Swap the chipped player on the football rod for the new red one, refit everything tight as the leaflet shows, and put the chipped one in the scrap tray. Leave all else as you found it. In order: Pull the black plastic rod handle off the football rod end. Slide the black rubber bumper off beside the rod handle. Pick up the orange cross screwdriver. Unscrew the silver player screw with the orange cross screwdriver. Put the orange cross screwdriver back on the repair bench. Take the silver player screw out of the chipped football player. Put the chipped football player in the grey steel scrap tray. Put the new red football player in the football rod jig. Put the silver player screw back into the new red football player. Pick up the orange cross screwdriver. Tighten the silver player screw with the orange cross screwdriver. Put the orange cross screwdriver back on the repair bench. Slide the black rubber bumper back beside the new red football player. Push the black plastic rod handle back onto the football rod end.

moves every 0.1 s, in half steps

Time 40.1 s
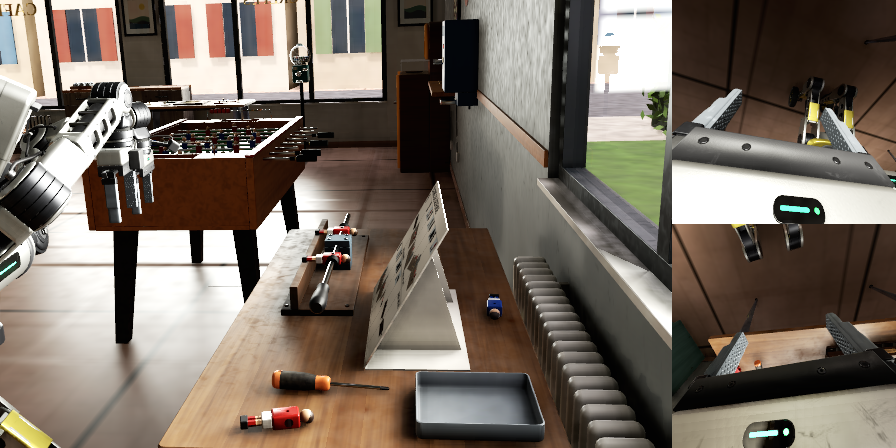C515 R398583586500600500499500600110e384559523 L383600672500600500501500400110e318564696

hold
B501500503
B503500510
B507500520
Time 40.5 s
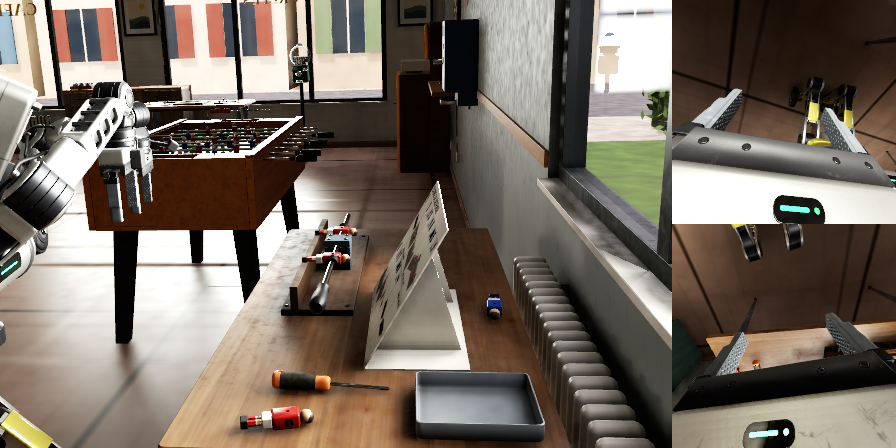C515 R398583588500600500497500600110e385559524 L382600673500600500503500400110e317564697

B511500530
B514501540
L499500502 B516501548
R499500502 B519501556
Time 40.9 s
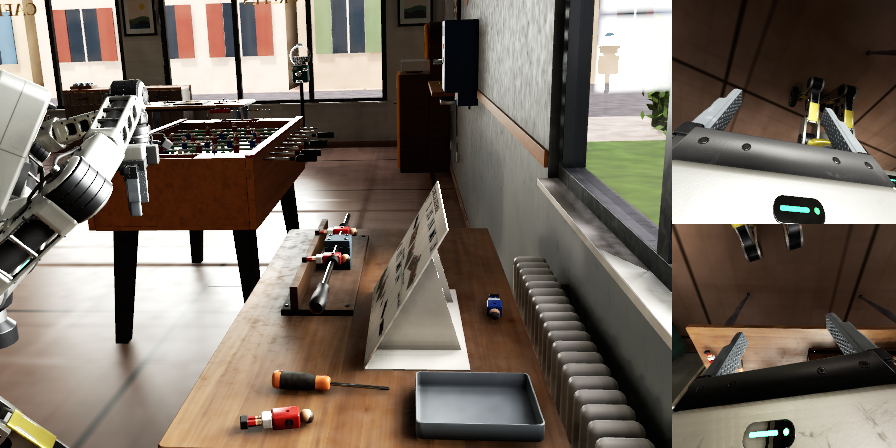C515 R403583600500600500484500599110e397559533 L376600682500600500516500401110e309564697

R499500502 B522501563
L500500500 B524501568
B525502572
B526502576
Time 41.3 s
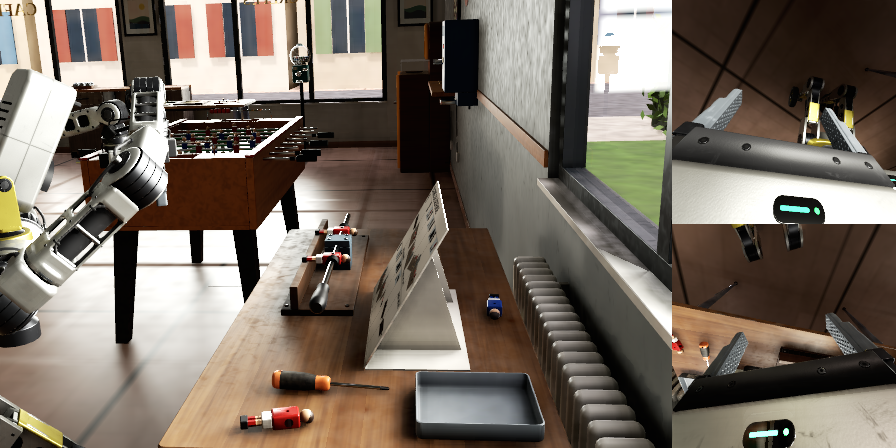C515 R407583620500600500463500593110e415559552 L363600694500600500537500407110e295564695

B526502579
B526502579
B527502578
B526502576
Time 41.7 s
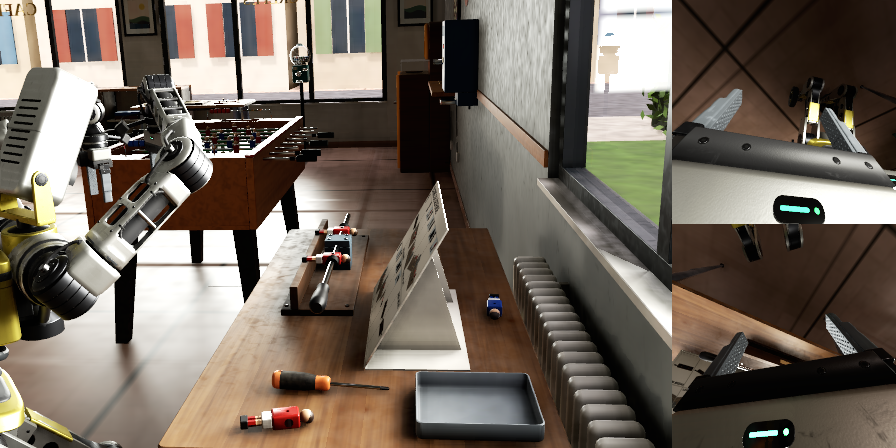C515 R406583643500600500442500581110e430559579 L346600705500600500558500419110e280564689

B525502573
B523501569
B522501563
B519501556
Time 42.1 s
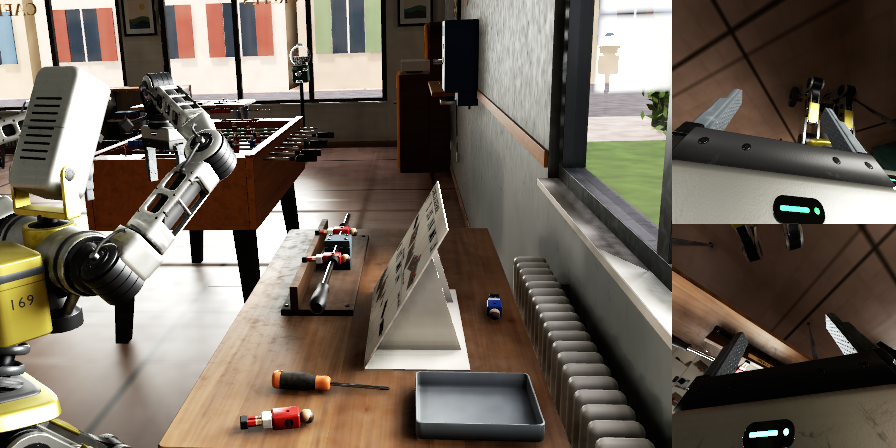C515 R402583662500600500426500568110e438559606 L330600710500600500573500432110e268564681

B516501548
B514501540
B511500531
B507500521
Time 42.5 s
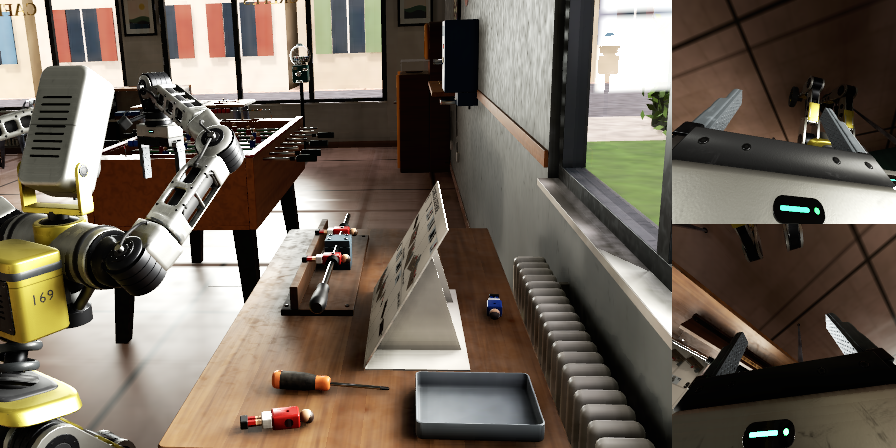C515 R397583672500600500419500559110e440559622 L320600712500600500581500441110e262564675

L502500499 B503500511
R501500497 B502500501
R502500499 B503500491
B505500482
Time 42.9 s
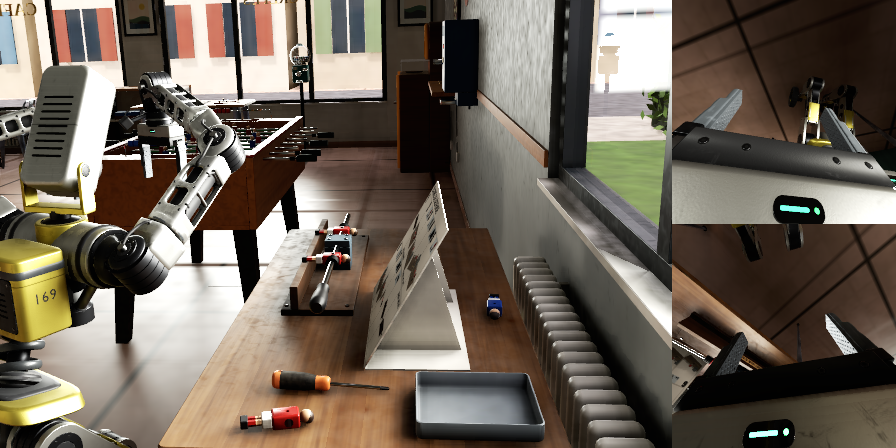C515 R398583673500600500420500560110e440559624 L322600713500600500580500440110e262564675

B508500473
L503500501 B511499465
B514499457
R502500499 B517499449
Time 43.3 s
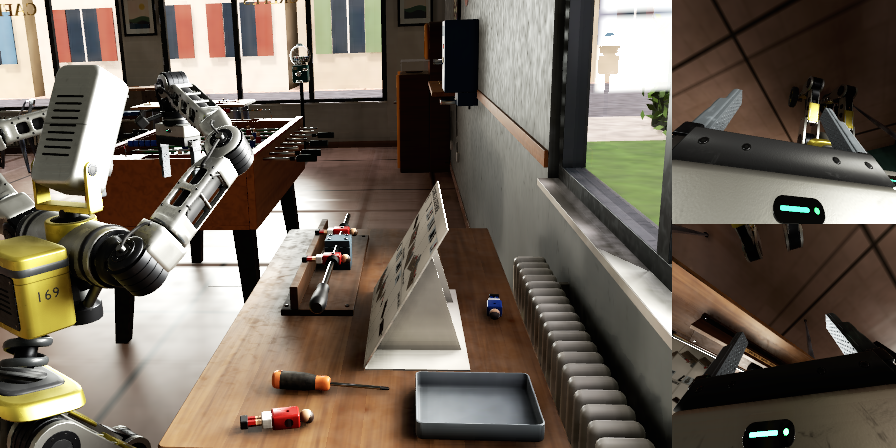C515 R410583671500600500427500568110e445559618 L339600720500600500573500431110e273563688

R502500499 B519499441
B520499435
L502500499 B521499431
B522499427
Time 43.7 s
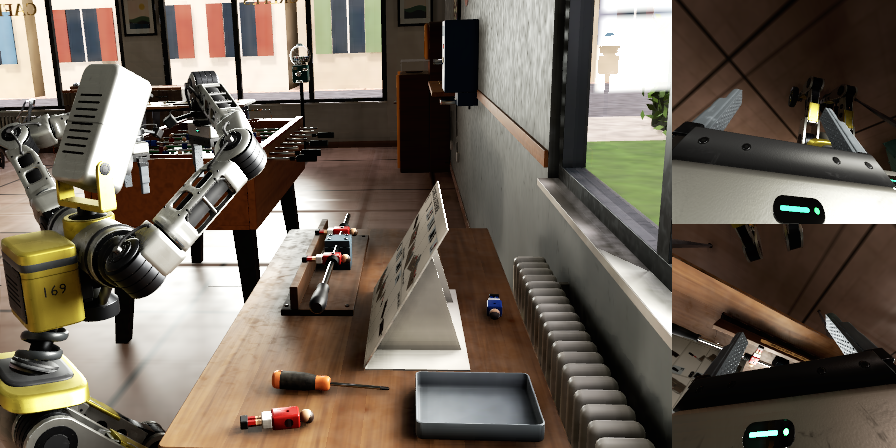C515 R429583664500600500443500582110e453559606 L369600727500600500557500418110e298563708

B524498423
B525498421
R501500499 B525498420
B524498420
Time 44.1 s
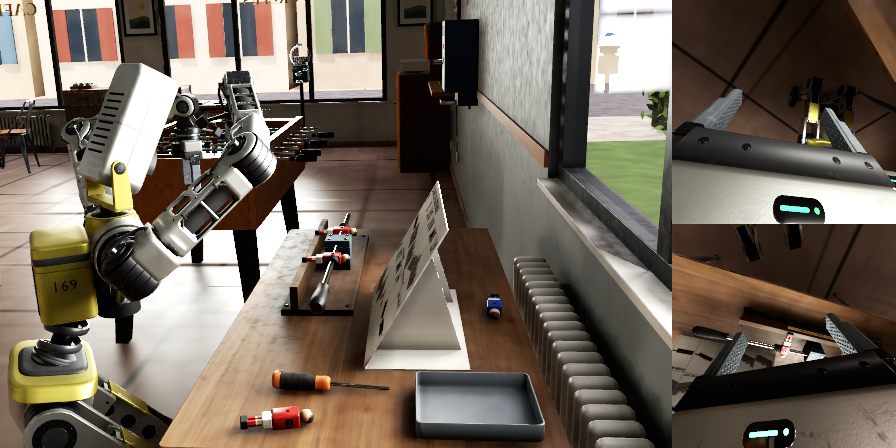C515 R450583652500600500464500593110e459559589 L407600727500600500536500407110e332563726

B524498422
B524499424
B523499427
B521499431
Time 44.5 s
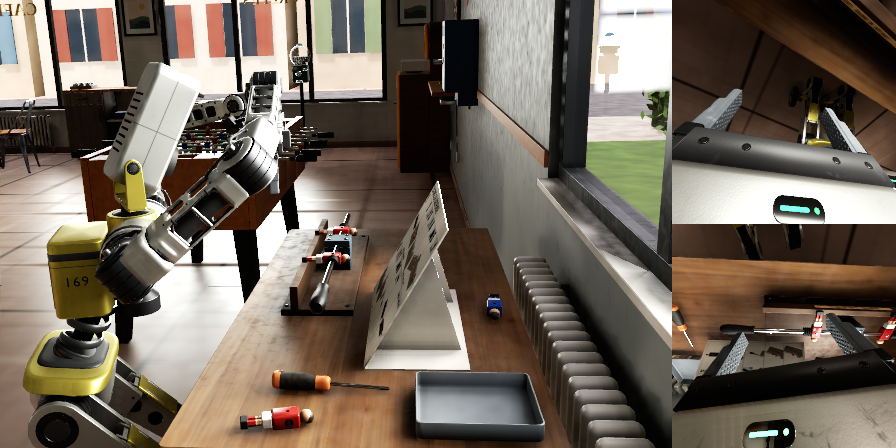C515 R466583636500600500486500599110e460559573 L441600718500600500513500401110e369563735

B519498437
B518499443
B516499450
B513500457
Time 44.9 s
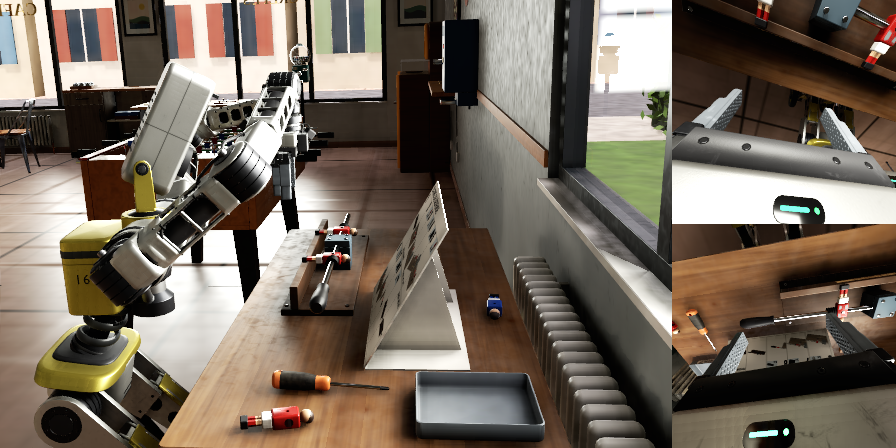C515 R475583621500600500503500600110e459559560 L465600707500600500497500400110e398563735

B510500465
R500500502 L498500501 B508500474
B506500484
R500500502 L498500502 B503500493
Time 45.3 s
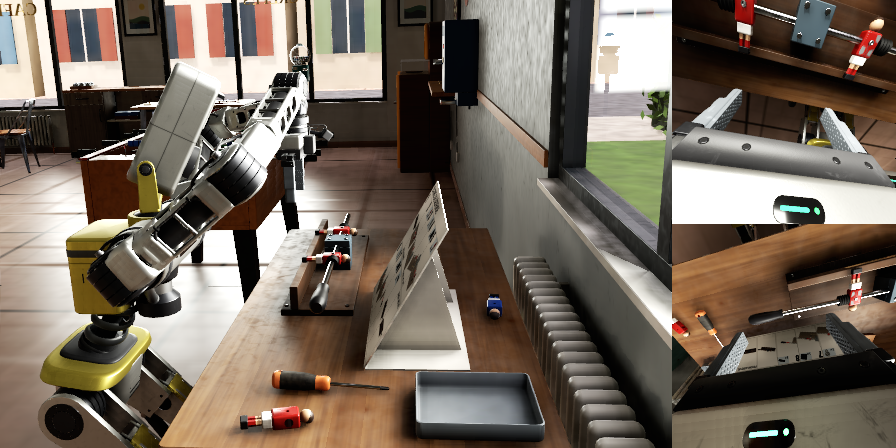C515 R479583615500600500510500599110e457559554 L474600702500600500490500401110e412563734

hold
hold
hold
hold
B500500503
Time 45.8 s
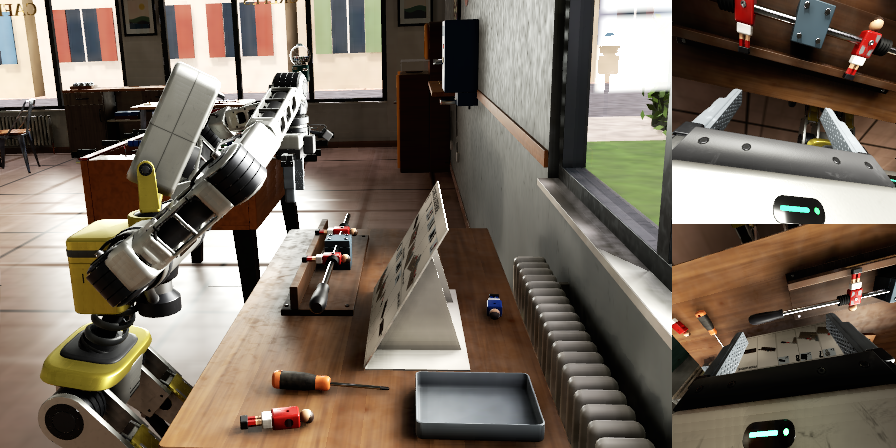C515 R478583616500600500510500599110e457559554 L474600702500600500490500401110e412564734

B500500516
B500500533
R500500502 L498500502 B500500547
R500500502 L498500501 B500500550
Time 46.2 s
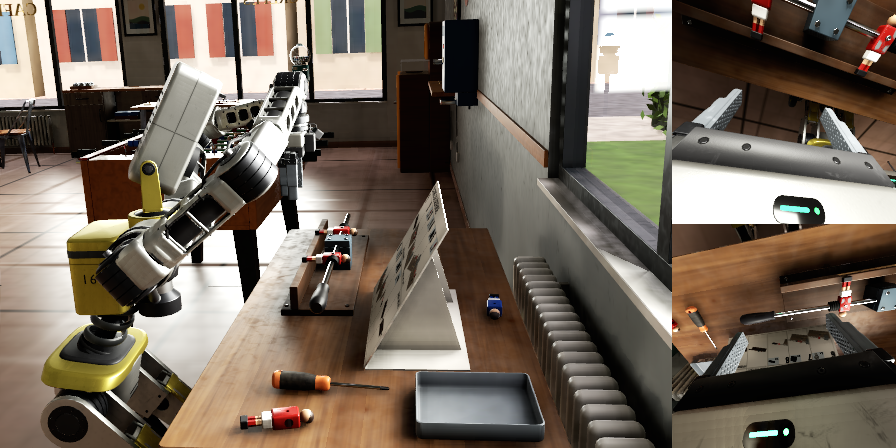C515 R478583623500600500501500600110e463559560 L466600709500600500499500400110e401564736

B500500542
B500500526
hold
R501500498 L503500499
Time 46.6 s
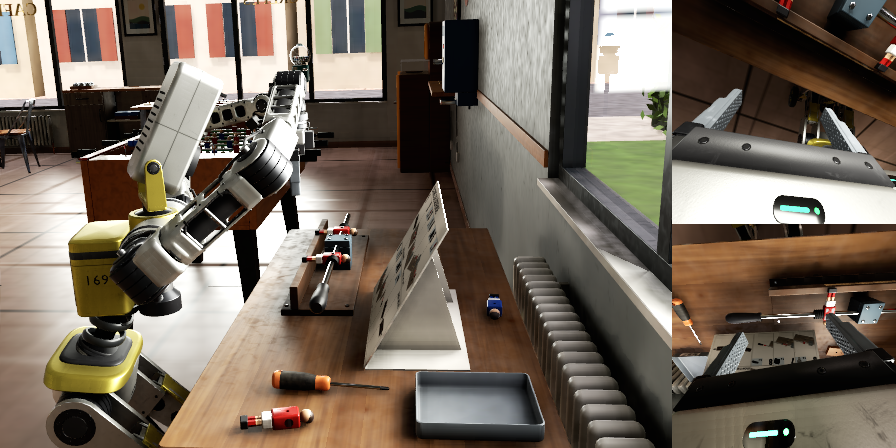C515 R477583631500600500493500600110e468559567 L457600715500600500507500400110e391564736

hold
hold
hold
hold
R500492500e500492500 L500492500e500492500
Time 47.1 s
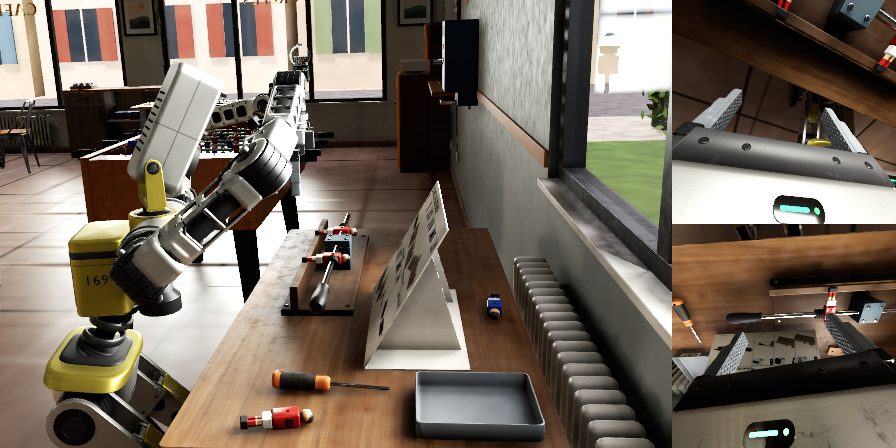C515 R477583630500600500493500600110e467559566 L458600715500600500507500400110e392564736

R500478500e500478500 L500478500e500478500
R500464500e500464500 L500464500e500464500
R500452500e499456502 L500454500e501456498
R500448500e497454503 L500448500e501452496
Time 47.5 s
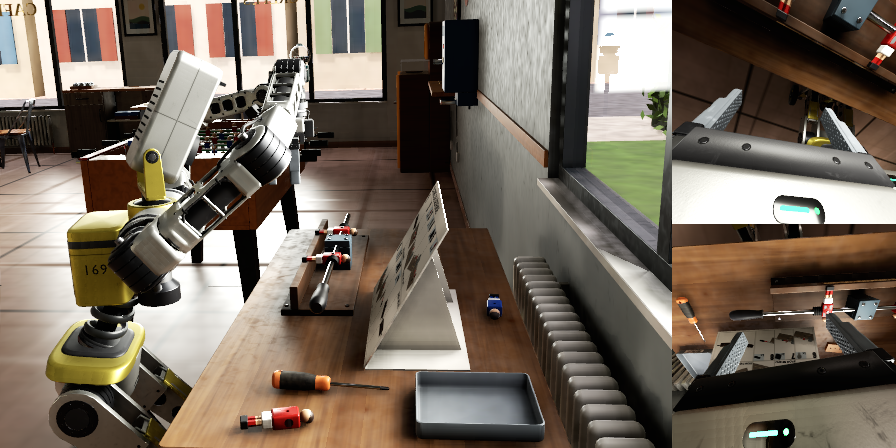C515 R478575630500600500493500600110e467552566 L458592715500600500507500400110e392556736

R500452500e497456503 L500450500e501456498
R500460500e500460500 L500458500e500460500
R500462500e500460500 L500462500e500460500
R500462500e500460500 L500464500e500462500
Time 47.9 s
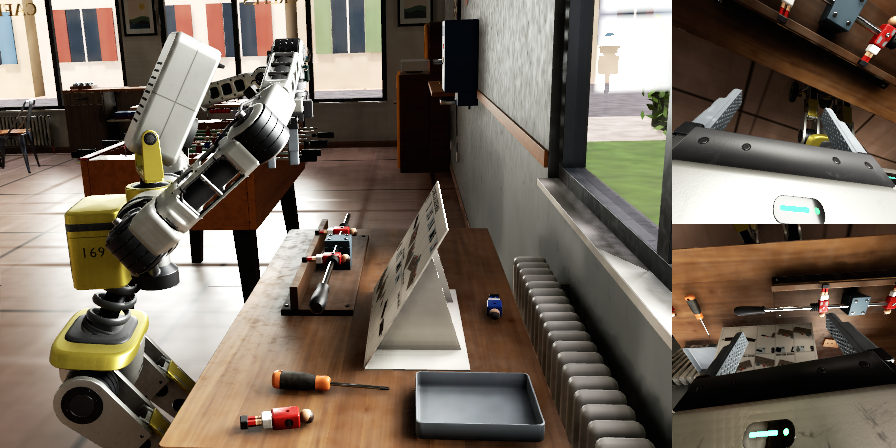C515 R477566630500600500493500600110e467543567 L458582715500600500507500400110e392547735

R500460500e500462500 L500462500e500462500
R500464500e503462499 L500466500e499464502
R500476500e504466495 L500476500e500468506
L500490500
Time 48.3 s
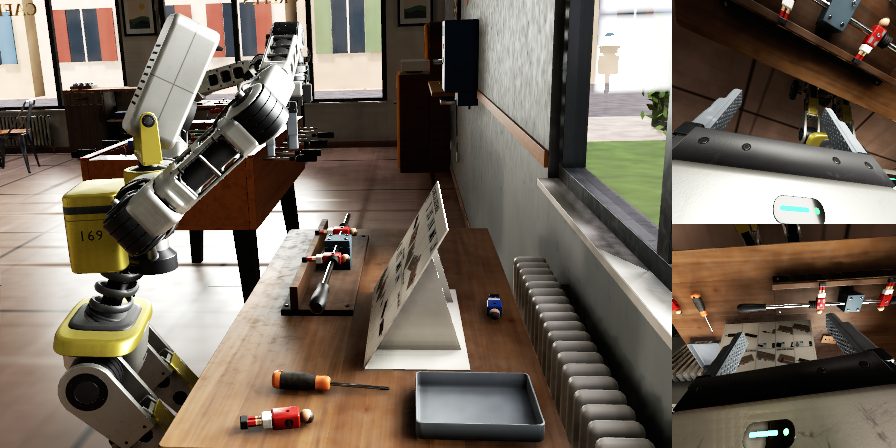C515 R477558630500600500493500600110e467534566 L458575715500600500507500400110e392539736

hold
hold
hold
hold
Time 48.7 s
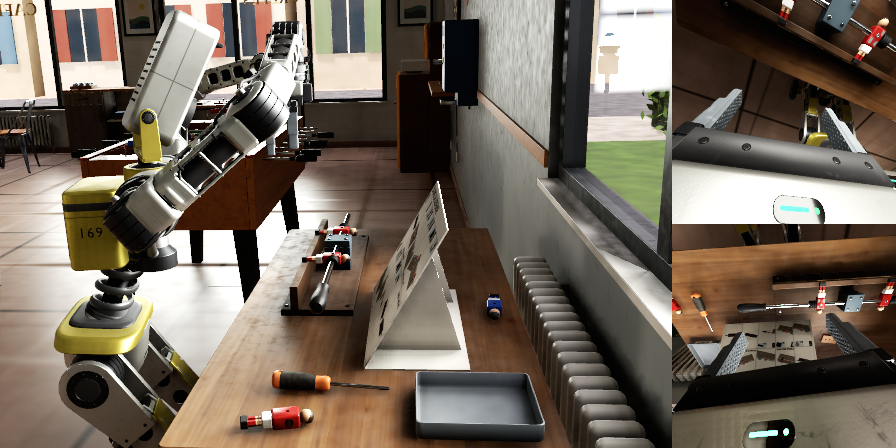C515 R478558630500600500493500600110e467534566 L458575715500600500507500400110e392539736

R501504496500504500500
R503510493500510500497e497494486
R505520487500518500500e492488477
R506526485500522500497e487486472
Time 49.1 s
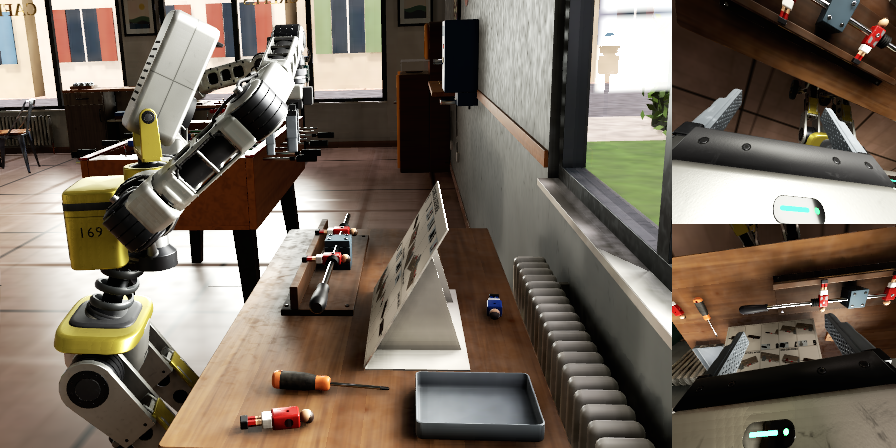C515 R478561629500600500501500600107e467533563 L458575715500600500507500400110e392539736

R507534481500526500500e487488467
R506538479500530500497e488490465
R507540477500532500500
R509540478500532500497
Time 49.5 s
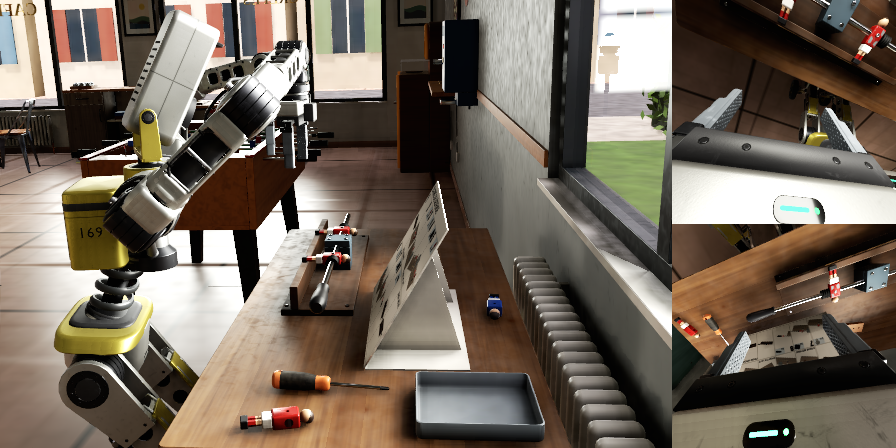C515 R479569624500600500522500597101e465531556 L458575715500600500507500400110e392539736

R509538478500532500500
R507538477500532500497e496504471
R505538476500532500500
R507538477500532500500
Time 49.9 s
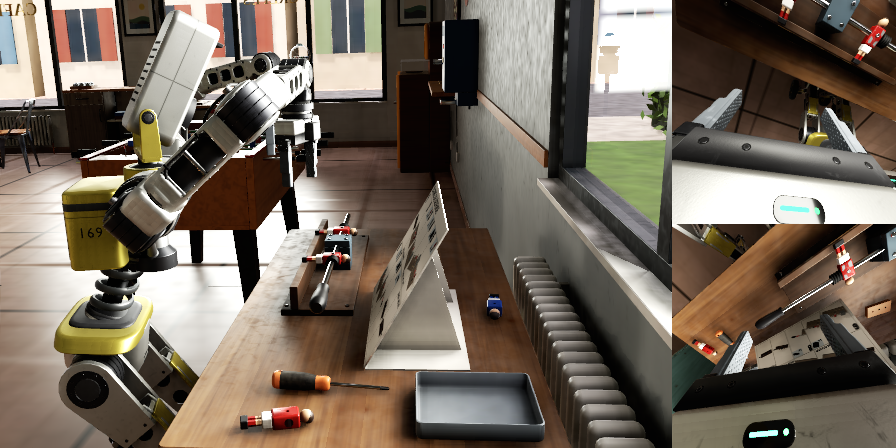C515 R481578619500600500546500589095e464533550 L458575715500600500507500400110e392539736

R509540478500532500500
R507540477500532500495
R505538476500532500500
R506538479500532500497
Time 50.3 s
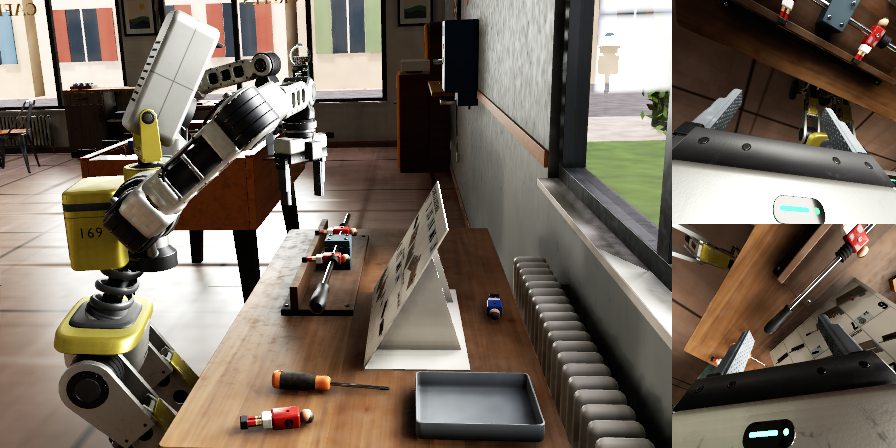C515 R482586614500600500566500575090e465535544 L458575715500600500507500400110e392539736

R506538479500532500500
R507538477500532500497e495504479
R509538476500532500500
R509538476500532500497
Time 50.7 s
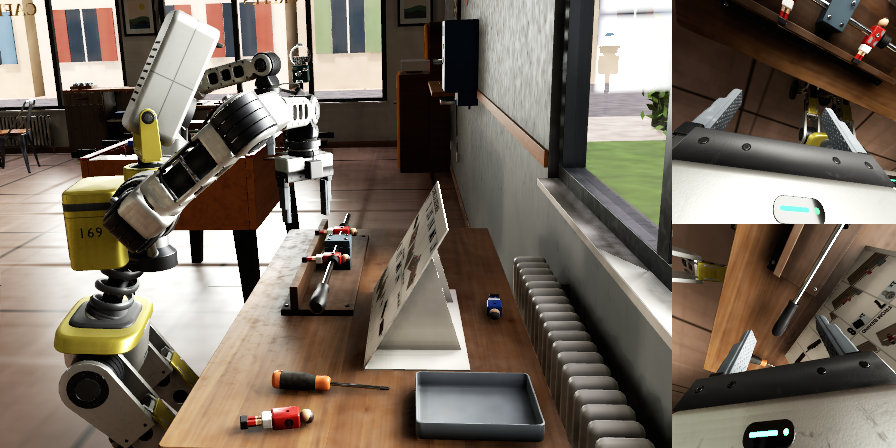C515 R484595609500600500583500556084e464536540 L458575715500600500507500400110e392539736

R509540478500532500500
R509540478500530500497
R508540475500530500500
R506540474500532500500e496504483
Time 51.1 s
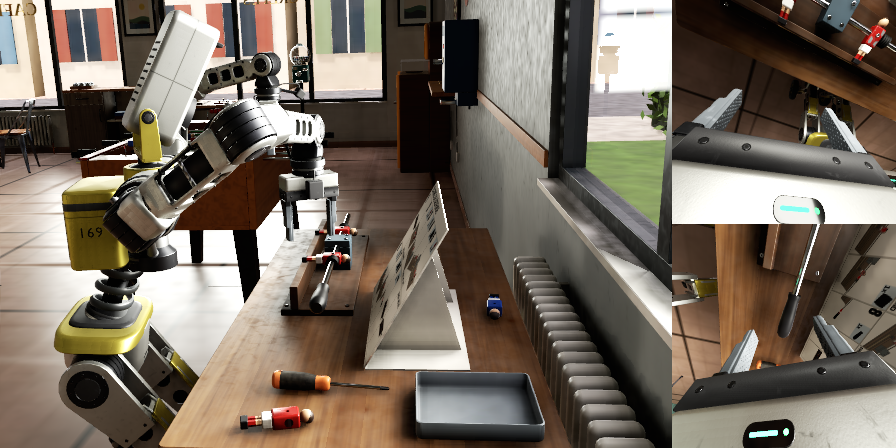C515 R486604604500600500594500535078e464539536 L458575715500600500507500400110e392539736

R505540476500532500500
R505538476500532500495
R507540477500532500500
R506538479500532500500
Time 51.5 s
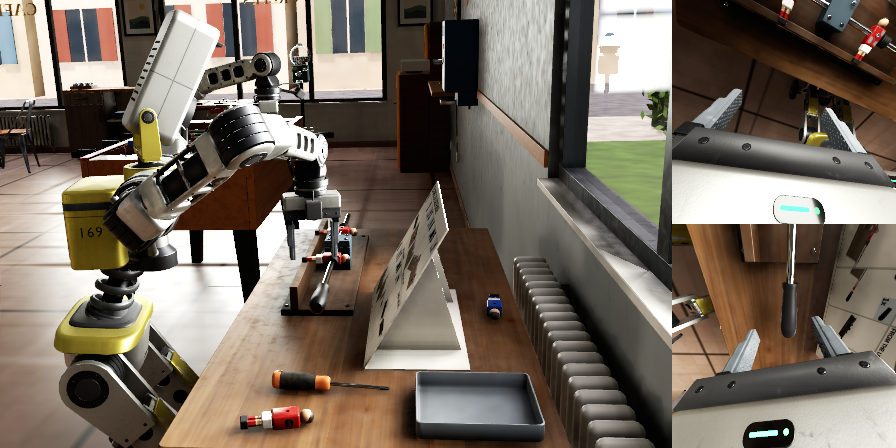C515 R487613599500600500599500510073e464541533 L458575715500600500507500400110e392539736

R505534481500528500500
R505530482500524500497
R505524487500518500500
R503516493500512500500
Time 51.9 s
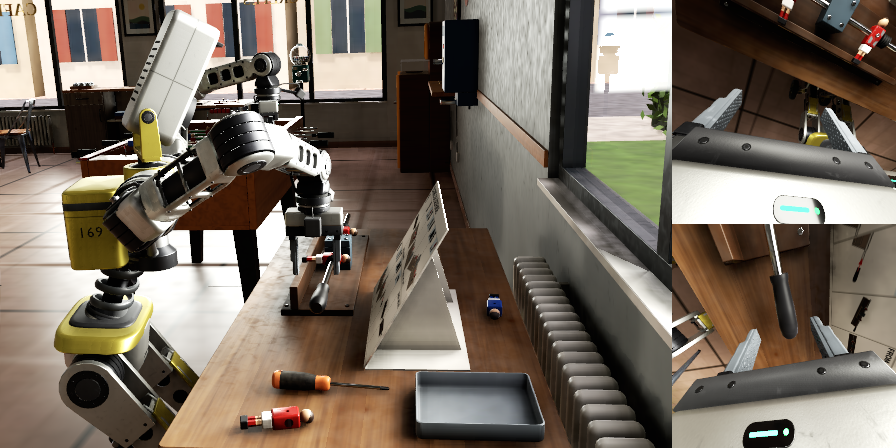C515 R488620595499600500600501492070e464543531 L458575715500600500507500400110e392539736

R501508496
R501502498500502500500
hold
hold
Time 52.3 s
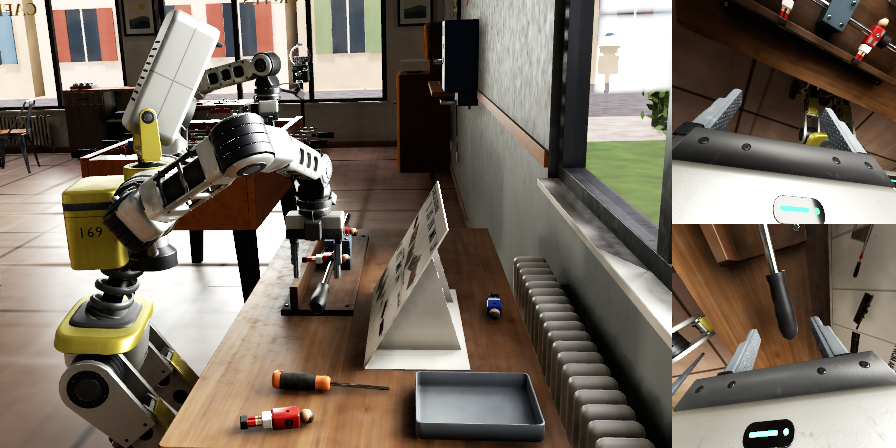C515 R489621594499600500599501489070e464543530 L458575715500600500507500400110e392539736

R500506500498500499497
R500514500499500497493
R500524500
R502530501500500500493e508506507
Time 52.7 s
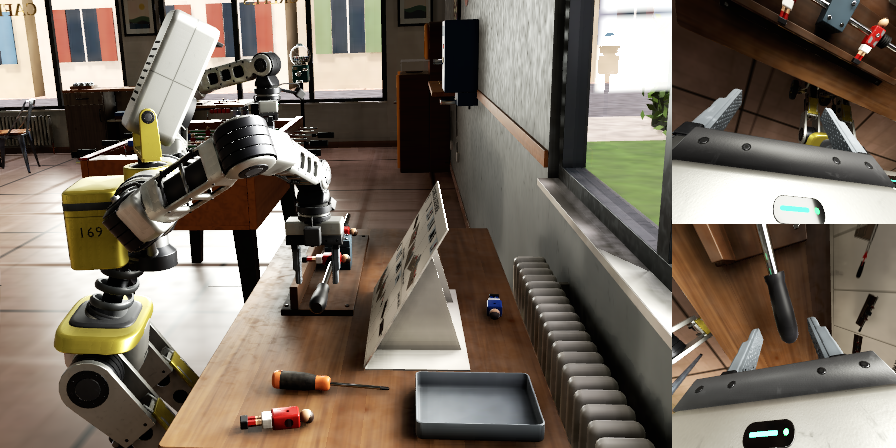C515 R489625594500600500599499489056e465544531 L458575715500600500507500400110e392539736

R502538501
R502542501500498500496
R503540499
R502532501
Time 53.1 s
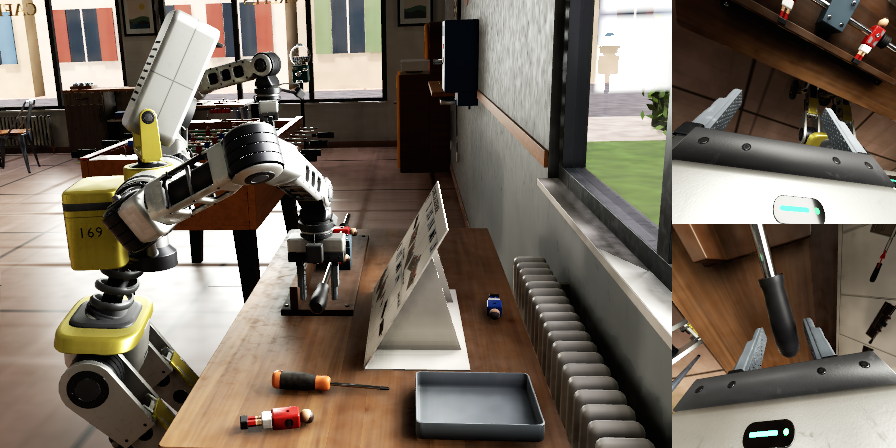C515 R489633594500600499599500490052e468547533 L458575715500600500507500400110e392539736

R500524500
R501516498
R501508498
R500502500501500498503
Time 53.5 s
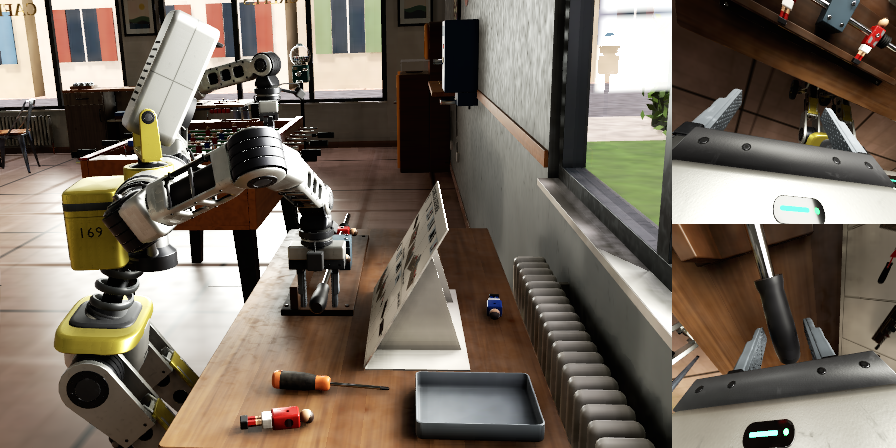C515 R489636594500600500599500490053e469549533 L458575715500600500507500400110e392539736

hold
R500498500500500500495
hold
hold
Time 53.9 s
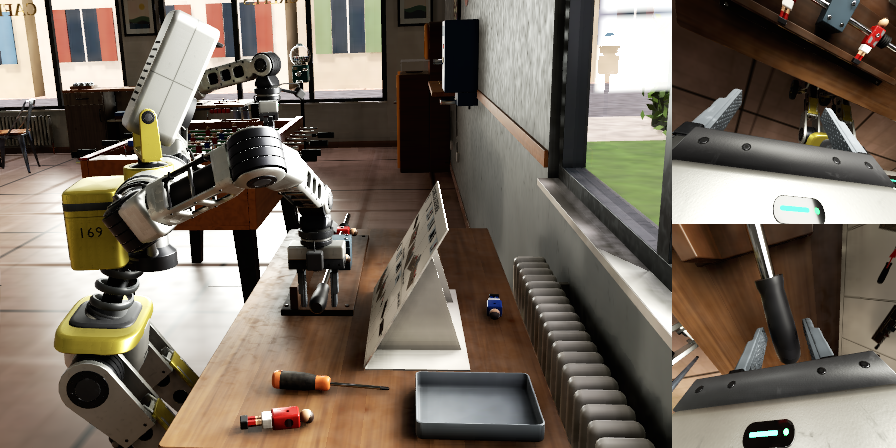C515 R489636594501600500599499490050e469549533 L458575715500600500507500400110e392539736

hold
R500500500500500500460
R500500500500500500460
R500500500500500500490
R500500500500500500490
R500500500500500500490
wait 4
R501500498
R501500496
R500500494
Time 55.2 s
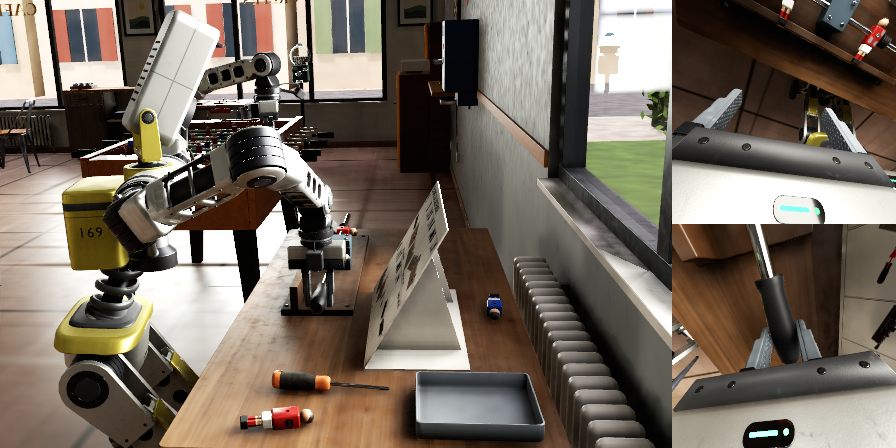C515 R489636594501600500599499490032e469549533 L458575715500600500507500400110e392539736

R502500490
R501500486
R501500481
R499500485e495512481
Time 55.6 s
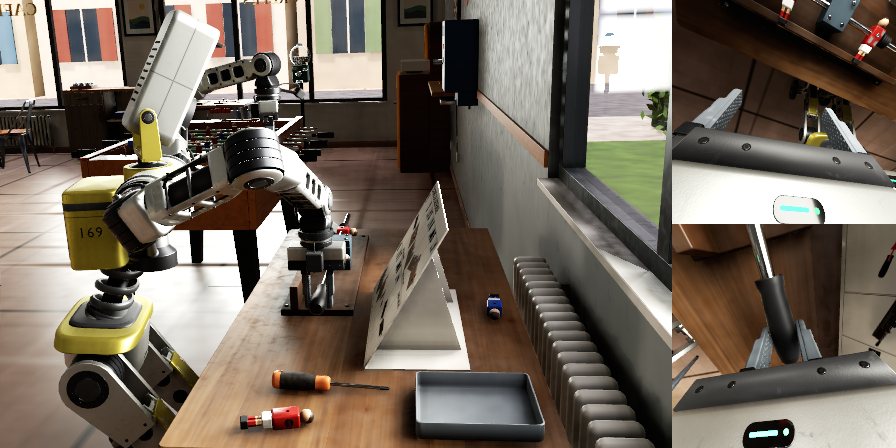C515 R489636592500600500599500490032e468549531 L458575714500600500507500400110e392539736

R501500492
R502498494
R502498494
hold
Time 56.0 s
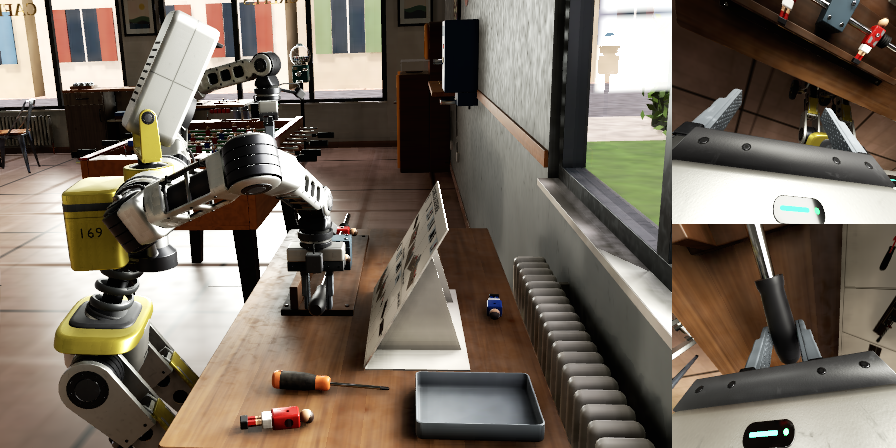C515 R489636591500600500599500490032e467551529 L458575715500600500507500400110e392539736

hold
hold
R501500496
R501498492
R501498486
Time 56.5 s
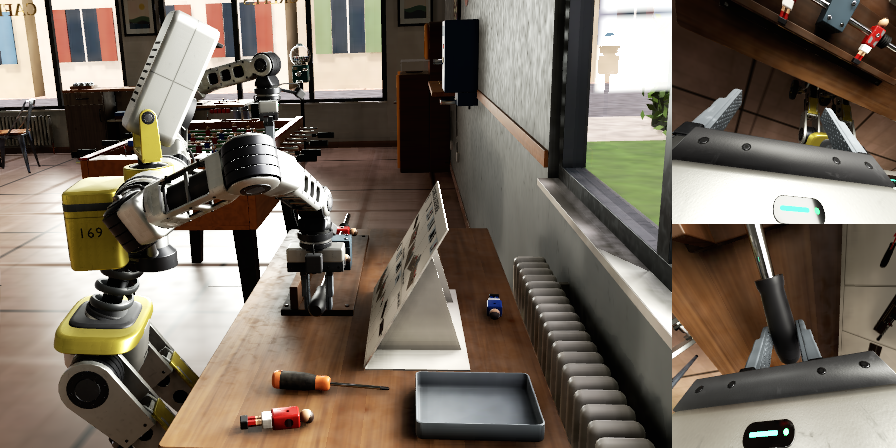C515 R489636590500600500599500490032e467551528 L458575715500600500507500400110e392539736

R501500481
R498500478
R499498474
R498500473e486514471
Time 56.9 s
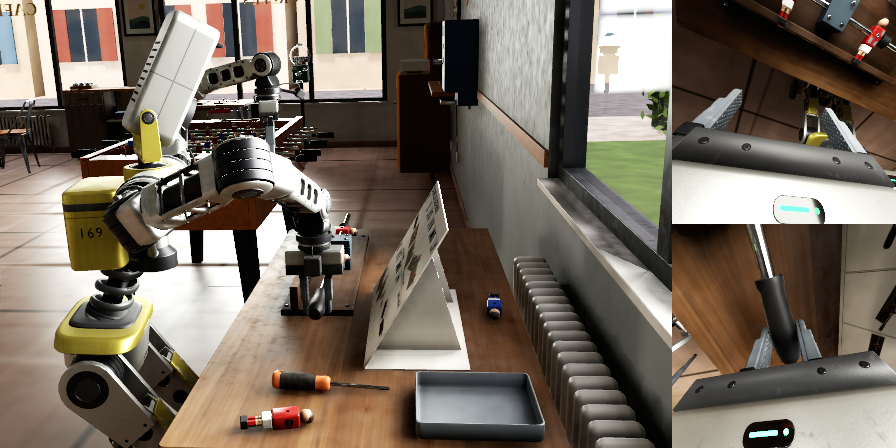C515 R488636585500600500599500490032e464552524 L458575715500600500507500400110e392539736

R500500472
R498500473e486520469
R498500473
R499500476
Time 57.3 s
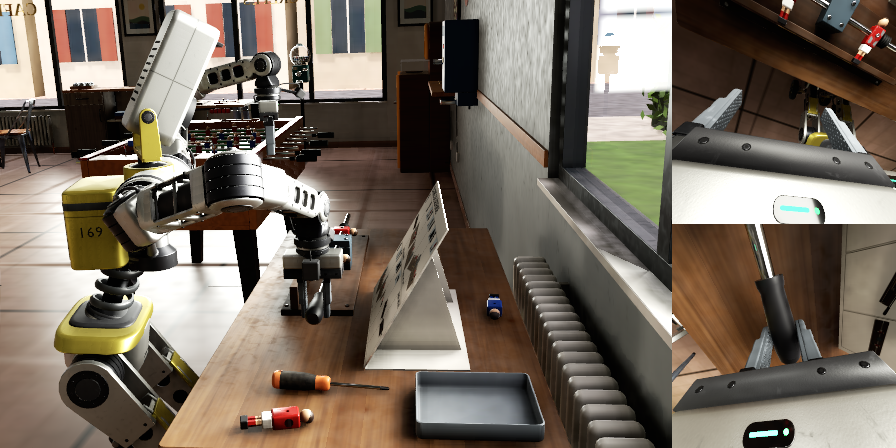C515 R488636579501600500599499490032e461555517 L458575715500600500507500400110e392539736

R499500480
R499500485
R500500489
hold
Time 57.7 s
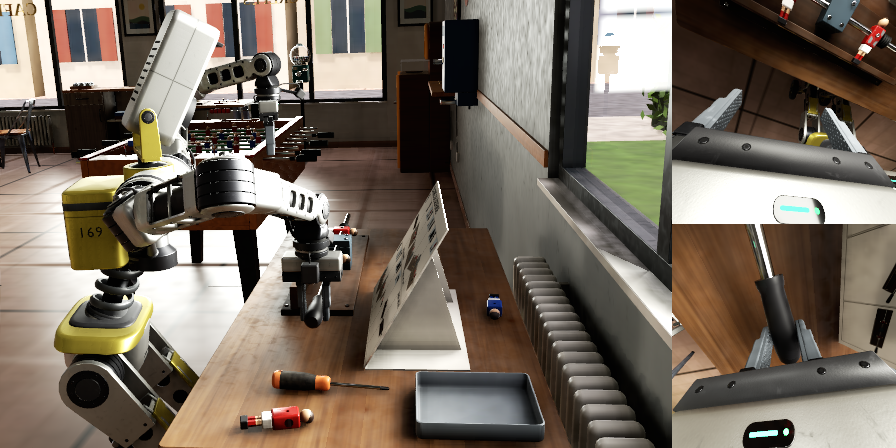C515 R487636576501600500600499490032e459556514 L458575715500600500507500400110e392539736

hold
hold
R499500491e494510489
R498500482
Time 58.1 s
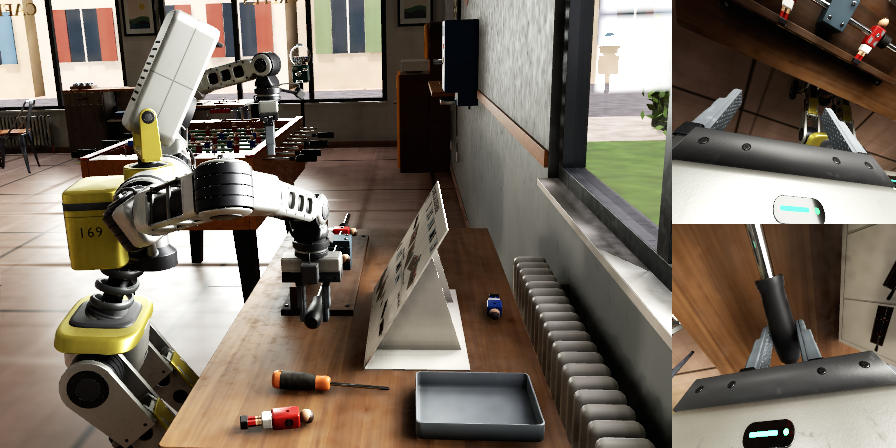C515 R487636574501600500599499490032e458557513 L458575715500600500507500400110e392539736

R499500476e484524475
R498500473
R497500475
R498500482
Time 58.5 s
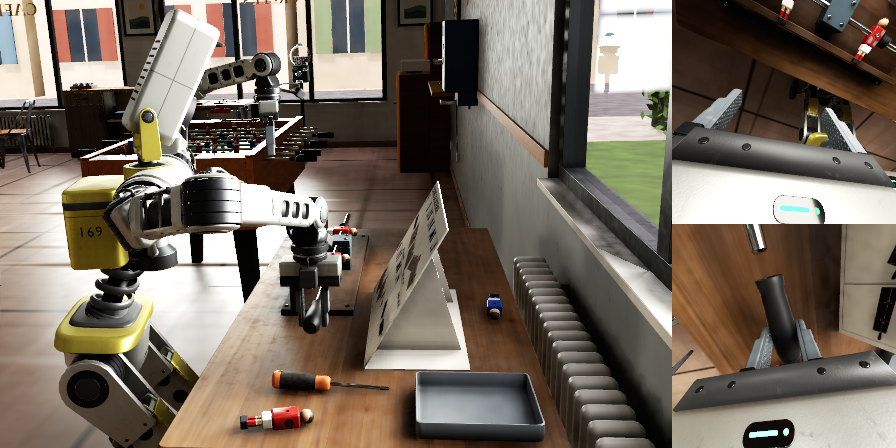C515 R487636569501600500599499490032e454561508 L458575715500600500507500400110e392538736

R499500491
R499500497
hold
hold
R493502502
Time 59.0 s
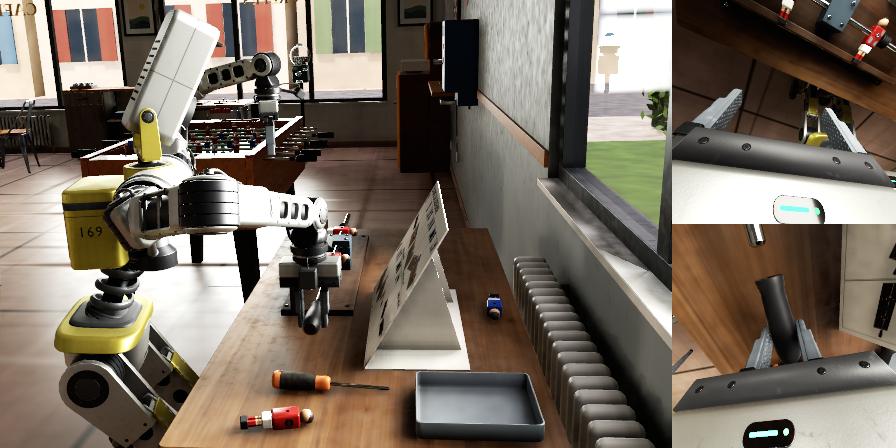C515 R487636568501600500599499490032e454562507 L458575715500600500507500400110e392539736

R485504505
R477506510
R468508516
R461510517
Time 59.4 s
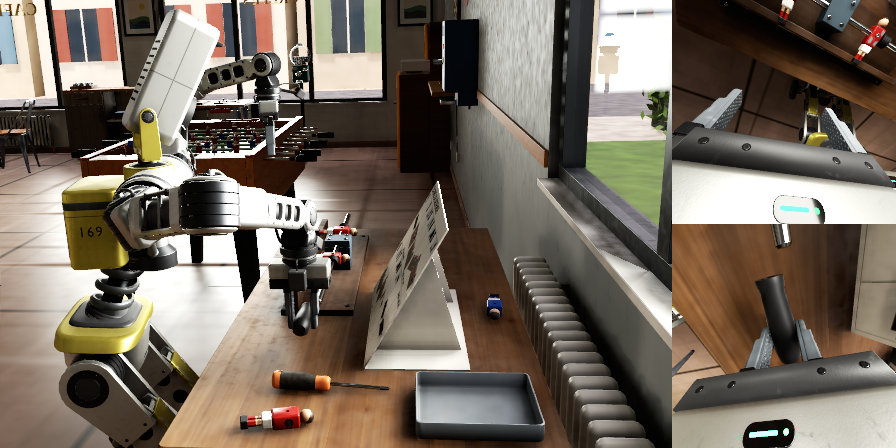C515 R481638571501600500599499490032e454562507 L458575715500600500507500400110e392539736

R457512518
R459516518
R460520519
R462526520
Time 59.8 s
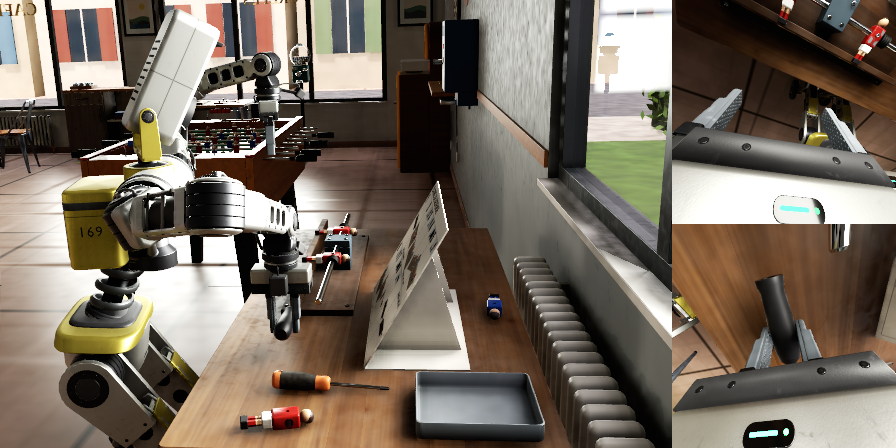C515 R472642575501600499599499490032e455563508 L458575715500600500507500400110e392538736

R467530517
R480532514
R490530509e514524508
R494524504
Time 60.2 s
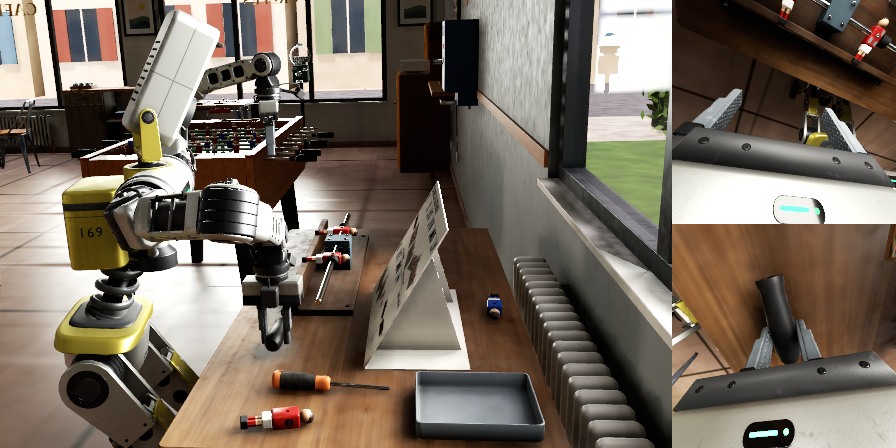C515 R468649578500600499599500490032e460566511 L458575715500600500507500400110e392539736

R497518501
R499510502
hold
hold
hold
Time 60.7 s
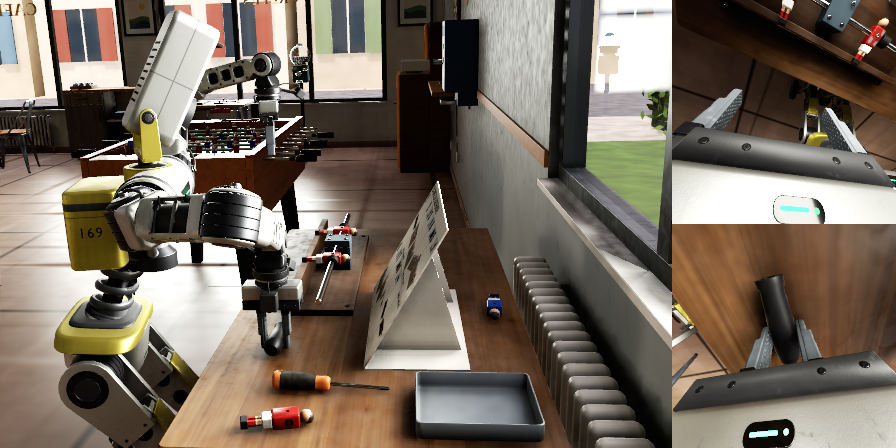C515 R467650578501600500599499490032e461568512 L458575715500600500507500400110e392539736

R500500500500500500514
hold
hold
hold
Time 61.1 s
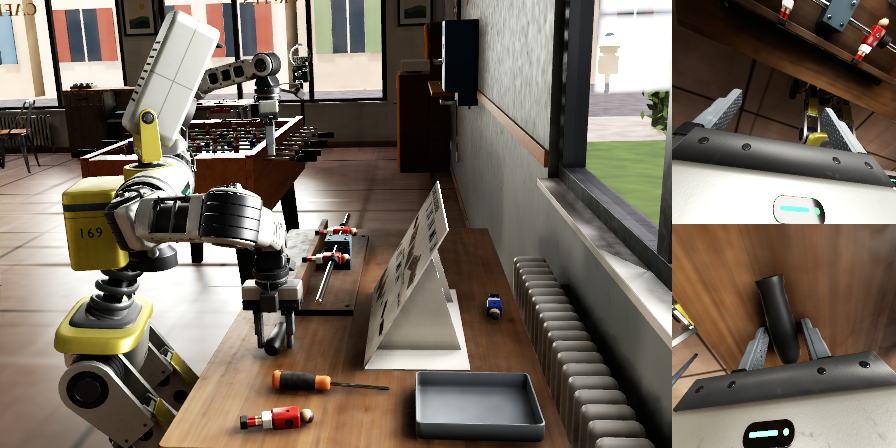C515 R467650578501600500599499490046e461568512 L458575715500600500507500400110e392539736

hold
hold
hold
hold
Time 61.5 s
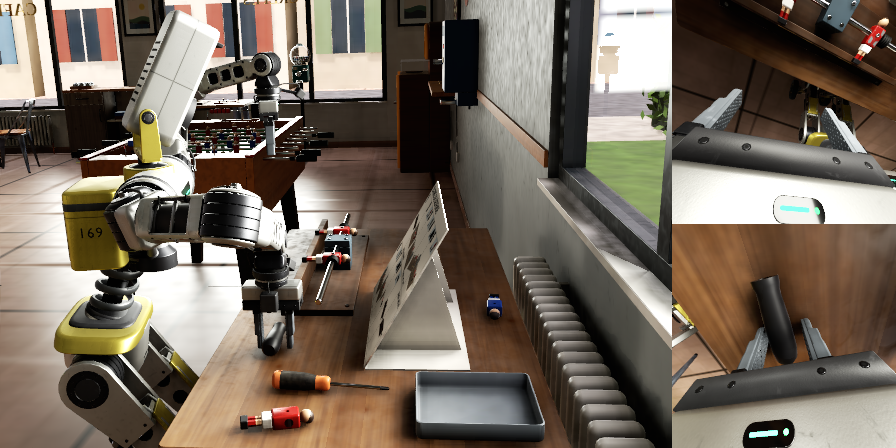C515 R467650578501600500599499490046e461568512 L458575715500600500507500400110e392539736

hold
hold
hold
hold
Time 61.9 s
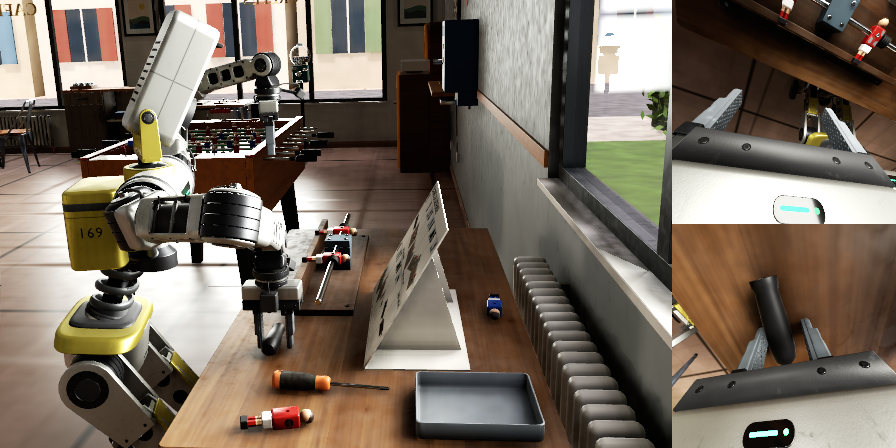C515 R467650578501600500599499490046e461568512 L458575715500600500507500400110e392539736

hold
hold
R500500500500500500513
hold
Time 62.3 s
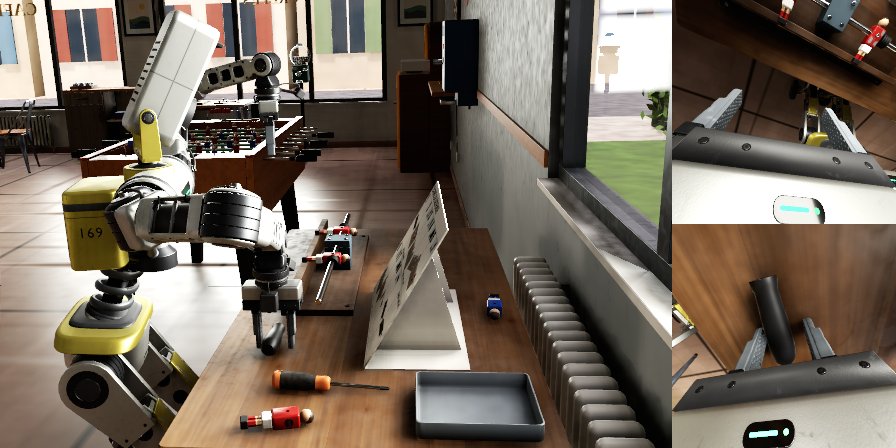C515 R467650578501600500599499490060e461568512 L458575715500600500507500400110e392539736

hold
hold
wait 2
R501486498
R503470499
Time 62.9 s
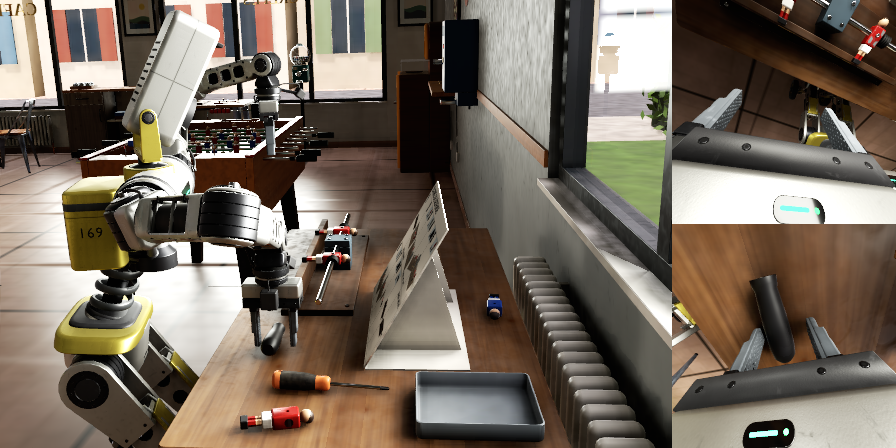C515 R468648578501600500599499490059e460567511 L458575715500600500507500400110e392539736

R502452501
R501438503
R504432512
R510432525500500500503
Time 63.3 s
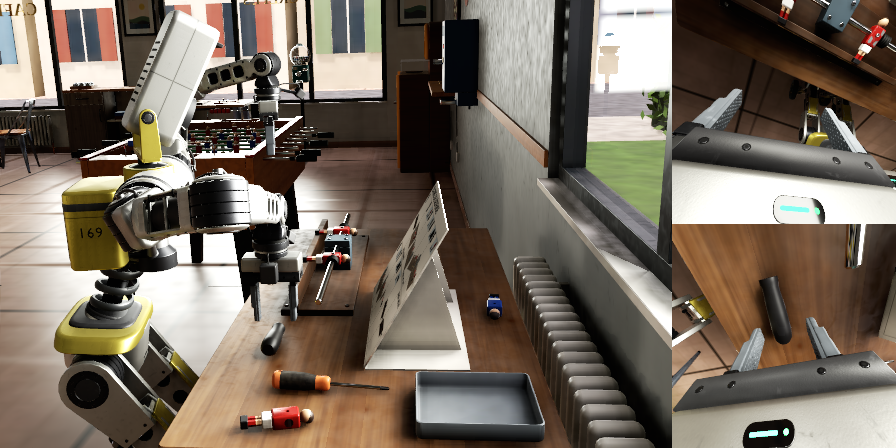C515 R468635580501600500599499490060e457562510 L458575715500600500507500400110e392539736

R521444547
R527458564499500502494e543460562
R533466575
R535470576500500500497
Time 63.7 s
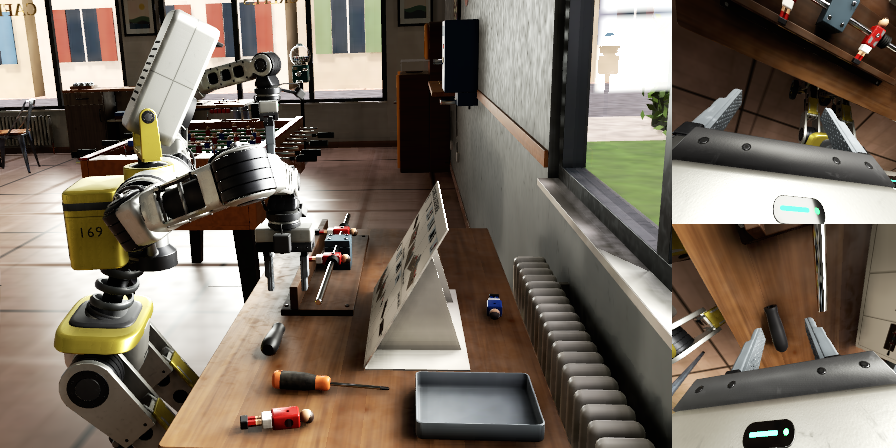C515 R475625594500600499599500490055e465554522 L458575715500600500507500400110e392539736

R533474575
R533476575
R531484581
R529494584e526492581
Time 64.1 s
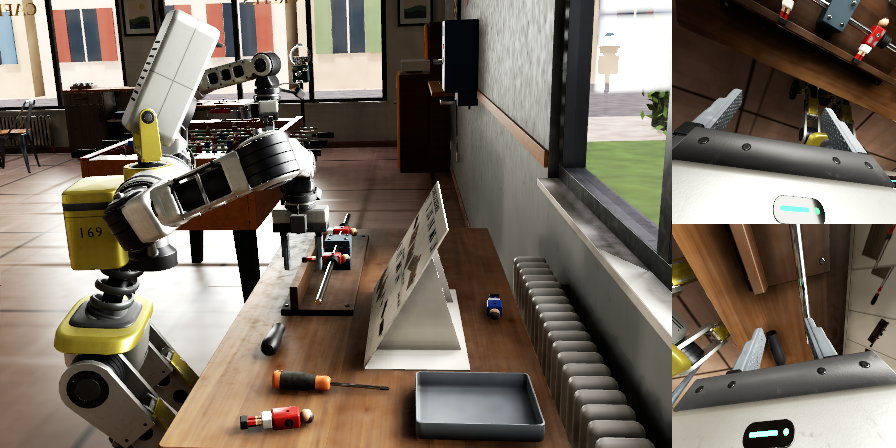C515 R482621611500600499599500490055e473551539 L458575715500600500507500400110e392539736

R529502586
R527506586501500498497
R527506586503500499507
R529504586
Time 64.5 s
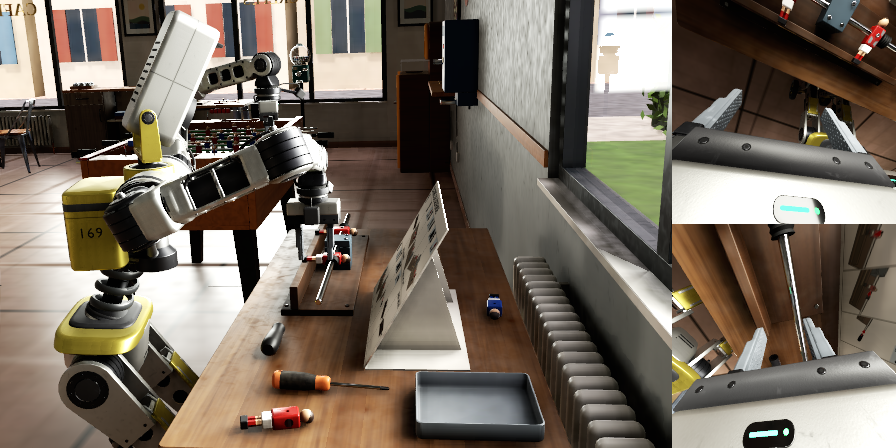C515 R488622630500600500599500490052e478552558 L458575715500600500507500400110e392539736

R529504586
R528506584
R525506578
R523504569
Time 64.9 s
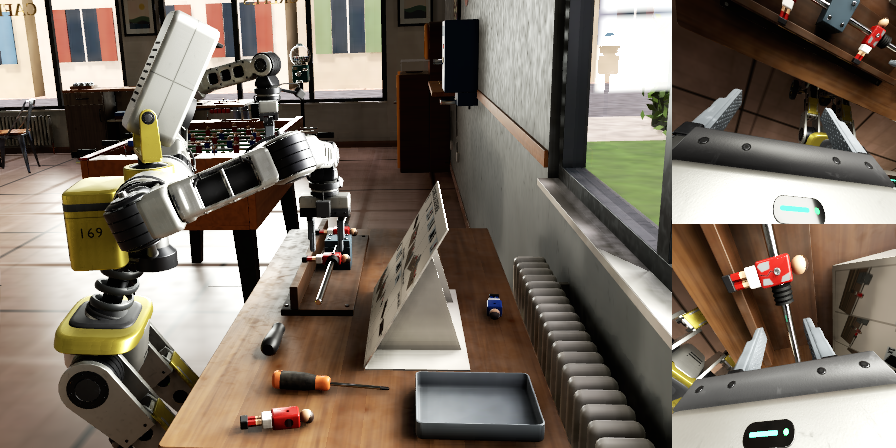C515 R493623648500600500599500490052e479557577 L458575715500600500507500400110e392539736

R518502552501500498503
R512500535
R506500517501500498495
hold
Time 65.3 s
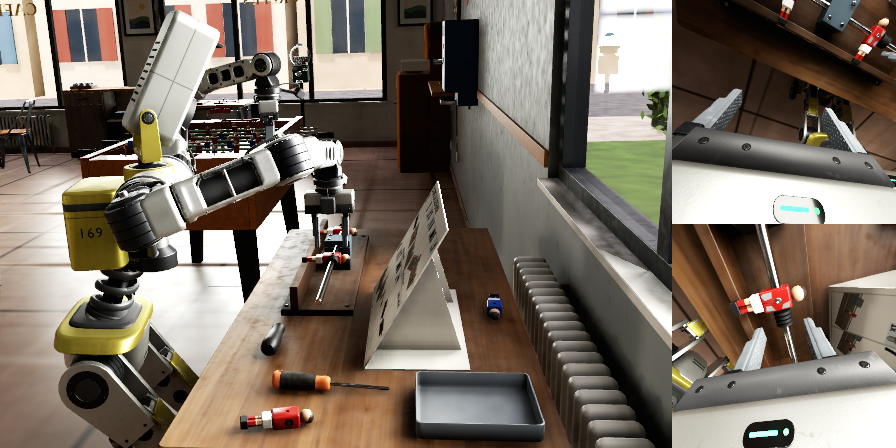C515 R496623655501600500599499490050e477559586 L458575715500600500507500400110e392539736

hold
hold
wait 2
R500506500
R500512500500500500503
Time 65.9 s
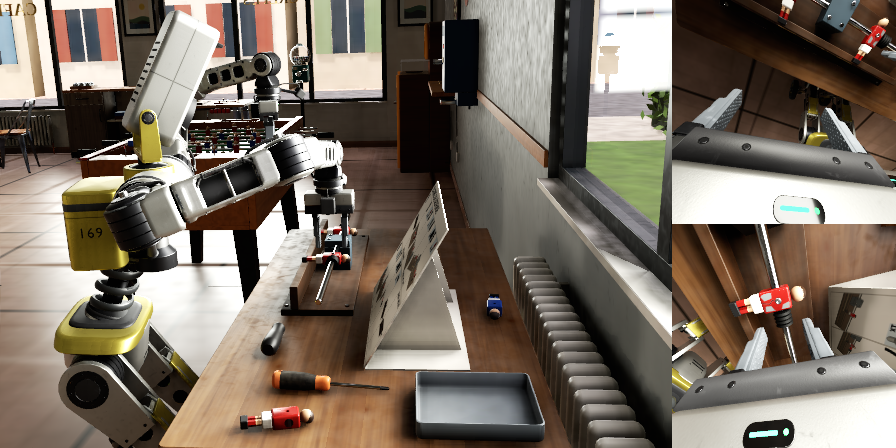C515 R496623655501600500599499490050e477559585 L458575715500600500507500400110e392539736

R500520500
R500526500500500500497
R500532500
R498534499
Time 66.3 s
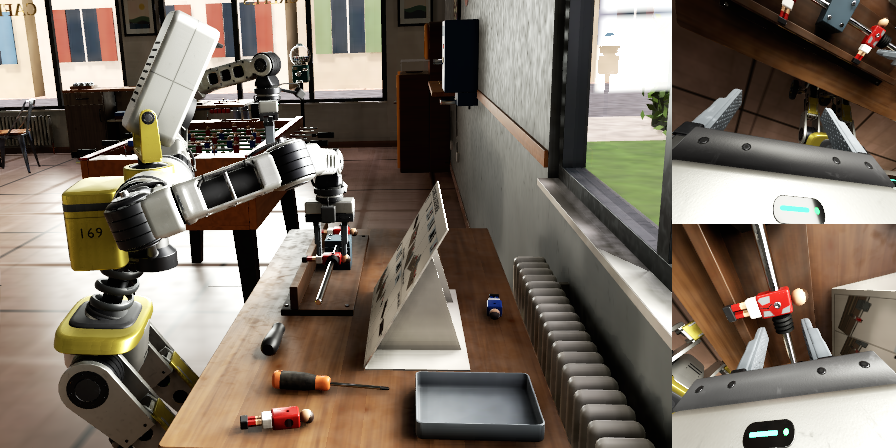C515 R496629655501600500599499490047e478562586 L458575715500600500507500400110e392539736

R498532499e502508505
R500526500
R502520501
R502514501
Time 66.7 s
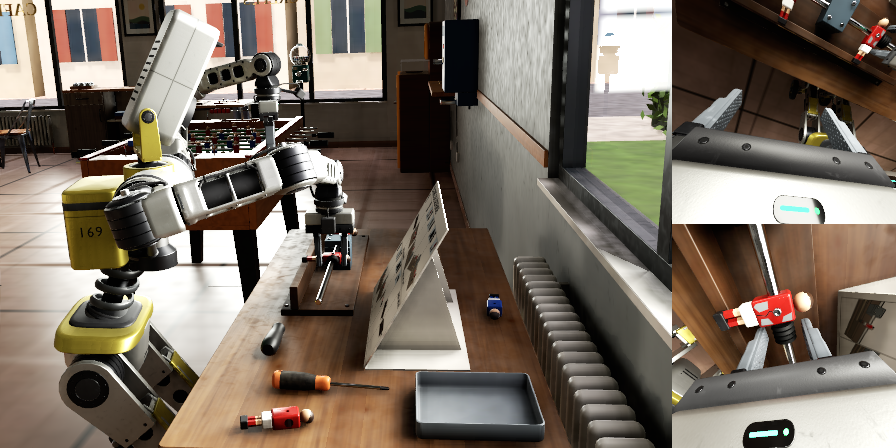C515 R496635655501600500599499490047e479564586 L458575715500600500507500400110e392539736

hold
R500502500
hold
hold
R501500498500500500460
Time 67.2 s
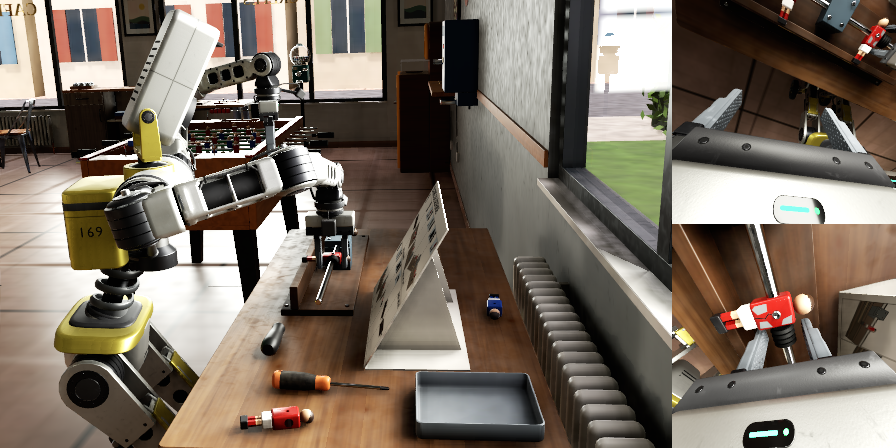C515 R496636655501600500599499490047e479565587 L458575715500600500507500400110e392539736

R501500498500500500460
R500500500500500500460
R500500500500500500490
R500500500500500500490
R500500500500500500490
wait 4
R501500498
R500498494
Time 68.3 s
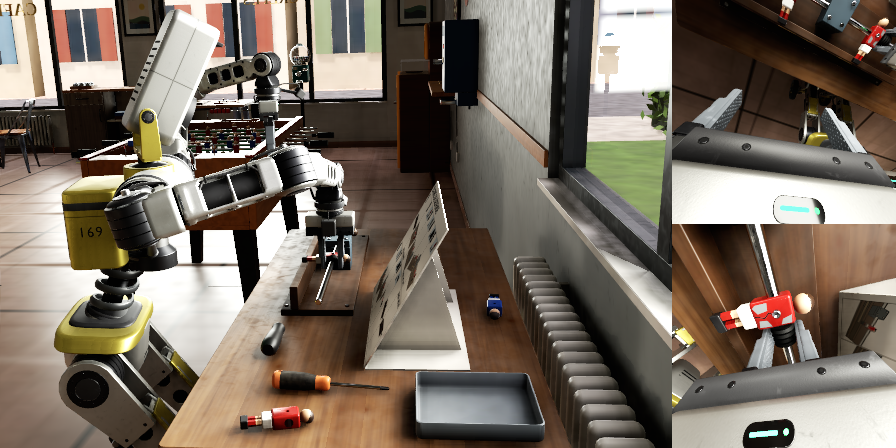C515 R496636655501600500599499490029e479565586 L458575715500600500507500400110e392539736

R501498487
R498500482
R498500478
R499500476
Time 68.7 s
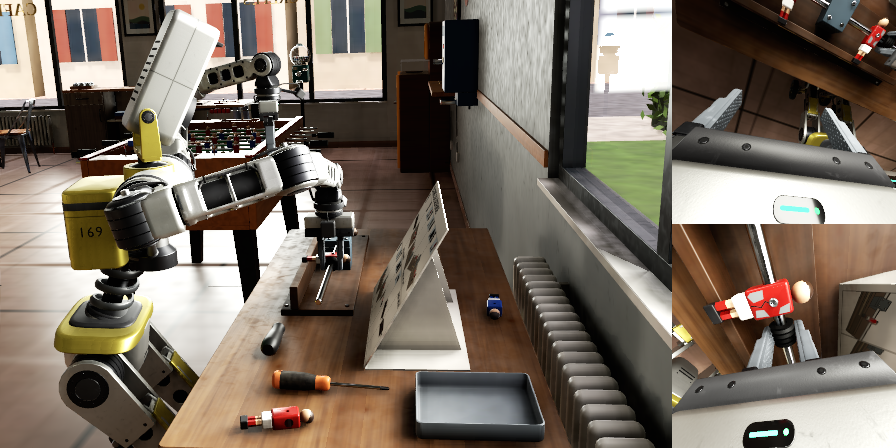C515 R495636651501600500599499490029e480563583 L458575715500600500507500400110e392539736

R500500478
R501500481
R499500485
R500500489
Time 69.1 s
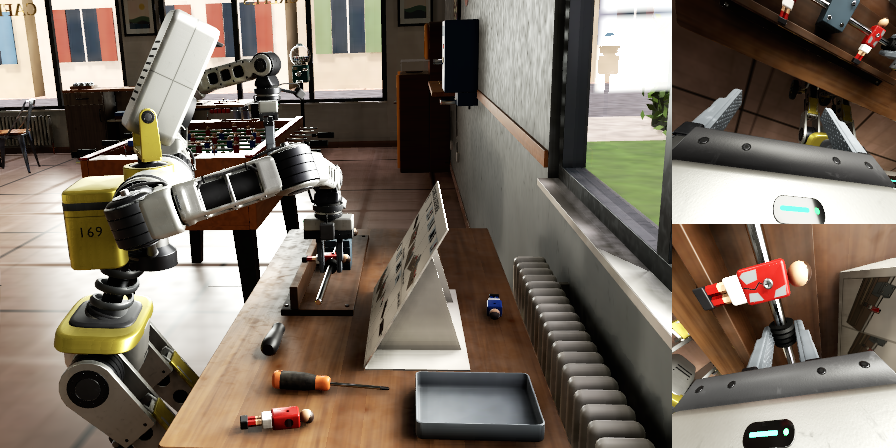C515 R495636647501600500599499490029e480563579 L458575715500600500507500400110e392539736

hold
hold
hold
R501498492
R498498482
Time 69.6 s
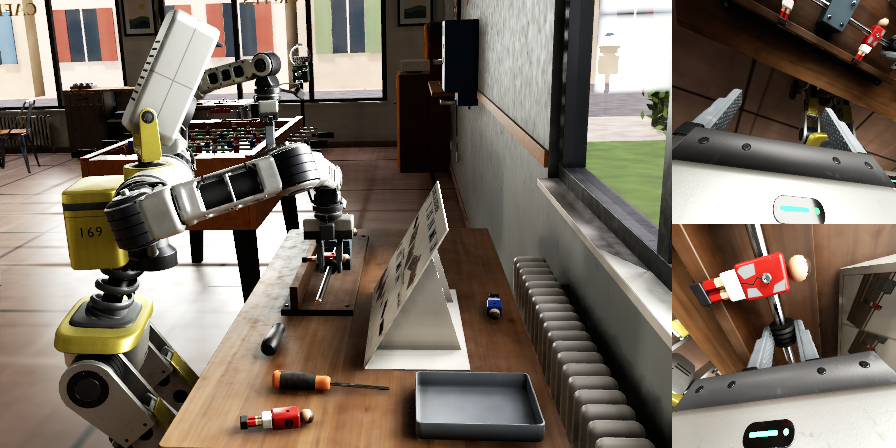C515 R495636646501600500599499490029e480562578 L458575715500600500507500400110e392539736

R498500471
R497500464
R497500458
R495500453
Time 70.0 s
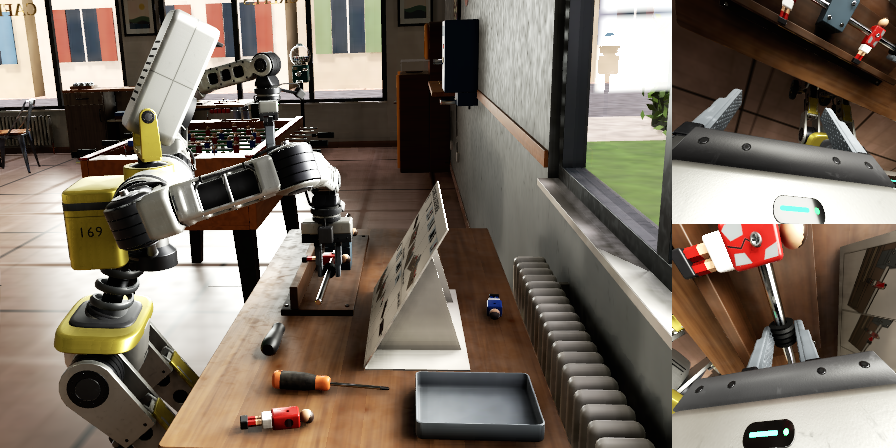C515 R494636639501600500599499490029e481561570 L458575715500600500507500400110e392539736

R494500448
R494498448
R494498448
R495500447
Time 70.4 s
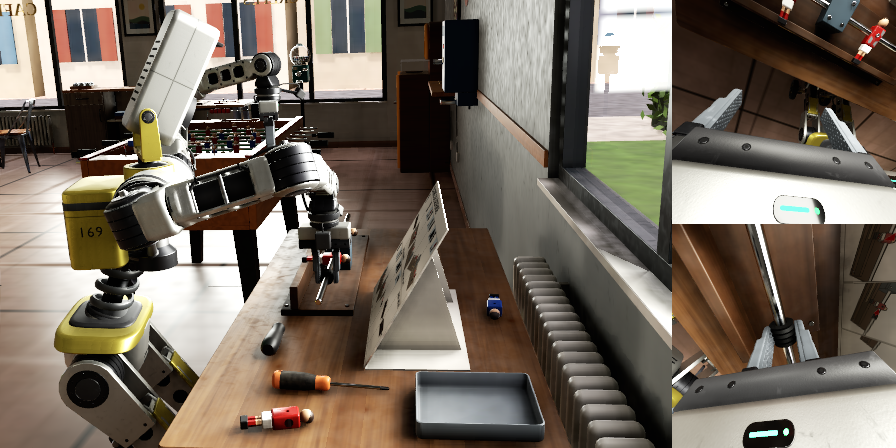C515 R493636627501600500599499490029e481559559 L458575715500600500507500400110e392539736

R494500448
R496500449e491488458
R496500449
R494502450
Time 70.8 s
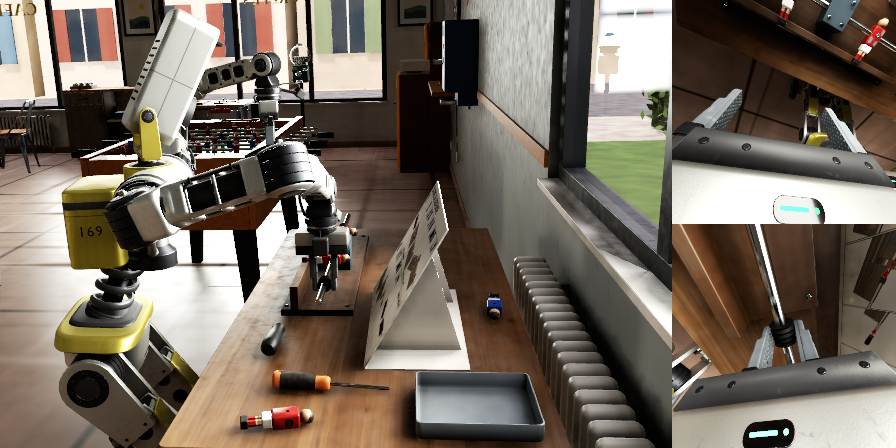C515 R492636616501600500599499490029e479557549 L458575715500600500507500400110e392538736

R494502450
R494502448
R494500448
R494500450
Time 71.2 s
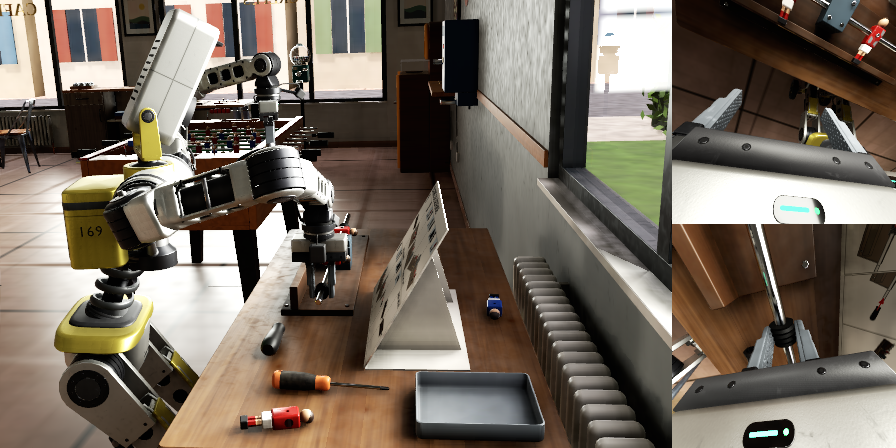C515 R490636605501600500599499490029e475557538 L458575715500600500507500400110e392538736

R494500450
R494498450
R494498448
R492498450
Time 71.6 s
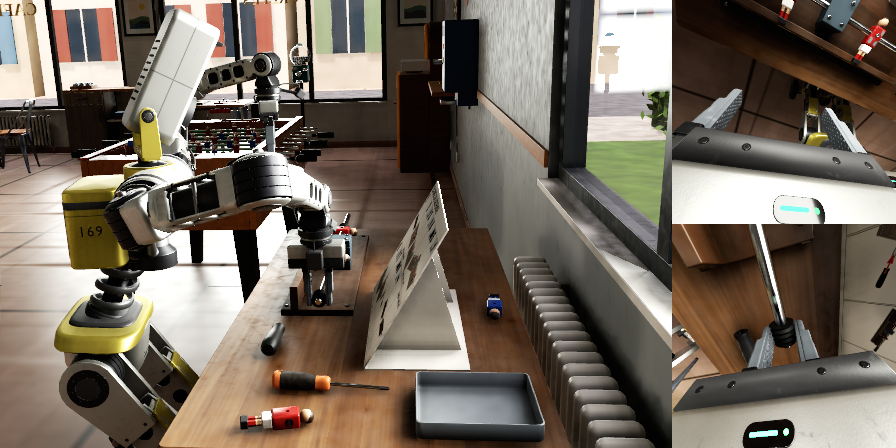C515 R489636594501600501599499490029e470558528 L458575715500600500507500400110e392538736

R494496455
R496496460e477496470
R498498467
R498498478
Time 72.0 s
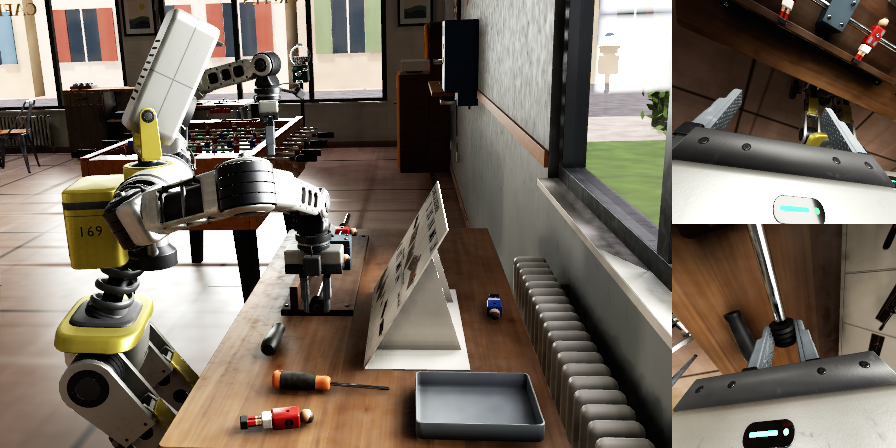C515 R488635585501600500599499490029e465558520 L458575715500600500507500400110e392538736

hold
R501502498
hold
R500500500
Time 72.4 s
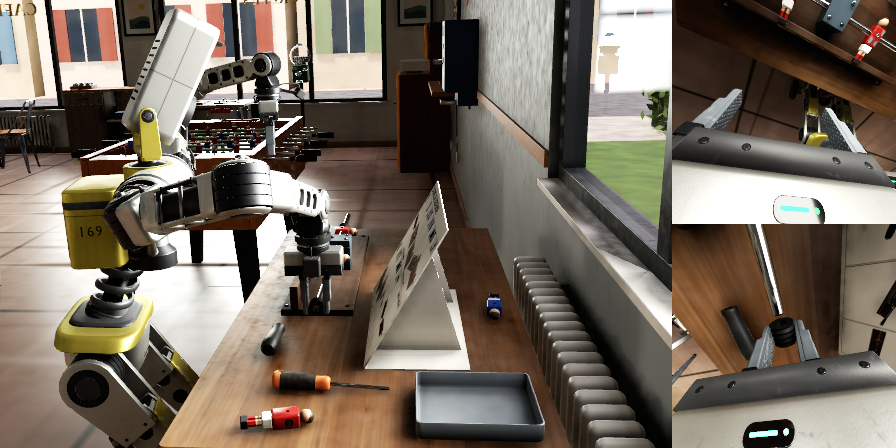C515 R488636584501600500599499490029e465559519 L458575715500600500507500400110e392538736

hold
R500502494
R499506487
R498510478
R498512471
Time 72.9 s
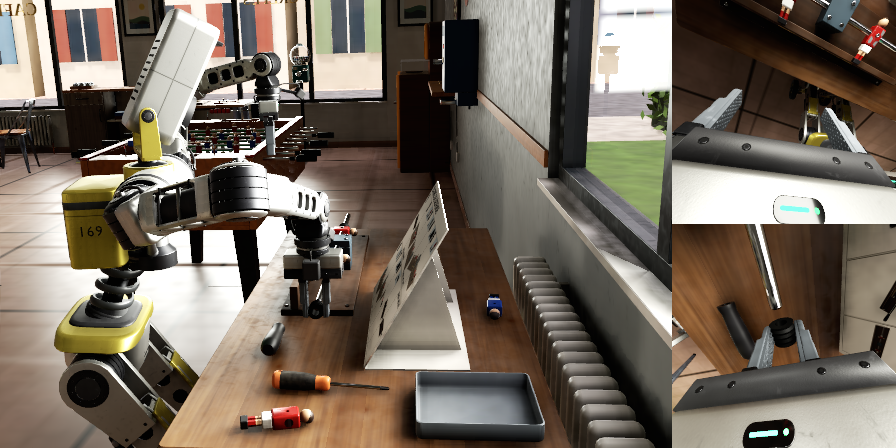C515 R488637581501600500599499490029e463560517 L458575715500600500507500400110e392538736

R498518467
R496524466
R497532475
R498538484
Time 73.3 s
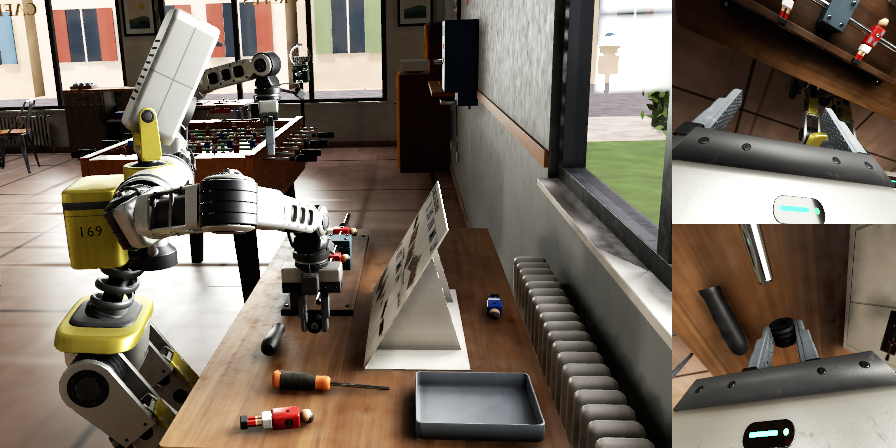C515 R487642575501600500599499490029e460563512 L458575715500600500507500400110e392538736

R500536489
R500532494
R499526497
R500518500
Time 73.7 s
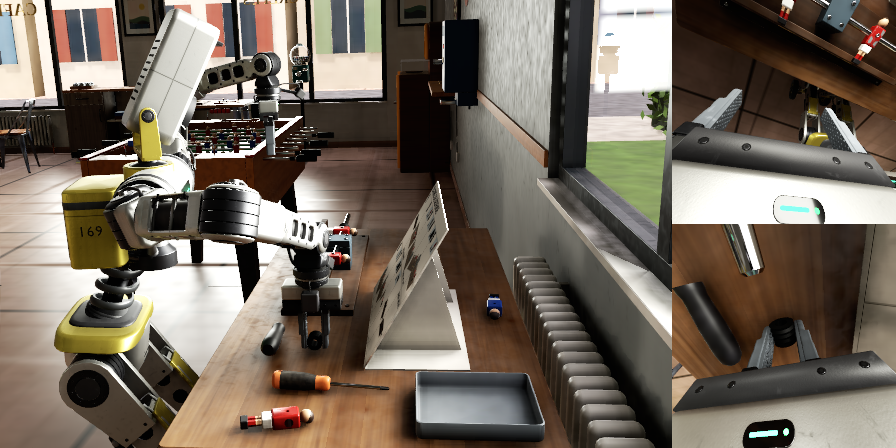C515 R487649573501600500599499490029e460567512 L458575715500600500507500400110e392538736

R502508501
R500502500
hold
R500500500
R500500500500500500515
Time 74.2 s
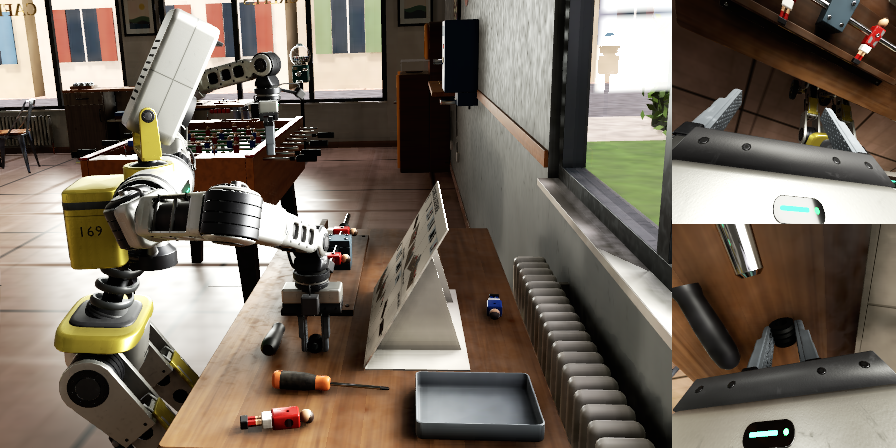C515 R487651573501600500599499490029e461567512 L458575715500600500507500400110e392538736

hold
R500500500500500500493
hold
hold
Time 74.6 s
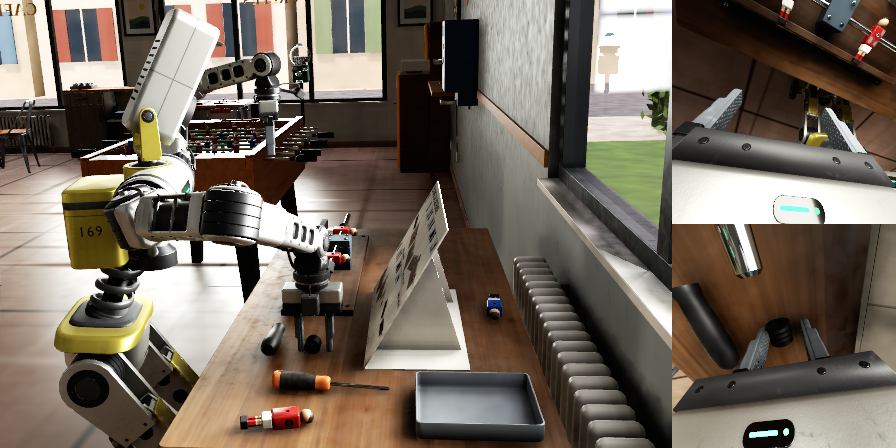C515 R487651573501600500599499490044e461567512 L458575715500600500507500400110e392538736

hold
hold
hold
R500500500499500502505
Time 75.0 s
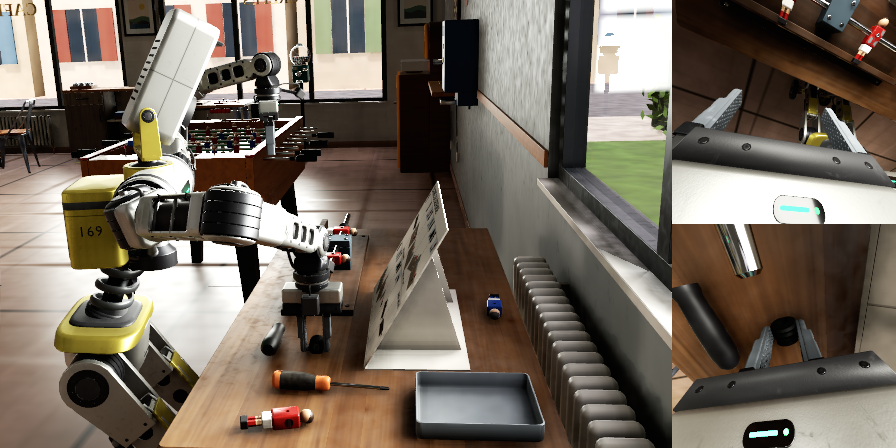C515 R487651573501600500599499490033e461567512 L458575715500600500507500400110e392538736

hold
R500500500500500500500
hold
R500500500500500500508
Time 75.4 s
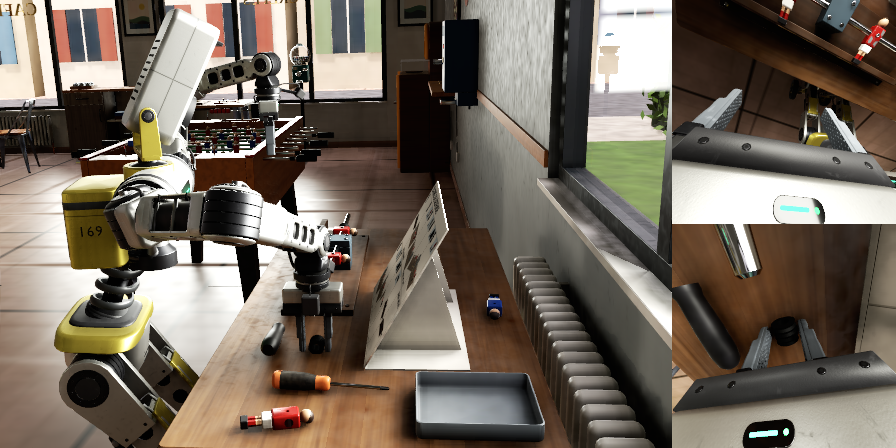C515 R487651573500600500599500490038e461567512 L458575715500600500507500400110e392538736

hold
hold
hold
R502490501
R502476501500500500503
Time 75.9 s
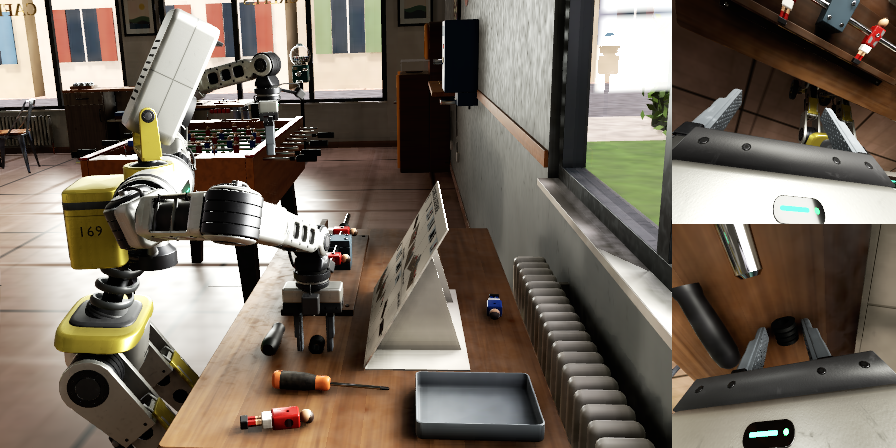C515 R487650573500600500599500490046e461567512 L458575715500600500507500400110e392538736

R500462500
R498454499500498500500
R498456493500490500500
R499464485500482500500
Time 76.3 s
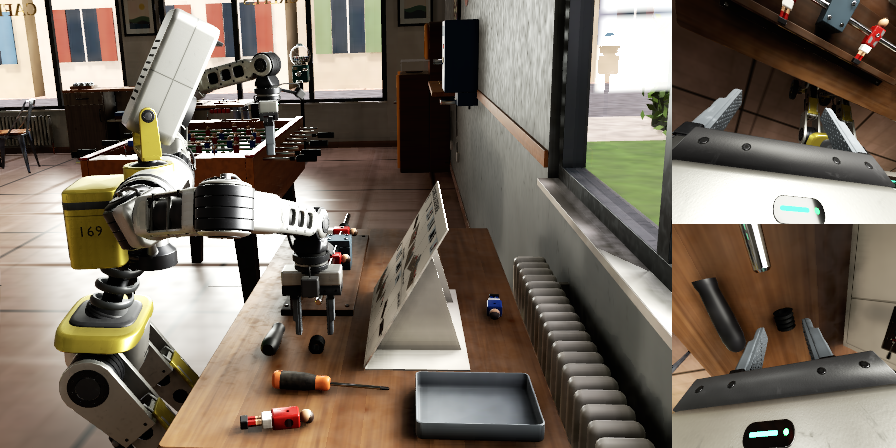C515 R487641572501600500600499493049e458564510 L458575715500600500507500400110e392538736

R500476478500474500500
R501486477500470500503
R501490475500468500500
R499490474500468500500
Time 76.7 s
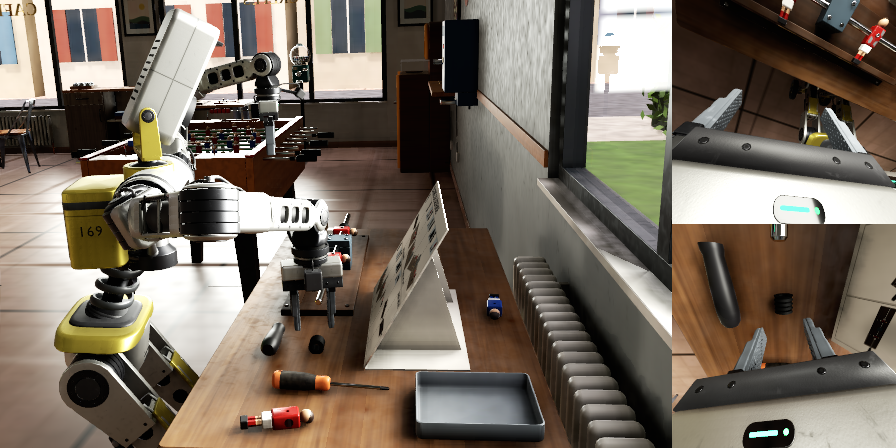C515 R487637567501600500599499515052e453564506 L458575715500600500507500400110e392538736

R499490474500468500500
R501490477500468500500
R503490475498468499500
R503490475498468499505
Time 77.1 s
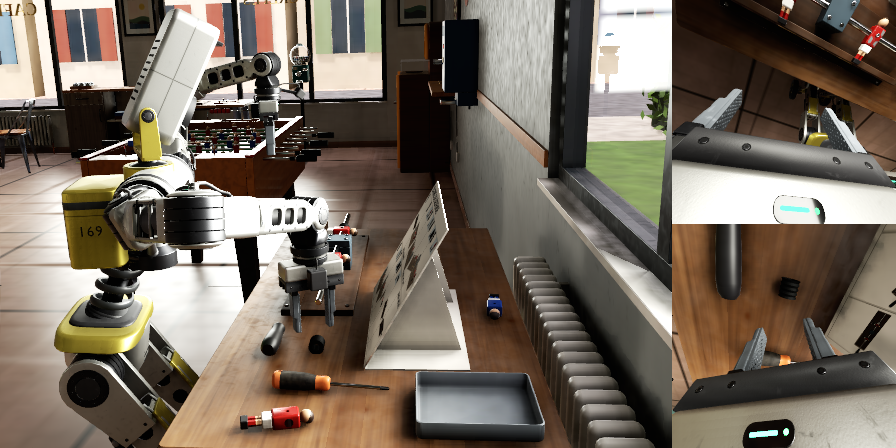C515 R487634562501600500592499539052e448566502 L458575715500600500507500400110e392538736

R501490477500470500500
R501490475500470500500
R503492475500468500500
R503494475499468502500
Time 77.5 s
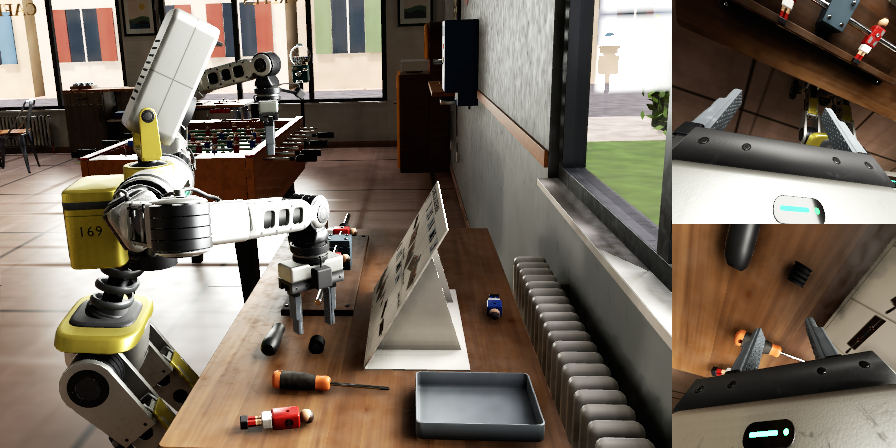C515 R488632557501600501580499560057e444567499 L458575715500600500507500400110e392538736

R504500474499468502500
R504504474500468500503
R503504471500468500500
R503502471498468499495
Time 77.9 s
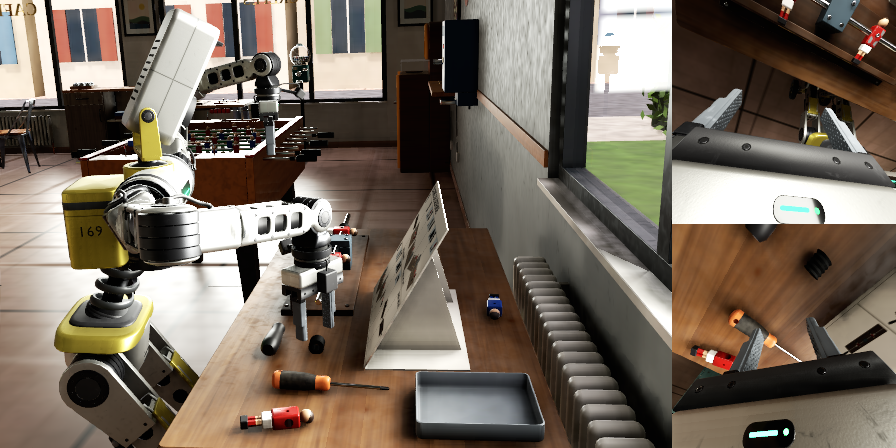C515 R488632550500600501563499577060e440570497 L458575715500600500507500400110e392538736

R505504472500470500500
R505504472500470500500
R503502471500468500500
R503502471500468500500
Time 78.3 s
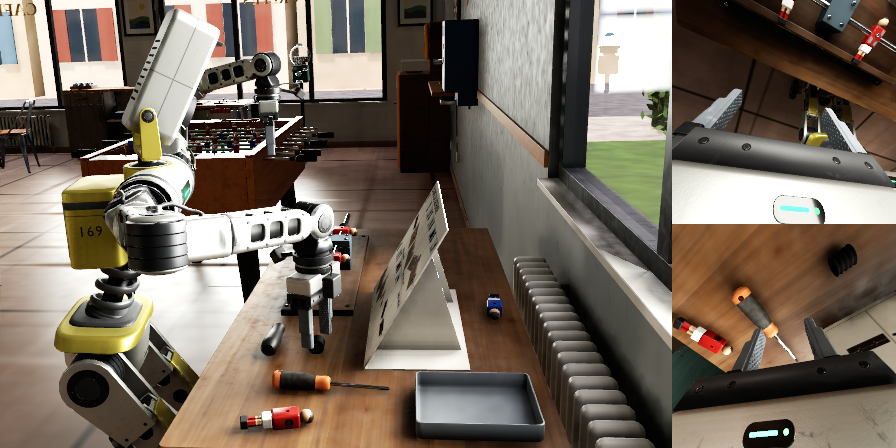C515 R489633544500600501543499590055e436572495 L458575715500600500507500400110e392538736

R505502472500468500500
R505502472498468499500
R502504473498472499500
R502504477500476500500
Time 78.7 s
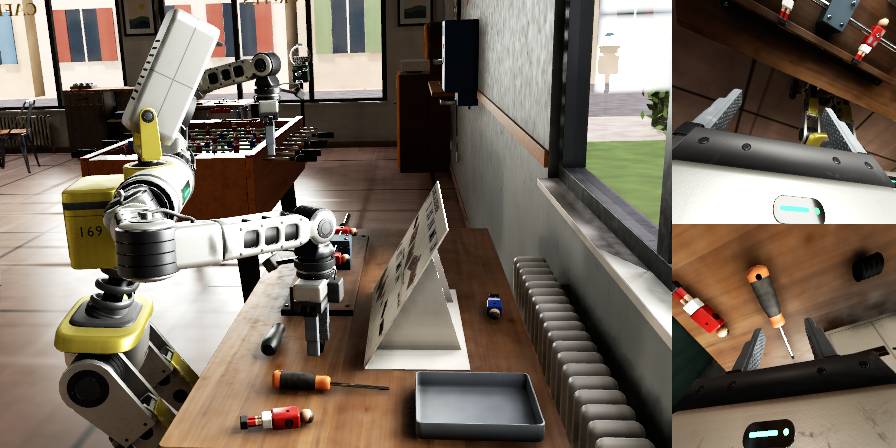C515 R490634538500600500521500598055e433574494 L458575715500600500507500400110e392538736

R502504484500482500500
R500502489500488500500
R500500494500494500500
hold
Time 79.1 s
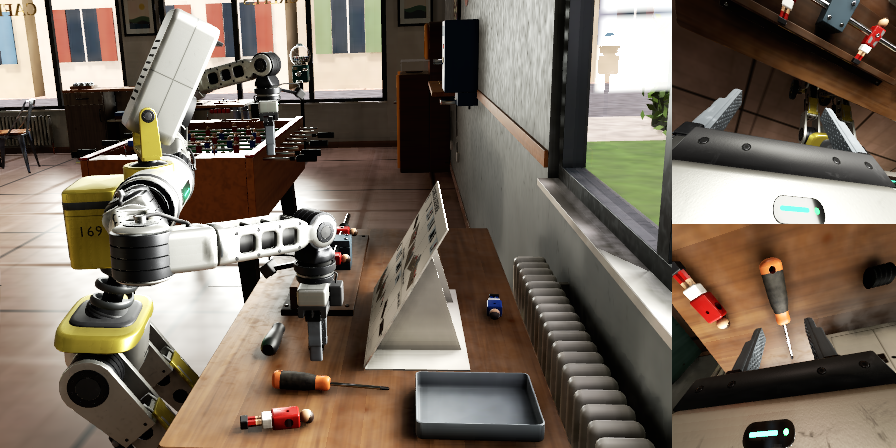C515 R490634535500600501511499599055e431575493 L458575715500600500507500400110e392538736

R500500500
hold
R500502500500500500503
R500508500
R498514499500500500493
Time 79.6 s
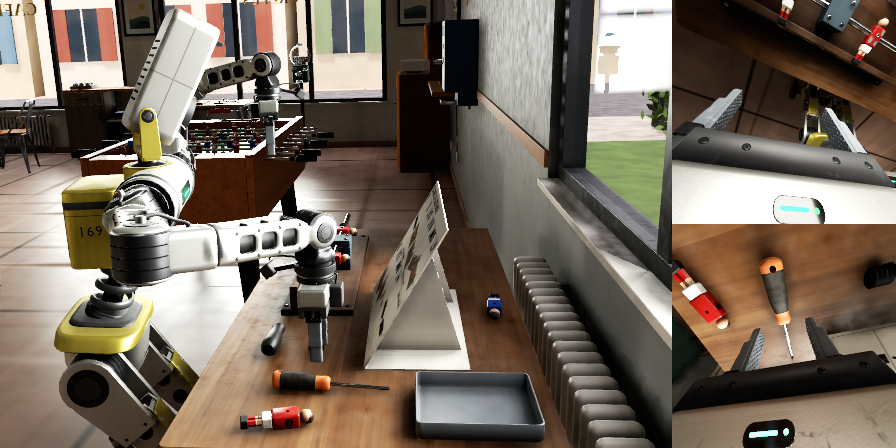C515 R490635535500600501511499599058e431575493 L458575715500600500507500400110e392538736

R499524497
R499534497500502500500
R499542497
R499544497500502500495
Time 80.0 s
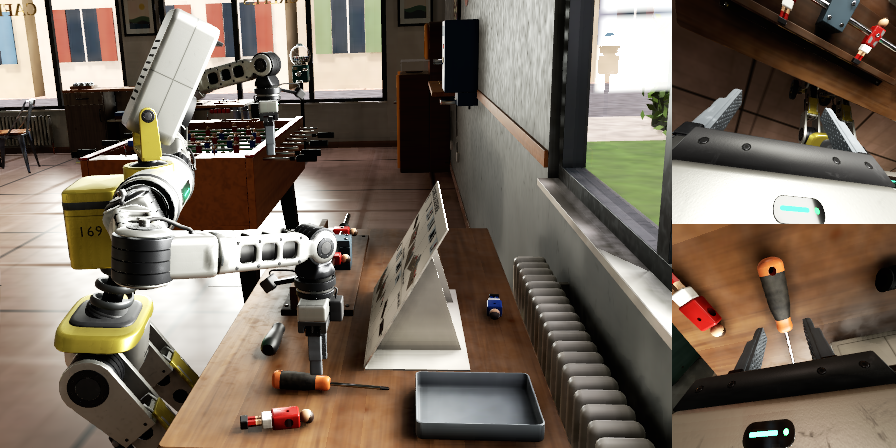C515 R490642535500600501511499599051e432576493 L458575715500600500507500400110e392538736

R498542499
R498536499500502500500
R500526500
R499518502
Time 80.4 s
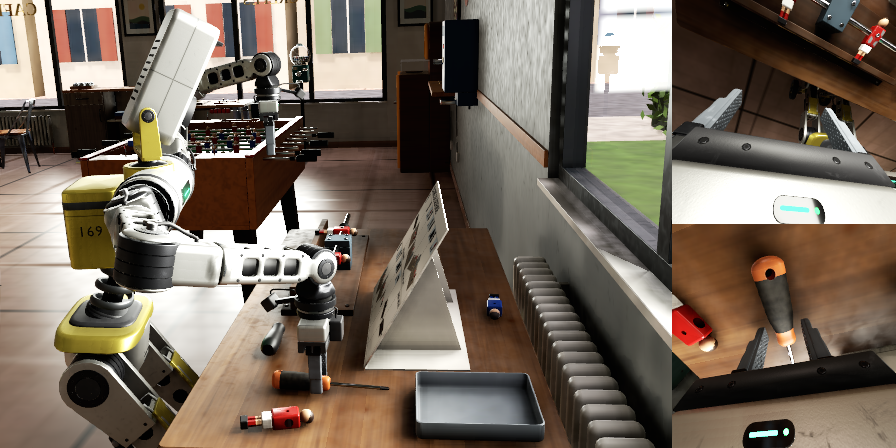C515 R490650534500600501513499599046e433577493 L458575715500600500507500400110e392538736

hold
R500502500
hold
hold
R500500500500500500460
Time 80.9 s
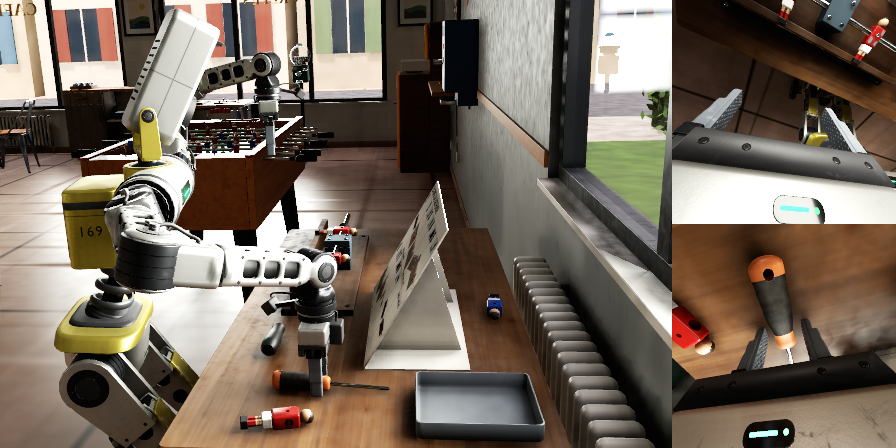C515 R490651535500600501513499599046e433577494 L458575715500600500507500400110e392538736

R500500500500500500460
R500500500500500500473
hold
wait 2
R497488501
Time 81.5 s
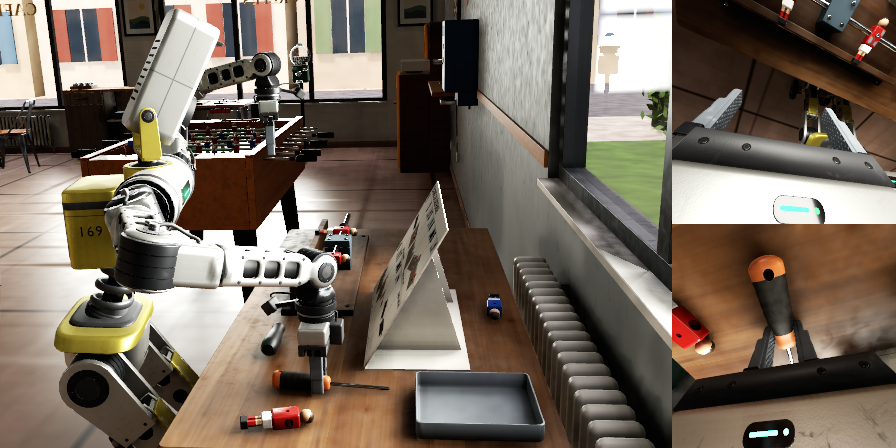C515 R490651535500600501513499599027e433577494 L458575715500600500507500400110e392538736

R495472502
R490454503
R489440502
R487430506
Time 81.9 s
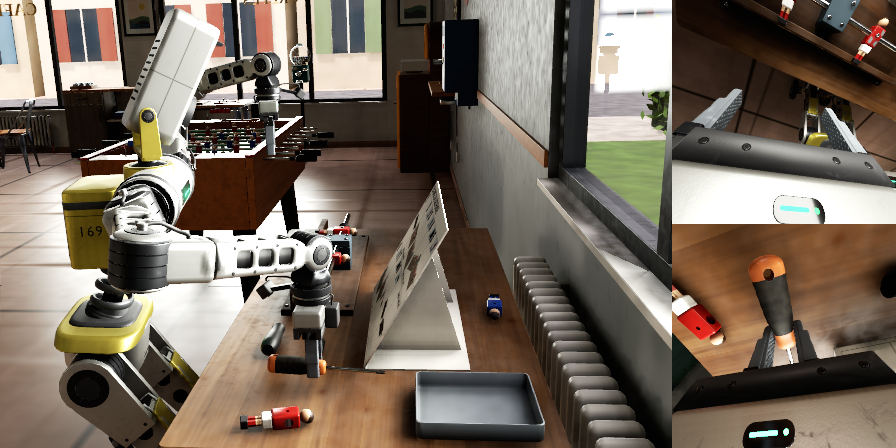C515 R488642535500600501513499599027e430577493 L458575715500600500507500400110e392538736

R487428512502502501500
R485440522508508507500
R485452533516514515500
R488462542521518517500
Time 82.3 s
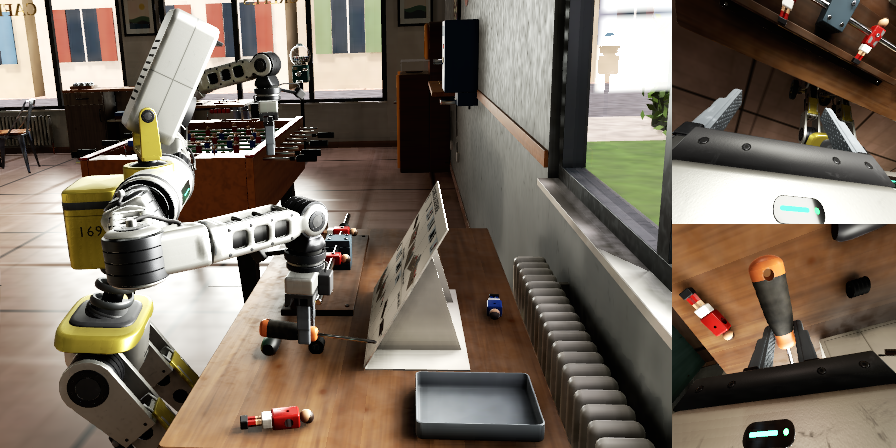C515 R484628540495600507519494598027e429575493 L458575715500600500507500400110e392538736

R488466547521520517500
R488468547521520517500
R490468548521518517500e510484506
R490468548521518517500
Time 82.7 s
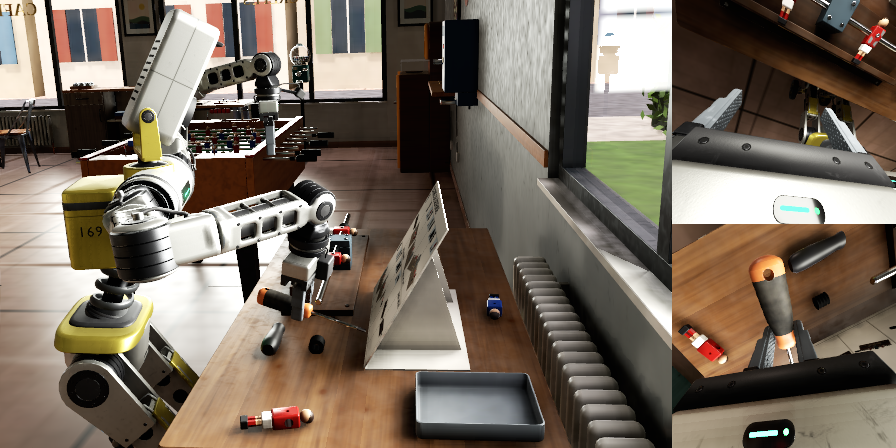C515 R482621550485596524534482592027e432573494 L458575715500600500507500400110e392539736

R490464548521520517500
R488466547523520518500
R489468545523518518500
R491468546521518517500
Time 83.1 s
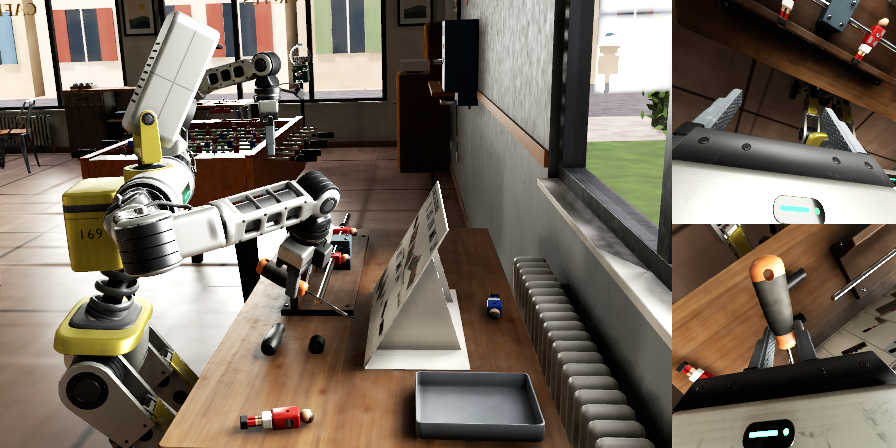C515 R480613561478588543550473582027e434572495 L458575715500600500507500400110e392539736

R490466548521520517500
R489464550521520517500
R491466550521518517500
R496470554521518517500
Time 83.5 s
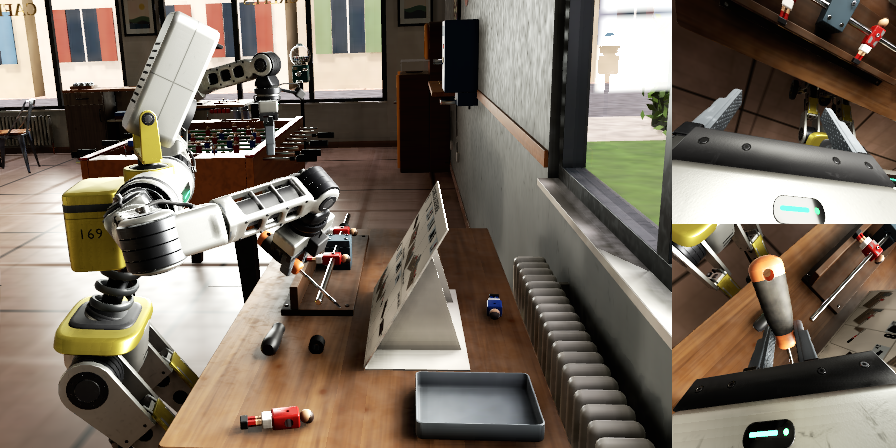C515 R478606571474576559565468569027e435571495 L458575715500600500507500400110e392539736

R500474560522518515500
R506478567522520515500e517490507
R511482571521520517500
R512484573521518517500
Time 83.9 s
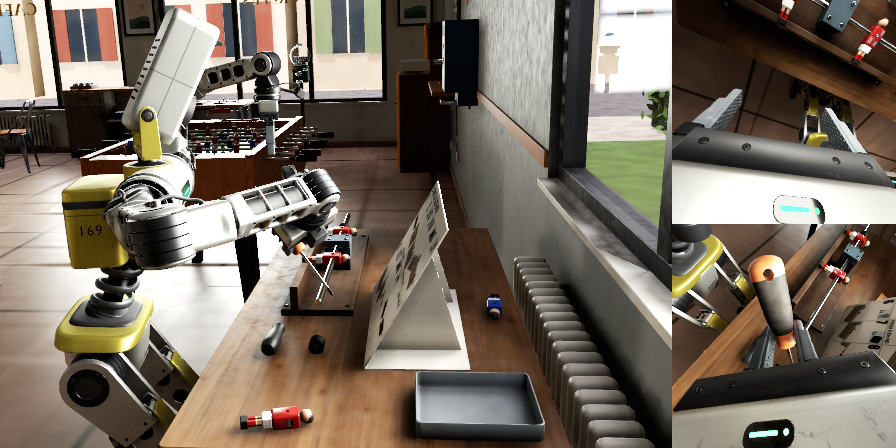C515 R479601586475562574578468553027e439570497 L458575715500600500507500400110e392538736

R512484573521520517500
R512484573522520515500
R513484572524520516500e526498516
R515482572523520518500
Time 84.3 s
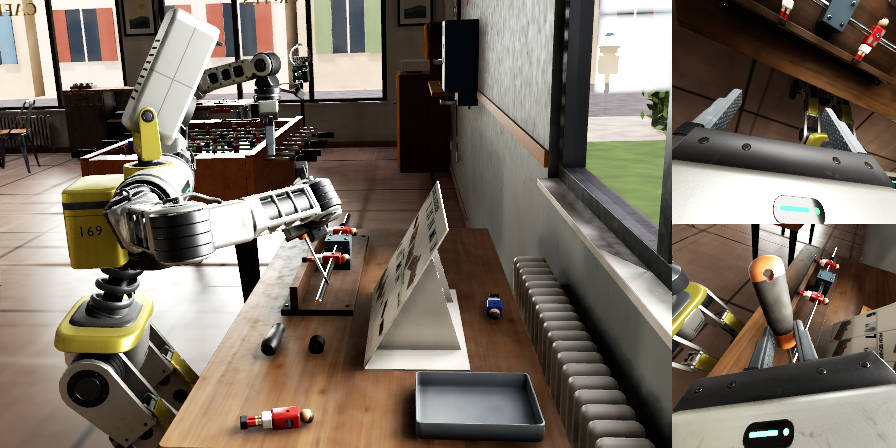C515 R481598602480546587589471536027e445569500 L458575715500600500507500400110e392539736

R515480572521520517500
R514480574522520515500
R512482573522520515500
R512484573521518517500
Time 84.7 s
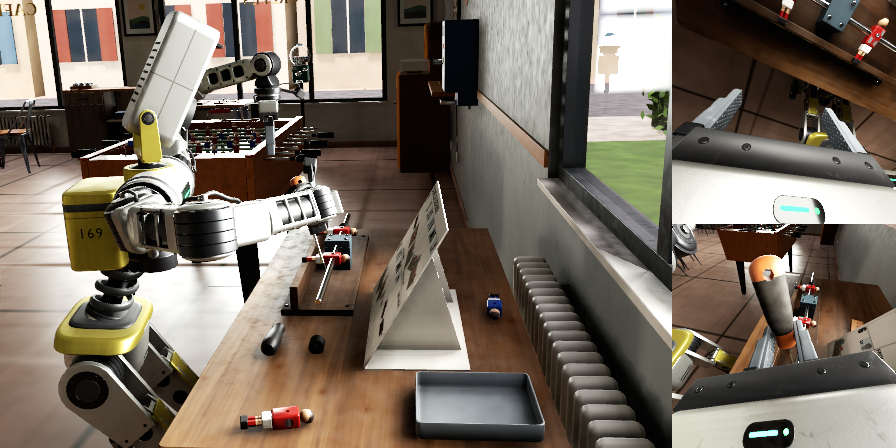C515 R485593618489529595596479518027e453571505 L458575715500600500507500400110e392539736

R513484572521518517500
R517488573518518514500
R520492576517516511500
R524498582515512510500
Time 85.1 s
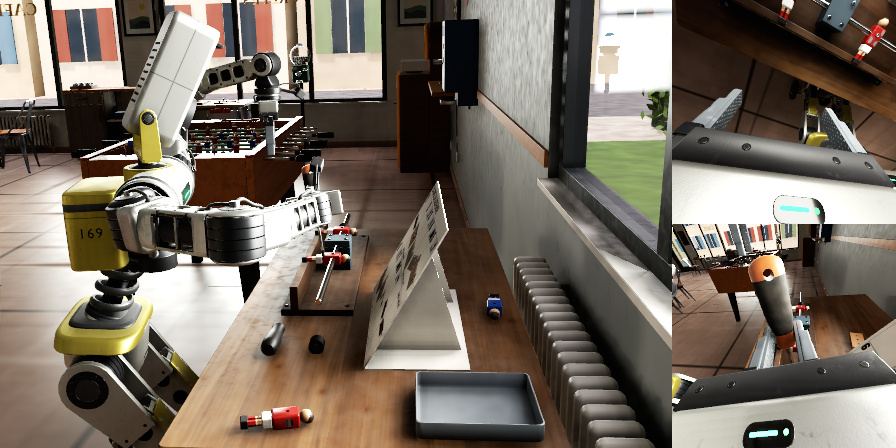C515 R488591635499514599599489503027e463576513 L458575715500600500507500400110e392539736

R525502585512512509500
R523502584512512507500
R521498583512510507500
R520498576510510506500
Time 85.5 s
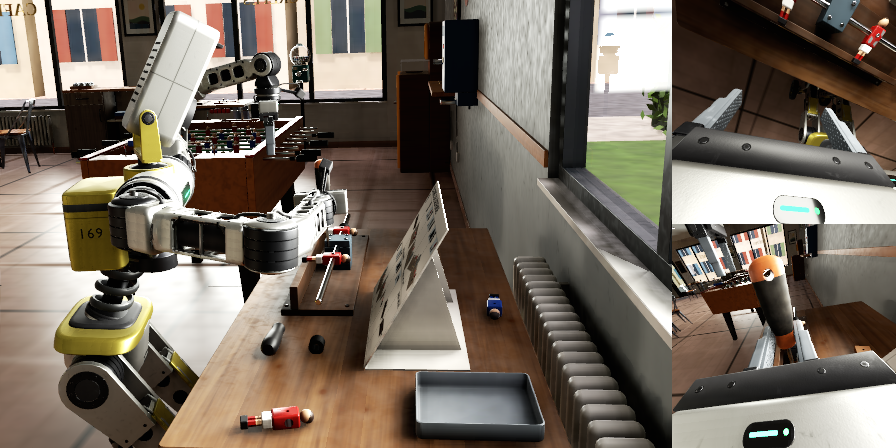C515 R493591653506505600600496495027e474584528 L458575715500600500507500400110e392539736

R518500565509508505500
R515500549507506503500
R510500534506504502500
R505500519
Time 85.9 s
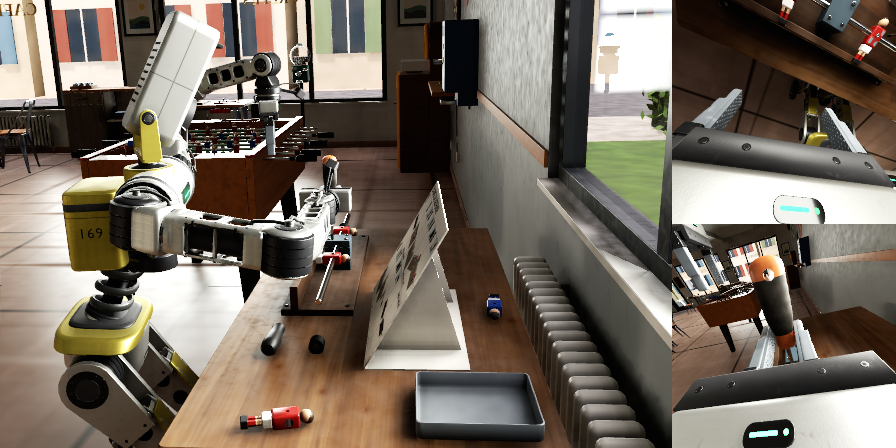C515 R497591665510500599599500490027e479590539 L458575715500600500507500400110e392539736

hold
hold
hold
hold
L501500503498500499500
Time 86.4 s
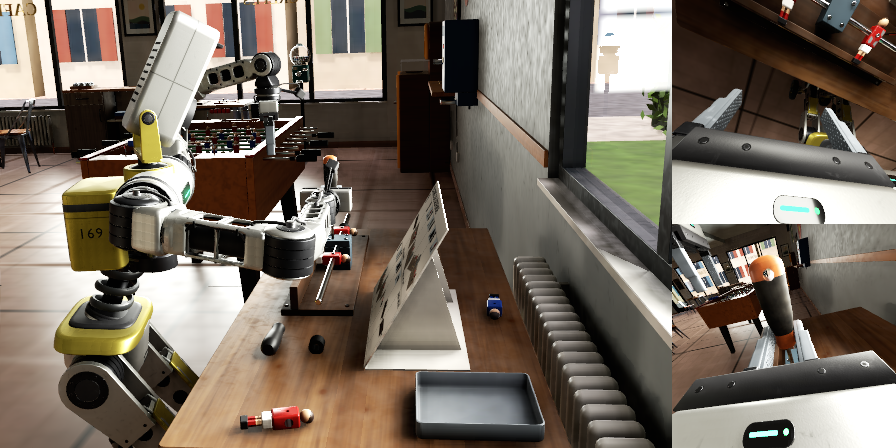C515 R497591666510500599599500490027e479590540 L458575715500600500507500400110e392539736

L500500504497498497500
L502500507495496496500
L501500509494494493500e489508506
L502500511492492493500
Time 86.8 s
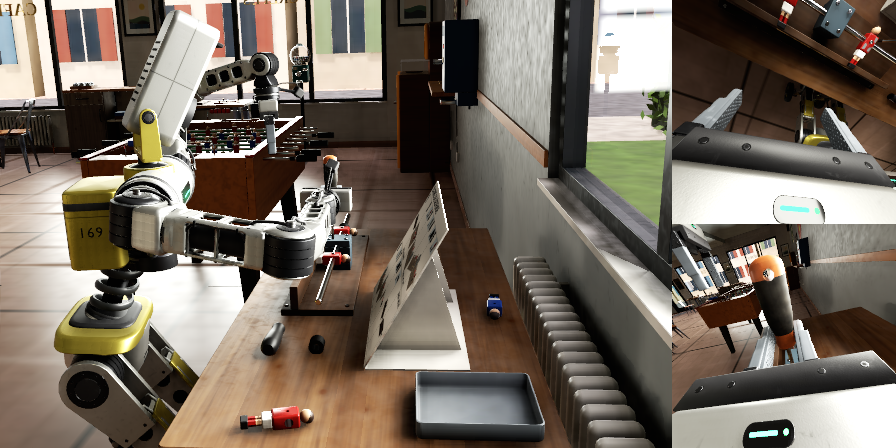C515 R497591665510500599599500490027e479590540 L458575716504600496511495401110e390541737

L503500514488490491500e486520509
L506502517487490489500
L508504518485490488500e484530513
L509504516484488487500
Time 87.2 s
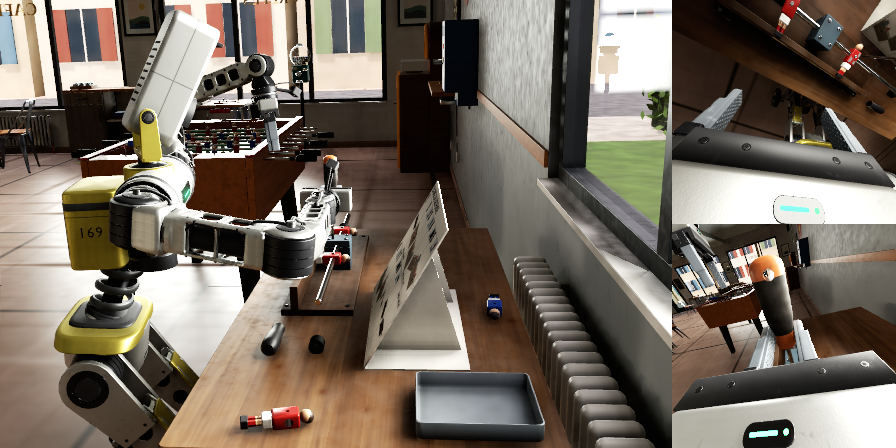C515 R497591666510500599599500490027e479590540 L460575720513598486517484403110e387547740

L511504517482488485500
L515506517482490485500e488542515
L519506516480490486500
L523506513478490485500
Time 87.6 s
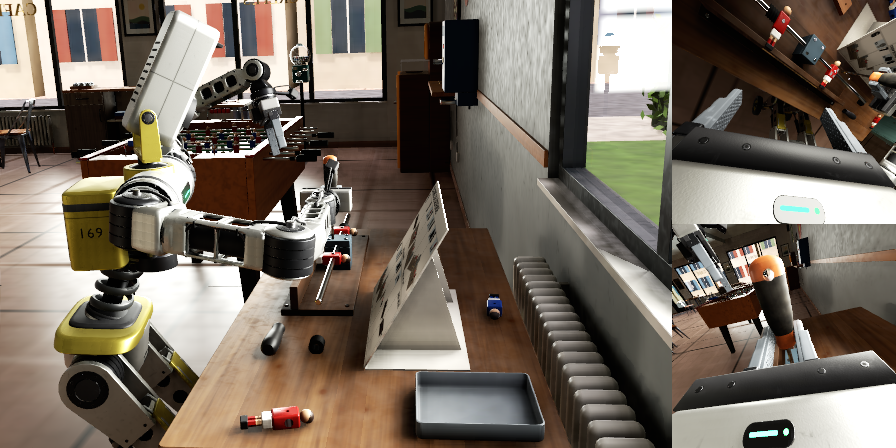C515 R497591665510500599599500490027e479590540 L463576724526593473523467408110e384556743

L526508510476490484500e504552519
L530508505476492484500e512554518
L537506499478494485500e518550515
L543504495478496485500e527548515
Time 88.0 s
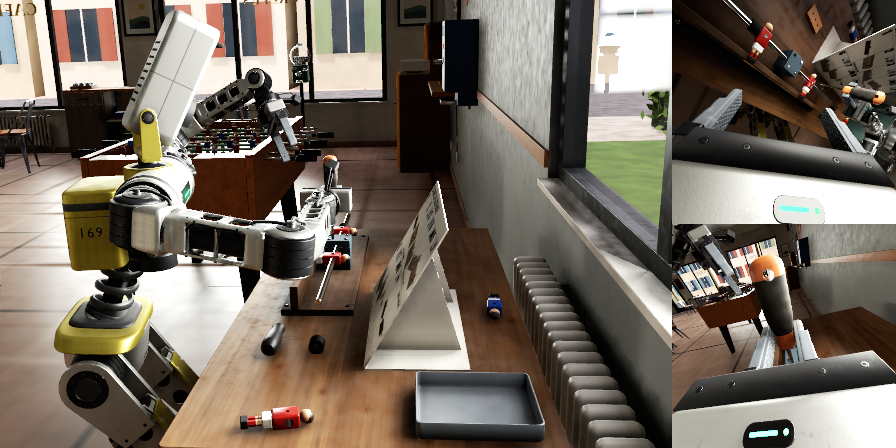C515 R497591665510500599599500490027e479590540 L471578724538583459522448417110e386567747

L547500490480498486500e532544512
L550496483479500488500e539538511
L552494477481502488500
L555490470484504487500
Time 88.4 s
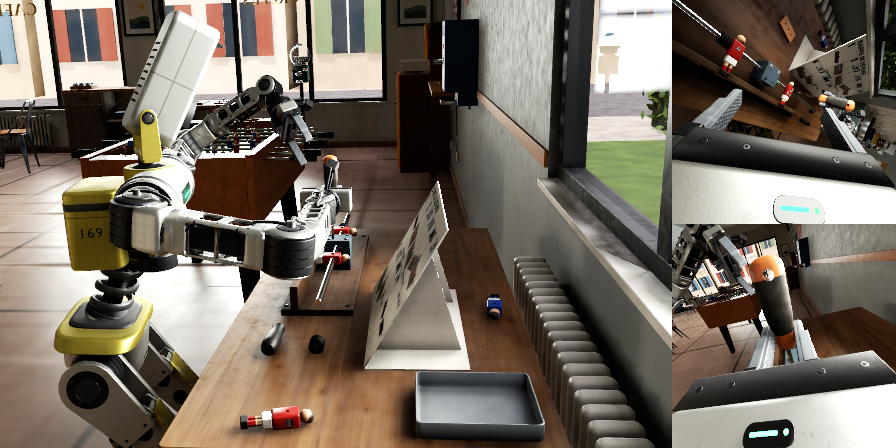C515 R497591666510500599599500490027e479590540 L482577720545571447516434426110e395576749

L552492465488506491500e556522505
L548496459493512497500e562514500
L543504455499520502500e563500497
L534514451507524505500e562488494
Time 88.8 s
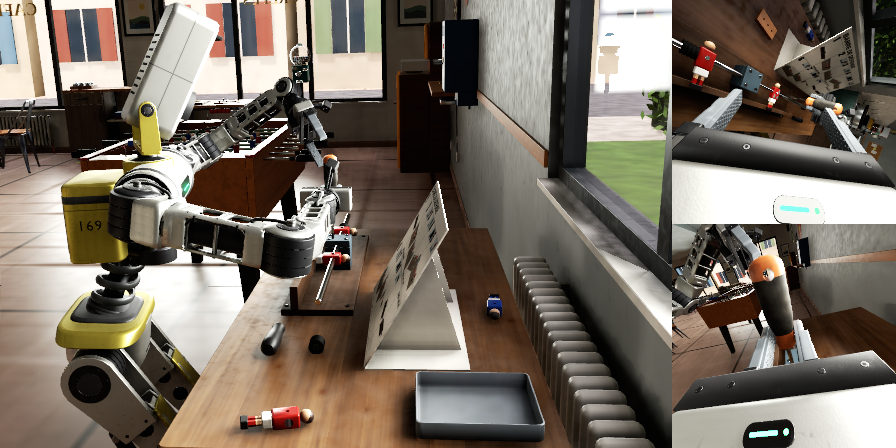C515 R497591666510500599599500490027e479590540 L492577711539569439507432427110e408579749

Re503504499 L528518451512526507500e559478491
L523512453516526508500e559470486
L523500453522528509500e567454481
L519496458527526508500e556444477
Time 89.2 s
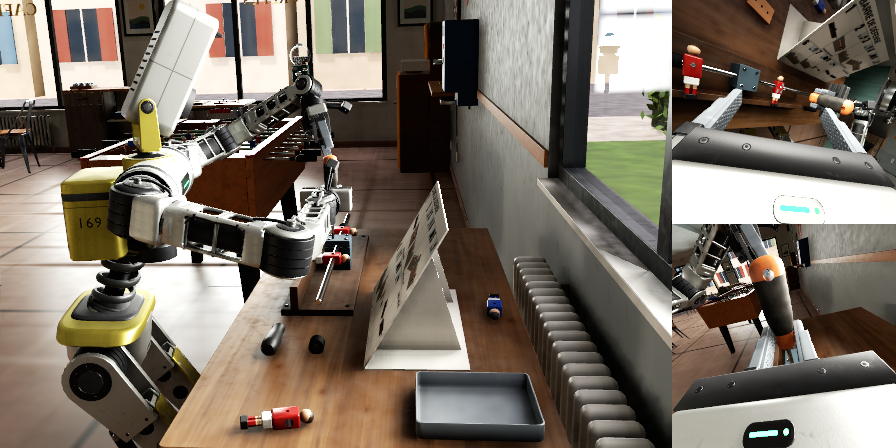C515 R497591665510500599599500490027e478590540 L497579700523579443495442419110e421572747

L511500472527520508500e542448475
L509492482528516506500e534444473
L507488488528512505500e525442473
L503488497530510505500e518442475
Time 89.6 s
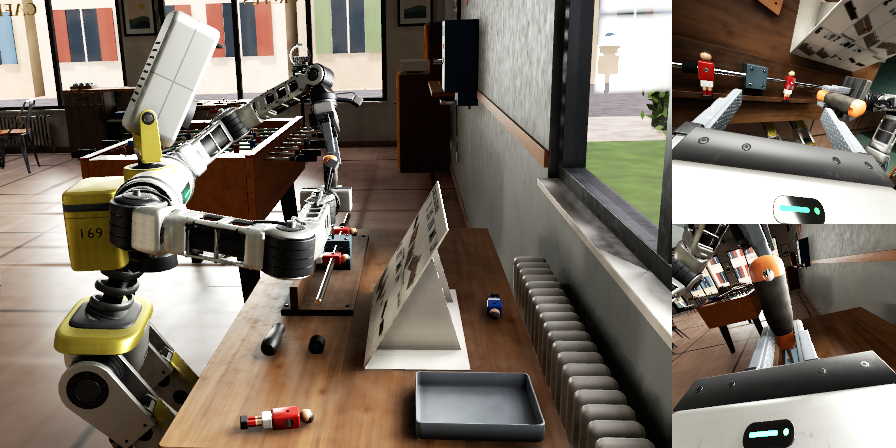C515 R497591665510500599599500490027e479590540 L499578697513590459488460409110e429561741

L500486504528508505500e513442473
L501482509526504504500e506446472
L499478513526502504500e504448474
L496476516525500503500e499450476
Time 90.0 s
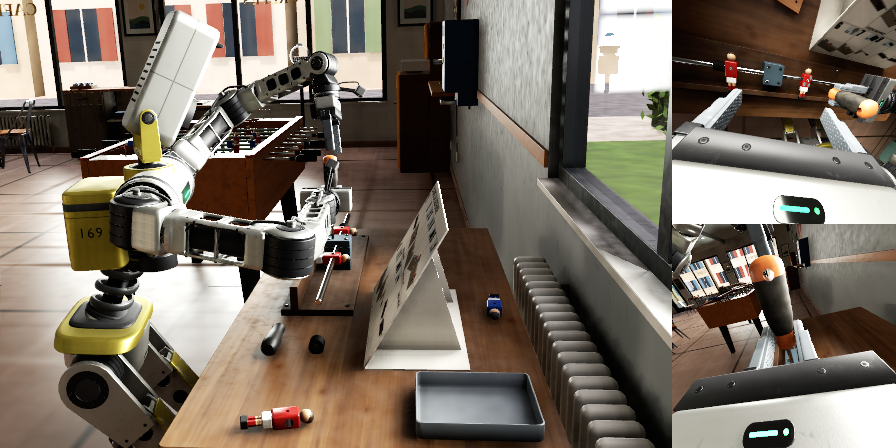C515 R497591666510500599599500490027e479590540 L499574699509597478486479403110e431548735

L493476517523498502500e493456478
L495476519521498502500e493462478
L495476519519498501500
L493480517514498501500e491472484
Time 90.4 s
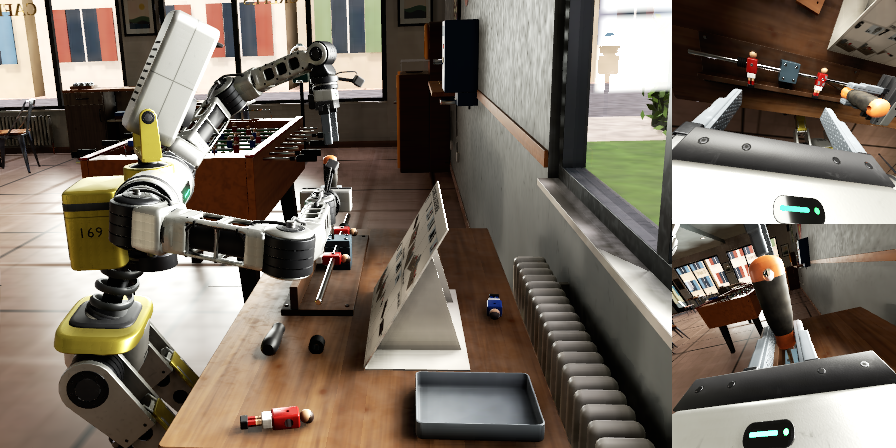C515 R497591665510500599599500490027e479590540 L497568703508599493488494401110e430540731

L494484515511496500500
L496484511509496499500e492480488
L496490509506498500500
L497494503504500501500
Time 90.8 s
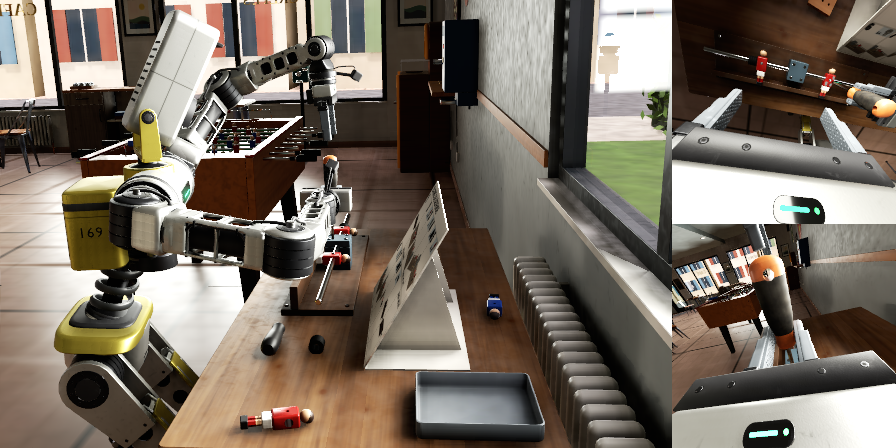C515 R497591665510500599599500490027e479590540 L496566706508600498490499401110e428536728

L499498502502500501500
hold
L500500500
hold
L499500497500500500497
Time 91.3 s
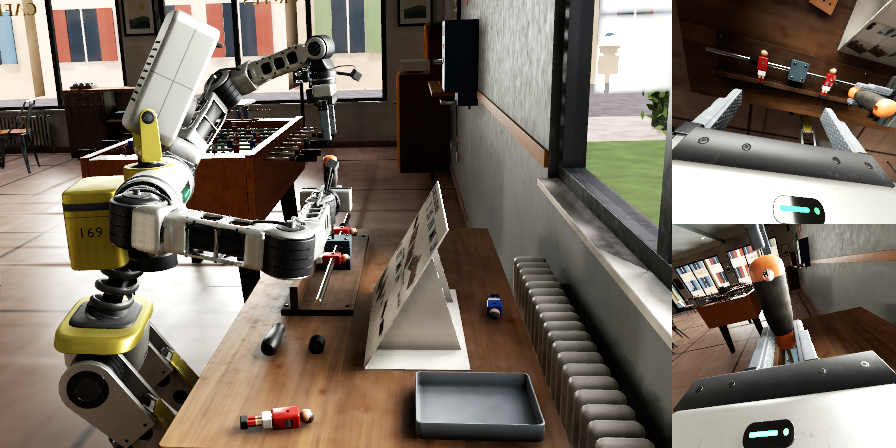C515 R497591666510500599599500490027e479590540 L496565706508600499490500401109e428536728

L500500489
L500500478502500501492
L501500464
L501500449501500503491
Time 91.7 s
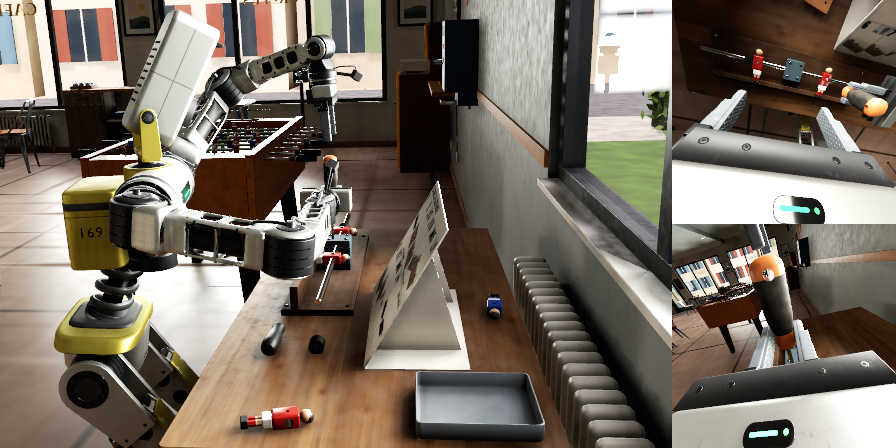C515 R497591666510500599599500490027e479590540 L497565700507600500490501401090e429535727

L500502438502500505500e516478470
L500502434503500503490
L499500431503500503500
L501502432502500505491
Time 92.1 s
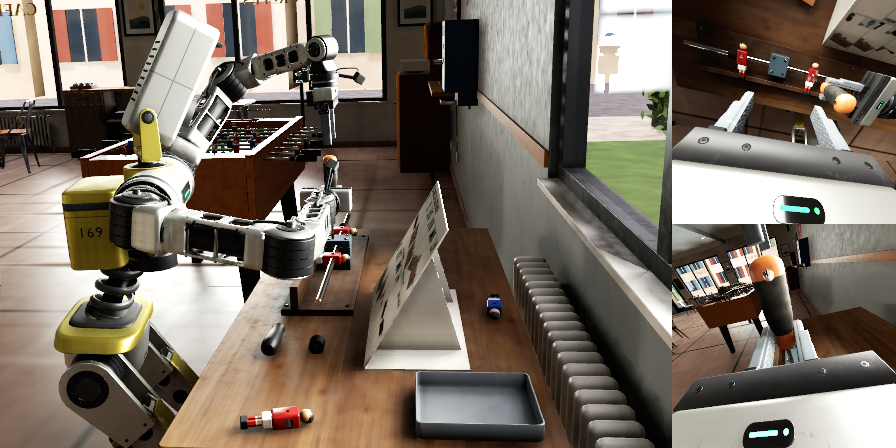C515 R497591666510500599599500490027e479590540 L496566685504600503490503401071e433530720

L501502432502500505500e520480459
L499500431503500503490
L499496431503500503500
L502498434503500503493
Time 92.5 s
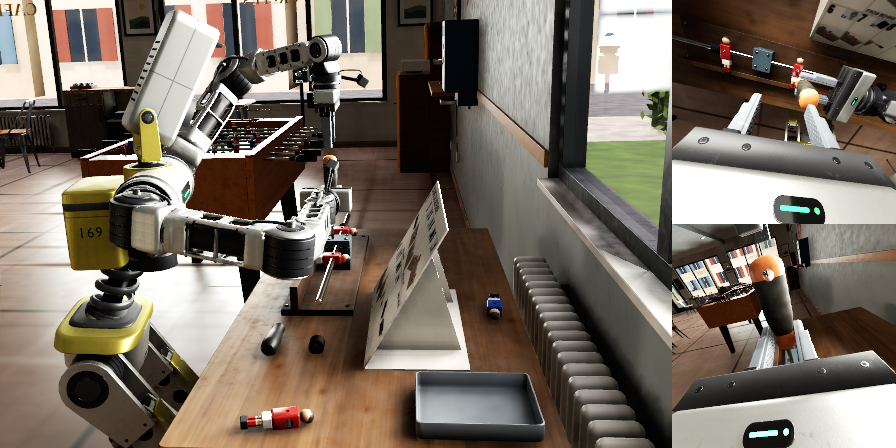C515 R497591666510500599599500490027e479590540 L496566670501600505490505401054e439526710

L501510442501500503500
L500522455501500503500
L500544478e507502492
L500562496500500500497
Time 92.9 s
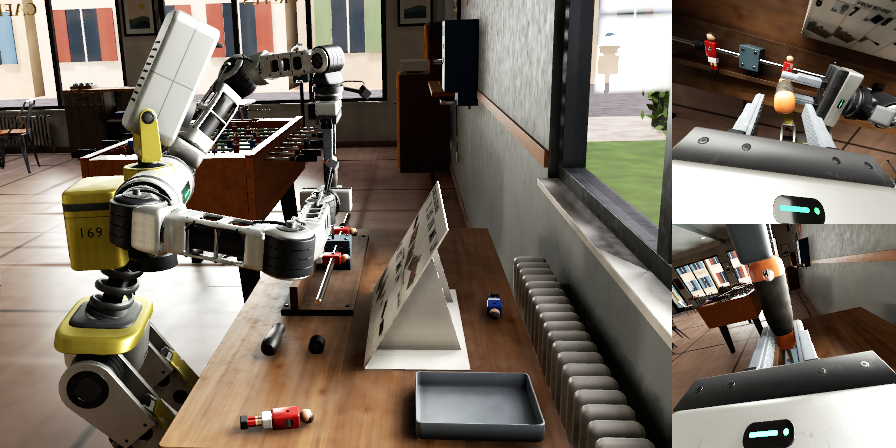C515 R497591665510500599599500490027e479590540 L496573662499600507490506401051e442526705

L499560504
L498552506
L499540502
L499528502
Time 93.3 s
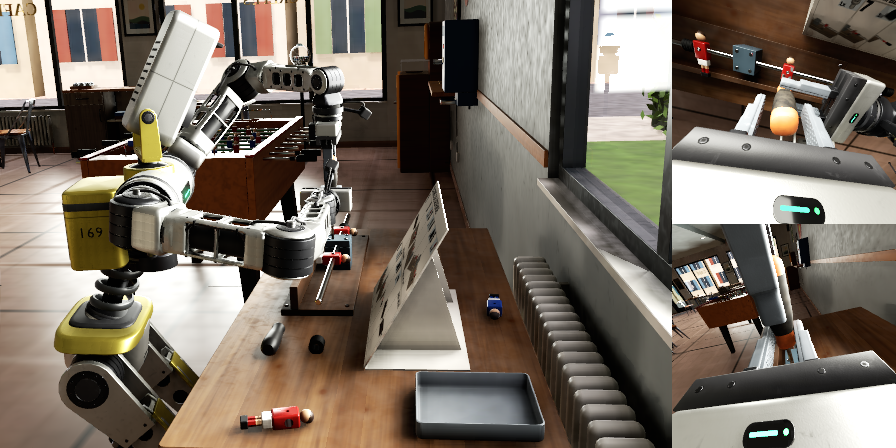C515 R497591666510500599599500490027e479590540 L496583663499600506490506401051e443529708

L499514502
L498504499500500500503
hold
L500500500500500500496
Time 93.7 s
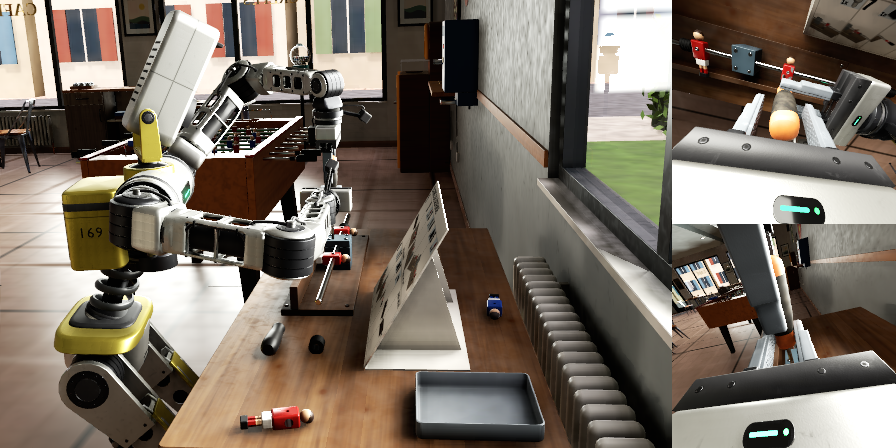C515 R497591665510500599599500490027e479590540 L496584663499600506490506401054e444529709

hold
hold
hold
L501500498500500500494
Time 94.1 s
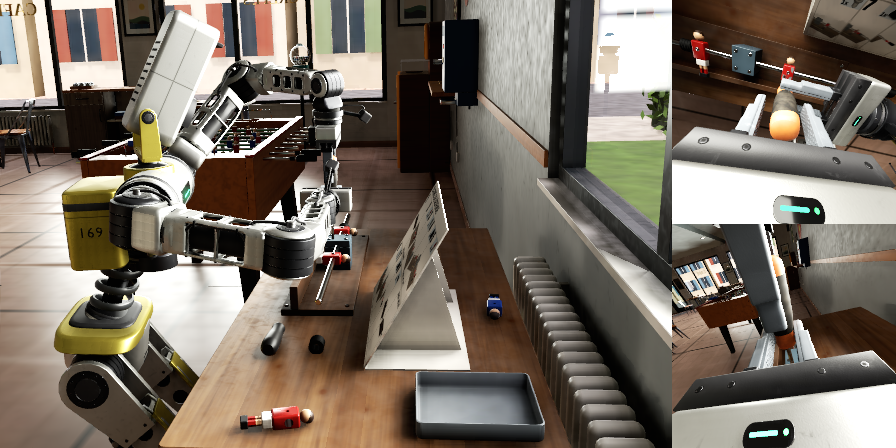C515 R497591666510500599599500490027e479590540 L496584663499600506490506401044e444529709

L503500497500500500490
hold
hold
hold
L500502500500500500460
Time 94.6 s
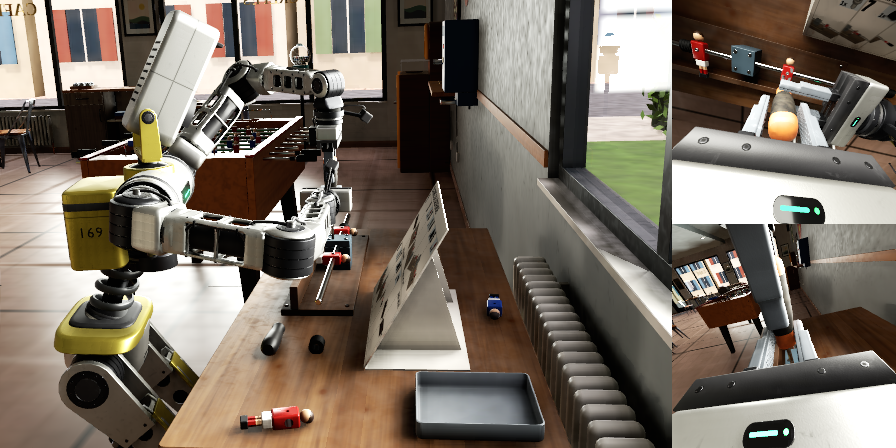C515 R497591666510500599599500490027e479590540 L496585662499600506490506401040e444530708

hold
hold
L500500500
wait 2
R500498500500502500533
hold
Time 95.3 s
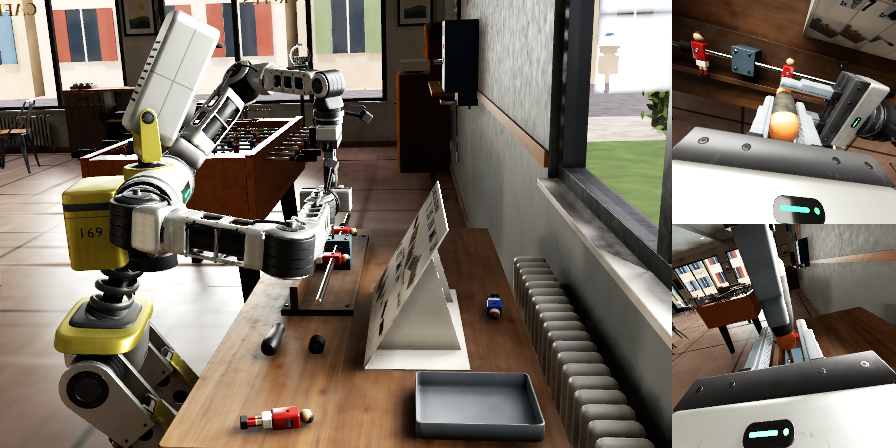C515 R497591665511500599599500489050e479590540 L497585662499600506490506401029e444530708

R500500500500500500500
hold
hold
hold
R498506495500500500505
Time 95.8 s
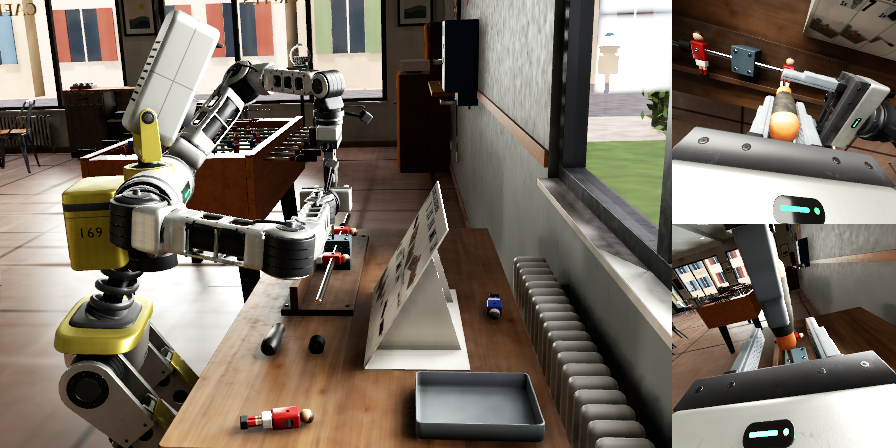C515 R497591665511500599599500489060e479590540 L497585662499600506490506401029e444530708

R498510489500500500516
R498516482
R496522477500500500514
R495528474 L500500500
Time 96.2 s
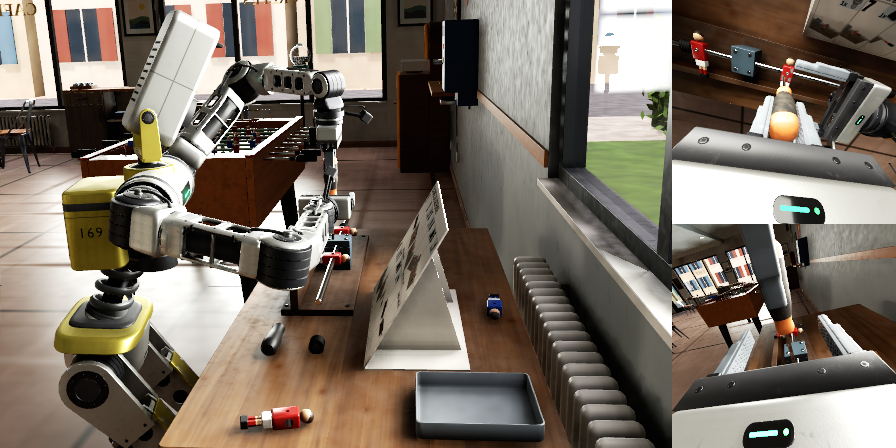C515 R496595661511500599599500489090e477593536 L497585662499600506490506401029e444530708

R497532475500500500503 L500502500498500499500
R499538485496500500500 L502504501
R502544494489500500500 L502504501497500501500
R502548501487500501500 L499504502496500500500
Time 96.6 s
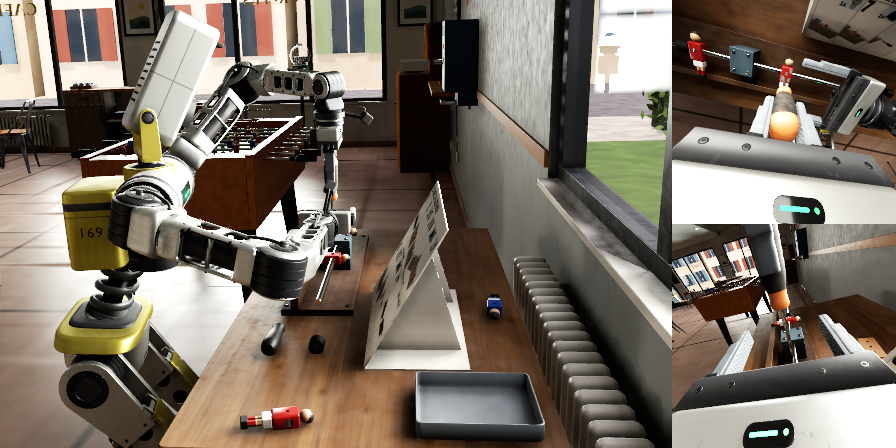C515 R496604658511505599599500489093e475596533 L497586663499600504490504401029e444530709

R500550506486500503505 L499504502
R499548508487500501500 L499504502496500499500e494498504
R502548505487500501500 L500506500
R501546503487500501500 L500506500496500500500
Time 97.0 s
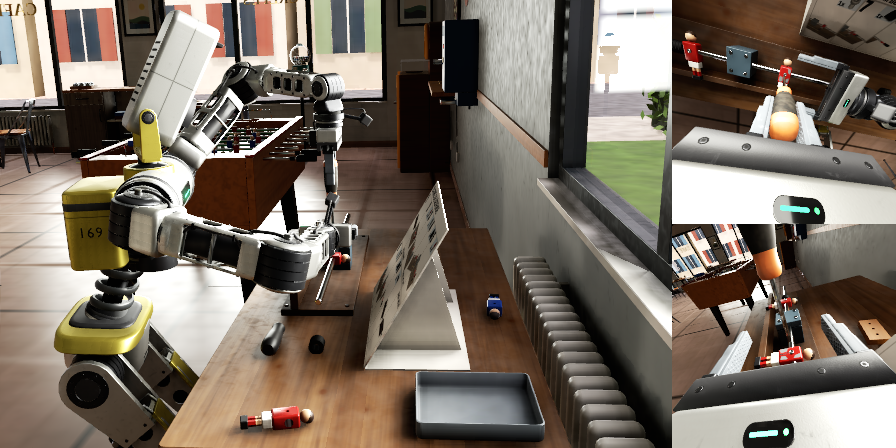C515 R496615660511515598599500489098e477594535 L497587663500600502490502401029e443530710

R499538502489500500500 L500506500
R499528502491500501500 L500504500498500499500
R502518501494500500505
R502508501497500501500 L500500500
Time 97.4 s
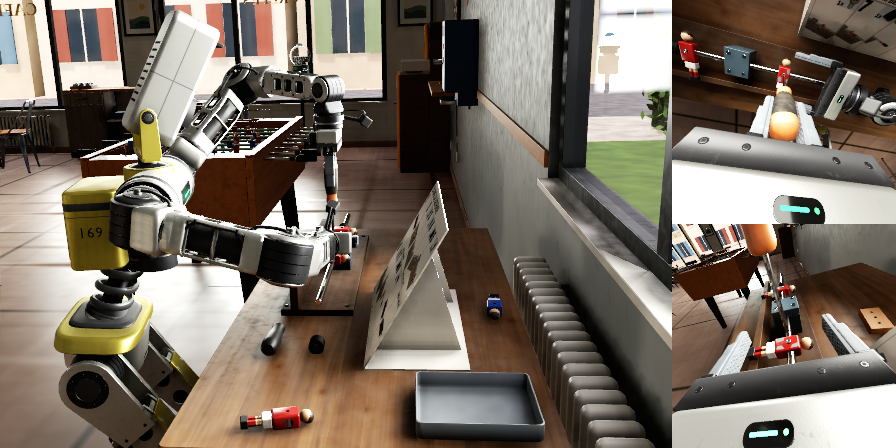C515 R496620660511521597599500489103e478593537 L497588663500600500490500401029e443531711

R500502500
R498500499500500500497
hold
R500500500
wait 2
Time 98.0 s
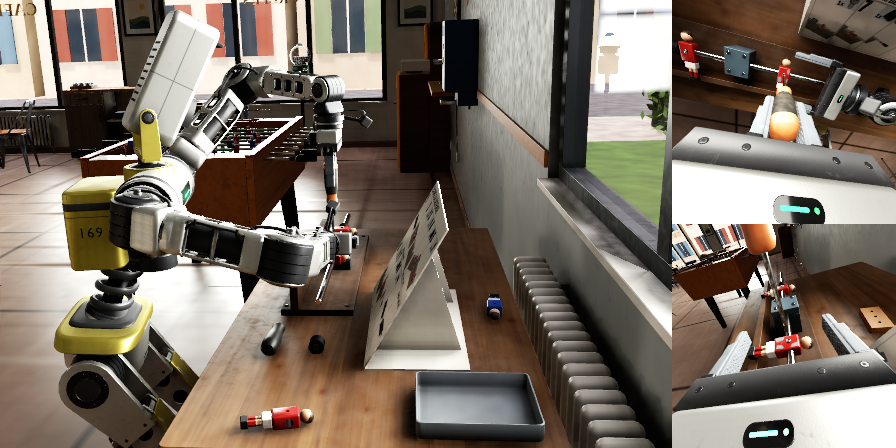C515 R496620660511521597599500489100e478593537 L497588663500600500490500401029e443531711

hold
L500500500500520500500
L500500500500542500500
L499500502500564500500e507514509
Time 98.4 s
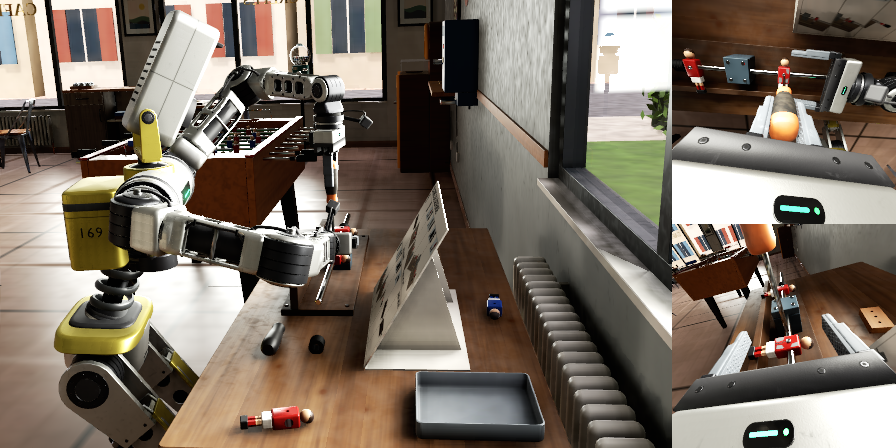C515 R496620660511521597599500489100e478593537 L497588663500600500469500405029e444532712

L500500500500582500500
L501500498500590500500e511518511
L502500501500592500500
L500498500500592500500
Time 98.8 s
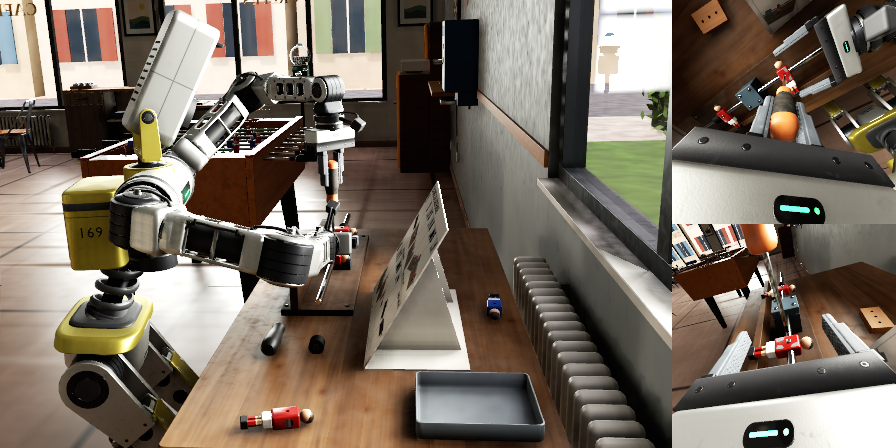C515 R496620660511521597599500489100e478593537 L497588663500600500416500446029e447537715

L500500500500590500500e510516506
L500500500500590500500
L498498499500592500500
L499500502500592500500e509516504
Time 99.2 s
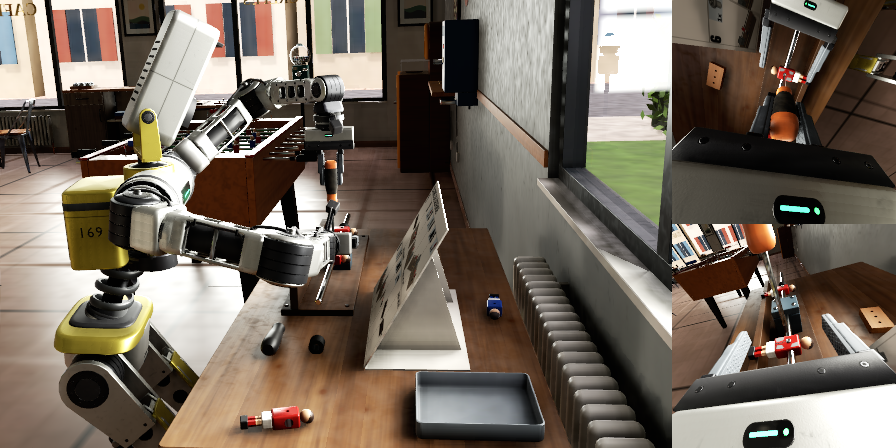C515 R496620660511521597599500489100e478593537 L497588663500600500401500513029e449541717

L500500500500592500500
L500498500500592500500
L500500500500592500500e507514503
L500500500500590500500
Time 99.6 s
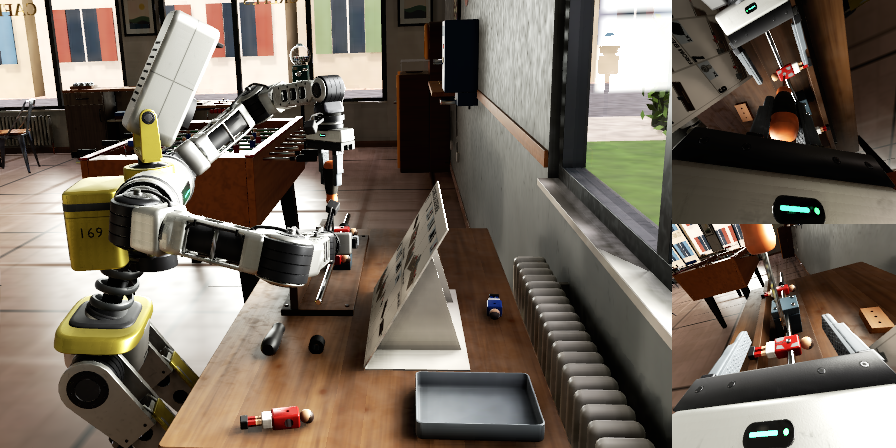C515 R496620660511521597599500489100e478593537 L497588663500600500432500574029e451545717

L500500500500590500500
L500500500500592500500e507512503
L500500500500588500500
L500500500500572500500
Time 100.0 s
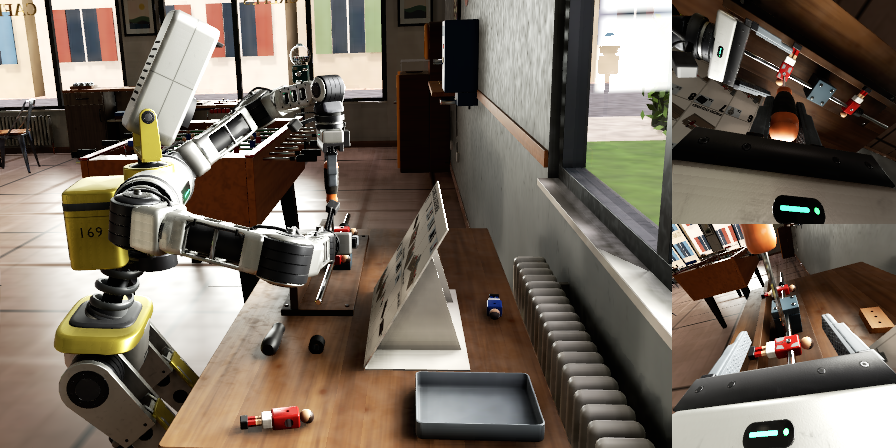C515 R496620660511521597599500489100e478593537 L497588663500600500492500600029e453548718

L500502500500552500500
L498506499500528500500
L496510499
L498512499
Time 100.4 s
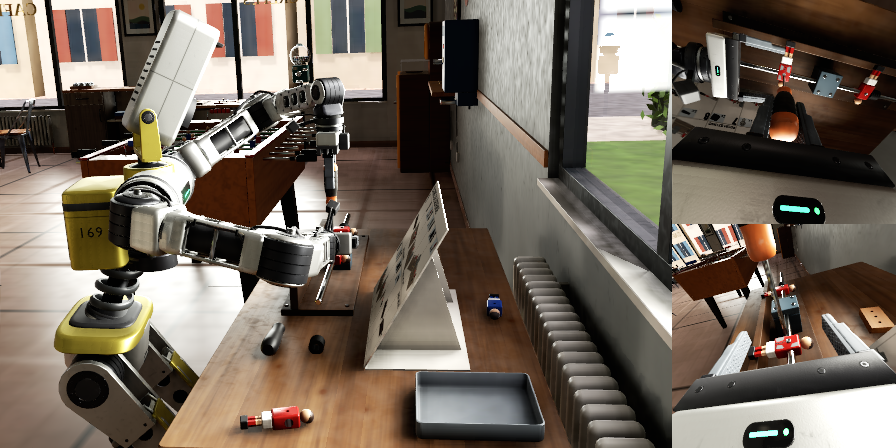C515 R496620660511521597599500489100e478593537 L496589663500600500511500599029e454550718

L497512501
hold
hold
hold
L503500499
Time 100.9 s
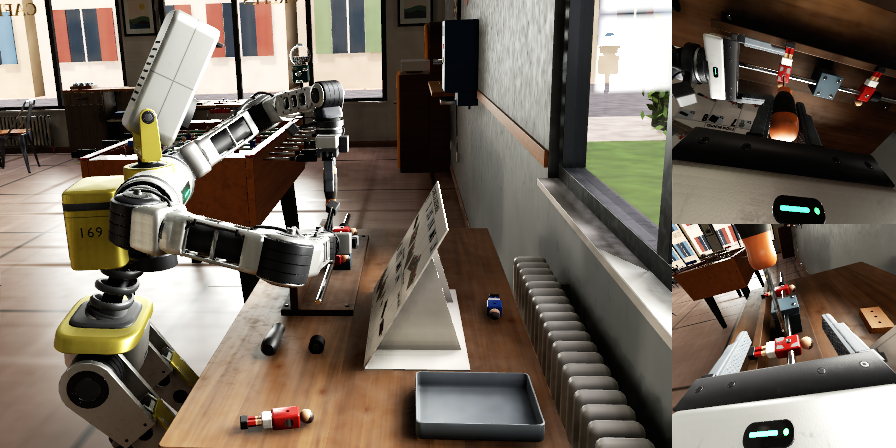C515 R496620660511521597599500489100e478593537 L496591663500600500510500599029e454551719

L505502498
hold
L502504501e496494500
L500504500
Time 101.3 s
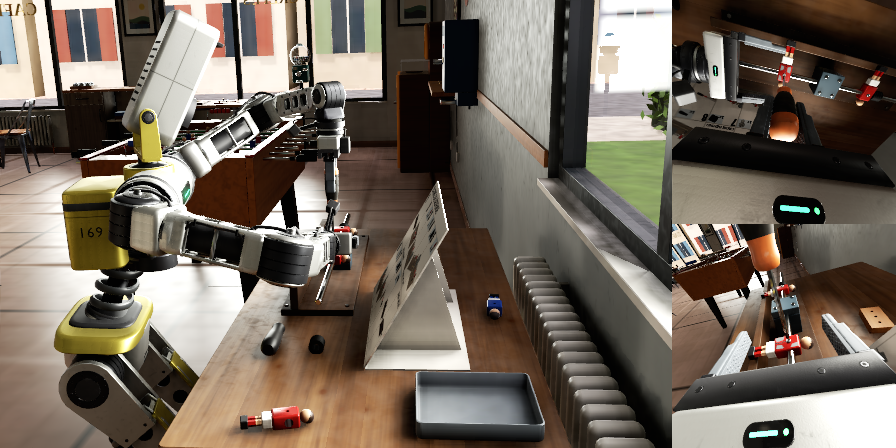C515 R496620660511521597599500489100e478593537 L497591663500600500510500599029e454550719

L500504500
hold
hold
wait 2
L500502500
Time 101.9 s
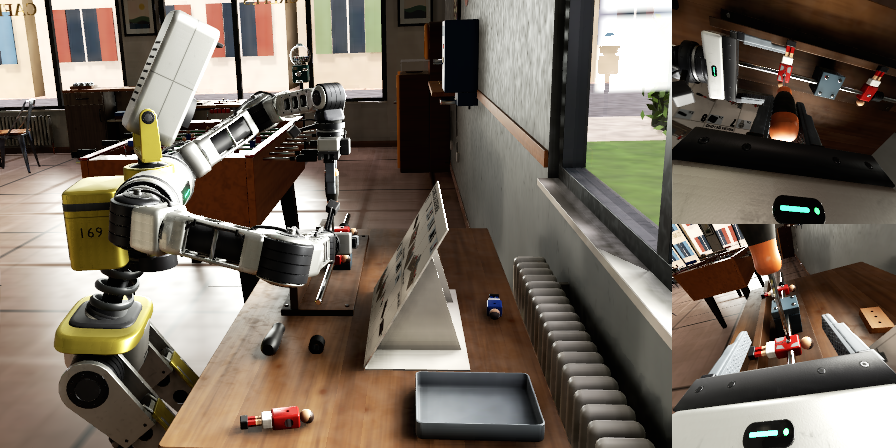C515 R496620660511521597599500489100e478593537 L497592663500600500510500599029e454550719

L500504500
L500506500
L500506500
L502508501
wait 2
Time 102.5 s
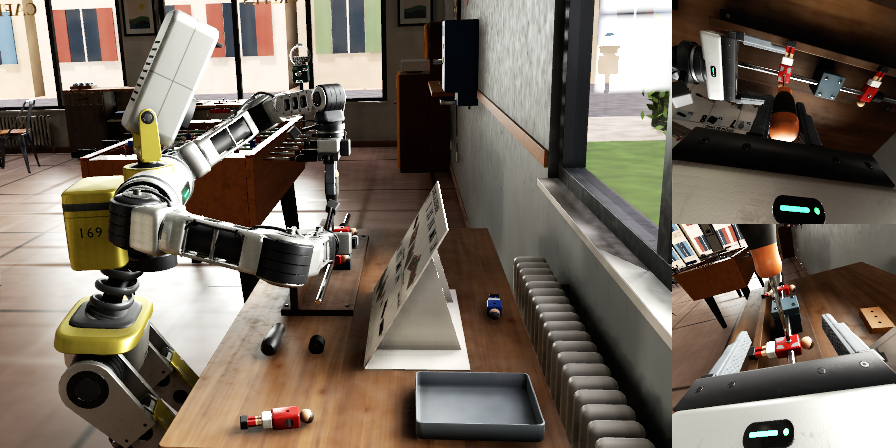C515 R496620660511521597599500489100e478593537 L497592663499600500510500599029e454551719

L502506501501484498500
L502506501501470498500
L501506503501464498500
L501506503501462498500
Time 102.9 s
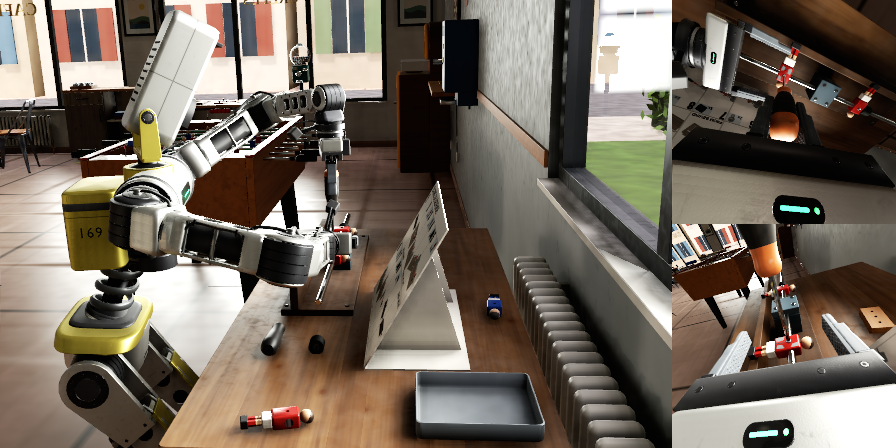C515 R496620660511521597599500489100e478593537 L497592663500600500489500599029e453550719

L501506503501462498500
L502506501500462500500e496492500
L502506501500462500500
L502506501501464498500
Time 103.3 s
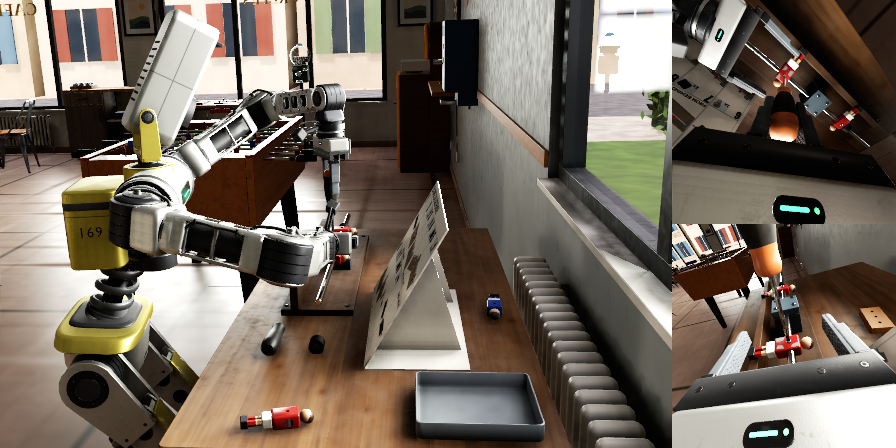C515 R496620660511521597599500489100e478593537 L497592663500600500462500592029e453549719

L501508503501464498500
L501508503500462500500
L502508501500462500500
L500508500503466499500e494490498
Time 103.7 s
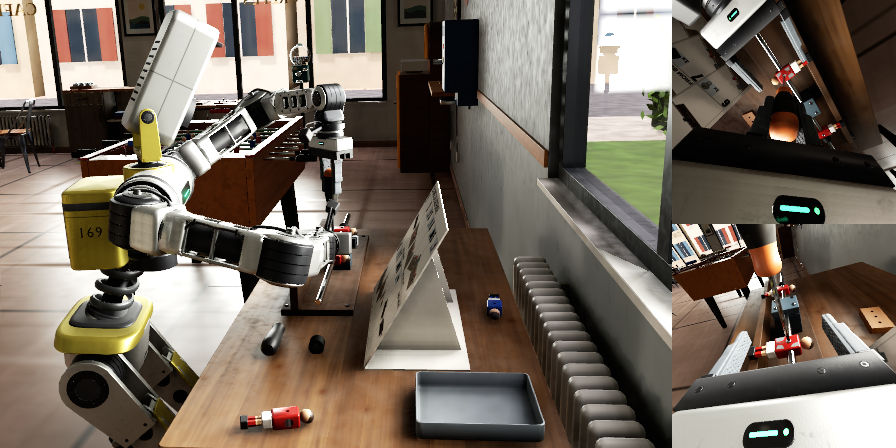C515 R496620660511521597599500489100e478593537 L497592663500600500438500578029e452548719

L500508500503478499500
hold
hold
L502508501500482500500
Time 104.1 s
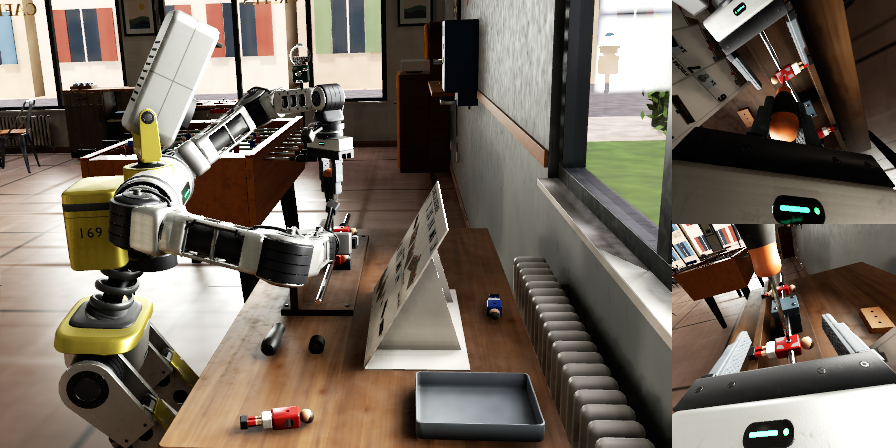C515 R496620660511521597599500489100e478593537 L497592663500600500432500573029e452547719

L502508501500464500500
L499508502500444500500
L499508502500426500500e492486499
L499508502500420500500
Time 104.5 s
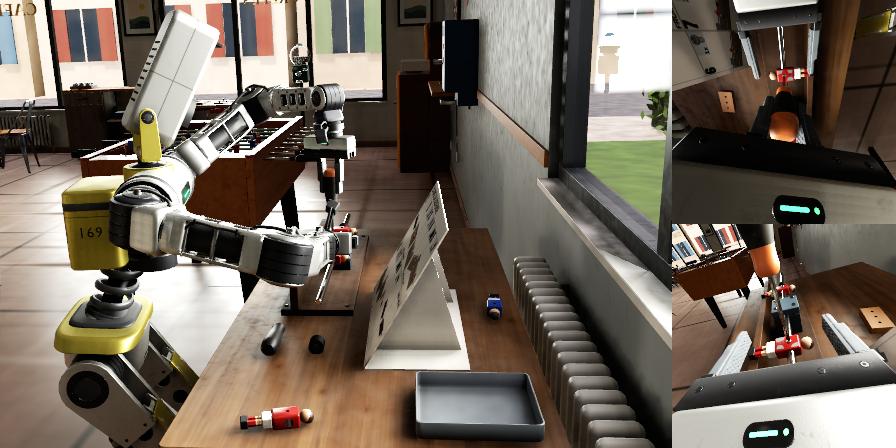C515 R496620660511521597599500489100e478593537 L496592663500600500406500535029e451545718

L500508500502418501500
L500508500502418501500e491484495
L499508502500418500500
L499508502500418500500
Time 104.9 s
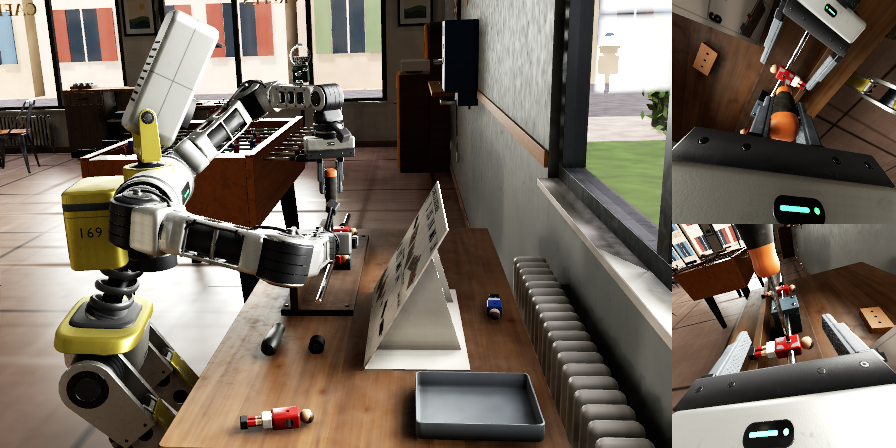C515 R496620660511521597599500489100e478593537 L496592663500600500403500474029e449542717

L500508500500418500500e491484495
L500508500500418500500
L500506500500418500500
L500506500499418502500e491482490
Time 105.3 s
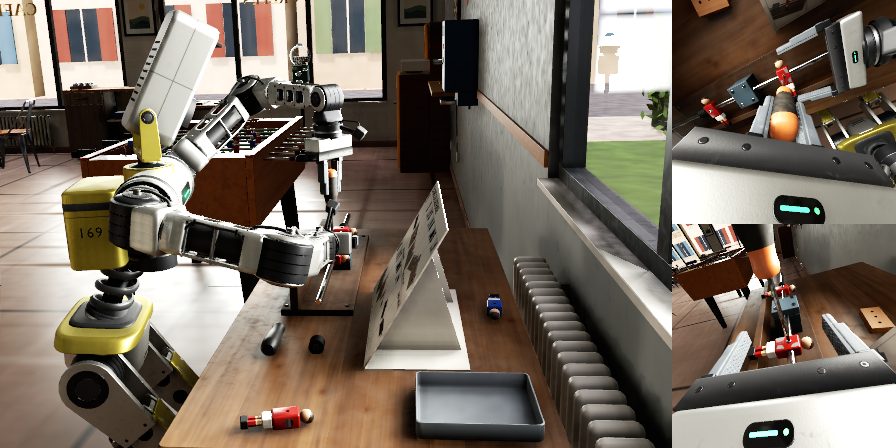C515 R496620660511521597599500489100e478593537 L496593663500600500436500423029e447539716

L500506500499418502500
L501506498500418500500
L500506500500420500500e492482488
L500506500500420500500
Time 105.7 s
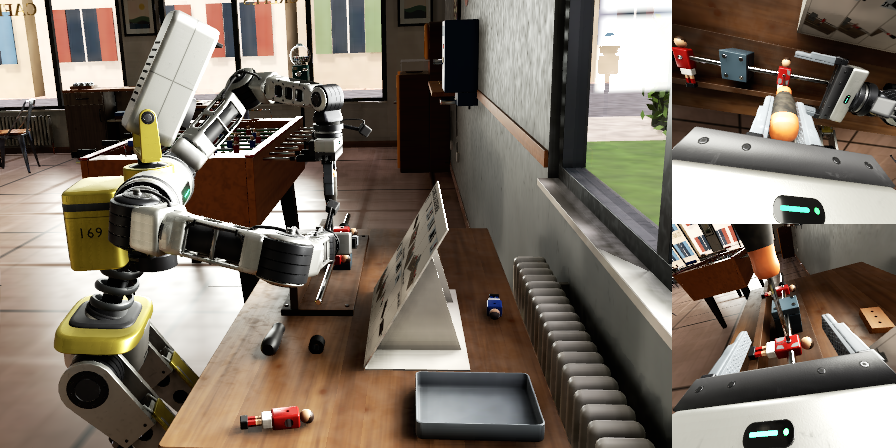C515 R496620660511521597599500489100e478593537 L496593663500600500492500400029e445534714

L500506500500418500500
L500506500500418500500e501498498
L500506500500418500500e505506504
L502506501500418500500
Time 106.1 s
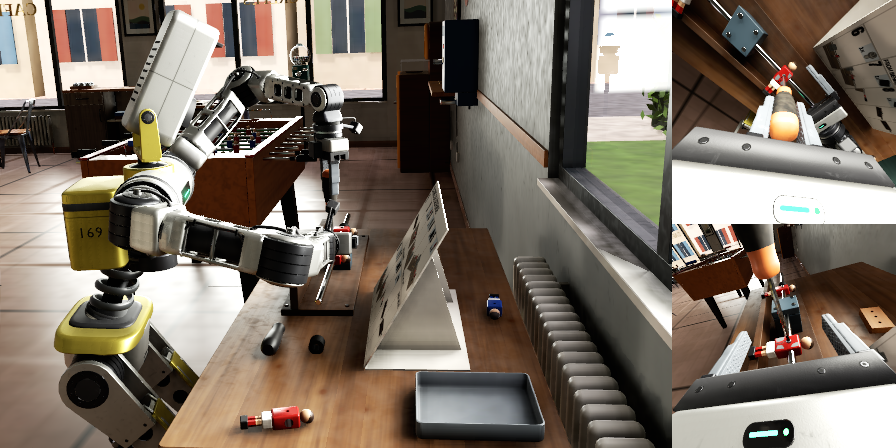C515 R496620660511521597599500489100e478593537 L496593663500600500551500414029e444533713

L502506501500418500500e501498498
L500506500500418500500e503506503
L500506500500418500500
L502506501500418500500e502502501
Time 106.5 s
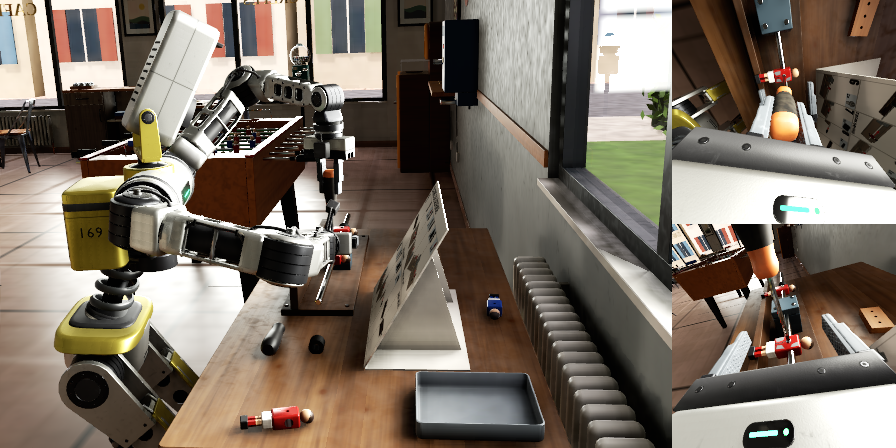C515 R496620660511521597599500489100e478593537 L496593663500600500591500459029e444533713

L503506499500418500500
L502506501500418500500
L500506500500422500500
L502506501500436500500
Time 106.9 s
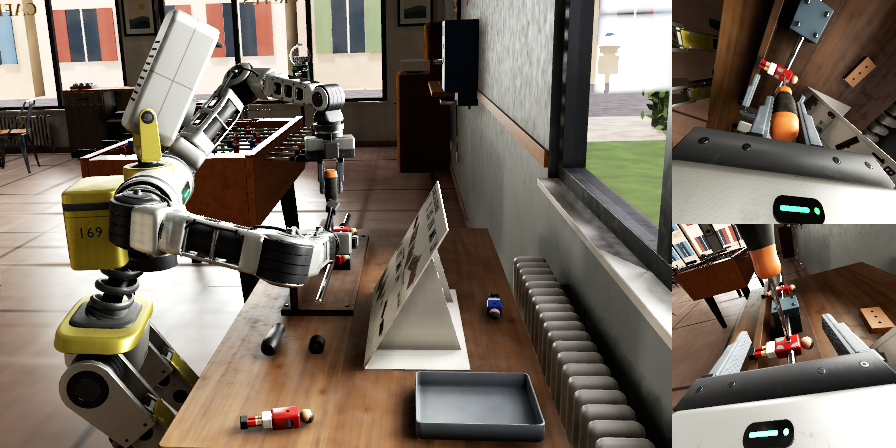C515 R496620660511521597599500489100e478593537 L496593663500600500599500517029e444531711

L502506501500454500500
L500506500500474500500
L500506500
hold
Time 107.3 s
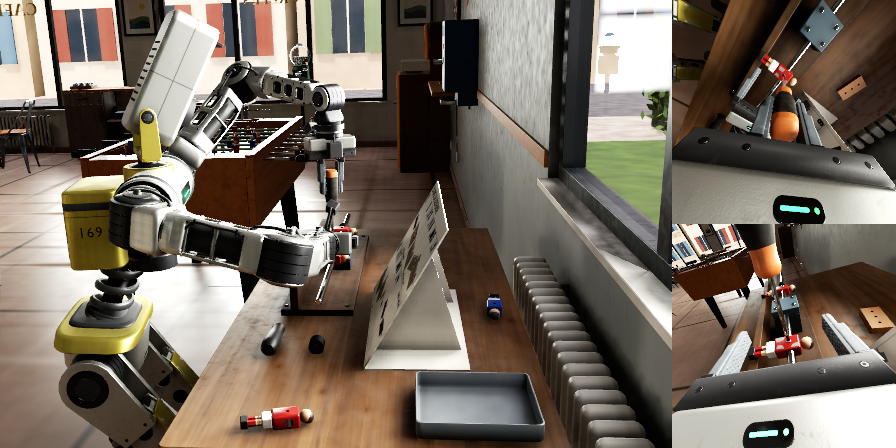C515 R496620660511521597599500489100e478593537 L496593663500600500595500533029e443530710

hold
L500502500
L500498500
L500492500
L502486501
L500488500
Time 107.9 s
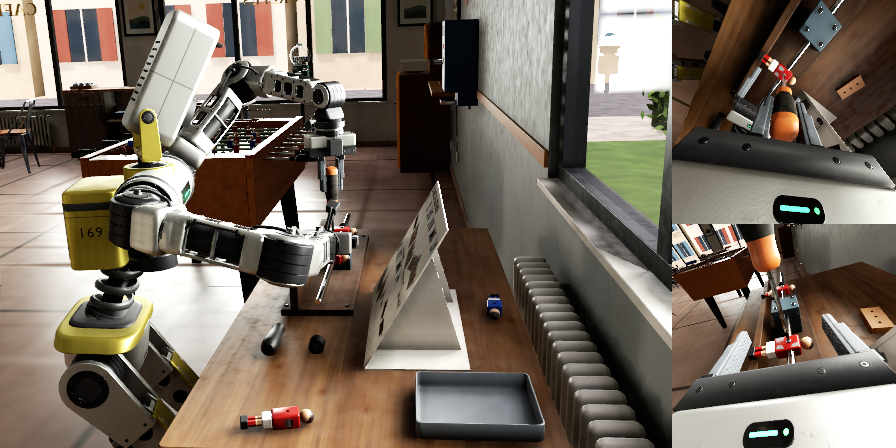C515 R496620660511521597599500489100e478593537 L497591663500600500595500533029e443530710

L501492498
hold
L500498500
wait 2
L500500500500520500500
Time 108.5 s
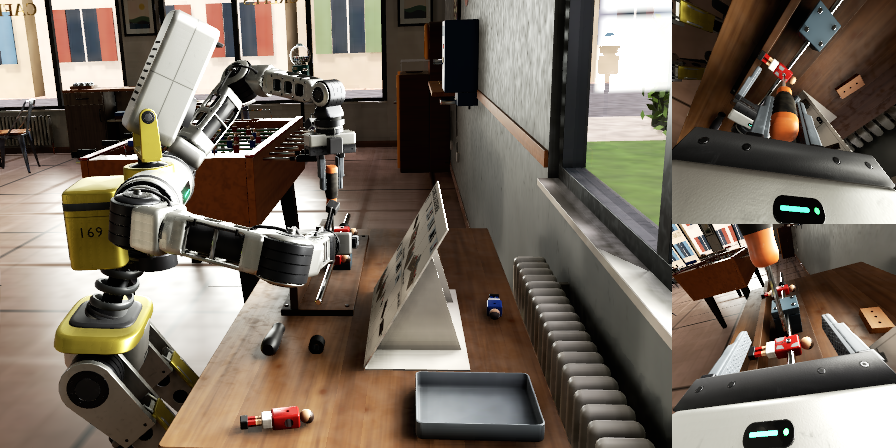C515 R496620660511521597599500489100e478593537 L497590663500600500595500532029e443529710

L500500500500544500500
L500500500500566500500e505512508
L498500499500584500500
L498500499500594500500
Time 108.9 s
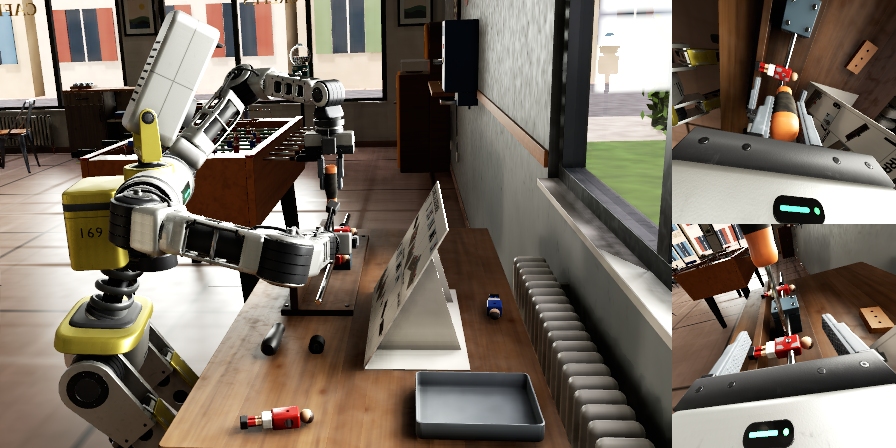C515 R496620660511521597599500489100e478593537 L496590662500600500599500485029e444532712

L499500502500596500500e509520514
L500500500500594500500
L498500499500594500500
L500500500500594500500e509518510
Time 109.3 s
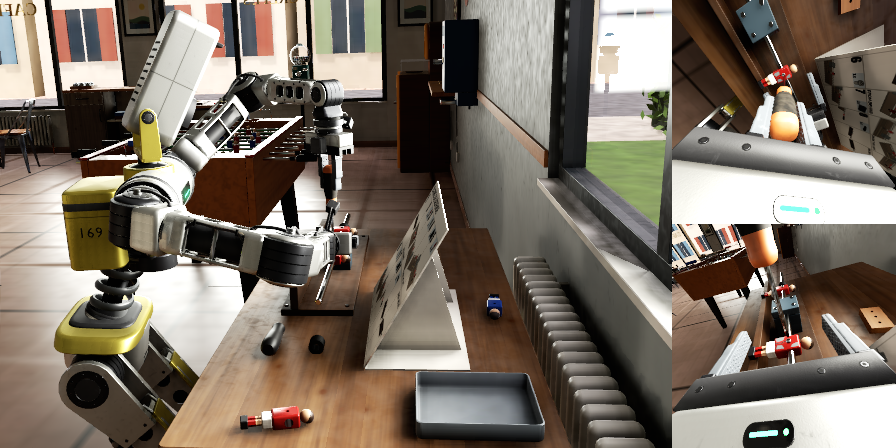C515 R496620660511521597599500489100e478593537 L496590662500600500564500423029e447537715

L499500502500594500500
L499500502500596500500
L499500502500596500500e510518508
L500500500500594500500
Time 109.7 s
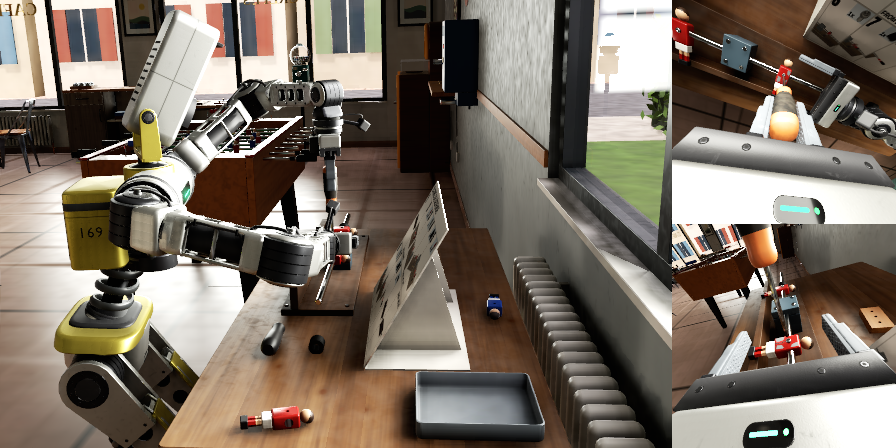C515 R496620660511521597599500489100e478593537 L496590663500600500497500400029e449542717

L500500500500594500500
L499500502500596500500e507516503
L501498503502596501500
L500498500500594500500
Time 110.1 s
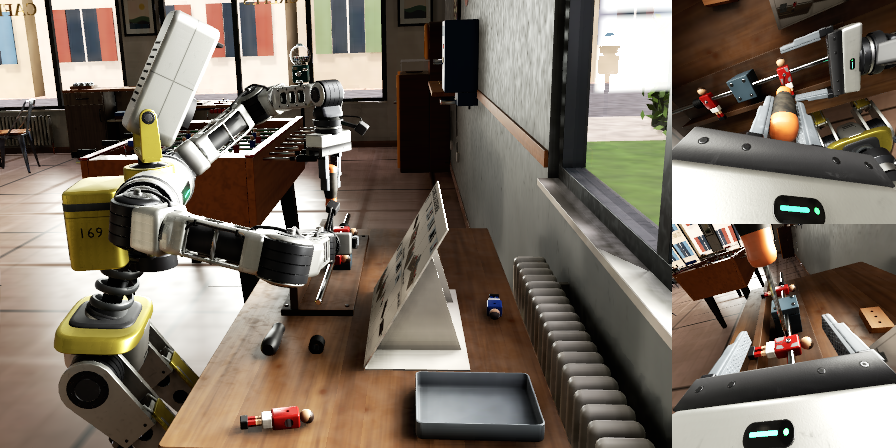C515 R496620660511521597599500489100e478593537 L496590663500600500432500427029e451546718

L501500498500594500500e507514503
L502500501500596500500
L500500500500596500500
L502500501500594500500e507512503
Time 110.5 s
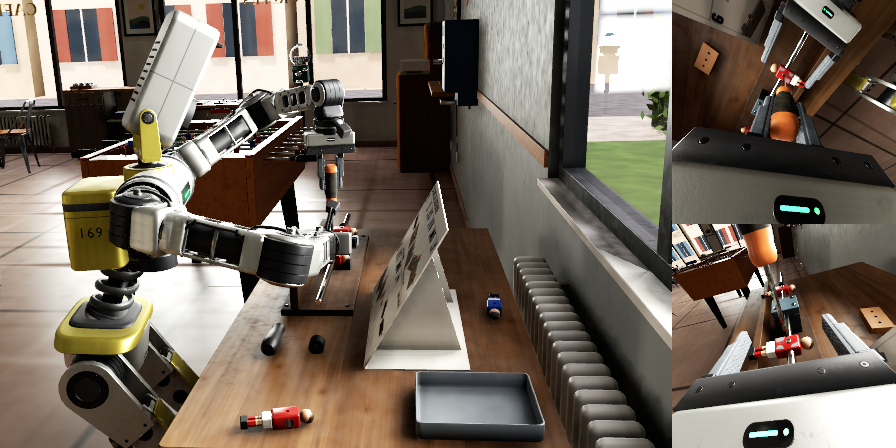C515 R496620660511521597599500489100e478593537 L496590663500600500400500491029e453549719

L502500501500594500500
L501500498500596500500
L503502499500596500500e506514500
L500500500500594500500
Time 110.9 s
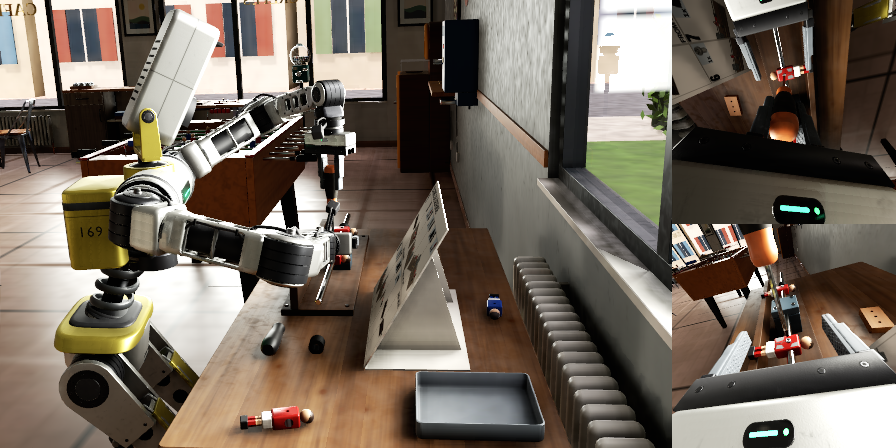C515 R496620660511521597599500489100e478593537 L497590663500600500419500559029e455552719

L500498500500592500500
L500498500500576500500
L500500500500554500500e500504500
L499504497501528498500
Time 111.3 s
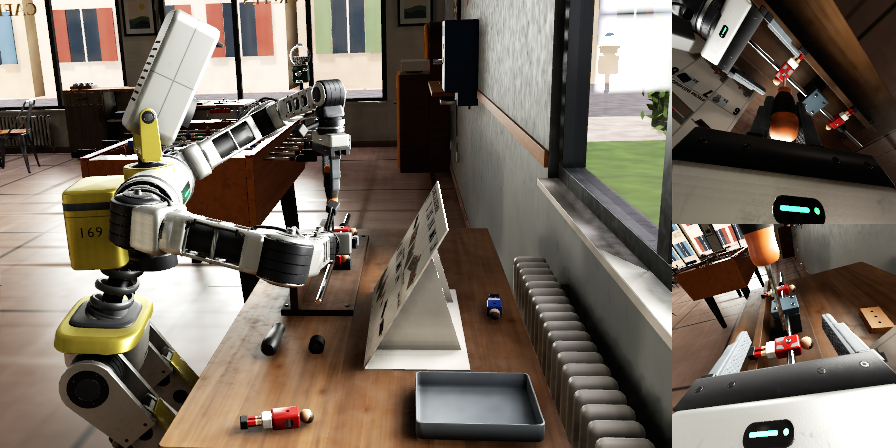C515 R496620660511521597599500489100e478593537 L497590663500600500464500593029e456555719

L499506497
L500508500
L502508501499500502500
L500506500
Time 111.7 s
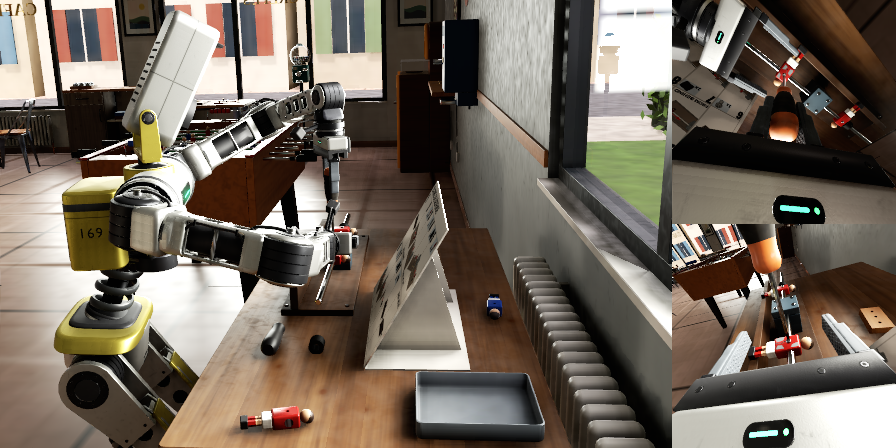C515 R496620660511521597599500489100e478593537 L497592663500600500467500595029e456555719

L500506500500500500500
L500506500
L500506500
hold
hold
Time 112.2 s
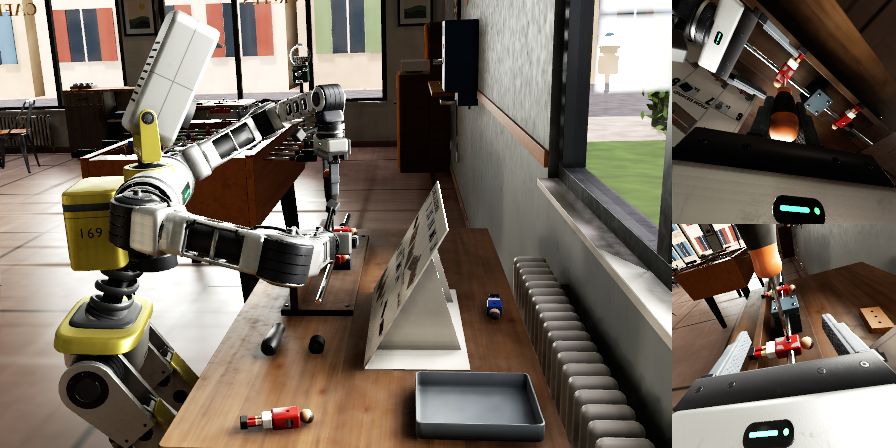C515 R496620660511521597599500489100e478593537 L497593663500600500467500595029e456556719

L502506501
L502506501500496500500
L502506501500482500500
L502506501500462500500
L500506500501438498500
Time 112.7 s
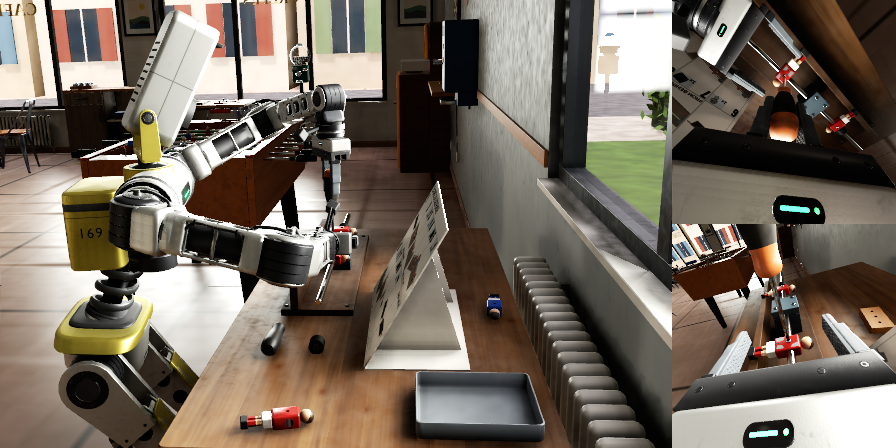C515 R496620660511521597599500489100e478593537 L497593663499600500454500589029e456556719

L500506500501420498500e492486503
L500508500500412500500
L500508500500410500500
L500508500500410500500e491488501
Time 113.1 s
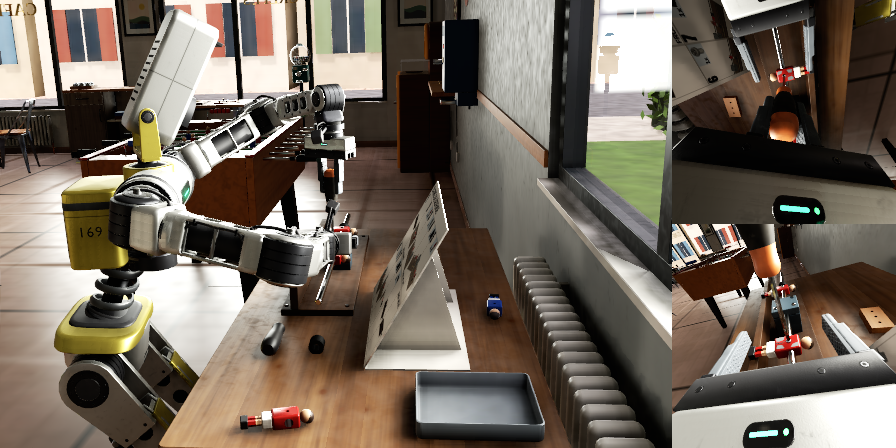C515 R496620660511521597599500489100e478593537 L497593663500600500410500545029e455553719

L499508502500410500500
L500508500500410500500
L500508500500410500500e494488500
L500508500500410500500
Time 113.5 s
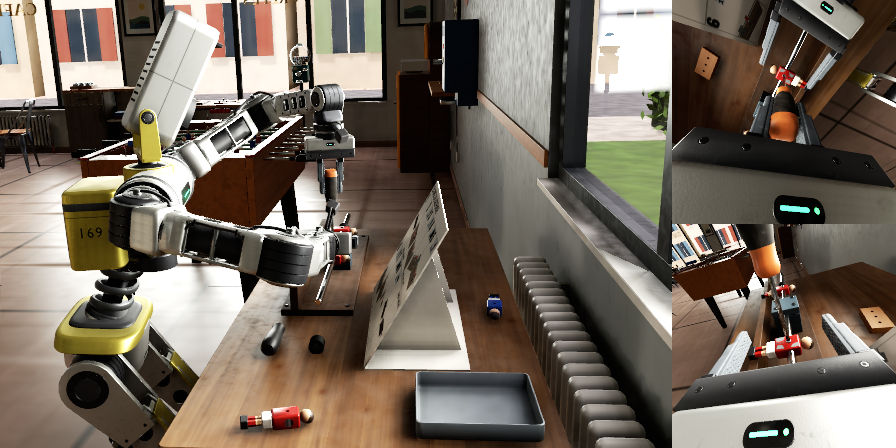C515 R496620660511521597599500489100e478593537 L496593663500600500402500479029e453550719

L500508500500412500500
L500508500500412500500e492486499
L500508500500410500500
L500508500500410500500
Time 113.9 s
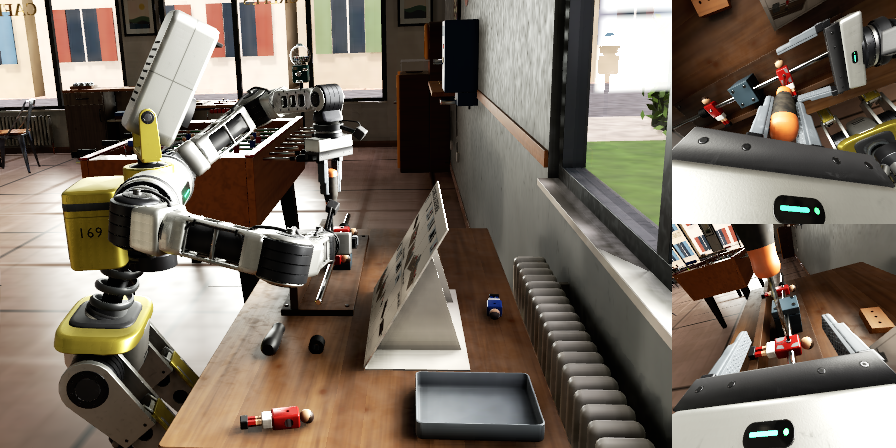C515 R496620660511521597599500489100e478593537 L496593663500600500437500423029e451547719

L500508500500410500500e491484496
L500508500500410500500
L500508500500410500500
L500508500500410500500e493484495
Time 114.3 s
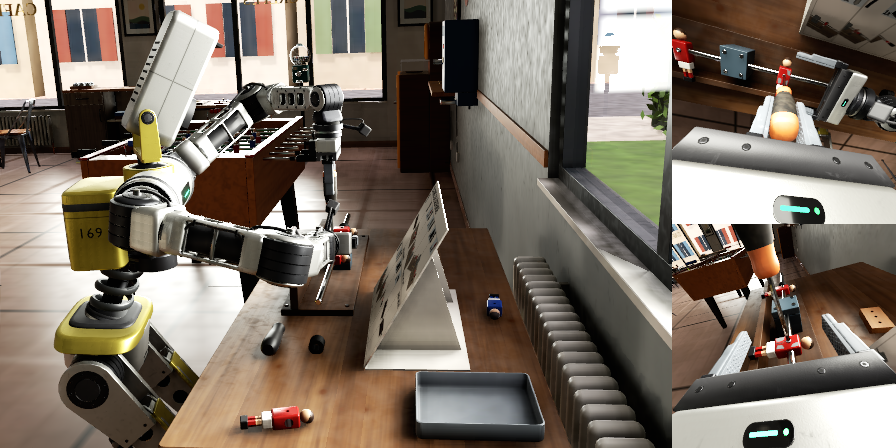C515 R496620660511521597599500489100e478593537 L496592663500600500499500400029e450543718

L500508500500410500500
L502506501500410500500e491482495
L502506501500410500500
L502508501500410500500e490482492
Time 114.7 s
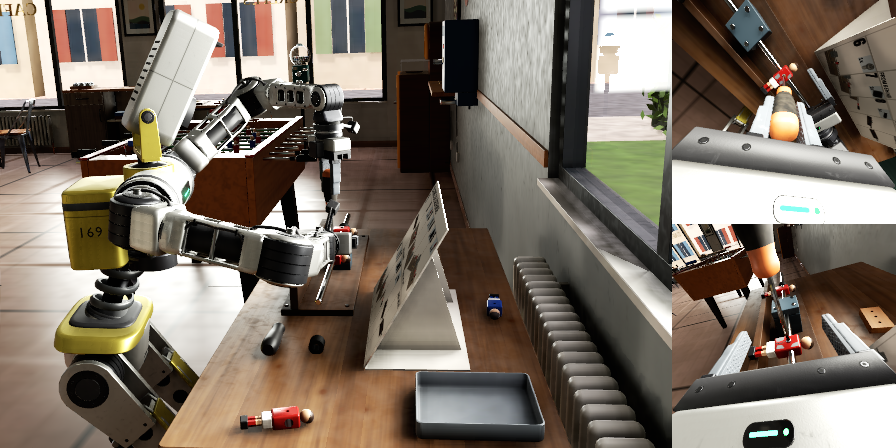C515 R496620660511521597599500489100e478593537 L496592663500600500562500421029e448539716

L500508500500410500500
L503508499500410500500
L503506499500412500500e490480487
L503506499500412500500
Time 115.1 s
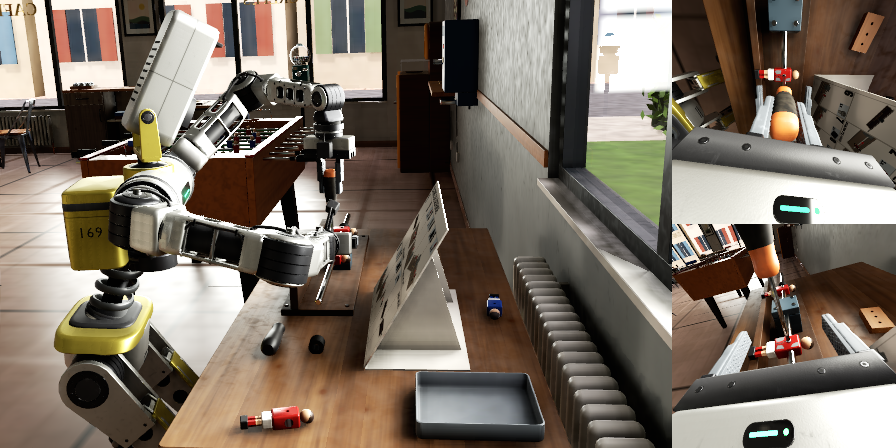C515 R496620660511521597599500489100e478593537 L496592663500600500597500476029e446535714

L502506501500414500500
L502506501500428500500
L500506500501448498500e491484490
L500506500501472498500
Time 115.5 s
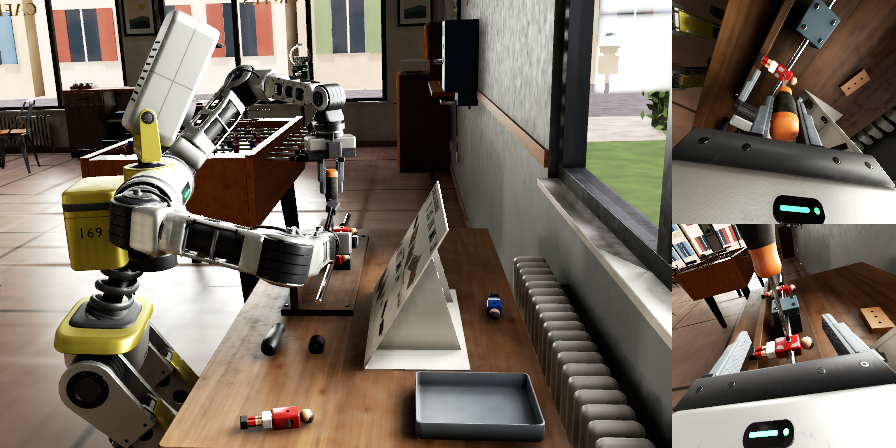C515 R496620660511521597599500489100e478593537 L496592663500600500596500529029e444532711

hold
hold
L502502501
L500498500
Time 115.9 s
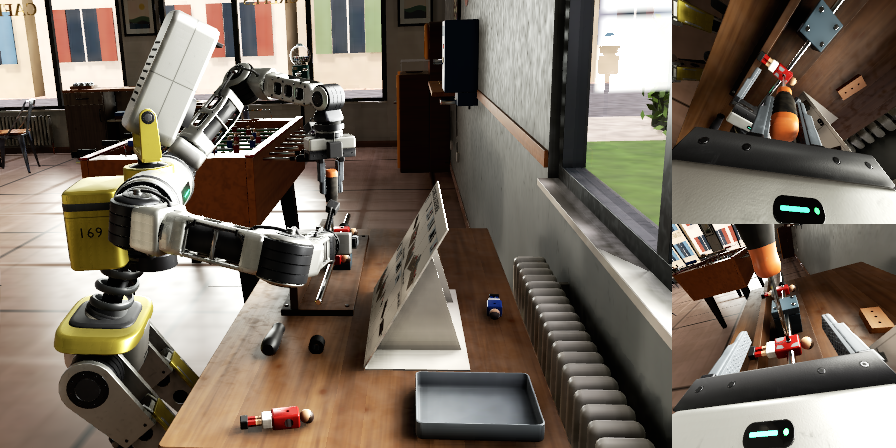C515 R496620660511521597599500489100e478593537 L496592663500600500595500532029e444531711

L501492498
L501486498
L501488498
L500492500
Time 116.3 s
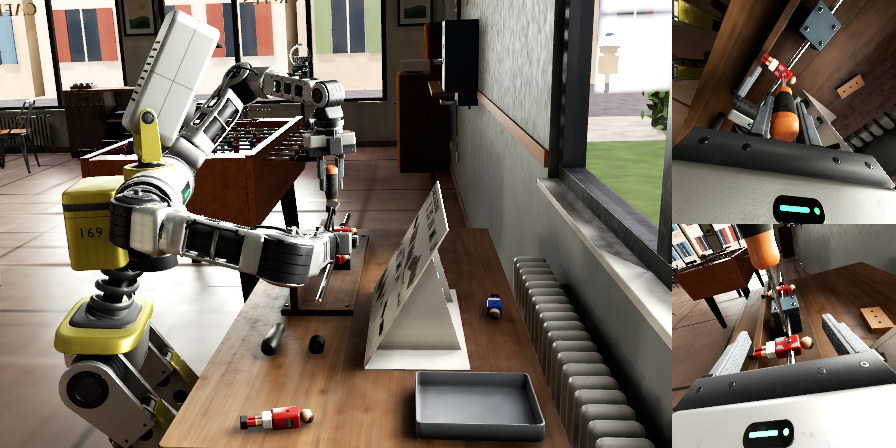C515 R496620660511521597599500489100e478593537 L497590662500600500595500532029e443531711

hold
L500498500
hold
hold
L500500500500520500500
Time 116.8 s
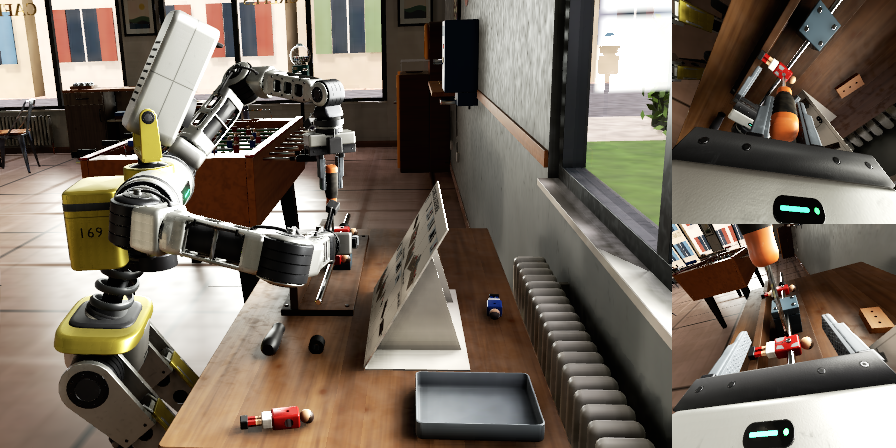C515 R496620660511521597599500489100e478593537 L497590662500600500595500530029e443531711

L500500500500542500500
L500500500500566500500
L500498500500586500500e508516512
L497500501499594502500
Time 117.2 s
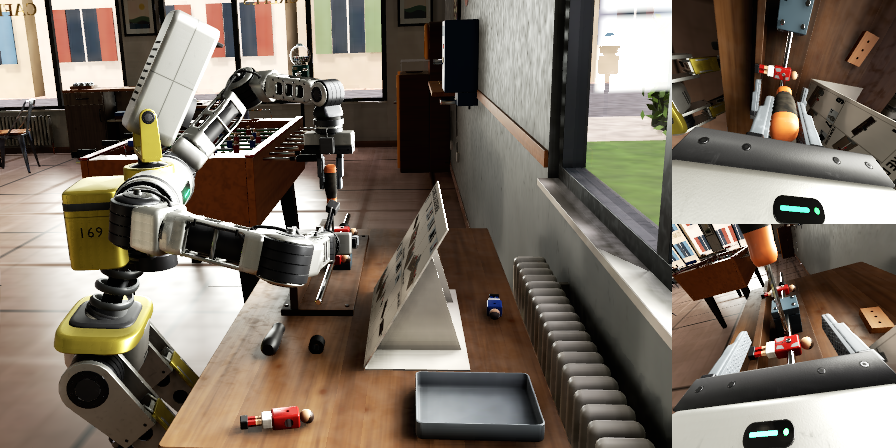C515 R496620660511521597599500489100e478593537 L496590662500600500597500476029e445534713

L498500499500594500500
L499502502500594500500e509518510
L500500500500594500500
L498498499500596500500
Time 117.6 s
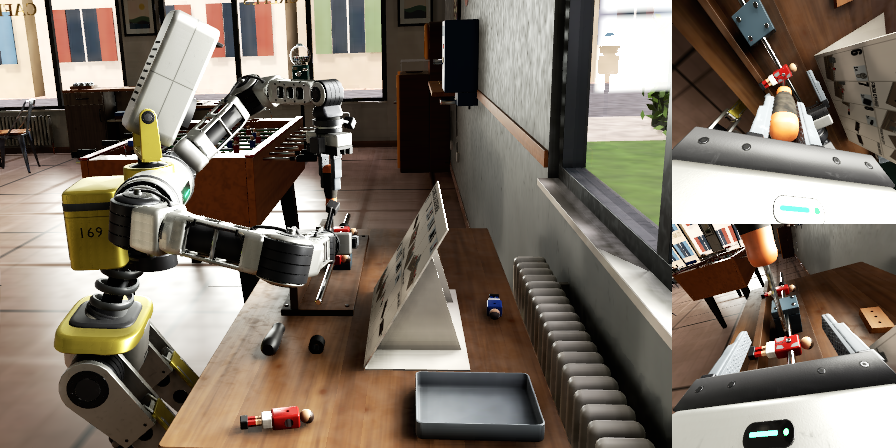C515 R496620660511521597599500489100e478593537 L496590662500600500557500418029e447538716

L499500502500596500500e510518508
L499500502500594500500
L500500500500594500500
L499500502502596501500e509518504
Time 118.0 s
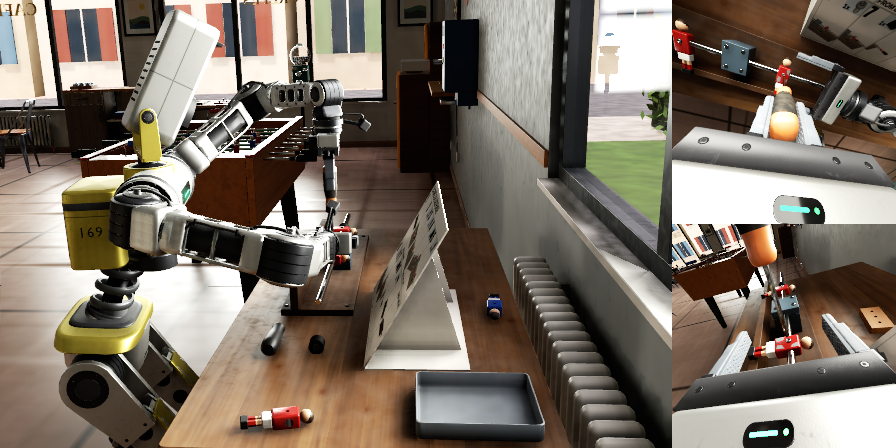C515 R496620660511521597599500489100e478593537 L496590663500600500488500401029e450543718

L501500503500596500500
L502498501500594500500
L502500501500594500500e507512503
L500500500500596500500
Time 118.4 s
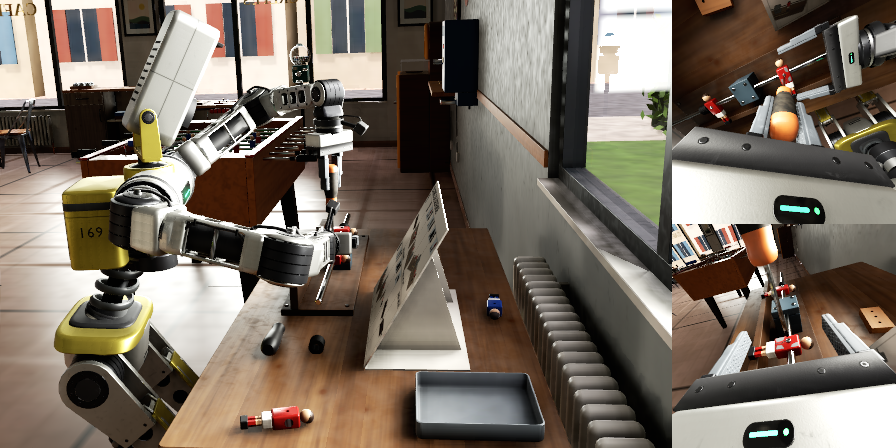C515 R496620660511521597599500489100e478593537 L496590663500600500425500433029e451546718

L500500500500596500500
L500500500500594500500e508514501
L500500500500594500500
L500500500500596500500
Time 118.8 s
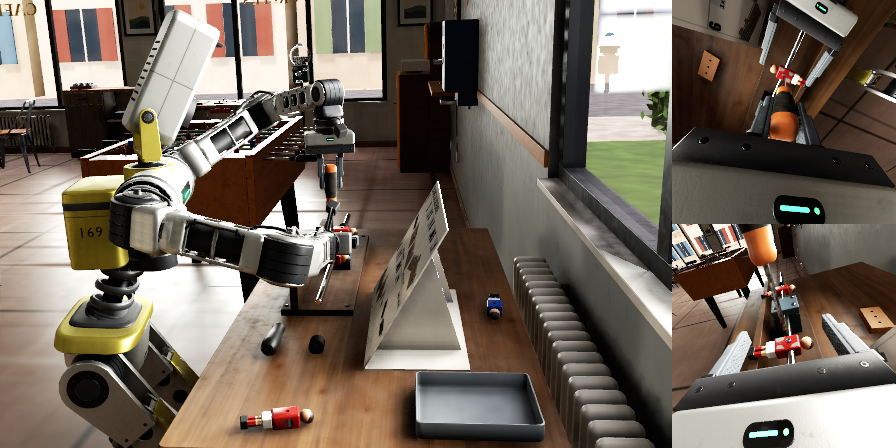C515 R496620660511521597599500489100e478593537 L496590663500600500400500500029e453550719

L502500501500596500500e506512500
L502500501500594500500
L501500498501594498500
L501500498500596500500e507512498
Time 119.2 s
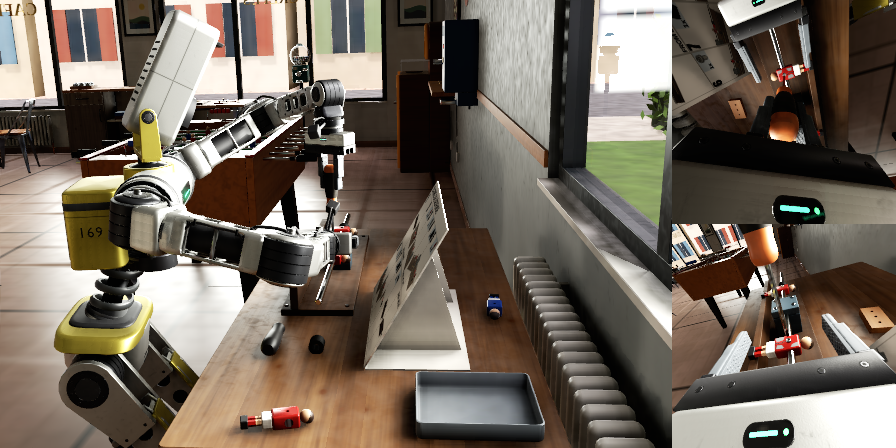C515 R496620660511521597599500489100e478593537 L497590663500600500425500566029e455553719

L500500500500592500500
L500500500500574500500
L500502500500554500500
L501506498500530500500
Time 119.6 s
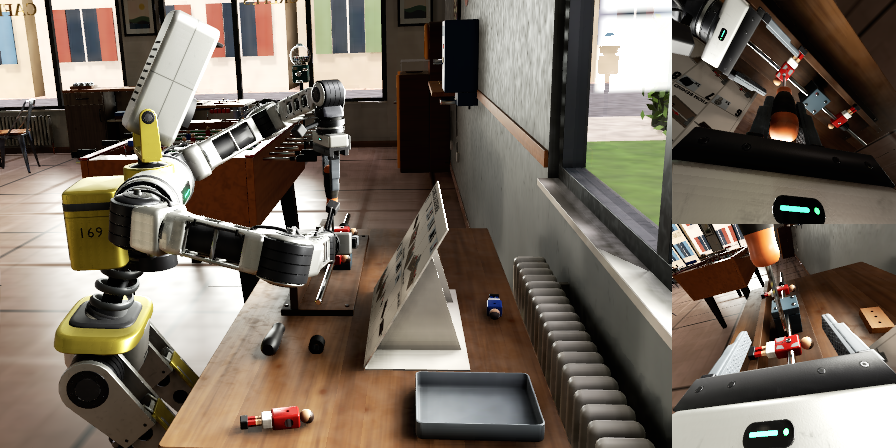C515 R496620660511521597599500489100e478593537 L497590663500600500466500594029e456556719

L501510498
L500510500
L500508500
L500506500
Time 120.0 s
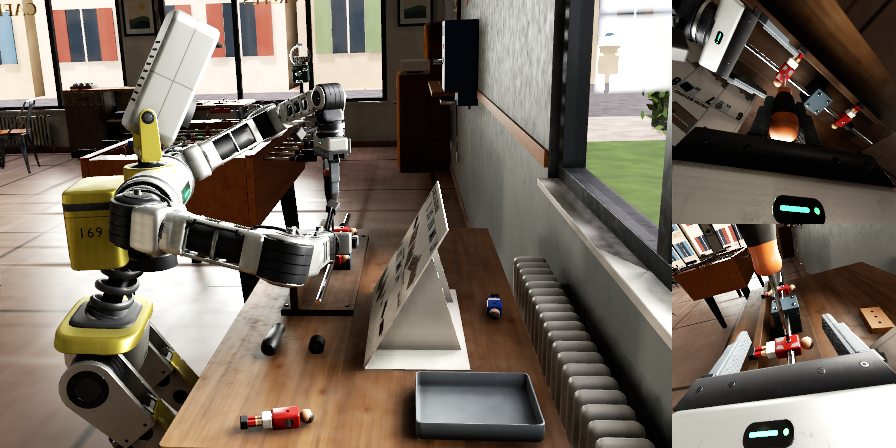C515 R496620660511521597599500489100e478593537 L497592663500600500468500595029e457557719

L500508500
L502506501
L502508501
hold
hold
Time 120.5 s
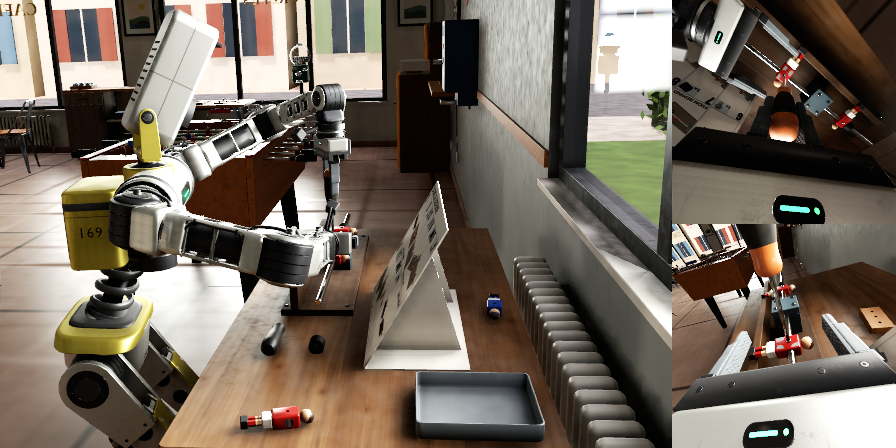C515 R496620660511521597599500489100e478593537 L497592663500600500467500595029e457557719

L502508501501480498500e495494502
L502508501501460498500
L501508503500438500500
L501508503500420500500
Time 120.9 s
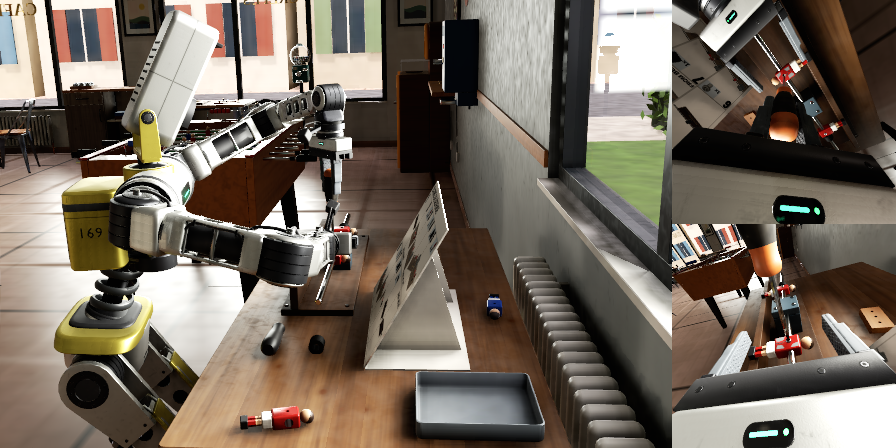C515 R496620660511521597599500489100e478593537 L497592663500600500436500577029e456556719

L499508502500412500500e492488503
L499508502500410500500
L499508502500410500500
L500508500500410500500e494486500
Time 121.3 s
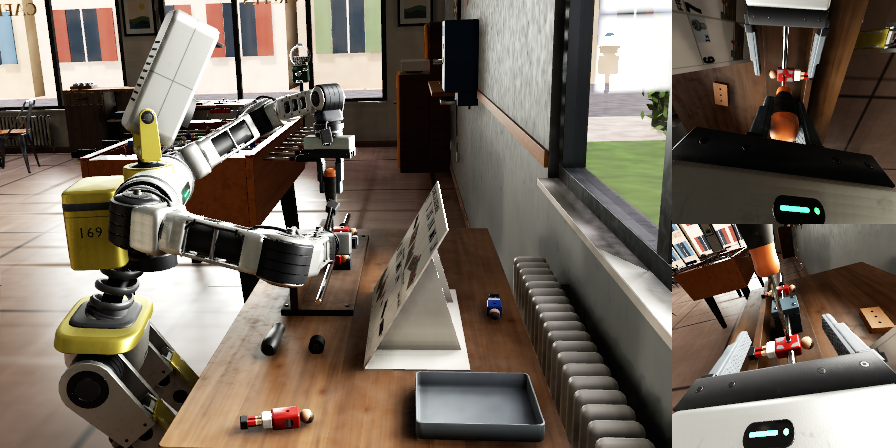C515 R496620660511521597599500489100e478593537 L496592663500600500402500521029e454553720

L500508500500410500500
L500508500500410500500
L500508500500410500500e492488499
L500508500500410500500
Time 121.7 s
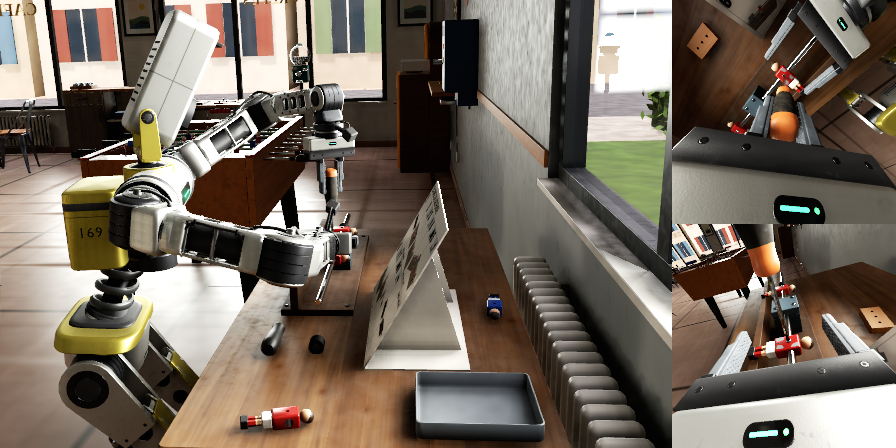C515 R496620660511521597599500489100e478593537 L496592663500600500411500455029e453550719

L500508500500410500500
L500508500499410502500e494486498
L500508500499410502500
L501508498500410500500
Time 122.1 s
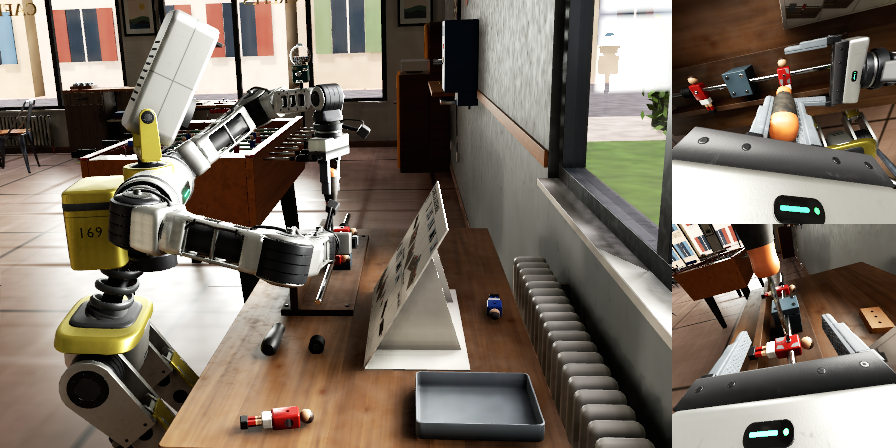C515 R496620660511521597599500489100e478593537 L496592663500600500458500409029e451547719

L501508498500410500500e493484495
L501508498500410500500
L501508498500410500500
L500508500498410499500e491484496
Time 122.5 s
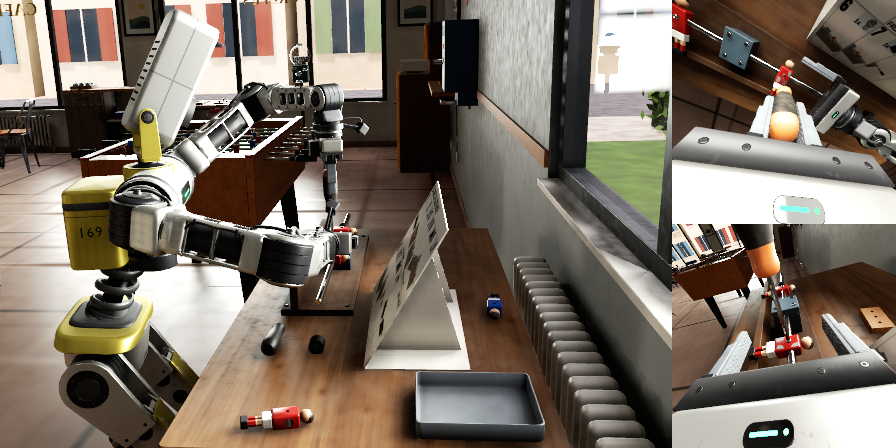C515 R496620660511521597599500489100e478593537 L496592663500600501524501403029e450543717

L500508500498410499500
L501508498498410499500
L503508499500410500500e493484491
L503508499497410501500
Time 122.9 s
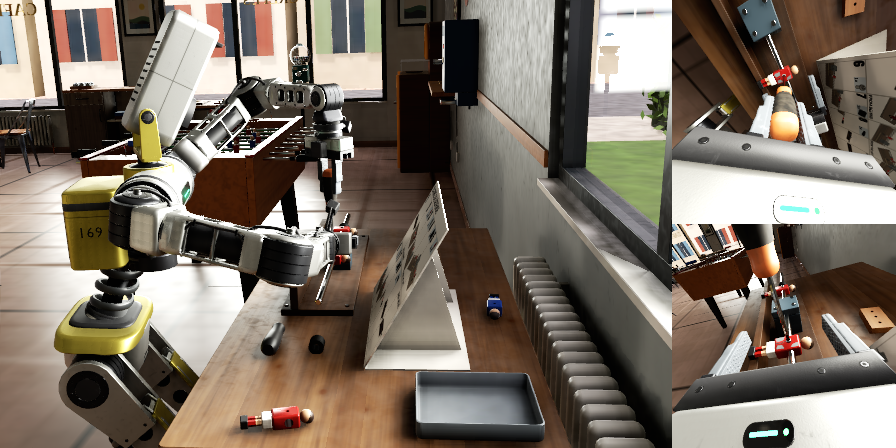C515 R496620660511521597599500489100e478593537 L496592663500600501579500439029e448539716

L503508499498410499500
L503508499498412499500e491480490
L503508499500412500500
L503508499500412500500
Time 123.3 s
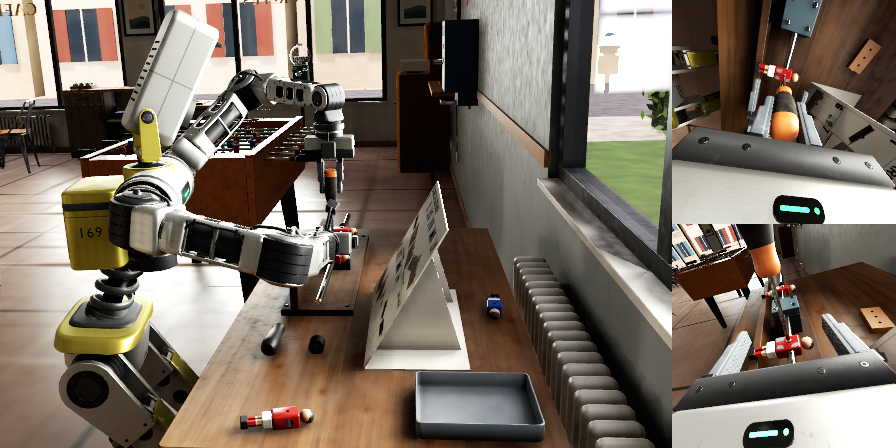C515 R496620660511521597599500489100e478593537 L496592662500600501600500501029e446535714

L503508499498428499500
L500508500498448499500
L500508500499472497500
hold
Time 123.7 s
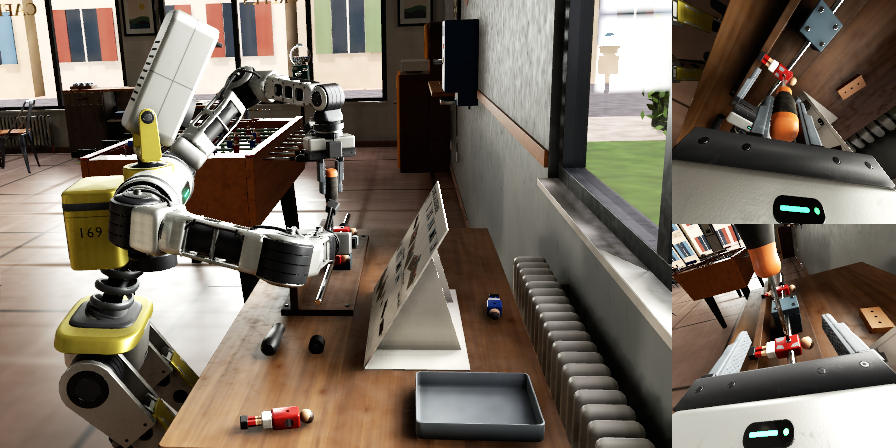C515 R496620660511521597599500489100e478593537 L496592662500600500595500532029e445533713

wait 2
L503504499
L503498499e497494497
L503494499
L502488501
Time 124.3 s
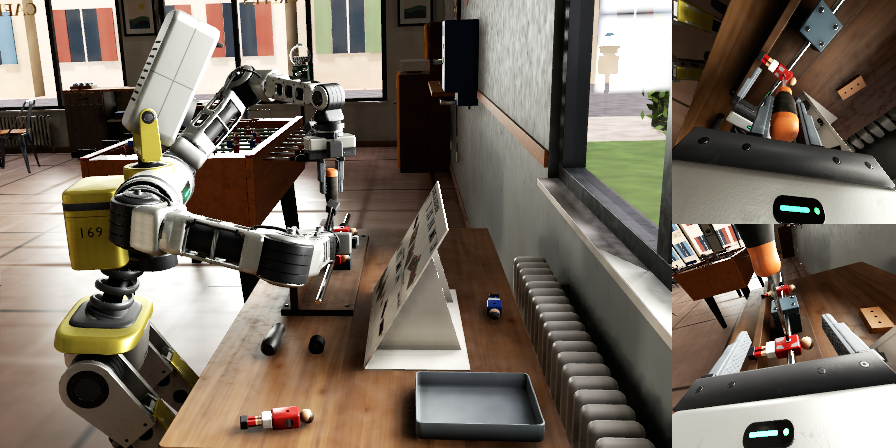C515 R496620660511521597599500489100e478593537 L497592663500600500595500533029e445532712

L502488501
L500492500
hold
hold
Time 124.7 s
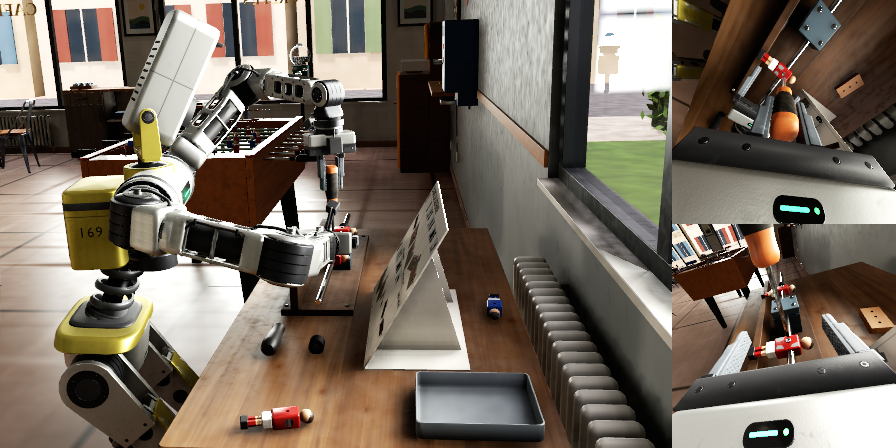C515 R496620660511521597599500489100e478593537 L497590662501600500595500533029e444532712

hold
L499500502500520500500
L499500502500542500500
L497500501499566502500
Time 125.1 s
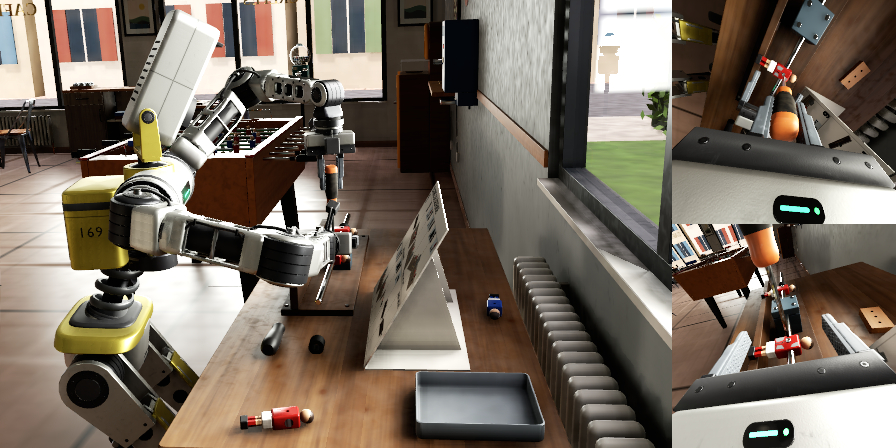C515 R496620660511521597599500489100e478593537 L496590663500600500599500511029e445533713

L498500499502586501500e510516508
L500500500500594500500
L500500500500594500500
L499500502500594500500e508518507
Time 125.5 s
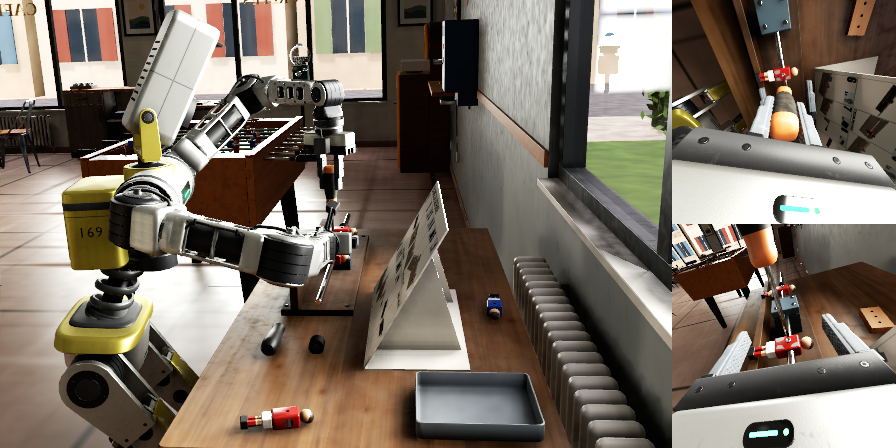C515 R496620660511521597599500489100e478593537 L496590663500600500583500444029e447538716

L497500501500596500500
L498498499500596500500
L499500502500594500500e510516506
L499500502500594500500
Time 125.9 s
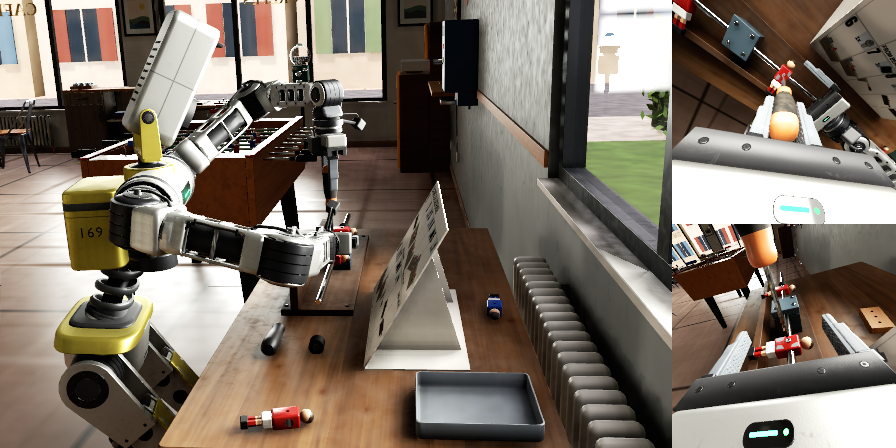C515 R496620660511521597599500489100e478593537 L496590663500600500525500403029e449542717

L499500502500596500500
L500500500502596501500e509516504
L502500501502594501500
L500500500500594500500
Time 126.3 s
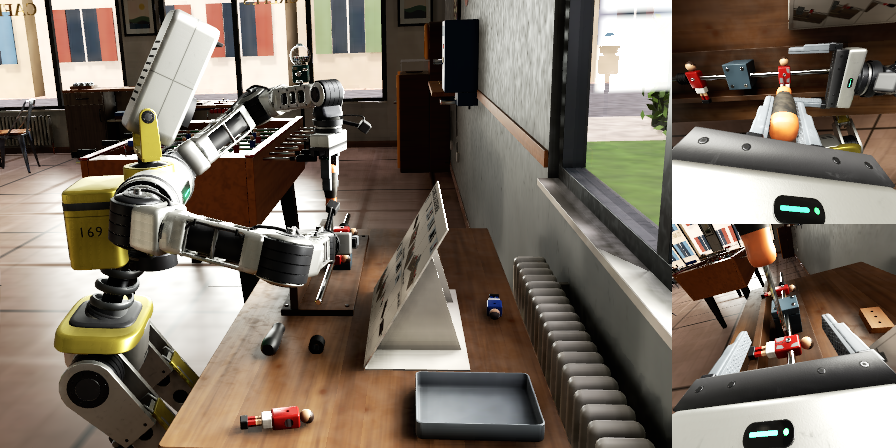C515 R496620660511521597599500489100e478593537 L496590663500600500454500411029e451546718

L500500500500594500500e505514504
L500500500500596500500
L500500500500596500500
L502500501500594500500e506512500
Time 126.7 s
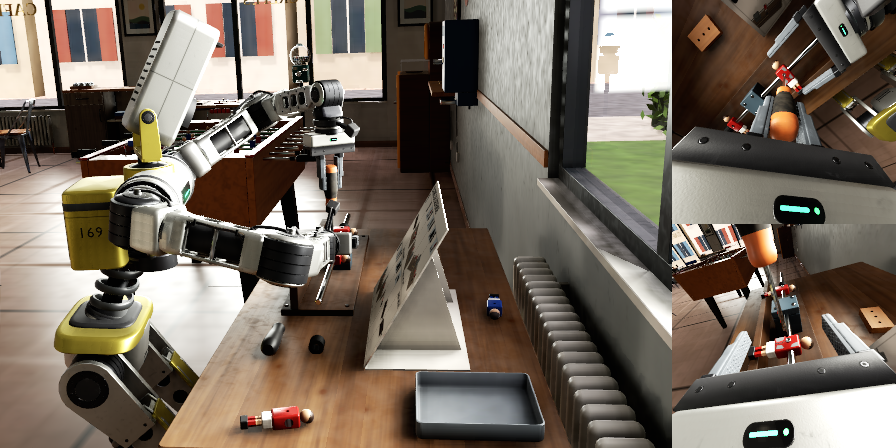C515 R496620660511521597599500489100e478593537 L496590663500600500407500464029e453550719

L502500501500594500500
L501498498500596500500
L501500498500596500500e508512501
L500500500500596500500
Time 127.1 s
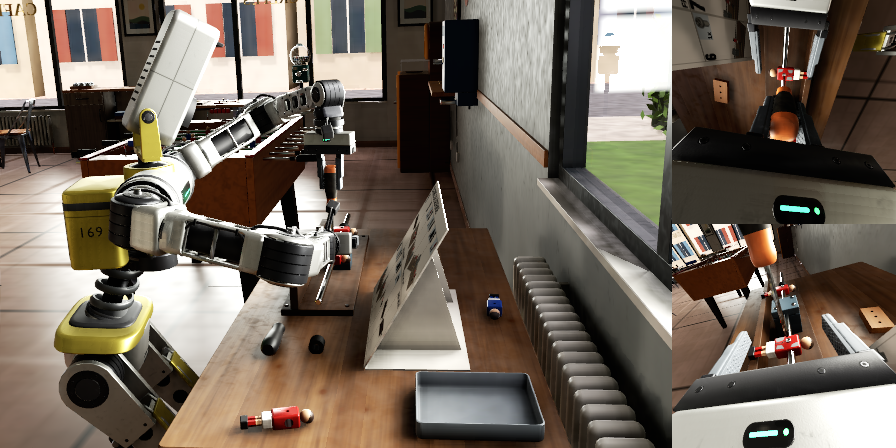C515 R496620660511521597599500489100e478593537 L496590663500600500406500535029e455553719

L500500500500594500500
L500500500500594500500e504512500
L501500498500592500500
L501500498500576500500e501502498
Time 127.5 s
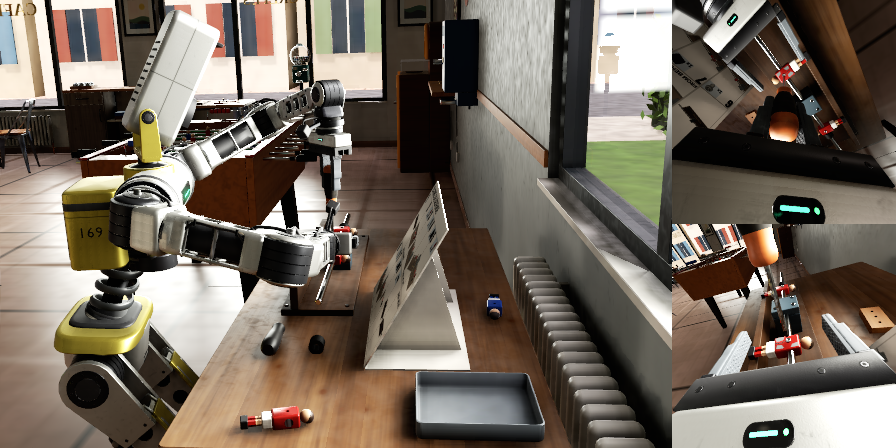C515 R496620660511521597599500489100e478593537 L497590663500600500451500587029e456555719

L502500501500554500500e494488500
L500504500500528500500
L498508499
L499510502
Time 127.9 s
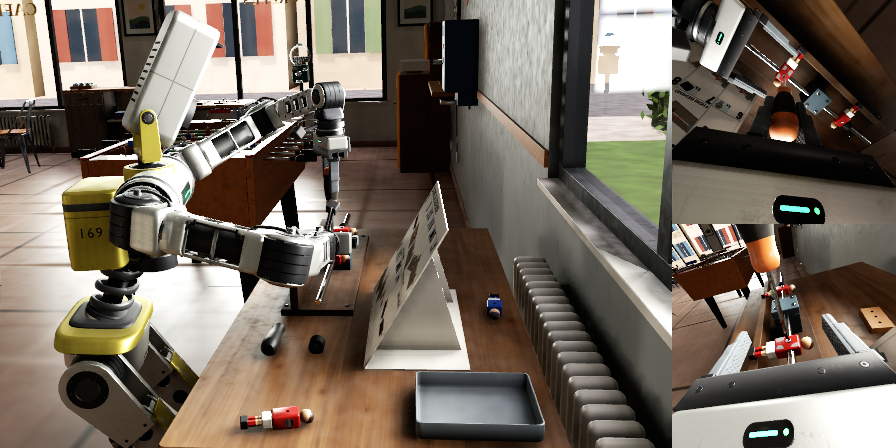C515 R496620660511521597599500489100e478593537 L497592663500600500467500594029e455555719

L499506502
L500506500
L502508501
L501508503
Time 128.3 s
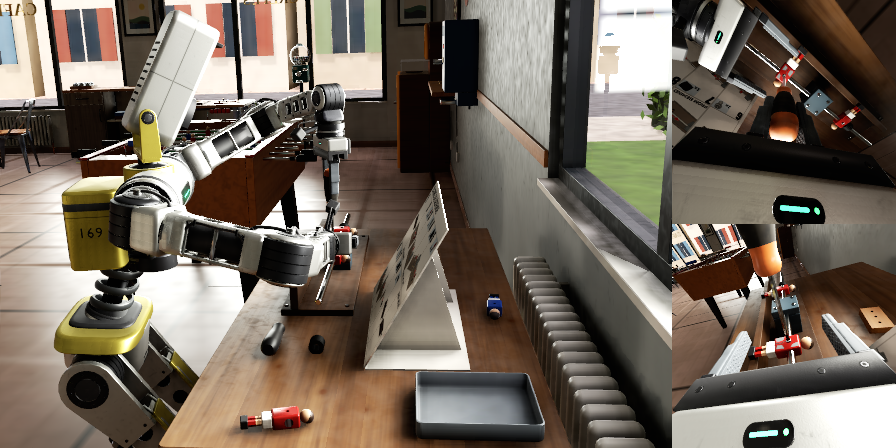C515 R496620660511521597599500489100e478593537 L497592663500600500467500594029e455555720

L501510503
hold
hold
L500510500502482501500
L499510502502460501500
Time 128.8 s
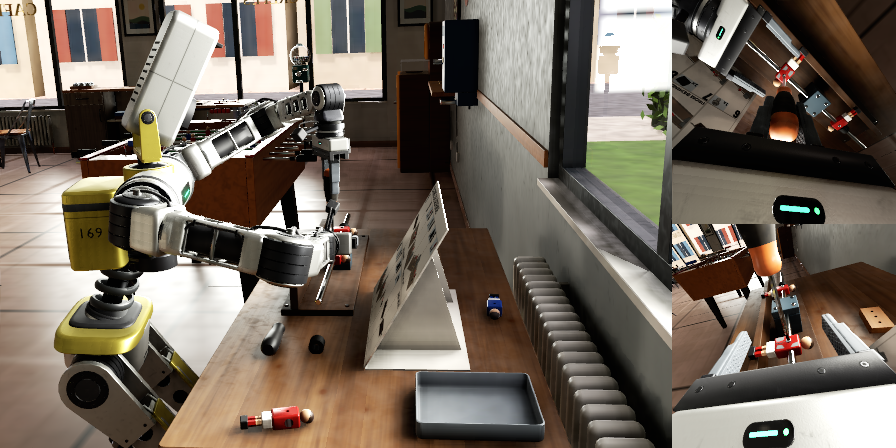C515 R496620660511521597599500489100e478593537 L497592663500600500458500591029e455555720

L499510502500438500500e495490502
L501510503500420500500
L499510502502412501500
L499510502502410501500e494488500
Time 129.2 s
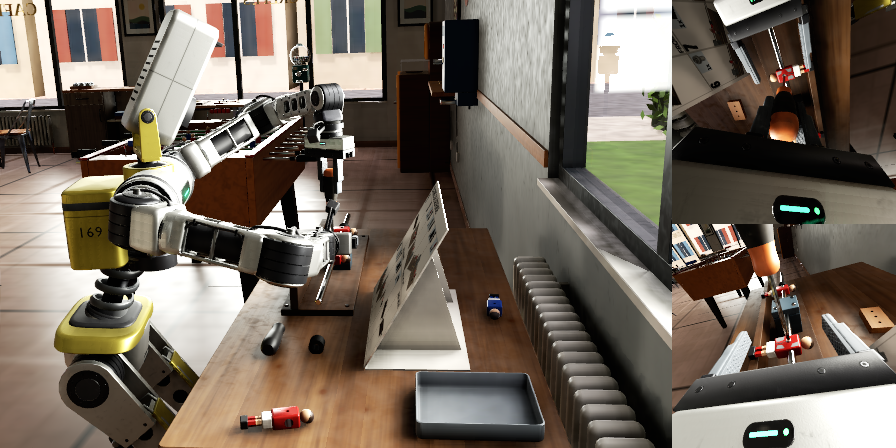C515 R496620660511521597599500489100e478593537 L496592663500600500415501552029e454553720

L499510502502410501500
L499510502501410503500
L500508500501410503500e493486497
L500508500501410503500
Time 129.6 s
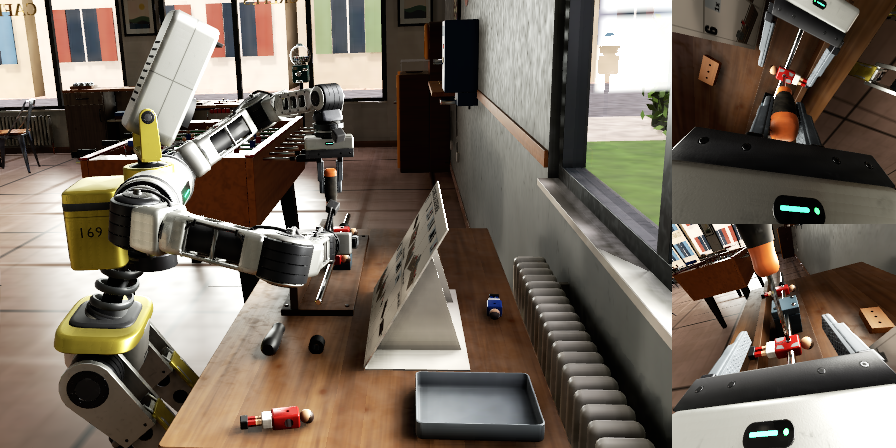C515 R496620660511521597599500489100e478593537 L496592663500600500401500487029e453550720

L499508502500410500500
L499508502500410500500e492486499
L500508500499410502500
L500508500501410503500
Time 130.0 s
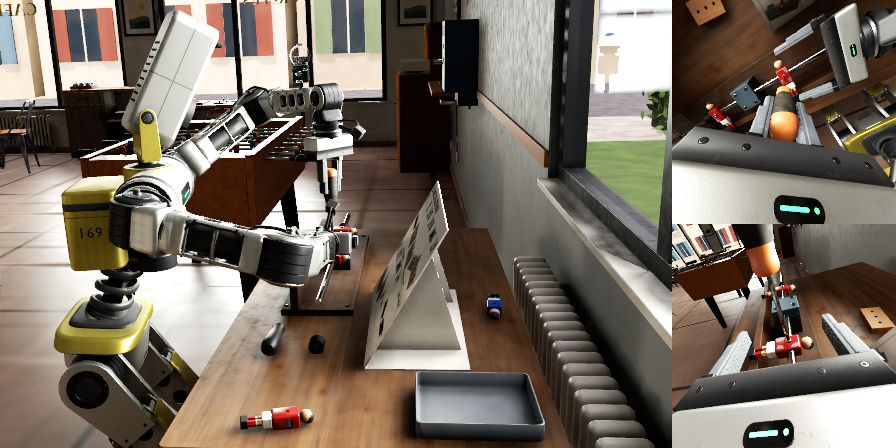C515 R496620660511521597599500489100e478593537 L496592663500600500430500428029e451547719

L500508500502410501500e494484493
L500508500500410500500
L500508500500410500500e493482495
L501510498499410502500
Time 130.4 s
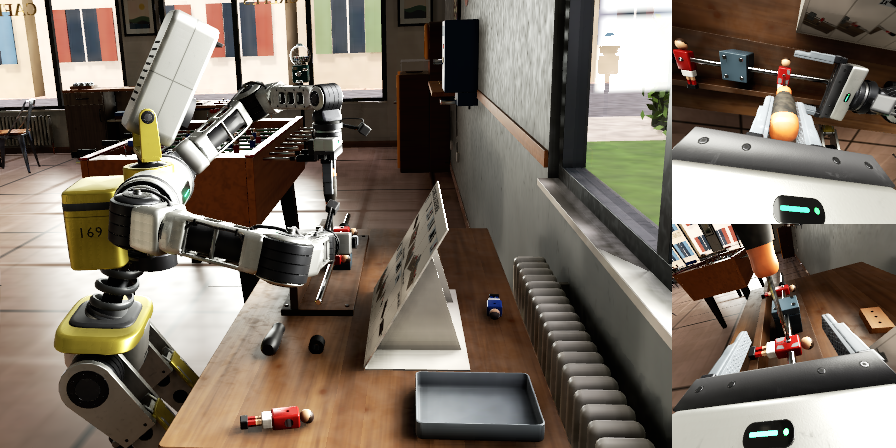C515 R496620660511521597599500489100e478593537 L496592663501600500491500400029e449543718

L501510498499410502500
L501510498499410502500e491484490
L500510500499410502500
L501510498500412500500
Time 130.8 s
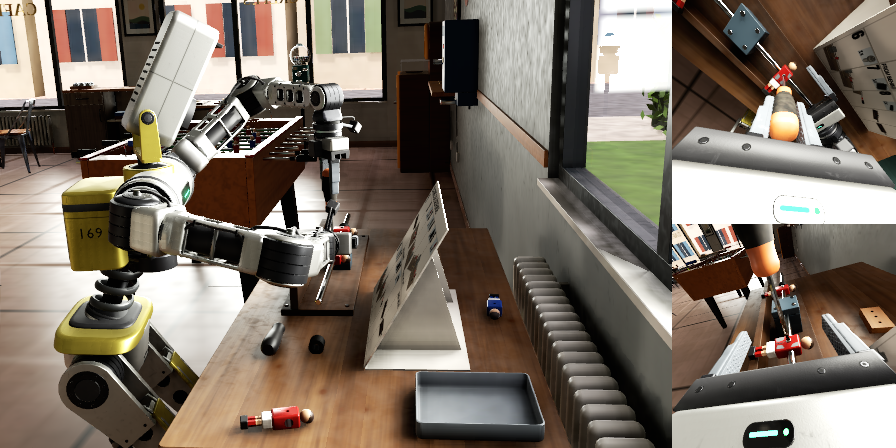C515 R496620660511521597599500489100e478593537 L496592663500600500555500416029e447539716

L501510498500412500500e493482491
L503510499499410502500
L503510499499410502500
L501510498500410500500e490480487
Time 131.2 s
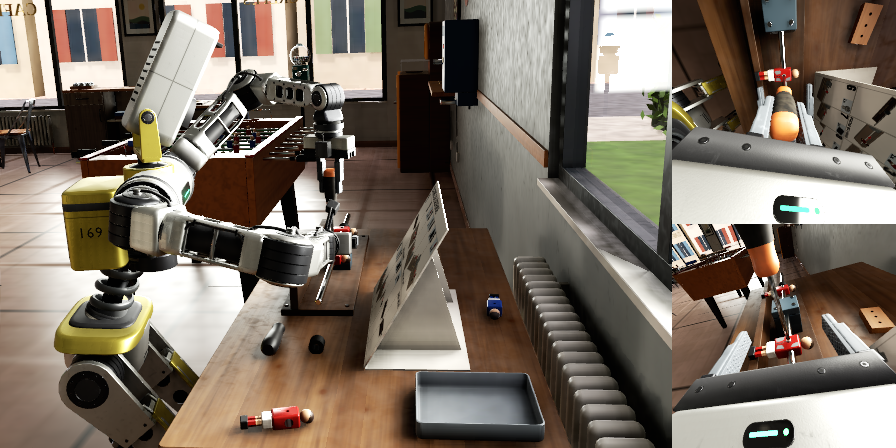C515 R496620660511521597599500489100e478593537 L496592662500600500595500468029e446535714

L500510500498410499500
L500510500498414499500
L502510501500428500500e492482488
L503510499500448500500
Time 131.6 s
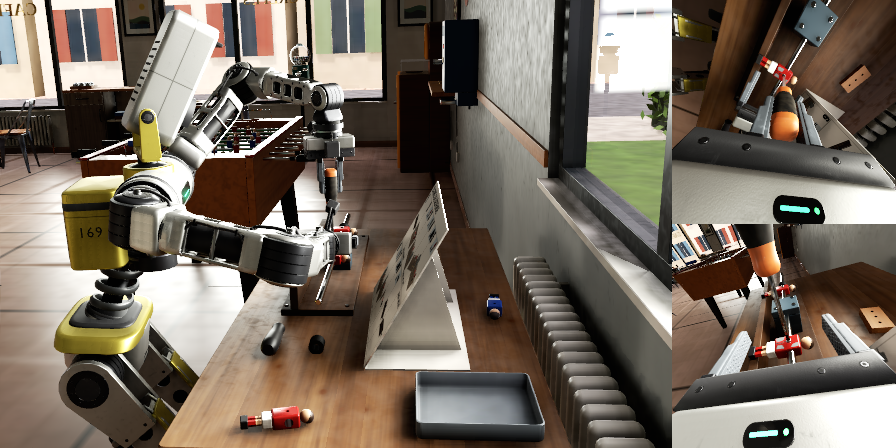C515 R496620660511521597599500489100e478593537 L496592662500600500597500525029e443531711

L500510500500472500500
hold
hold
L502510501
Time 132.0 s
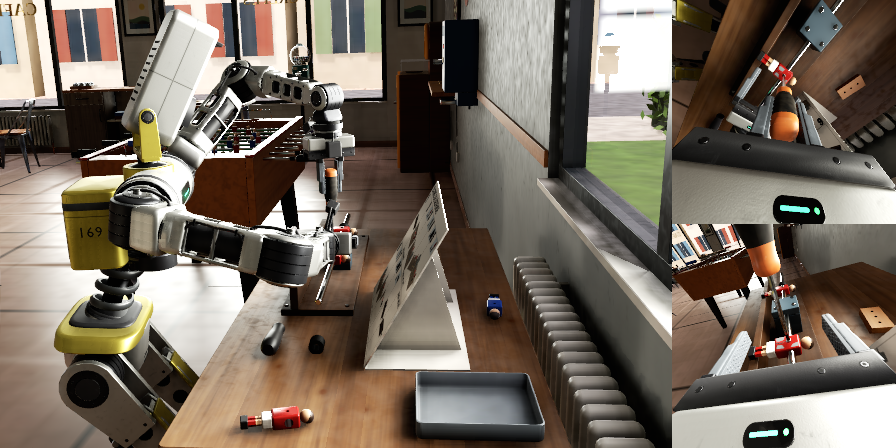C515 R496620660511521597599500489100e478593537 L496592662501600501595499532029e443530710

hold
L502506501
L502500501
L500494500
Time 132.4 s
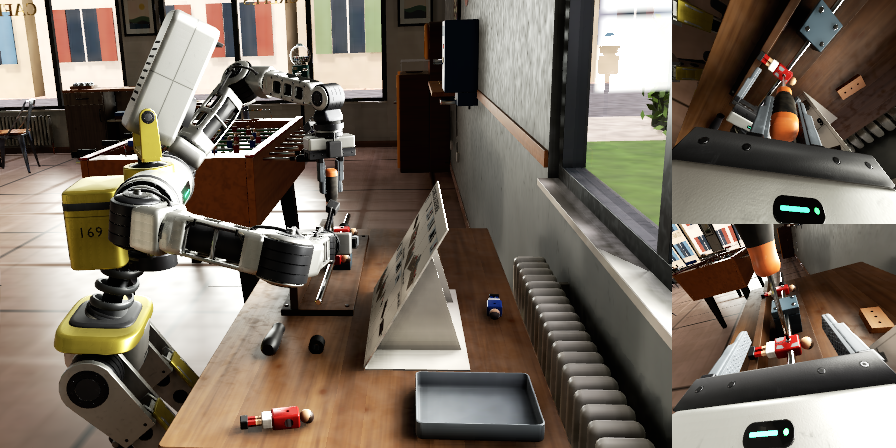C515 R496620660511521597599500489100e478593537 L496592663500600500595500533029e443530710

L500490500
L500488500
L500492500
L500496500
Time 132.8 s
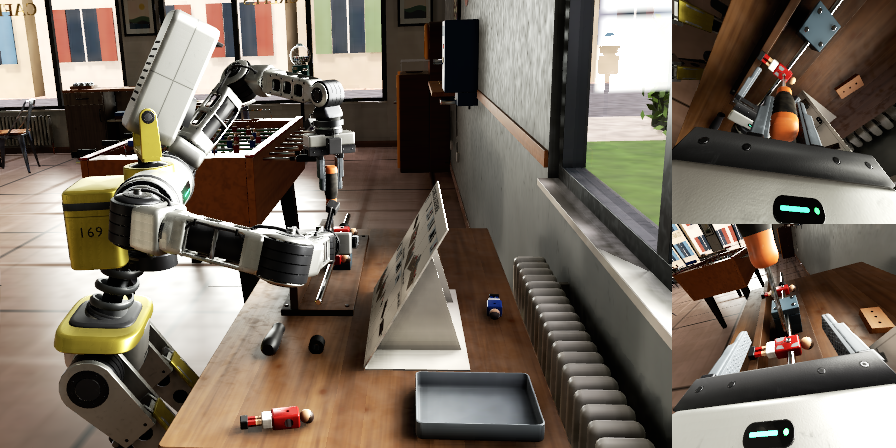C515 R496620660511521597599500489100e478593537 L496590663500600500595500533029e443529710

hold
hold
L500500500500520500500
L500500500500542500500
L500500500499566502500e507514509
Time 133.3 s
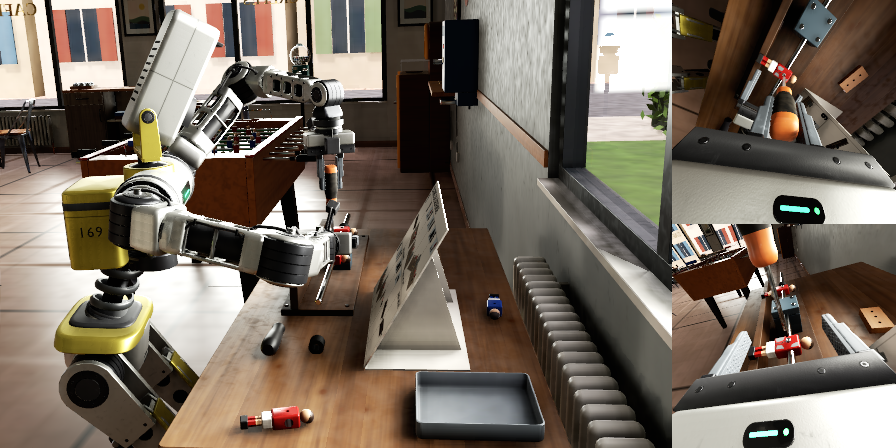C515 R496620660511521597599500489100e478593537 L496590663500600500598499517029e443531711

L500498500499586502500
L500500500500594500500
L499500502500594500500e509520514
L497500501500594500500
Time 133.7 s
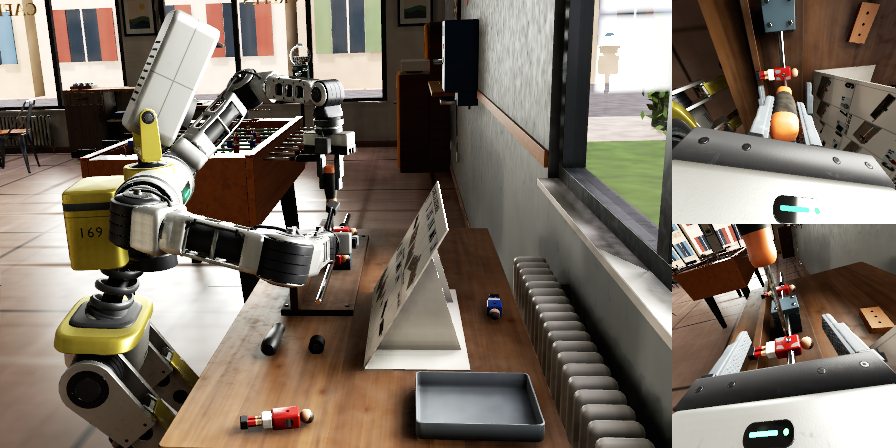C515 R496620660511521597599500489100e478593537 L496590663500600500587500451029e446535714

L497500501500594500500
L500502500500596500500e509518510
L500500500500596500500
L500500500500594500500
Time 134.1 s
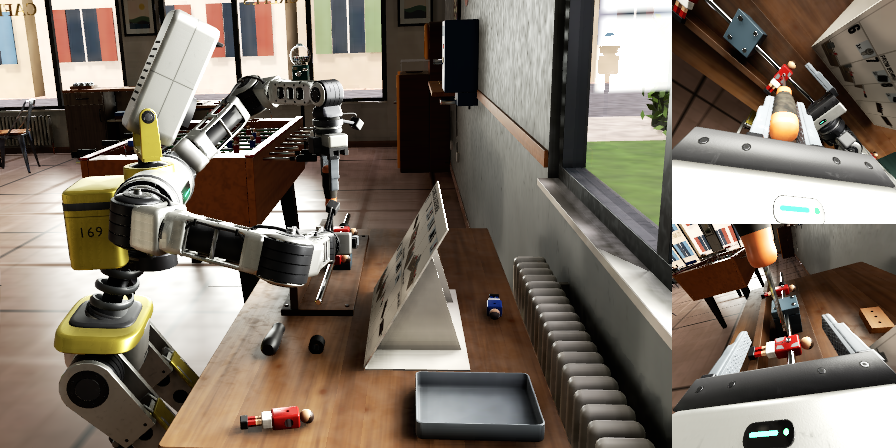C515 R496620660511521597599500489100e478593537 L496590663500600500533500406029e448539716

L501502503500594500500e509518505
L501500503500596500500
L499498502500596500500
L500498500500594500500e509516504
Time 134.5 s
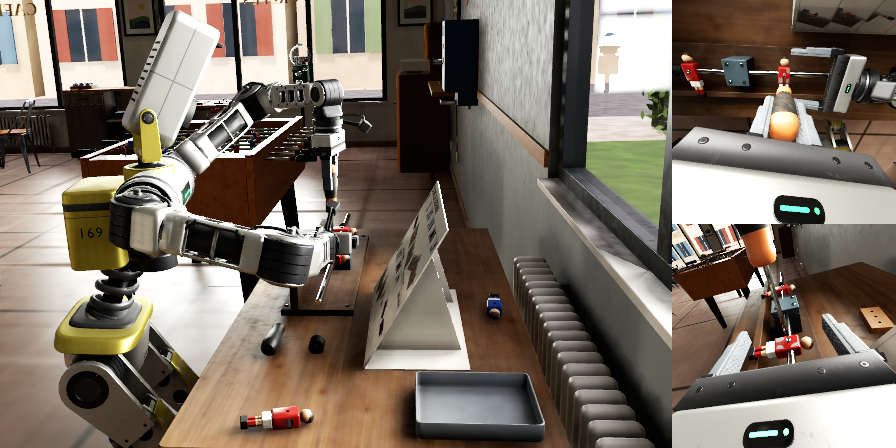C515 R496620660511521597599500489100e478593537 L496590663500600500462500408029e450544718

L500500500500594500500
L500500500500596500500
L500500500500596500500e508512501
L502500501500594500500
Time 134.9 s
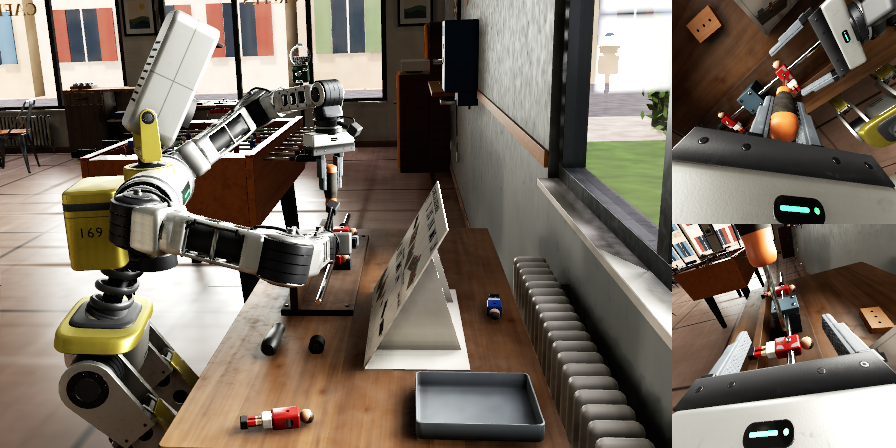C515 R496620660511521597599500489100e478593537 L496590663500600500410500456029e452547719

L500500500500594500500
L500500500500594500500e508514501
L500500500501596498500
L501498498501596498500
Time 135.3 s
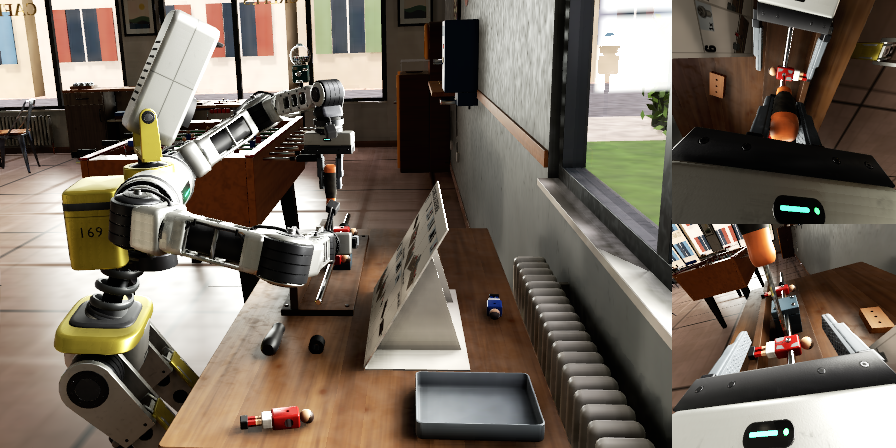C515 R496620660511521597599500489100e478593537 L496590663500600500404500526029e454551719

L503500499500594500500e507510498
L503500499500594500500
L501498498500592500500
L500498500500576500500
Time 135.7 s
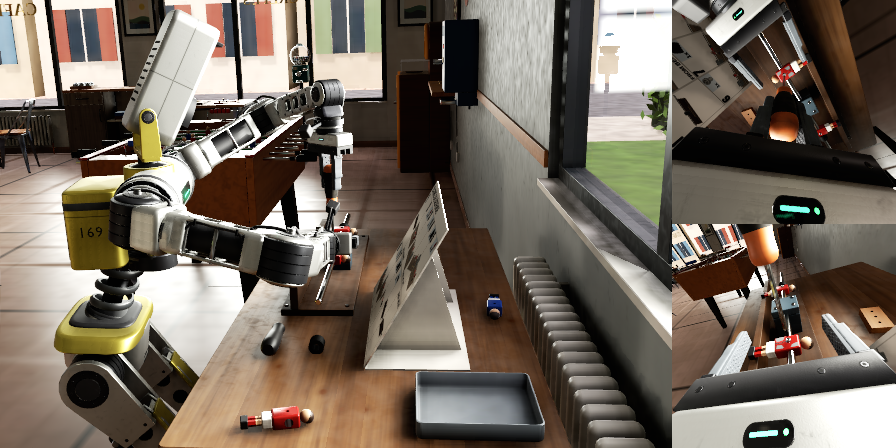C515 R496620660511521597599500489100e478593537 L497590663500600500444500583029e455554719

L500502500500554500500
L500506500500528500500e500500500
L500508500
L500508500
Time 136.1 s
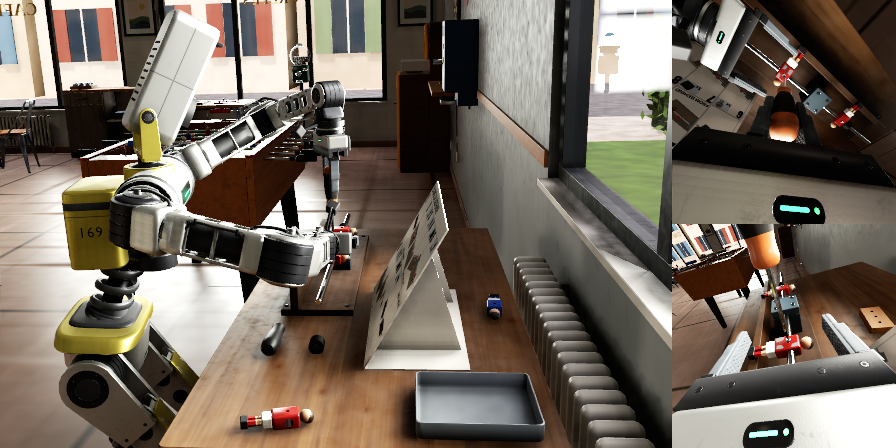C515 R496620660511521597599500489100e478593537 L497591663500600500467500594029e456555719

L500508500500500500500
L500508500
L500508500
hold
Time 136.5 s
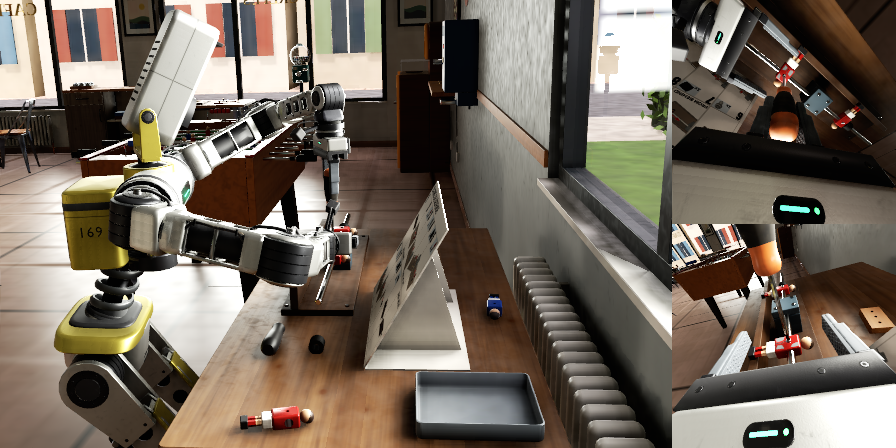C515 R496620660511521597599500489100e478593537 L497592663500600500467500594029e456556720

L502508501
hold
hold
L501510503500482500500
L499510502500460500500
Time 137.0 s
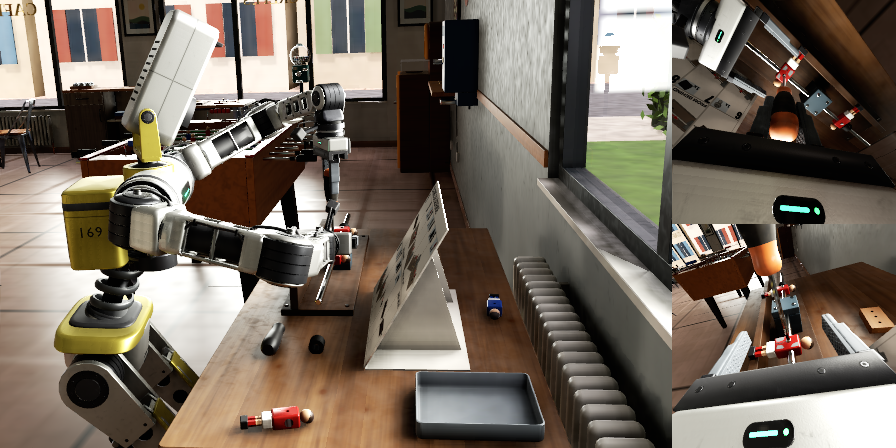C515 R496620660511521597599500489100e478593537 L497592663500600500462500593029e456556720

L499510502500436500500
L499510502500420500500e493488502
L500510500502412501500
L500510500502410501500
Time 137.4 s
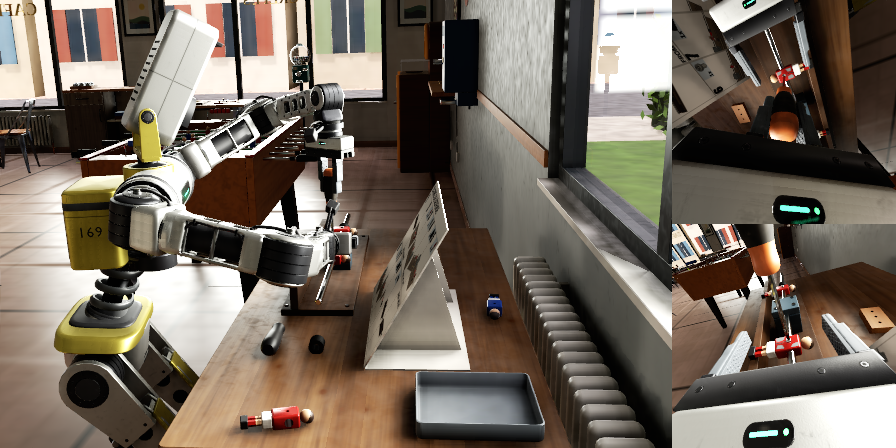C515 R496620660511521597599500489100e478593537 L496592663500600500419500559029e454553720

L500510500499410502500
L499510502499410502500e491488501
L499510502500410500500
L500510500500410500500
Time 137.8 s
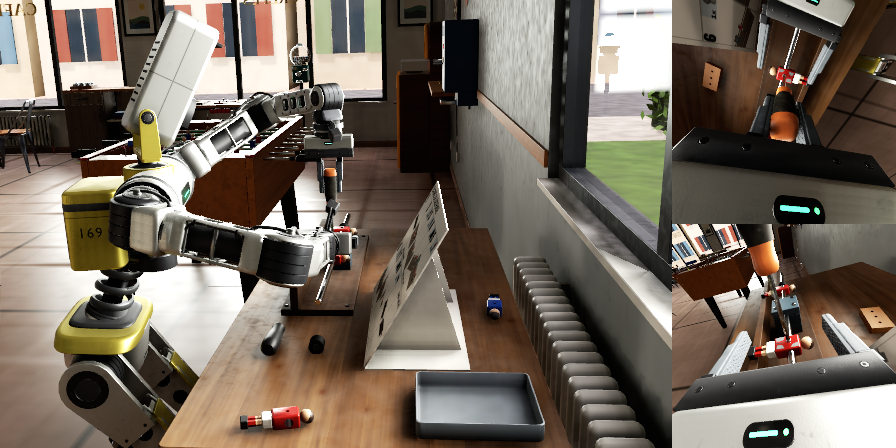C515 R496620660511521597599500489100e478593537 L496592663501600500400501496029e453550720

L500510500499410502500e494488498
L500510500499410502500
L500510500499410502500
L500510500499410502500e494486498
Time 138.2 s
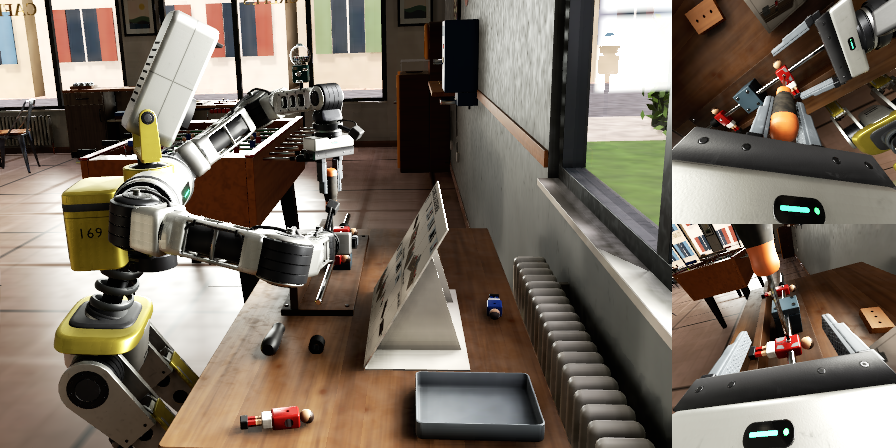C515 R496620660511521597599500489100e478593537 L496592663500600500425500434029e452548719

L498510499500410500500
L499510497500410500500
L501510498499410502500e494486493
L501510498499410502500
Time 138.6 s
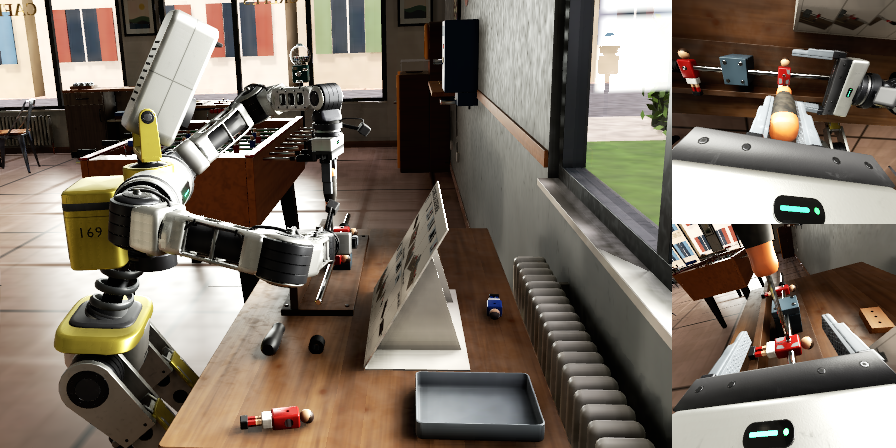C515 R496620660511521597599500489100e478593537 L496592663500600500482500402029e450544718

L500510500499410502500
L500510500499412502500e491484495
L501510498499412502500
L501510498500410500500
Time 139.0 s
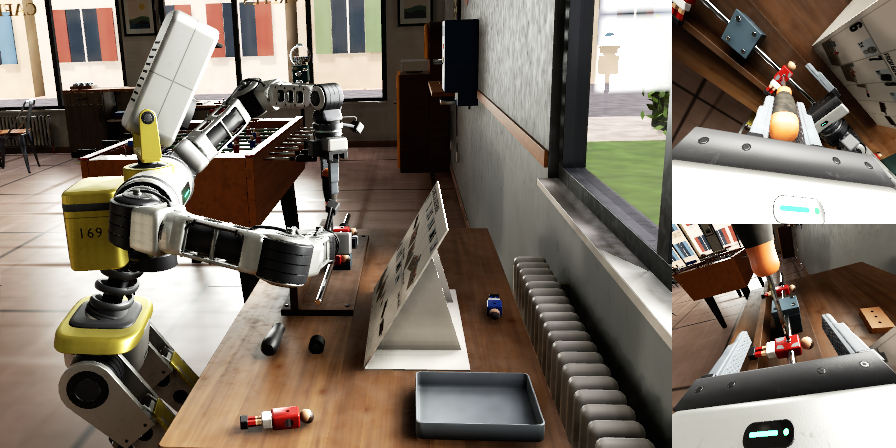C515 R496620660511521597599500489100e478593537 L496592663500600500547500412029e448540716

L501510498500410500500e492482493
L500510500500410500500
L500510500497410501500
L502510501497410501500e491482490
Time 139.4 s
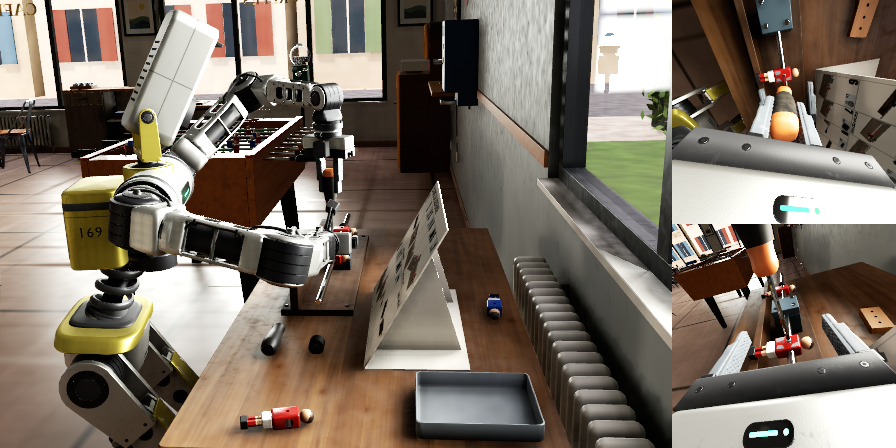C515 R496620660511521597599500489100e478593537 L496592663501600500592500461029e446536715

L503510499499410502500
L501510498500414500500
L500510500500428500500
L500510500500448500500
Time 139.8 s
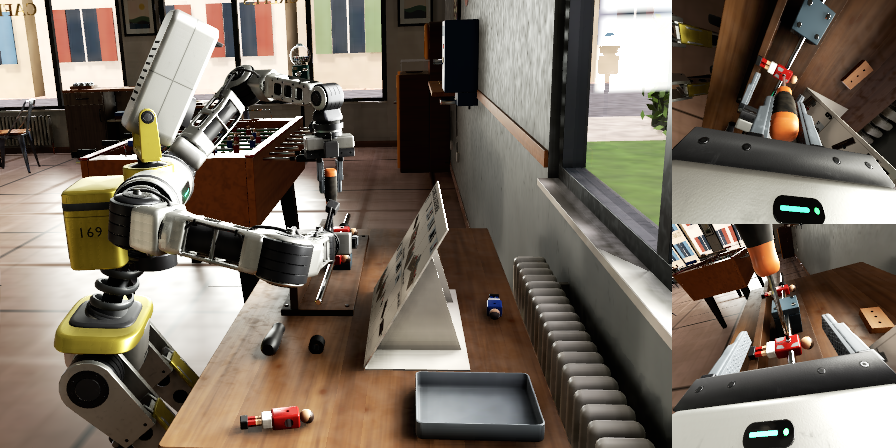C515 R496620660511521597599500489100e478593537 L496592663500600500598500521029e444532712

L502510501500472500500
hold
hold
L500506500
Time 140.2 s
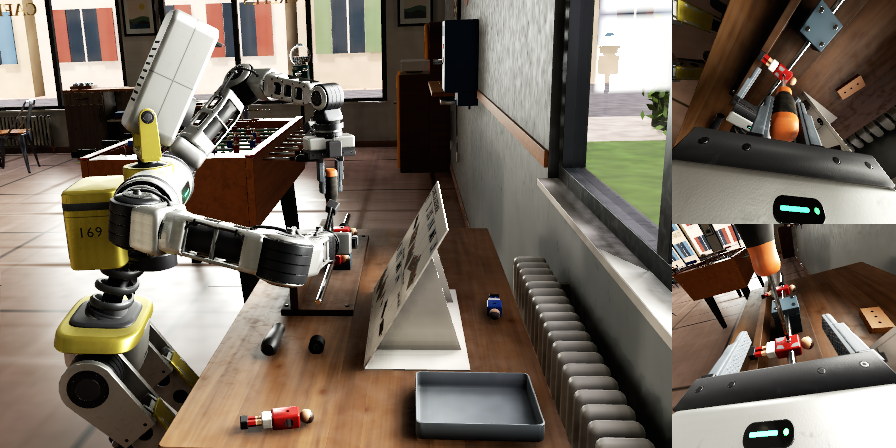C515 R496620660511521597599500489100e478593537 L496592663500600500595500533029e444532712

L500500500e497496497
L499496502
L500490500
L500488500
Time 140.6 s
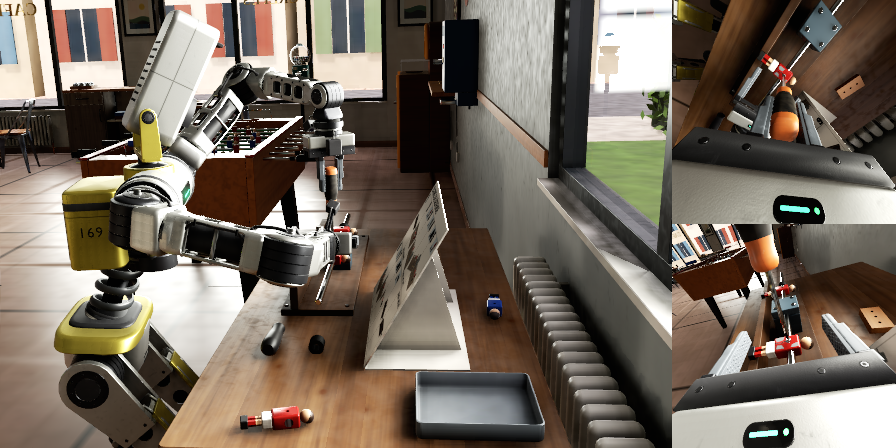C515 R496620660511521597599500489100e478593537 L496591663500600500595500533029e443531712

L500492500
hold
hold
hold
L500500500500520500500
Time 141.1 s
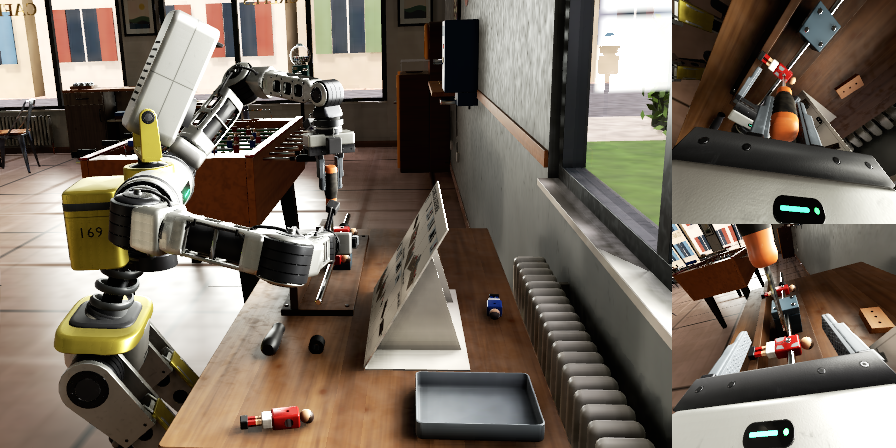C515 R496620660511521597599500489100e478593537 L496590663500600500595500533029e443531711

L500498500500542500500
L500500500499566502500e508514507
L500500500500586500500
L500500500500594500500
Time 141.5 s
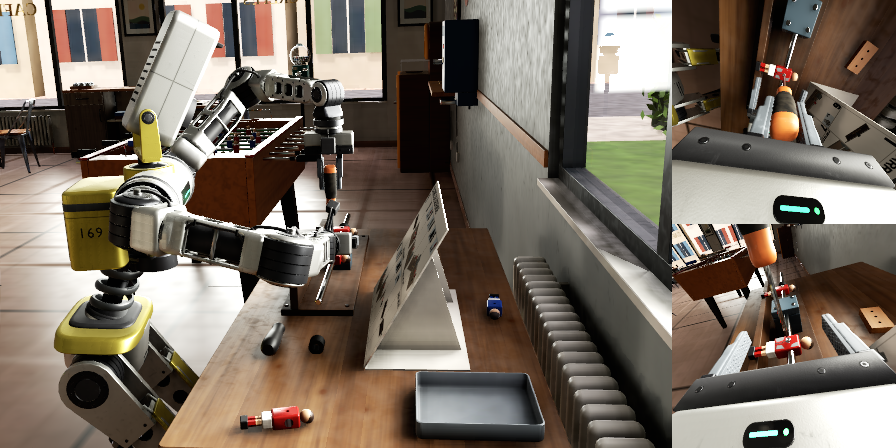C515 R496620660511521597599500489100e478593537 L496590663500600500599500485029e445534713

L500500500500594500500e511520511
L500500500500594500500
L498500499500596500500
L497500501500596500500e510516508
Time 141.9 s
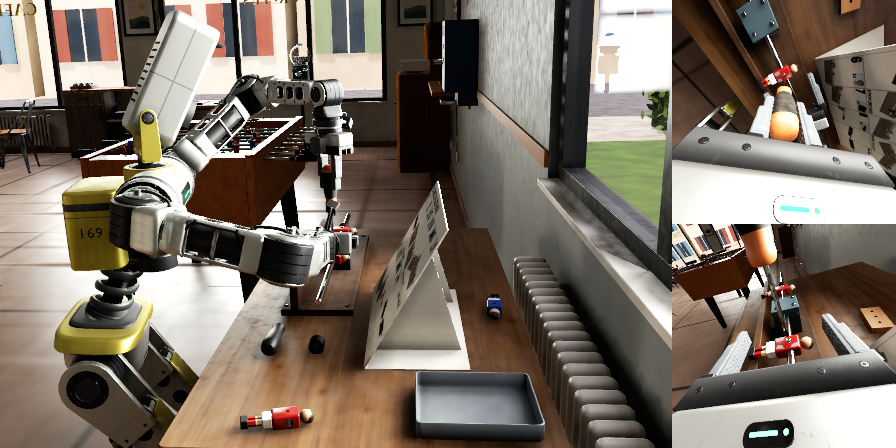C515 R496620660511521597599500489100e478593537 L496590663500600500564500423029e447539716

L499500502500594500500
L500500500500594500500
L500500500500596500500e509518505
L499500502500596500500
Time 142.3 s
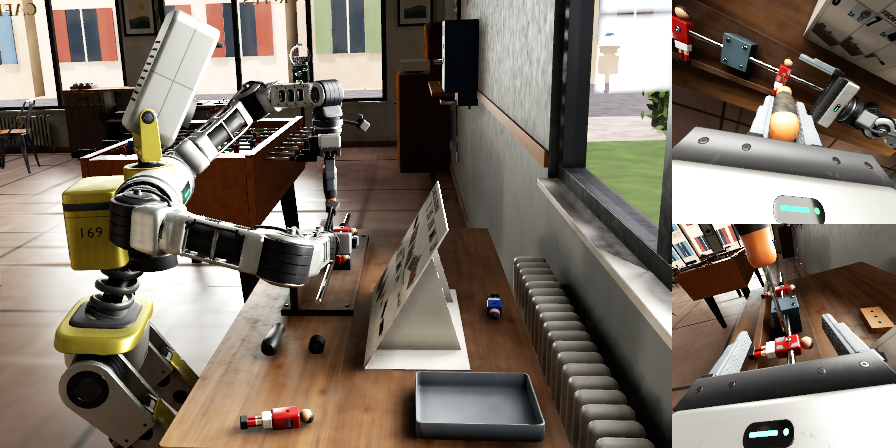C515 R496620660511521597599500489100e478593537 L496590663500600500497500400029e449543718

L499500502500594500500
L502500501502594501500e507514503
L502498501502594501500
L501498498500596500500
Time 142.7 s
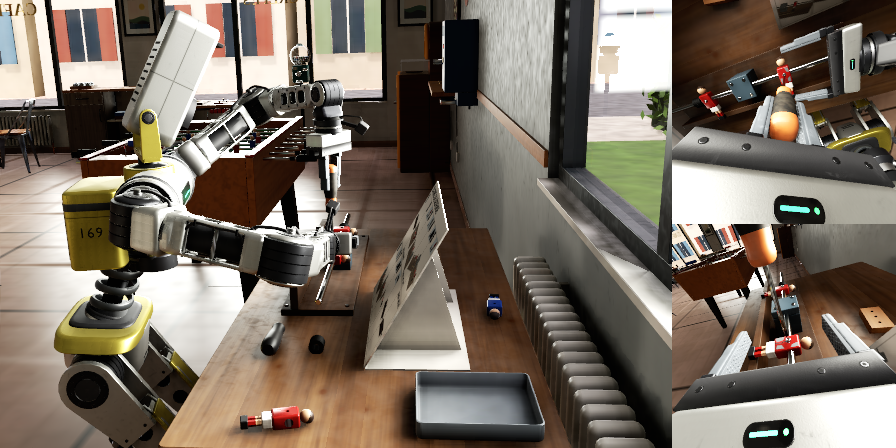C515 R496620660511521597599500489100e478593537 L496590663500600500432500427029e451546718

L502500501500596500500e507514503
L502500501500594500500
L501500498500594500500
L500502500500596500500e506514502
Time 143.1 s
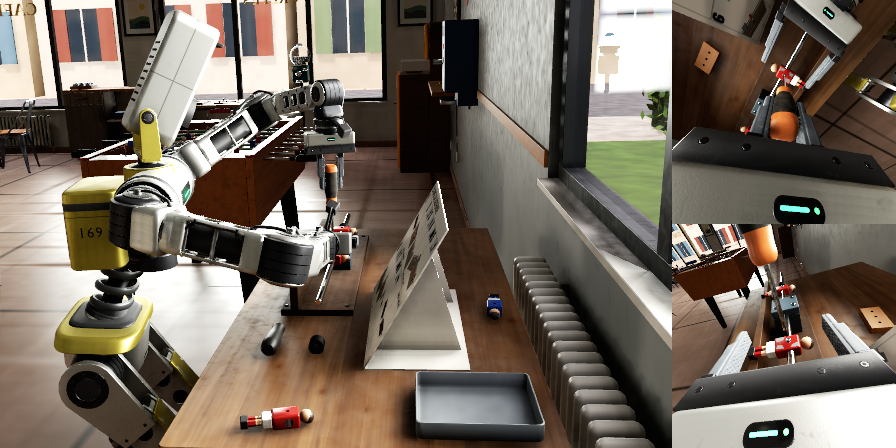C515 R496620660511521597599500489100e478593537 L496590663500600500401500490029e454550719

L502500501500596500500
L502500501500594500500
L501500498500594500500e506512500
L501500498500596500500
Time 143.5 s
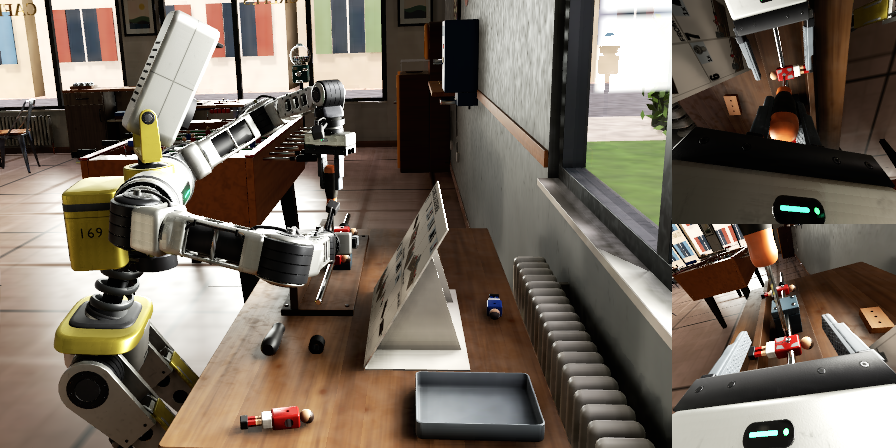C515 R496620660511521597599500489100e478593537 L497590663500600500419500558029e455553719

L500500500500592500500
L500500500500574500500e504508501
L498500499500554500500
L498504499500530500500
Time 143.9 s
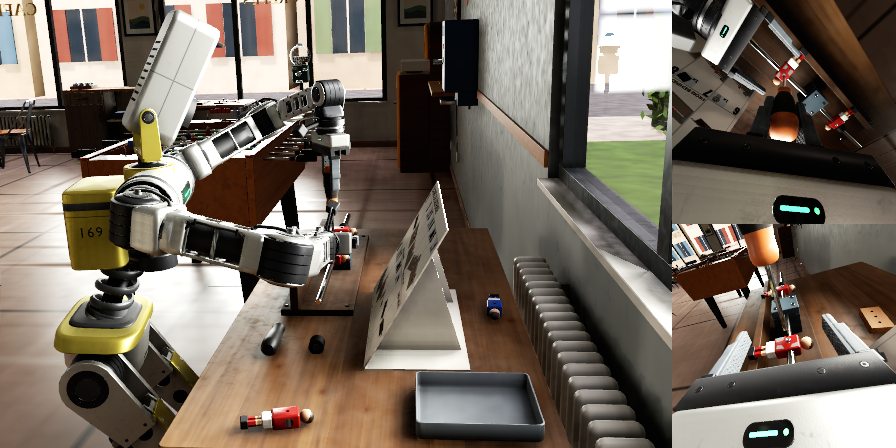C515 R496620660511521597599500489100e478593537 L497590663500600500463500593029e456555719

L500510500
L500510500
L500508500
L500506500
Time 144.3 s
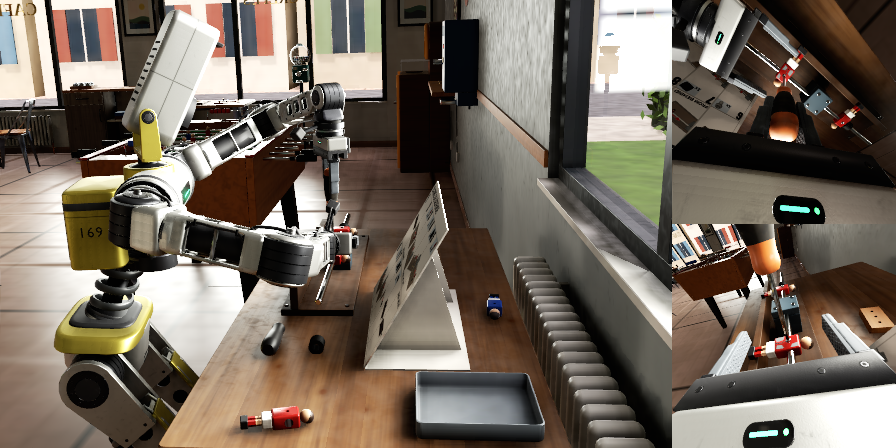C515 R496620660511521597599500489100e478593537 L497592663500600500467500594029e456557719

L500506500
L500508500
L500510500
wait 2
L500510500500482500500
L500510500500460500500
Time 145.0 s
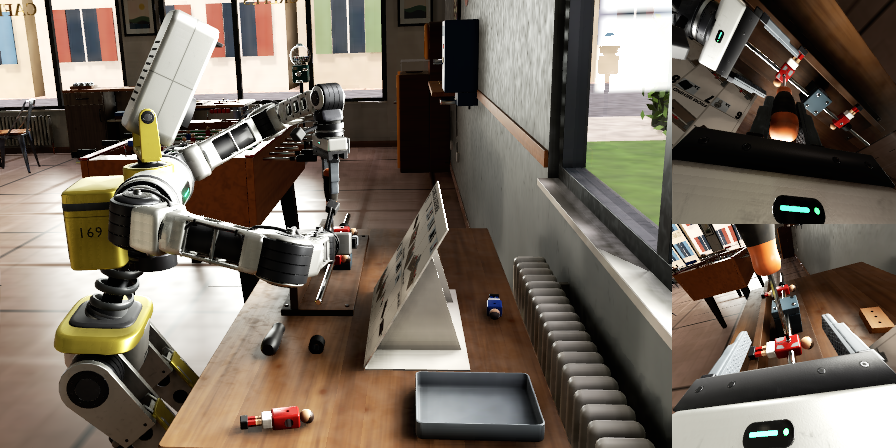C515 R496620660511521597599500489100e478593537 L496592663500600500462500593029e456556719

L501510503500436500500e495492502
L501510503499420502500
L501510503499412502500
L499510502500410500500e493490502
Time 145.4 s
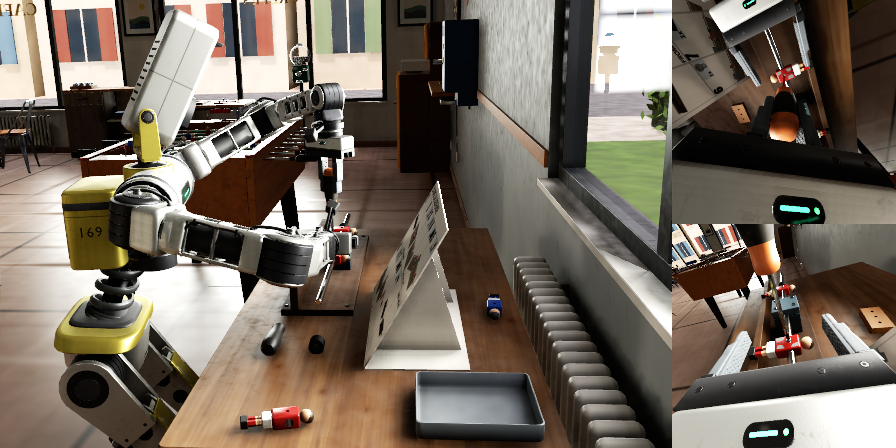C515 R496620660511521597599500489100e478593537 L496592663500600500419500559029e455555720

L499510502500410500500
L499512502500410500500
L500510500499410502500e494486500
L500510500499410502500
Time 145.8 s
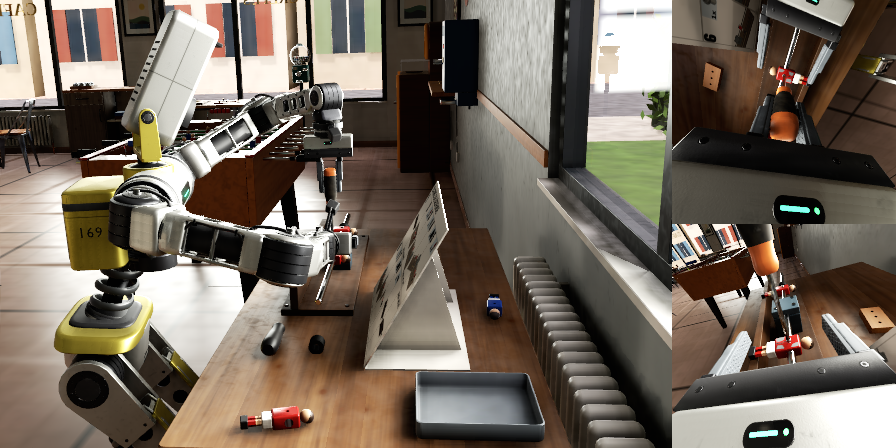C515 R496620660511521597599500489100e478593537 L496592663501600500400501496029e453551720

L500512500501410503500
L500512500499410502500
L500512500499410502500e492486499
L500510500499410502500
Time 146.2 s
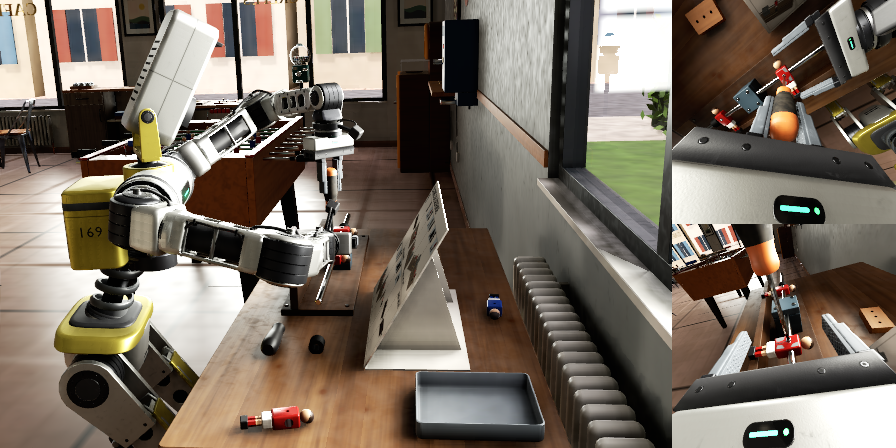C515 R496620660511521597599500489100e478593537 L496592663500600500424500434029e452548719

L500512500499410502500
L500512500500410500500
L500512500500410500500e491484496
L500512500499410502500
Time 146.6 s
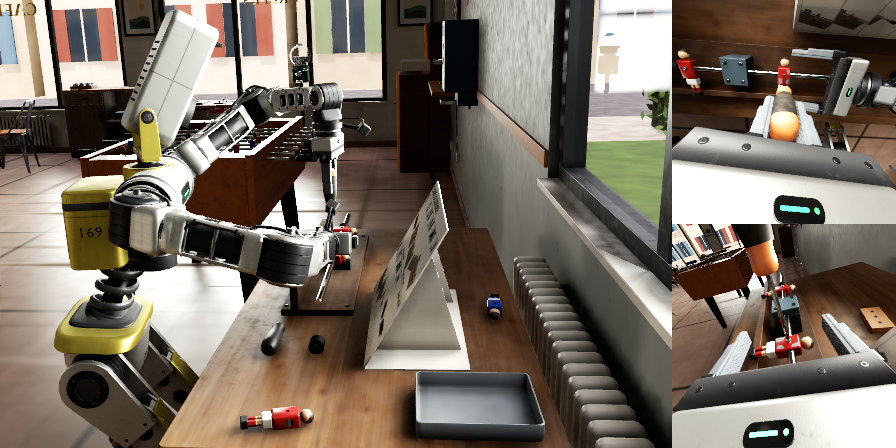C515 R496620660511521597599500489100e478593537 L496592663501600500482500402029e450545719

L500512500499410502500
L501512498499410502500e494484493
L501512498499410502500
L501512498499410502500
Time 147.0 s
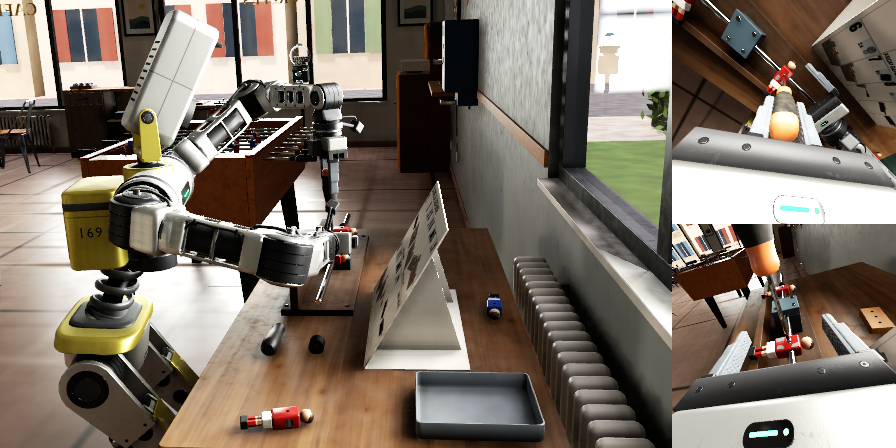C515 R496620660511521597599500489100e478593537 L496592663501600500547500412029e449541717

L501512498499410502500
L503512499499410502500e493482491
L501512498500410500500
L500512500500410500500
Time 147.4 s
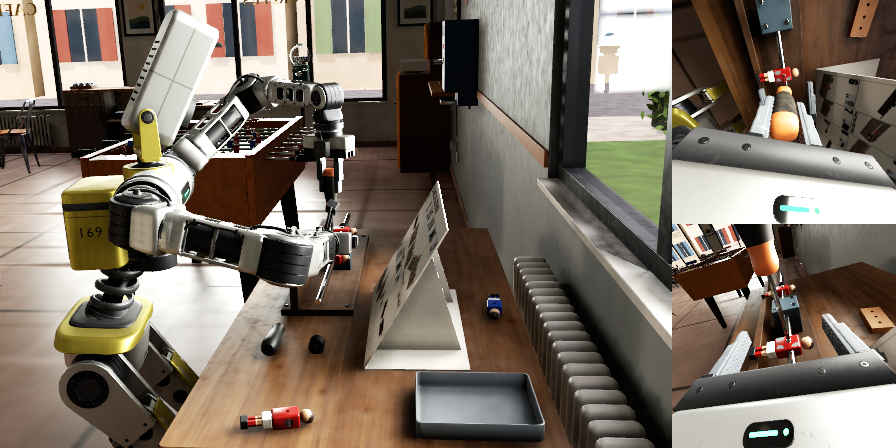C515 R496620660511521597599500489100e478593537 L496592662500600501592500461029e447537715

L500512500498410499500e490484492
L502514501497412501500
L502514501499428502500
L502514501499448502500
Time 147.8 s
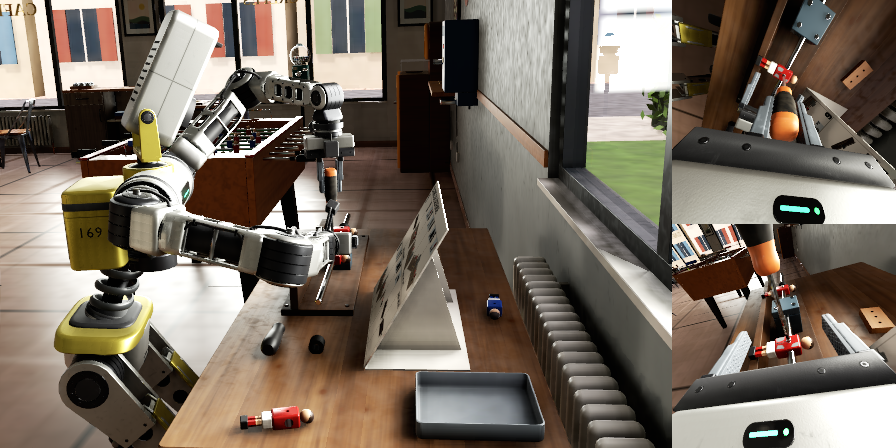C515 R496620660511521597599500489100e478593537 L496592663500600500598500521029e445534713

L500514500500472500500
L500514500500490500500
hold
hold
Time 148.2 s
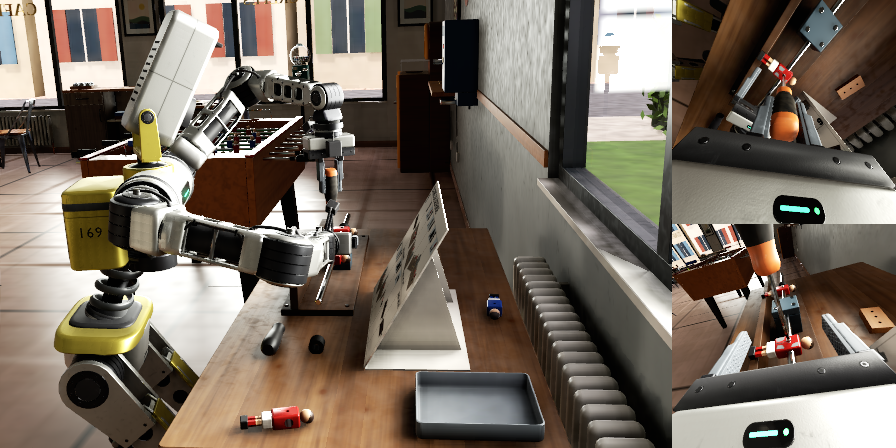C515 R496620660511521597599500489100e478593537 L496592662501600500594499533029e445533713

L500508500
L500504500
L502498501
L502492501
L501490498
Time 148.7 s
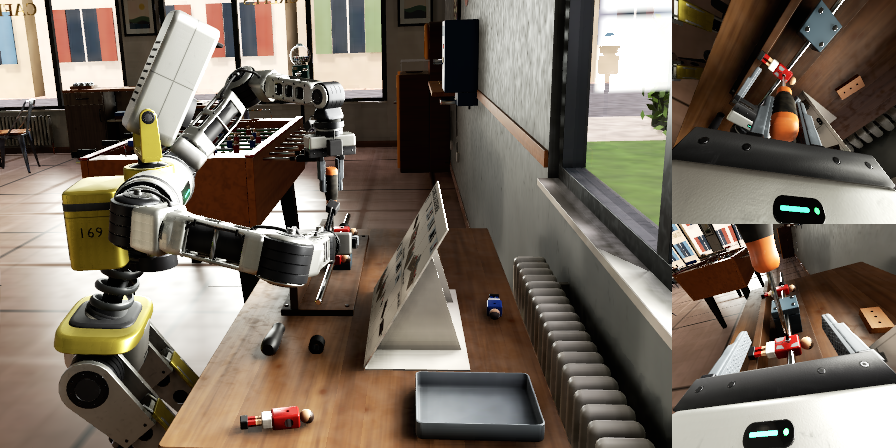C515 R496620660511521597599500489100e478593537 L496591663500600500594500533029e445533713

L499492497e496492494
hold
hold
hold
L499496502
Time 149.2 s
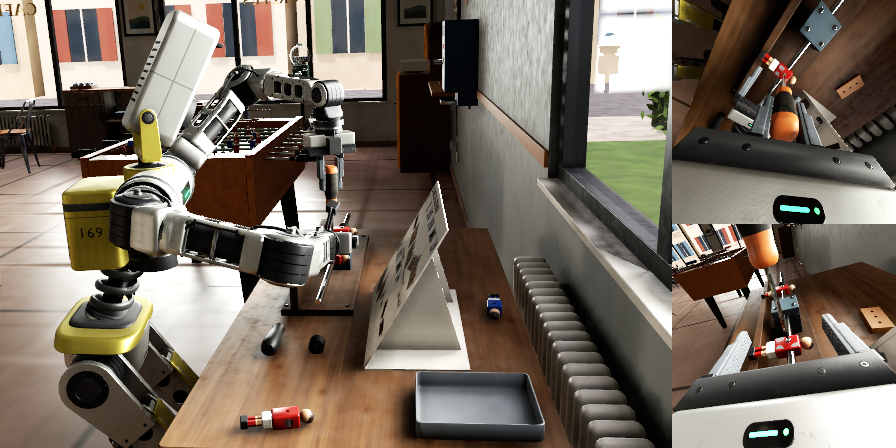C515 R496620660511521597599500489100e478593537 L496590662500600500594500533029e444532712

L499492502
hold
hold
hold
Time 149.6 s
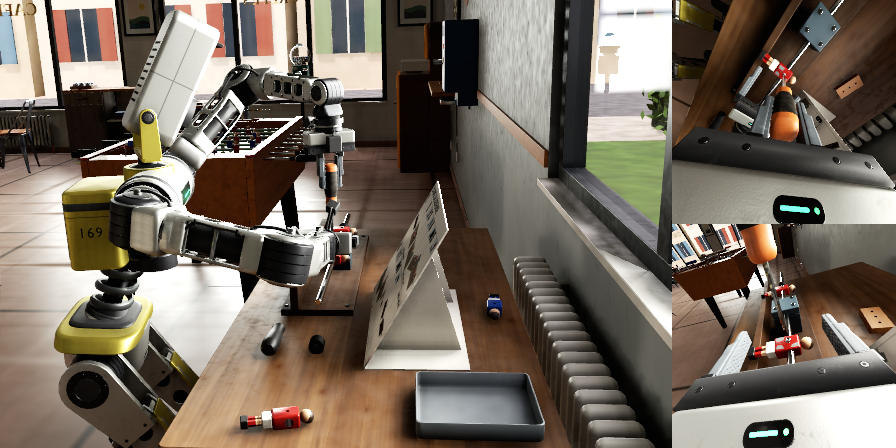C515 R496620660511521597599500489100e478593537 L496589663500600500594500533029e444532712

L500498500500520500500
L500498500500544500500
L500500500500568500500
L498502499500586500500e509516510
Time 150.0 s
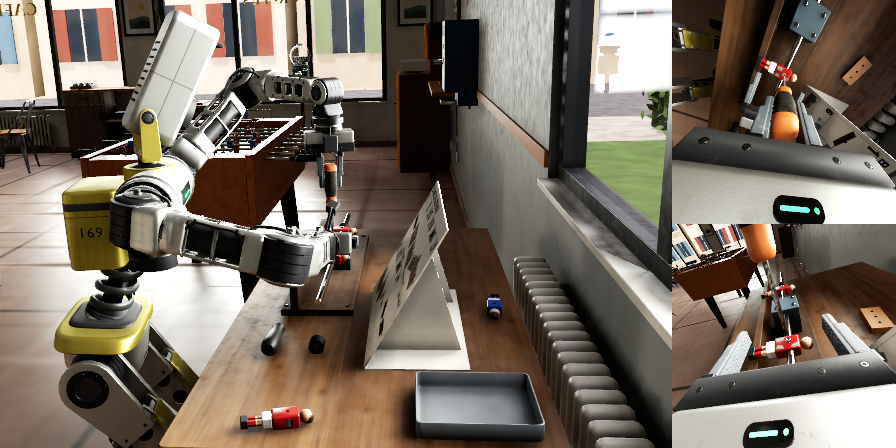C515 R496620660511521597599500489100e478593537 L496589663500600500600500503029e445534714

L497500501500592500500
L500498500500594500500
L500500500500596500500e512518509
L500500500500594500500
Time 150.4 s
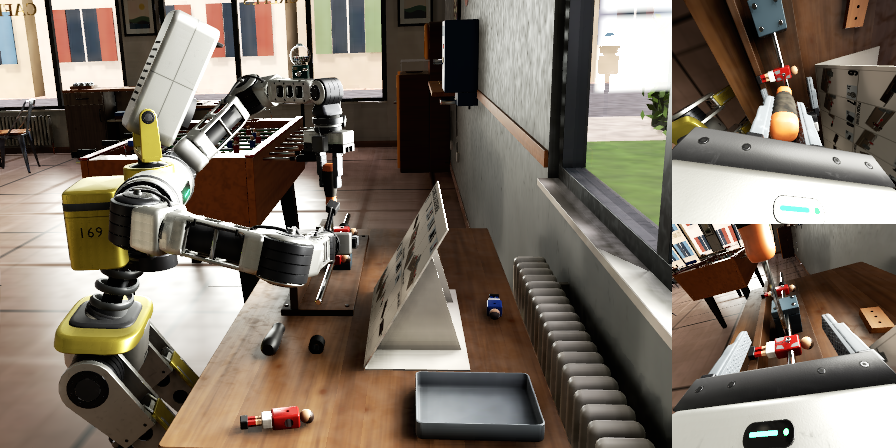C515 R496620660511521597599500489100e478593537 L496589663501600500577499436029e447538716

L499500502500594500500
L500502500502596501500e509518504
L500500500502596501500
L500498500500594500500
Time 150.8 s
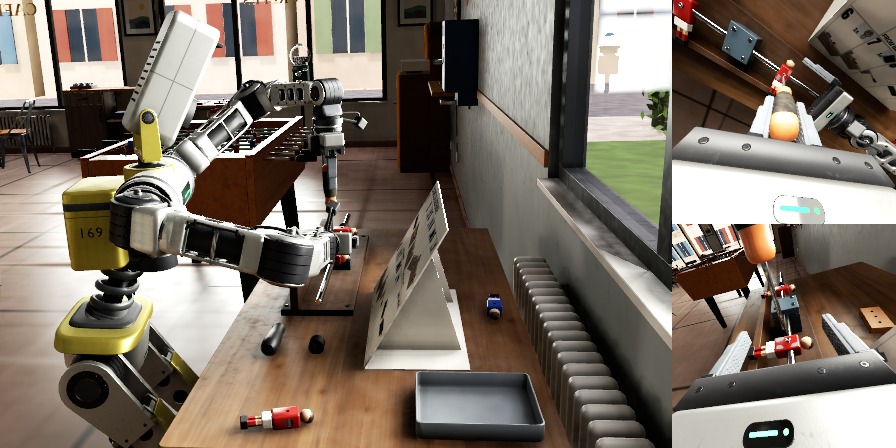C515 R496620660511521597599500489100e478593537 L496589663500600500515500401029e450543717

L499500502499594502500e509516505
L501500503500596500500
L502500501500596500500
L500500500500594500500e507514503
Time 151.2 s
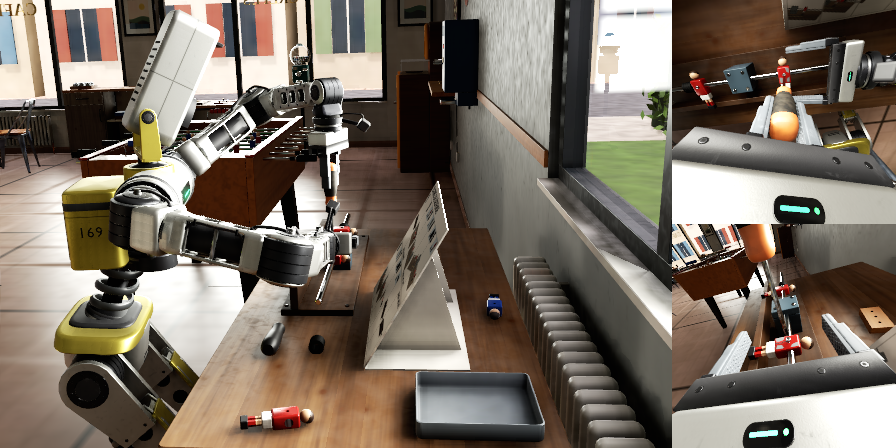C515 R496620660511521597599500489100e478593537 L496589663500600500446500416029e452547719

L500500500500594500500
L500500500500596500500
L502500501500596500500e506514500
L500500500500594500500
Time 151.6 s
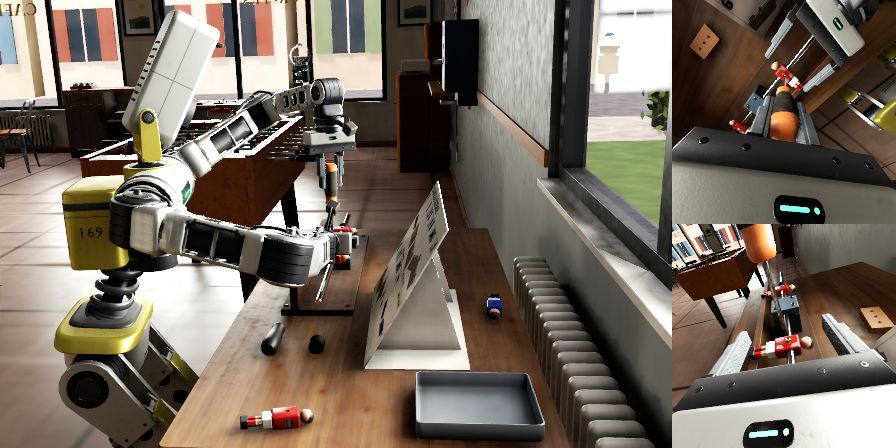C515 R496620660511521597599500489100e478593537 L496589663500600500404500473029e453550719

L501498498500594500500
L500500500500596500500e508512501
L500500500500596500500
L500500500501594498500
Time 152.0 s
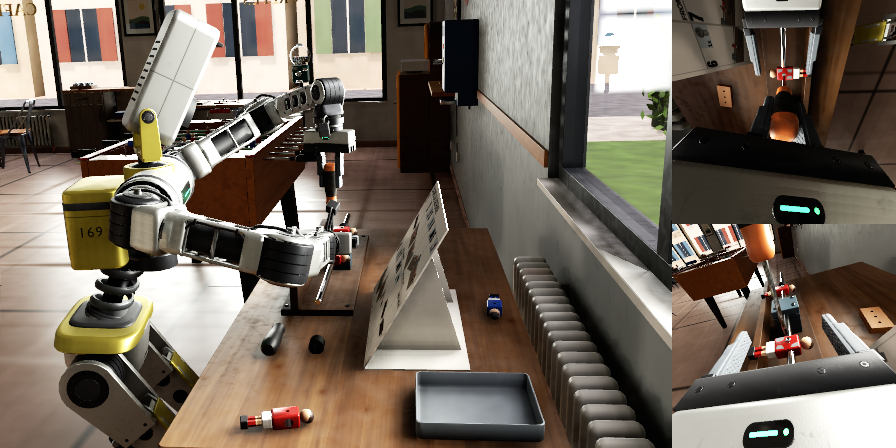C515 R496620660511521597599500489100e478593537 L496589663500600500410500543029e455553719

L503500499500594500500e504510500
L501500498500592500500e496492499
L500500500500576500500
L500500500500554500500
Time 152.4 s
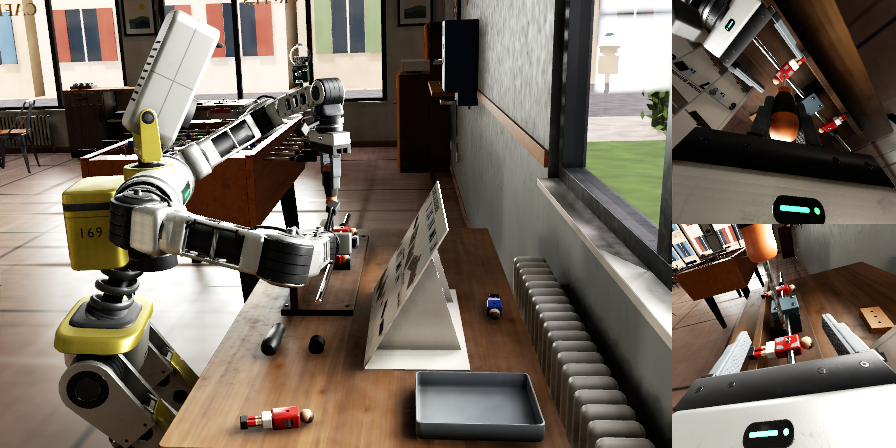C515 R496620660511521597599500489100e478593537 L496589663500600500455500589029e455554719

L500506500500528500500e499502502
L501510498
L500510500
L499510502500500500500
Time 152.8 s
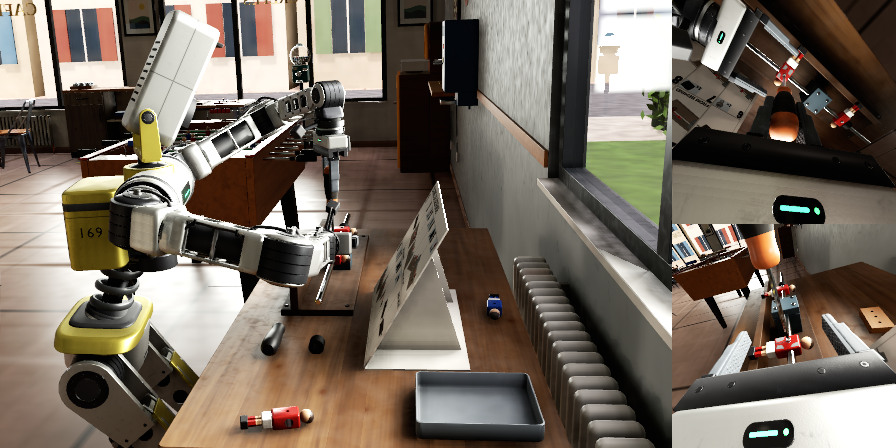C515 R496620660511521597599500489100e478593537 L497591663500600500467500594029e456554719

L499506502
L500506500
L500506500
L500506500
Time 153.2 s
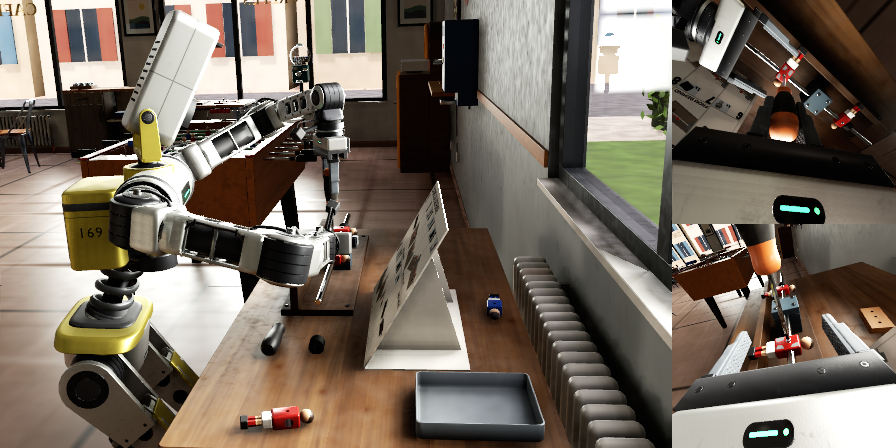C515 R496620660511521597599500489100e478593537 L496592663500600500467500594029e455555719

hold
hold
L500508500500482500500
L500506500500460500500
L500506500500436500500
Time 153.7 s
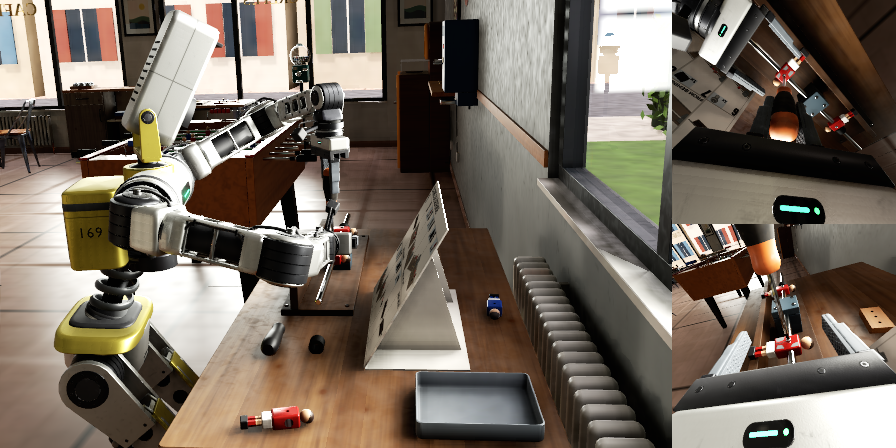C515 R496620660511521597599500489100e478593537 L496592663500600500454500589029e455555720

L501506503499420502500e493488502
L499506502499412502500
L500506500500410500500
L500506500500410500500e494486498
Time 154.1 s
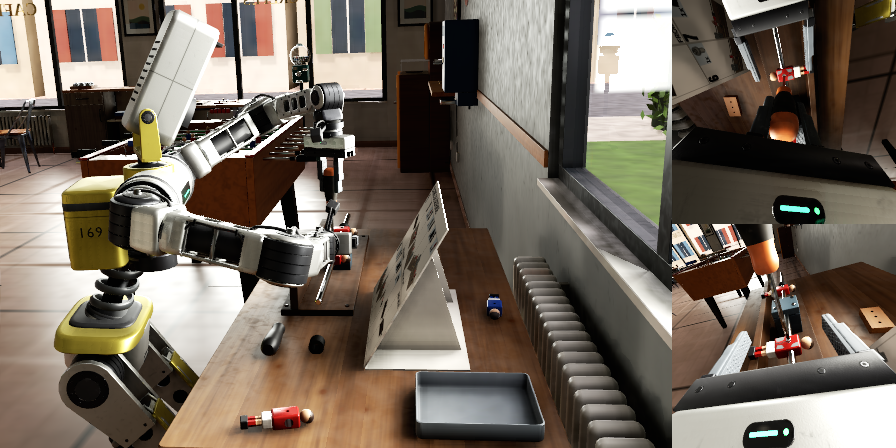C515 R496620660511521597599500489100e478593537 L496592663500600500410500544029e454552720

L500506500500410500500
L500506500500410500500
L500506500499410502500e493486497
L500506500499410502500
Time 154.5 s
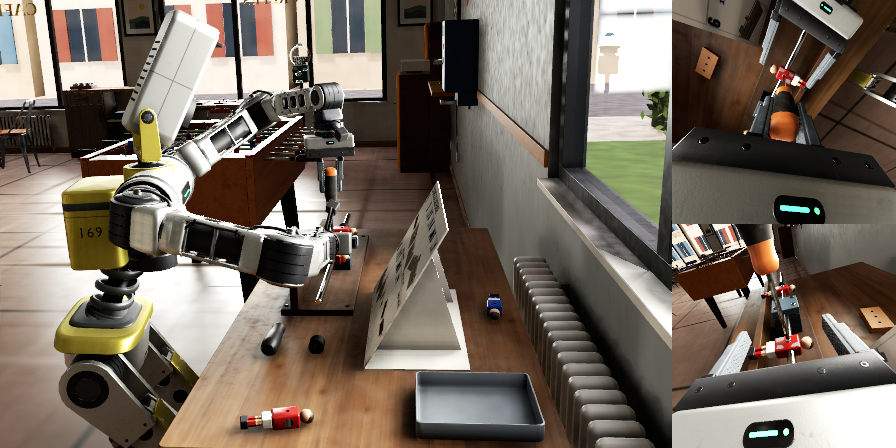C515 R496620660511521597599500489100e478593537 L496592663500600500402500479029e452549719

L498506499500410500500
L498506499500410500500e493484497
L500506500499410502500
L500506500499410502500
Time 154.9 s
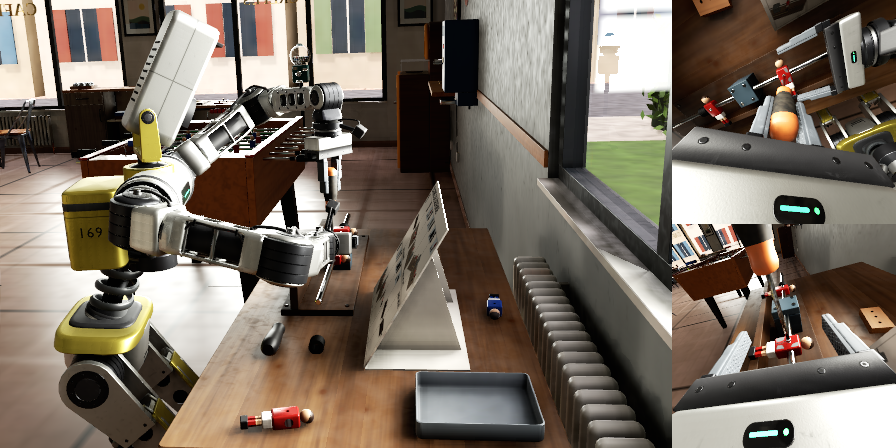C515 R496620660511521597599500489100e478593537 L496592663500600500437500422029e451546719

L498506499500412500500e493484495
L498508499500412500500
L500508500499410502500
L503508499499410502500e493482491
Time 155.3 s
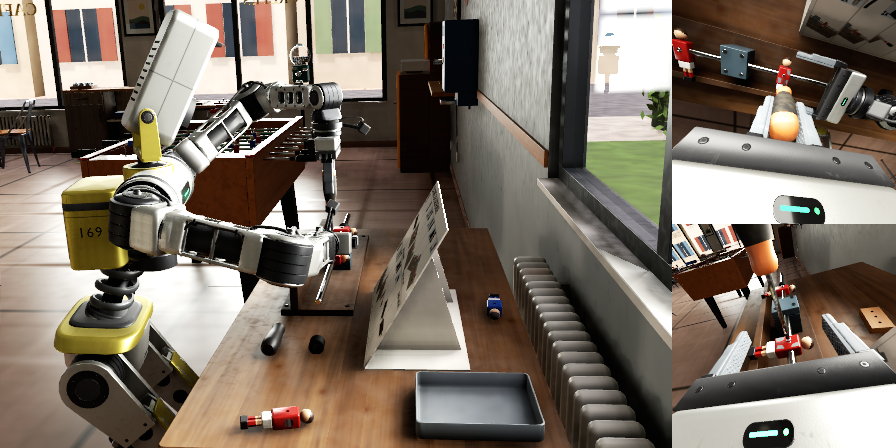C515 R496620660511521597599500489100e478593537 L496592663501600500499500400029e449542718

L501508498499410502500
L501508498500410500500
L501508498500410500500e491482490
L501508498499410502500
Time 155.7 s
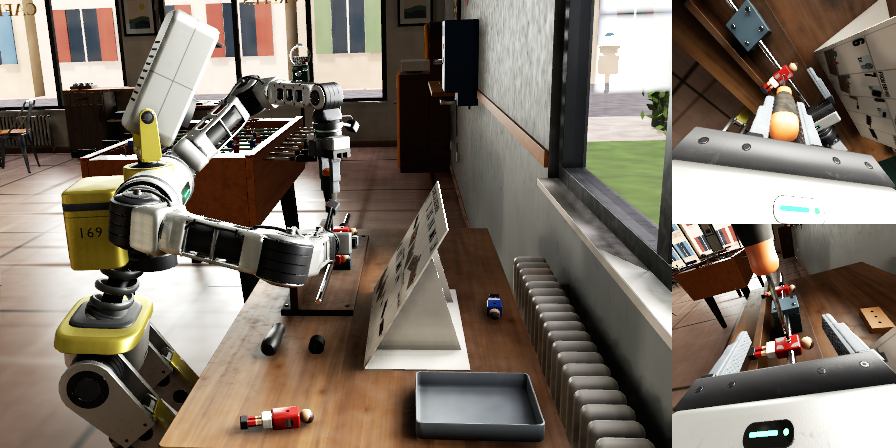C515 R496620660511521597599500489100e478593537 L496592663500600500562500421029e447538716

L502508501499410502500
L502508501500410500500e491480490
L500508500500410500500
L501508498500410500500
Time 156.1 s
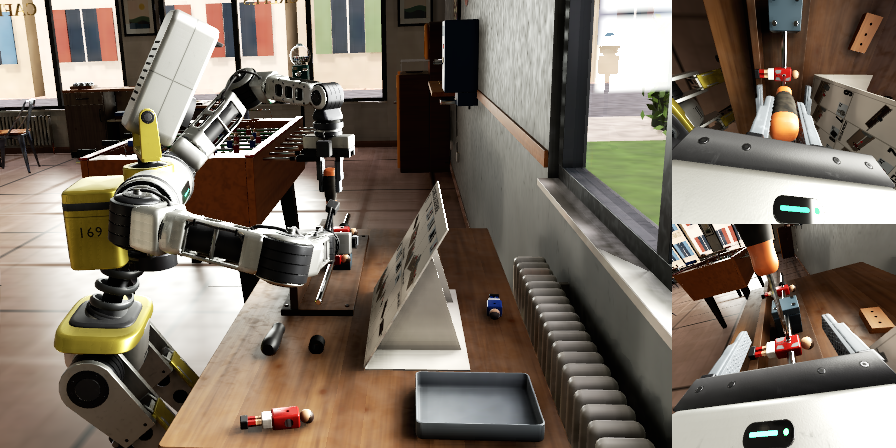C515 R496620660511521597599500489100e478593537 L496592663500600500597500477029e445534713

L503508499500414500500e489480485
L502508501500430500500
L502508501500448500500
L502508501500472500500
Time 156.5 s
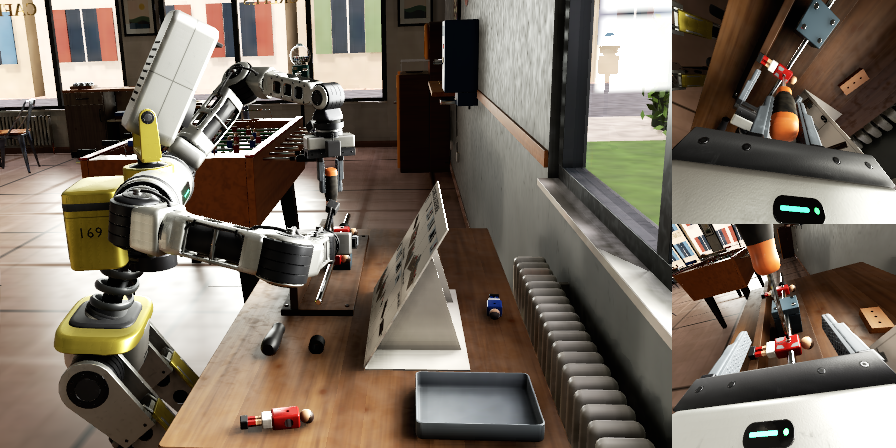C515 R496620660511521597599500489100e478593537 L496592662500600500596500529029e443530711

L500508500500490500500
hold
hold
L500502500
L500496500
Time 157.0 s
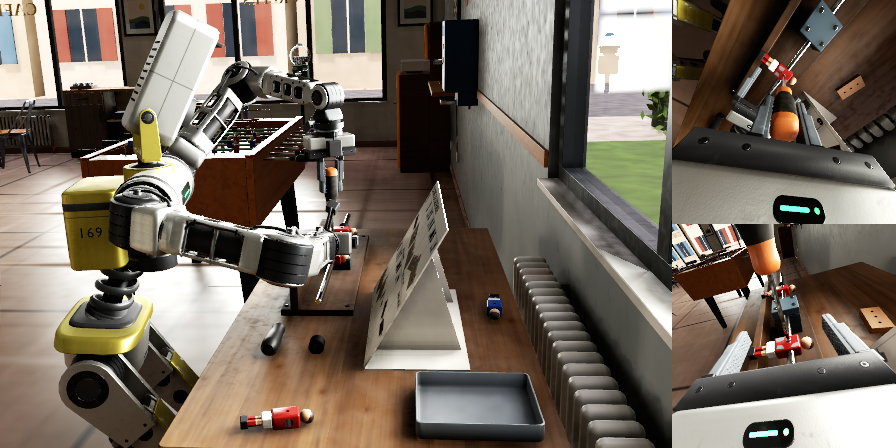C515 R496620660511521597599500489100e478593537 L496592662500600500594500533029e443530710

L500492500
L500486500
L500488500
L500492500
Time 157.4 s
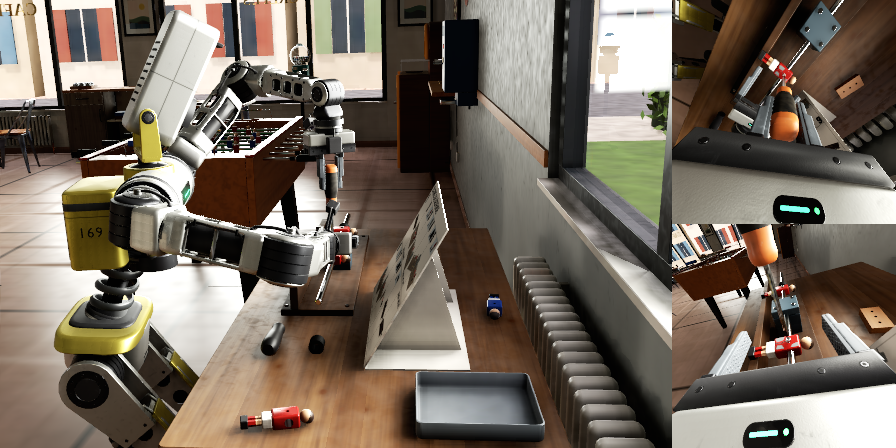C515 R496620660511521597599500489100e478593537 L496590663500600500594500533029e443530710

hold
hold
hold
L500500500500520500500
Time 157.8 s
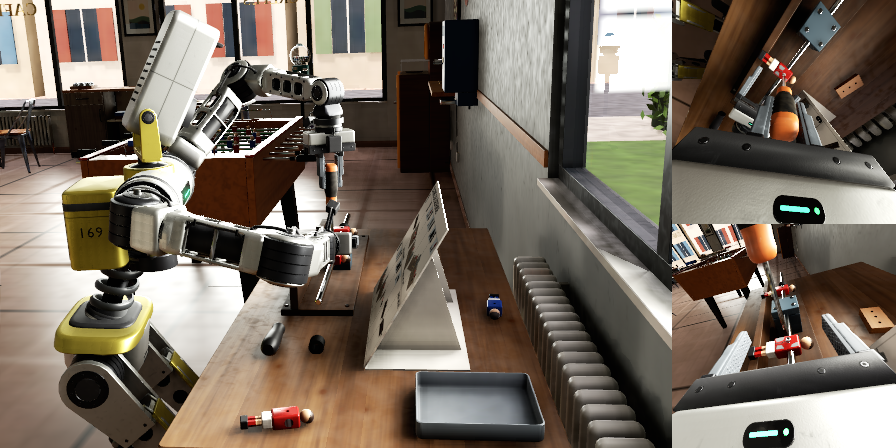C515 R496620660511521597599500489100e478593537 L496589662500600500595500531029e442530710

L500500500500544500500e504506506
L500500500500566500500
L500500500500584500500
L500500500500594500500e512522513
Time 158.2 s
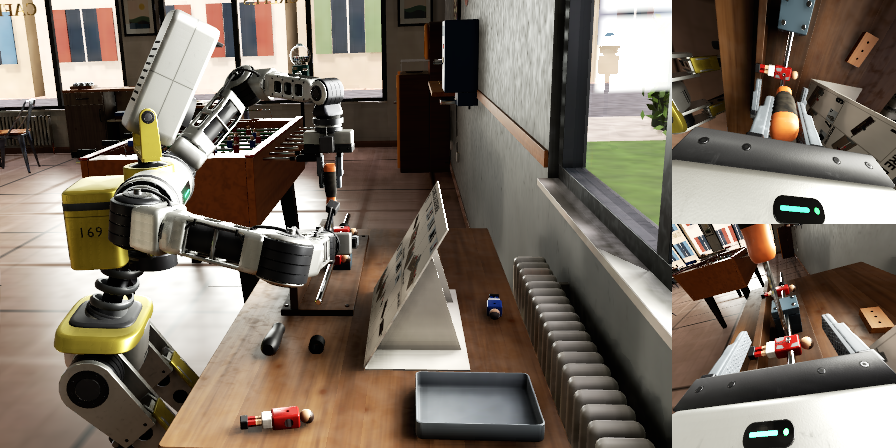C515 R496620660511521597599500489100e478593537 L496589663500600500597500477029e444533713

L500500500500596500500
L498500499500594500500
L499500502500594500500e509518510
L499500502500596500500
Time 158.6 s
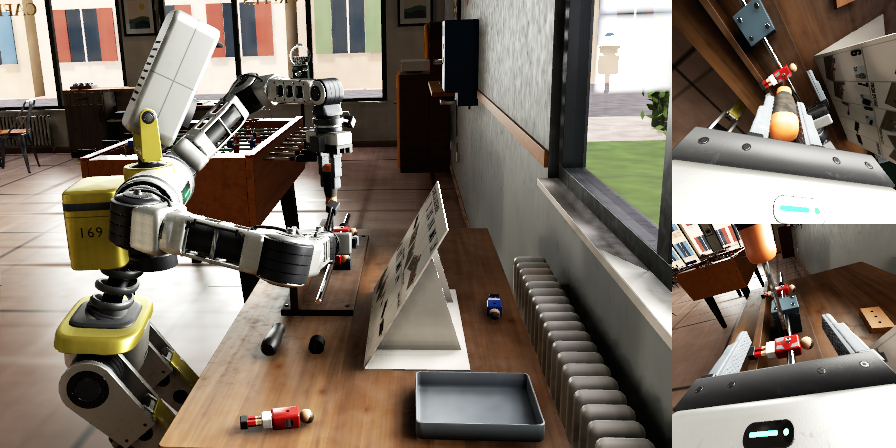C515 R496620660511521597599500489100e478593537 L496589663500600500557500418029e447537715

L500500500500596500500
L499500502500594500500e510518506
L499500502500594500500
L500500500502596501500
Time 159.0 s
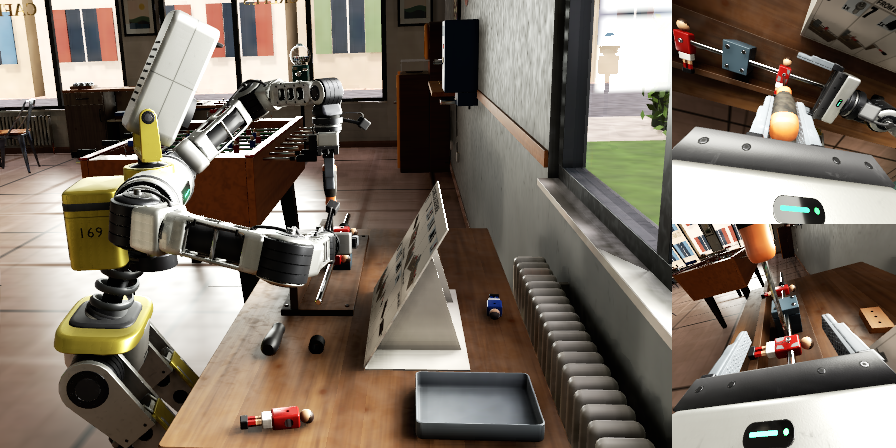C515 R496620660511521597599500489100e478593537 L496589663500600500489500401029e449542717

L502502501502596501500e509516504
L500500500500594500500
L499498502500594500500
L501500503500594500500e507514503
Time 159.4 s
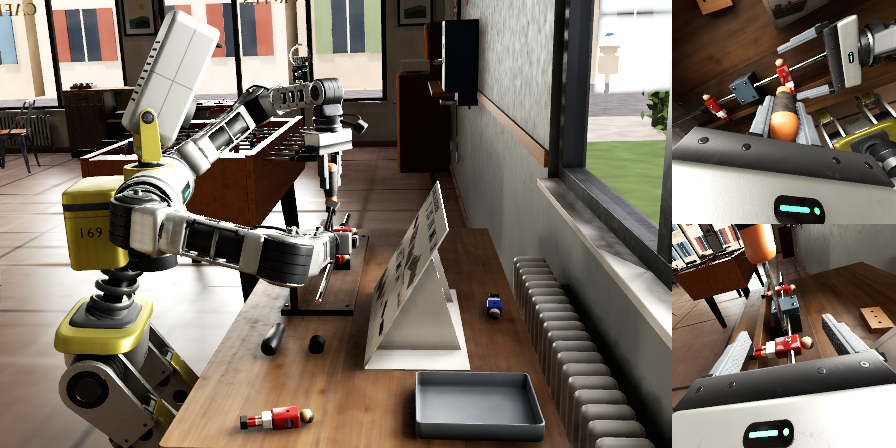C515 R496620660511521597599500489100e478593537 L496589663500600500426500433029e451546718

L502500501500594500500
L500498500500596500500
L500500500500596500500e508514501
L502500501500594500500
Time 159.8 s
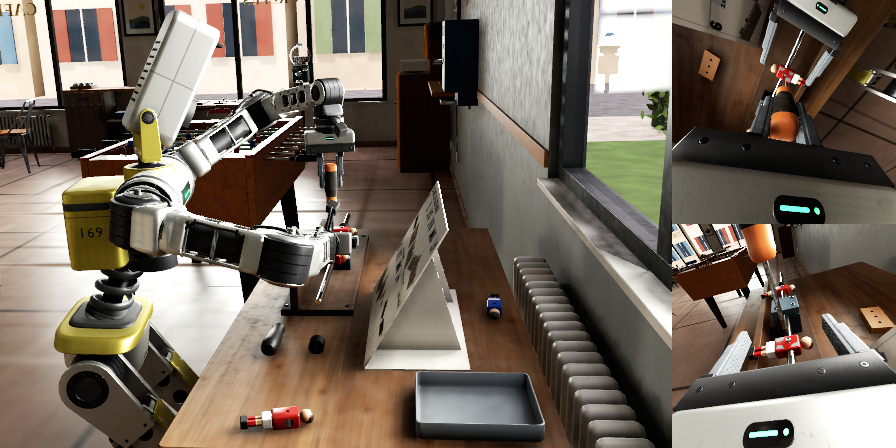C515 R496620660511521597599500489100e478593537 L496589663500600500400500499029e453549719

L500498500500594500500
L500500500500596500500e506512500
L500500500500596500500
L501500498500596500500
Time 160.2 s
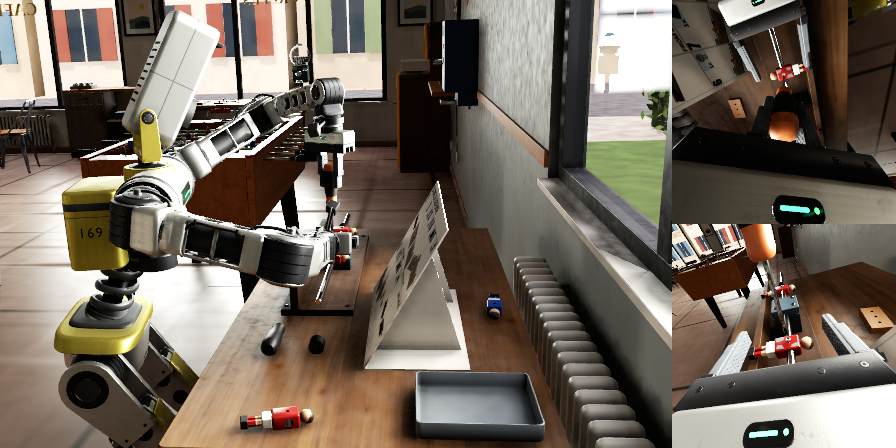C515 R496620660511521597599500489100e478593537 L496589663500600500425500566029e454552719

L501500498500592500500e507512498
L500500500500574500500
L500500500500554500500
L500506500500528500500
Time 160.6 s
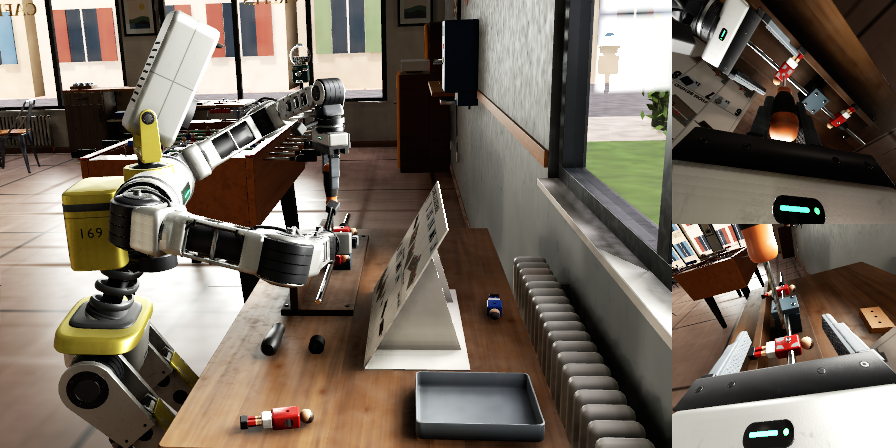C515 R496620660511521597599500489100e478593537 L497589663500600500466500594029e456555719

L501508498
L501510498500502500500
L500508500
L500506500
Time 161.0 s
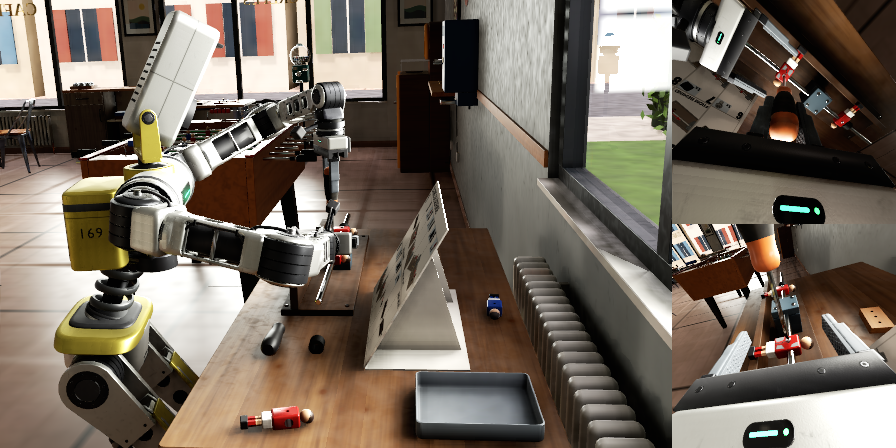C515 R496620660511521597599500489100e478593537 L497591663500600500467500595029e456556719

L501506498
L500506500
L500506500
hold
hold
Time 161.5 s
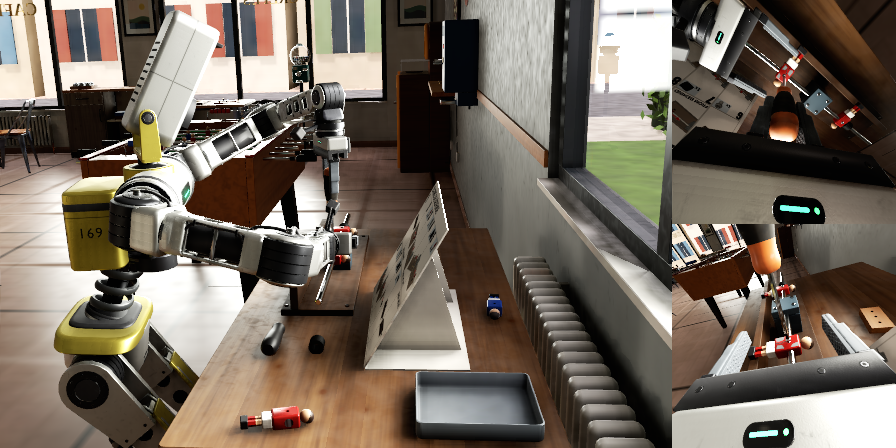C515 R496620660511521597599500489100e478593537 L497592663500600500467500594029e456556719

L500508500500480500500
L500508500500458500500e495492502
L500508500500438500500
L499508502500420500500
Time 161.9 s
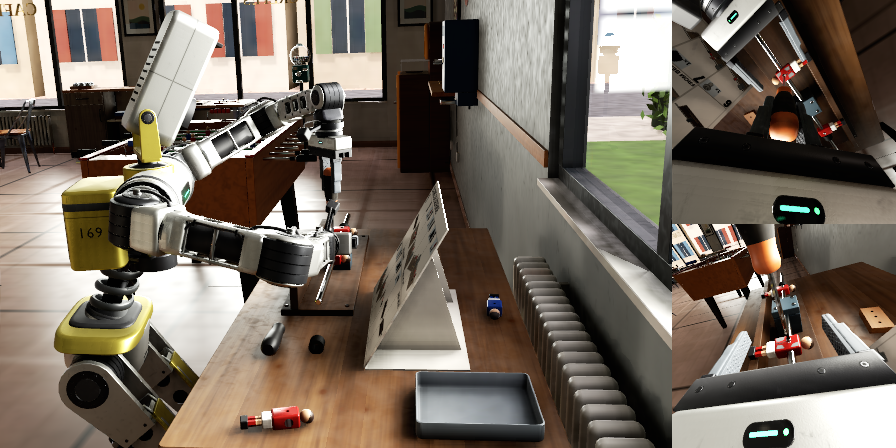C515 R496620660511521597599500489100e478593537 L496592663500600500436500577029e455555719

L499508502500412500500
L499508502500410500500e493486502
L499508502499410502500
L499508502499410502500
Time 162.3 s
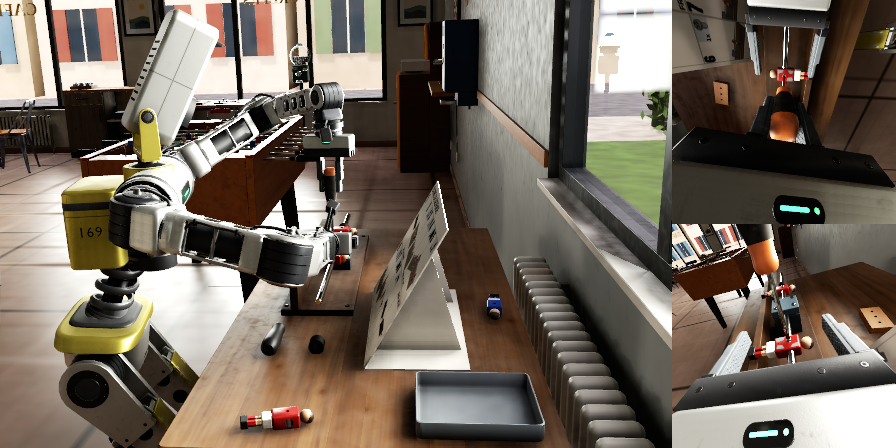C515 R496620660511521597599500489100e478593537 L496592663501600500402501520029e454552720

L499506502499410502500e493486497
L500506500501410503500
L498506499502410501500
L498506499500410500500e494486500
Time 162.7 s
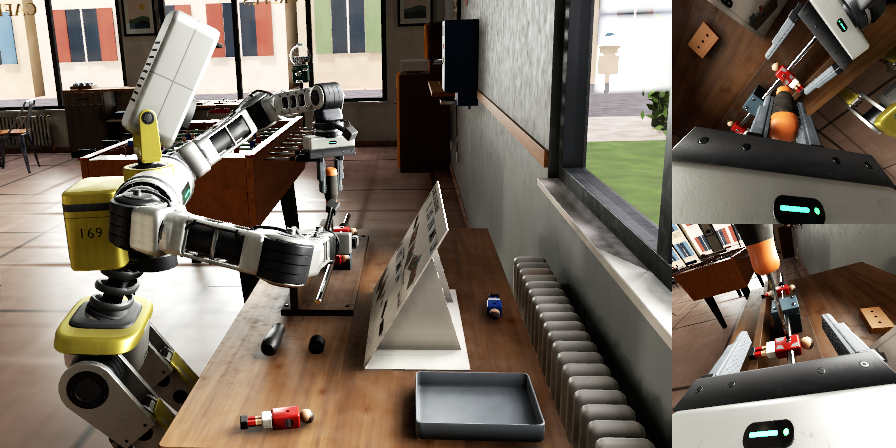C515 R496620660511521597599500489100e478593537 L496592663501600500411501455029e453549719

L498506499499410502500
L500506500499412502500
L498506499499412502500e491484496
L498506499500410500500
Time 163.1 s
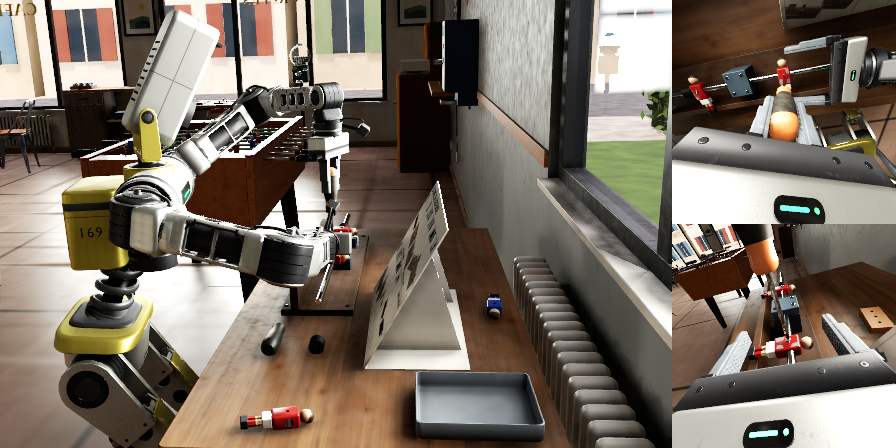C515 R496620660511521597599500489100e478593537 L496592663500600500458500409029e451546719

L499506497500410500500
L501508498499410502500e493484495
L500506500499410502500
L500506500499410502500
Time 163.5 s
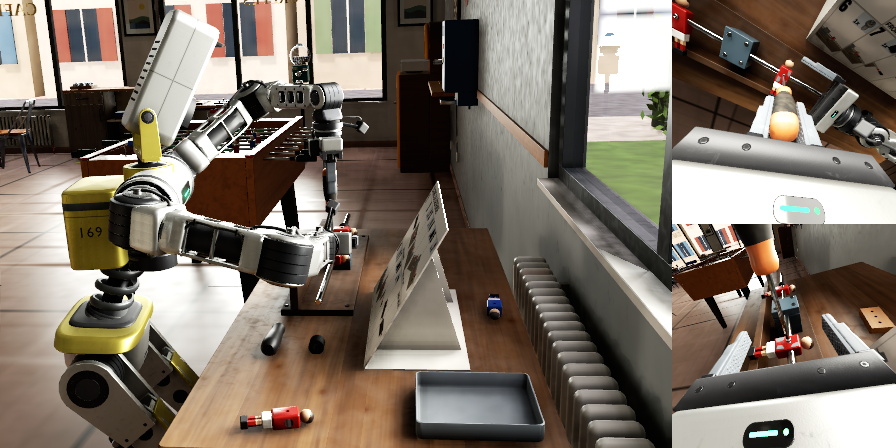C515 R496620660511521597599500489100e478593537 L496592663500600500524500403029e449542717

L500506500500410500500e491484495
L500506500500410500500
L501506498500410500500e490482492
L503506499500410500500
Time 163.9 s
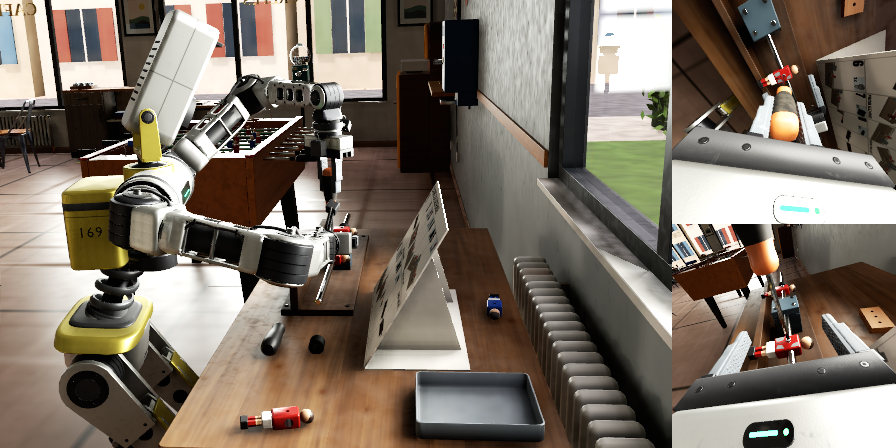C515 R496620660511521597599500489100e478593537 L496592662500600500579500439029e447538716

L503506499500410500500e491482490
L502506501498410499500
L502506501498410499500e489480489
L503506499500414500500
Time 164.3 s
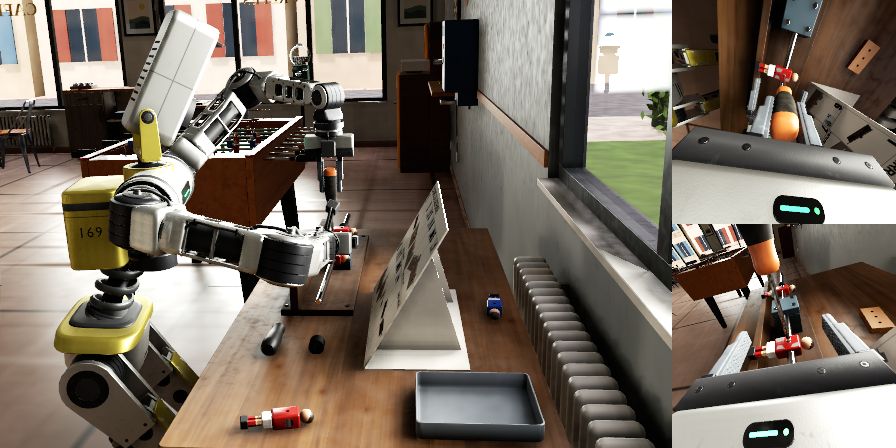C515 R496620660511521597599500489100e478593537 L496592663500600500600500502029e445534713

L503506499500430500500
L503506499500448500500
L500506500498472499500
L500506500498490499500
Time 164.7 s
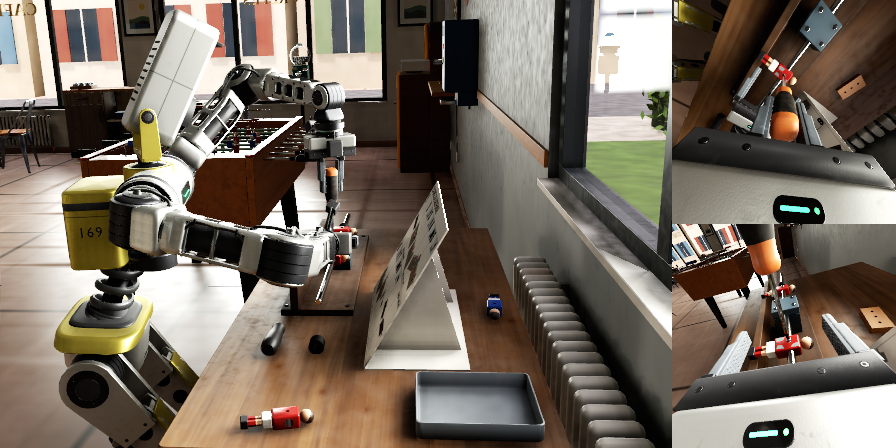C515 R496620660511521597599500489100e478593537 L496592662500600500595500533029e444532711

hold
hold
L500502500
L500496500
L500490500
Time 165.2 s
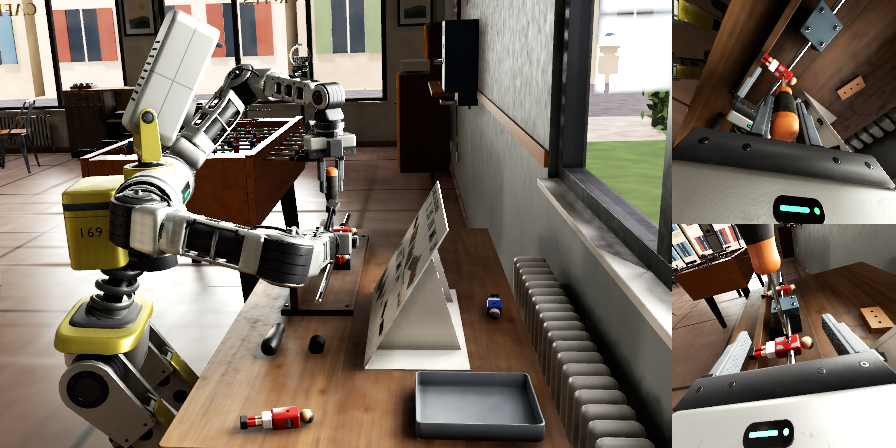C515 R496620660511521597599500489100e478593537 L497592662500600500594500533029e444532712

L500486500
L501488498
L501492498
hold
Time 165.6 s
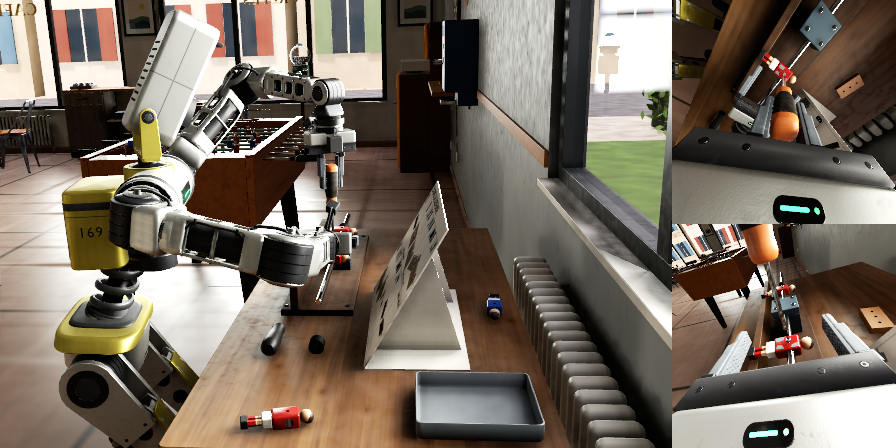C515 R496620660511521597599500489100e478593537 L497589662500600500594500533029e444531711

L500498500
hold
hold
L500500500500520500500e498498499
L500500500500544500500
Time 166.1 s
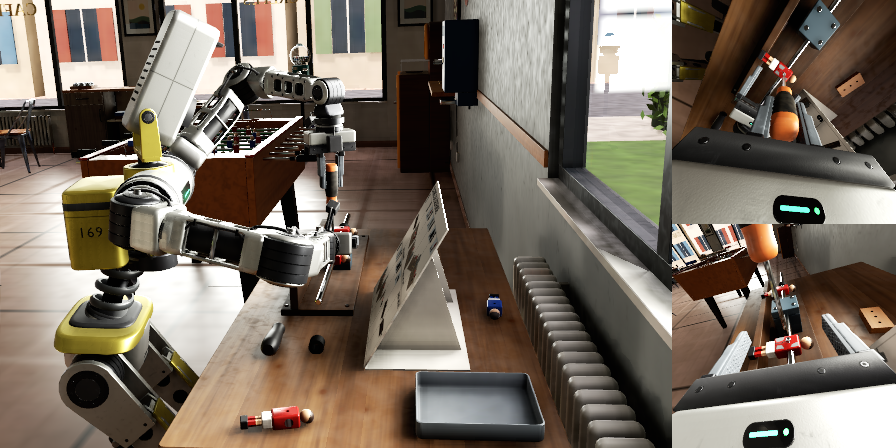C515 R496620660511521597599500489100e478593537 L497589662500600500596500527029e444531711

L500500500500568500500
L499500502500584500500
L499500502500592500500e508520512
L497500501500594500500
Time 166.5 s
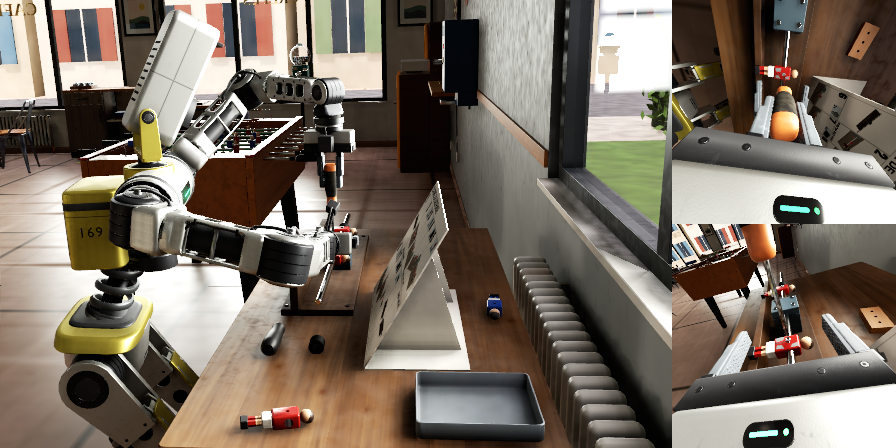C515 R496620660511521597599500489100e478593537 L496589663500600500595500468029e446535714

L498500499500596500500
L499500502500596500500e509518510
L499500502500594500500
L498500499500594500500
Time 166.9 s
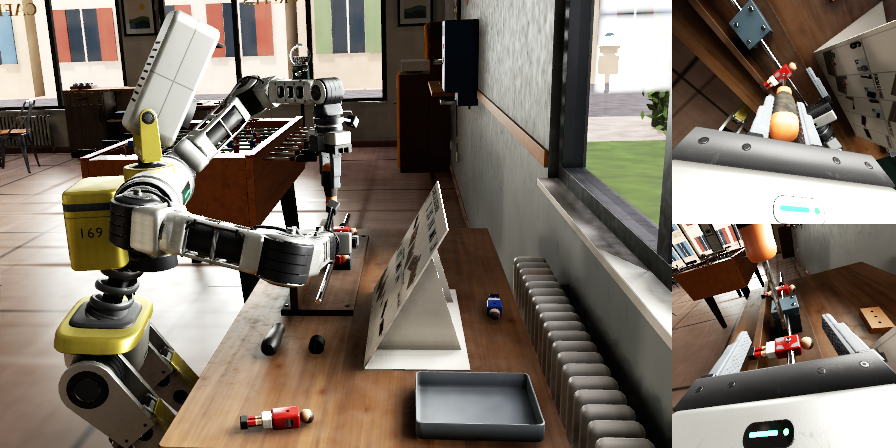C515 R496620660511521597599500489100e478593537 L496589663500600500550500413029e448540716

L500502500500596500500e510516506
L499500502500596500500
L499498502500594500500
L499500502500594500500
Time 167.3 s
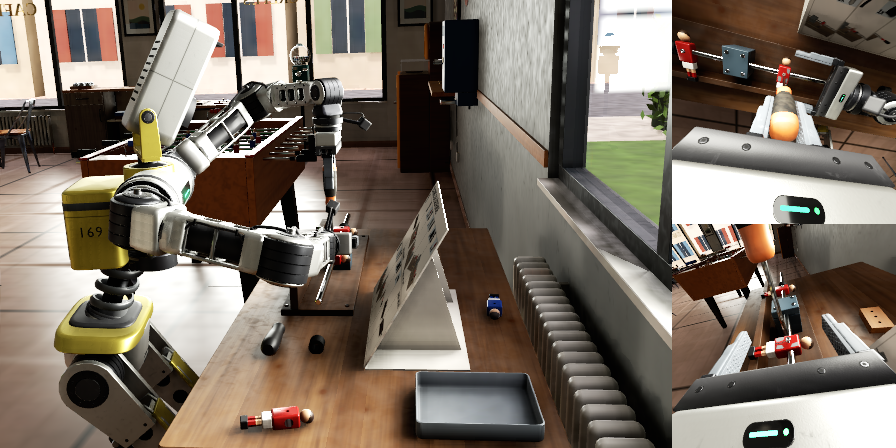C515 R496620660511521597599500489100e478593537 L496589663500600500480500402029e450544718

L502500501500594500500e507514503
L500500500500596500500
L500498500500596500500
L502500501500594500500e506512500
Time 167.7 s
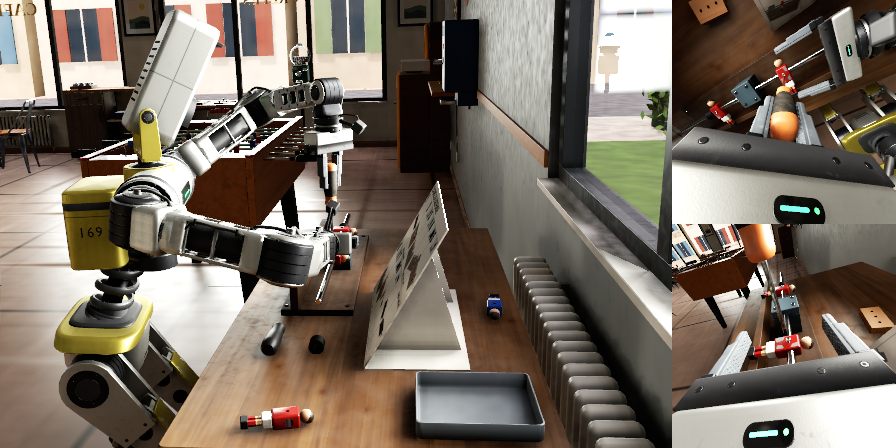C515 R496620660511521597599500489100e478593537 L496589663500600500420500440029e452548719

L502500501500594500500
L500498500501596498500
L500500500500596500500
L500500500500596500500e506512500
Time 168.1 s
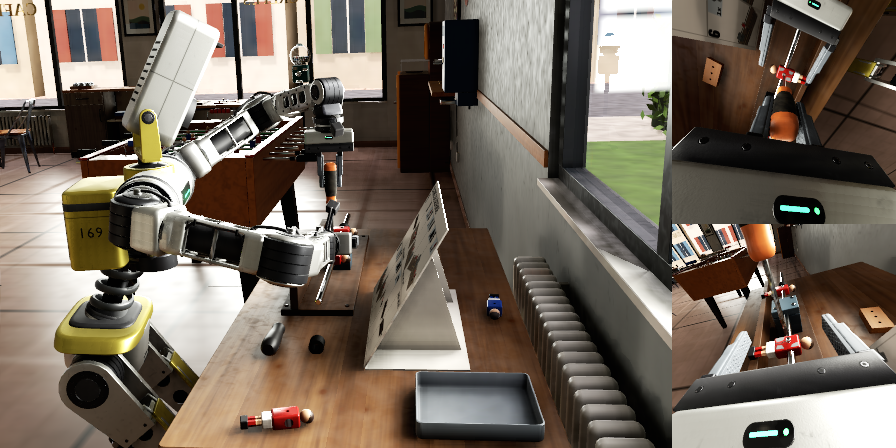C515 R496620660511521597599500489100e478593537 L496589663500600500400500508029e454551719

L502500501500594500500
L503500499500594500500
L501502498500596500500e507510498
L501500498500592500500
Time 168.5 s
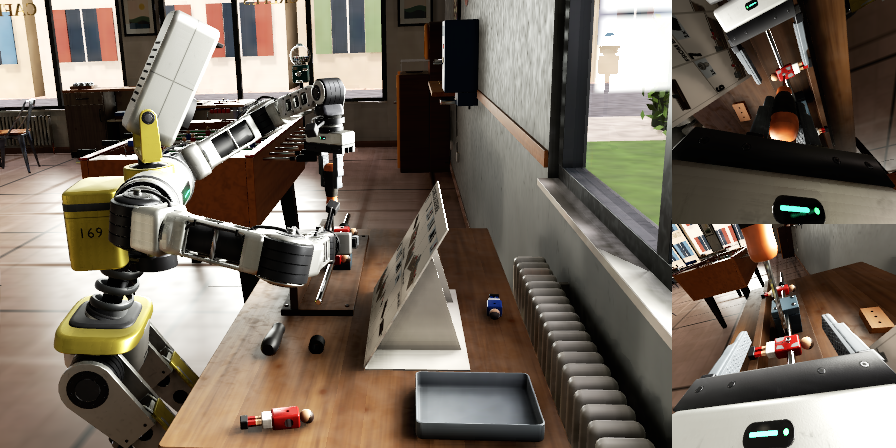C515 R496620660511521597599500489100e478593537 L497589663500600500431500572029e455554719

L500500500500574500500e502502501
L500502500500554500500e496490500
L498504499500530500500
L498506499
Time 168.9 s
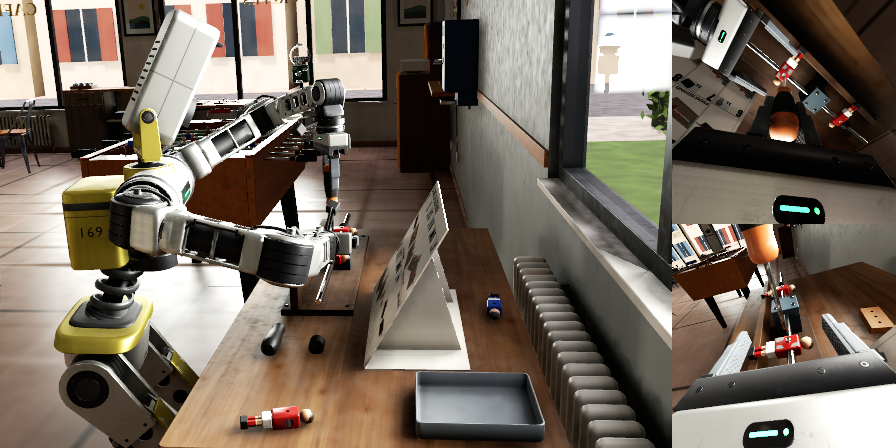C515 R496620660511521597599500489100e478593537 L497590663500600500467500594029e455553719

L500508500
L500508500
L501506498
L501506498
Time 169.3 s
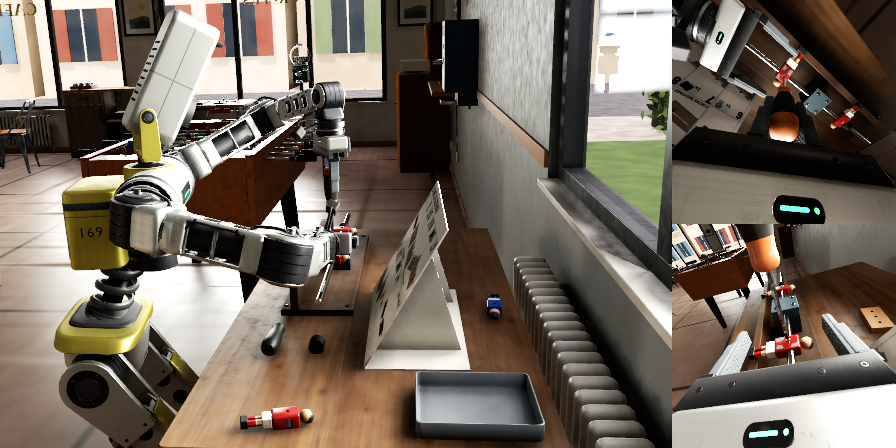C515 R496620660511521597599500489100e478593537 L497591663500600500467500594029e455554719

L502506501
hold
hold
L500506500
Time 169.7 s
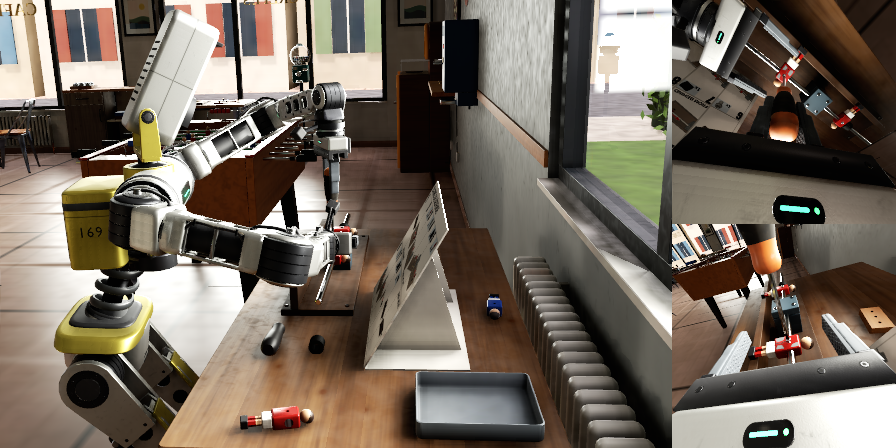C515 R496620660511521597599500489100e478593537 L497592663499600500467500594029e456554719

hold
hold
L501506503500482500500
L501506503500460500500e493492502
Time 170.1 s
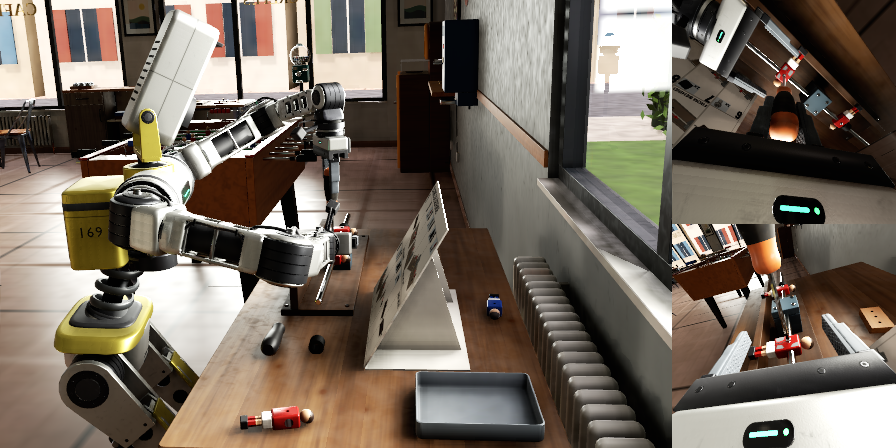C515 R496620660511521597599500489100e478593537 L497592663500600500462500592029e455554719

L499506502500436500500
L499506502500420500500
L499506502500412500500
L499506502500410500500e494484500
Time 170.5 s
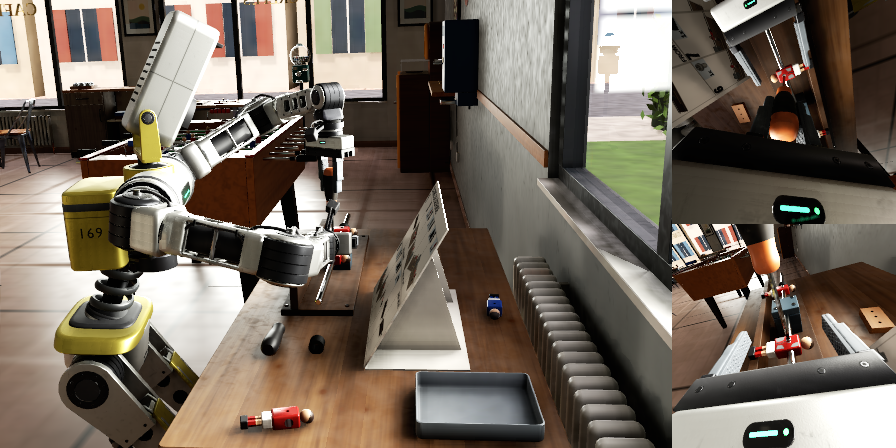C515 R496620660511521597599500489100e478593537 L496592663500600500419500559029e454552720

L499506502502410501500
L499506502502410501500
L499506502499410502500e493486497
L500506500500410500500
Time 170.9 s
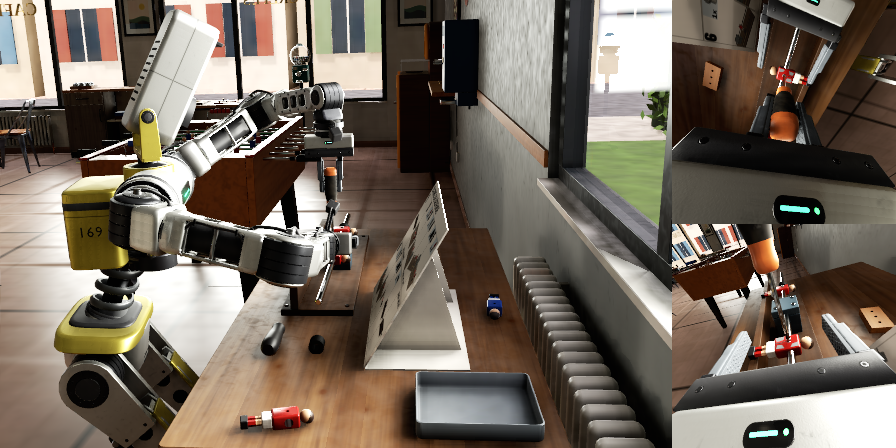C515 R496620660511521597599500489100e478593537 L496592663500600500400500495029e452549719

L498506499500410500500
L498506499500412500500e493486497
L500506500499412502500
L500506500499410502500
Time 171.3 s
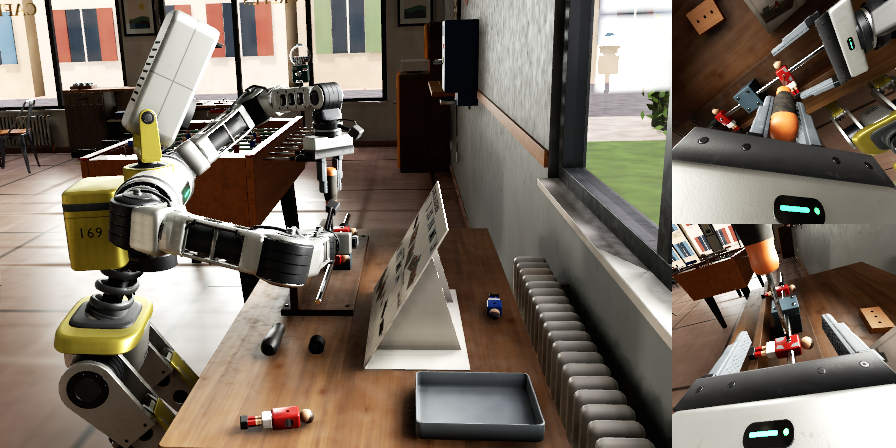C515 R496620660511521597599500489100e478593537 L496592663501600500425500434029e451545719

L500506500499410502500e491482495
L499506497500410500500
L499506497500410500500
L501506498499410502500e492484493
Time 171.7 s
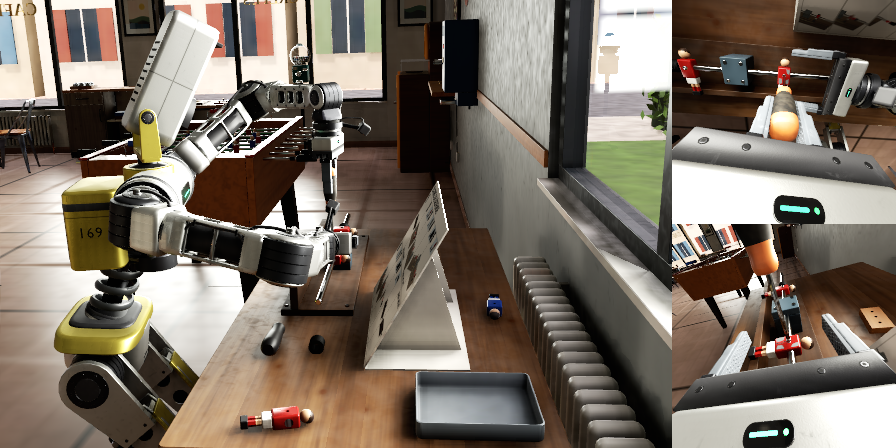C515 R496620660511521597599500489100e478593537 L496592663501600500483500402029e449542717

L500506500499410502500
L500506500500410500500
L500506500500412500500e492482493
L502506501500412500500
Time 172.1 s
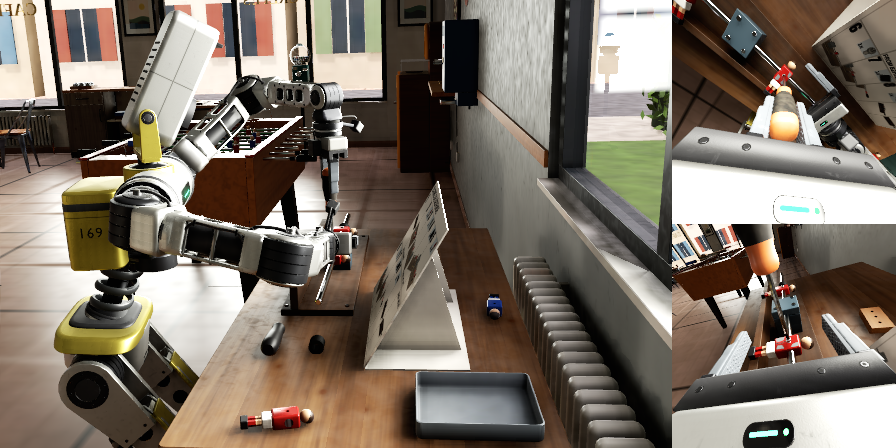C515 R496620660511521597599500489100e478593537 L496592663500600500548500412029e447538715

L502506501500410500500
L502506501500410500500e490480487
L502506501500410500500
L503506499500410500500
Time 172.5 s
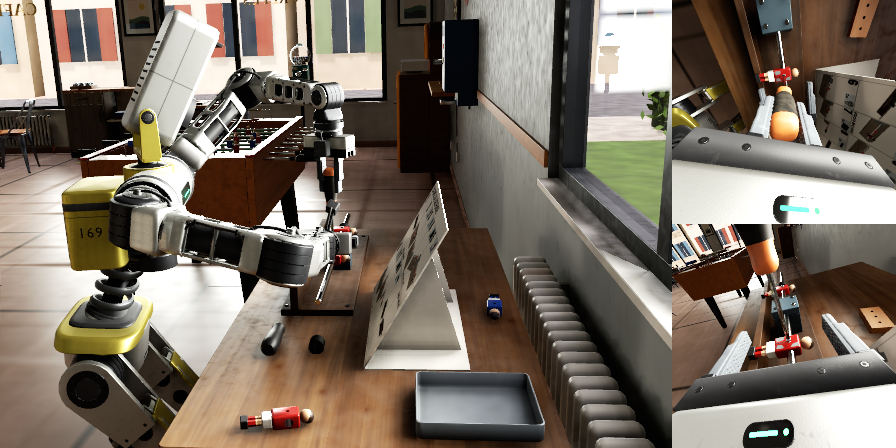C515 R496620660511521597599500489100e478593537 L496592663500600500592500461029e445534713

L503506499500410500500e498494495
L503506499500414500500
L500506500500430500500
L500506500500448500500
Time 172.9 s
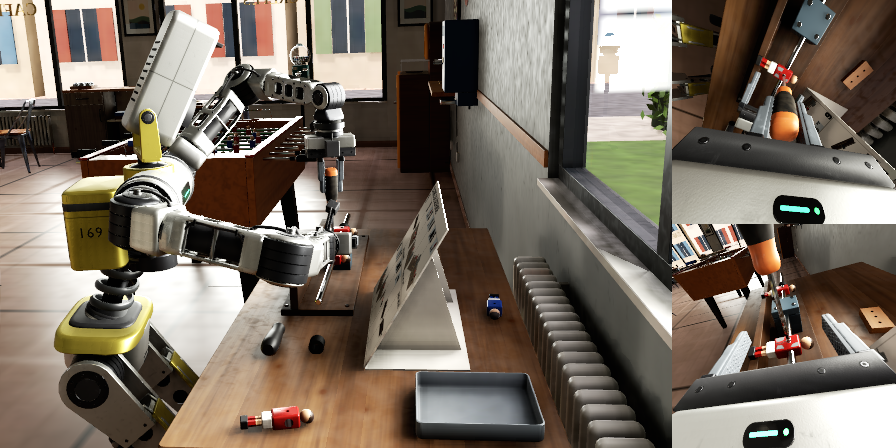C515 R496620660511521597599500489100e478593537 L496592662500600500598500521029e444532711

L500506500500472500500
L500506500500490500500
hold
hold
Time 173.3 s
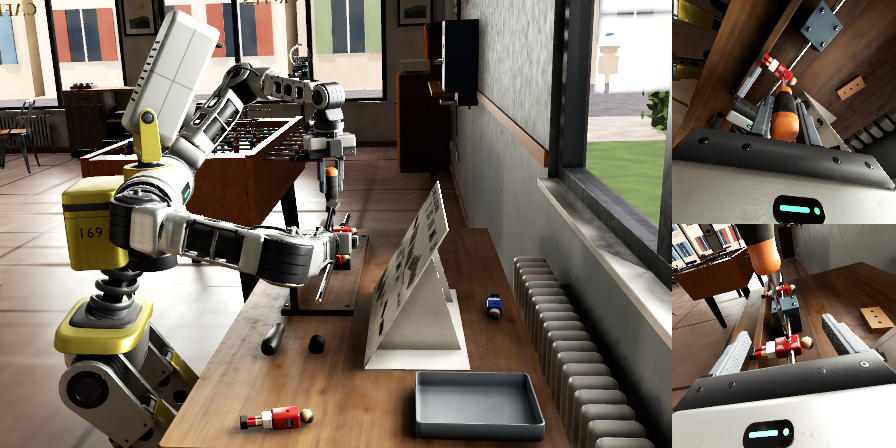C515 R496620660511521597599500489100e478593537 L496592662500600500594500533029e444531711

L502500501
L500494500
L500490500
L500486500
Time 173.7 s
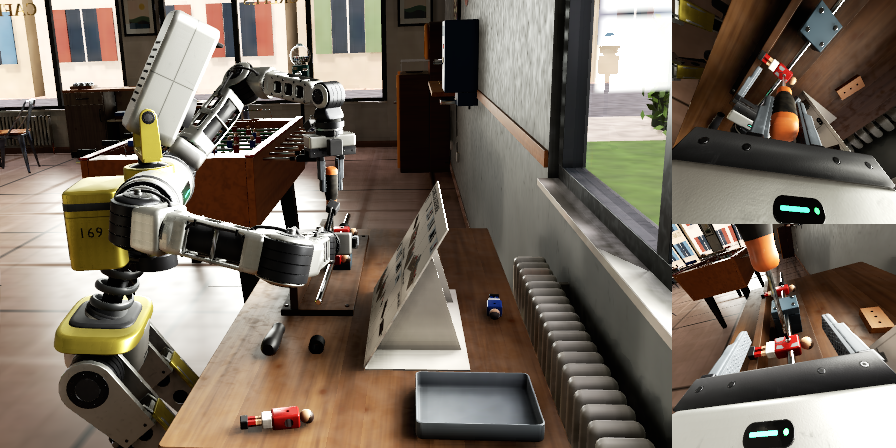C515 R496620660511521597599500489100e478593537 L496591662500600500594500533029e443531711

L500488500
L500492500
hold
hold
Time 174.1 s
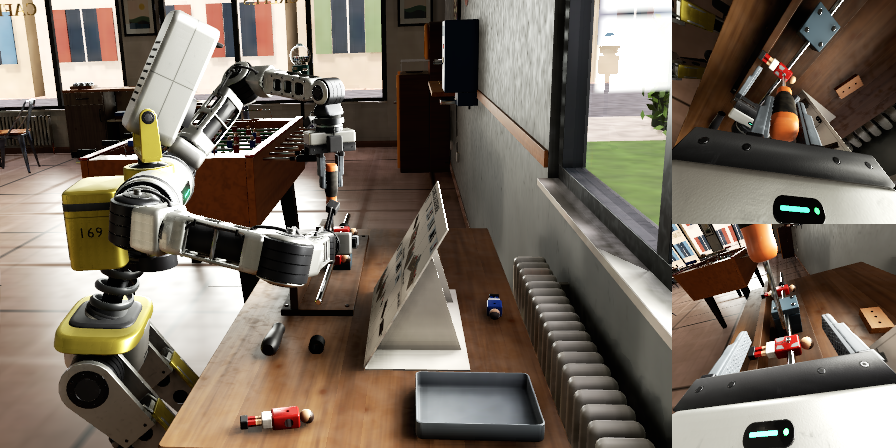C515 R496620660511521597599500489100e478593537 L496589663500600500594500533029e443530711

hold
L500500500500518500500
L500500500500540500500
L500500500500562500500e505512508
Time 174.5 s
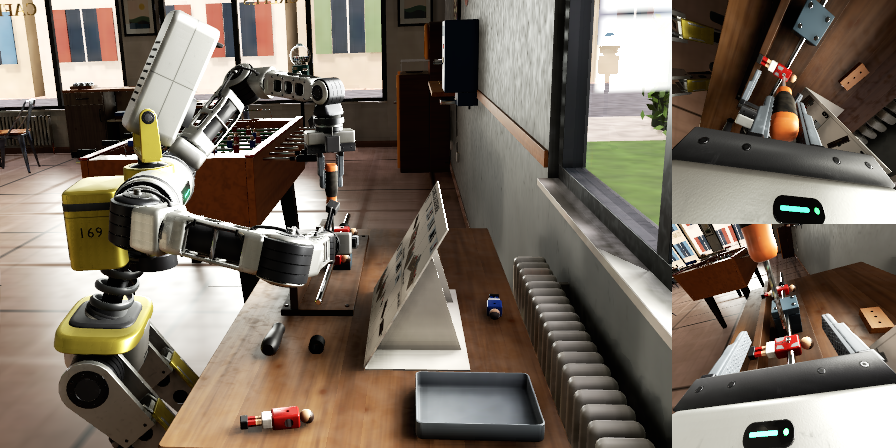C515 R496620660511521597599500489100e478593537 L497589662500600500599500513029e444531711

L500500500500580500500
L500500500500586500500
R500498500500500500503 L500500500500586500500e510518513
R500494500502500501500 L500500500500588500500
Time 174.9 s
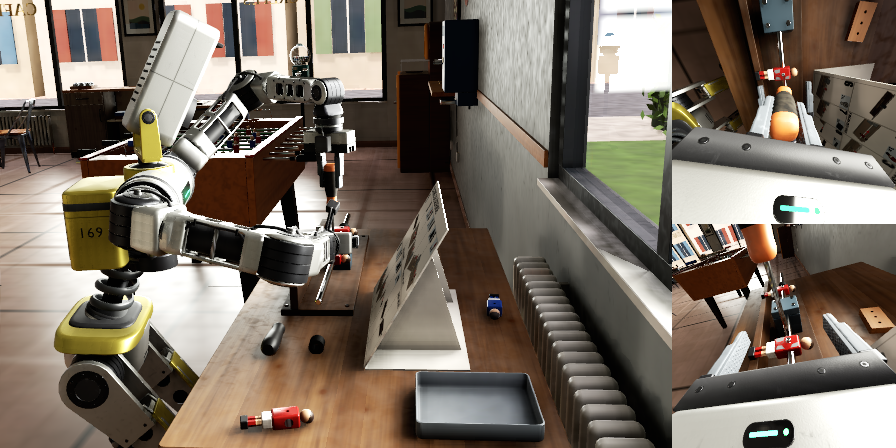C515 R496620660511521597599500489103e478593537 L497589662500600500587500450029e446535714

R501486498503500499492 L500500500500588500500
R501478498504500500500 L500500500499588502500e508516507
R500468496507500498494 L500498500500588500500
R498464495509500499500 L500498500500586500500
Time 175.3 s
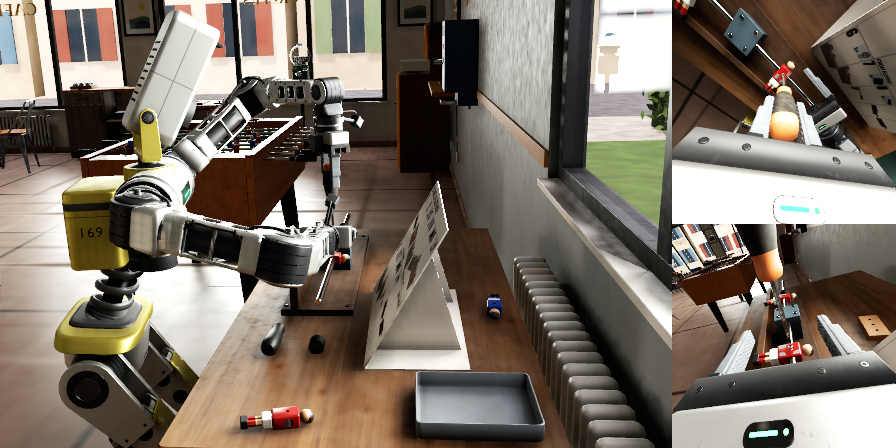C515 R496614659511517598599500489088e477592536 L497589662500600500537500407029e448539716

R500458496511500500494 L500500500500584500500
R500456496511500500500 L500500500500570500500e506510502
R500456496511500498495 L500498500500550500500
R500456496511500498500 L500496500502526501500
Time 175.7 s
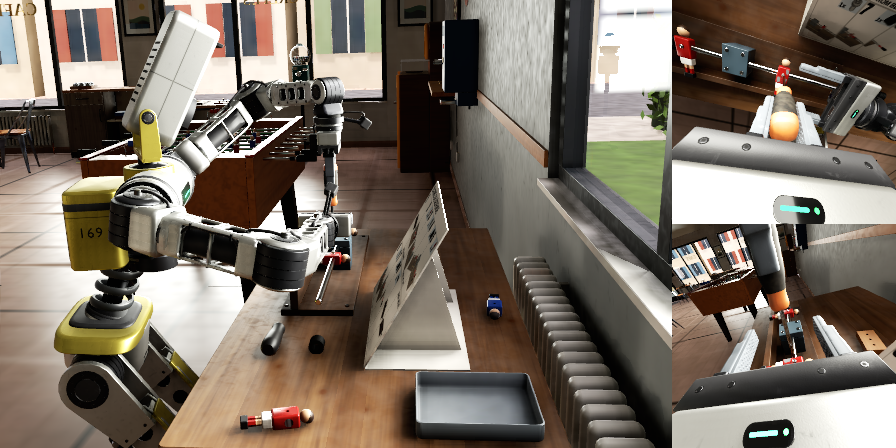C515 R496605658511508599599500489077e476593533 L497589662500600500491500400029e450542717

R501456498509500499494 L500496500504508501500
R502456501509500499500 L499492497504500500500
R501460503511500500489 L498488499504500500500
R500468511 L500486500504500500500
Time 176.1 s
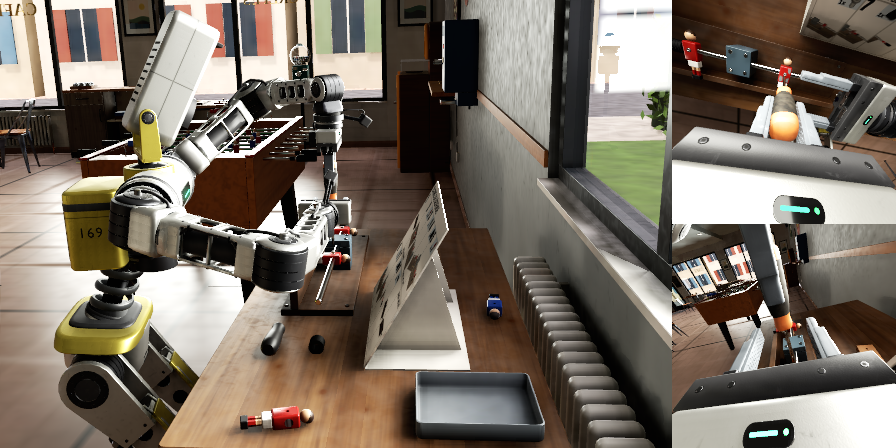C515 R496596658511501599599501489060e476593533 L496587662500600503490503401029e450541715

R501474520504500500490 L500486500504500501500
R503480525 L500488500504500501500
R503486525500500500496 L500492500504500500500
R500490522
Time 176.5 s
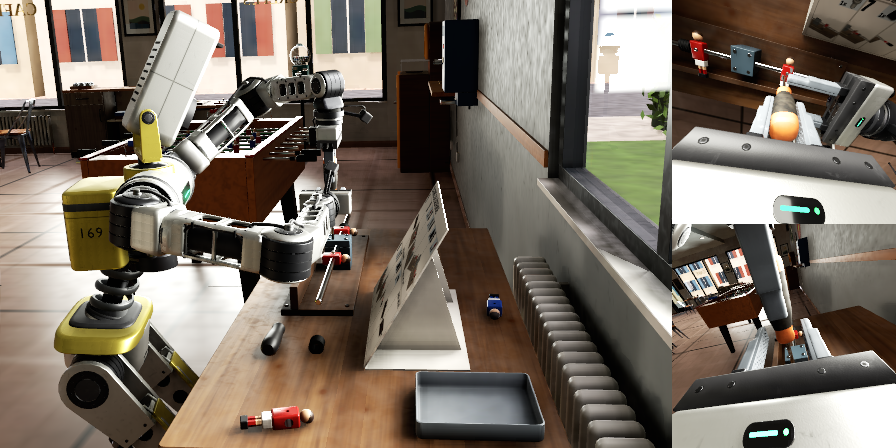C515 R497592664511500599599500489046e478591537 L496585662500600506490506401029e450540713

R501494515 L500498500
R501496509
hold
hold
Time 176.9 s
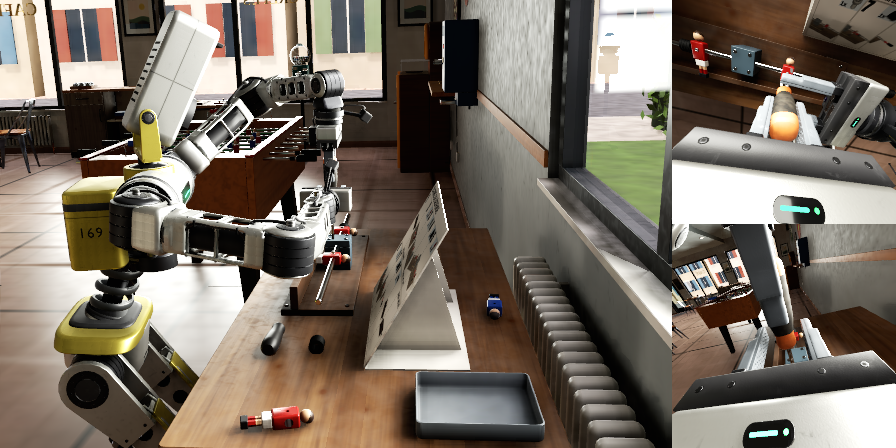C515 R497591665511500599599501489046e479590539 L496584662500600506490506401029e450540713

R500500500501500498460
R500500500501500498460
R500500500500500500471
hold
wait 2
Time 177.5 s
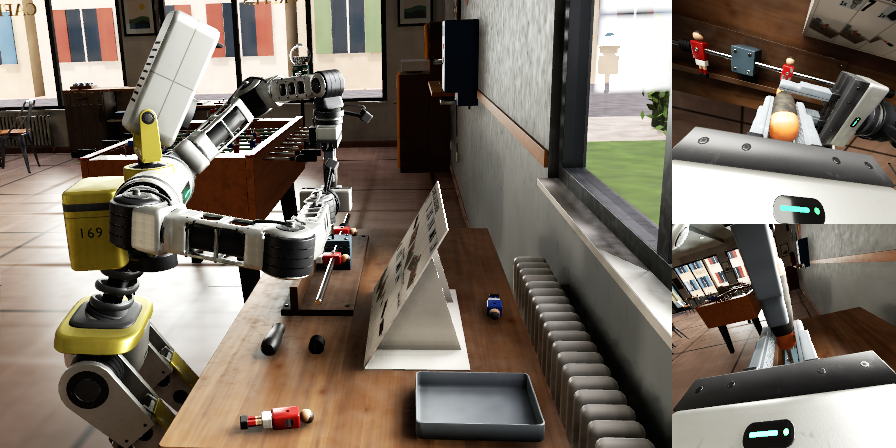C515 R497591665511500599599500489027e479590539 L496584662499600506490506401029e450540713

L500500500500500500521
hold
hold
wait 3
L500492500
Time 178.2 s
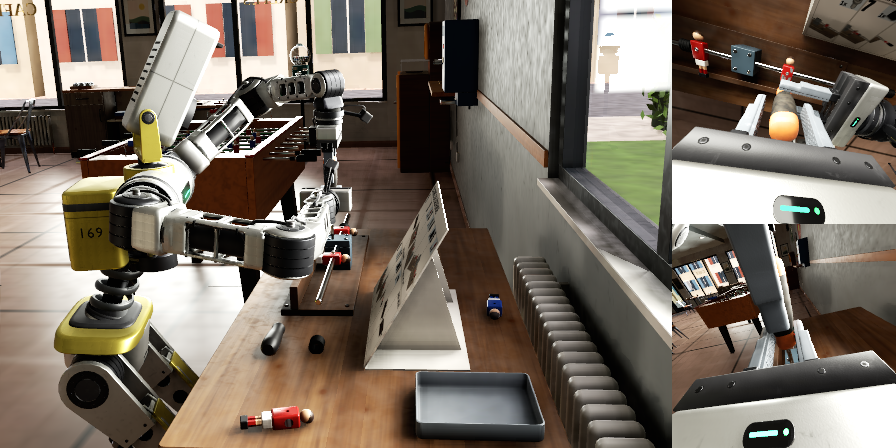C515 R497591665511500599599500489027e479590539 L496584662499600506490506401050e450540713

L500482500
L501472498
L501466498
L501458496
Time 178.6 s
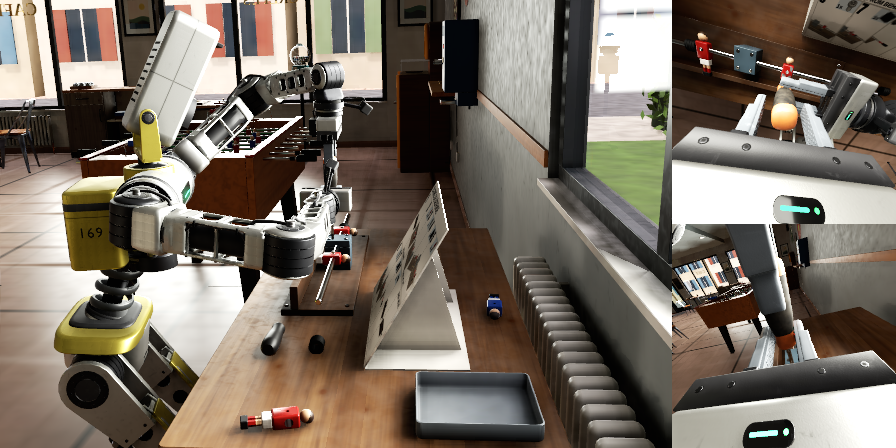C515 R497591665511500599599500489027e479590539 L497579662499600506490506401050e450538712

L500454496
L500458496
L501464498
L501472498
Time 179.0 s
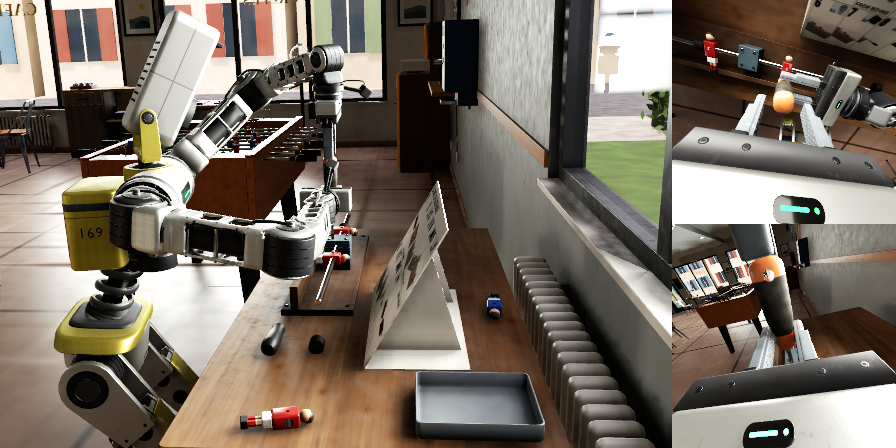C515 R497591665511500599599500489027e479590539 L497570661499600506490506401050e450535709

L499480497
L498488499
L500496500
hold
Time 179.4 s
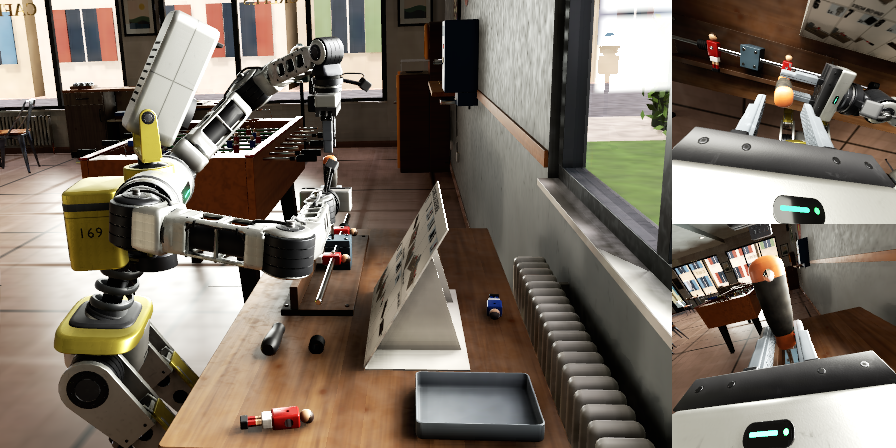C515 R497591665511500599599500489027e479590539 L497567661499600506490506401050e450534707

hold
R496500488498498499500
R493500474497496497500
R490498455495496496500
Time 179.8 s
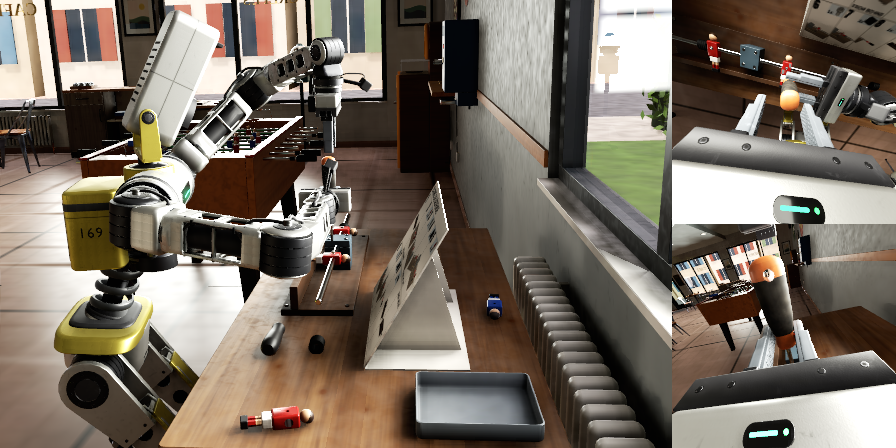C515 R496591661509502600600498491027e478589537 L497567661499600506490506401050e450534707

R484500442491494495500
R478500429490490492500
R477500420490490492500
R477500416488490491500
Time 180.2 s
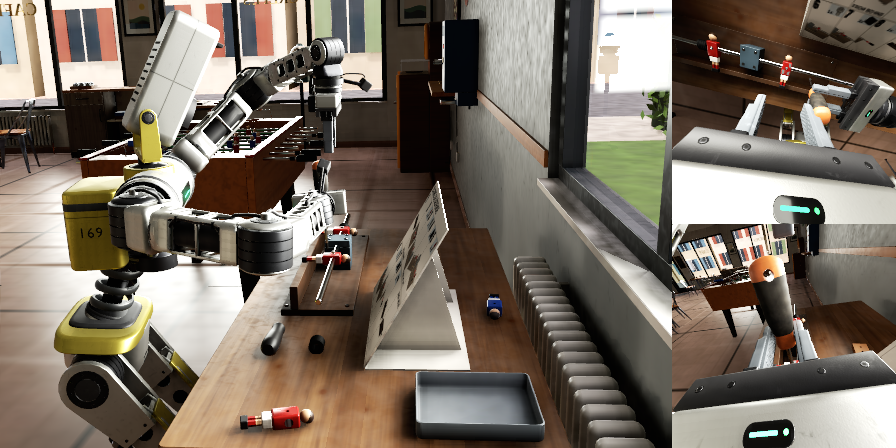C515 R491591645504509600600493497027e471582523 L497567661499600506490506401050e450534708

R476498418488488491500
R479500421487488490500
R483504423485486488500
R485508423482484486500
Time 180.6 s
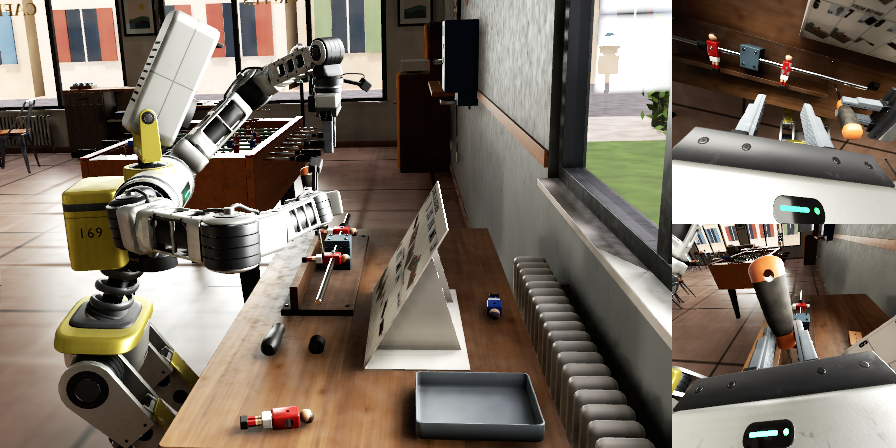C515 R487591628495519598598484508027e460577510 L497567661499600506490506401050e450534708

R488514427481482484500e457476466
R487516428479480483500
R487518428479480483500
R488518427479480483500 L500506500e495496502
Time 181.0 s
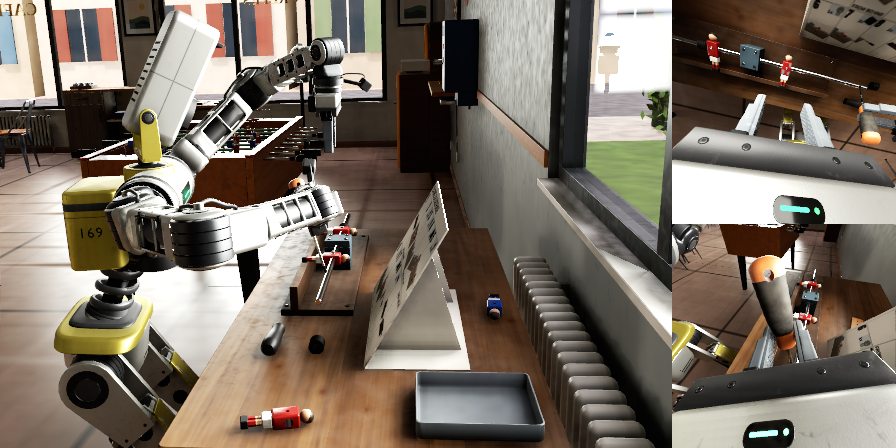C515 R484595612485535592594475525027e451573503 L497567661499600506490506401050e450534708

R488516427479480483500 L500512500500500500503
R488516427477480482500 L499518502
R490516427477480482500 L499526502498500499493
R490518427479482483500 L500532500
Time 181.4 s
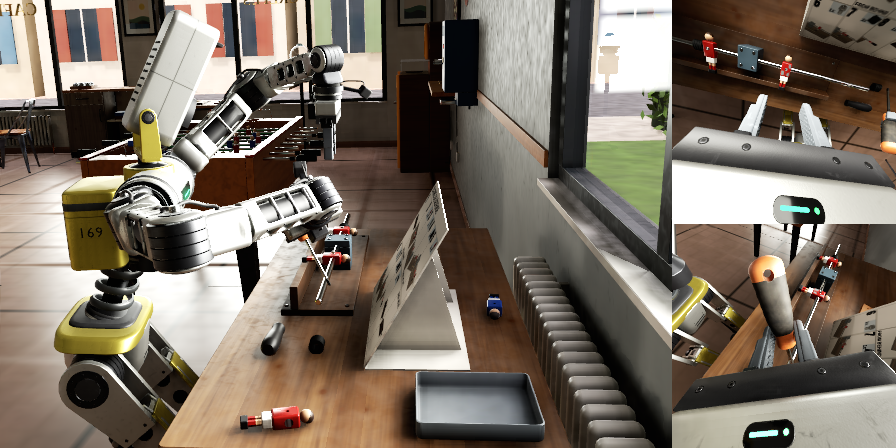C515 R481598596478552582585469542027e444572499 L497572661500600505490505401046e450535709

R488518427479482483500 L502534501
R488518425479480483500 L502536501
R490518425478480485500 L500536500498500499497
R491520428476480484500 L499536502497500501507
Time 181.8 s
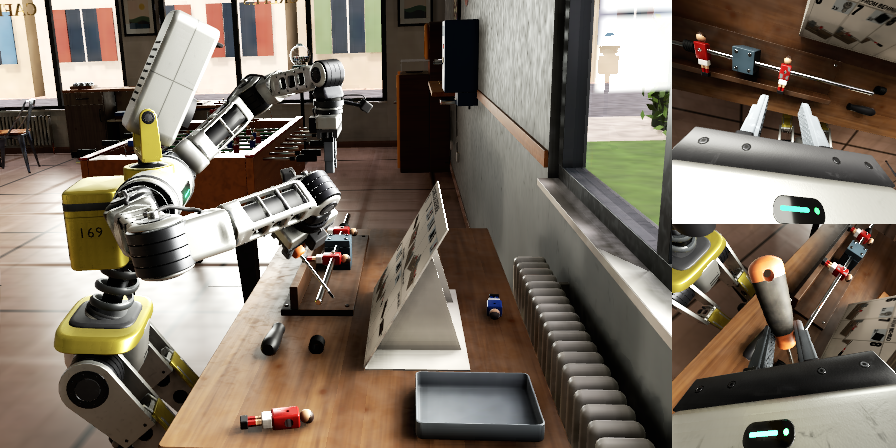C515 R478603579475567570574467559027e437574496 L497580661500600504490504401043e450538712

R493522435477480482500e483496493 L499536504
R501526442479480483500 L499538502
R507530449479480483500 L500538500498500499496
R508532452479482483500 L500538500e499512508
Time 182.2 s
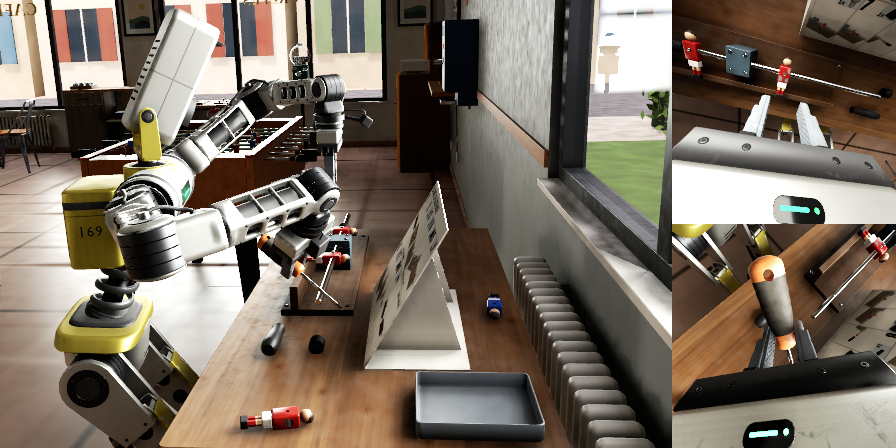C515 R478609567475581554560469574027e435573495 L497588662499600503490503401039e451542715

R509532454479482483500 L499536502
R509534454479480483500 L499534502
R511536455479480483500 L501538503498498499496
R512536453479482483500 L499538502
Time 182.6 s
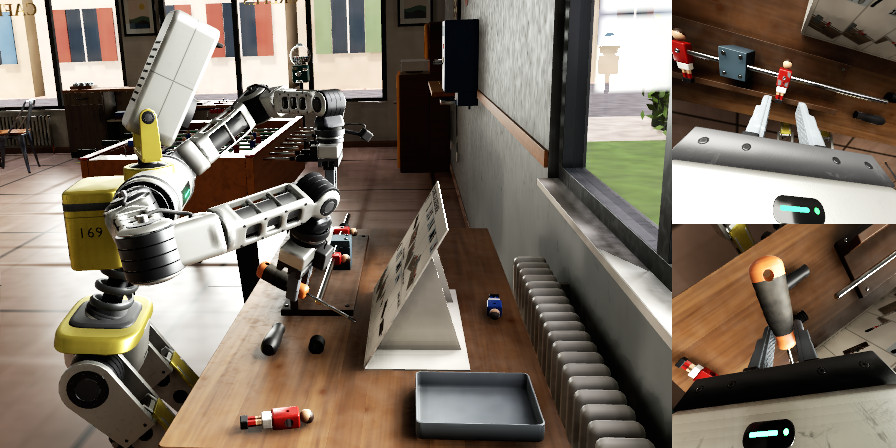C515 R480616557480591537544475586027e434574494 L497596662500600503491503400035e452545717

R511534455479482483500 L497536503
R511532455479482483500 L499536502
R511530455479482483500 L502538501498500499497
R511528455479482483500 L502536501e502510507
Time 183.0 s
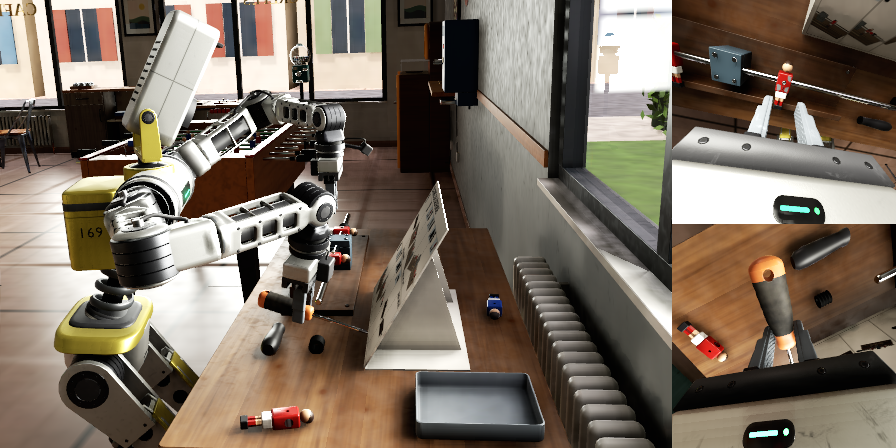C515 R483623547488597519529485594027e432576493 L497605662500600502491502400032e453548718

R512528453479482483500 L499536502
R513532456479482483500 L499536502
R515538461480482486500 L499536502497502501496
R516548470485488490500 L499536502
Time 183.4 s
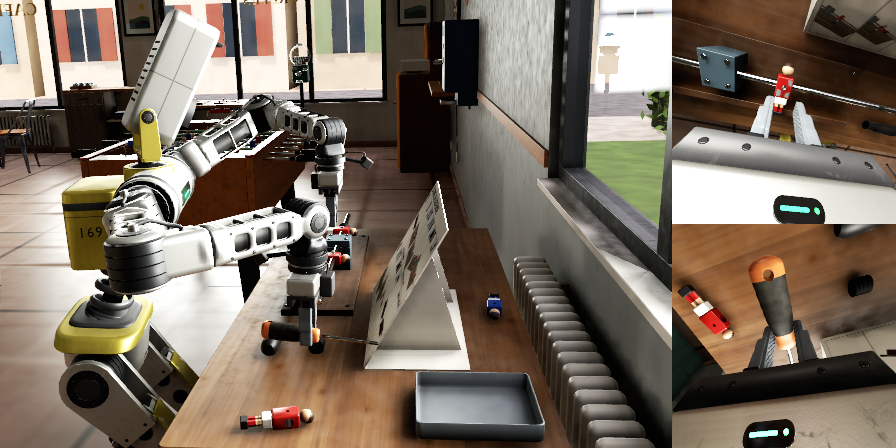C515 R486631537498600503515497599027e430577493 L496613663499600501490501401028e453551720

R517560479492494493500 L499536502498500499500
R514564486 L500532500
R511558494e509500504 L500526500
R510546497 L500520500
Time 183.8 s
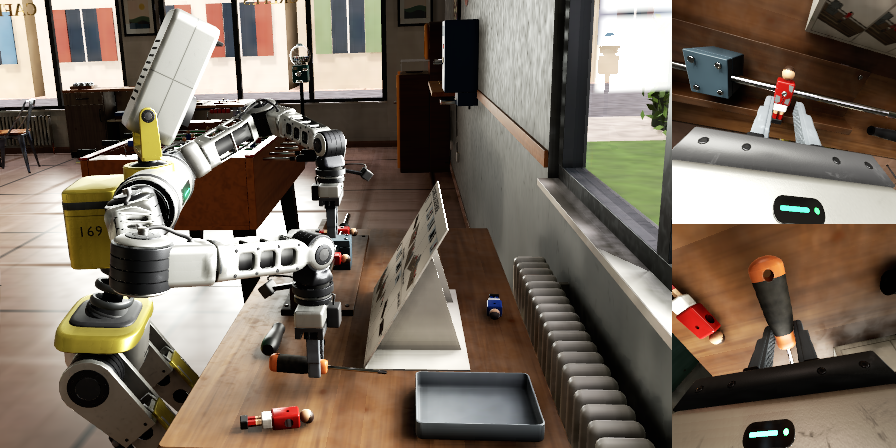C515 R489645535500600501513499599027e431579493 L496619663500600500490500400028e454554720

R507532498 L500514500498500499503
R503516499 L500508500
R500504500498498499500 L500502500500500500495
hold
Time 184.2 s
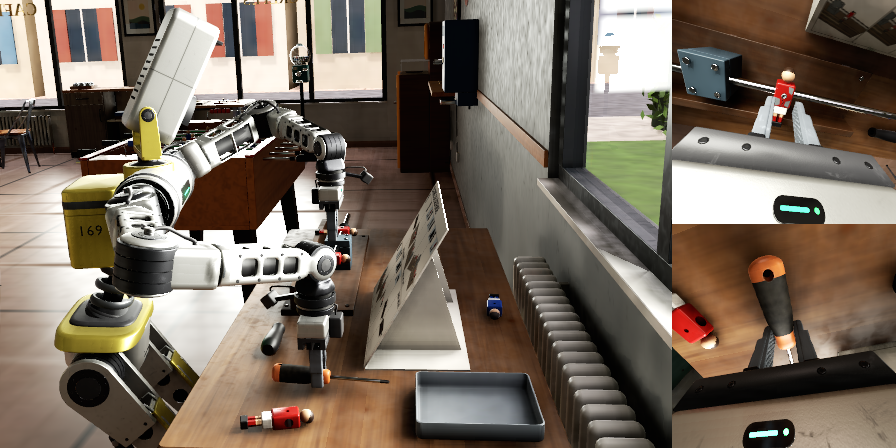C515 R490648535500600500513500599027e432579493 L497621663500600500490500400026e455555721

R499498502500500500500
hold
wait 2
R500502500 L500502500
R500506500 L500506500500500500503
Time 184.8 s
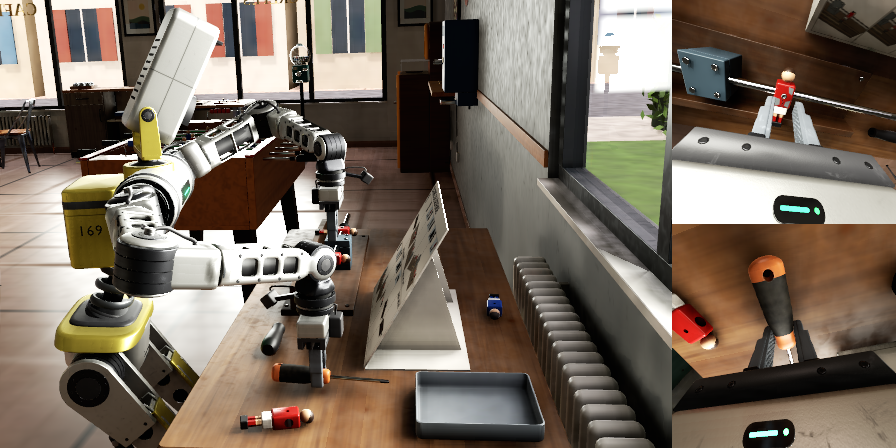C515 R489648535500600500513500599027e432579493 L497621663500600500490500400026e455555721

R500510500 L500512500
R501510498 L500514500500500500495
R500510500 L500516500
R500508500500500500514 L500518500
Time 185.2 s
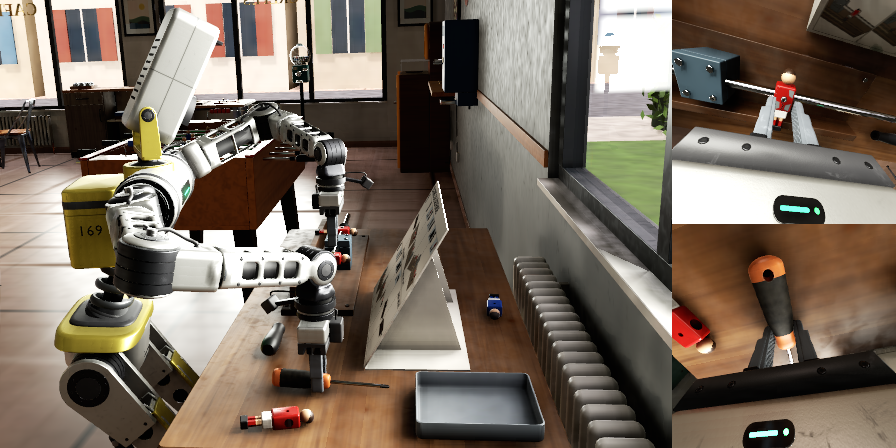C515 R489650535500600500513500599028e432579493 L497624663500600500490500400024e455556721

R500504500 L499520502
R500502500500500500492 L497520501500500500497
L500516500500500500507
R500500500500500500505 L502514501
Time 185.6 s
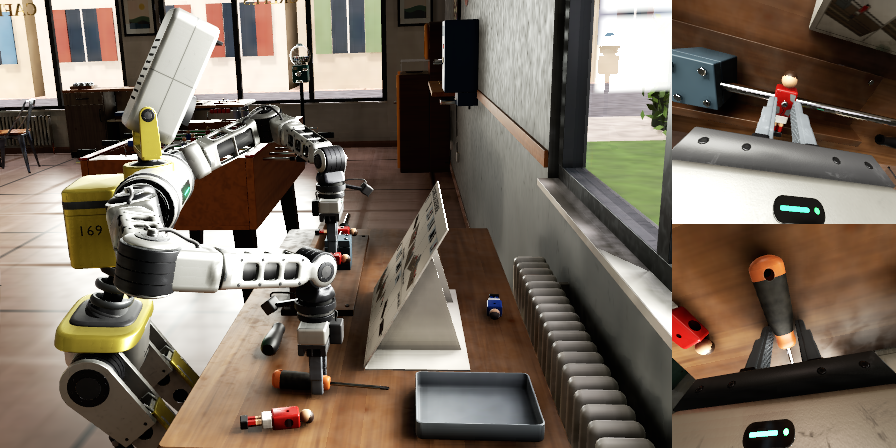C515 R490651535500600500513500599032e433579493 L496628663500600500490500400021e456558721

L500512500
L500508500
hold
hold
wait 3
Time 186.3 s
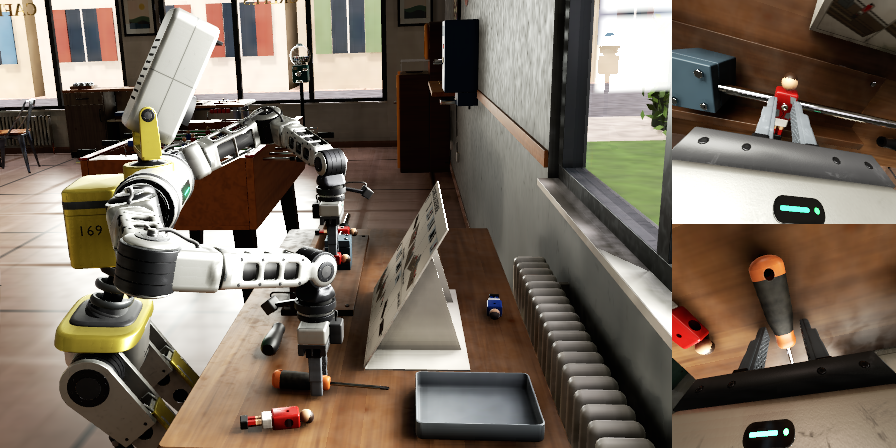C515 R490651535500600500513500599044e433579493 L496630663500600500490500400021e456559721

L500500500500500500495
hold
hold
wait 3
L501500498
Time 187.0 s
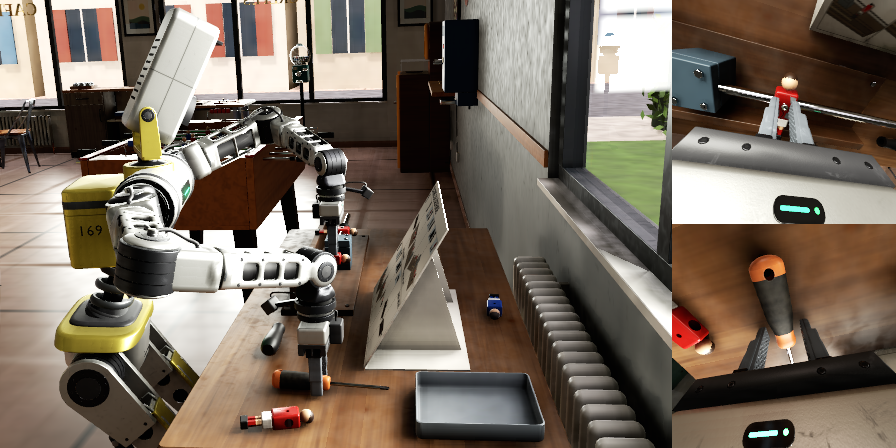C515 R490651535500600500513500599044e433579493 L496630663500600500490500400016e456559721

L501500498500500500503
hold
L500500500500500500495
hold
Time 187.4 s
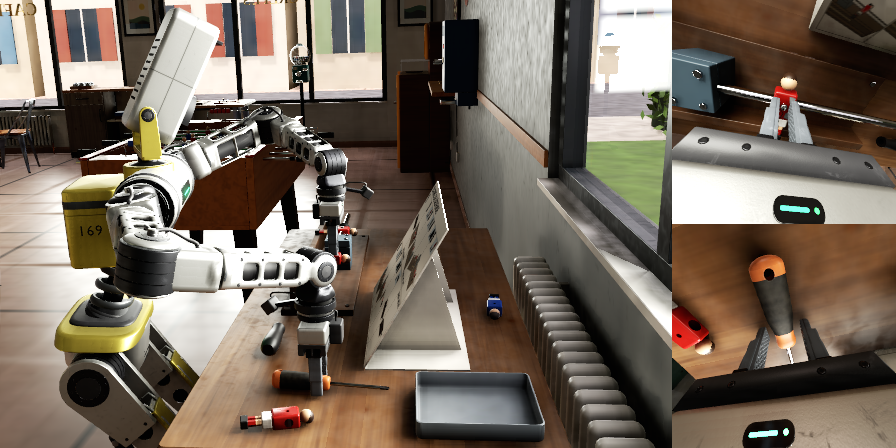C515 R490651535500600500513500599044e433579493 L497630663500600500490500400014e457559721

hold
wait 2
L500500500500500500496
hold
L500500500500500500497
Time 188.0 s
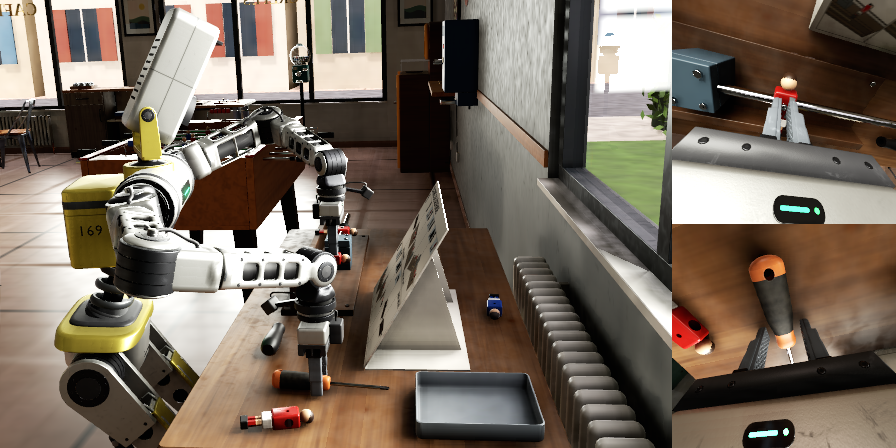C515 R490651535500600500513500599044e433579493 L497630663500600500490500400009e457559721

hold
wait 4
L500498500
L500496500
L500494500
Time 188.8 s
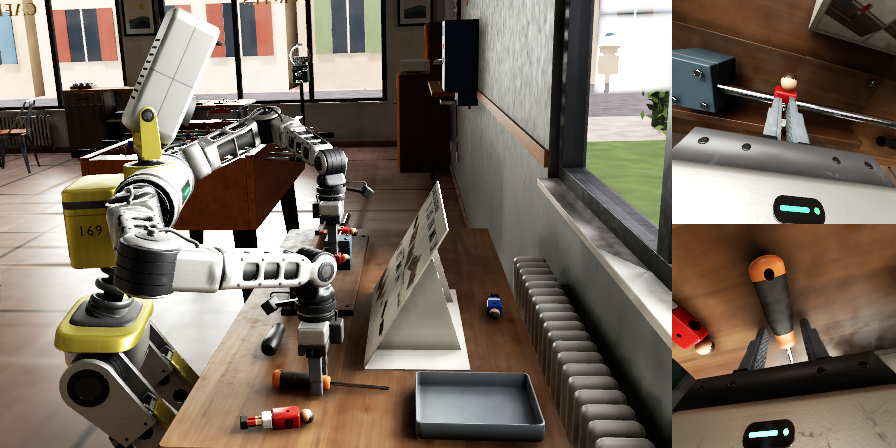C515 R490651535500600500513500599044e433579493 L497629663500600500490500400008e456559721

L498494499
L498494499
L500492500
L500490500
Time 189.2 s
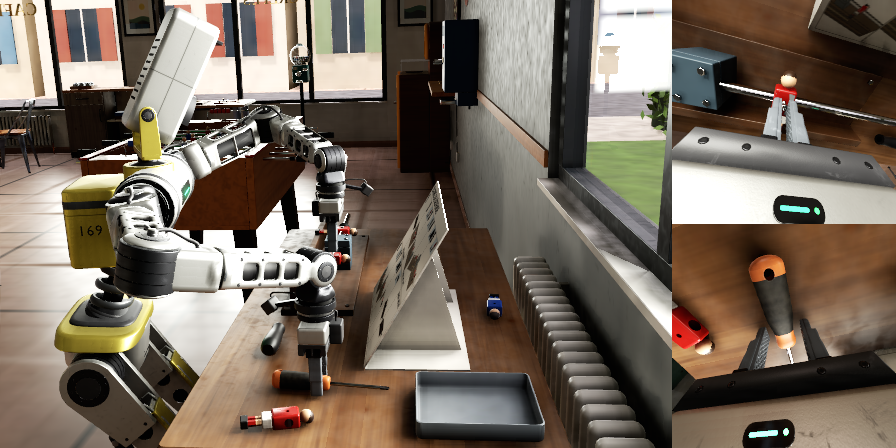C515 R490651535500600500513500599044e433579493 L496627663500600500490500400008e456558721

L500490500
L500490500
L500492500
L500494500
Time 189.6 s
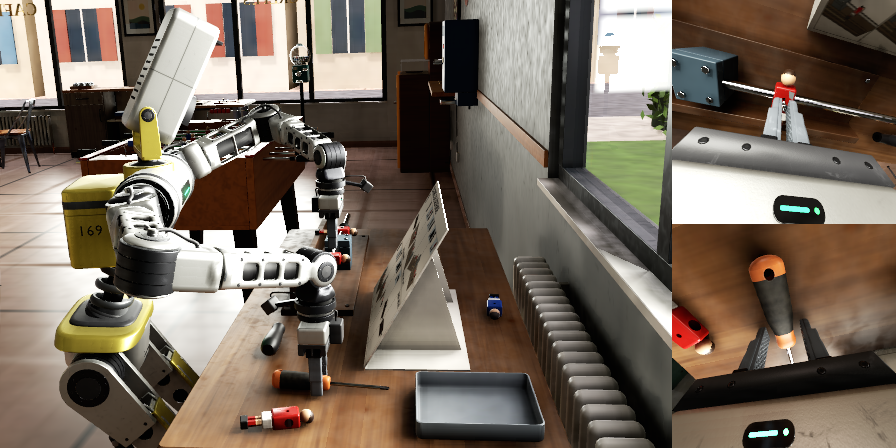C515 R490651535500600500513500599044e433579493 L496626663500600500490500400008e456557721

L500498500
hold
hold
R500486500500500500504 L501492503
R497468501500498500500 L502482505
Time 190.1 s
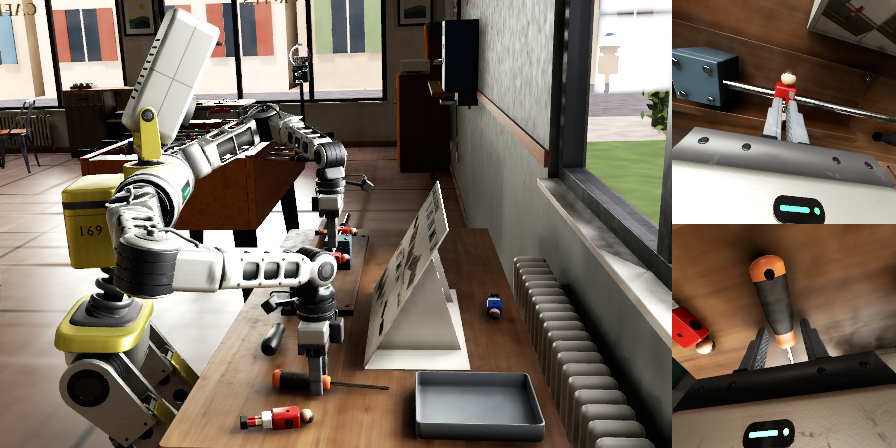C515 R490650535500600500513500599047e432579493 L496625663500600500490500400008e456557721

R492450503 L504474512
R491436507500498500500 L505470521e486486509
R489434522500498500500 L504474534
R486438542500498500500 L502480544
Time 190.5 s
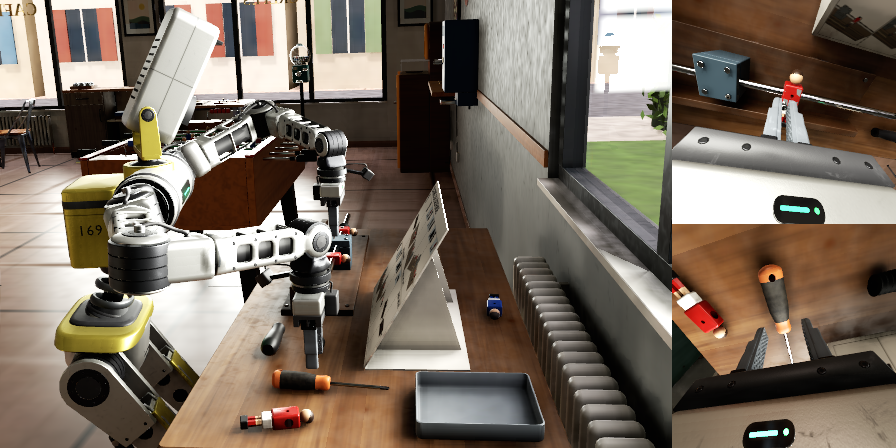C515 R488637537501600501511499599048e430578493 L497619668500600500490500400008e452555723

R485452565499498502505 L504486551
R484466580499500502503 L504490555
R484474586500500500500 L505494558
R483474588e557472529 L507494560
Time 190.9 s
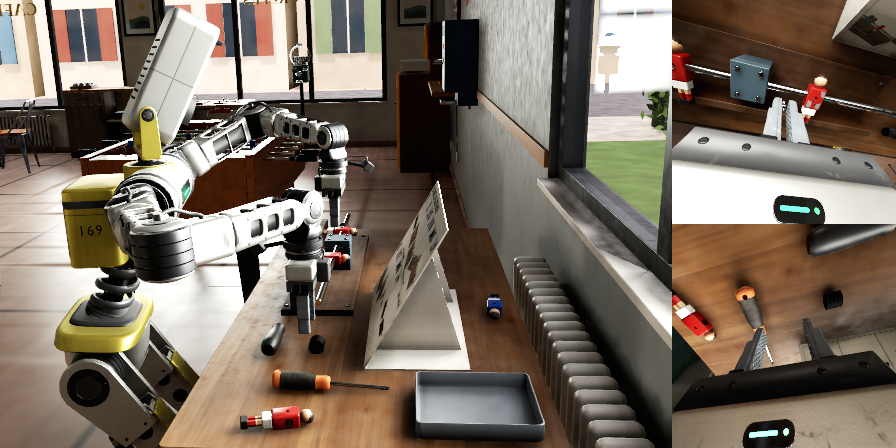C515 R484628553500600500511500599051e440574496 L498616679500600500490500400008e447557730

R486474587 L507494559
R487476587 L505494558
R494482588502500501504 L506494556e476504517
R500486588e567472560 L506494556
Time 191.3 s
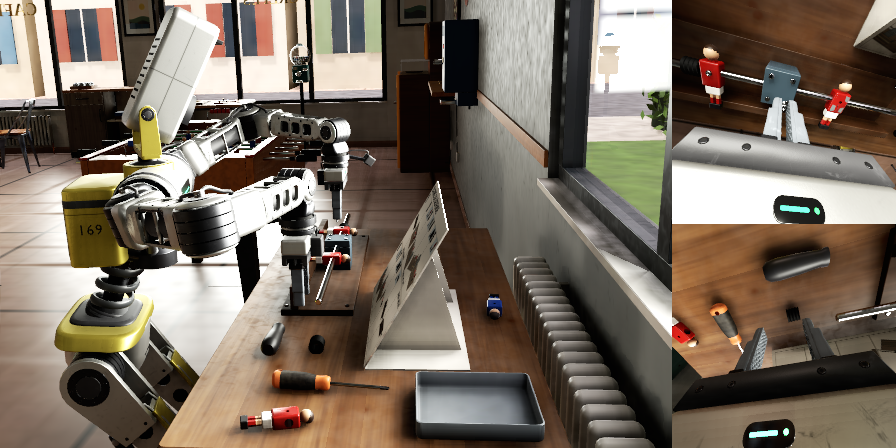C515 R482623573500600500511500599053e454568506 L500615692500600500490500400008e441558735

R506492590 L504494555
R509498594500500500497 L504494557
R511504592 L506494552
R512504591 L506494545
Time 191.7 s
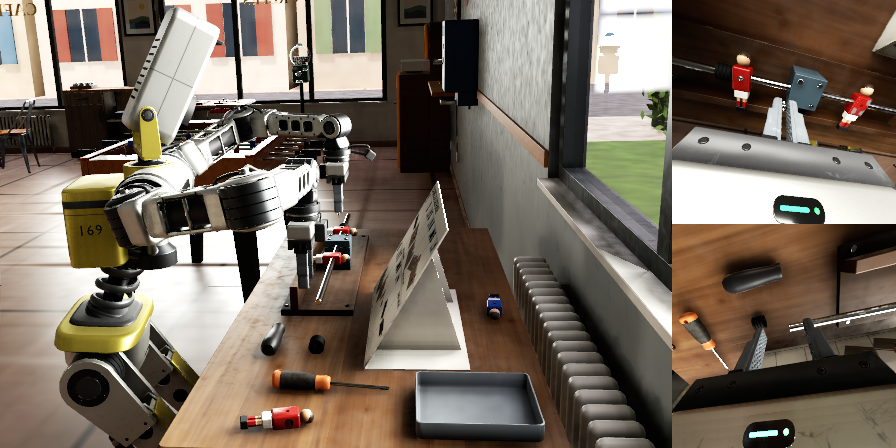C515 R483622593500600500511500599052e469564523 L501614704500600500490500400008e437560738

R512504591e545488584 L506496534
R509502594 L503498525
R508502595 L501498513
R507504593
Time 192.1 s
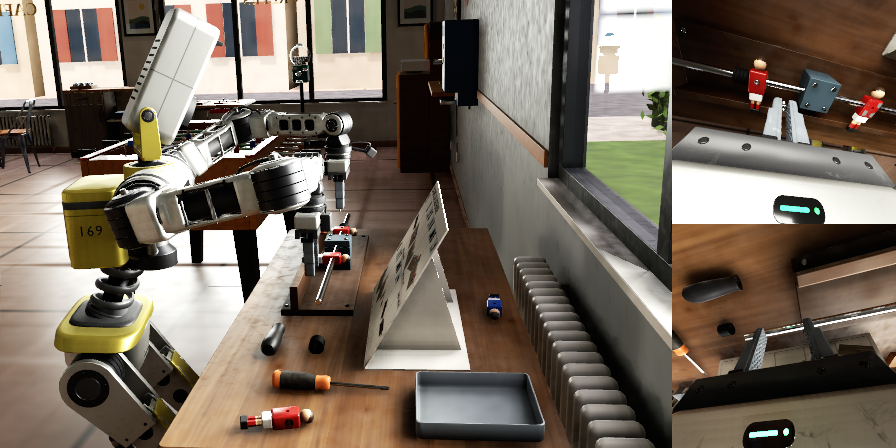C515 R486623614500600500511500599052e478562542 L502613710500600500490500400008e435561739

R508504591
R507502593
R508500595
R511500594e501500591
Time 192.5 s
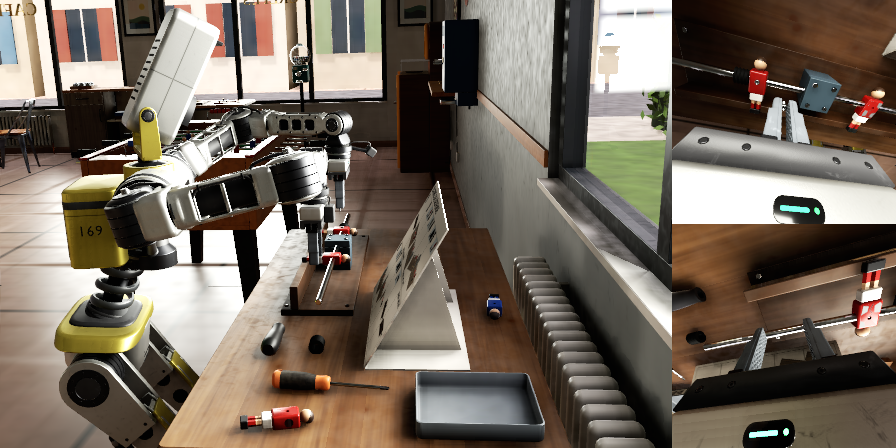C515 R487624634500600500511500599052e482563563 L502613710500600500490500400008e435561739

R511502594
R511502594
R510502583
R511502571
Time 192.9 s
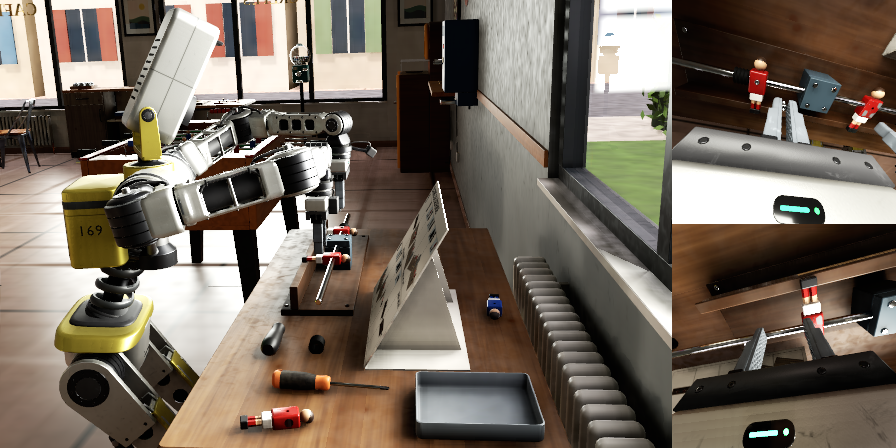C515 R489624654500600500511500599052e480564583 L502613710500600500490500400008e435561739

R509502553
R505502536
R504500519
hold
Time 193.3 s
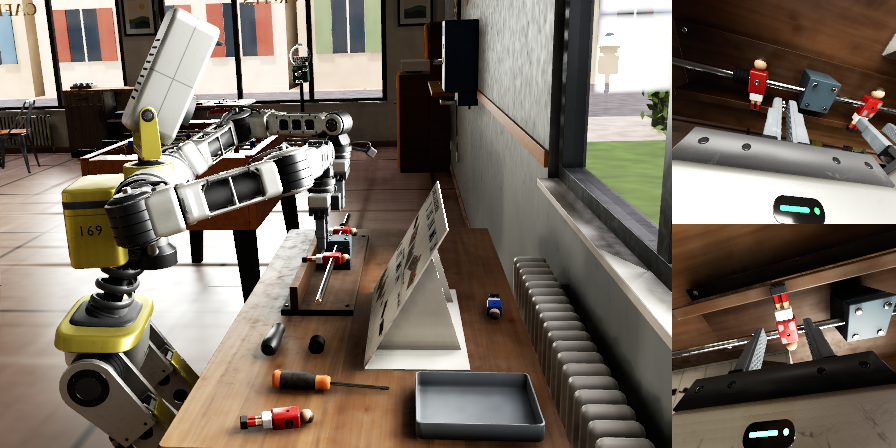C515 R490624663500600500511500599052e477566592 L502613710500600500490500400008e435561739

hold
hold
hold
R500506500
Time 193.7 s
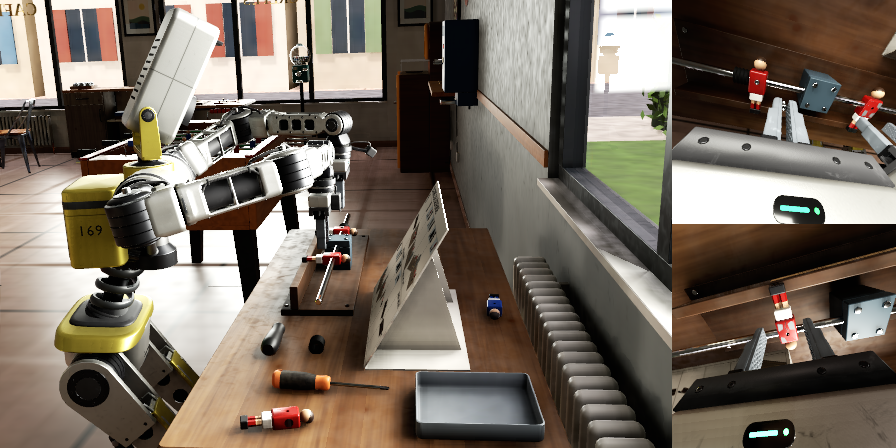C515 R491624663500600500510500599052e477566592 L502613710500600500490500400008e435561739

R500510500500500500497
R500516500500500500507
R500522500500500500506
R500526500
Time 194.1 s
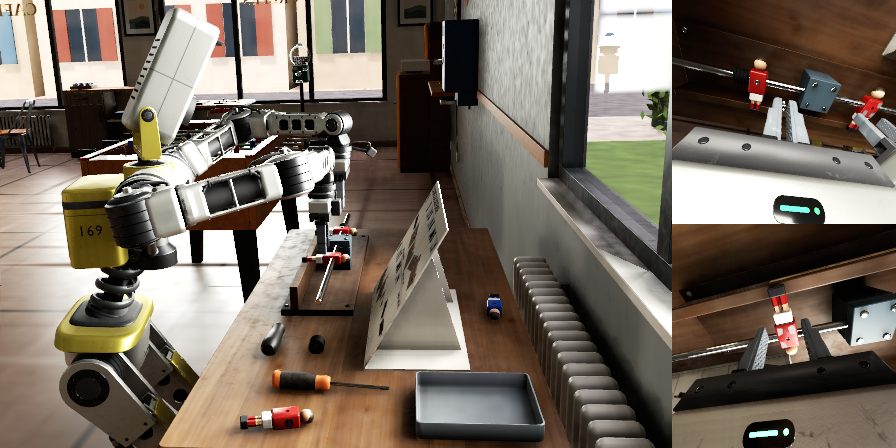C515 R491628663500600500511500599047e477568592 L502613710500600500490500400008e435561739

R500528500
R500526500
R500524500500500500497
R502518501
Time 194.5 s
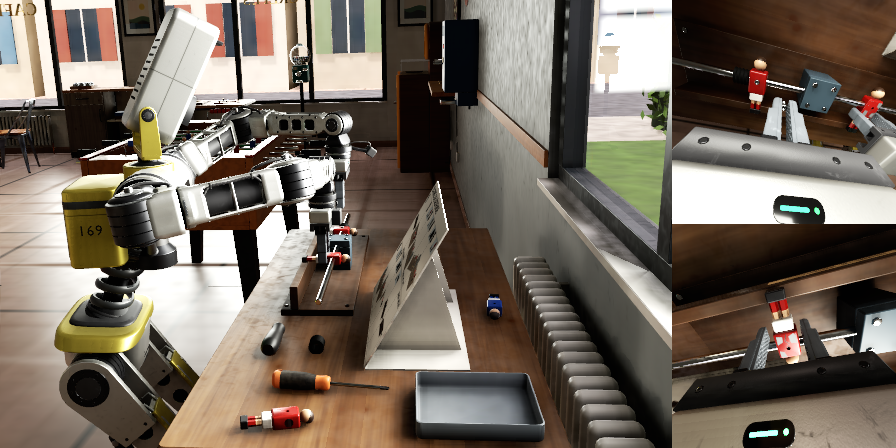C515 R491634663500600500511500599044e478571592 L502613710500600500490500400008e435561739

R500512500
hold
R500502500
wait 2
R500500500500500500460
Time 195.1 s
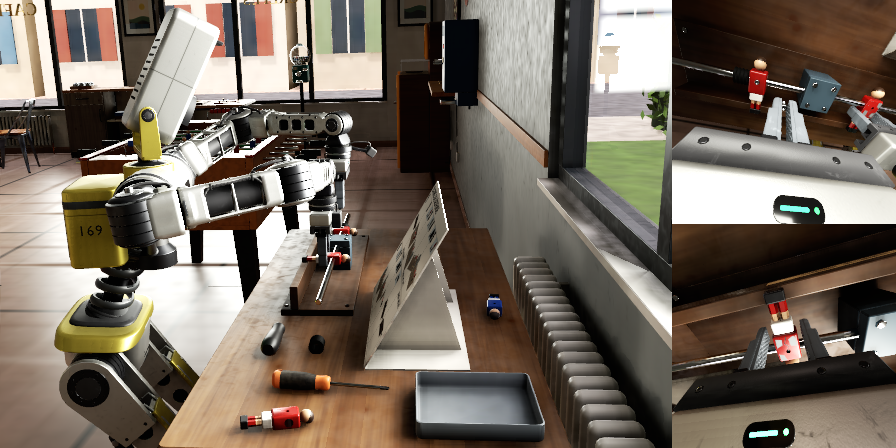C515 R491635663500600500511500599044e478572593 L502613710500600500490500400008e435561739

R500500500500500500460
R500500500500500500460
R500500500500500500490
R500500500500500500490
R500500500500500500490
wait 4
R500500496
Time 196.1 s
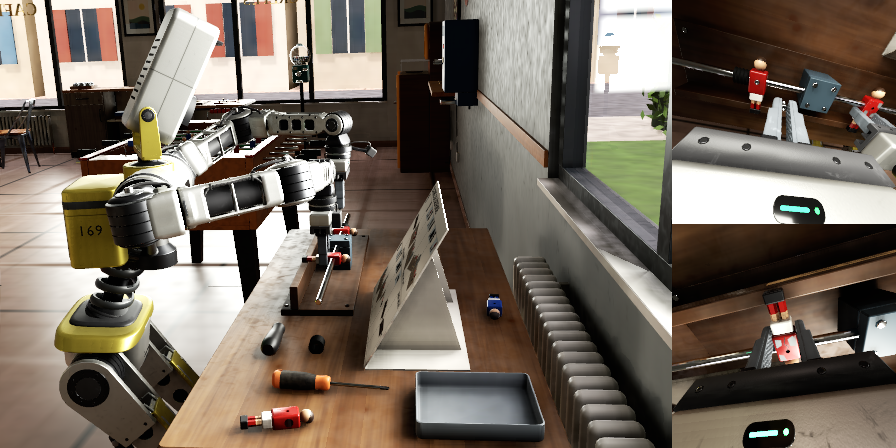C515 R491635663500600500511500599031e478572593 L502613710500600500490500400008e435561739

R499500491
R498500484
R497500480
R496500477
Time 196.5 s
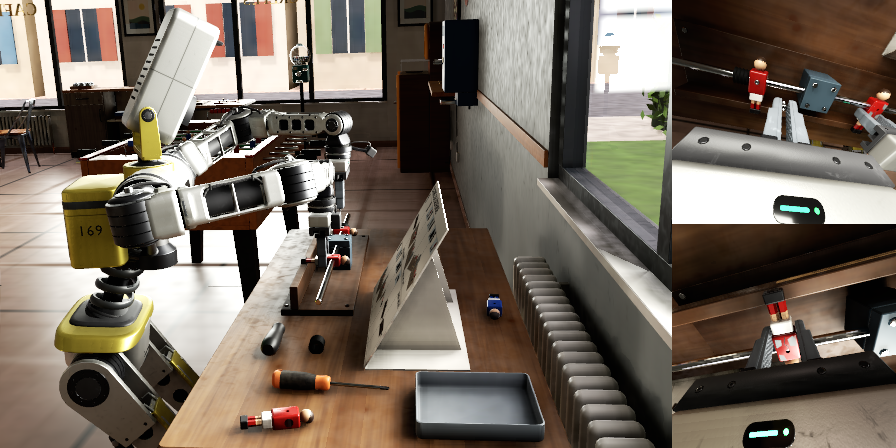C515 R490635659500600500510500599031e479571589 L502613710500600500490500400008e435561739

R496500477
R497500475
R498500473
R498500473
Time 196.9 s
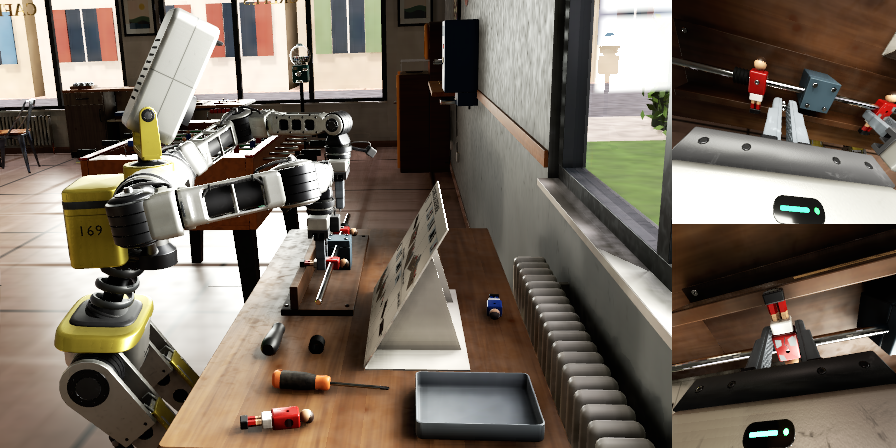C515 R490635654500600500510500599031e481570583 L502613710500600500490500400008e435561739

R498500473
R498500478
R498500482
R499500487
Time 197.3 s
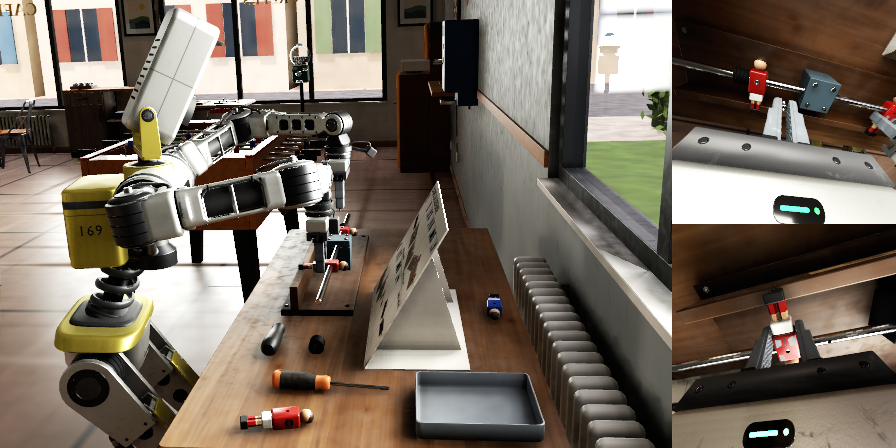C515 R489635649500600500510500599031e482570578 L502613710500600500490500400008e435561739

R500500489
hold
R499500497
hold
R500500500
hold
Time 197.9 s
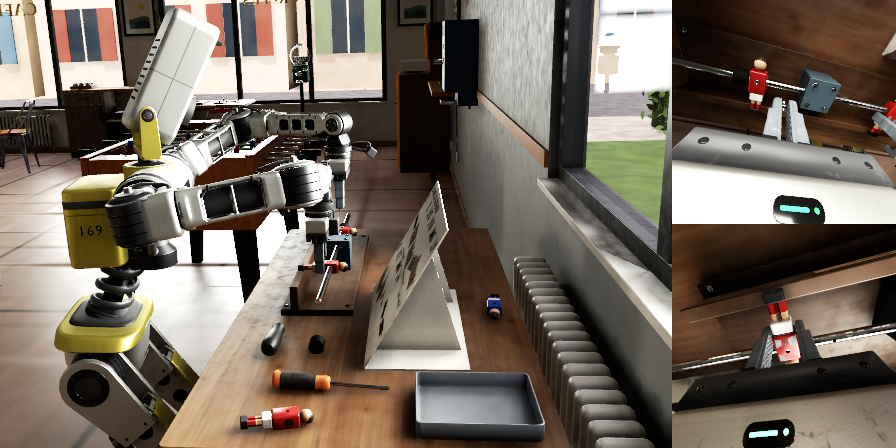C515 R489635648500600500511500599031e482569577 L502613710500600500490500400008e435561739

R500500494
R499502485
R498502473
R497502463
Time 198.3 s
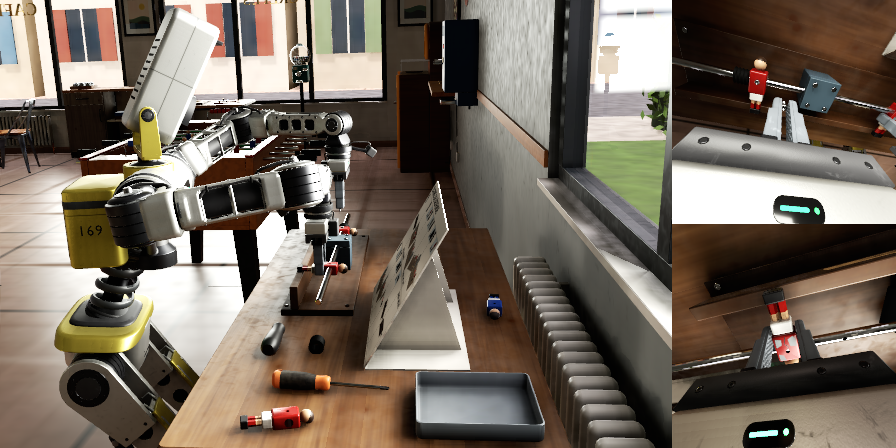C515 R489635644500600500511500599031e482569574 L502613710500600500490500400008e435561739

R496500455e502488456
R495500451
R494502448
R495502447
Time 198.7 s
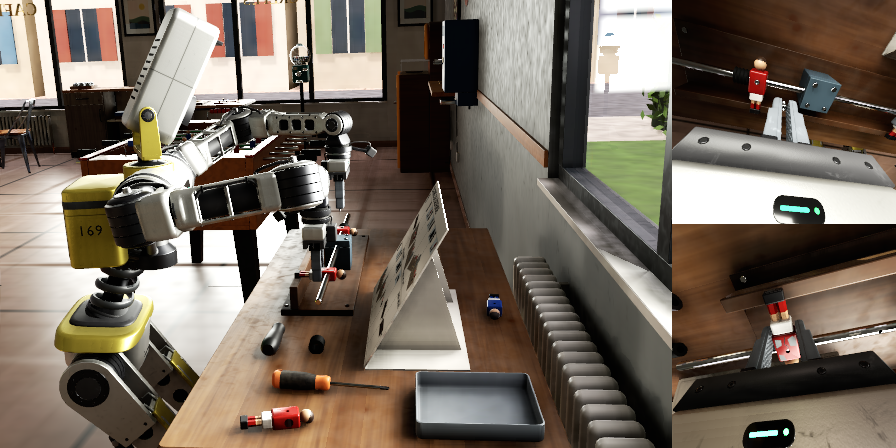C515 R488635633500600501511499599031e483567563 L502613710500600500490500400008e435561739

R492502448
R492502448
R492502448
R494502448
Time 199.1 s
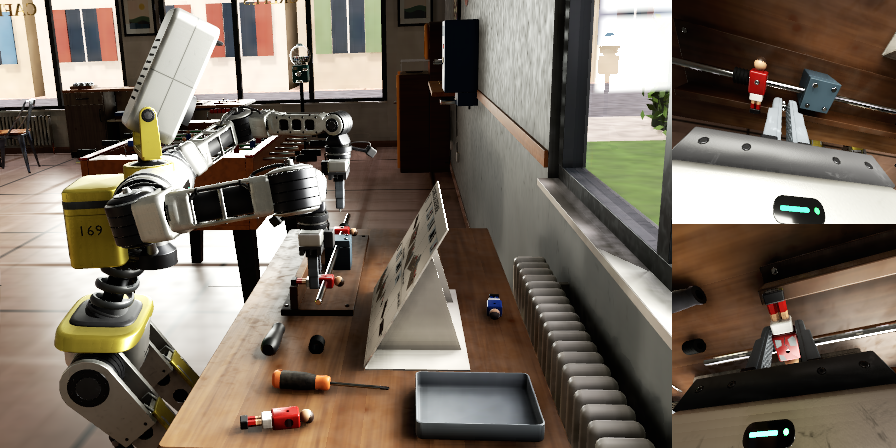C515 R486635622500600501511499599031e482567552 L502613710500600500490500400008e435561739

R494502448
R492502448
R494502448
R496502449
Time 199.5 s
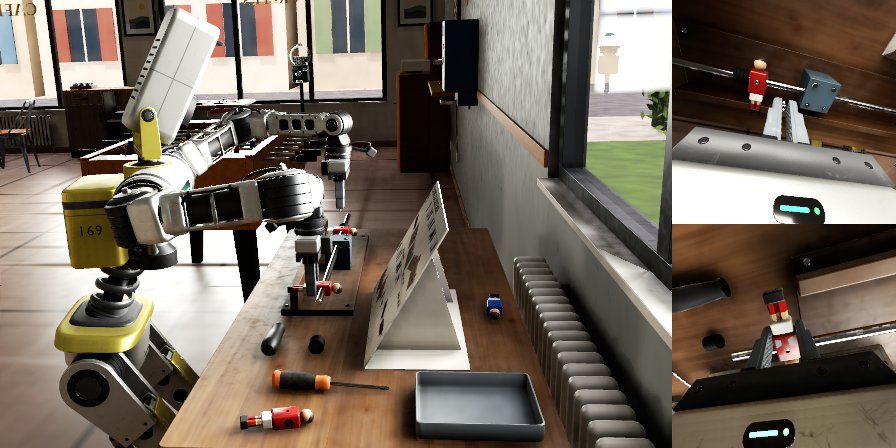C515 R485635610501600500510499599031e479567541 L502613710500600500490500400008e435561739

R495502447e480496452
R495502447
R495502447
R495502447
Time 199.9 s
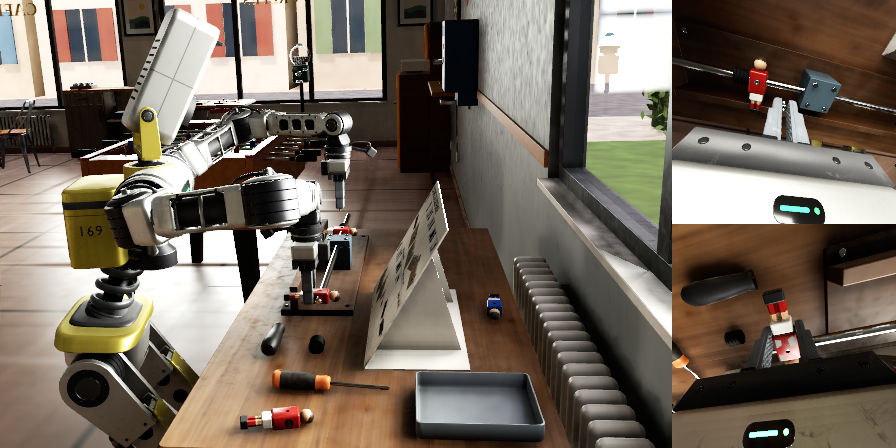C515 R484635599501600500510500599031e474566530 L502613710500600500490500400008e435561739

R497500447
R496500449
R497500454
R496500462
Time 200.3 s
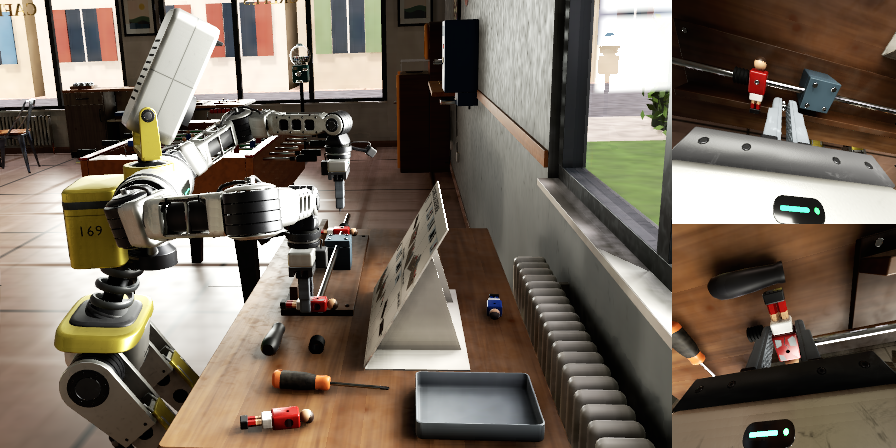C515 R483635588500600500511499599031e468568520 L502613710500600500490500400008e435561739

R498500471
R499500480
R500498489
hold
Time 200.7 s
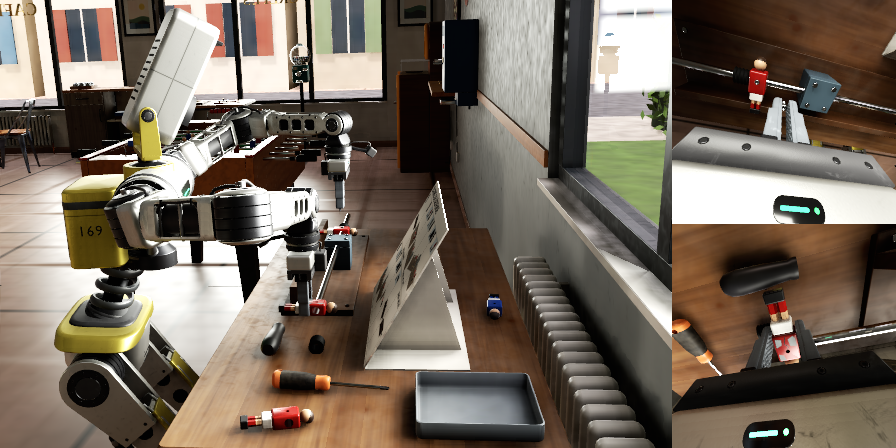C515 R483635584500600500511500599031e464568515 L502613710500600500490500400008e435561739

hold
hold
R501498487
R500498472e479496477
R497496454
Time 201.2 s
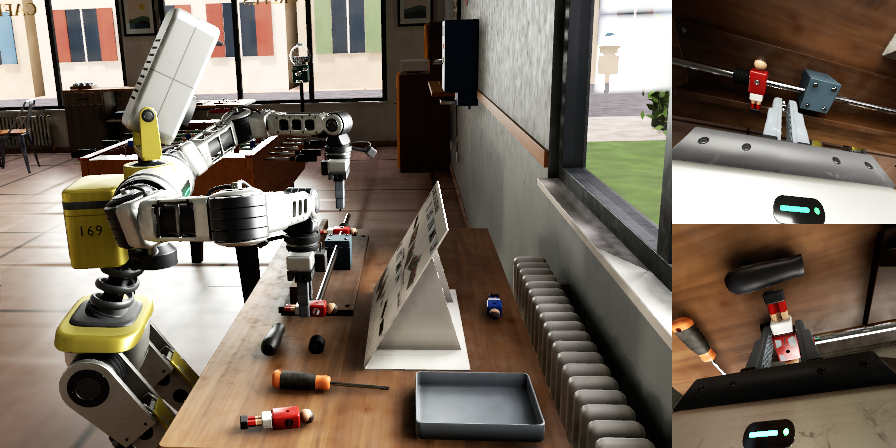C515 R483635581500600500511500599031e462568513 L502613710500600500490500400008e435561739

R495494440
R497494426
R498492416
R498492411
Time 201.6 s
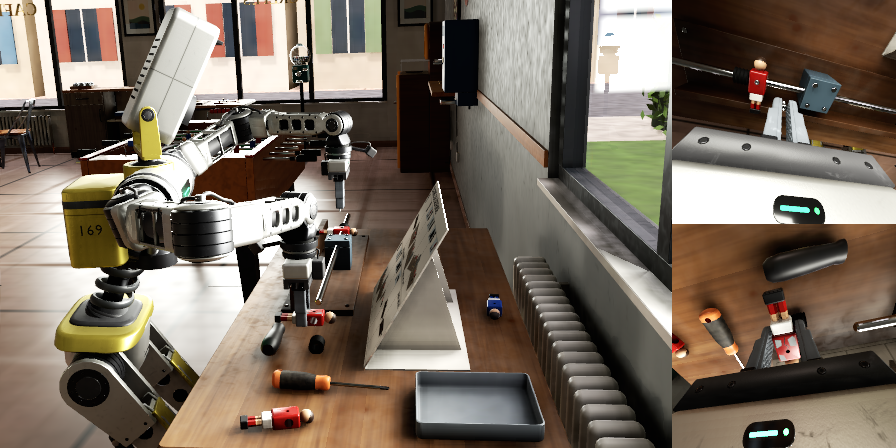C515 R482633566500600501510499599031e449571502 L502613710500600500490500400008e435561739

R498492411
R504492413
R511492416500502500500
R526494422500512500500
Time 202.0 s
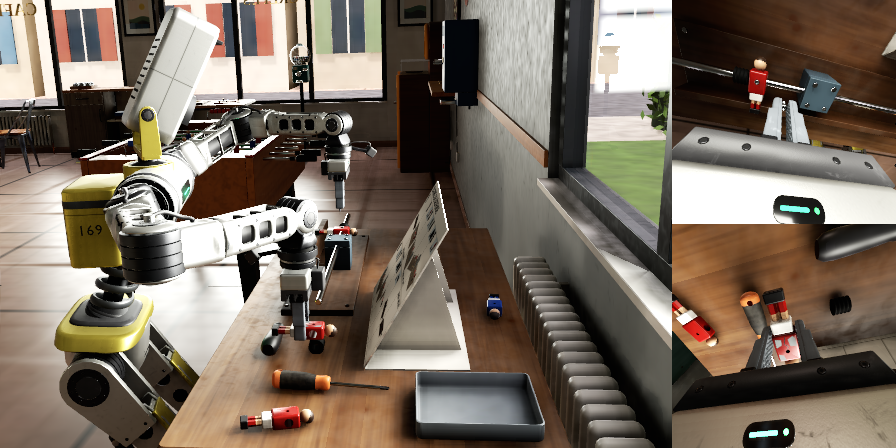C515 R483632547500600501511499599031e433575494 L502613710500600500490500400008e435561739

R540498430501522498500
R554500437501528498500
R564500441499530497500
R565500444500532496500
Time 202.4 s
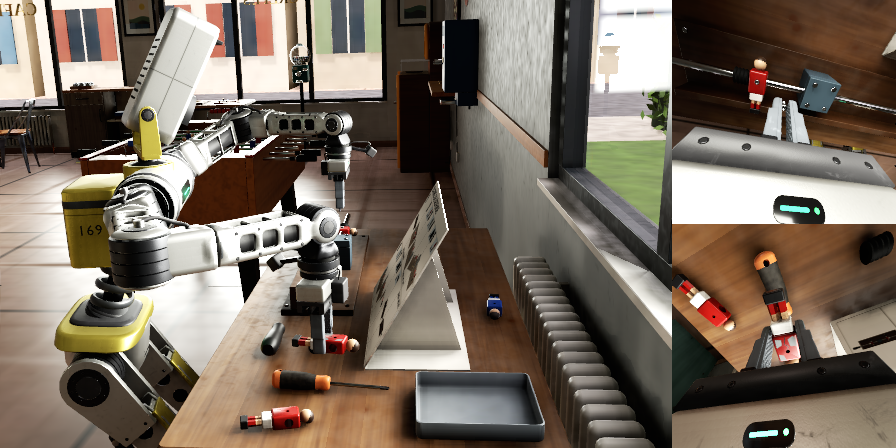C515 R494632532501600501530498595031e432576493 L502613710500600500490500400008e435561739

R563500443500532496500e519490507
R563500447501532496500
R564502456501532496500
R566504468500532496500
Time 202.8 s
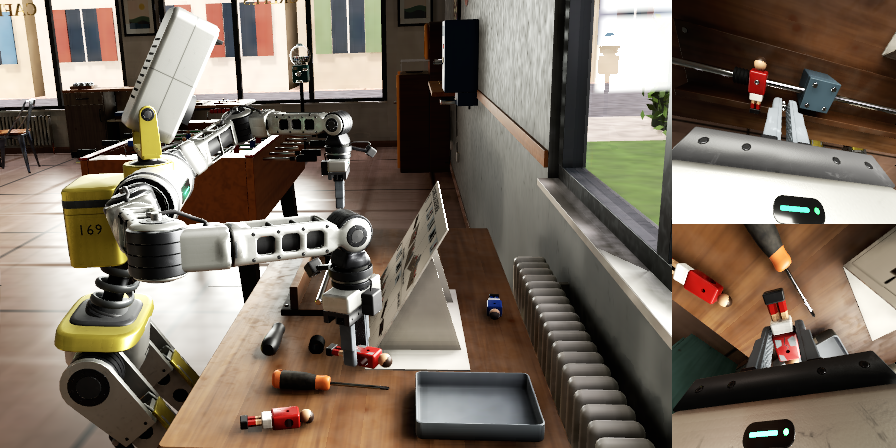C515 R508632520504600502552496585031e438574495 L502613710500600500490500400008e435560739

R569506477500530496500
R569508484501530496500
R568508486501532496500e550490530
R567508487500532496500
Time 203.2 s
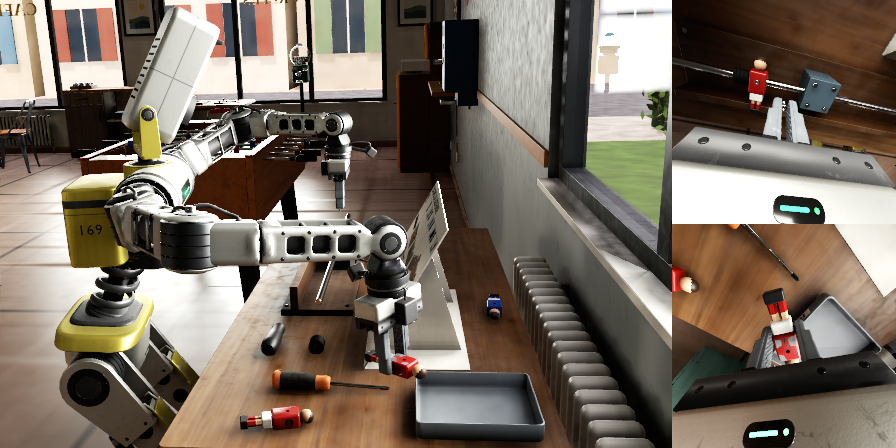C515 R523634516506600502571494570031e448573501 L502613710500600500490500400008e435561739

R568508486500532496500
R567510487501532496500
R565508489501530496500
R560506489500528496500
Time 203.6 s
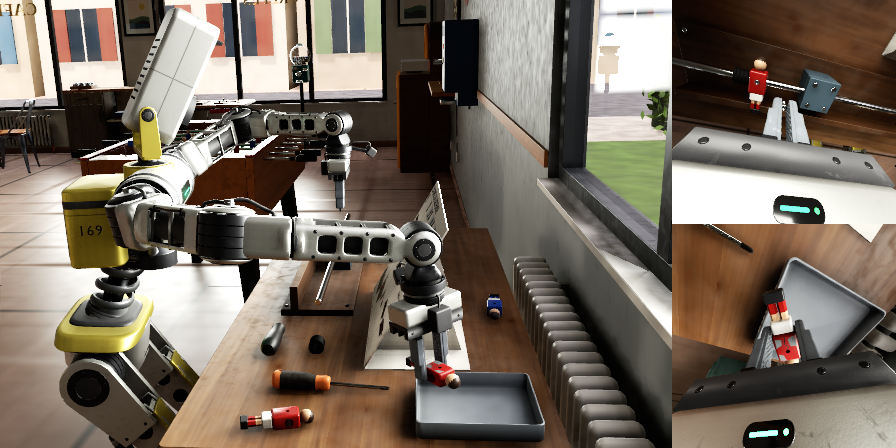C515 R537636513509600500586492551031e460574510 L502613710500600500490500400008e435561739

R553506491500524496500
R540506492501518498500
R528504494501512498500
hold
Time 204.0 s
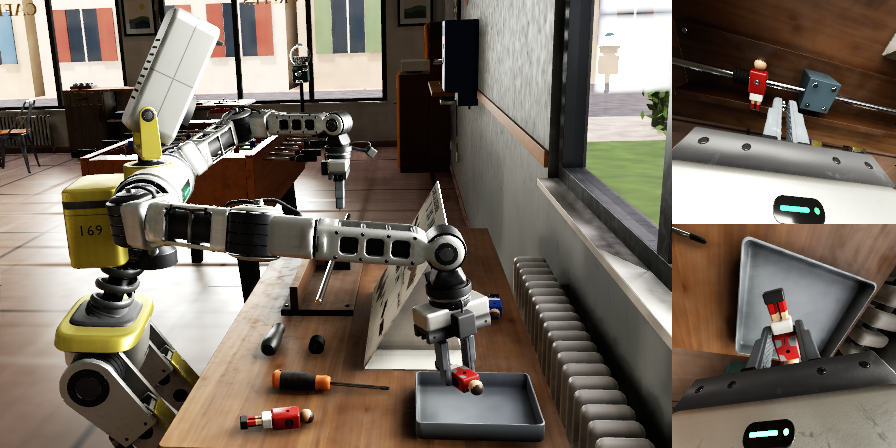C515 R546637511511599500592490538031e469576520 L502613710500600500490500400008e435561739

R504500500
hold
hold
R500504500
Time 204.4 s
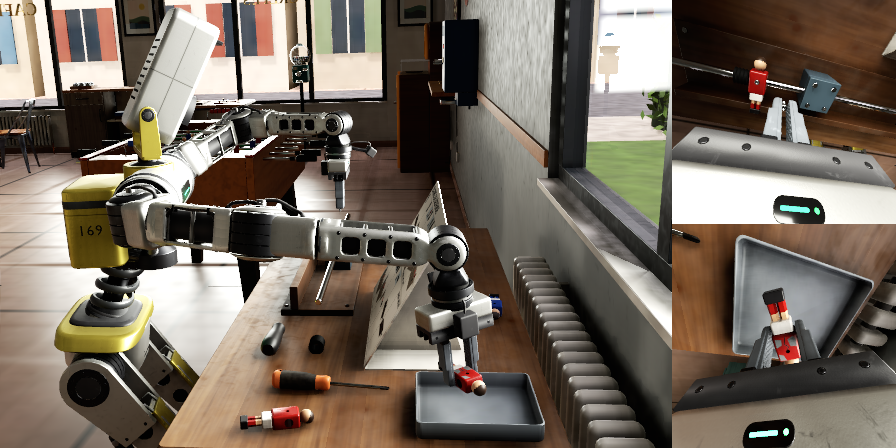C515 R547637511511599499592490538031e469576520 L502613710500600500490500400008e435561739

R500510500
R499518502
R499524502
R501530498
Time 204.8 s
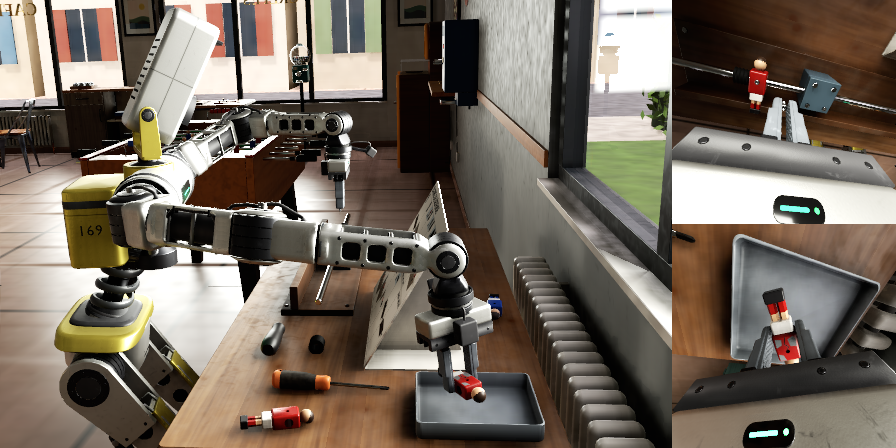C515 R547641511511599499592490538031e470578520 L502613710500600500490500400008e435561739

R503532497
R503532499
R502526501
R502520501
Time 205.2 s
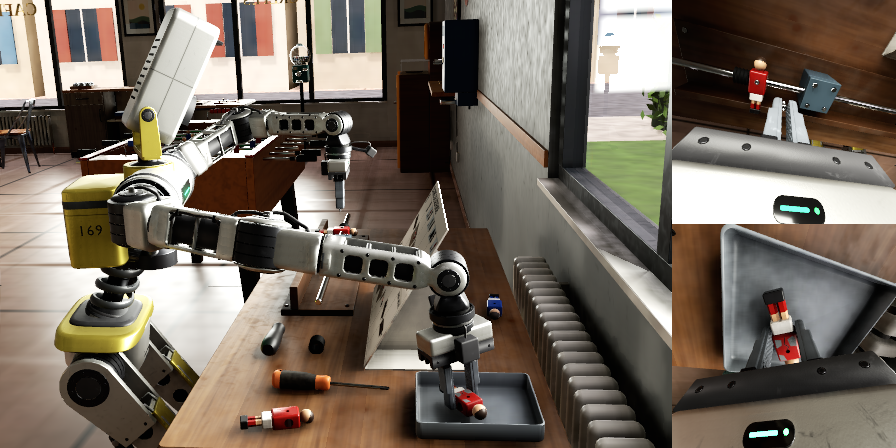C515 R547648510511599499592490538031e471582522 L502613710500600500490500400008e435561739

R502514501
hold
hold
R499502502500500500515
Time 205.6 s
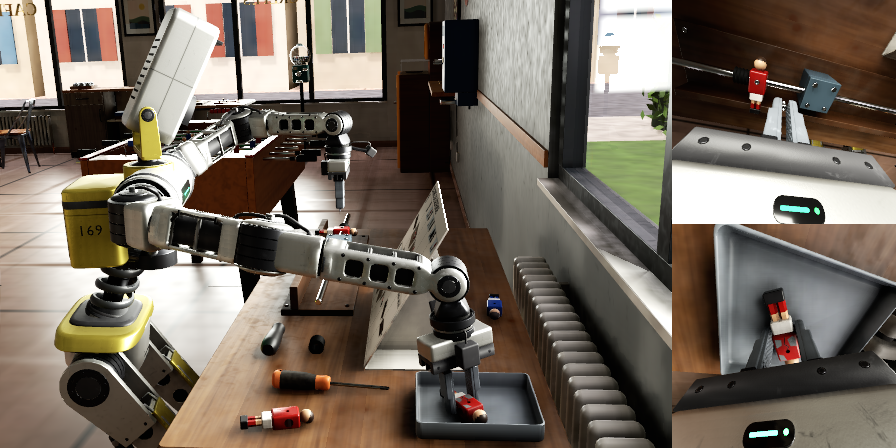C515 R548649510511599499592490538031e471583523 L502613710500600500490500400008e435561739

hold
R500500500500500500486
R501500498
hold
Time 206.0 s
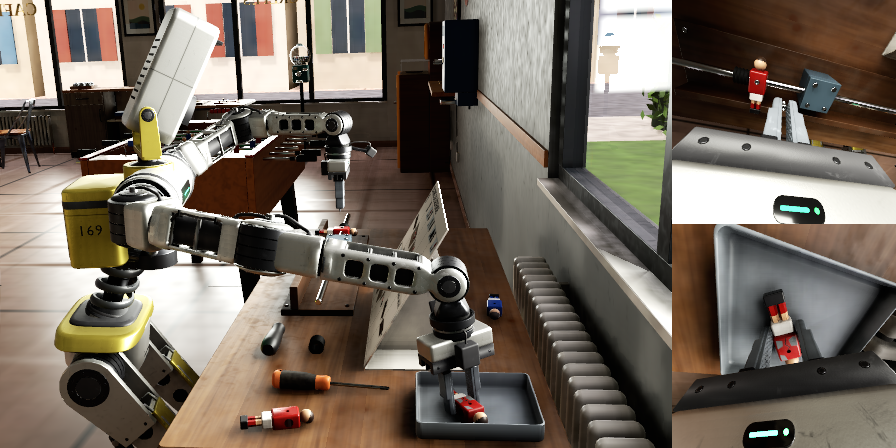C515 R548649511511599499592490538033e471583523 L502613710500600500490500400008e435561739

hold
R500502500500500500505
hold
hold
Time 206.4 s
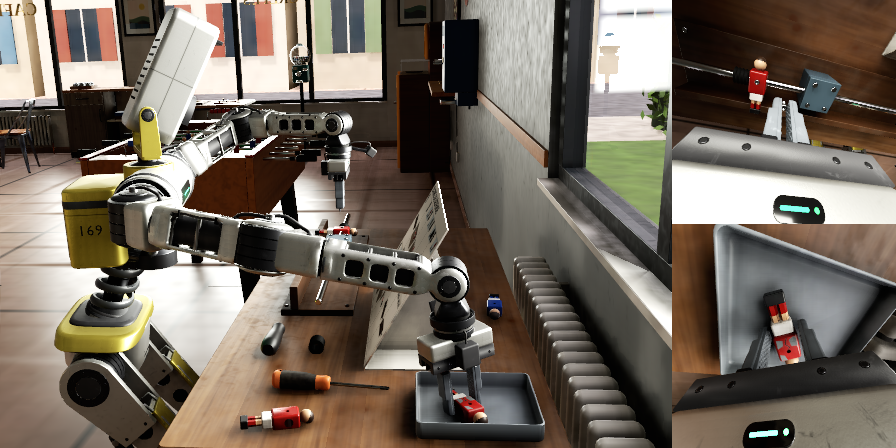C515 R548650511511599499592490538038e471583523 L502613710500600500490500400008e435561739

hold
R500500500500500500508
hold
hold
hold
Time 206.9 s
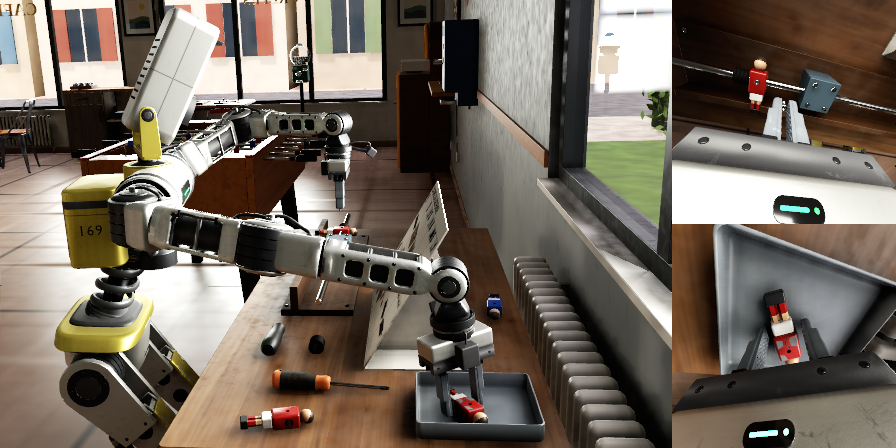C515 R548650510511599499592490538046e471583523 L502613710500600500490500400008e435561739

R497486501
R491472501
R485454501500502500505
R480444501500500500504
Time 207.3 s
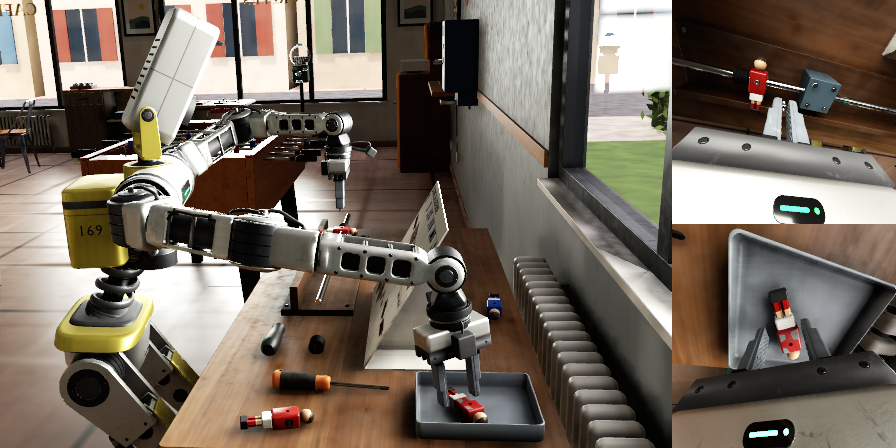C515 R546644511511599499592490537050e469579519 L502613710500600500490500400008e435561739

R470446499499494502500
R458456497499486502500
R448472497499478502500
R441488496499470502500e447484454
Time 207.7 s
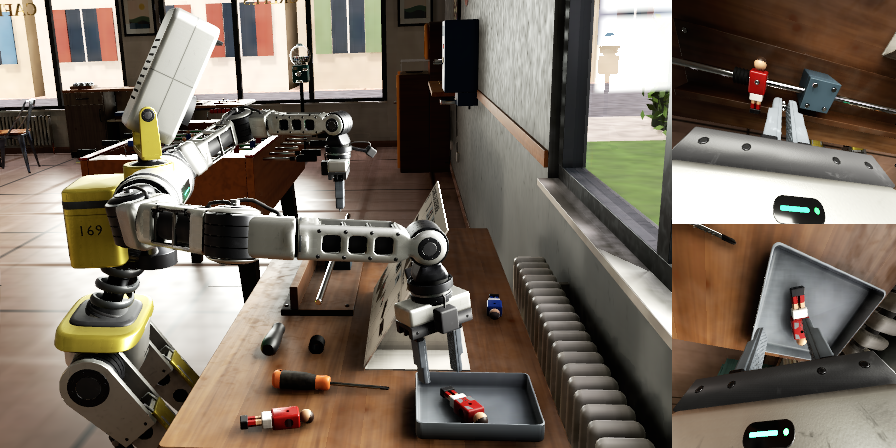C515 R537634510511599499588491547050e459574509 L502613710500600500490500400008e435561739

R439494498500468504500 Le499494497
R437494497500468504500
R436494494499466504500
R435496496499466504505
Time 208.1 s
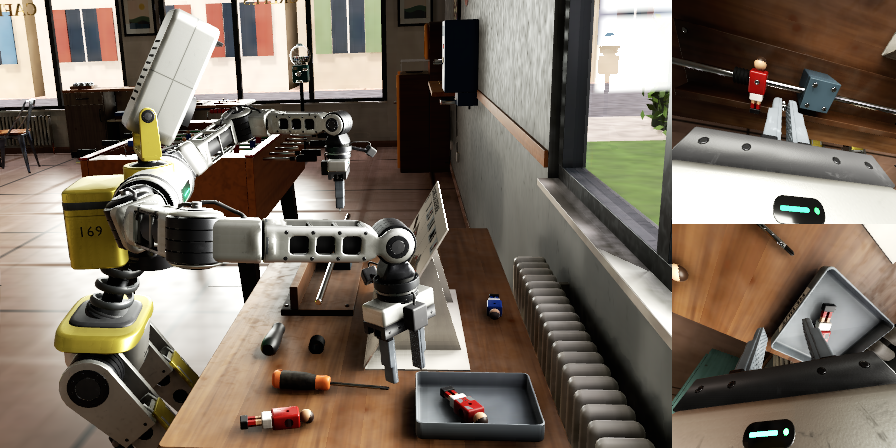C515 R523633510508600501574493567050e447572501 L502613710500600500490500400008e435560738

R439496498499468504500
R439498496499468504500
R436500494499468504497
R431502495499468504500
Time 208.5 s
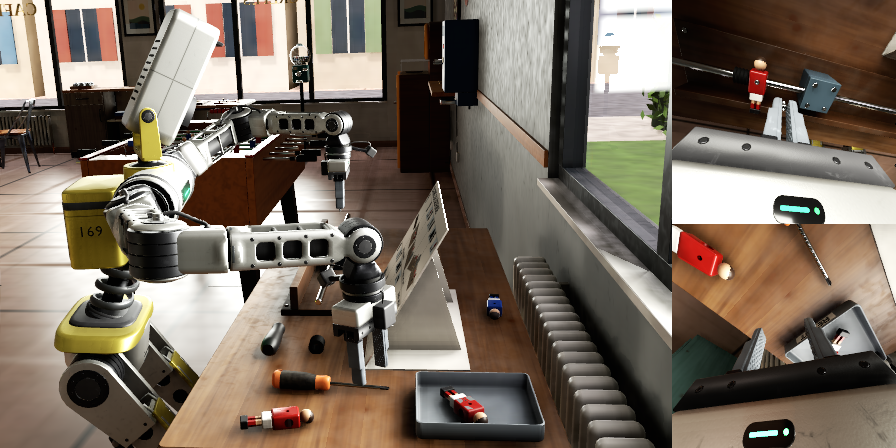C515 R509632509506600501555496584052e435575494 L502613710500600500490500400008e435560738

R431506495499468504500
R431510497499468504500
R431514495500468504500
R432514493500468504500
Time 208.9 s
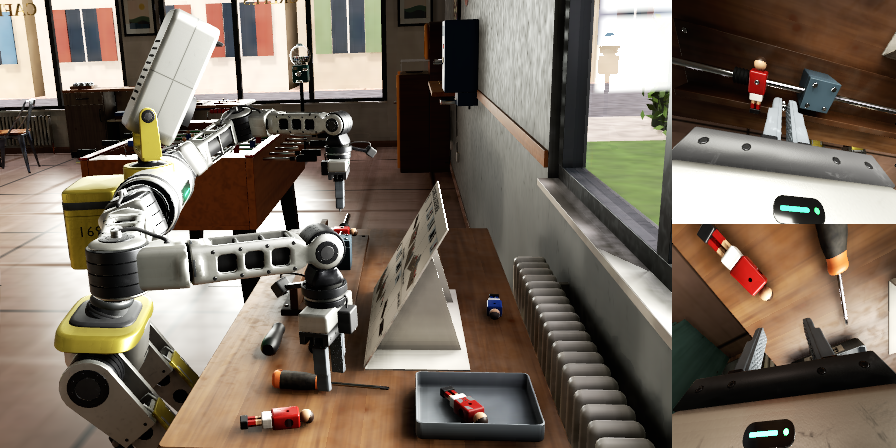C515 R494634508503600501533498595052e422579491 L502613710500600500490500400008e435560738

R429518494499468504500
R431518497499468502500
R435516496499470502500
R444512495499474504500
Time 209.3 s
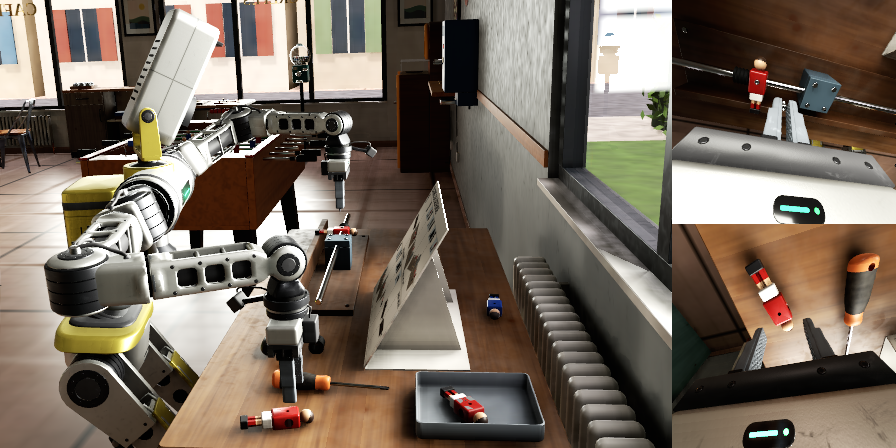C515 R479638507502600501509499600052e408584490 L502613710500600500490500400008e435560738

R458508497499482504500
R473504498499488502500
R486502499
hold
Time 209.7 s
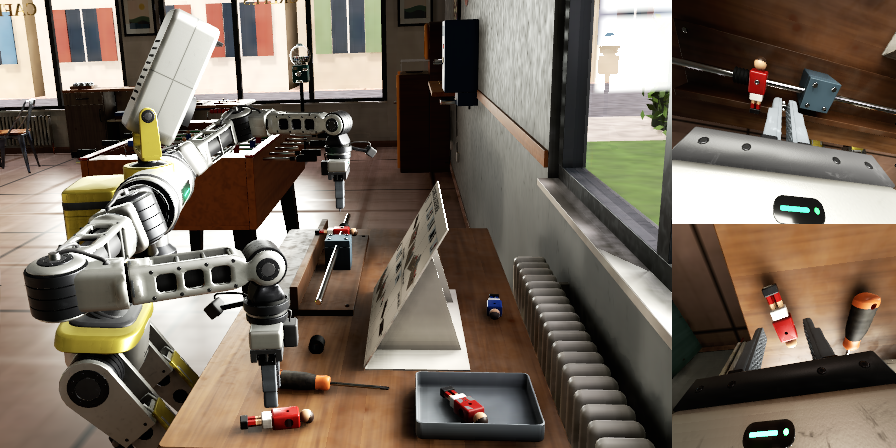C515 R472639506500600500499500600052e401586490 L502613710500600500490500400008e435560738

hold
hold
R500506500500496500500
R501510498500494500503
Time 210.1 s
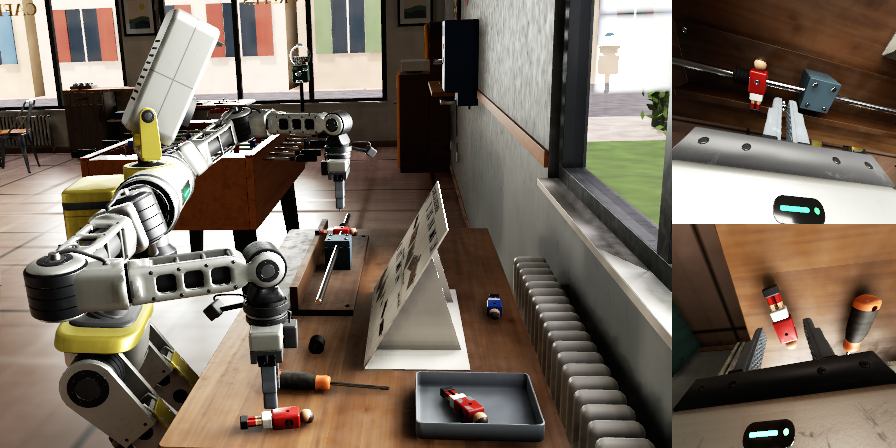C515 R472640506500600500497500600052e402585490 L502613710500600500490500400008e435560738

R501516496500492500500
R501520498500490500496
R503524499500488500500
R503528497500488500490e504506501
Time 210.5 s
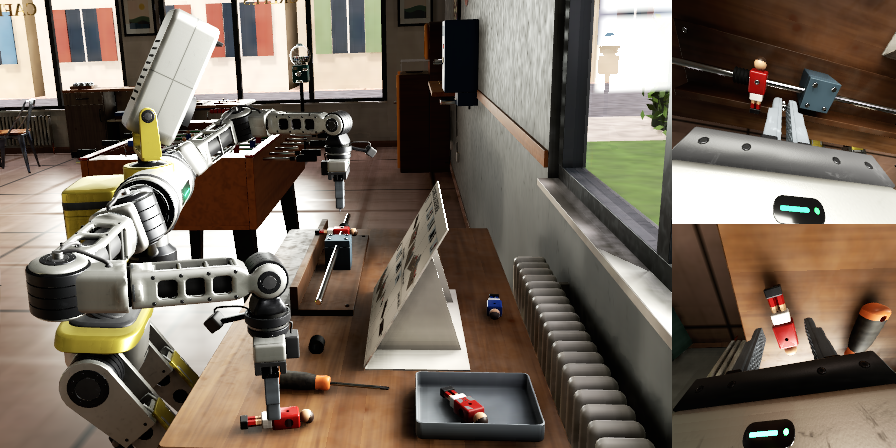C515 R472645506500600500489500599055e402585490 L502613710500600500490500400008e435560738

R501530498
R500526500500498500489
R500522500500500500500
R503516499
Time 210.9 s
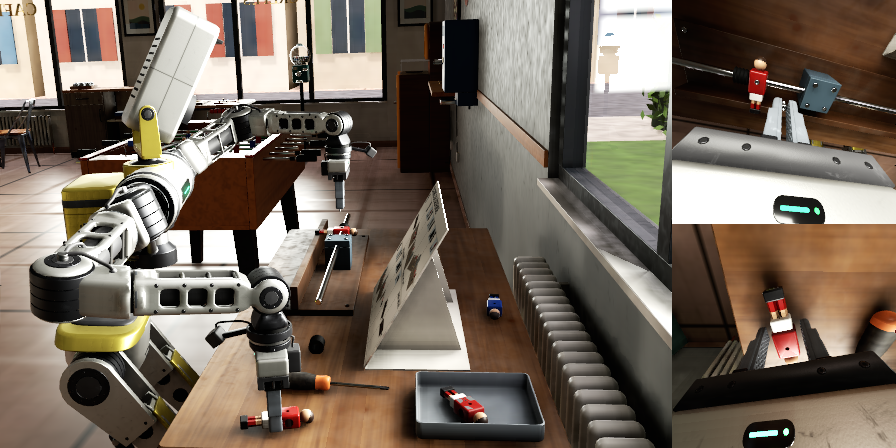C515 R473650505500600501487499599044e403586490 L502613710500600500490500400008e435559738

hold
hold
hold
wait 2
R498500499500500500496
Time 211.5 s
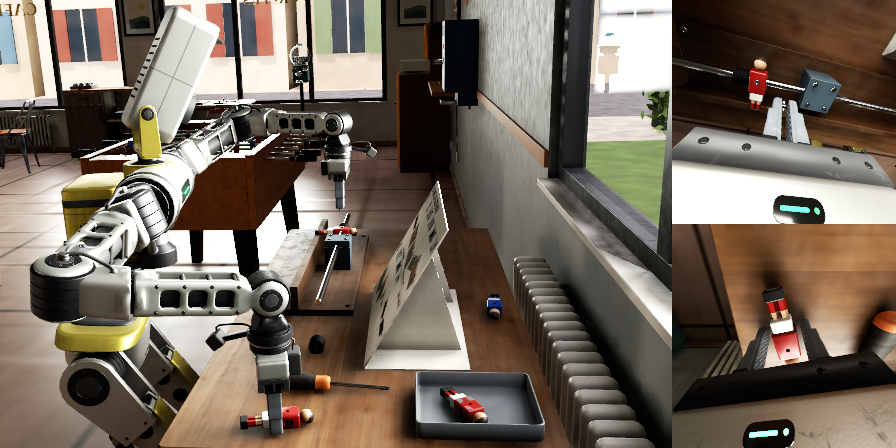C515 R473651505500600501487499599044e403585490 L502613710500600500490500400008e435559739

R498502499500500500493
R498502499
hold
hold
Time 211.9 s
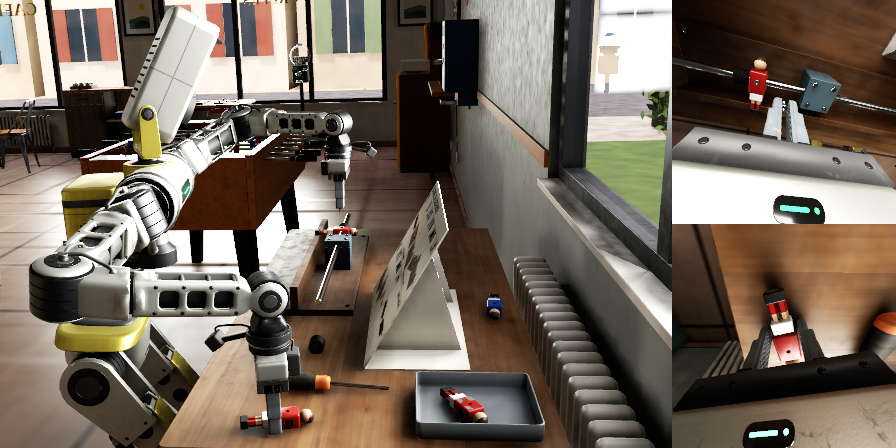C515 R472651505500600501487499599037e403586490 L502613710500600500490500400008e435559739

R499498502500500500463
hold
R500500500
hold
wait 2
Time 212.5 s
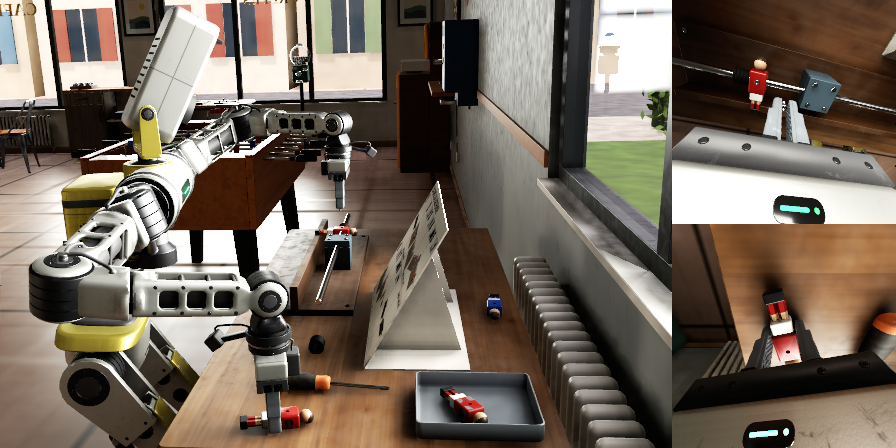C515 R472651505500600501487499599031e402586490 L502613710500600500490500400008e435559739

R500488500500502500500e497514501 Le501508498
R500474500
R499460502500504500500
R500450504500506500500
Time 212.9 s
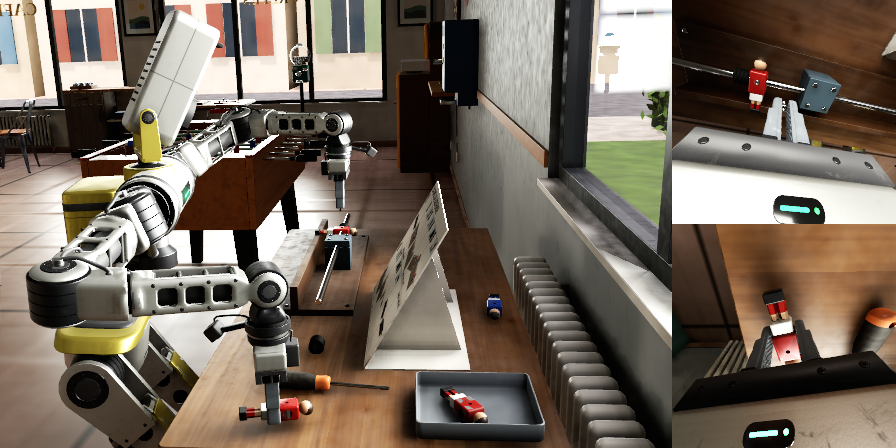C515 R472646505500600501489499599031e402587490 L502613710500600500490500400008e435560738

R502452516500508500500
R505458532500508500500
R508472552500508500500
R510486568500506500500
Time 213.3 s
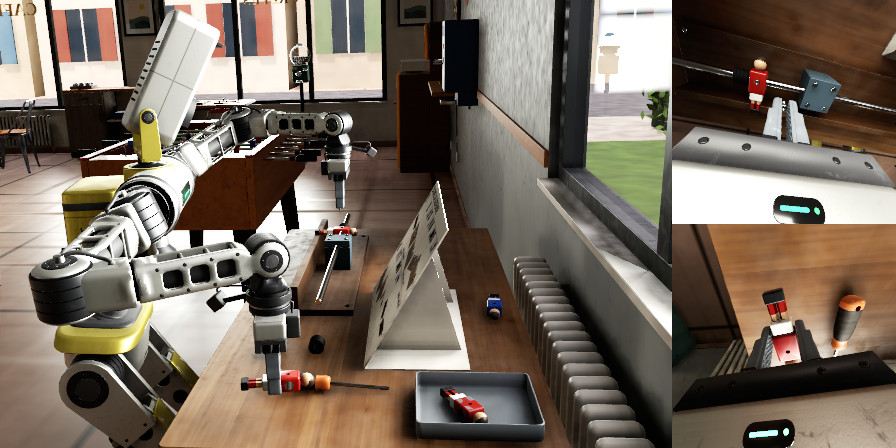C515 R473637512500600500495500600031e404586490 L502613710500600500490500400008e435560738

R510494573500506500500
R510496575502506501500
R512496575502506501500
R512496575500506500500
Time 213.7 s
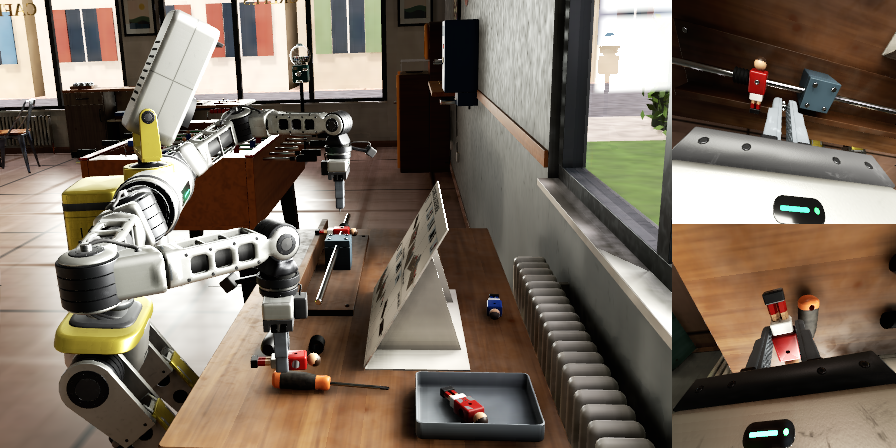C515 R476636529500600500500500600031e415582490 L502613710500600500490500400008e435560738

R512496575500506500500
R510496575502506501500
R510494575502506501500
R510494575501506498500e567472520
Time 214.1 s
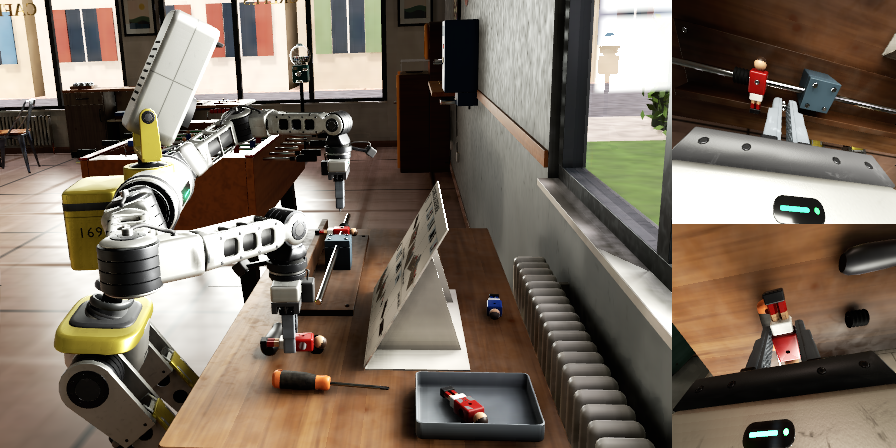C515 R478635545500600500505500600031e429578492 L502613710500600500490500400008e435560738

R510496575501506498500 Le500500500
R510496575500506500500e569470531
R508496574500506500500
R510496575
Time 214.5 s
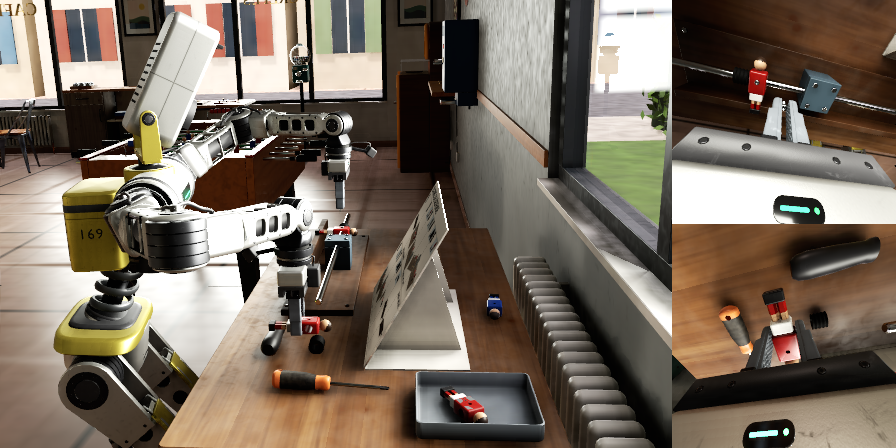C515 R480634562500600500509500600031e445572499 L502613710500600500490500400008e435561738

R507502576502502501500
R508502574
R506502567
R508500557
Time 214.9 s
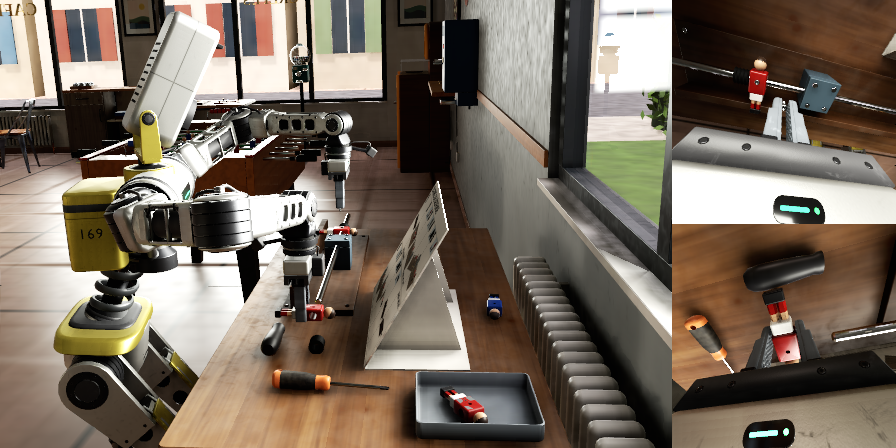C515 R482635578500600500510500599031e459568510 L502613710500600500490500400008e435561738

R507500543
R504502529
R502500516
Re504492506
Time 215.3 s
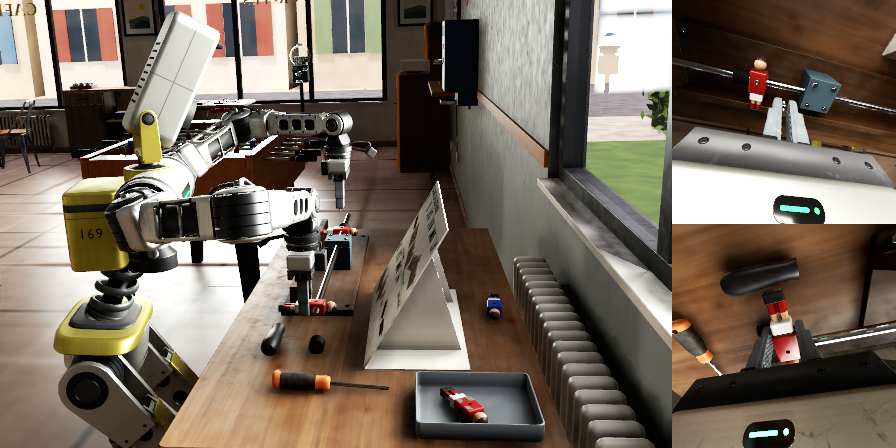C515 R483635585500600500510500599031e464568516 L502613710500600500490500400008e435561738

hold
hold
hold
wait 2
R501500498
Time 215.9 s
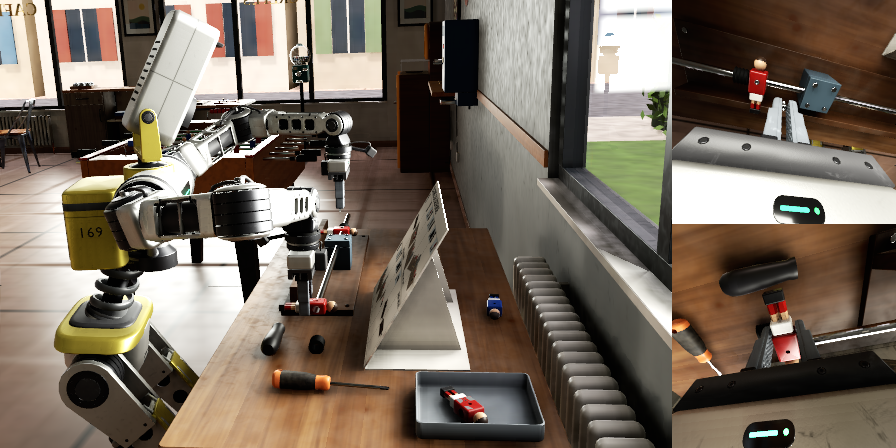C515 R483635585500600501510499599031e464567516 L502613710500600500490500400008e435560738

hold
hold
hold
R497500501501500503500
R497500503500500504500
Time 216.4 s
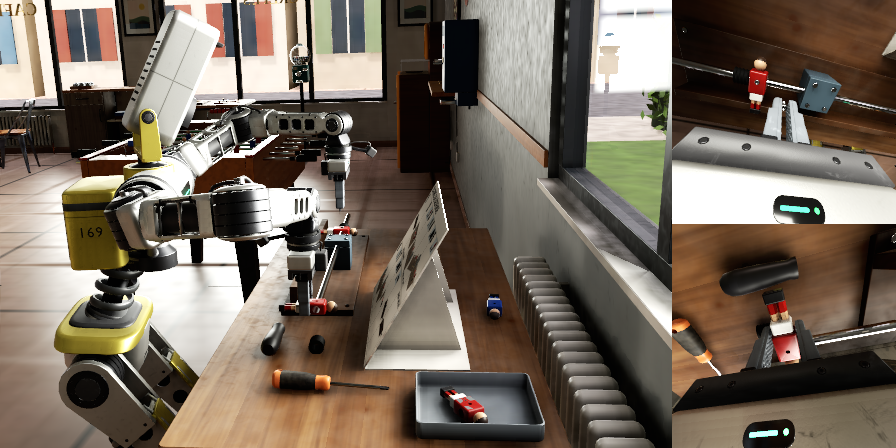C515 R483635585499600501510499599031e464567516 L502613710500600500490500400008e435560738

R498500506500500504500
R499500508
R501500509
R501500509
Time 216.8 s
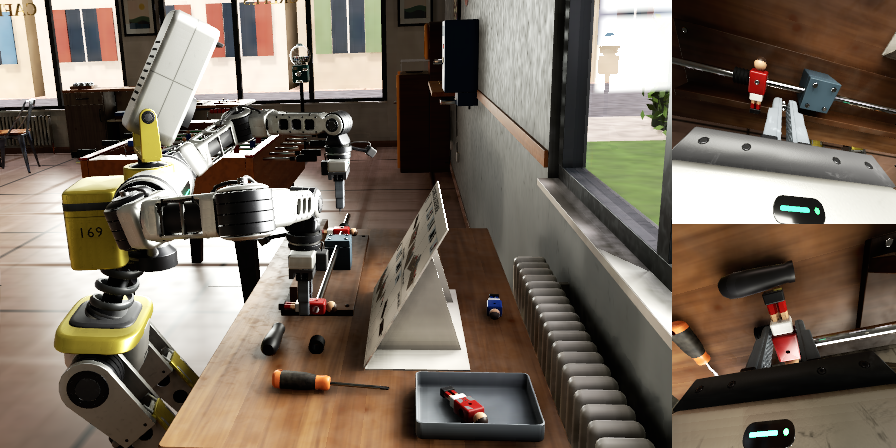C515 R483635586497600501510499599031e465567517 L502613710500600500490500400008e435560738

R500500506
R500500506
R500500506
R502500505
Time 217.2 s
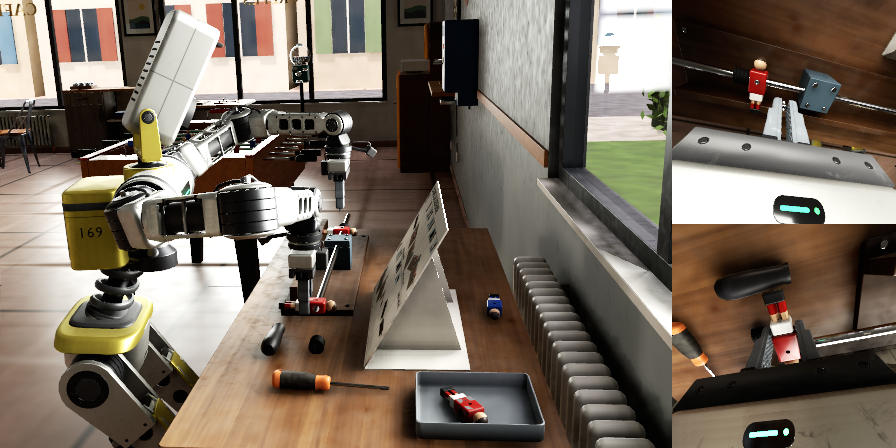C515 R482635588497600501510499599031e466567518 L502613710500600500490500400008e435560738

R501498503
R499498502
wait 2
R500500504
hold
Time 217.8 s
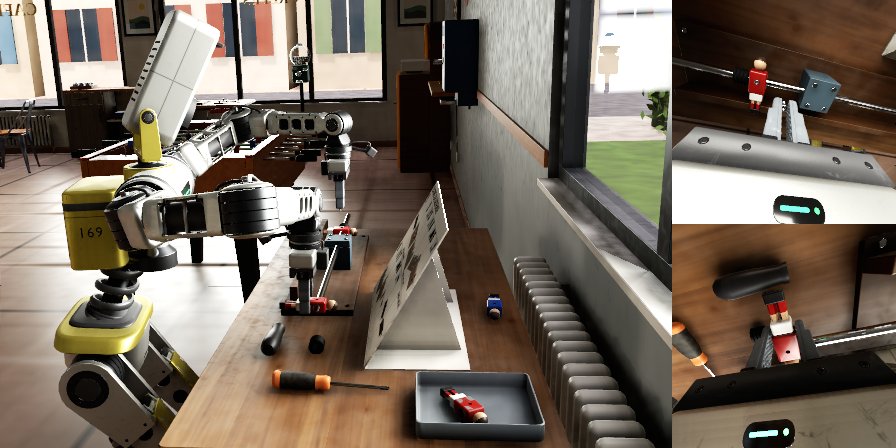C515 R483635588497600501511500599031e467567519 L502613710500600500490500400008e435560738

R500500506
R500500506
R500500504
R499500504
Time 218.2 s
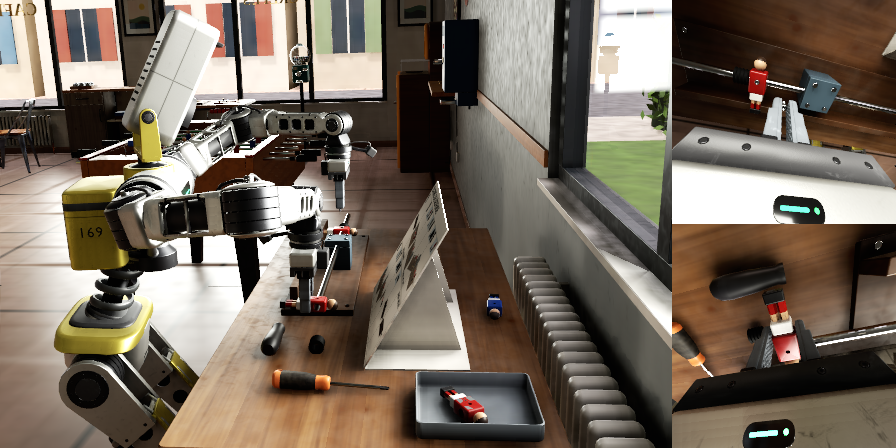C515 R483635589497600501510499599031e467567520 L502613710500600500490500400008e435560738

R499500504
hold
hold
hold
R500500506
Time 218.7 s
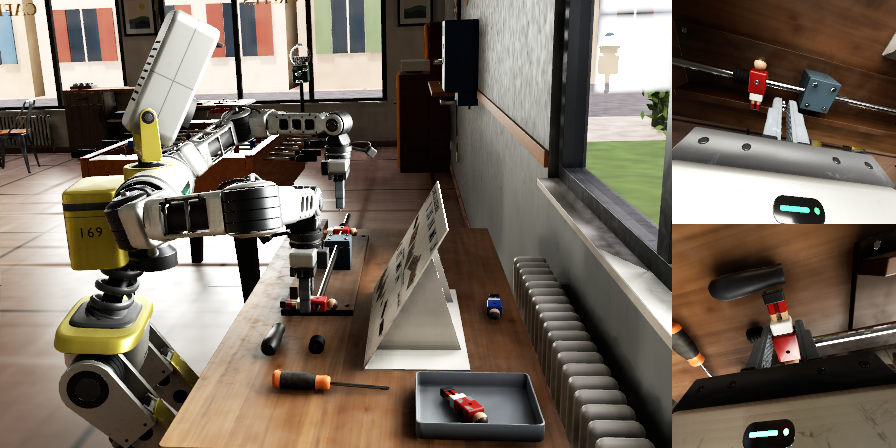C515 R483635590498600501510499599031e468567520 L502613710500600500490500400008e435560738

R501500515
R502500527
R502500533
R502500539
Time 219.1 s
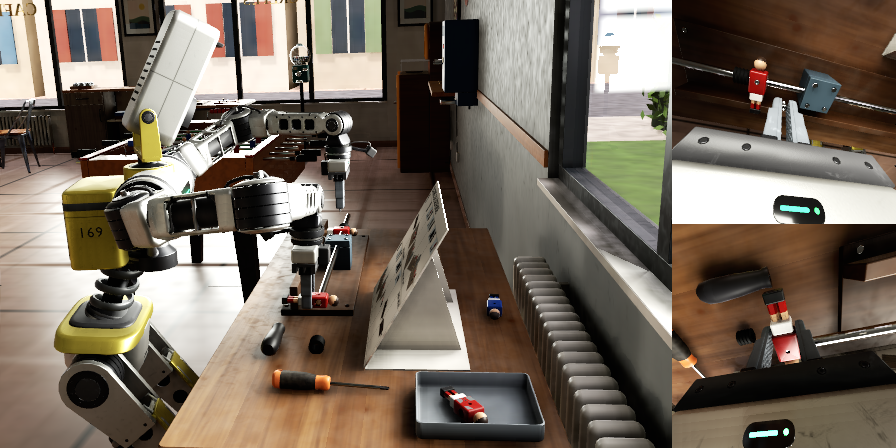C515 R484635596497600501510500599031e471566525 L502613710500600500490500400008e435560738

R502500546
R503500548
R503500548e521494547
R503500548
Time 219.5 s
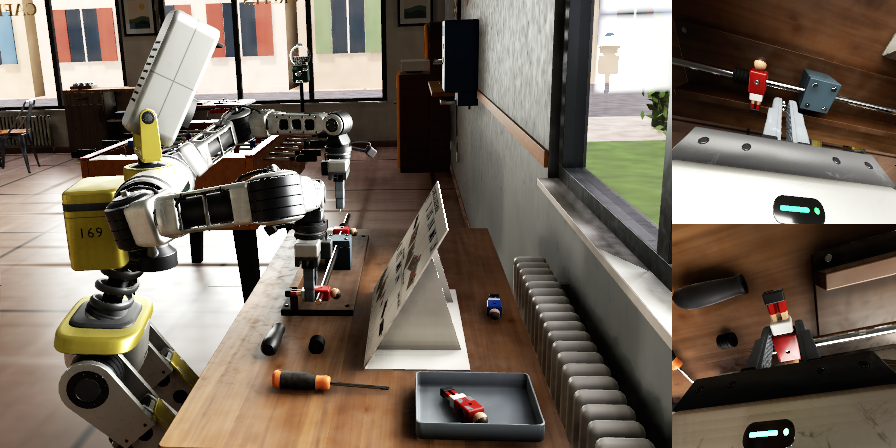C515 R485635606498600501510500599031e476566534 L502613710500600500490500400008e435560738

R503498548
R503500548
R503500546
R503500546
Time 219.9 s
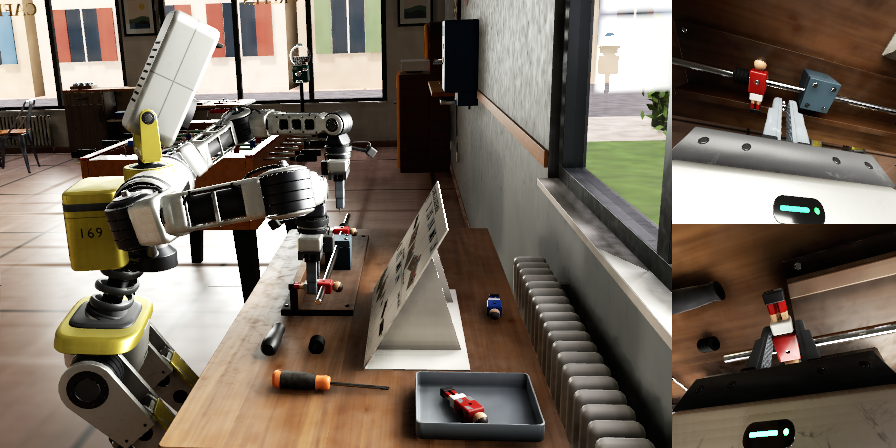C515 R486635616497600501510500599031e479566544 L502613710500600500490500400008e435560738

R503500548
R505500549
R505500549
R505502549
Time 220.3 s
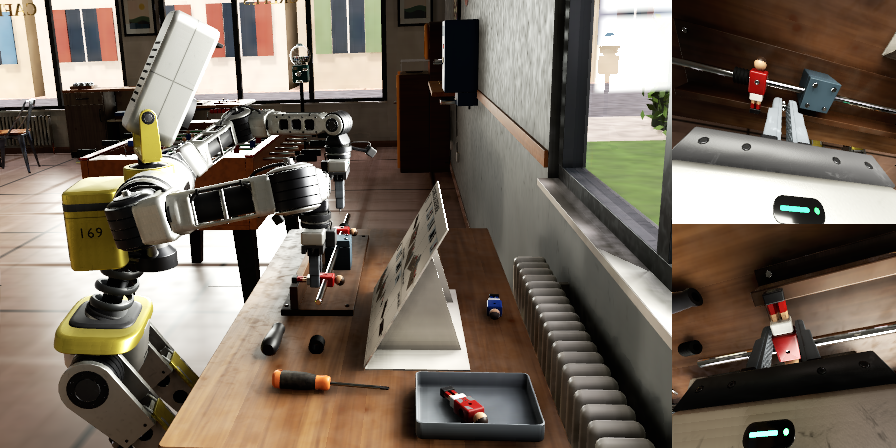C515 R487635627497600501510500599031e482567554 L502613710500600500490500400008e435560738

R507502548501500498500
R505500547
R505500547e500496549
R505500549501500498500
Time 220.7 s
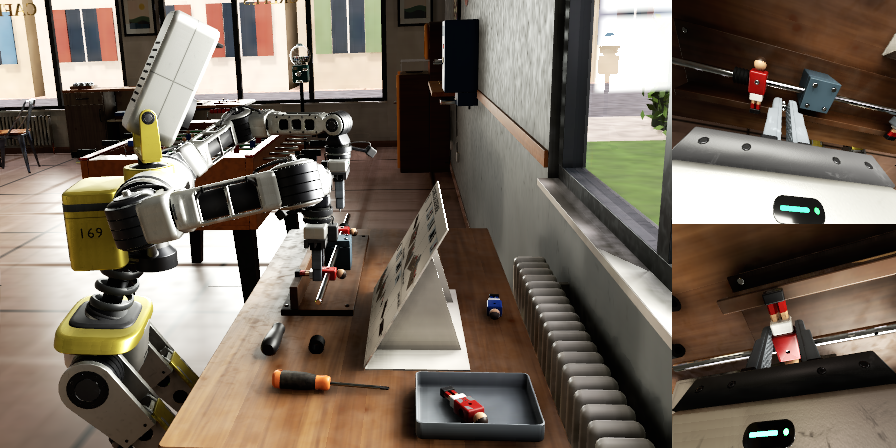C515 R488635637498600501510500599031e482567565 L502613710500600500490500400008e435561738

R505500547
R505500543
R505500536501500498500
R502500527
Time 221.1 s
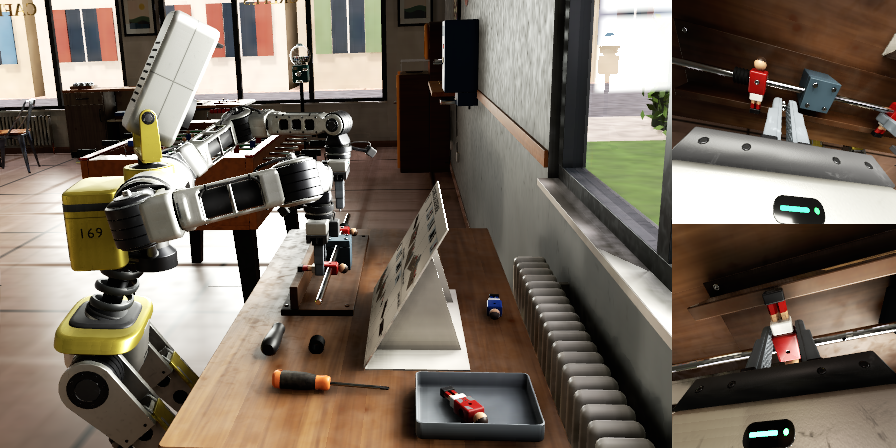C515 R489635646499600501510499599031e482568574 L502613710500600500490500400008e435561738

R501500520
R500500511500500500500
hold
hold
R500500504
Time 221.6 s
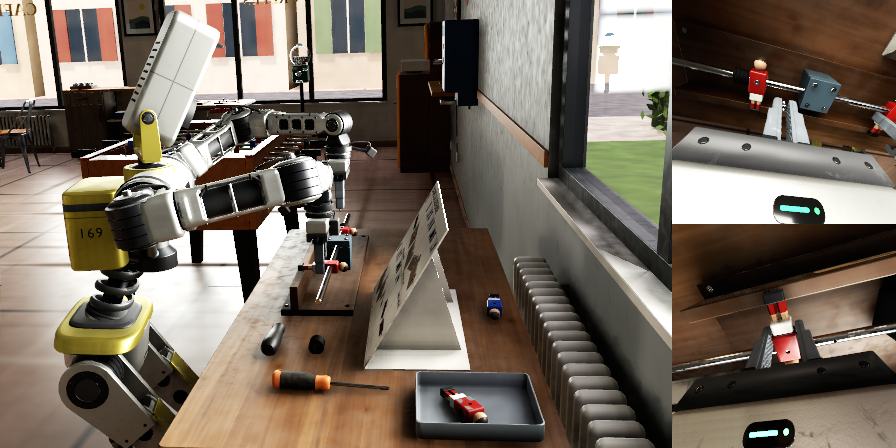C515 R489635648500600501510499599031e482568577 L502613710500600500490500400008e435561738

R501500509
R501500513
R500500517
R499500523
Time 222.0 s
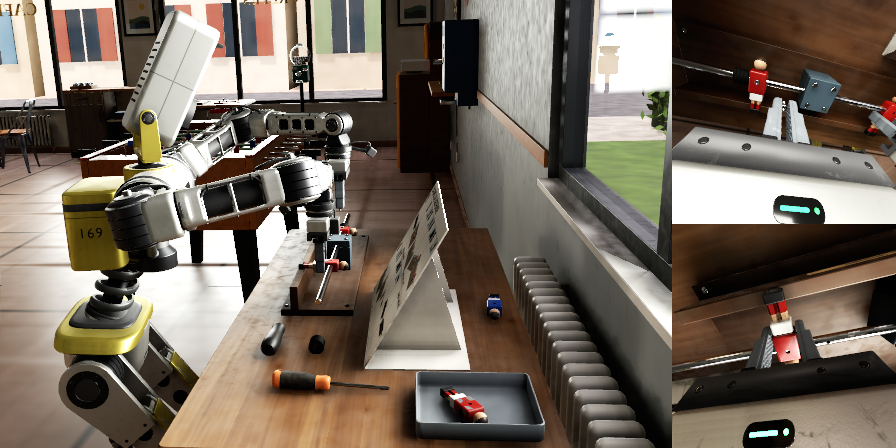C515 R489635651500600501511499599031e481568580 L502613710500600500490500400008e435561738

R501500526
R500500528
R500502528
R500500528
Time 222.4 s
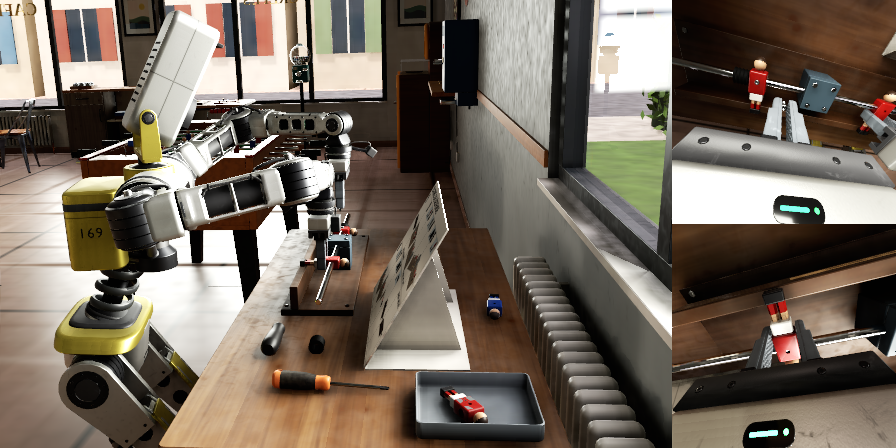C515 R490635656500600500511500599031e480569586 L502613710500600500490500400008e435561738

R502500527
R501500526
R500500522
R500500517
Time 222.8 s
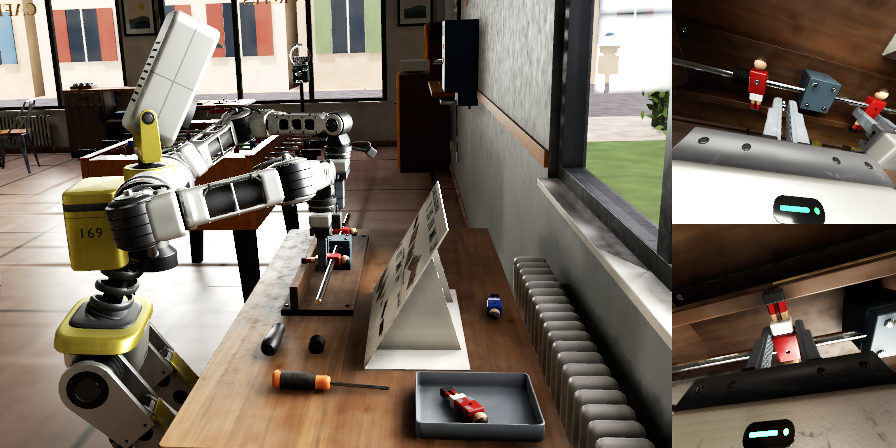C515 R491635662500600501511500599031e478571591 L502613710500600500490500400008e435561738

R500500511
R500500506
hold
hold
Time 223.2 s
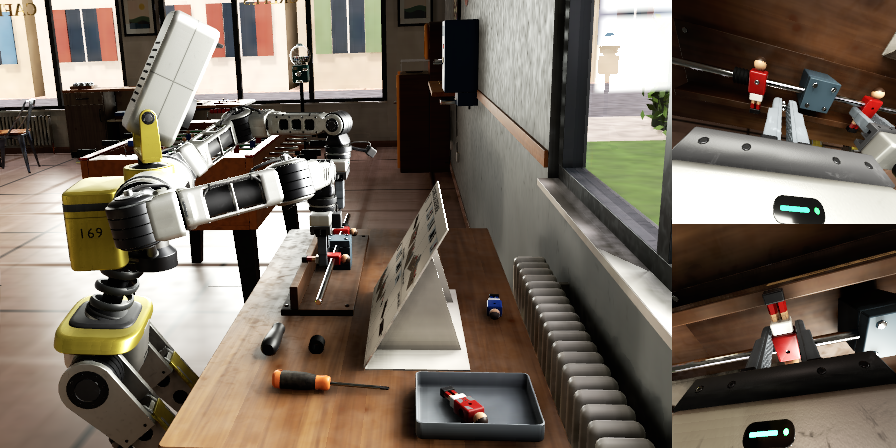C515 R491635663500600501511499599031e477571593 L502613710500600500490500400008e435561738

hold
R499500502
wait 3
R500500500500500500515
hold
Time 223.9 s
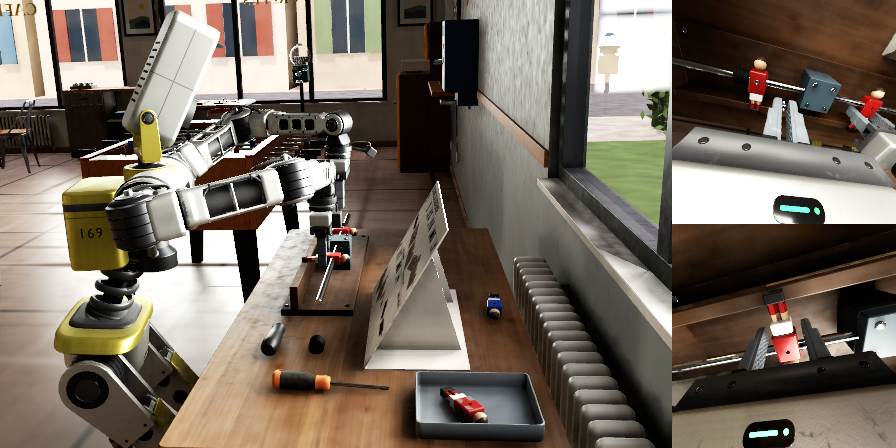C515 R491635664500600501510499599046e477571593 L502613710500600500490500400008e435561738

R500500500500500500491
hold
hold
hold
R500500500500500500507
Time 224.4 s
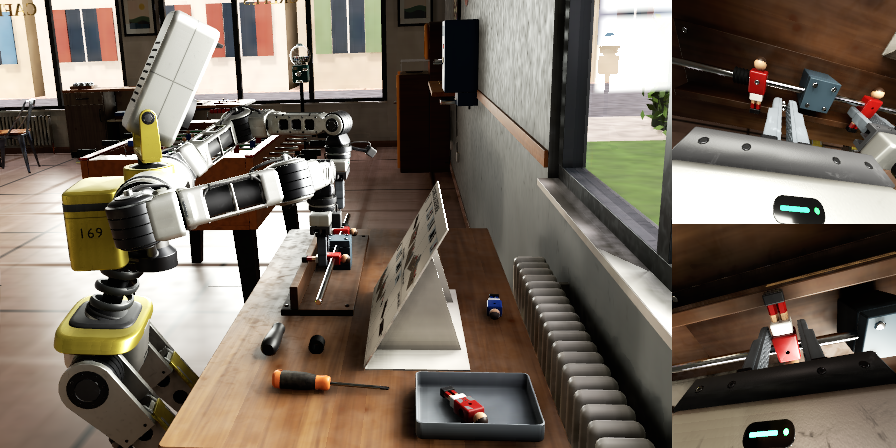C515 R491635664500600501510499599037e477571593 L502613710500600500490500400008e435561738

hold
hold
hold
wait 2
R500488500
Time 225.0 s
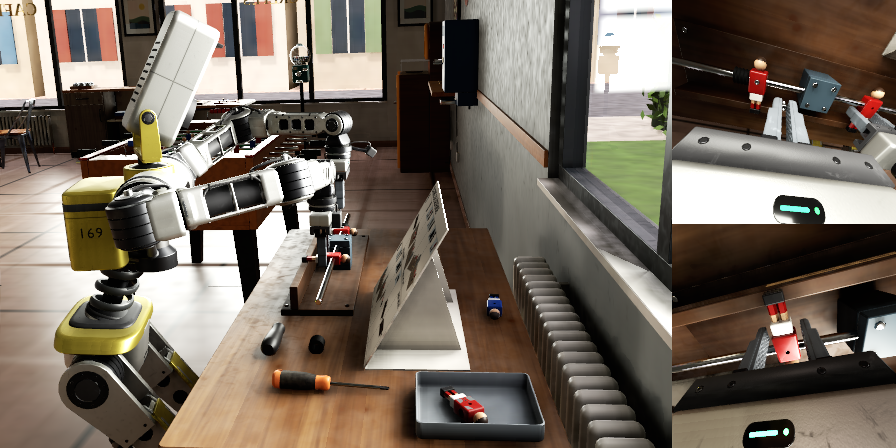C515 R491635664500600501510499599044e477571593 L502613710500600500490500400008e435561738

R500472500500500500505
R500456496
R500448489500500500504
R497458464
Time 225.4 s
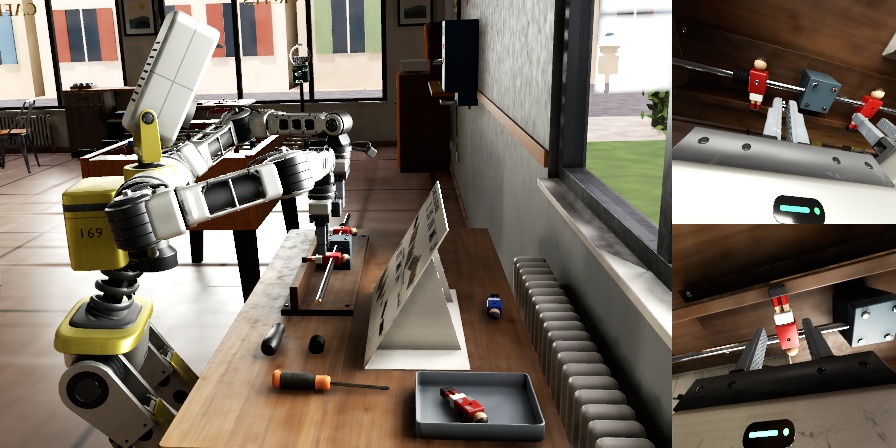C515 R491627662500600501510499599050e477567591 L502613710500600500490500400008e435561738

R497472437
R497488419
R495498412
R495502408
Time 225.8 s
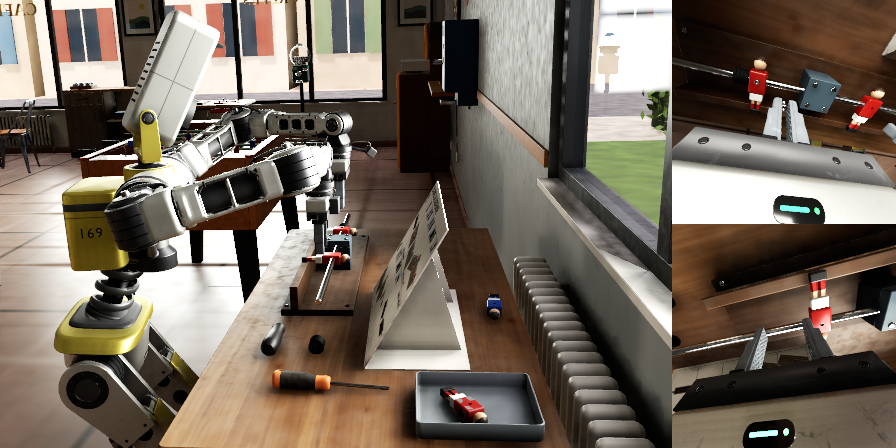C515 R490623646500600501510499599050e481563574 L502613710500600500490500400008e435561738

R496502406e503488409
R496502406
R493502407 L501500498
R492502409 L499502491
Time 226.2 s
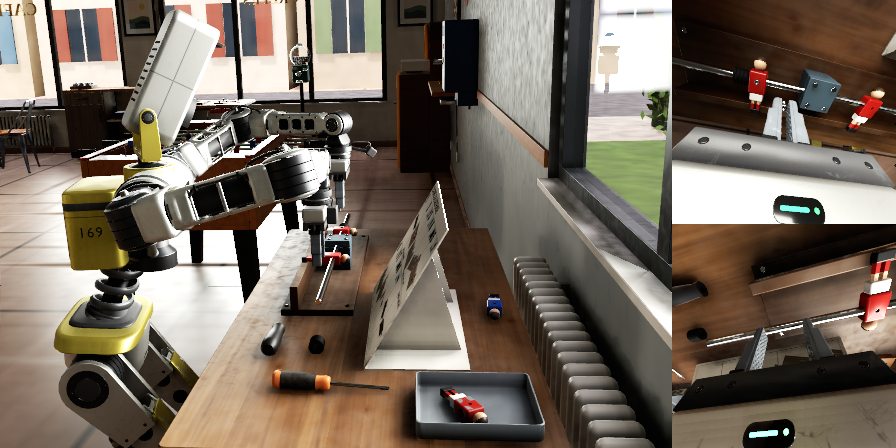C515 R488623626500600501510499599050e480561554 L502613710500600500490500400008e435560738

R492500409 L499502480
R494500412 L495504468
R494500412 L495506457
R494500410e463500419 L494508448
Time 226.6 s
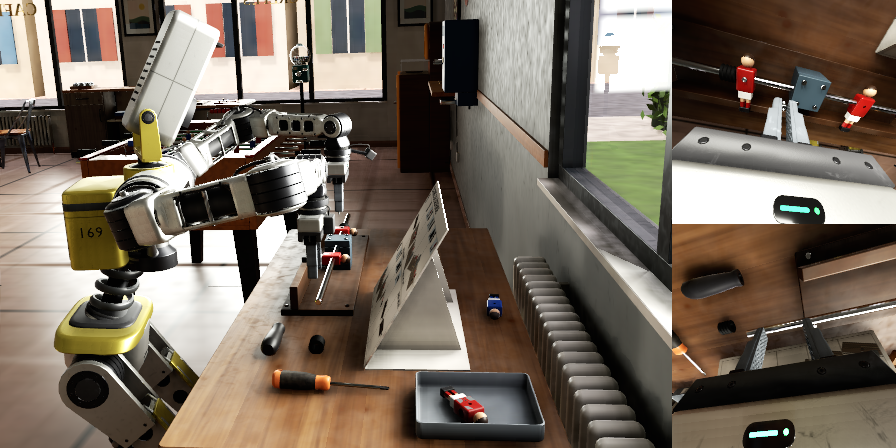C515 R487623606500600501510499599050e475562535 L501614703500600500490500400008e437560737

R497498409 L495508442
R496498411 L493508440
R494500410 L493510441
R493502407498500499500 L494510444e521488480
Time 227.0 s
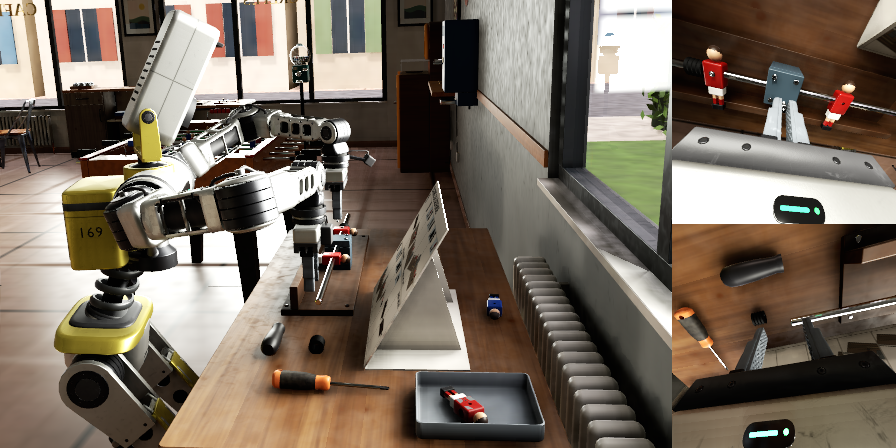C515 R486623586500600501510499599050e464564517 L499616691500600500490500400008e442559734

R495504408 L493506446
R501510408 L493506446
R507518410e435522447 L494510444
R511528412499502502500 L495512442
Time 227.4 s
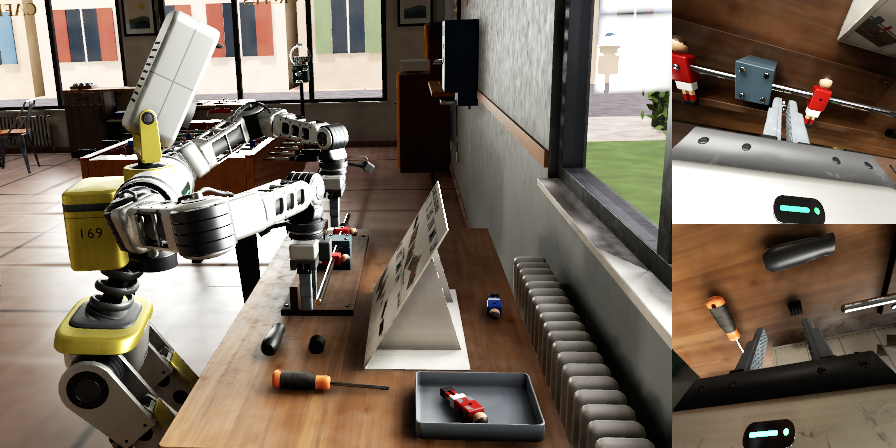C515 R486626566500600501510499599050e450570503 L498618678500600500490500400008e447557729

R514532415 L493508441
R512532414498502499500 L495508442e527488470
R512526414498502499500 L495512447
R511524423 L496520462
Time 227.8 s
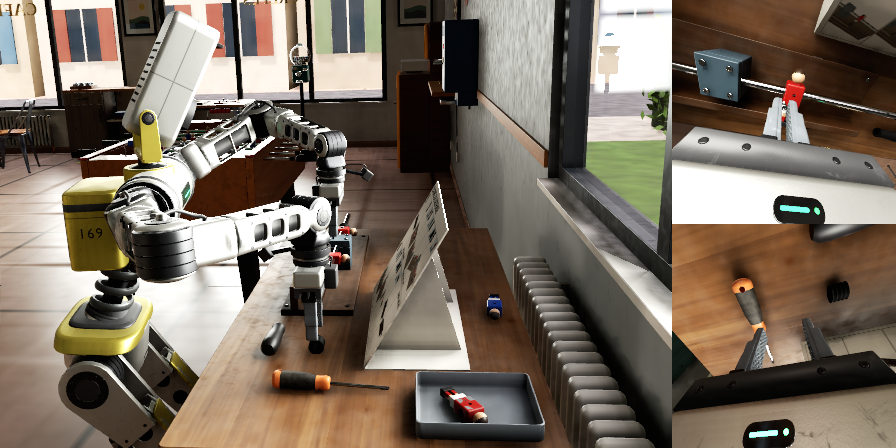C515 R488632547500600501512499599050e437575495 L497620666500600500490500400008e453555722

R511522433 L499526476
R509516450500502500500 L500526489
R502510467 L499520497
R500504483 L499512502
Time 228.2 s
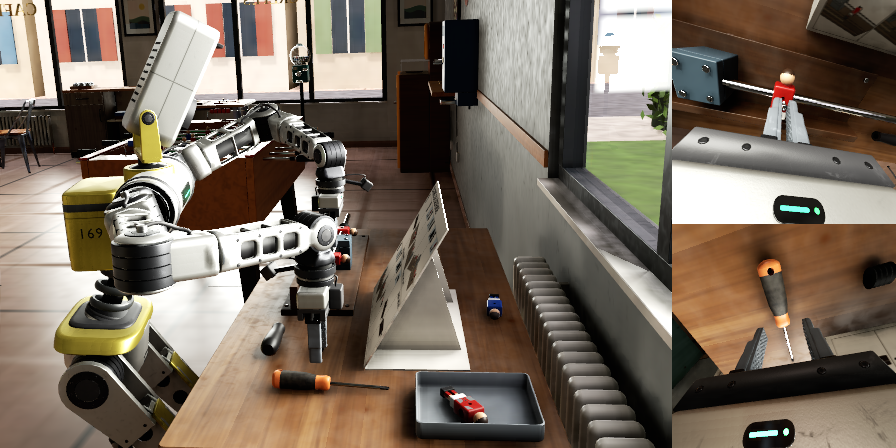C515 R490636535500600501513499599050e431578493 L496625662500600500490500400008e455557720

hold
hold
hold
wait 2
R501500503
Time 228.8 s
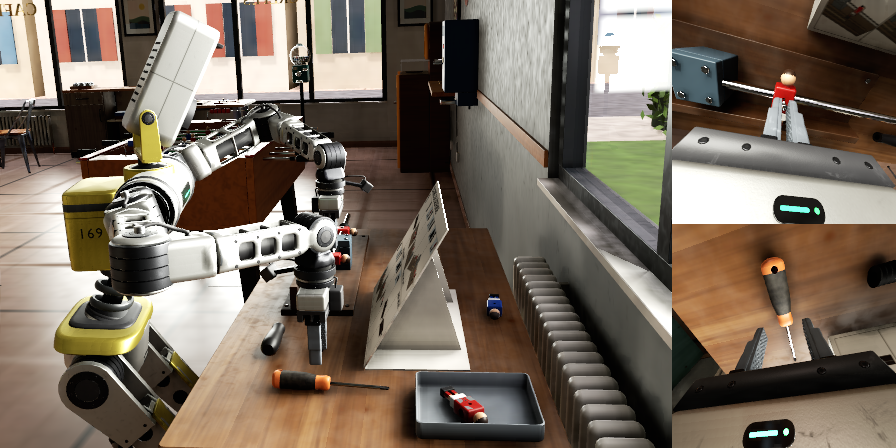C515 R490636535500600501513499599050e431578493 L496626663500600500490500400008e455557721

hold
R499500502
hold
hold
L500502500
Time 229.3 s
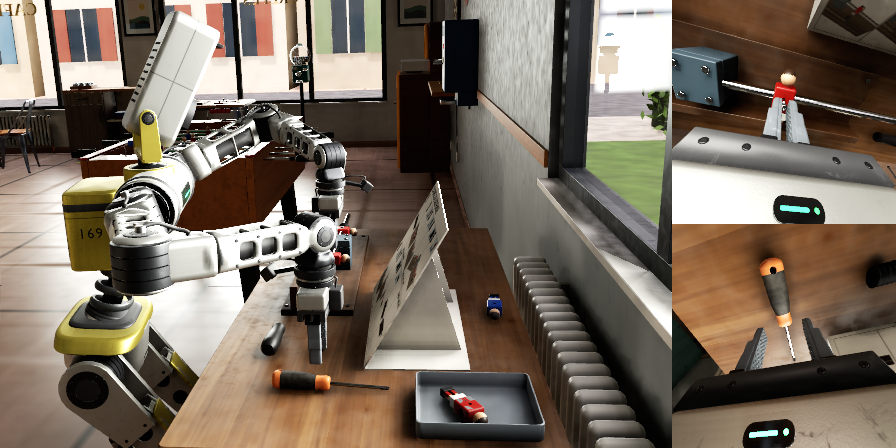C515 R490636535500600501513499599050e431578493 L496626663500600500490500400008e455557721

L500506500
L500508500
L500506500
L500506500
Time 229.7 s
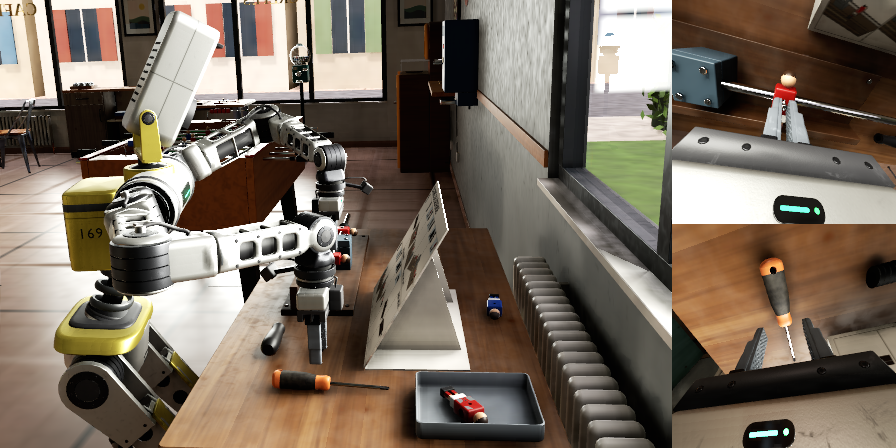C515 R490636535500600501513499599050e431578493 L496627663500600500490500400008e456558721

L500506500
L500506500
hold
L500504500
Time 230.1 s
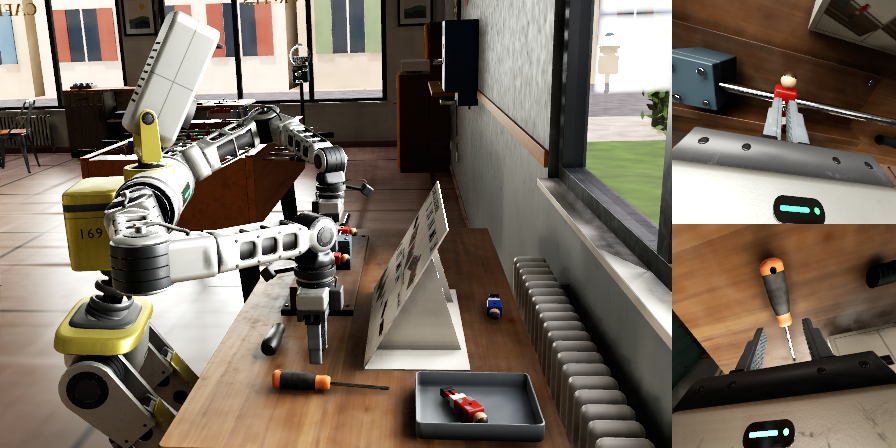C515 R490636535500600501513499599050e431578493 L496628663500600500490500400008e456558721

hold
L500502500
hold
hold
L500502500
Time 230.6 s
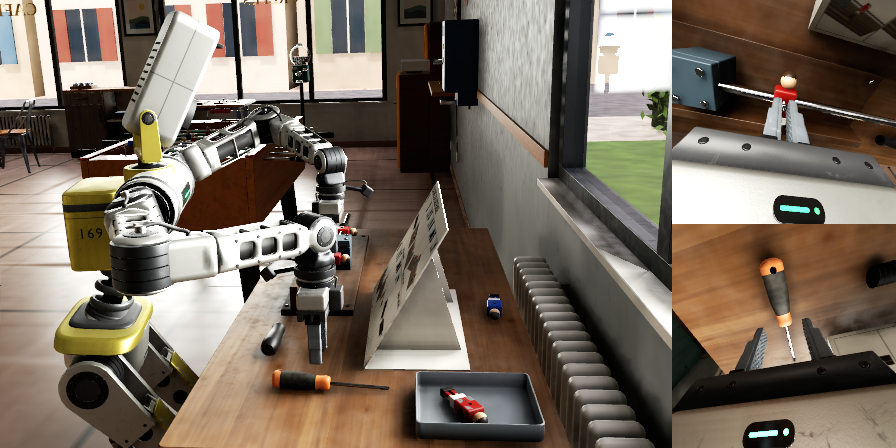C515 R490636535500600501513499599050e431578493 L496628663500600500490500400008e456558721

hold
L500504500
hold
L500504500
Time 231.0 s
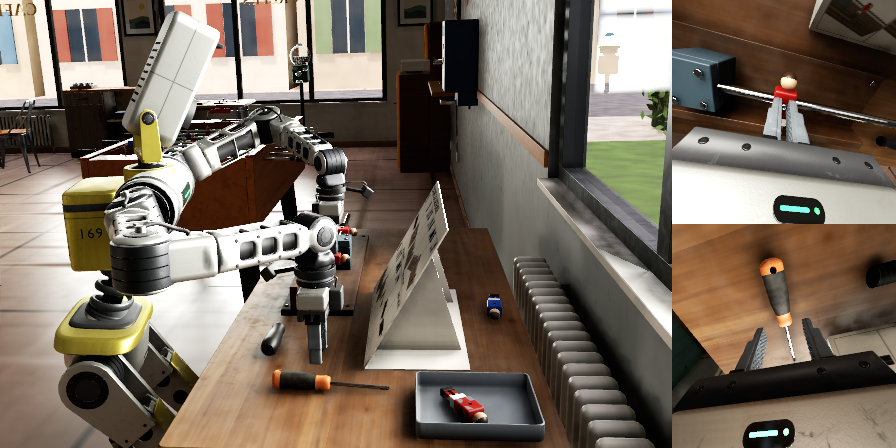C515 R490636535500600501513499599050e431578493 L496629663500600500490500400008e456559721

hold
L501502498
hold
hold
L501502498500500500505
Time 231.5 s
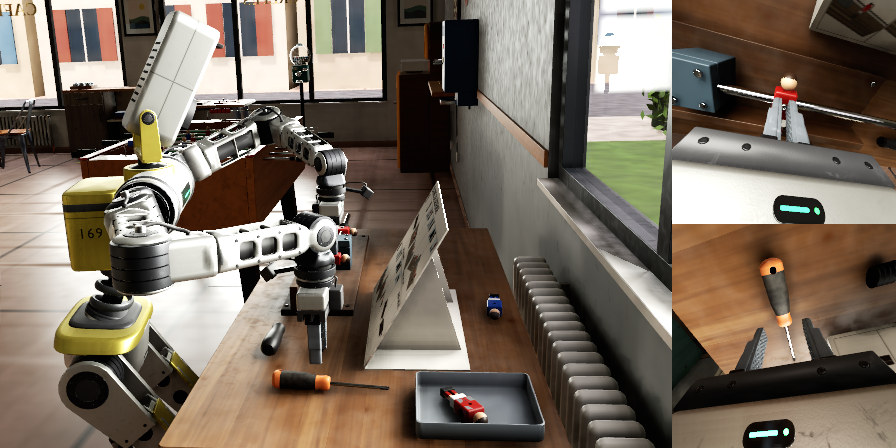C515 R490636535500600501513499599050e431578493 L496630663500600500490500400008e456559720

hold
L500500500
hold
L500500500500500500507
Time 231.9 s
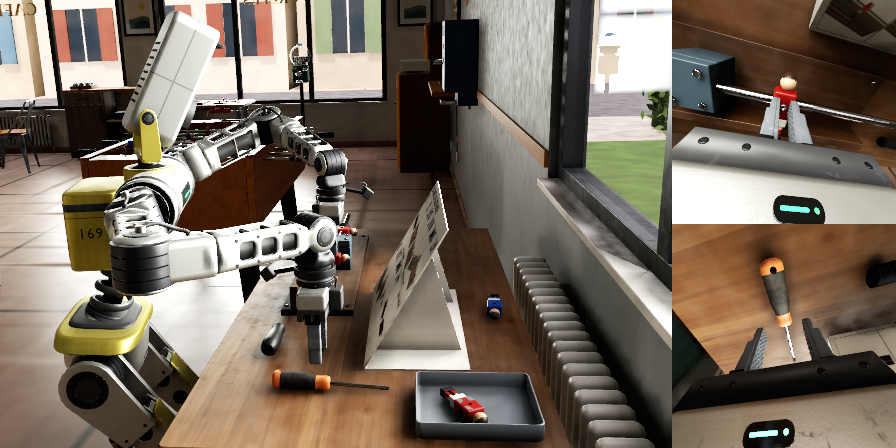C515 R490636535500600501513499599050e431578493 L496630663500600500490500400020e456559720

L500500500
hold
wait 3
R500506500 L500496500
R500514500500500500503 L499490502500500500505
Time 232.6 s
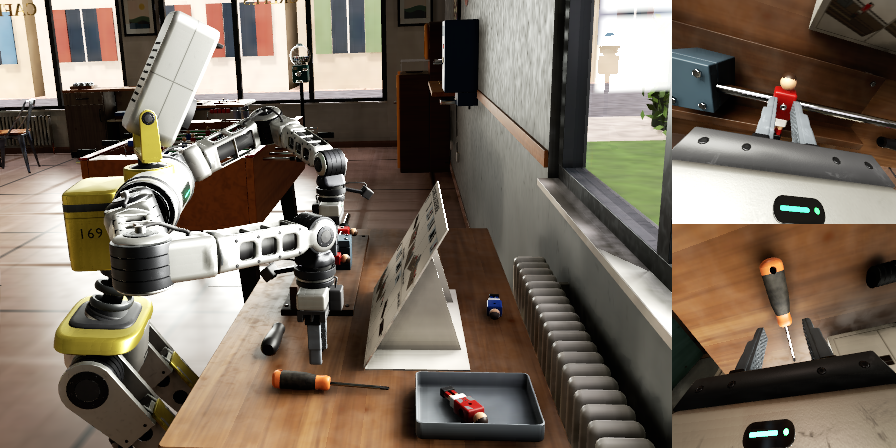C515 R490636535500600501513499599050e431578493 L496629663500600500490500400020e456559720

R498524499 L499484502
R498532499500500500494 L500482500
R499538497 L500480500
R501540498 L500478500e496484500
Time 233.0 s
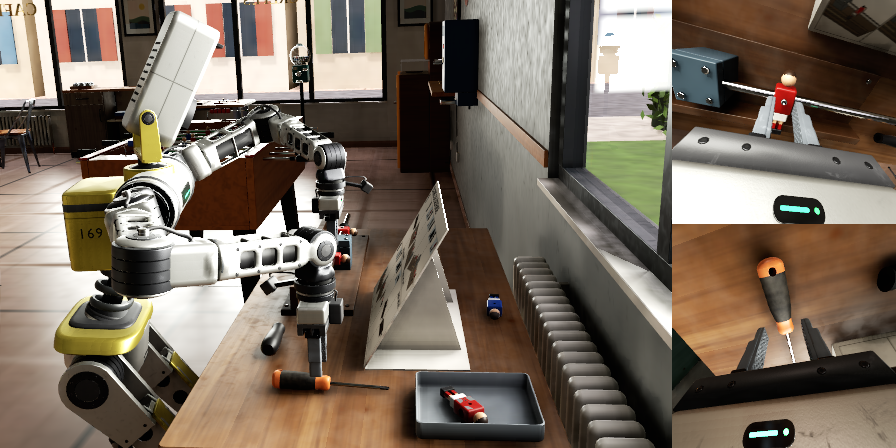C515 R490643535500600501513499599047e431579493 L496625663500600500490500400025e455557721

R501536498 L500478500
R498532499 L501480498500500500504
R500526500 L501486498
R499518502 L500490500500500500497
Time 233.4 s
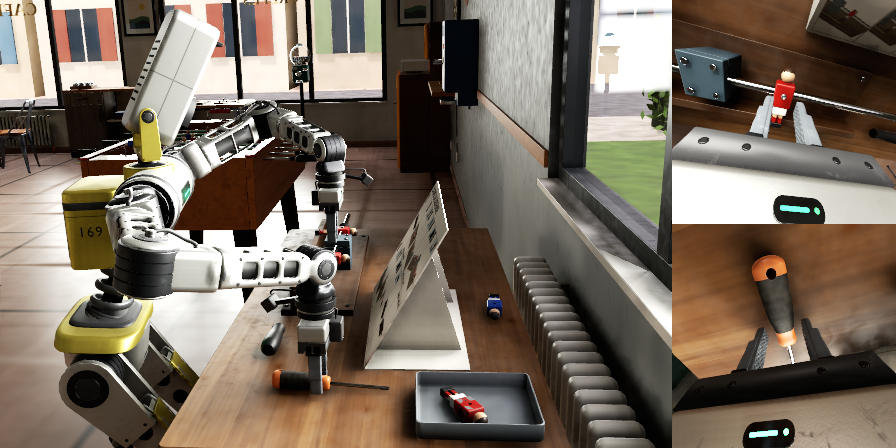C515 R490650535500600501513499599047e432580493 L496621663500600500490500400029e455555721

R499508502 L500496500
hold
hold
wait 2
R500500500500500500460
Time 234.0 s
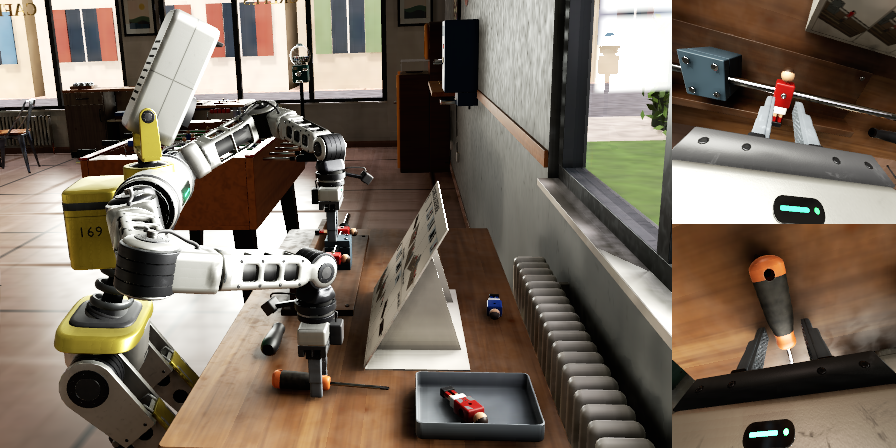C515 R489651535500600501513499599047e432580493 L496621663500600500490500400026e455555720

R500500500500500500460
R500500500500500500460
R500500500500500500490
R500500500500500500490
R500500500500500500490
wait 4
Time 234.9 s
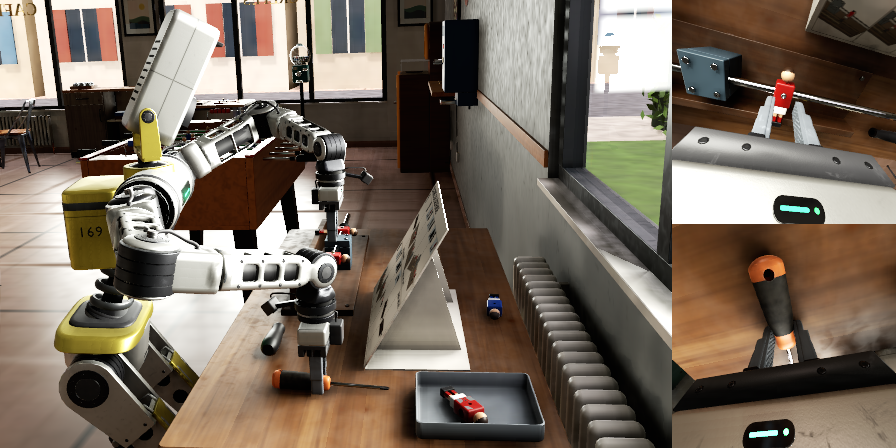C515 R490651535500600501513499599027e432580493 L496621663500600500490500400026e455555720

R498486499 L500492500
R496470500 L500484500500500500506
R493452502 L500474500
R489438502 L500466500
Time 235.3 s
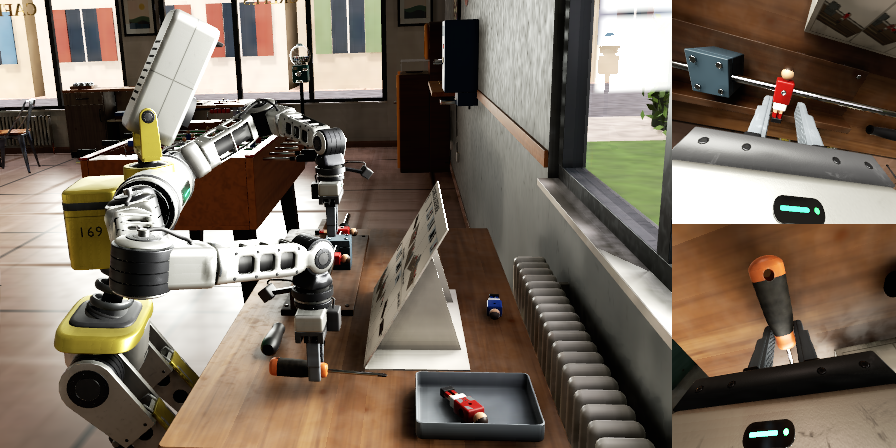C515 R488643535500600501513499599027e431579493 L496616663500600500490500400032e454554720

R487430506 L501458498502500501500
R487430512 L501454498
R486440525508508507500 L501450496
R484452535516516515500 L499450497502500501504e492474488
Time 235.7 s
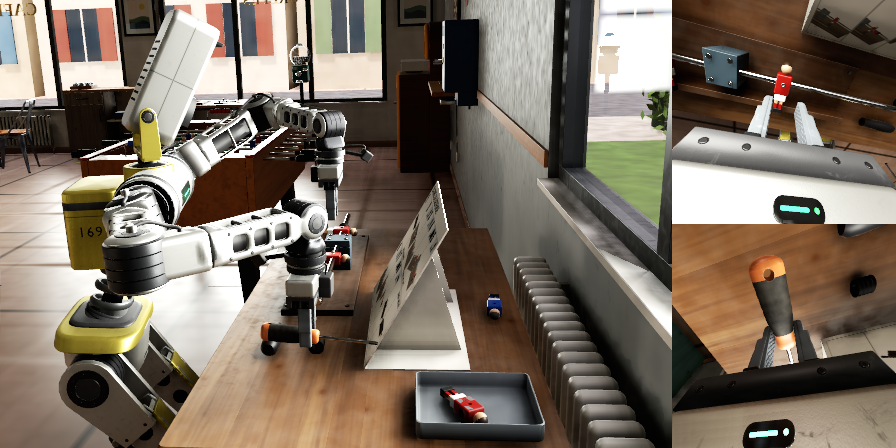C515 R485629539497600505517496598027e429578492 L497606662500600501490501400032e453550719

R486460542521518517500e513486505 L499450497
R487462544521518517500 L499450497
R490466548521520517500 L501452498502500501500
R490470548521520517500 L501452498502500501504
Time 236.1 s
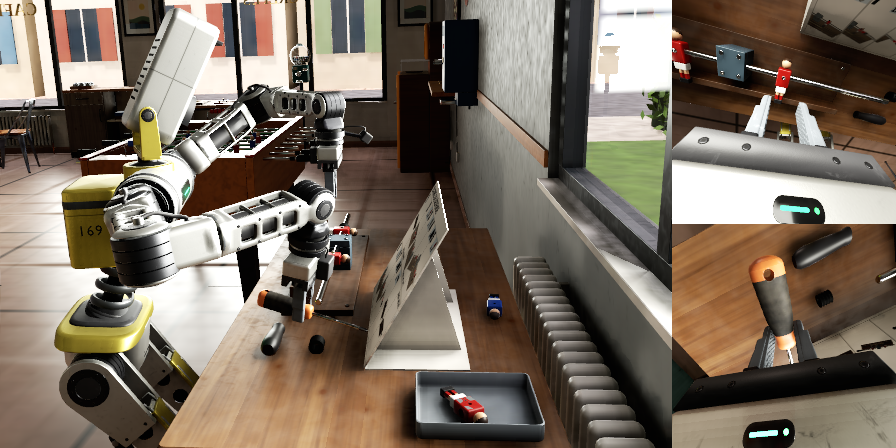C515 R482621549486597522533483593027e432575493 L496595662499600503490502401040e452544717

R491468546521518517500 L501450498503500499500
R490468548523518518500 L498450499503500499503
R489468550523520518500 L500452500
R490466548521520517500 L502452501
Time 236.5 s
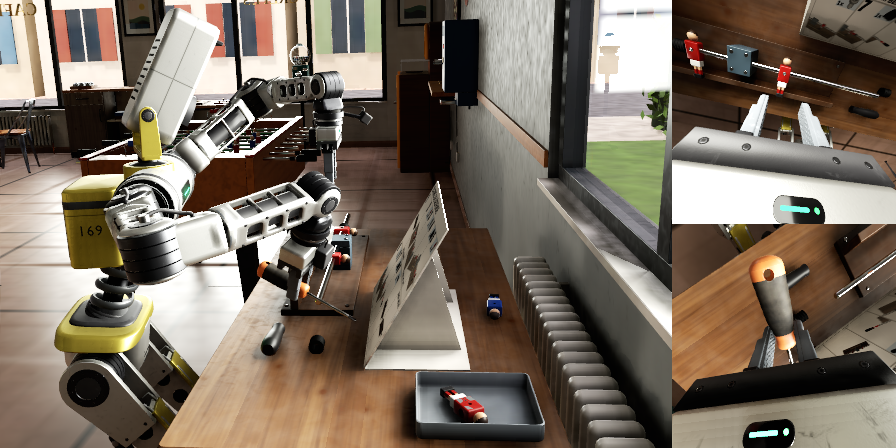C515 R480614559478589540548474583027e435574494 L497584662500600504490504401043e451541715

R492466548521518517500 L501450498502500501500
R492466548521518517500 L500448496502500501504
R493464546521520517500 L501450496e492480477
R493464546521520517500e499494502 L501454498502500501500
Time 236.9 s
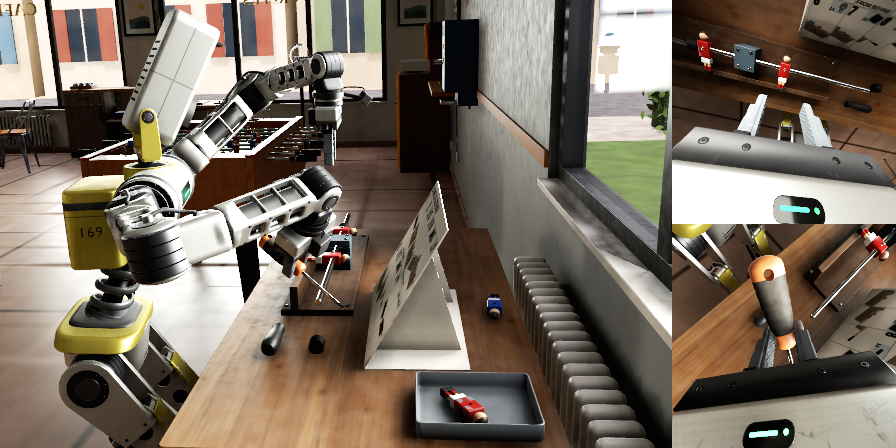C515 R478607570475578557564469571027e436575495 L497573661499600505490505401047e450537711

R497470552522518515500 L500458500
R502476561522518515500 L500464500502500501503
R506480567521518517500 L499474502e495484490
R511482571521520517500 L500482500
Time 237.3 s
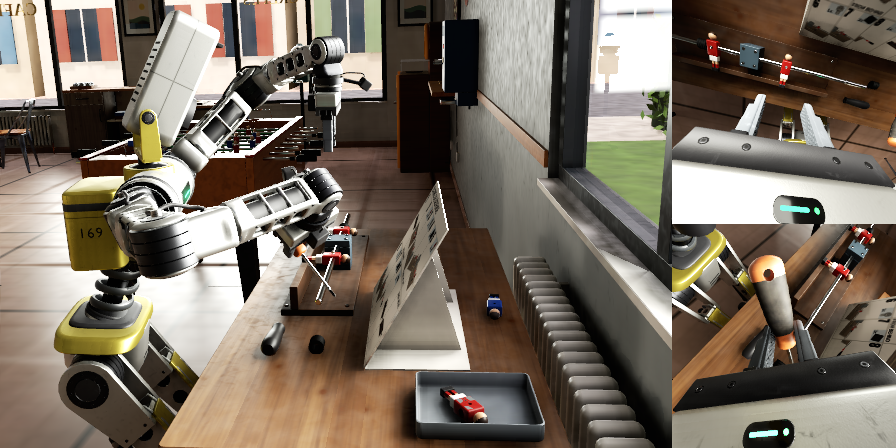C515 R479601584475564572576467556027e439573496 L496566661499600506490506401050e449533707

R512484575521520517500 L500490500
R512484575523520518500
R510484573522520515500
R510482573522520515500
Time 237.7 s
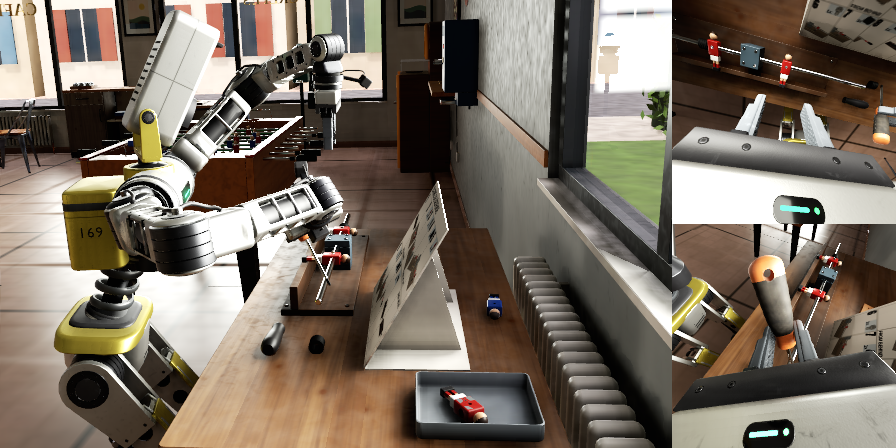C515 R482598600479548585588470538027e445573499 L497565661499600506490506401050e449533707

R512482573522518515500
R512484573521518517500e531500519
R512482573521520517500
R511480571522520515500
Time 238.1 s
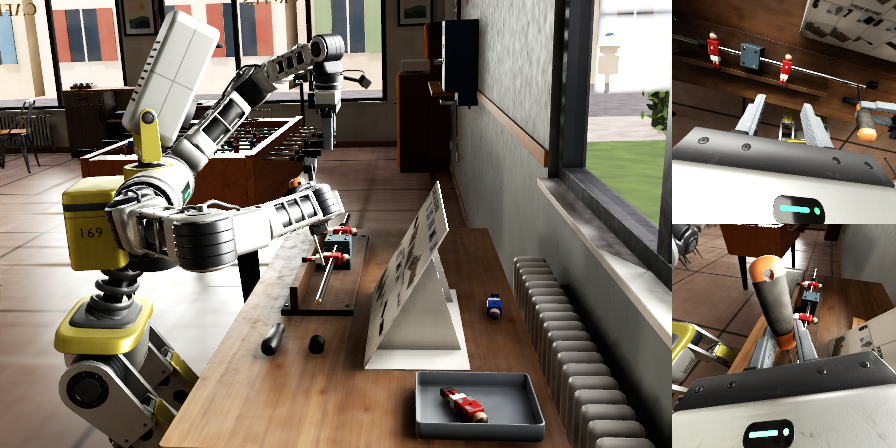C515 R484594617487531594595478521027e452574503 L496565661499600506490506401050e449533707

R511482571522520515500
R513484572521520517500
R514486574520518514500
R517490577517514511500
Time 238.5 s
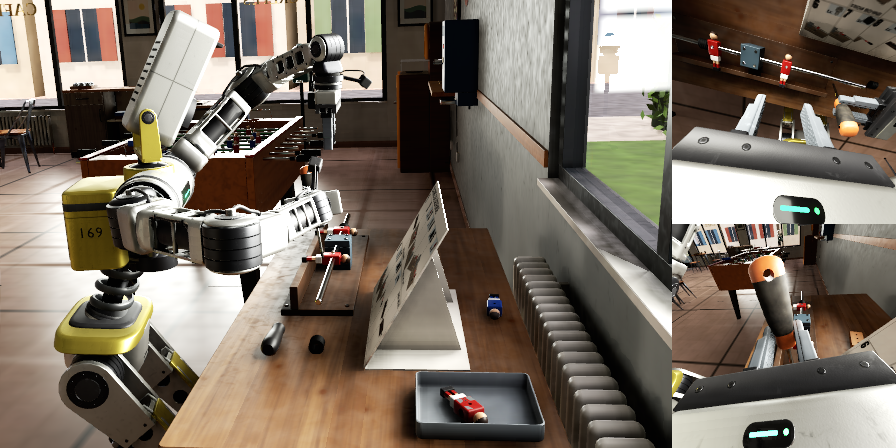C515 R487591633497516599599487505027e460577510 L496565661499600506490506401050e449533707

R522496581515512510500
R525500585513512510500
R524502587512512509500
R521502585510510506500
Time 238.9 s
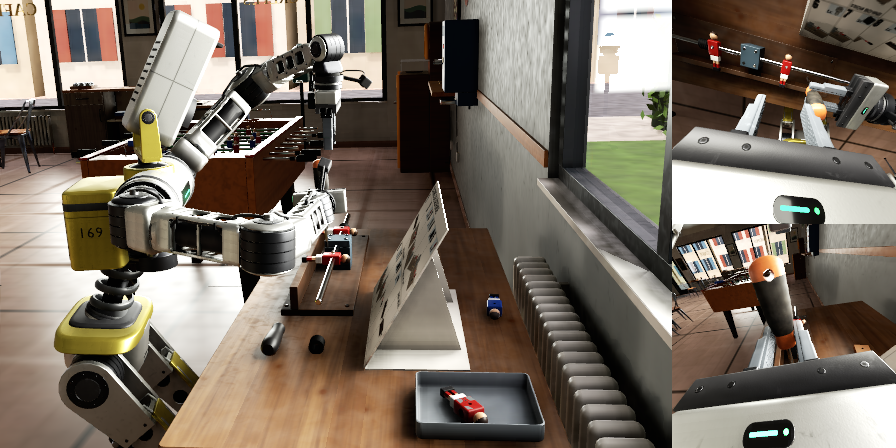C515 R492591651505506600600495495027e472583524 L497565661499600506490506401050e449533707

R519502578510510506500
R519500567510508506500
R515500551507506503500
R510500534504504501500
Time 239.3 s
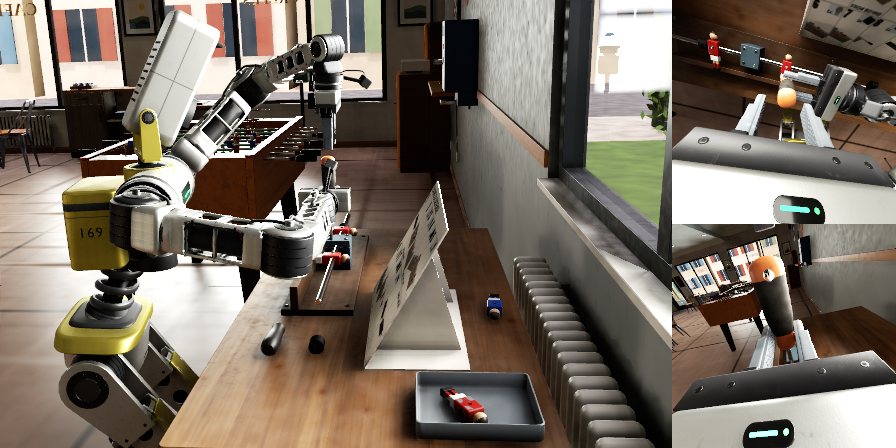C515 R496591665510501600600500490027e479589538 L497565661499600506490506401050e449533707

R504498517
R500498504502502501500
R500500500
hold
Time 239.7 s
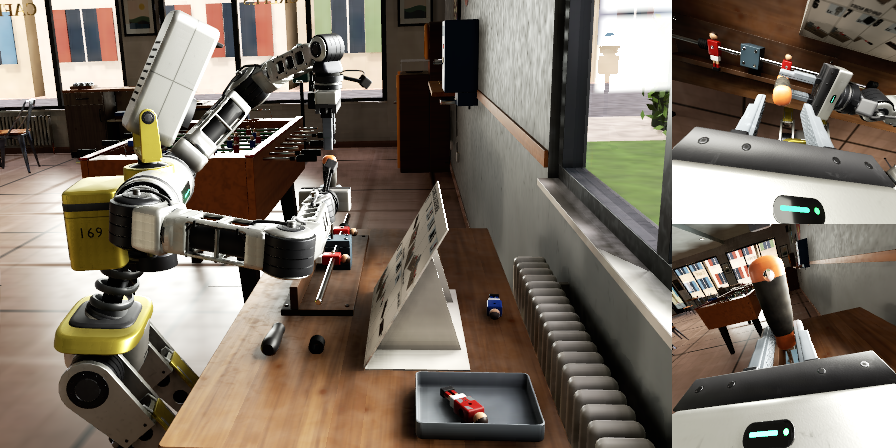C515 R496591666511500599599500489027e479590540 L497565661499600506490506401050e449533707

hold
L499506502
L501514503501500498503
L501522503
L499530502500500500493e498504510
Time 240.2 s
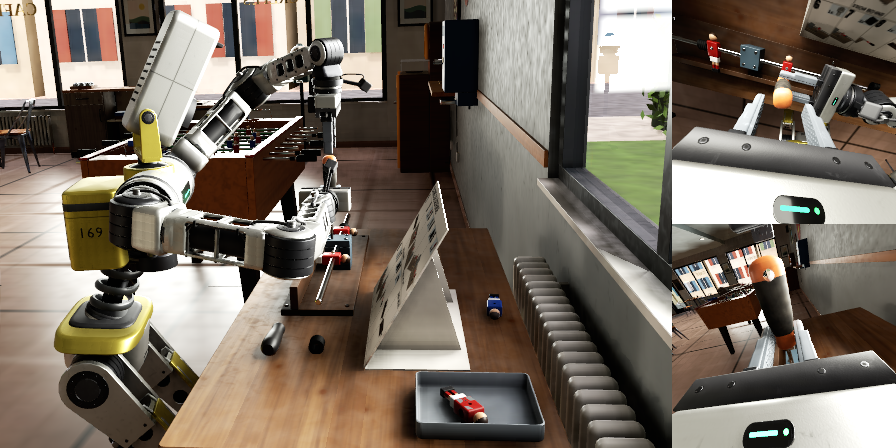C515 R496591666511500599599500489027e479590540 L497568661500600506490506401053e449534708

L499536504
L499538504
L499542504
L499542502500500500497
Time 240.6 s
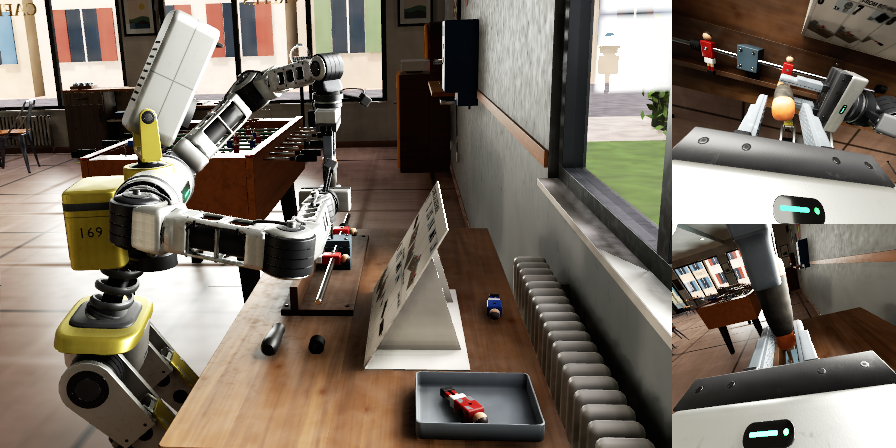C515 R496591666511500599599500489027e479590540 L496576662499600506490506401046e449536711

L499538502
L499532504
L499524502
L500516500
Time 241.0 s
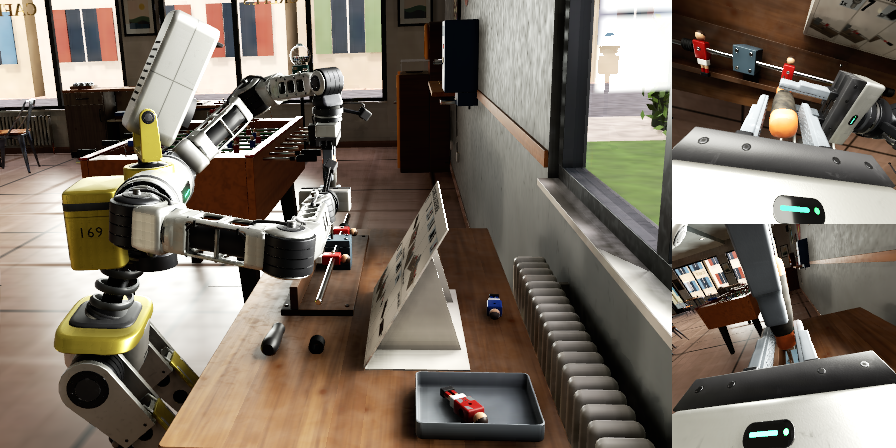C515 R496591666511500599599500489027e479590540 L496584663499600506490506401043e450539713

hold
L500502500500500500503
hold
L500500500500500500496
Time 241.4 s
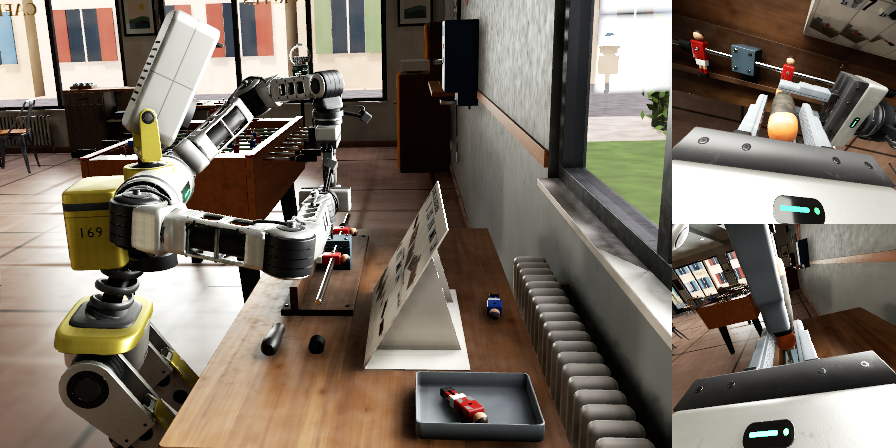C515 R496591666511500599599500489027e479590540 L496585663499600506490506401046e450540714

hold
hold
L501500503500500500495
L501500503500500500492
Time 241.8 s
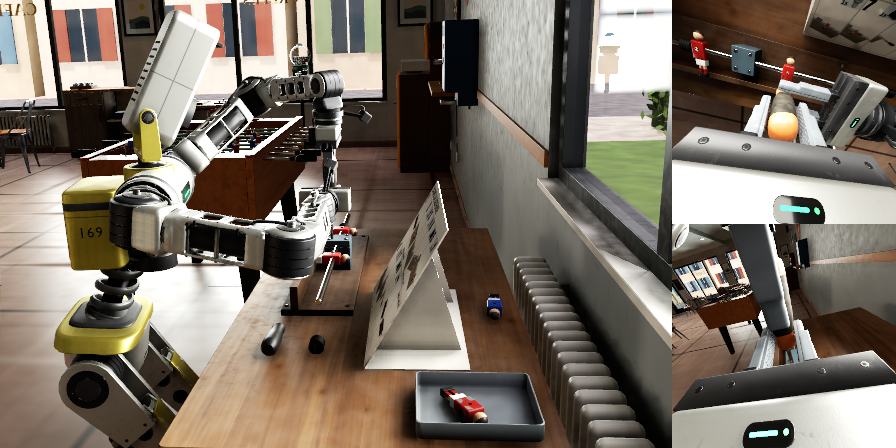C515 R496591666511500599599500489027e479590540 L496585663499600506490506401037e450540714

hold
hold
hold
L500498500500500500466
hold
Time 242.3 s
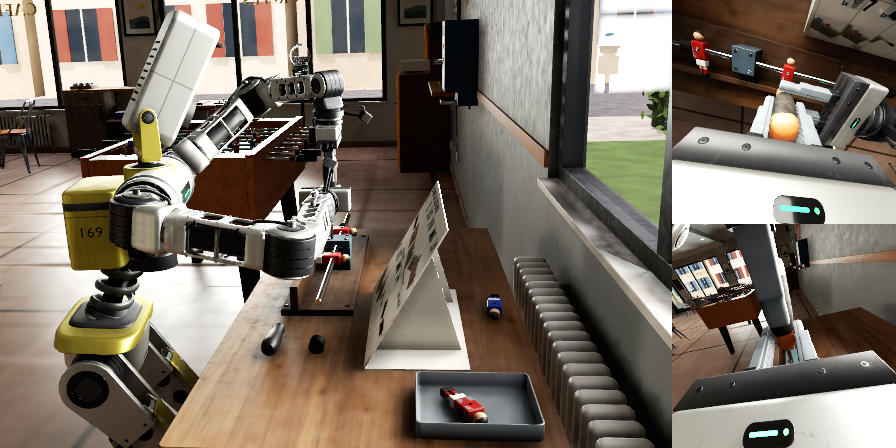C515 R496591666511500599599500489027e479590540 L496585663499600506490506401029e450540714

hold
L500500500
hold
hold
R500500500500500500533
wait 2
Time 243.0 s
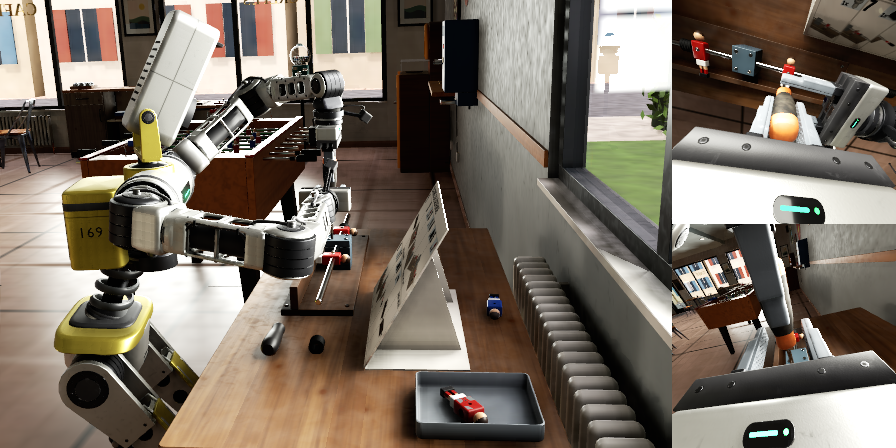C515 R496591666511500599599500489060e479590540 L496585663499600506490506401029e450540714

hold
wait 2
R500506494500500500505
R499510487500500500516
R499516480
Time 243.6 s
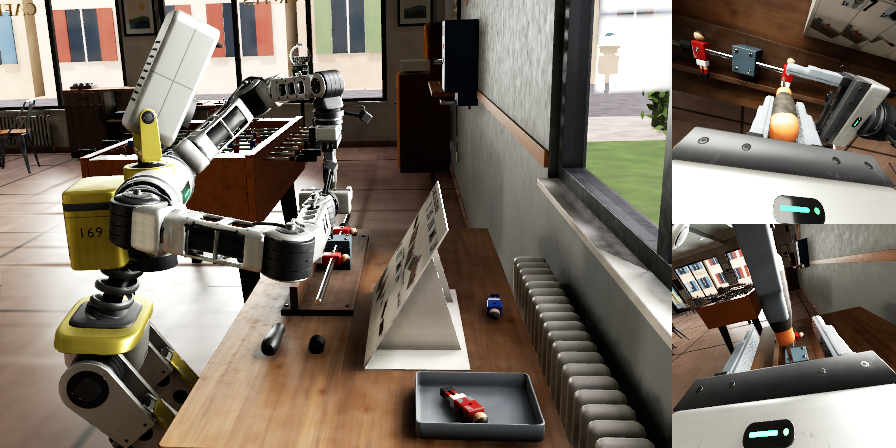C515 R496592665511500599599500489076e479591539 L496585663499600506490506401029e450540714

R499522476500500500514
R499528474 L500500500
R499532476498500499503 L500502500498500499500
R499536485494500500500 L500504500
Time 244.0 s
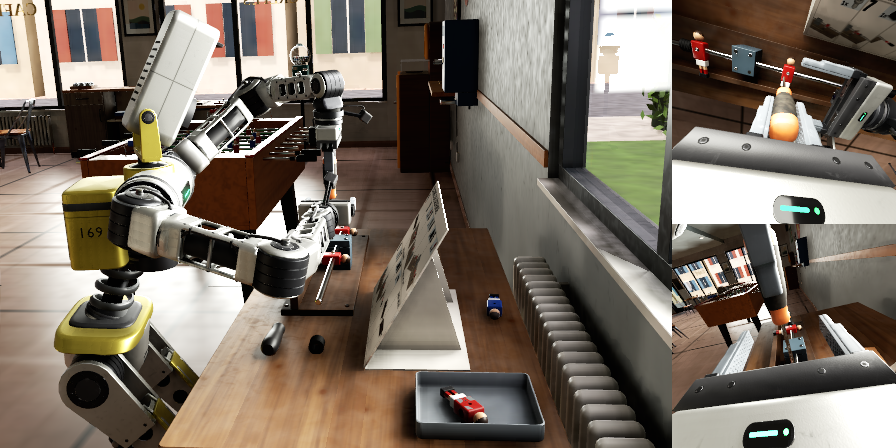C515 R496598659511500599599500489093e476596534 L496585663500600506490506401029e450540714

R500542494489500502500 L499504502497500501500
R500546500487500501500 L499506502496500500500
R499548504487500501505 L500508500e493498506
R499550504487498501500 L500506500496500499500
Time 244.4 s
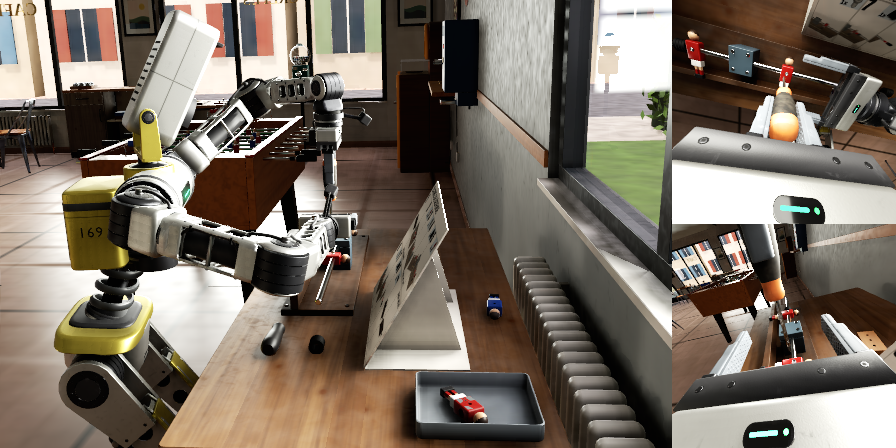C515 R496608659511509599599500489098e476595534 L496586663500600503490503401029e449540715

R499548502487500501500 L500504500
R500544504489500502500 L500506500496500500500
R500538504489500502500 L498506499
R500530504491500501500
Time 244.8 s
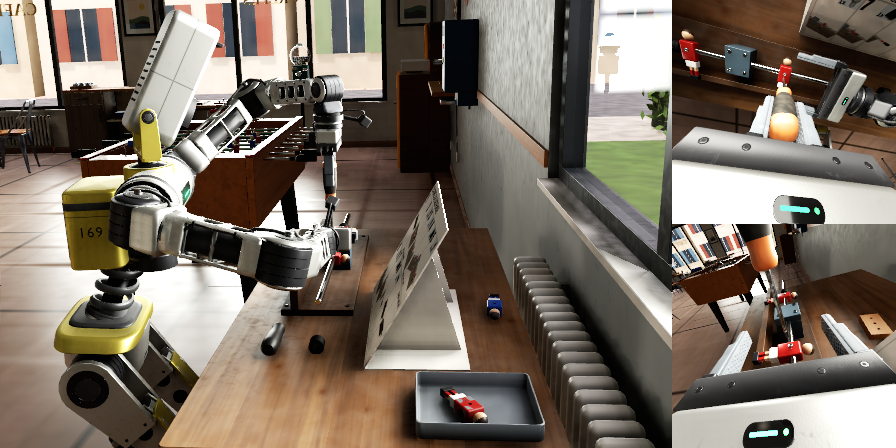C515 R496617660510518598599500489098e477593536 L496588663500600501490501401029e449541717

R501518503496500500505 L498502499498500499500
R500510500
R500504500498500499497
L500498500
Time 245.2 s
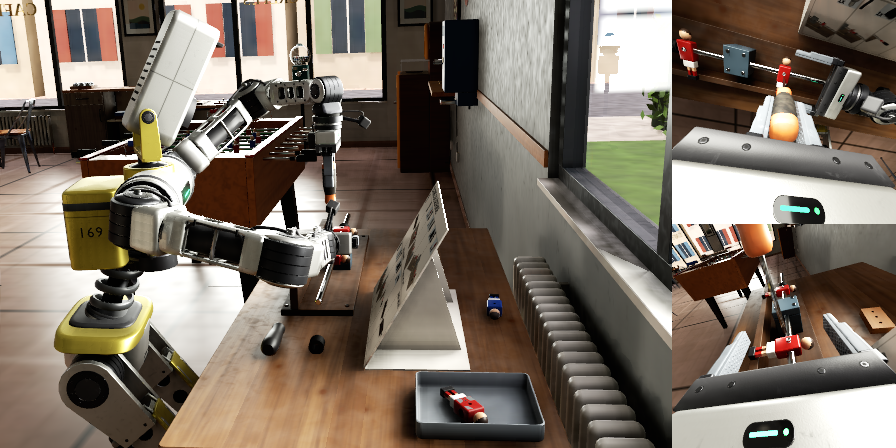C515 R496620660510521597599500489103e478593537 L496588663500600500490500401029e449541717

hold
hold
hold
hold
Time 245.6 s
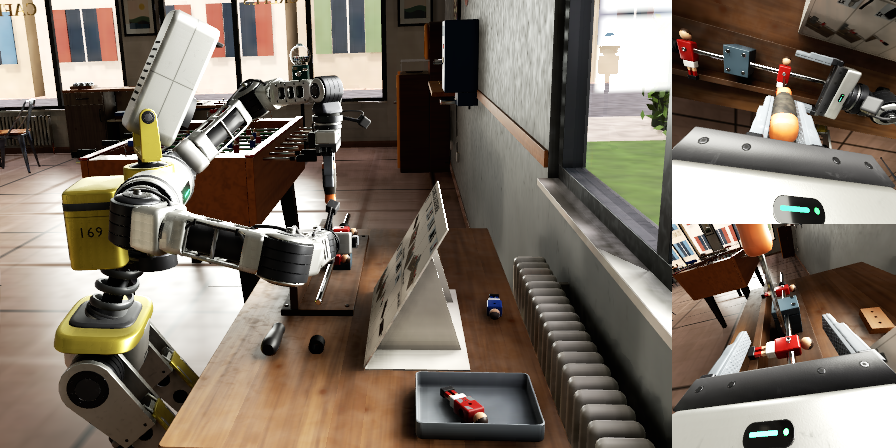C515 R496620660511521597599500489100e478592537 L496588663500600500490500401029e449541717

hold
hold
L500500500500480500500
L500500500500460500500
L500498500500438500500
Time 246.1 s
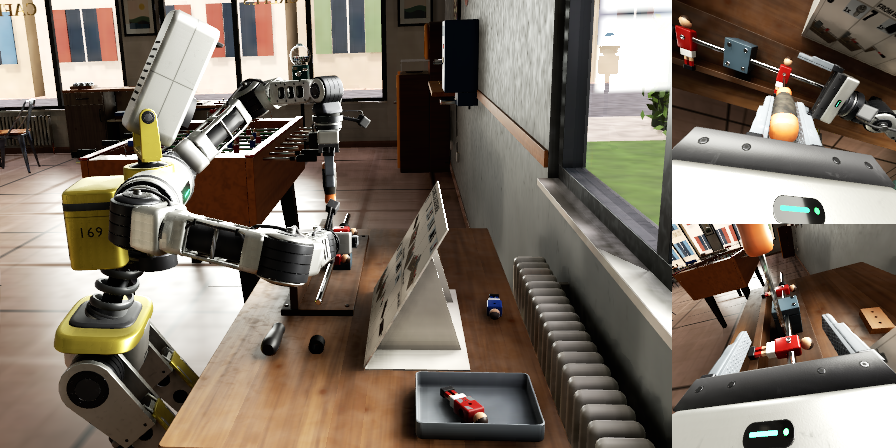C515 R496620660510521597599500489100e478592537 L496588663500600500505500400029e448541717

L500498500500422500500e490482492
L501500498500414500500
L501500498500412500500
L500500500500412500500e488480491
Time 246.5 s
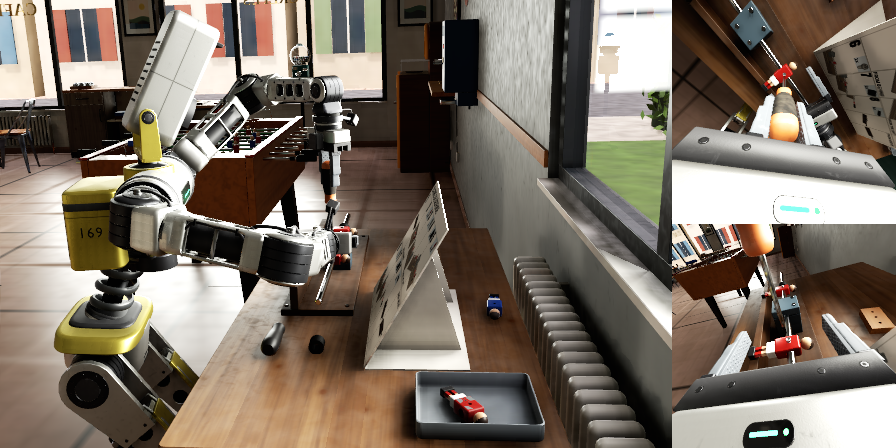C515 R496620660510521597599500489100e478592537 L496588663500600500563500422029e447537715

L500498500500412500500
L501498498500412500500
L500500500500414500500e487478489
L500500500500414500500
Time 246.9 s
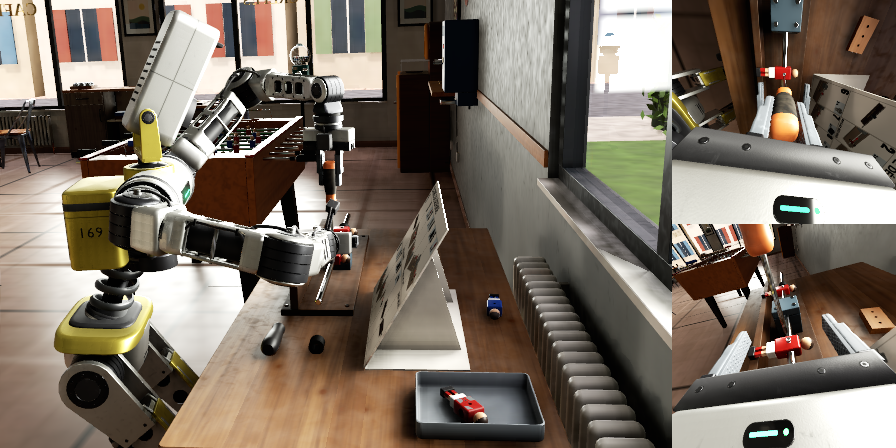C515 R496620660510521597599500489100e478592537 L496588663500600500598500478029e444533713

L500500500500416500500
L502500501500430500500
L502500501500450500500e491486490
L502502501500474500500
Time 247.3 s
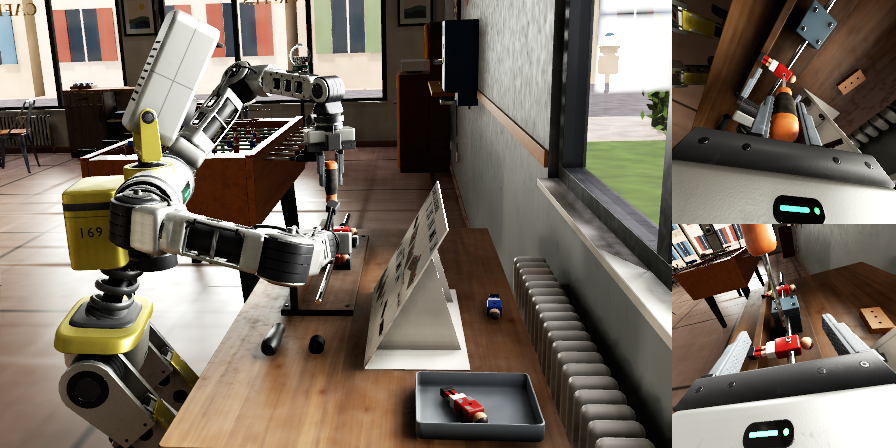C515 R496620660511521597599500489100e478592537 L496588663500600500595500530029e442530711

L501504498
L500506500
L500504500
L500502500
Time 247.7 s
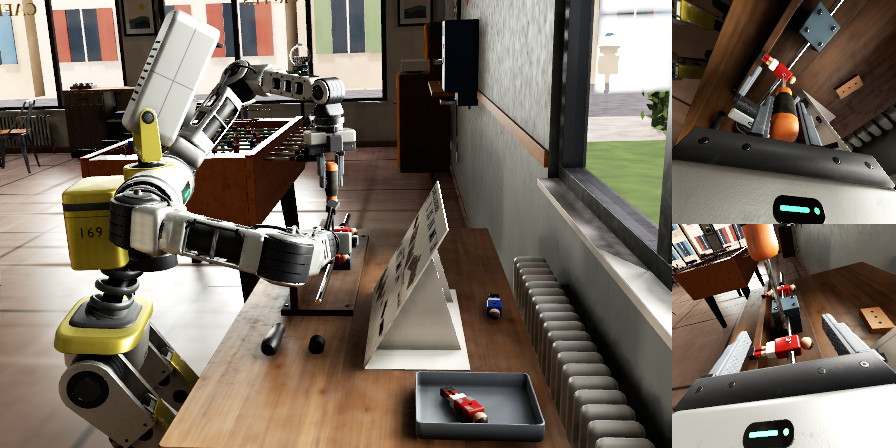C515 R496620660511521597599500489100e478592537 L497589663500600500594500533029e442529710

hold
hold
hold
L500504500
L500508500
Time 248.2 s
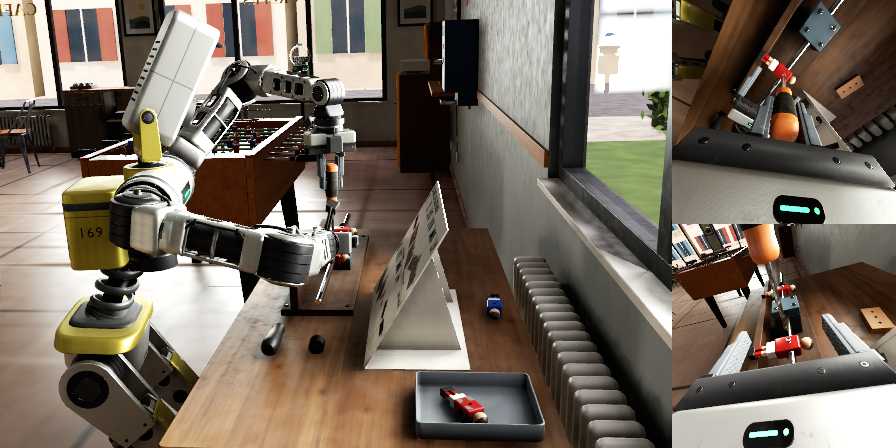C515 R496620660511521597599500489100e478592537 L497590663500600500594500533029e443530710

L500508500
L498506499
L498506499
L500506500
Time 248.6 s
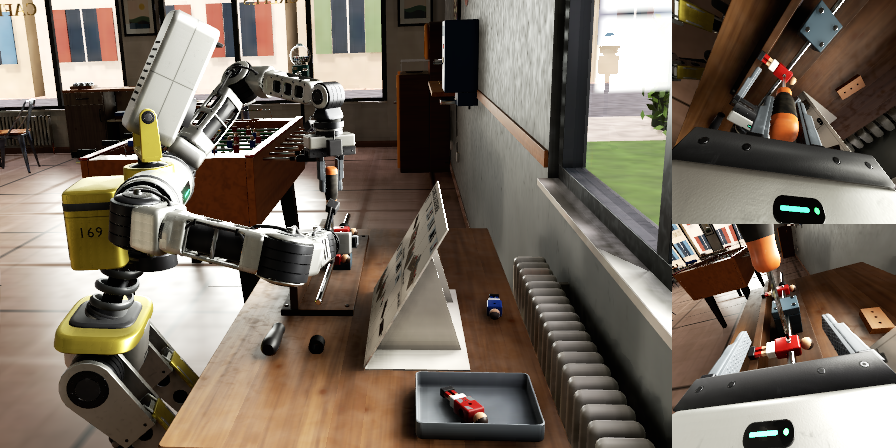C515 R496620660511521597599500489100e478592537 L496591663500600500594500533029e443530711

L500506500
L500506500
hold
hold
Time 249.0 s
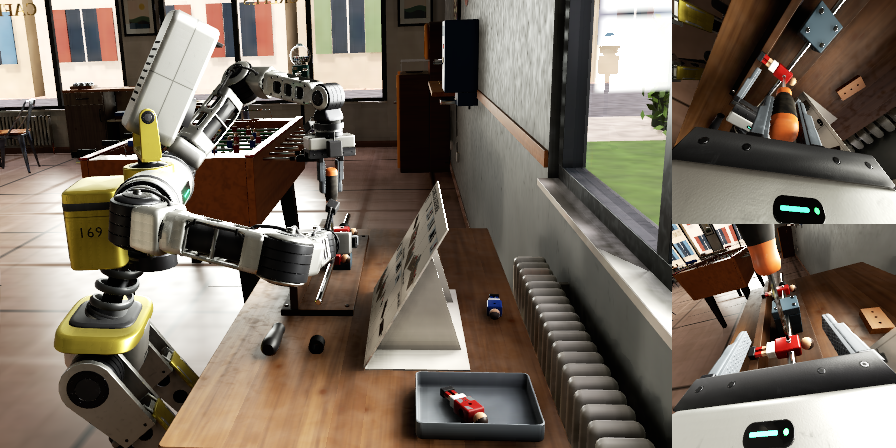C515 R496620660511521597599500489100e478592537 L496592663500600500594500533029e443530711

L500502500500514500500
L500502500500532500500
L500502500498552499500
L502502501498566499500e506514511
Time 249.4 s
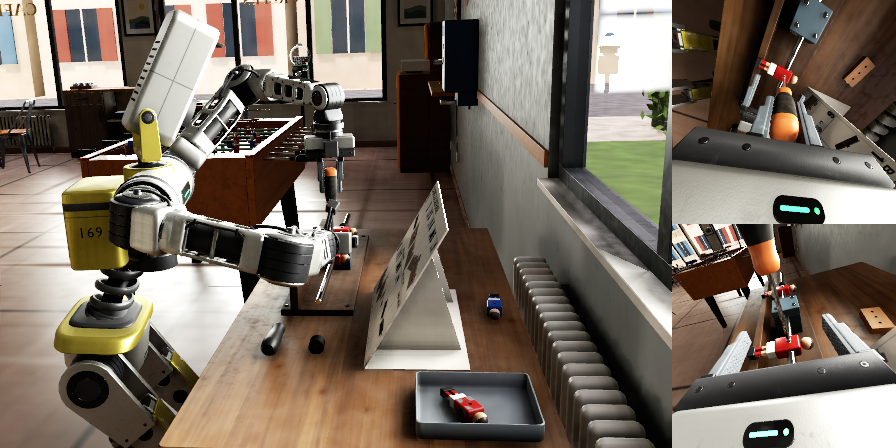C515 R496620660511521597599500489100e478592537 L496592663500600500600500504029e444532712

L502502501500572500500
L503502499500572500500
L502502501498572499500
L502502501498574499500e506516511
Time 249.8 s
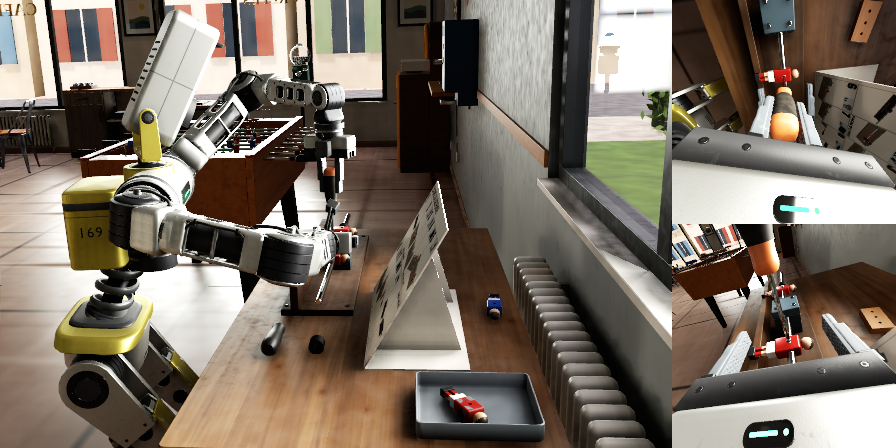C515 R496620660511521597599500489100e478592537 L496592663500600500587500451029e446536714

L501502498498574499500
L501502498500572500500
L501502498498572499500
L500502500498572499500e505514508
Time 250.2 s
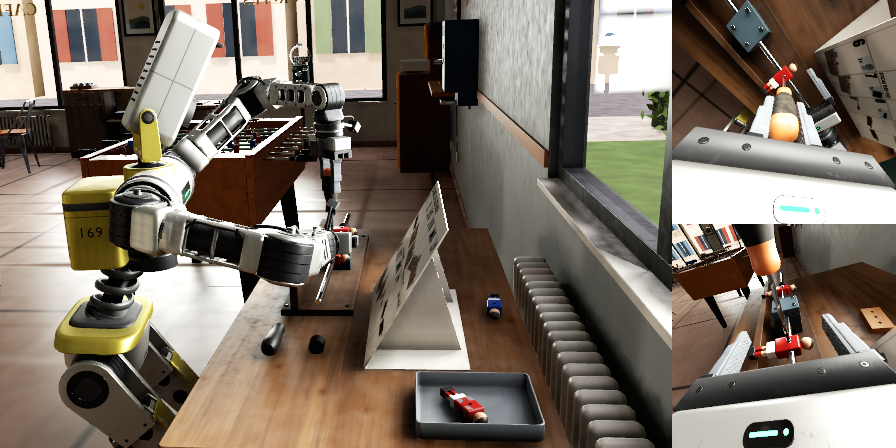C515 R496620660511521597599500489100e478592537 L496592663500600501549501413029e448539716

L500502500498574499500
L500502500498574499500
L503502499500572500500
L501504498500572500500e506512502
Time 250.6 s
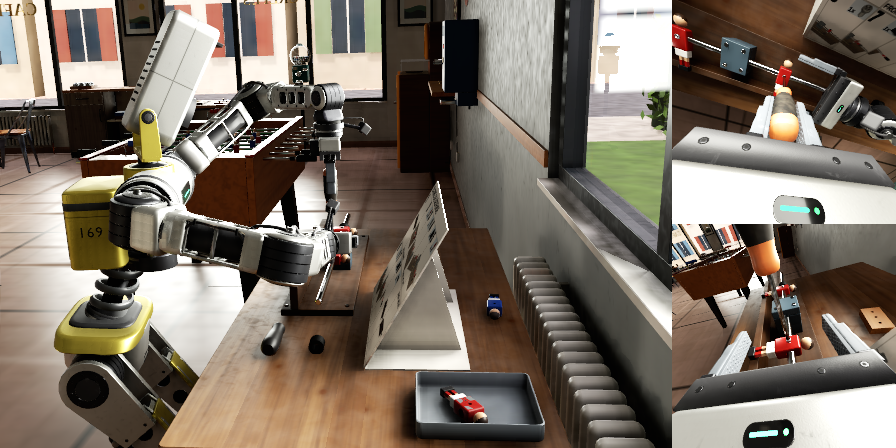C515 R496620660511521597599500489100e478592537 L497592663500600501495501400029e450543717

L500504500500572500500
L500502500498572499500
L502502501499572502500e507512505
L500502500499572502500
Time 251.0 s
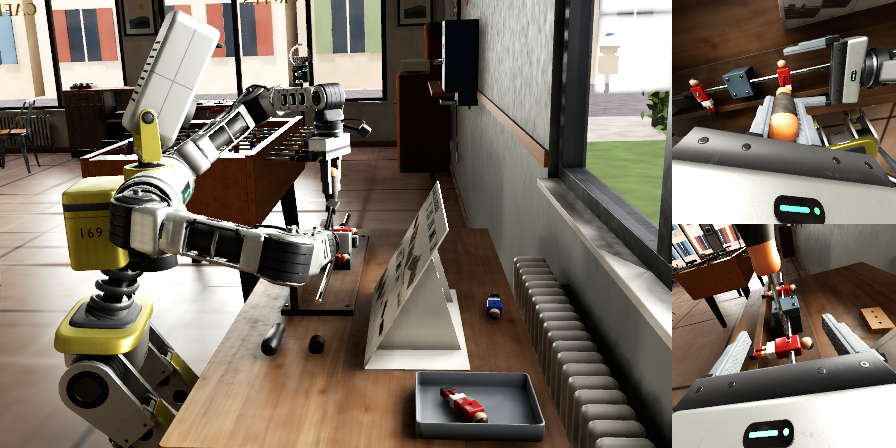C515 R496620660511521597599500489100e478592537 L497592663500600500443500418029e451545718

L500502500500572500500
L500502500500572500500
L500502500500572500500e504510501
L500502500500574500500
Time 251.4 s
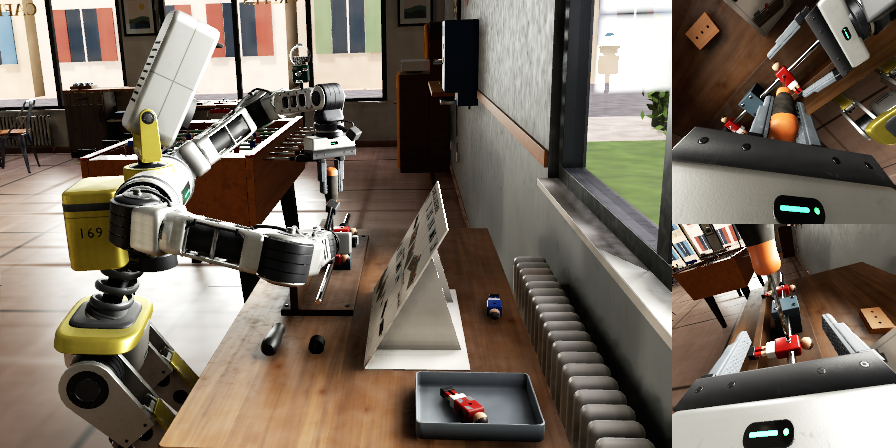C515 R496620660511521597599500489100e478592537 L496592663500600500408500460029e452548719

L500502500500574500500
L500502500500572500500
L500502500500572500500e504508501
L500502500500572500500
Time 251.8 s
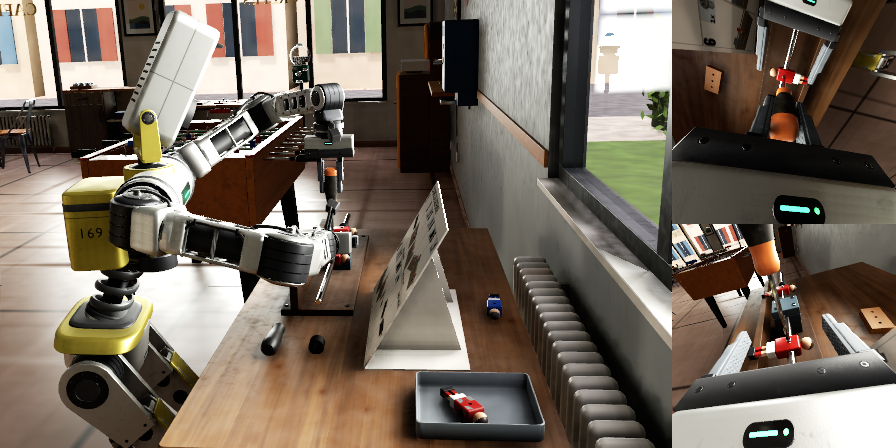C515 R496620660511521597599500489100e478592537 L496592663500600500401500514029e453551719

L500502500500572500500
L500502500500572500500
L500502500500572500500e504508501
L500502500500572500500
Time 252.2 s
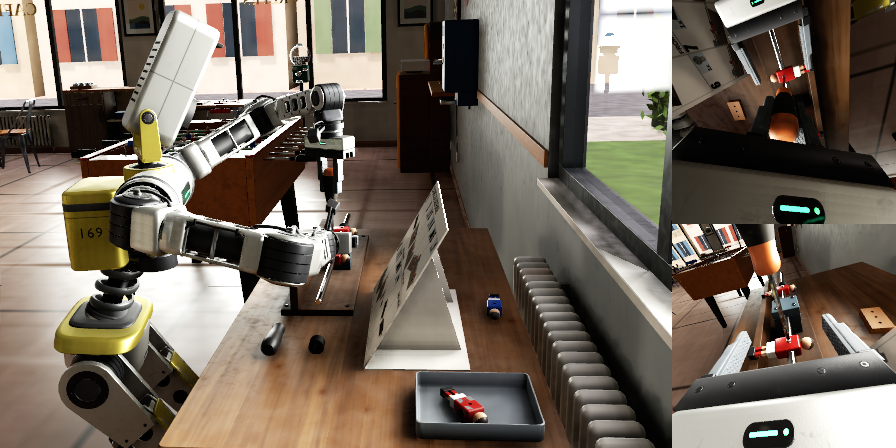C515 R496620660511521597599500489100e478592537 L496592663500600500423500564029e455553719

L502502501500572500500
L502502501500570500500
L502502501500558500500e502504501
L500502500501542498500
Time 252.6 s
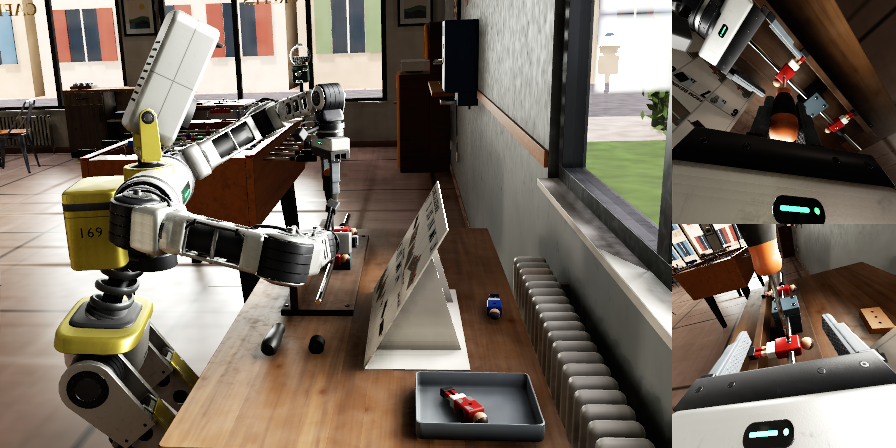C515 R496620660511521597599500489100e478592537 L496592663500600500461500592029e456555719

L500502500501522498500
hold
hold
L502498501
L502492501
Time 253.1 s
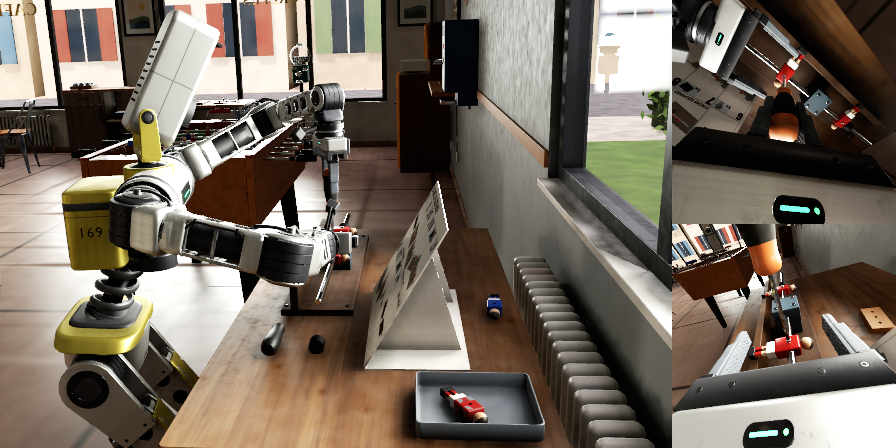C515 R496620660511521597599500489100e478592537 L496592663500600500467500594029e456555719

L502488501
L499486502
L497490501
L500492500
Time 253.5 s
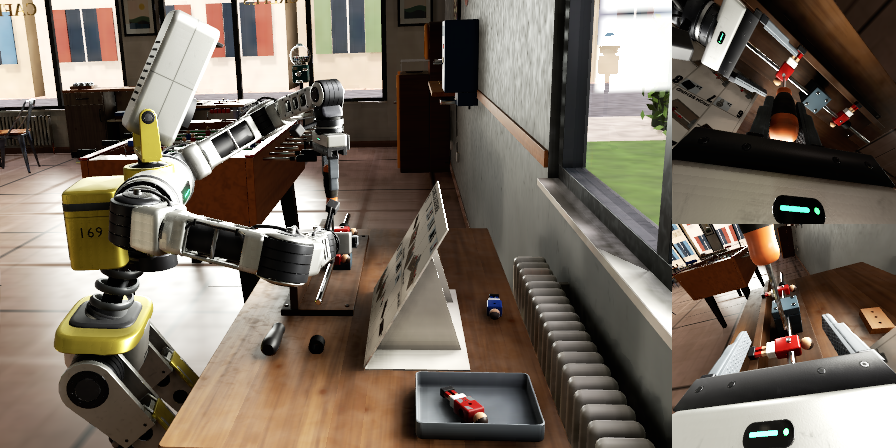C515 R496620660510521597599500489100e478592537 L496590663500600500467500594029e455554719

hold
hold
hold
L500500500500480500500
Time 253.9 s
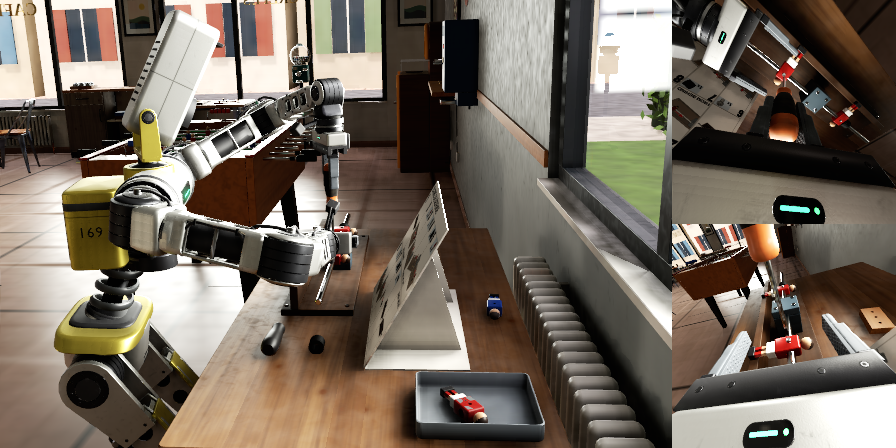C515 R496620660511521597599500489100e478592537 L496589663500600500465500594029e456554719

L500500500500456500500
L501500498500432500500e494488500
L501500498500414500500
L500498500500408500500
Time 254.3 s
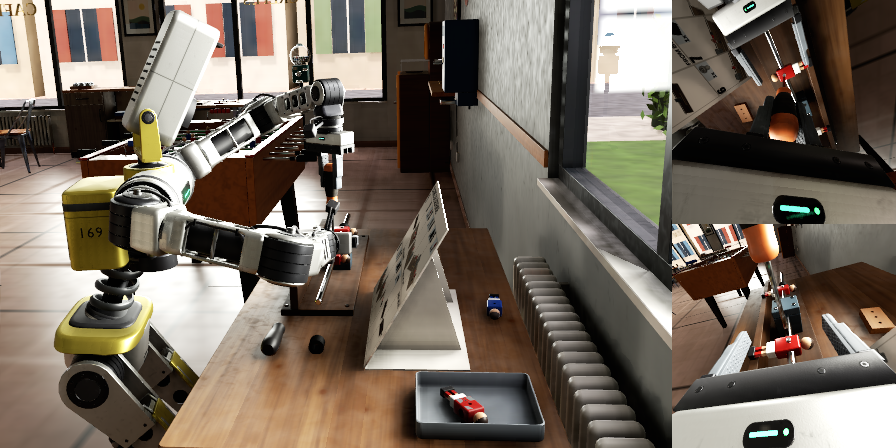C515 R496620660510521597599500489100e478592537 L497589663500600500421500561029e455552719

L500500500500406500500e492484499
L500500500500404500500
L500498500500406500500
L500500500500406500500e490484498
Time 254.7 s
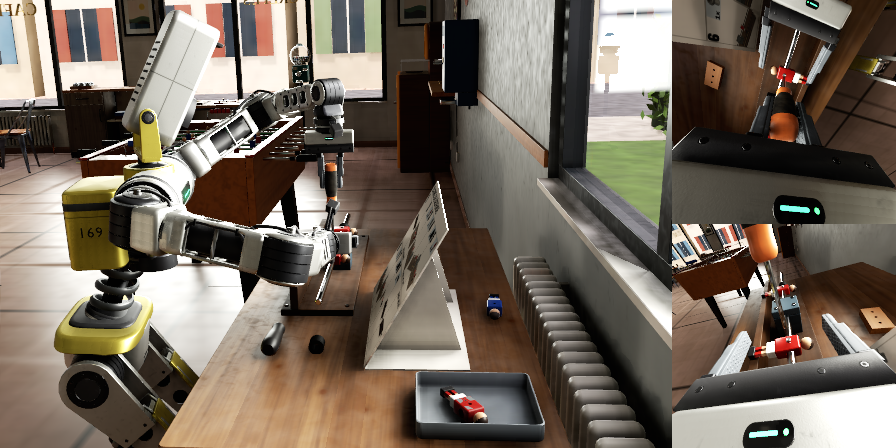C515 R496620660511521597599500489100e478592537 L497589663500600500400500494029e453549718

L500500500500404500500
L498498499500404500500
L498500499500406500500e490482498
L499500502500406500500
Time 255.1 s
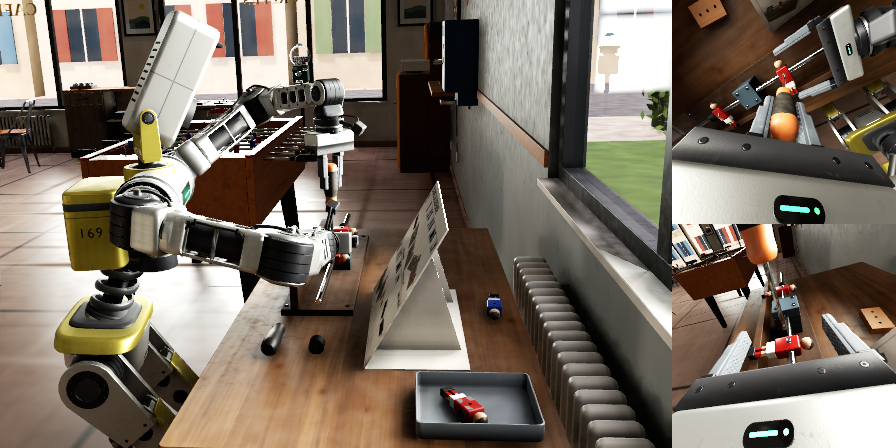C515 R496620660510521597599500489100e478592537 L496589663500600500429500429029e451546718

L500498500500404500500
L502500501500404500500e489480496
L502500501500406500500
L500498500500406500500
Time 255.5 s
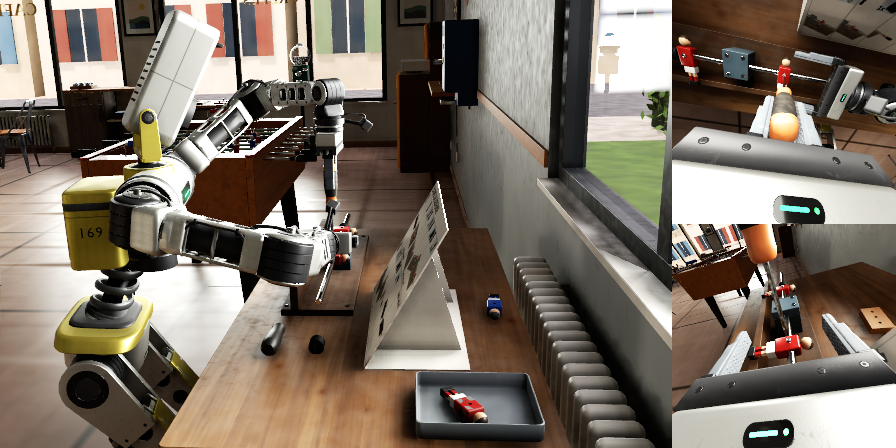C515 R496620660511521597599500489100e478592537 L497589663499600500494500400029e449542717

L500498500500404500500e490480494
L500500500500404500500
L498500499501406498500
L498500499500406500500e487478490
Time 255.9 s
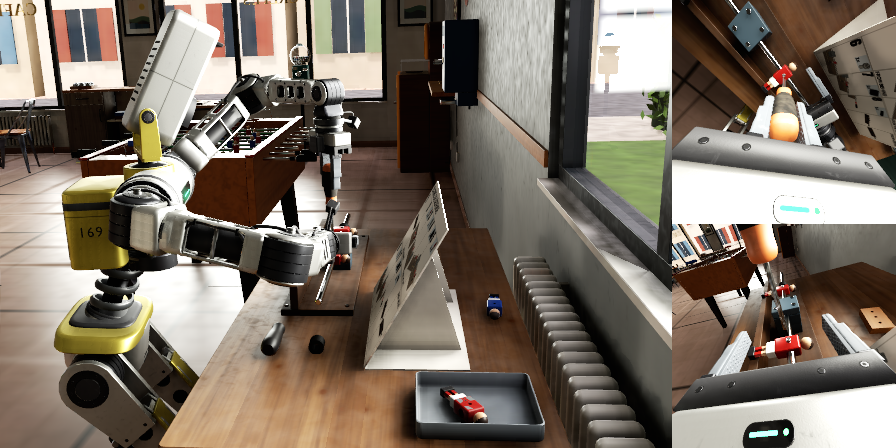C515 R496620660511521597599500489100e478592537 L496589663500600500562500421029e447538715

L500498500500404500500
L500498500500404500500
L500500500500406500500e485478488
L500500500500406500500
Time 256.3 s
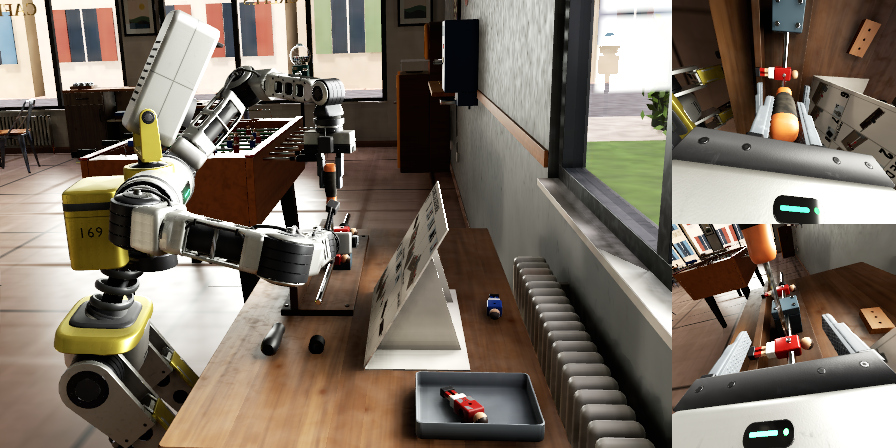C515 R496620660510521597599500489100e478592537 L496589663500600500598500482029e444533713

L500498500501408498500
L500498500500424500500
L500500500500446500500e491484490
L500504500500472500500
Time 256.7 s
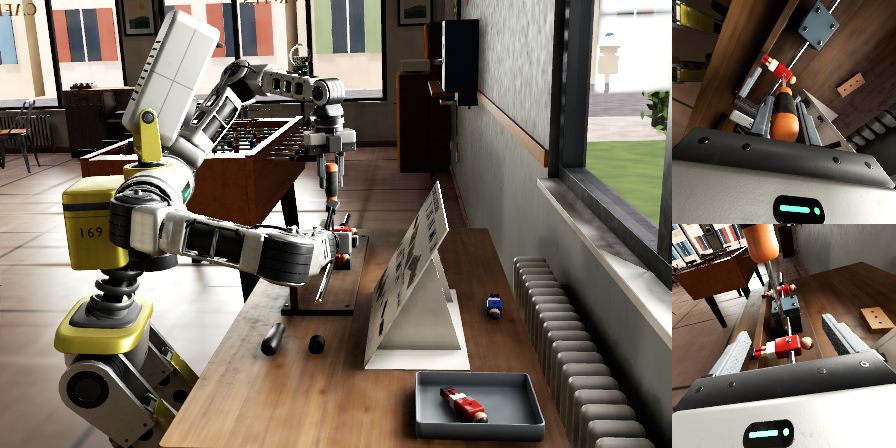C515 R496620660510521597599500489100e478592537 L496589663500600500595500532029e442529710

L498508499
L500510500
L500510500
L500508500
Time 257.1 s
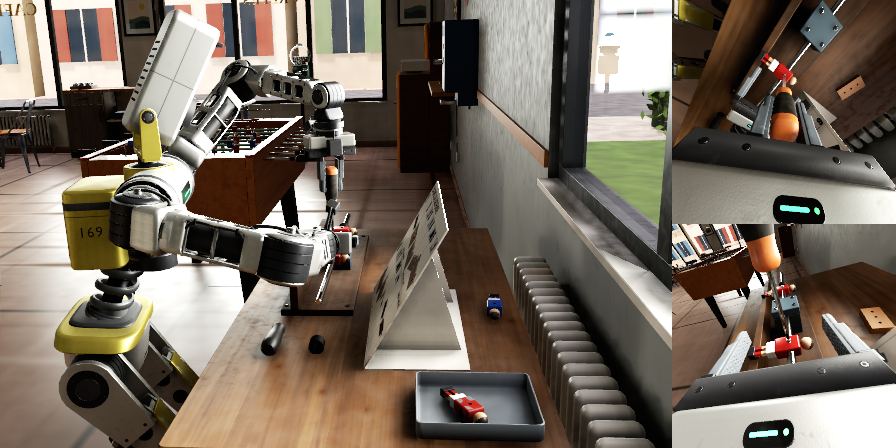C515 R496620660511521597599500489100e478592537 L496592663500600500594500533029e442529710

L500506500
L500506500
L500508500
hold
hold
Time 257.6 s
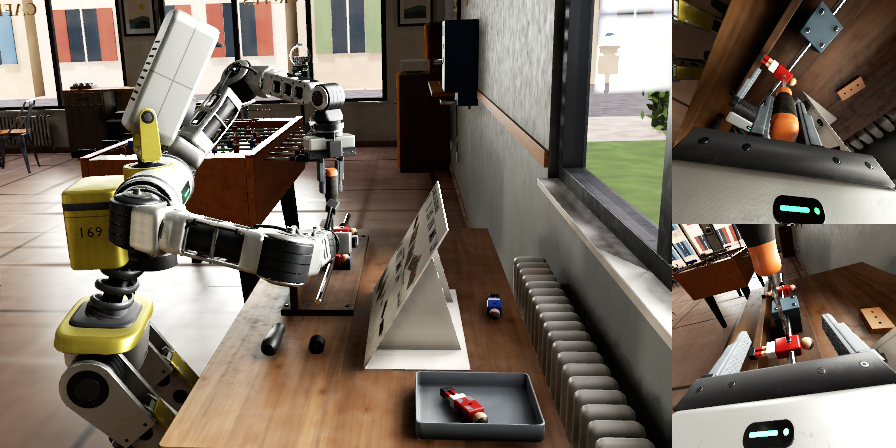C515 R496620660511521597599500489100e478592537 L496592663500600500594500533029e443529710

L503506499500518500500
L500506500500540500500
L502506501498562499500
L502506501498580499500e508518514
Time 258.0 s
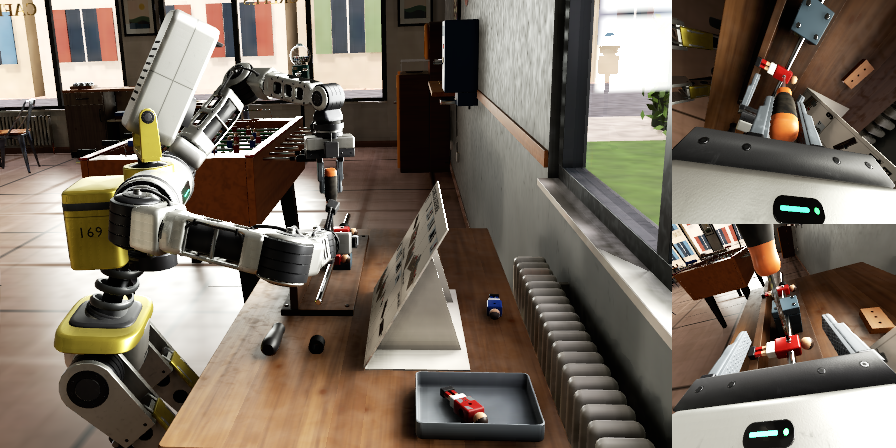C515 R496620660511521597599500489100e478592537 L496592663500600500600500506029e444532712

L502506501498588499500
L500506500498590499500
L500506500498590499500
L500506500500590500500e509520510
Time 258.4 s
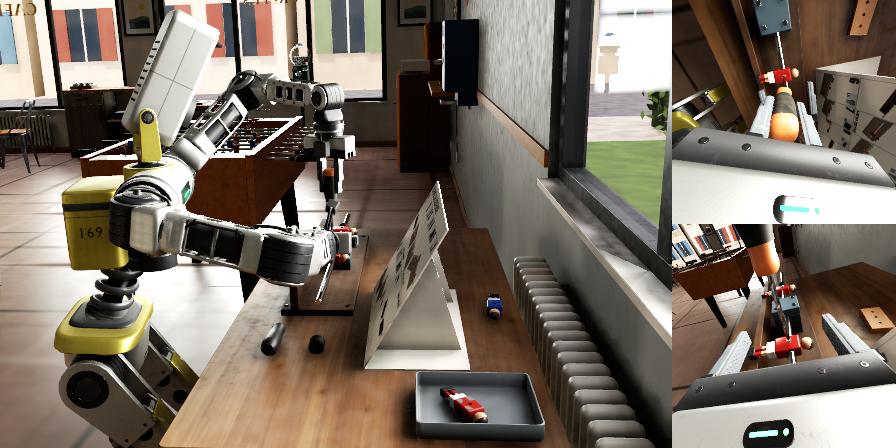C515 R496620660511521597599500489100e478592537 L496592663500600500582500443029e446536715

L501504498500590500500
L500504500499590502500
L502504501497590501500e509518510
L500504500497590501500
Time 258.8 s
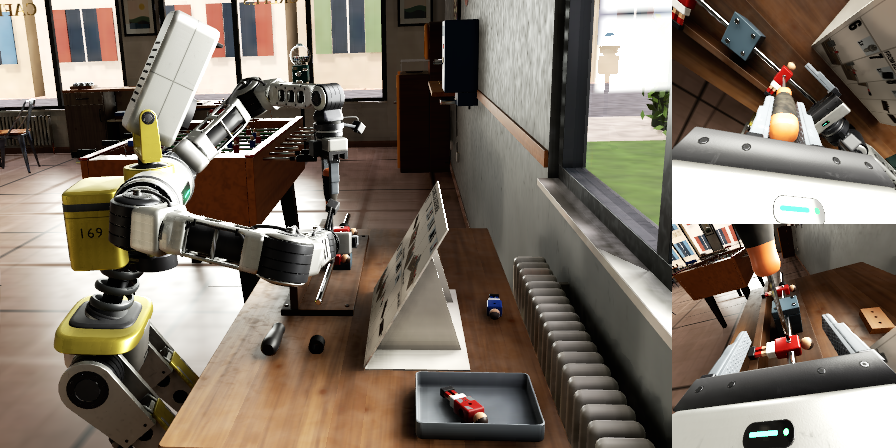C515 R496620660511521597599500489100e478592537 L496592663500600500529500404029e448540716

L501504498500590500500
L501504498500590500500
L500504500499590502500e509516505
L500504500497590501500
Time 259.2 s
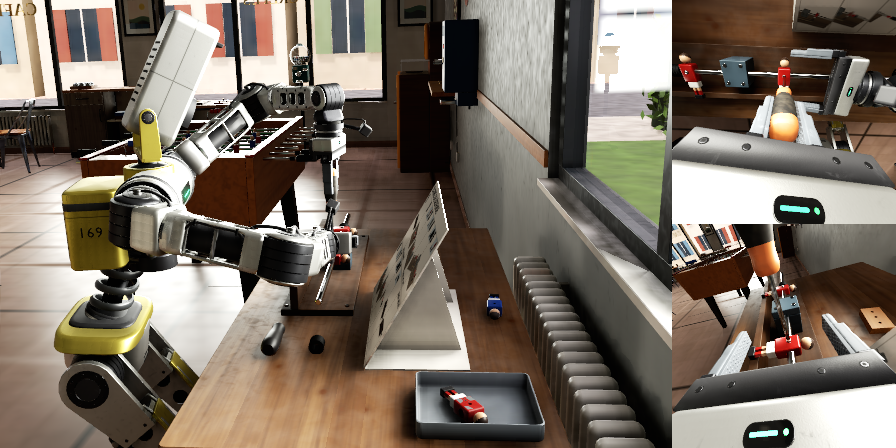C515 R496620660511521597599500489100e478592537 L497592663500600500463500407029e450544717

L500504500500590500500
L500504500500590500500e507516505
L500504500500590500500
L500504500500590500500
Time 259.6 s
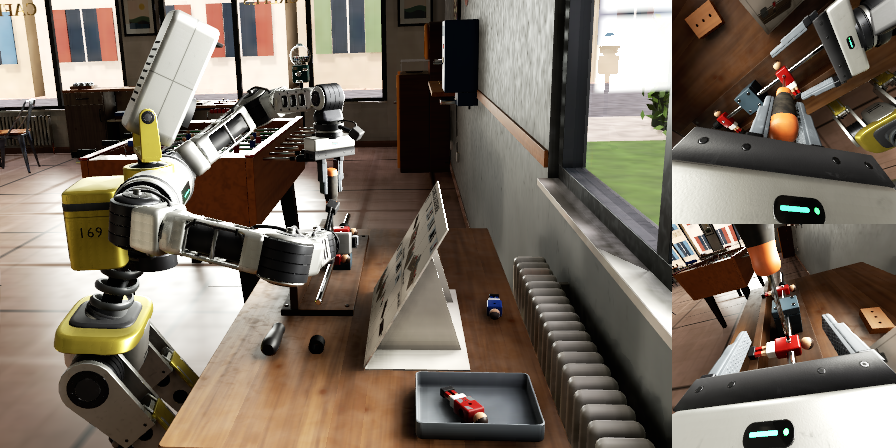C515 R496620660511521597599500489100e478592537 L496592663500600500413500451029e452547719

L500504500500590500500e505514504
L500504500499588502500
L500504500500588500500
L500504500500590500500e507514503
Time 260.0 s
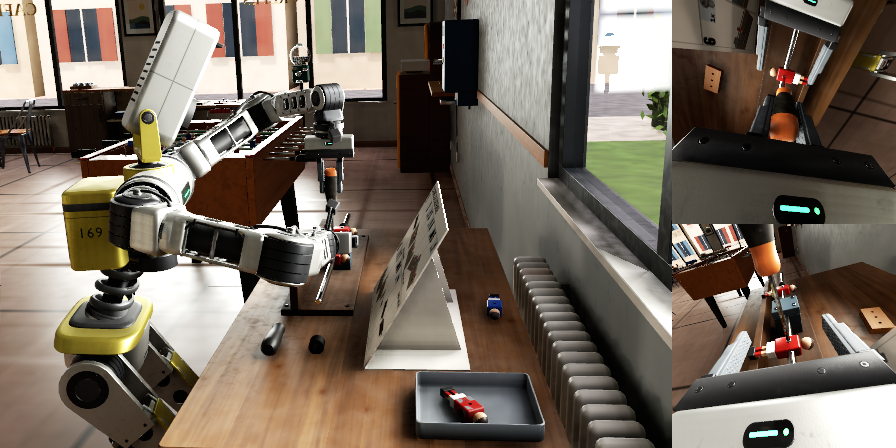C515 R496620660511521597599500489100e478592537 L496592663500600500401500515029e454551719

L501504503500590500500
L501504503500590500500
L502504501500590500500e504514501
L502504501500586500500
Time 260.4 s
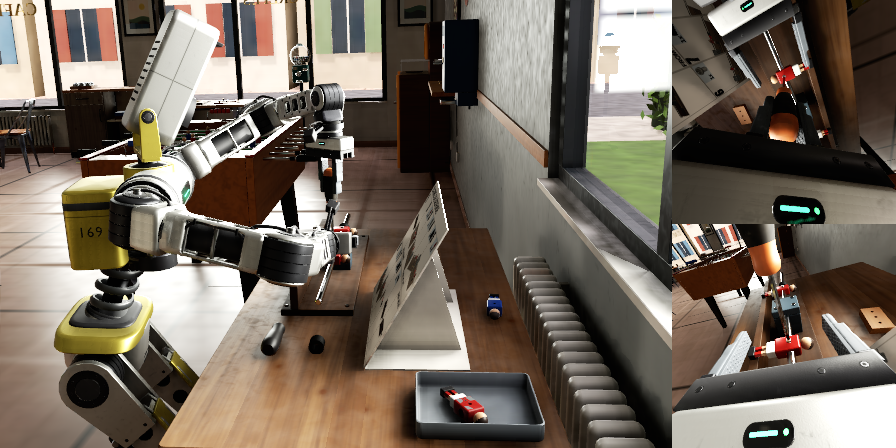C515 R496620660511521597599500489100e478592537 L496592663500600500432500574029e455553719

L502504501500572500500
L502504501500552500500
L500504500501528498500
hold
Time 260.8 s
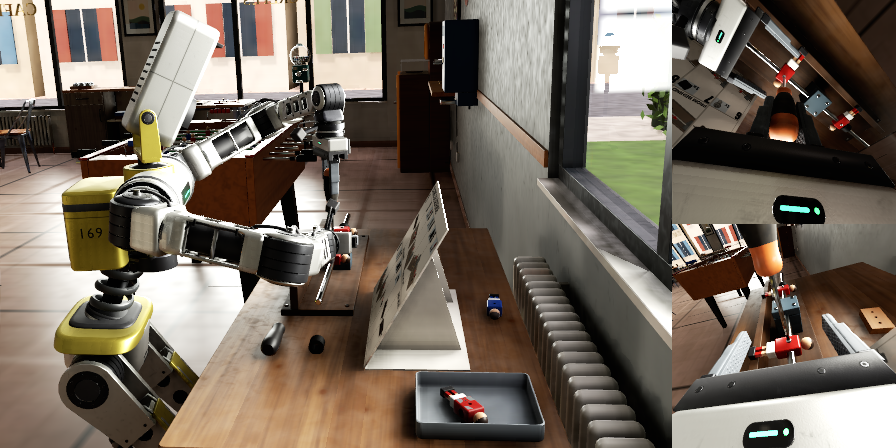C515 R496620660511521597599500489100e478592537 L496592663500600500466500594029e456555719

hold
hold
L502500501
L502496501
L502490501
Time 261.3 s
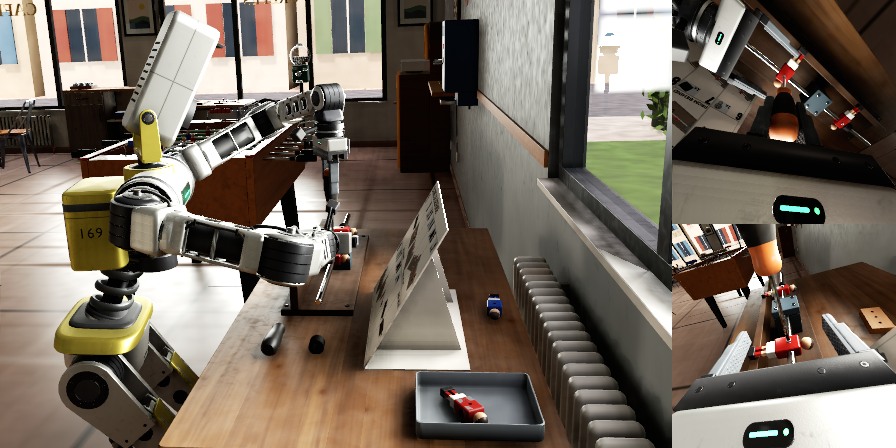C515 R496620660511521597599500489100e478592537 L496592663500600500466500594029e456555719

L500486500
L500488500
L500492500
hold
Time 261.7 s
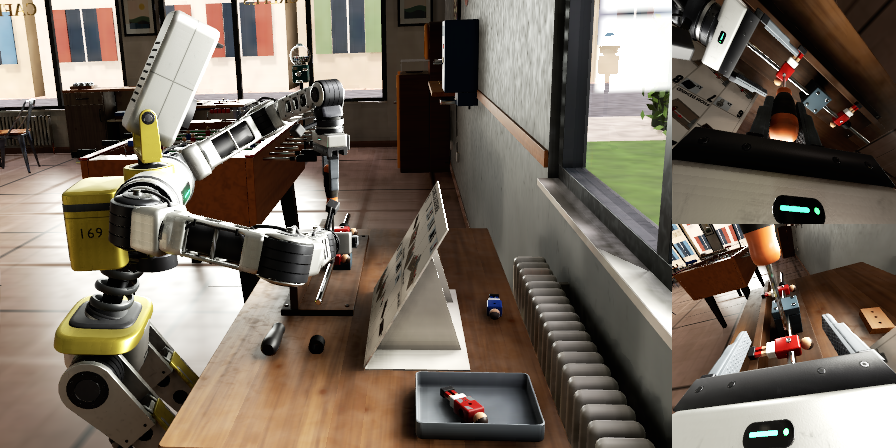C515 R496620660511521597599500489100e478592537 L497590663500600500467500594029e456555719

L500498500
hold
hold
L500498500500480500500e496490500
L500498500500456500500
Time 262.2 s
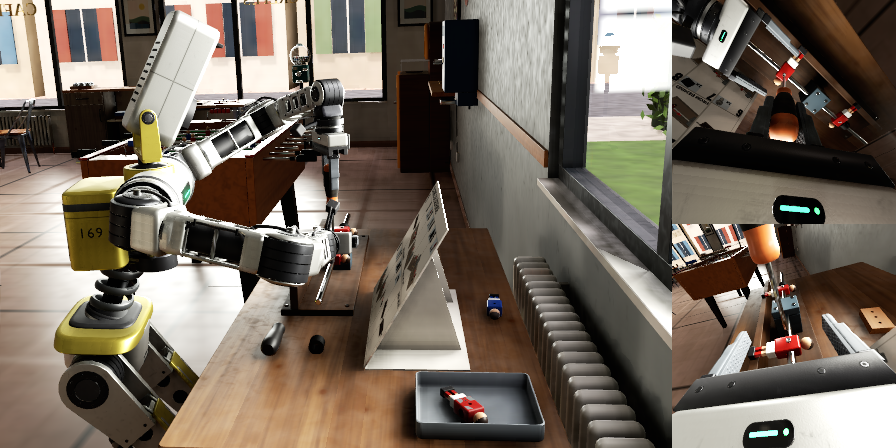C515 R496620660511521597599500489100e478592537 L497590663500600500461500592029e455554719

L498500499500434500500
L500502500500416500500e494486500
L500500500500406500500
L500498500500404500500
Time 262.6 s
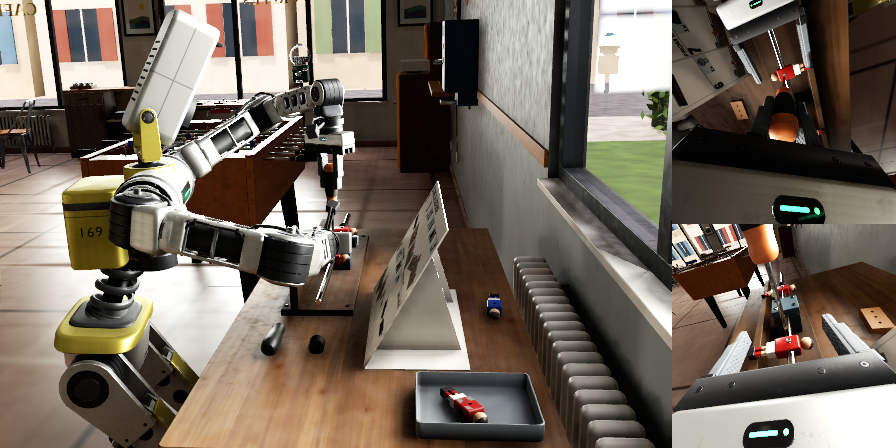C515 R496620660511521597599500489100e478592537 L496590663500600500416500554029e454551719

L500498500500406500500e493484497
L500498500500406500500
L501500498500404500500e491482496
L501500498500404500500
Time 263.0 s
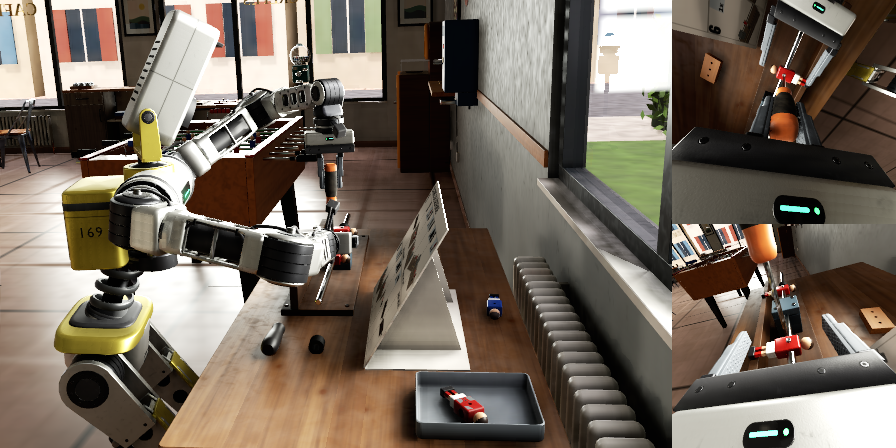C515 R496620660510521597599500489100e478592537 L497590663500600500401500484029e452547718

L500500500500406500500
L500500500500406500500e490484498
L500500500498404499500
L500500500500404500500e489482496
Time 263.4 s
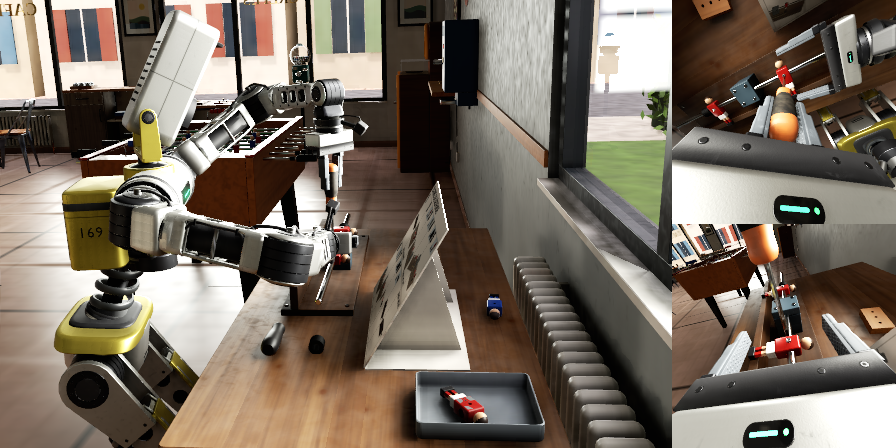C515 R496620660510521597599500489100e478592537 L497590662500600500436500423029e451544717

L499500502500406500500
L500498500500406500500
L500500500500404500500e490478494
L500500500500404500500
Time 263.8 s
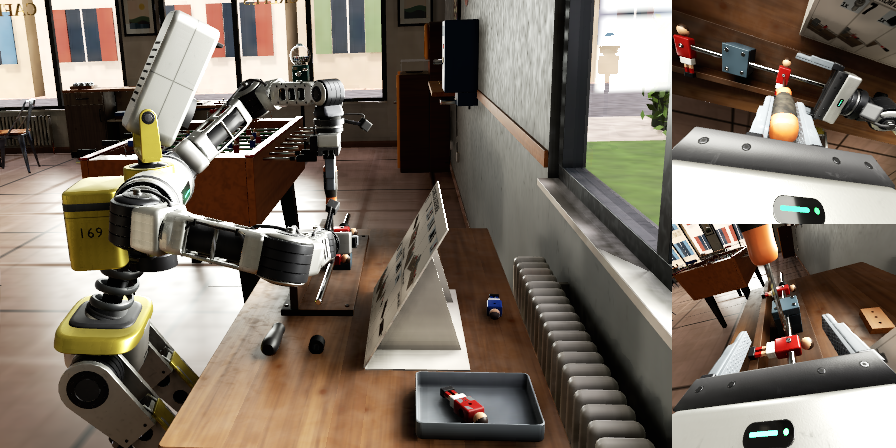C515 R496620660510521597599500489100e478592537 L497590663500600500504500400029e449540716

L498500499500406500500
L500500500500406500500e488480491
L500498500500406500500
L500498500500404500500
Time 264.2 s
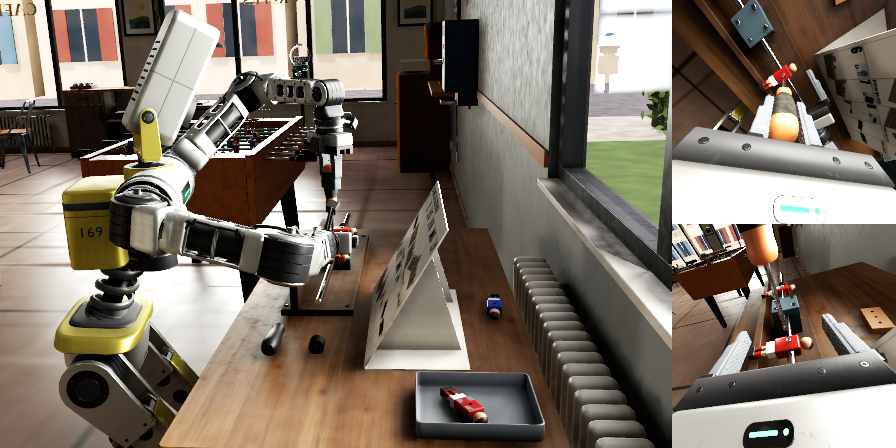C515 R496620660510521597599500489100e478592537 L496590663500600500569500427029e446536714

L499500502500404500500e485478488
L501500503500406500500
L500498500501406498500e493490495
L500498500501408498500
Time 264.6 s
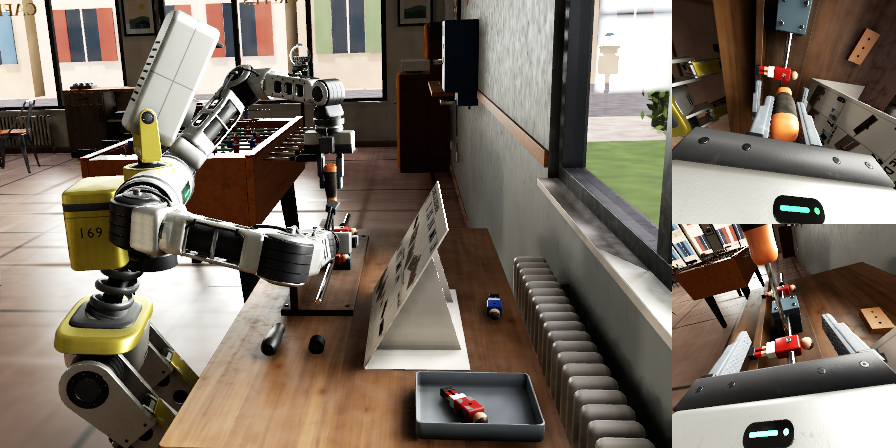C515 R496620660511521597599500489100e478592537 L496590663500600500600500491029e444532712

L500500500500424500500
L501500498500446500500
L501504498500472500500
L500508500
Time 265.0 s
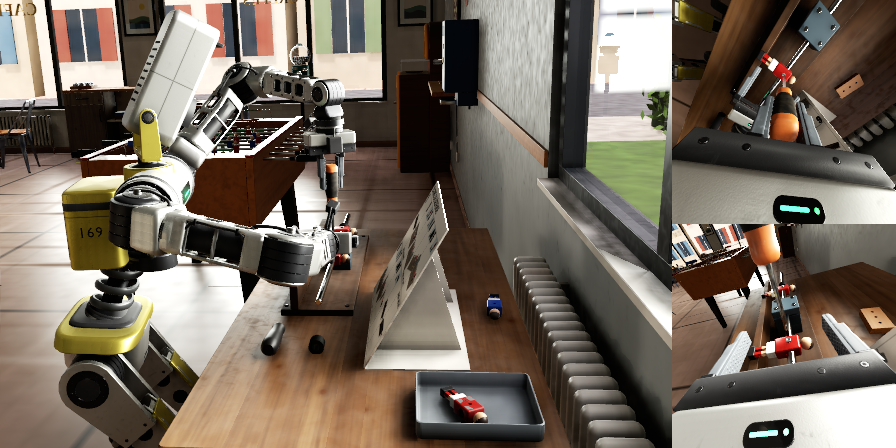C515 R496620660511521597599500489100e478592537 L497590663500600500594500533029e443530711

L499510502
L499508502500500500500
L500506500
L500506500
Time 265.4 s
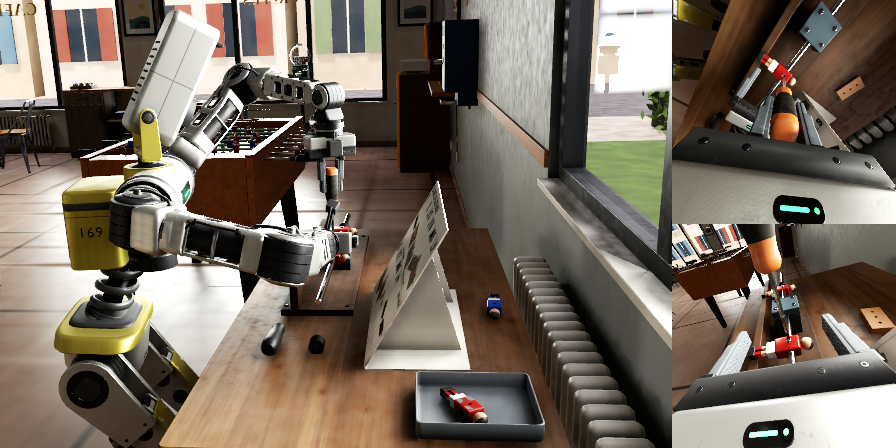C515 R496620660511521597599500489100e478592537 L496592663500600500594500533029e443531711

L500506500
L500506500
hold
hold
hold
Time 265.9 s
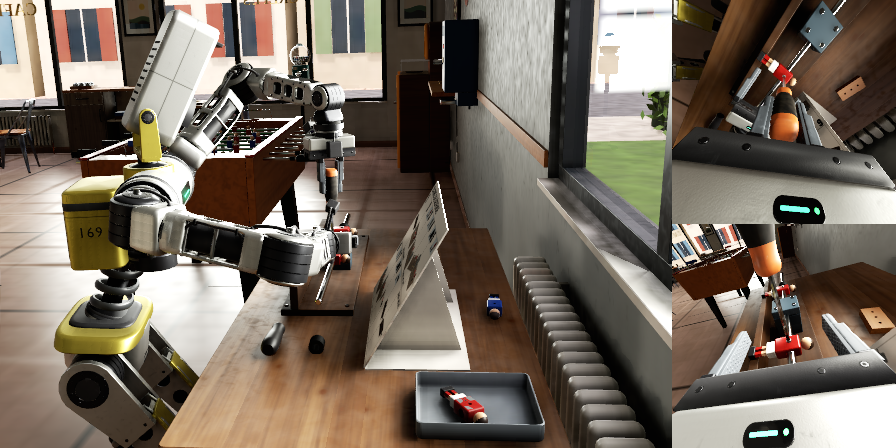C515 R496620660511521597599500489100e478592537 L496592663500600500594500533029e444531711

L500504500500518500500
L500504500500540500500
L500504500498564499500
L502504501498580499500e508518512
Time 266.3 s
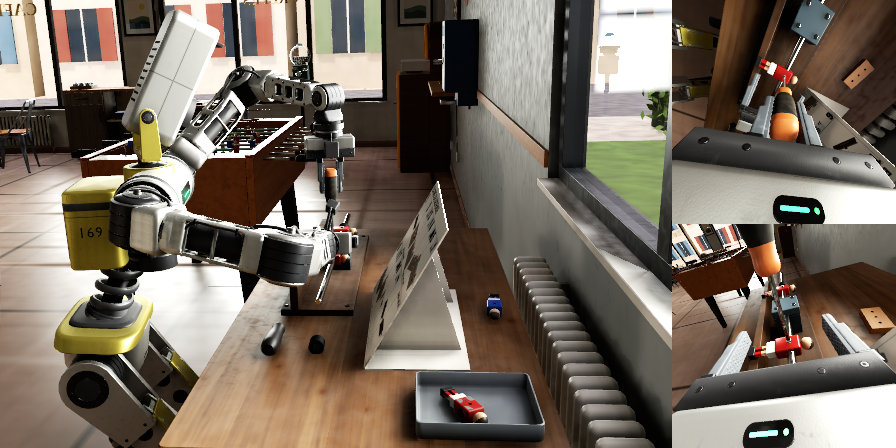C515 R496620660511521597599500489100e478592537 L496592663500600500600500506029e445533713

L502506501500588500500
L501506498500590500500
L500506500498590499500e510520513
L500506500498590499500
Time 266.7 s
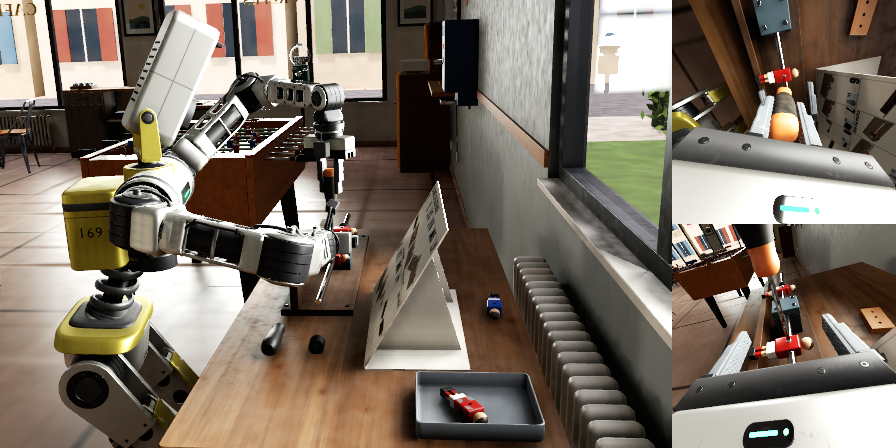C515 R496620660511521597599500489100e478592537 L496592663500600500582500443029e447537715

L500506500500590500500
L503506499499590502500e510520508
L502506501499590502500
L500506500498590499500
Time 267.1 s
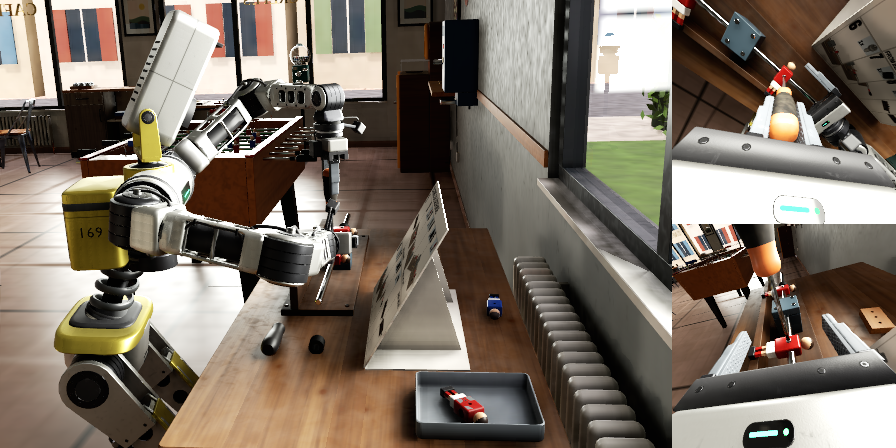C515 R496620660511521597599500489100e478592537 L496592663500600501529501404029e449541717

L500506500498590499500e507518509
L500504500499590502500
L501504498499590502500
L500504500499590502500
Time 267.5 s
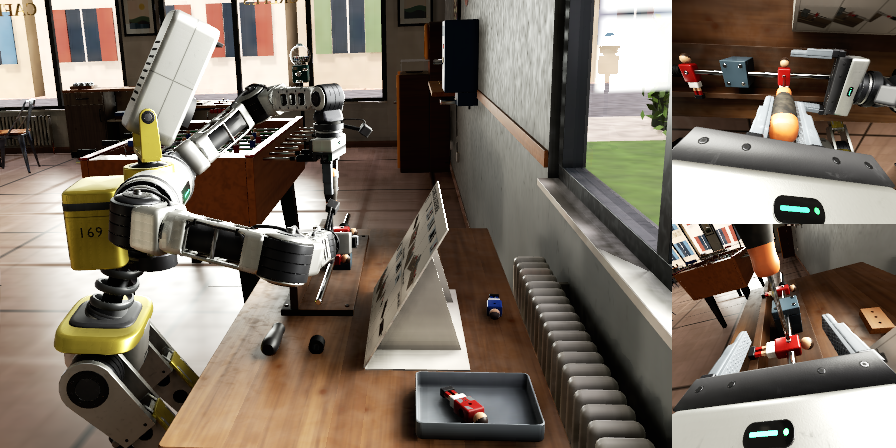C515 R496620660511521597599500489100e478592537 L496592663500600501463500407029e451545718

L500504500500590500500e505516504
L500504500500590500500
L500506500500590500500
L500506500499590502500e507514505
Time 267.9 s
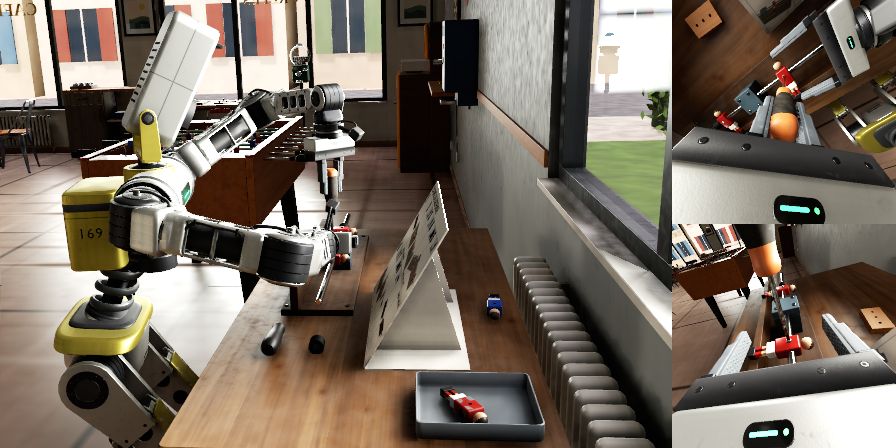C515 R496620660511521597599500489100e478592537 L496592663500600500413500451029e453549719

L500506500499590502500
L500506500500590500500
L500504500500590500500e505514504
L500504500500590500500
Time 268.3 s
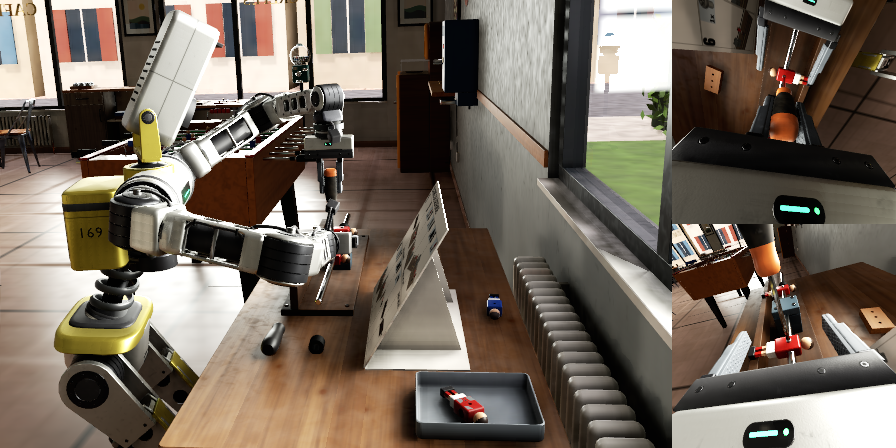C515 R496620660511521597599500489100e478592537 L496592663500600500401500516029e454551719

L500504500500590500500
L499504502500590500500e505514504
L501504503500590500500
L502504501500586500500
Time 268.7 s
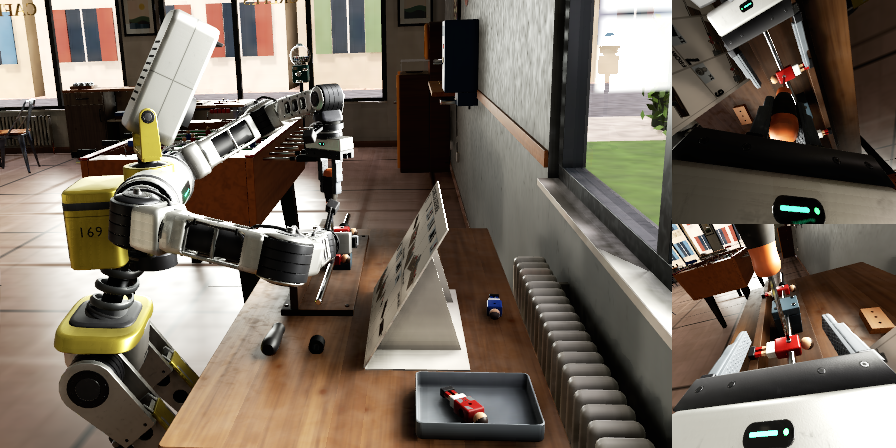C515 R496620660511521597599500489100e478592537 L496592663500600500433500574029e455554720

L502504501500570500500
L500504500500552500500e500504500
L500504500500528500500
hold
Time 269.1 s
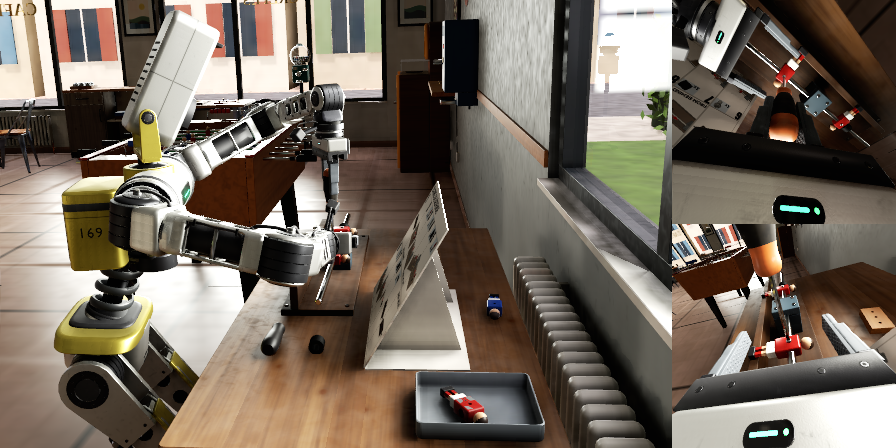C515 R496620660511521597599500489100e478592537 L496592663500600500466500594029e456556719

L500504500500502500500
hold
hold
L502500501
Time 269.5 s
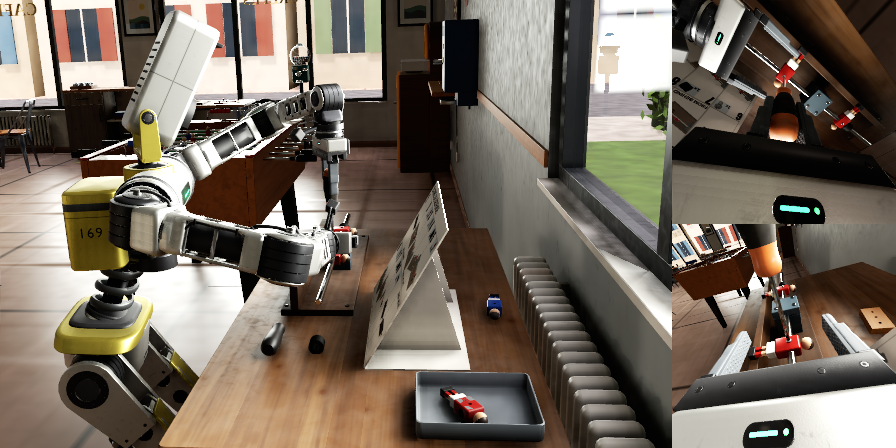C515 R496620660511521597599500489100e478592537 L496592663500600500467500594029e456556719

L502494501
L500490500
L500486500
L500488500
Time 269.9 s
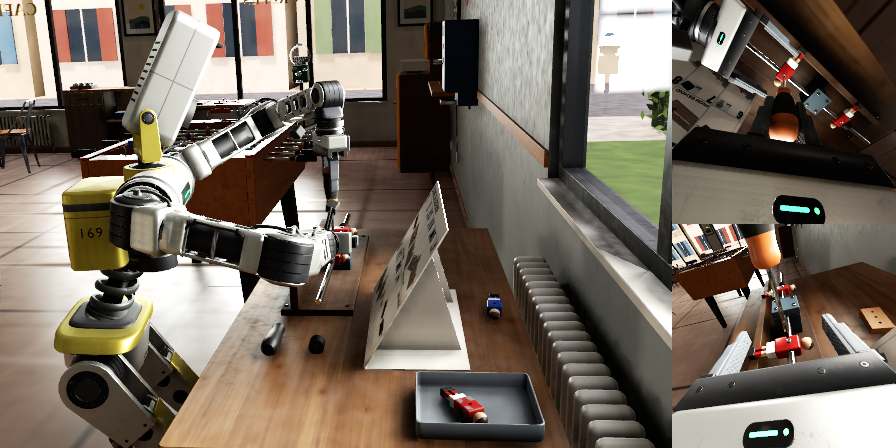C515 R496620660511521597599500489100e478592537 L496590663500600500467500594029e456555719

L500492500
hold
hold
hold
L501500498500480500500
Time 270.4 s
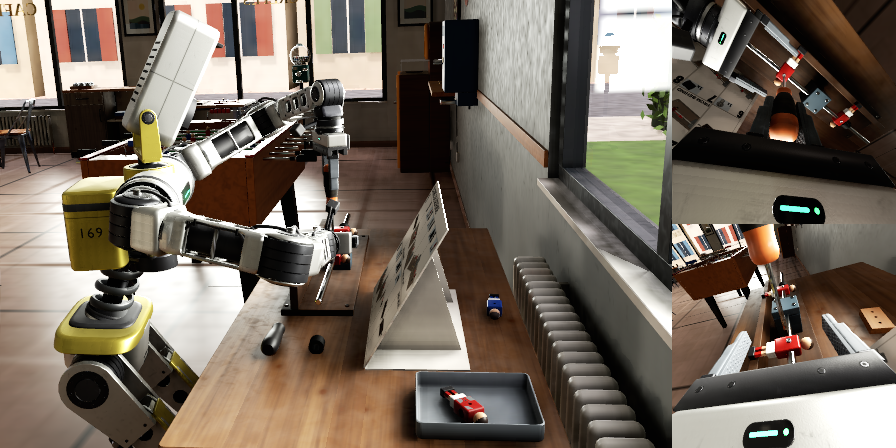C515 R496620660511521597599500489100e478592537 L496590663500600500467500594029e456555719

L500500500500456500500
L500498500500432500500
L498498499500416500500e492482499
L500500500500408500500
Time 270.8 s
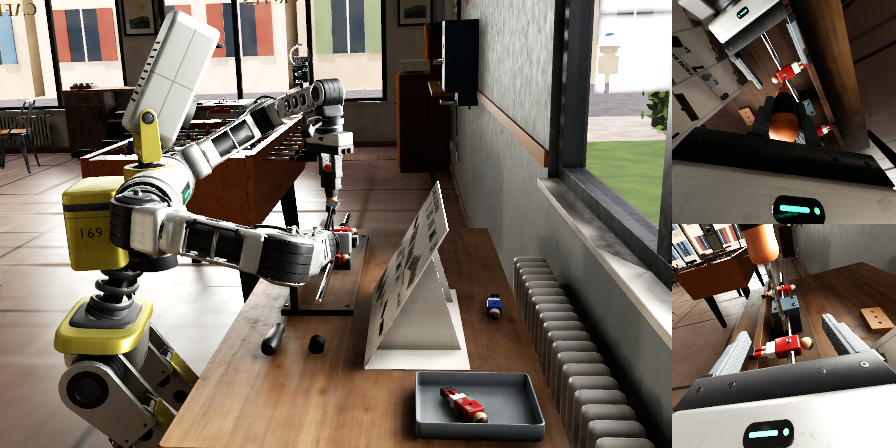C515 R496620660511521597599500489100e478592537 L496590663500600500427500568029e455553719

L500500500500404500500
L500500500500404500500e492484499
L500500500500406500500
L500500500500406500500
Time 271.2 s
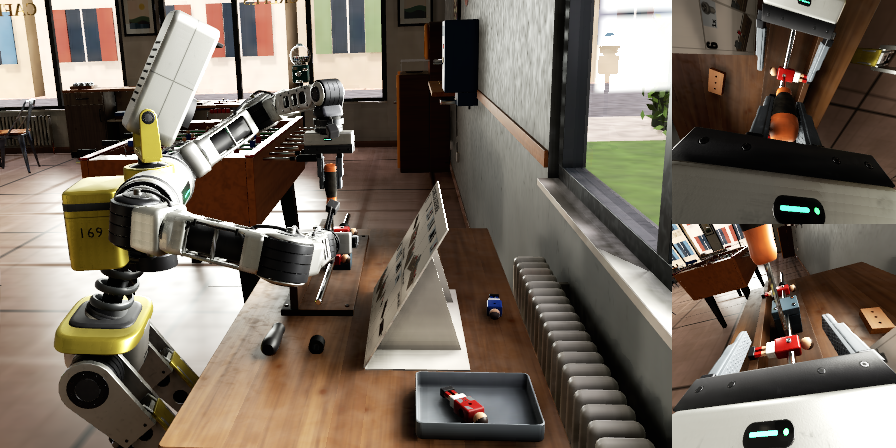C515 R496620660510521597599500489100e478592537 L496590663500600500400500503029e453550719

L499500502500404500500e492482499
L500500500500404500500
L500500500500406500500
L500500500500406500500e491482495
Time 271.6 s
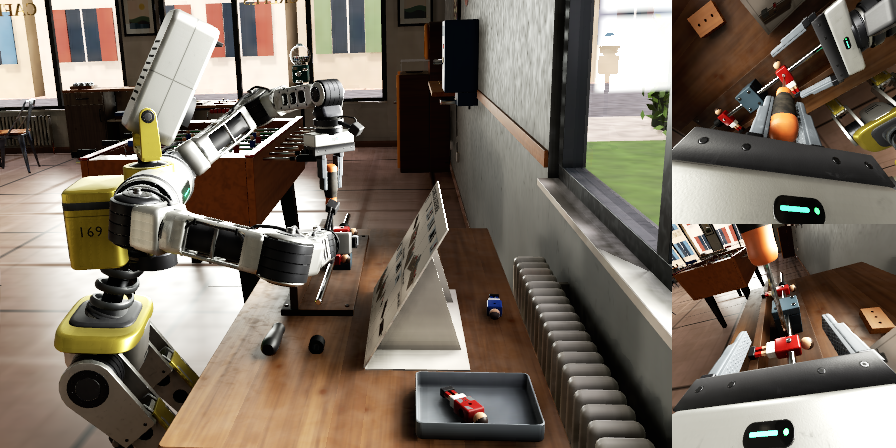C515 R496620660511521597599500489100e478592537 L496590663500600500423500436029e452546718

L502498501500404500500
L500498500500404500500
L500500500500406500500e489482496
L500500500500406500500
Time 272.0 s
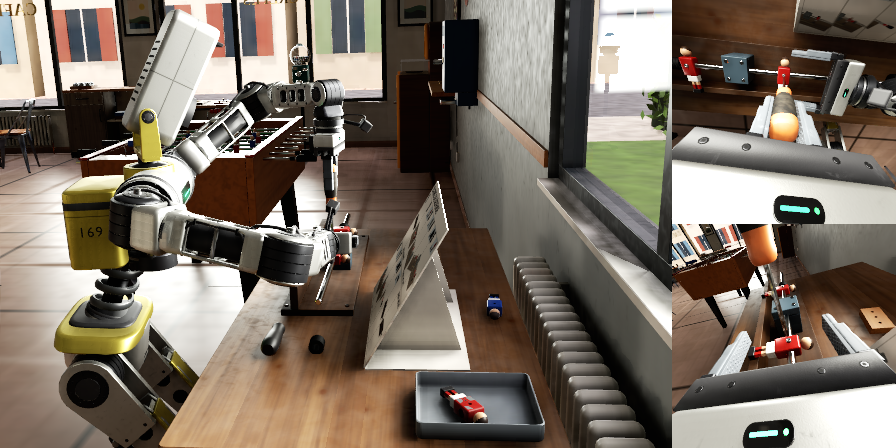C515 R496620660510521597599500489100e478592537 L497590663500600500485500401029e450542717

L500498500500404500500
L502498501500404500500e488478493
L500498500500406500500
L500498500500406500500
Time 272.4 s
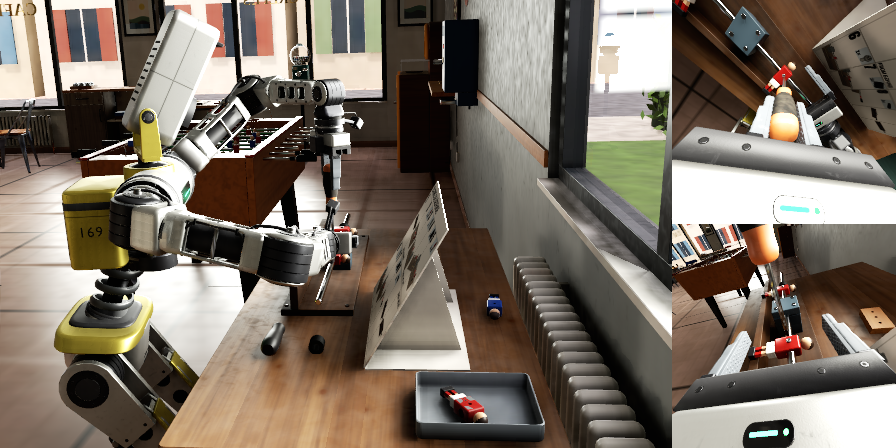C515 R496620660510521597599500489100e478592537 L497590663500600500554500416029e448538715

L499500502500404500500e487480490
L500500500501404498500
L500500500501406498500
L500500500500406500500e487478489
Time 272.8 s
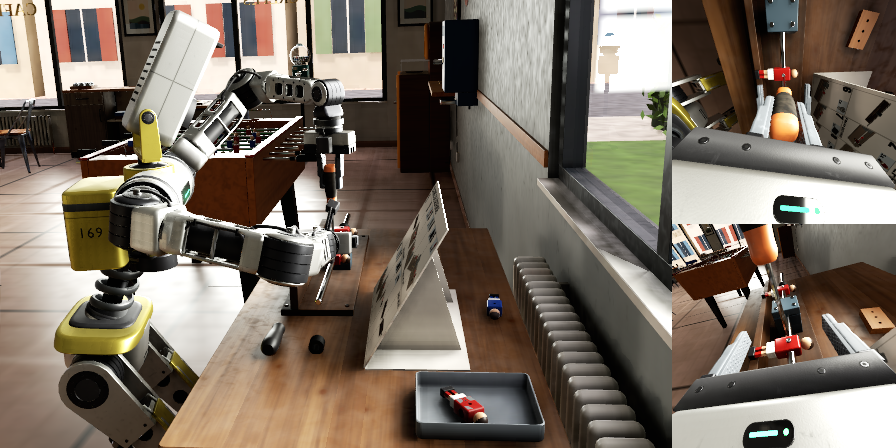C515 R496620660510521597599500489100e478592537 L497590663500600500596500473029e445534713

L500500500500408500500
L498498499500426500500
L500500500500446500500
L500504500500470500500
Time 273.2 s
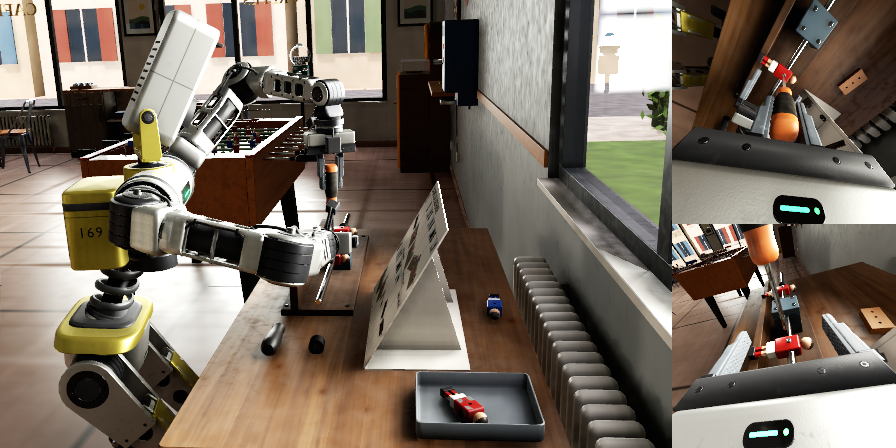C515 R496620660511521597599500489100e478592537 L496590663500600500596500530029e443530711

L500508500e497494497
L498510499
L500508500
L500506500
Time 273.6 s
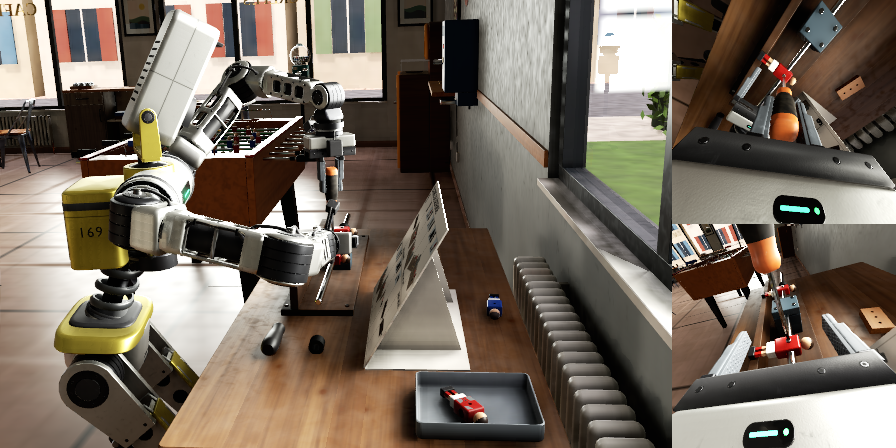C515 R496620660511521597599500489100e478592537 L496592663500600500594500533029e443530711

L500506500
L501506498
hold
hold
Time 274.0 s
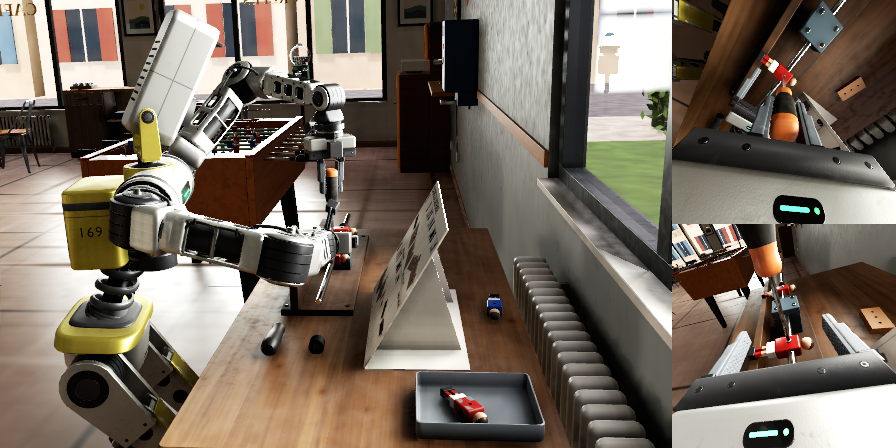C515 R496620660511521597599500489100e478592537 L496592663499600501594500533029e443530710

hold
L500504500498518499500
L500504500498540499500
L502504501498564499500
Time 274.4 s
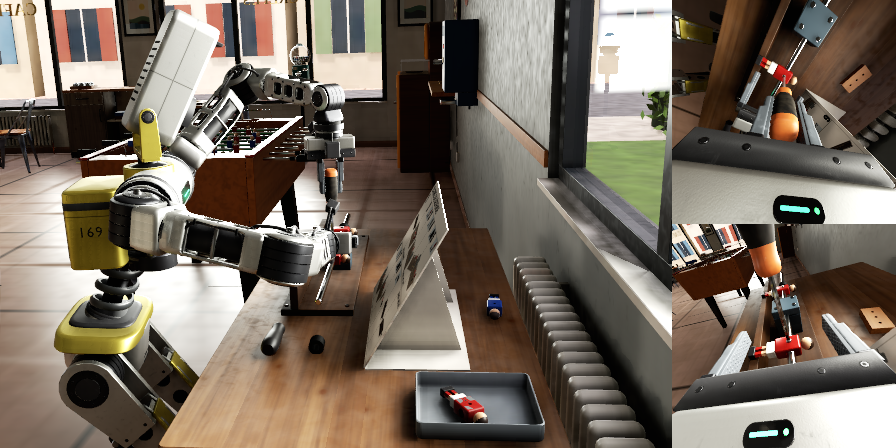C515 R496620660511521597599500489100e478592537 L496592663500600500599500514029e444531711

L502504501498582499500e508520514
L502504501498588499500
L501504498498588499500
L501504498498590499500
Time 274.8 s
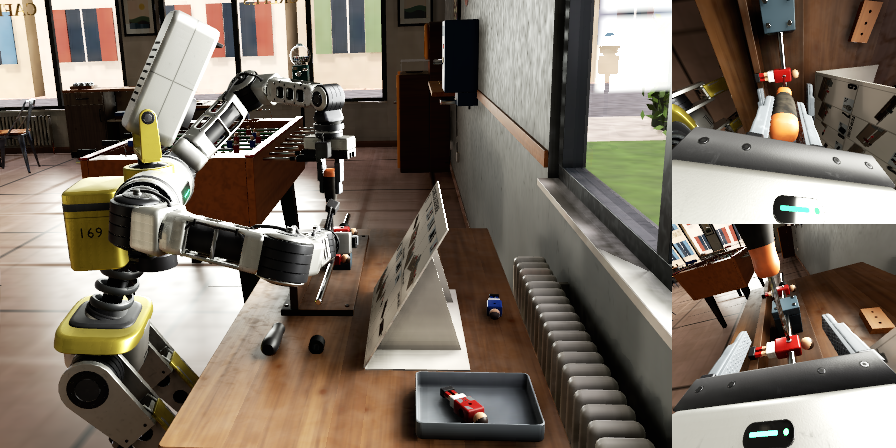C515 R496620660511521597599500489100e478592537 L496592663500600501587500450029e446536714

L503504499498590499500e508518512
L502504501498590499500
L500504500498590499500
L500504500498590499500e509520510
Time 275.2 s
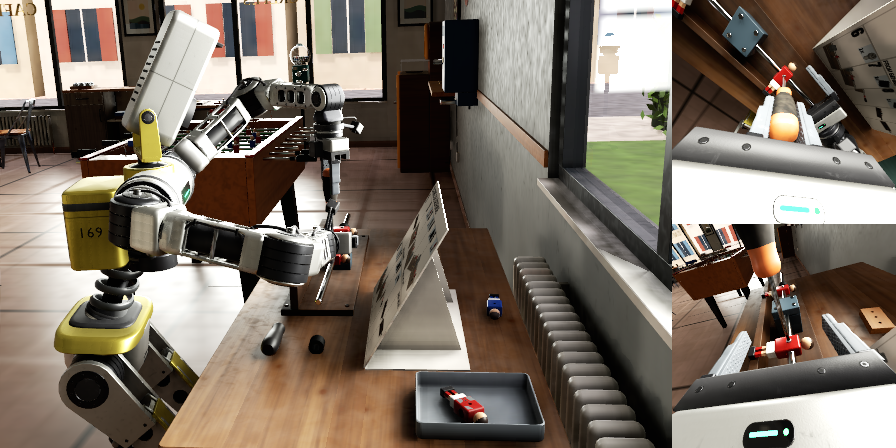C515 R496620660511521597599500489100e478592537 L496592663500600500537500407029e448540716

L501504498500590500500
L501504498500590500500
L503504499497590501500e508518507
L502504501497590501500
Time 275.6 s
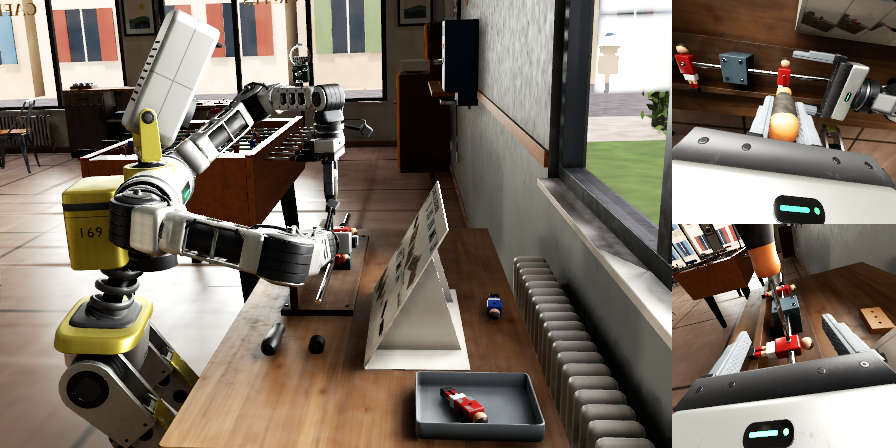C515 R496620660511521597599500489100e478592537 L497592663500600500471500404029e450543717

L500504500498590499500
L500504500498590499500e506516507
L500504500500590500500
L500504500500590500500
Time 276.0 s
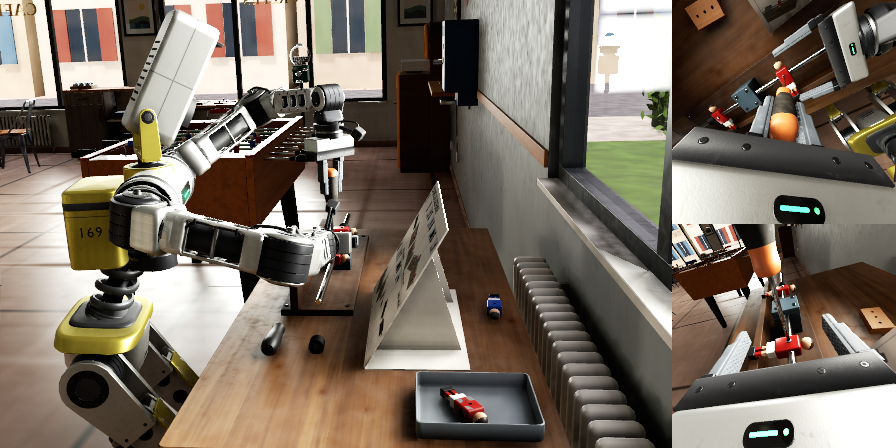C515 R496620660511521597599500489100e478592537 L496592663500600501417500444029e452547718

L500504500500588500500
L500504500499588502500e505514504
L500504500499590502500
L500504500500590500500
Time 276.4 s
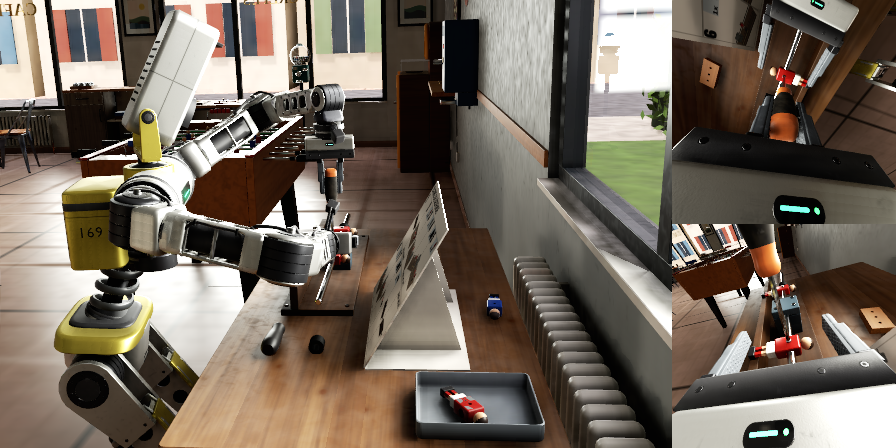C515 R496620660511521597599500489100e478592537 L496593663500600500400500507029e453550719

L500504500500590500500e505514504
L500504500500590500500
L500504500500590500500
L499502502500590500500e503514503
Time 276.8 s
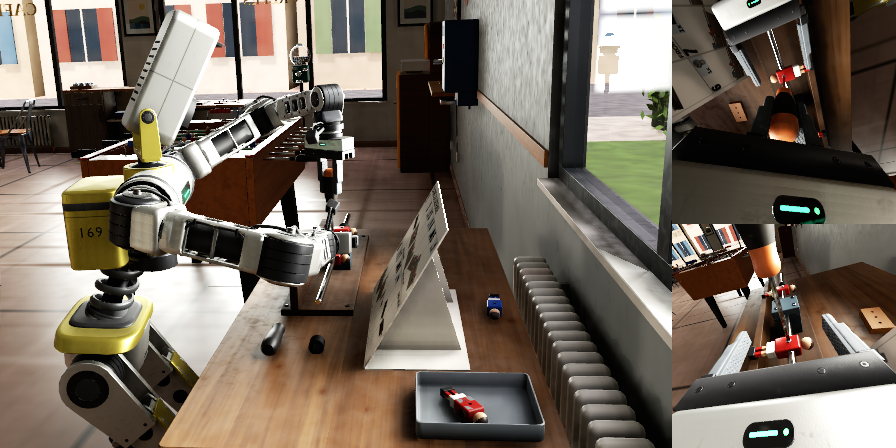C515 R496620660511521597599500489100e478592537 L496593662500600501427500568029e455553719

L501502503500586500500
L502502501500572500500
L502502501500552500500
L500502500500528500500
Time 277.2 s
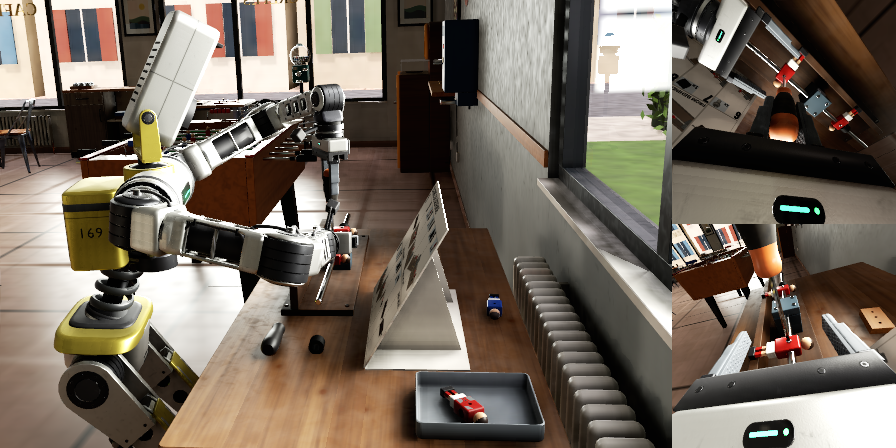C515 R496620660511521597599500489100e478592537 L496593663500600500466500594029e456556719

hold
hold
L502498501
L502494501
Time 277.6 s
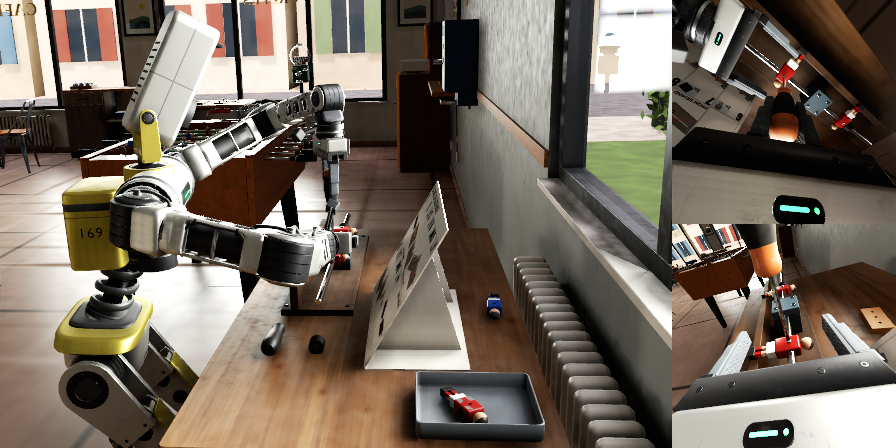C515 R496620660511521597599500489100e478592537 L496592663500600500467500594029e456556719

L500488500e496488499
L498484499
L498488499
L500494500
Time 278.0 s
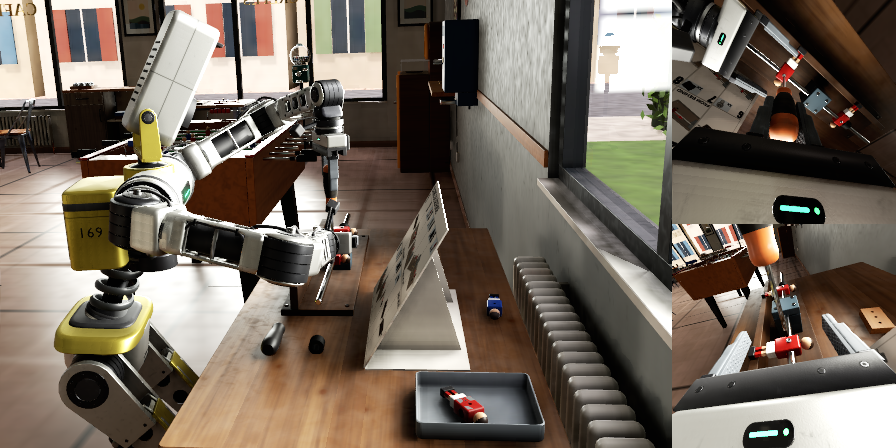C515 R496620660511521597599500489100e478592537 L496590663500600500467500594029e456554719

L502496501
hold
hold
hold
L500500500500480500500
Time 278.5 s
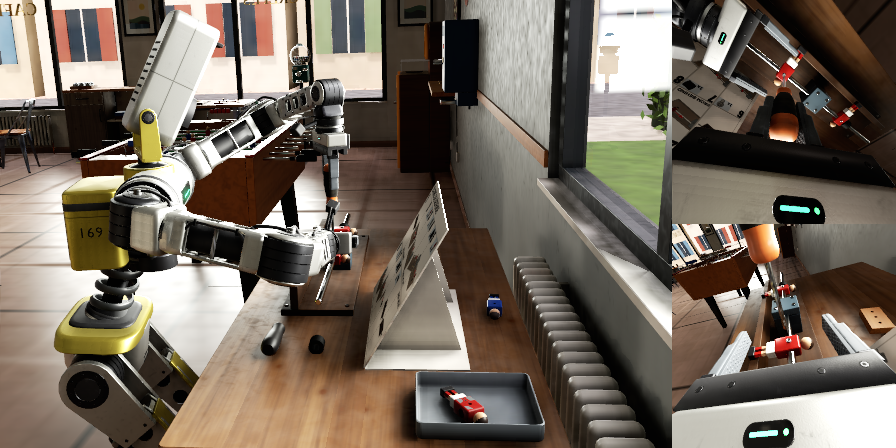C515 R496620660511521597599500489100e478592537 L496590663500600500467500594029e456554719

L500500500500456500500
L500500500500432500500
L500500500500414500500e492484499
L500500500500408500500
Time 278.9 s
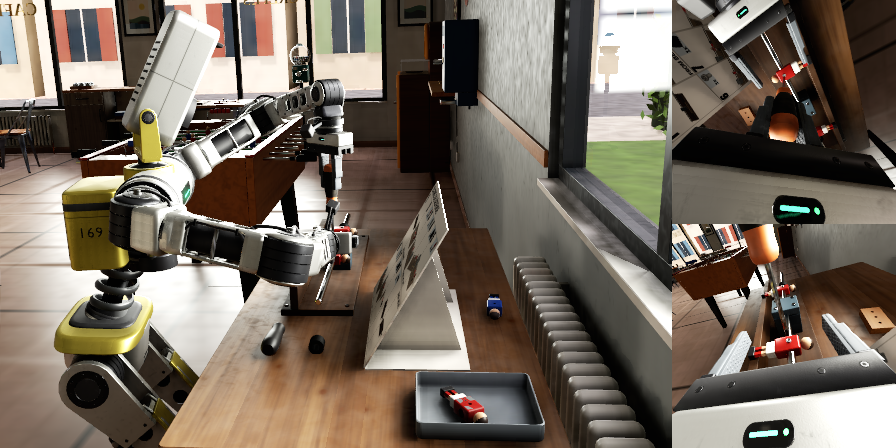C515 R496620660511521597599500489100e478592537 L496590663500600500427500568029e455552719

L500500500500406500500
L500500500500404500500e492484499
L500500500500404500500
L498500499500406500500
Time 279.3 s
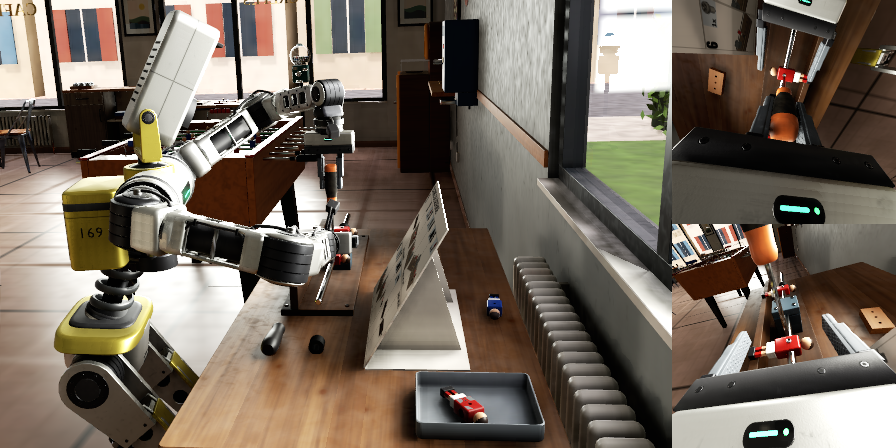C515 R496620660510521597599500489100e478592537 L496590663500600500400500503029e453549719

L500500500500406500500e490482498
L500500500500406500500
L498498499500404500500
L500498500500404500500e491482496
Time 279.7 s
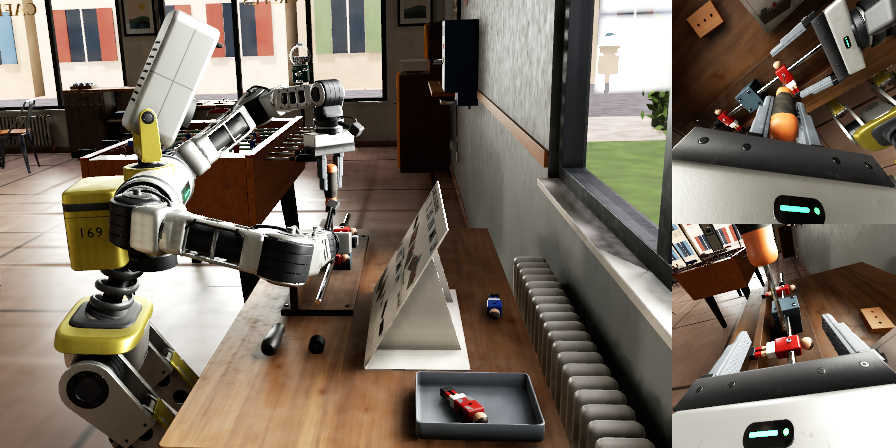C515 R496620660510521597599500489100e478592537 L496590663500600500423500436029e451546718

L500500500500406500500
L500500500500406500500
L502500501500404500500e490480494
L502498501500404500500
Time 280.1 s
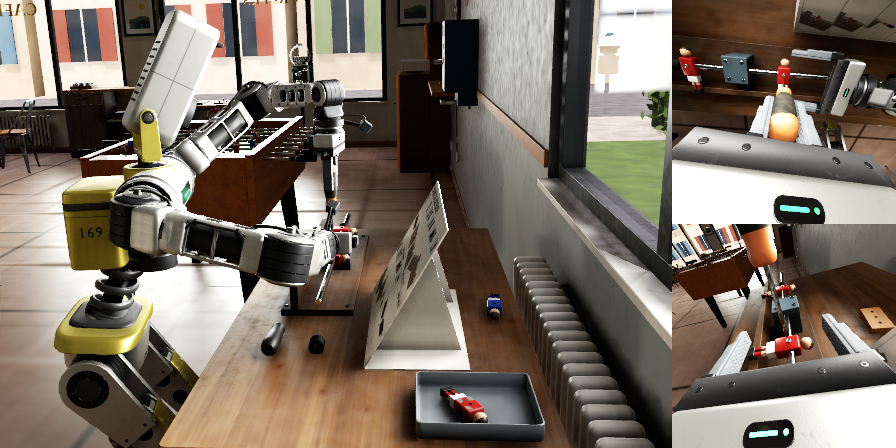C515 R496620660511521597599500489100e478592537 L496590663500600500485500401029e449542717

L500498500500406500500
L500500500500406500500e488480493
L500500500500404500500
L498498499500404500500
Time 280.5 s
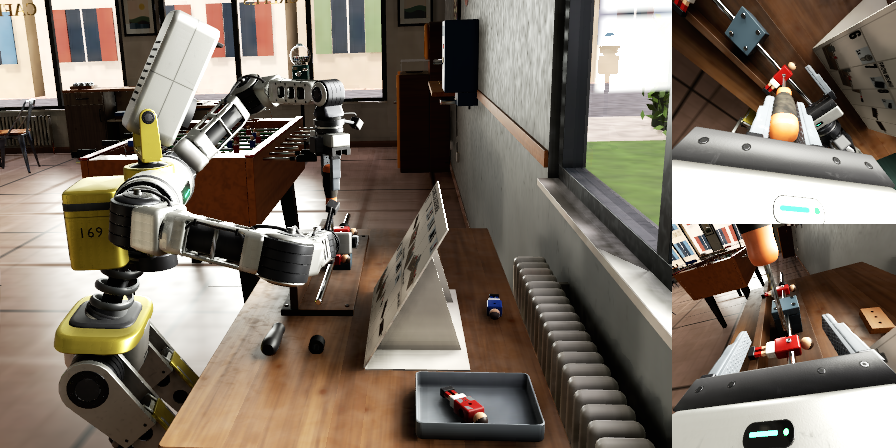C515 R496620660511521597599500489100e478592537 L496590663500600500554500416029e447538715

L500498500500406500500e487478489
L500500500500406500500
L501500498501404498500
L500500500500404500500e486476486
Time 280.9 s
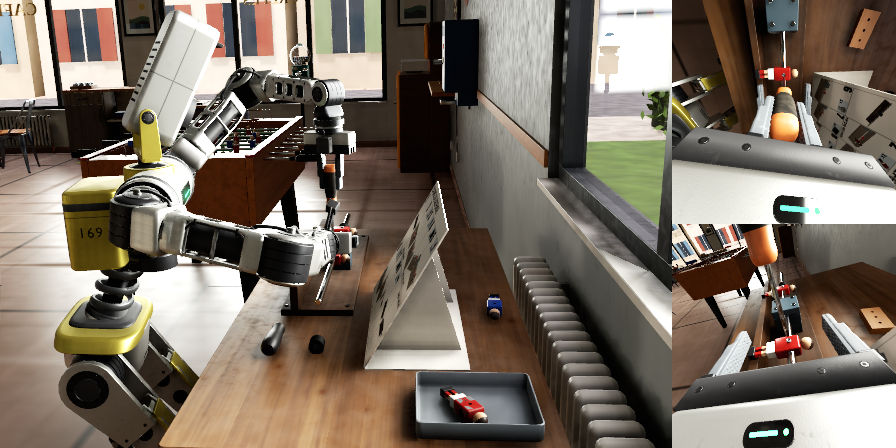C515 R496620660510521597599500489100e478592537 L497590663500600500596500473029e445533713

L500498500500408500500
L499498502500426500500
L499502502500448500500
L498506499500472500500
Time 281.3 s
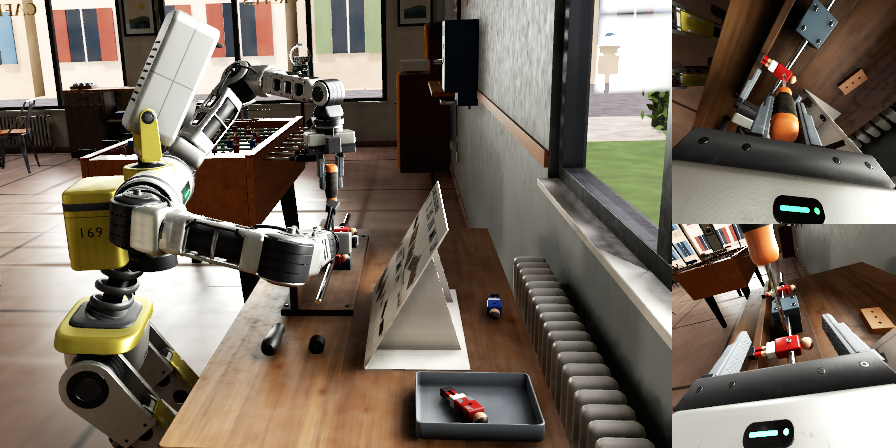C515 R496620660510521597599500489100e478592537 L496590663500600500596500529029e442529710

L499510497
L500510500
L501510503500500500500
L499508502
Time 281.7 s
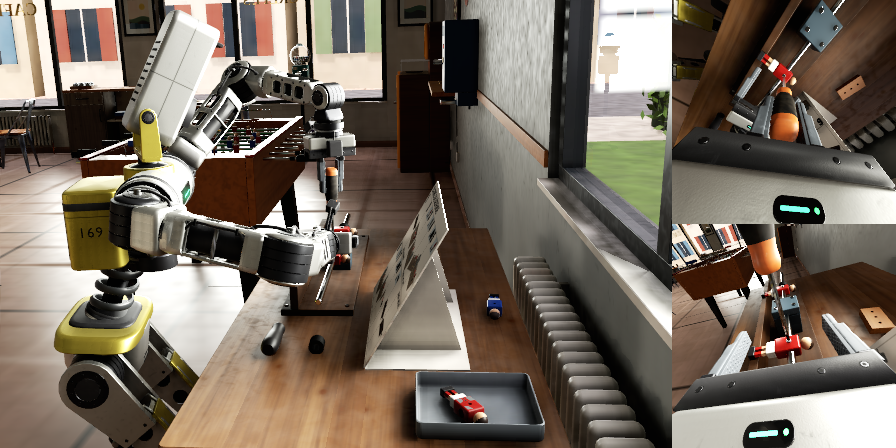C515 R496620660511521597599500489100e478592537 L496592663500600500594500533029e443530711

L500508500
L501506498
L501508498
hold
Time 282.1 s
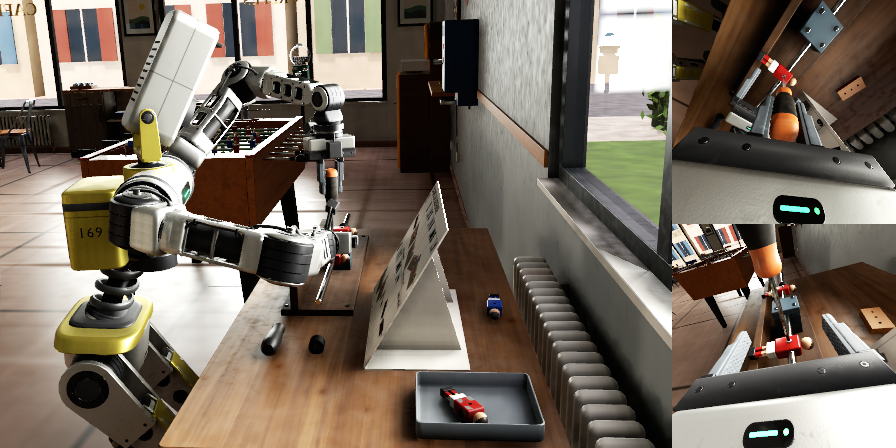C515 R496620660511521597599500489100e478592537 L496593663500600500594500533029e443530710

hold
L500508500500530500500e502504505
L500508500500558500500
L502508501498568499500
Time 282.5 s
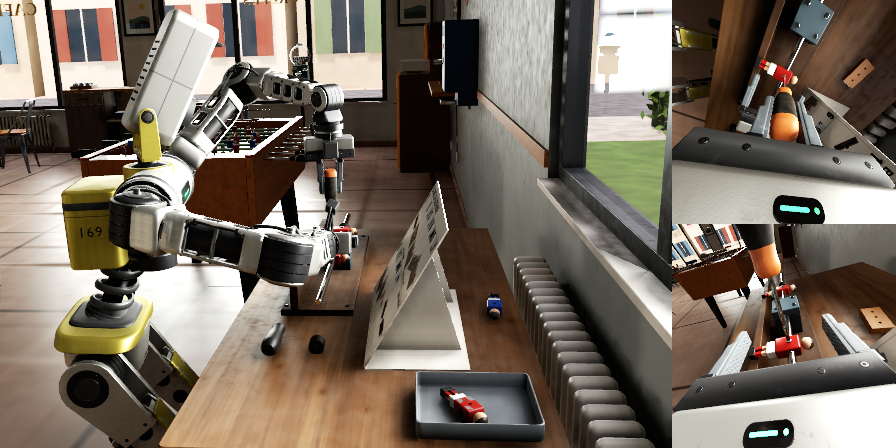C515 R496620660511521597599500489100e478592537 L496593663500600501600500506029e444531711

L502508501497570501500
L502508501499570502500e509518510
L502508501500566500500
L500508500498542499500
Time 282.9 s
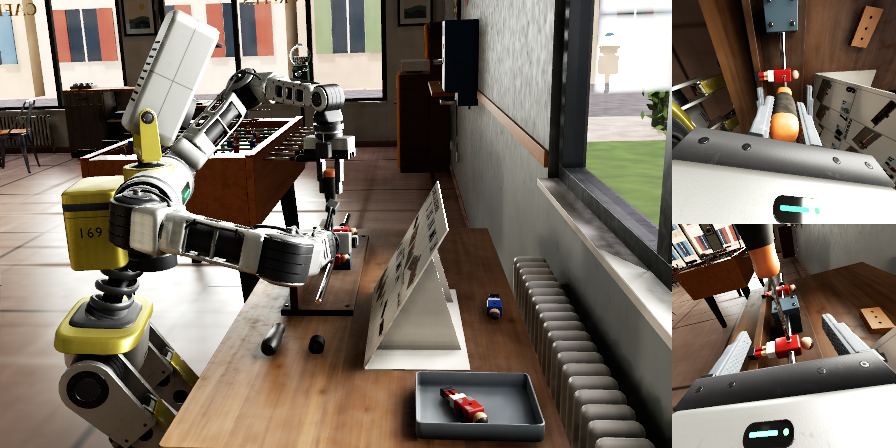C515 R496620660511521597599500489100e478592537 L496593663500600500591500459029e445534713

hold
hold
hold
L501506498500530500500
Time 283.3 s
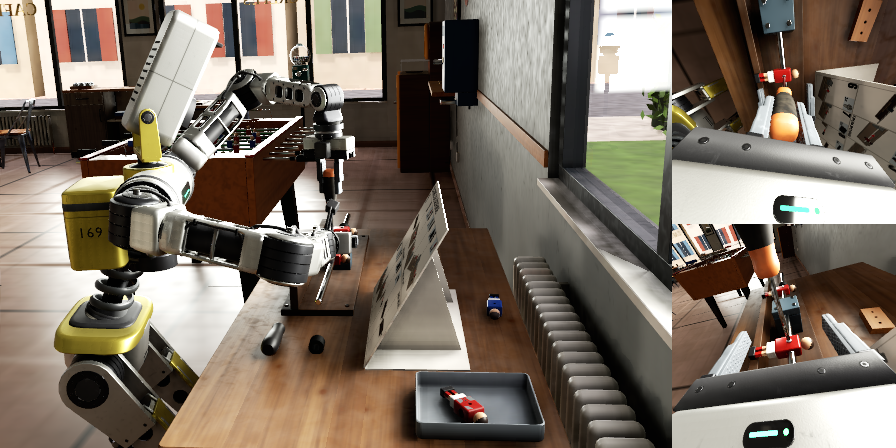C515 R496620660511521597599500489100e478592537 L496593663500600500589500454029e446535714

L501506498500558500500
L502506501497568501500e507514509
L502506501497570501500
L501506498500570500500
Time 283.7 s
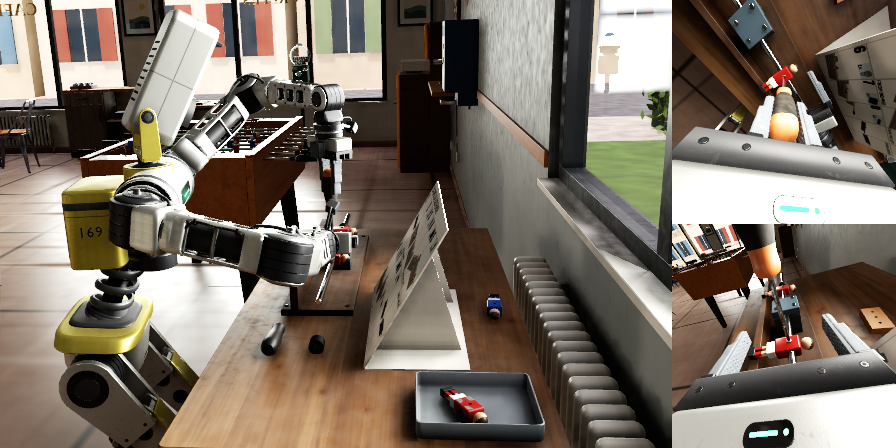C515 R496620660511521597599500489100e478592537 L496593663500600500555500417029e447538715

L501506498500566500500
L500506500497542501500
hold
hold
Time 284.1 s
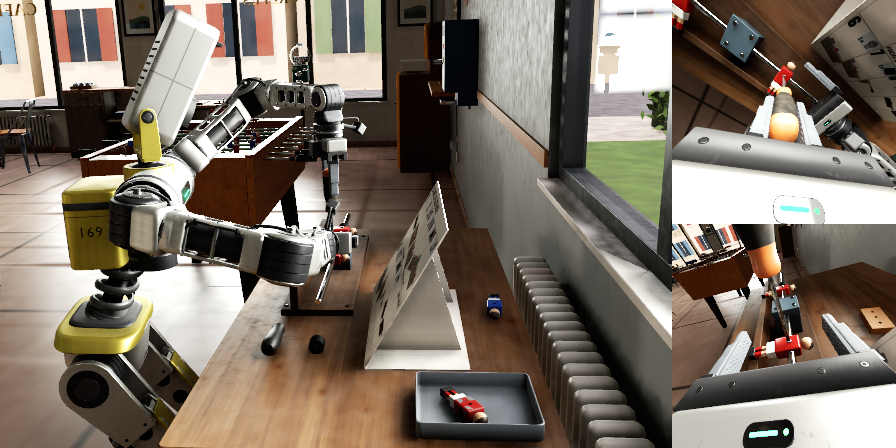C515 R496620660511521597599500489100e478592537 L496593663500600500533500406029e448540717

hold
L501508498500530500500e502504501
L501508498500558500500
L500508500499568502500
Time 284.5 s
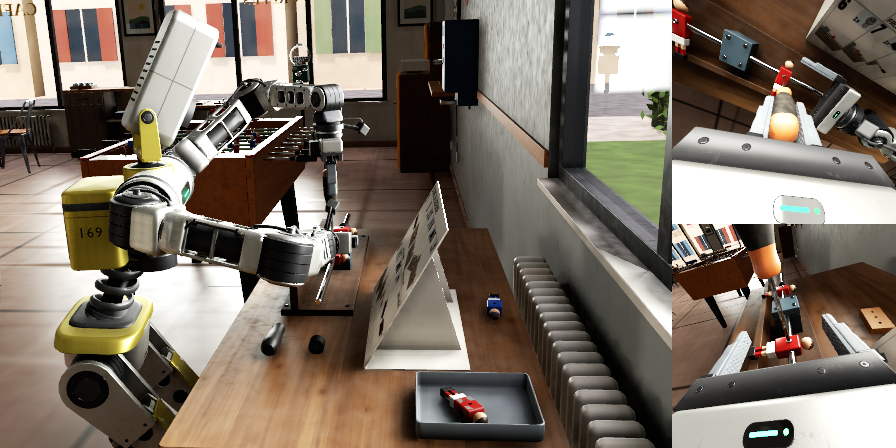C515 R496620660511521597599500489100e478592537 L496593663500600501507501400029e449541717

L502508501497570501500
L502508501497570501500e506514507
L501508498500566500500
L501508498500542500500
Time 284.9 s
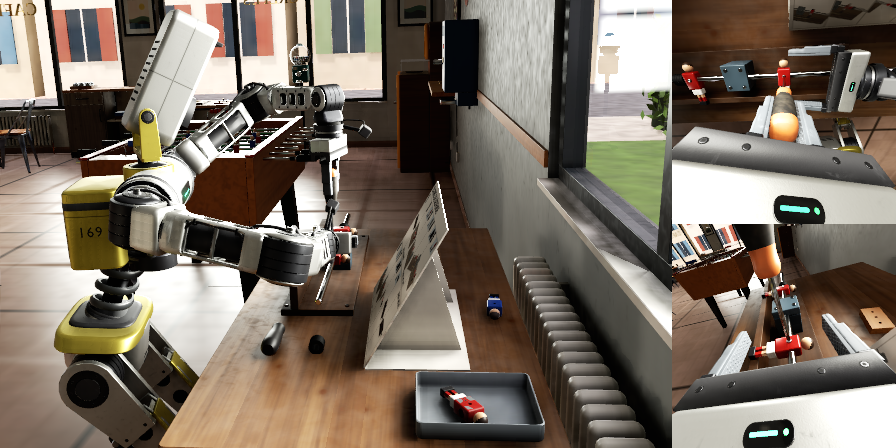C515 R496620660511521597599500489100e478592537 L496593663500600501459501409029e450544718

hold
hold
hold
L500508500498530499500
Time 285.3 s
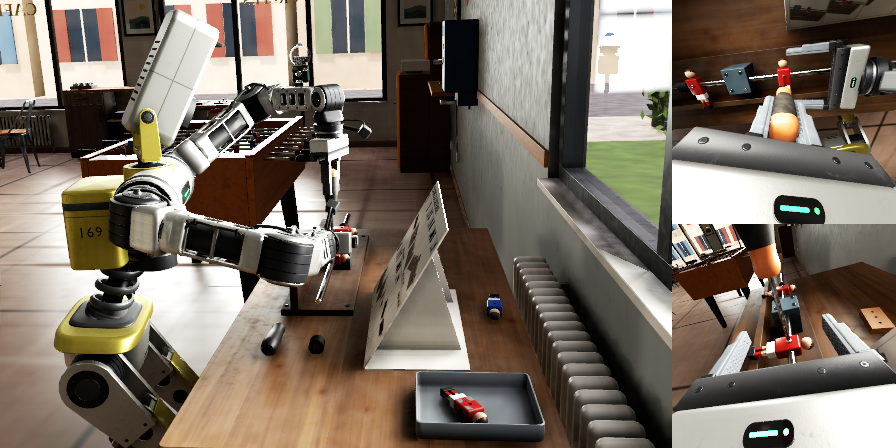C515 R496620660511521597599500489100e478592537 L496593663500600501454501411029e451544718

L500508500497558501500
L500508500499568502500e505514504
L500506500499570502500
L500506500500570500500
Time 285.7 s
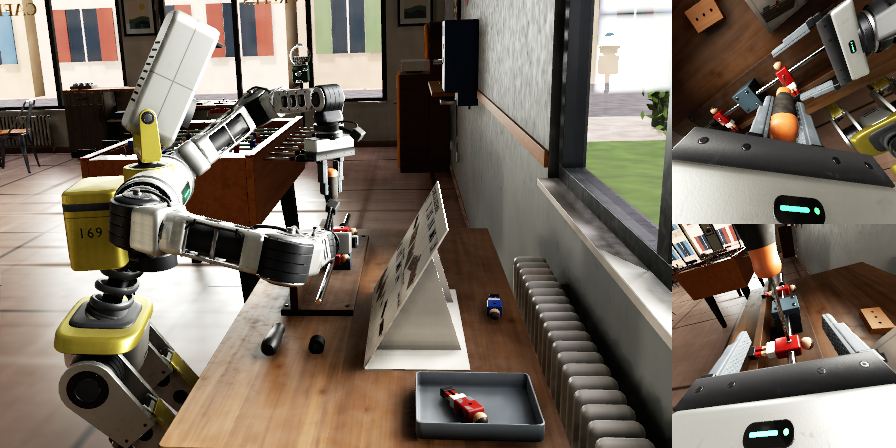C515 R496620660511521597599500489100e478592537 L496593663500600501417500445029e452547718

L500506500499566502500
L500506500500542500500e501506503
hold
hold
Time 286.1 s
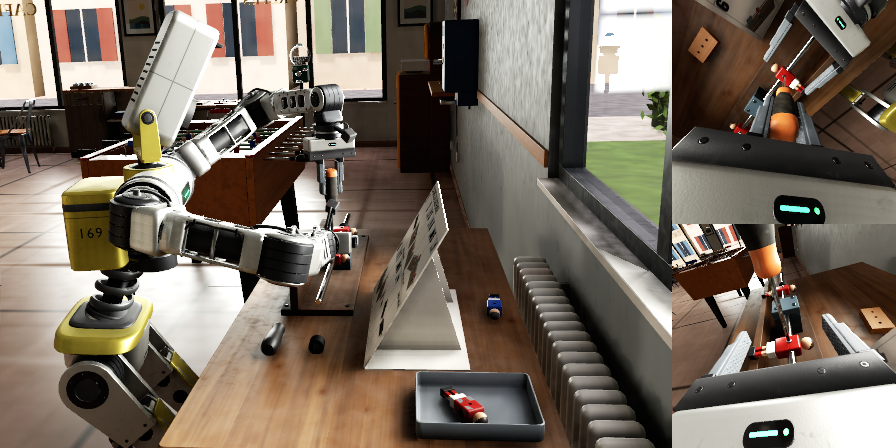C515 R496620660511521597599500489100e478592537 L496593663500600500406501467029e452548719

hold
hold
L502506501499530502500
L502506501499558502500
L500506500500568500500
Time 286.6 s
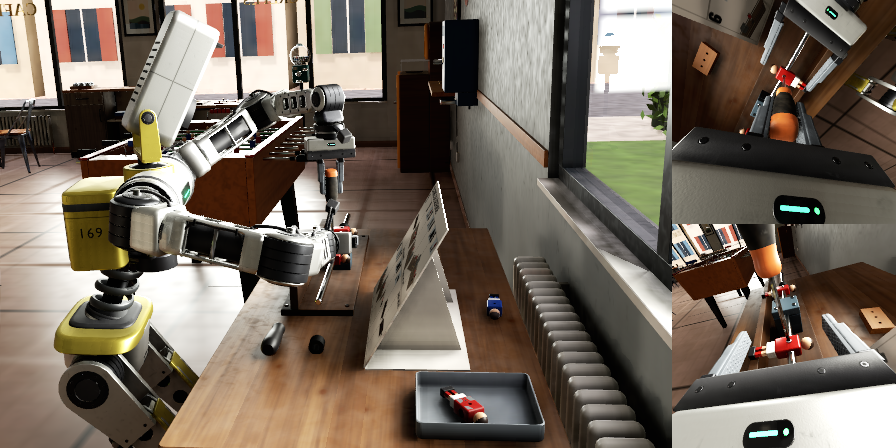C515 R496620660511521597599500489100e478592537 L497593663500600500401500487029e453549719

L499508502500570500500e502510505
L499508502500570500500
L499508502500566500500
L500508500500542500500
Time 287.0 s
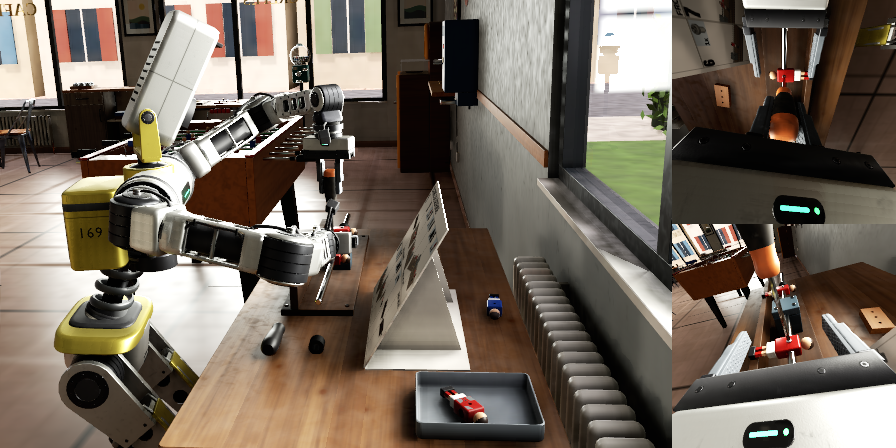C515 R496620660511521597599500489100e478592537 L496593663501600500407500537029e454552719

hold
hold
L502508501499530502500
L502508501499558502500e504508501
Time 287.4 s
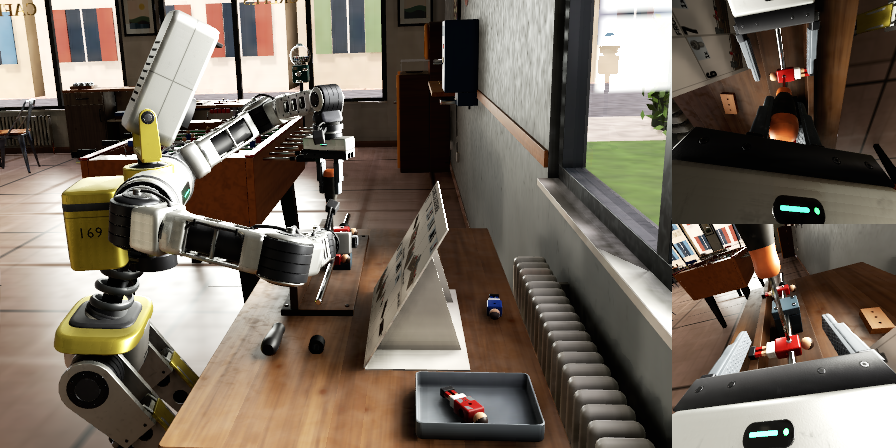C515 R496620660511521597599500489100e478592537 L496593663500600500414500551029e454553719

L500508500500568500500
L500508500500570500500
L502508501500570500500
L502508501499566502500e504510501
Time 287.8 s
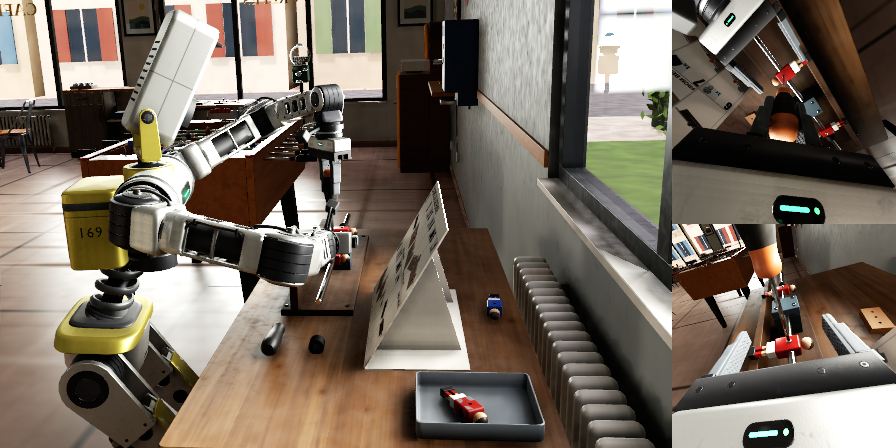C515 R496620660511521597599500489100e478592537 L496593663500600500450500587029e455555720

L502508501500542500500
hold
hold
L502502501
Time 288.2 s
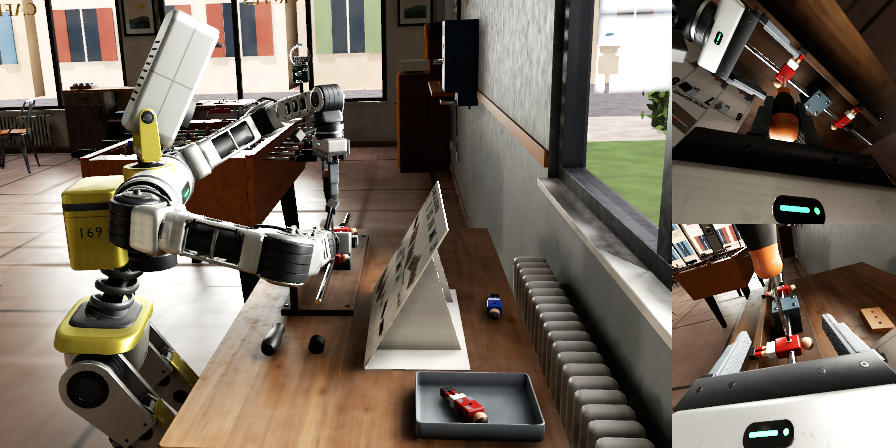C515 R496620660511521597599500489100e478592537 L496593663500600500467500594029e455555719

L502498501
L502494501
L500488500
L500488500
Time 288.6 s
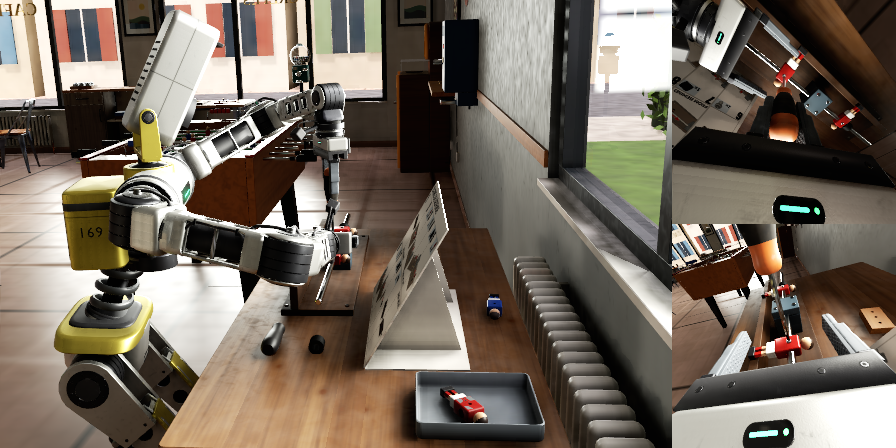C515 R496620660510521597599500489100e478592537 L496592663500600500467500594029e455554719

L501492498
hold
R500500500 L500498500
hold
hold
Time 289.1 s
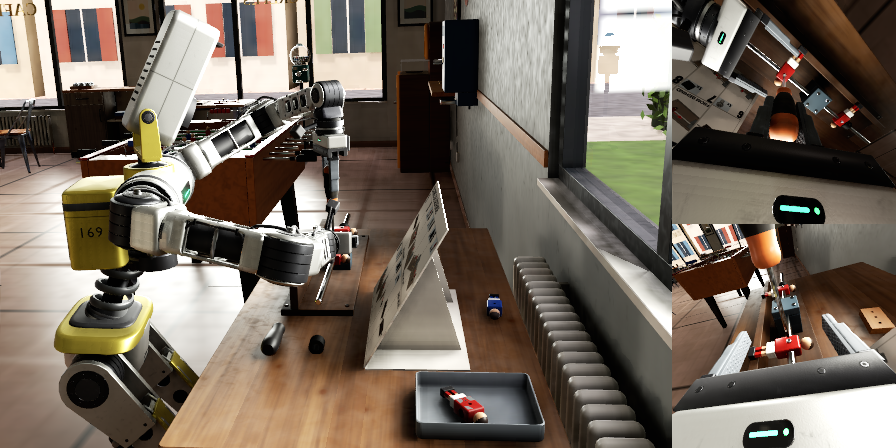C515 R496620660511521597599500489100e478592537 L497590663500600500467500594029e455554719

L500500500500480500500
L500500500500456500500
L500500500500434500500
L500500500500416500500e492484499
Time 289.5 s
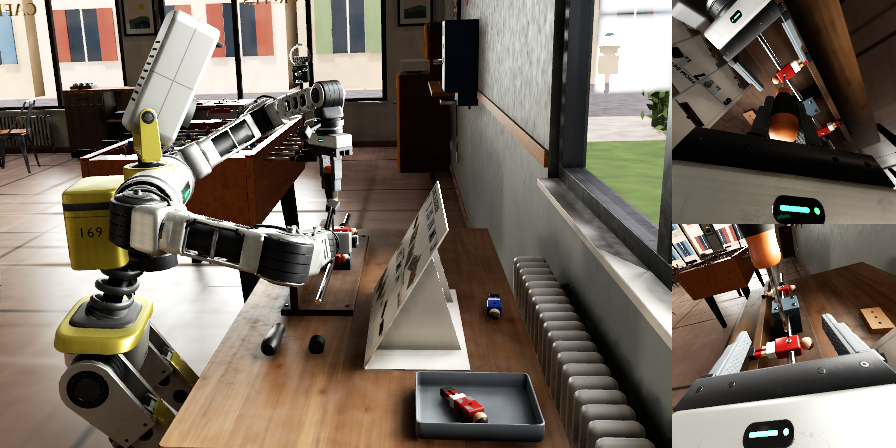C515 R496620660511521597599500489100e478592537 L497591663500600500434500575029e455553719

L500500500500406500500
L500498500500404500500
L500498500500406500500e492482499
L500498500500406500500
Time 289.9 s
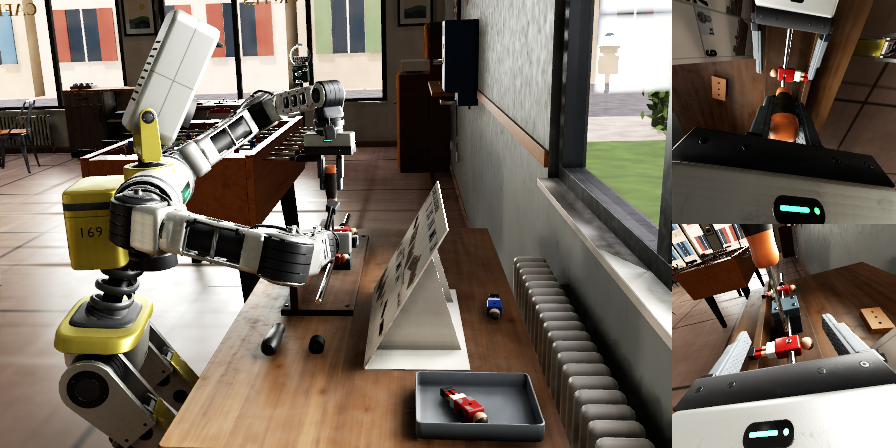C515 R496620660510521597599500489100e478592537 L497590663500600500401500512029e453550719

L498500499500404500500
L500502500500404500500e490484498
L499500502500406500500
L500498500500406500500
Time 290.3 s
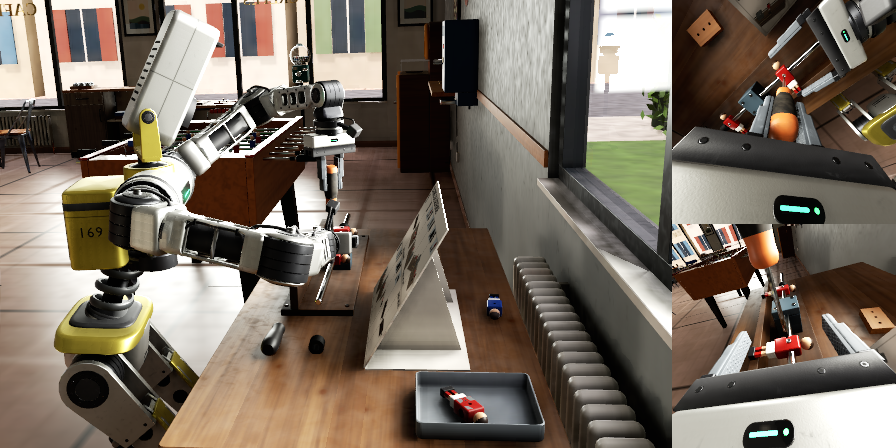C515 R496620660511521597599500489100e478592537 L496590663500600500418500443029e452546718

L500498500500404500500e489482496
L500500500500404500500
L500498500500406500500e489480496
L500500500500406500500
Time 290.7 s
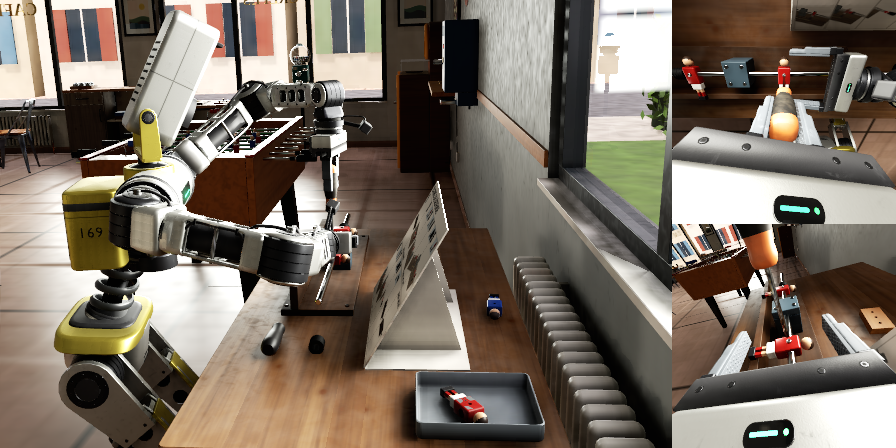C515 R496620660510521597599500489100e478592537 L496590663500600500476500403029e450542717

L500500500500404500500
L500500500500404500500e488480493
L500498500500406500500
L500498500500406500500
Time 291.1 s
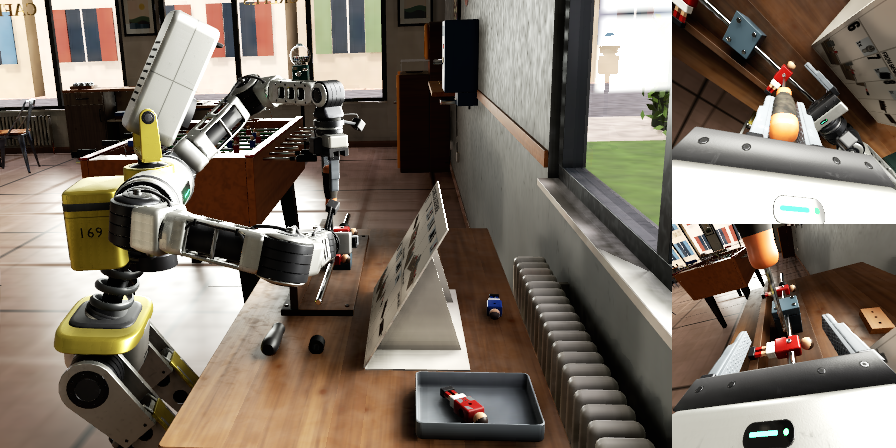C515 R496620660511521597599500489100e478592537 L496590663499600500546500411029e447538715

L500500500500404500500e487478490
L500500500501404498500
L500498500501406498500
L500498500500406500500e487478489
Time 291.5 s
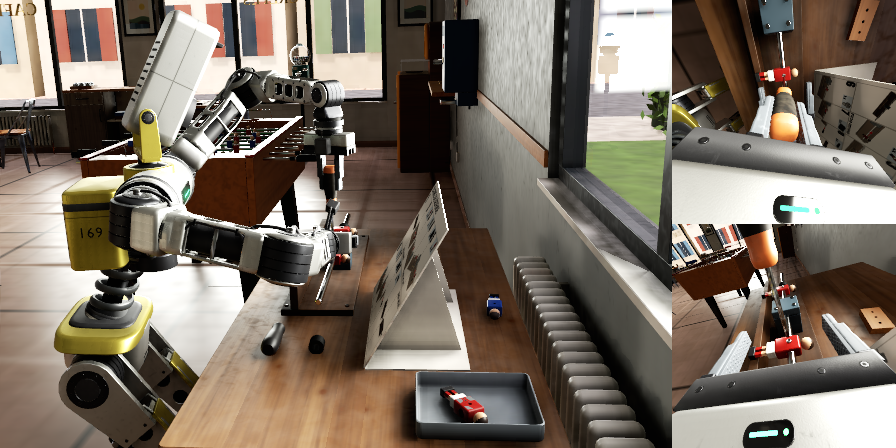C515 R496620660510521597599500489100e478592537 L496590663500600500594500465029e445534713

L500498500500404500500e494488493
L500498500500408500500
L501502503500426500500
L500502500500446500500
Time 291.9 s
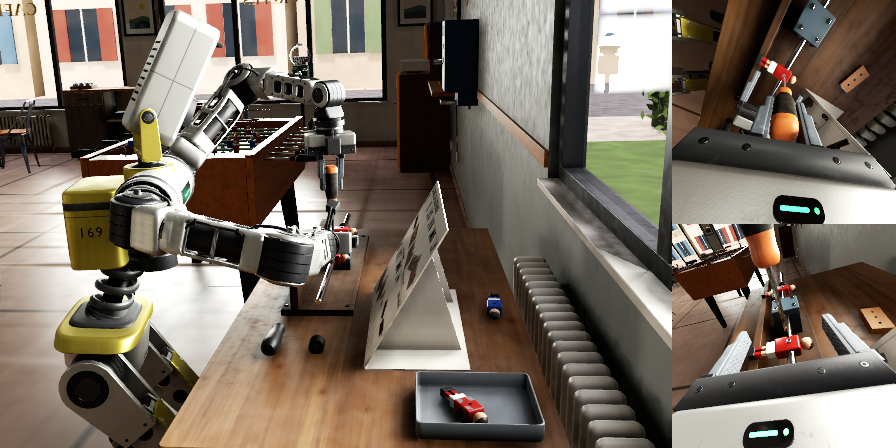C515 R496620660511521597599500489100e478592537 L497590663500600500597500525029e444531712

L499504497500472500500
L500508500500492500500
L500510500
L500510500
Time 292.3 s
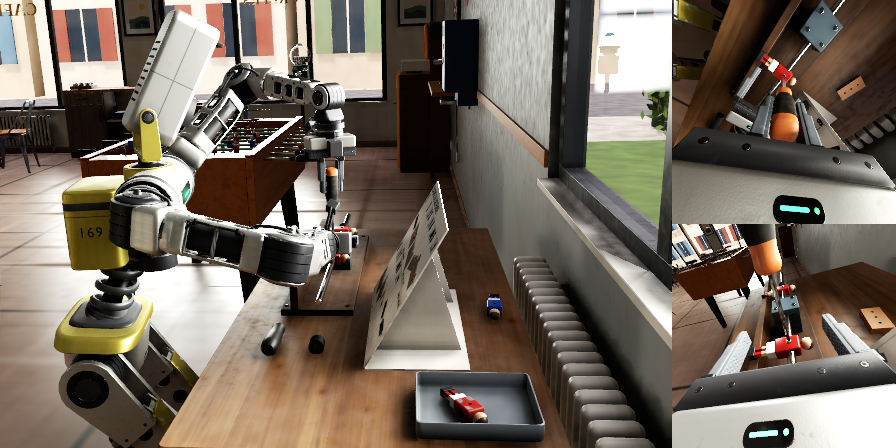C515 R496620660511521597599500489100e478592537 L496592663500600500594500533029e444531711

L500508500
L500506500
L500506500
L500508500
L500510500
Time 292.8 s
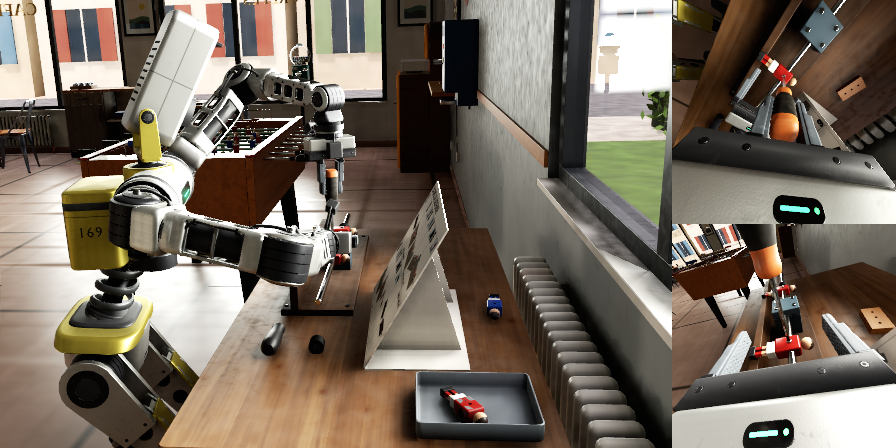C515 R496620660511521597599500489100e478592537 L496593663500600500594500533029e444531711

hold
hold
L500510500498528499500
L500508500498558499500
L502508501500570500500e509516510
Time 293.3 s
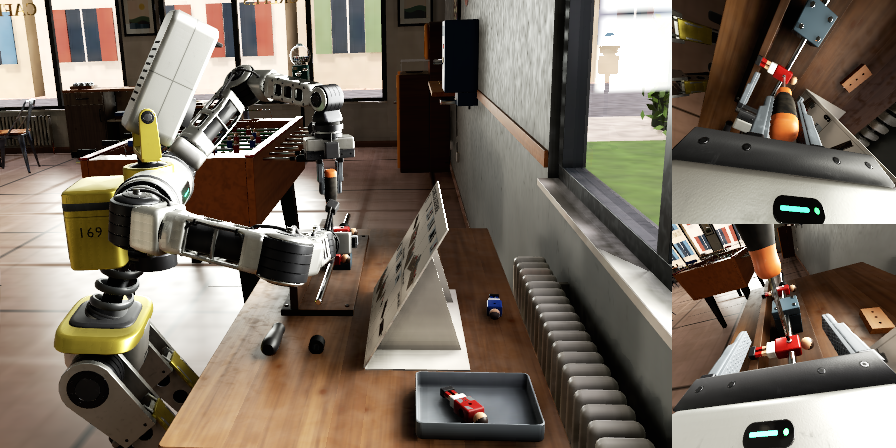C515 R496620660511521597599500489100e478592537 L496593663500600500599500513029e444533713

L503508499499570502500
L503508499500570500500
L500508500498566499500
L500508500498540499500
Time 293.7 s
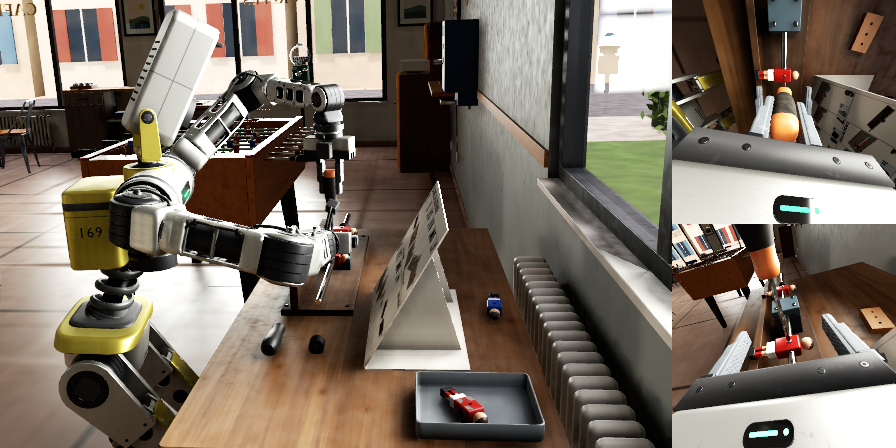C515 R496620660511521597599500489100e478592537 L496593663500600501593500463029e447536715

L502508501497514501500
hold
hold
L501508498498530499500e501504503
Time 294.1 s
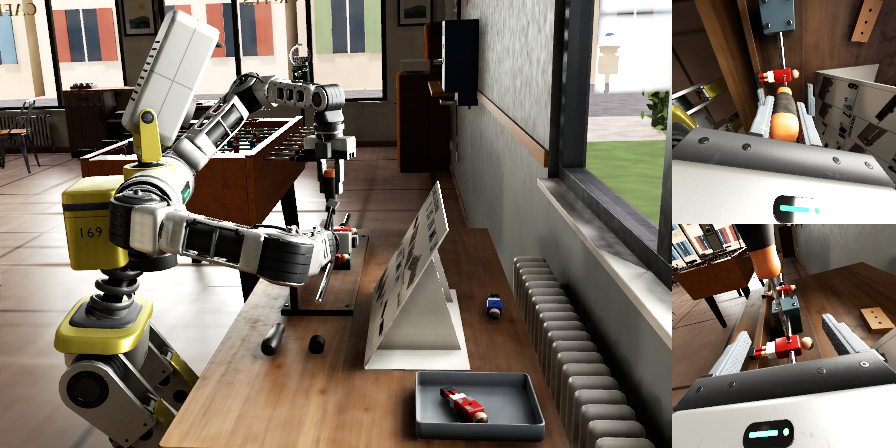C515 R496620660511521597599500489100e478592537 L496593663500600500590500457029e447537715

L501508498500560500500
L501508498500570500500
L502508501498570499500
L502508501497570501500e505516510
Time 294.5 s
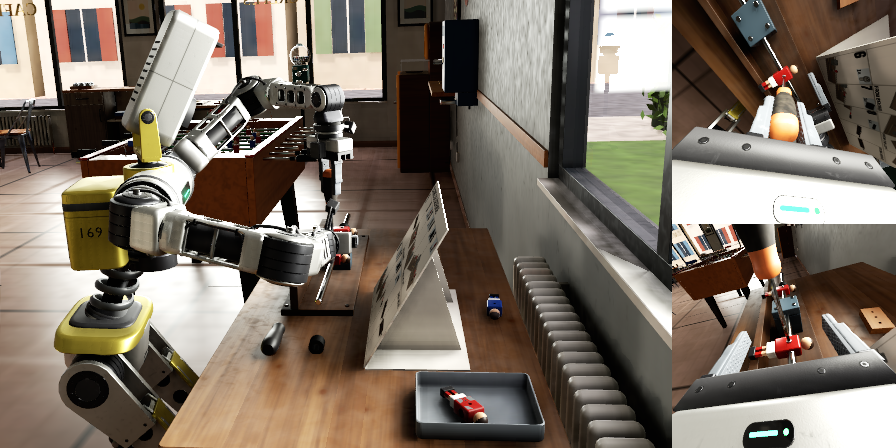C515 R496620660511521597599500489100e478592537 L496593663500600501560501420029e448540716

L502508501497564501500
L501508498498540499500
L500508500498516499500
hold
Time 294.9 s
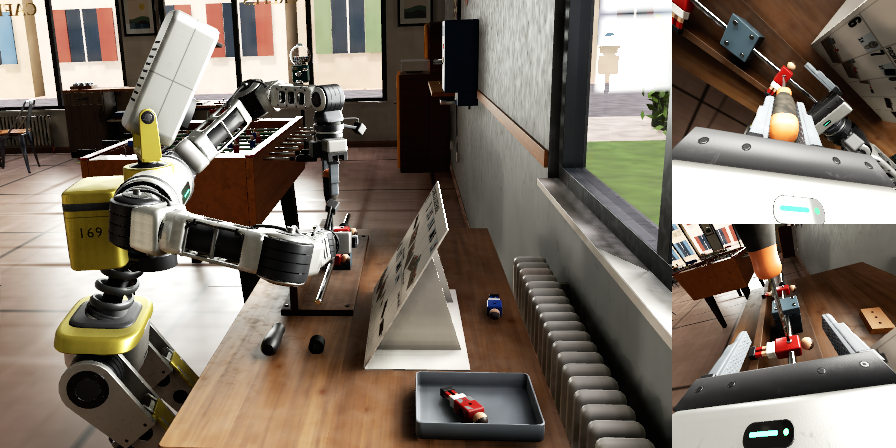C515 R496620660511521597599500489100e478592537 L496593663500600500533500406029e449541717

hold
L501508498500530500500
L501508498500558500500
L502508501498568499500e504514506
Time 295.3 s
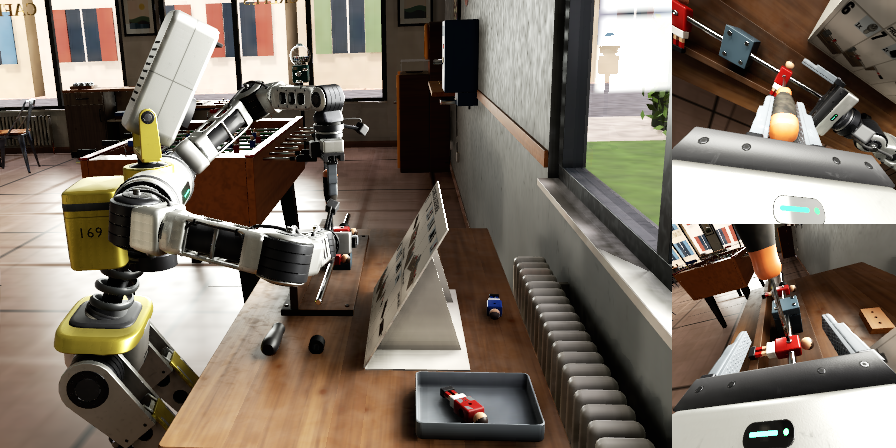C515 R496620660511521597599500489100e478592537 L496593663500600501513501401029e450543717

L502508501497570501500
L500508500500570500500
L500508500500566500500
L502508501498542499500
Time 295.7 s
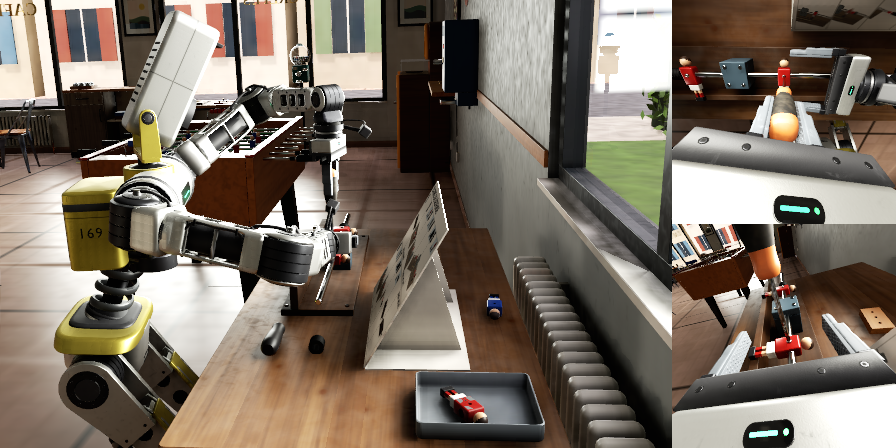C515 R496620660511521597599500489100e478592537 L496593663500600501463501407029e451546718

hold
hold
L500508500500500500500
L500508500500506500500
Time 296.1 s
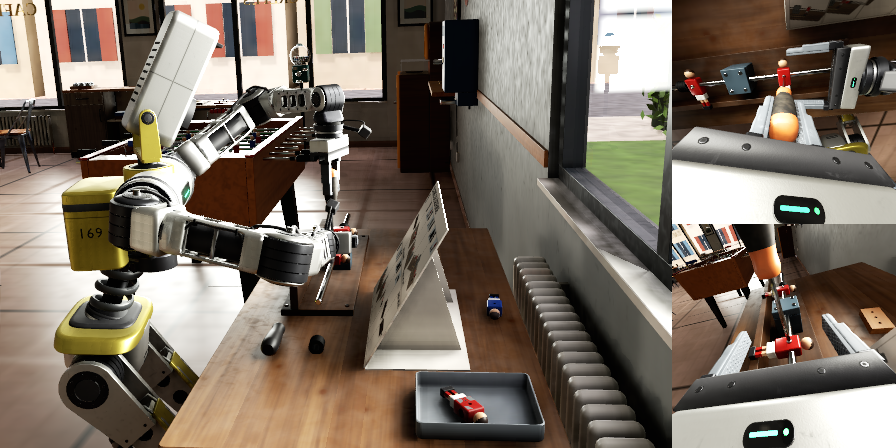C515 R496620660511521597599500489100e478592537 L496593663500600500457500410029e451546718

L500508500500530500500e501502503
L500508500500556500500
L500508500499566502500
L502508501499568502500
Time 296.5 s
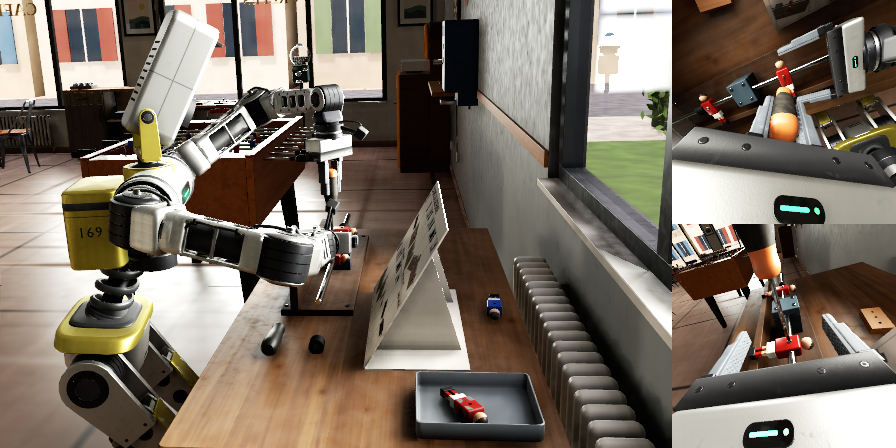C515 R496620660511521597599500489100e478592537 L496593663500600500429500429029e452547719

L500508500499570502500e503512503
L500508500500566500500
L500508500500542500500
hold
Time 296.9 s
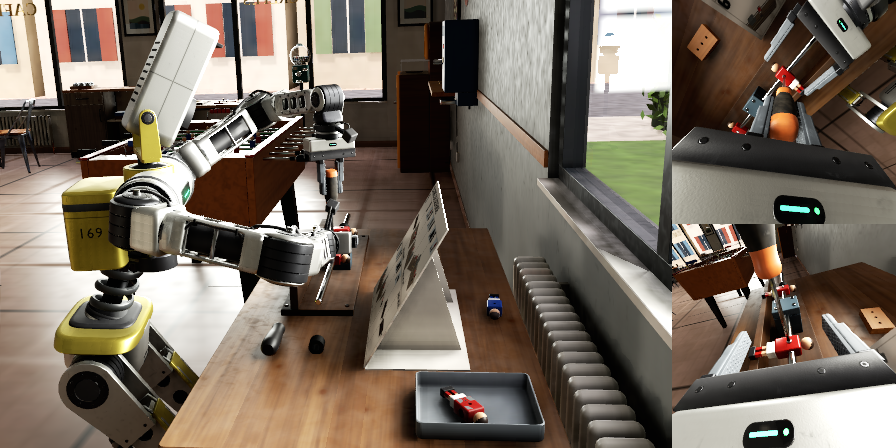C515 R496620660511521597599500489100e478592537 L496593663500600500406500466029e453549719

hold
L500508500500530500500
L500508500500560500500
L500508500499570502500e505510504
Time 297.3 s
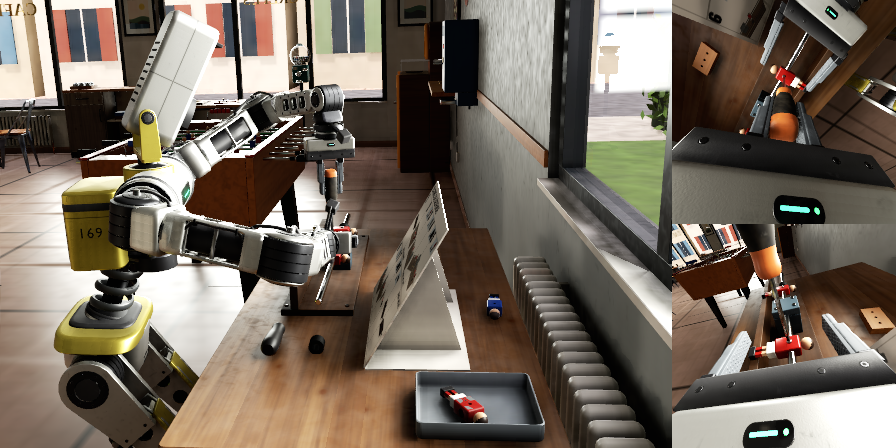C515 R496620660511521597599500489100e478592537 L496593663500600500401500488029e453551719

L500508500499570502500
L500510500500570500500
L500510500500564500500
L501508503499540502500
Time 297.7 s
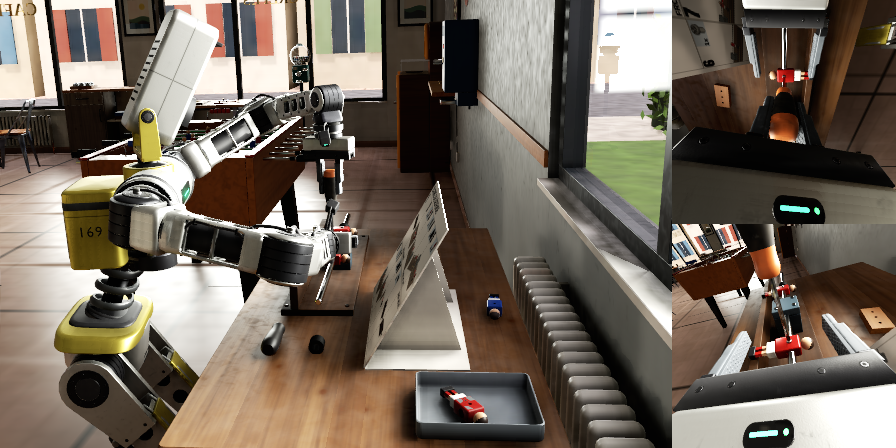C515 R496620660511521597599500489100e478592537 L496593662500600501407500537029e455553719

hold
L500508500500504500500
hold
L500508500500506500500
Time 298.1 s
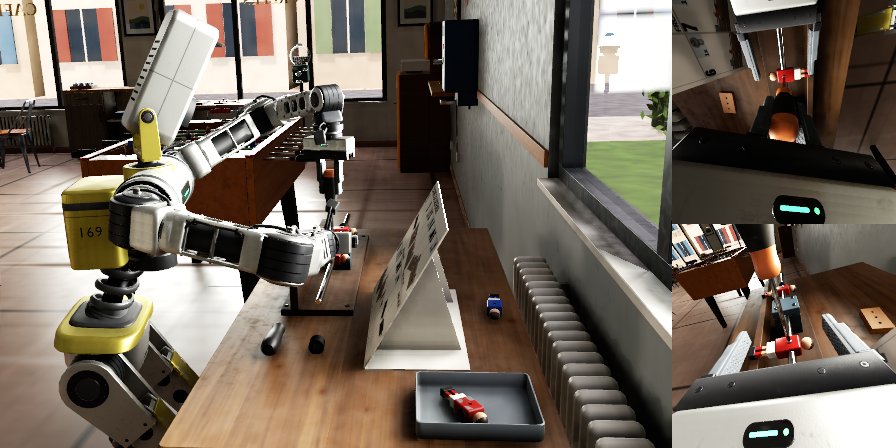C515 R496620660511521597599500489100e478592537 L496593663500600500410500543029e455553719

L502508501499528502500e499502502
L501508503499554502500
L500508500500568500500
L500508500500570500500
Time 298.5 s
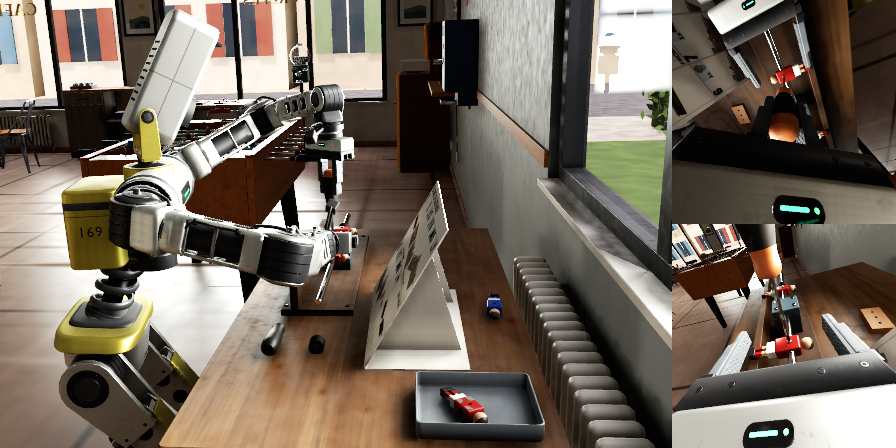C515 R496620660511521597599500489100e478592537 L496593663500600500429500571029e455554720

L502506501500570500500e502510501
L501506503500566500500
L502506501500542500500
hold
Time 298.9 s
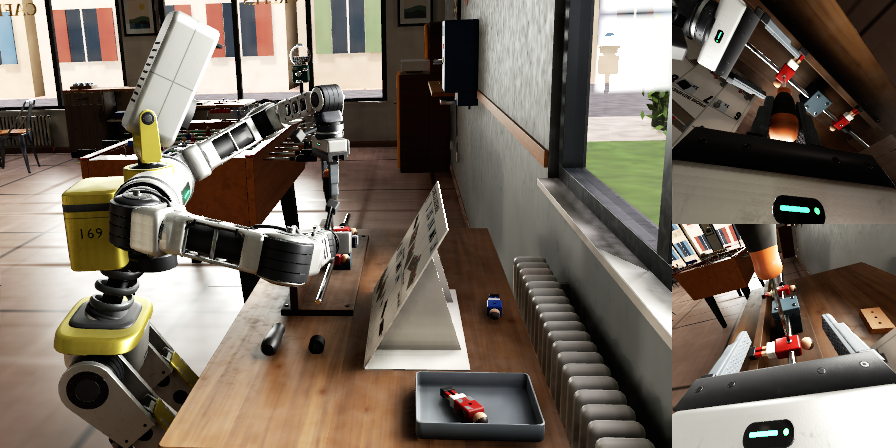C515 R496620660511521597599500489100e478592537 L496593663500600500466500594029e456556720

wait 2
L500502500
L500496500
L500492500
L501486498
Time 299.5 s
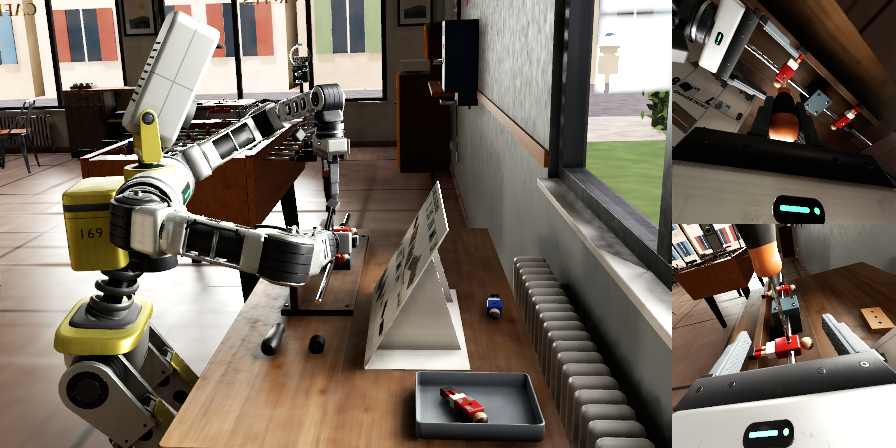C515 R496620660511521597599500489100e478592537 L496592663500600500467500594029e456556719

L501488498
hold
L502498501
hold
L500498500
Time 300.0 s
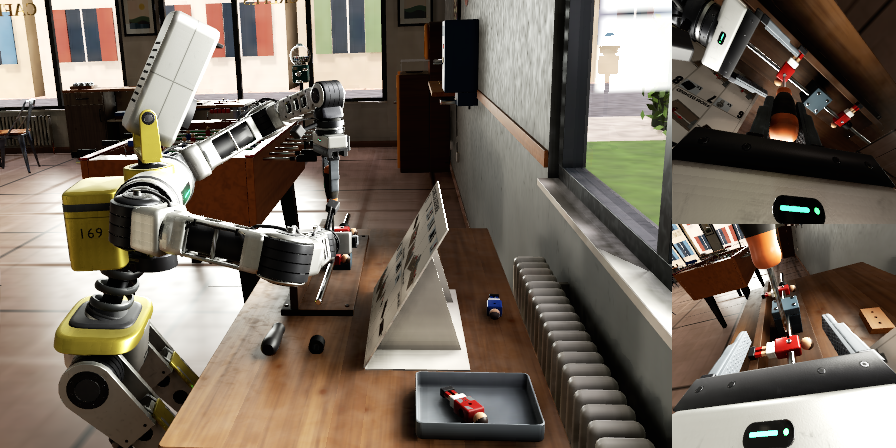C515 R496620660511521597599500489100e478592537 L497590663500600500467500594029e456555719

hold
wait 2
L500500500500480500500
L500500500500456500500
L500500500500432500500e493486502
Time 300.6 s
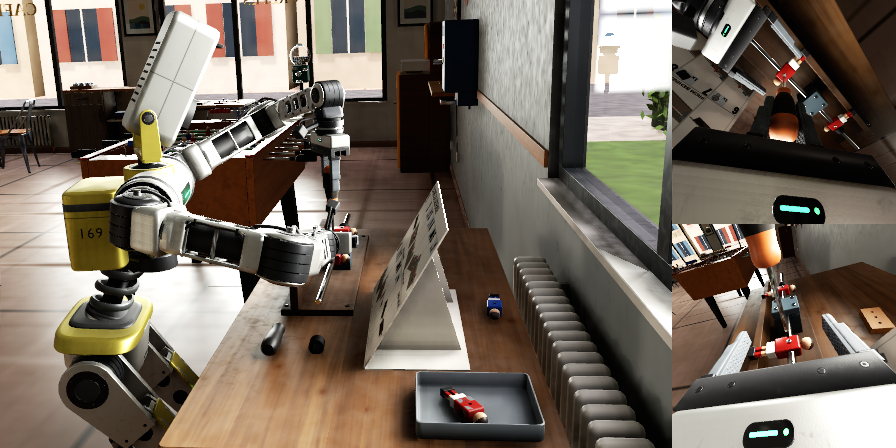C515 R496620660511521597599500489100e478592537 L497590662500600500452500588029e456555719

L499498502500416500500
L499498502500408500500
L500500500500404500500e492484499
L500500500500404500500
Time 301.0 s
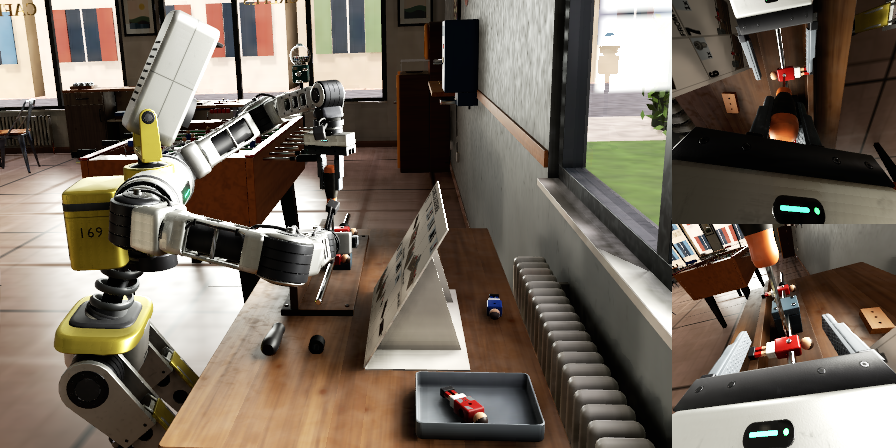C515 R496620660511521597599500489100e478592537 L497590663500600500407500538029e454551719

L498500499500406500500
L500500500500406500500e492484499
L500500500500404500500
L500500500500404500500
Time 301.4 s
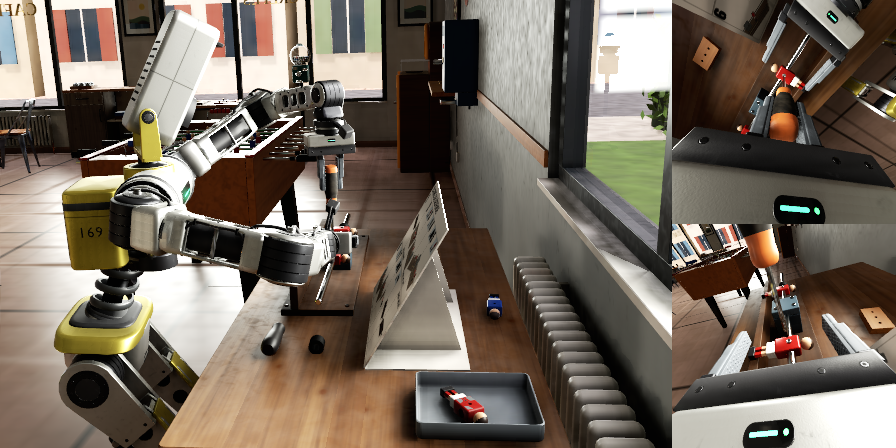C515 R496620660510521597599500489100e478592537 L496590663500600500406500467029e453548718

L500500500500406500500e491482496
L502500501500406500500
L502498501500404500500
L500500500500404500500e489482496
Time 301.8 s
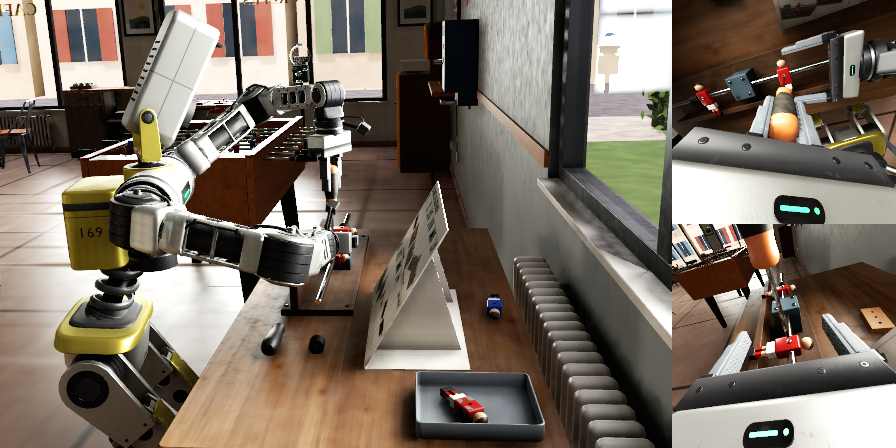C515 R496620660510521597599500489100e478592537 L497591663500600500451500413029e451545718

L500500500500406500500
L500498500500406500500
L500500500498404499500e489480496
L500500500500404500500
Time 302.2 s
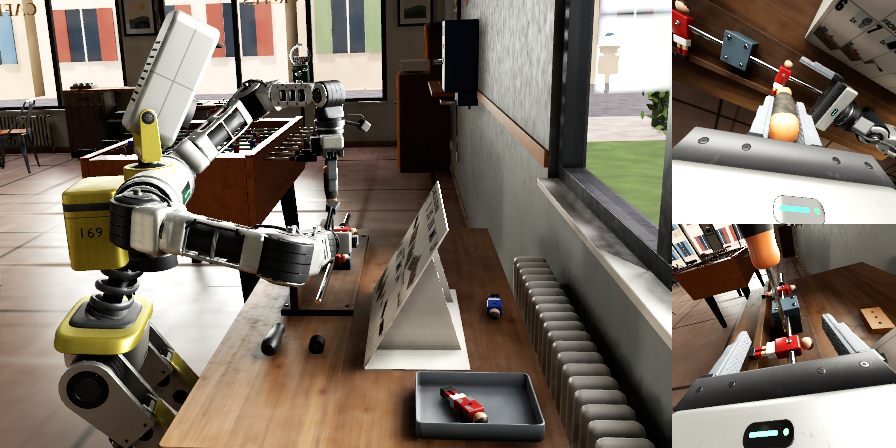C515 R496620660510521597599500489100e478592537 L497591663500600500521500402029e449541716

L498500499500406500500
L500500500500406500500e488480491
L500500500500406500500
L500498500500404500500
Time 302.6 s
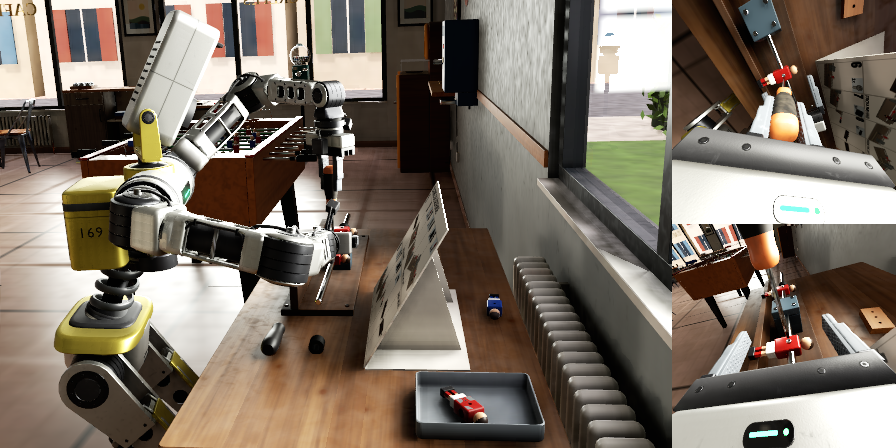C515 R496620660511521597599500489100e478592537 L497591663500600500580500441029e446536715

L498498499500404500500e485476488
L497500501500406500500
L500498500501408498500
L500500500500424500500
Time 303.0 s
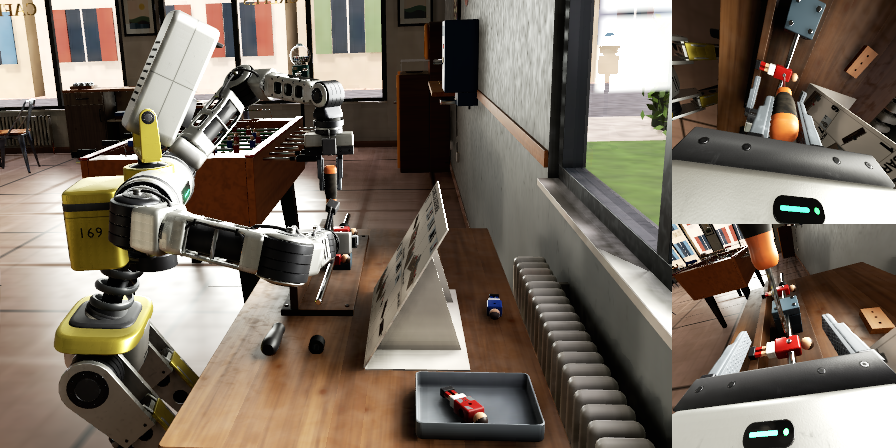C515 R496620660510521597599500489100e478592537 L496591663500600500600500508029e444532712

L500500500500446500500e492484488
L500506500500472500500
L500510500
L500510500
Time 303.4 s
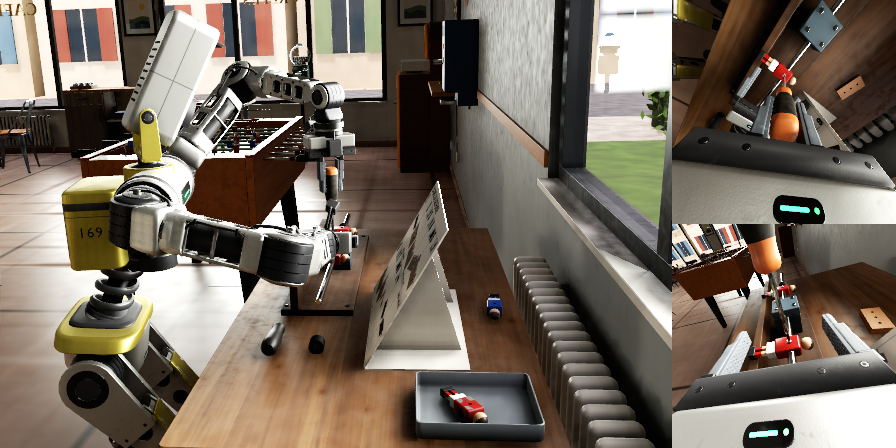C515 R496620660511521597599500489100e478592537 L496592663500600500594500533029e443530711

L500508500
L500506500
L502508501
L502508501
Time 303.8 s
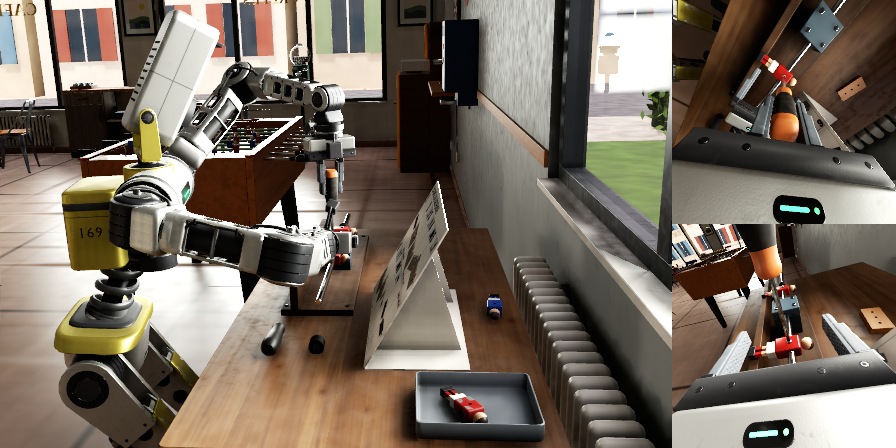C515 R496620660511521597599500489100e478592537 L496593663500600500594500533029e443530711

L502510501
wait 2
L502510501500528500500
L500510500500558500500
L502510501500570500500e508518514
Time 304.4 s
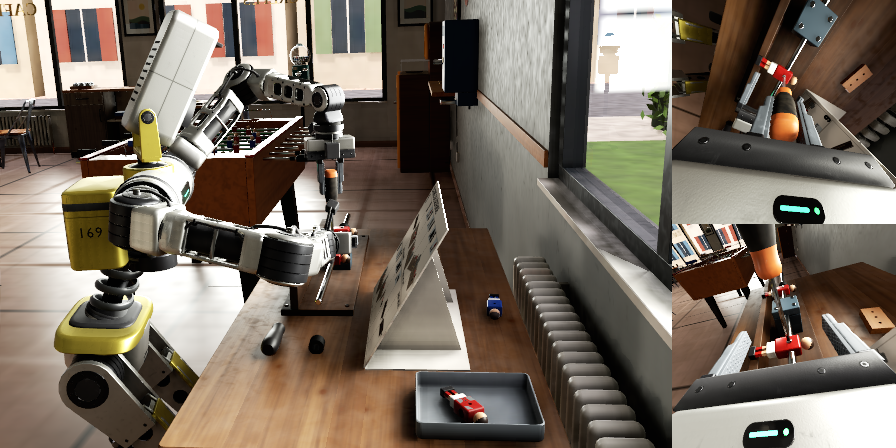C515 R496620660511521597599500489100e478592537 L496593663500600500599500513029e444532712

L502510501498566499500
L502510501498540499500
L502510501500514500500
hold
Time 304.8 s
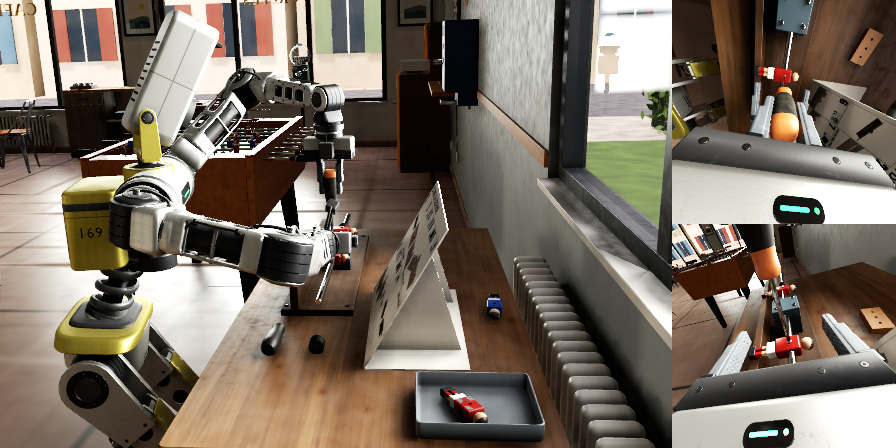C515 R496620660511521597599500489100e478592537 L496593663500600500598500482029e445534713

hold
L500510500498530499500
L500510500498560499500e506514511
L502510501500568500500
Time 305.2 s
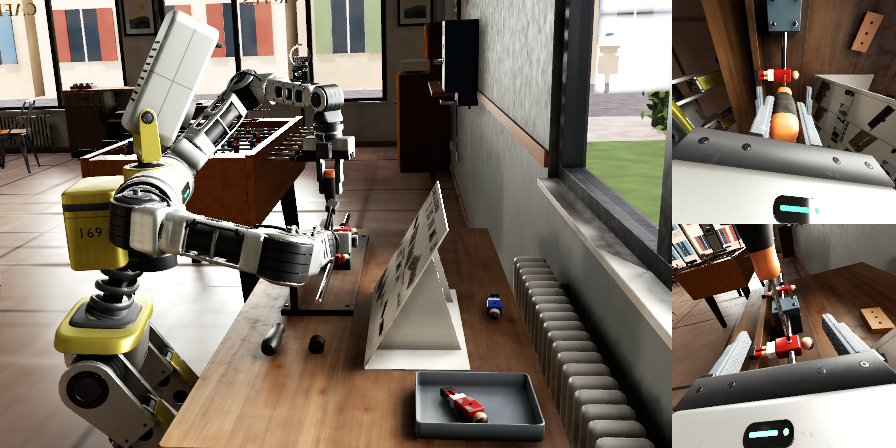C515 R496620660511521597599500489100e478592537 L496593663500600500592500461029e446535714

L502510501499564502500
L502510501497542501500
hold
hold
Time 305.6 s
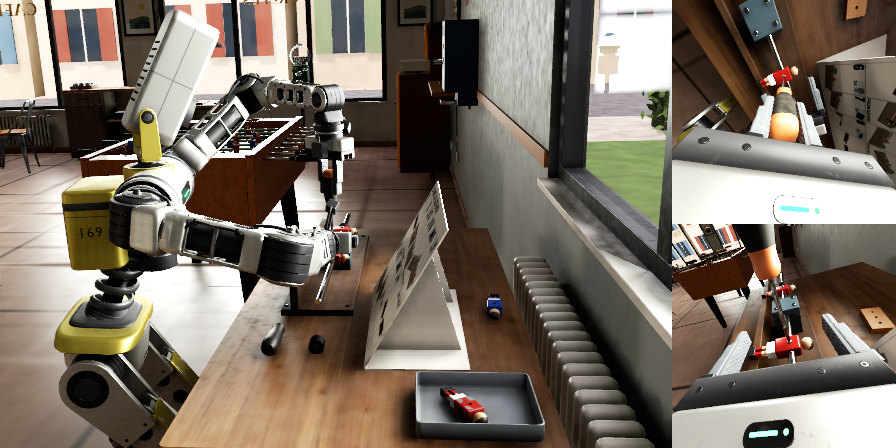C515 R496620660511521597599500489100e478592537 L496593663500600500576500435029e447538715

L500510500500530500500
L500510500500558500500e506512507
L502510501499568502500
L502510501499566502500
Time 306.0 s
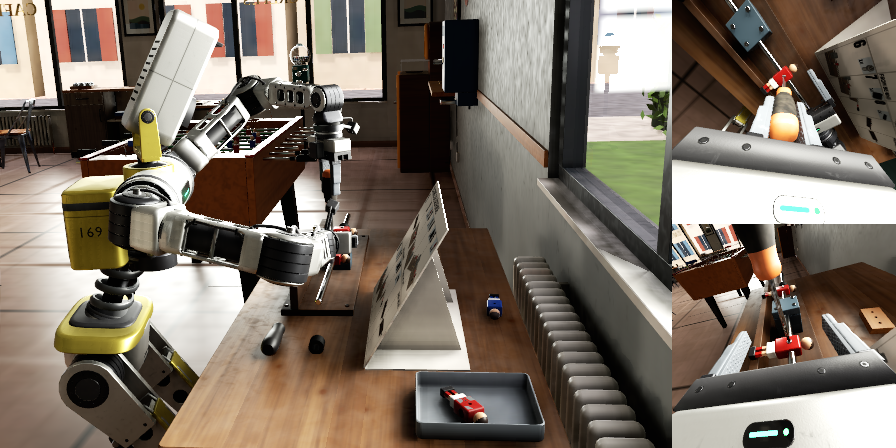C515 R496620660511521597599500489100e478592537 L496593663500600501550500413029e448539716

L502510501497542501500
hold
hold
hold
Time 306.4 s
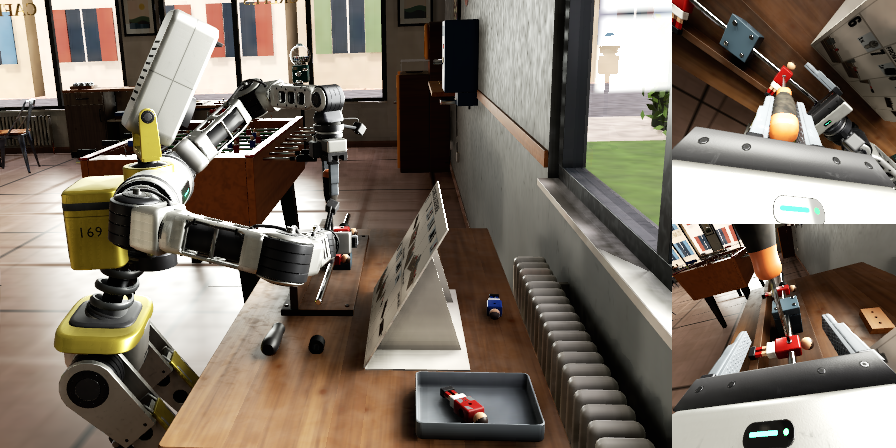C515 R496620660511521597599500489100e478592537 L496593663500600500533500406029e449541717

L501510498500506500500
L501510498500530500500e502504501
L501510498500556500500
L500510500497568501500
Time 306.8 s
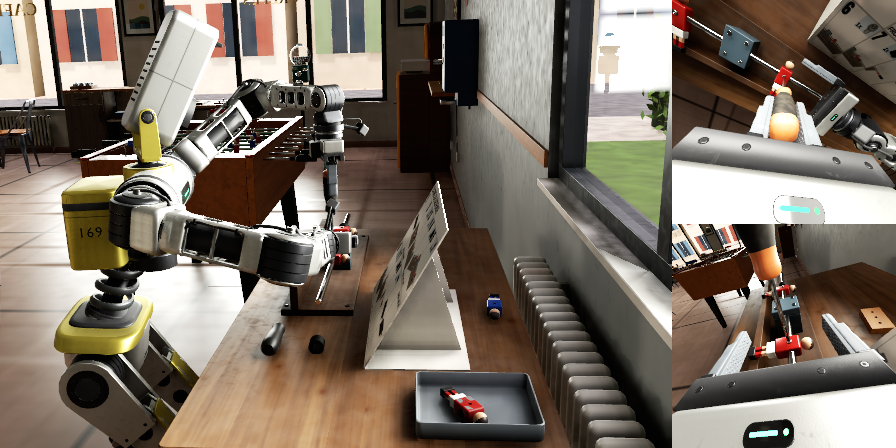C515 R496620660511521597599500489100e478592537 L496593663500600501513501401029e449541717

L502510501497564501500
L500510500497540501500
hold
hold
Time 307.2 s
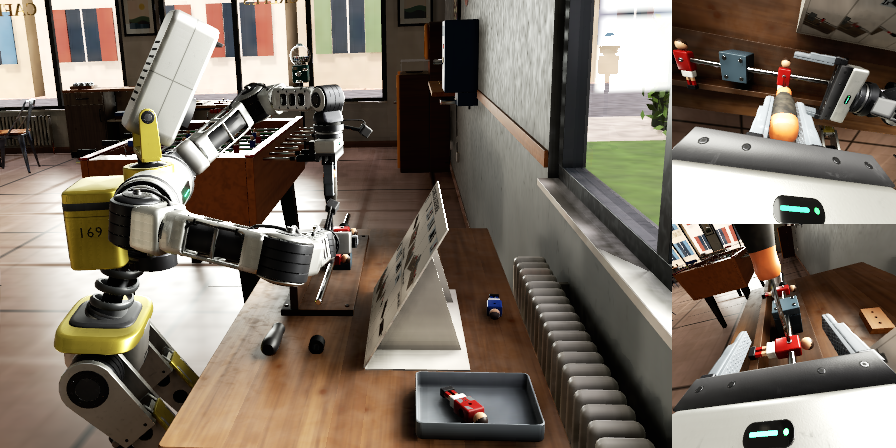C515 R496620660511521597599500489100e478592537 L496593663500600501482501402029e450544718

L500510500499526502500e499502502
L502510501499544502500
L502510501499532502500
hold
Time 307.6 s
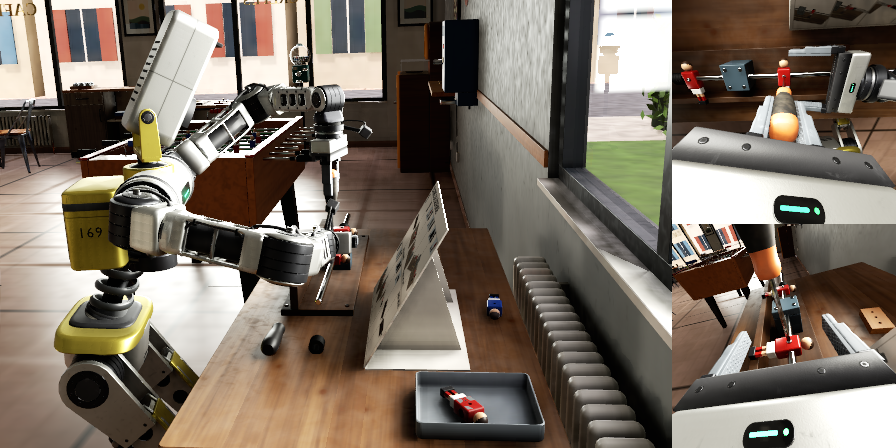C515 R496620660511521597599500489100e478592537 L497593663500600501462500407029e451544718

L499510502498502499500
hold
hold
L502510501499524502500
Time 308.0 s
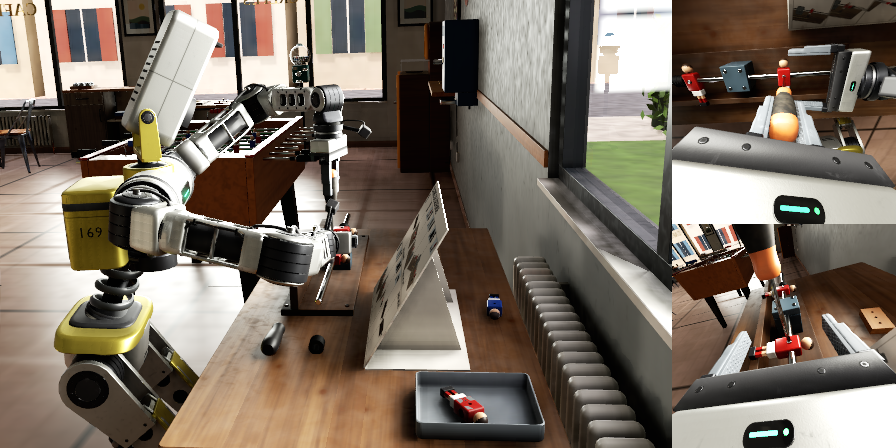C515 R496620660511521597599500489100e478592537 L496593663500600500462500408029e450544718

L502510501499544502500
L500510500500532500500
hold
hold
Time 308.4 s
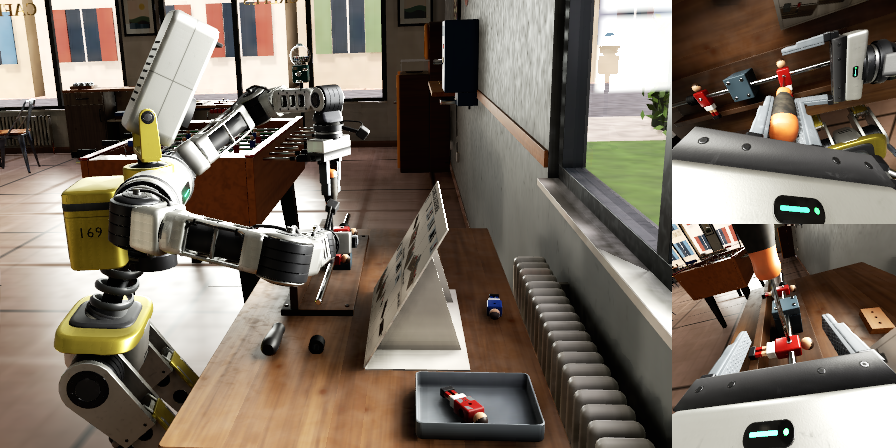C515 R496620660511521597599500489100e478592537 L496593663500600500444501417029e451546718

hold
L502510501499522502500
L502510501499542502500
L500510500500548500500e503508503
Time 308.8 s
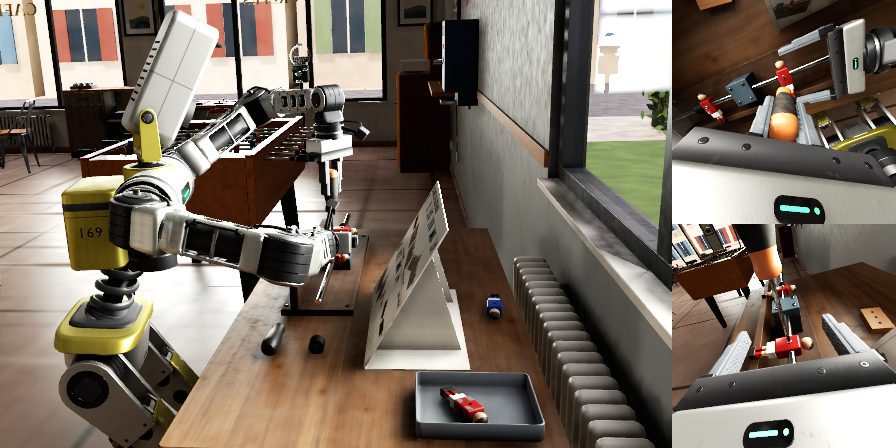C515 R496620660511521597599500489100e478592537 L496593663500600500432500427029e452547718

L500510500500546500500
L500510500500530500500
hold
hold
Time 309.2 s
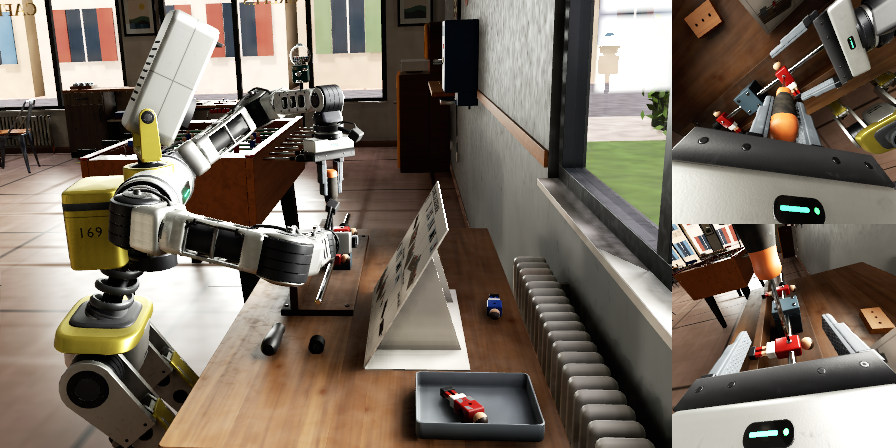C515 R496620660511521597599500489100e478592537 L496593663500600501417501444029e452547719

L502510501499520502500
L502510501499540502500
L502510501499548502500
L499510502500546500500e500508504
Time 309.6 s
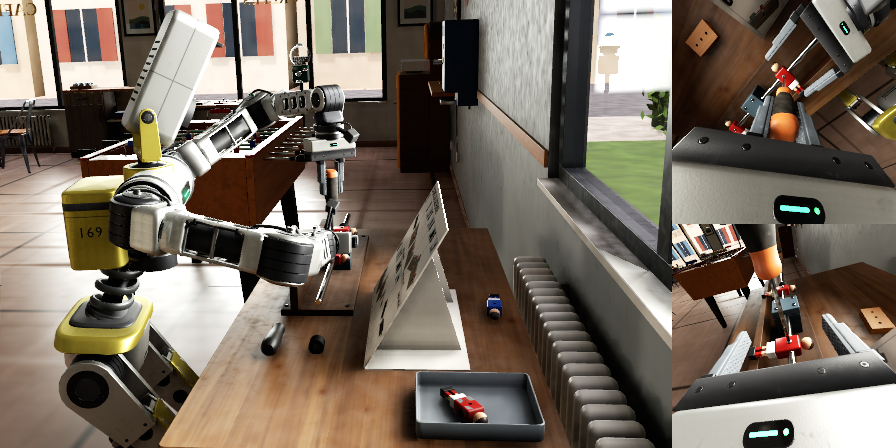C515 R496620660511521597599500489100e478592537 L496593663500600501407500464029e453549719

L499510502500530500500
hold
L502510501
hold
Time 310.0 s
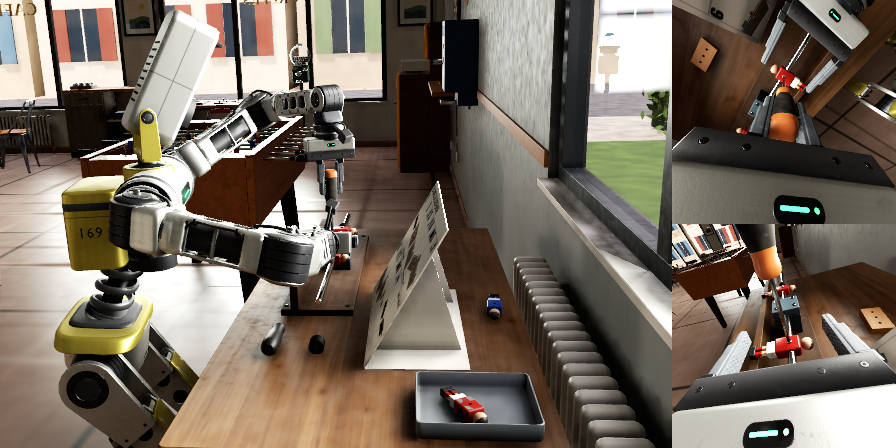C515 R496620660511521597599500489100e478592537 L496593663500600500403500477029e453549719

hold
L500510500500522500500
L500508500500542500500
L500508500499548502500
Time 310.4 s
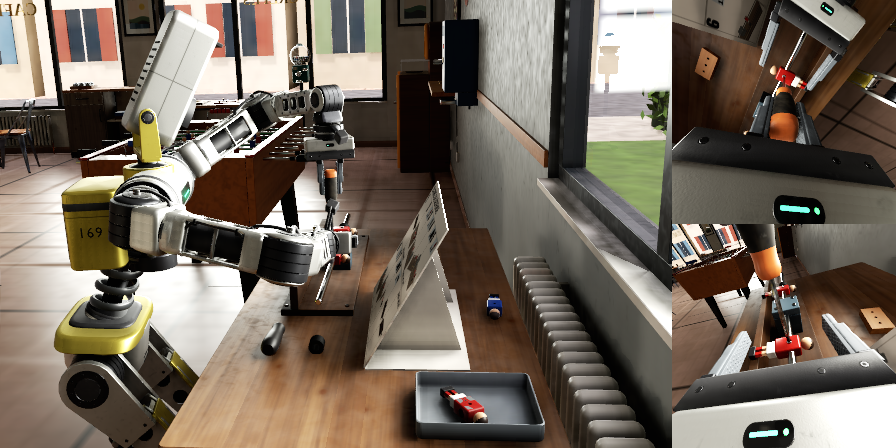C515 R496620660511521597599500489100e478592537 L496593662500600501400501492029e453550719

L501508503499546502500
L499508502499530502500e499504504
hold
L500510500500502500500
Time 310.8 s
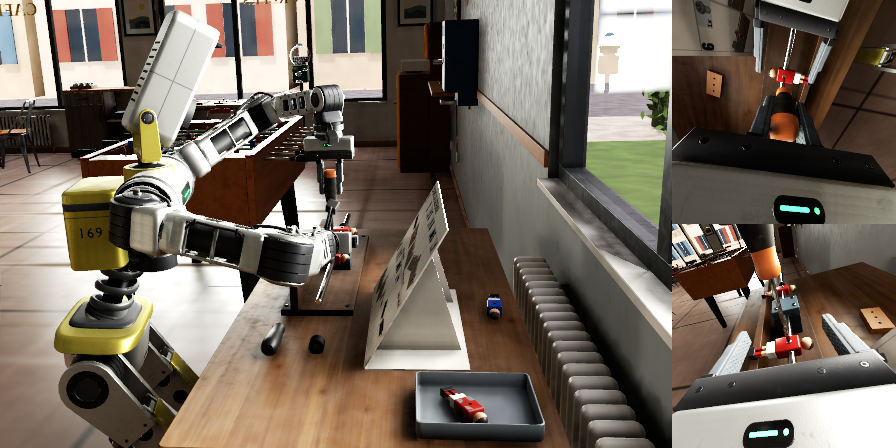C515 R496620660511521597599500489100e478592537 L496593663500600500401500513029e453551719

hold
hold
L502510501499520502500
L502510501499542502500
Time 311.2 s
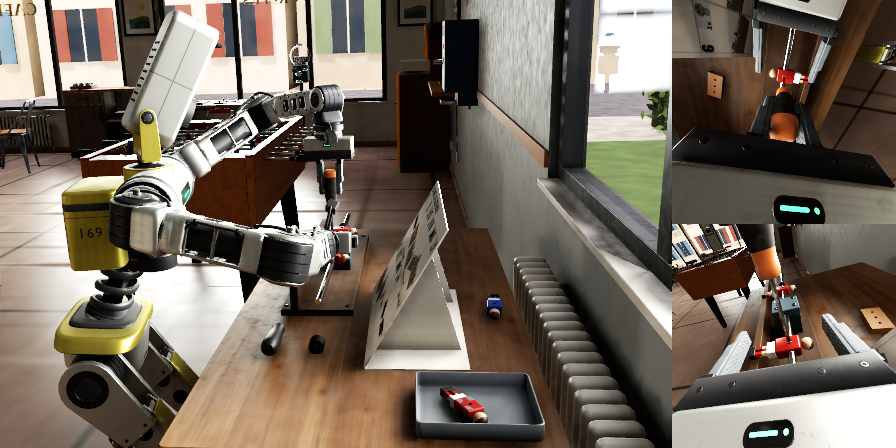C515 R496620660511521597599500489100e478592537 L496593663500600500402500519029e454551719

L500510500499550502500
L499510502500546500500
L499510502500528500500
hold
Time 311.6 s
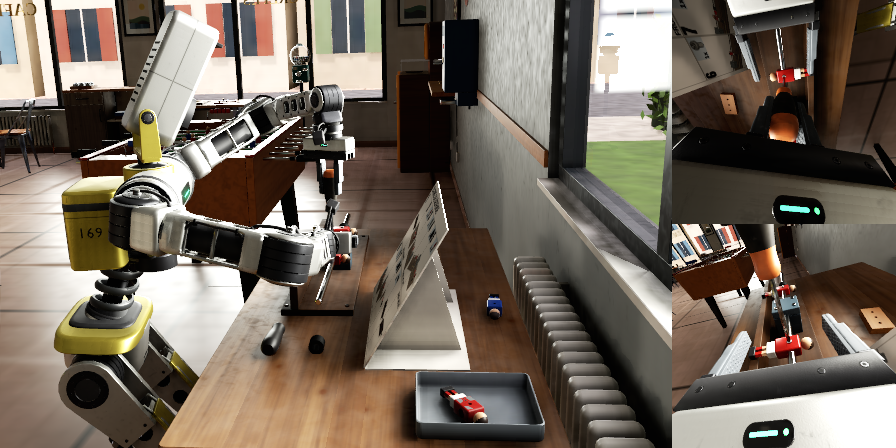C515 R496620660511521597599500489100e478592537 L496593663501600500412500547029e454553719

L502510501499504502500
hold
hold
hold
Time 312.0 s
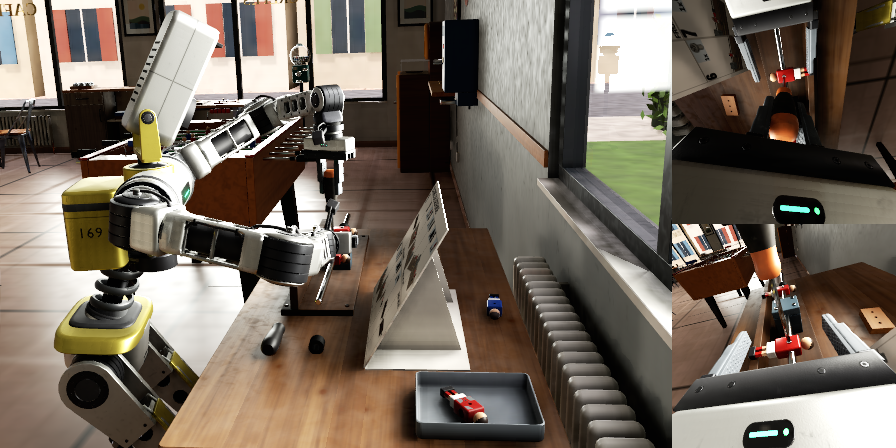C515 R496620660511521597599500489100e478592537 L496593663500600500412500548029e454553719

L500510500500520500500e499500502
L500510500500540500500
L502510501500548500500
L501510503499546502500
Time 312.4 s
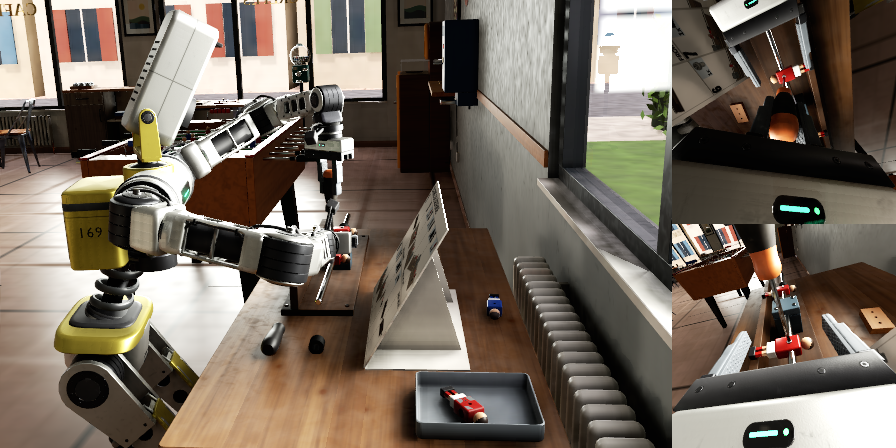C515 R496620660511521597599500489100e478592537 L496593663500600501426500567029e455553719

L501510503499530502500
hold
L502510501500504500500
hold
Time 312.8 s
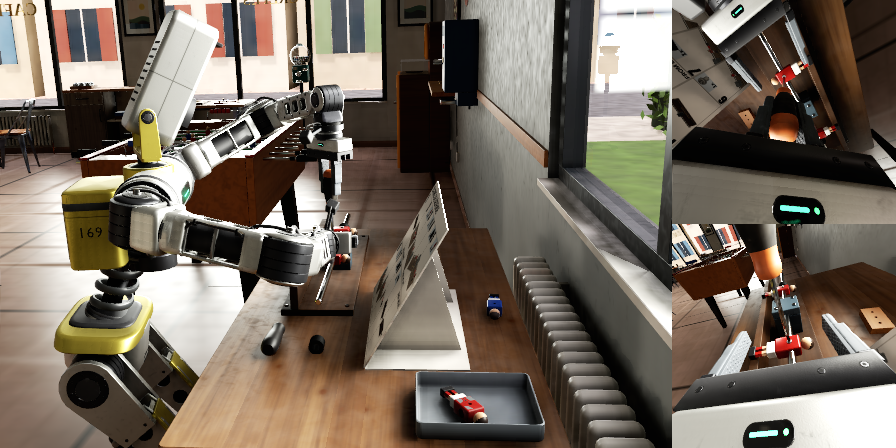C515 R496620660511521597599500489100e478592537 L496593663500600500435500576029e455554720

hold
L502510501500520500500
L501510503500542500500
L501510503500550500500e500506504
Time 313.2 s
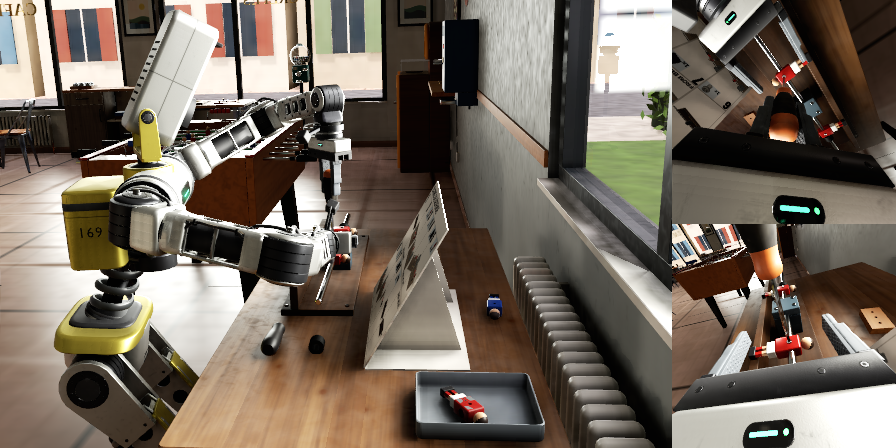C515 R496620660511521597599500489100e478592537 L496593663500600500447500585029e455555720

L501510503500546500500
L502510501500528500500
L502510501500512500500
hold
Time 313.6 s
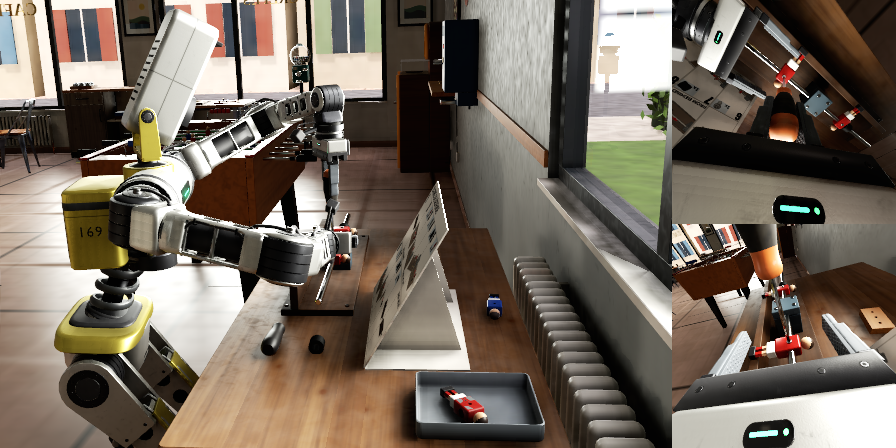C515 R496620660511521597599500489100e478592537 L496593663500600500466500594029e456555720

hold
L502510501500530500500
L502510501500554500500
L502510501500540500500
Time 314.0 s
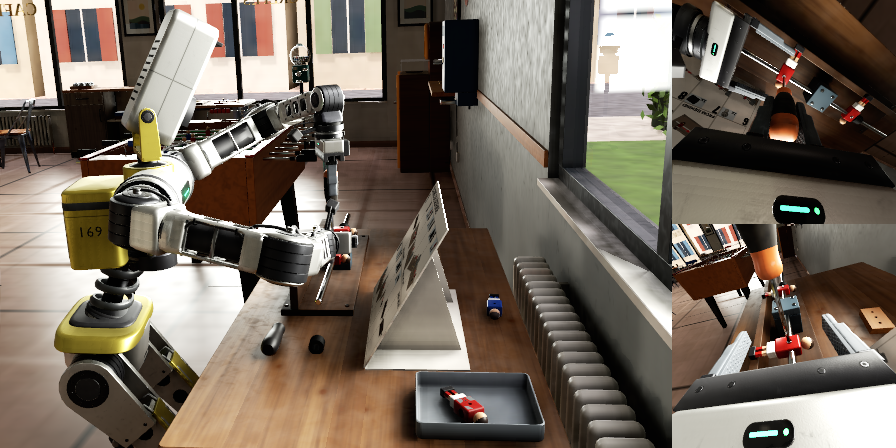C515 R496620660511521597599500489100e478592537 L496593663500600500485500599029e456556720

L501510503500516500500
hold
hold
L502510501500530500500
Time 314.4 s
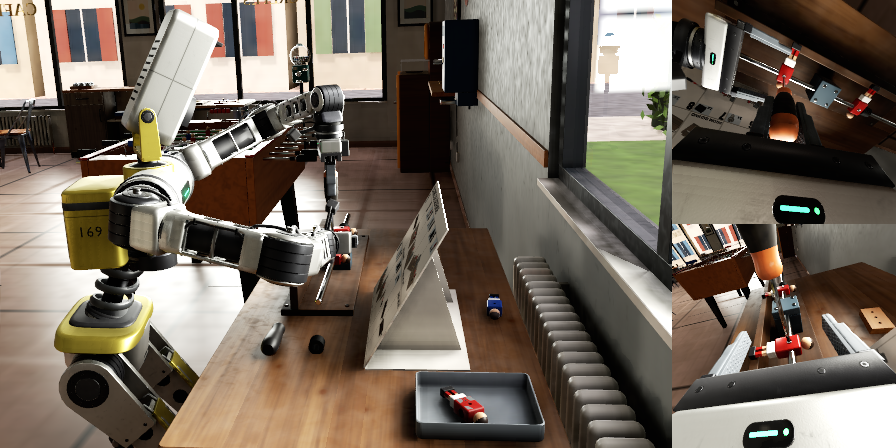C515 R496620660511521597599500489100e478592537 L496593663500600500492500600029e456557720

L502510501500554500500e500506500
L502510501500542500500
hold
hold
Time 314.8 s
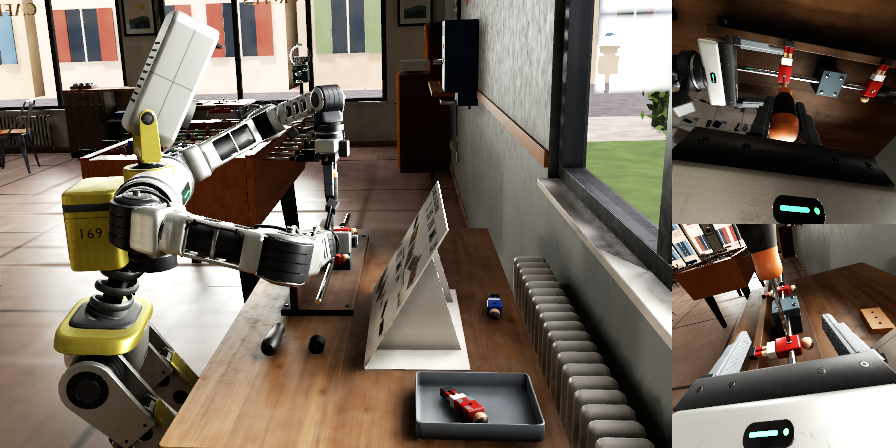C515 R496620660511521597599500489100e478592537 L496593663500600500518500598029e456557720

hold
L502508501500530500500
L502508501500554500500
L502508501500542500500
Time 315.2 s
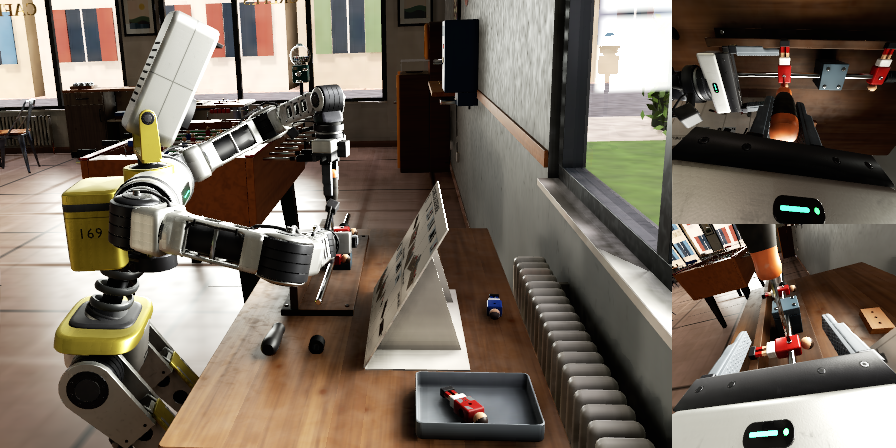C515 R496620660511521597599500489100e478592537 L496593663500600500536500593029e457558719

hold
hold
hold
L502510501500532500500
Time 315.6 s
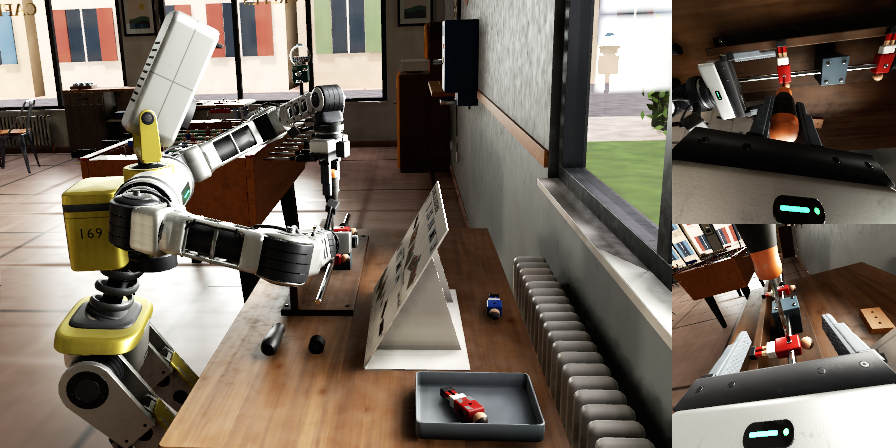C515 R496620660511521597599500489100e478592537 L496593663500600500543500591029e457559719

L502510501500556500500e500506504
L502510501500542500500
hold
hold
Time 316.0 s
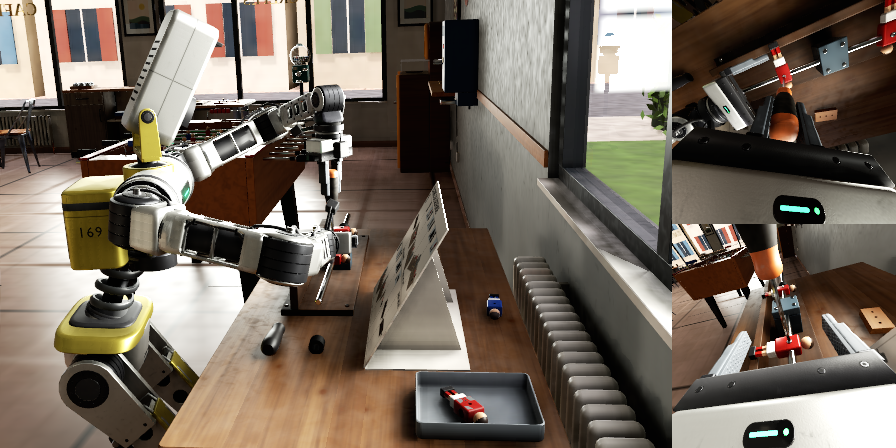C515 R496620660511521597599500489100e478592537 L496593663500600500564500577029e457559719

hold
L502504501500498500500
L500500500500494500500
L500494500
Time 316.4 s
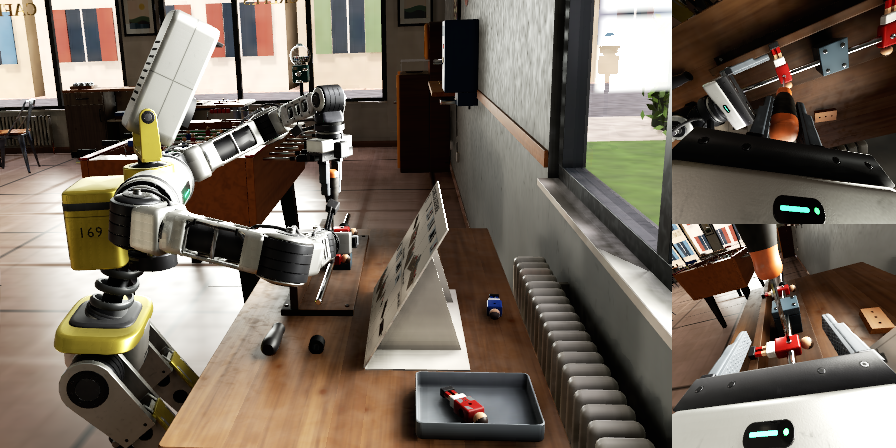C515 R496620660511521597599500489100e478592537 L496593663499600500563500578029e457559719

L498488499
L500488500
L500492500
hold
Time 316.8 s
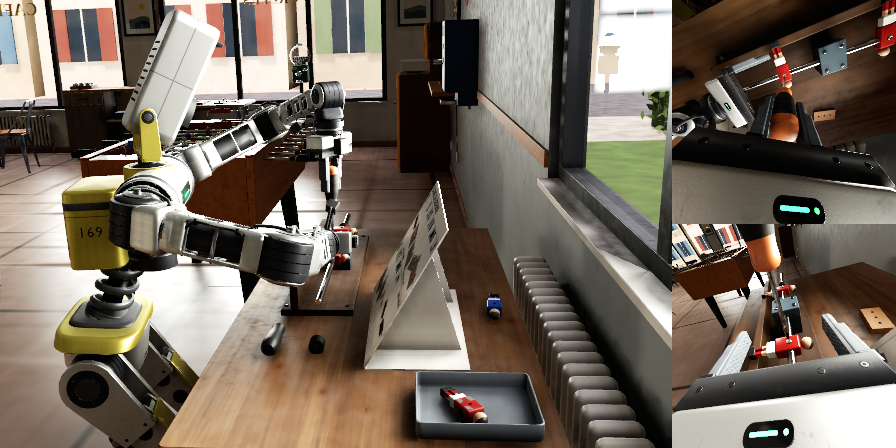C515 R496620660510521597599500489100e478592537 L496591663500600500562500578029e457558719

hold
hold
L500500500500480500500
L500500500500458500500
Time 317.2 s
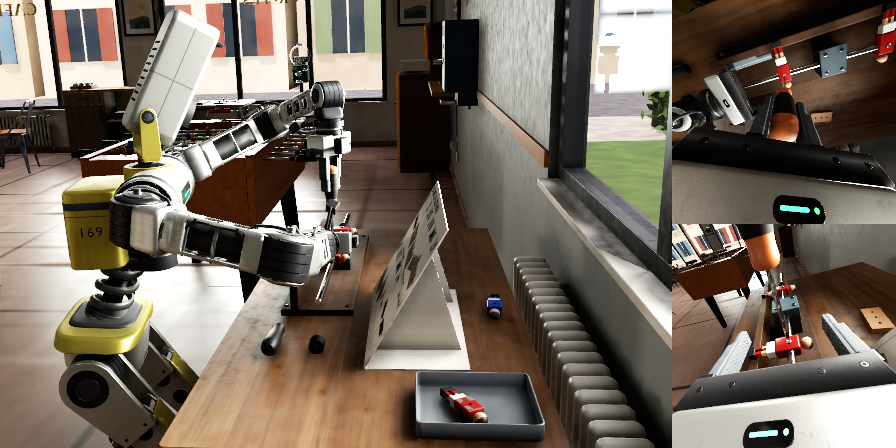C515 R496620660510521597599500489100e478592537 L496591663500600500554500584029e457558719

L500500500500434500500
L500498500501416498500e493486502
L500498500501410498500
L500500500500408500500
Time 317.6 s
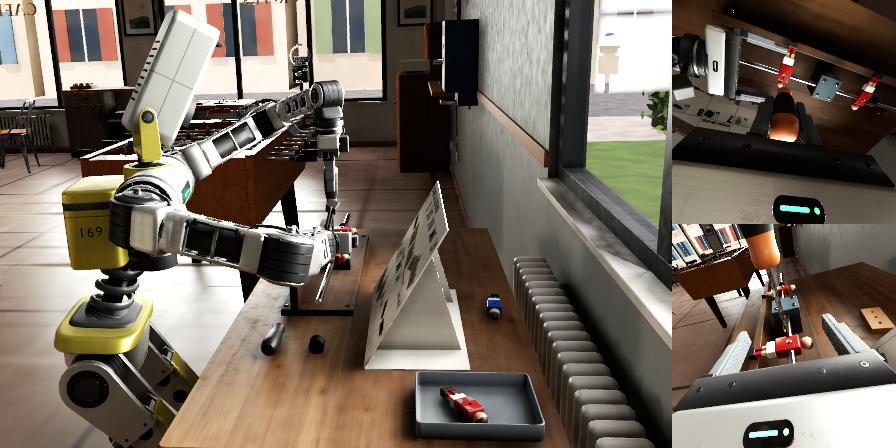C515 R496620660510521597599500489100e478592537 L496591663500600500494500600029e456556719

L500500500500408500500e492484499
L500498500500408500500
L500498500500408500500
L500502500500408500500e494486500
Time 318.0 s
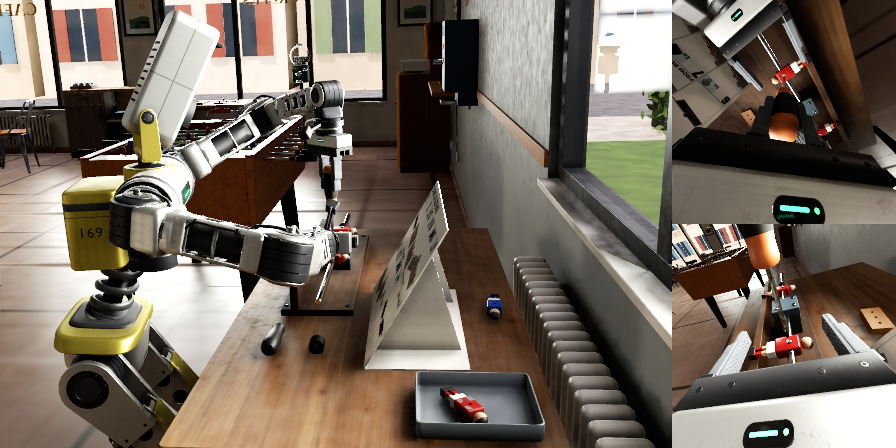C515 R496620660510521597599500489100e478592537 L496591663500600500431500572029e455553719

L501502498500408500500
L500498500500406500500
L500498500500406500500e490484498
L500500500500408500500
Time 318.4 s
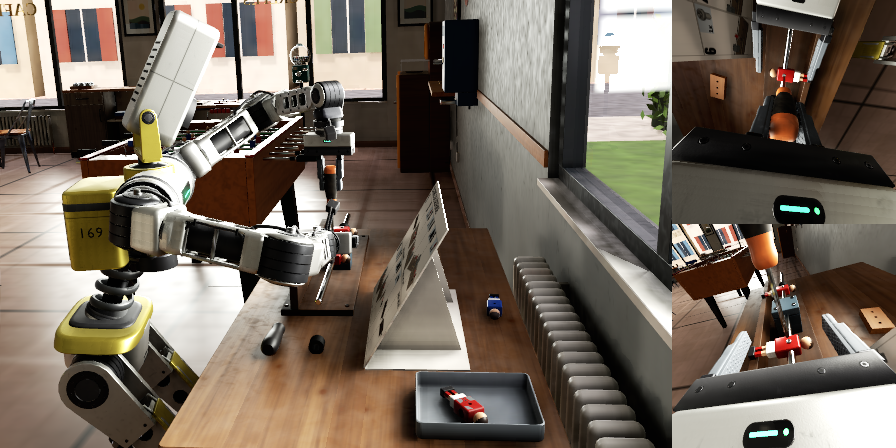C515 R496620660510521597599500489100e478592537 L496591663500600500400500510029e453550719

L500500500500408500500
L500500500500408500500e492482499
L500500500500408500500
L500498500500410500500
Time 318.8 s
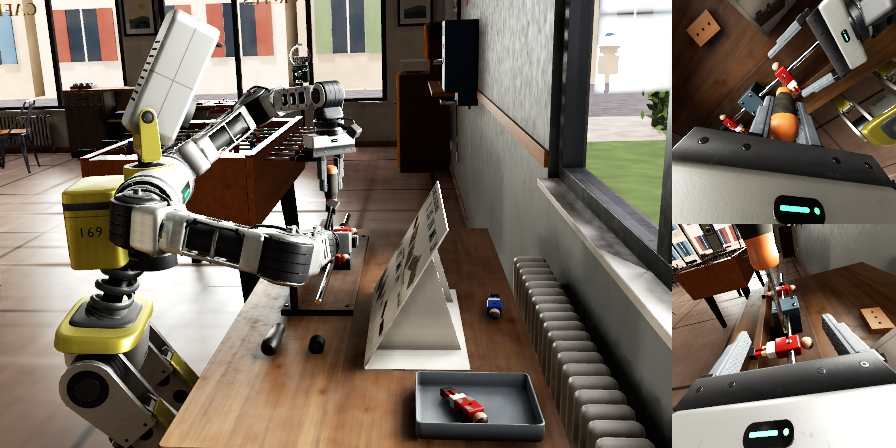C515 R496620660511521597599500489100e478592537 L496591663500600500417500444029e452546718

L499500502500426500500e491486496
L499500502500448500500
L498502499500472500500
L500508500
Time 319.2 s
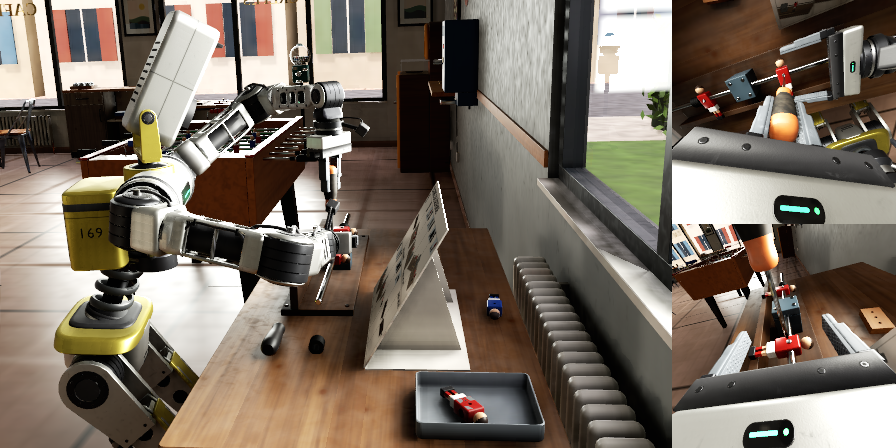C515 R496620660511521597599500489100e478592537 L496591663500600500441500420029e450544718

L500510500
L499510502
L499508502
L500508500
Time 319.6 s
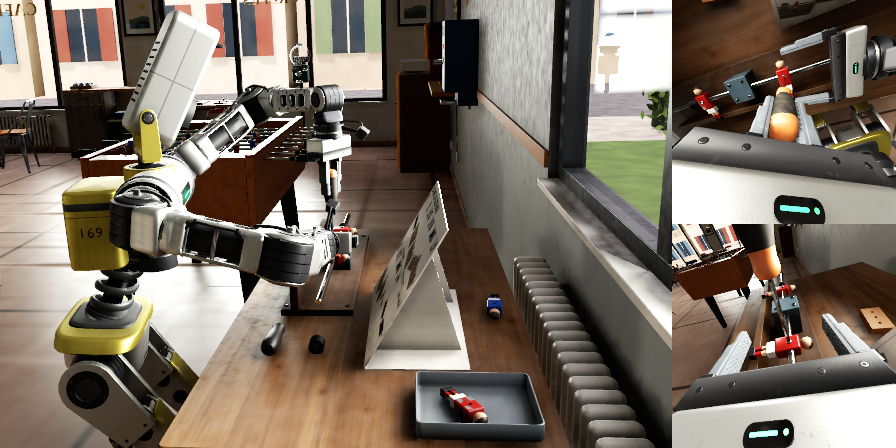C515 R496620660511521597599500489100e478592537 L496593663500600500440500420029e450545718

L500508500
L500512500
hold
hold
L500512500499530502500
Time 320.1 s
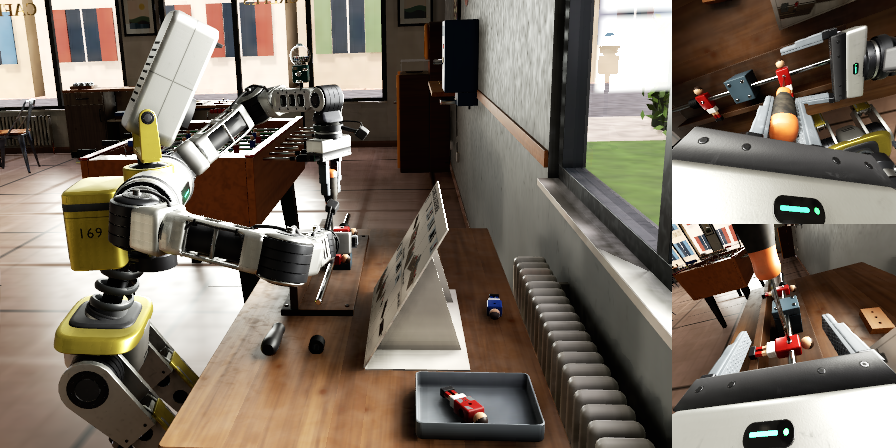C515 R496620660511521597599500489100e478592537 L496593663500600500438500421029e451545718

L500512500499554502500
L500512500499540502500
Le500500500
hold
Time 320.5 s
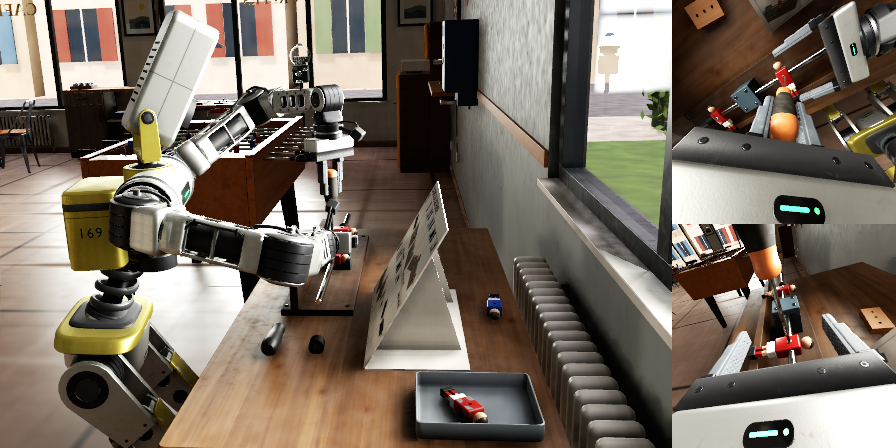C515 R496620660511521597599500489100e478592537 L496593663500600500423500437029e451546719

hold
L500512500499532502500
L500512500499556502500
L500512500500542500500
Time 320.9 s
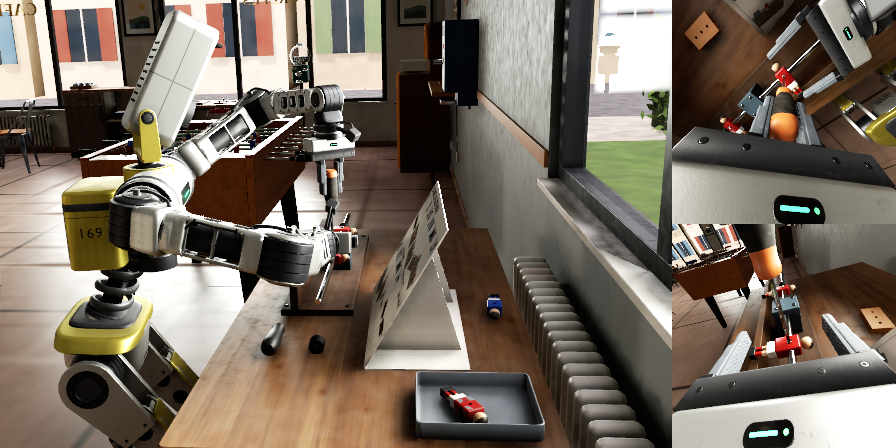C515 R496620660511521597599500489100e478592537 L496593663500600500410500456029e452547719

L500512500500518500500
hold
hold
L502512501501532503500
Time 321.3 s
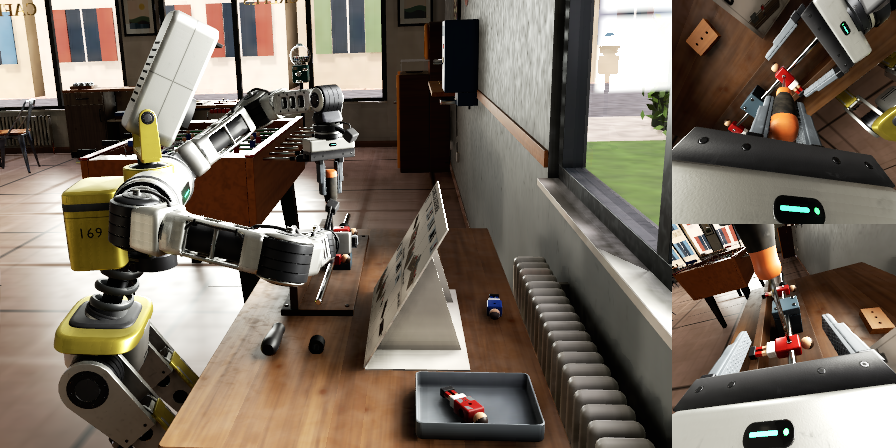C515 R496620660511521597599500489100e478592537 L496593663501600500408501462029e452548719

L502512501501556503500
L500512500500544500500e503506503
hold
hold
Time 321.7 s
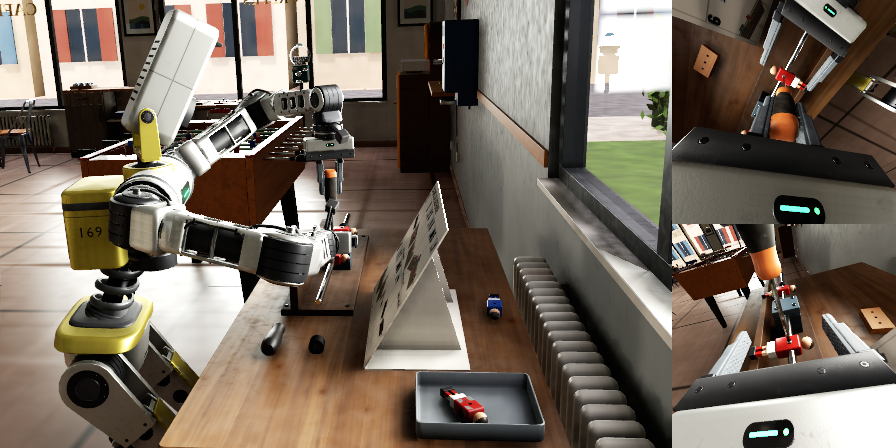C515 R496620660511521597599500489100e478592537 L496593663501600500401501484029e452549719

hold
hold
L502512501499532502500
L502512501499556502500
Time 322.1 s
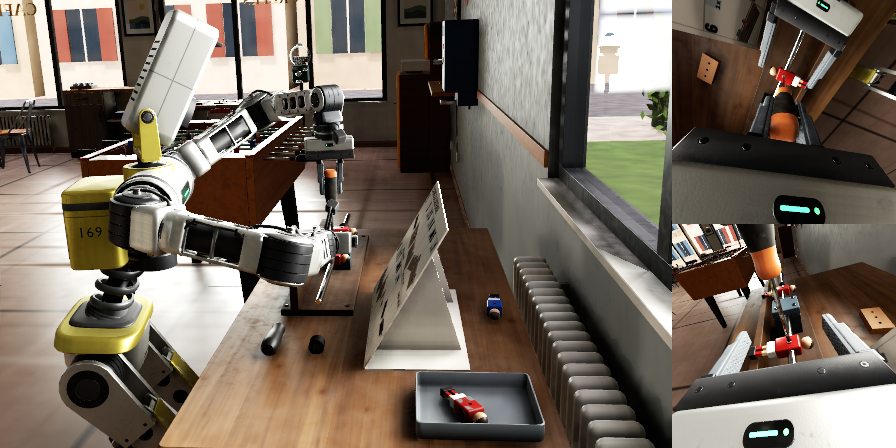C515 R496620660511521597599500489100e478592537 L496593663500600500400500498029e453549719

L500512500500542500500
L500512500500518500500
hold
hold
hold
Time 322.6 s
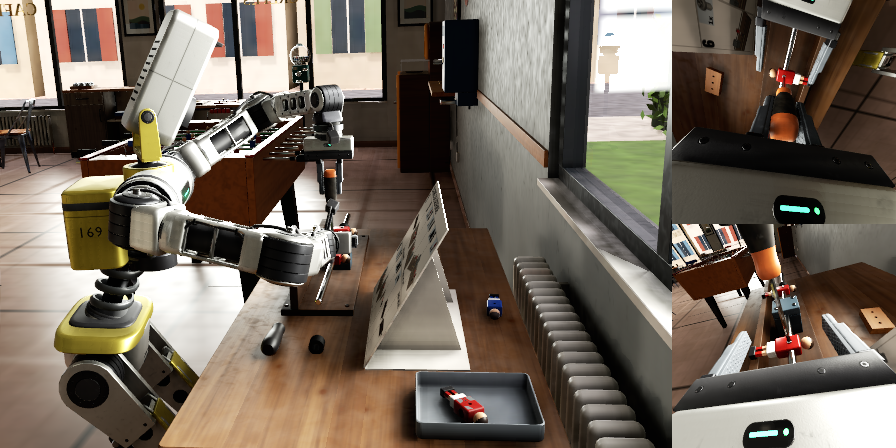C515 R496620660511521597599500489100e478592537 L496593663500600500400501510029e453550720

L502512501502534501500
L502512501502558501500e504510500
L502512501500544500500
hold
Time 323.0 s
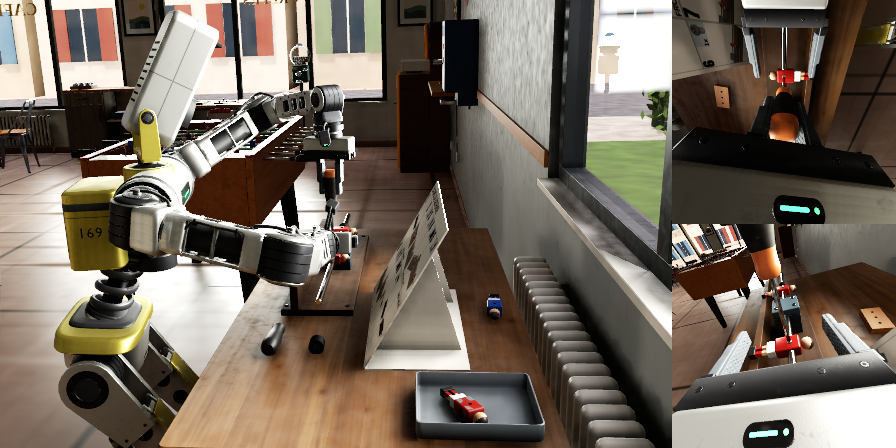C515 R496620660511521597599500489100e478592537 L496593663500600500406500534029e453551719

hold
L502512501500534500500
L502512501500558500500
L502512501500544500500
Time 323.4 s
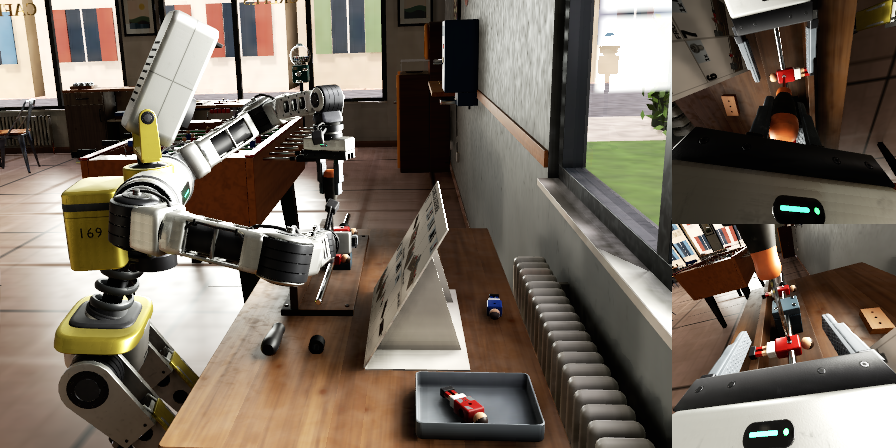C515 R496620660511521597599500489100e478592537 L496593663500600500415500553029e454553720

hold
hold
L500512500500534500500e502502501
L500512500500558500500
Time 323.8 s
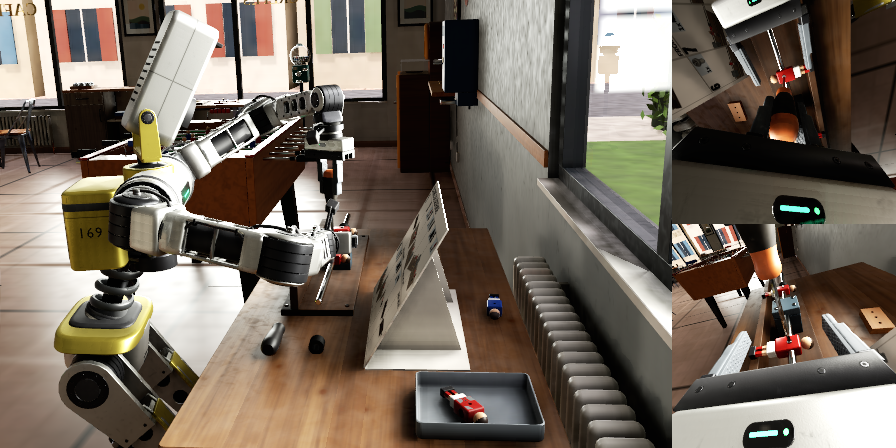C515 R496620660511521597599500489100e478592537 L496593663500600500424500565029e454553720

L502512501500544500500
L502512501
hold
hold
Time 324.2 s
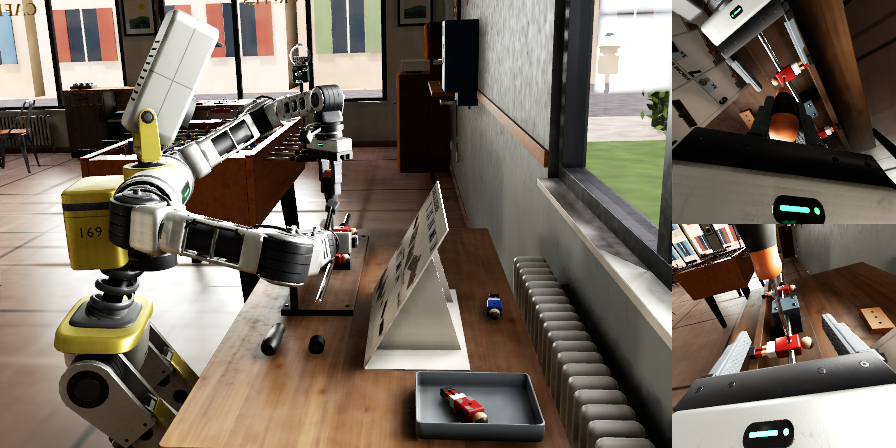C515 R496620660511521597599500489100e478592537 L496593663500600500436500577029e455553720

L500512500500536500500
L500512500500558500500
L500512500500548500500
hold
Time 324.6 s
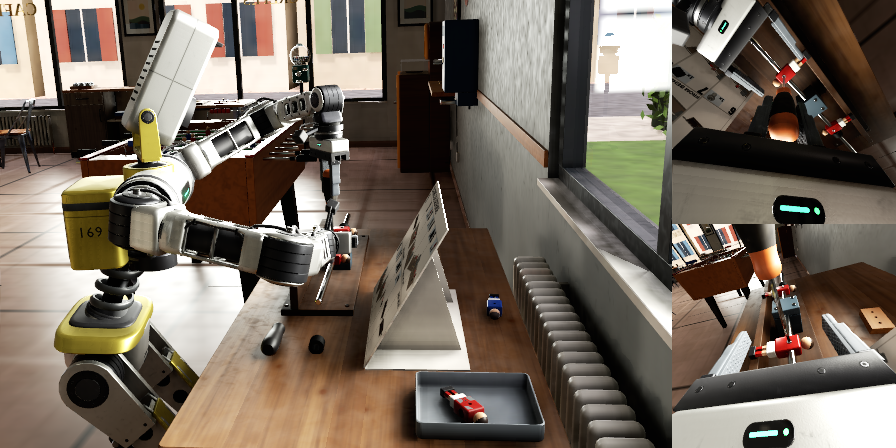C515 R496620660511521597599500489100e478592537 L496593663500600500455500589032e455555720

hold
L501510498502500501500
L501510498502488501500
L502506501500480500500e496494499
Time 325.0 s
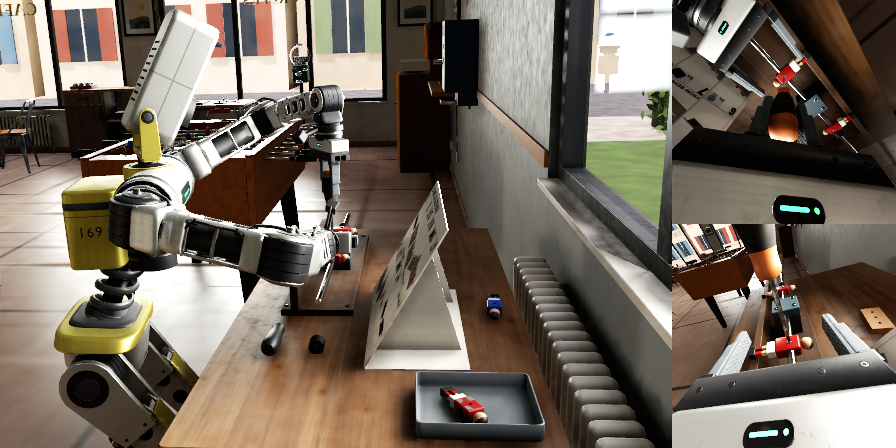C515 R496620660511521597599500489100e478592537 L496593663500600501452500588032e455555720

L502502501499476502500
L502498501499484502500
L500492500500494500500
L498488499
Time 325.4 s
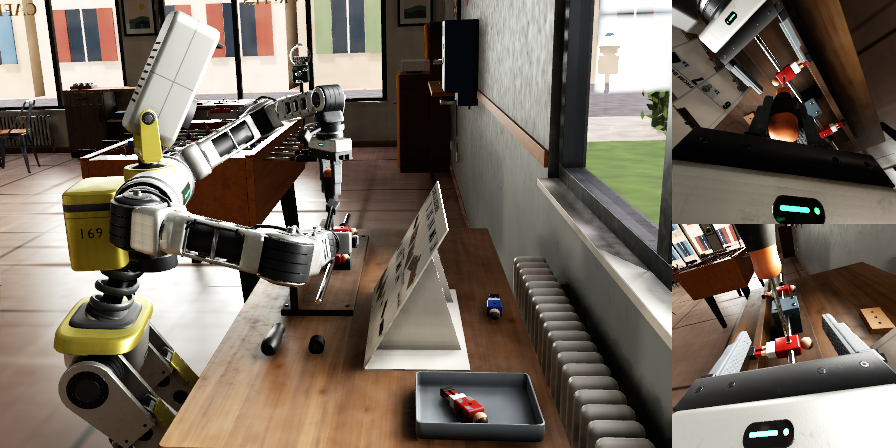C515 R496620660510521597599500489100e478592537 L496593663500600500442500582032e455554719

L500486500
L500488500
L500490500
hold
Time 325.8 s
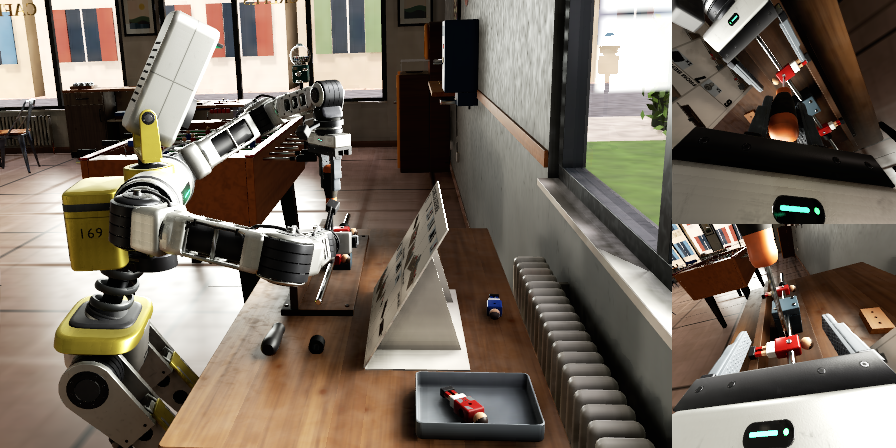C515 R496620660511521597599500489100e478592537 L496590663500600500442500582032e455553719

hold
hold
L500490500
L500480500500496500500
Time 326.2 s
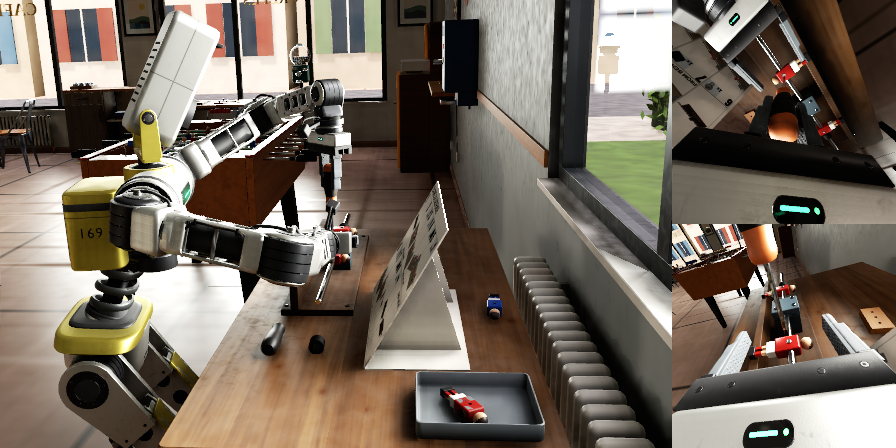C515 R496620660511521597599500489100e478592537 L496589663500600500442500582032e455552719

L500486500500478500500
L500496500500458500500
L500500500500432500500e494484500
R500498500500500500503 L500500500500412500500
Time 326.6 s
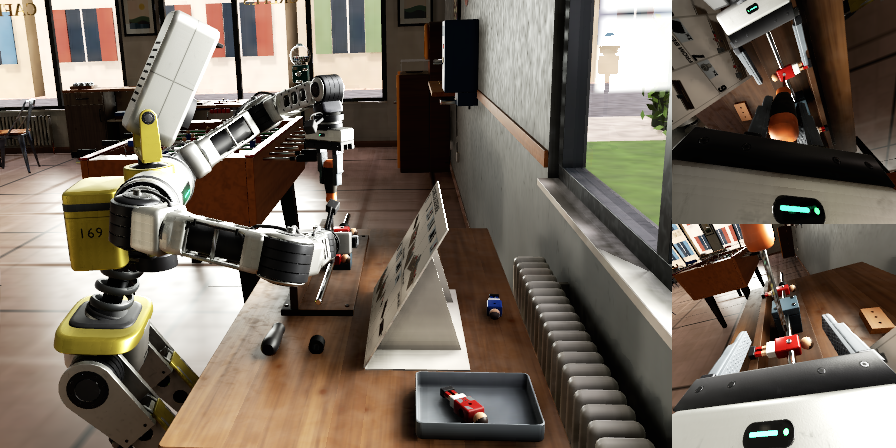C515 R496620660511521597599500489100e478592537 L496587663500600500420500560032e454550718

R500494500502500501500 L500500500500404500500
R500488500504500500491 L500502500500402500500e491482496
R501476498506500500500 L500500500500402500500
R500468496507500498494 L500498500500402500500
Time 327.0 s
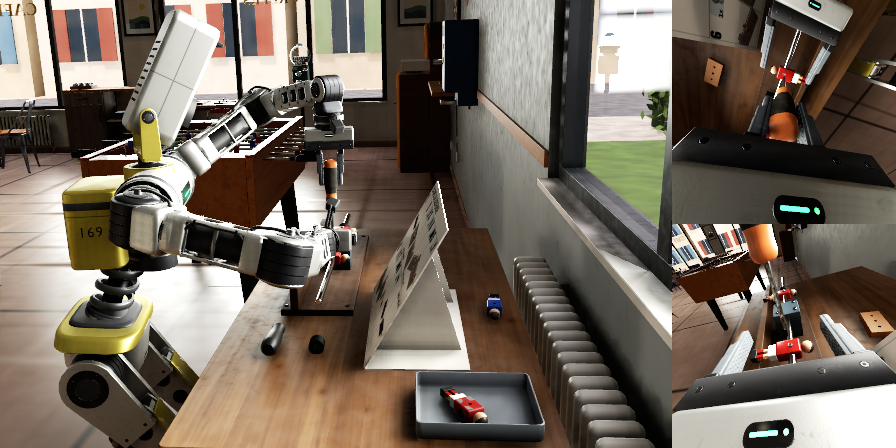C515 R496617660510518598599500489094e477593536 L496587663500600500400500490032e452546718

R500462496507500498500 L502498501500402500500e491482495
R500456496509500499495 L502498501500402500500
R500456496511500500500 L500498500500402500500e489480496
R499458497511500498494 L500500500500406500500
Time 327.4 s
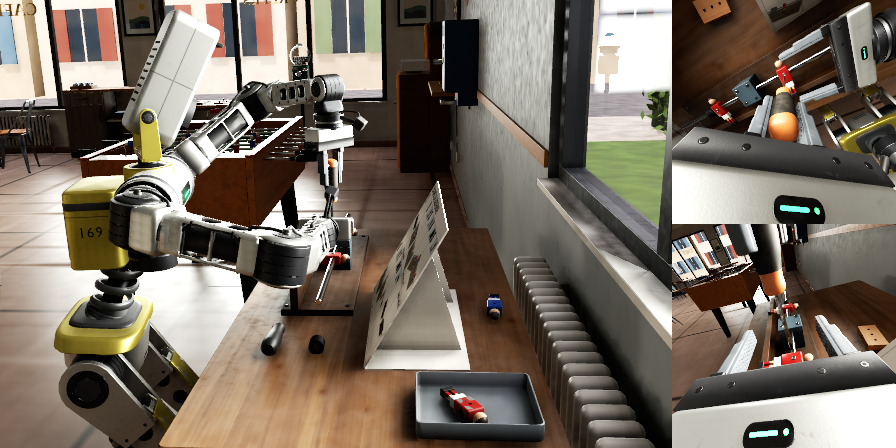C515 R496608659511512599599500489083e477592534 L497587663500600500434500425032e450542717

R499458497511500498500 L500500500500422500500
R499458497511500500494 L500500500500444500500
R501458498511500500500 L499496502502470501500
R501460503509500499489 L499490502506490500500e496484488
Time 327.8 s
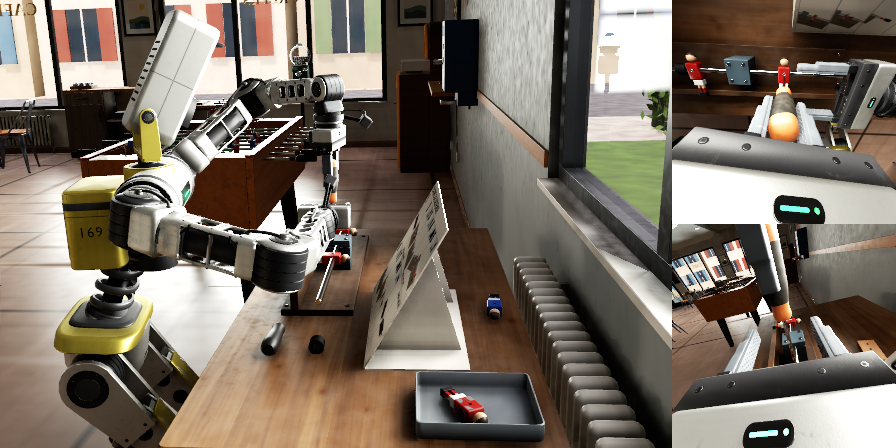C515 R496599658511503599599500489071e476594533 L497587663500600501472501404032e449541716

R502468511507500498500 L499486502508500501500
R503474520504500500491 L499488502508502501500
R505480526 L499494502
R503484525500500500495
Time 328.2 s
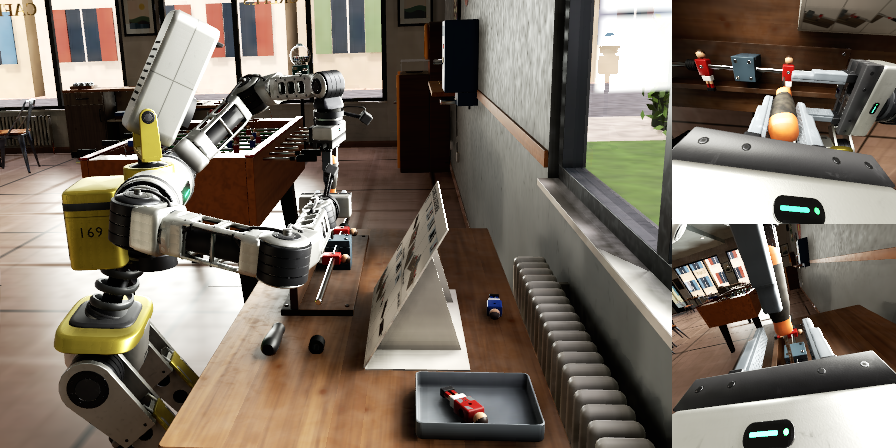C515 R496593662511500599599500489051e478592536 L496585663499600506472506404032e449538713

R503490520
R502494516
hold
hold
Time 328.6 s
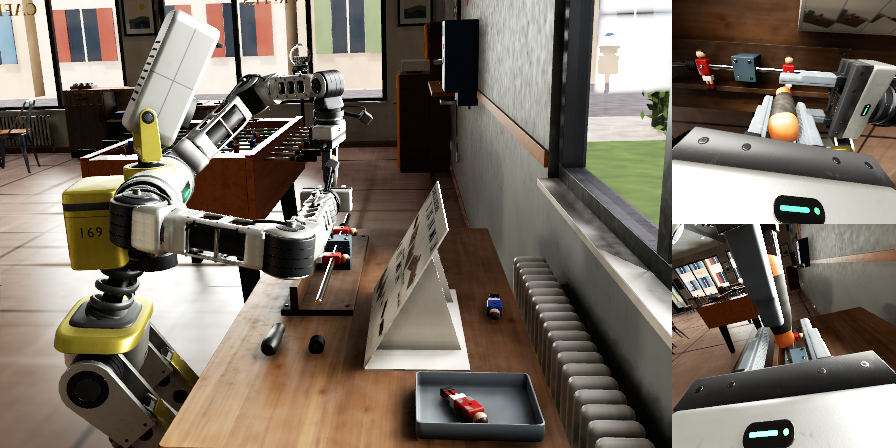C515 R497591666511500599599500489046e479590540 L496585663499600506472505404032e449538714

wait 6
R497498501
hold
hold
hold
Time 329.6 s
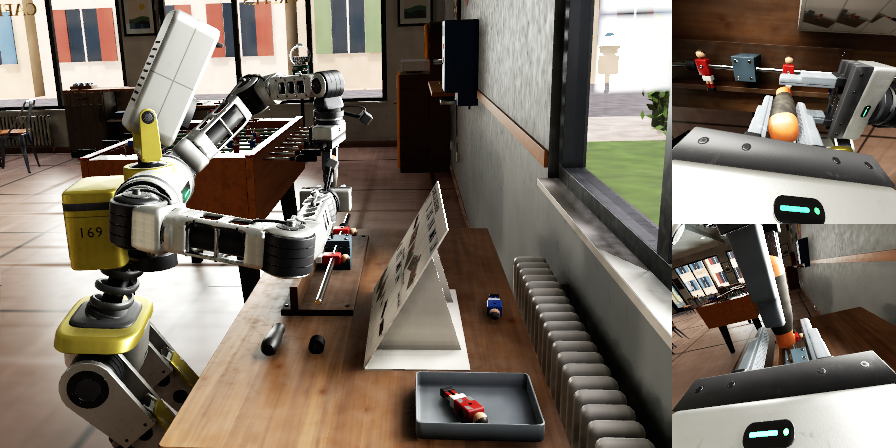C515 R497591666511500599599500489046e479590540 L496585663499600506472505404032e449538714

R499500502500500500460
R499500502500500500460
R500500500500500500460
hold
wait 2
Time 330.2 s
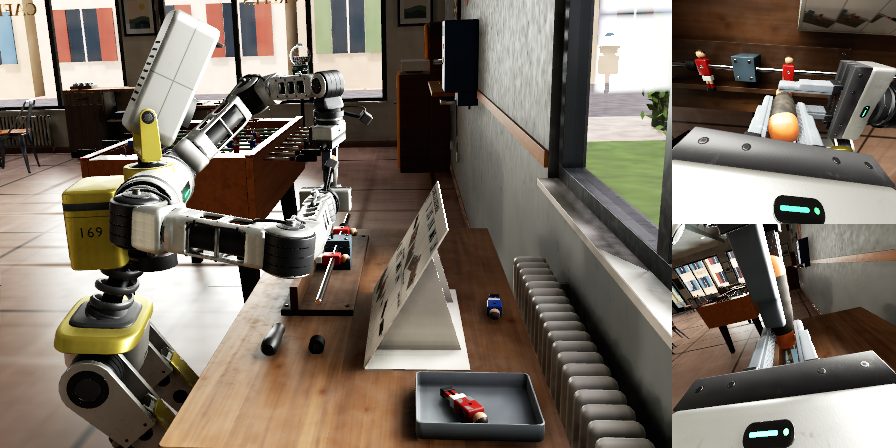C515 R496591666511500599599500489027e479590540 L496585663499600506472505404032e449538714

L500498500500500500518
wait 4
R500500500
hold
hold
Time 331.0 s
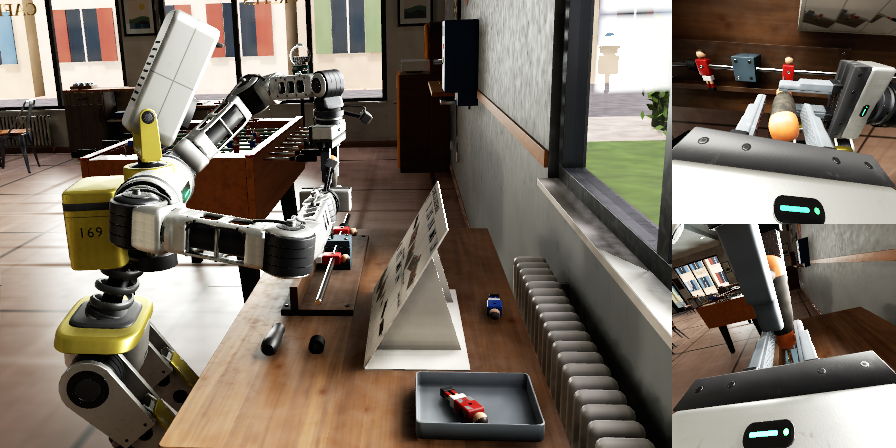C515 R497591666511500599599500489027e479590540 L496584663499600506472505404050e449538714

L501490498
L500480496
L500466494
L500454494
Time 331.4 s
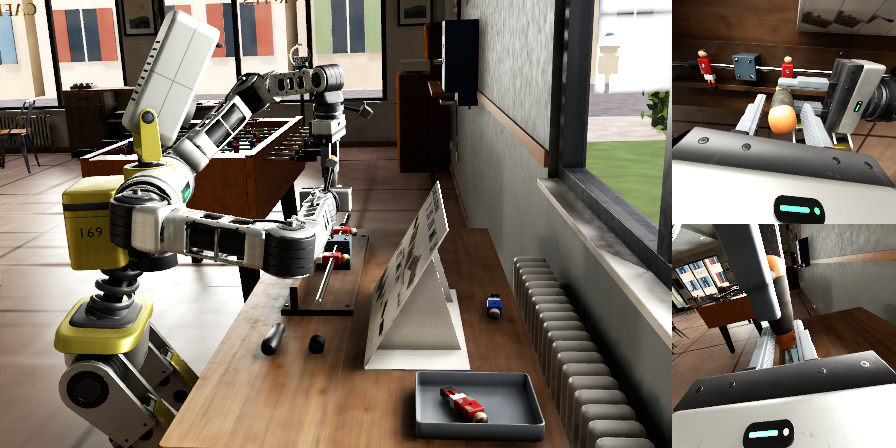C515 R497591666511500599599500489027e479590540 L496580663499600506472505404050e449537712

L500444494
L501442498
L501450515e489482489
R499500497 L502462533
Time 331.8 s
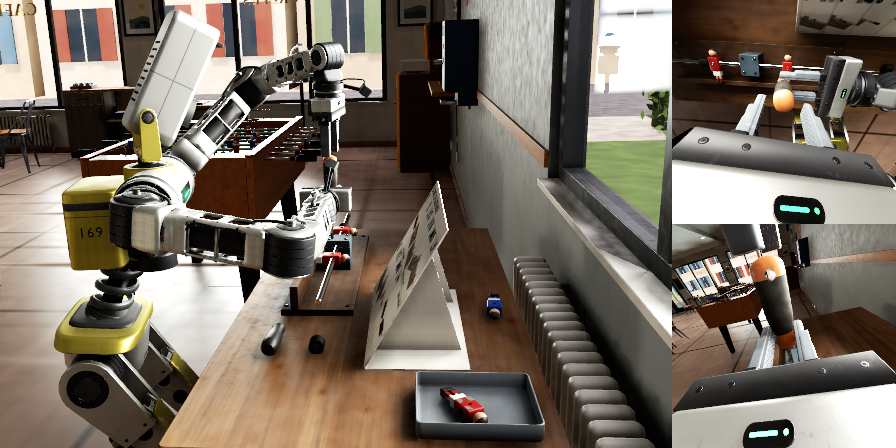C515 R497591666511500599599500489027e479590540 L497568663499600506472505404050e448533709

R496500488499498497500 L502478550500498500500
R493498474497498497500 L502494561
R487498456495496496500 L498510561500496500500
R485498440491492495500 L493522557498494499500
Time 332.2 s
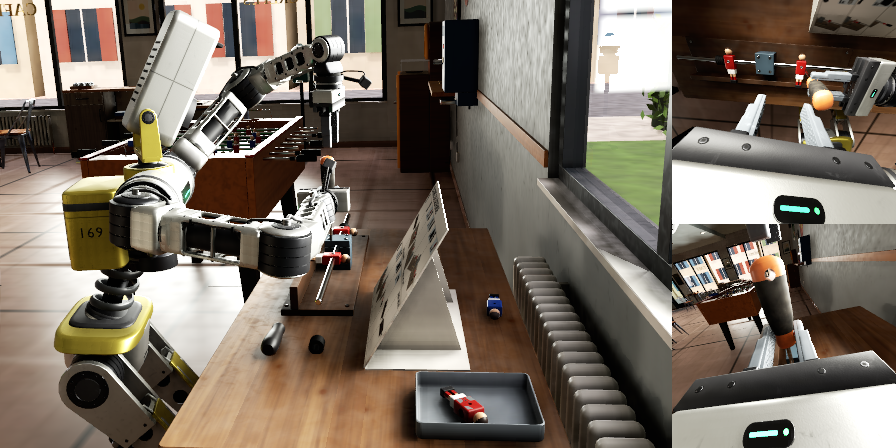C515 R495591660509502600600498491027e477588534 L497566675499600505474505404050e444535715

R483500427490490492500 L489528556498494499500e474518546
R478500419490490492500e459468428 L490528558498494499500
R477500416488490491500 L490526558498494499500
R476500418488490491500 L490528558498494499500
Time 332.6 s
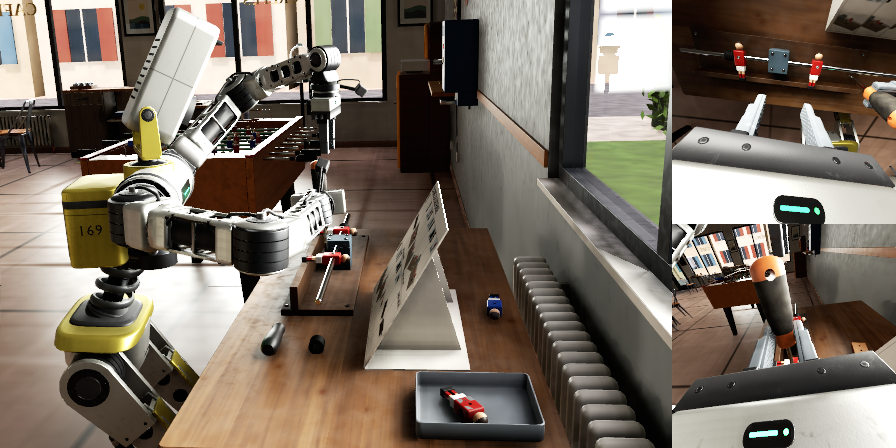C515 R490591643502510599600491498027e469581519 L495572688500600504478503402050e438539726

R479502421487488490500 L490532558498494499500
R481504422485486488500 L490532558499492502500
R483510423484484487500 L490530558499492502500
R486516426480482486500 L492530559498494499500
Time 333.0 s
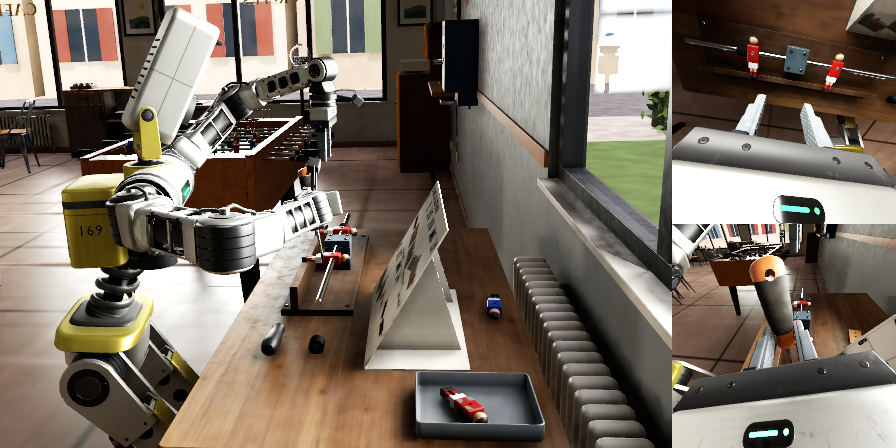C515 R486592625494521598598483509027e457576507 L493579701499600502484502401050e433546734

R488516427479480483500 L492530559498494499500
R490516427479480483500 L492528559498494499500
R490518427479480483500 L491524550498494499500
R487518428479480483500 L492520542500494500500
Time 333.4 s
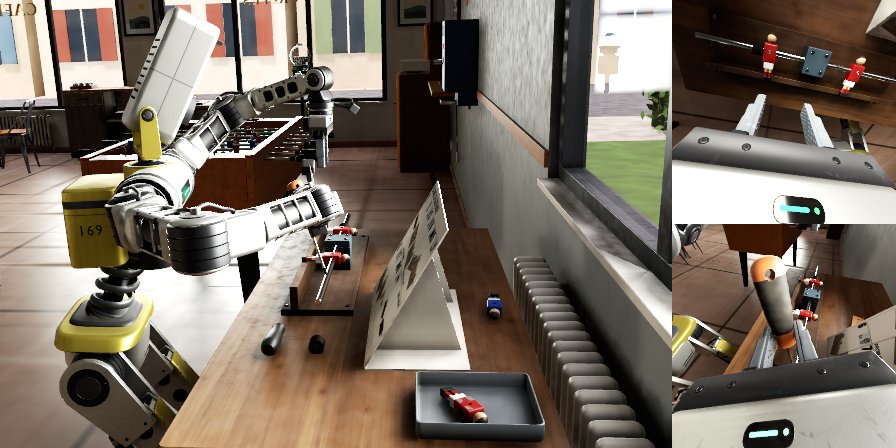C515 R483595609484537591593474527027e449574501 L491585713500600500488500401050e427553740

R487518428479480483500 L494516532500496500500
R490516432478482485500 L496512522
R495510457487488490500 L498506512
hold
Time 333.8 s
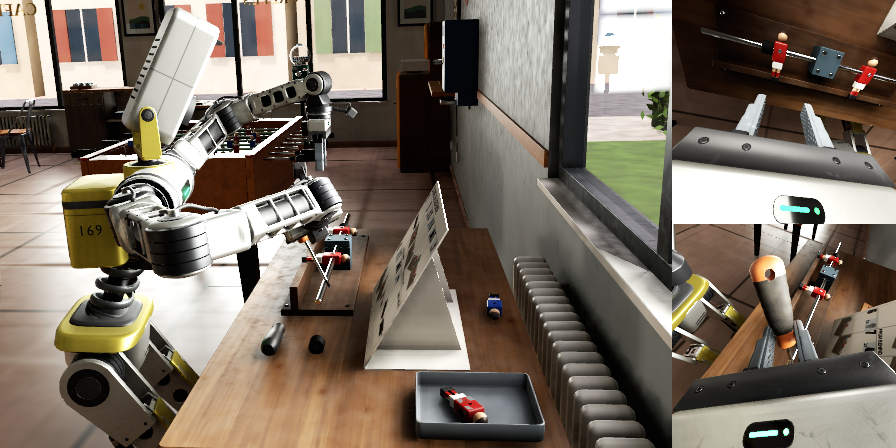C515 R481598596478551583586469541027e443574498 L490588719500600500490500401050e425555742

hold
hold
hold
hold
R493508467490492492500
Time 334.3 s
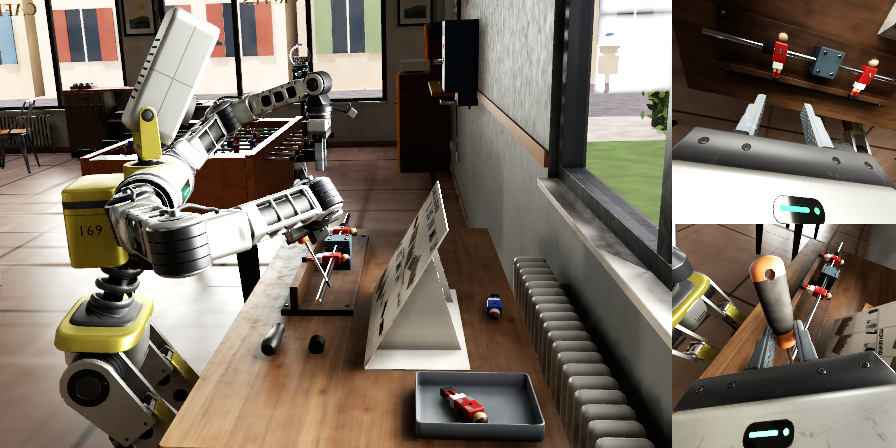C515 R481599596478551583585469542027e443574498 L490588719500600500490500401050e425555742

R488514437482484486500
R488514427479482483500
R490516427479482483500
R493518431479480483500
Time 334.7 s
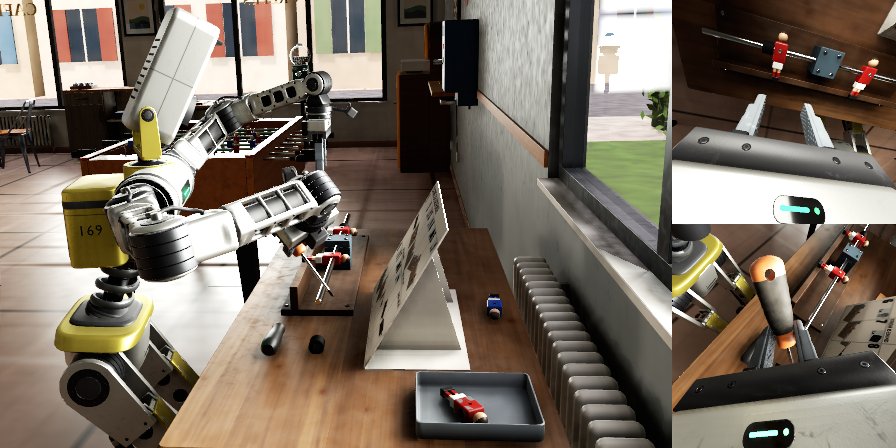C515 R479602581475566571575467557027e438574495 L490588719500600500490500401050e425555741

R496520434479480483500
R502524441479480483500
R505530448478480485500
R505534453478482485500
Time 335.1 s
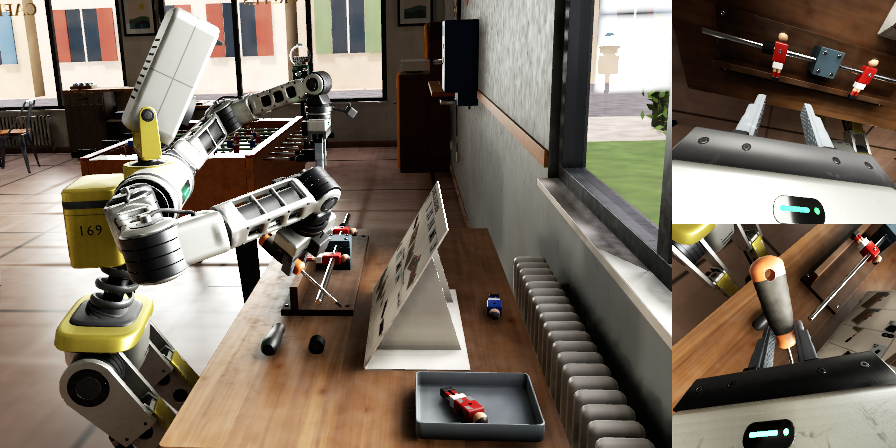C515 R479607568475579556562468572027e435575495 L490588719500600500490500401050e425555741

R507534454479482483500
R509532454479480483500
R510532457479480483500
R511534455479482483500
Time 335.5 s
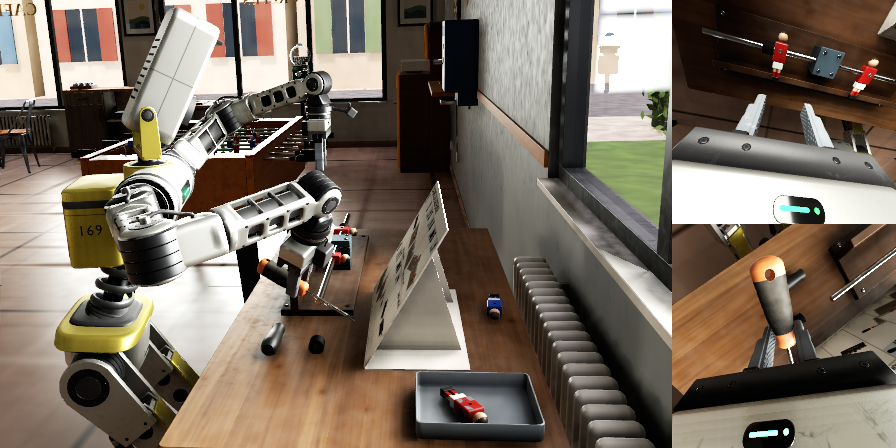C515 R480615558479590539546474585027e435575494 L490588719500600500490500401050e425555741

R510534452479482483500
R508532452479482483500
R509532454479482483500
R509530454479482483500
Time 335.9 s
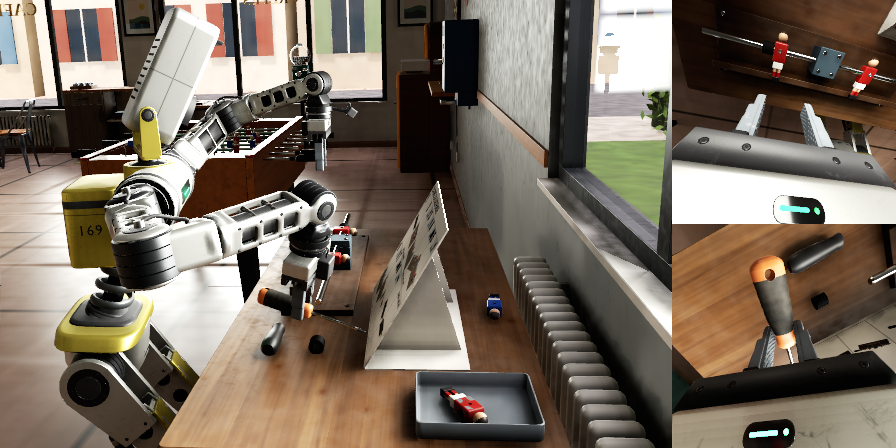C515 R483622548486597521531484594027e432576493 L490588719500600500490500401050e425555741

R510530452479482483500
R511532455479482483500
R511536459479482483500
R515548467485486488500
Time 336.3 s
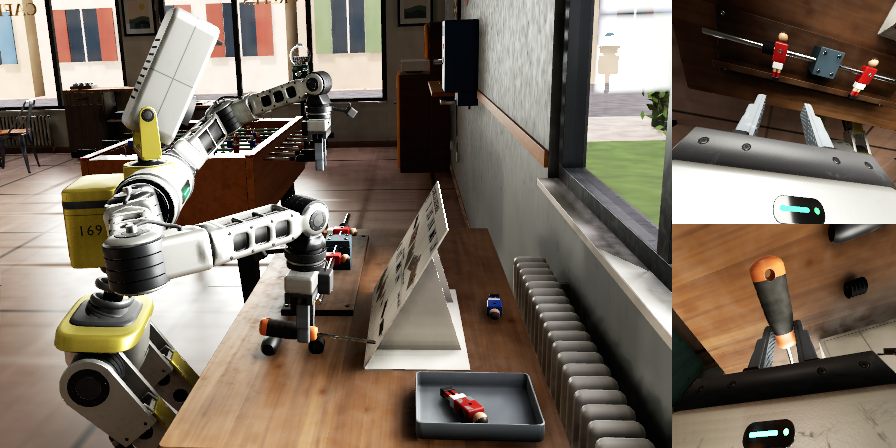C515 R485630538497600504516496599027e429578492 L490588719500600500490500401050e425555741

R518560477492492493500
R518564488e510500502
R517560496
R513548501
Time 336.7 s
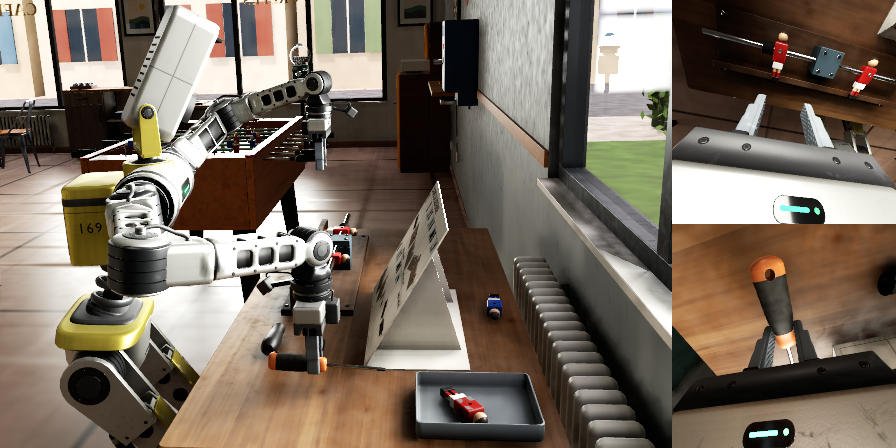C515 R489643535500600501513499599027e430579493 L490588719500600500490500401050e425554742

R508534501
R504514500
hold
hold
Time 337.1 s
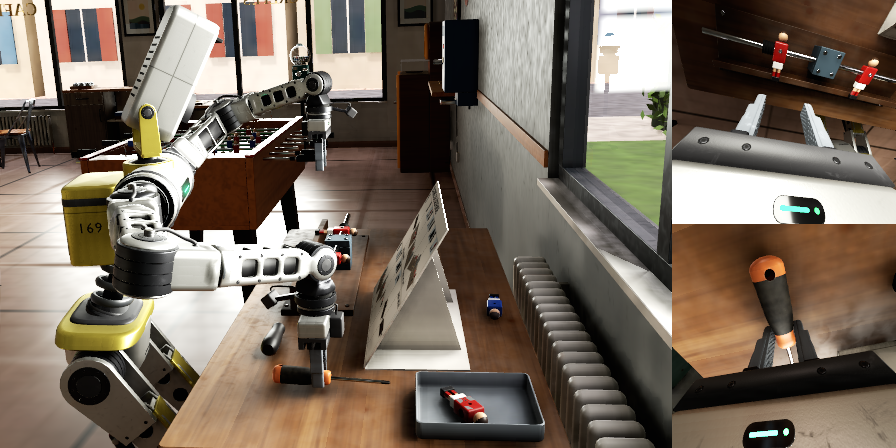C515 R490648535500600501513499599027e432579493 L490588719500600500490500401050e425555742

hold
hold
R500506500e500514500 Le503510497
R500512500
R500510500
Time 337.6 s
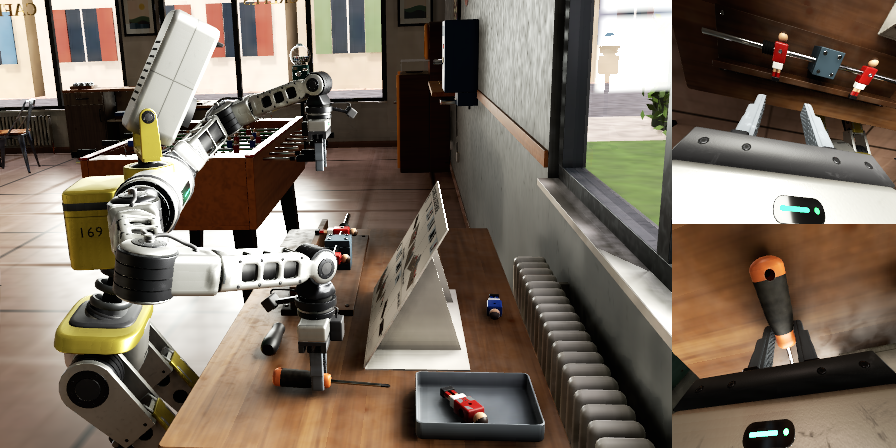C515 R490649535500600501513499599027e432581493 L490588719500600500490500401050e425556741

R500508500
R500508500
R500504500
hold
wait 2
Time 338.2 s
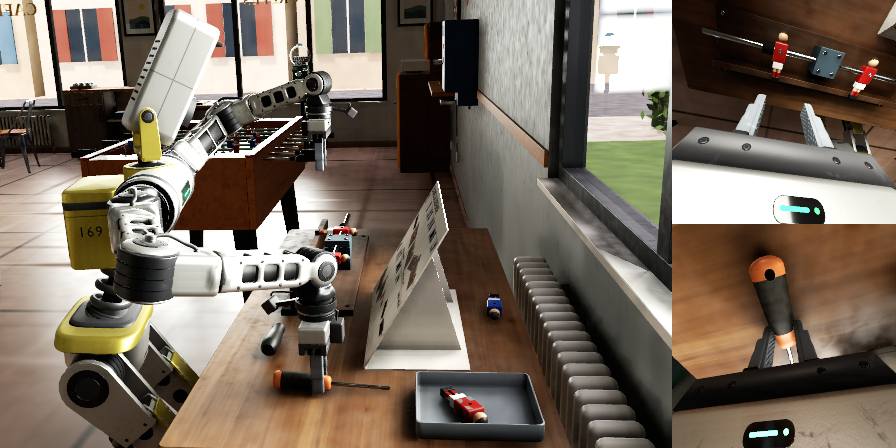C515 R490650535500600501513499599027e432581493 L490588719500600500490500401050e425556741

R500504500500500500515
hold
R500502500500500500493
hold
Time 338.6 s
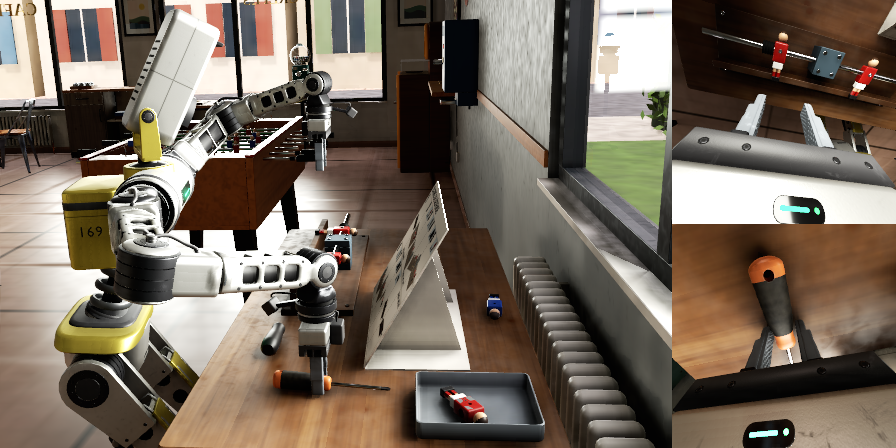C515 R490651535500600501513499599031e432582493 L490588719500600500490500401050e425556741

hold
hold
R500500500500500500514
hold
hold
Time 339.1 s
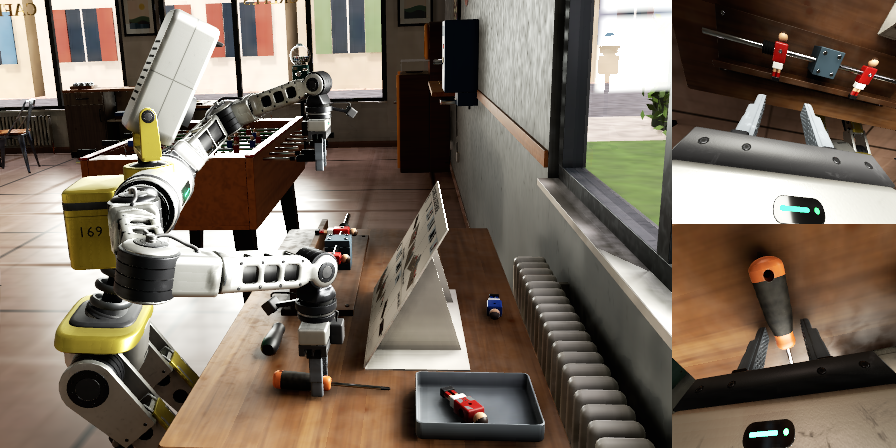C515 R490651535500600501513499599045e432581493 L490588719500600500490500401050e425556741

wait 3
R500492500
R502482501
R500470500
R498462499500502500500
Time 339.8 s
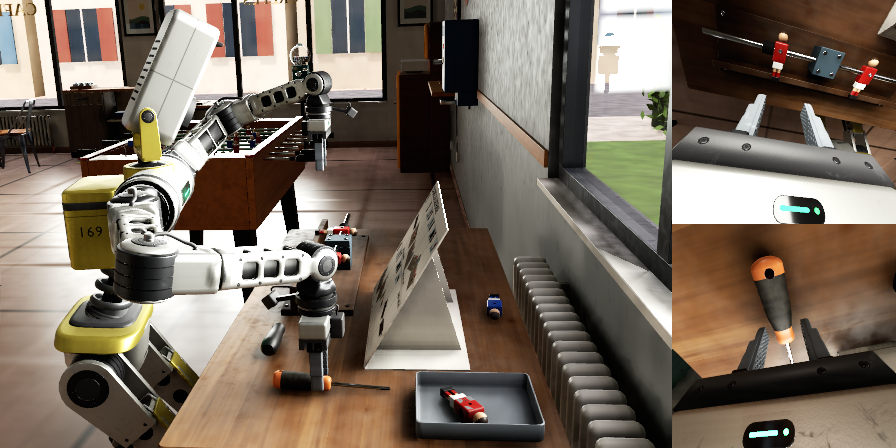C515 R490647535500600501513499599045e432581493 L490588719500600500490500401050e425556741

R499460504500506500500
R498466510500510500500
R497478518500520500500
R497486525500528500500
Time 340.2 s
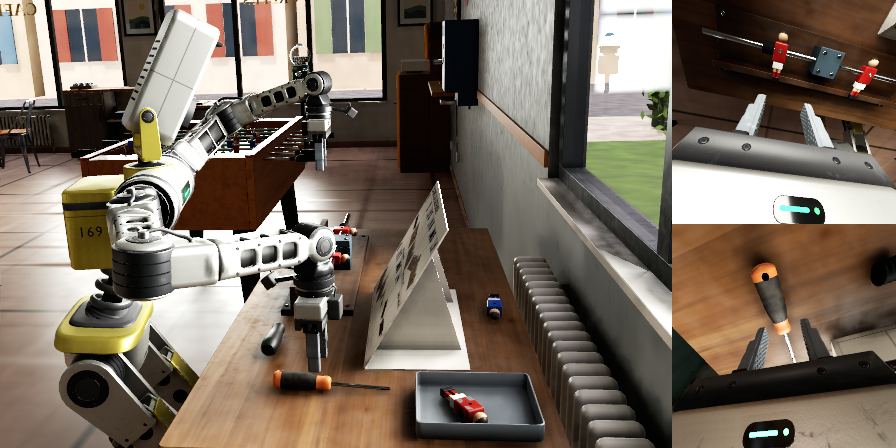C515 R489640537500600501522499598045e432580493 L490588719500600500490500401050e425556741

R497492529500530500500
R498492527500532500500
R498494527500532500500
R498494527500532500500
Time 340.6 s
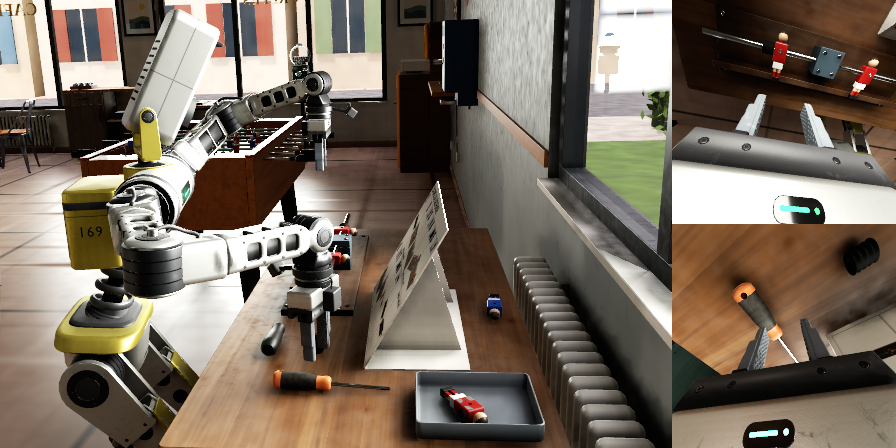C515 R489638543501600500544499590045e435580494 L490588719500600500490500401050e425556741

R498494527500532500500
R498494527500532500500
R498494527500532500500
R498494527500532500500
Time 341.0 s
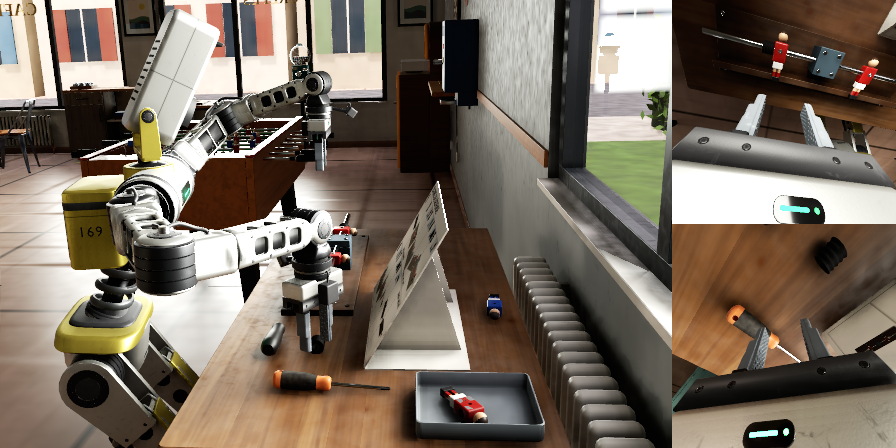C515 R488637549501600500565499576045e439579496 L490588719500600500490500401050e425556741

R496494526502532501500
R495494528502530501500e518490509
R498496527500532500500
R498498527500532500500
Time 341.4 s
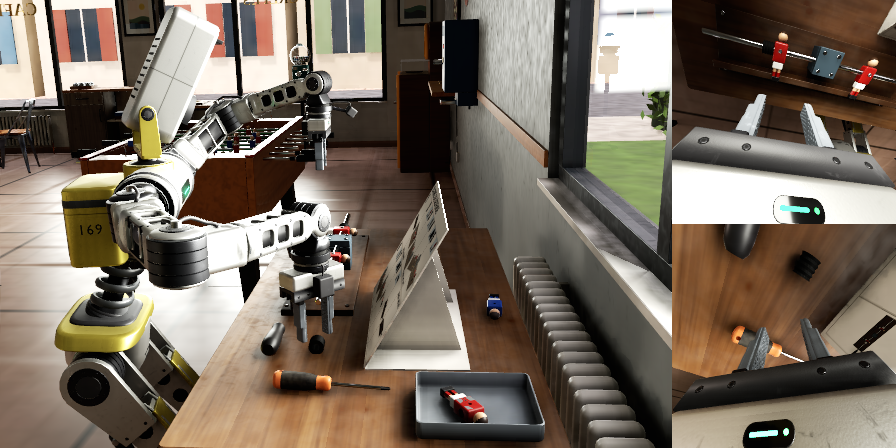C515 R488635555501600500582499558045e443578498 L490588719500600500490500401050e425555742

R498504527500532500500
R500506528500532500500
R500508528500532500500
R500508528500530500500
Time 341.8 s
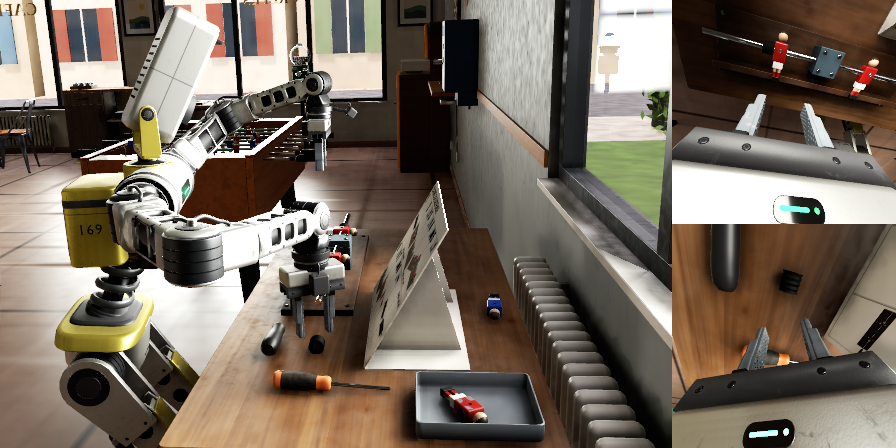C515 R488637561500600500593500536045e448578501 L490588719500600500490500401050e425555742

R500508528500530500500
R502506529500532500500
R501506526500532500500e520494514
R499508525500532500500
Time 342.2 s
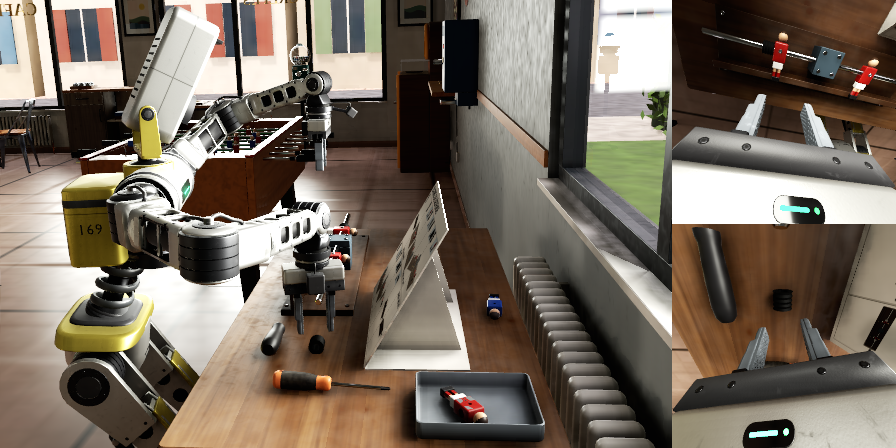C515 R488638567500600499599500513045e453578504 L490588719500600500490500401050e425555742

R499508525500532500500
R499512525502530501500
R499522519501522498500
R500534511501512498500
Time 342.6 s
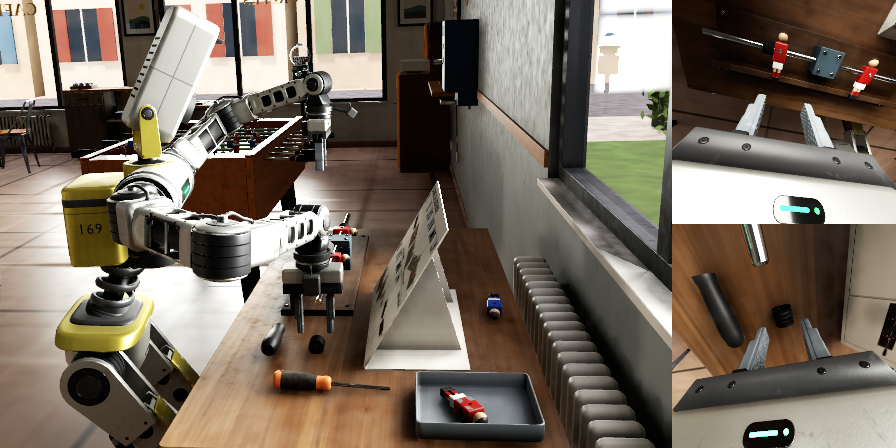C515 R488641572501600500600499491045e457579507 L490588719500600500490500401050e425555742

R500540506
R499540502
R500532500
R500522500500500500500
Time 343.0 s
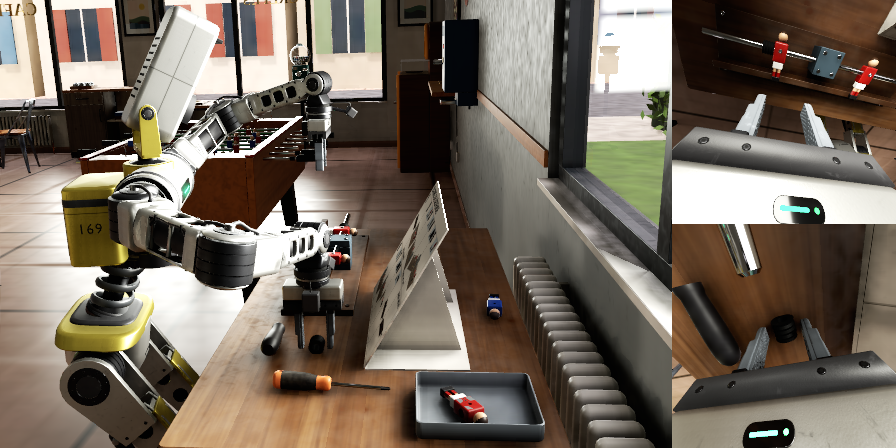C515 R487650573501600500599499490045e458583508 L490588719500600500490500401050e425555742

hold
R500502500
hold
hold
R500500500500500500460
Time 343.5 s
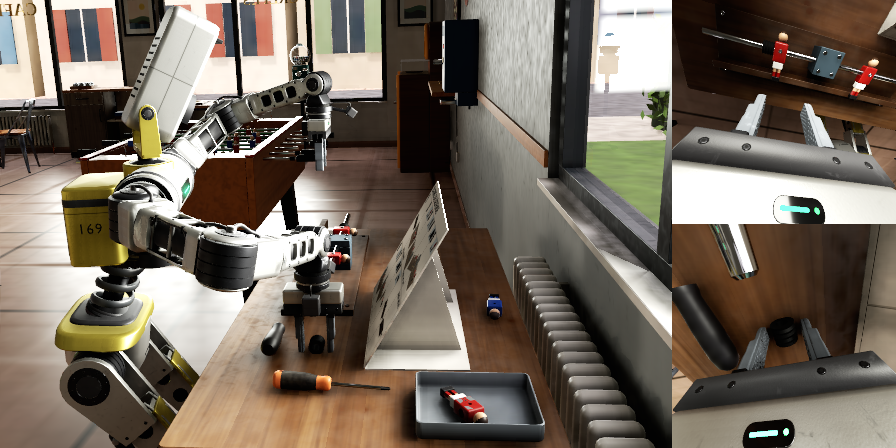C515 R487651573501600500599499489045e458583508 L490588719500600500490500401050e425555742

R500500500500500500460
R500500500500500500466
hold
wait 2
R500494500e498508499 Le503508497
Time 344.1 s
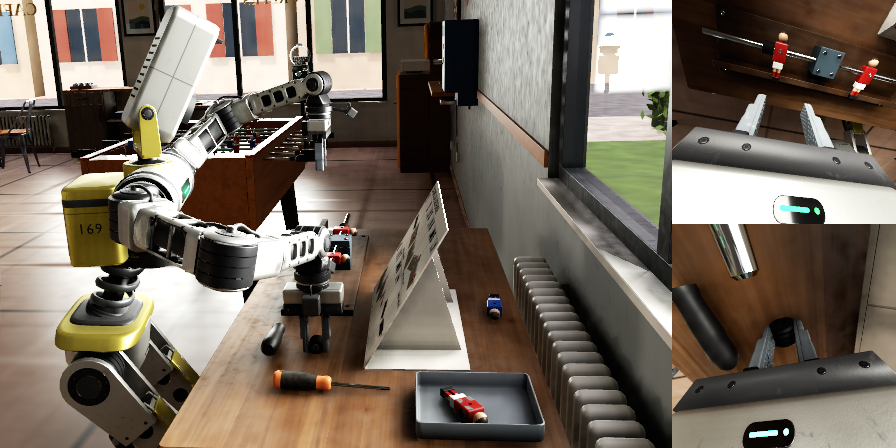C515 R487651573501600500599499489027e458583508 L490588719500600500490500401050e425555742

R500488500
R499480502
R500474504
R500470506
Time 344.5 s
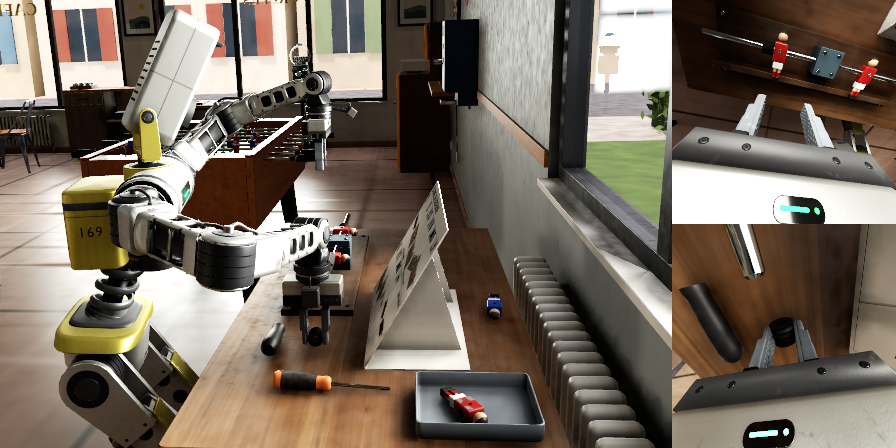C515 R487646573501600500599499489027e458583508 L490588719500600500490500401050e425556741

R501466509
R499466513
R501468520
R501470524
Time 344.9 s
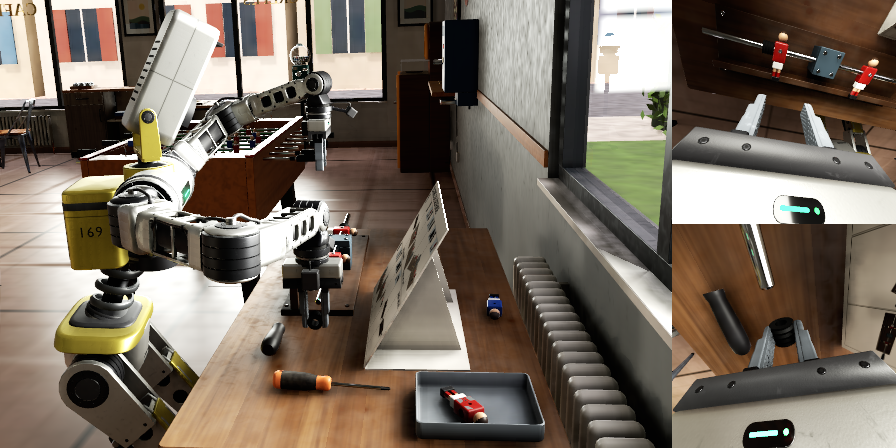C515 R488639577501600500599499490027e460581510 L490588719500600500490500401050e425556741

R501476526
R502484527
R502492527
R502498522
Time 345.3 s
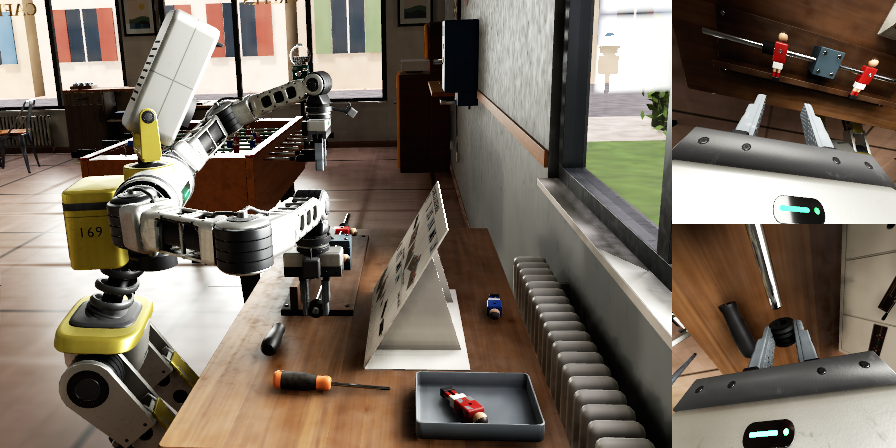C515 R488636583501600500599499489027e464579514 L490588719500600500490500401050e425556741

R502500516
hold
hold
hold
R499500504
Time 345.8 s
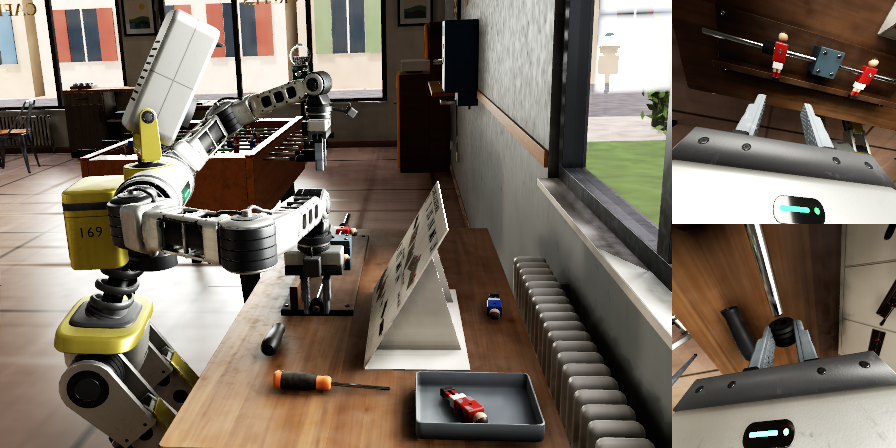C515 R488636584501600500599499489027e466579515 L490588719500600500490500401050e425556741

R500500506
R502498507
R502500507
R503500510
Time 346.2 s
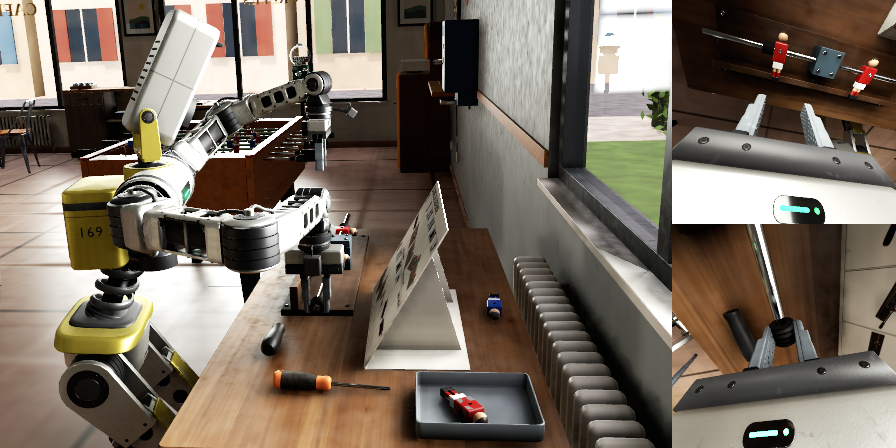C515 R488636586501600500599499489027e467579517 L490588719500600500490500401050e425556741

R502500511
R500500511
R501500509
R503500510e505492508
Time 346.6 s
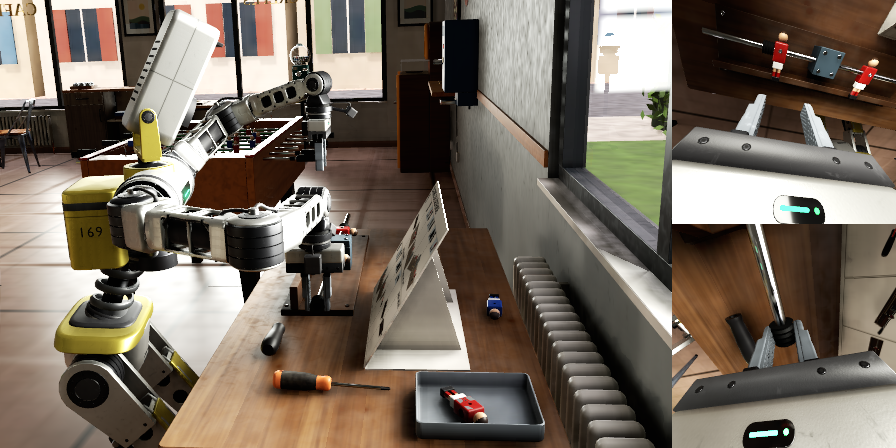C515 R489636588501600500599499490027e468579519 L490588719500600500490500401050e425556741

R501500509 Le500500500
R502500505e503498503
R501502503
hold
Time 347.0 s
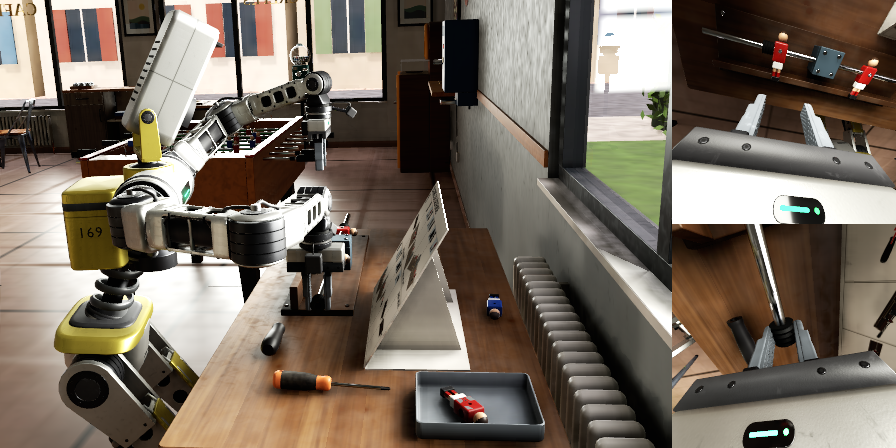C515 R489636589500600500599500490027e469578520 L490588719500600500490500401050e425556741

hold
R501500509
R504502519
R505502530
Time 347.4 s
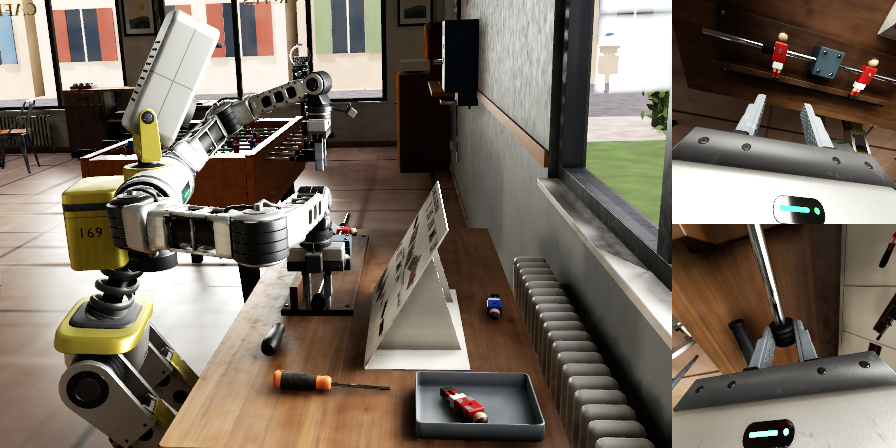C515 R489636591500600500599499489027e470578521 L490588719500600500490500401050e425556741

R506500541
R506500552
R508498557
R507498559
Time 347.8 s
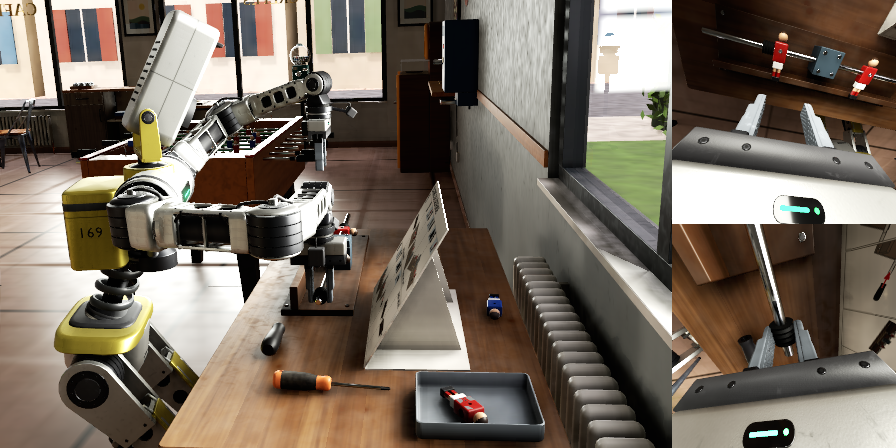C515 R490636601500600500599500489027e476578531 L490588719500600500490500401050e425556741

R507500559
R507500560
R507502560
R507502559
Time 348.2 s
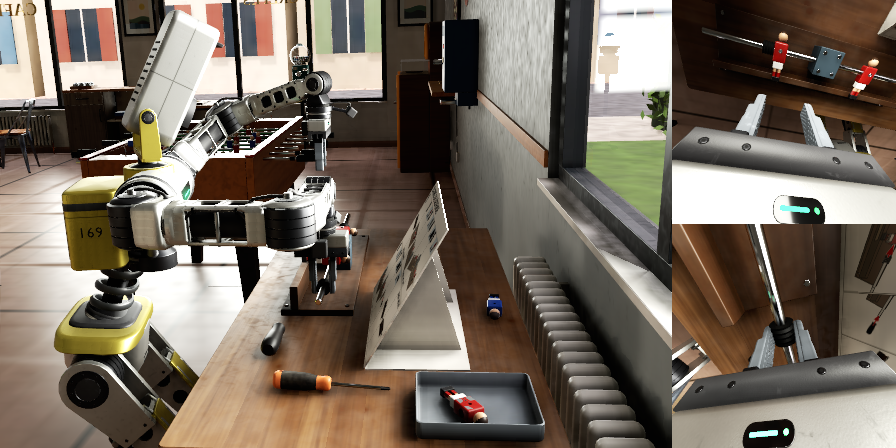C515 R491636614501600500599499489027e481579543 L490588719500600500490500401050e425556741

R506500556
R506500556
R506498556
R506498556
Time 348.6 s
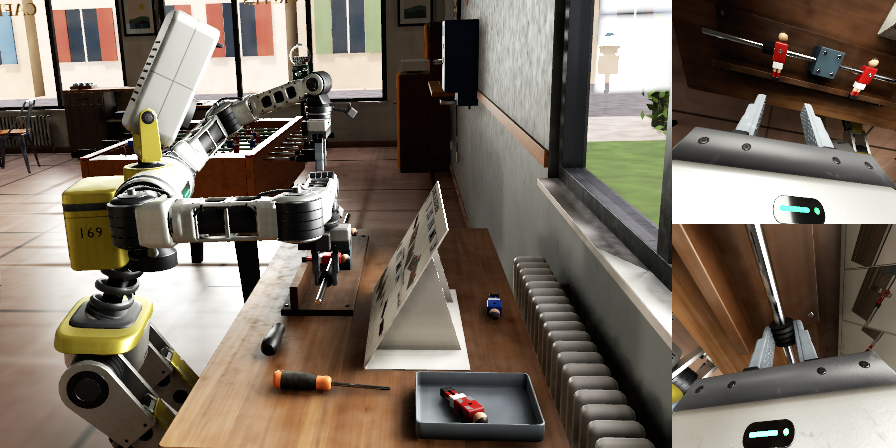C515 R493636627500600500599500489027e483579555 L490588719500600500490500401050e425556741

R506500556
R505500558
R504500557
R504502555
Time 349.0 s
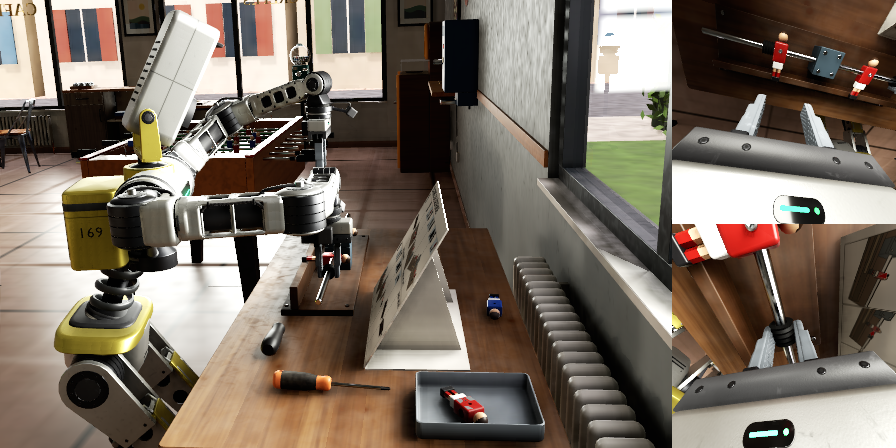C515 R494636639500600500599499489027e484579568 L490588719500600500490500401050e425556741

R504502555
R506500552
R504500545
R501500535
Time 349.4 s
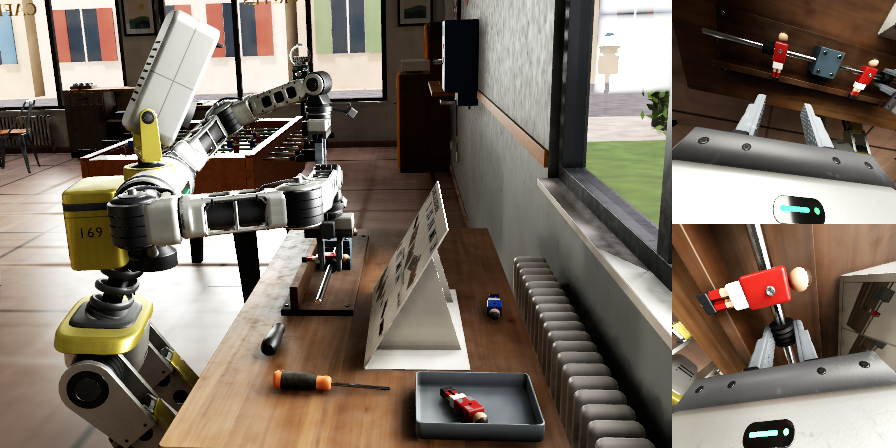C515 R495636650500600500599500489027e482579579 L490588719500600500490500401050e425556741

R501500524
R501500513
hold
hold
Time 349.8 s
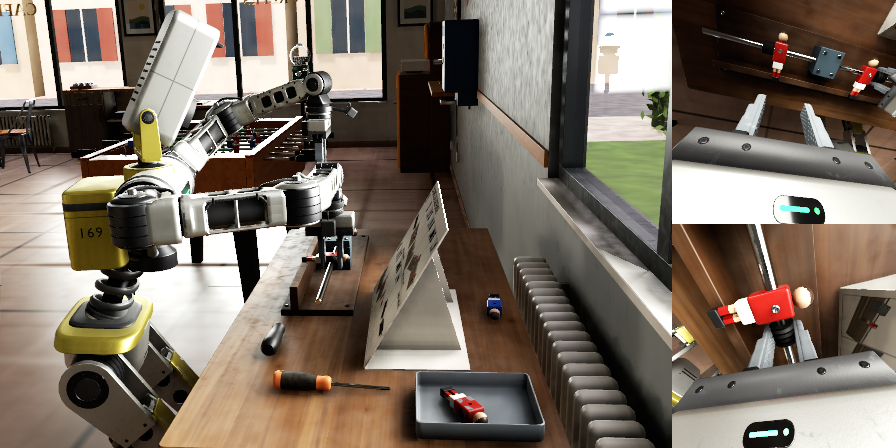C515 R495636653501600500599499489027e482579583 L490588719500600500490500401050e425556741

hold
R501500503
R500500504
R502500507
R502500507
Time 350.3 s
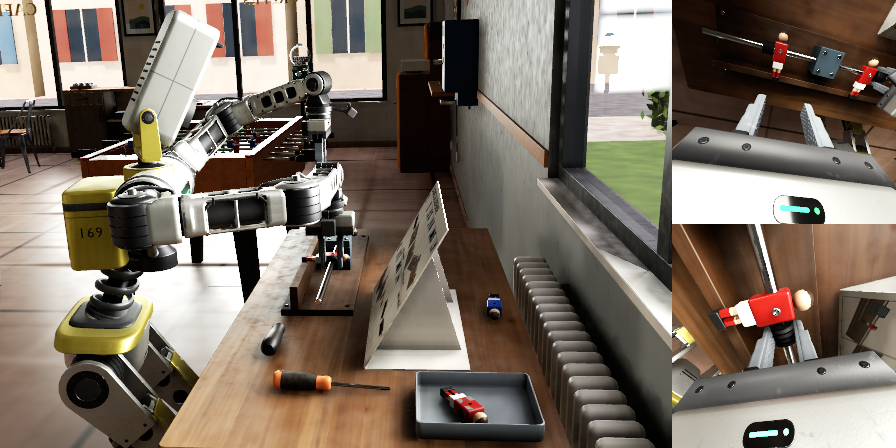C515 R495636654501600500599499489027e481579584 L490588719500600500490500401050e425556741

R500500506
R500500504
hold
hold
hold
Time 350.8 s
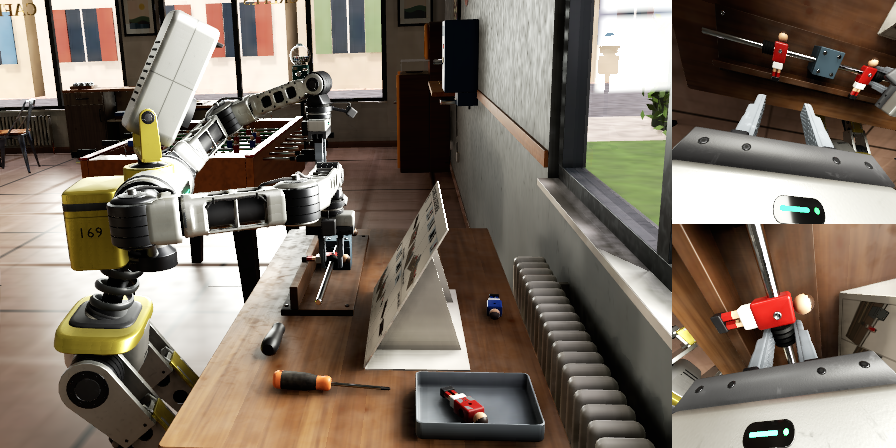C515 R495636655500600500599499489027e481579585 L490588719500600500490500401050e425556741

R502500501500500500515
R501500498500500500521
hold
hold
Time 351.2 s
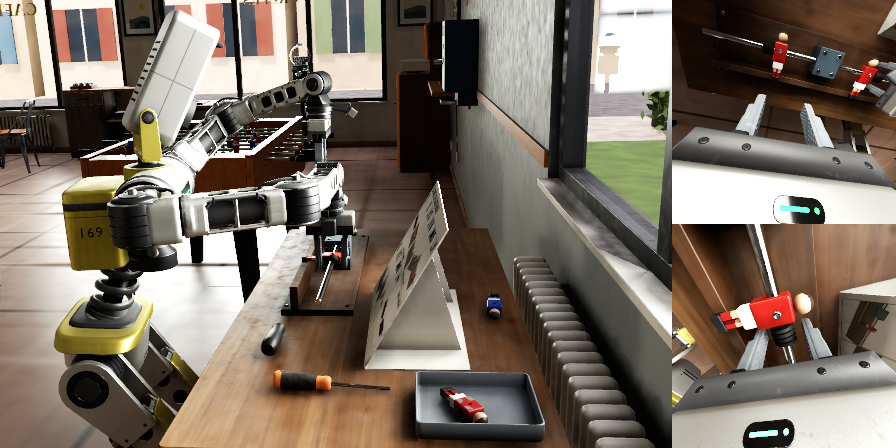C515 R496636655500600500599500489048e481579584 L490588719500600500490500401050e425556741

hold
hold
hold
hold
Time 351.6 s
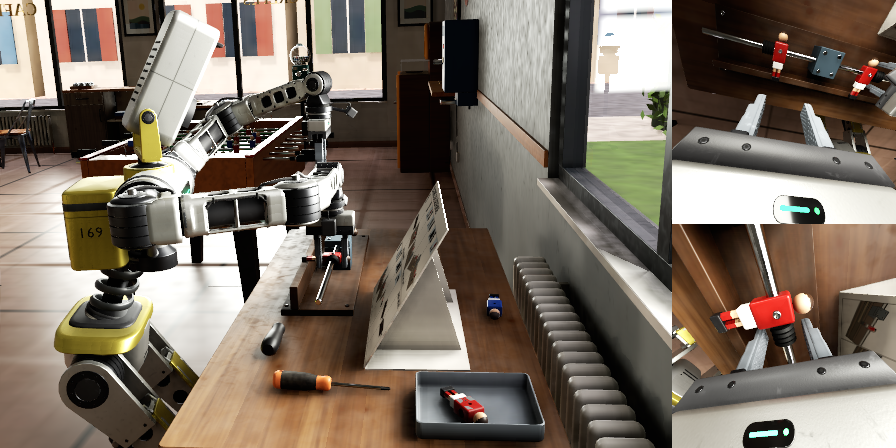C515 R496636655500600500599499489048e481579584 L490588719500600500490500401050e425556741

hold
hold
hold
hold
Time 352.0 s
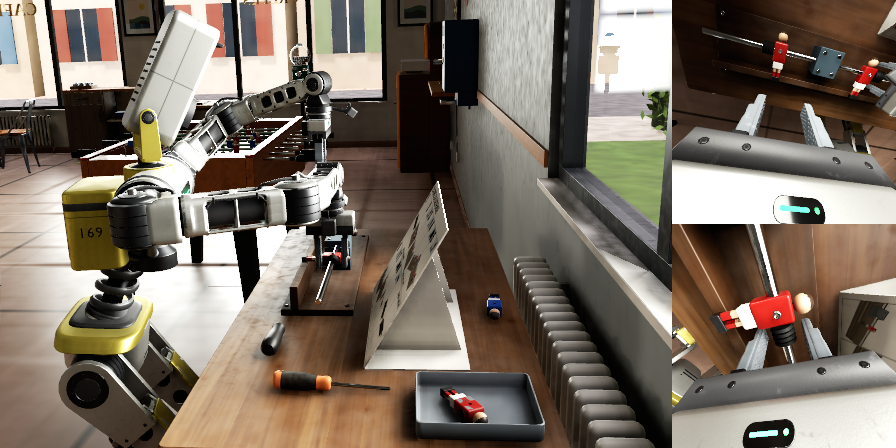C515 R496636655500600500599499489048e481579584 L490588719500600500490500401050e425556741

hold
hold
hold
hold
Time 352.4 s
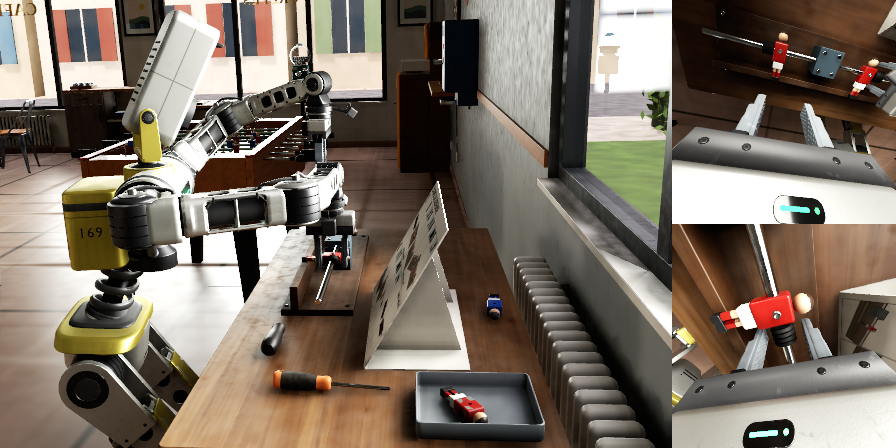C515 R496636655500600500599499489048e481579584 L490588719500600500490500401050e425556741

hold
R501490498
R500478496500500500505
R497462492
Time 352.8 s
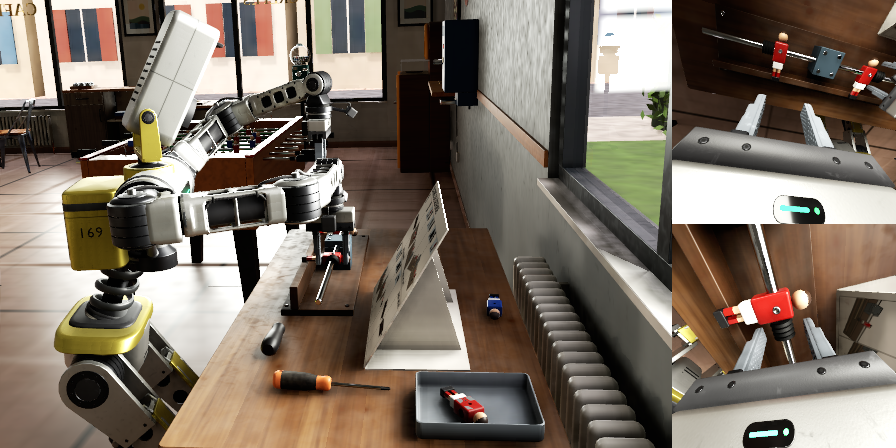C515 R495632654501600500599499489053e481578584 L490588719500600500490500401050e425556741

R494454487500500500497
R489462472
R482476457
R478490442
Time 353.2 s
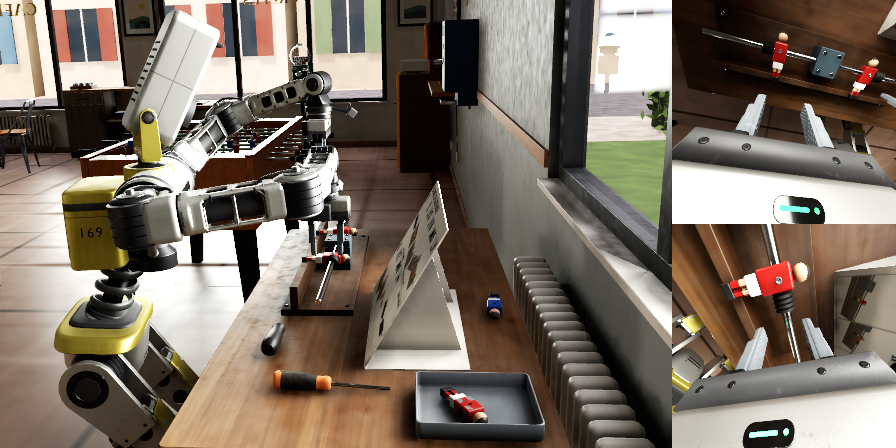C515 R492625647501600500599499489050e482574577 L490588719500600500490500401050e425556741

R477500433497500501500
R476504430
R473504432
R471506431497500501500
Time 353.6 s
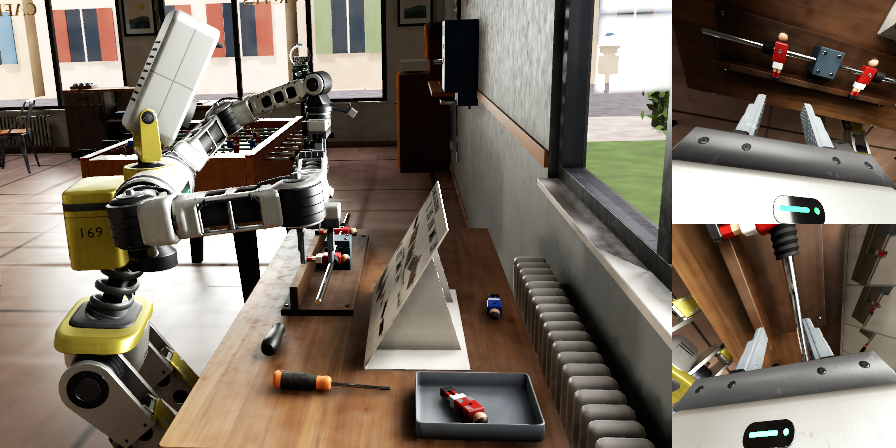C515 R487626632501600499599499489050e484574562 L490588719500600500490500401050e425556741

R473506432
R473506432
R471504431497500501500e489494435
R471504431
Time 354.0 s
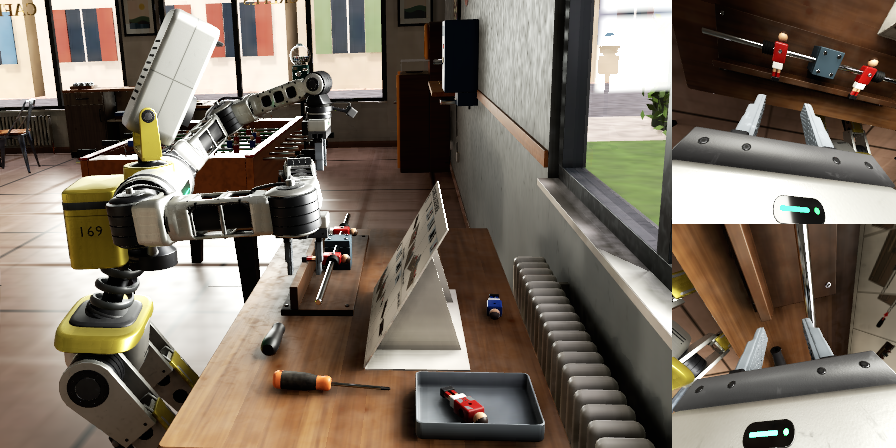C515 R480627616501600498599499489050e482574547 L490588719500600500490500401050e425556741

R473504432497500501504
R473508432
R473508432
R472506429497500501500
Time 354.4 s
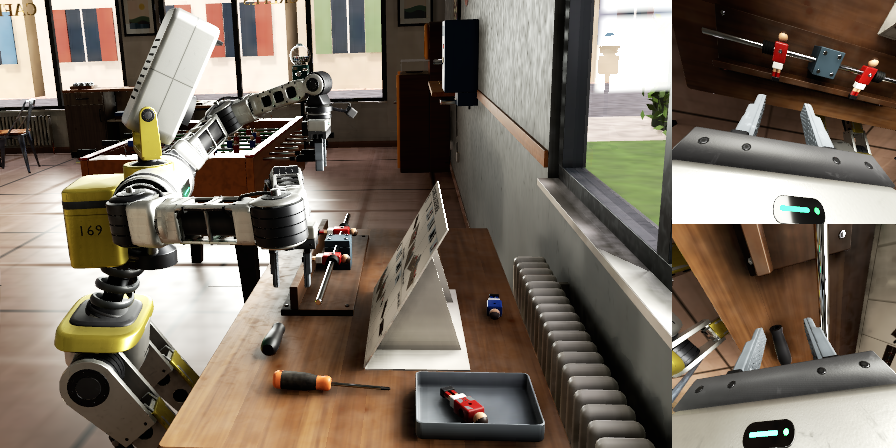C515 R474628601500600497599499489054e477575533 L490588719500600500490500401050e425556742

R472504429
R473504432
R474508434497500501500
R478522440497500501503
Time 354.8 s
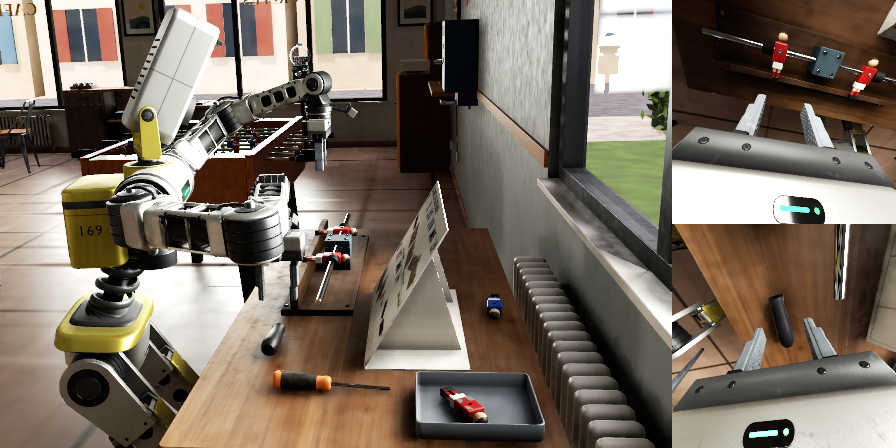C515 R468630586500600496599499490054e468576518 L490588719500600500490500401050e425556742

R485540449
R489554461500500500494
R492560471
R494560483
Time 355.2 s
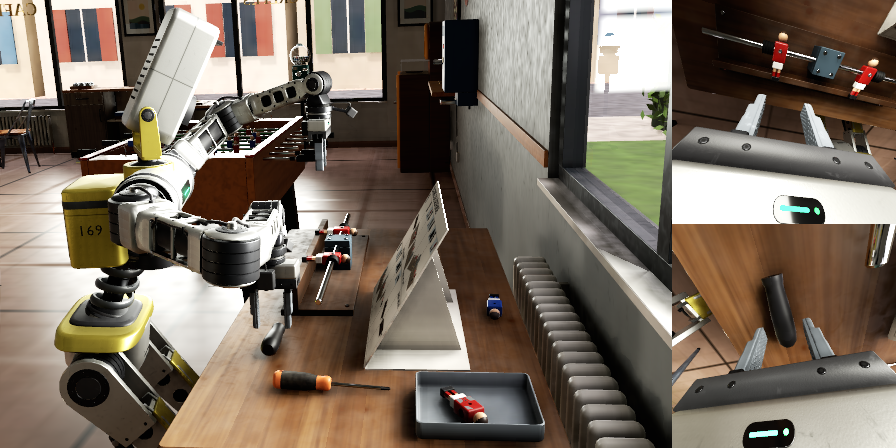C515 R466642578500600496599500490051e460582509 L490588719500600500490500401050e425556742

R496554494
R498542499
R500530500
R500516500
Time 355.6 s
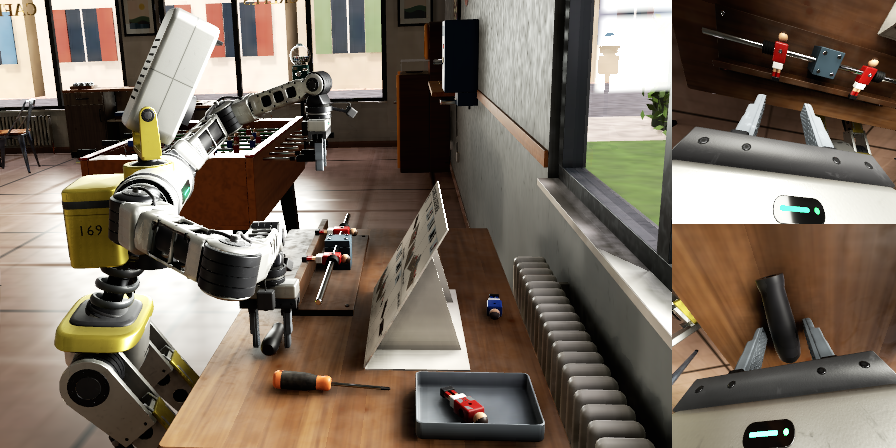C515 R466651578500600496599500490051e459587509 L490588719500600500490500401050e425556742

hold
hold
hold
R500500500500500500460
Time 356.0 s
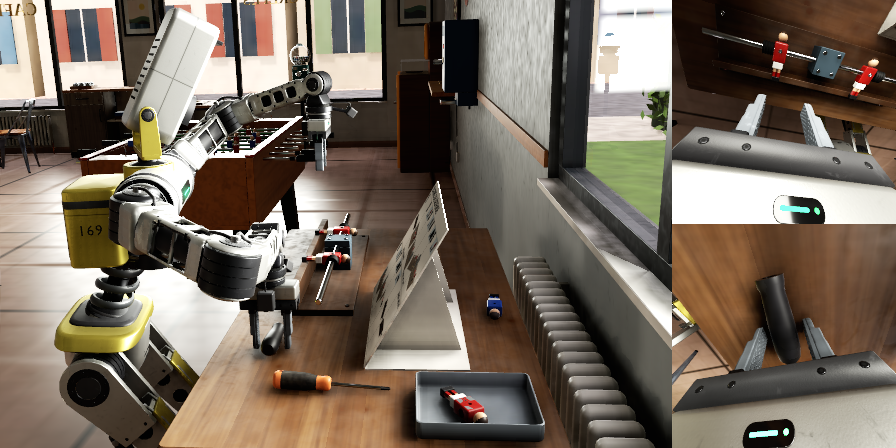C515 R466651578500600496599499490051e459587509 L490588719500600500490500401050e425556742

R500500500500500500460
R500500500500500500460
R498500499500500500490
R500500500500500500490
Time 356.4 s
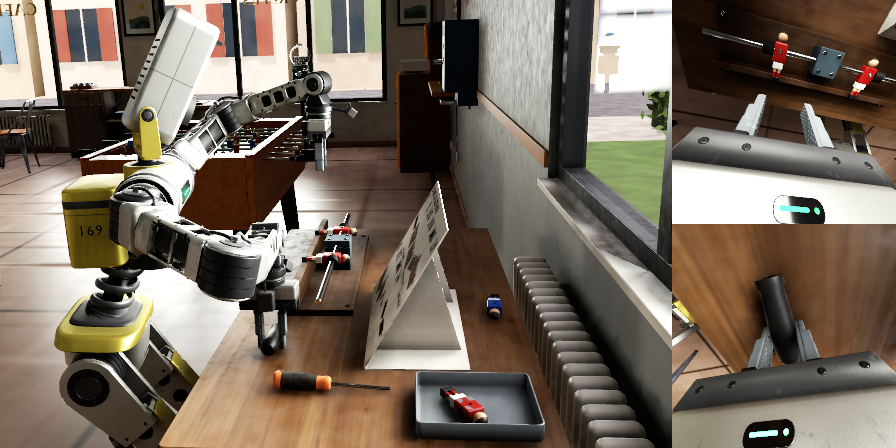C515 R466651578500600496599499490030e459587509 L490588719500600500490500401050e425556742

R500500500500500500490
hold
hold
hold
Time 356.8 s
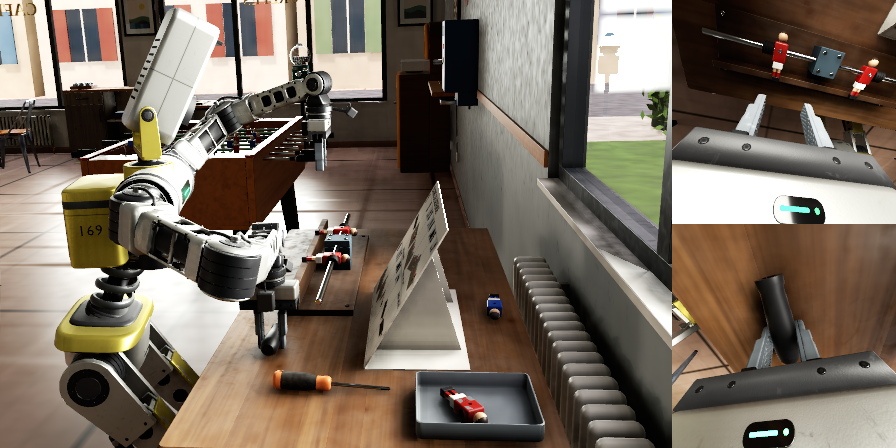C515 R466651578500600496599499490030e459587509 L490588719500600500490500401050e425556742

hold
R501492498
R499484497
R501476496
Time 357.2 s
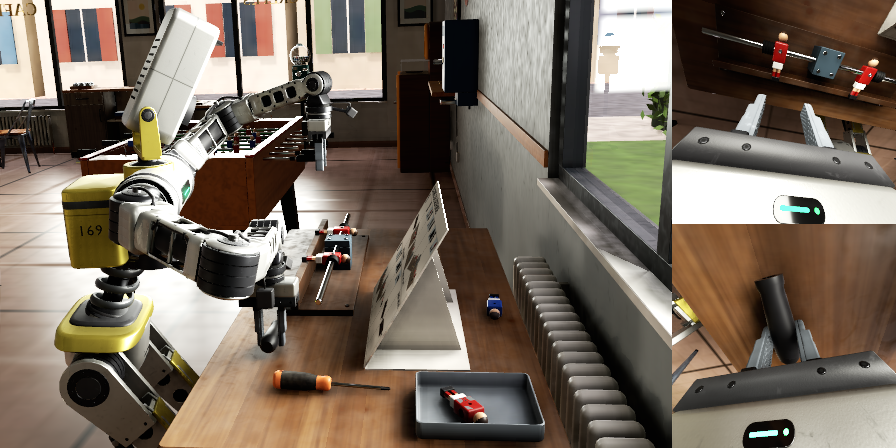C515 R465648578500600496599499490030e458587509 L490588719500600500490500401050e425556742

R507472494
R514470491
R523470490502500501500
R532474489
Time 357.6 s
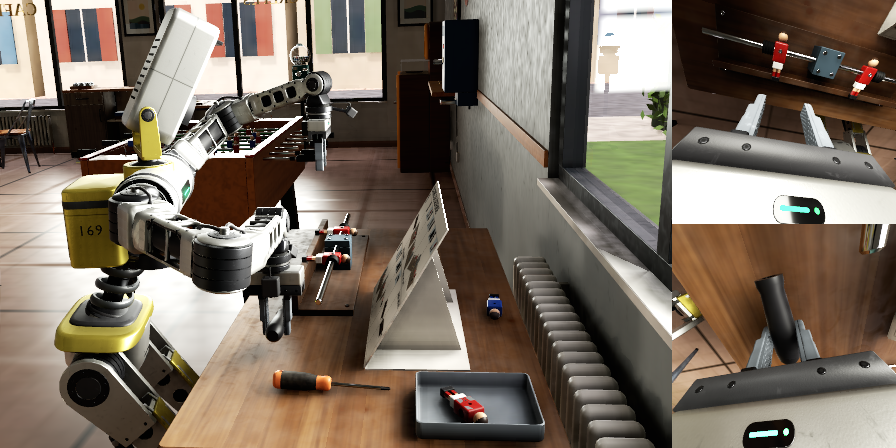C515 R469642576500600497599500490030e457583507 L490588719500600500490500401050e425556742

R537478488503500499500
R539480489504500500500
R539480489504500500500
R540482490
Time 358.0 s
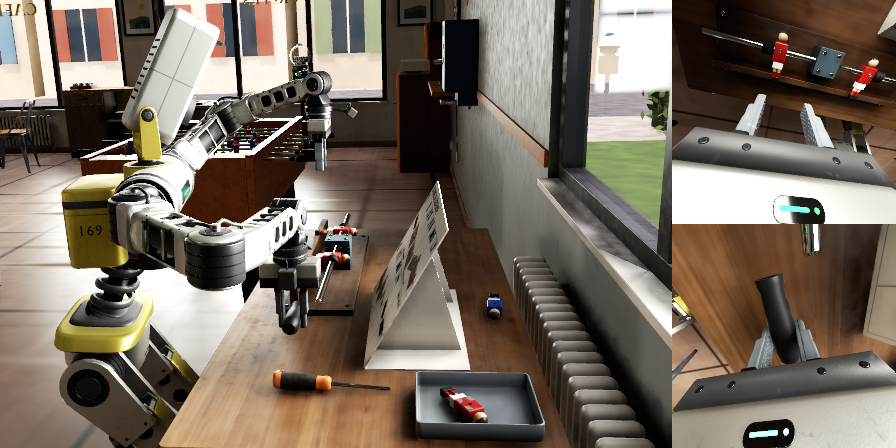C515 R478637573500600499599500490030e455582505 L490588719500600500490500401050e425556742

R542486493
R538492496
R533496498501500498500
R525498501
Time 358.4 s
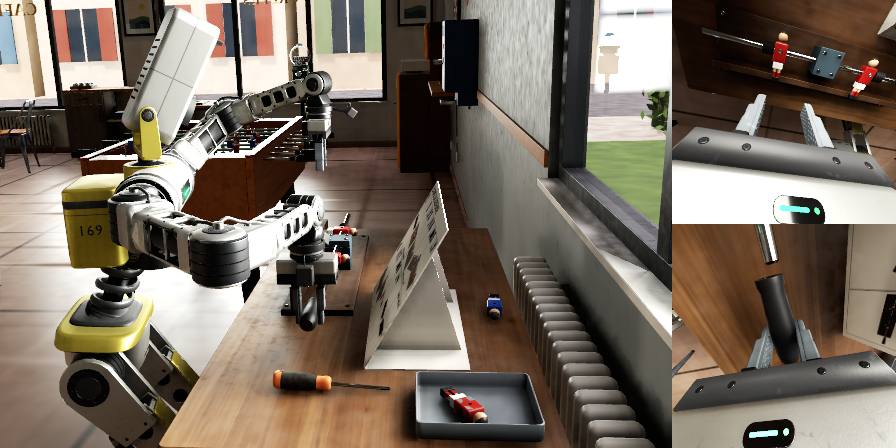C515 R486636572501600500599499490030e456581506 L490588719500600500490500401050e425556742

R516500504
hold
R502500501
hold
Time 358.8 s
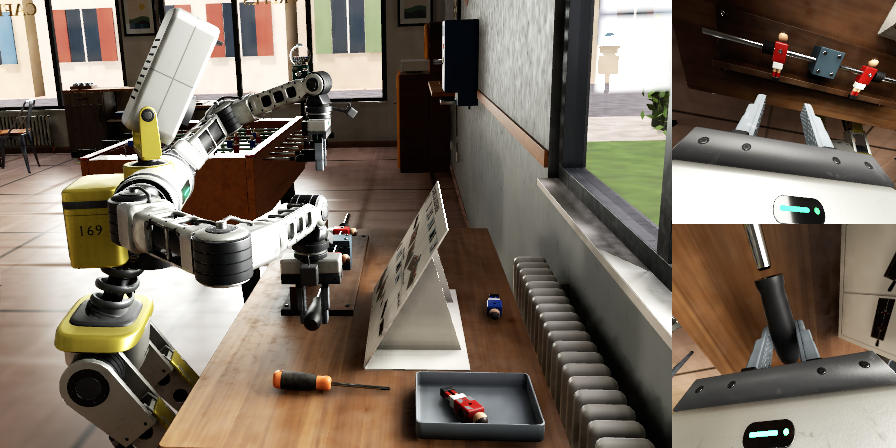C515 R487636573501600500599499490030e457581507 L490588719500600500490500401050e425556742

hold
hold
hold
hold
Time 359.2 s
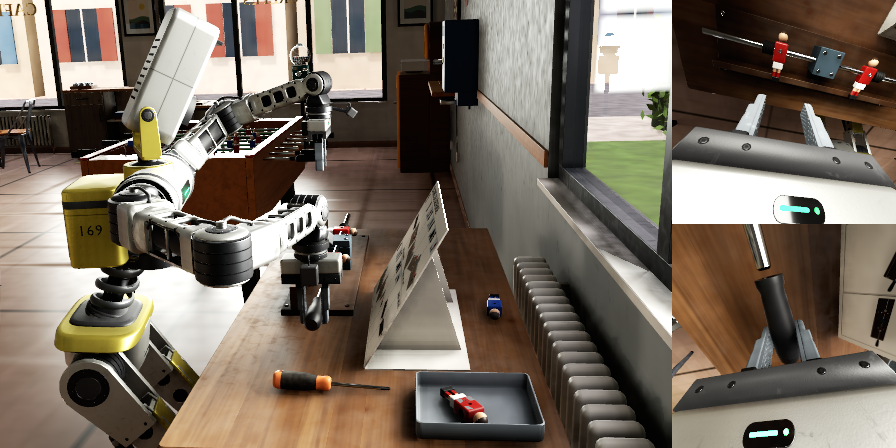C515 R487636573501600500599499490030e457581507 L490588719500600500490500401050e425556742

hold
hold
hold
hold
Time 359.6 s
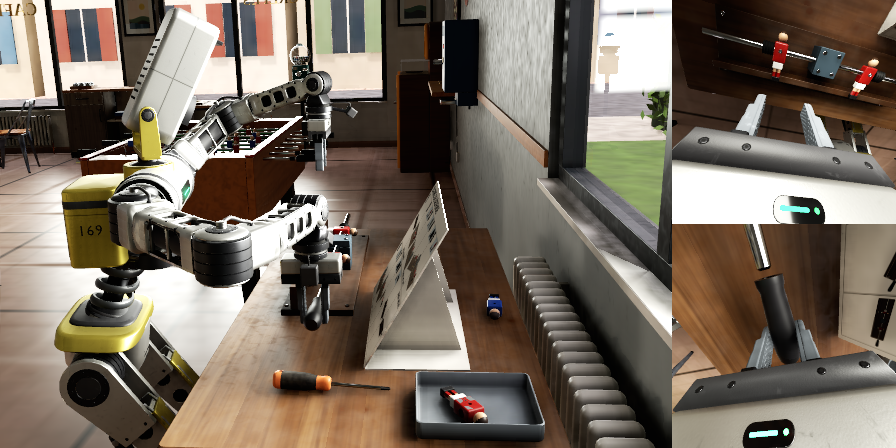C515 R487636573501600500599499490030e457581507 L490588719500600500490500401050e425556742

R499500502
R498500506
R499500508
R501500509
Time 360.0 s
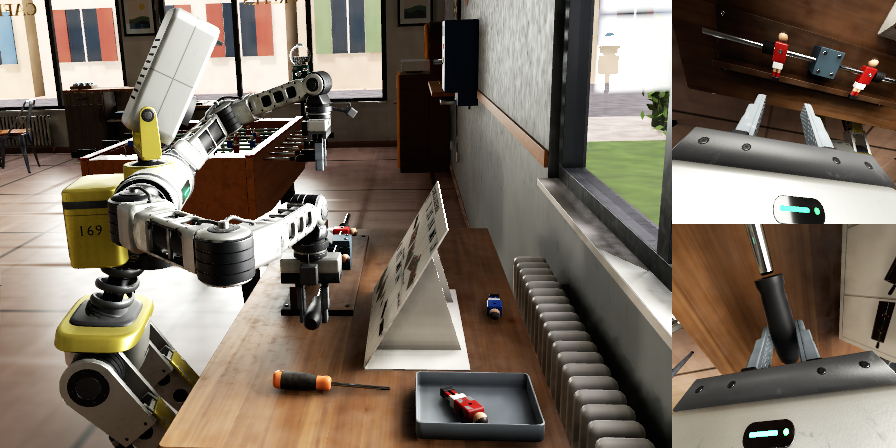C515 R487636574501600500599499490030e458581508 L490588719500600500490500401050e425556742

R501500509
R499500508
R499498508
R501498509
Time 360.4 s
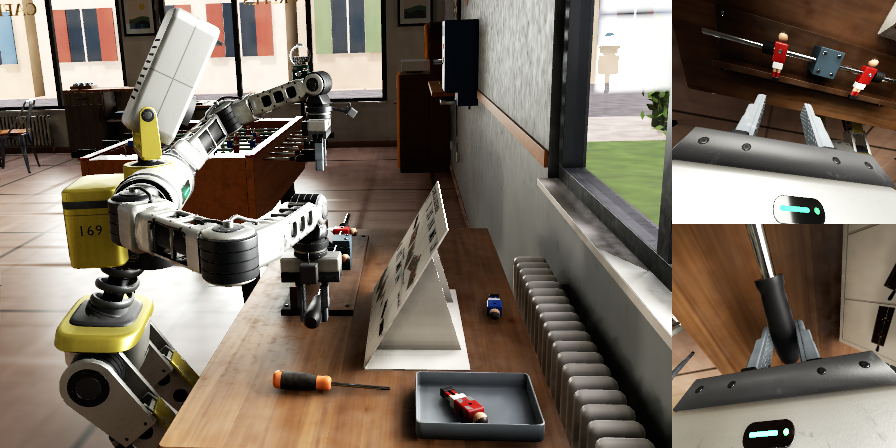C515 R487636576501600499599499490030e459581509 L490588719500600500490500401050e425556742

R503498510
R503498510502500501500
hold
hold
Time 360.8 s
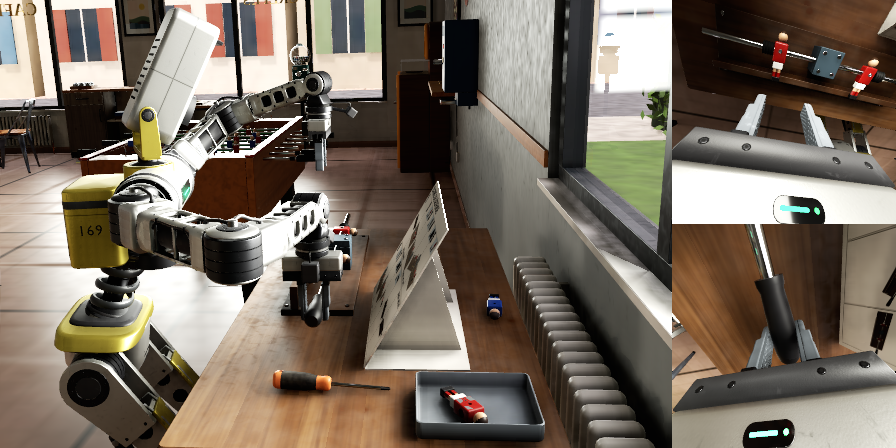C515 R487636577500600500599500490030e461581510 L490588719500600500490500401050e425556742

hold
R499498502
hold
hold
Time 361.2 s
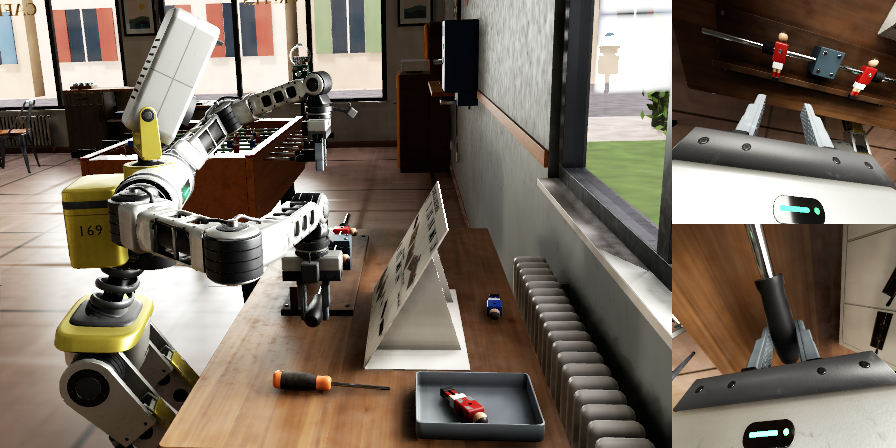C515 R487636577501600500599499490030e461581510 L490588719500600500490500401050e425556742

hold
hold
hold
hold
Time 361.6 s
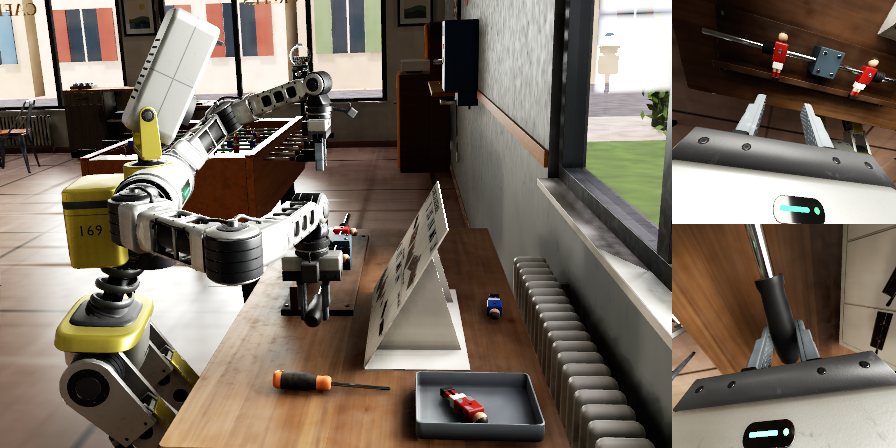C515 R487636577501600500599499490030e461581510 L490588719500600500490500401050e425556742

hold
hold
hold
hold
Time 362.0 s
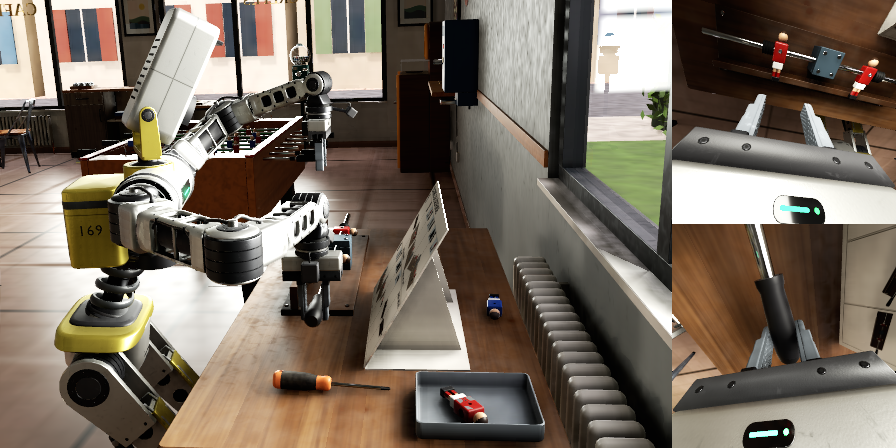C515 R487636577501600500599499490030e461581510 L490588719500600500490500401050e425556742

hold
R501498503e502492501
R502498507
R503498514
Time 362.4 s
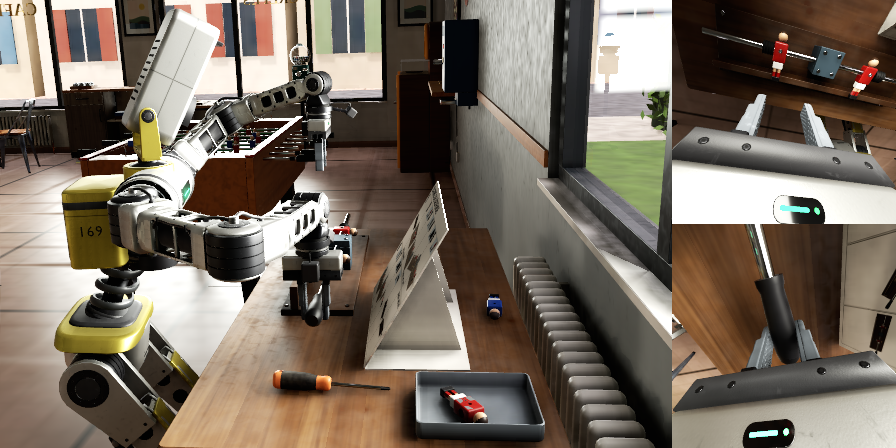C515 R488636578500600500599500490030e461580511 L490588719500600500490500401050e425556741

R504498519
R503500520
R501500524
R501500524
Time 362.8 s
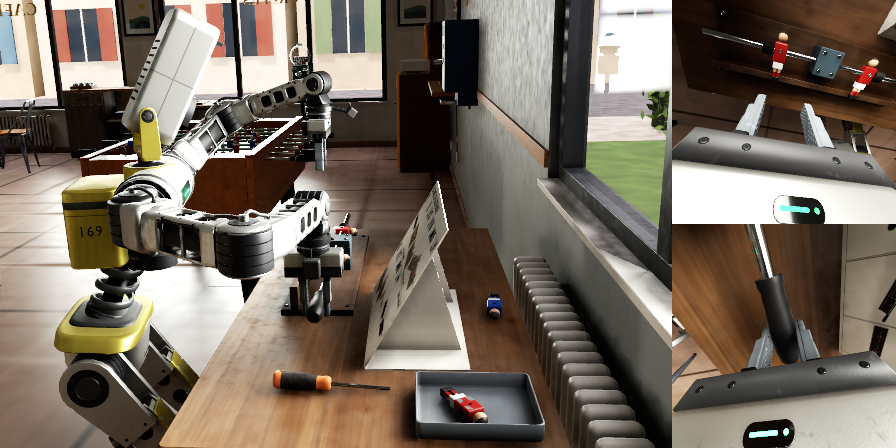C515 R488636583501600500599499490030e464581514 L490588719500600500490500401050e425556741

R501498524
R501498524
R501500524
R503498525
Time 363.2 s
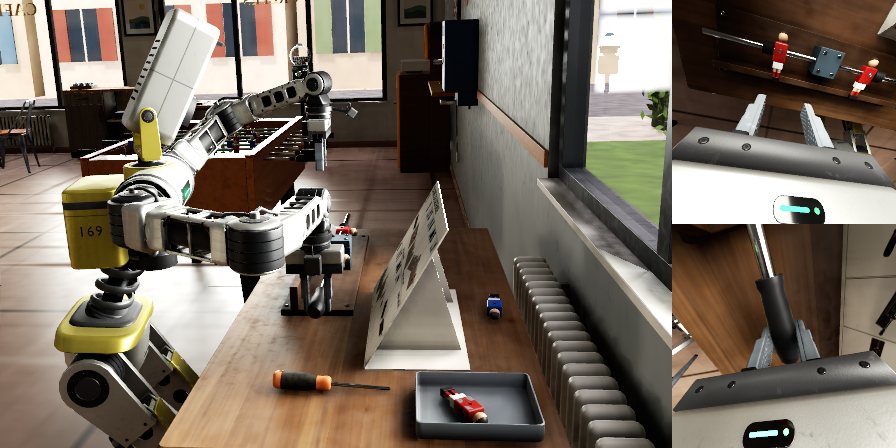C515 R488636588501600500599499490030e468581518 L490588719500600500490500401050e425556741

R503498525
R502498522
R502498518
R502498516
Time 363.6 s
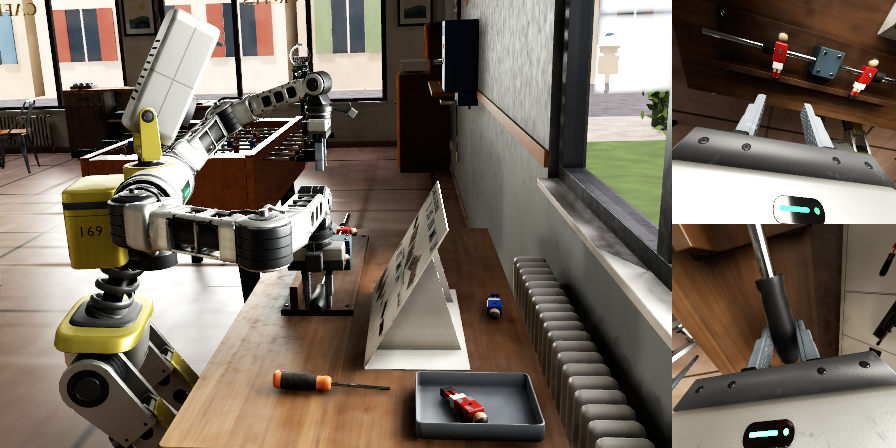C515 R489636593500600500599500490030e471581523 L490588719500600500490500401050e425556741

R504498512
R502498507
hold
hold
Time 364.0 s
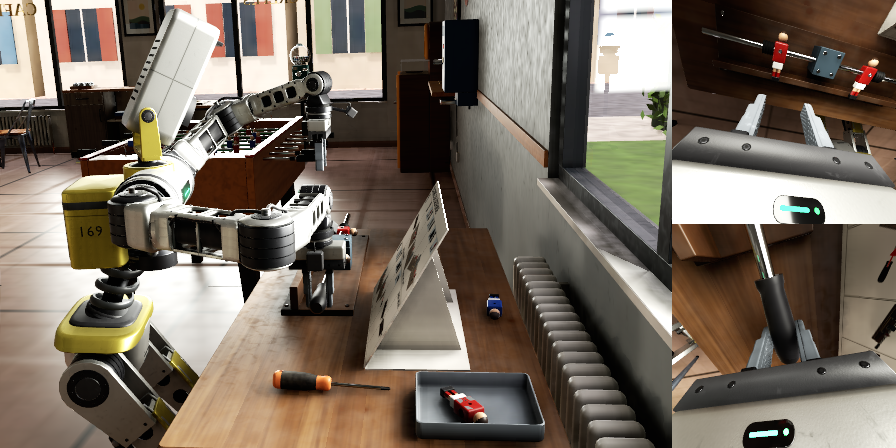C515 R489636594500600500599500490030e472581524 L490588719500600500490500401050e425556741

hold
hold
R501498503
R500498504
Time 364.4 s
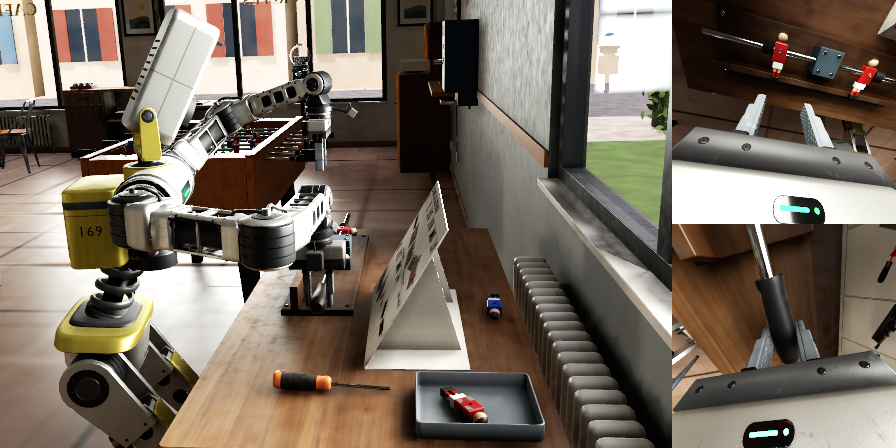C515 R489636594500600499599500490030e472581524 L490588719500600500490500401050e425556741

R500498506
R501498509
hold
R503498510
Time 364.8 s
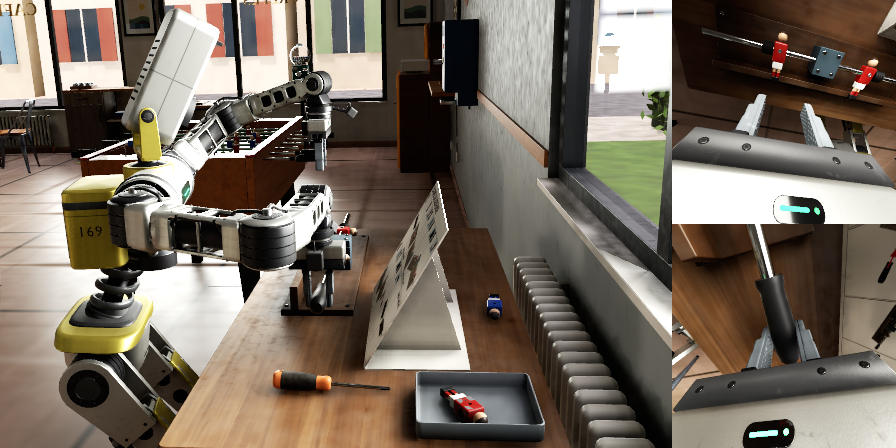C515 R489636594500600499599500490030e472581525 L490588718500600500490500401050e425556741

hold
hold
hold
hold
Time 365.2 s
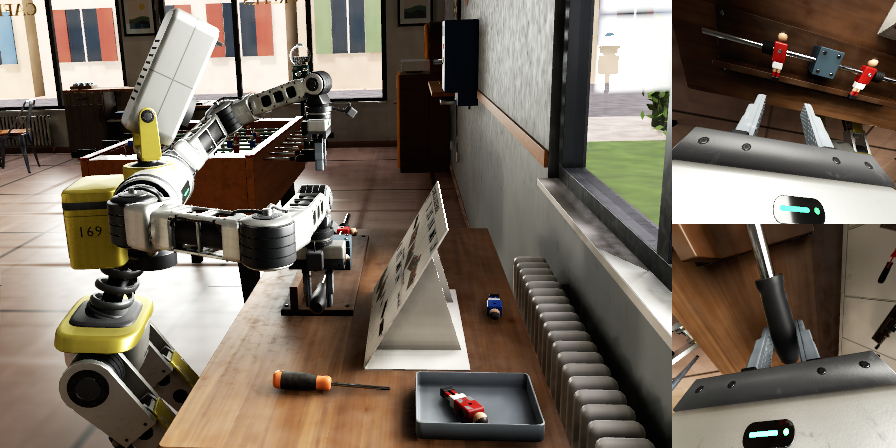C515 R489636594500600499599500490030e472581525 L490588718500600500490500401050e425556741

hold
hold
hold
hold
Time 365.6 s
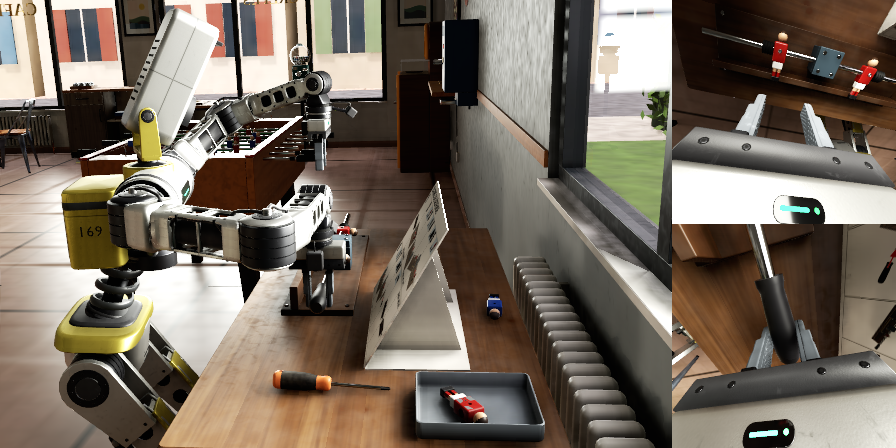C515 R489636594500600499599500490030e472581525 L490588718500600500490500401050e425556741

hold
hold
hold
R502498507
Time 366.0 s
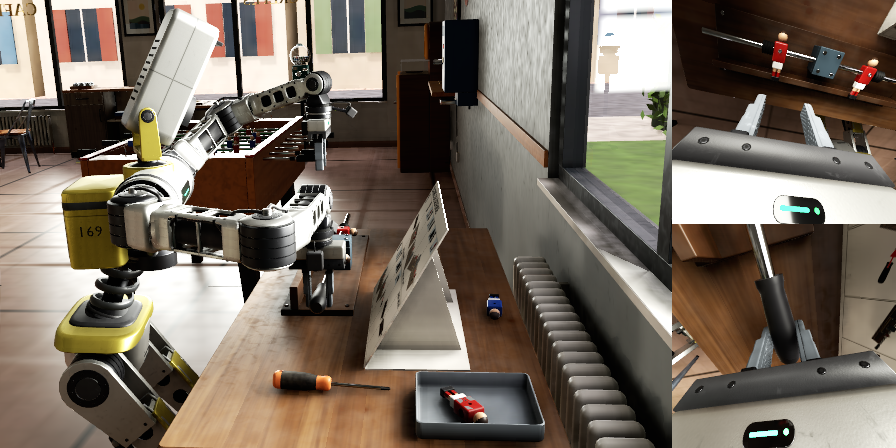C515 R489636594500600499599500490030e472581525 L490588718500600500490500401050e425556741

R502500505502500501514
R501500503502500501506
R501500498500500500512
hold
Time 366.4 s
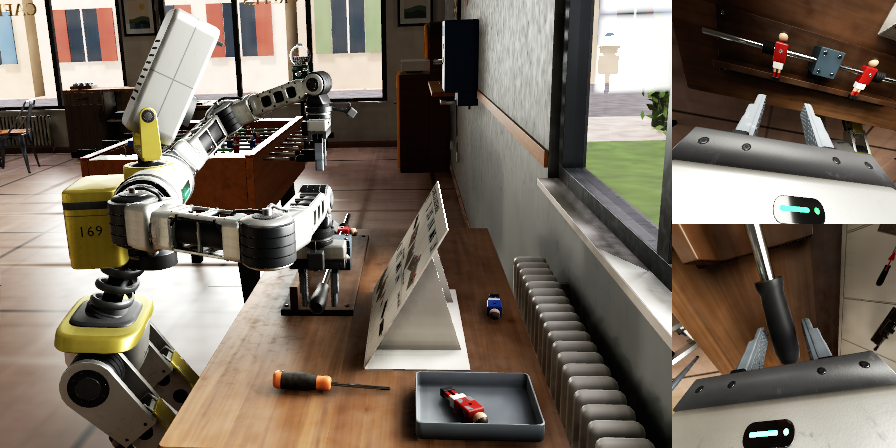C515 R490636595500600500600500490056e472581525 L490588719500600500490500401050e425556742

hold
hold
hold
hold
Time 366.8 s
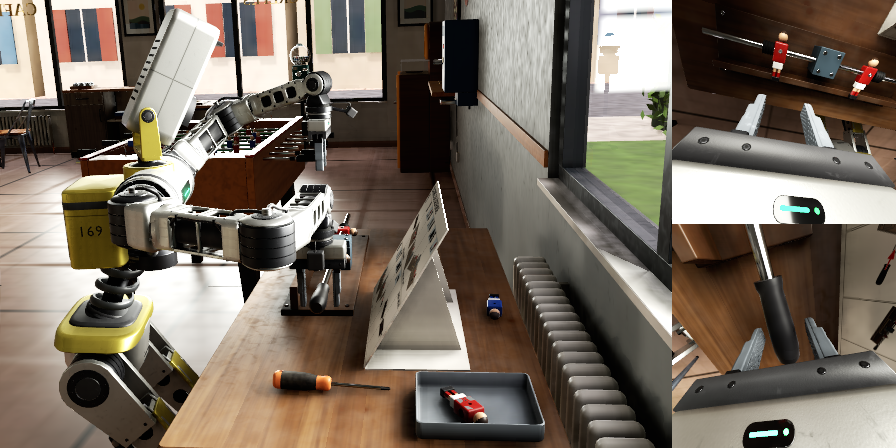C515 R490636594500600500599500490056e472581524 L490588719500600500490500401050e425556741

hold
R498490499500502500505
R498480499500502500506
R498466499
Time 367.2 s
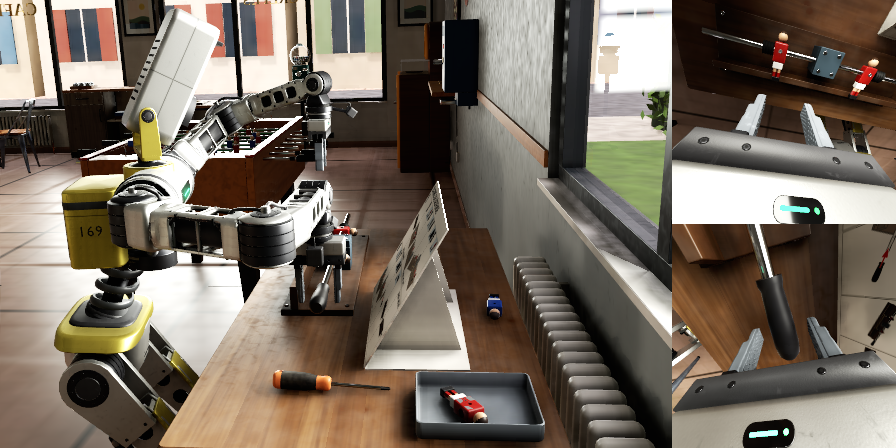C515 R489633594500600500599500489062e472580524 L490588719500600500490500401050e425556741

R499456497500498500507
R500448496
R495444496500500500500
R485446490
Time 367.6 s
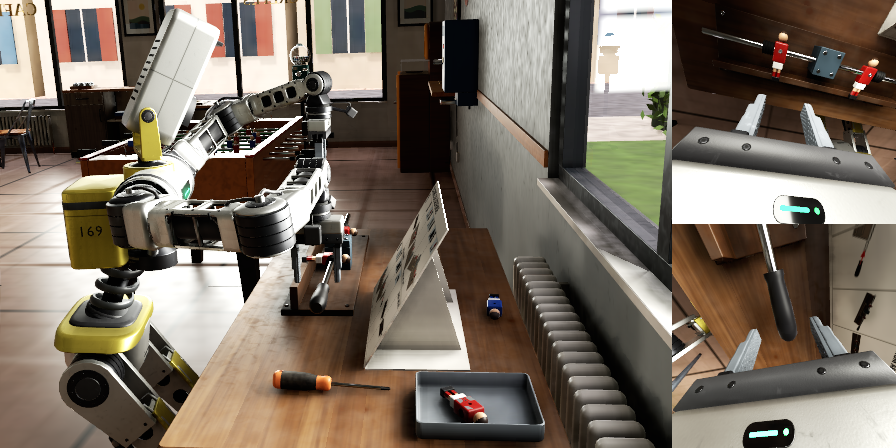C515 R488621593501600500599499490069e472575524 L490588719500600500490500401050e425556741

R474452484500500500504
R464458482e484474481
R458460481
R454460480
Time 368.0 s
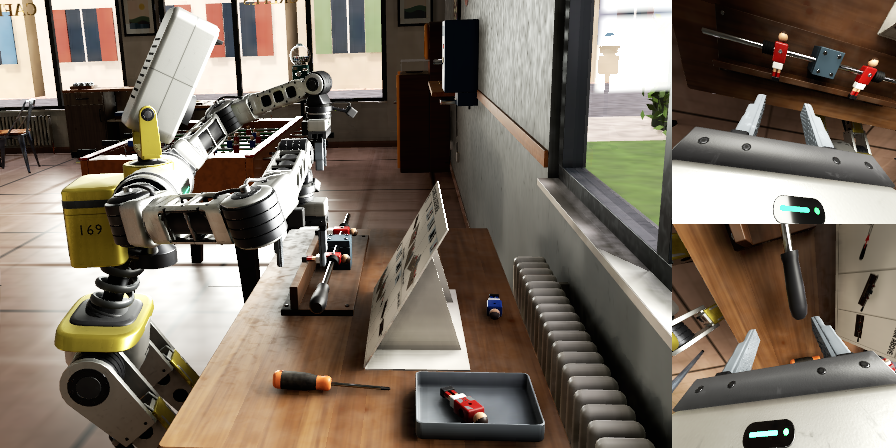C515 R480612589501600500599499490073e468570520 L490588719500600500490500401050e425555742

R455458478499500502504
R457458479
R459460480
R462464481
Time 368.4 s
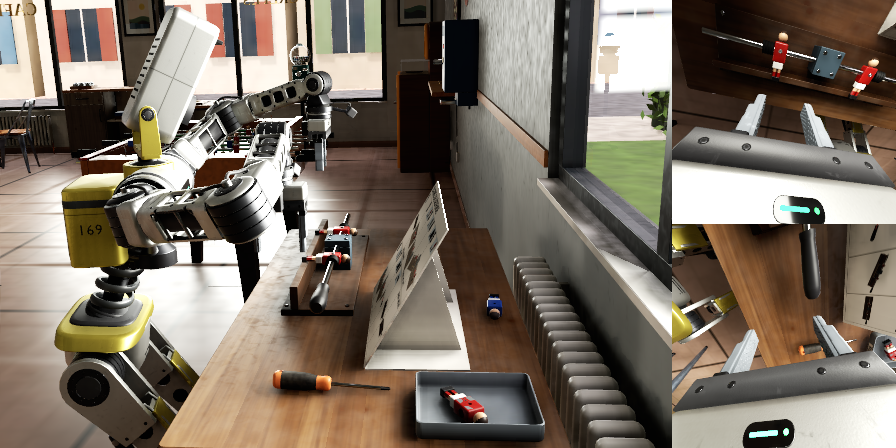C515 R471603585501600500599499490077e464566515 L490588719500600500490500401050e425555742

R468470483
R475478488
R484484492500500500505
R491492495
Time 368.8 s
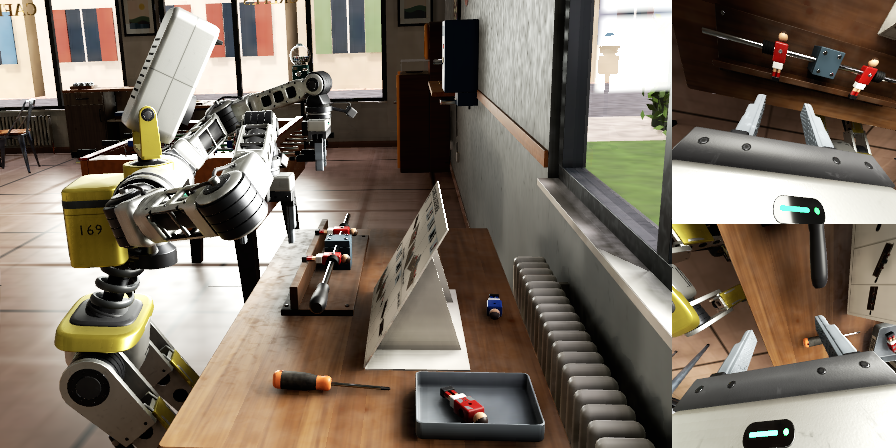C515 R466598582501600500599499490082e461563513 L490588719500600500490500401050e425555742

hold
hold
hold
hold
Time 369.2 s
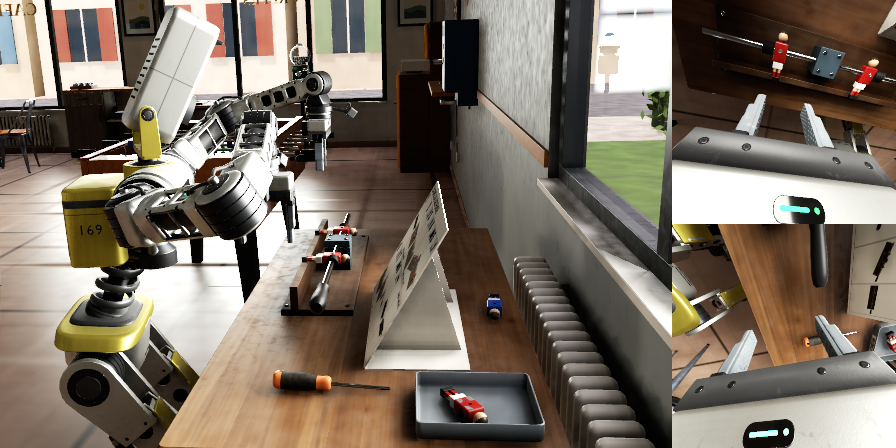C515 R466598582501600500599499490082e461563513 L490588719500600500490500401050e425555742

R499500502500500500503
hold
R500500500
R500500500500500500494
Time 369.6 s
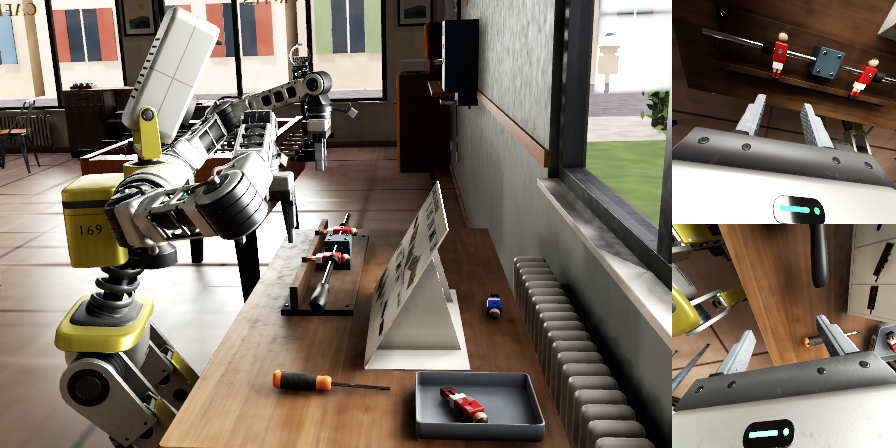C515 R466598582501600500599499490082e461563513 L490588719500600500490500401050e425555742

hold
hold
hold
hold
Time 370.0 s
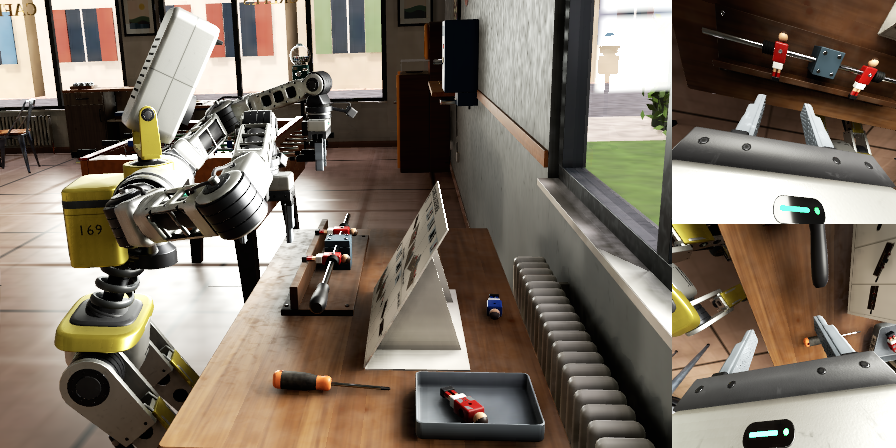C515 R466598582501600500599499490079e461563513 L490588719500600500490500401050e425555742

hold
hold
hold
hold
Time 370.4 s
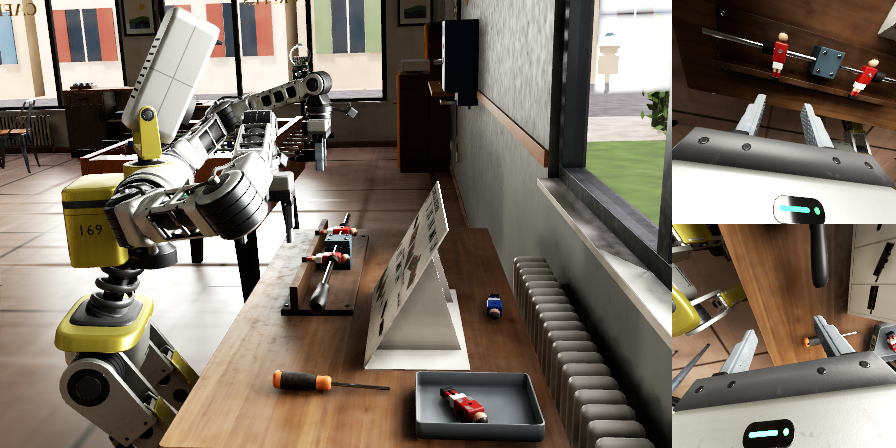C515 R466598582501600500599499490079e461563513 L490588719500600500490500401050e425555742

hold
hold
hold
hold
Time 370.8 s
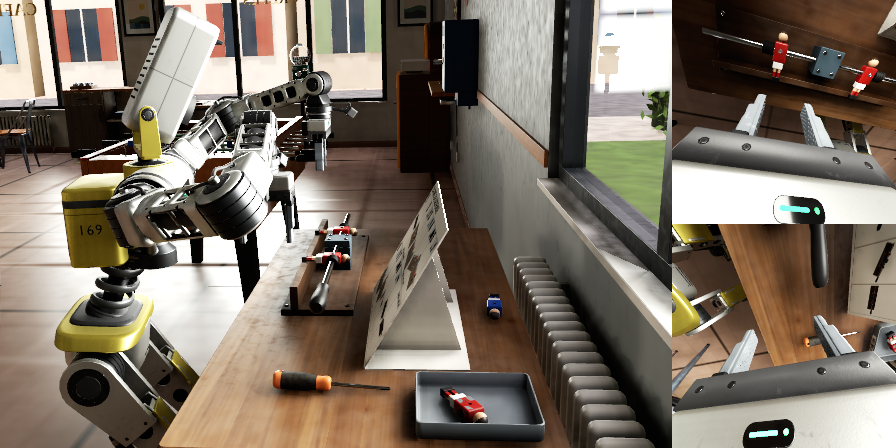C515 R466598582501600500599499490079e461563513 L490588719500600500490500401050e425555742

done
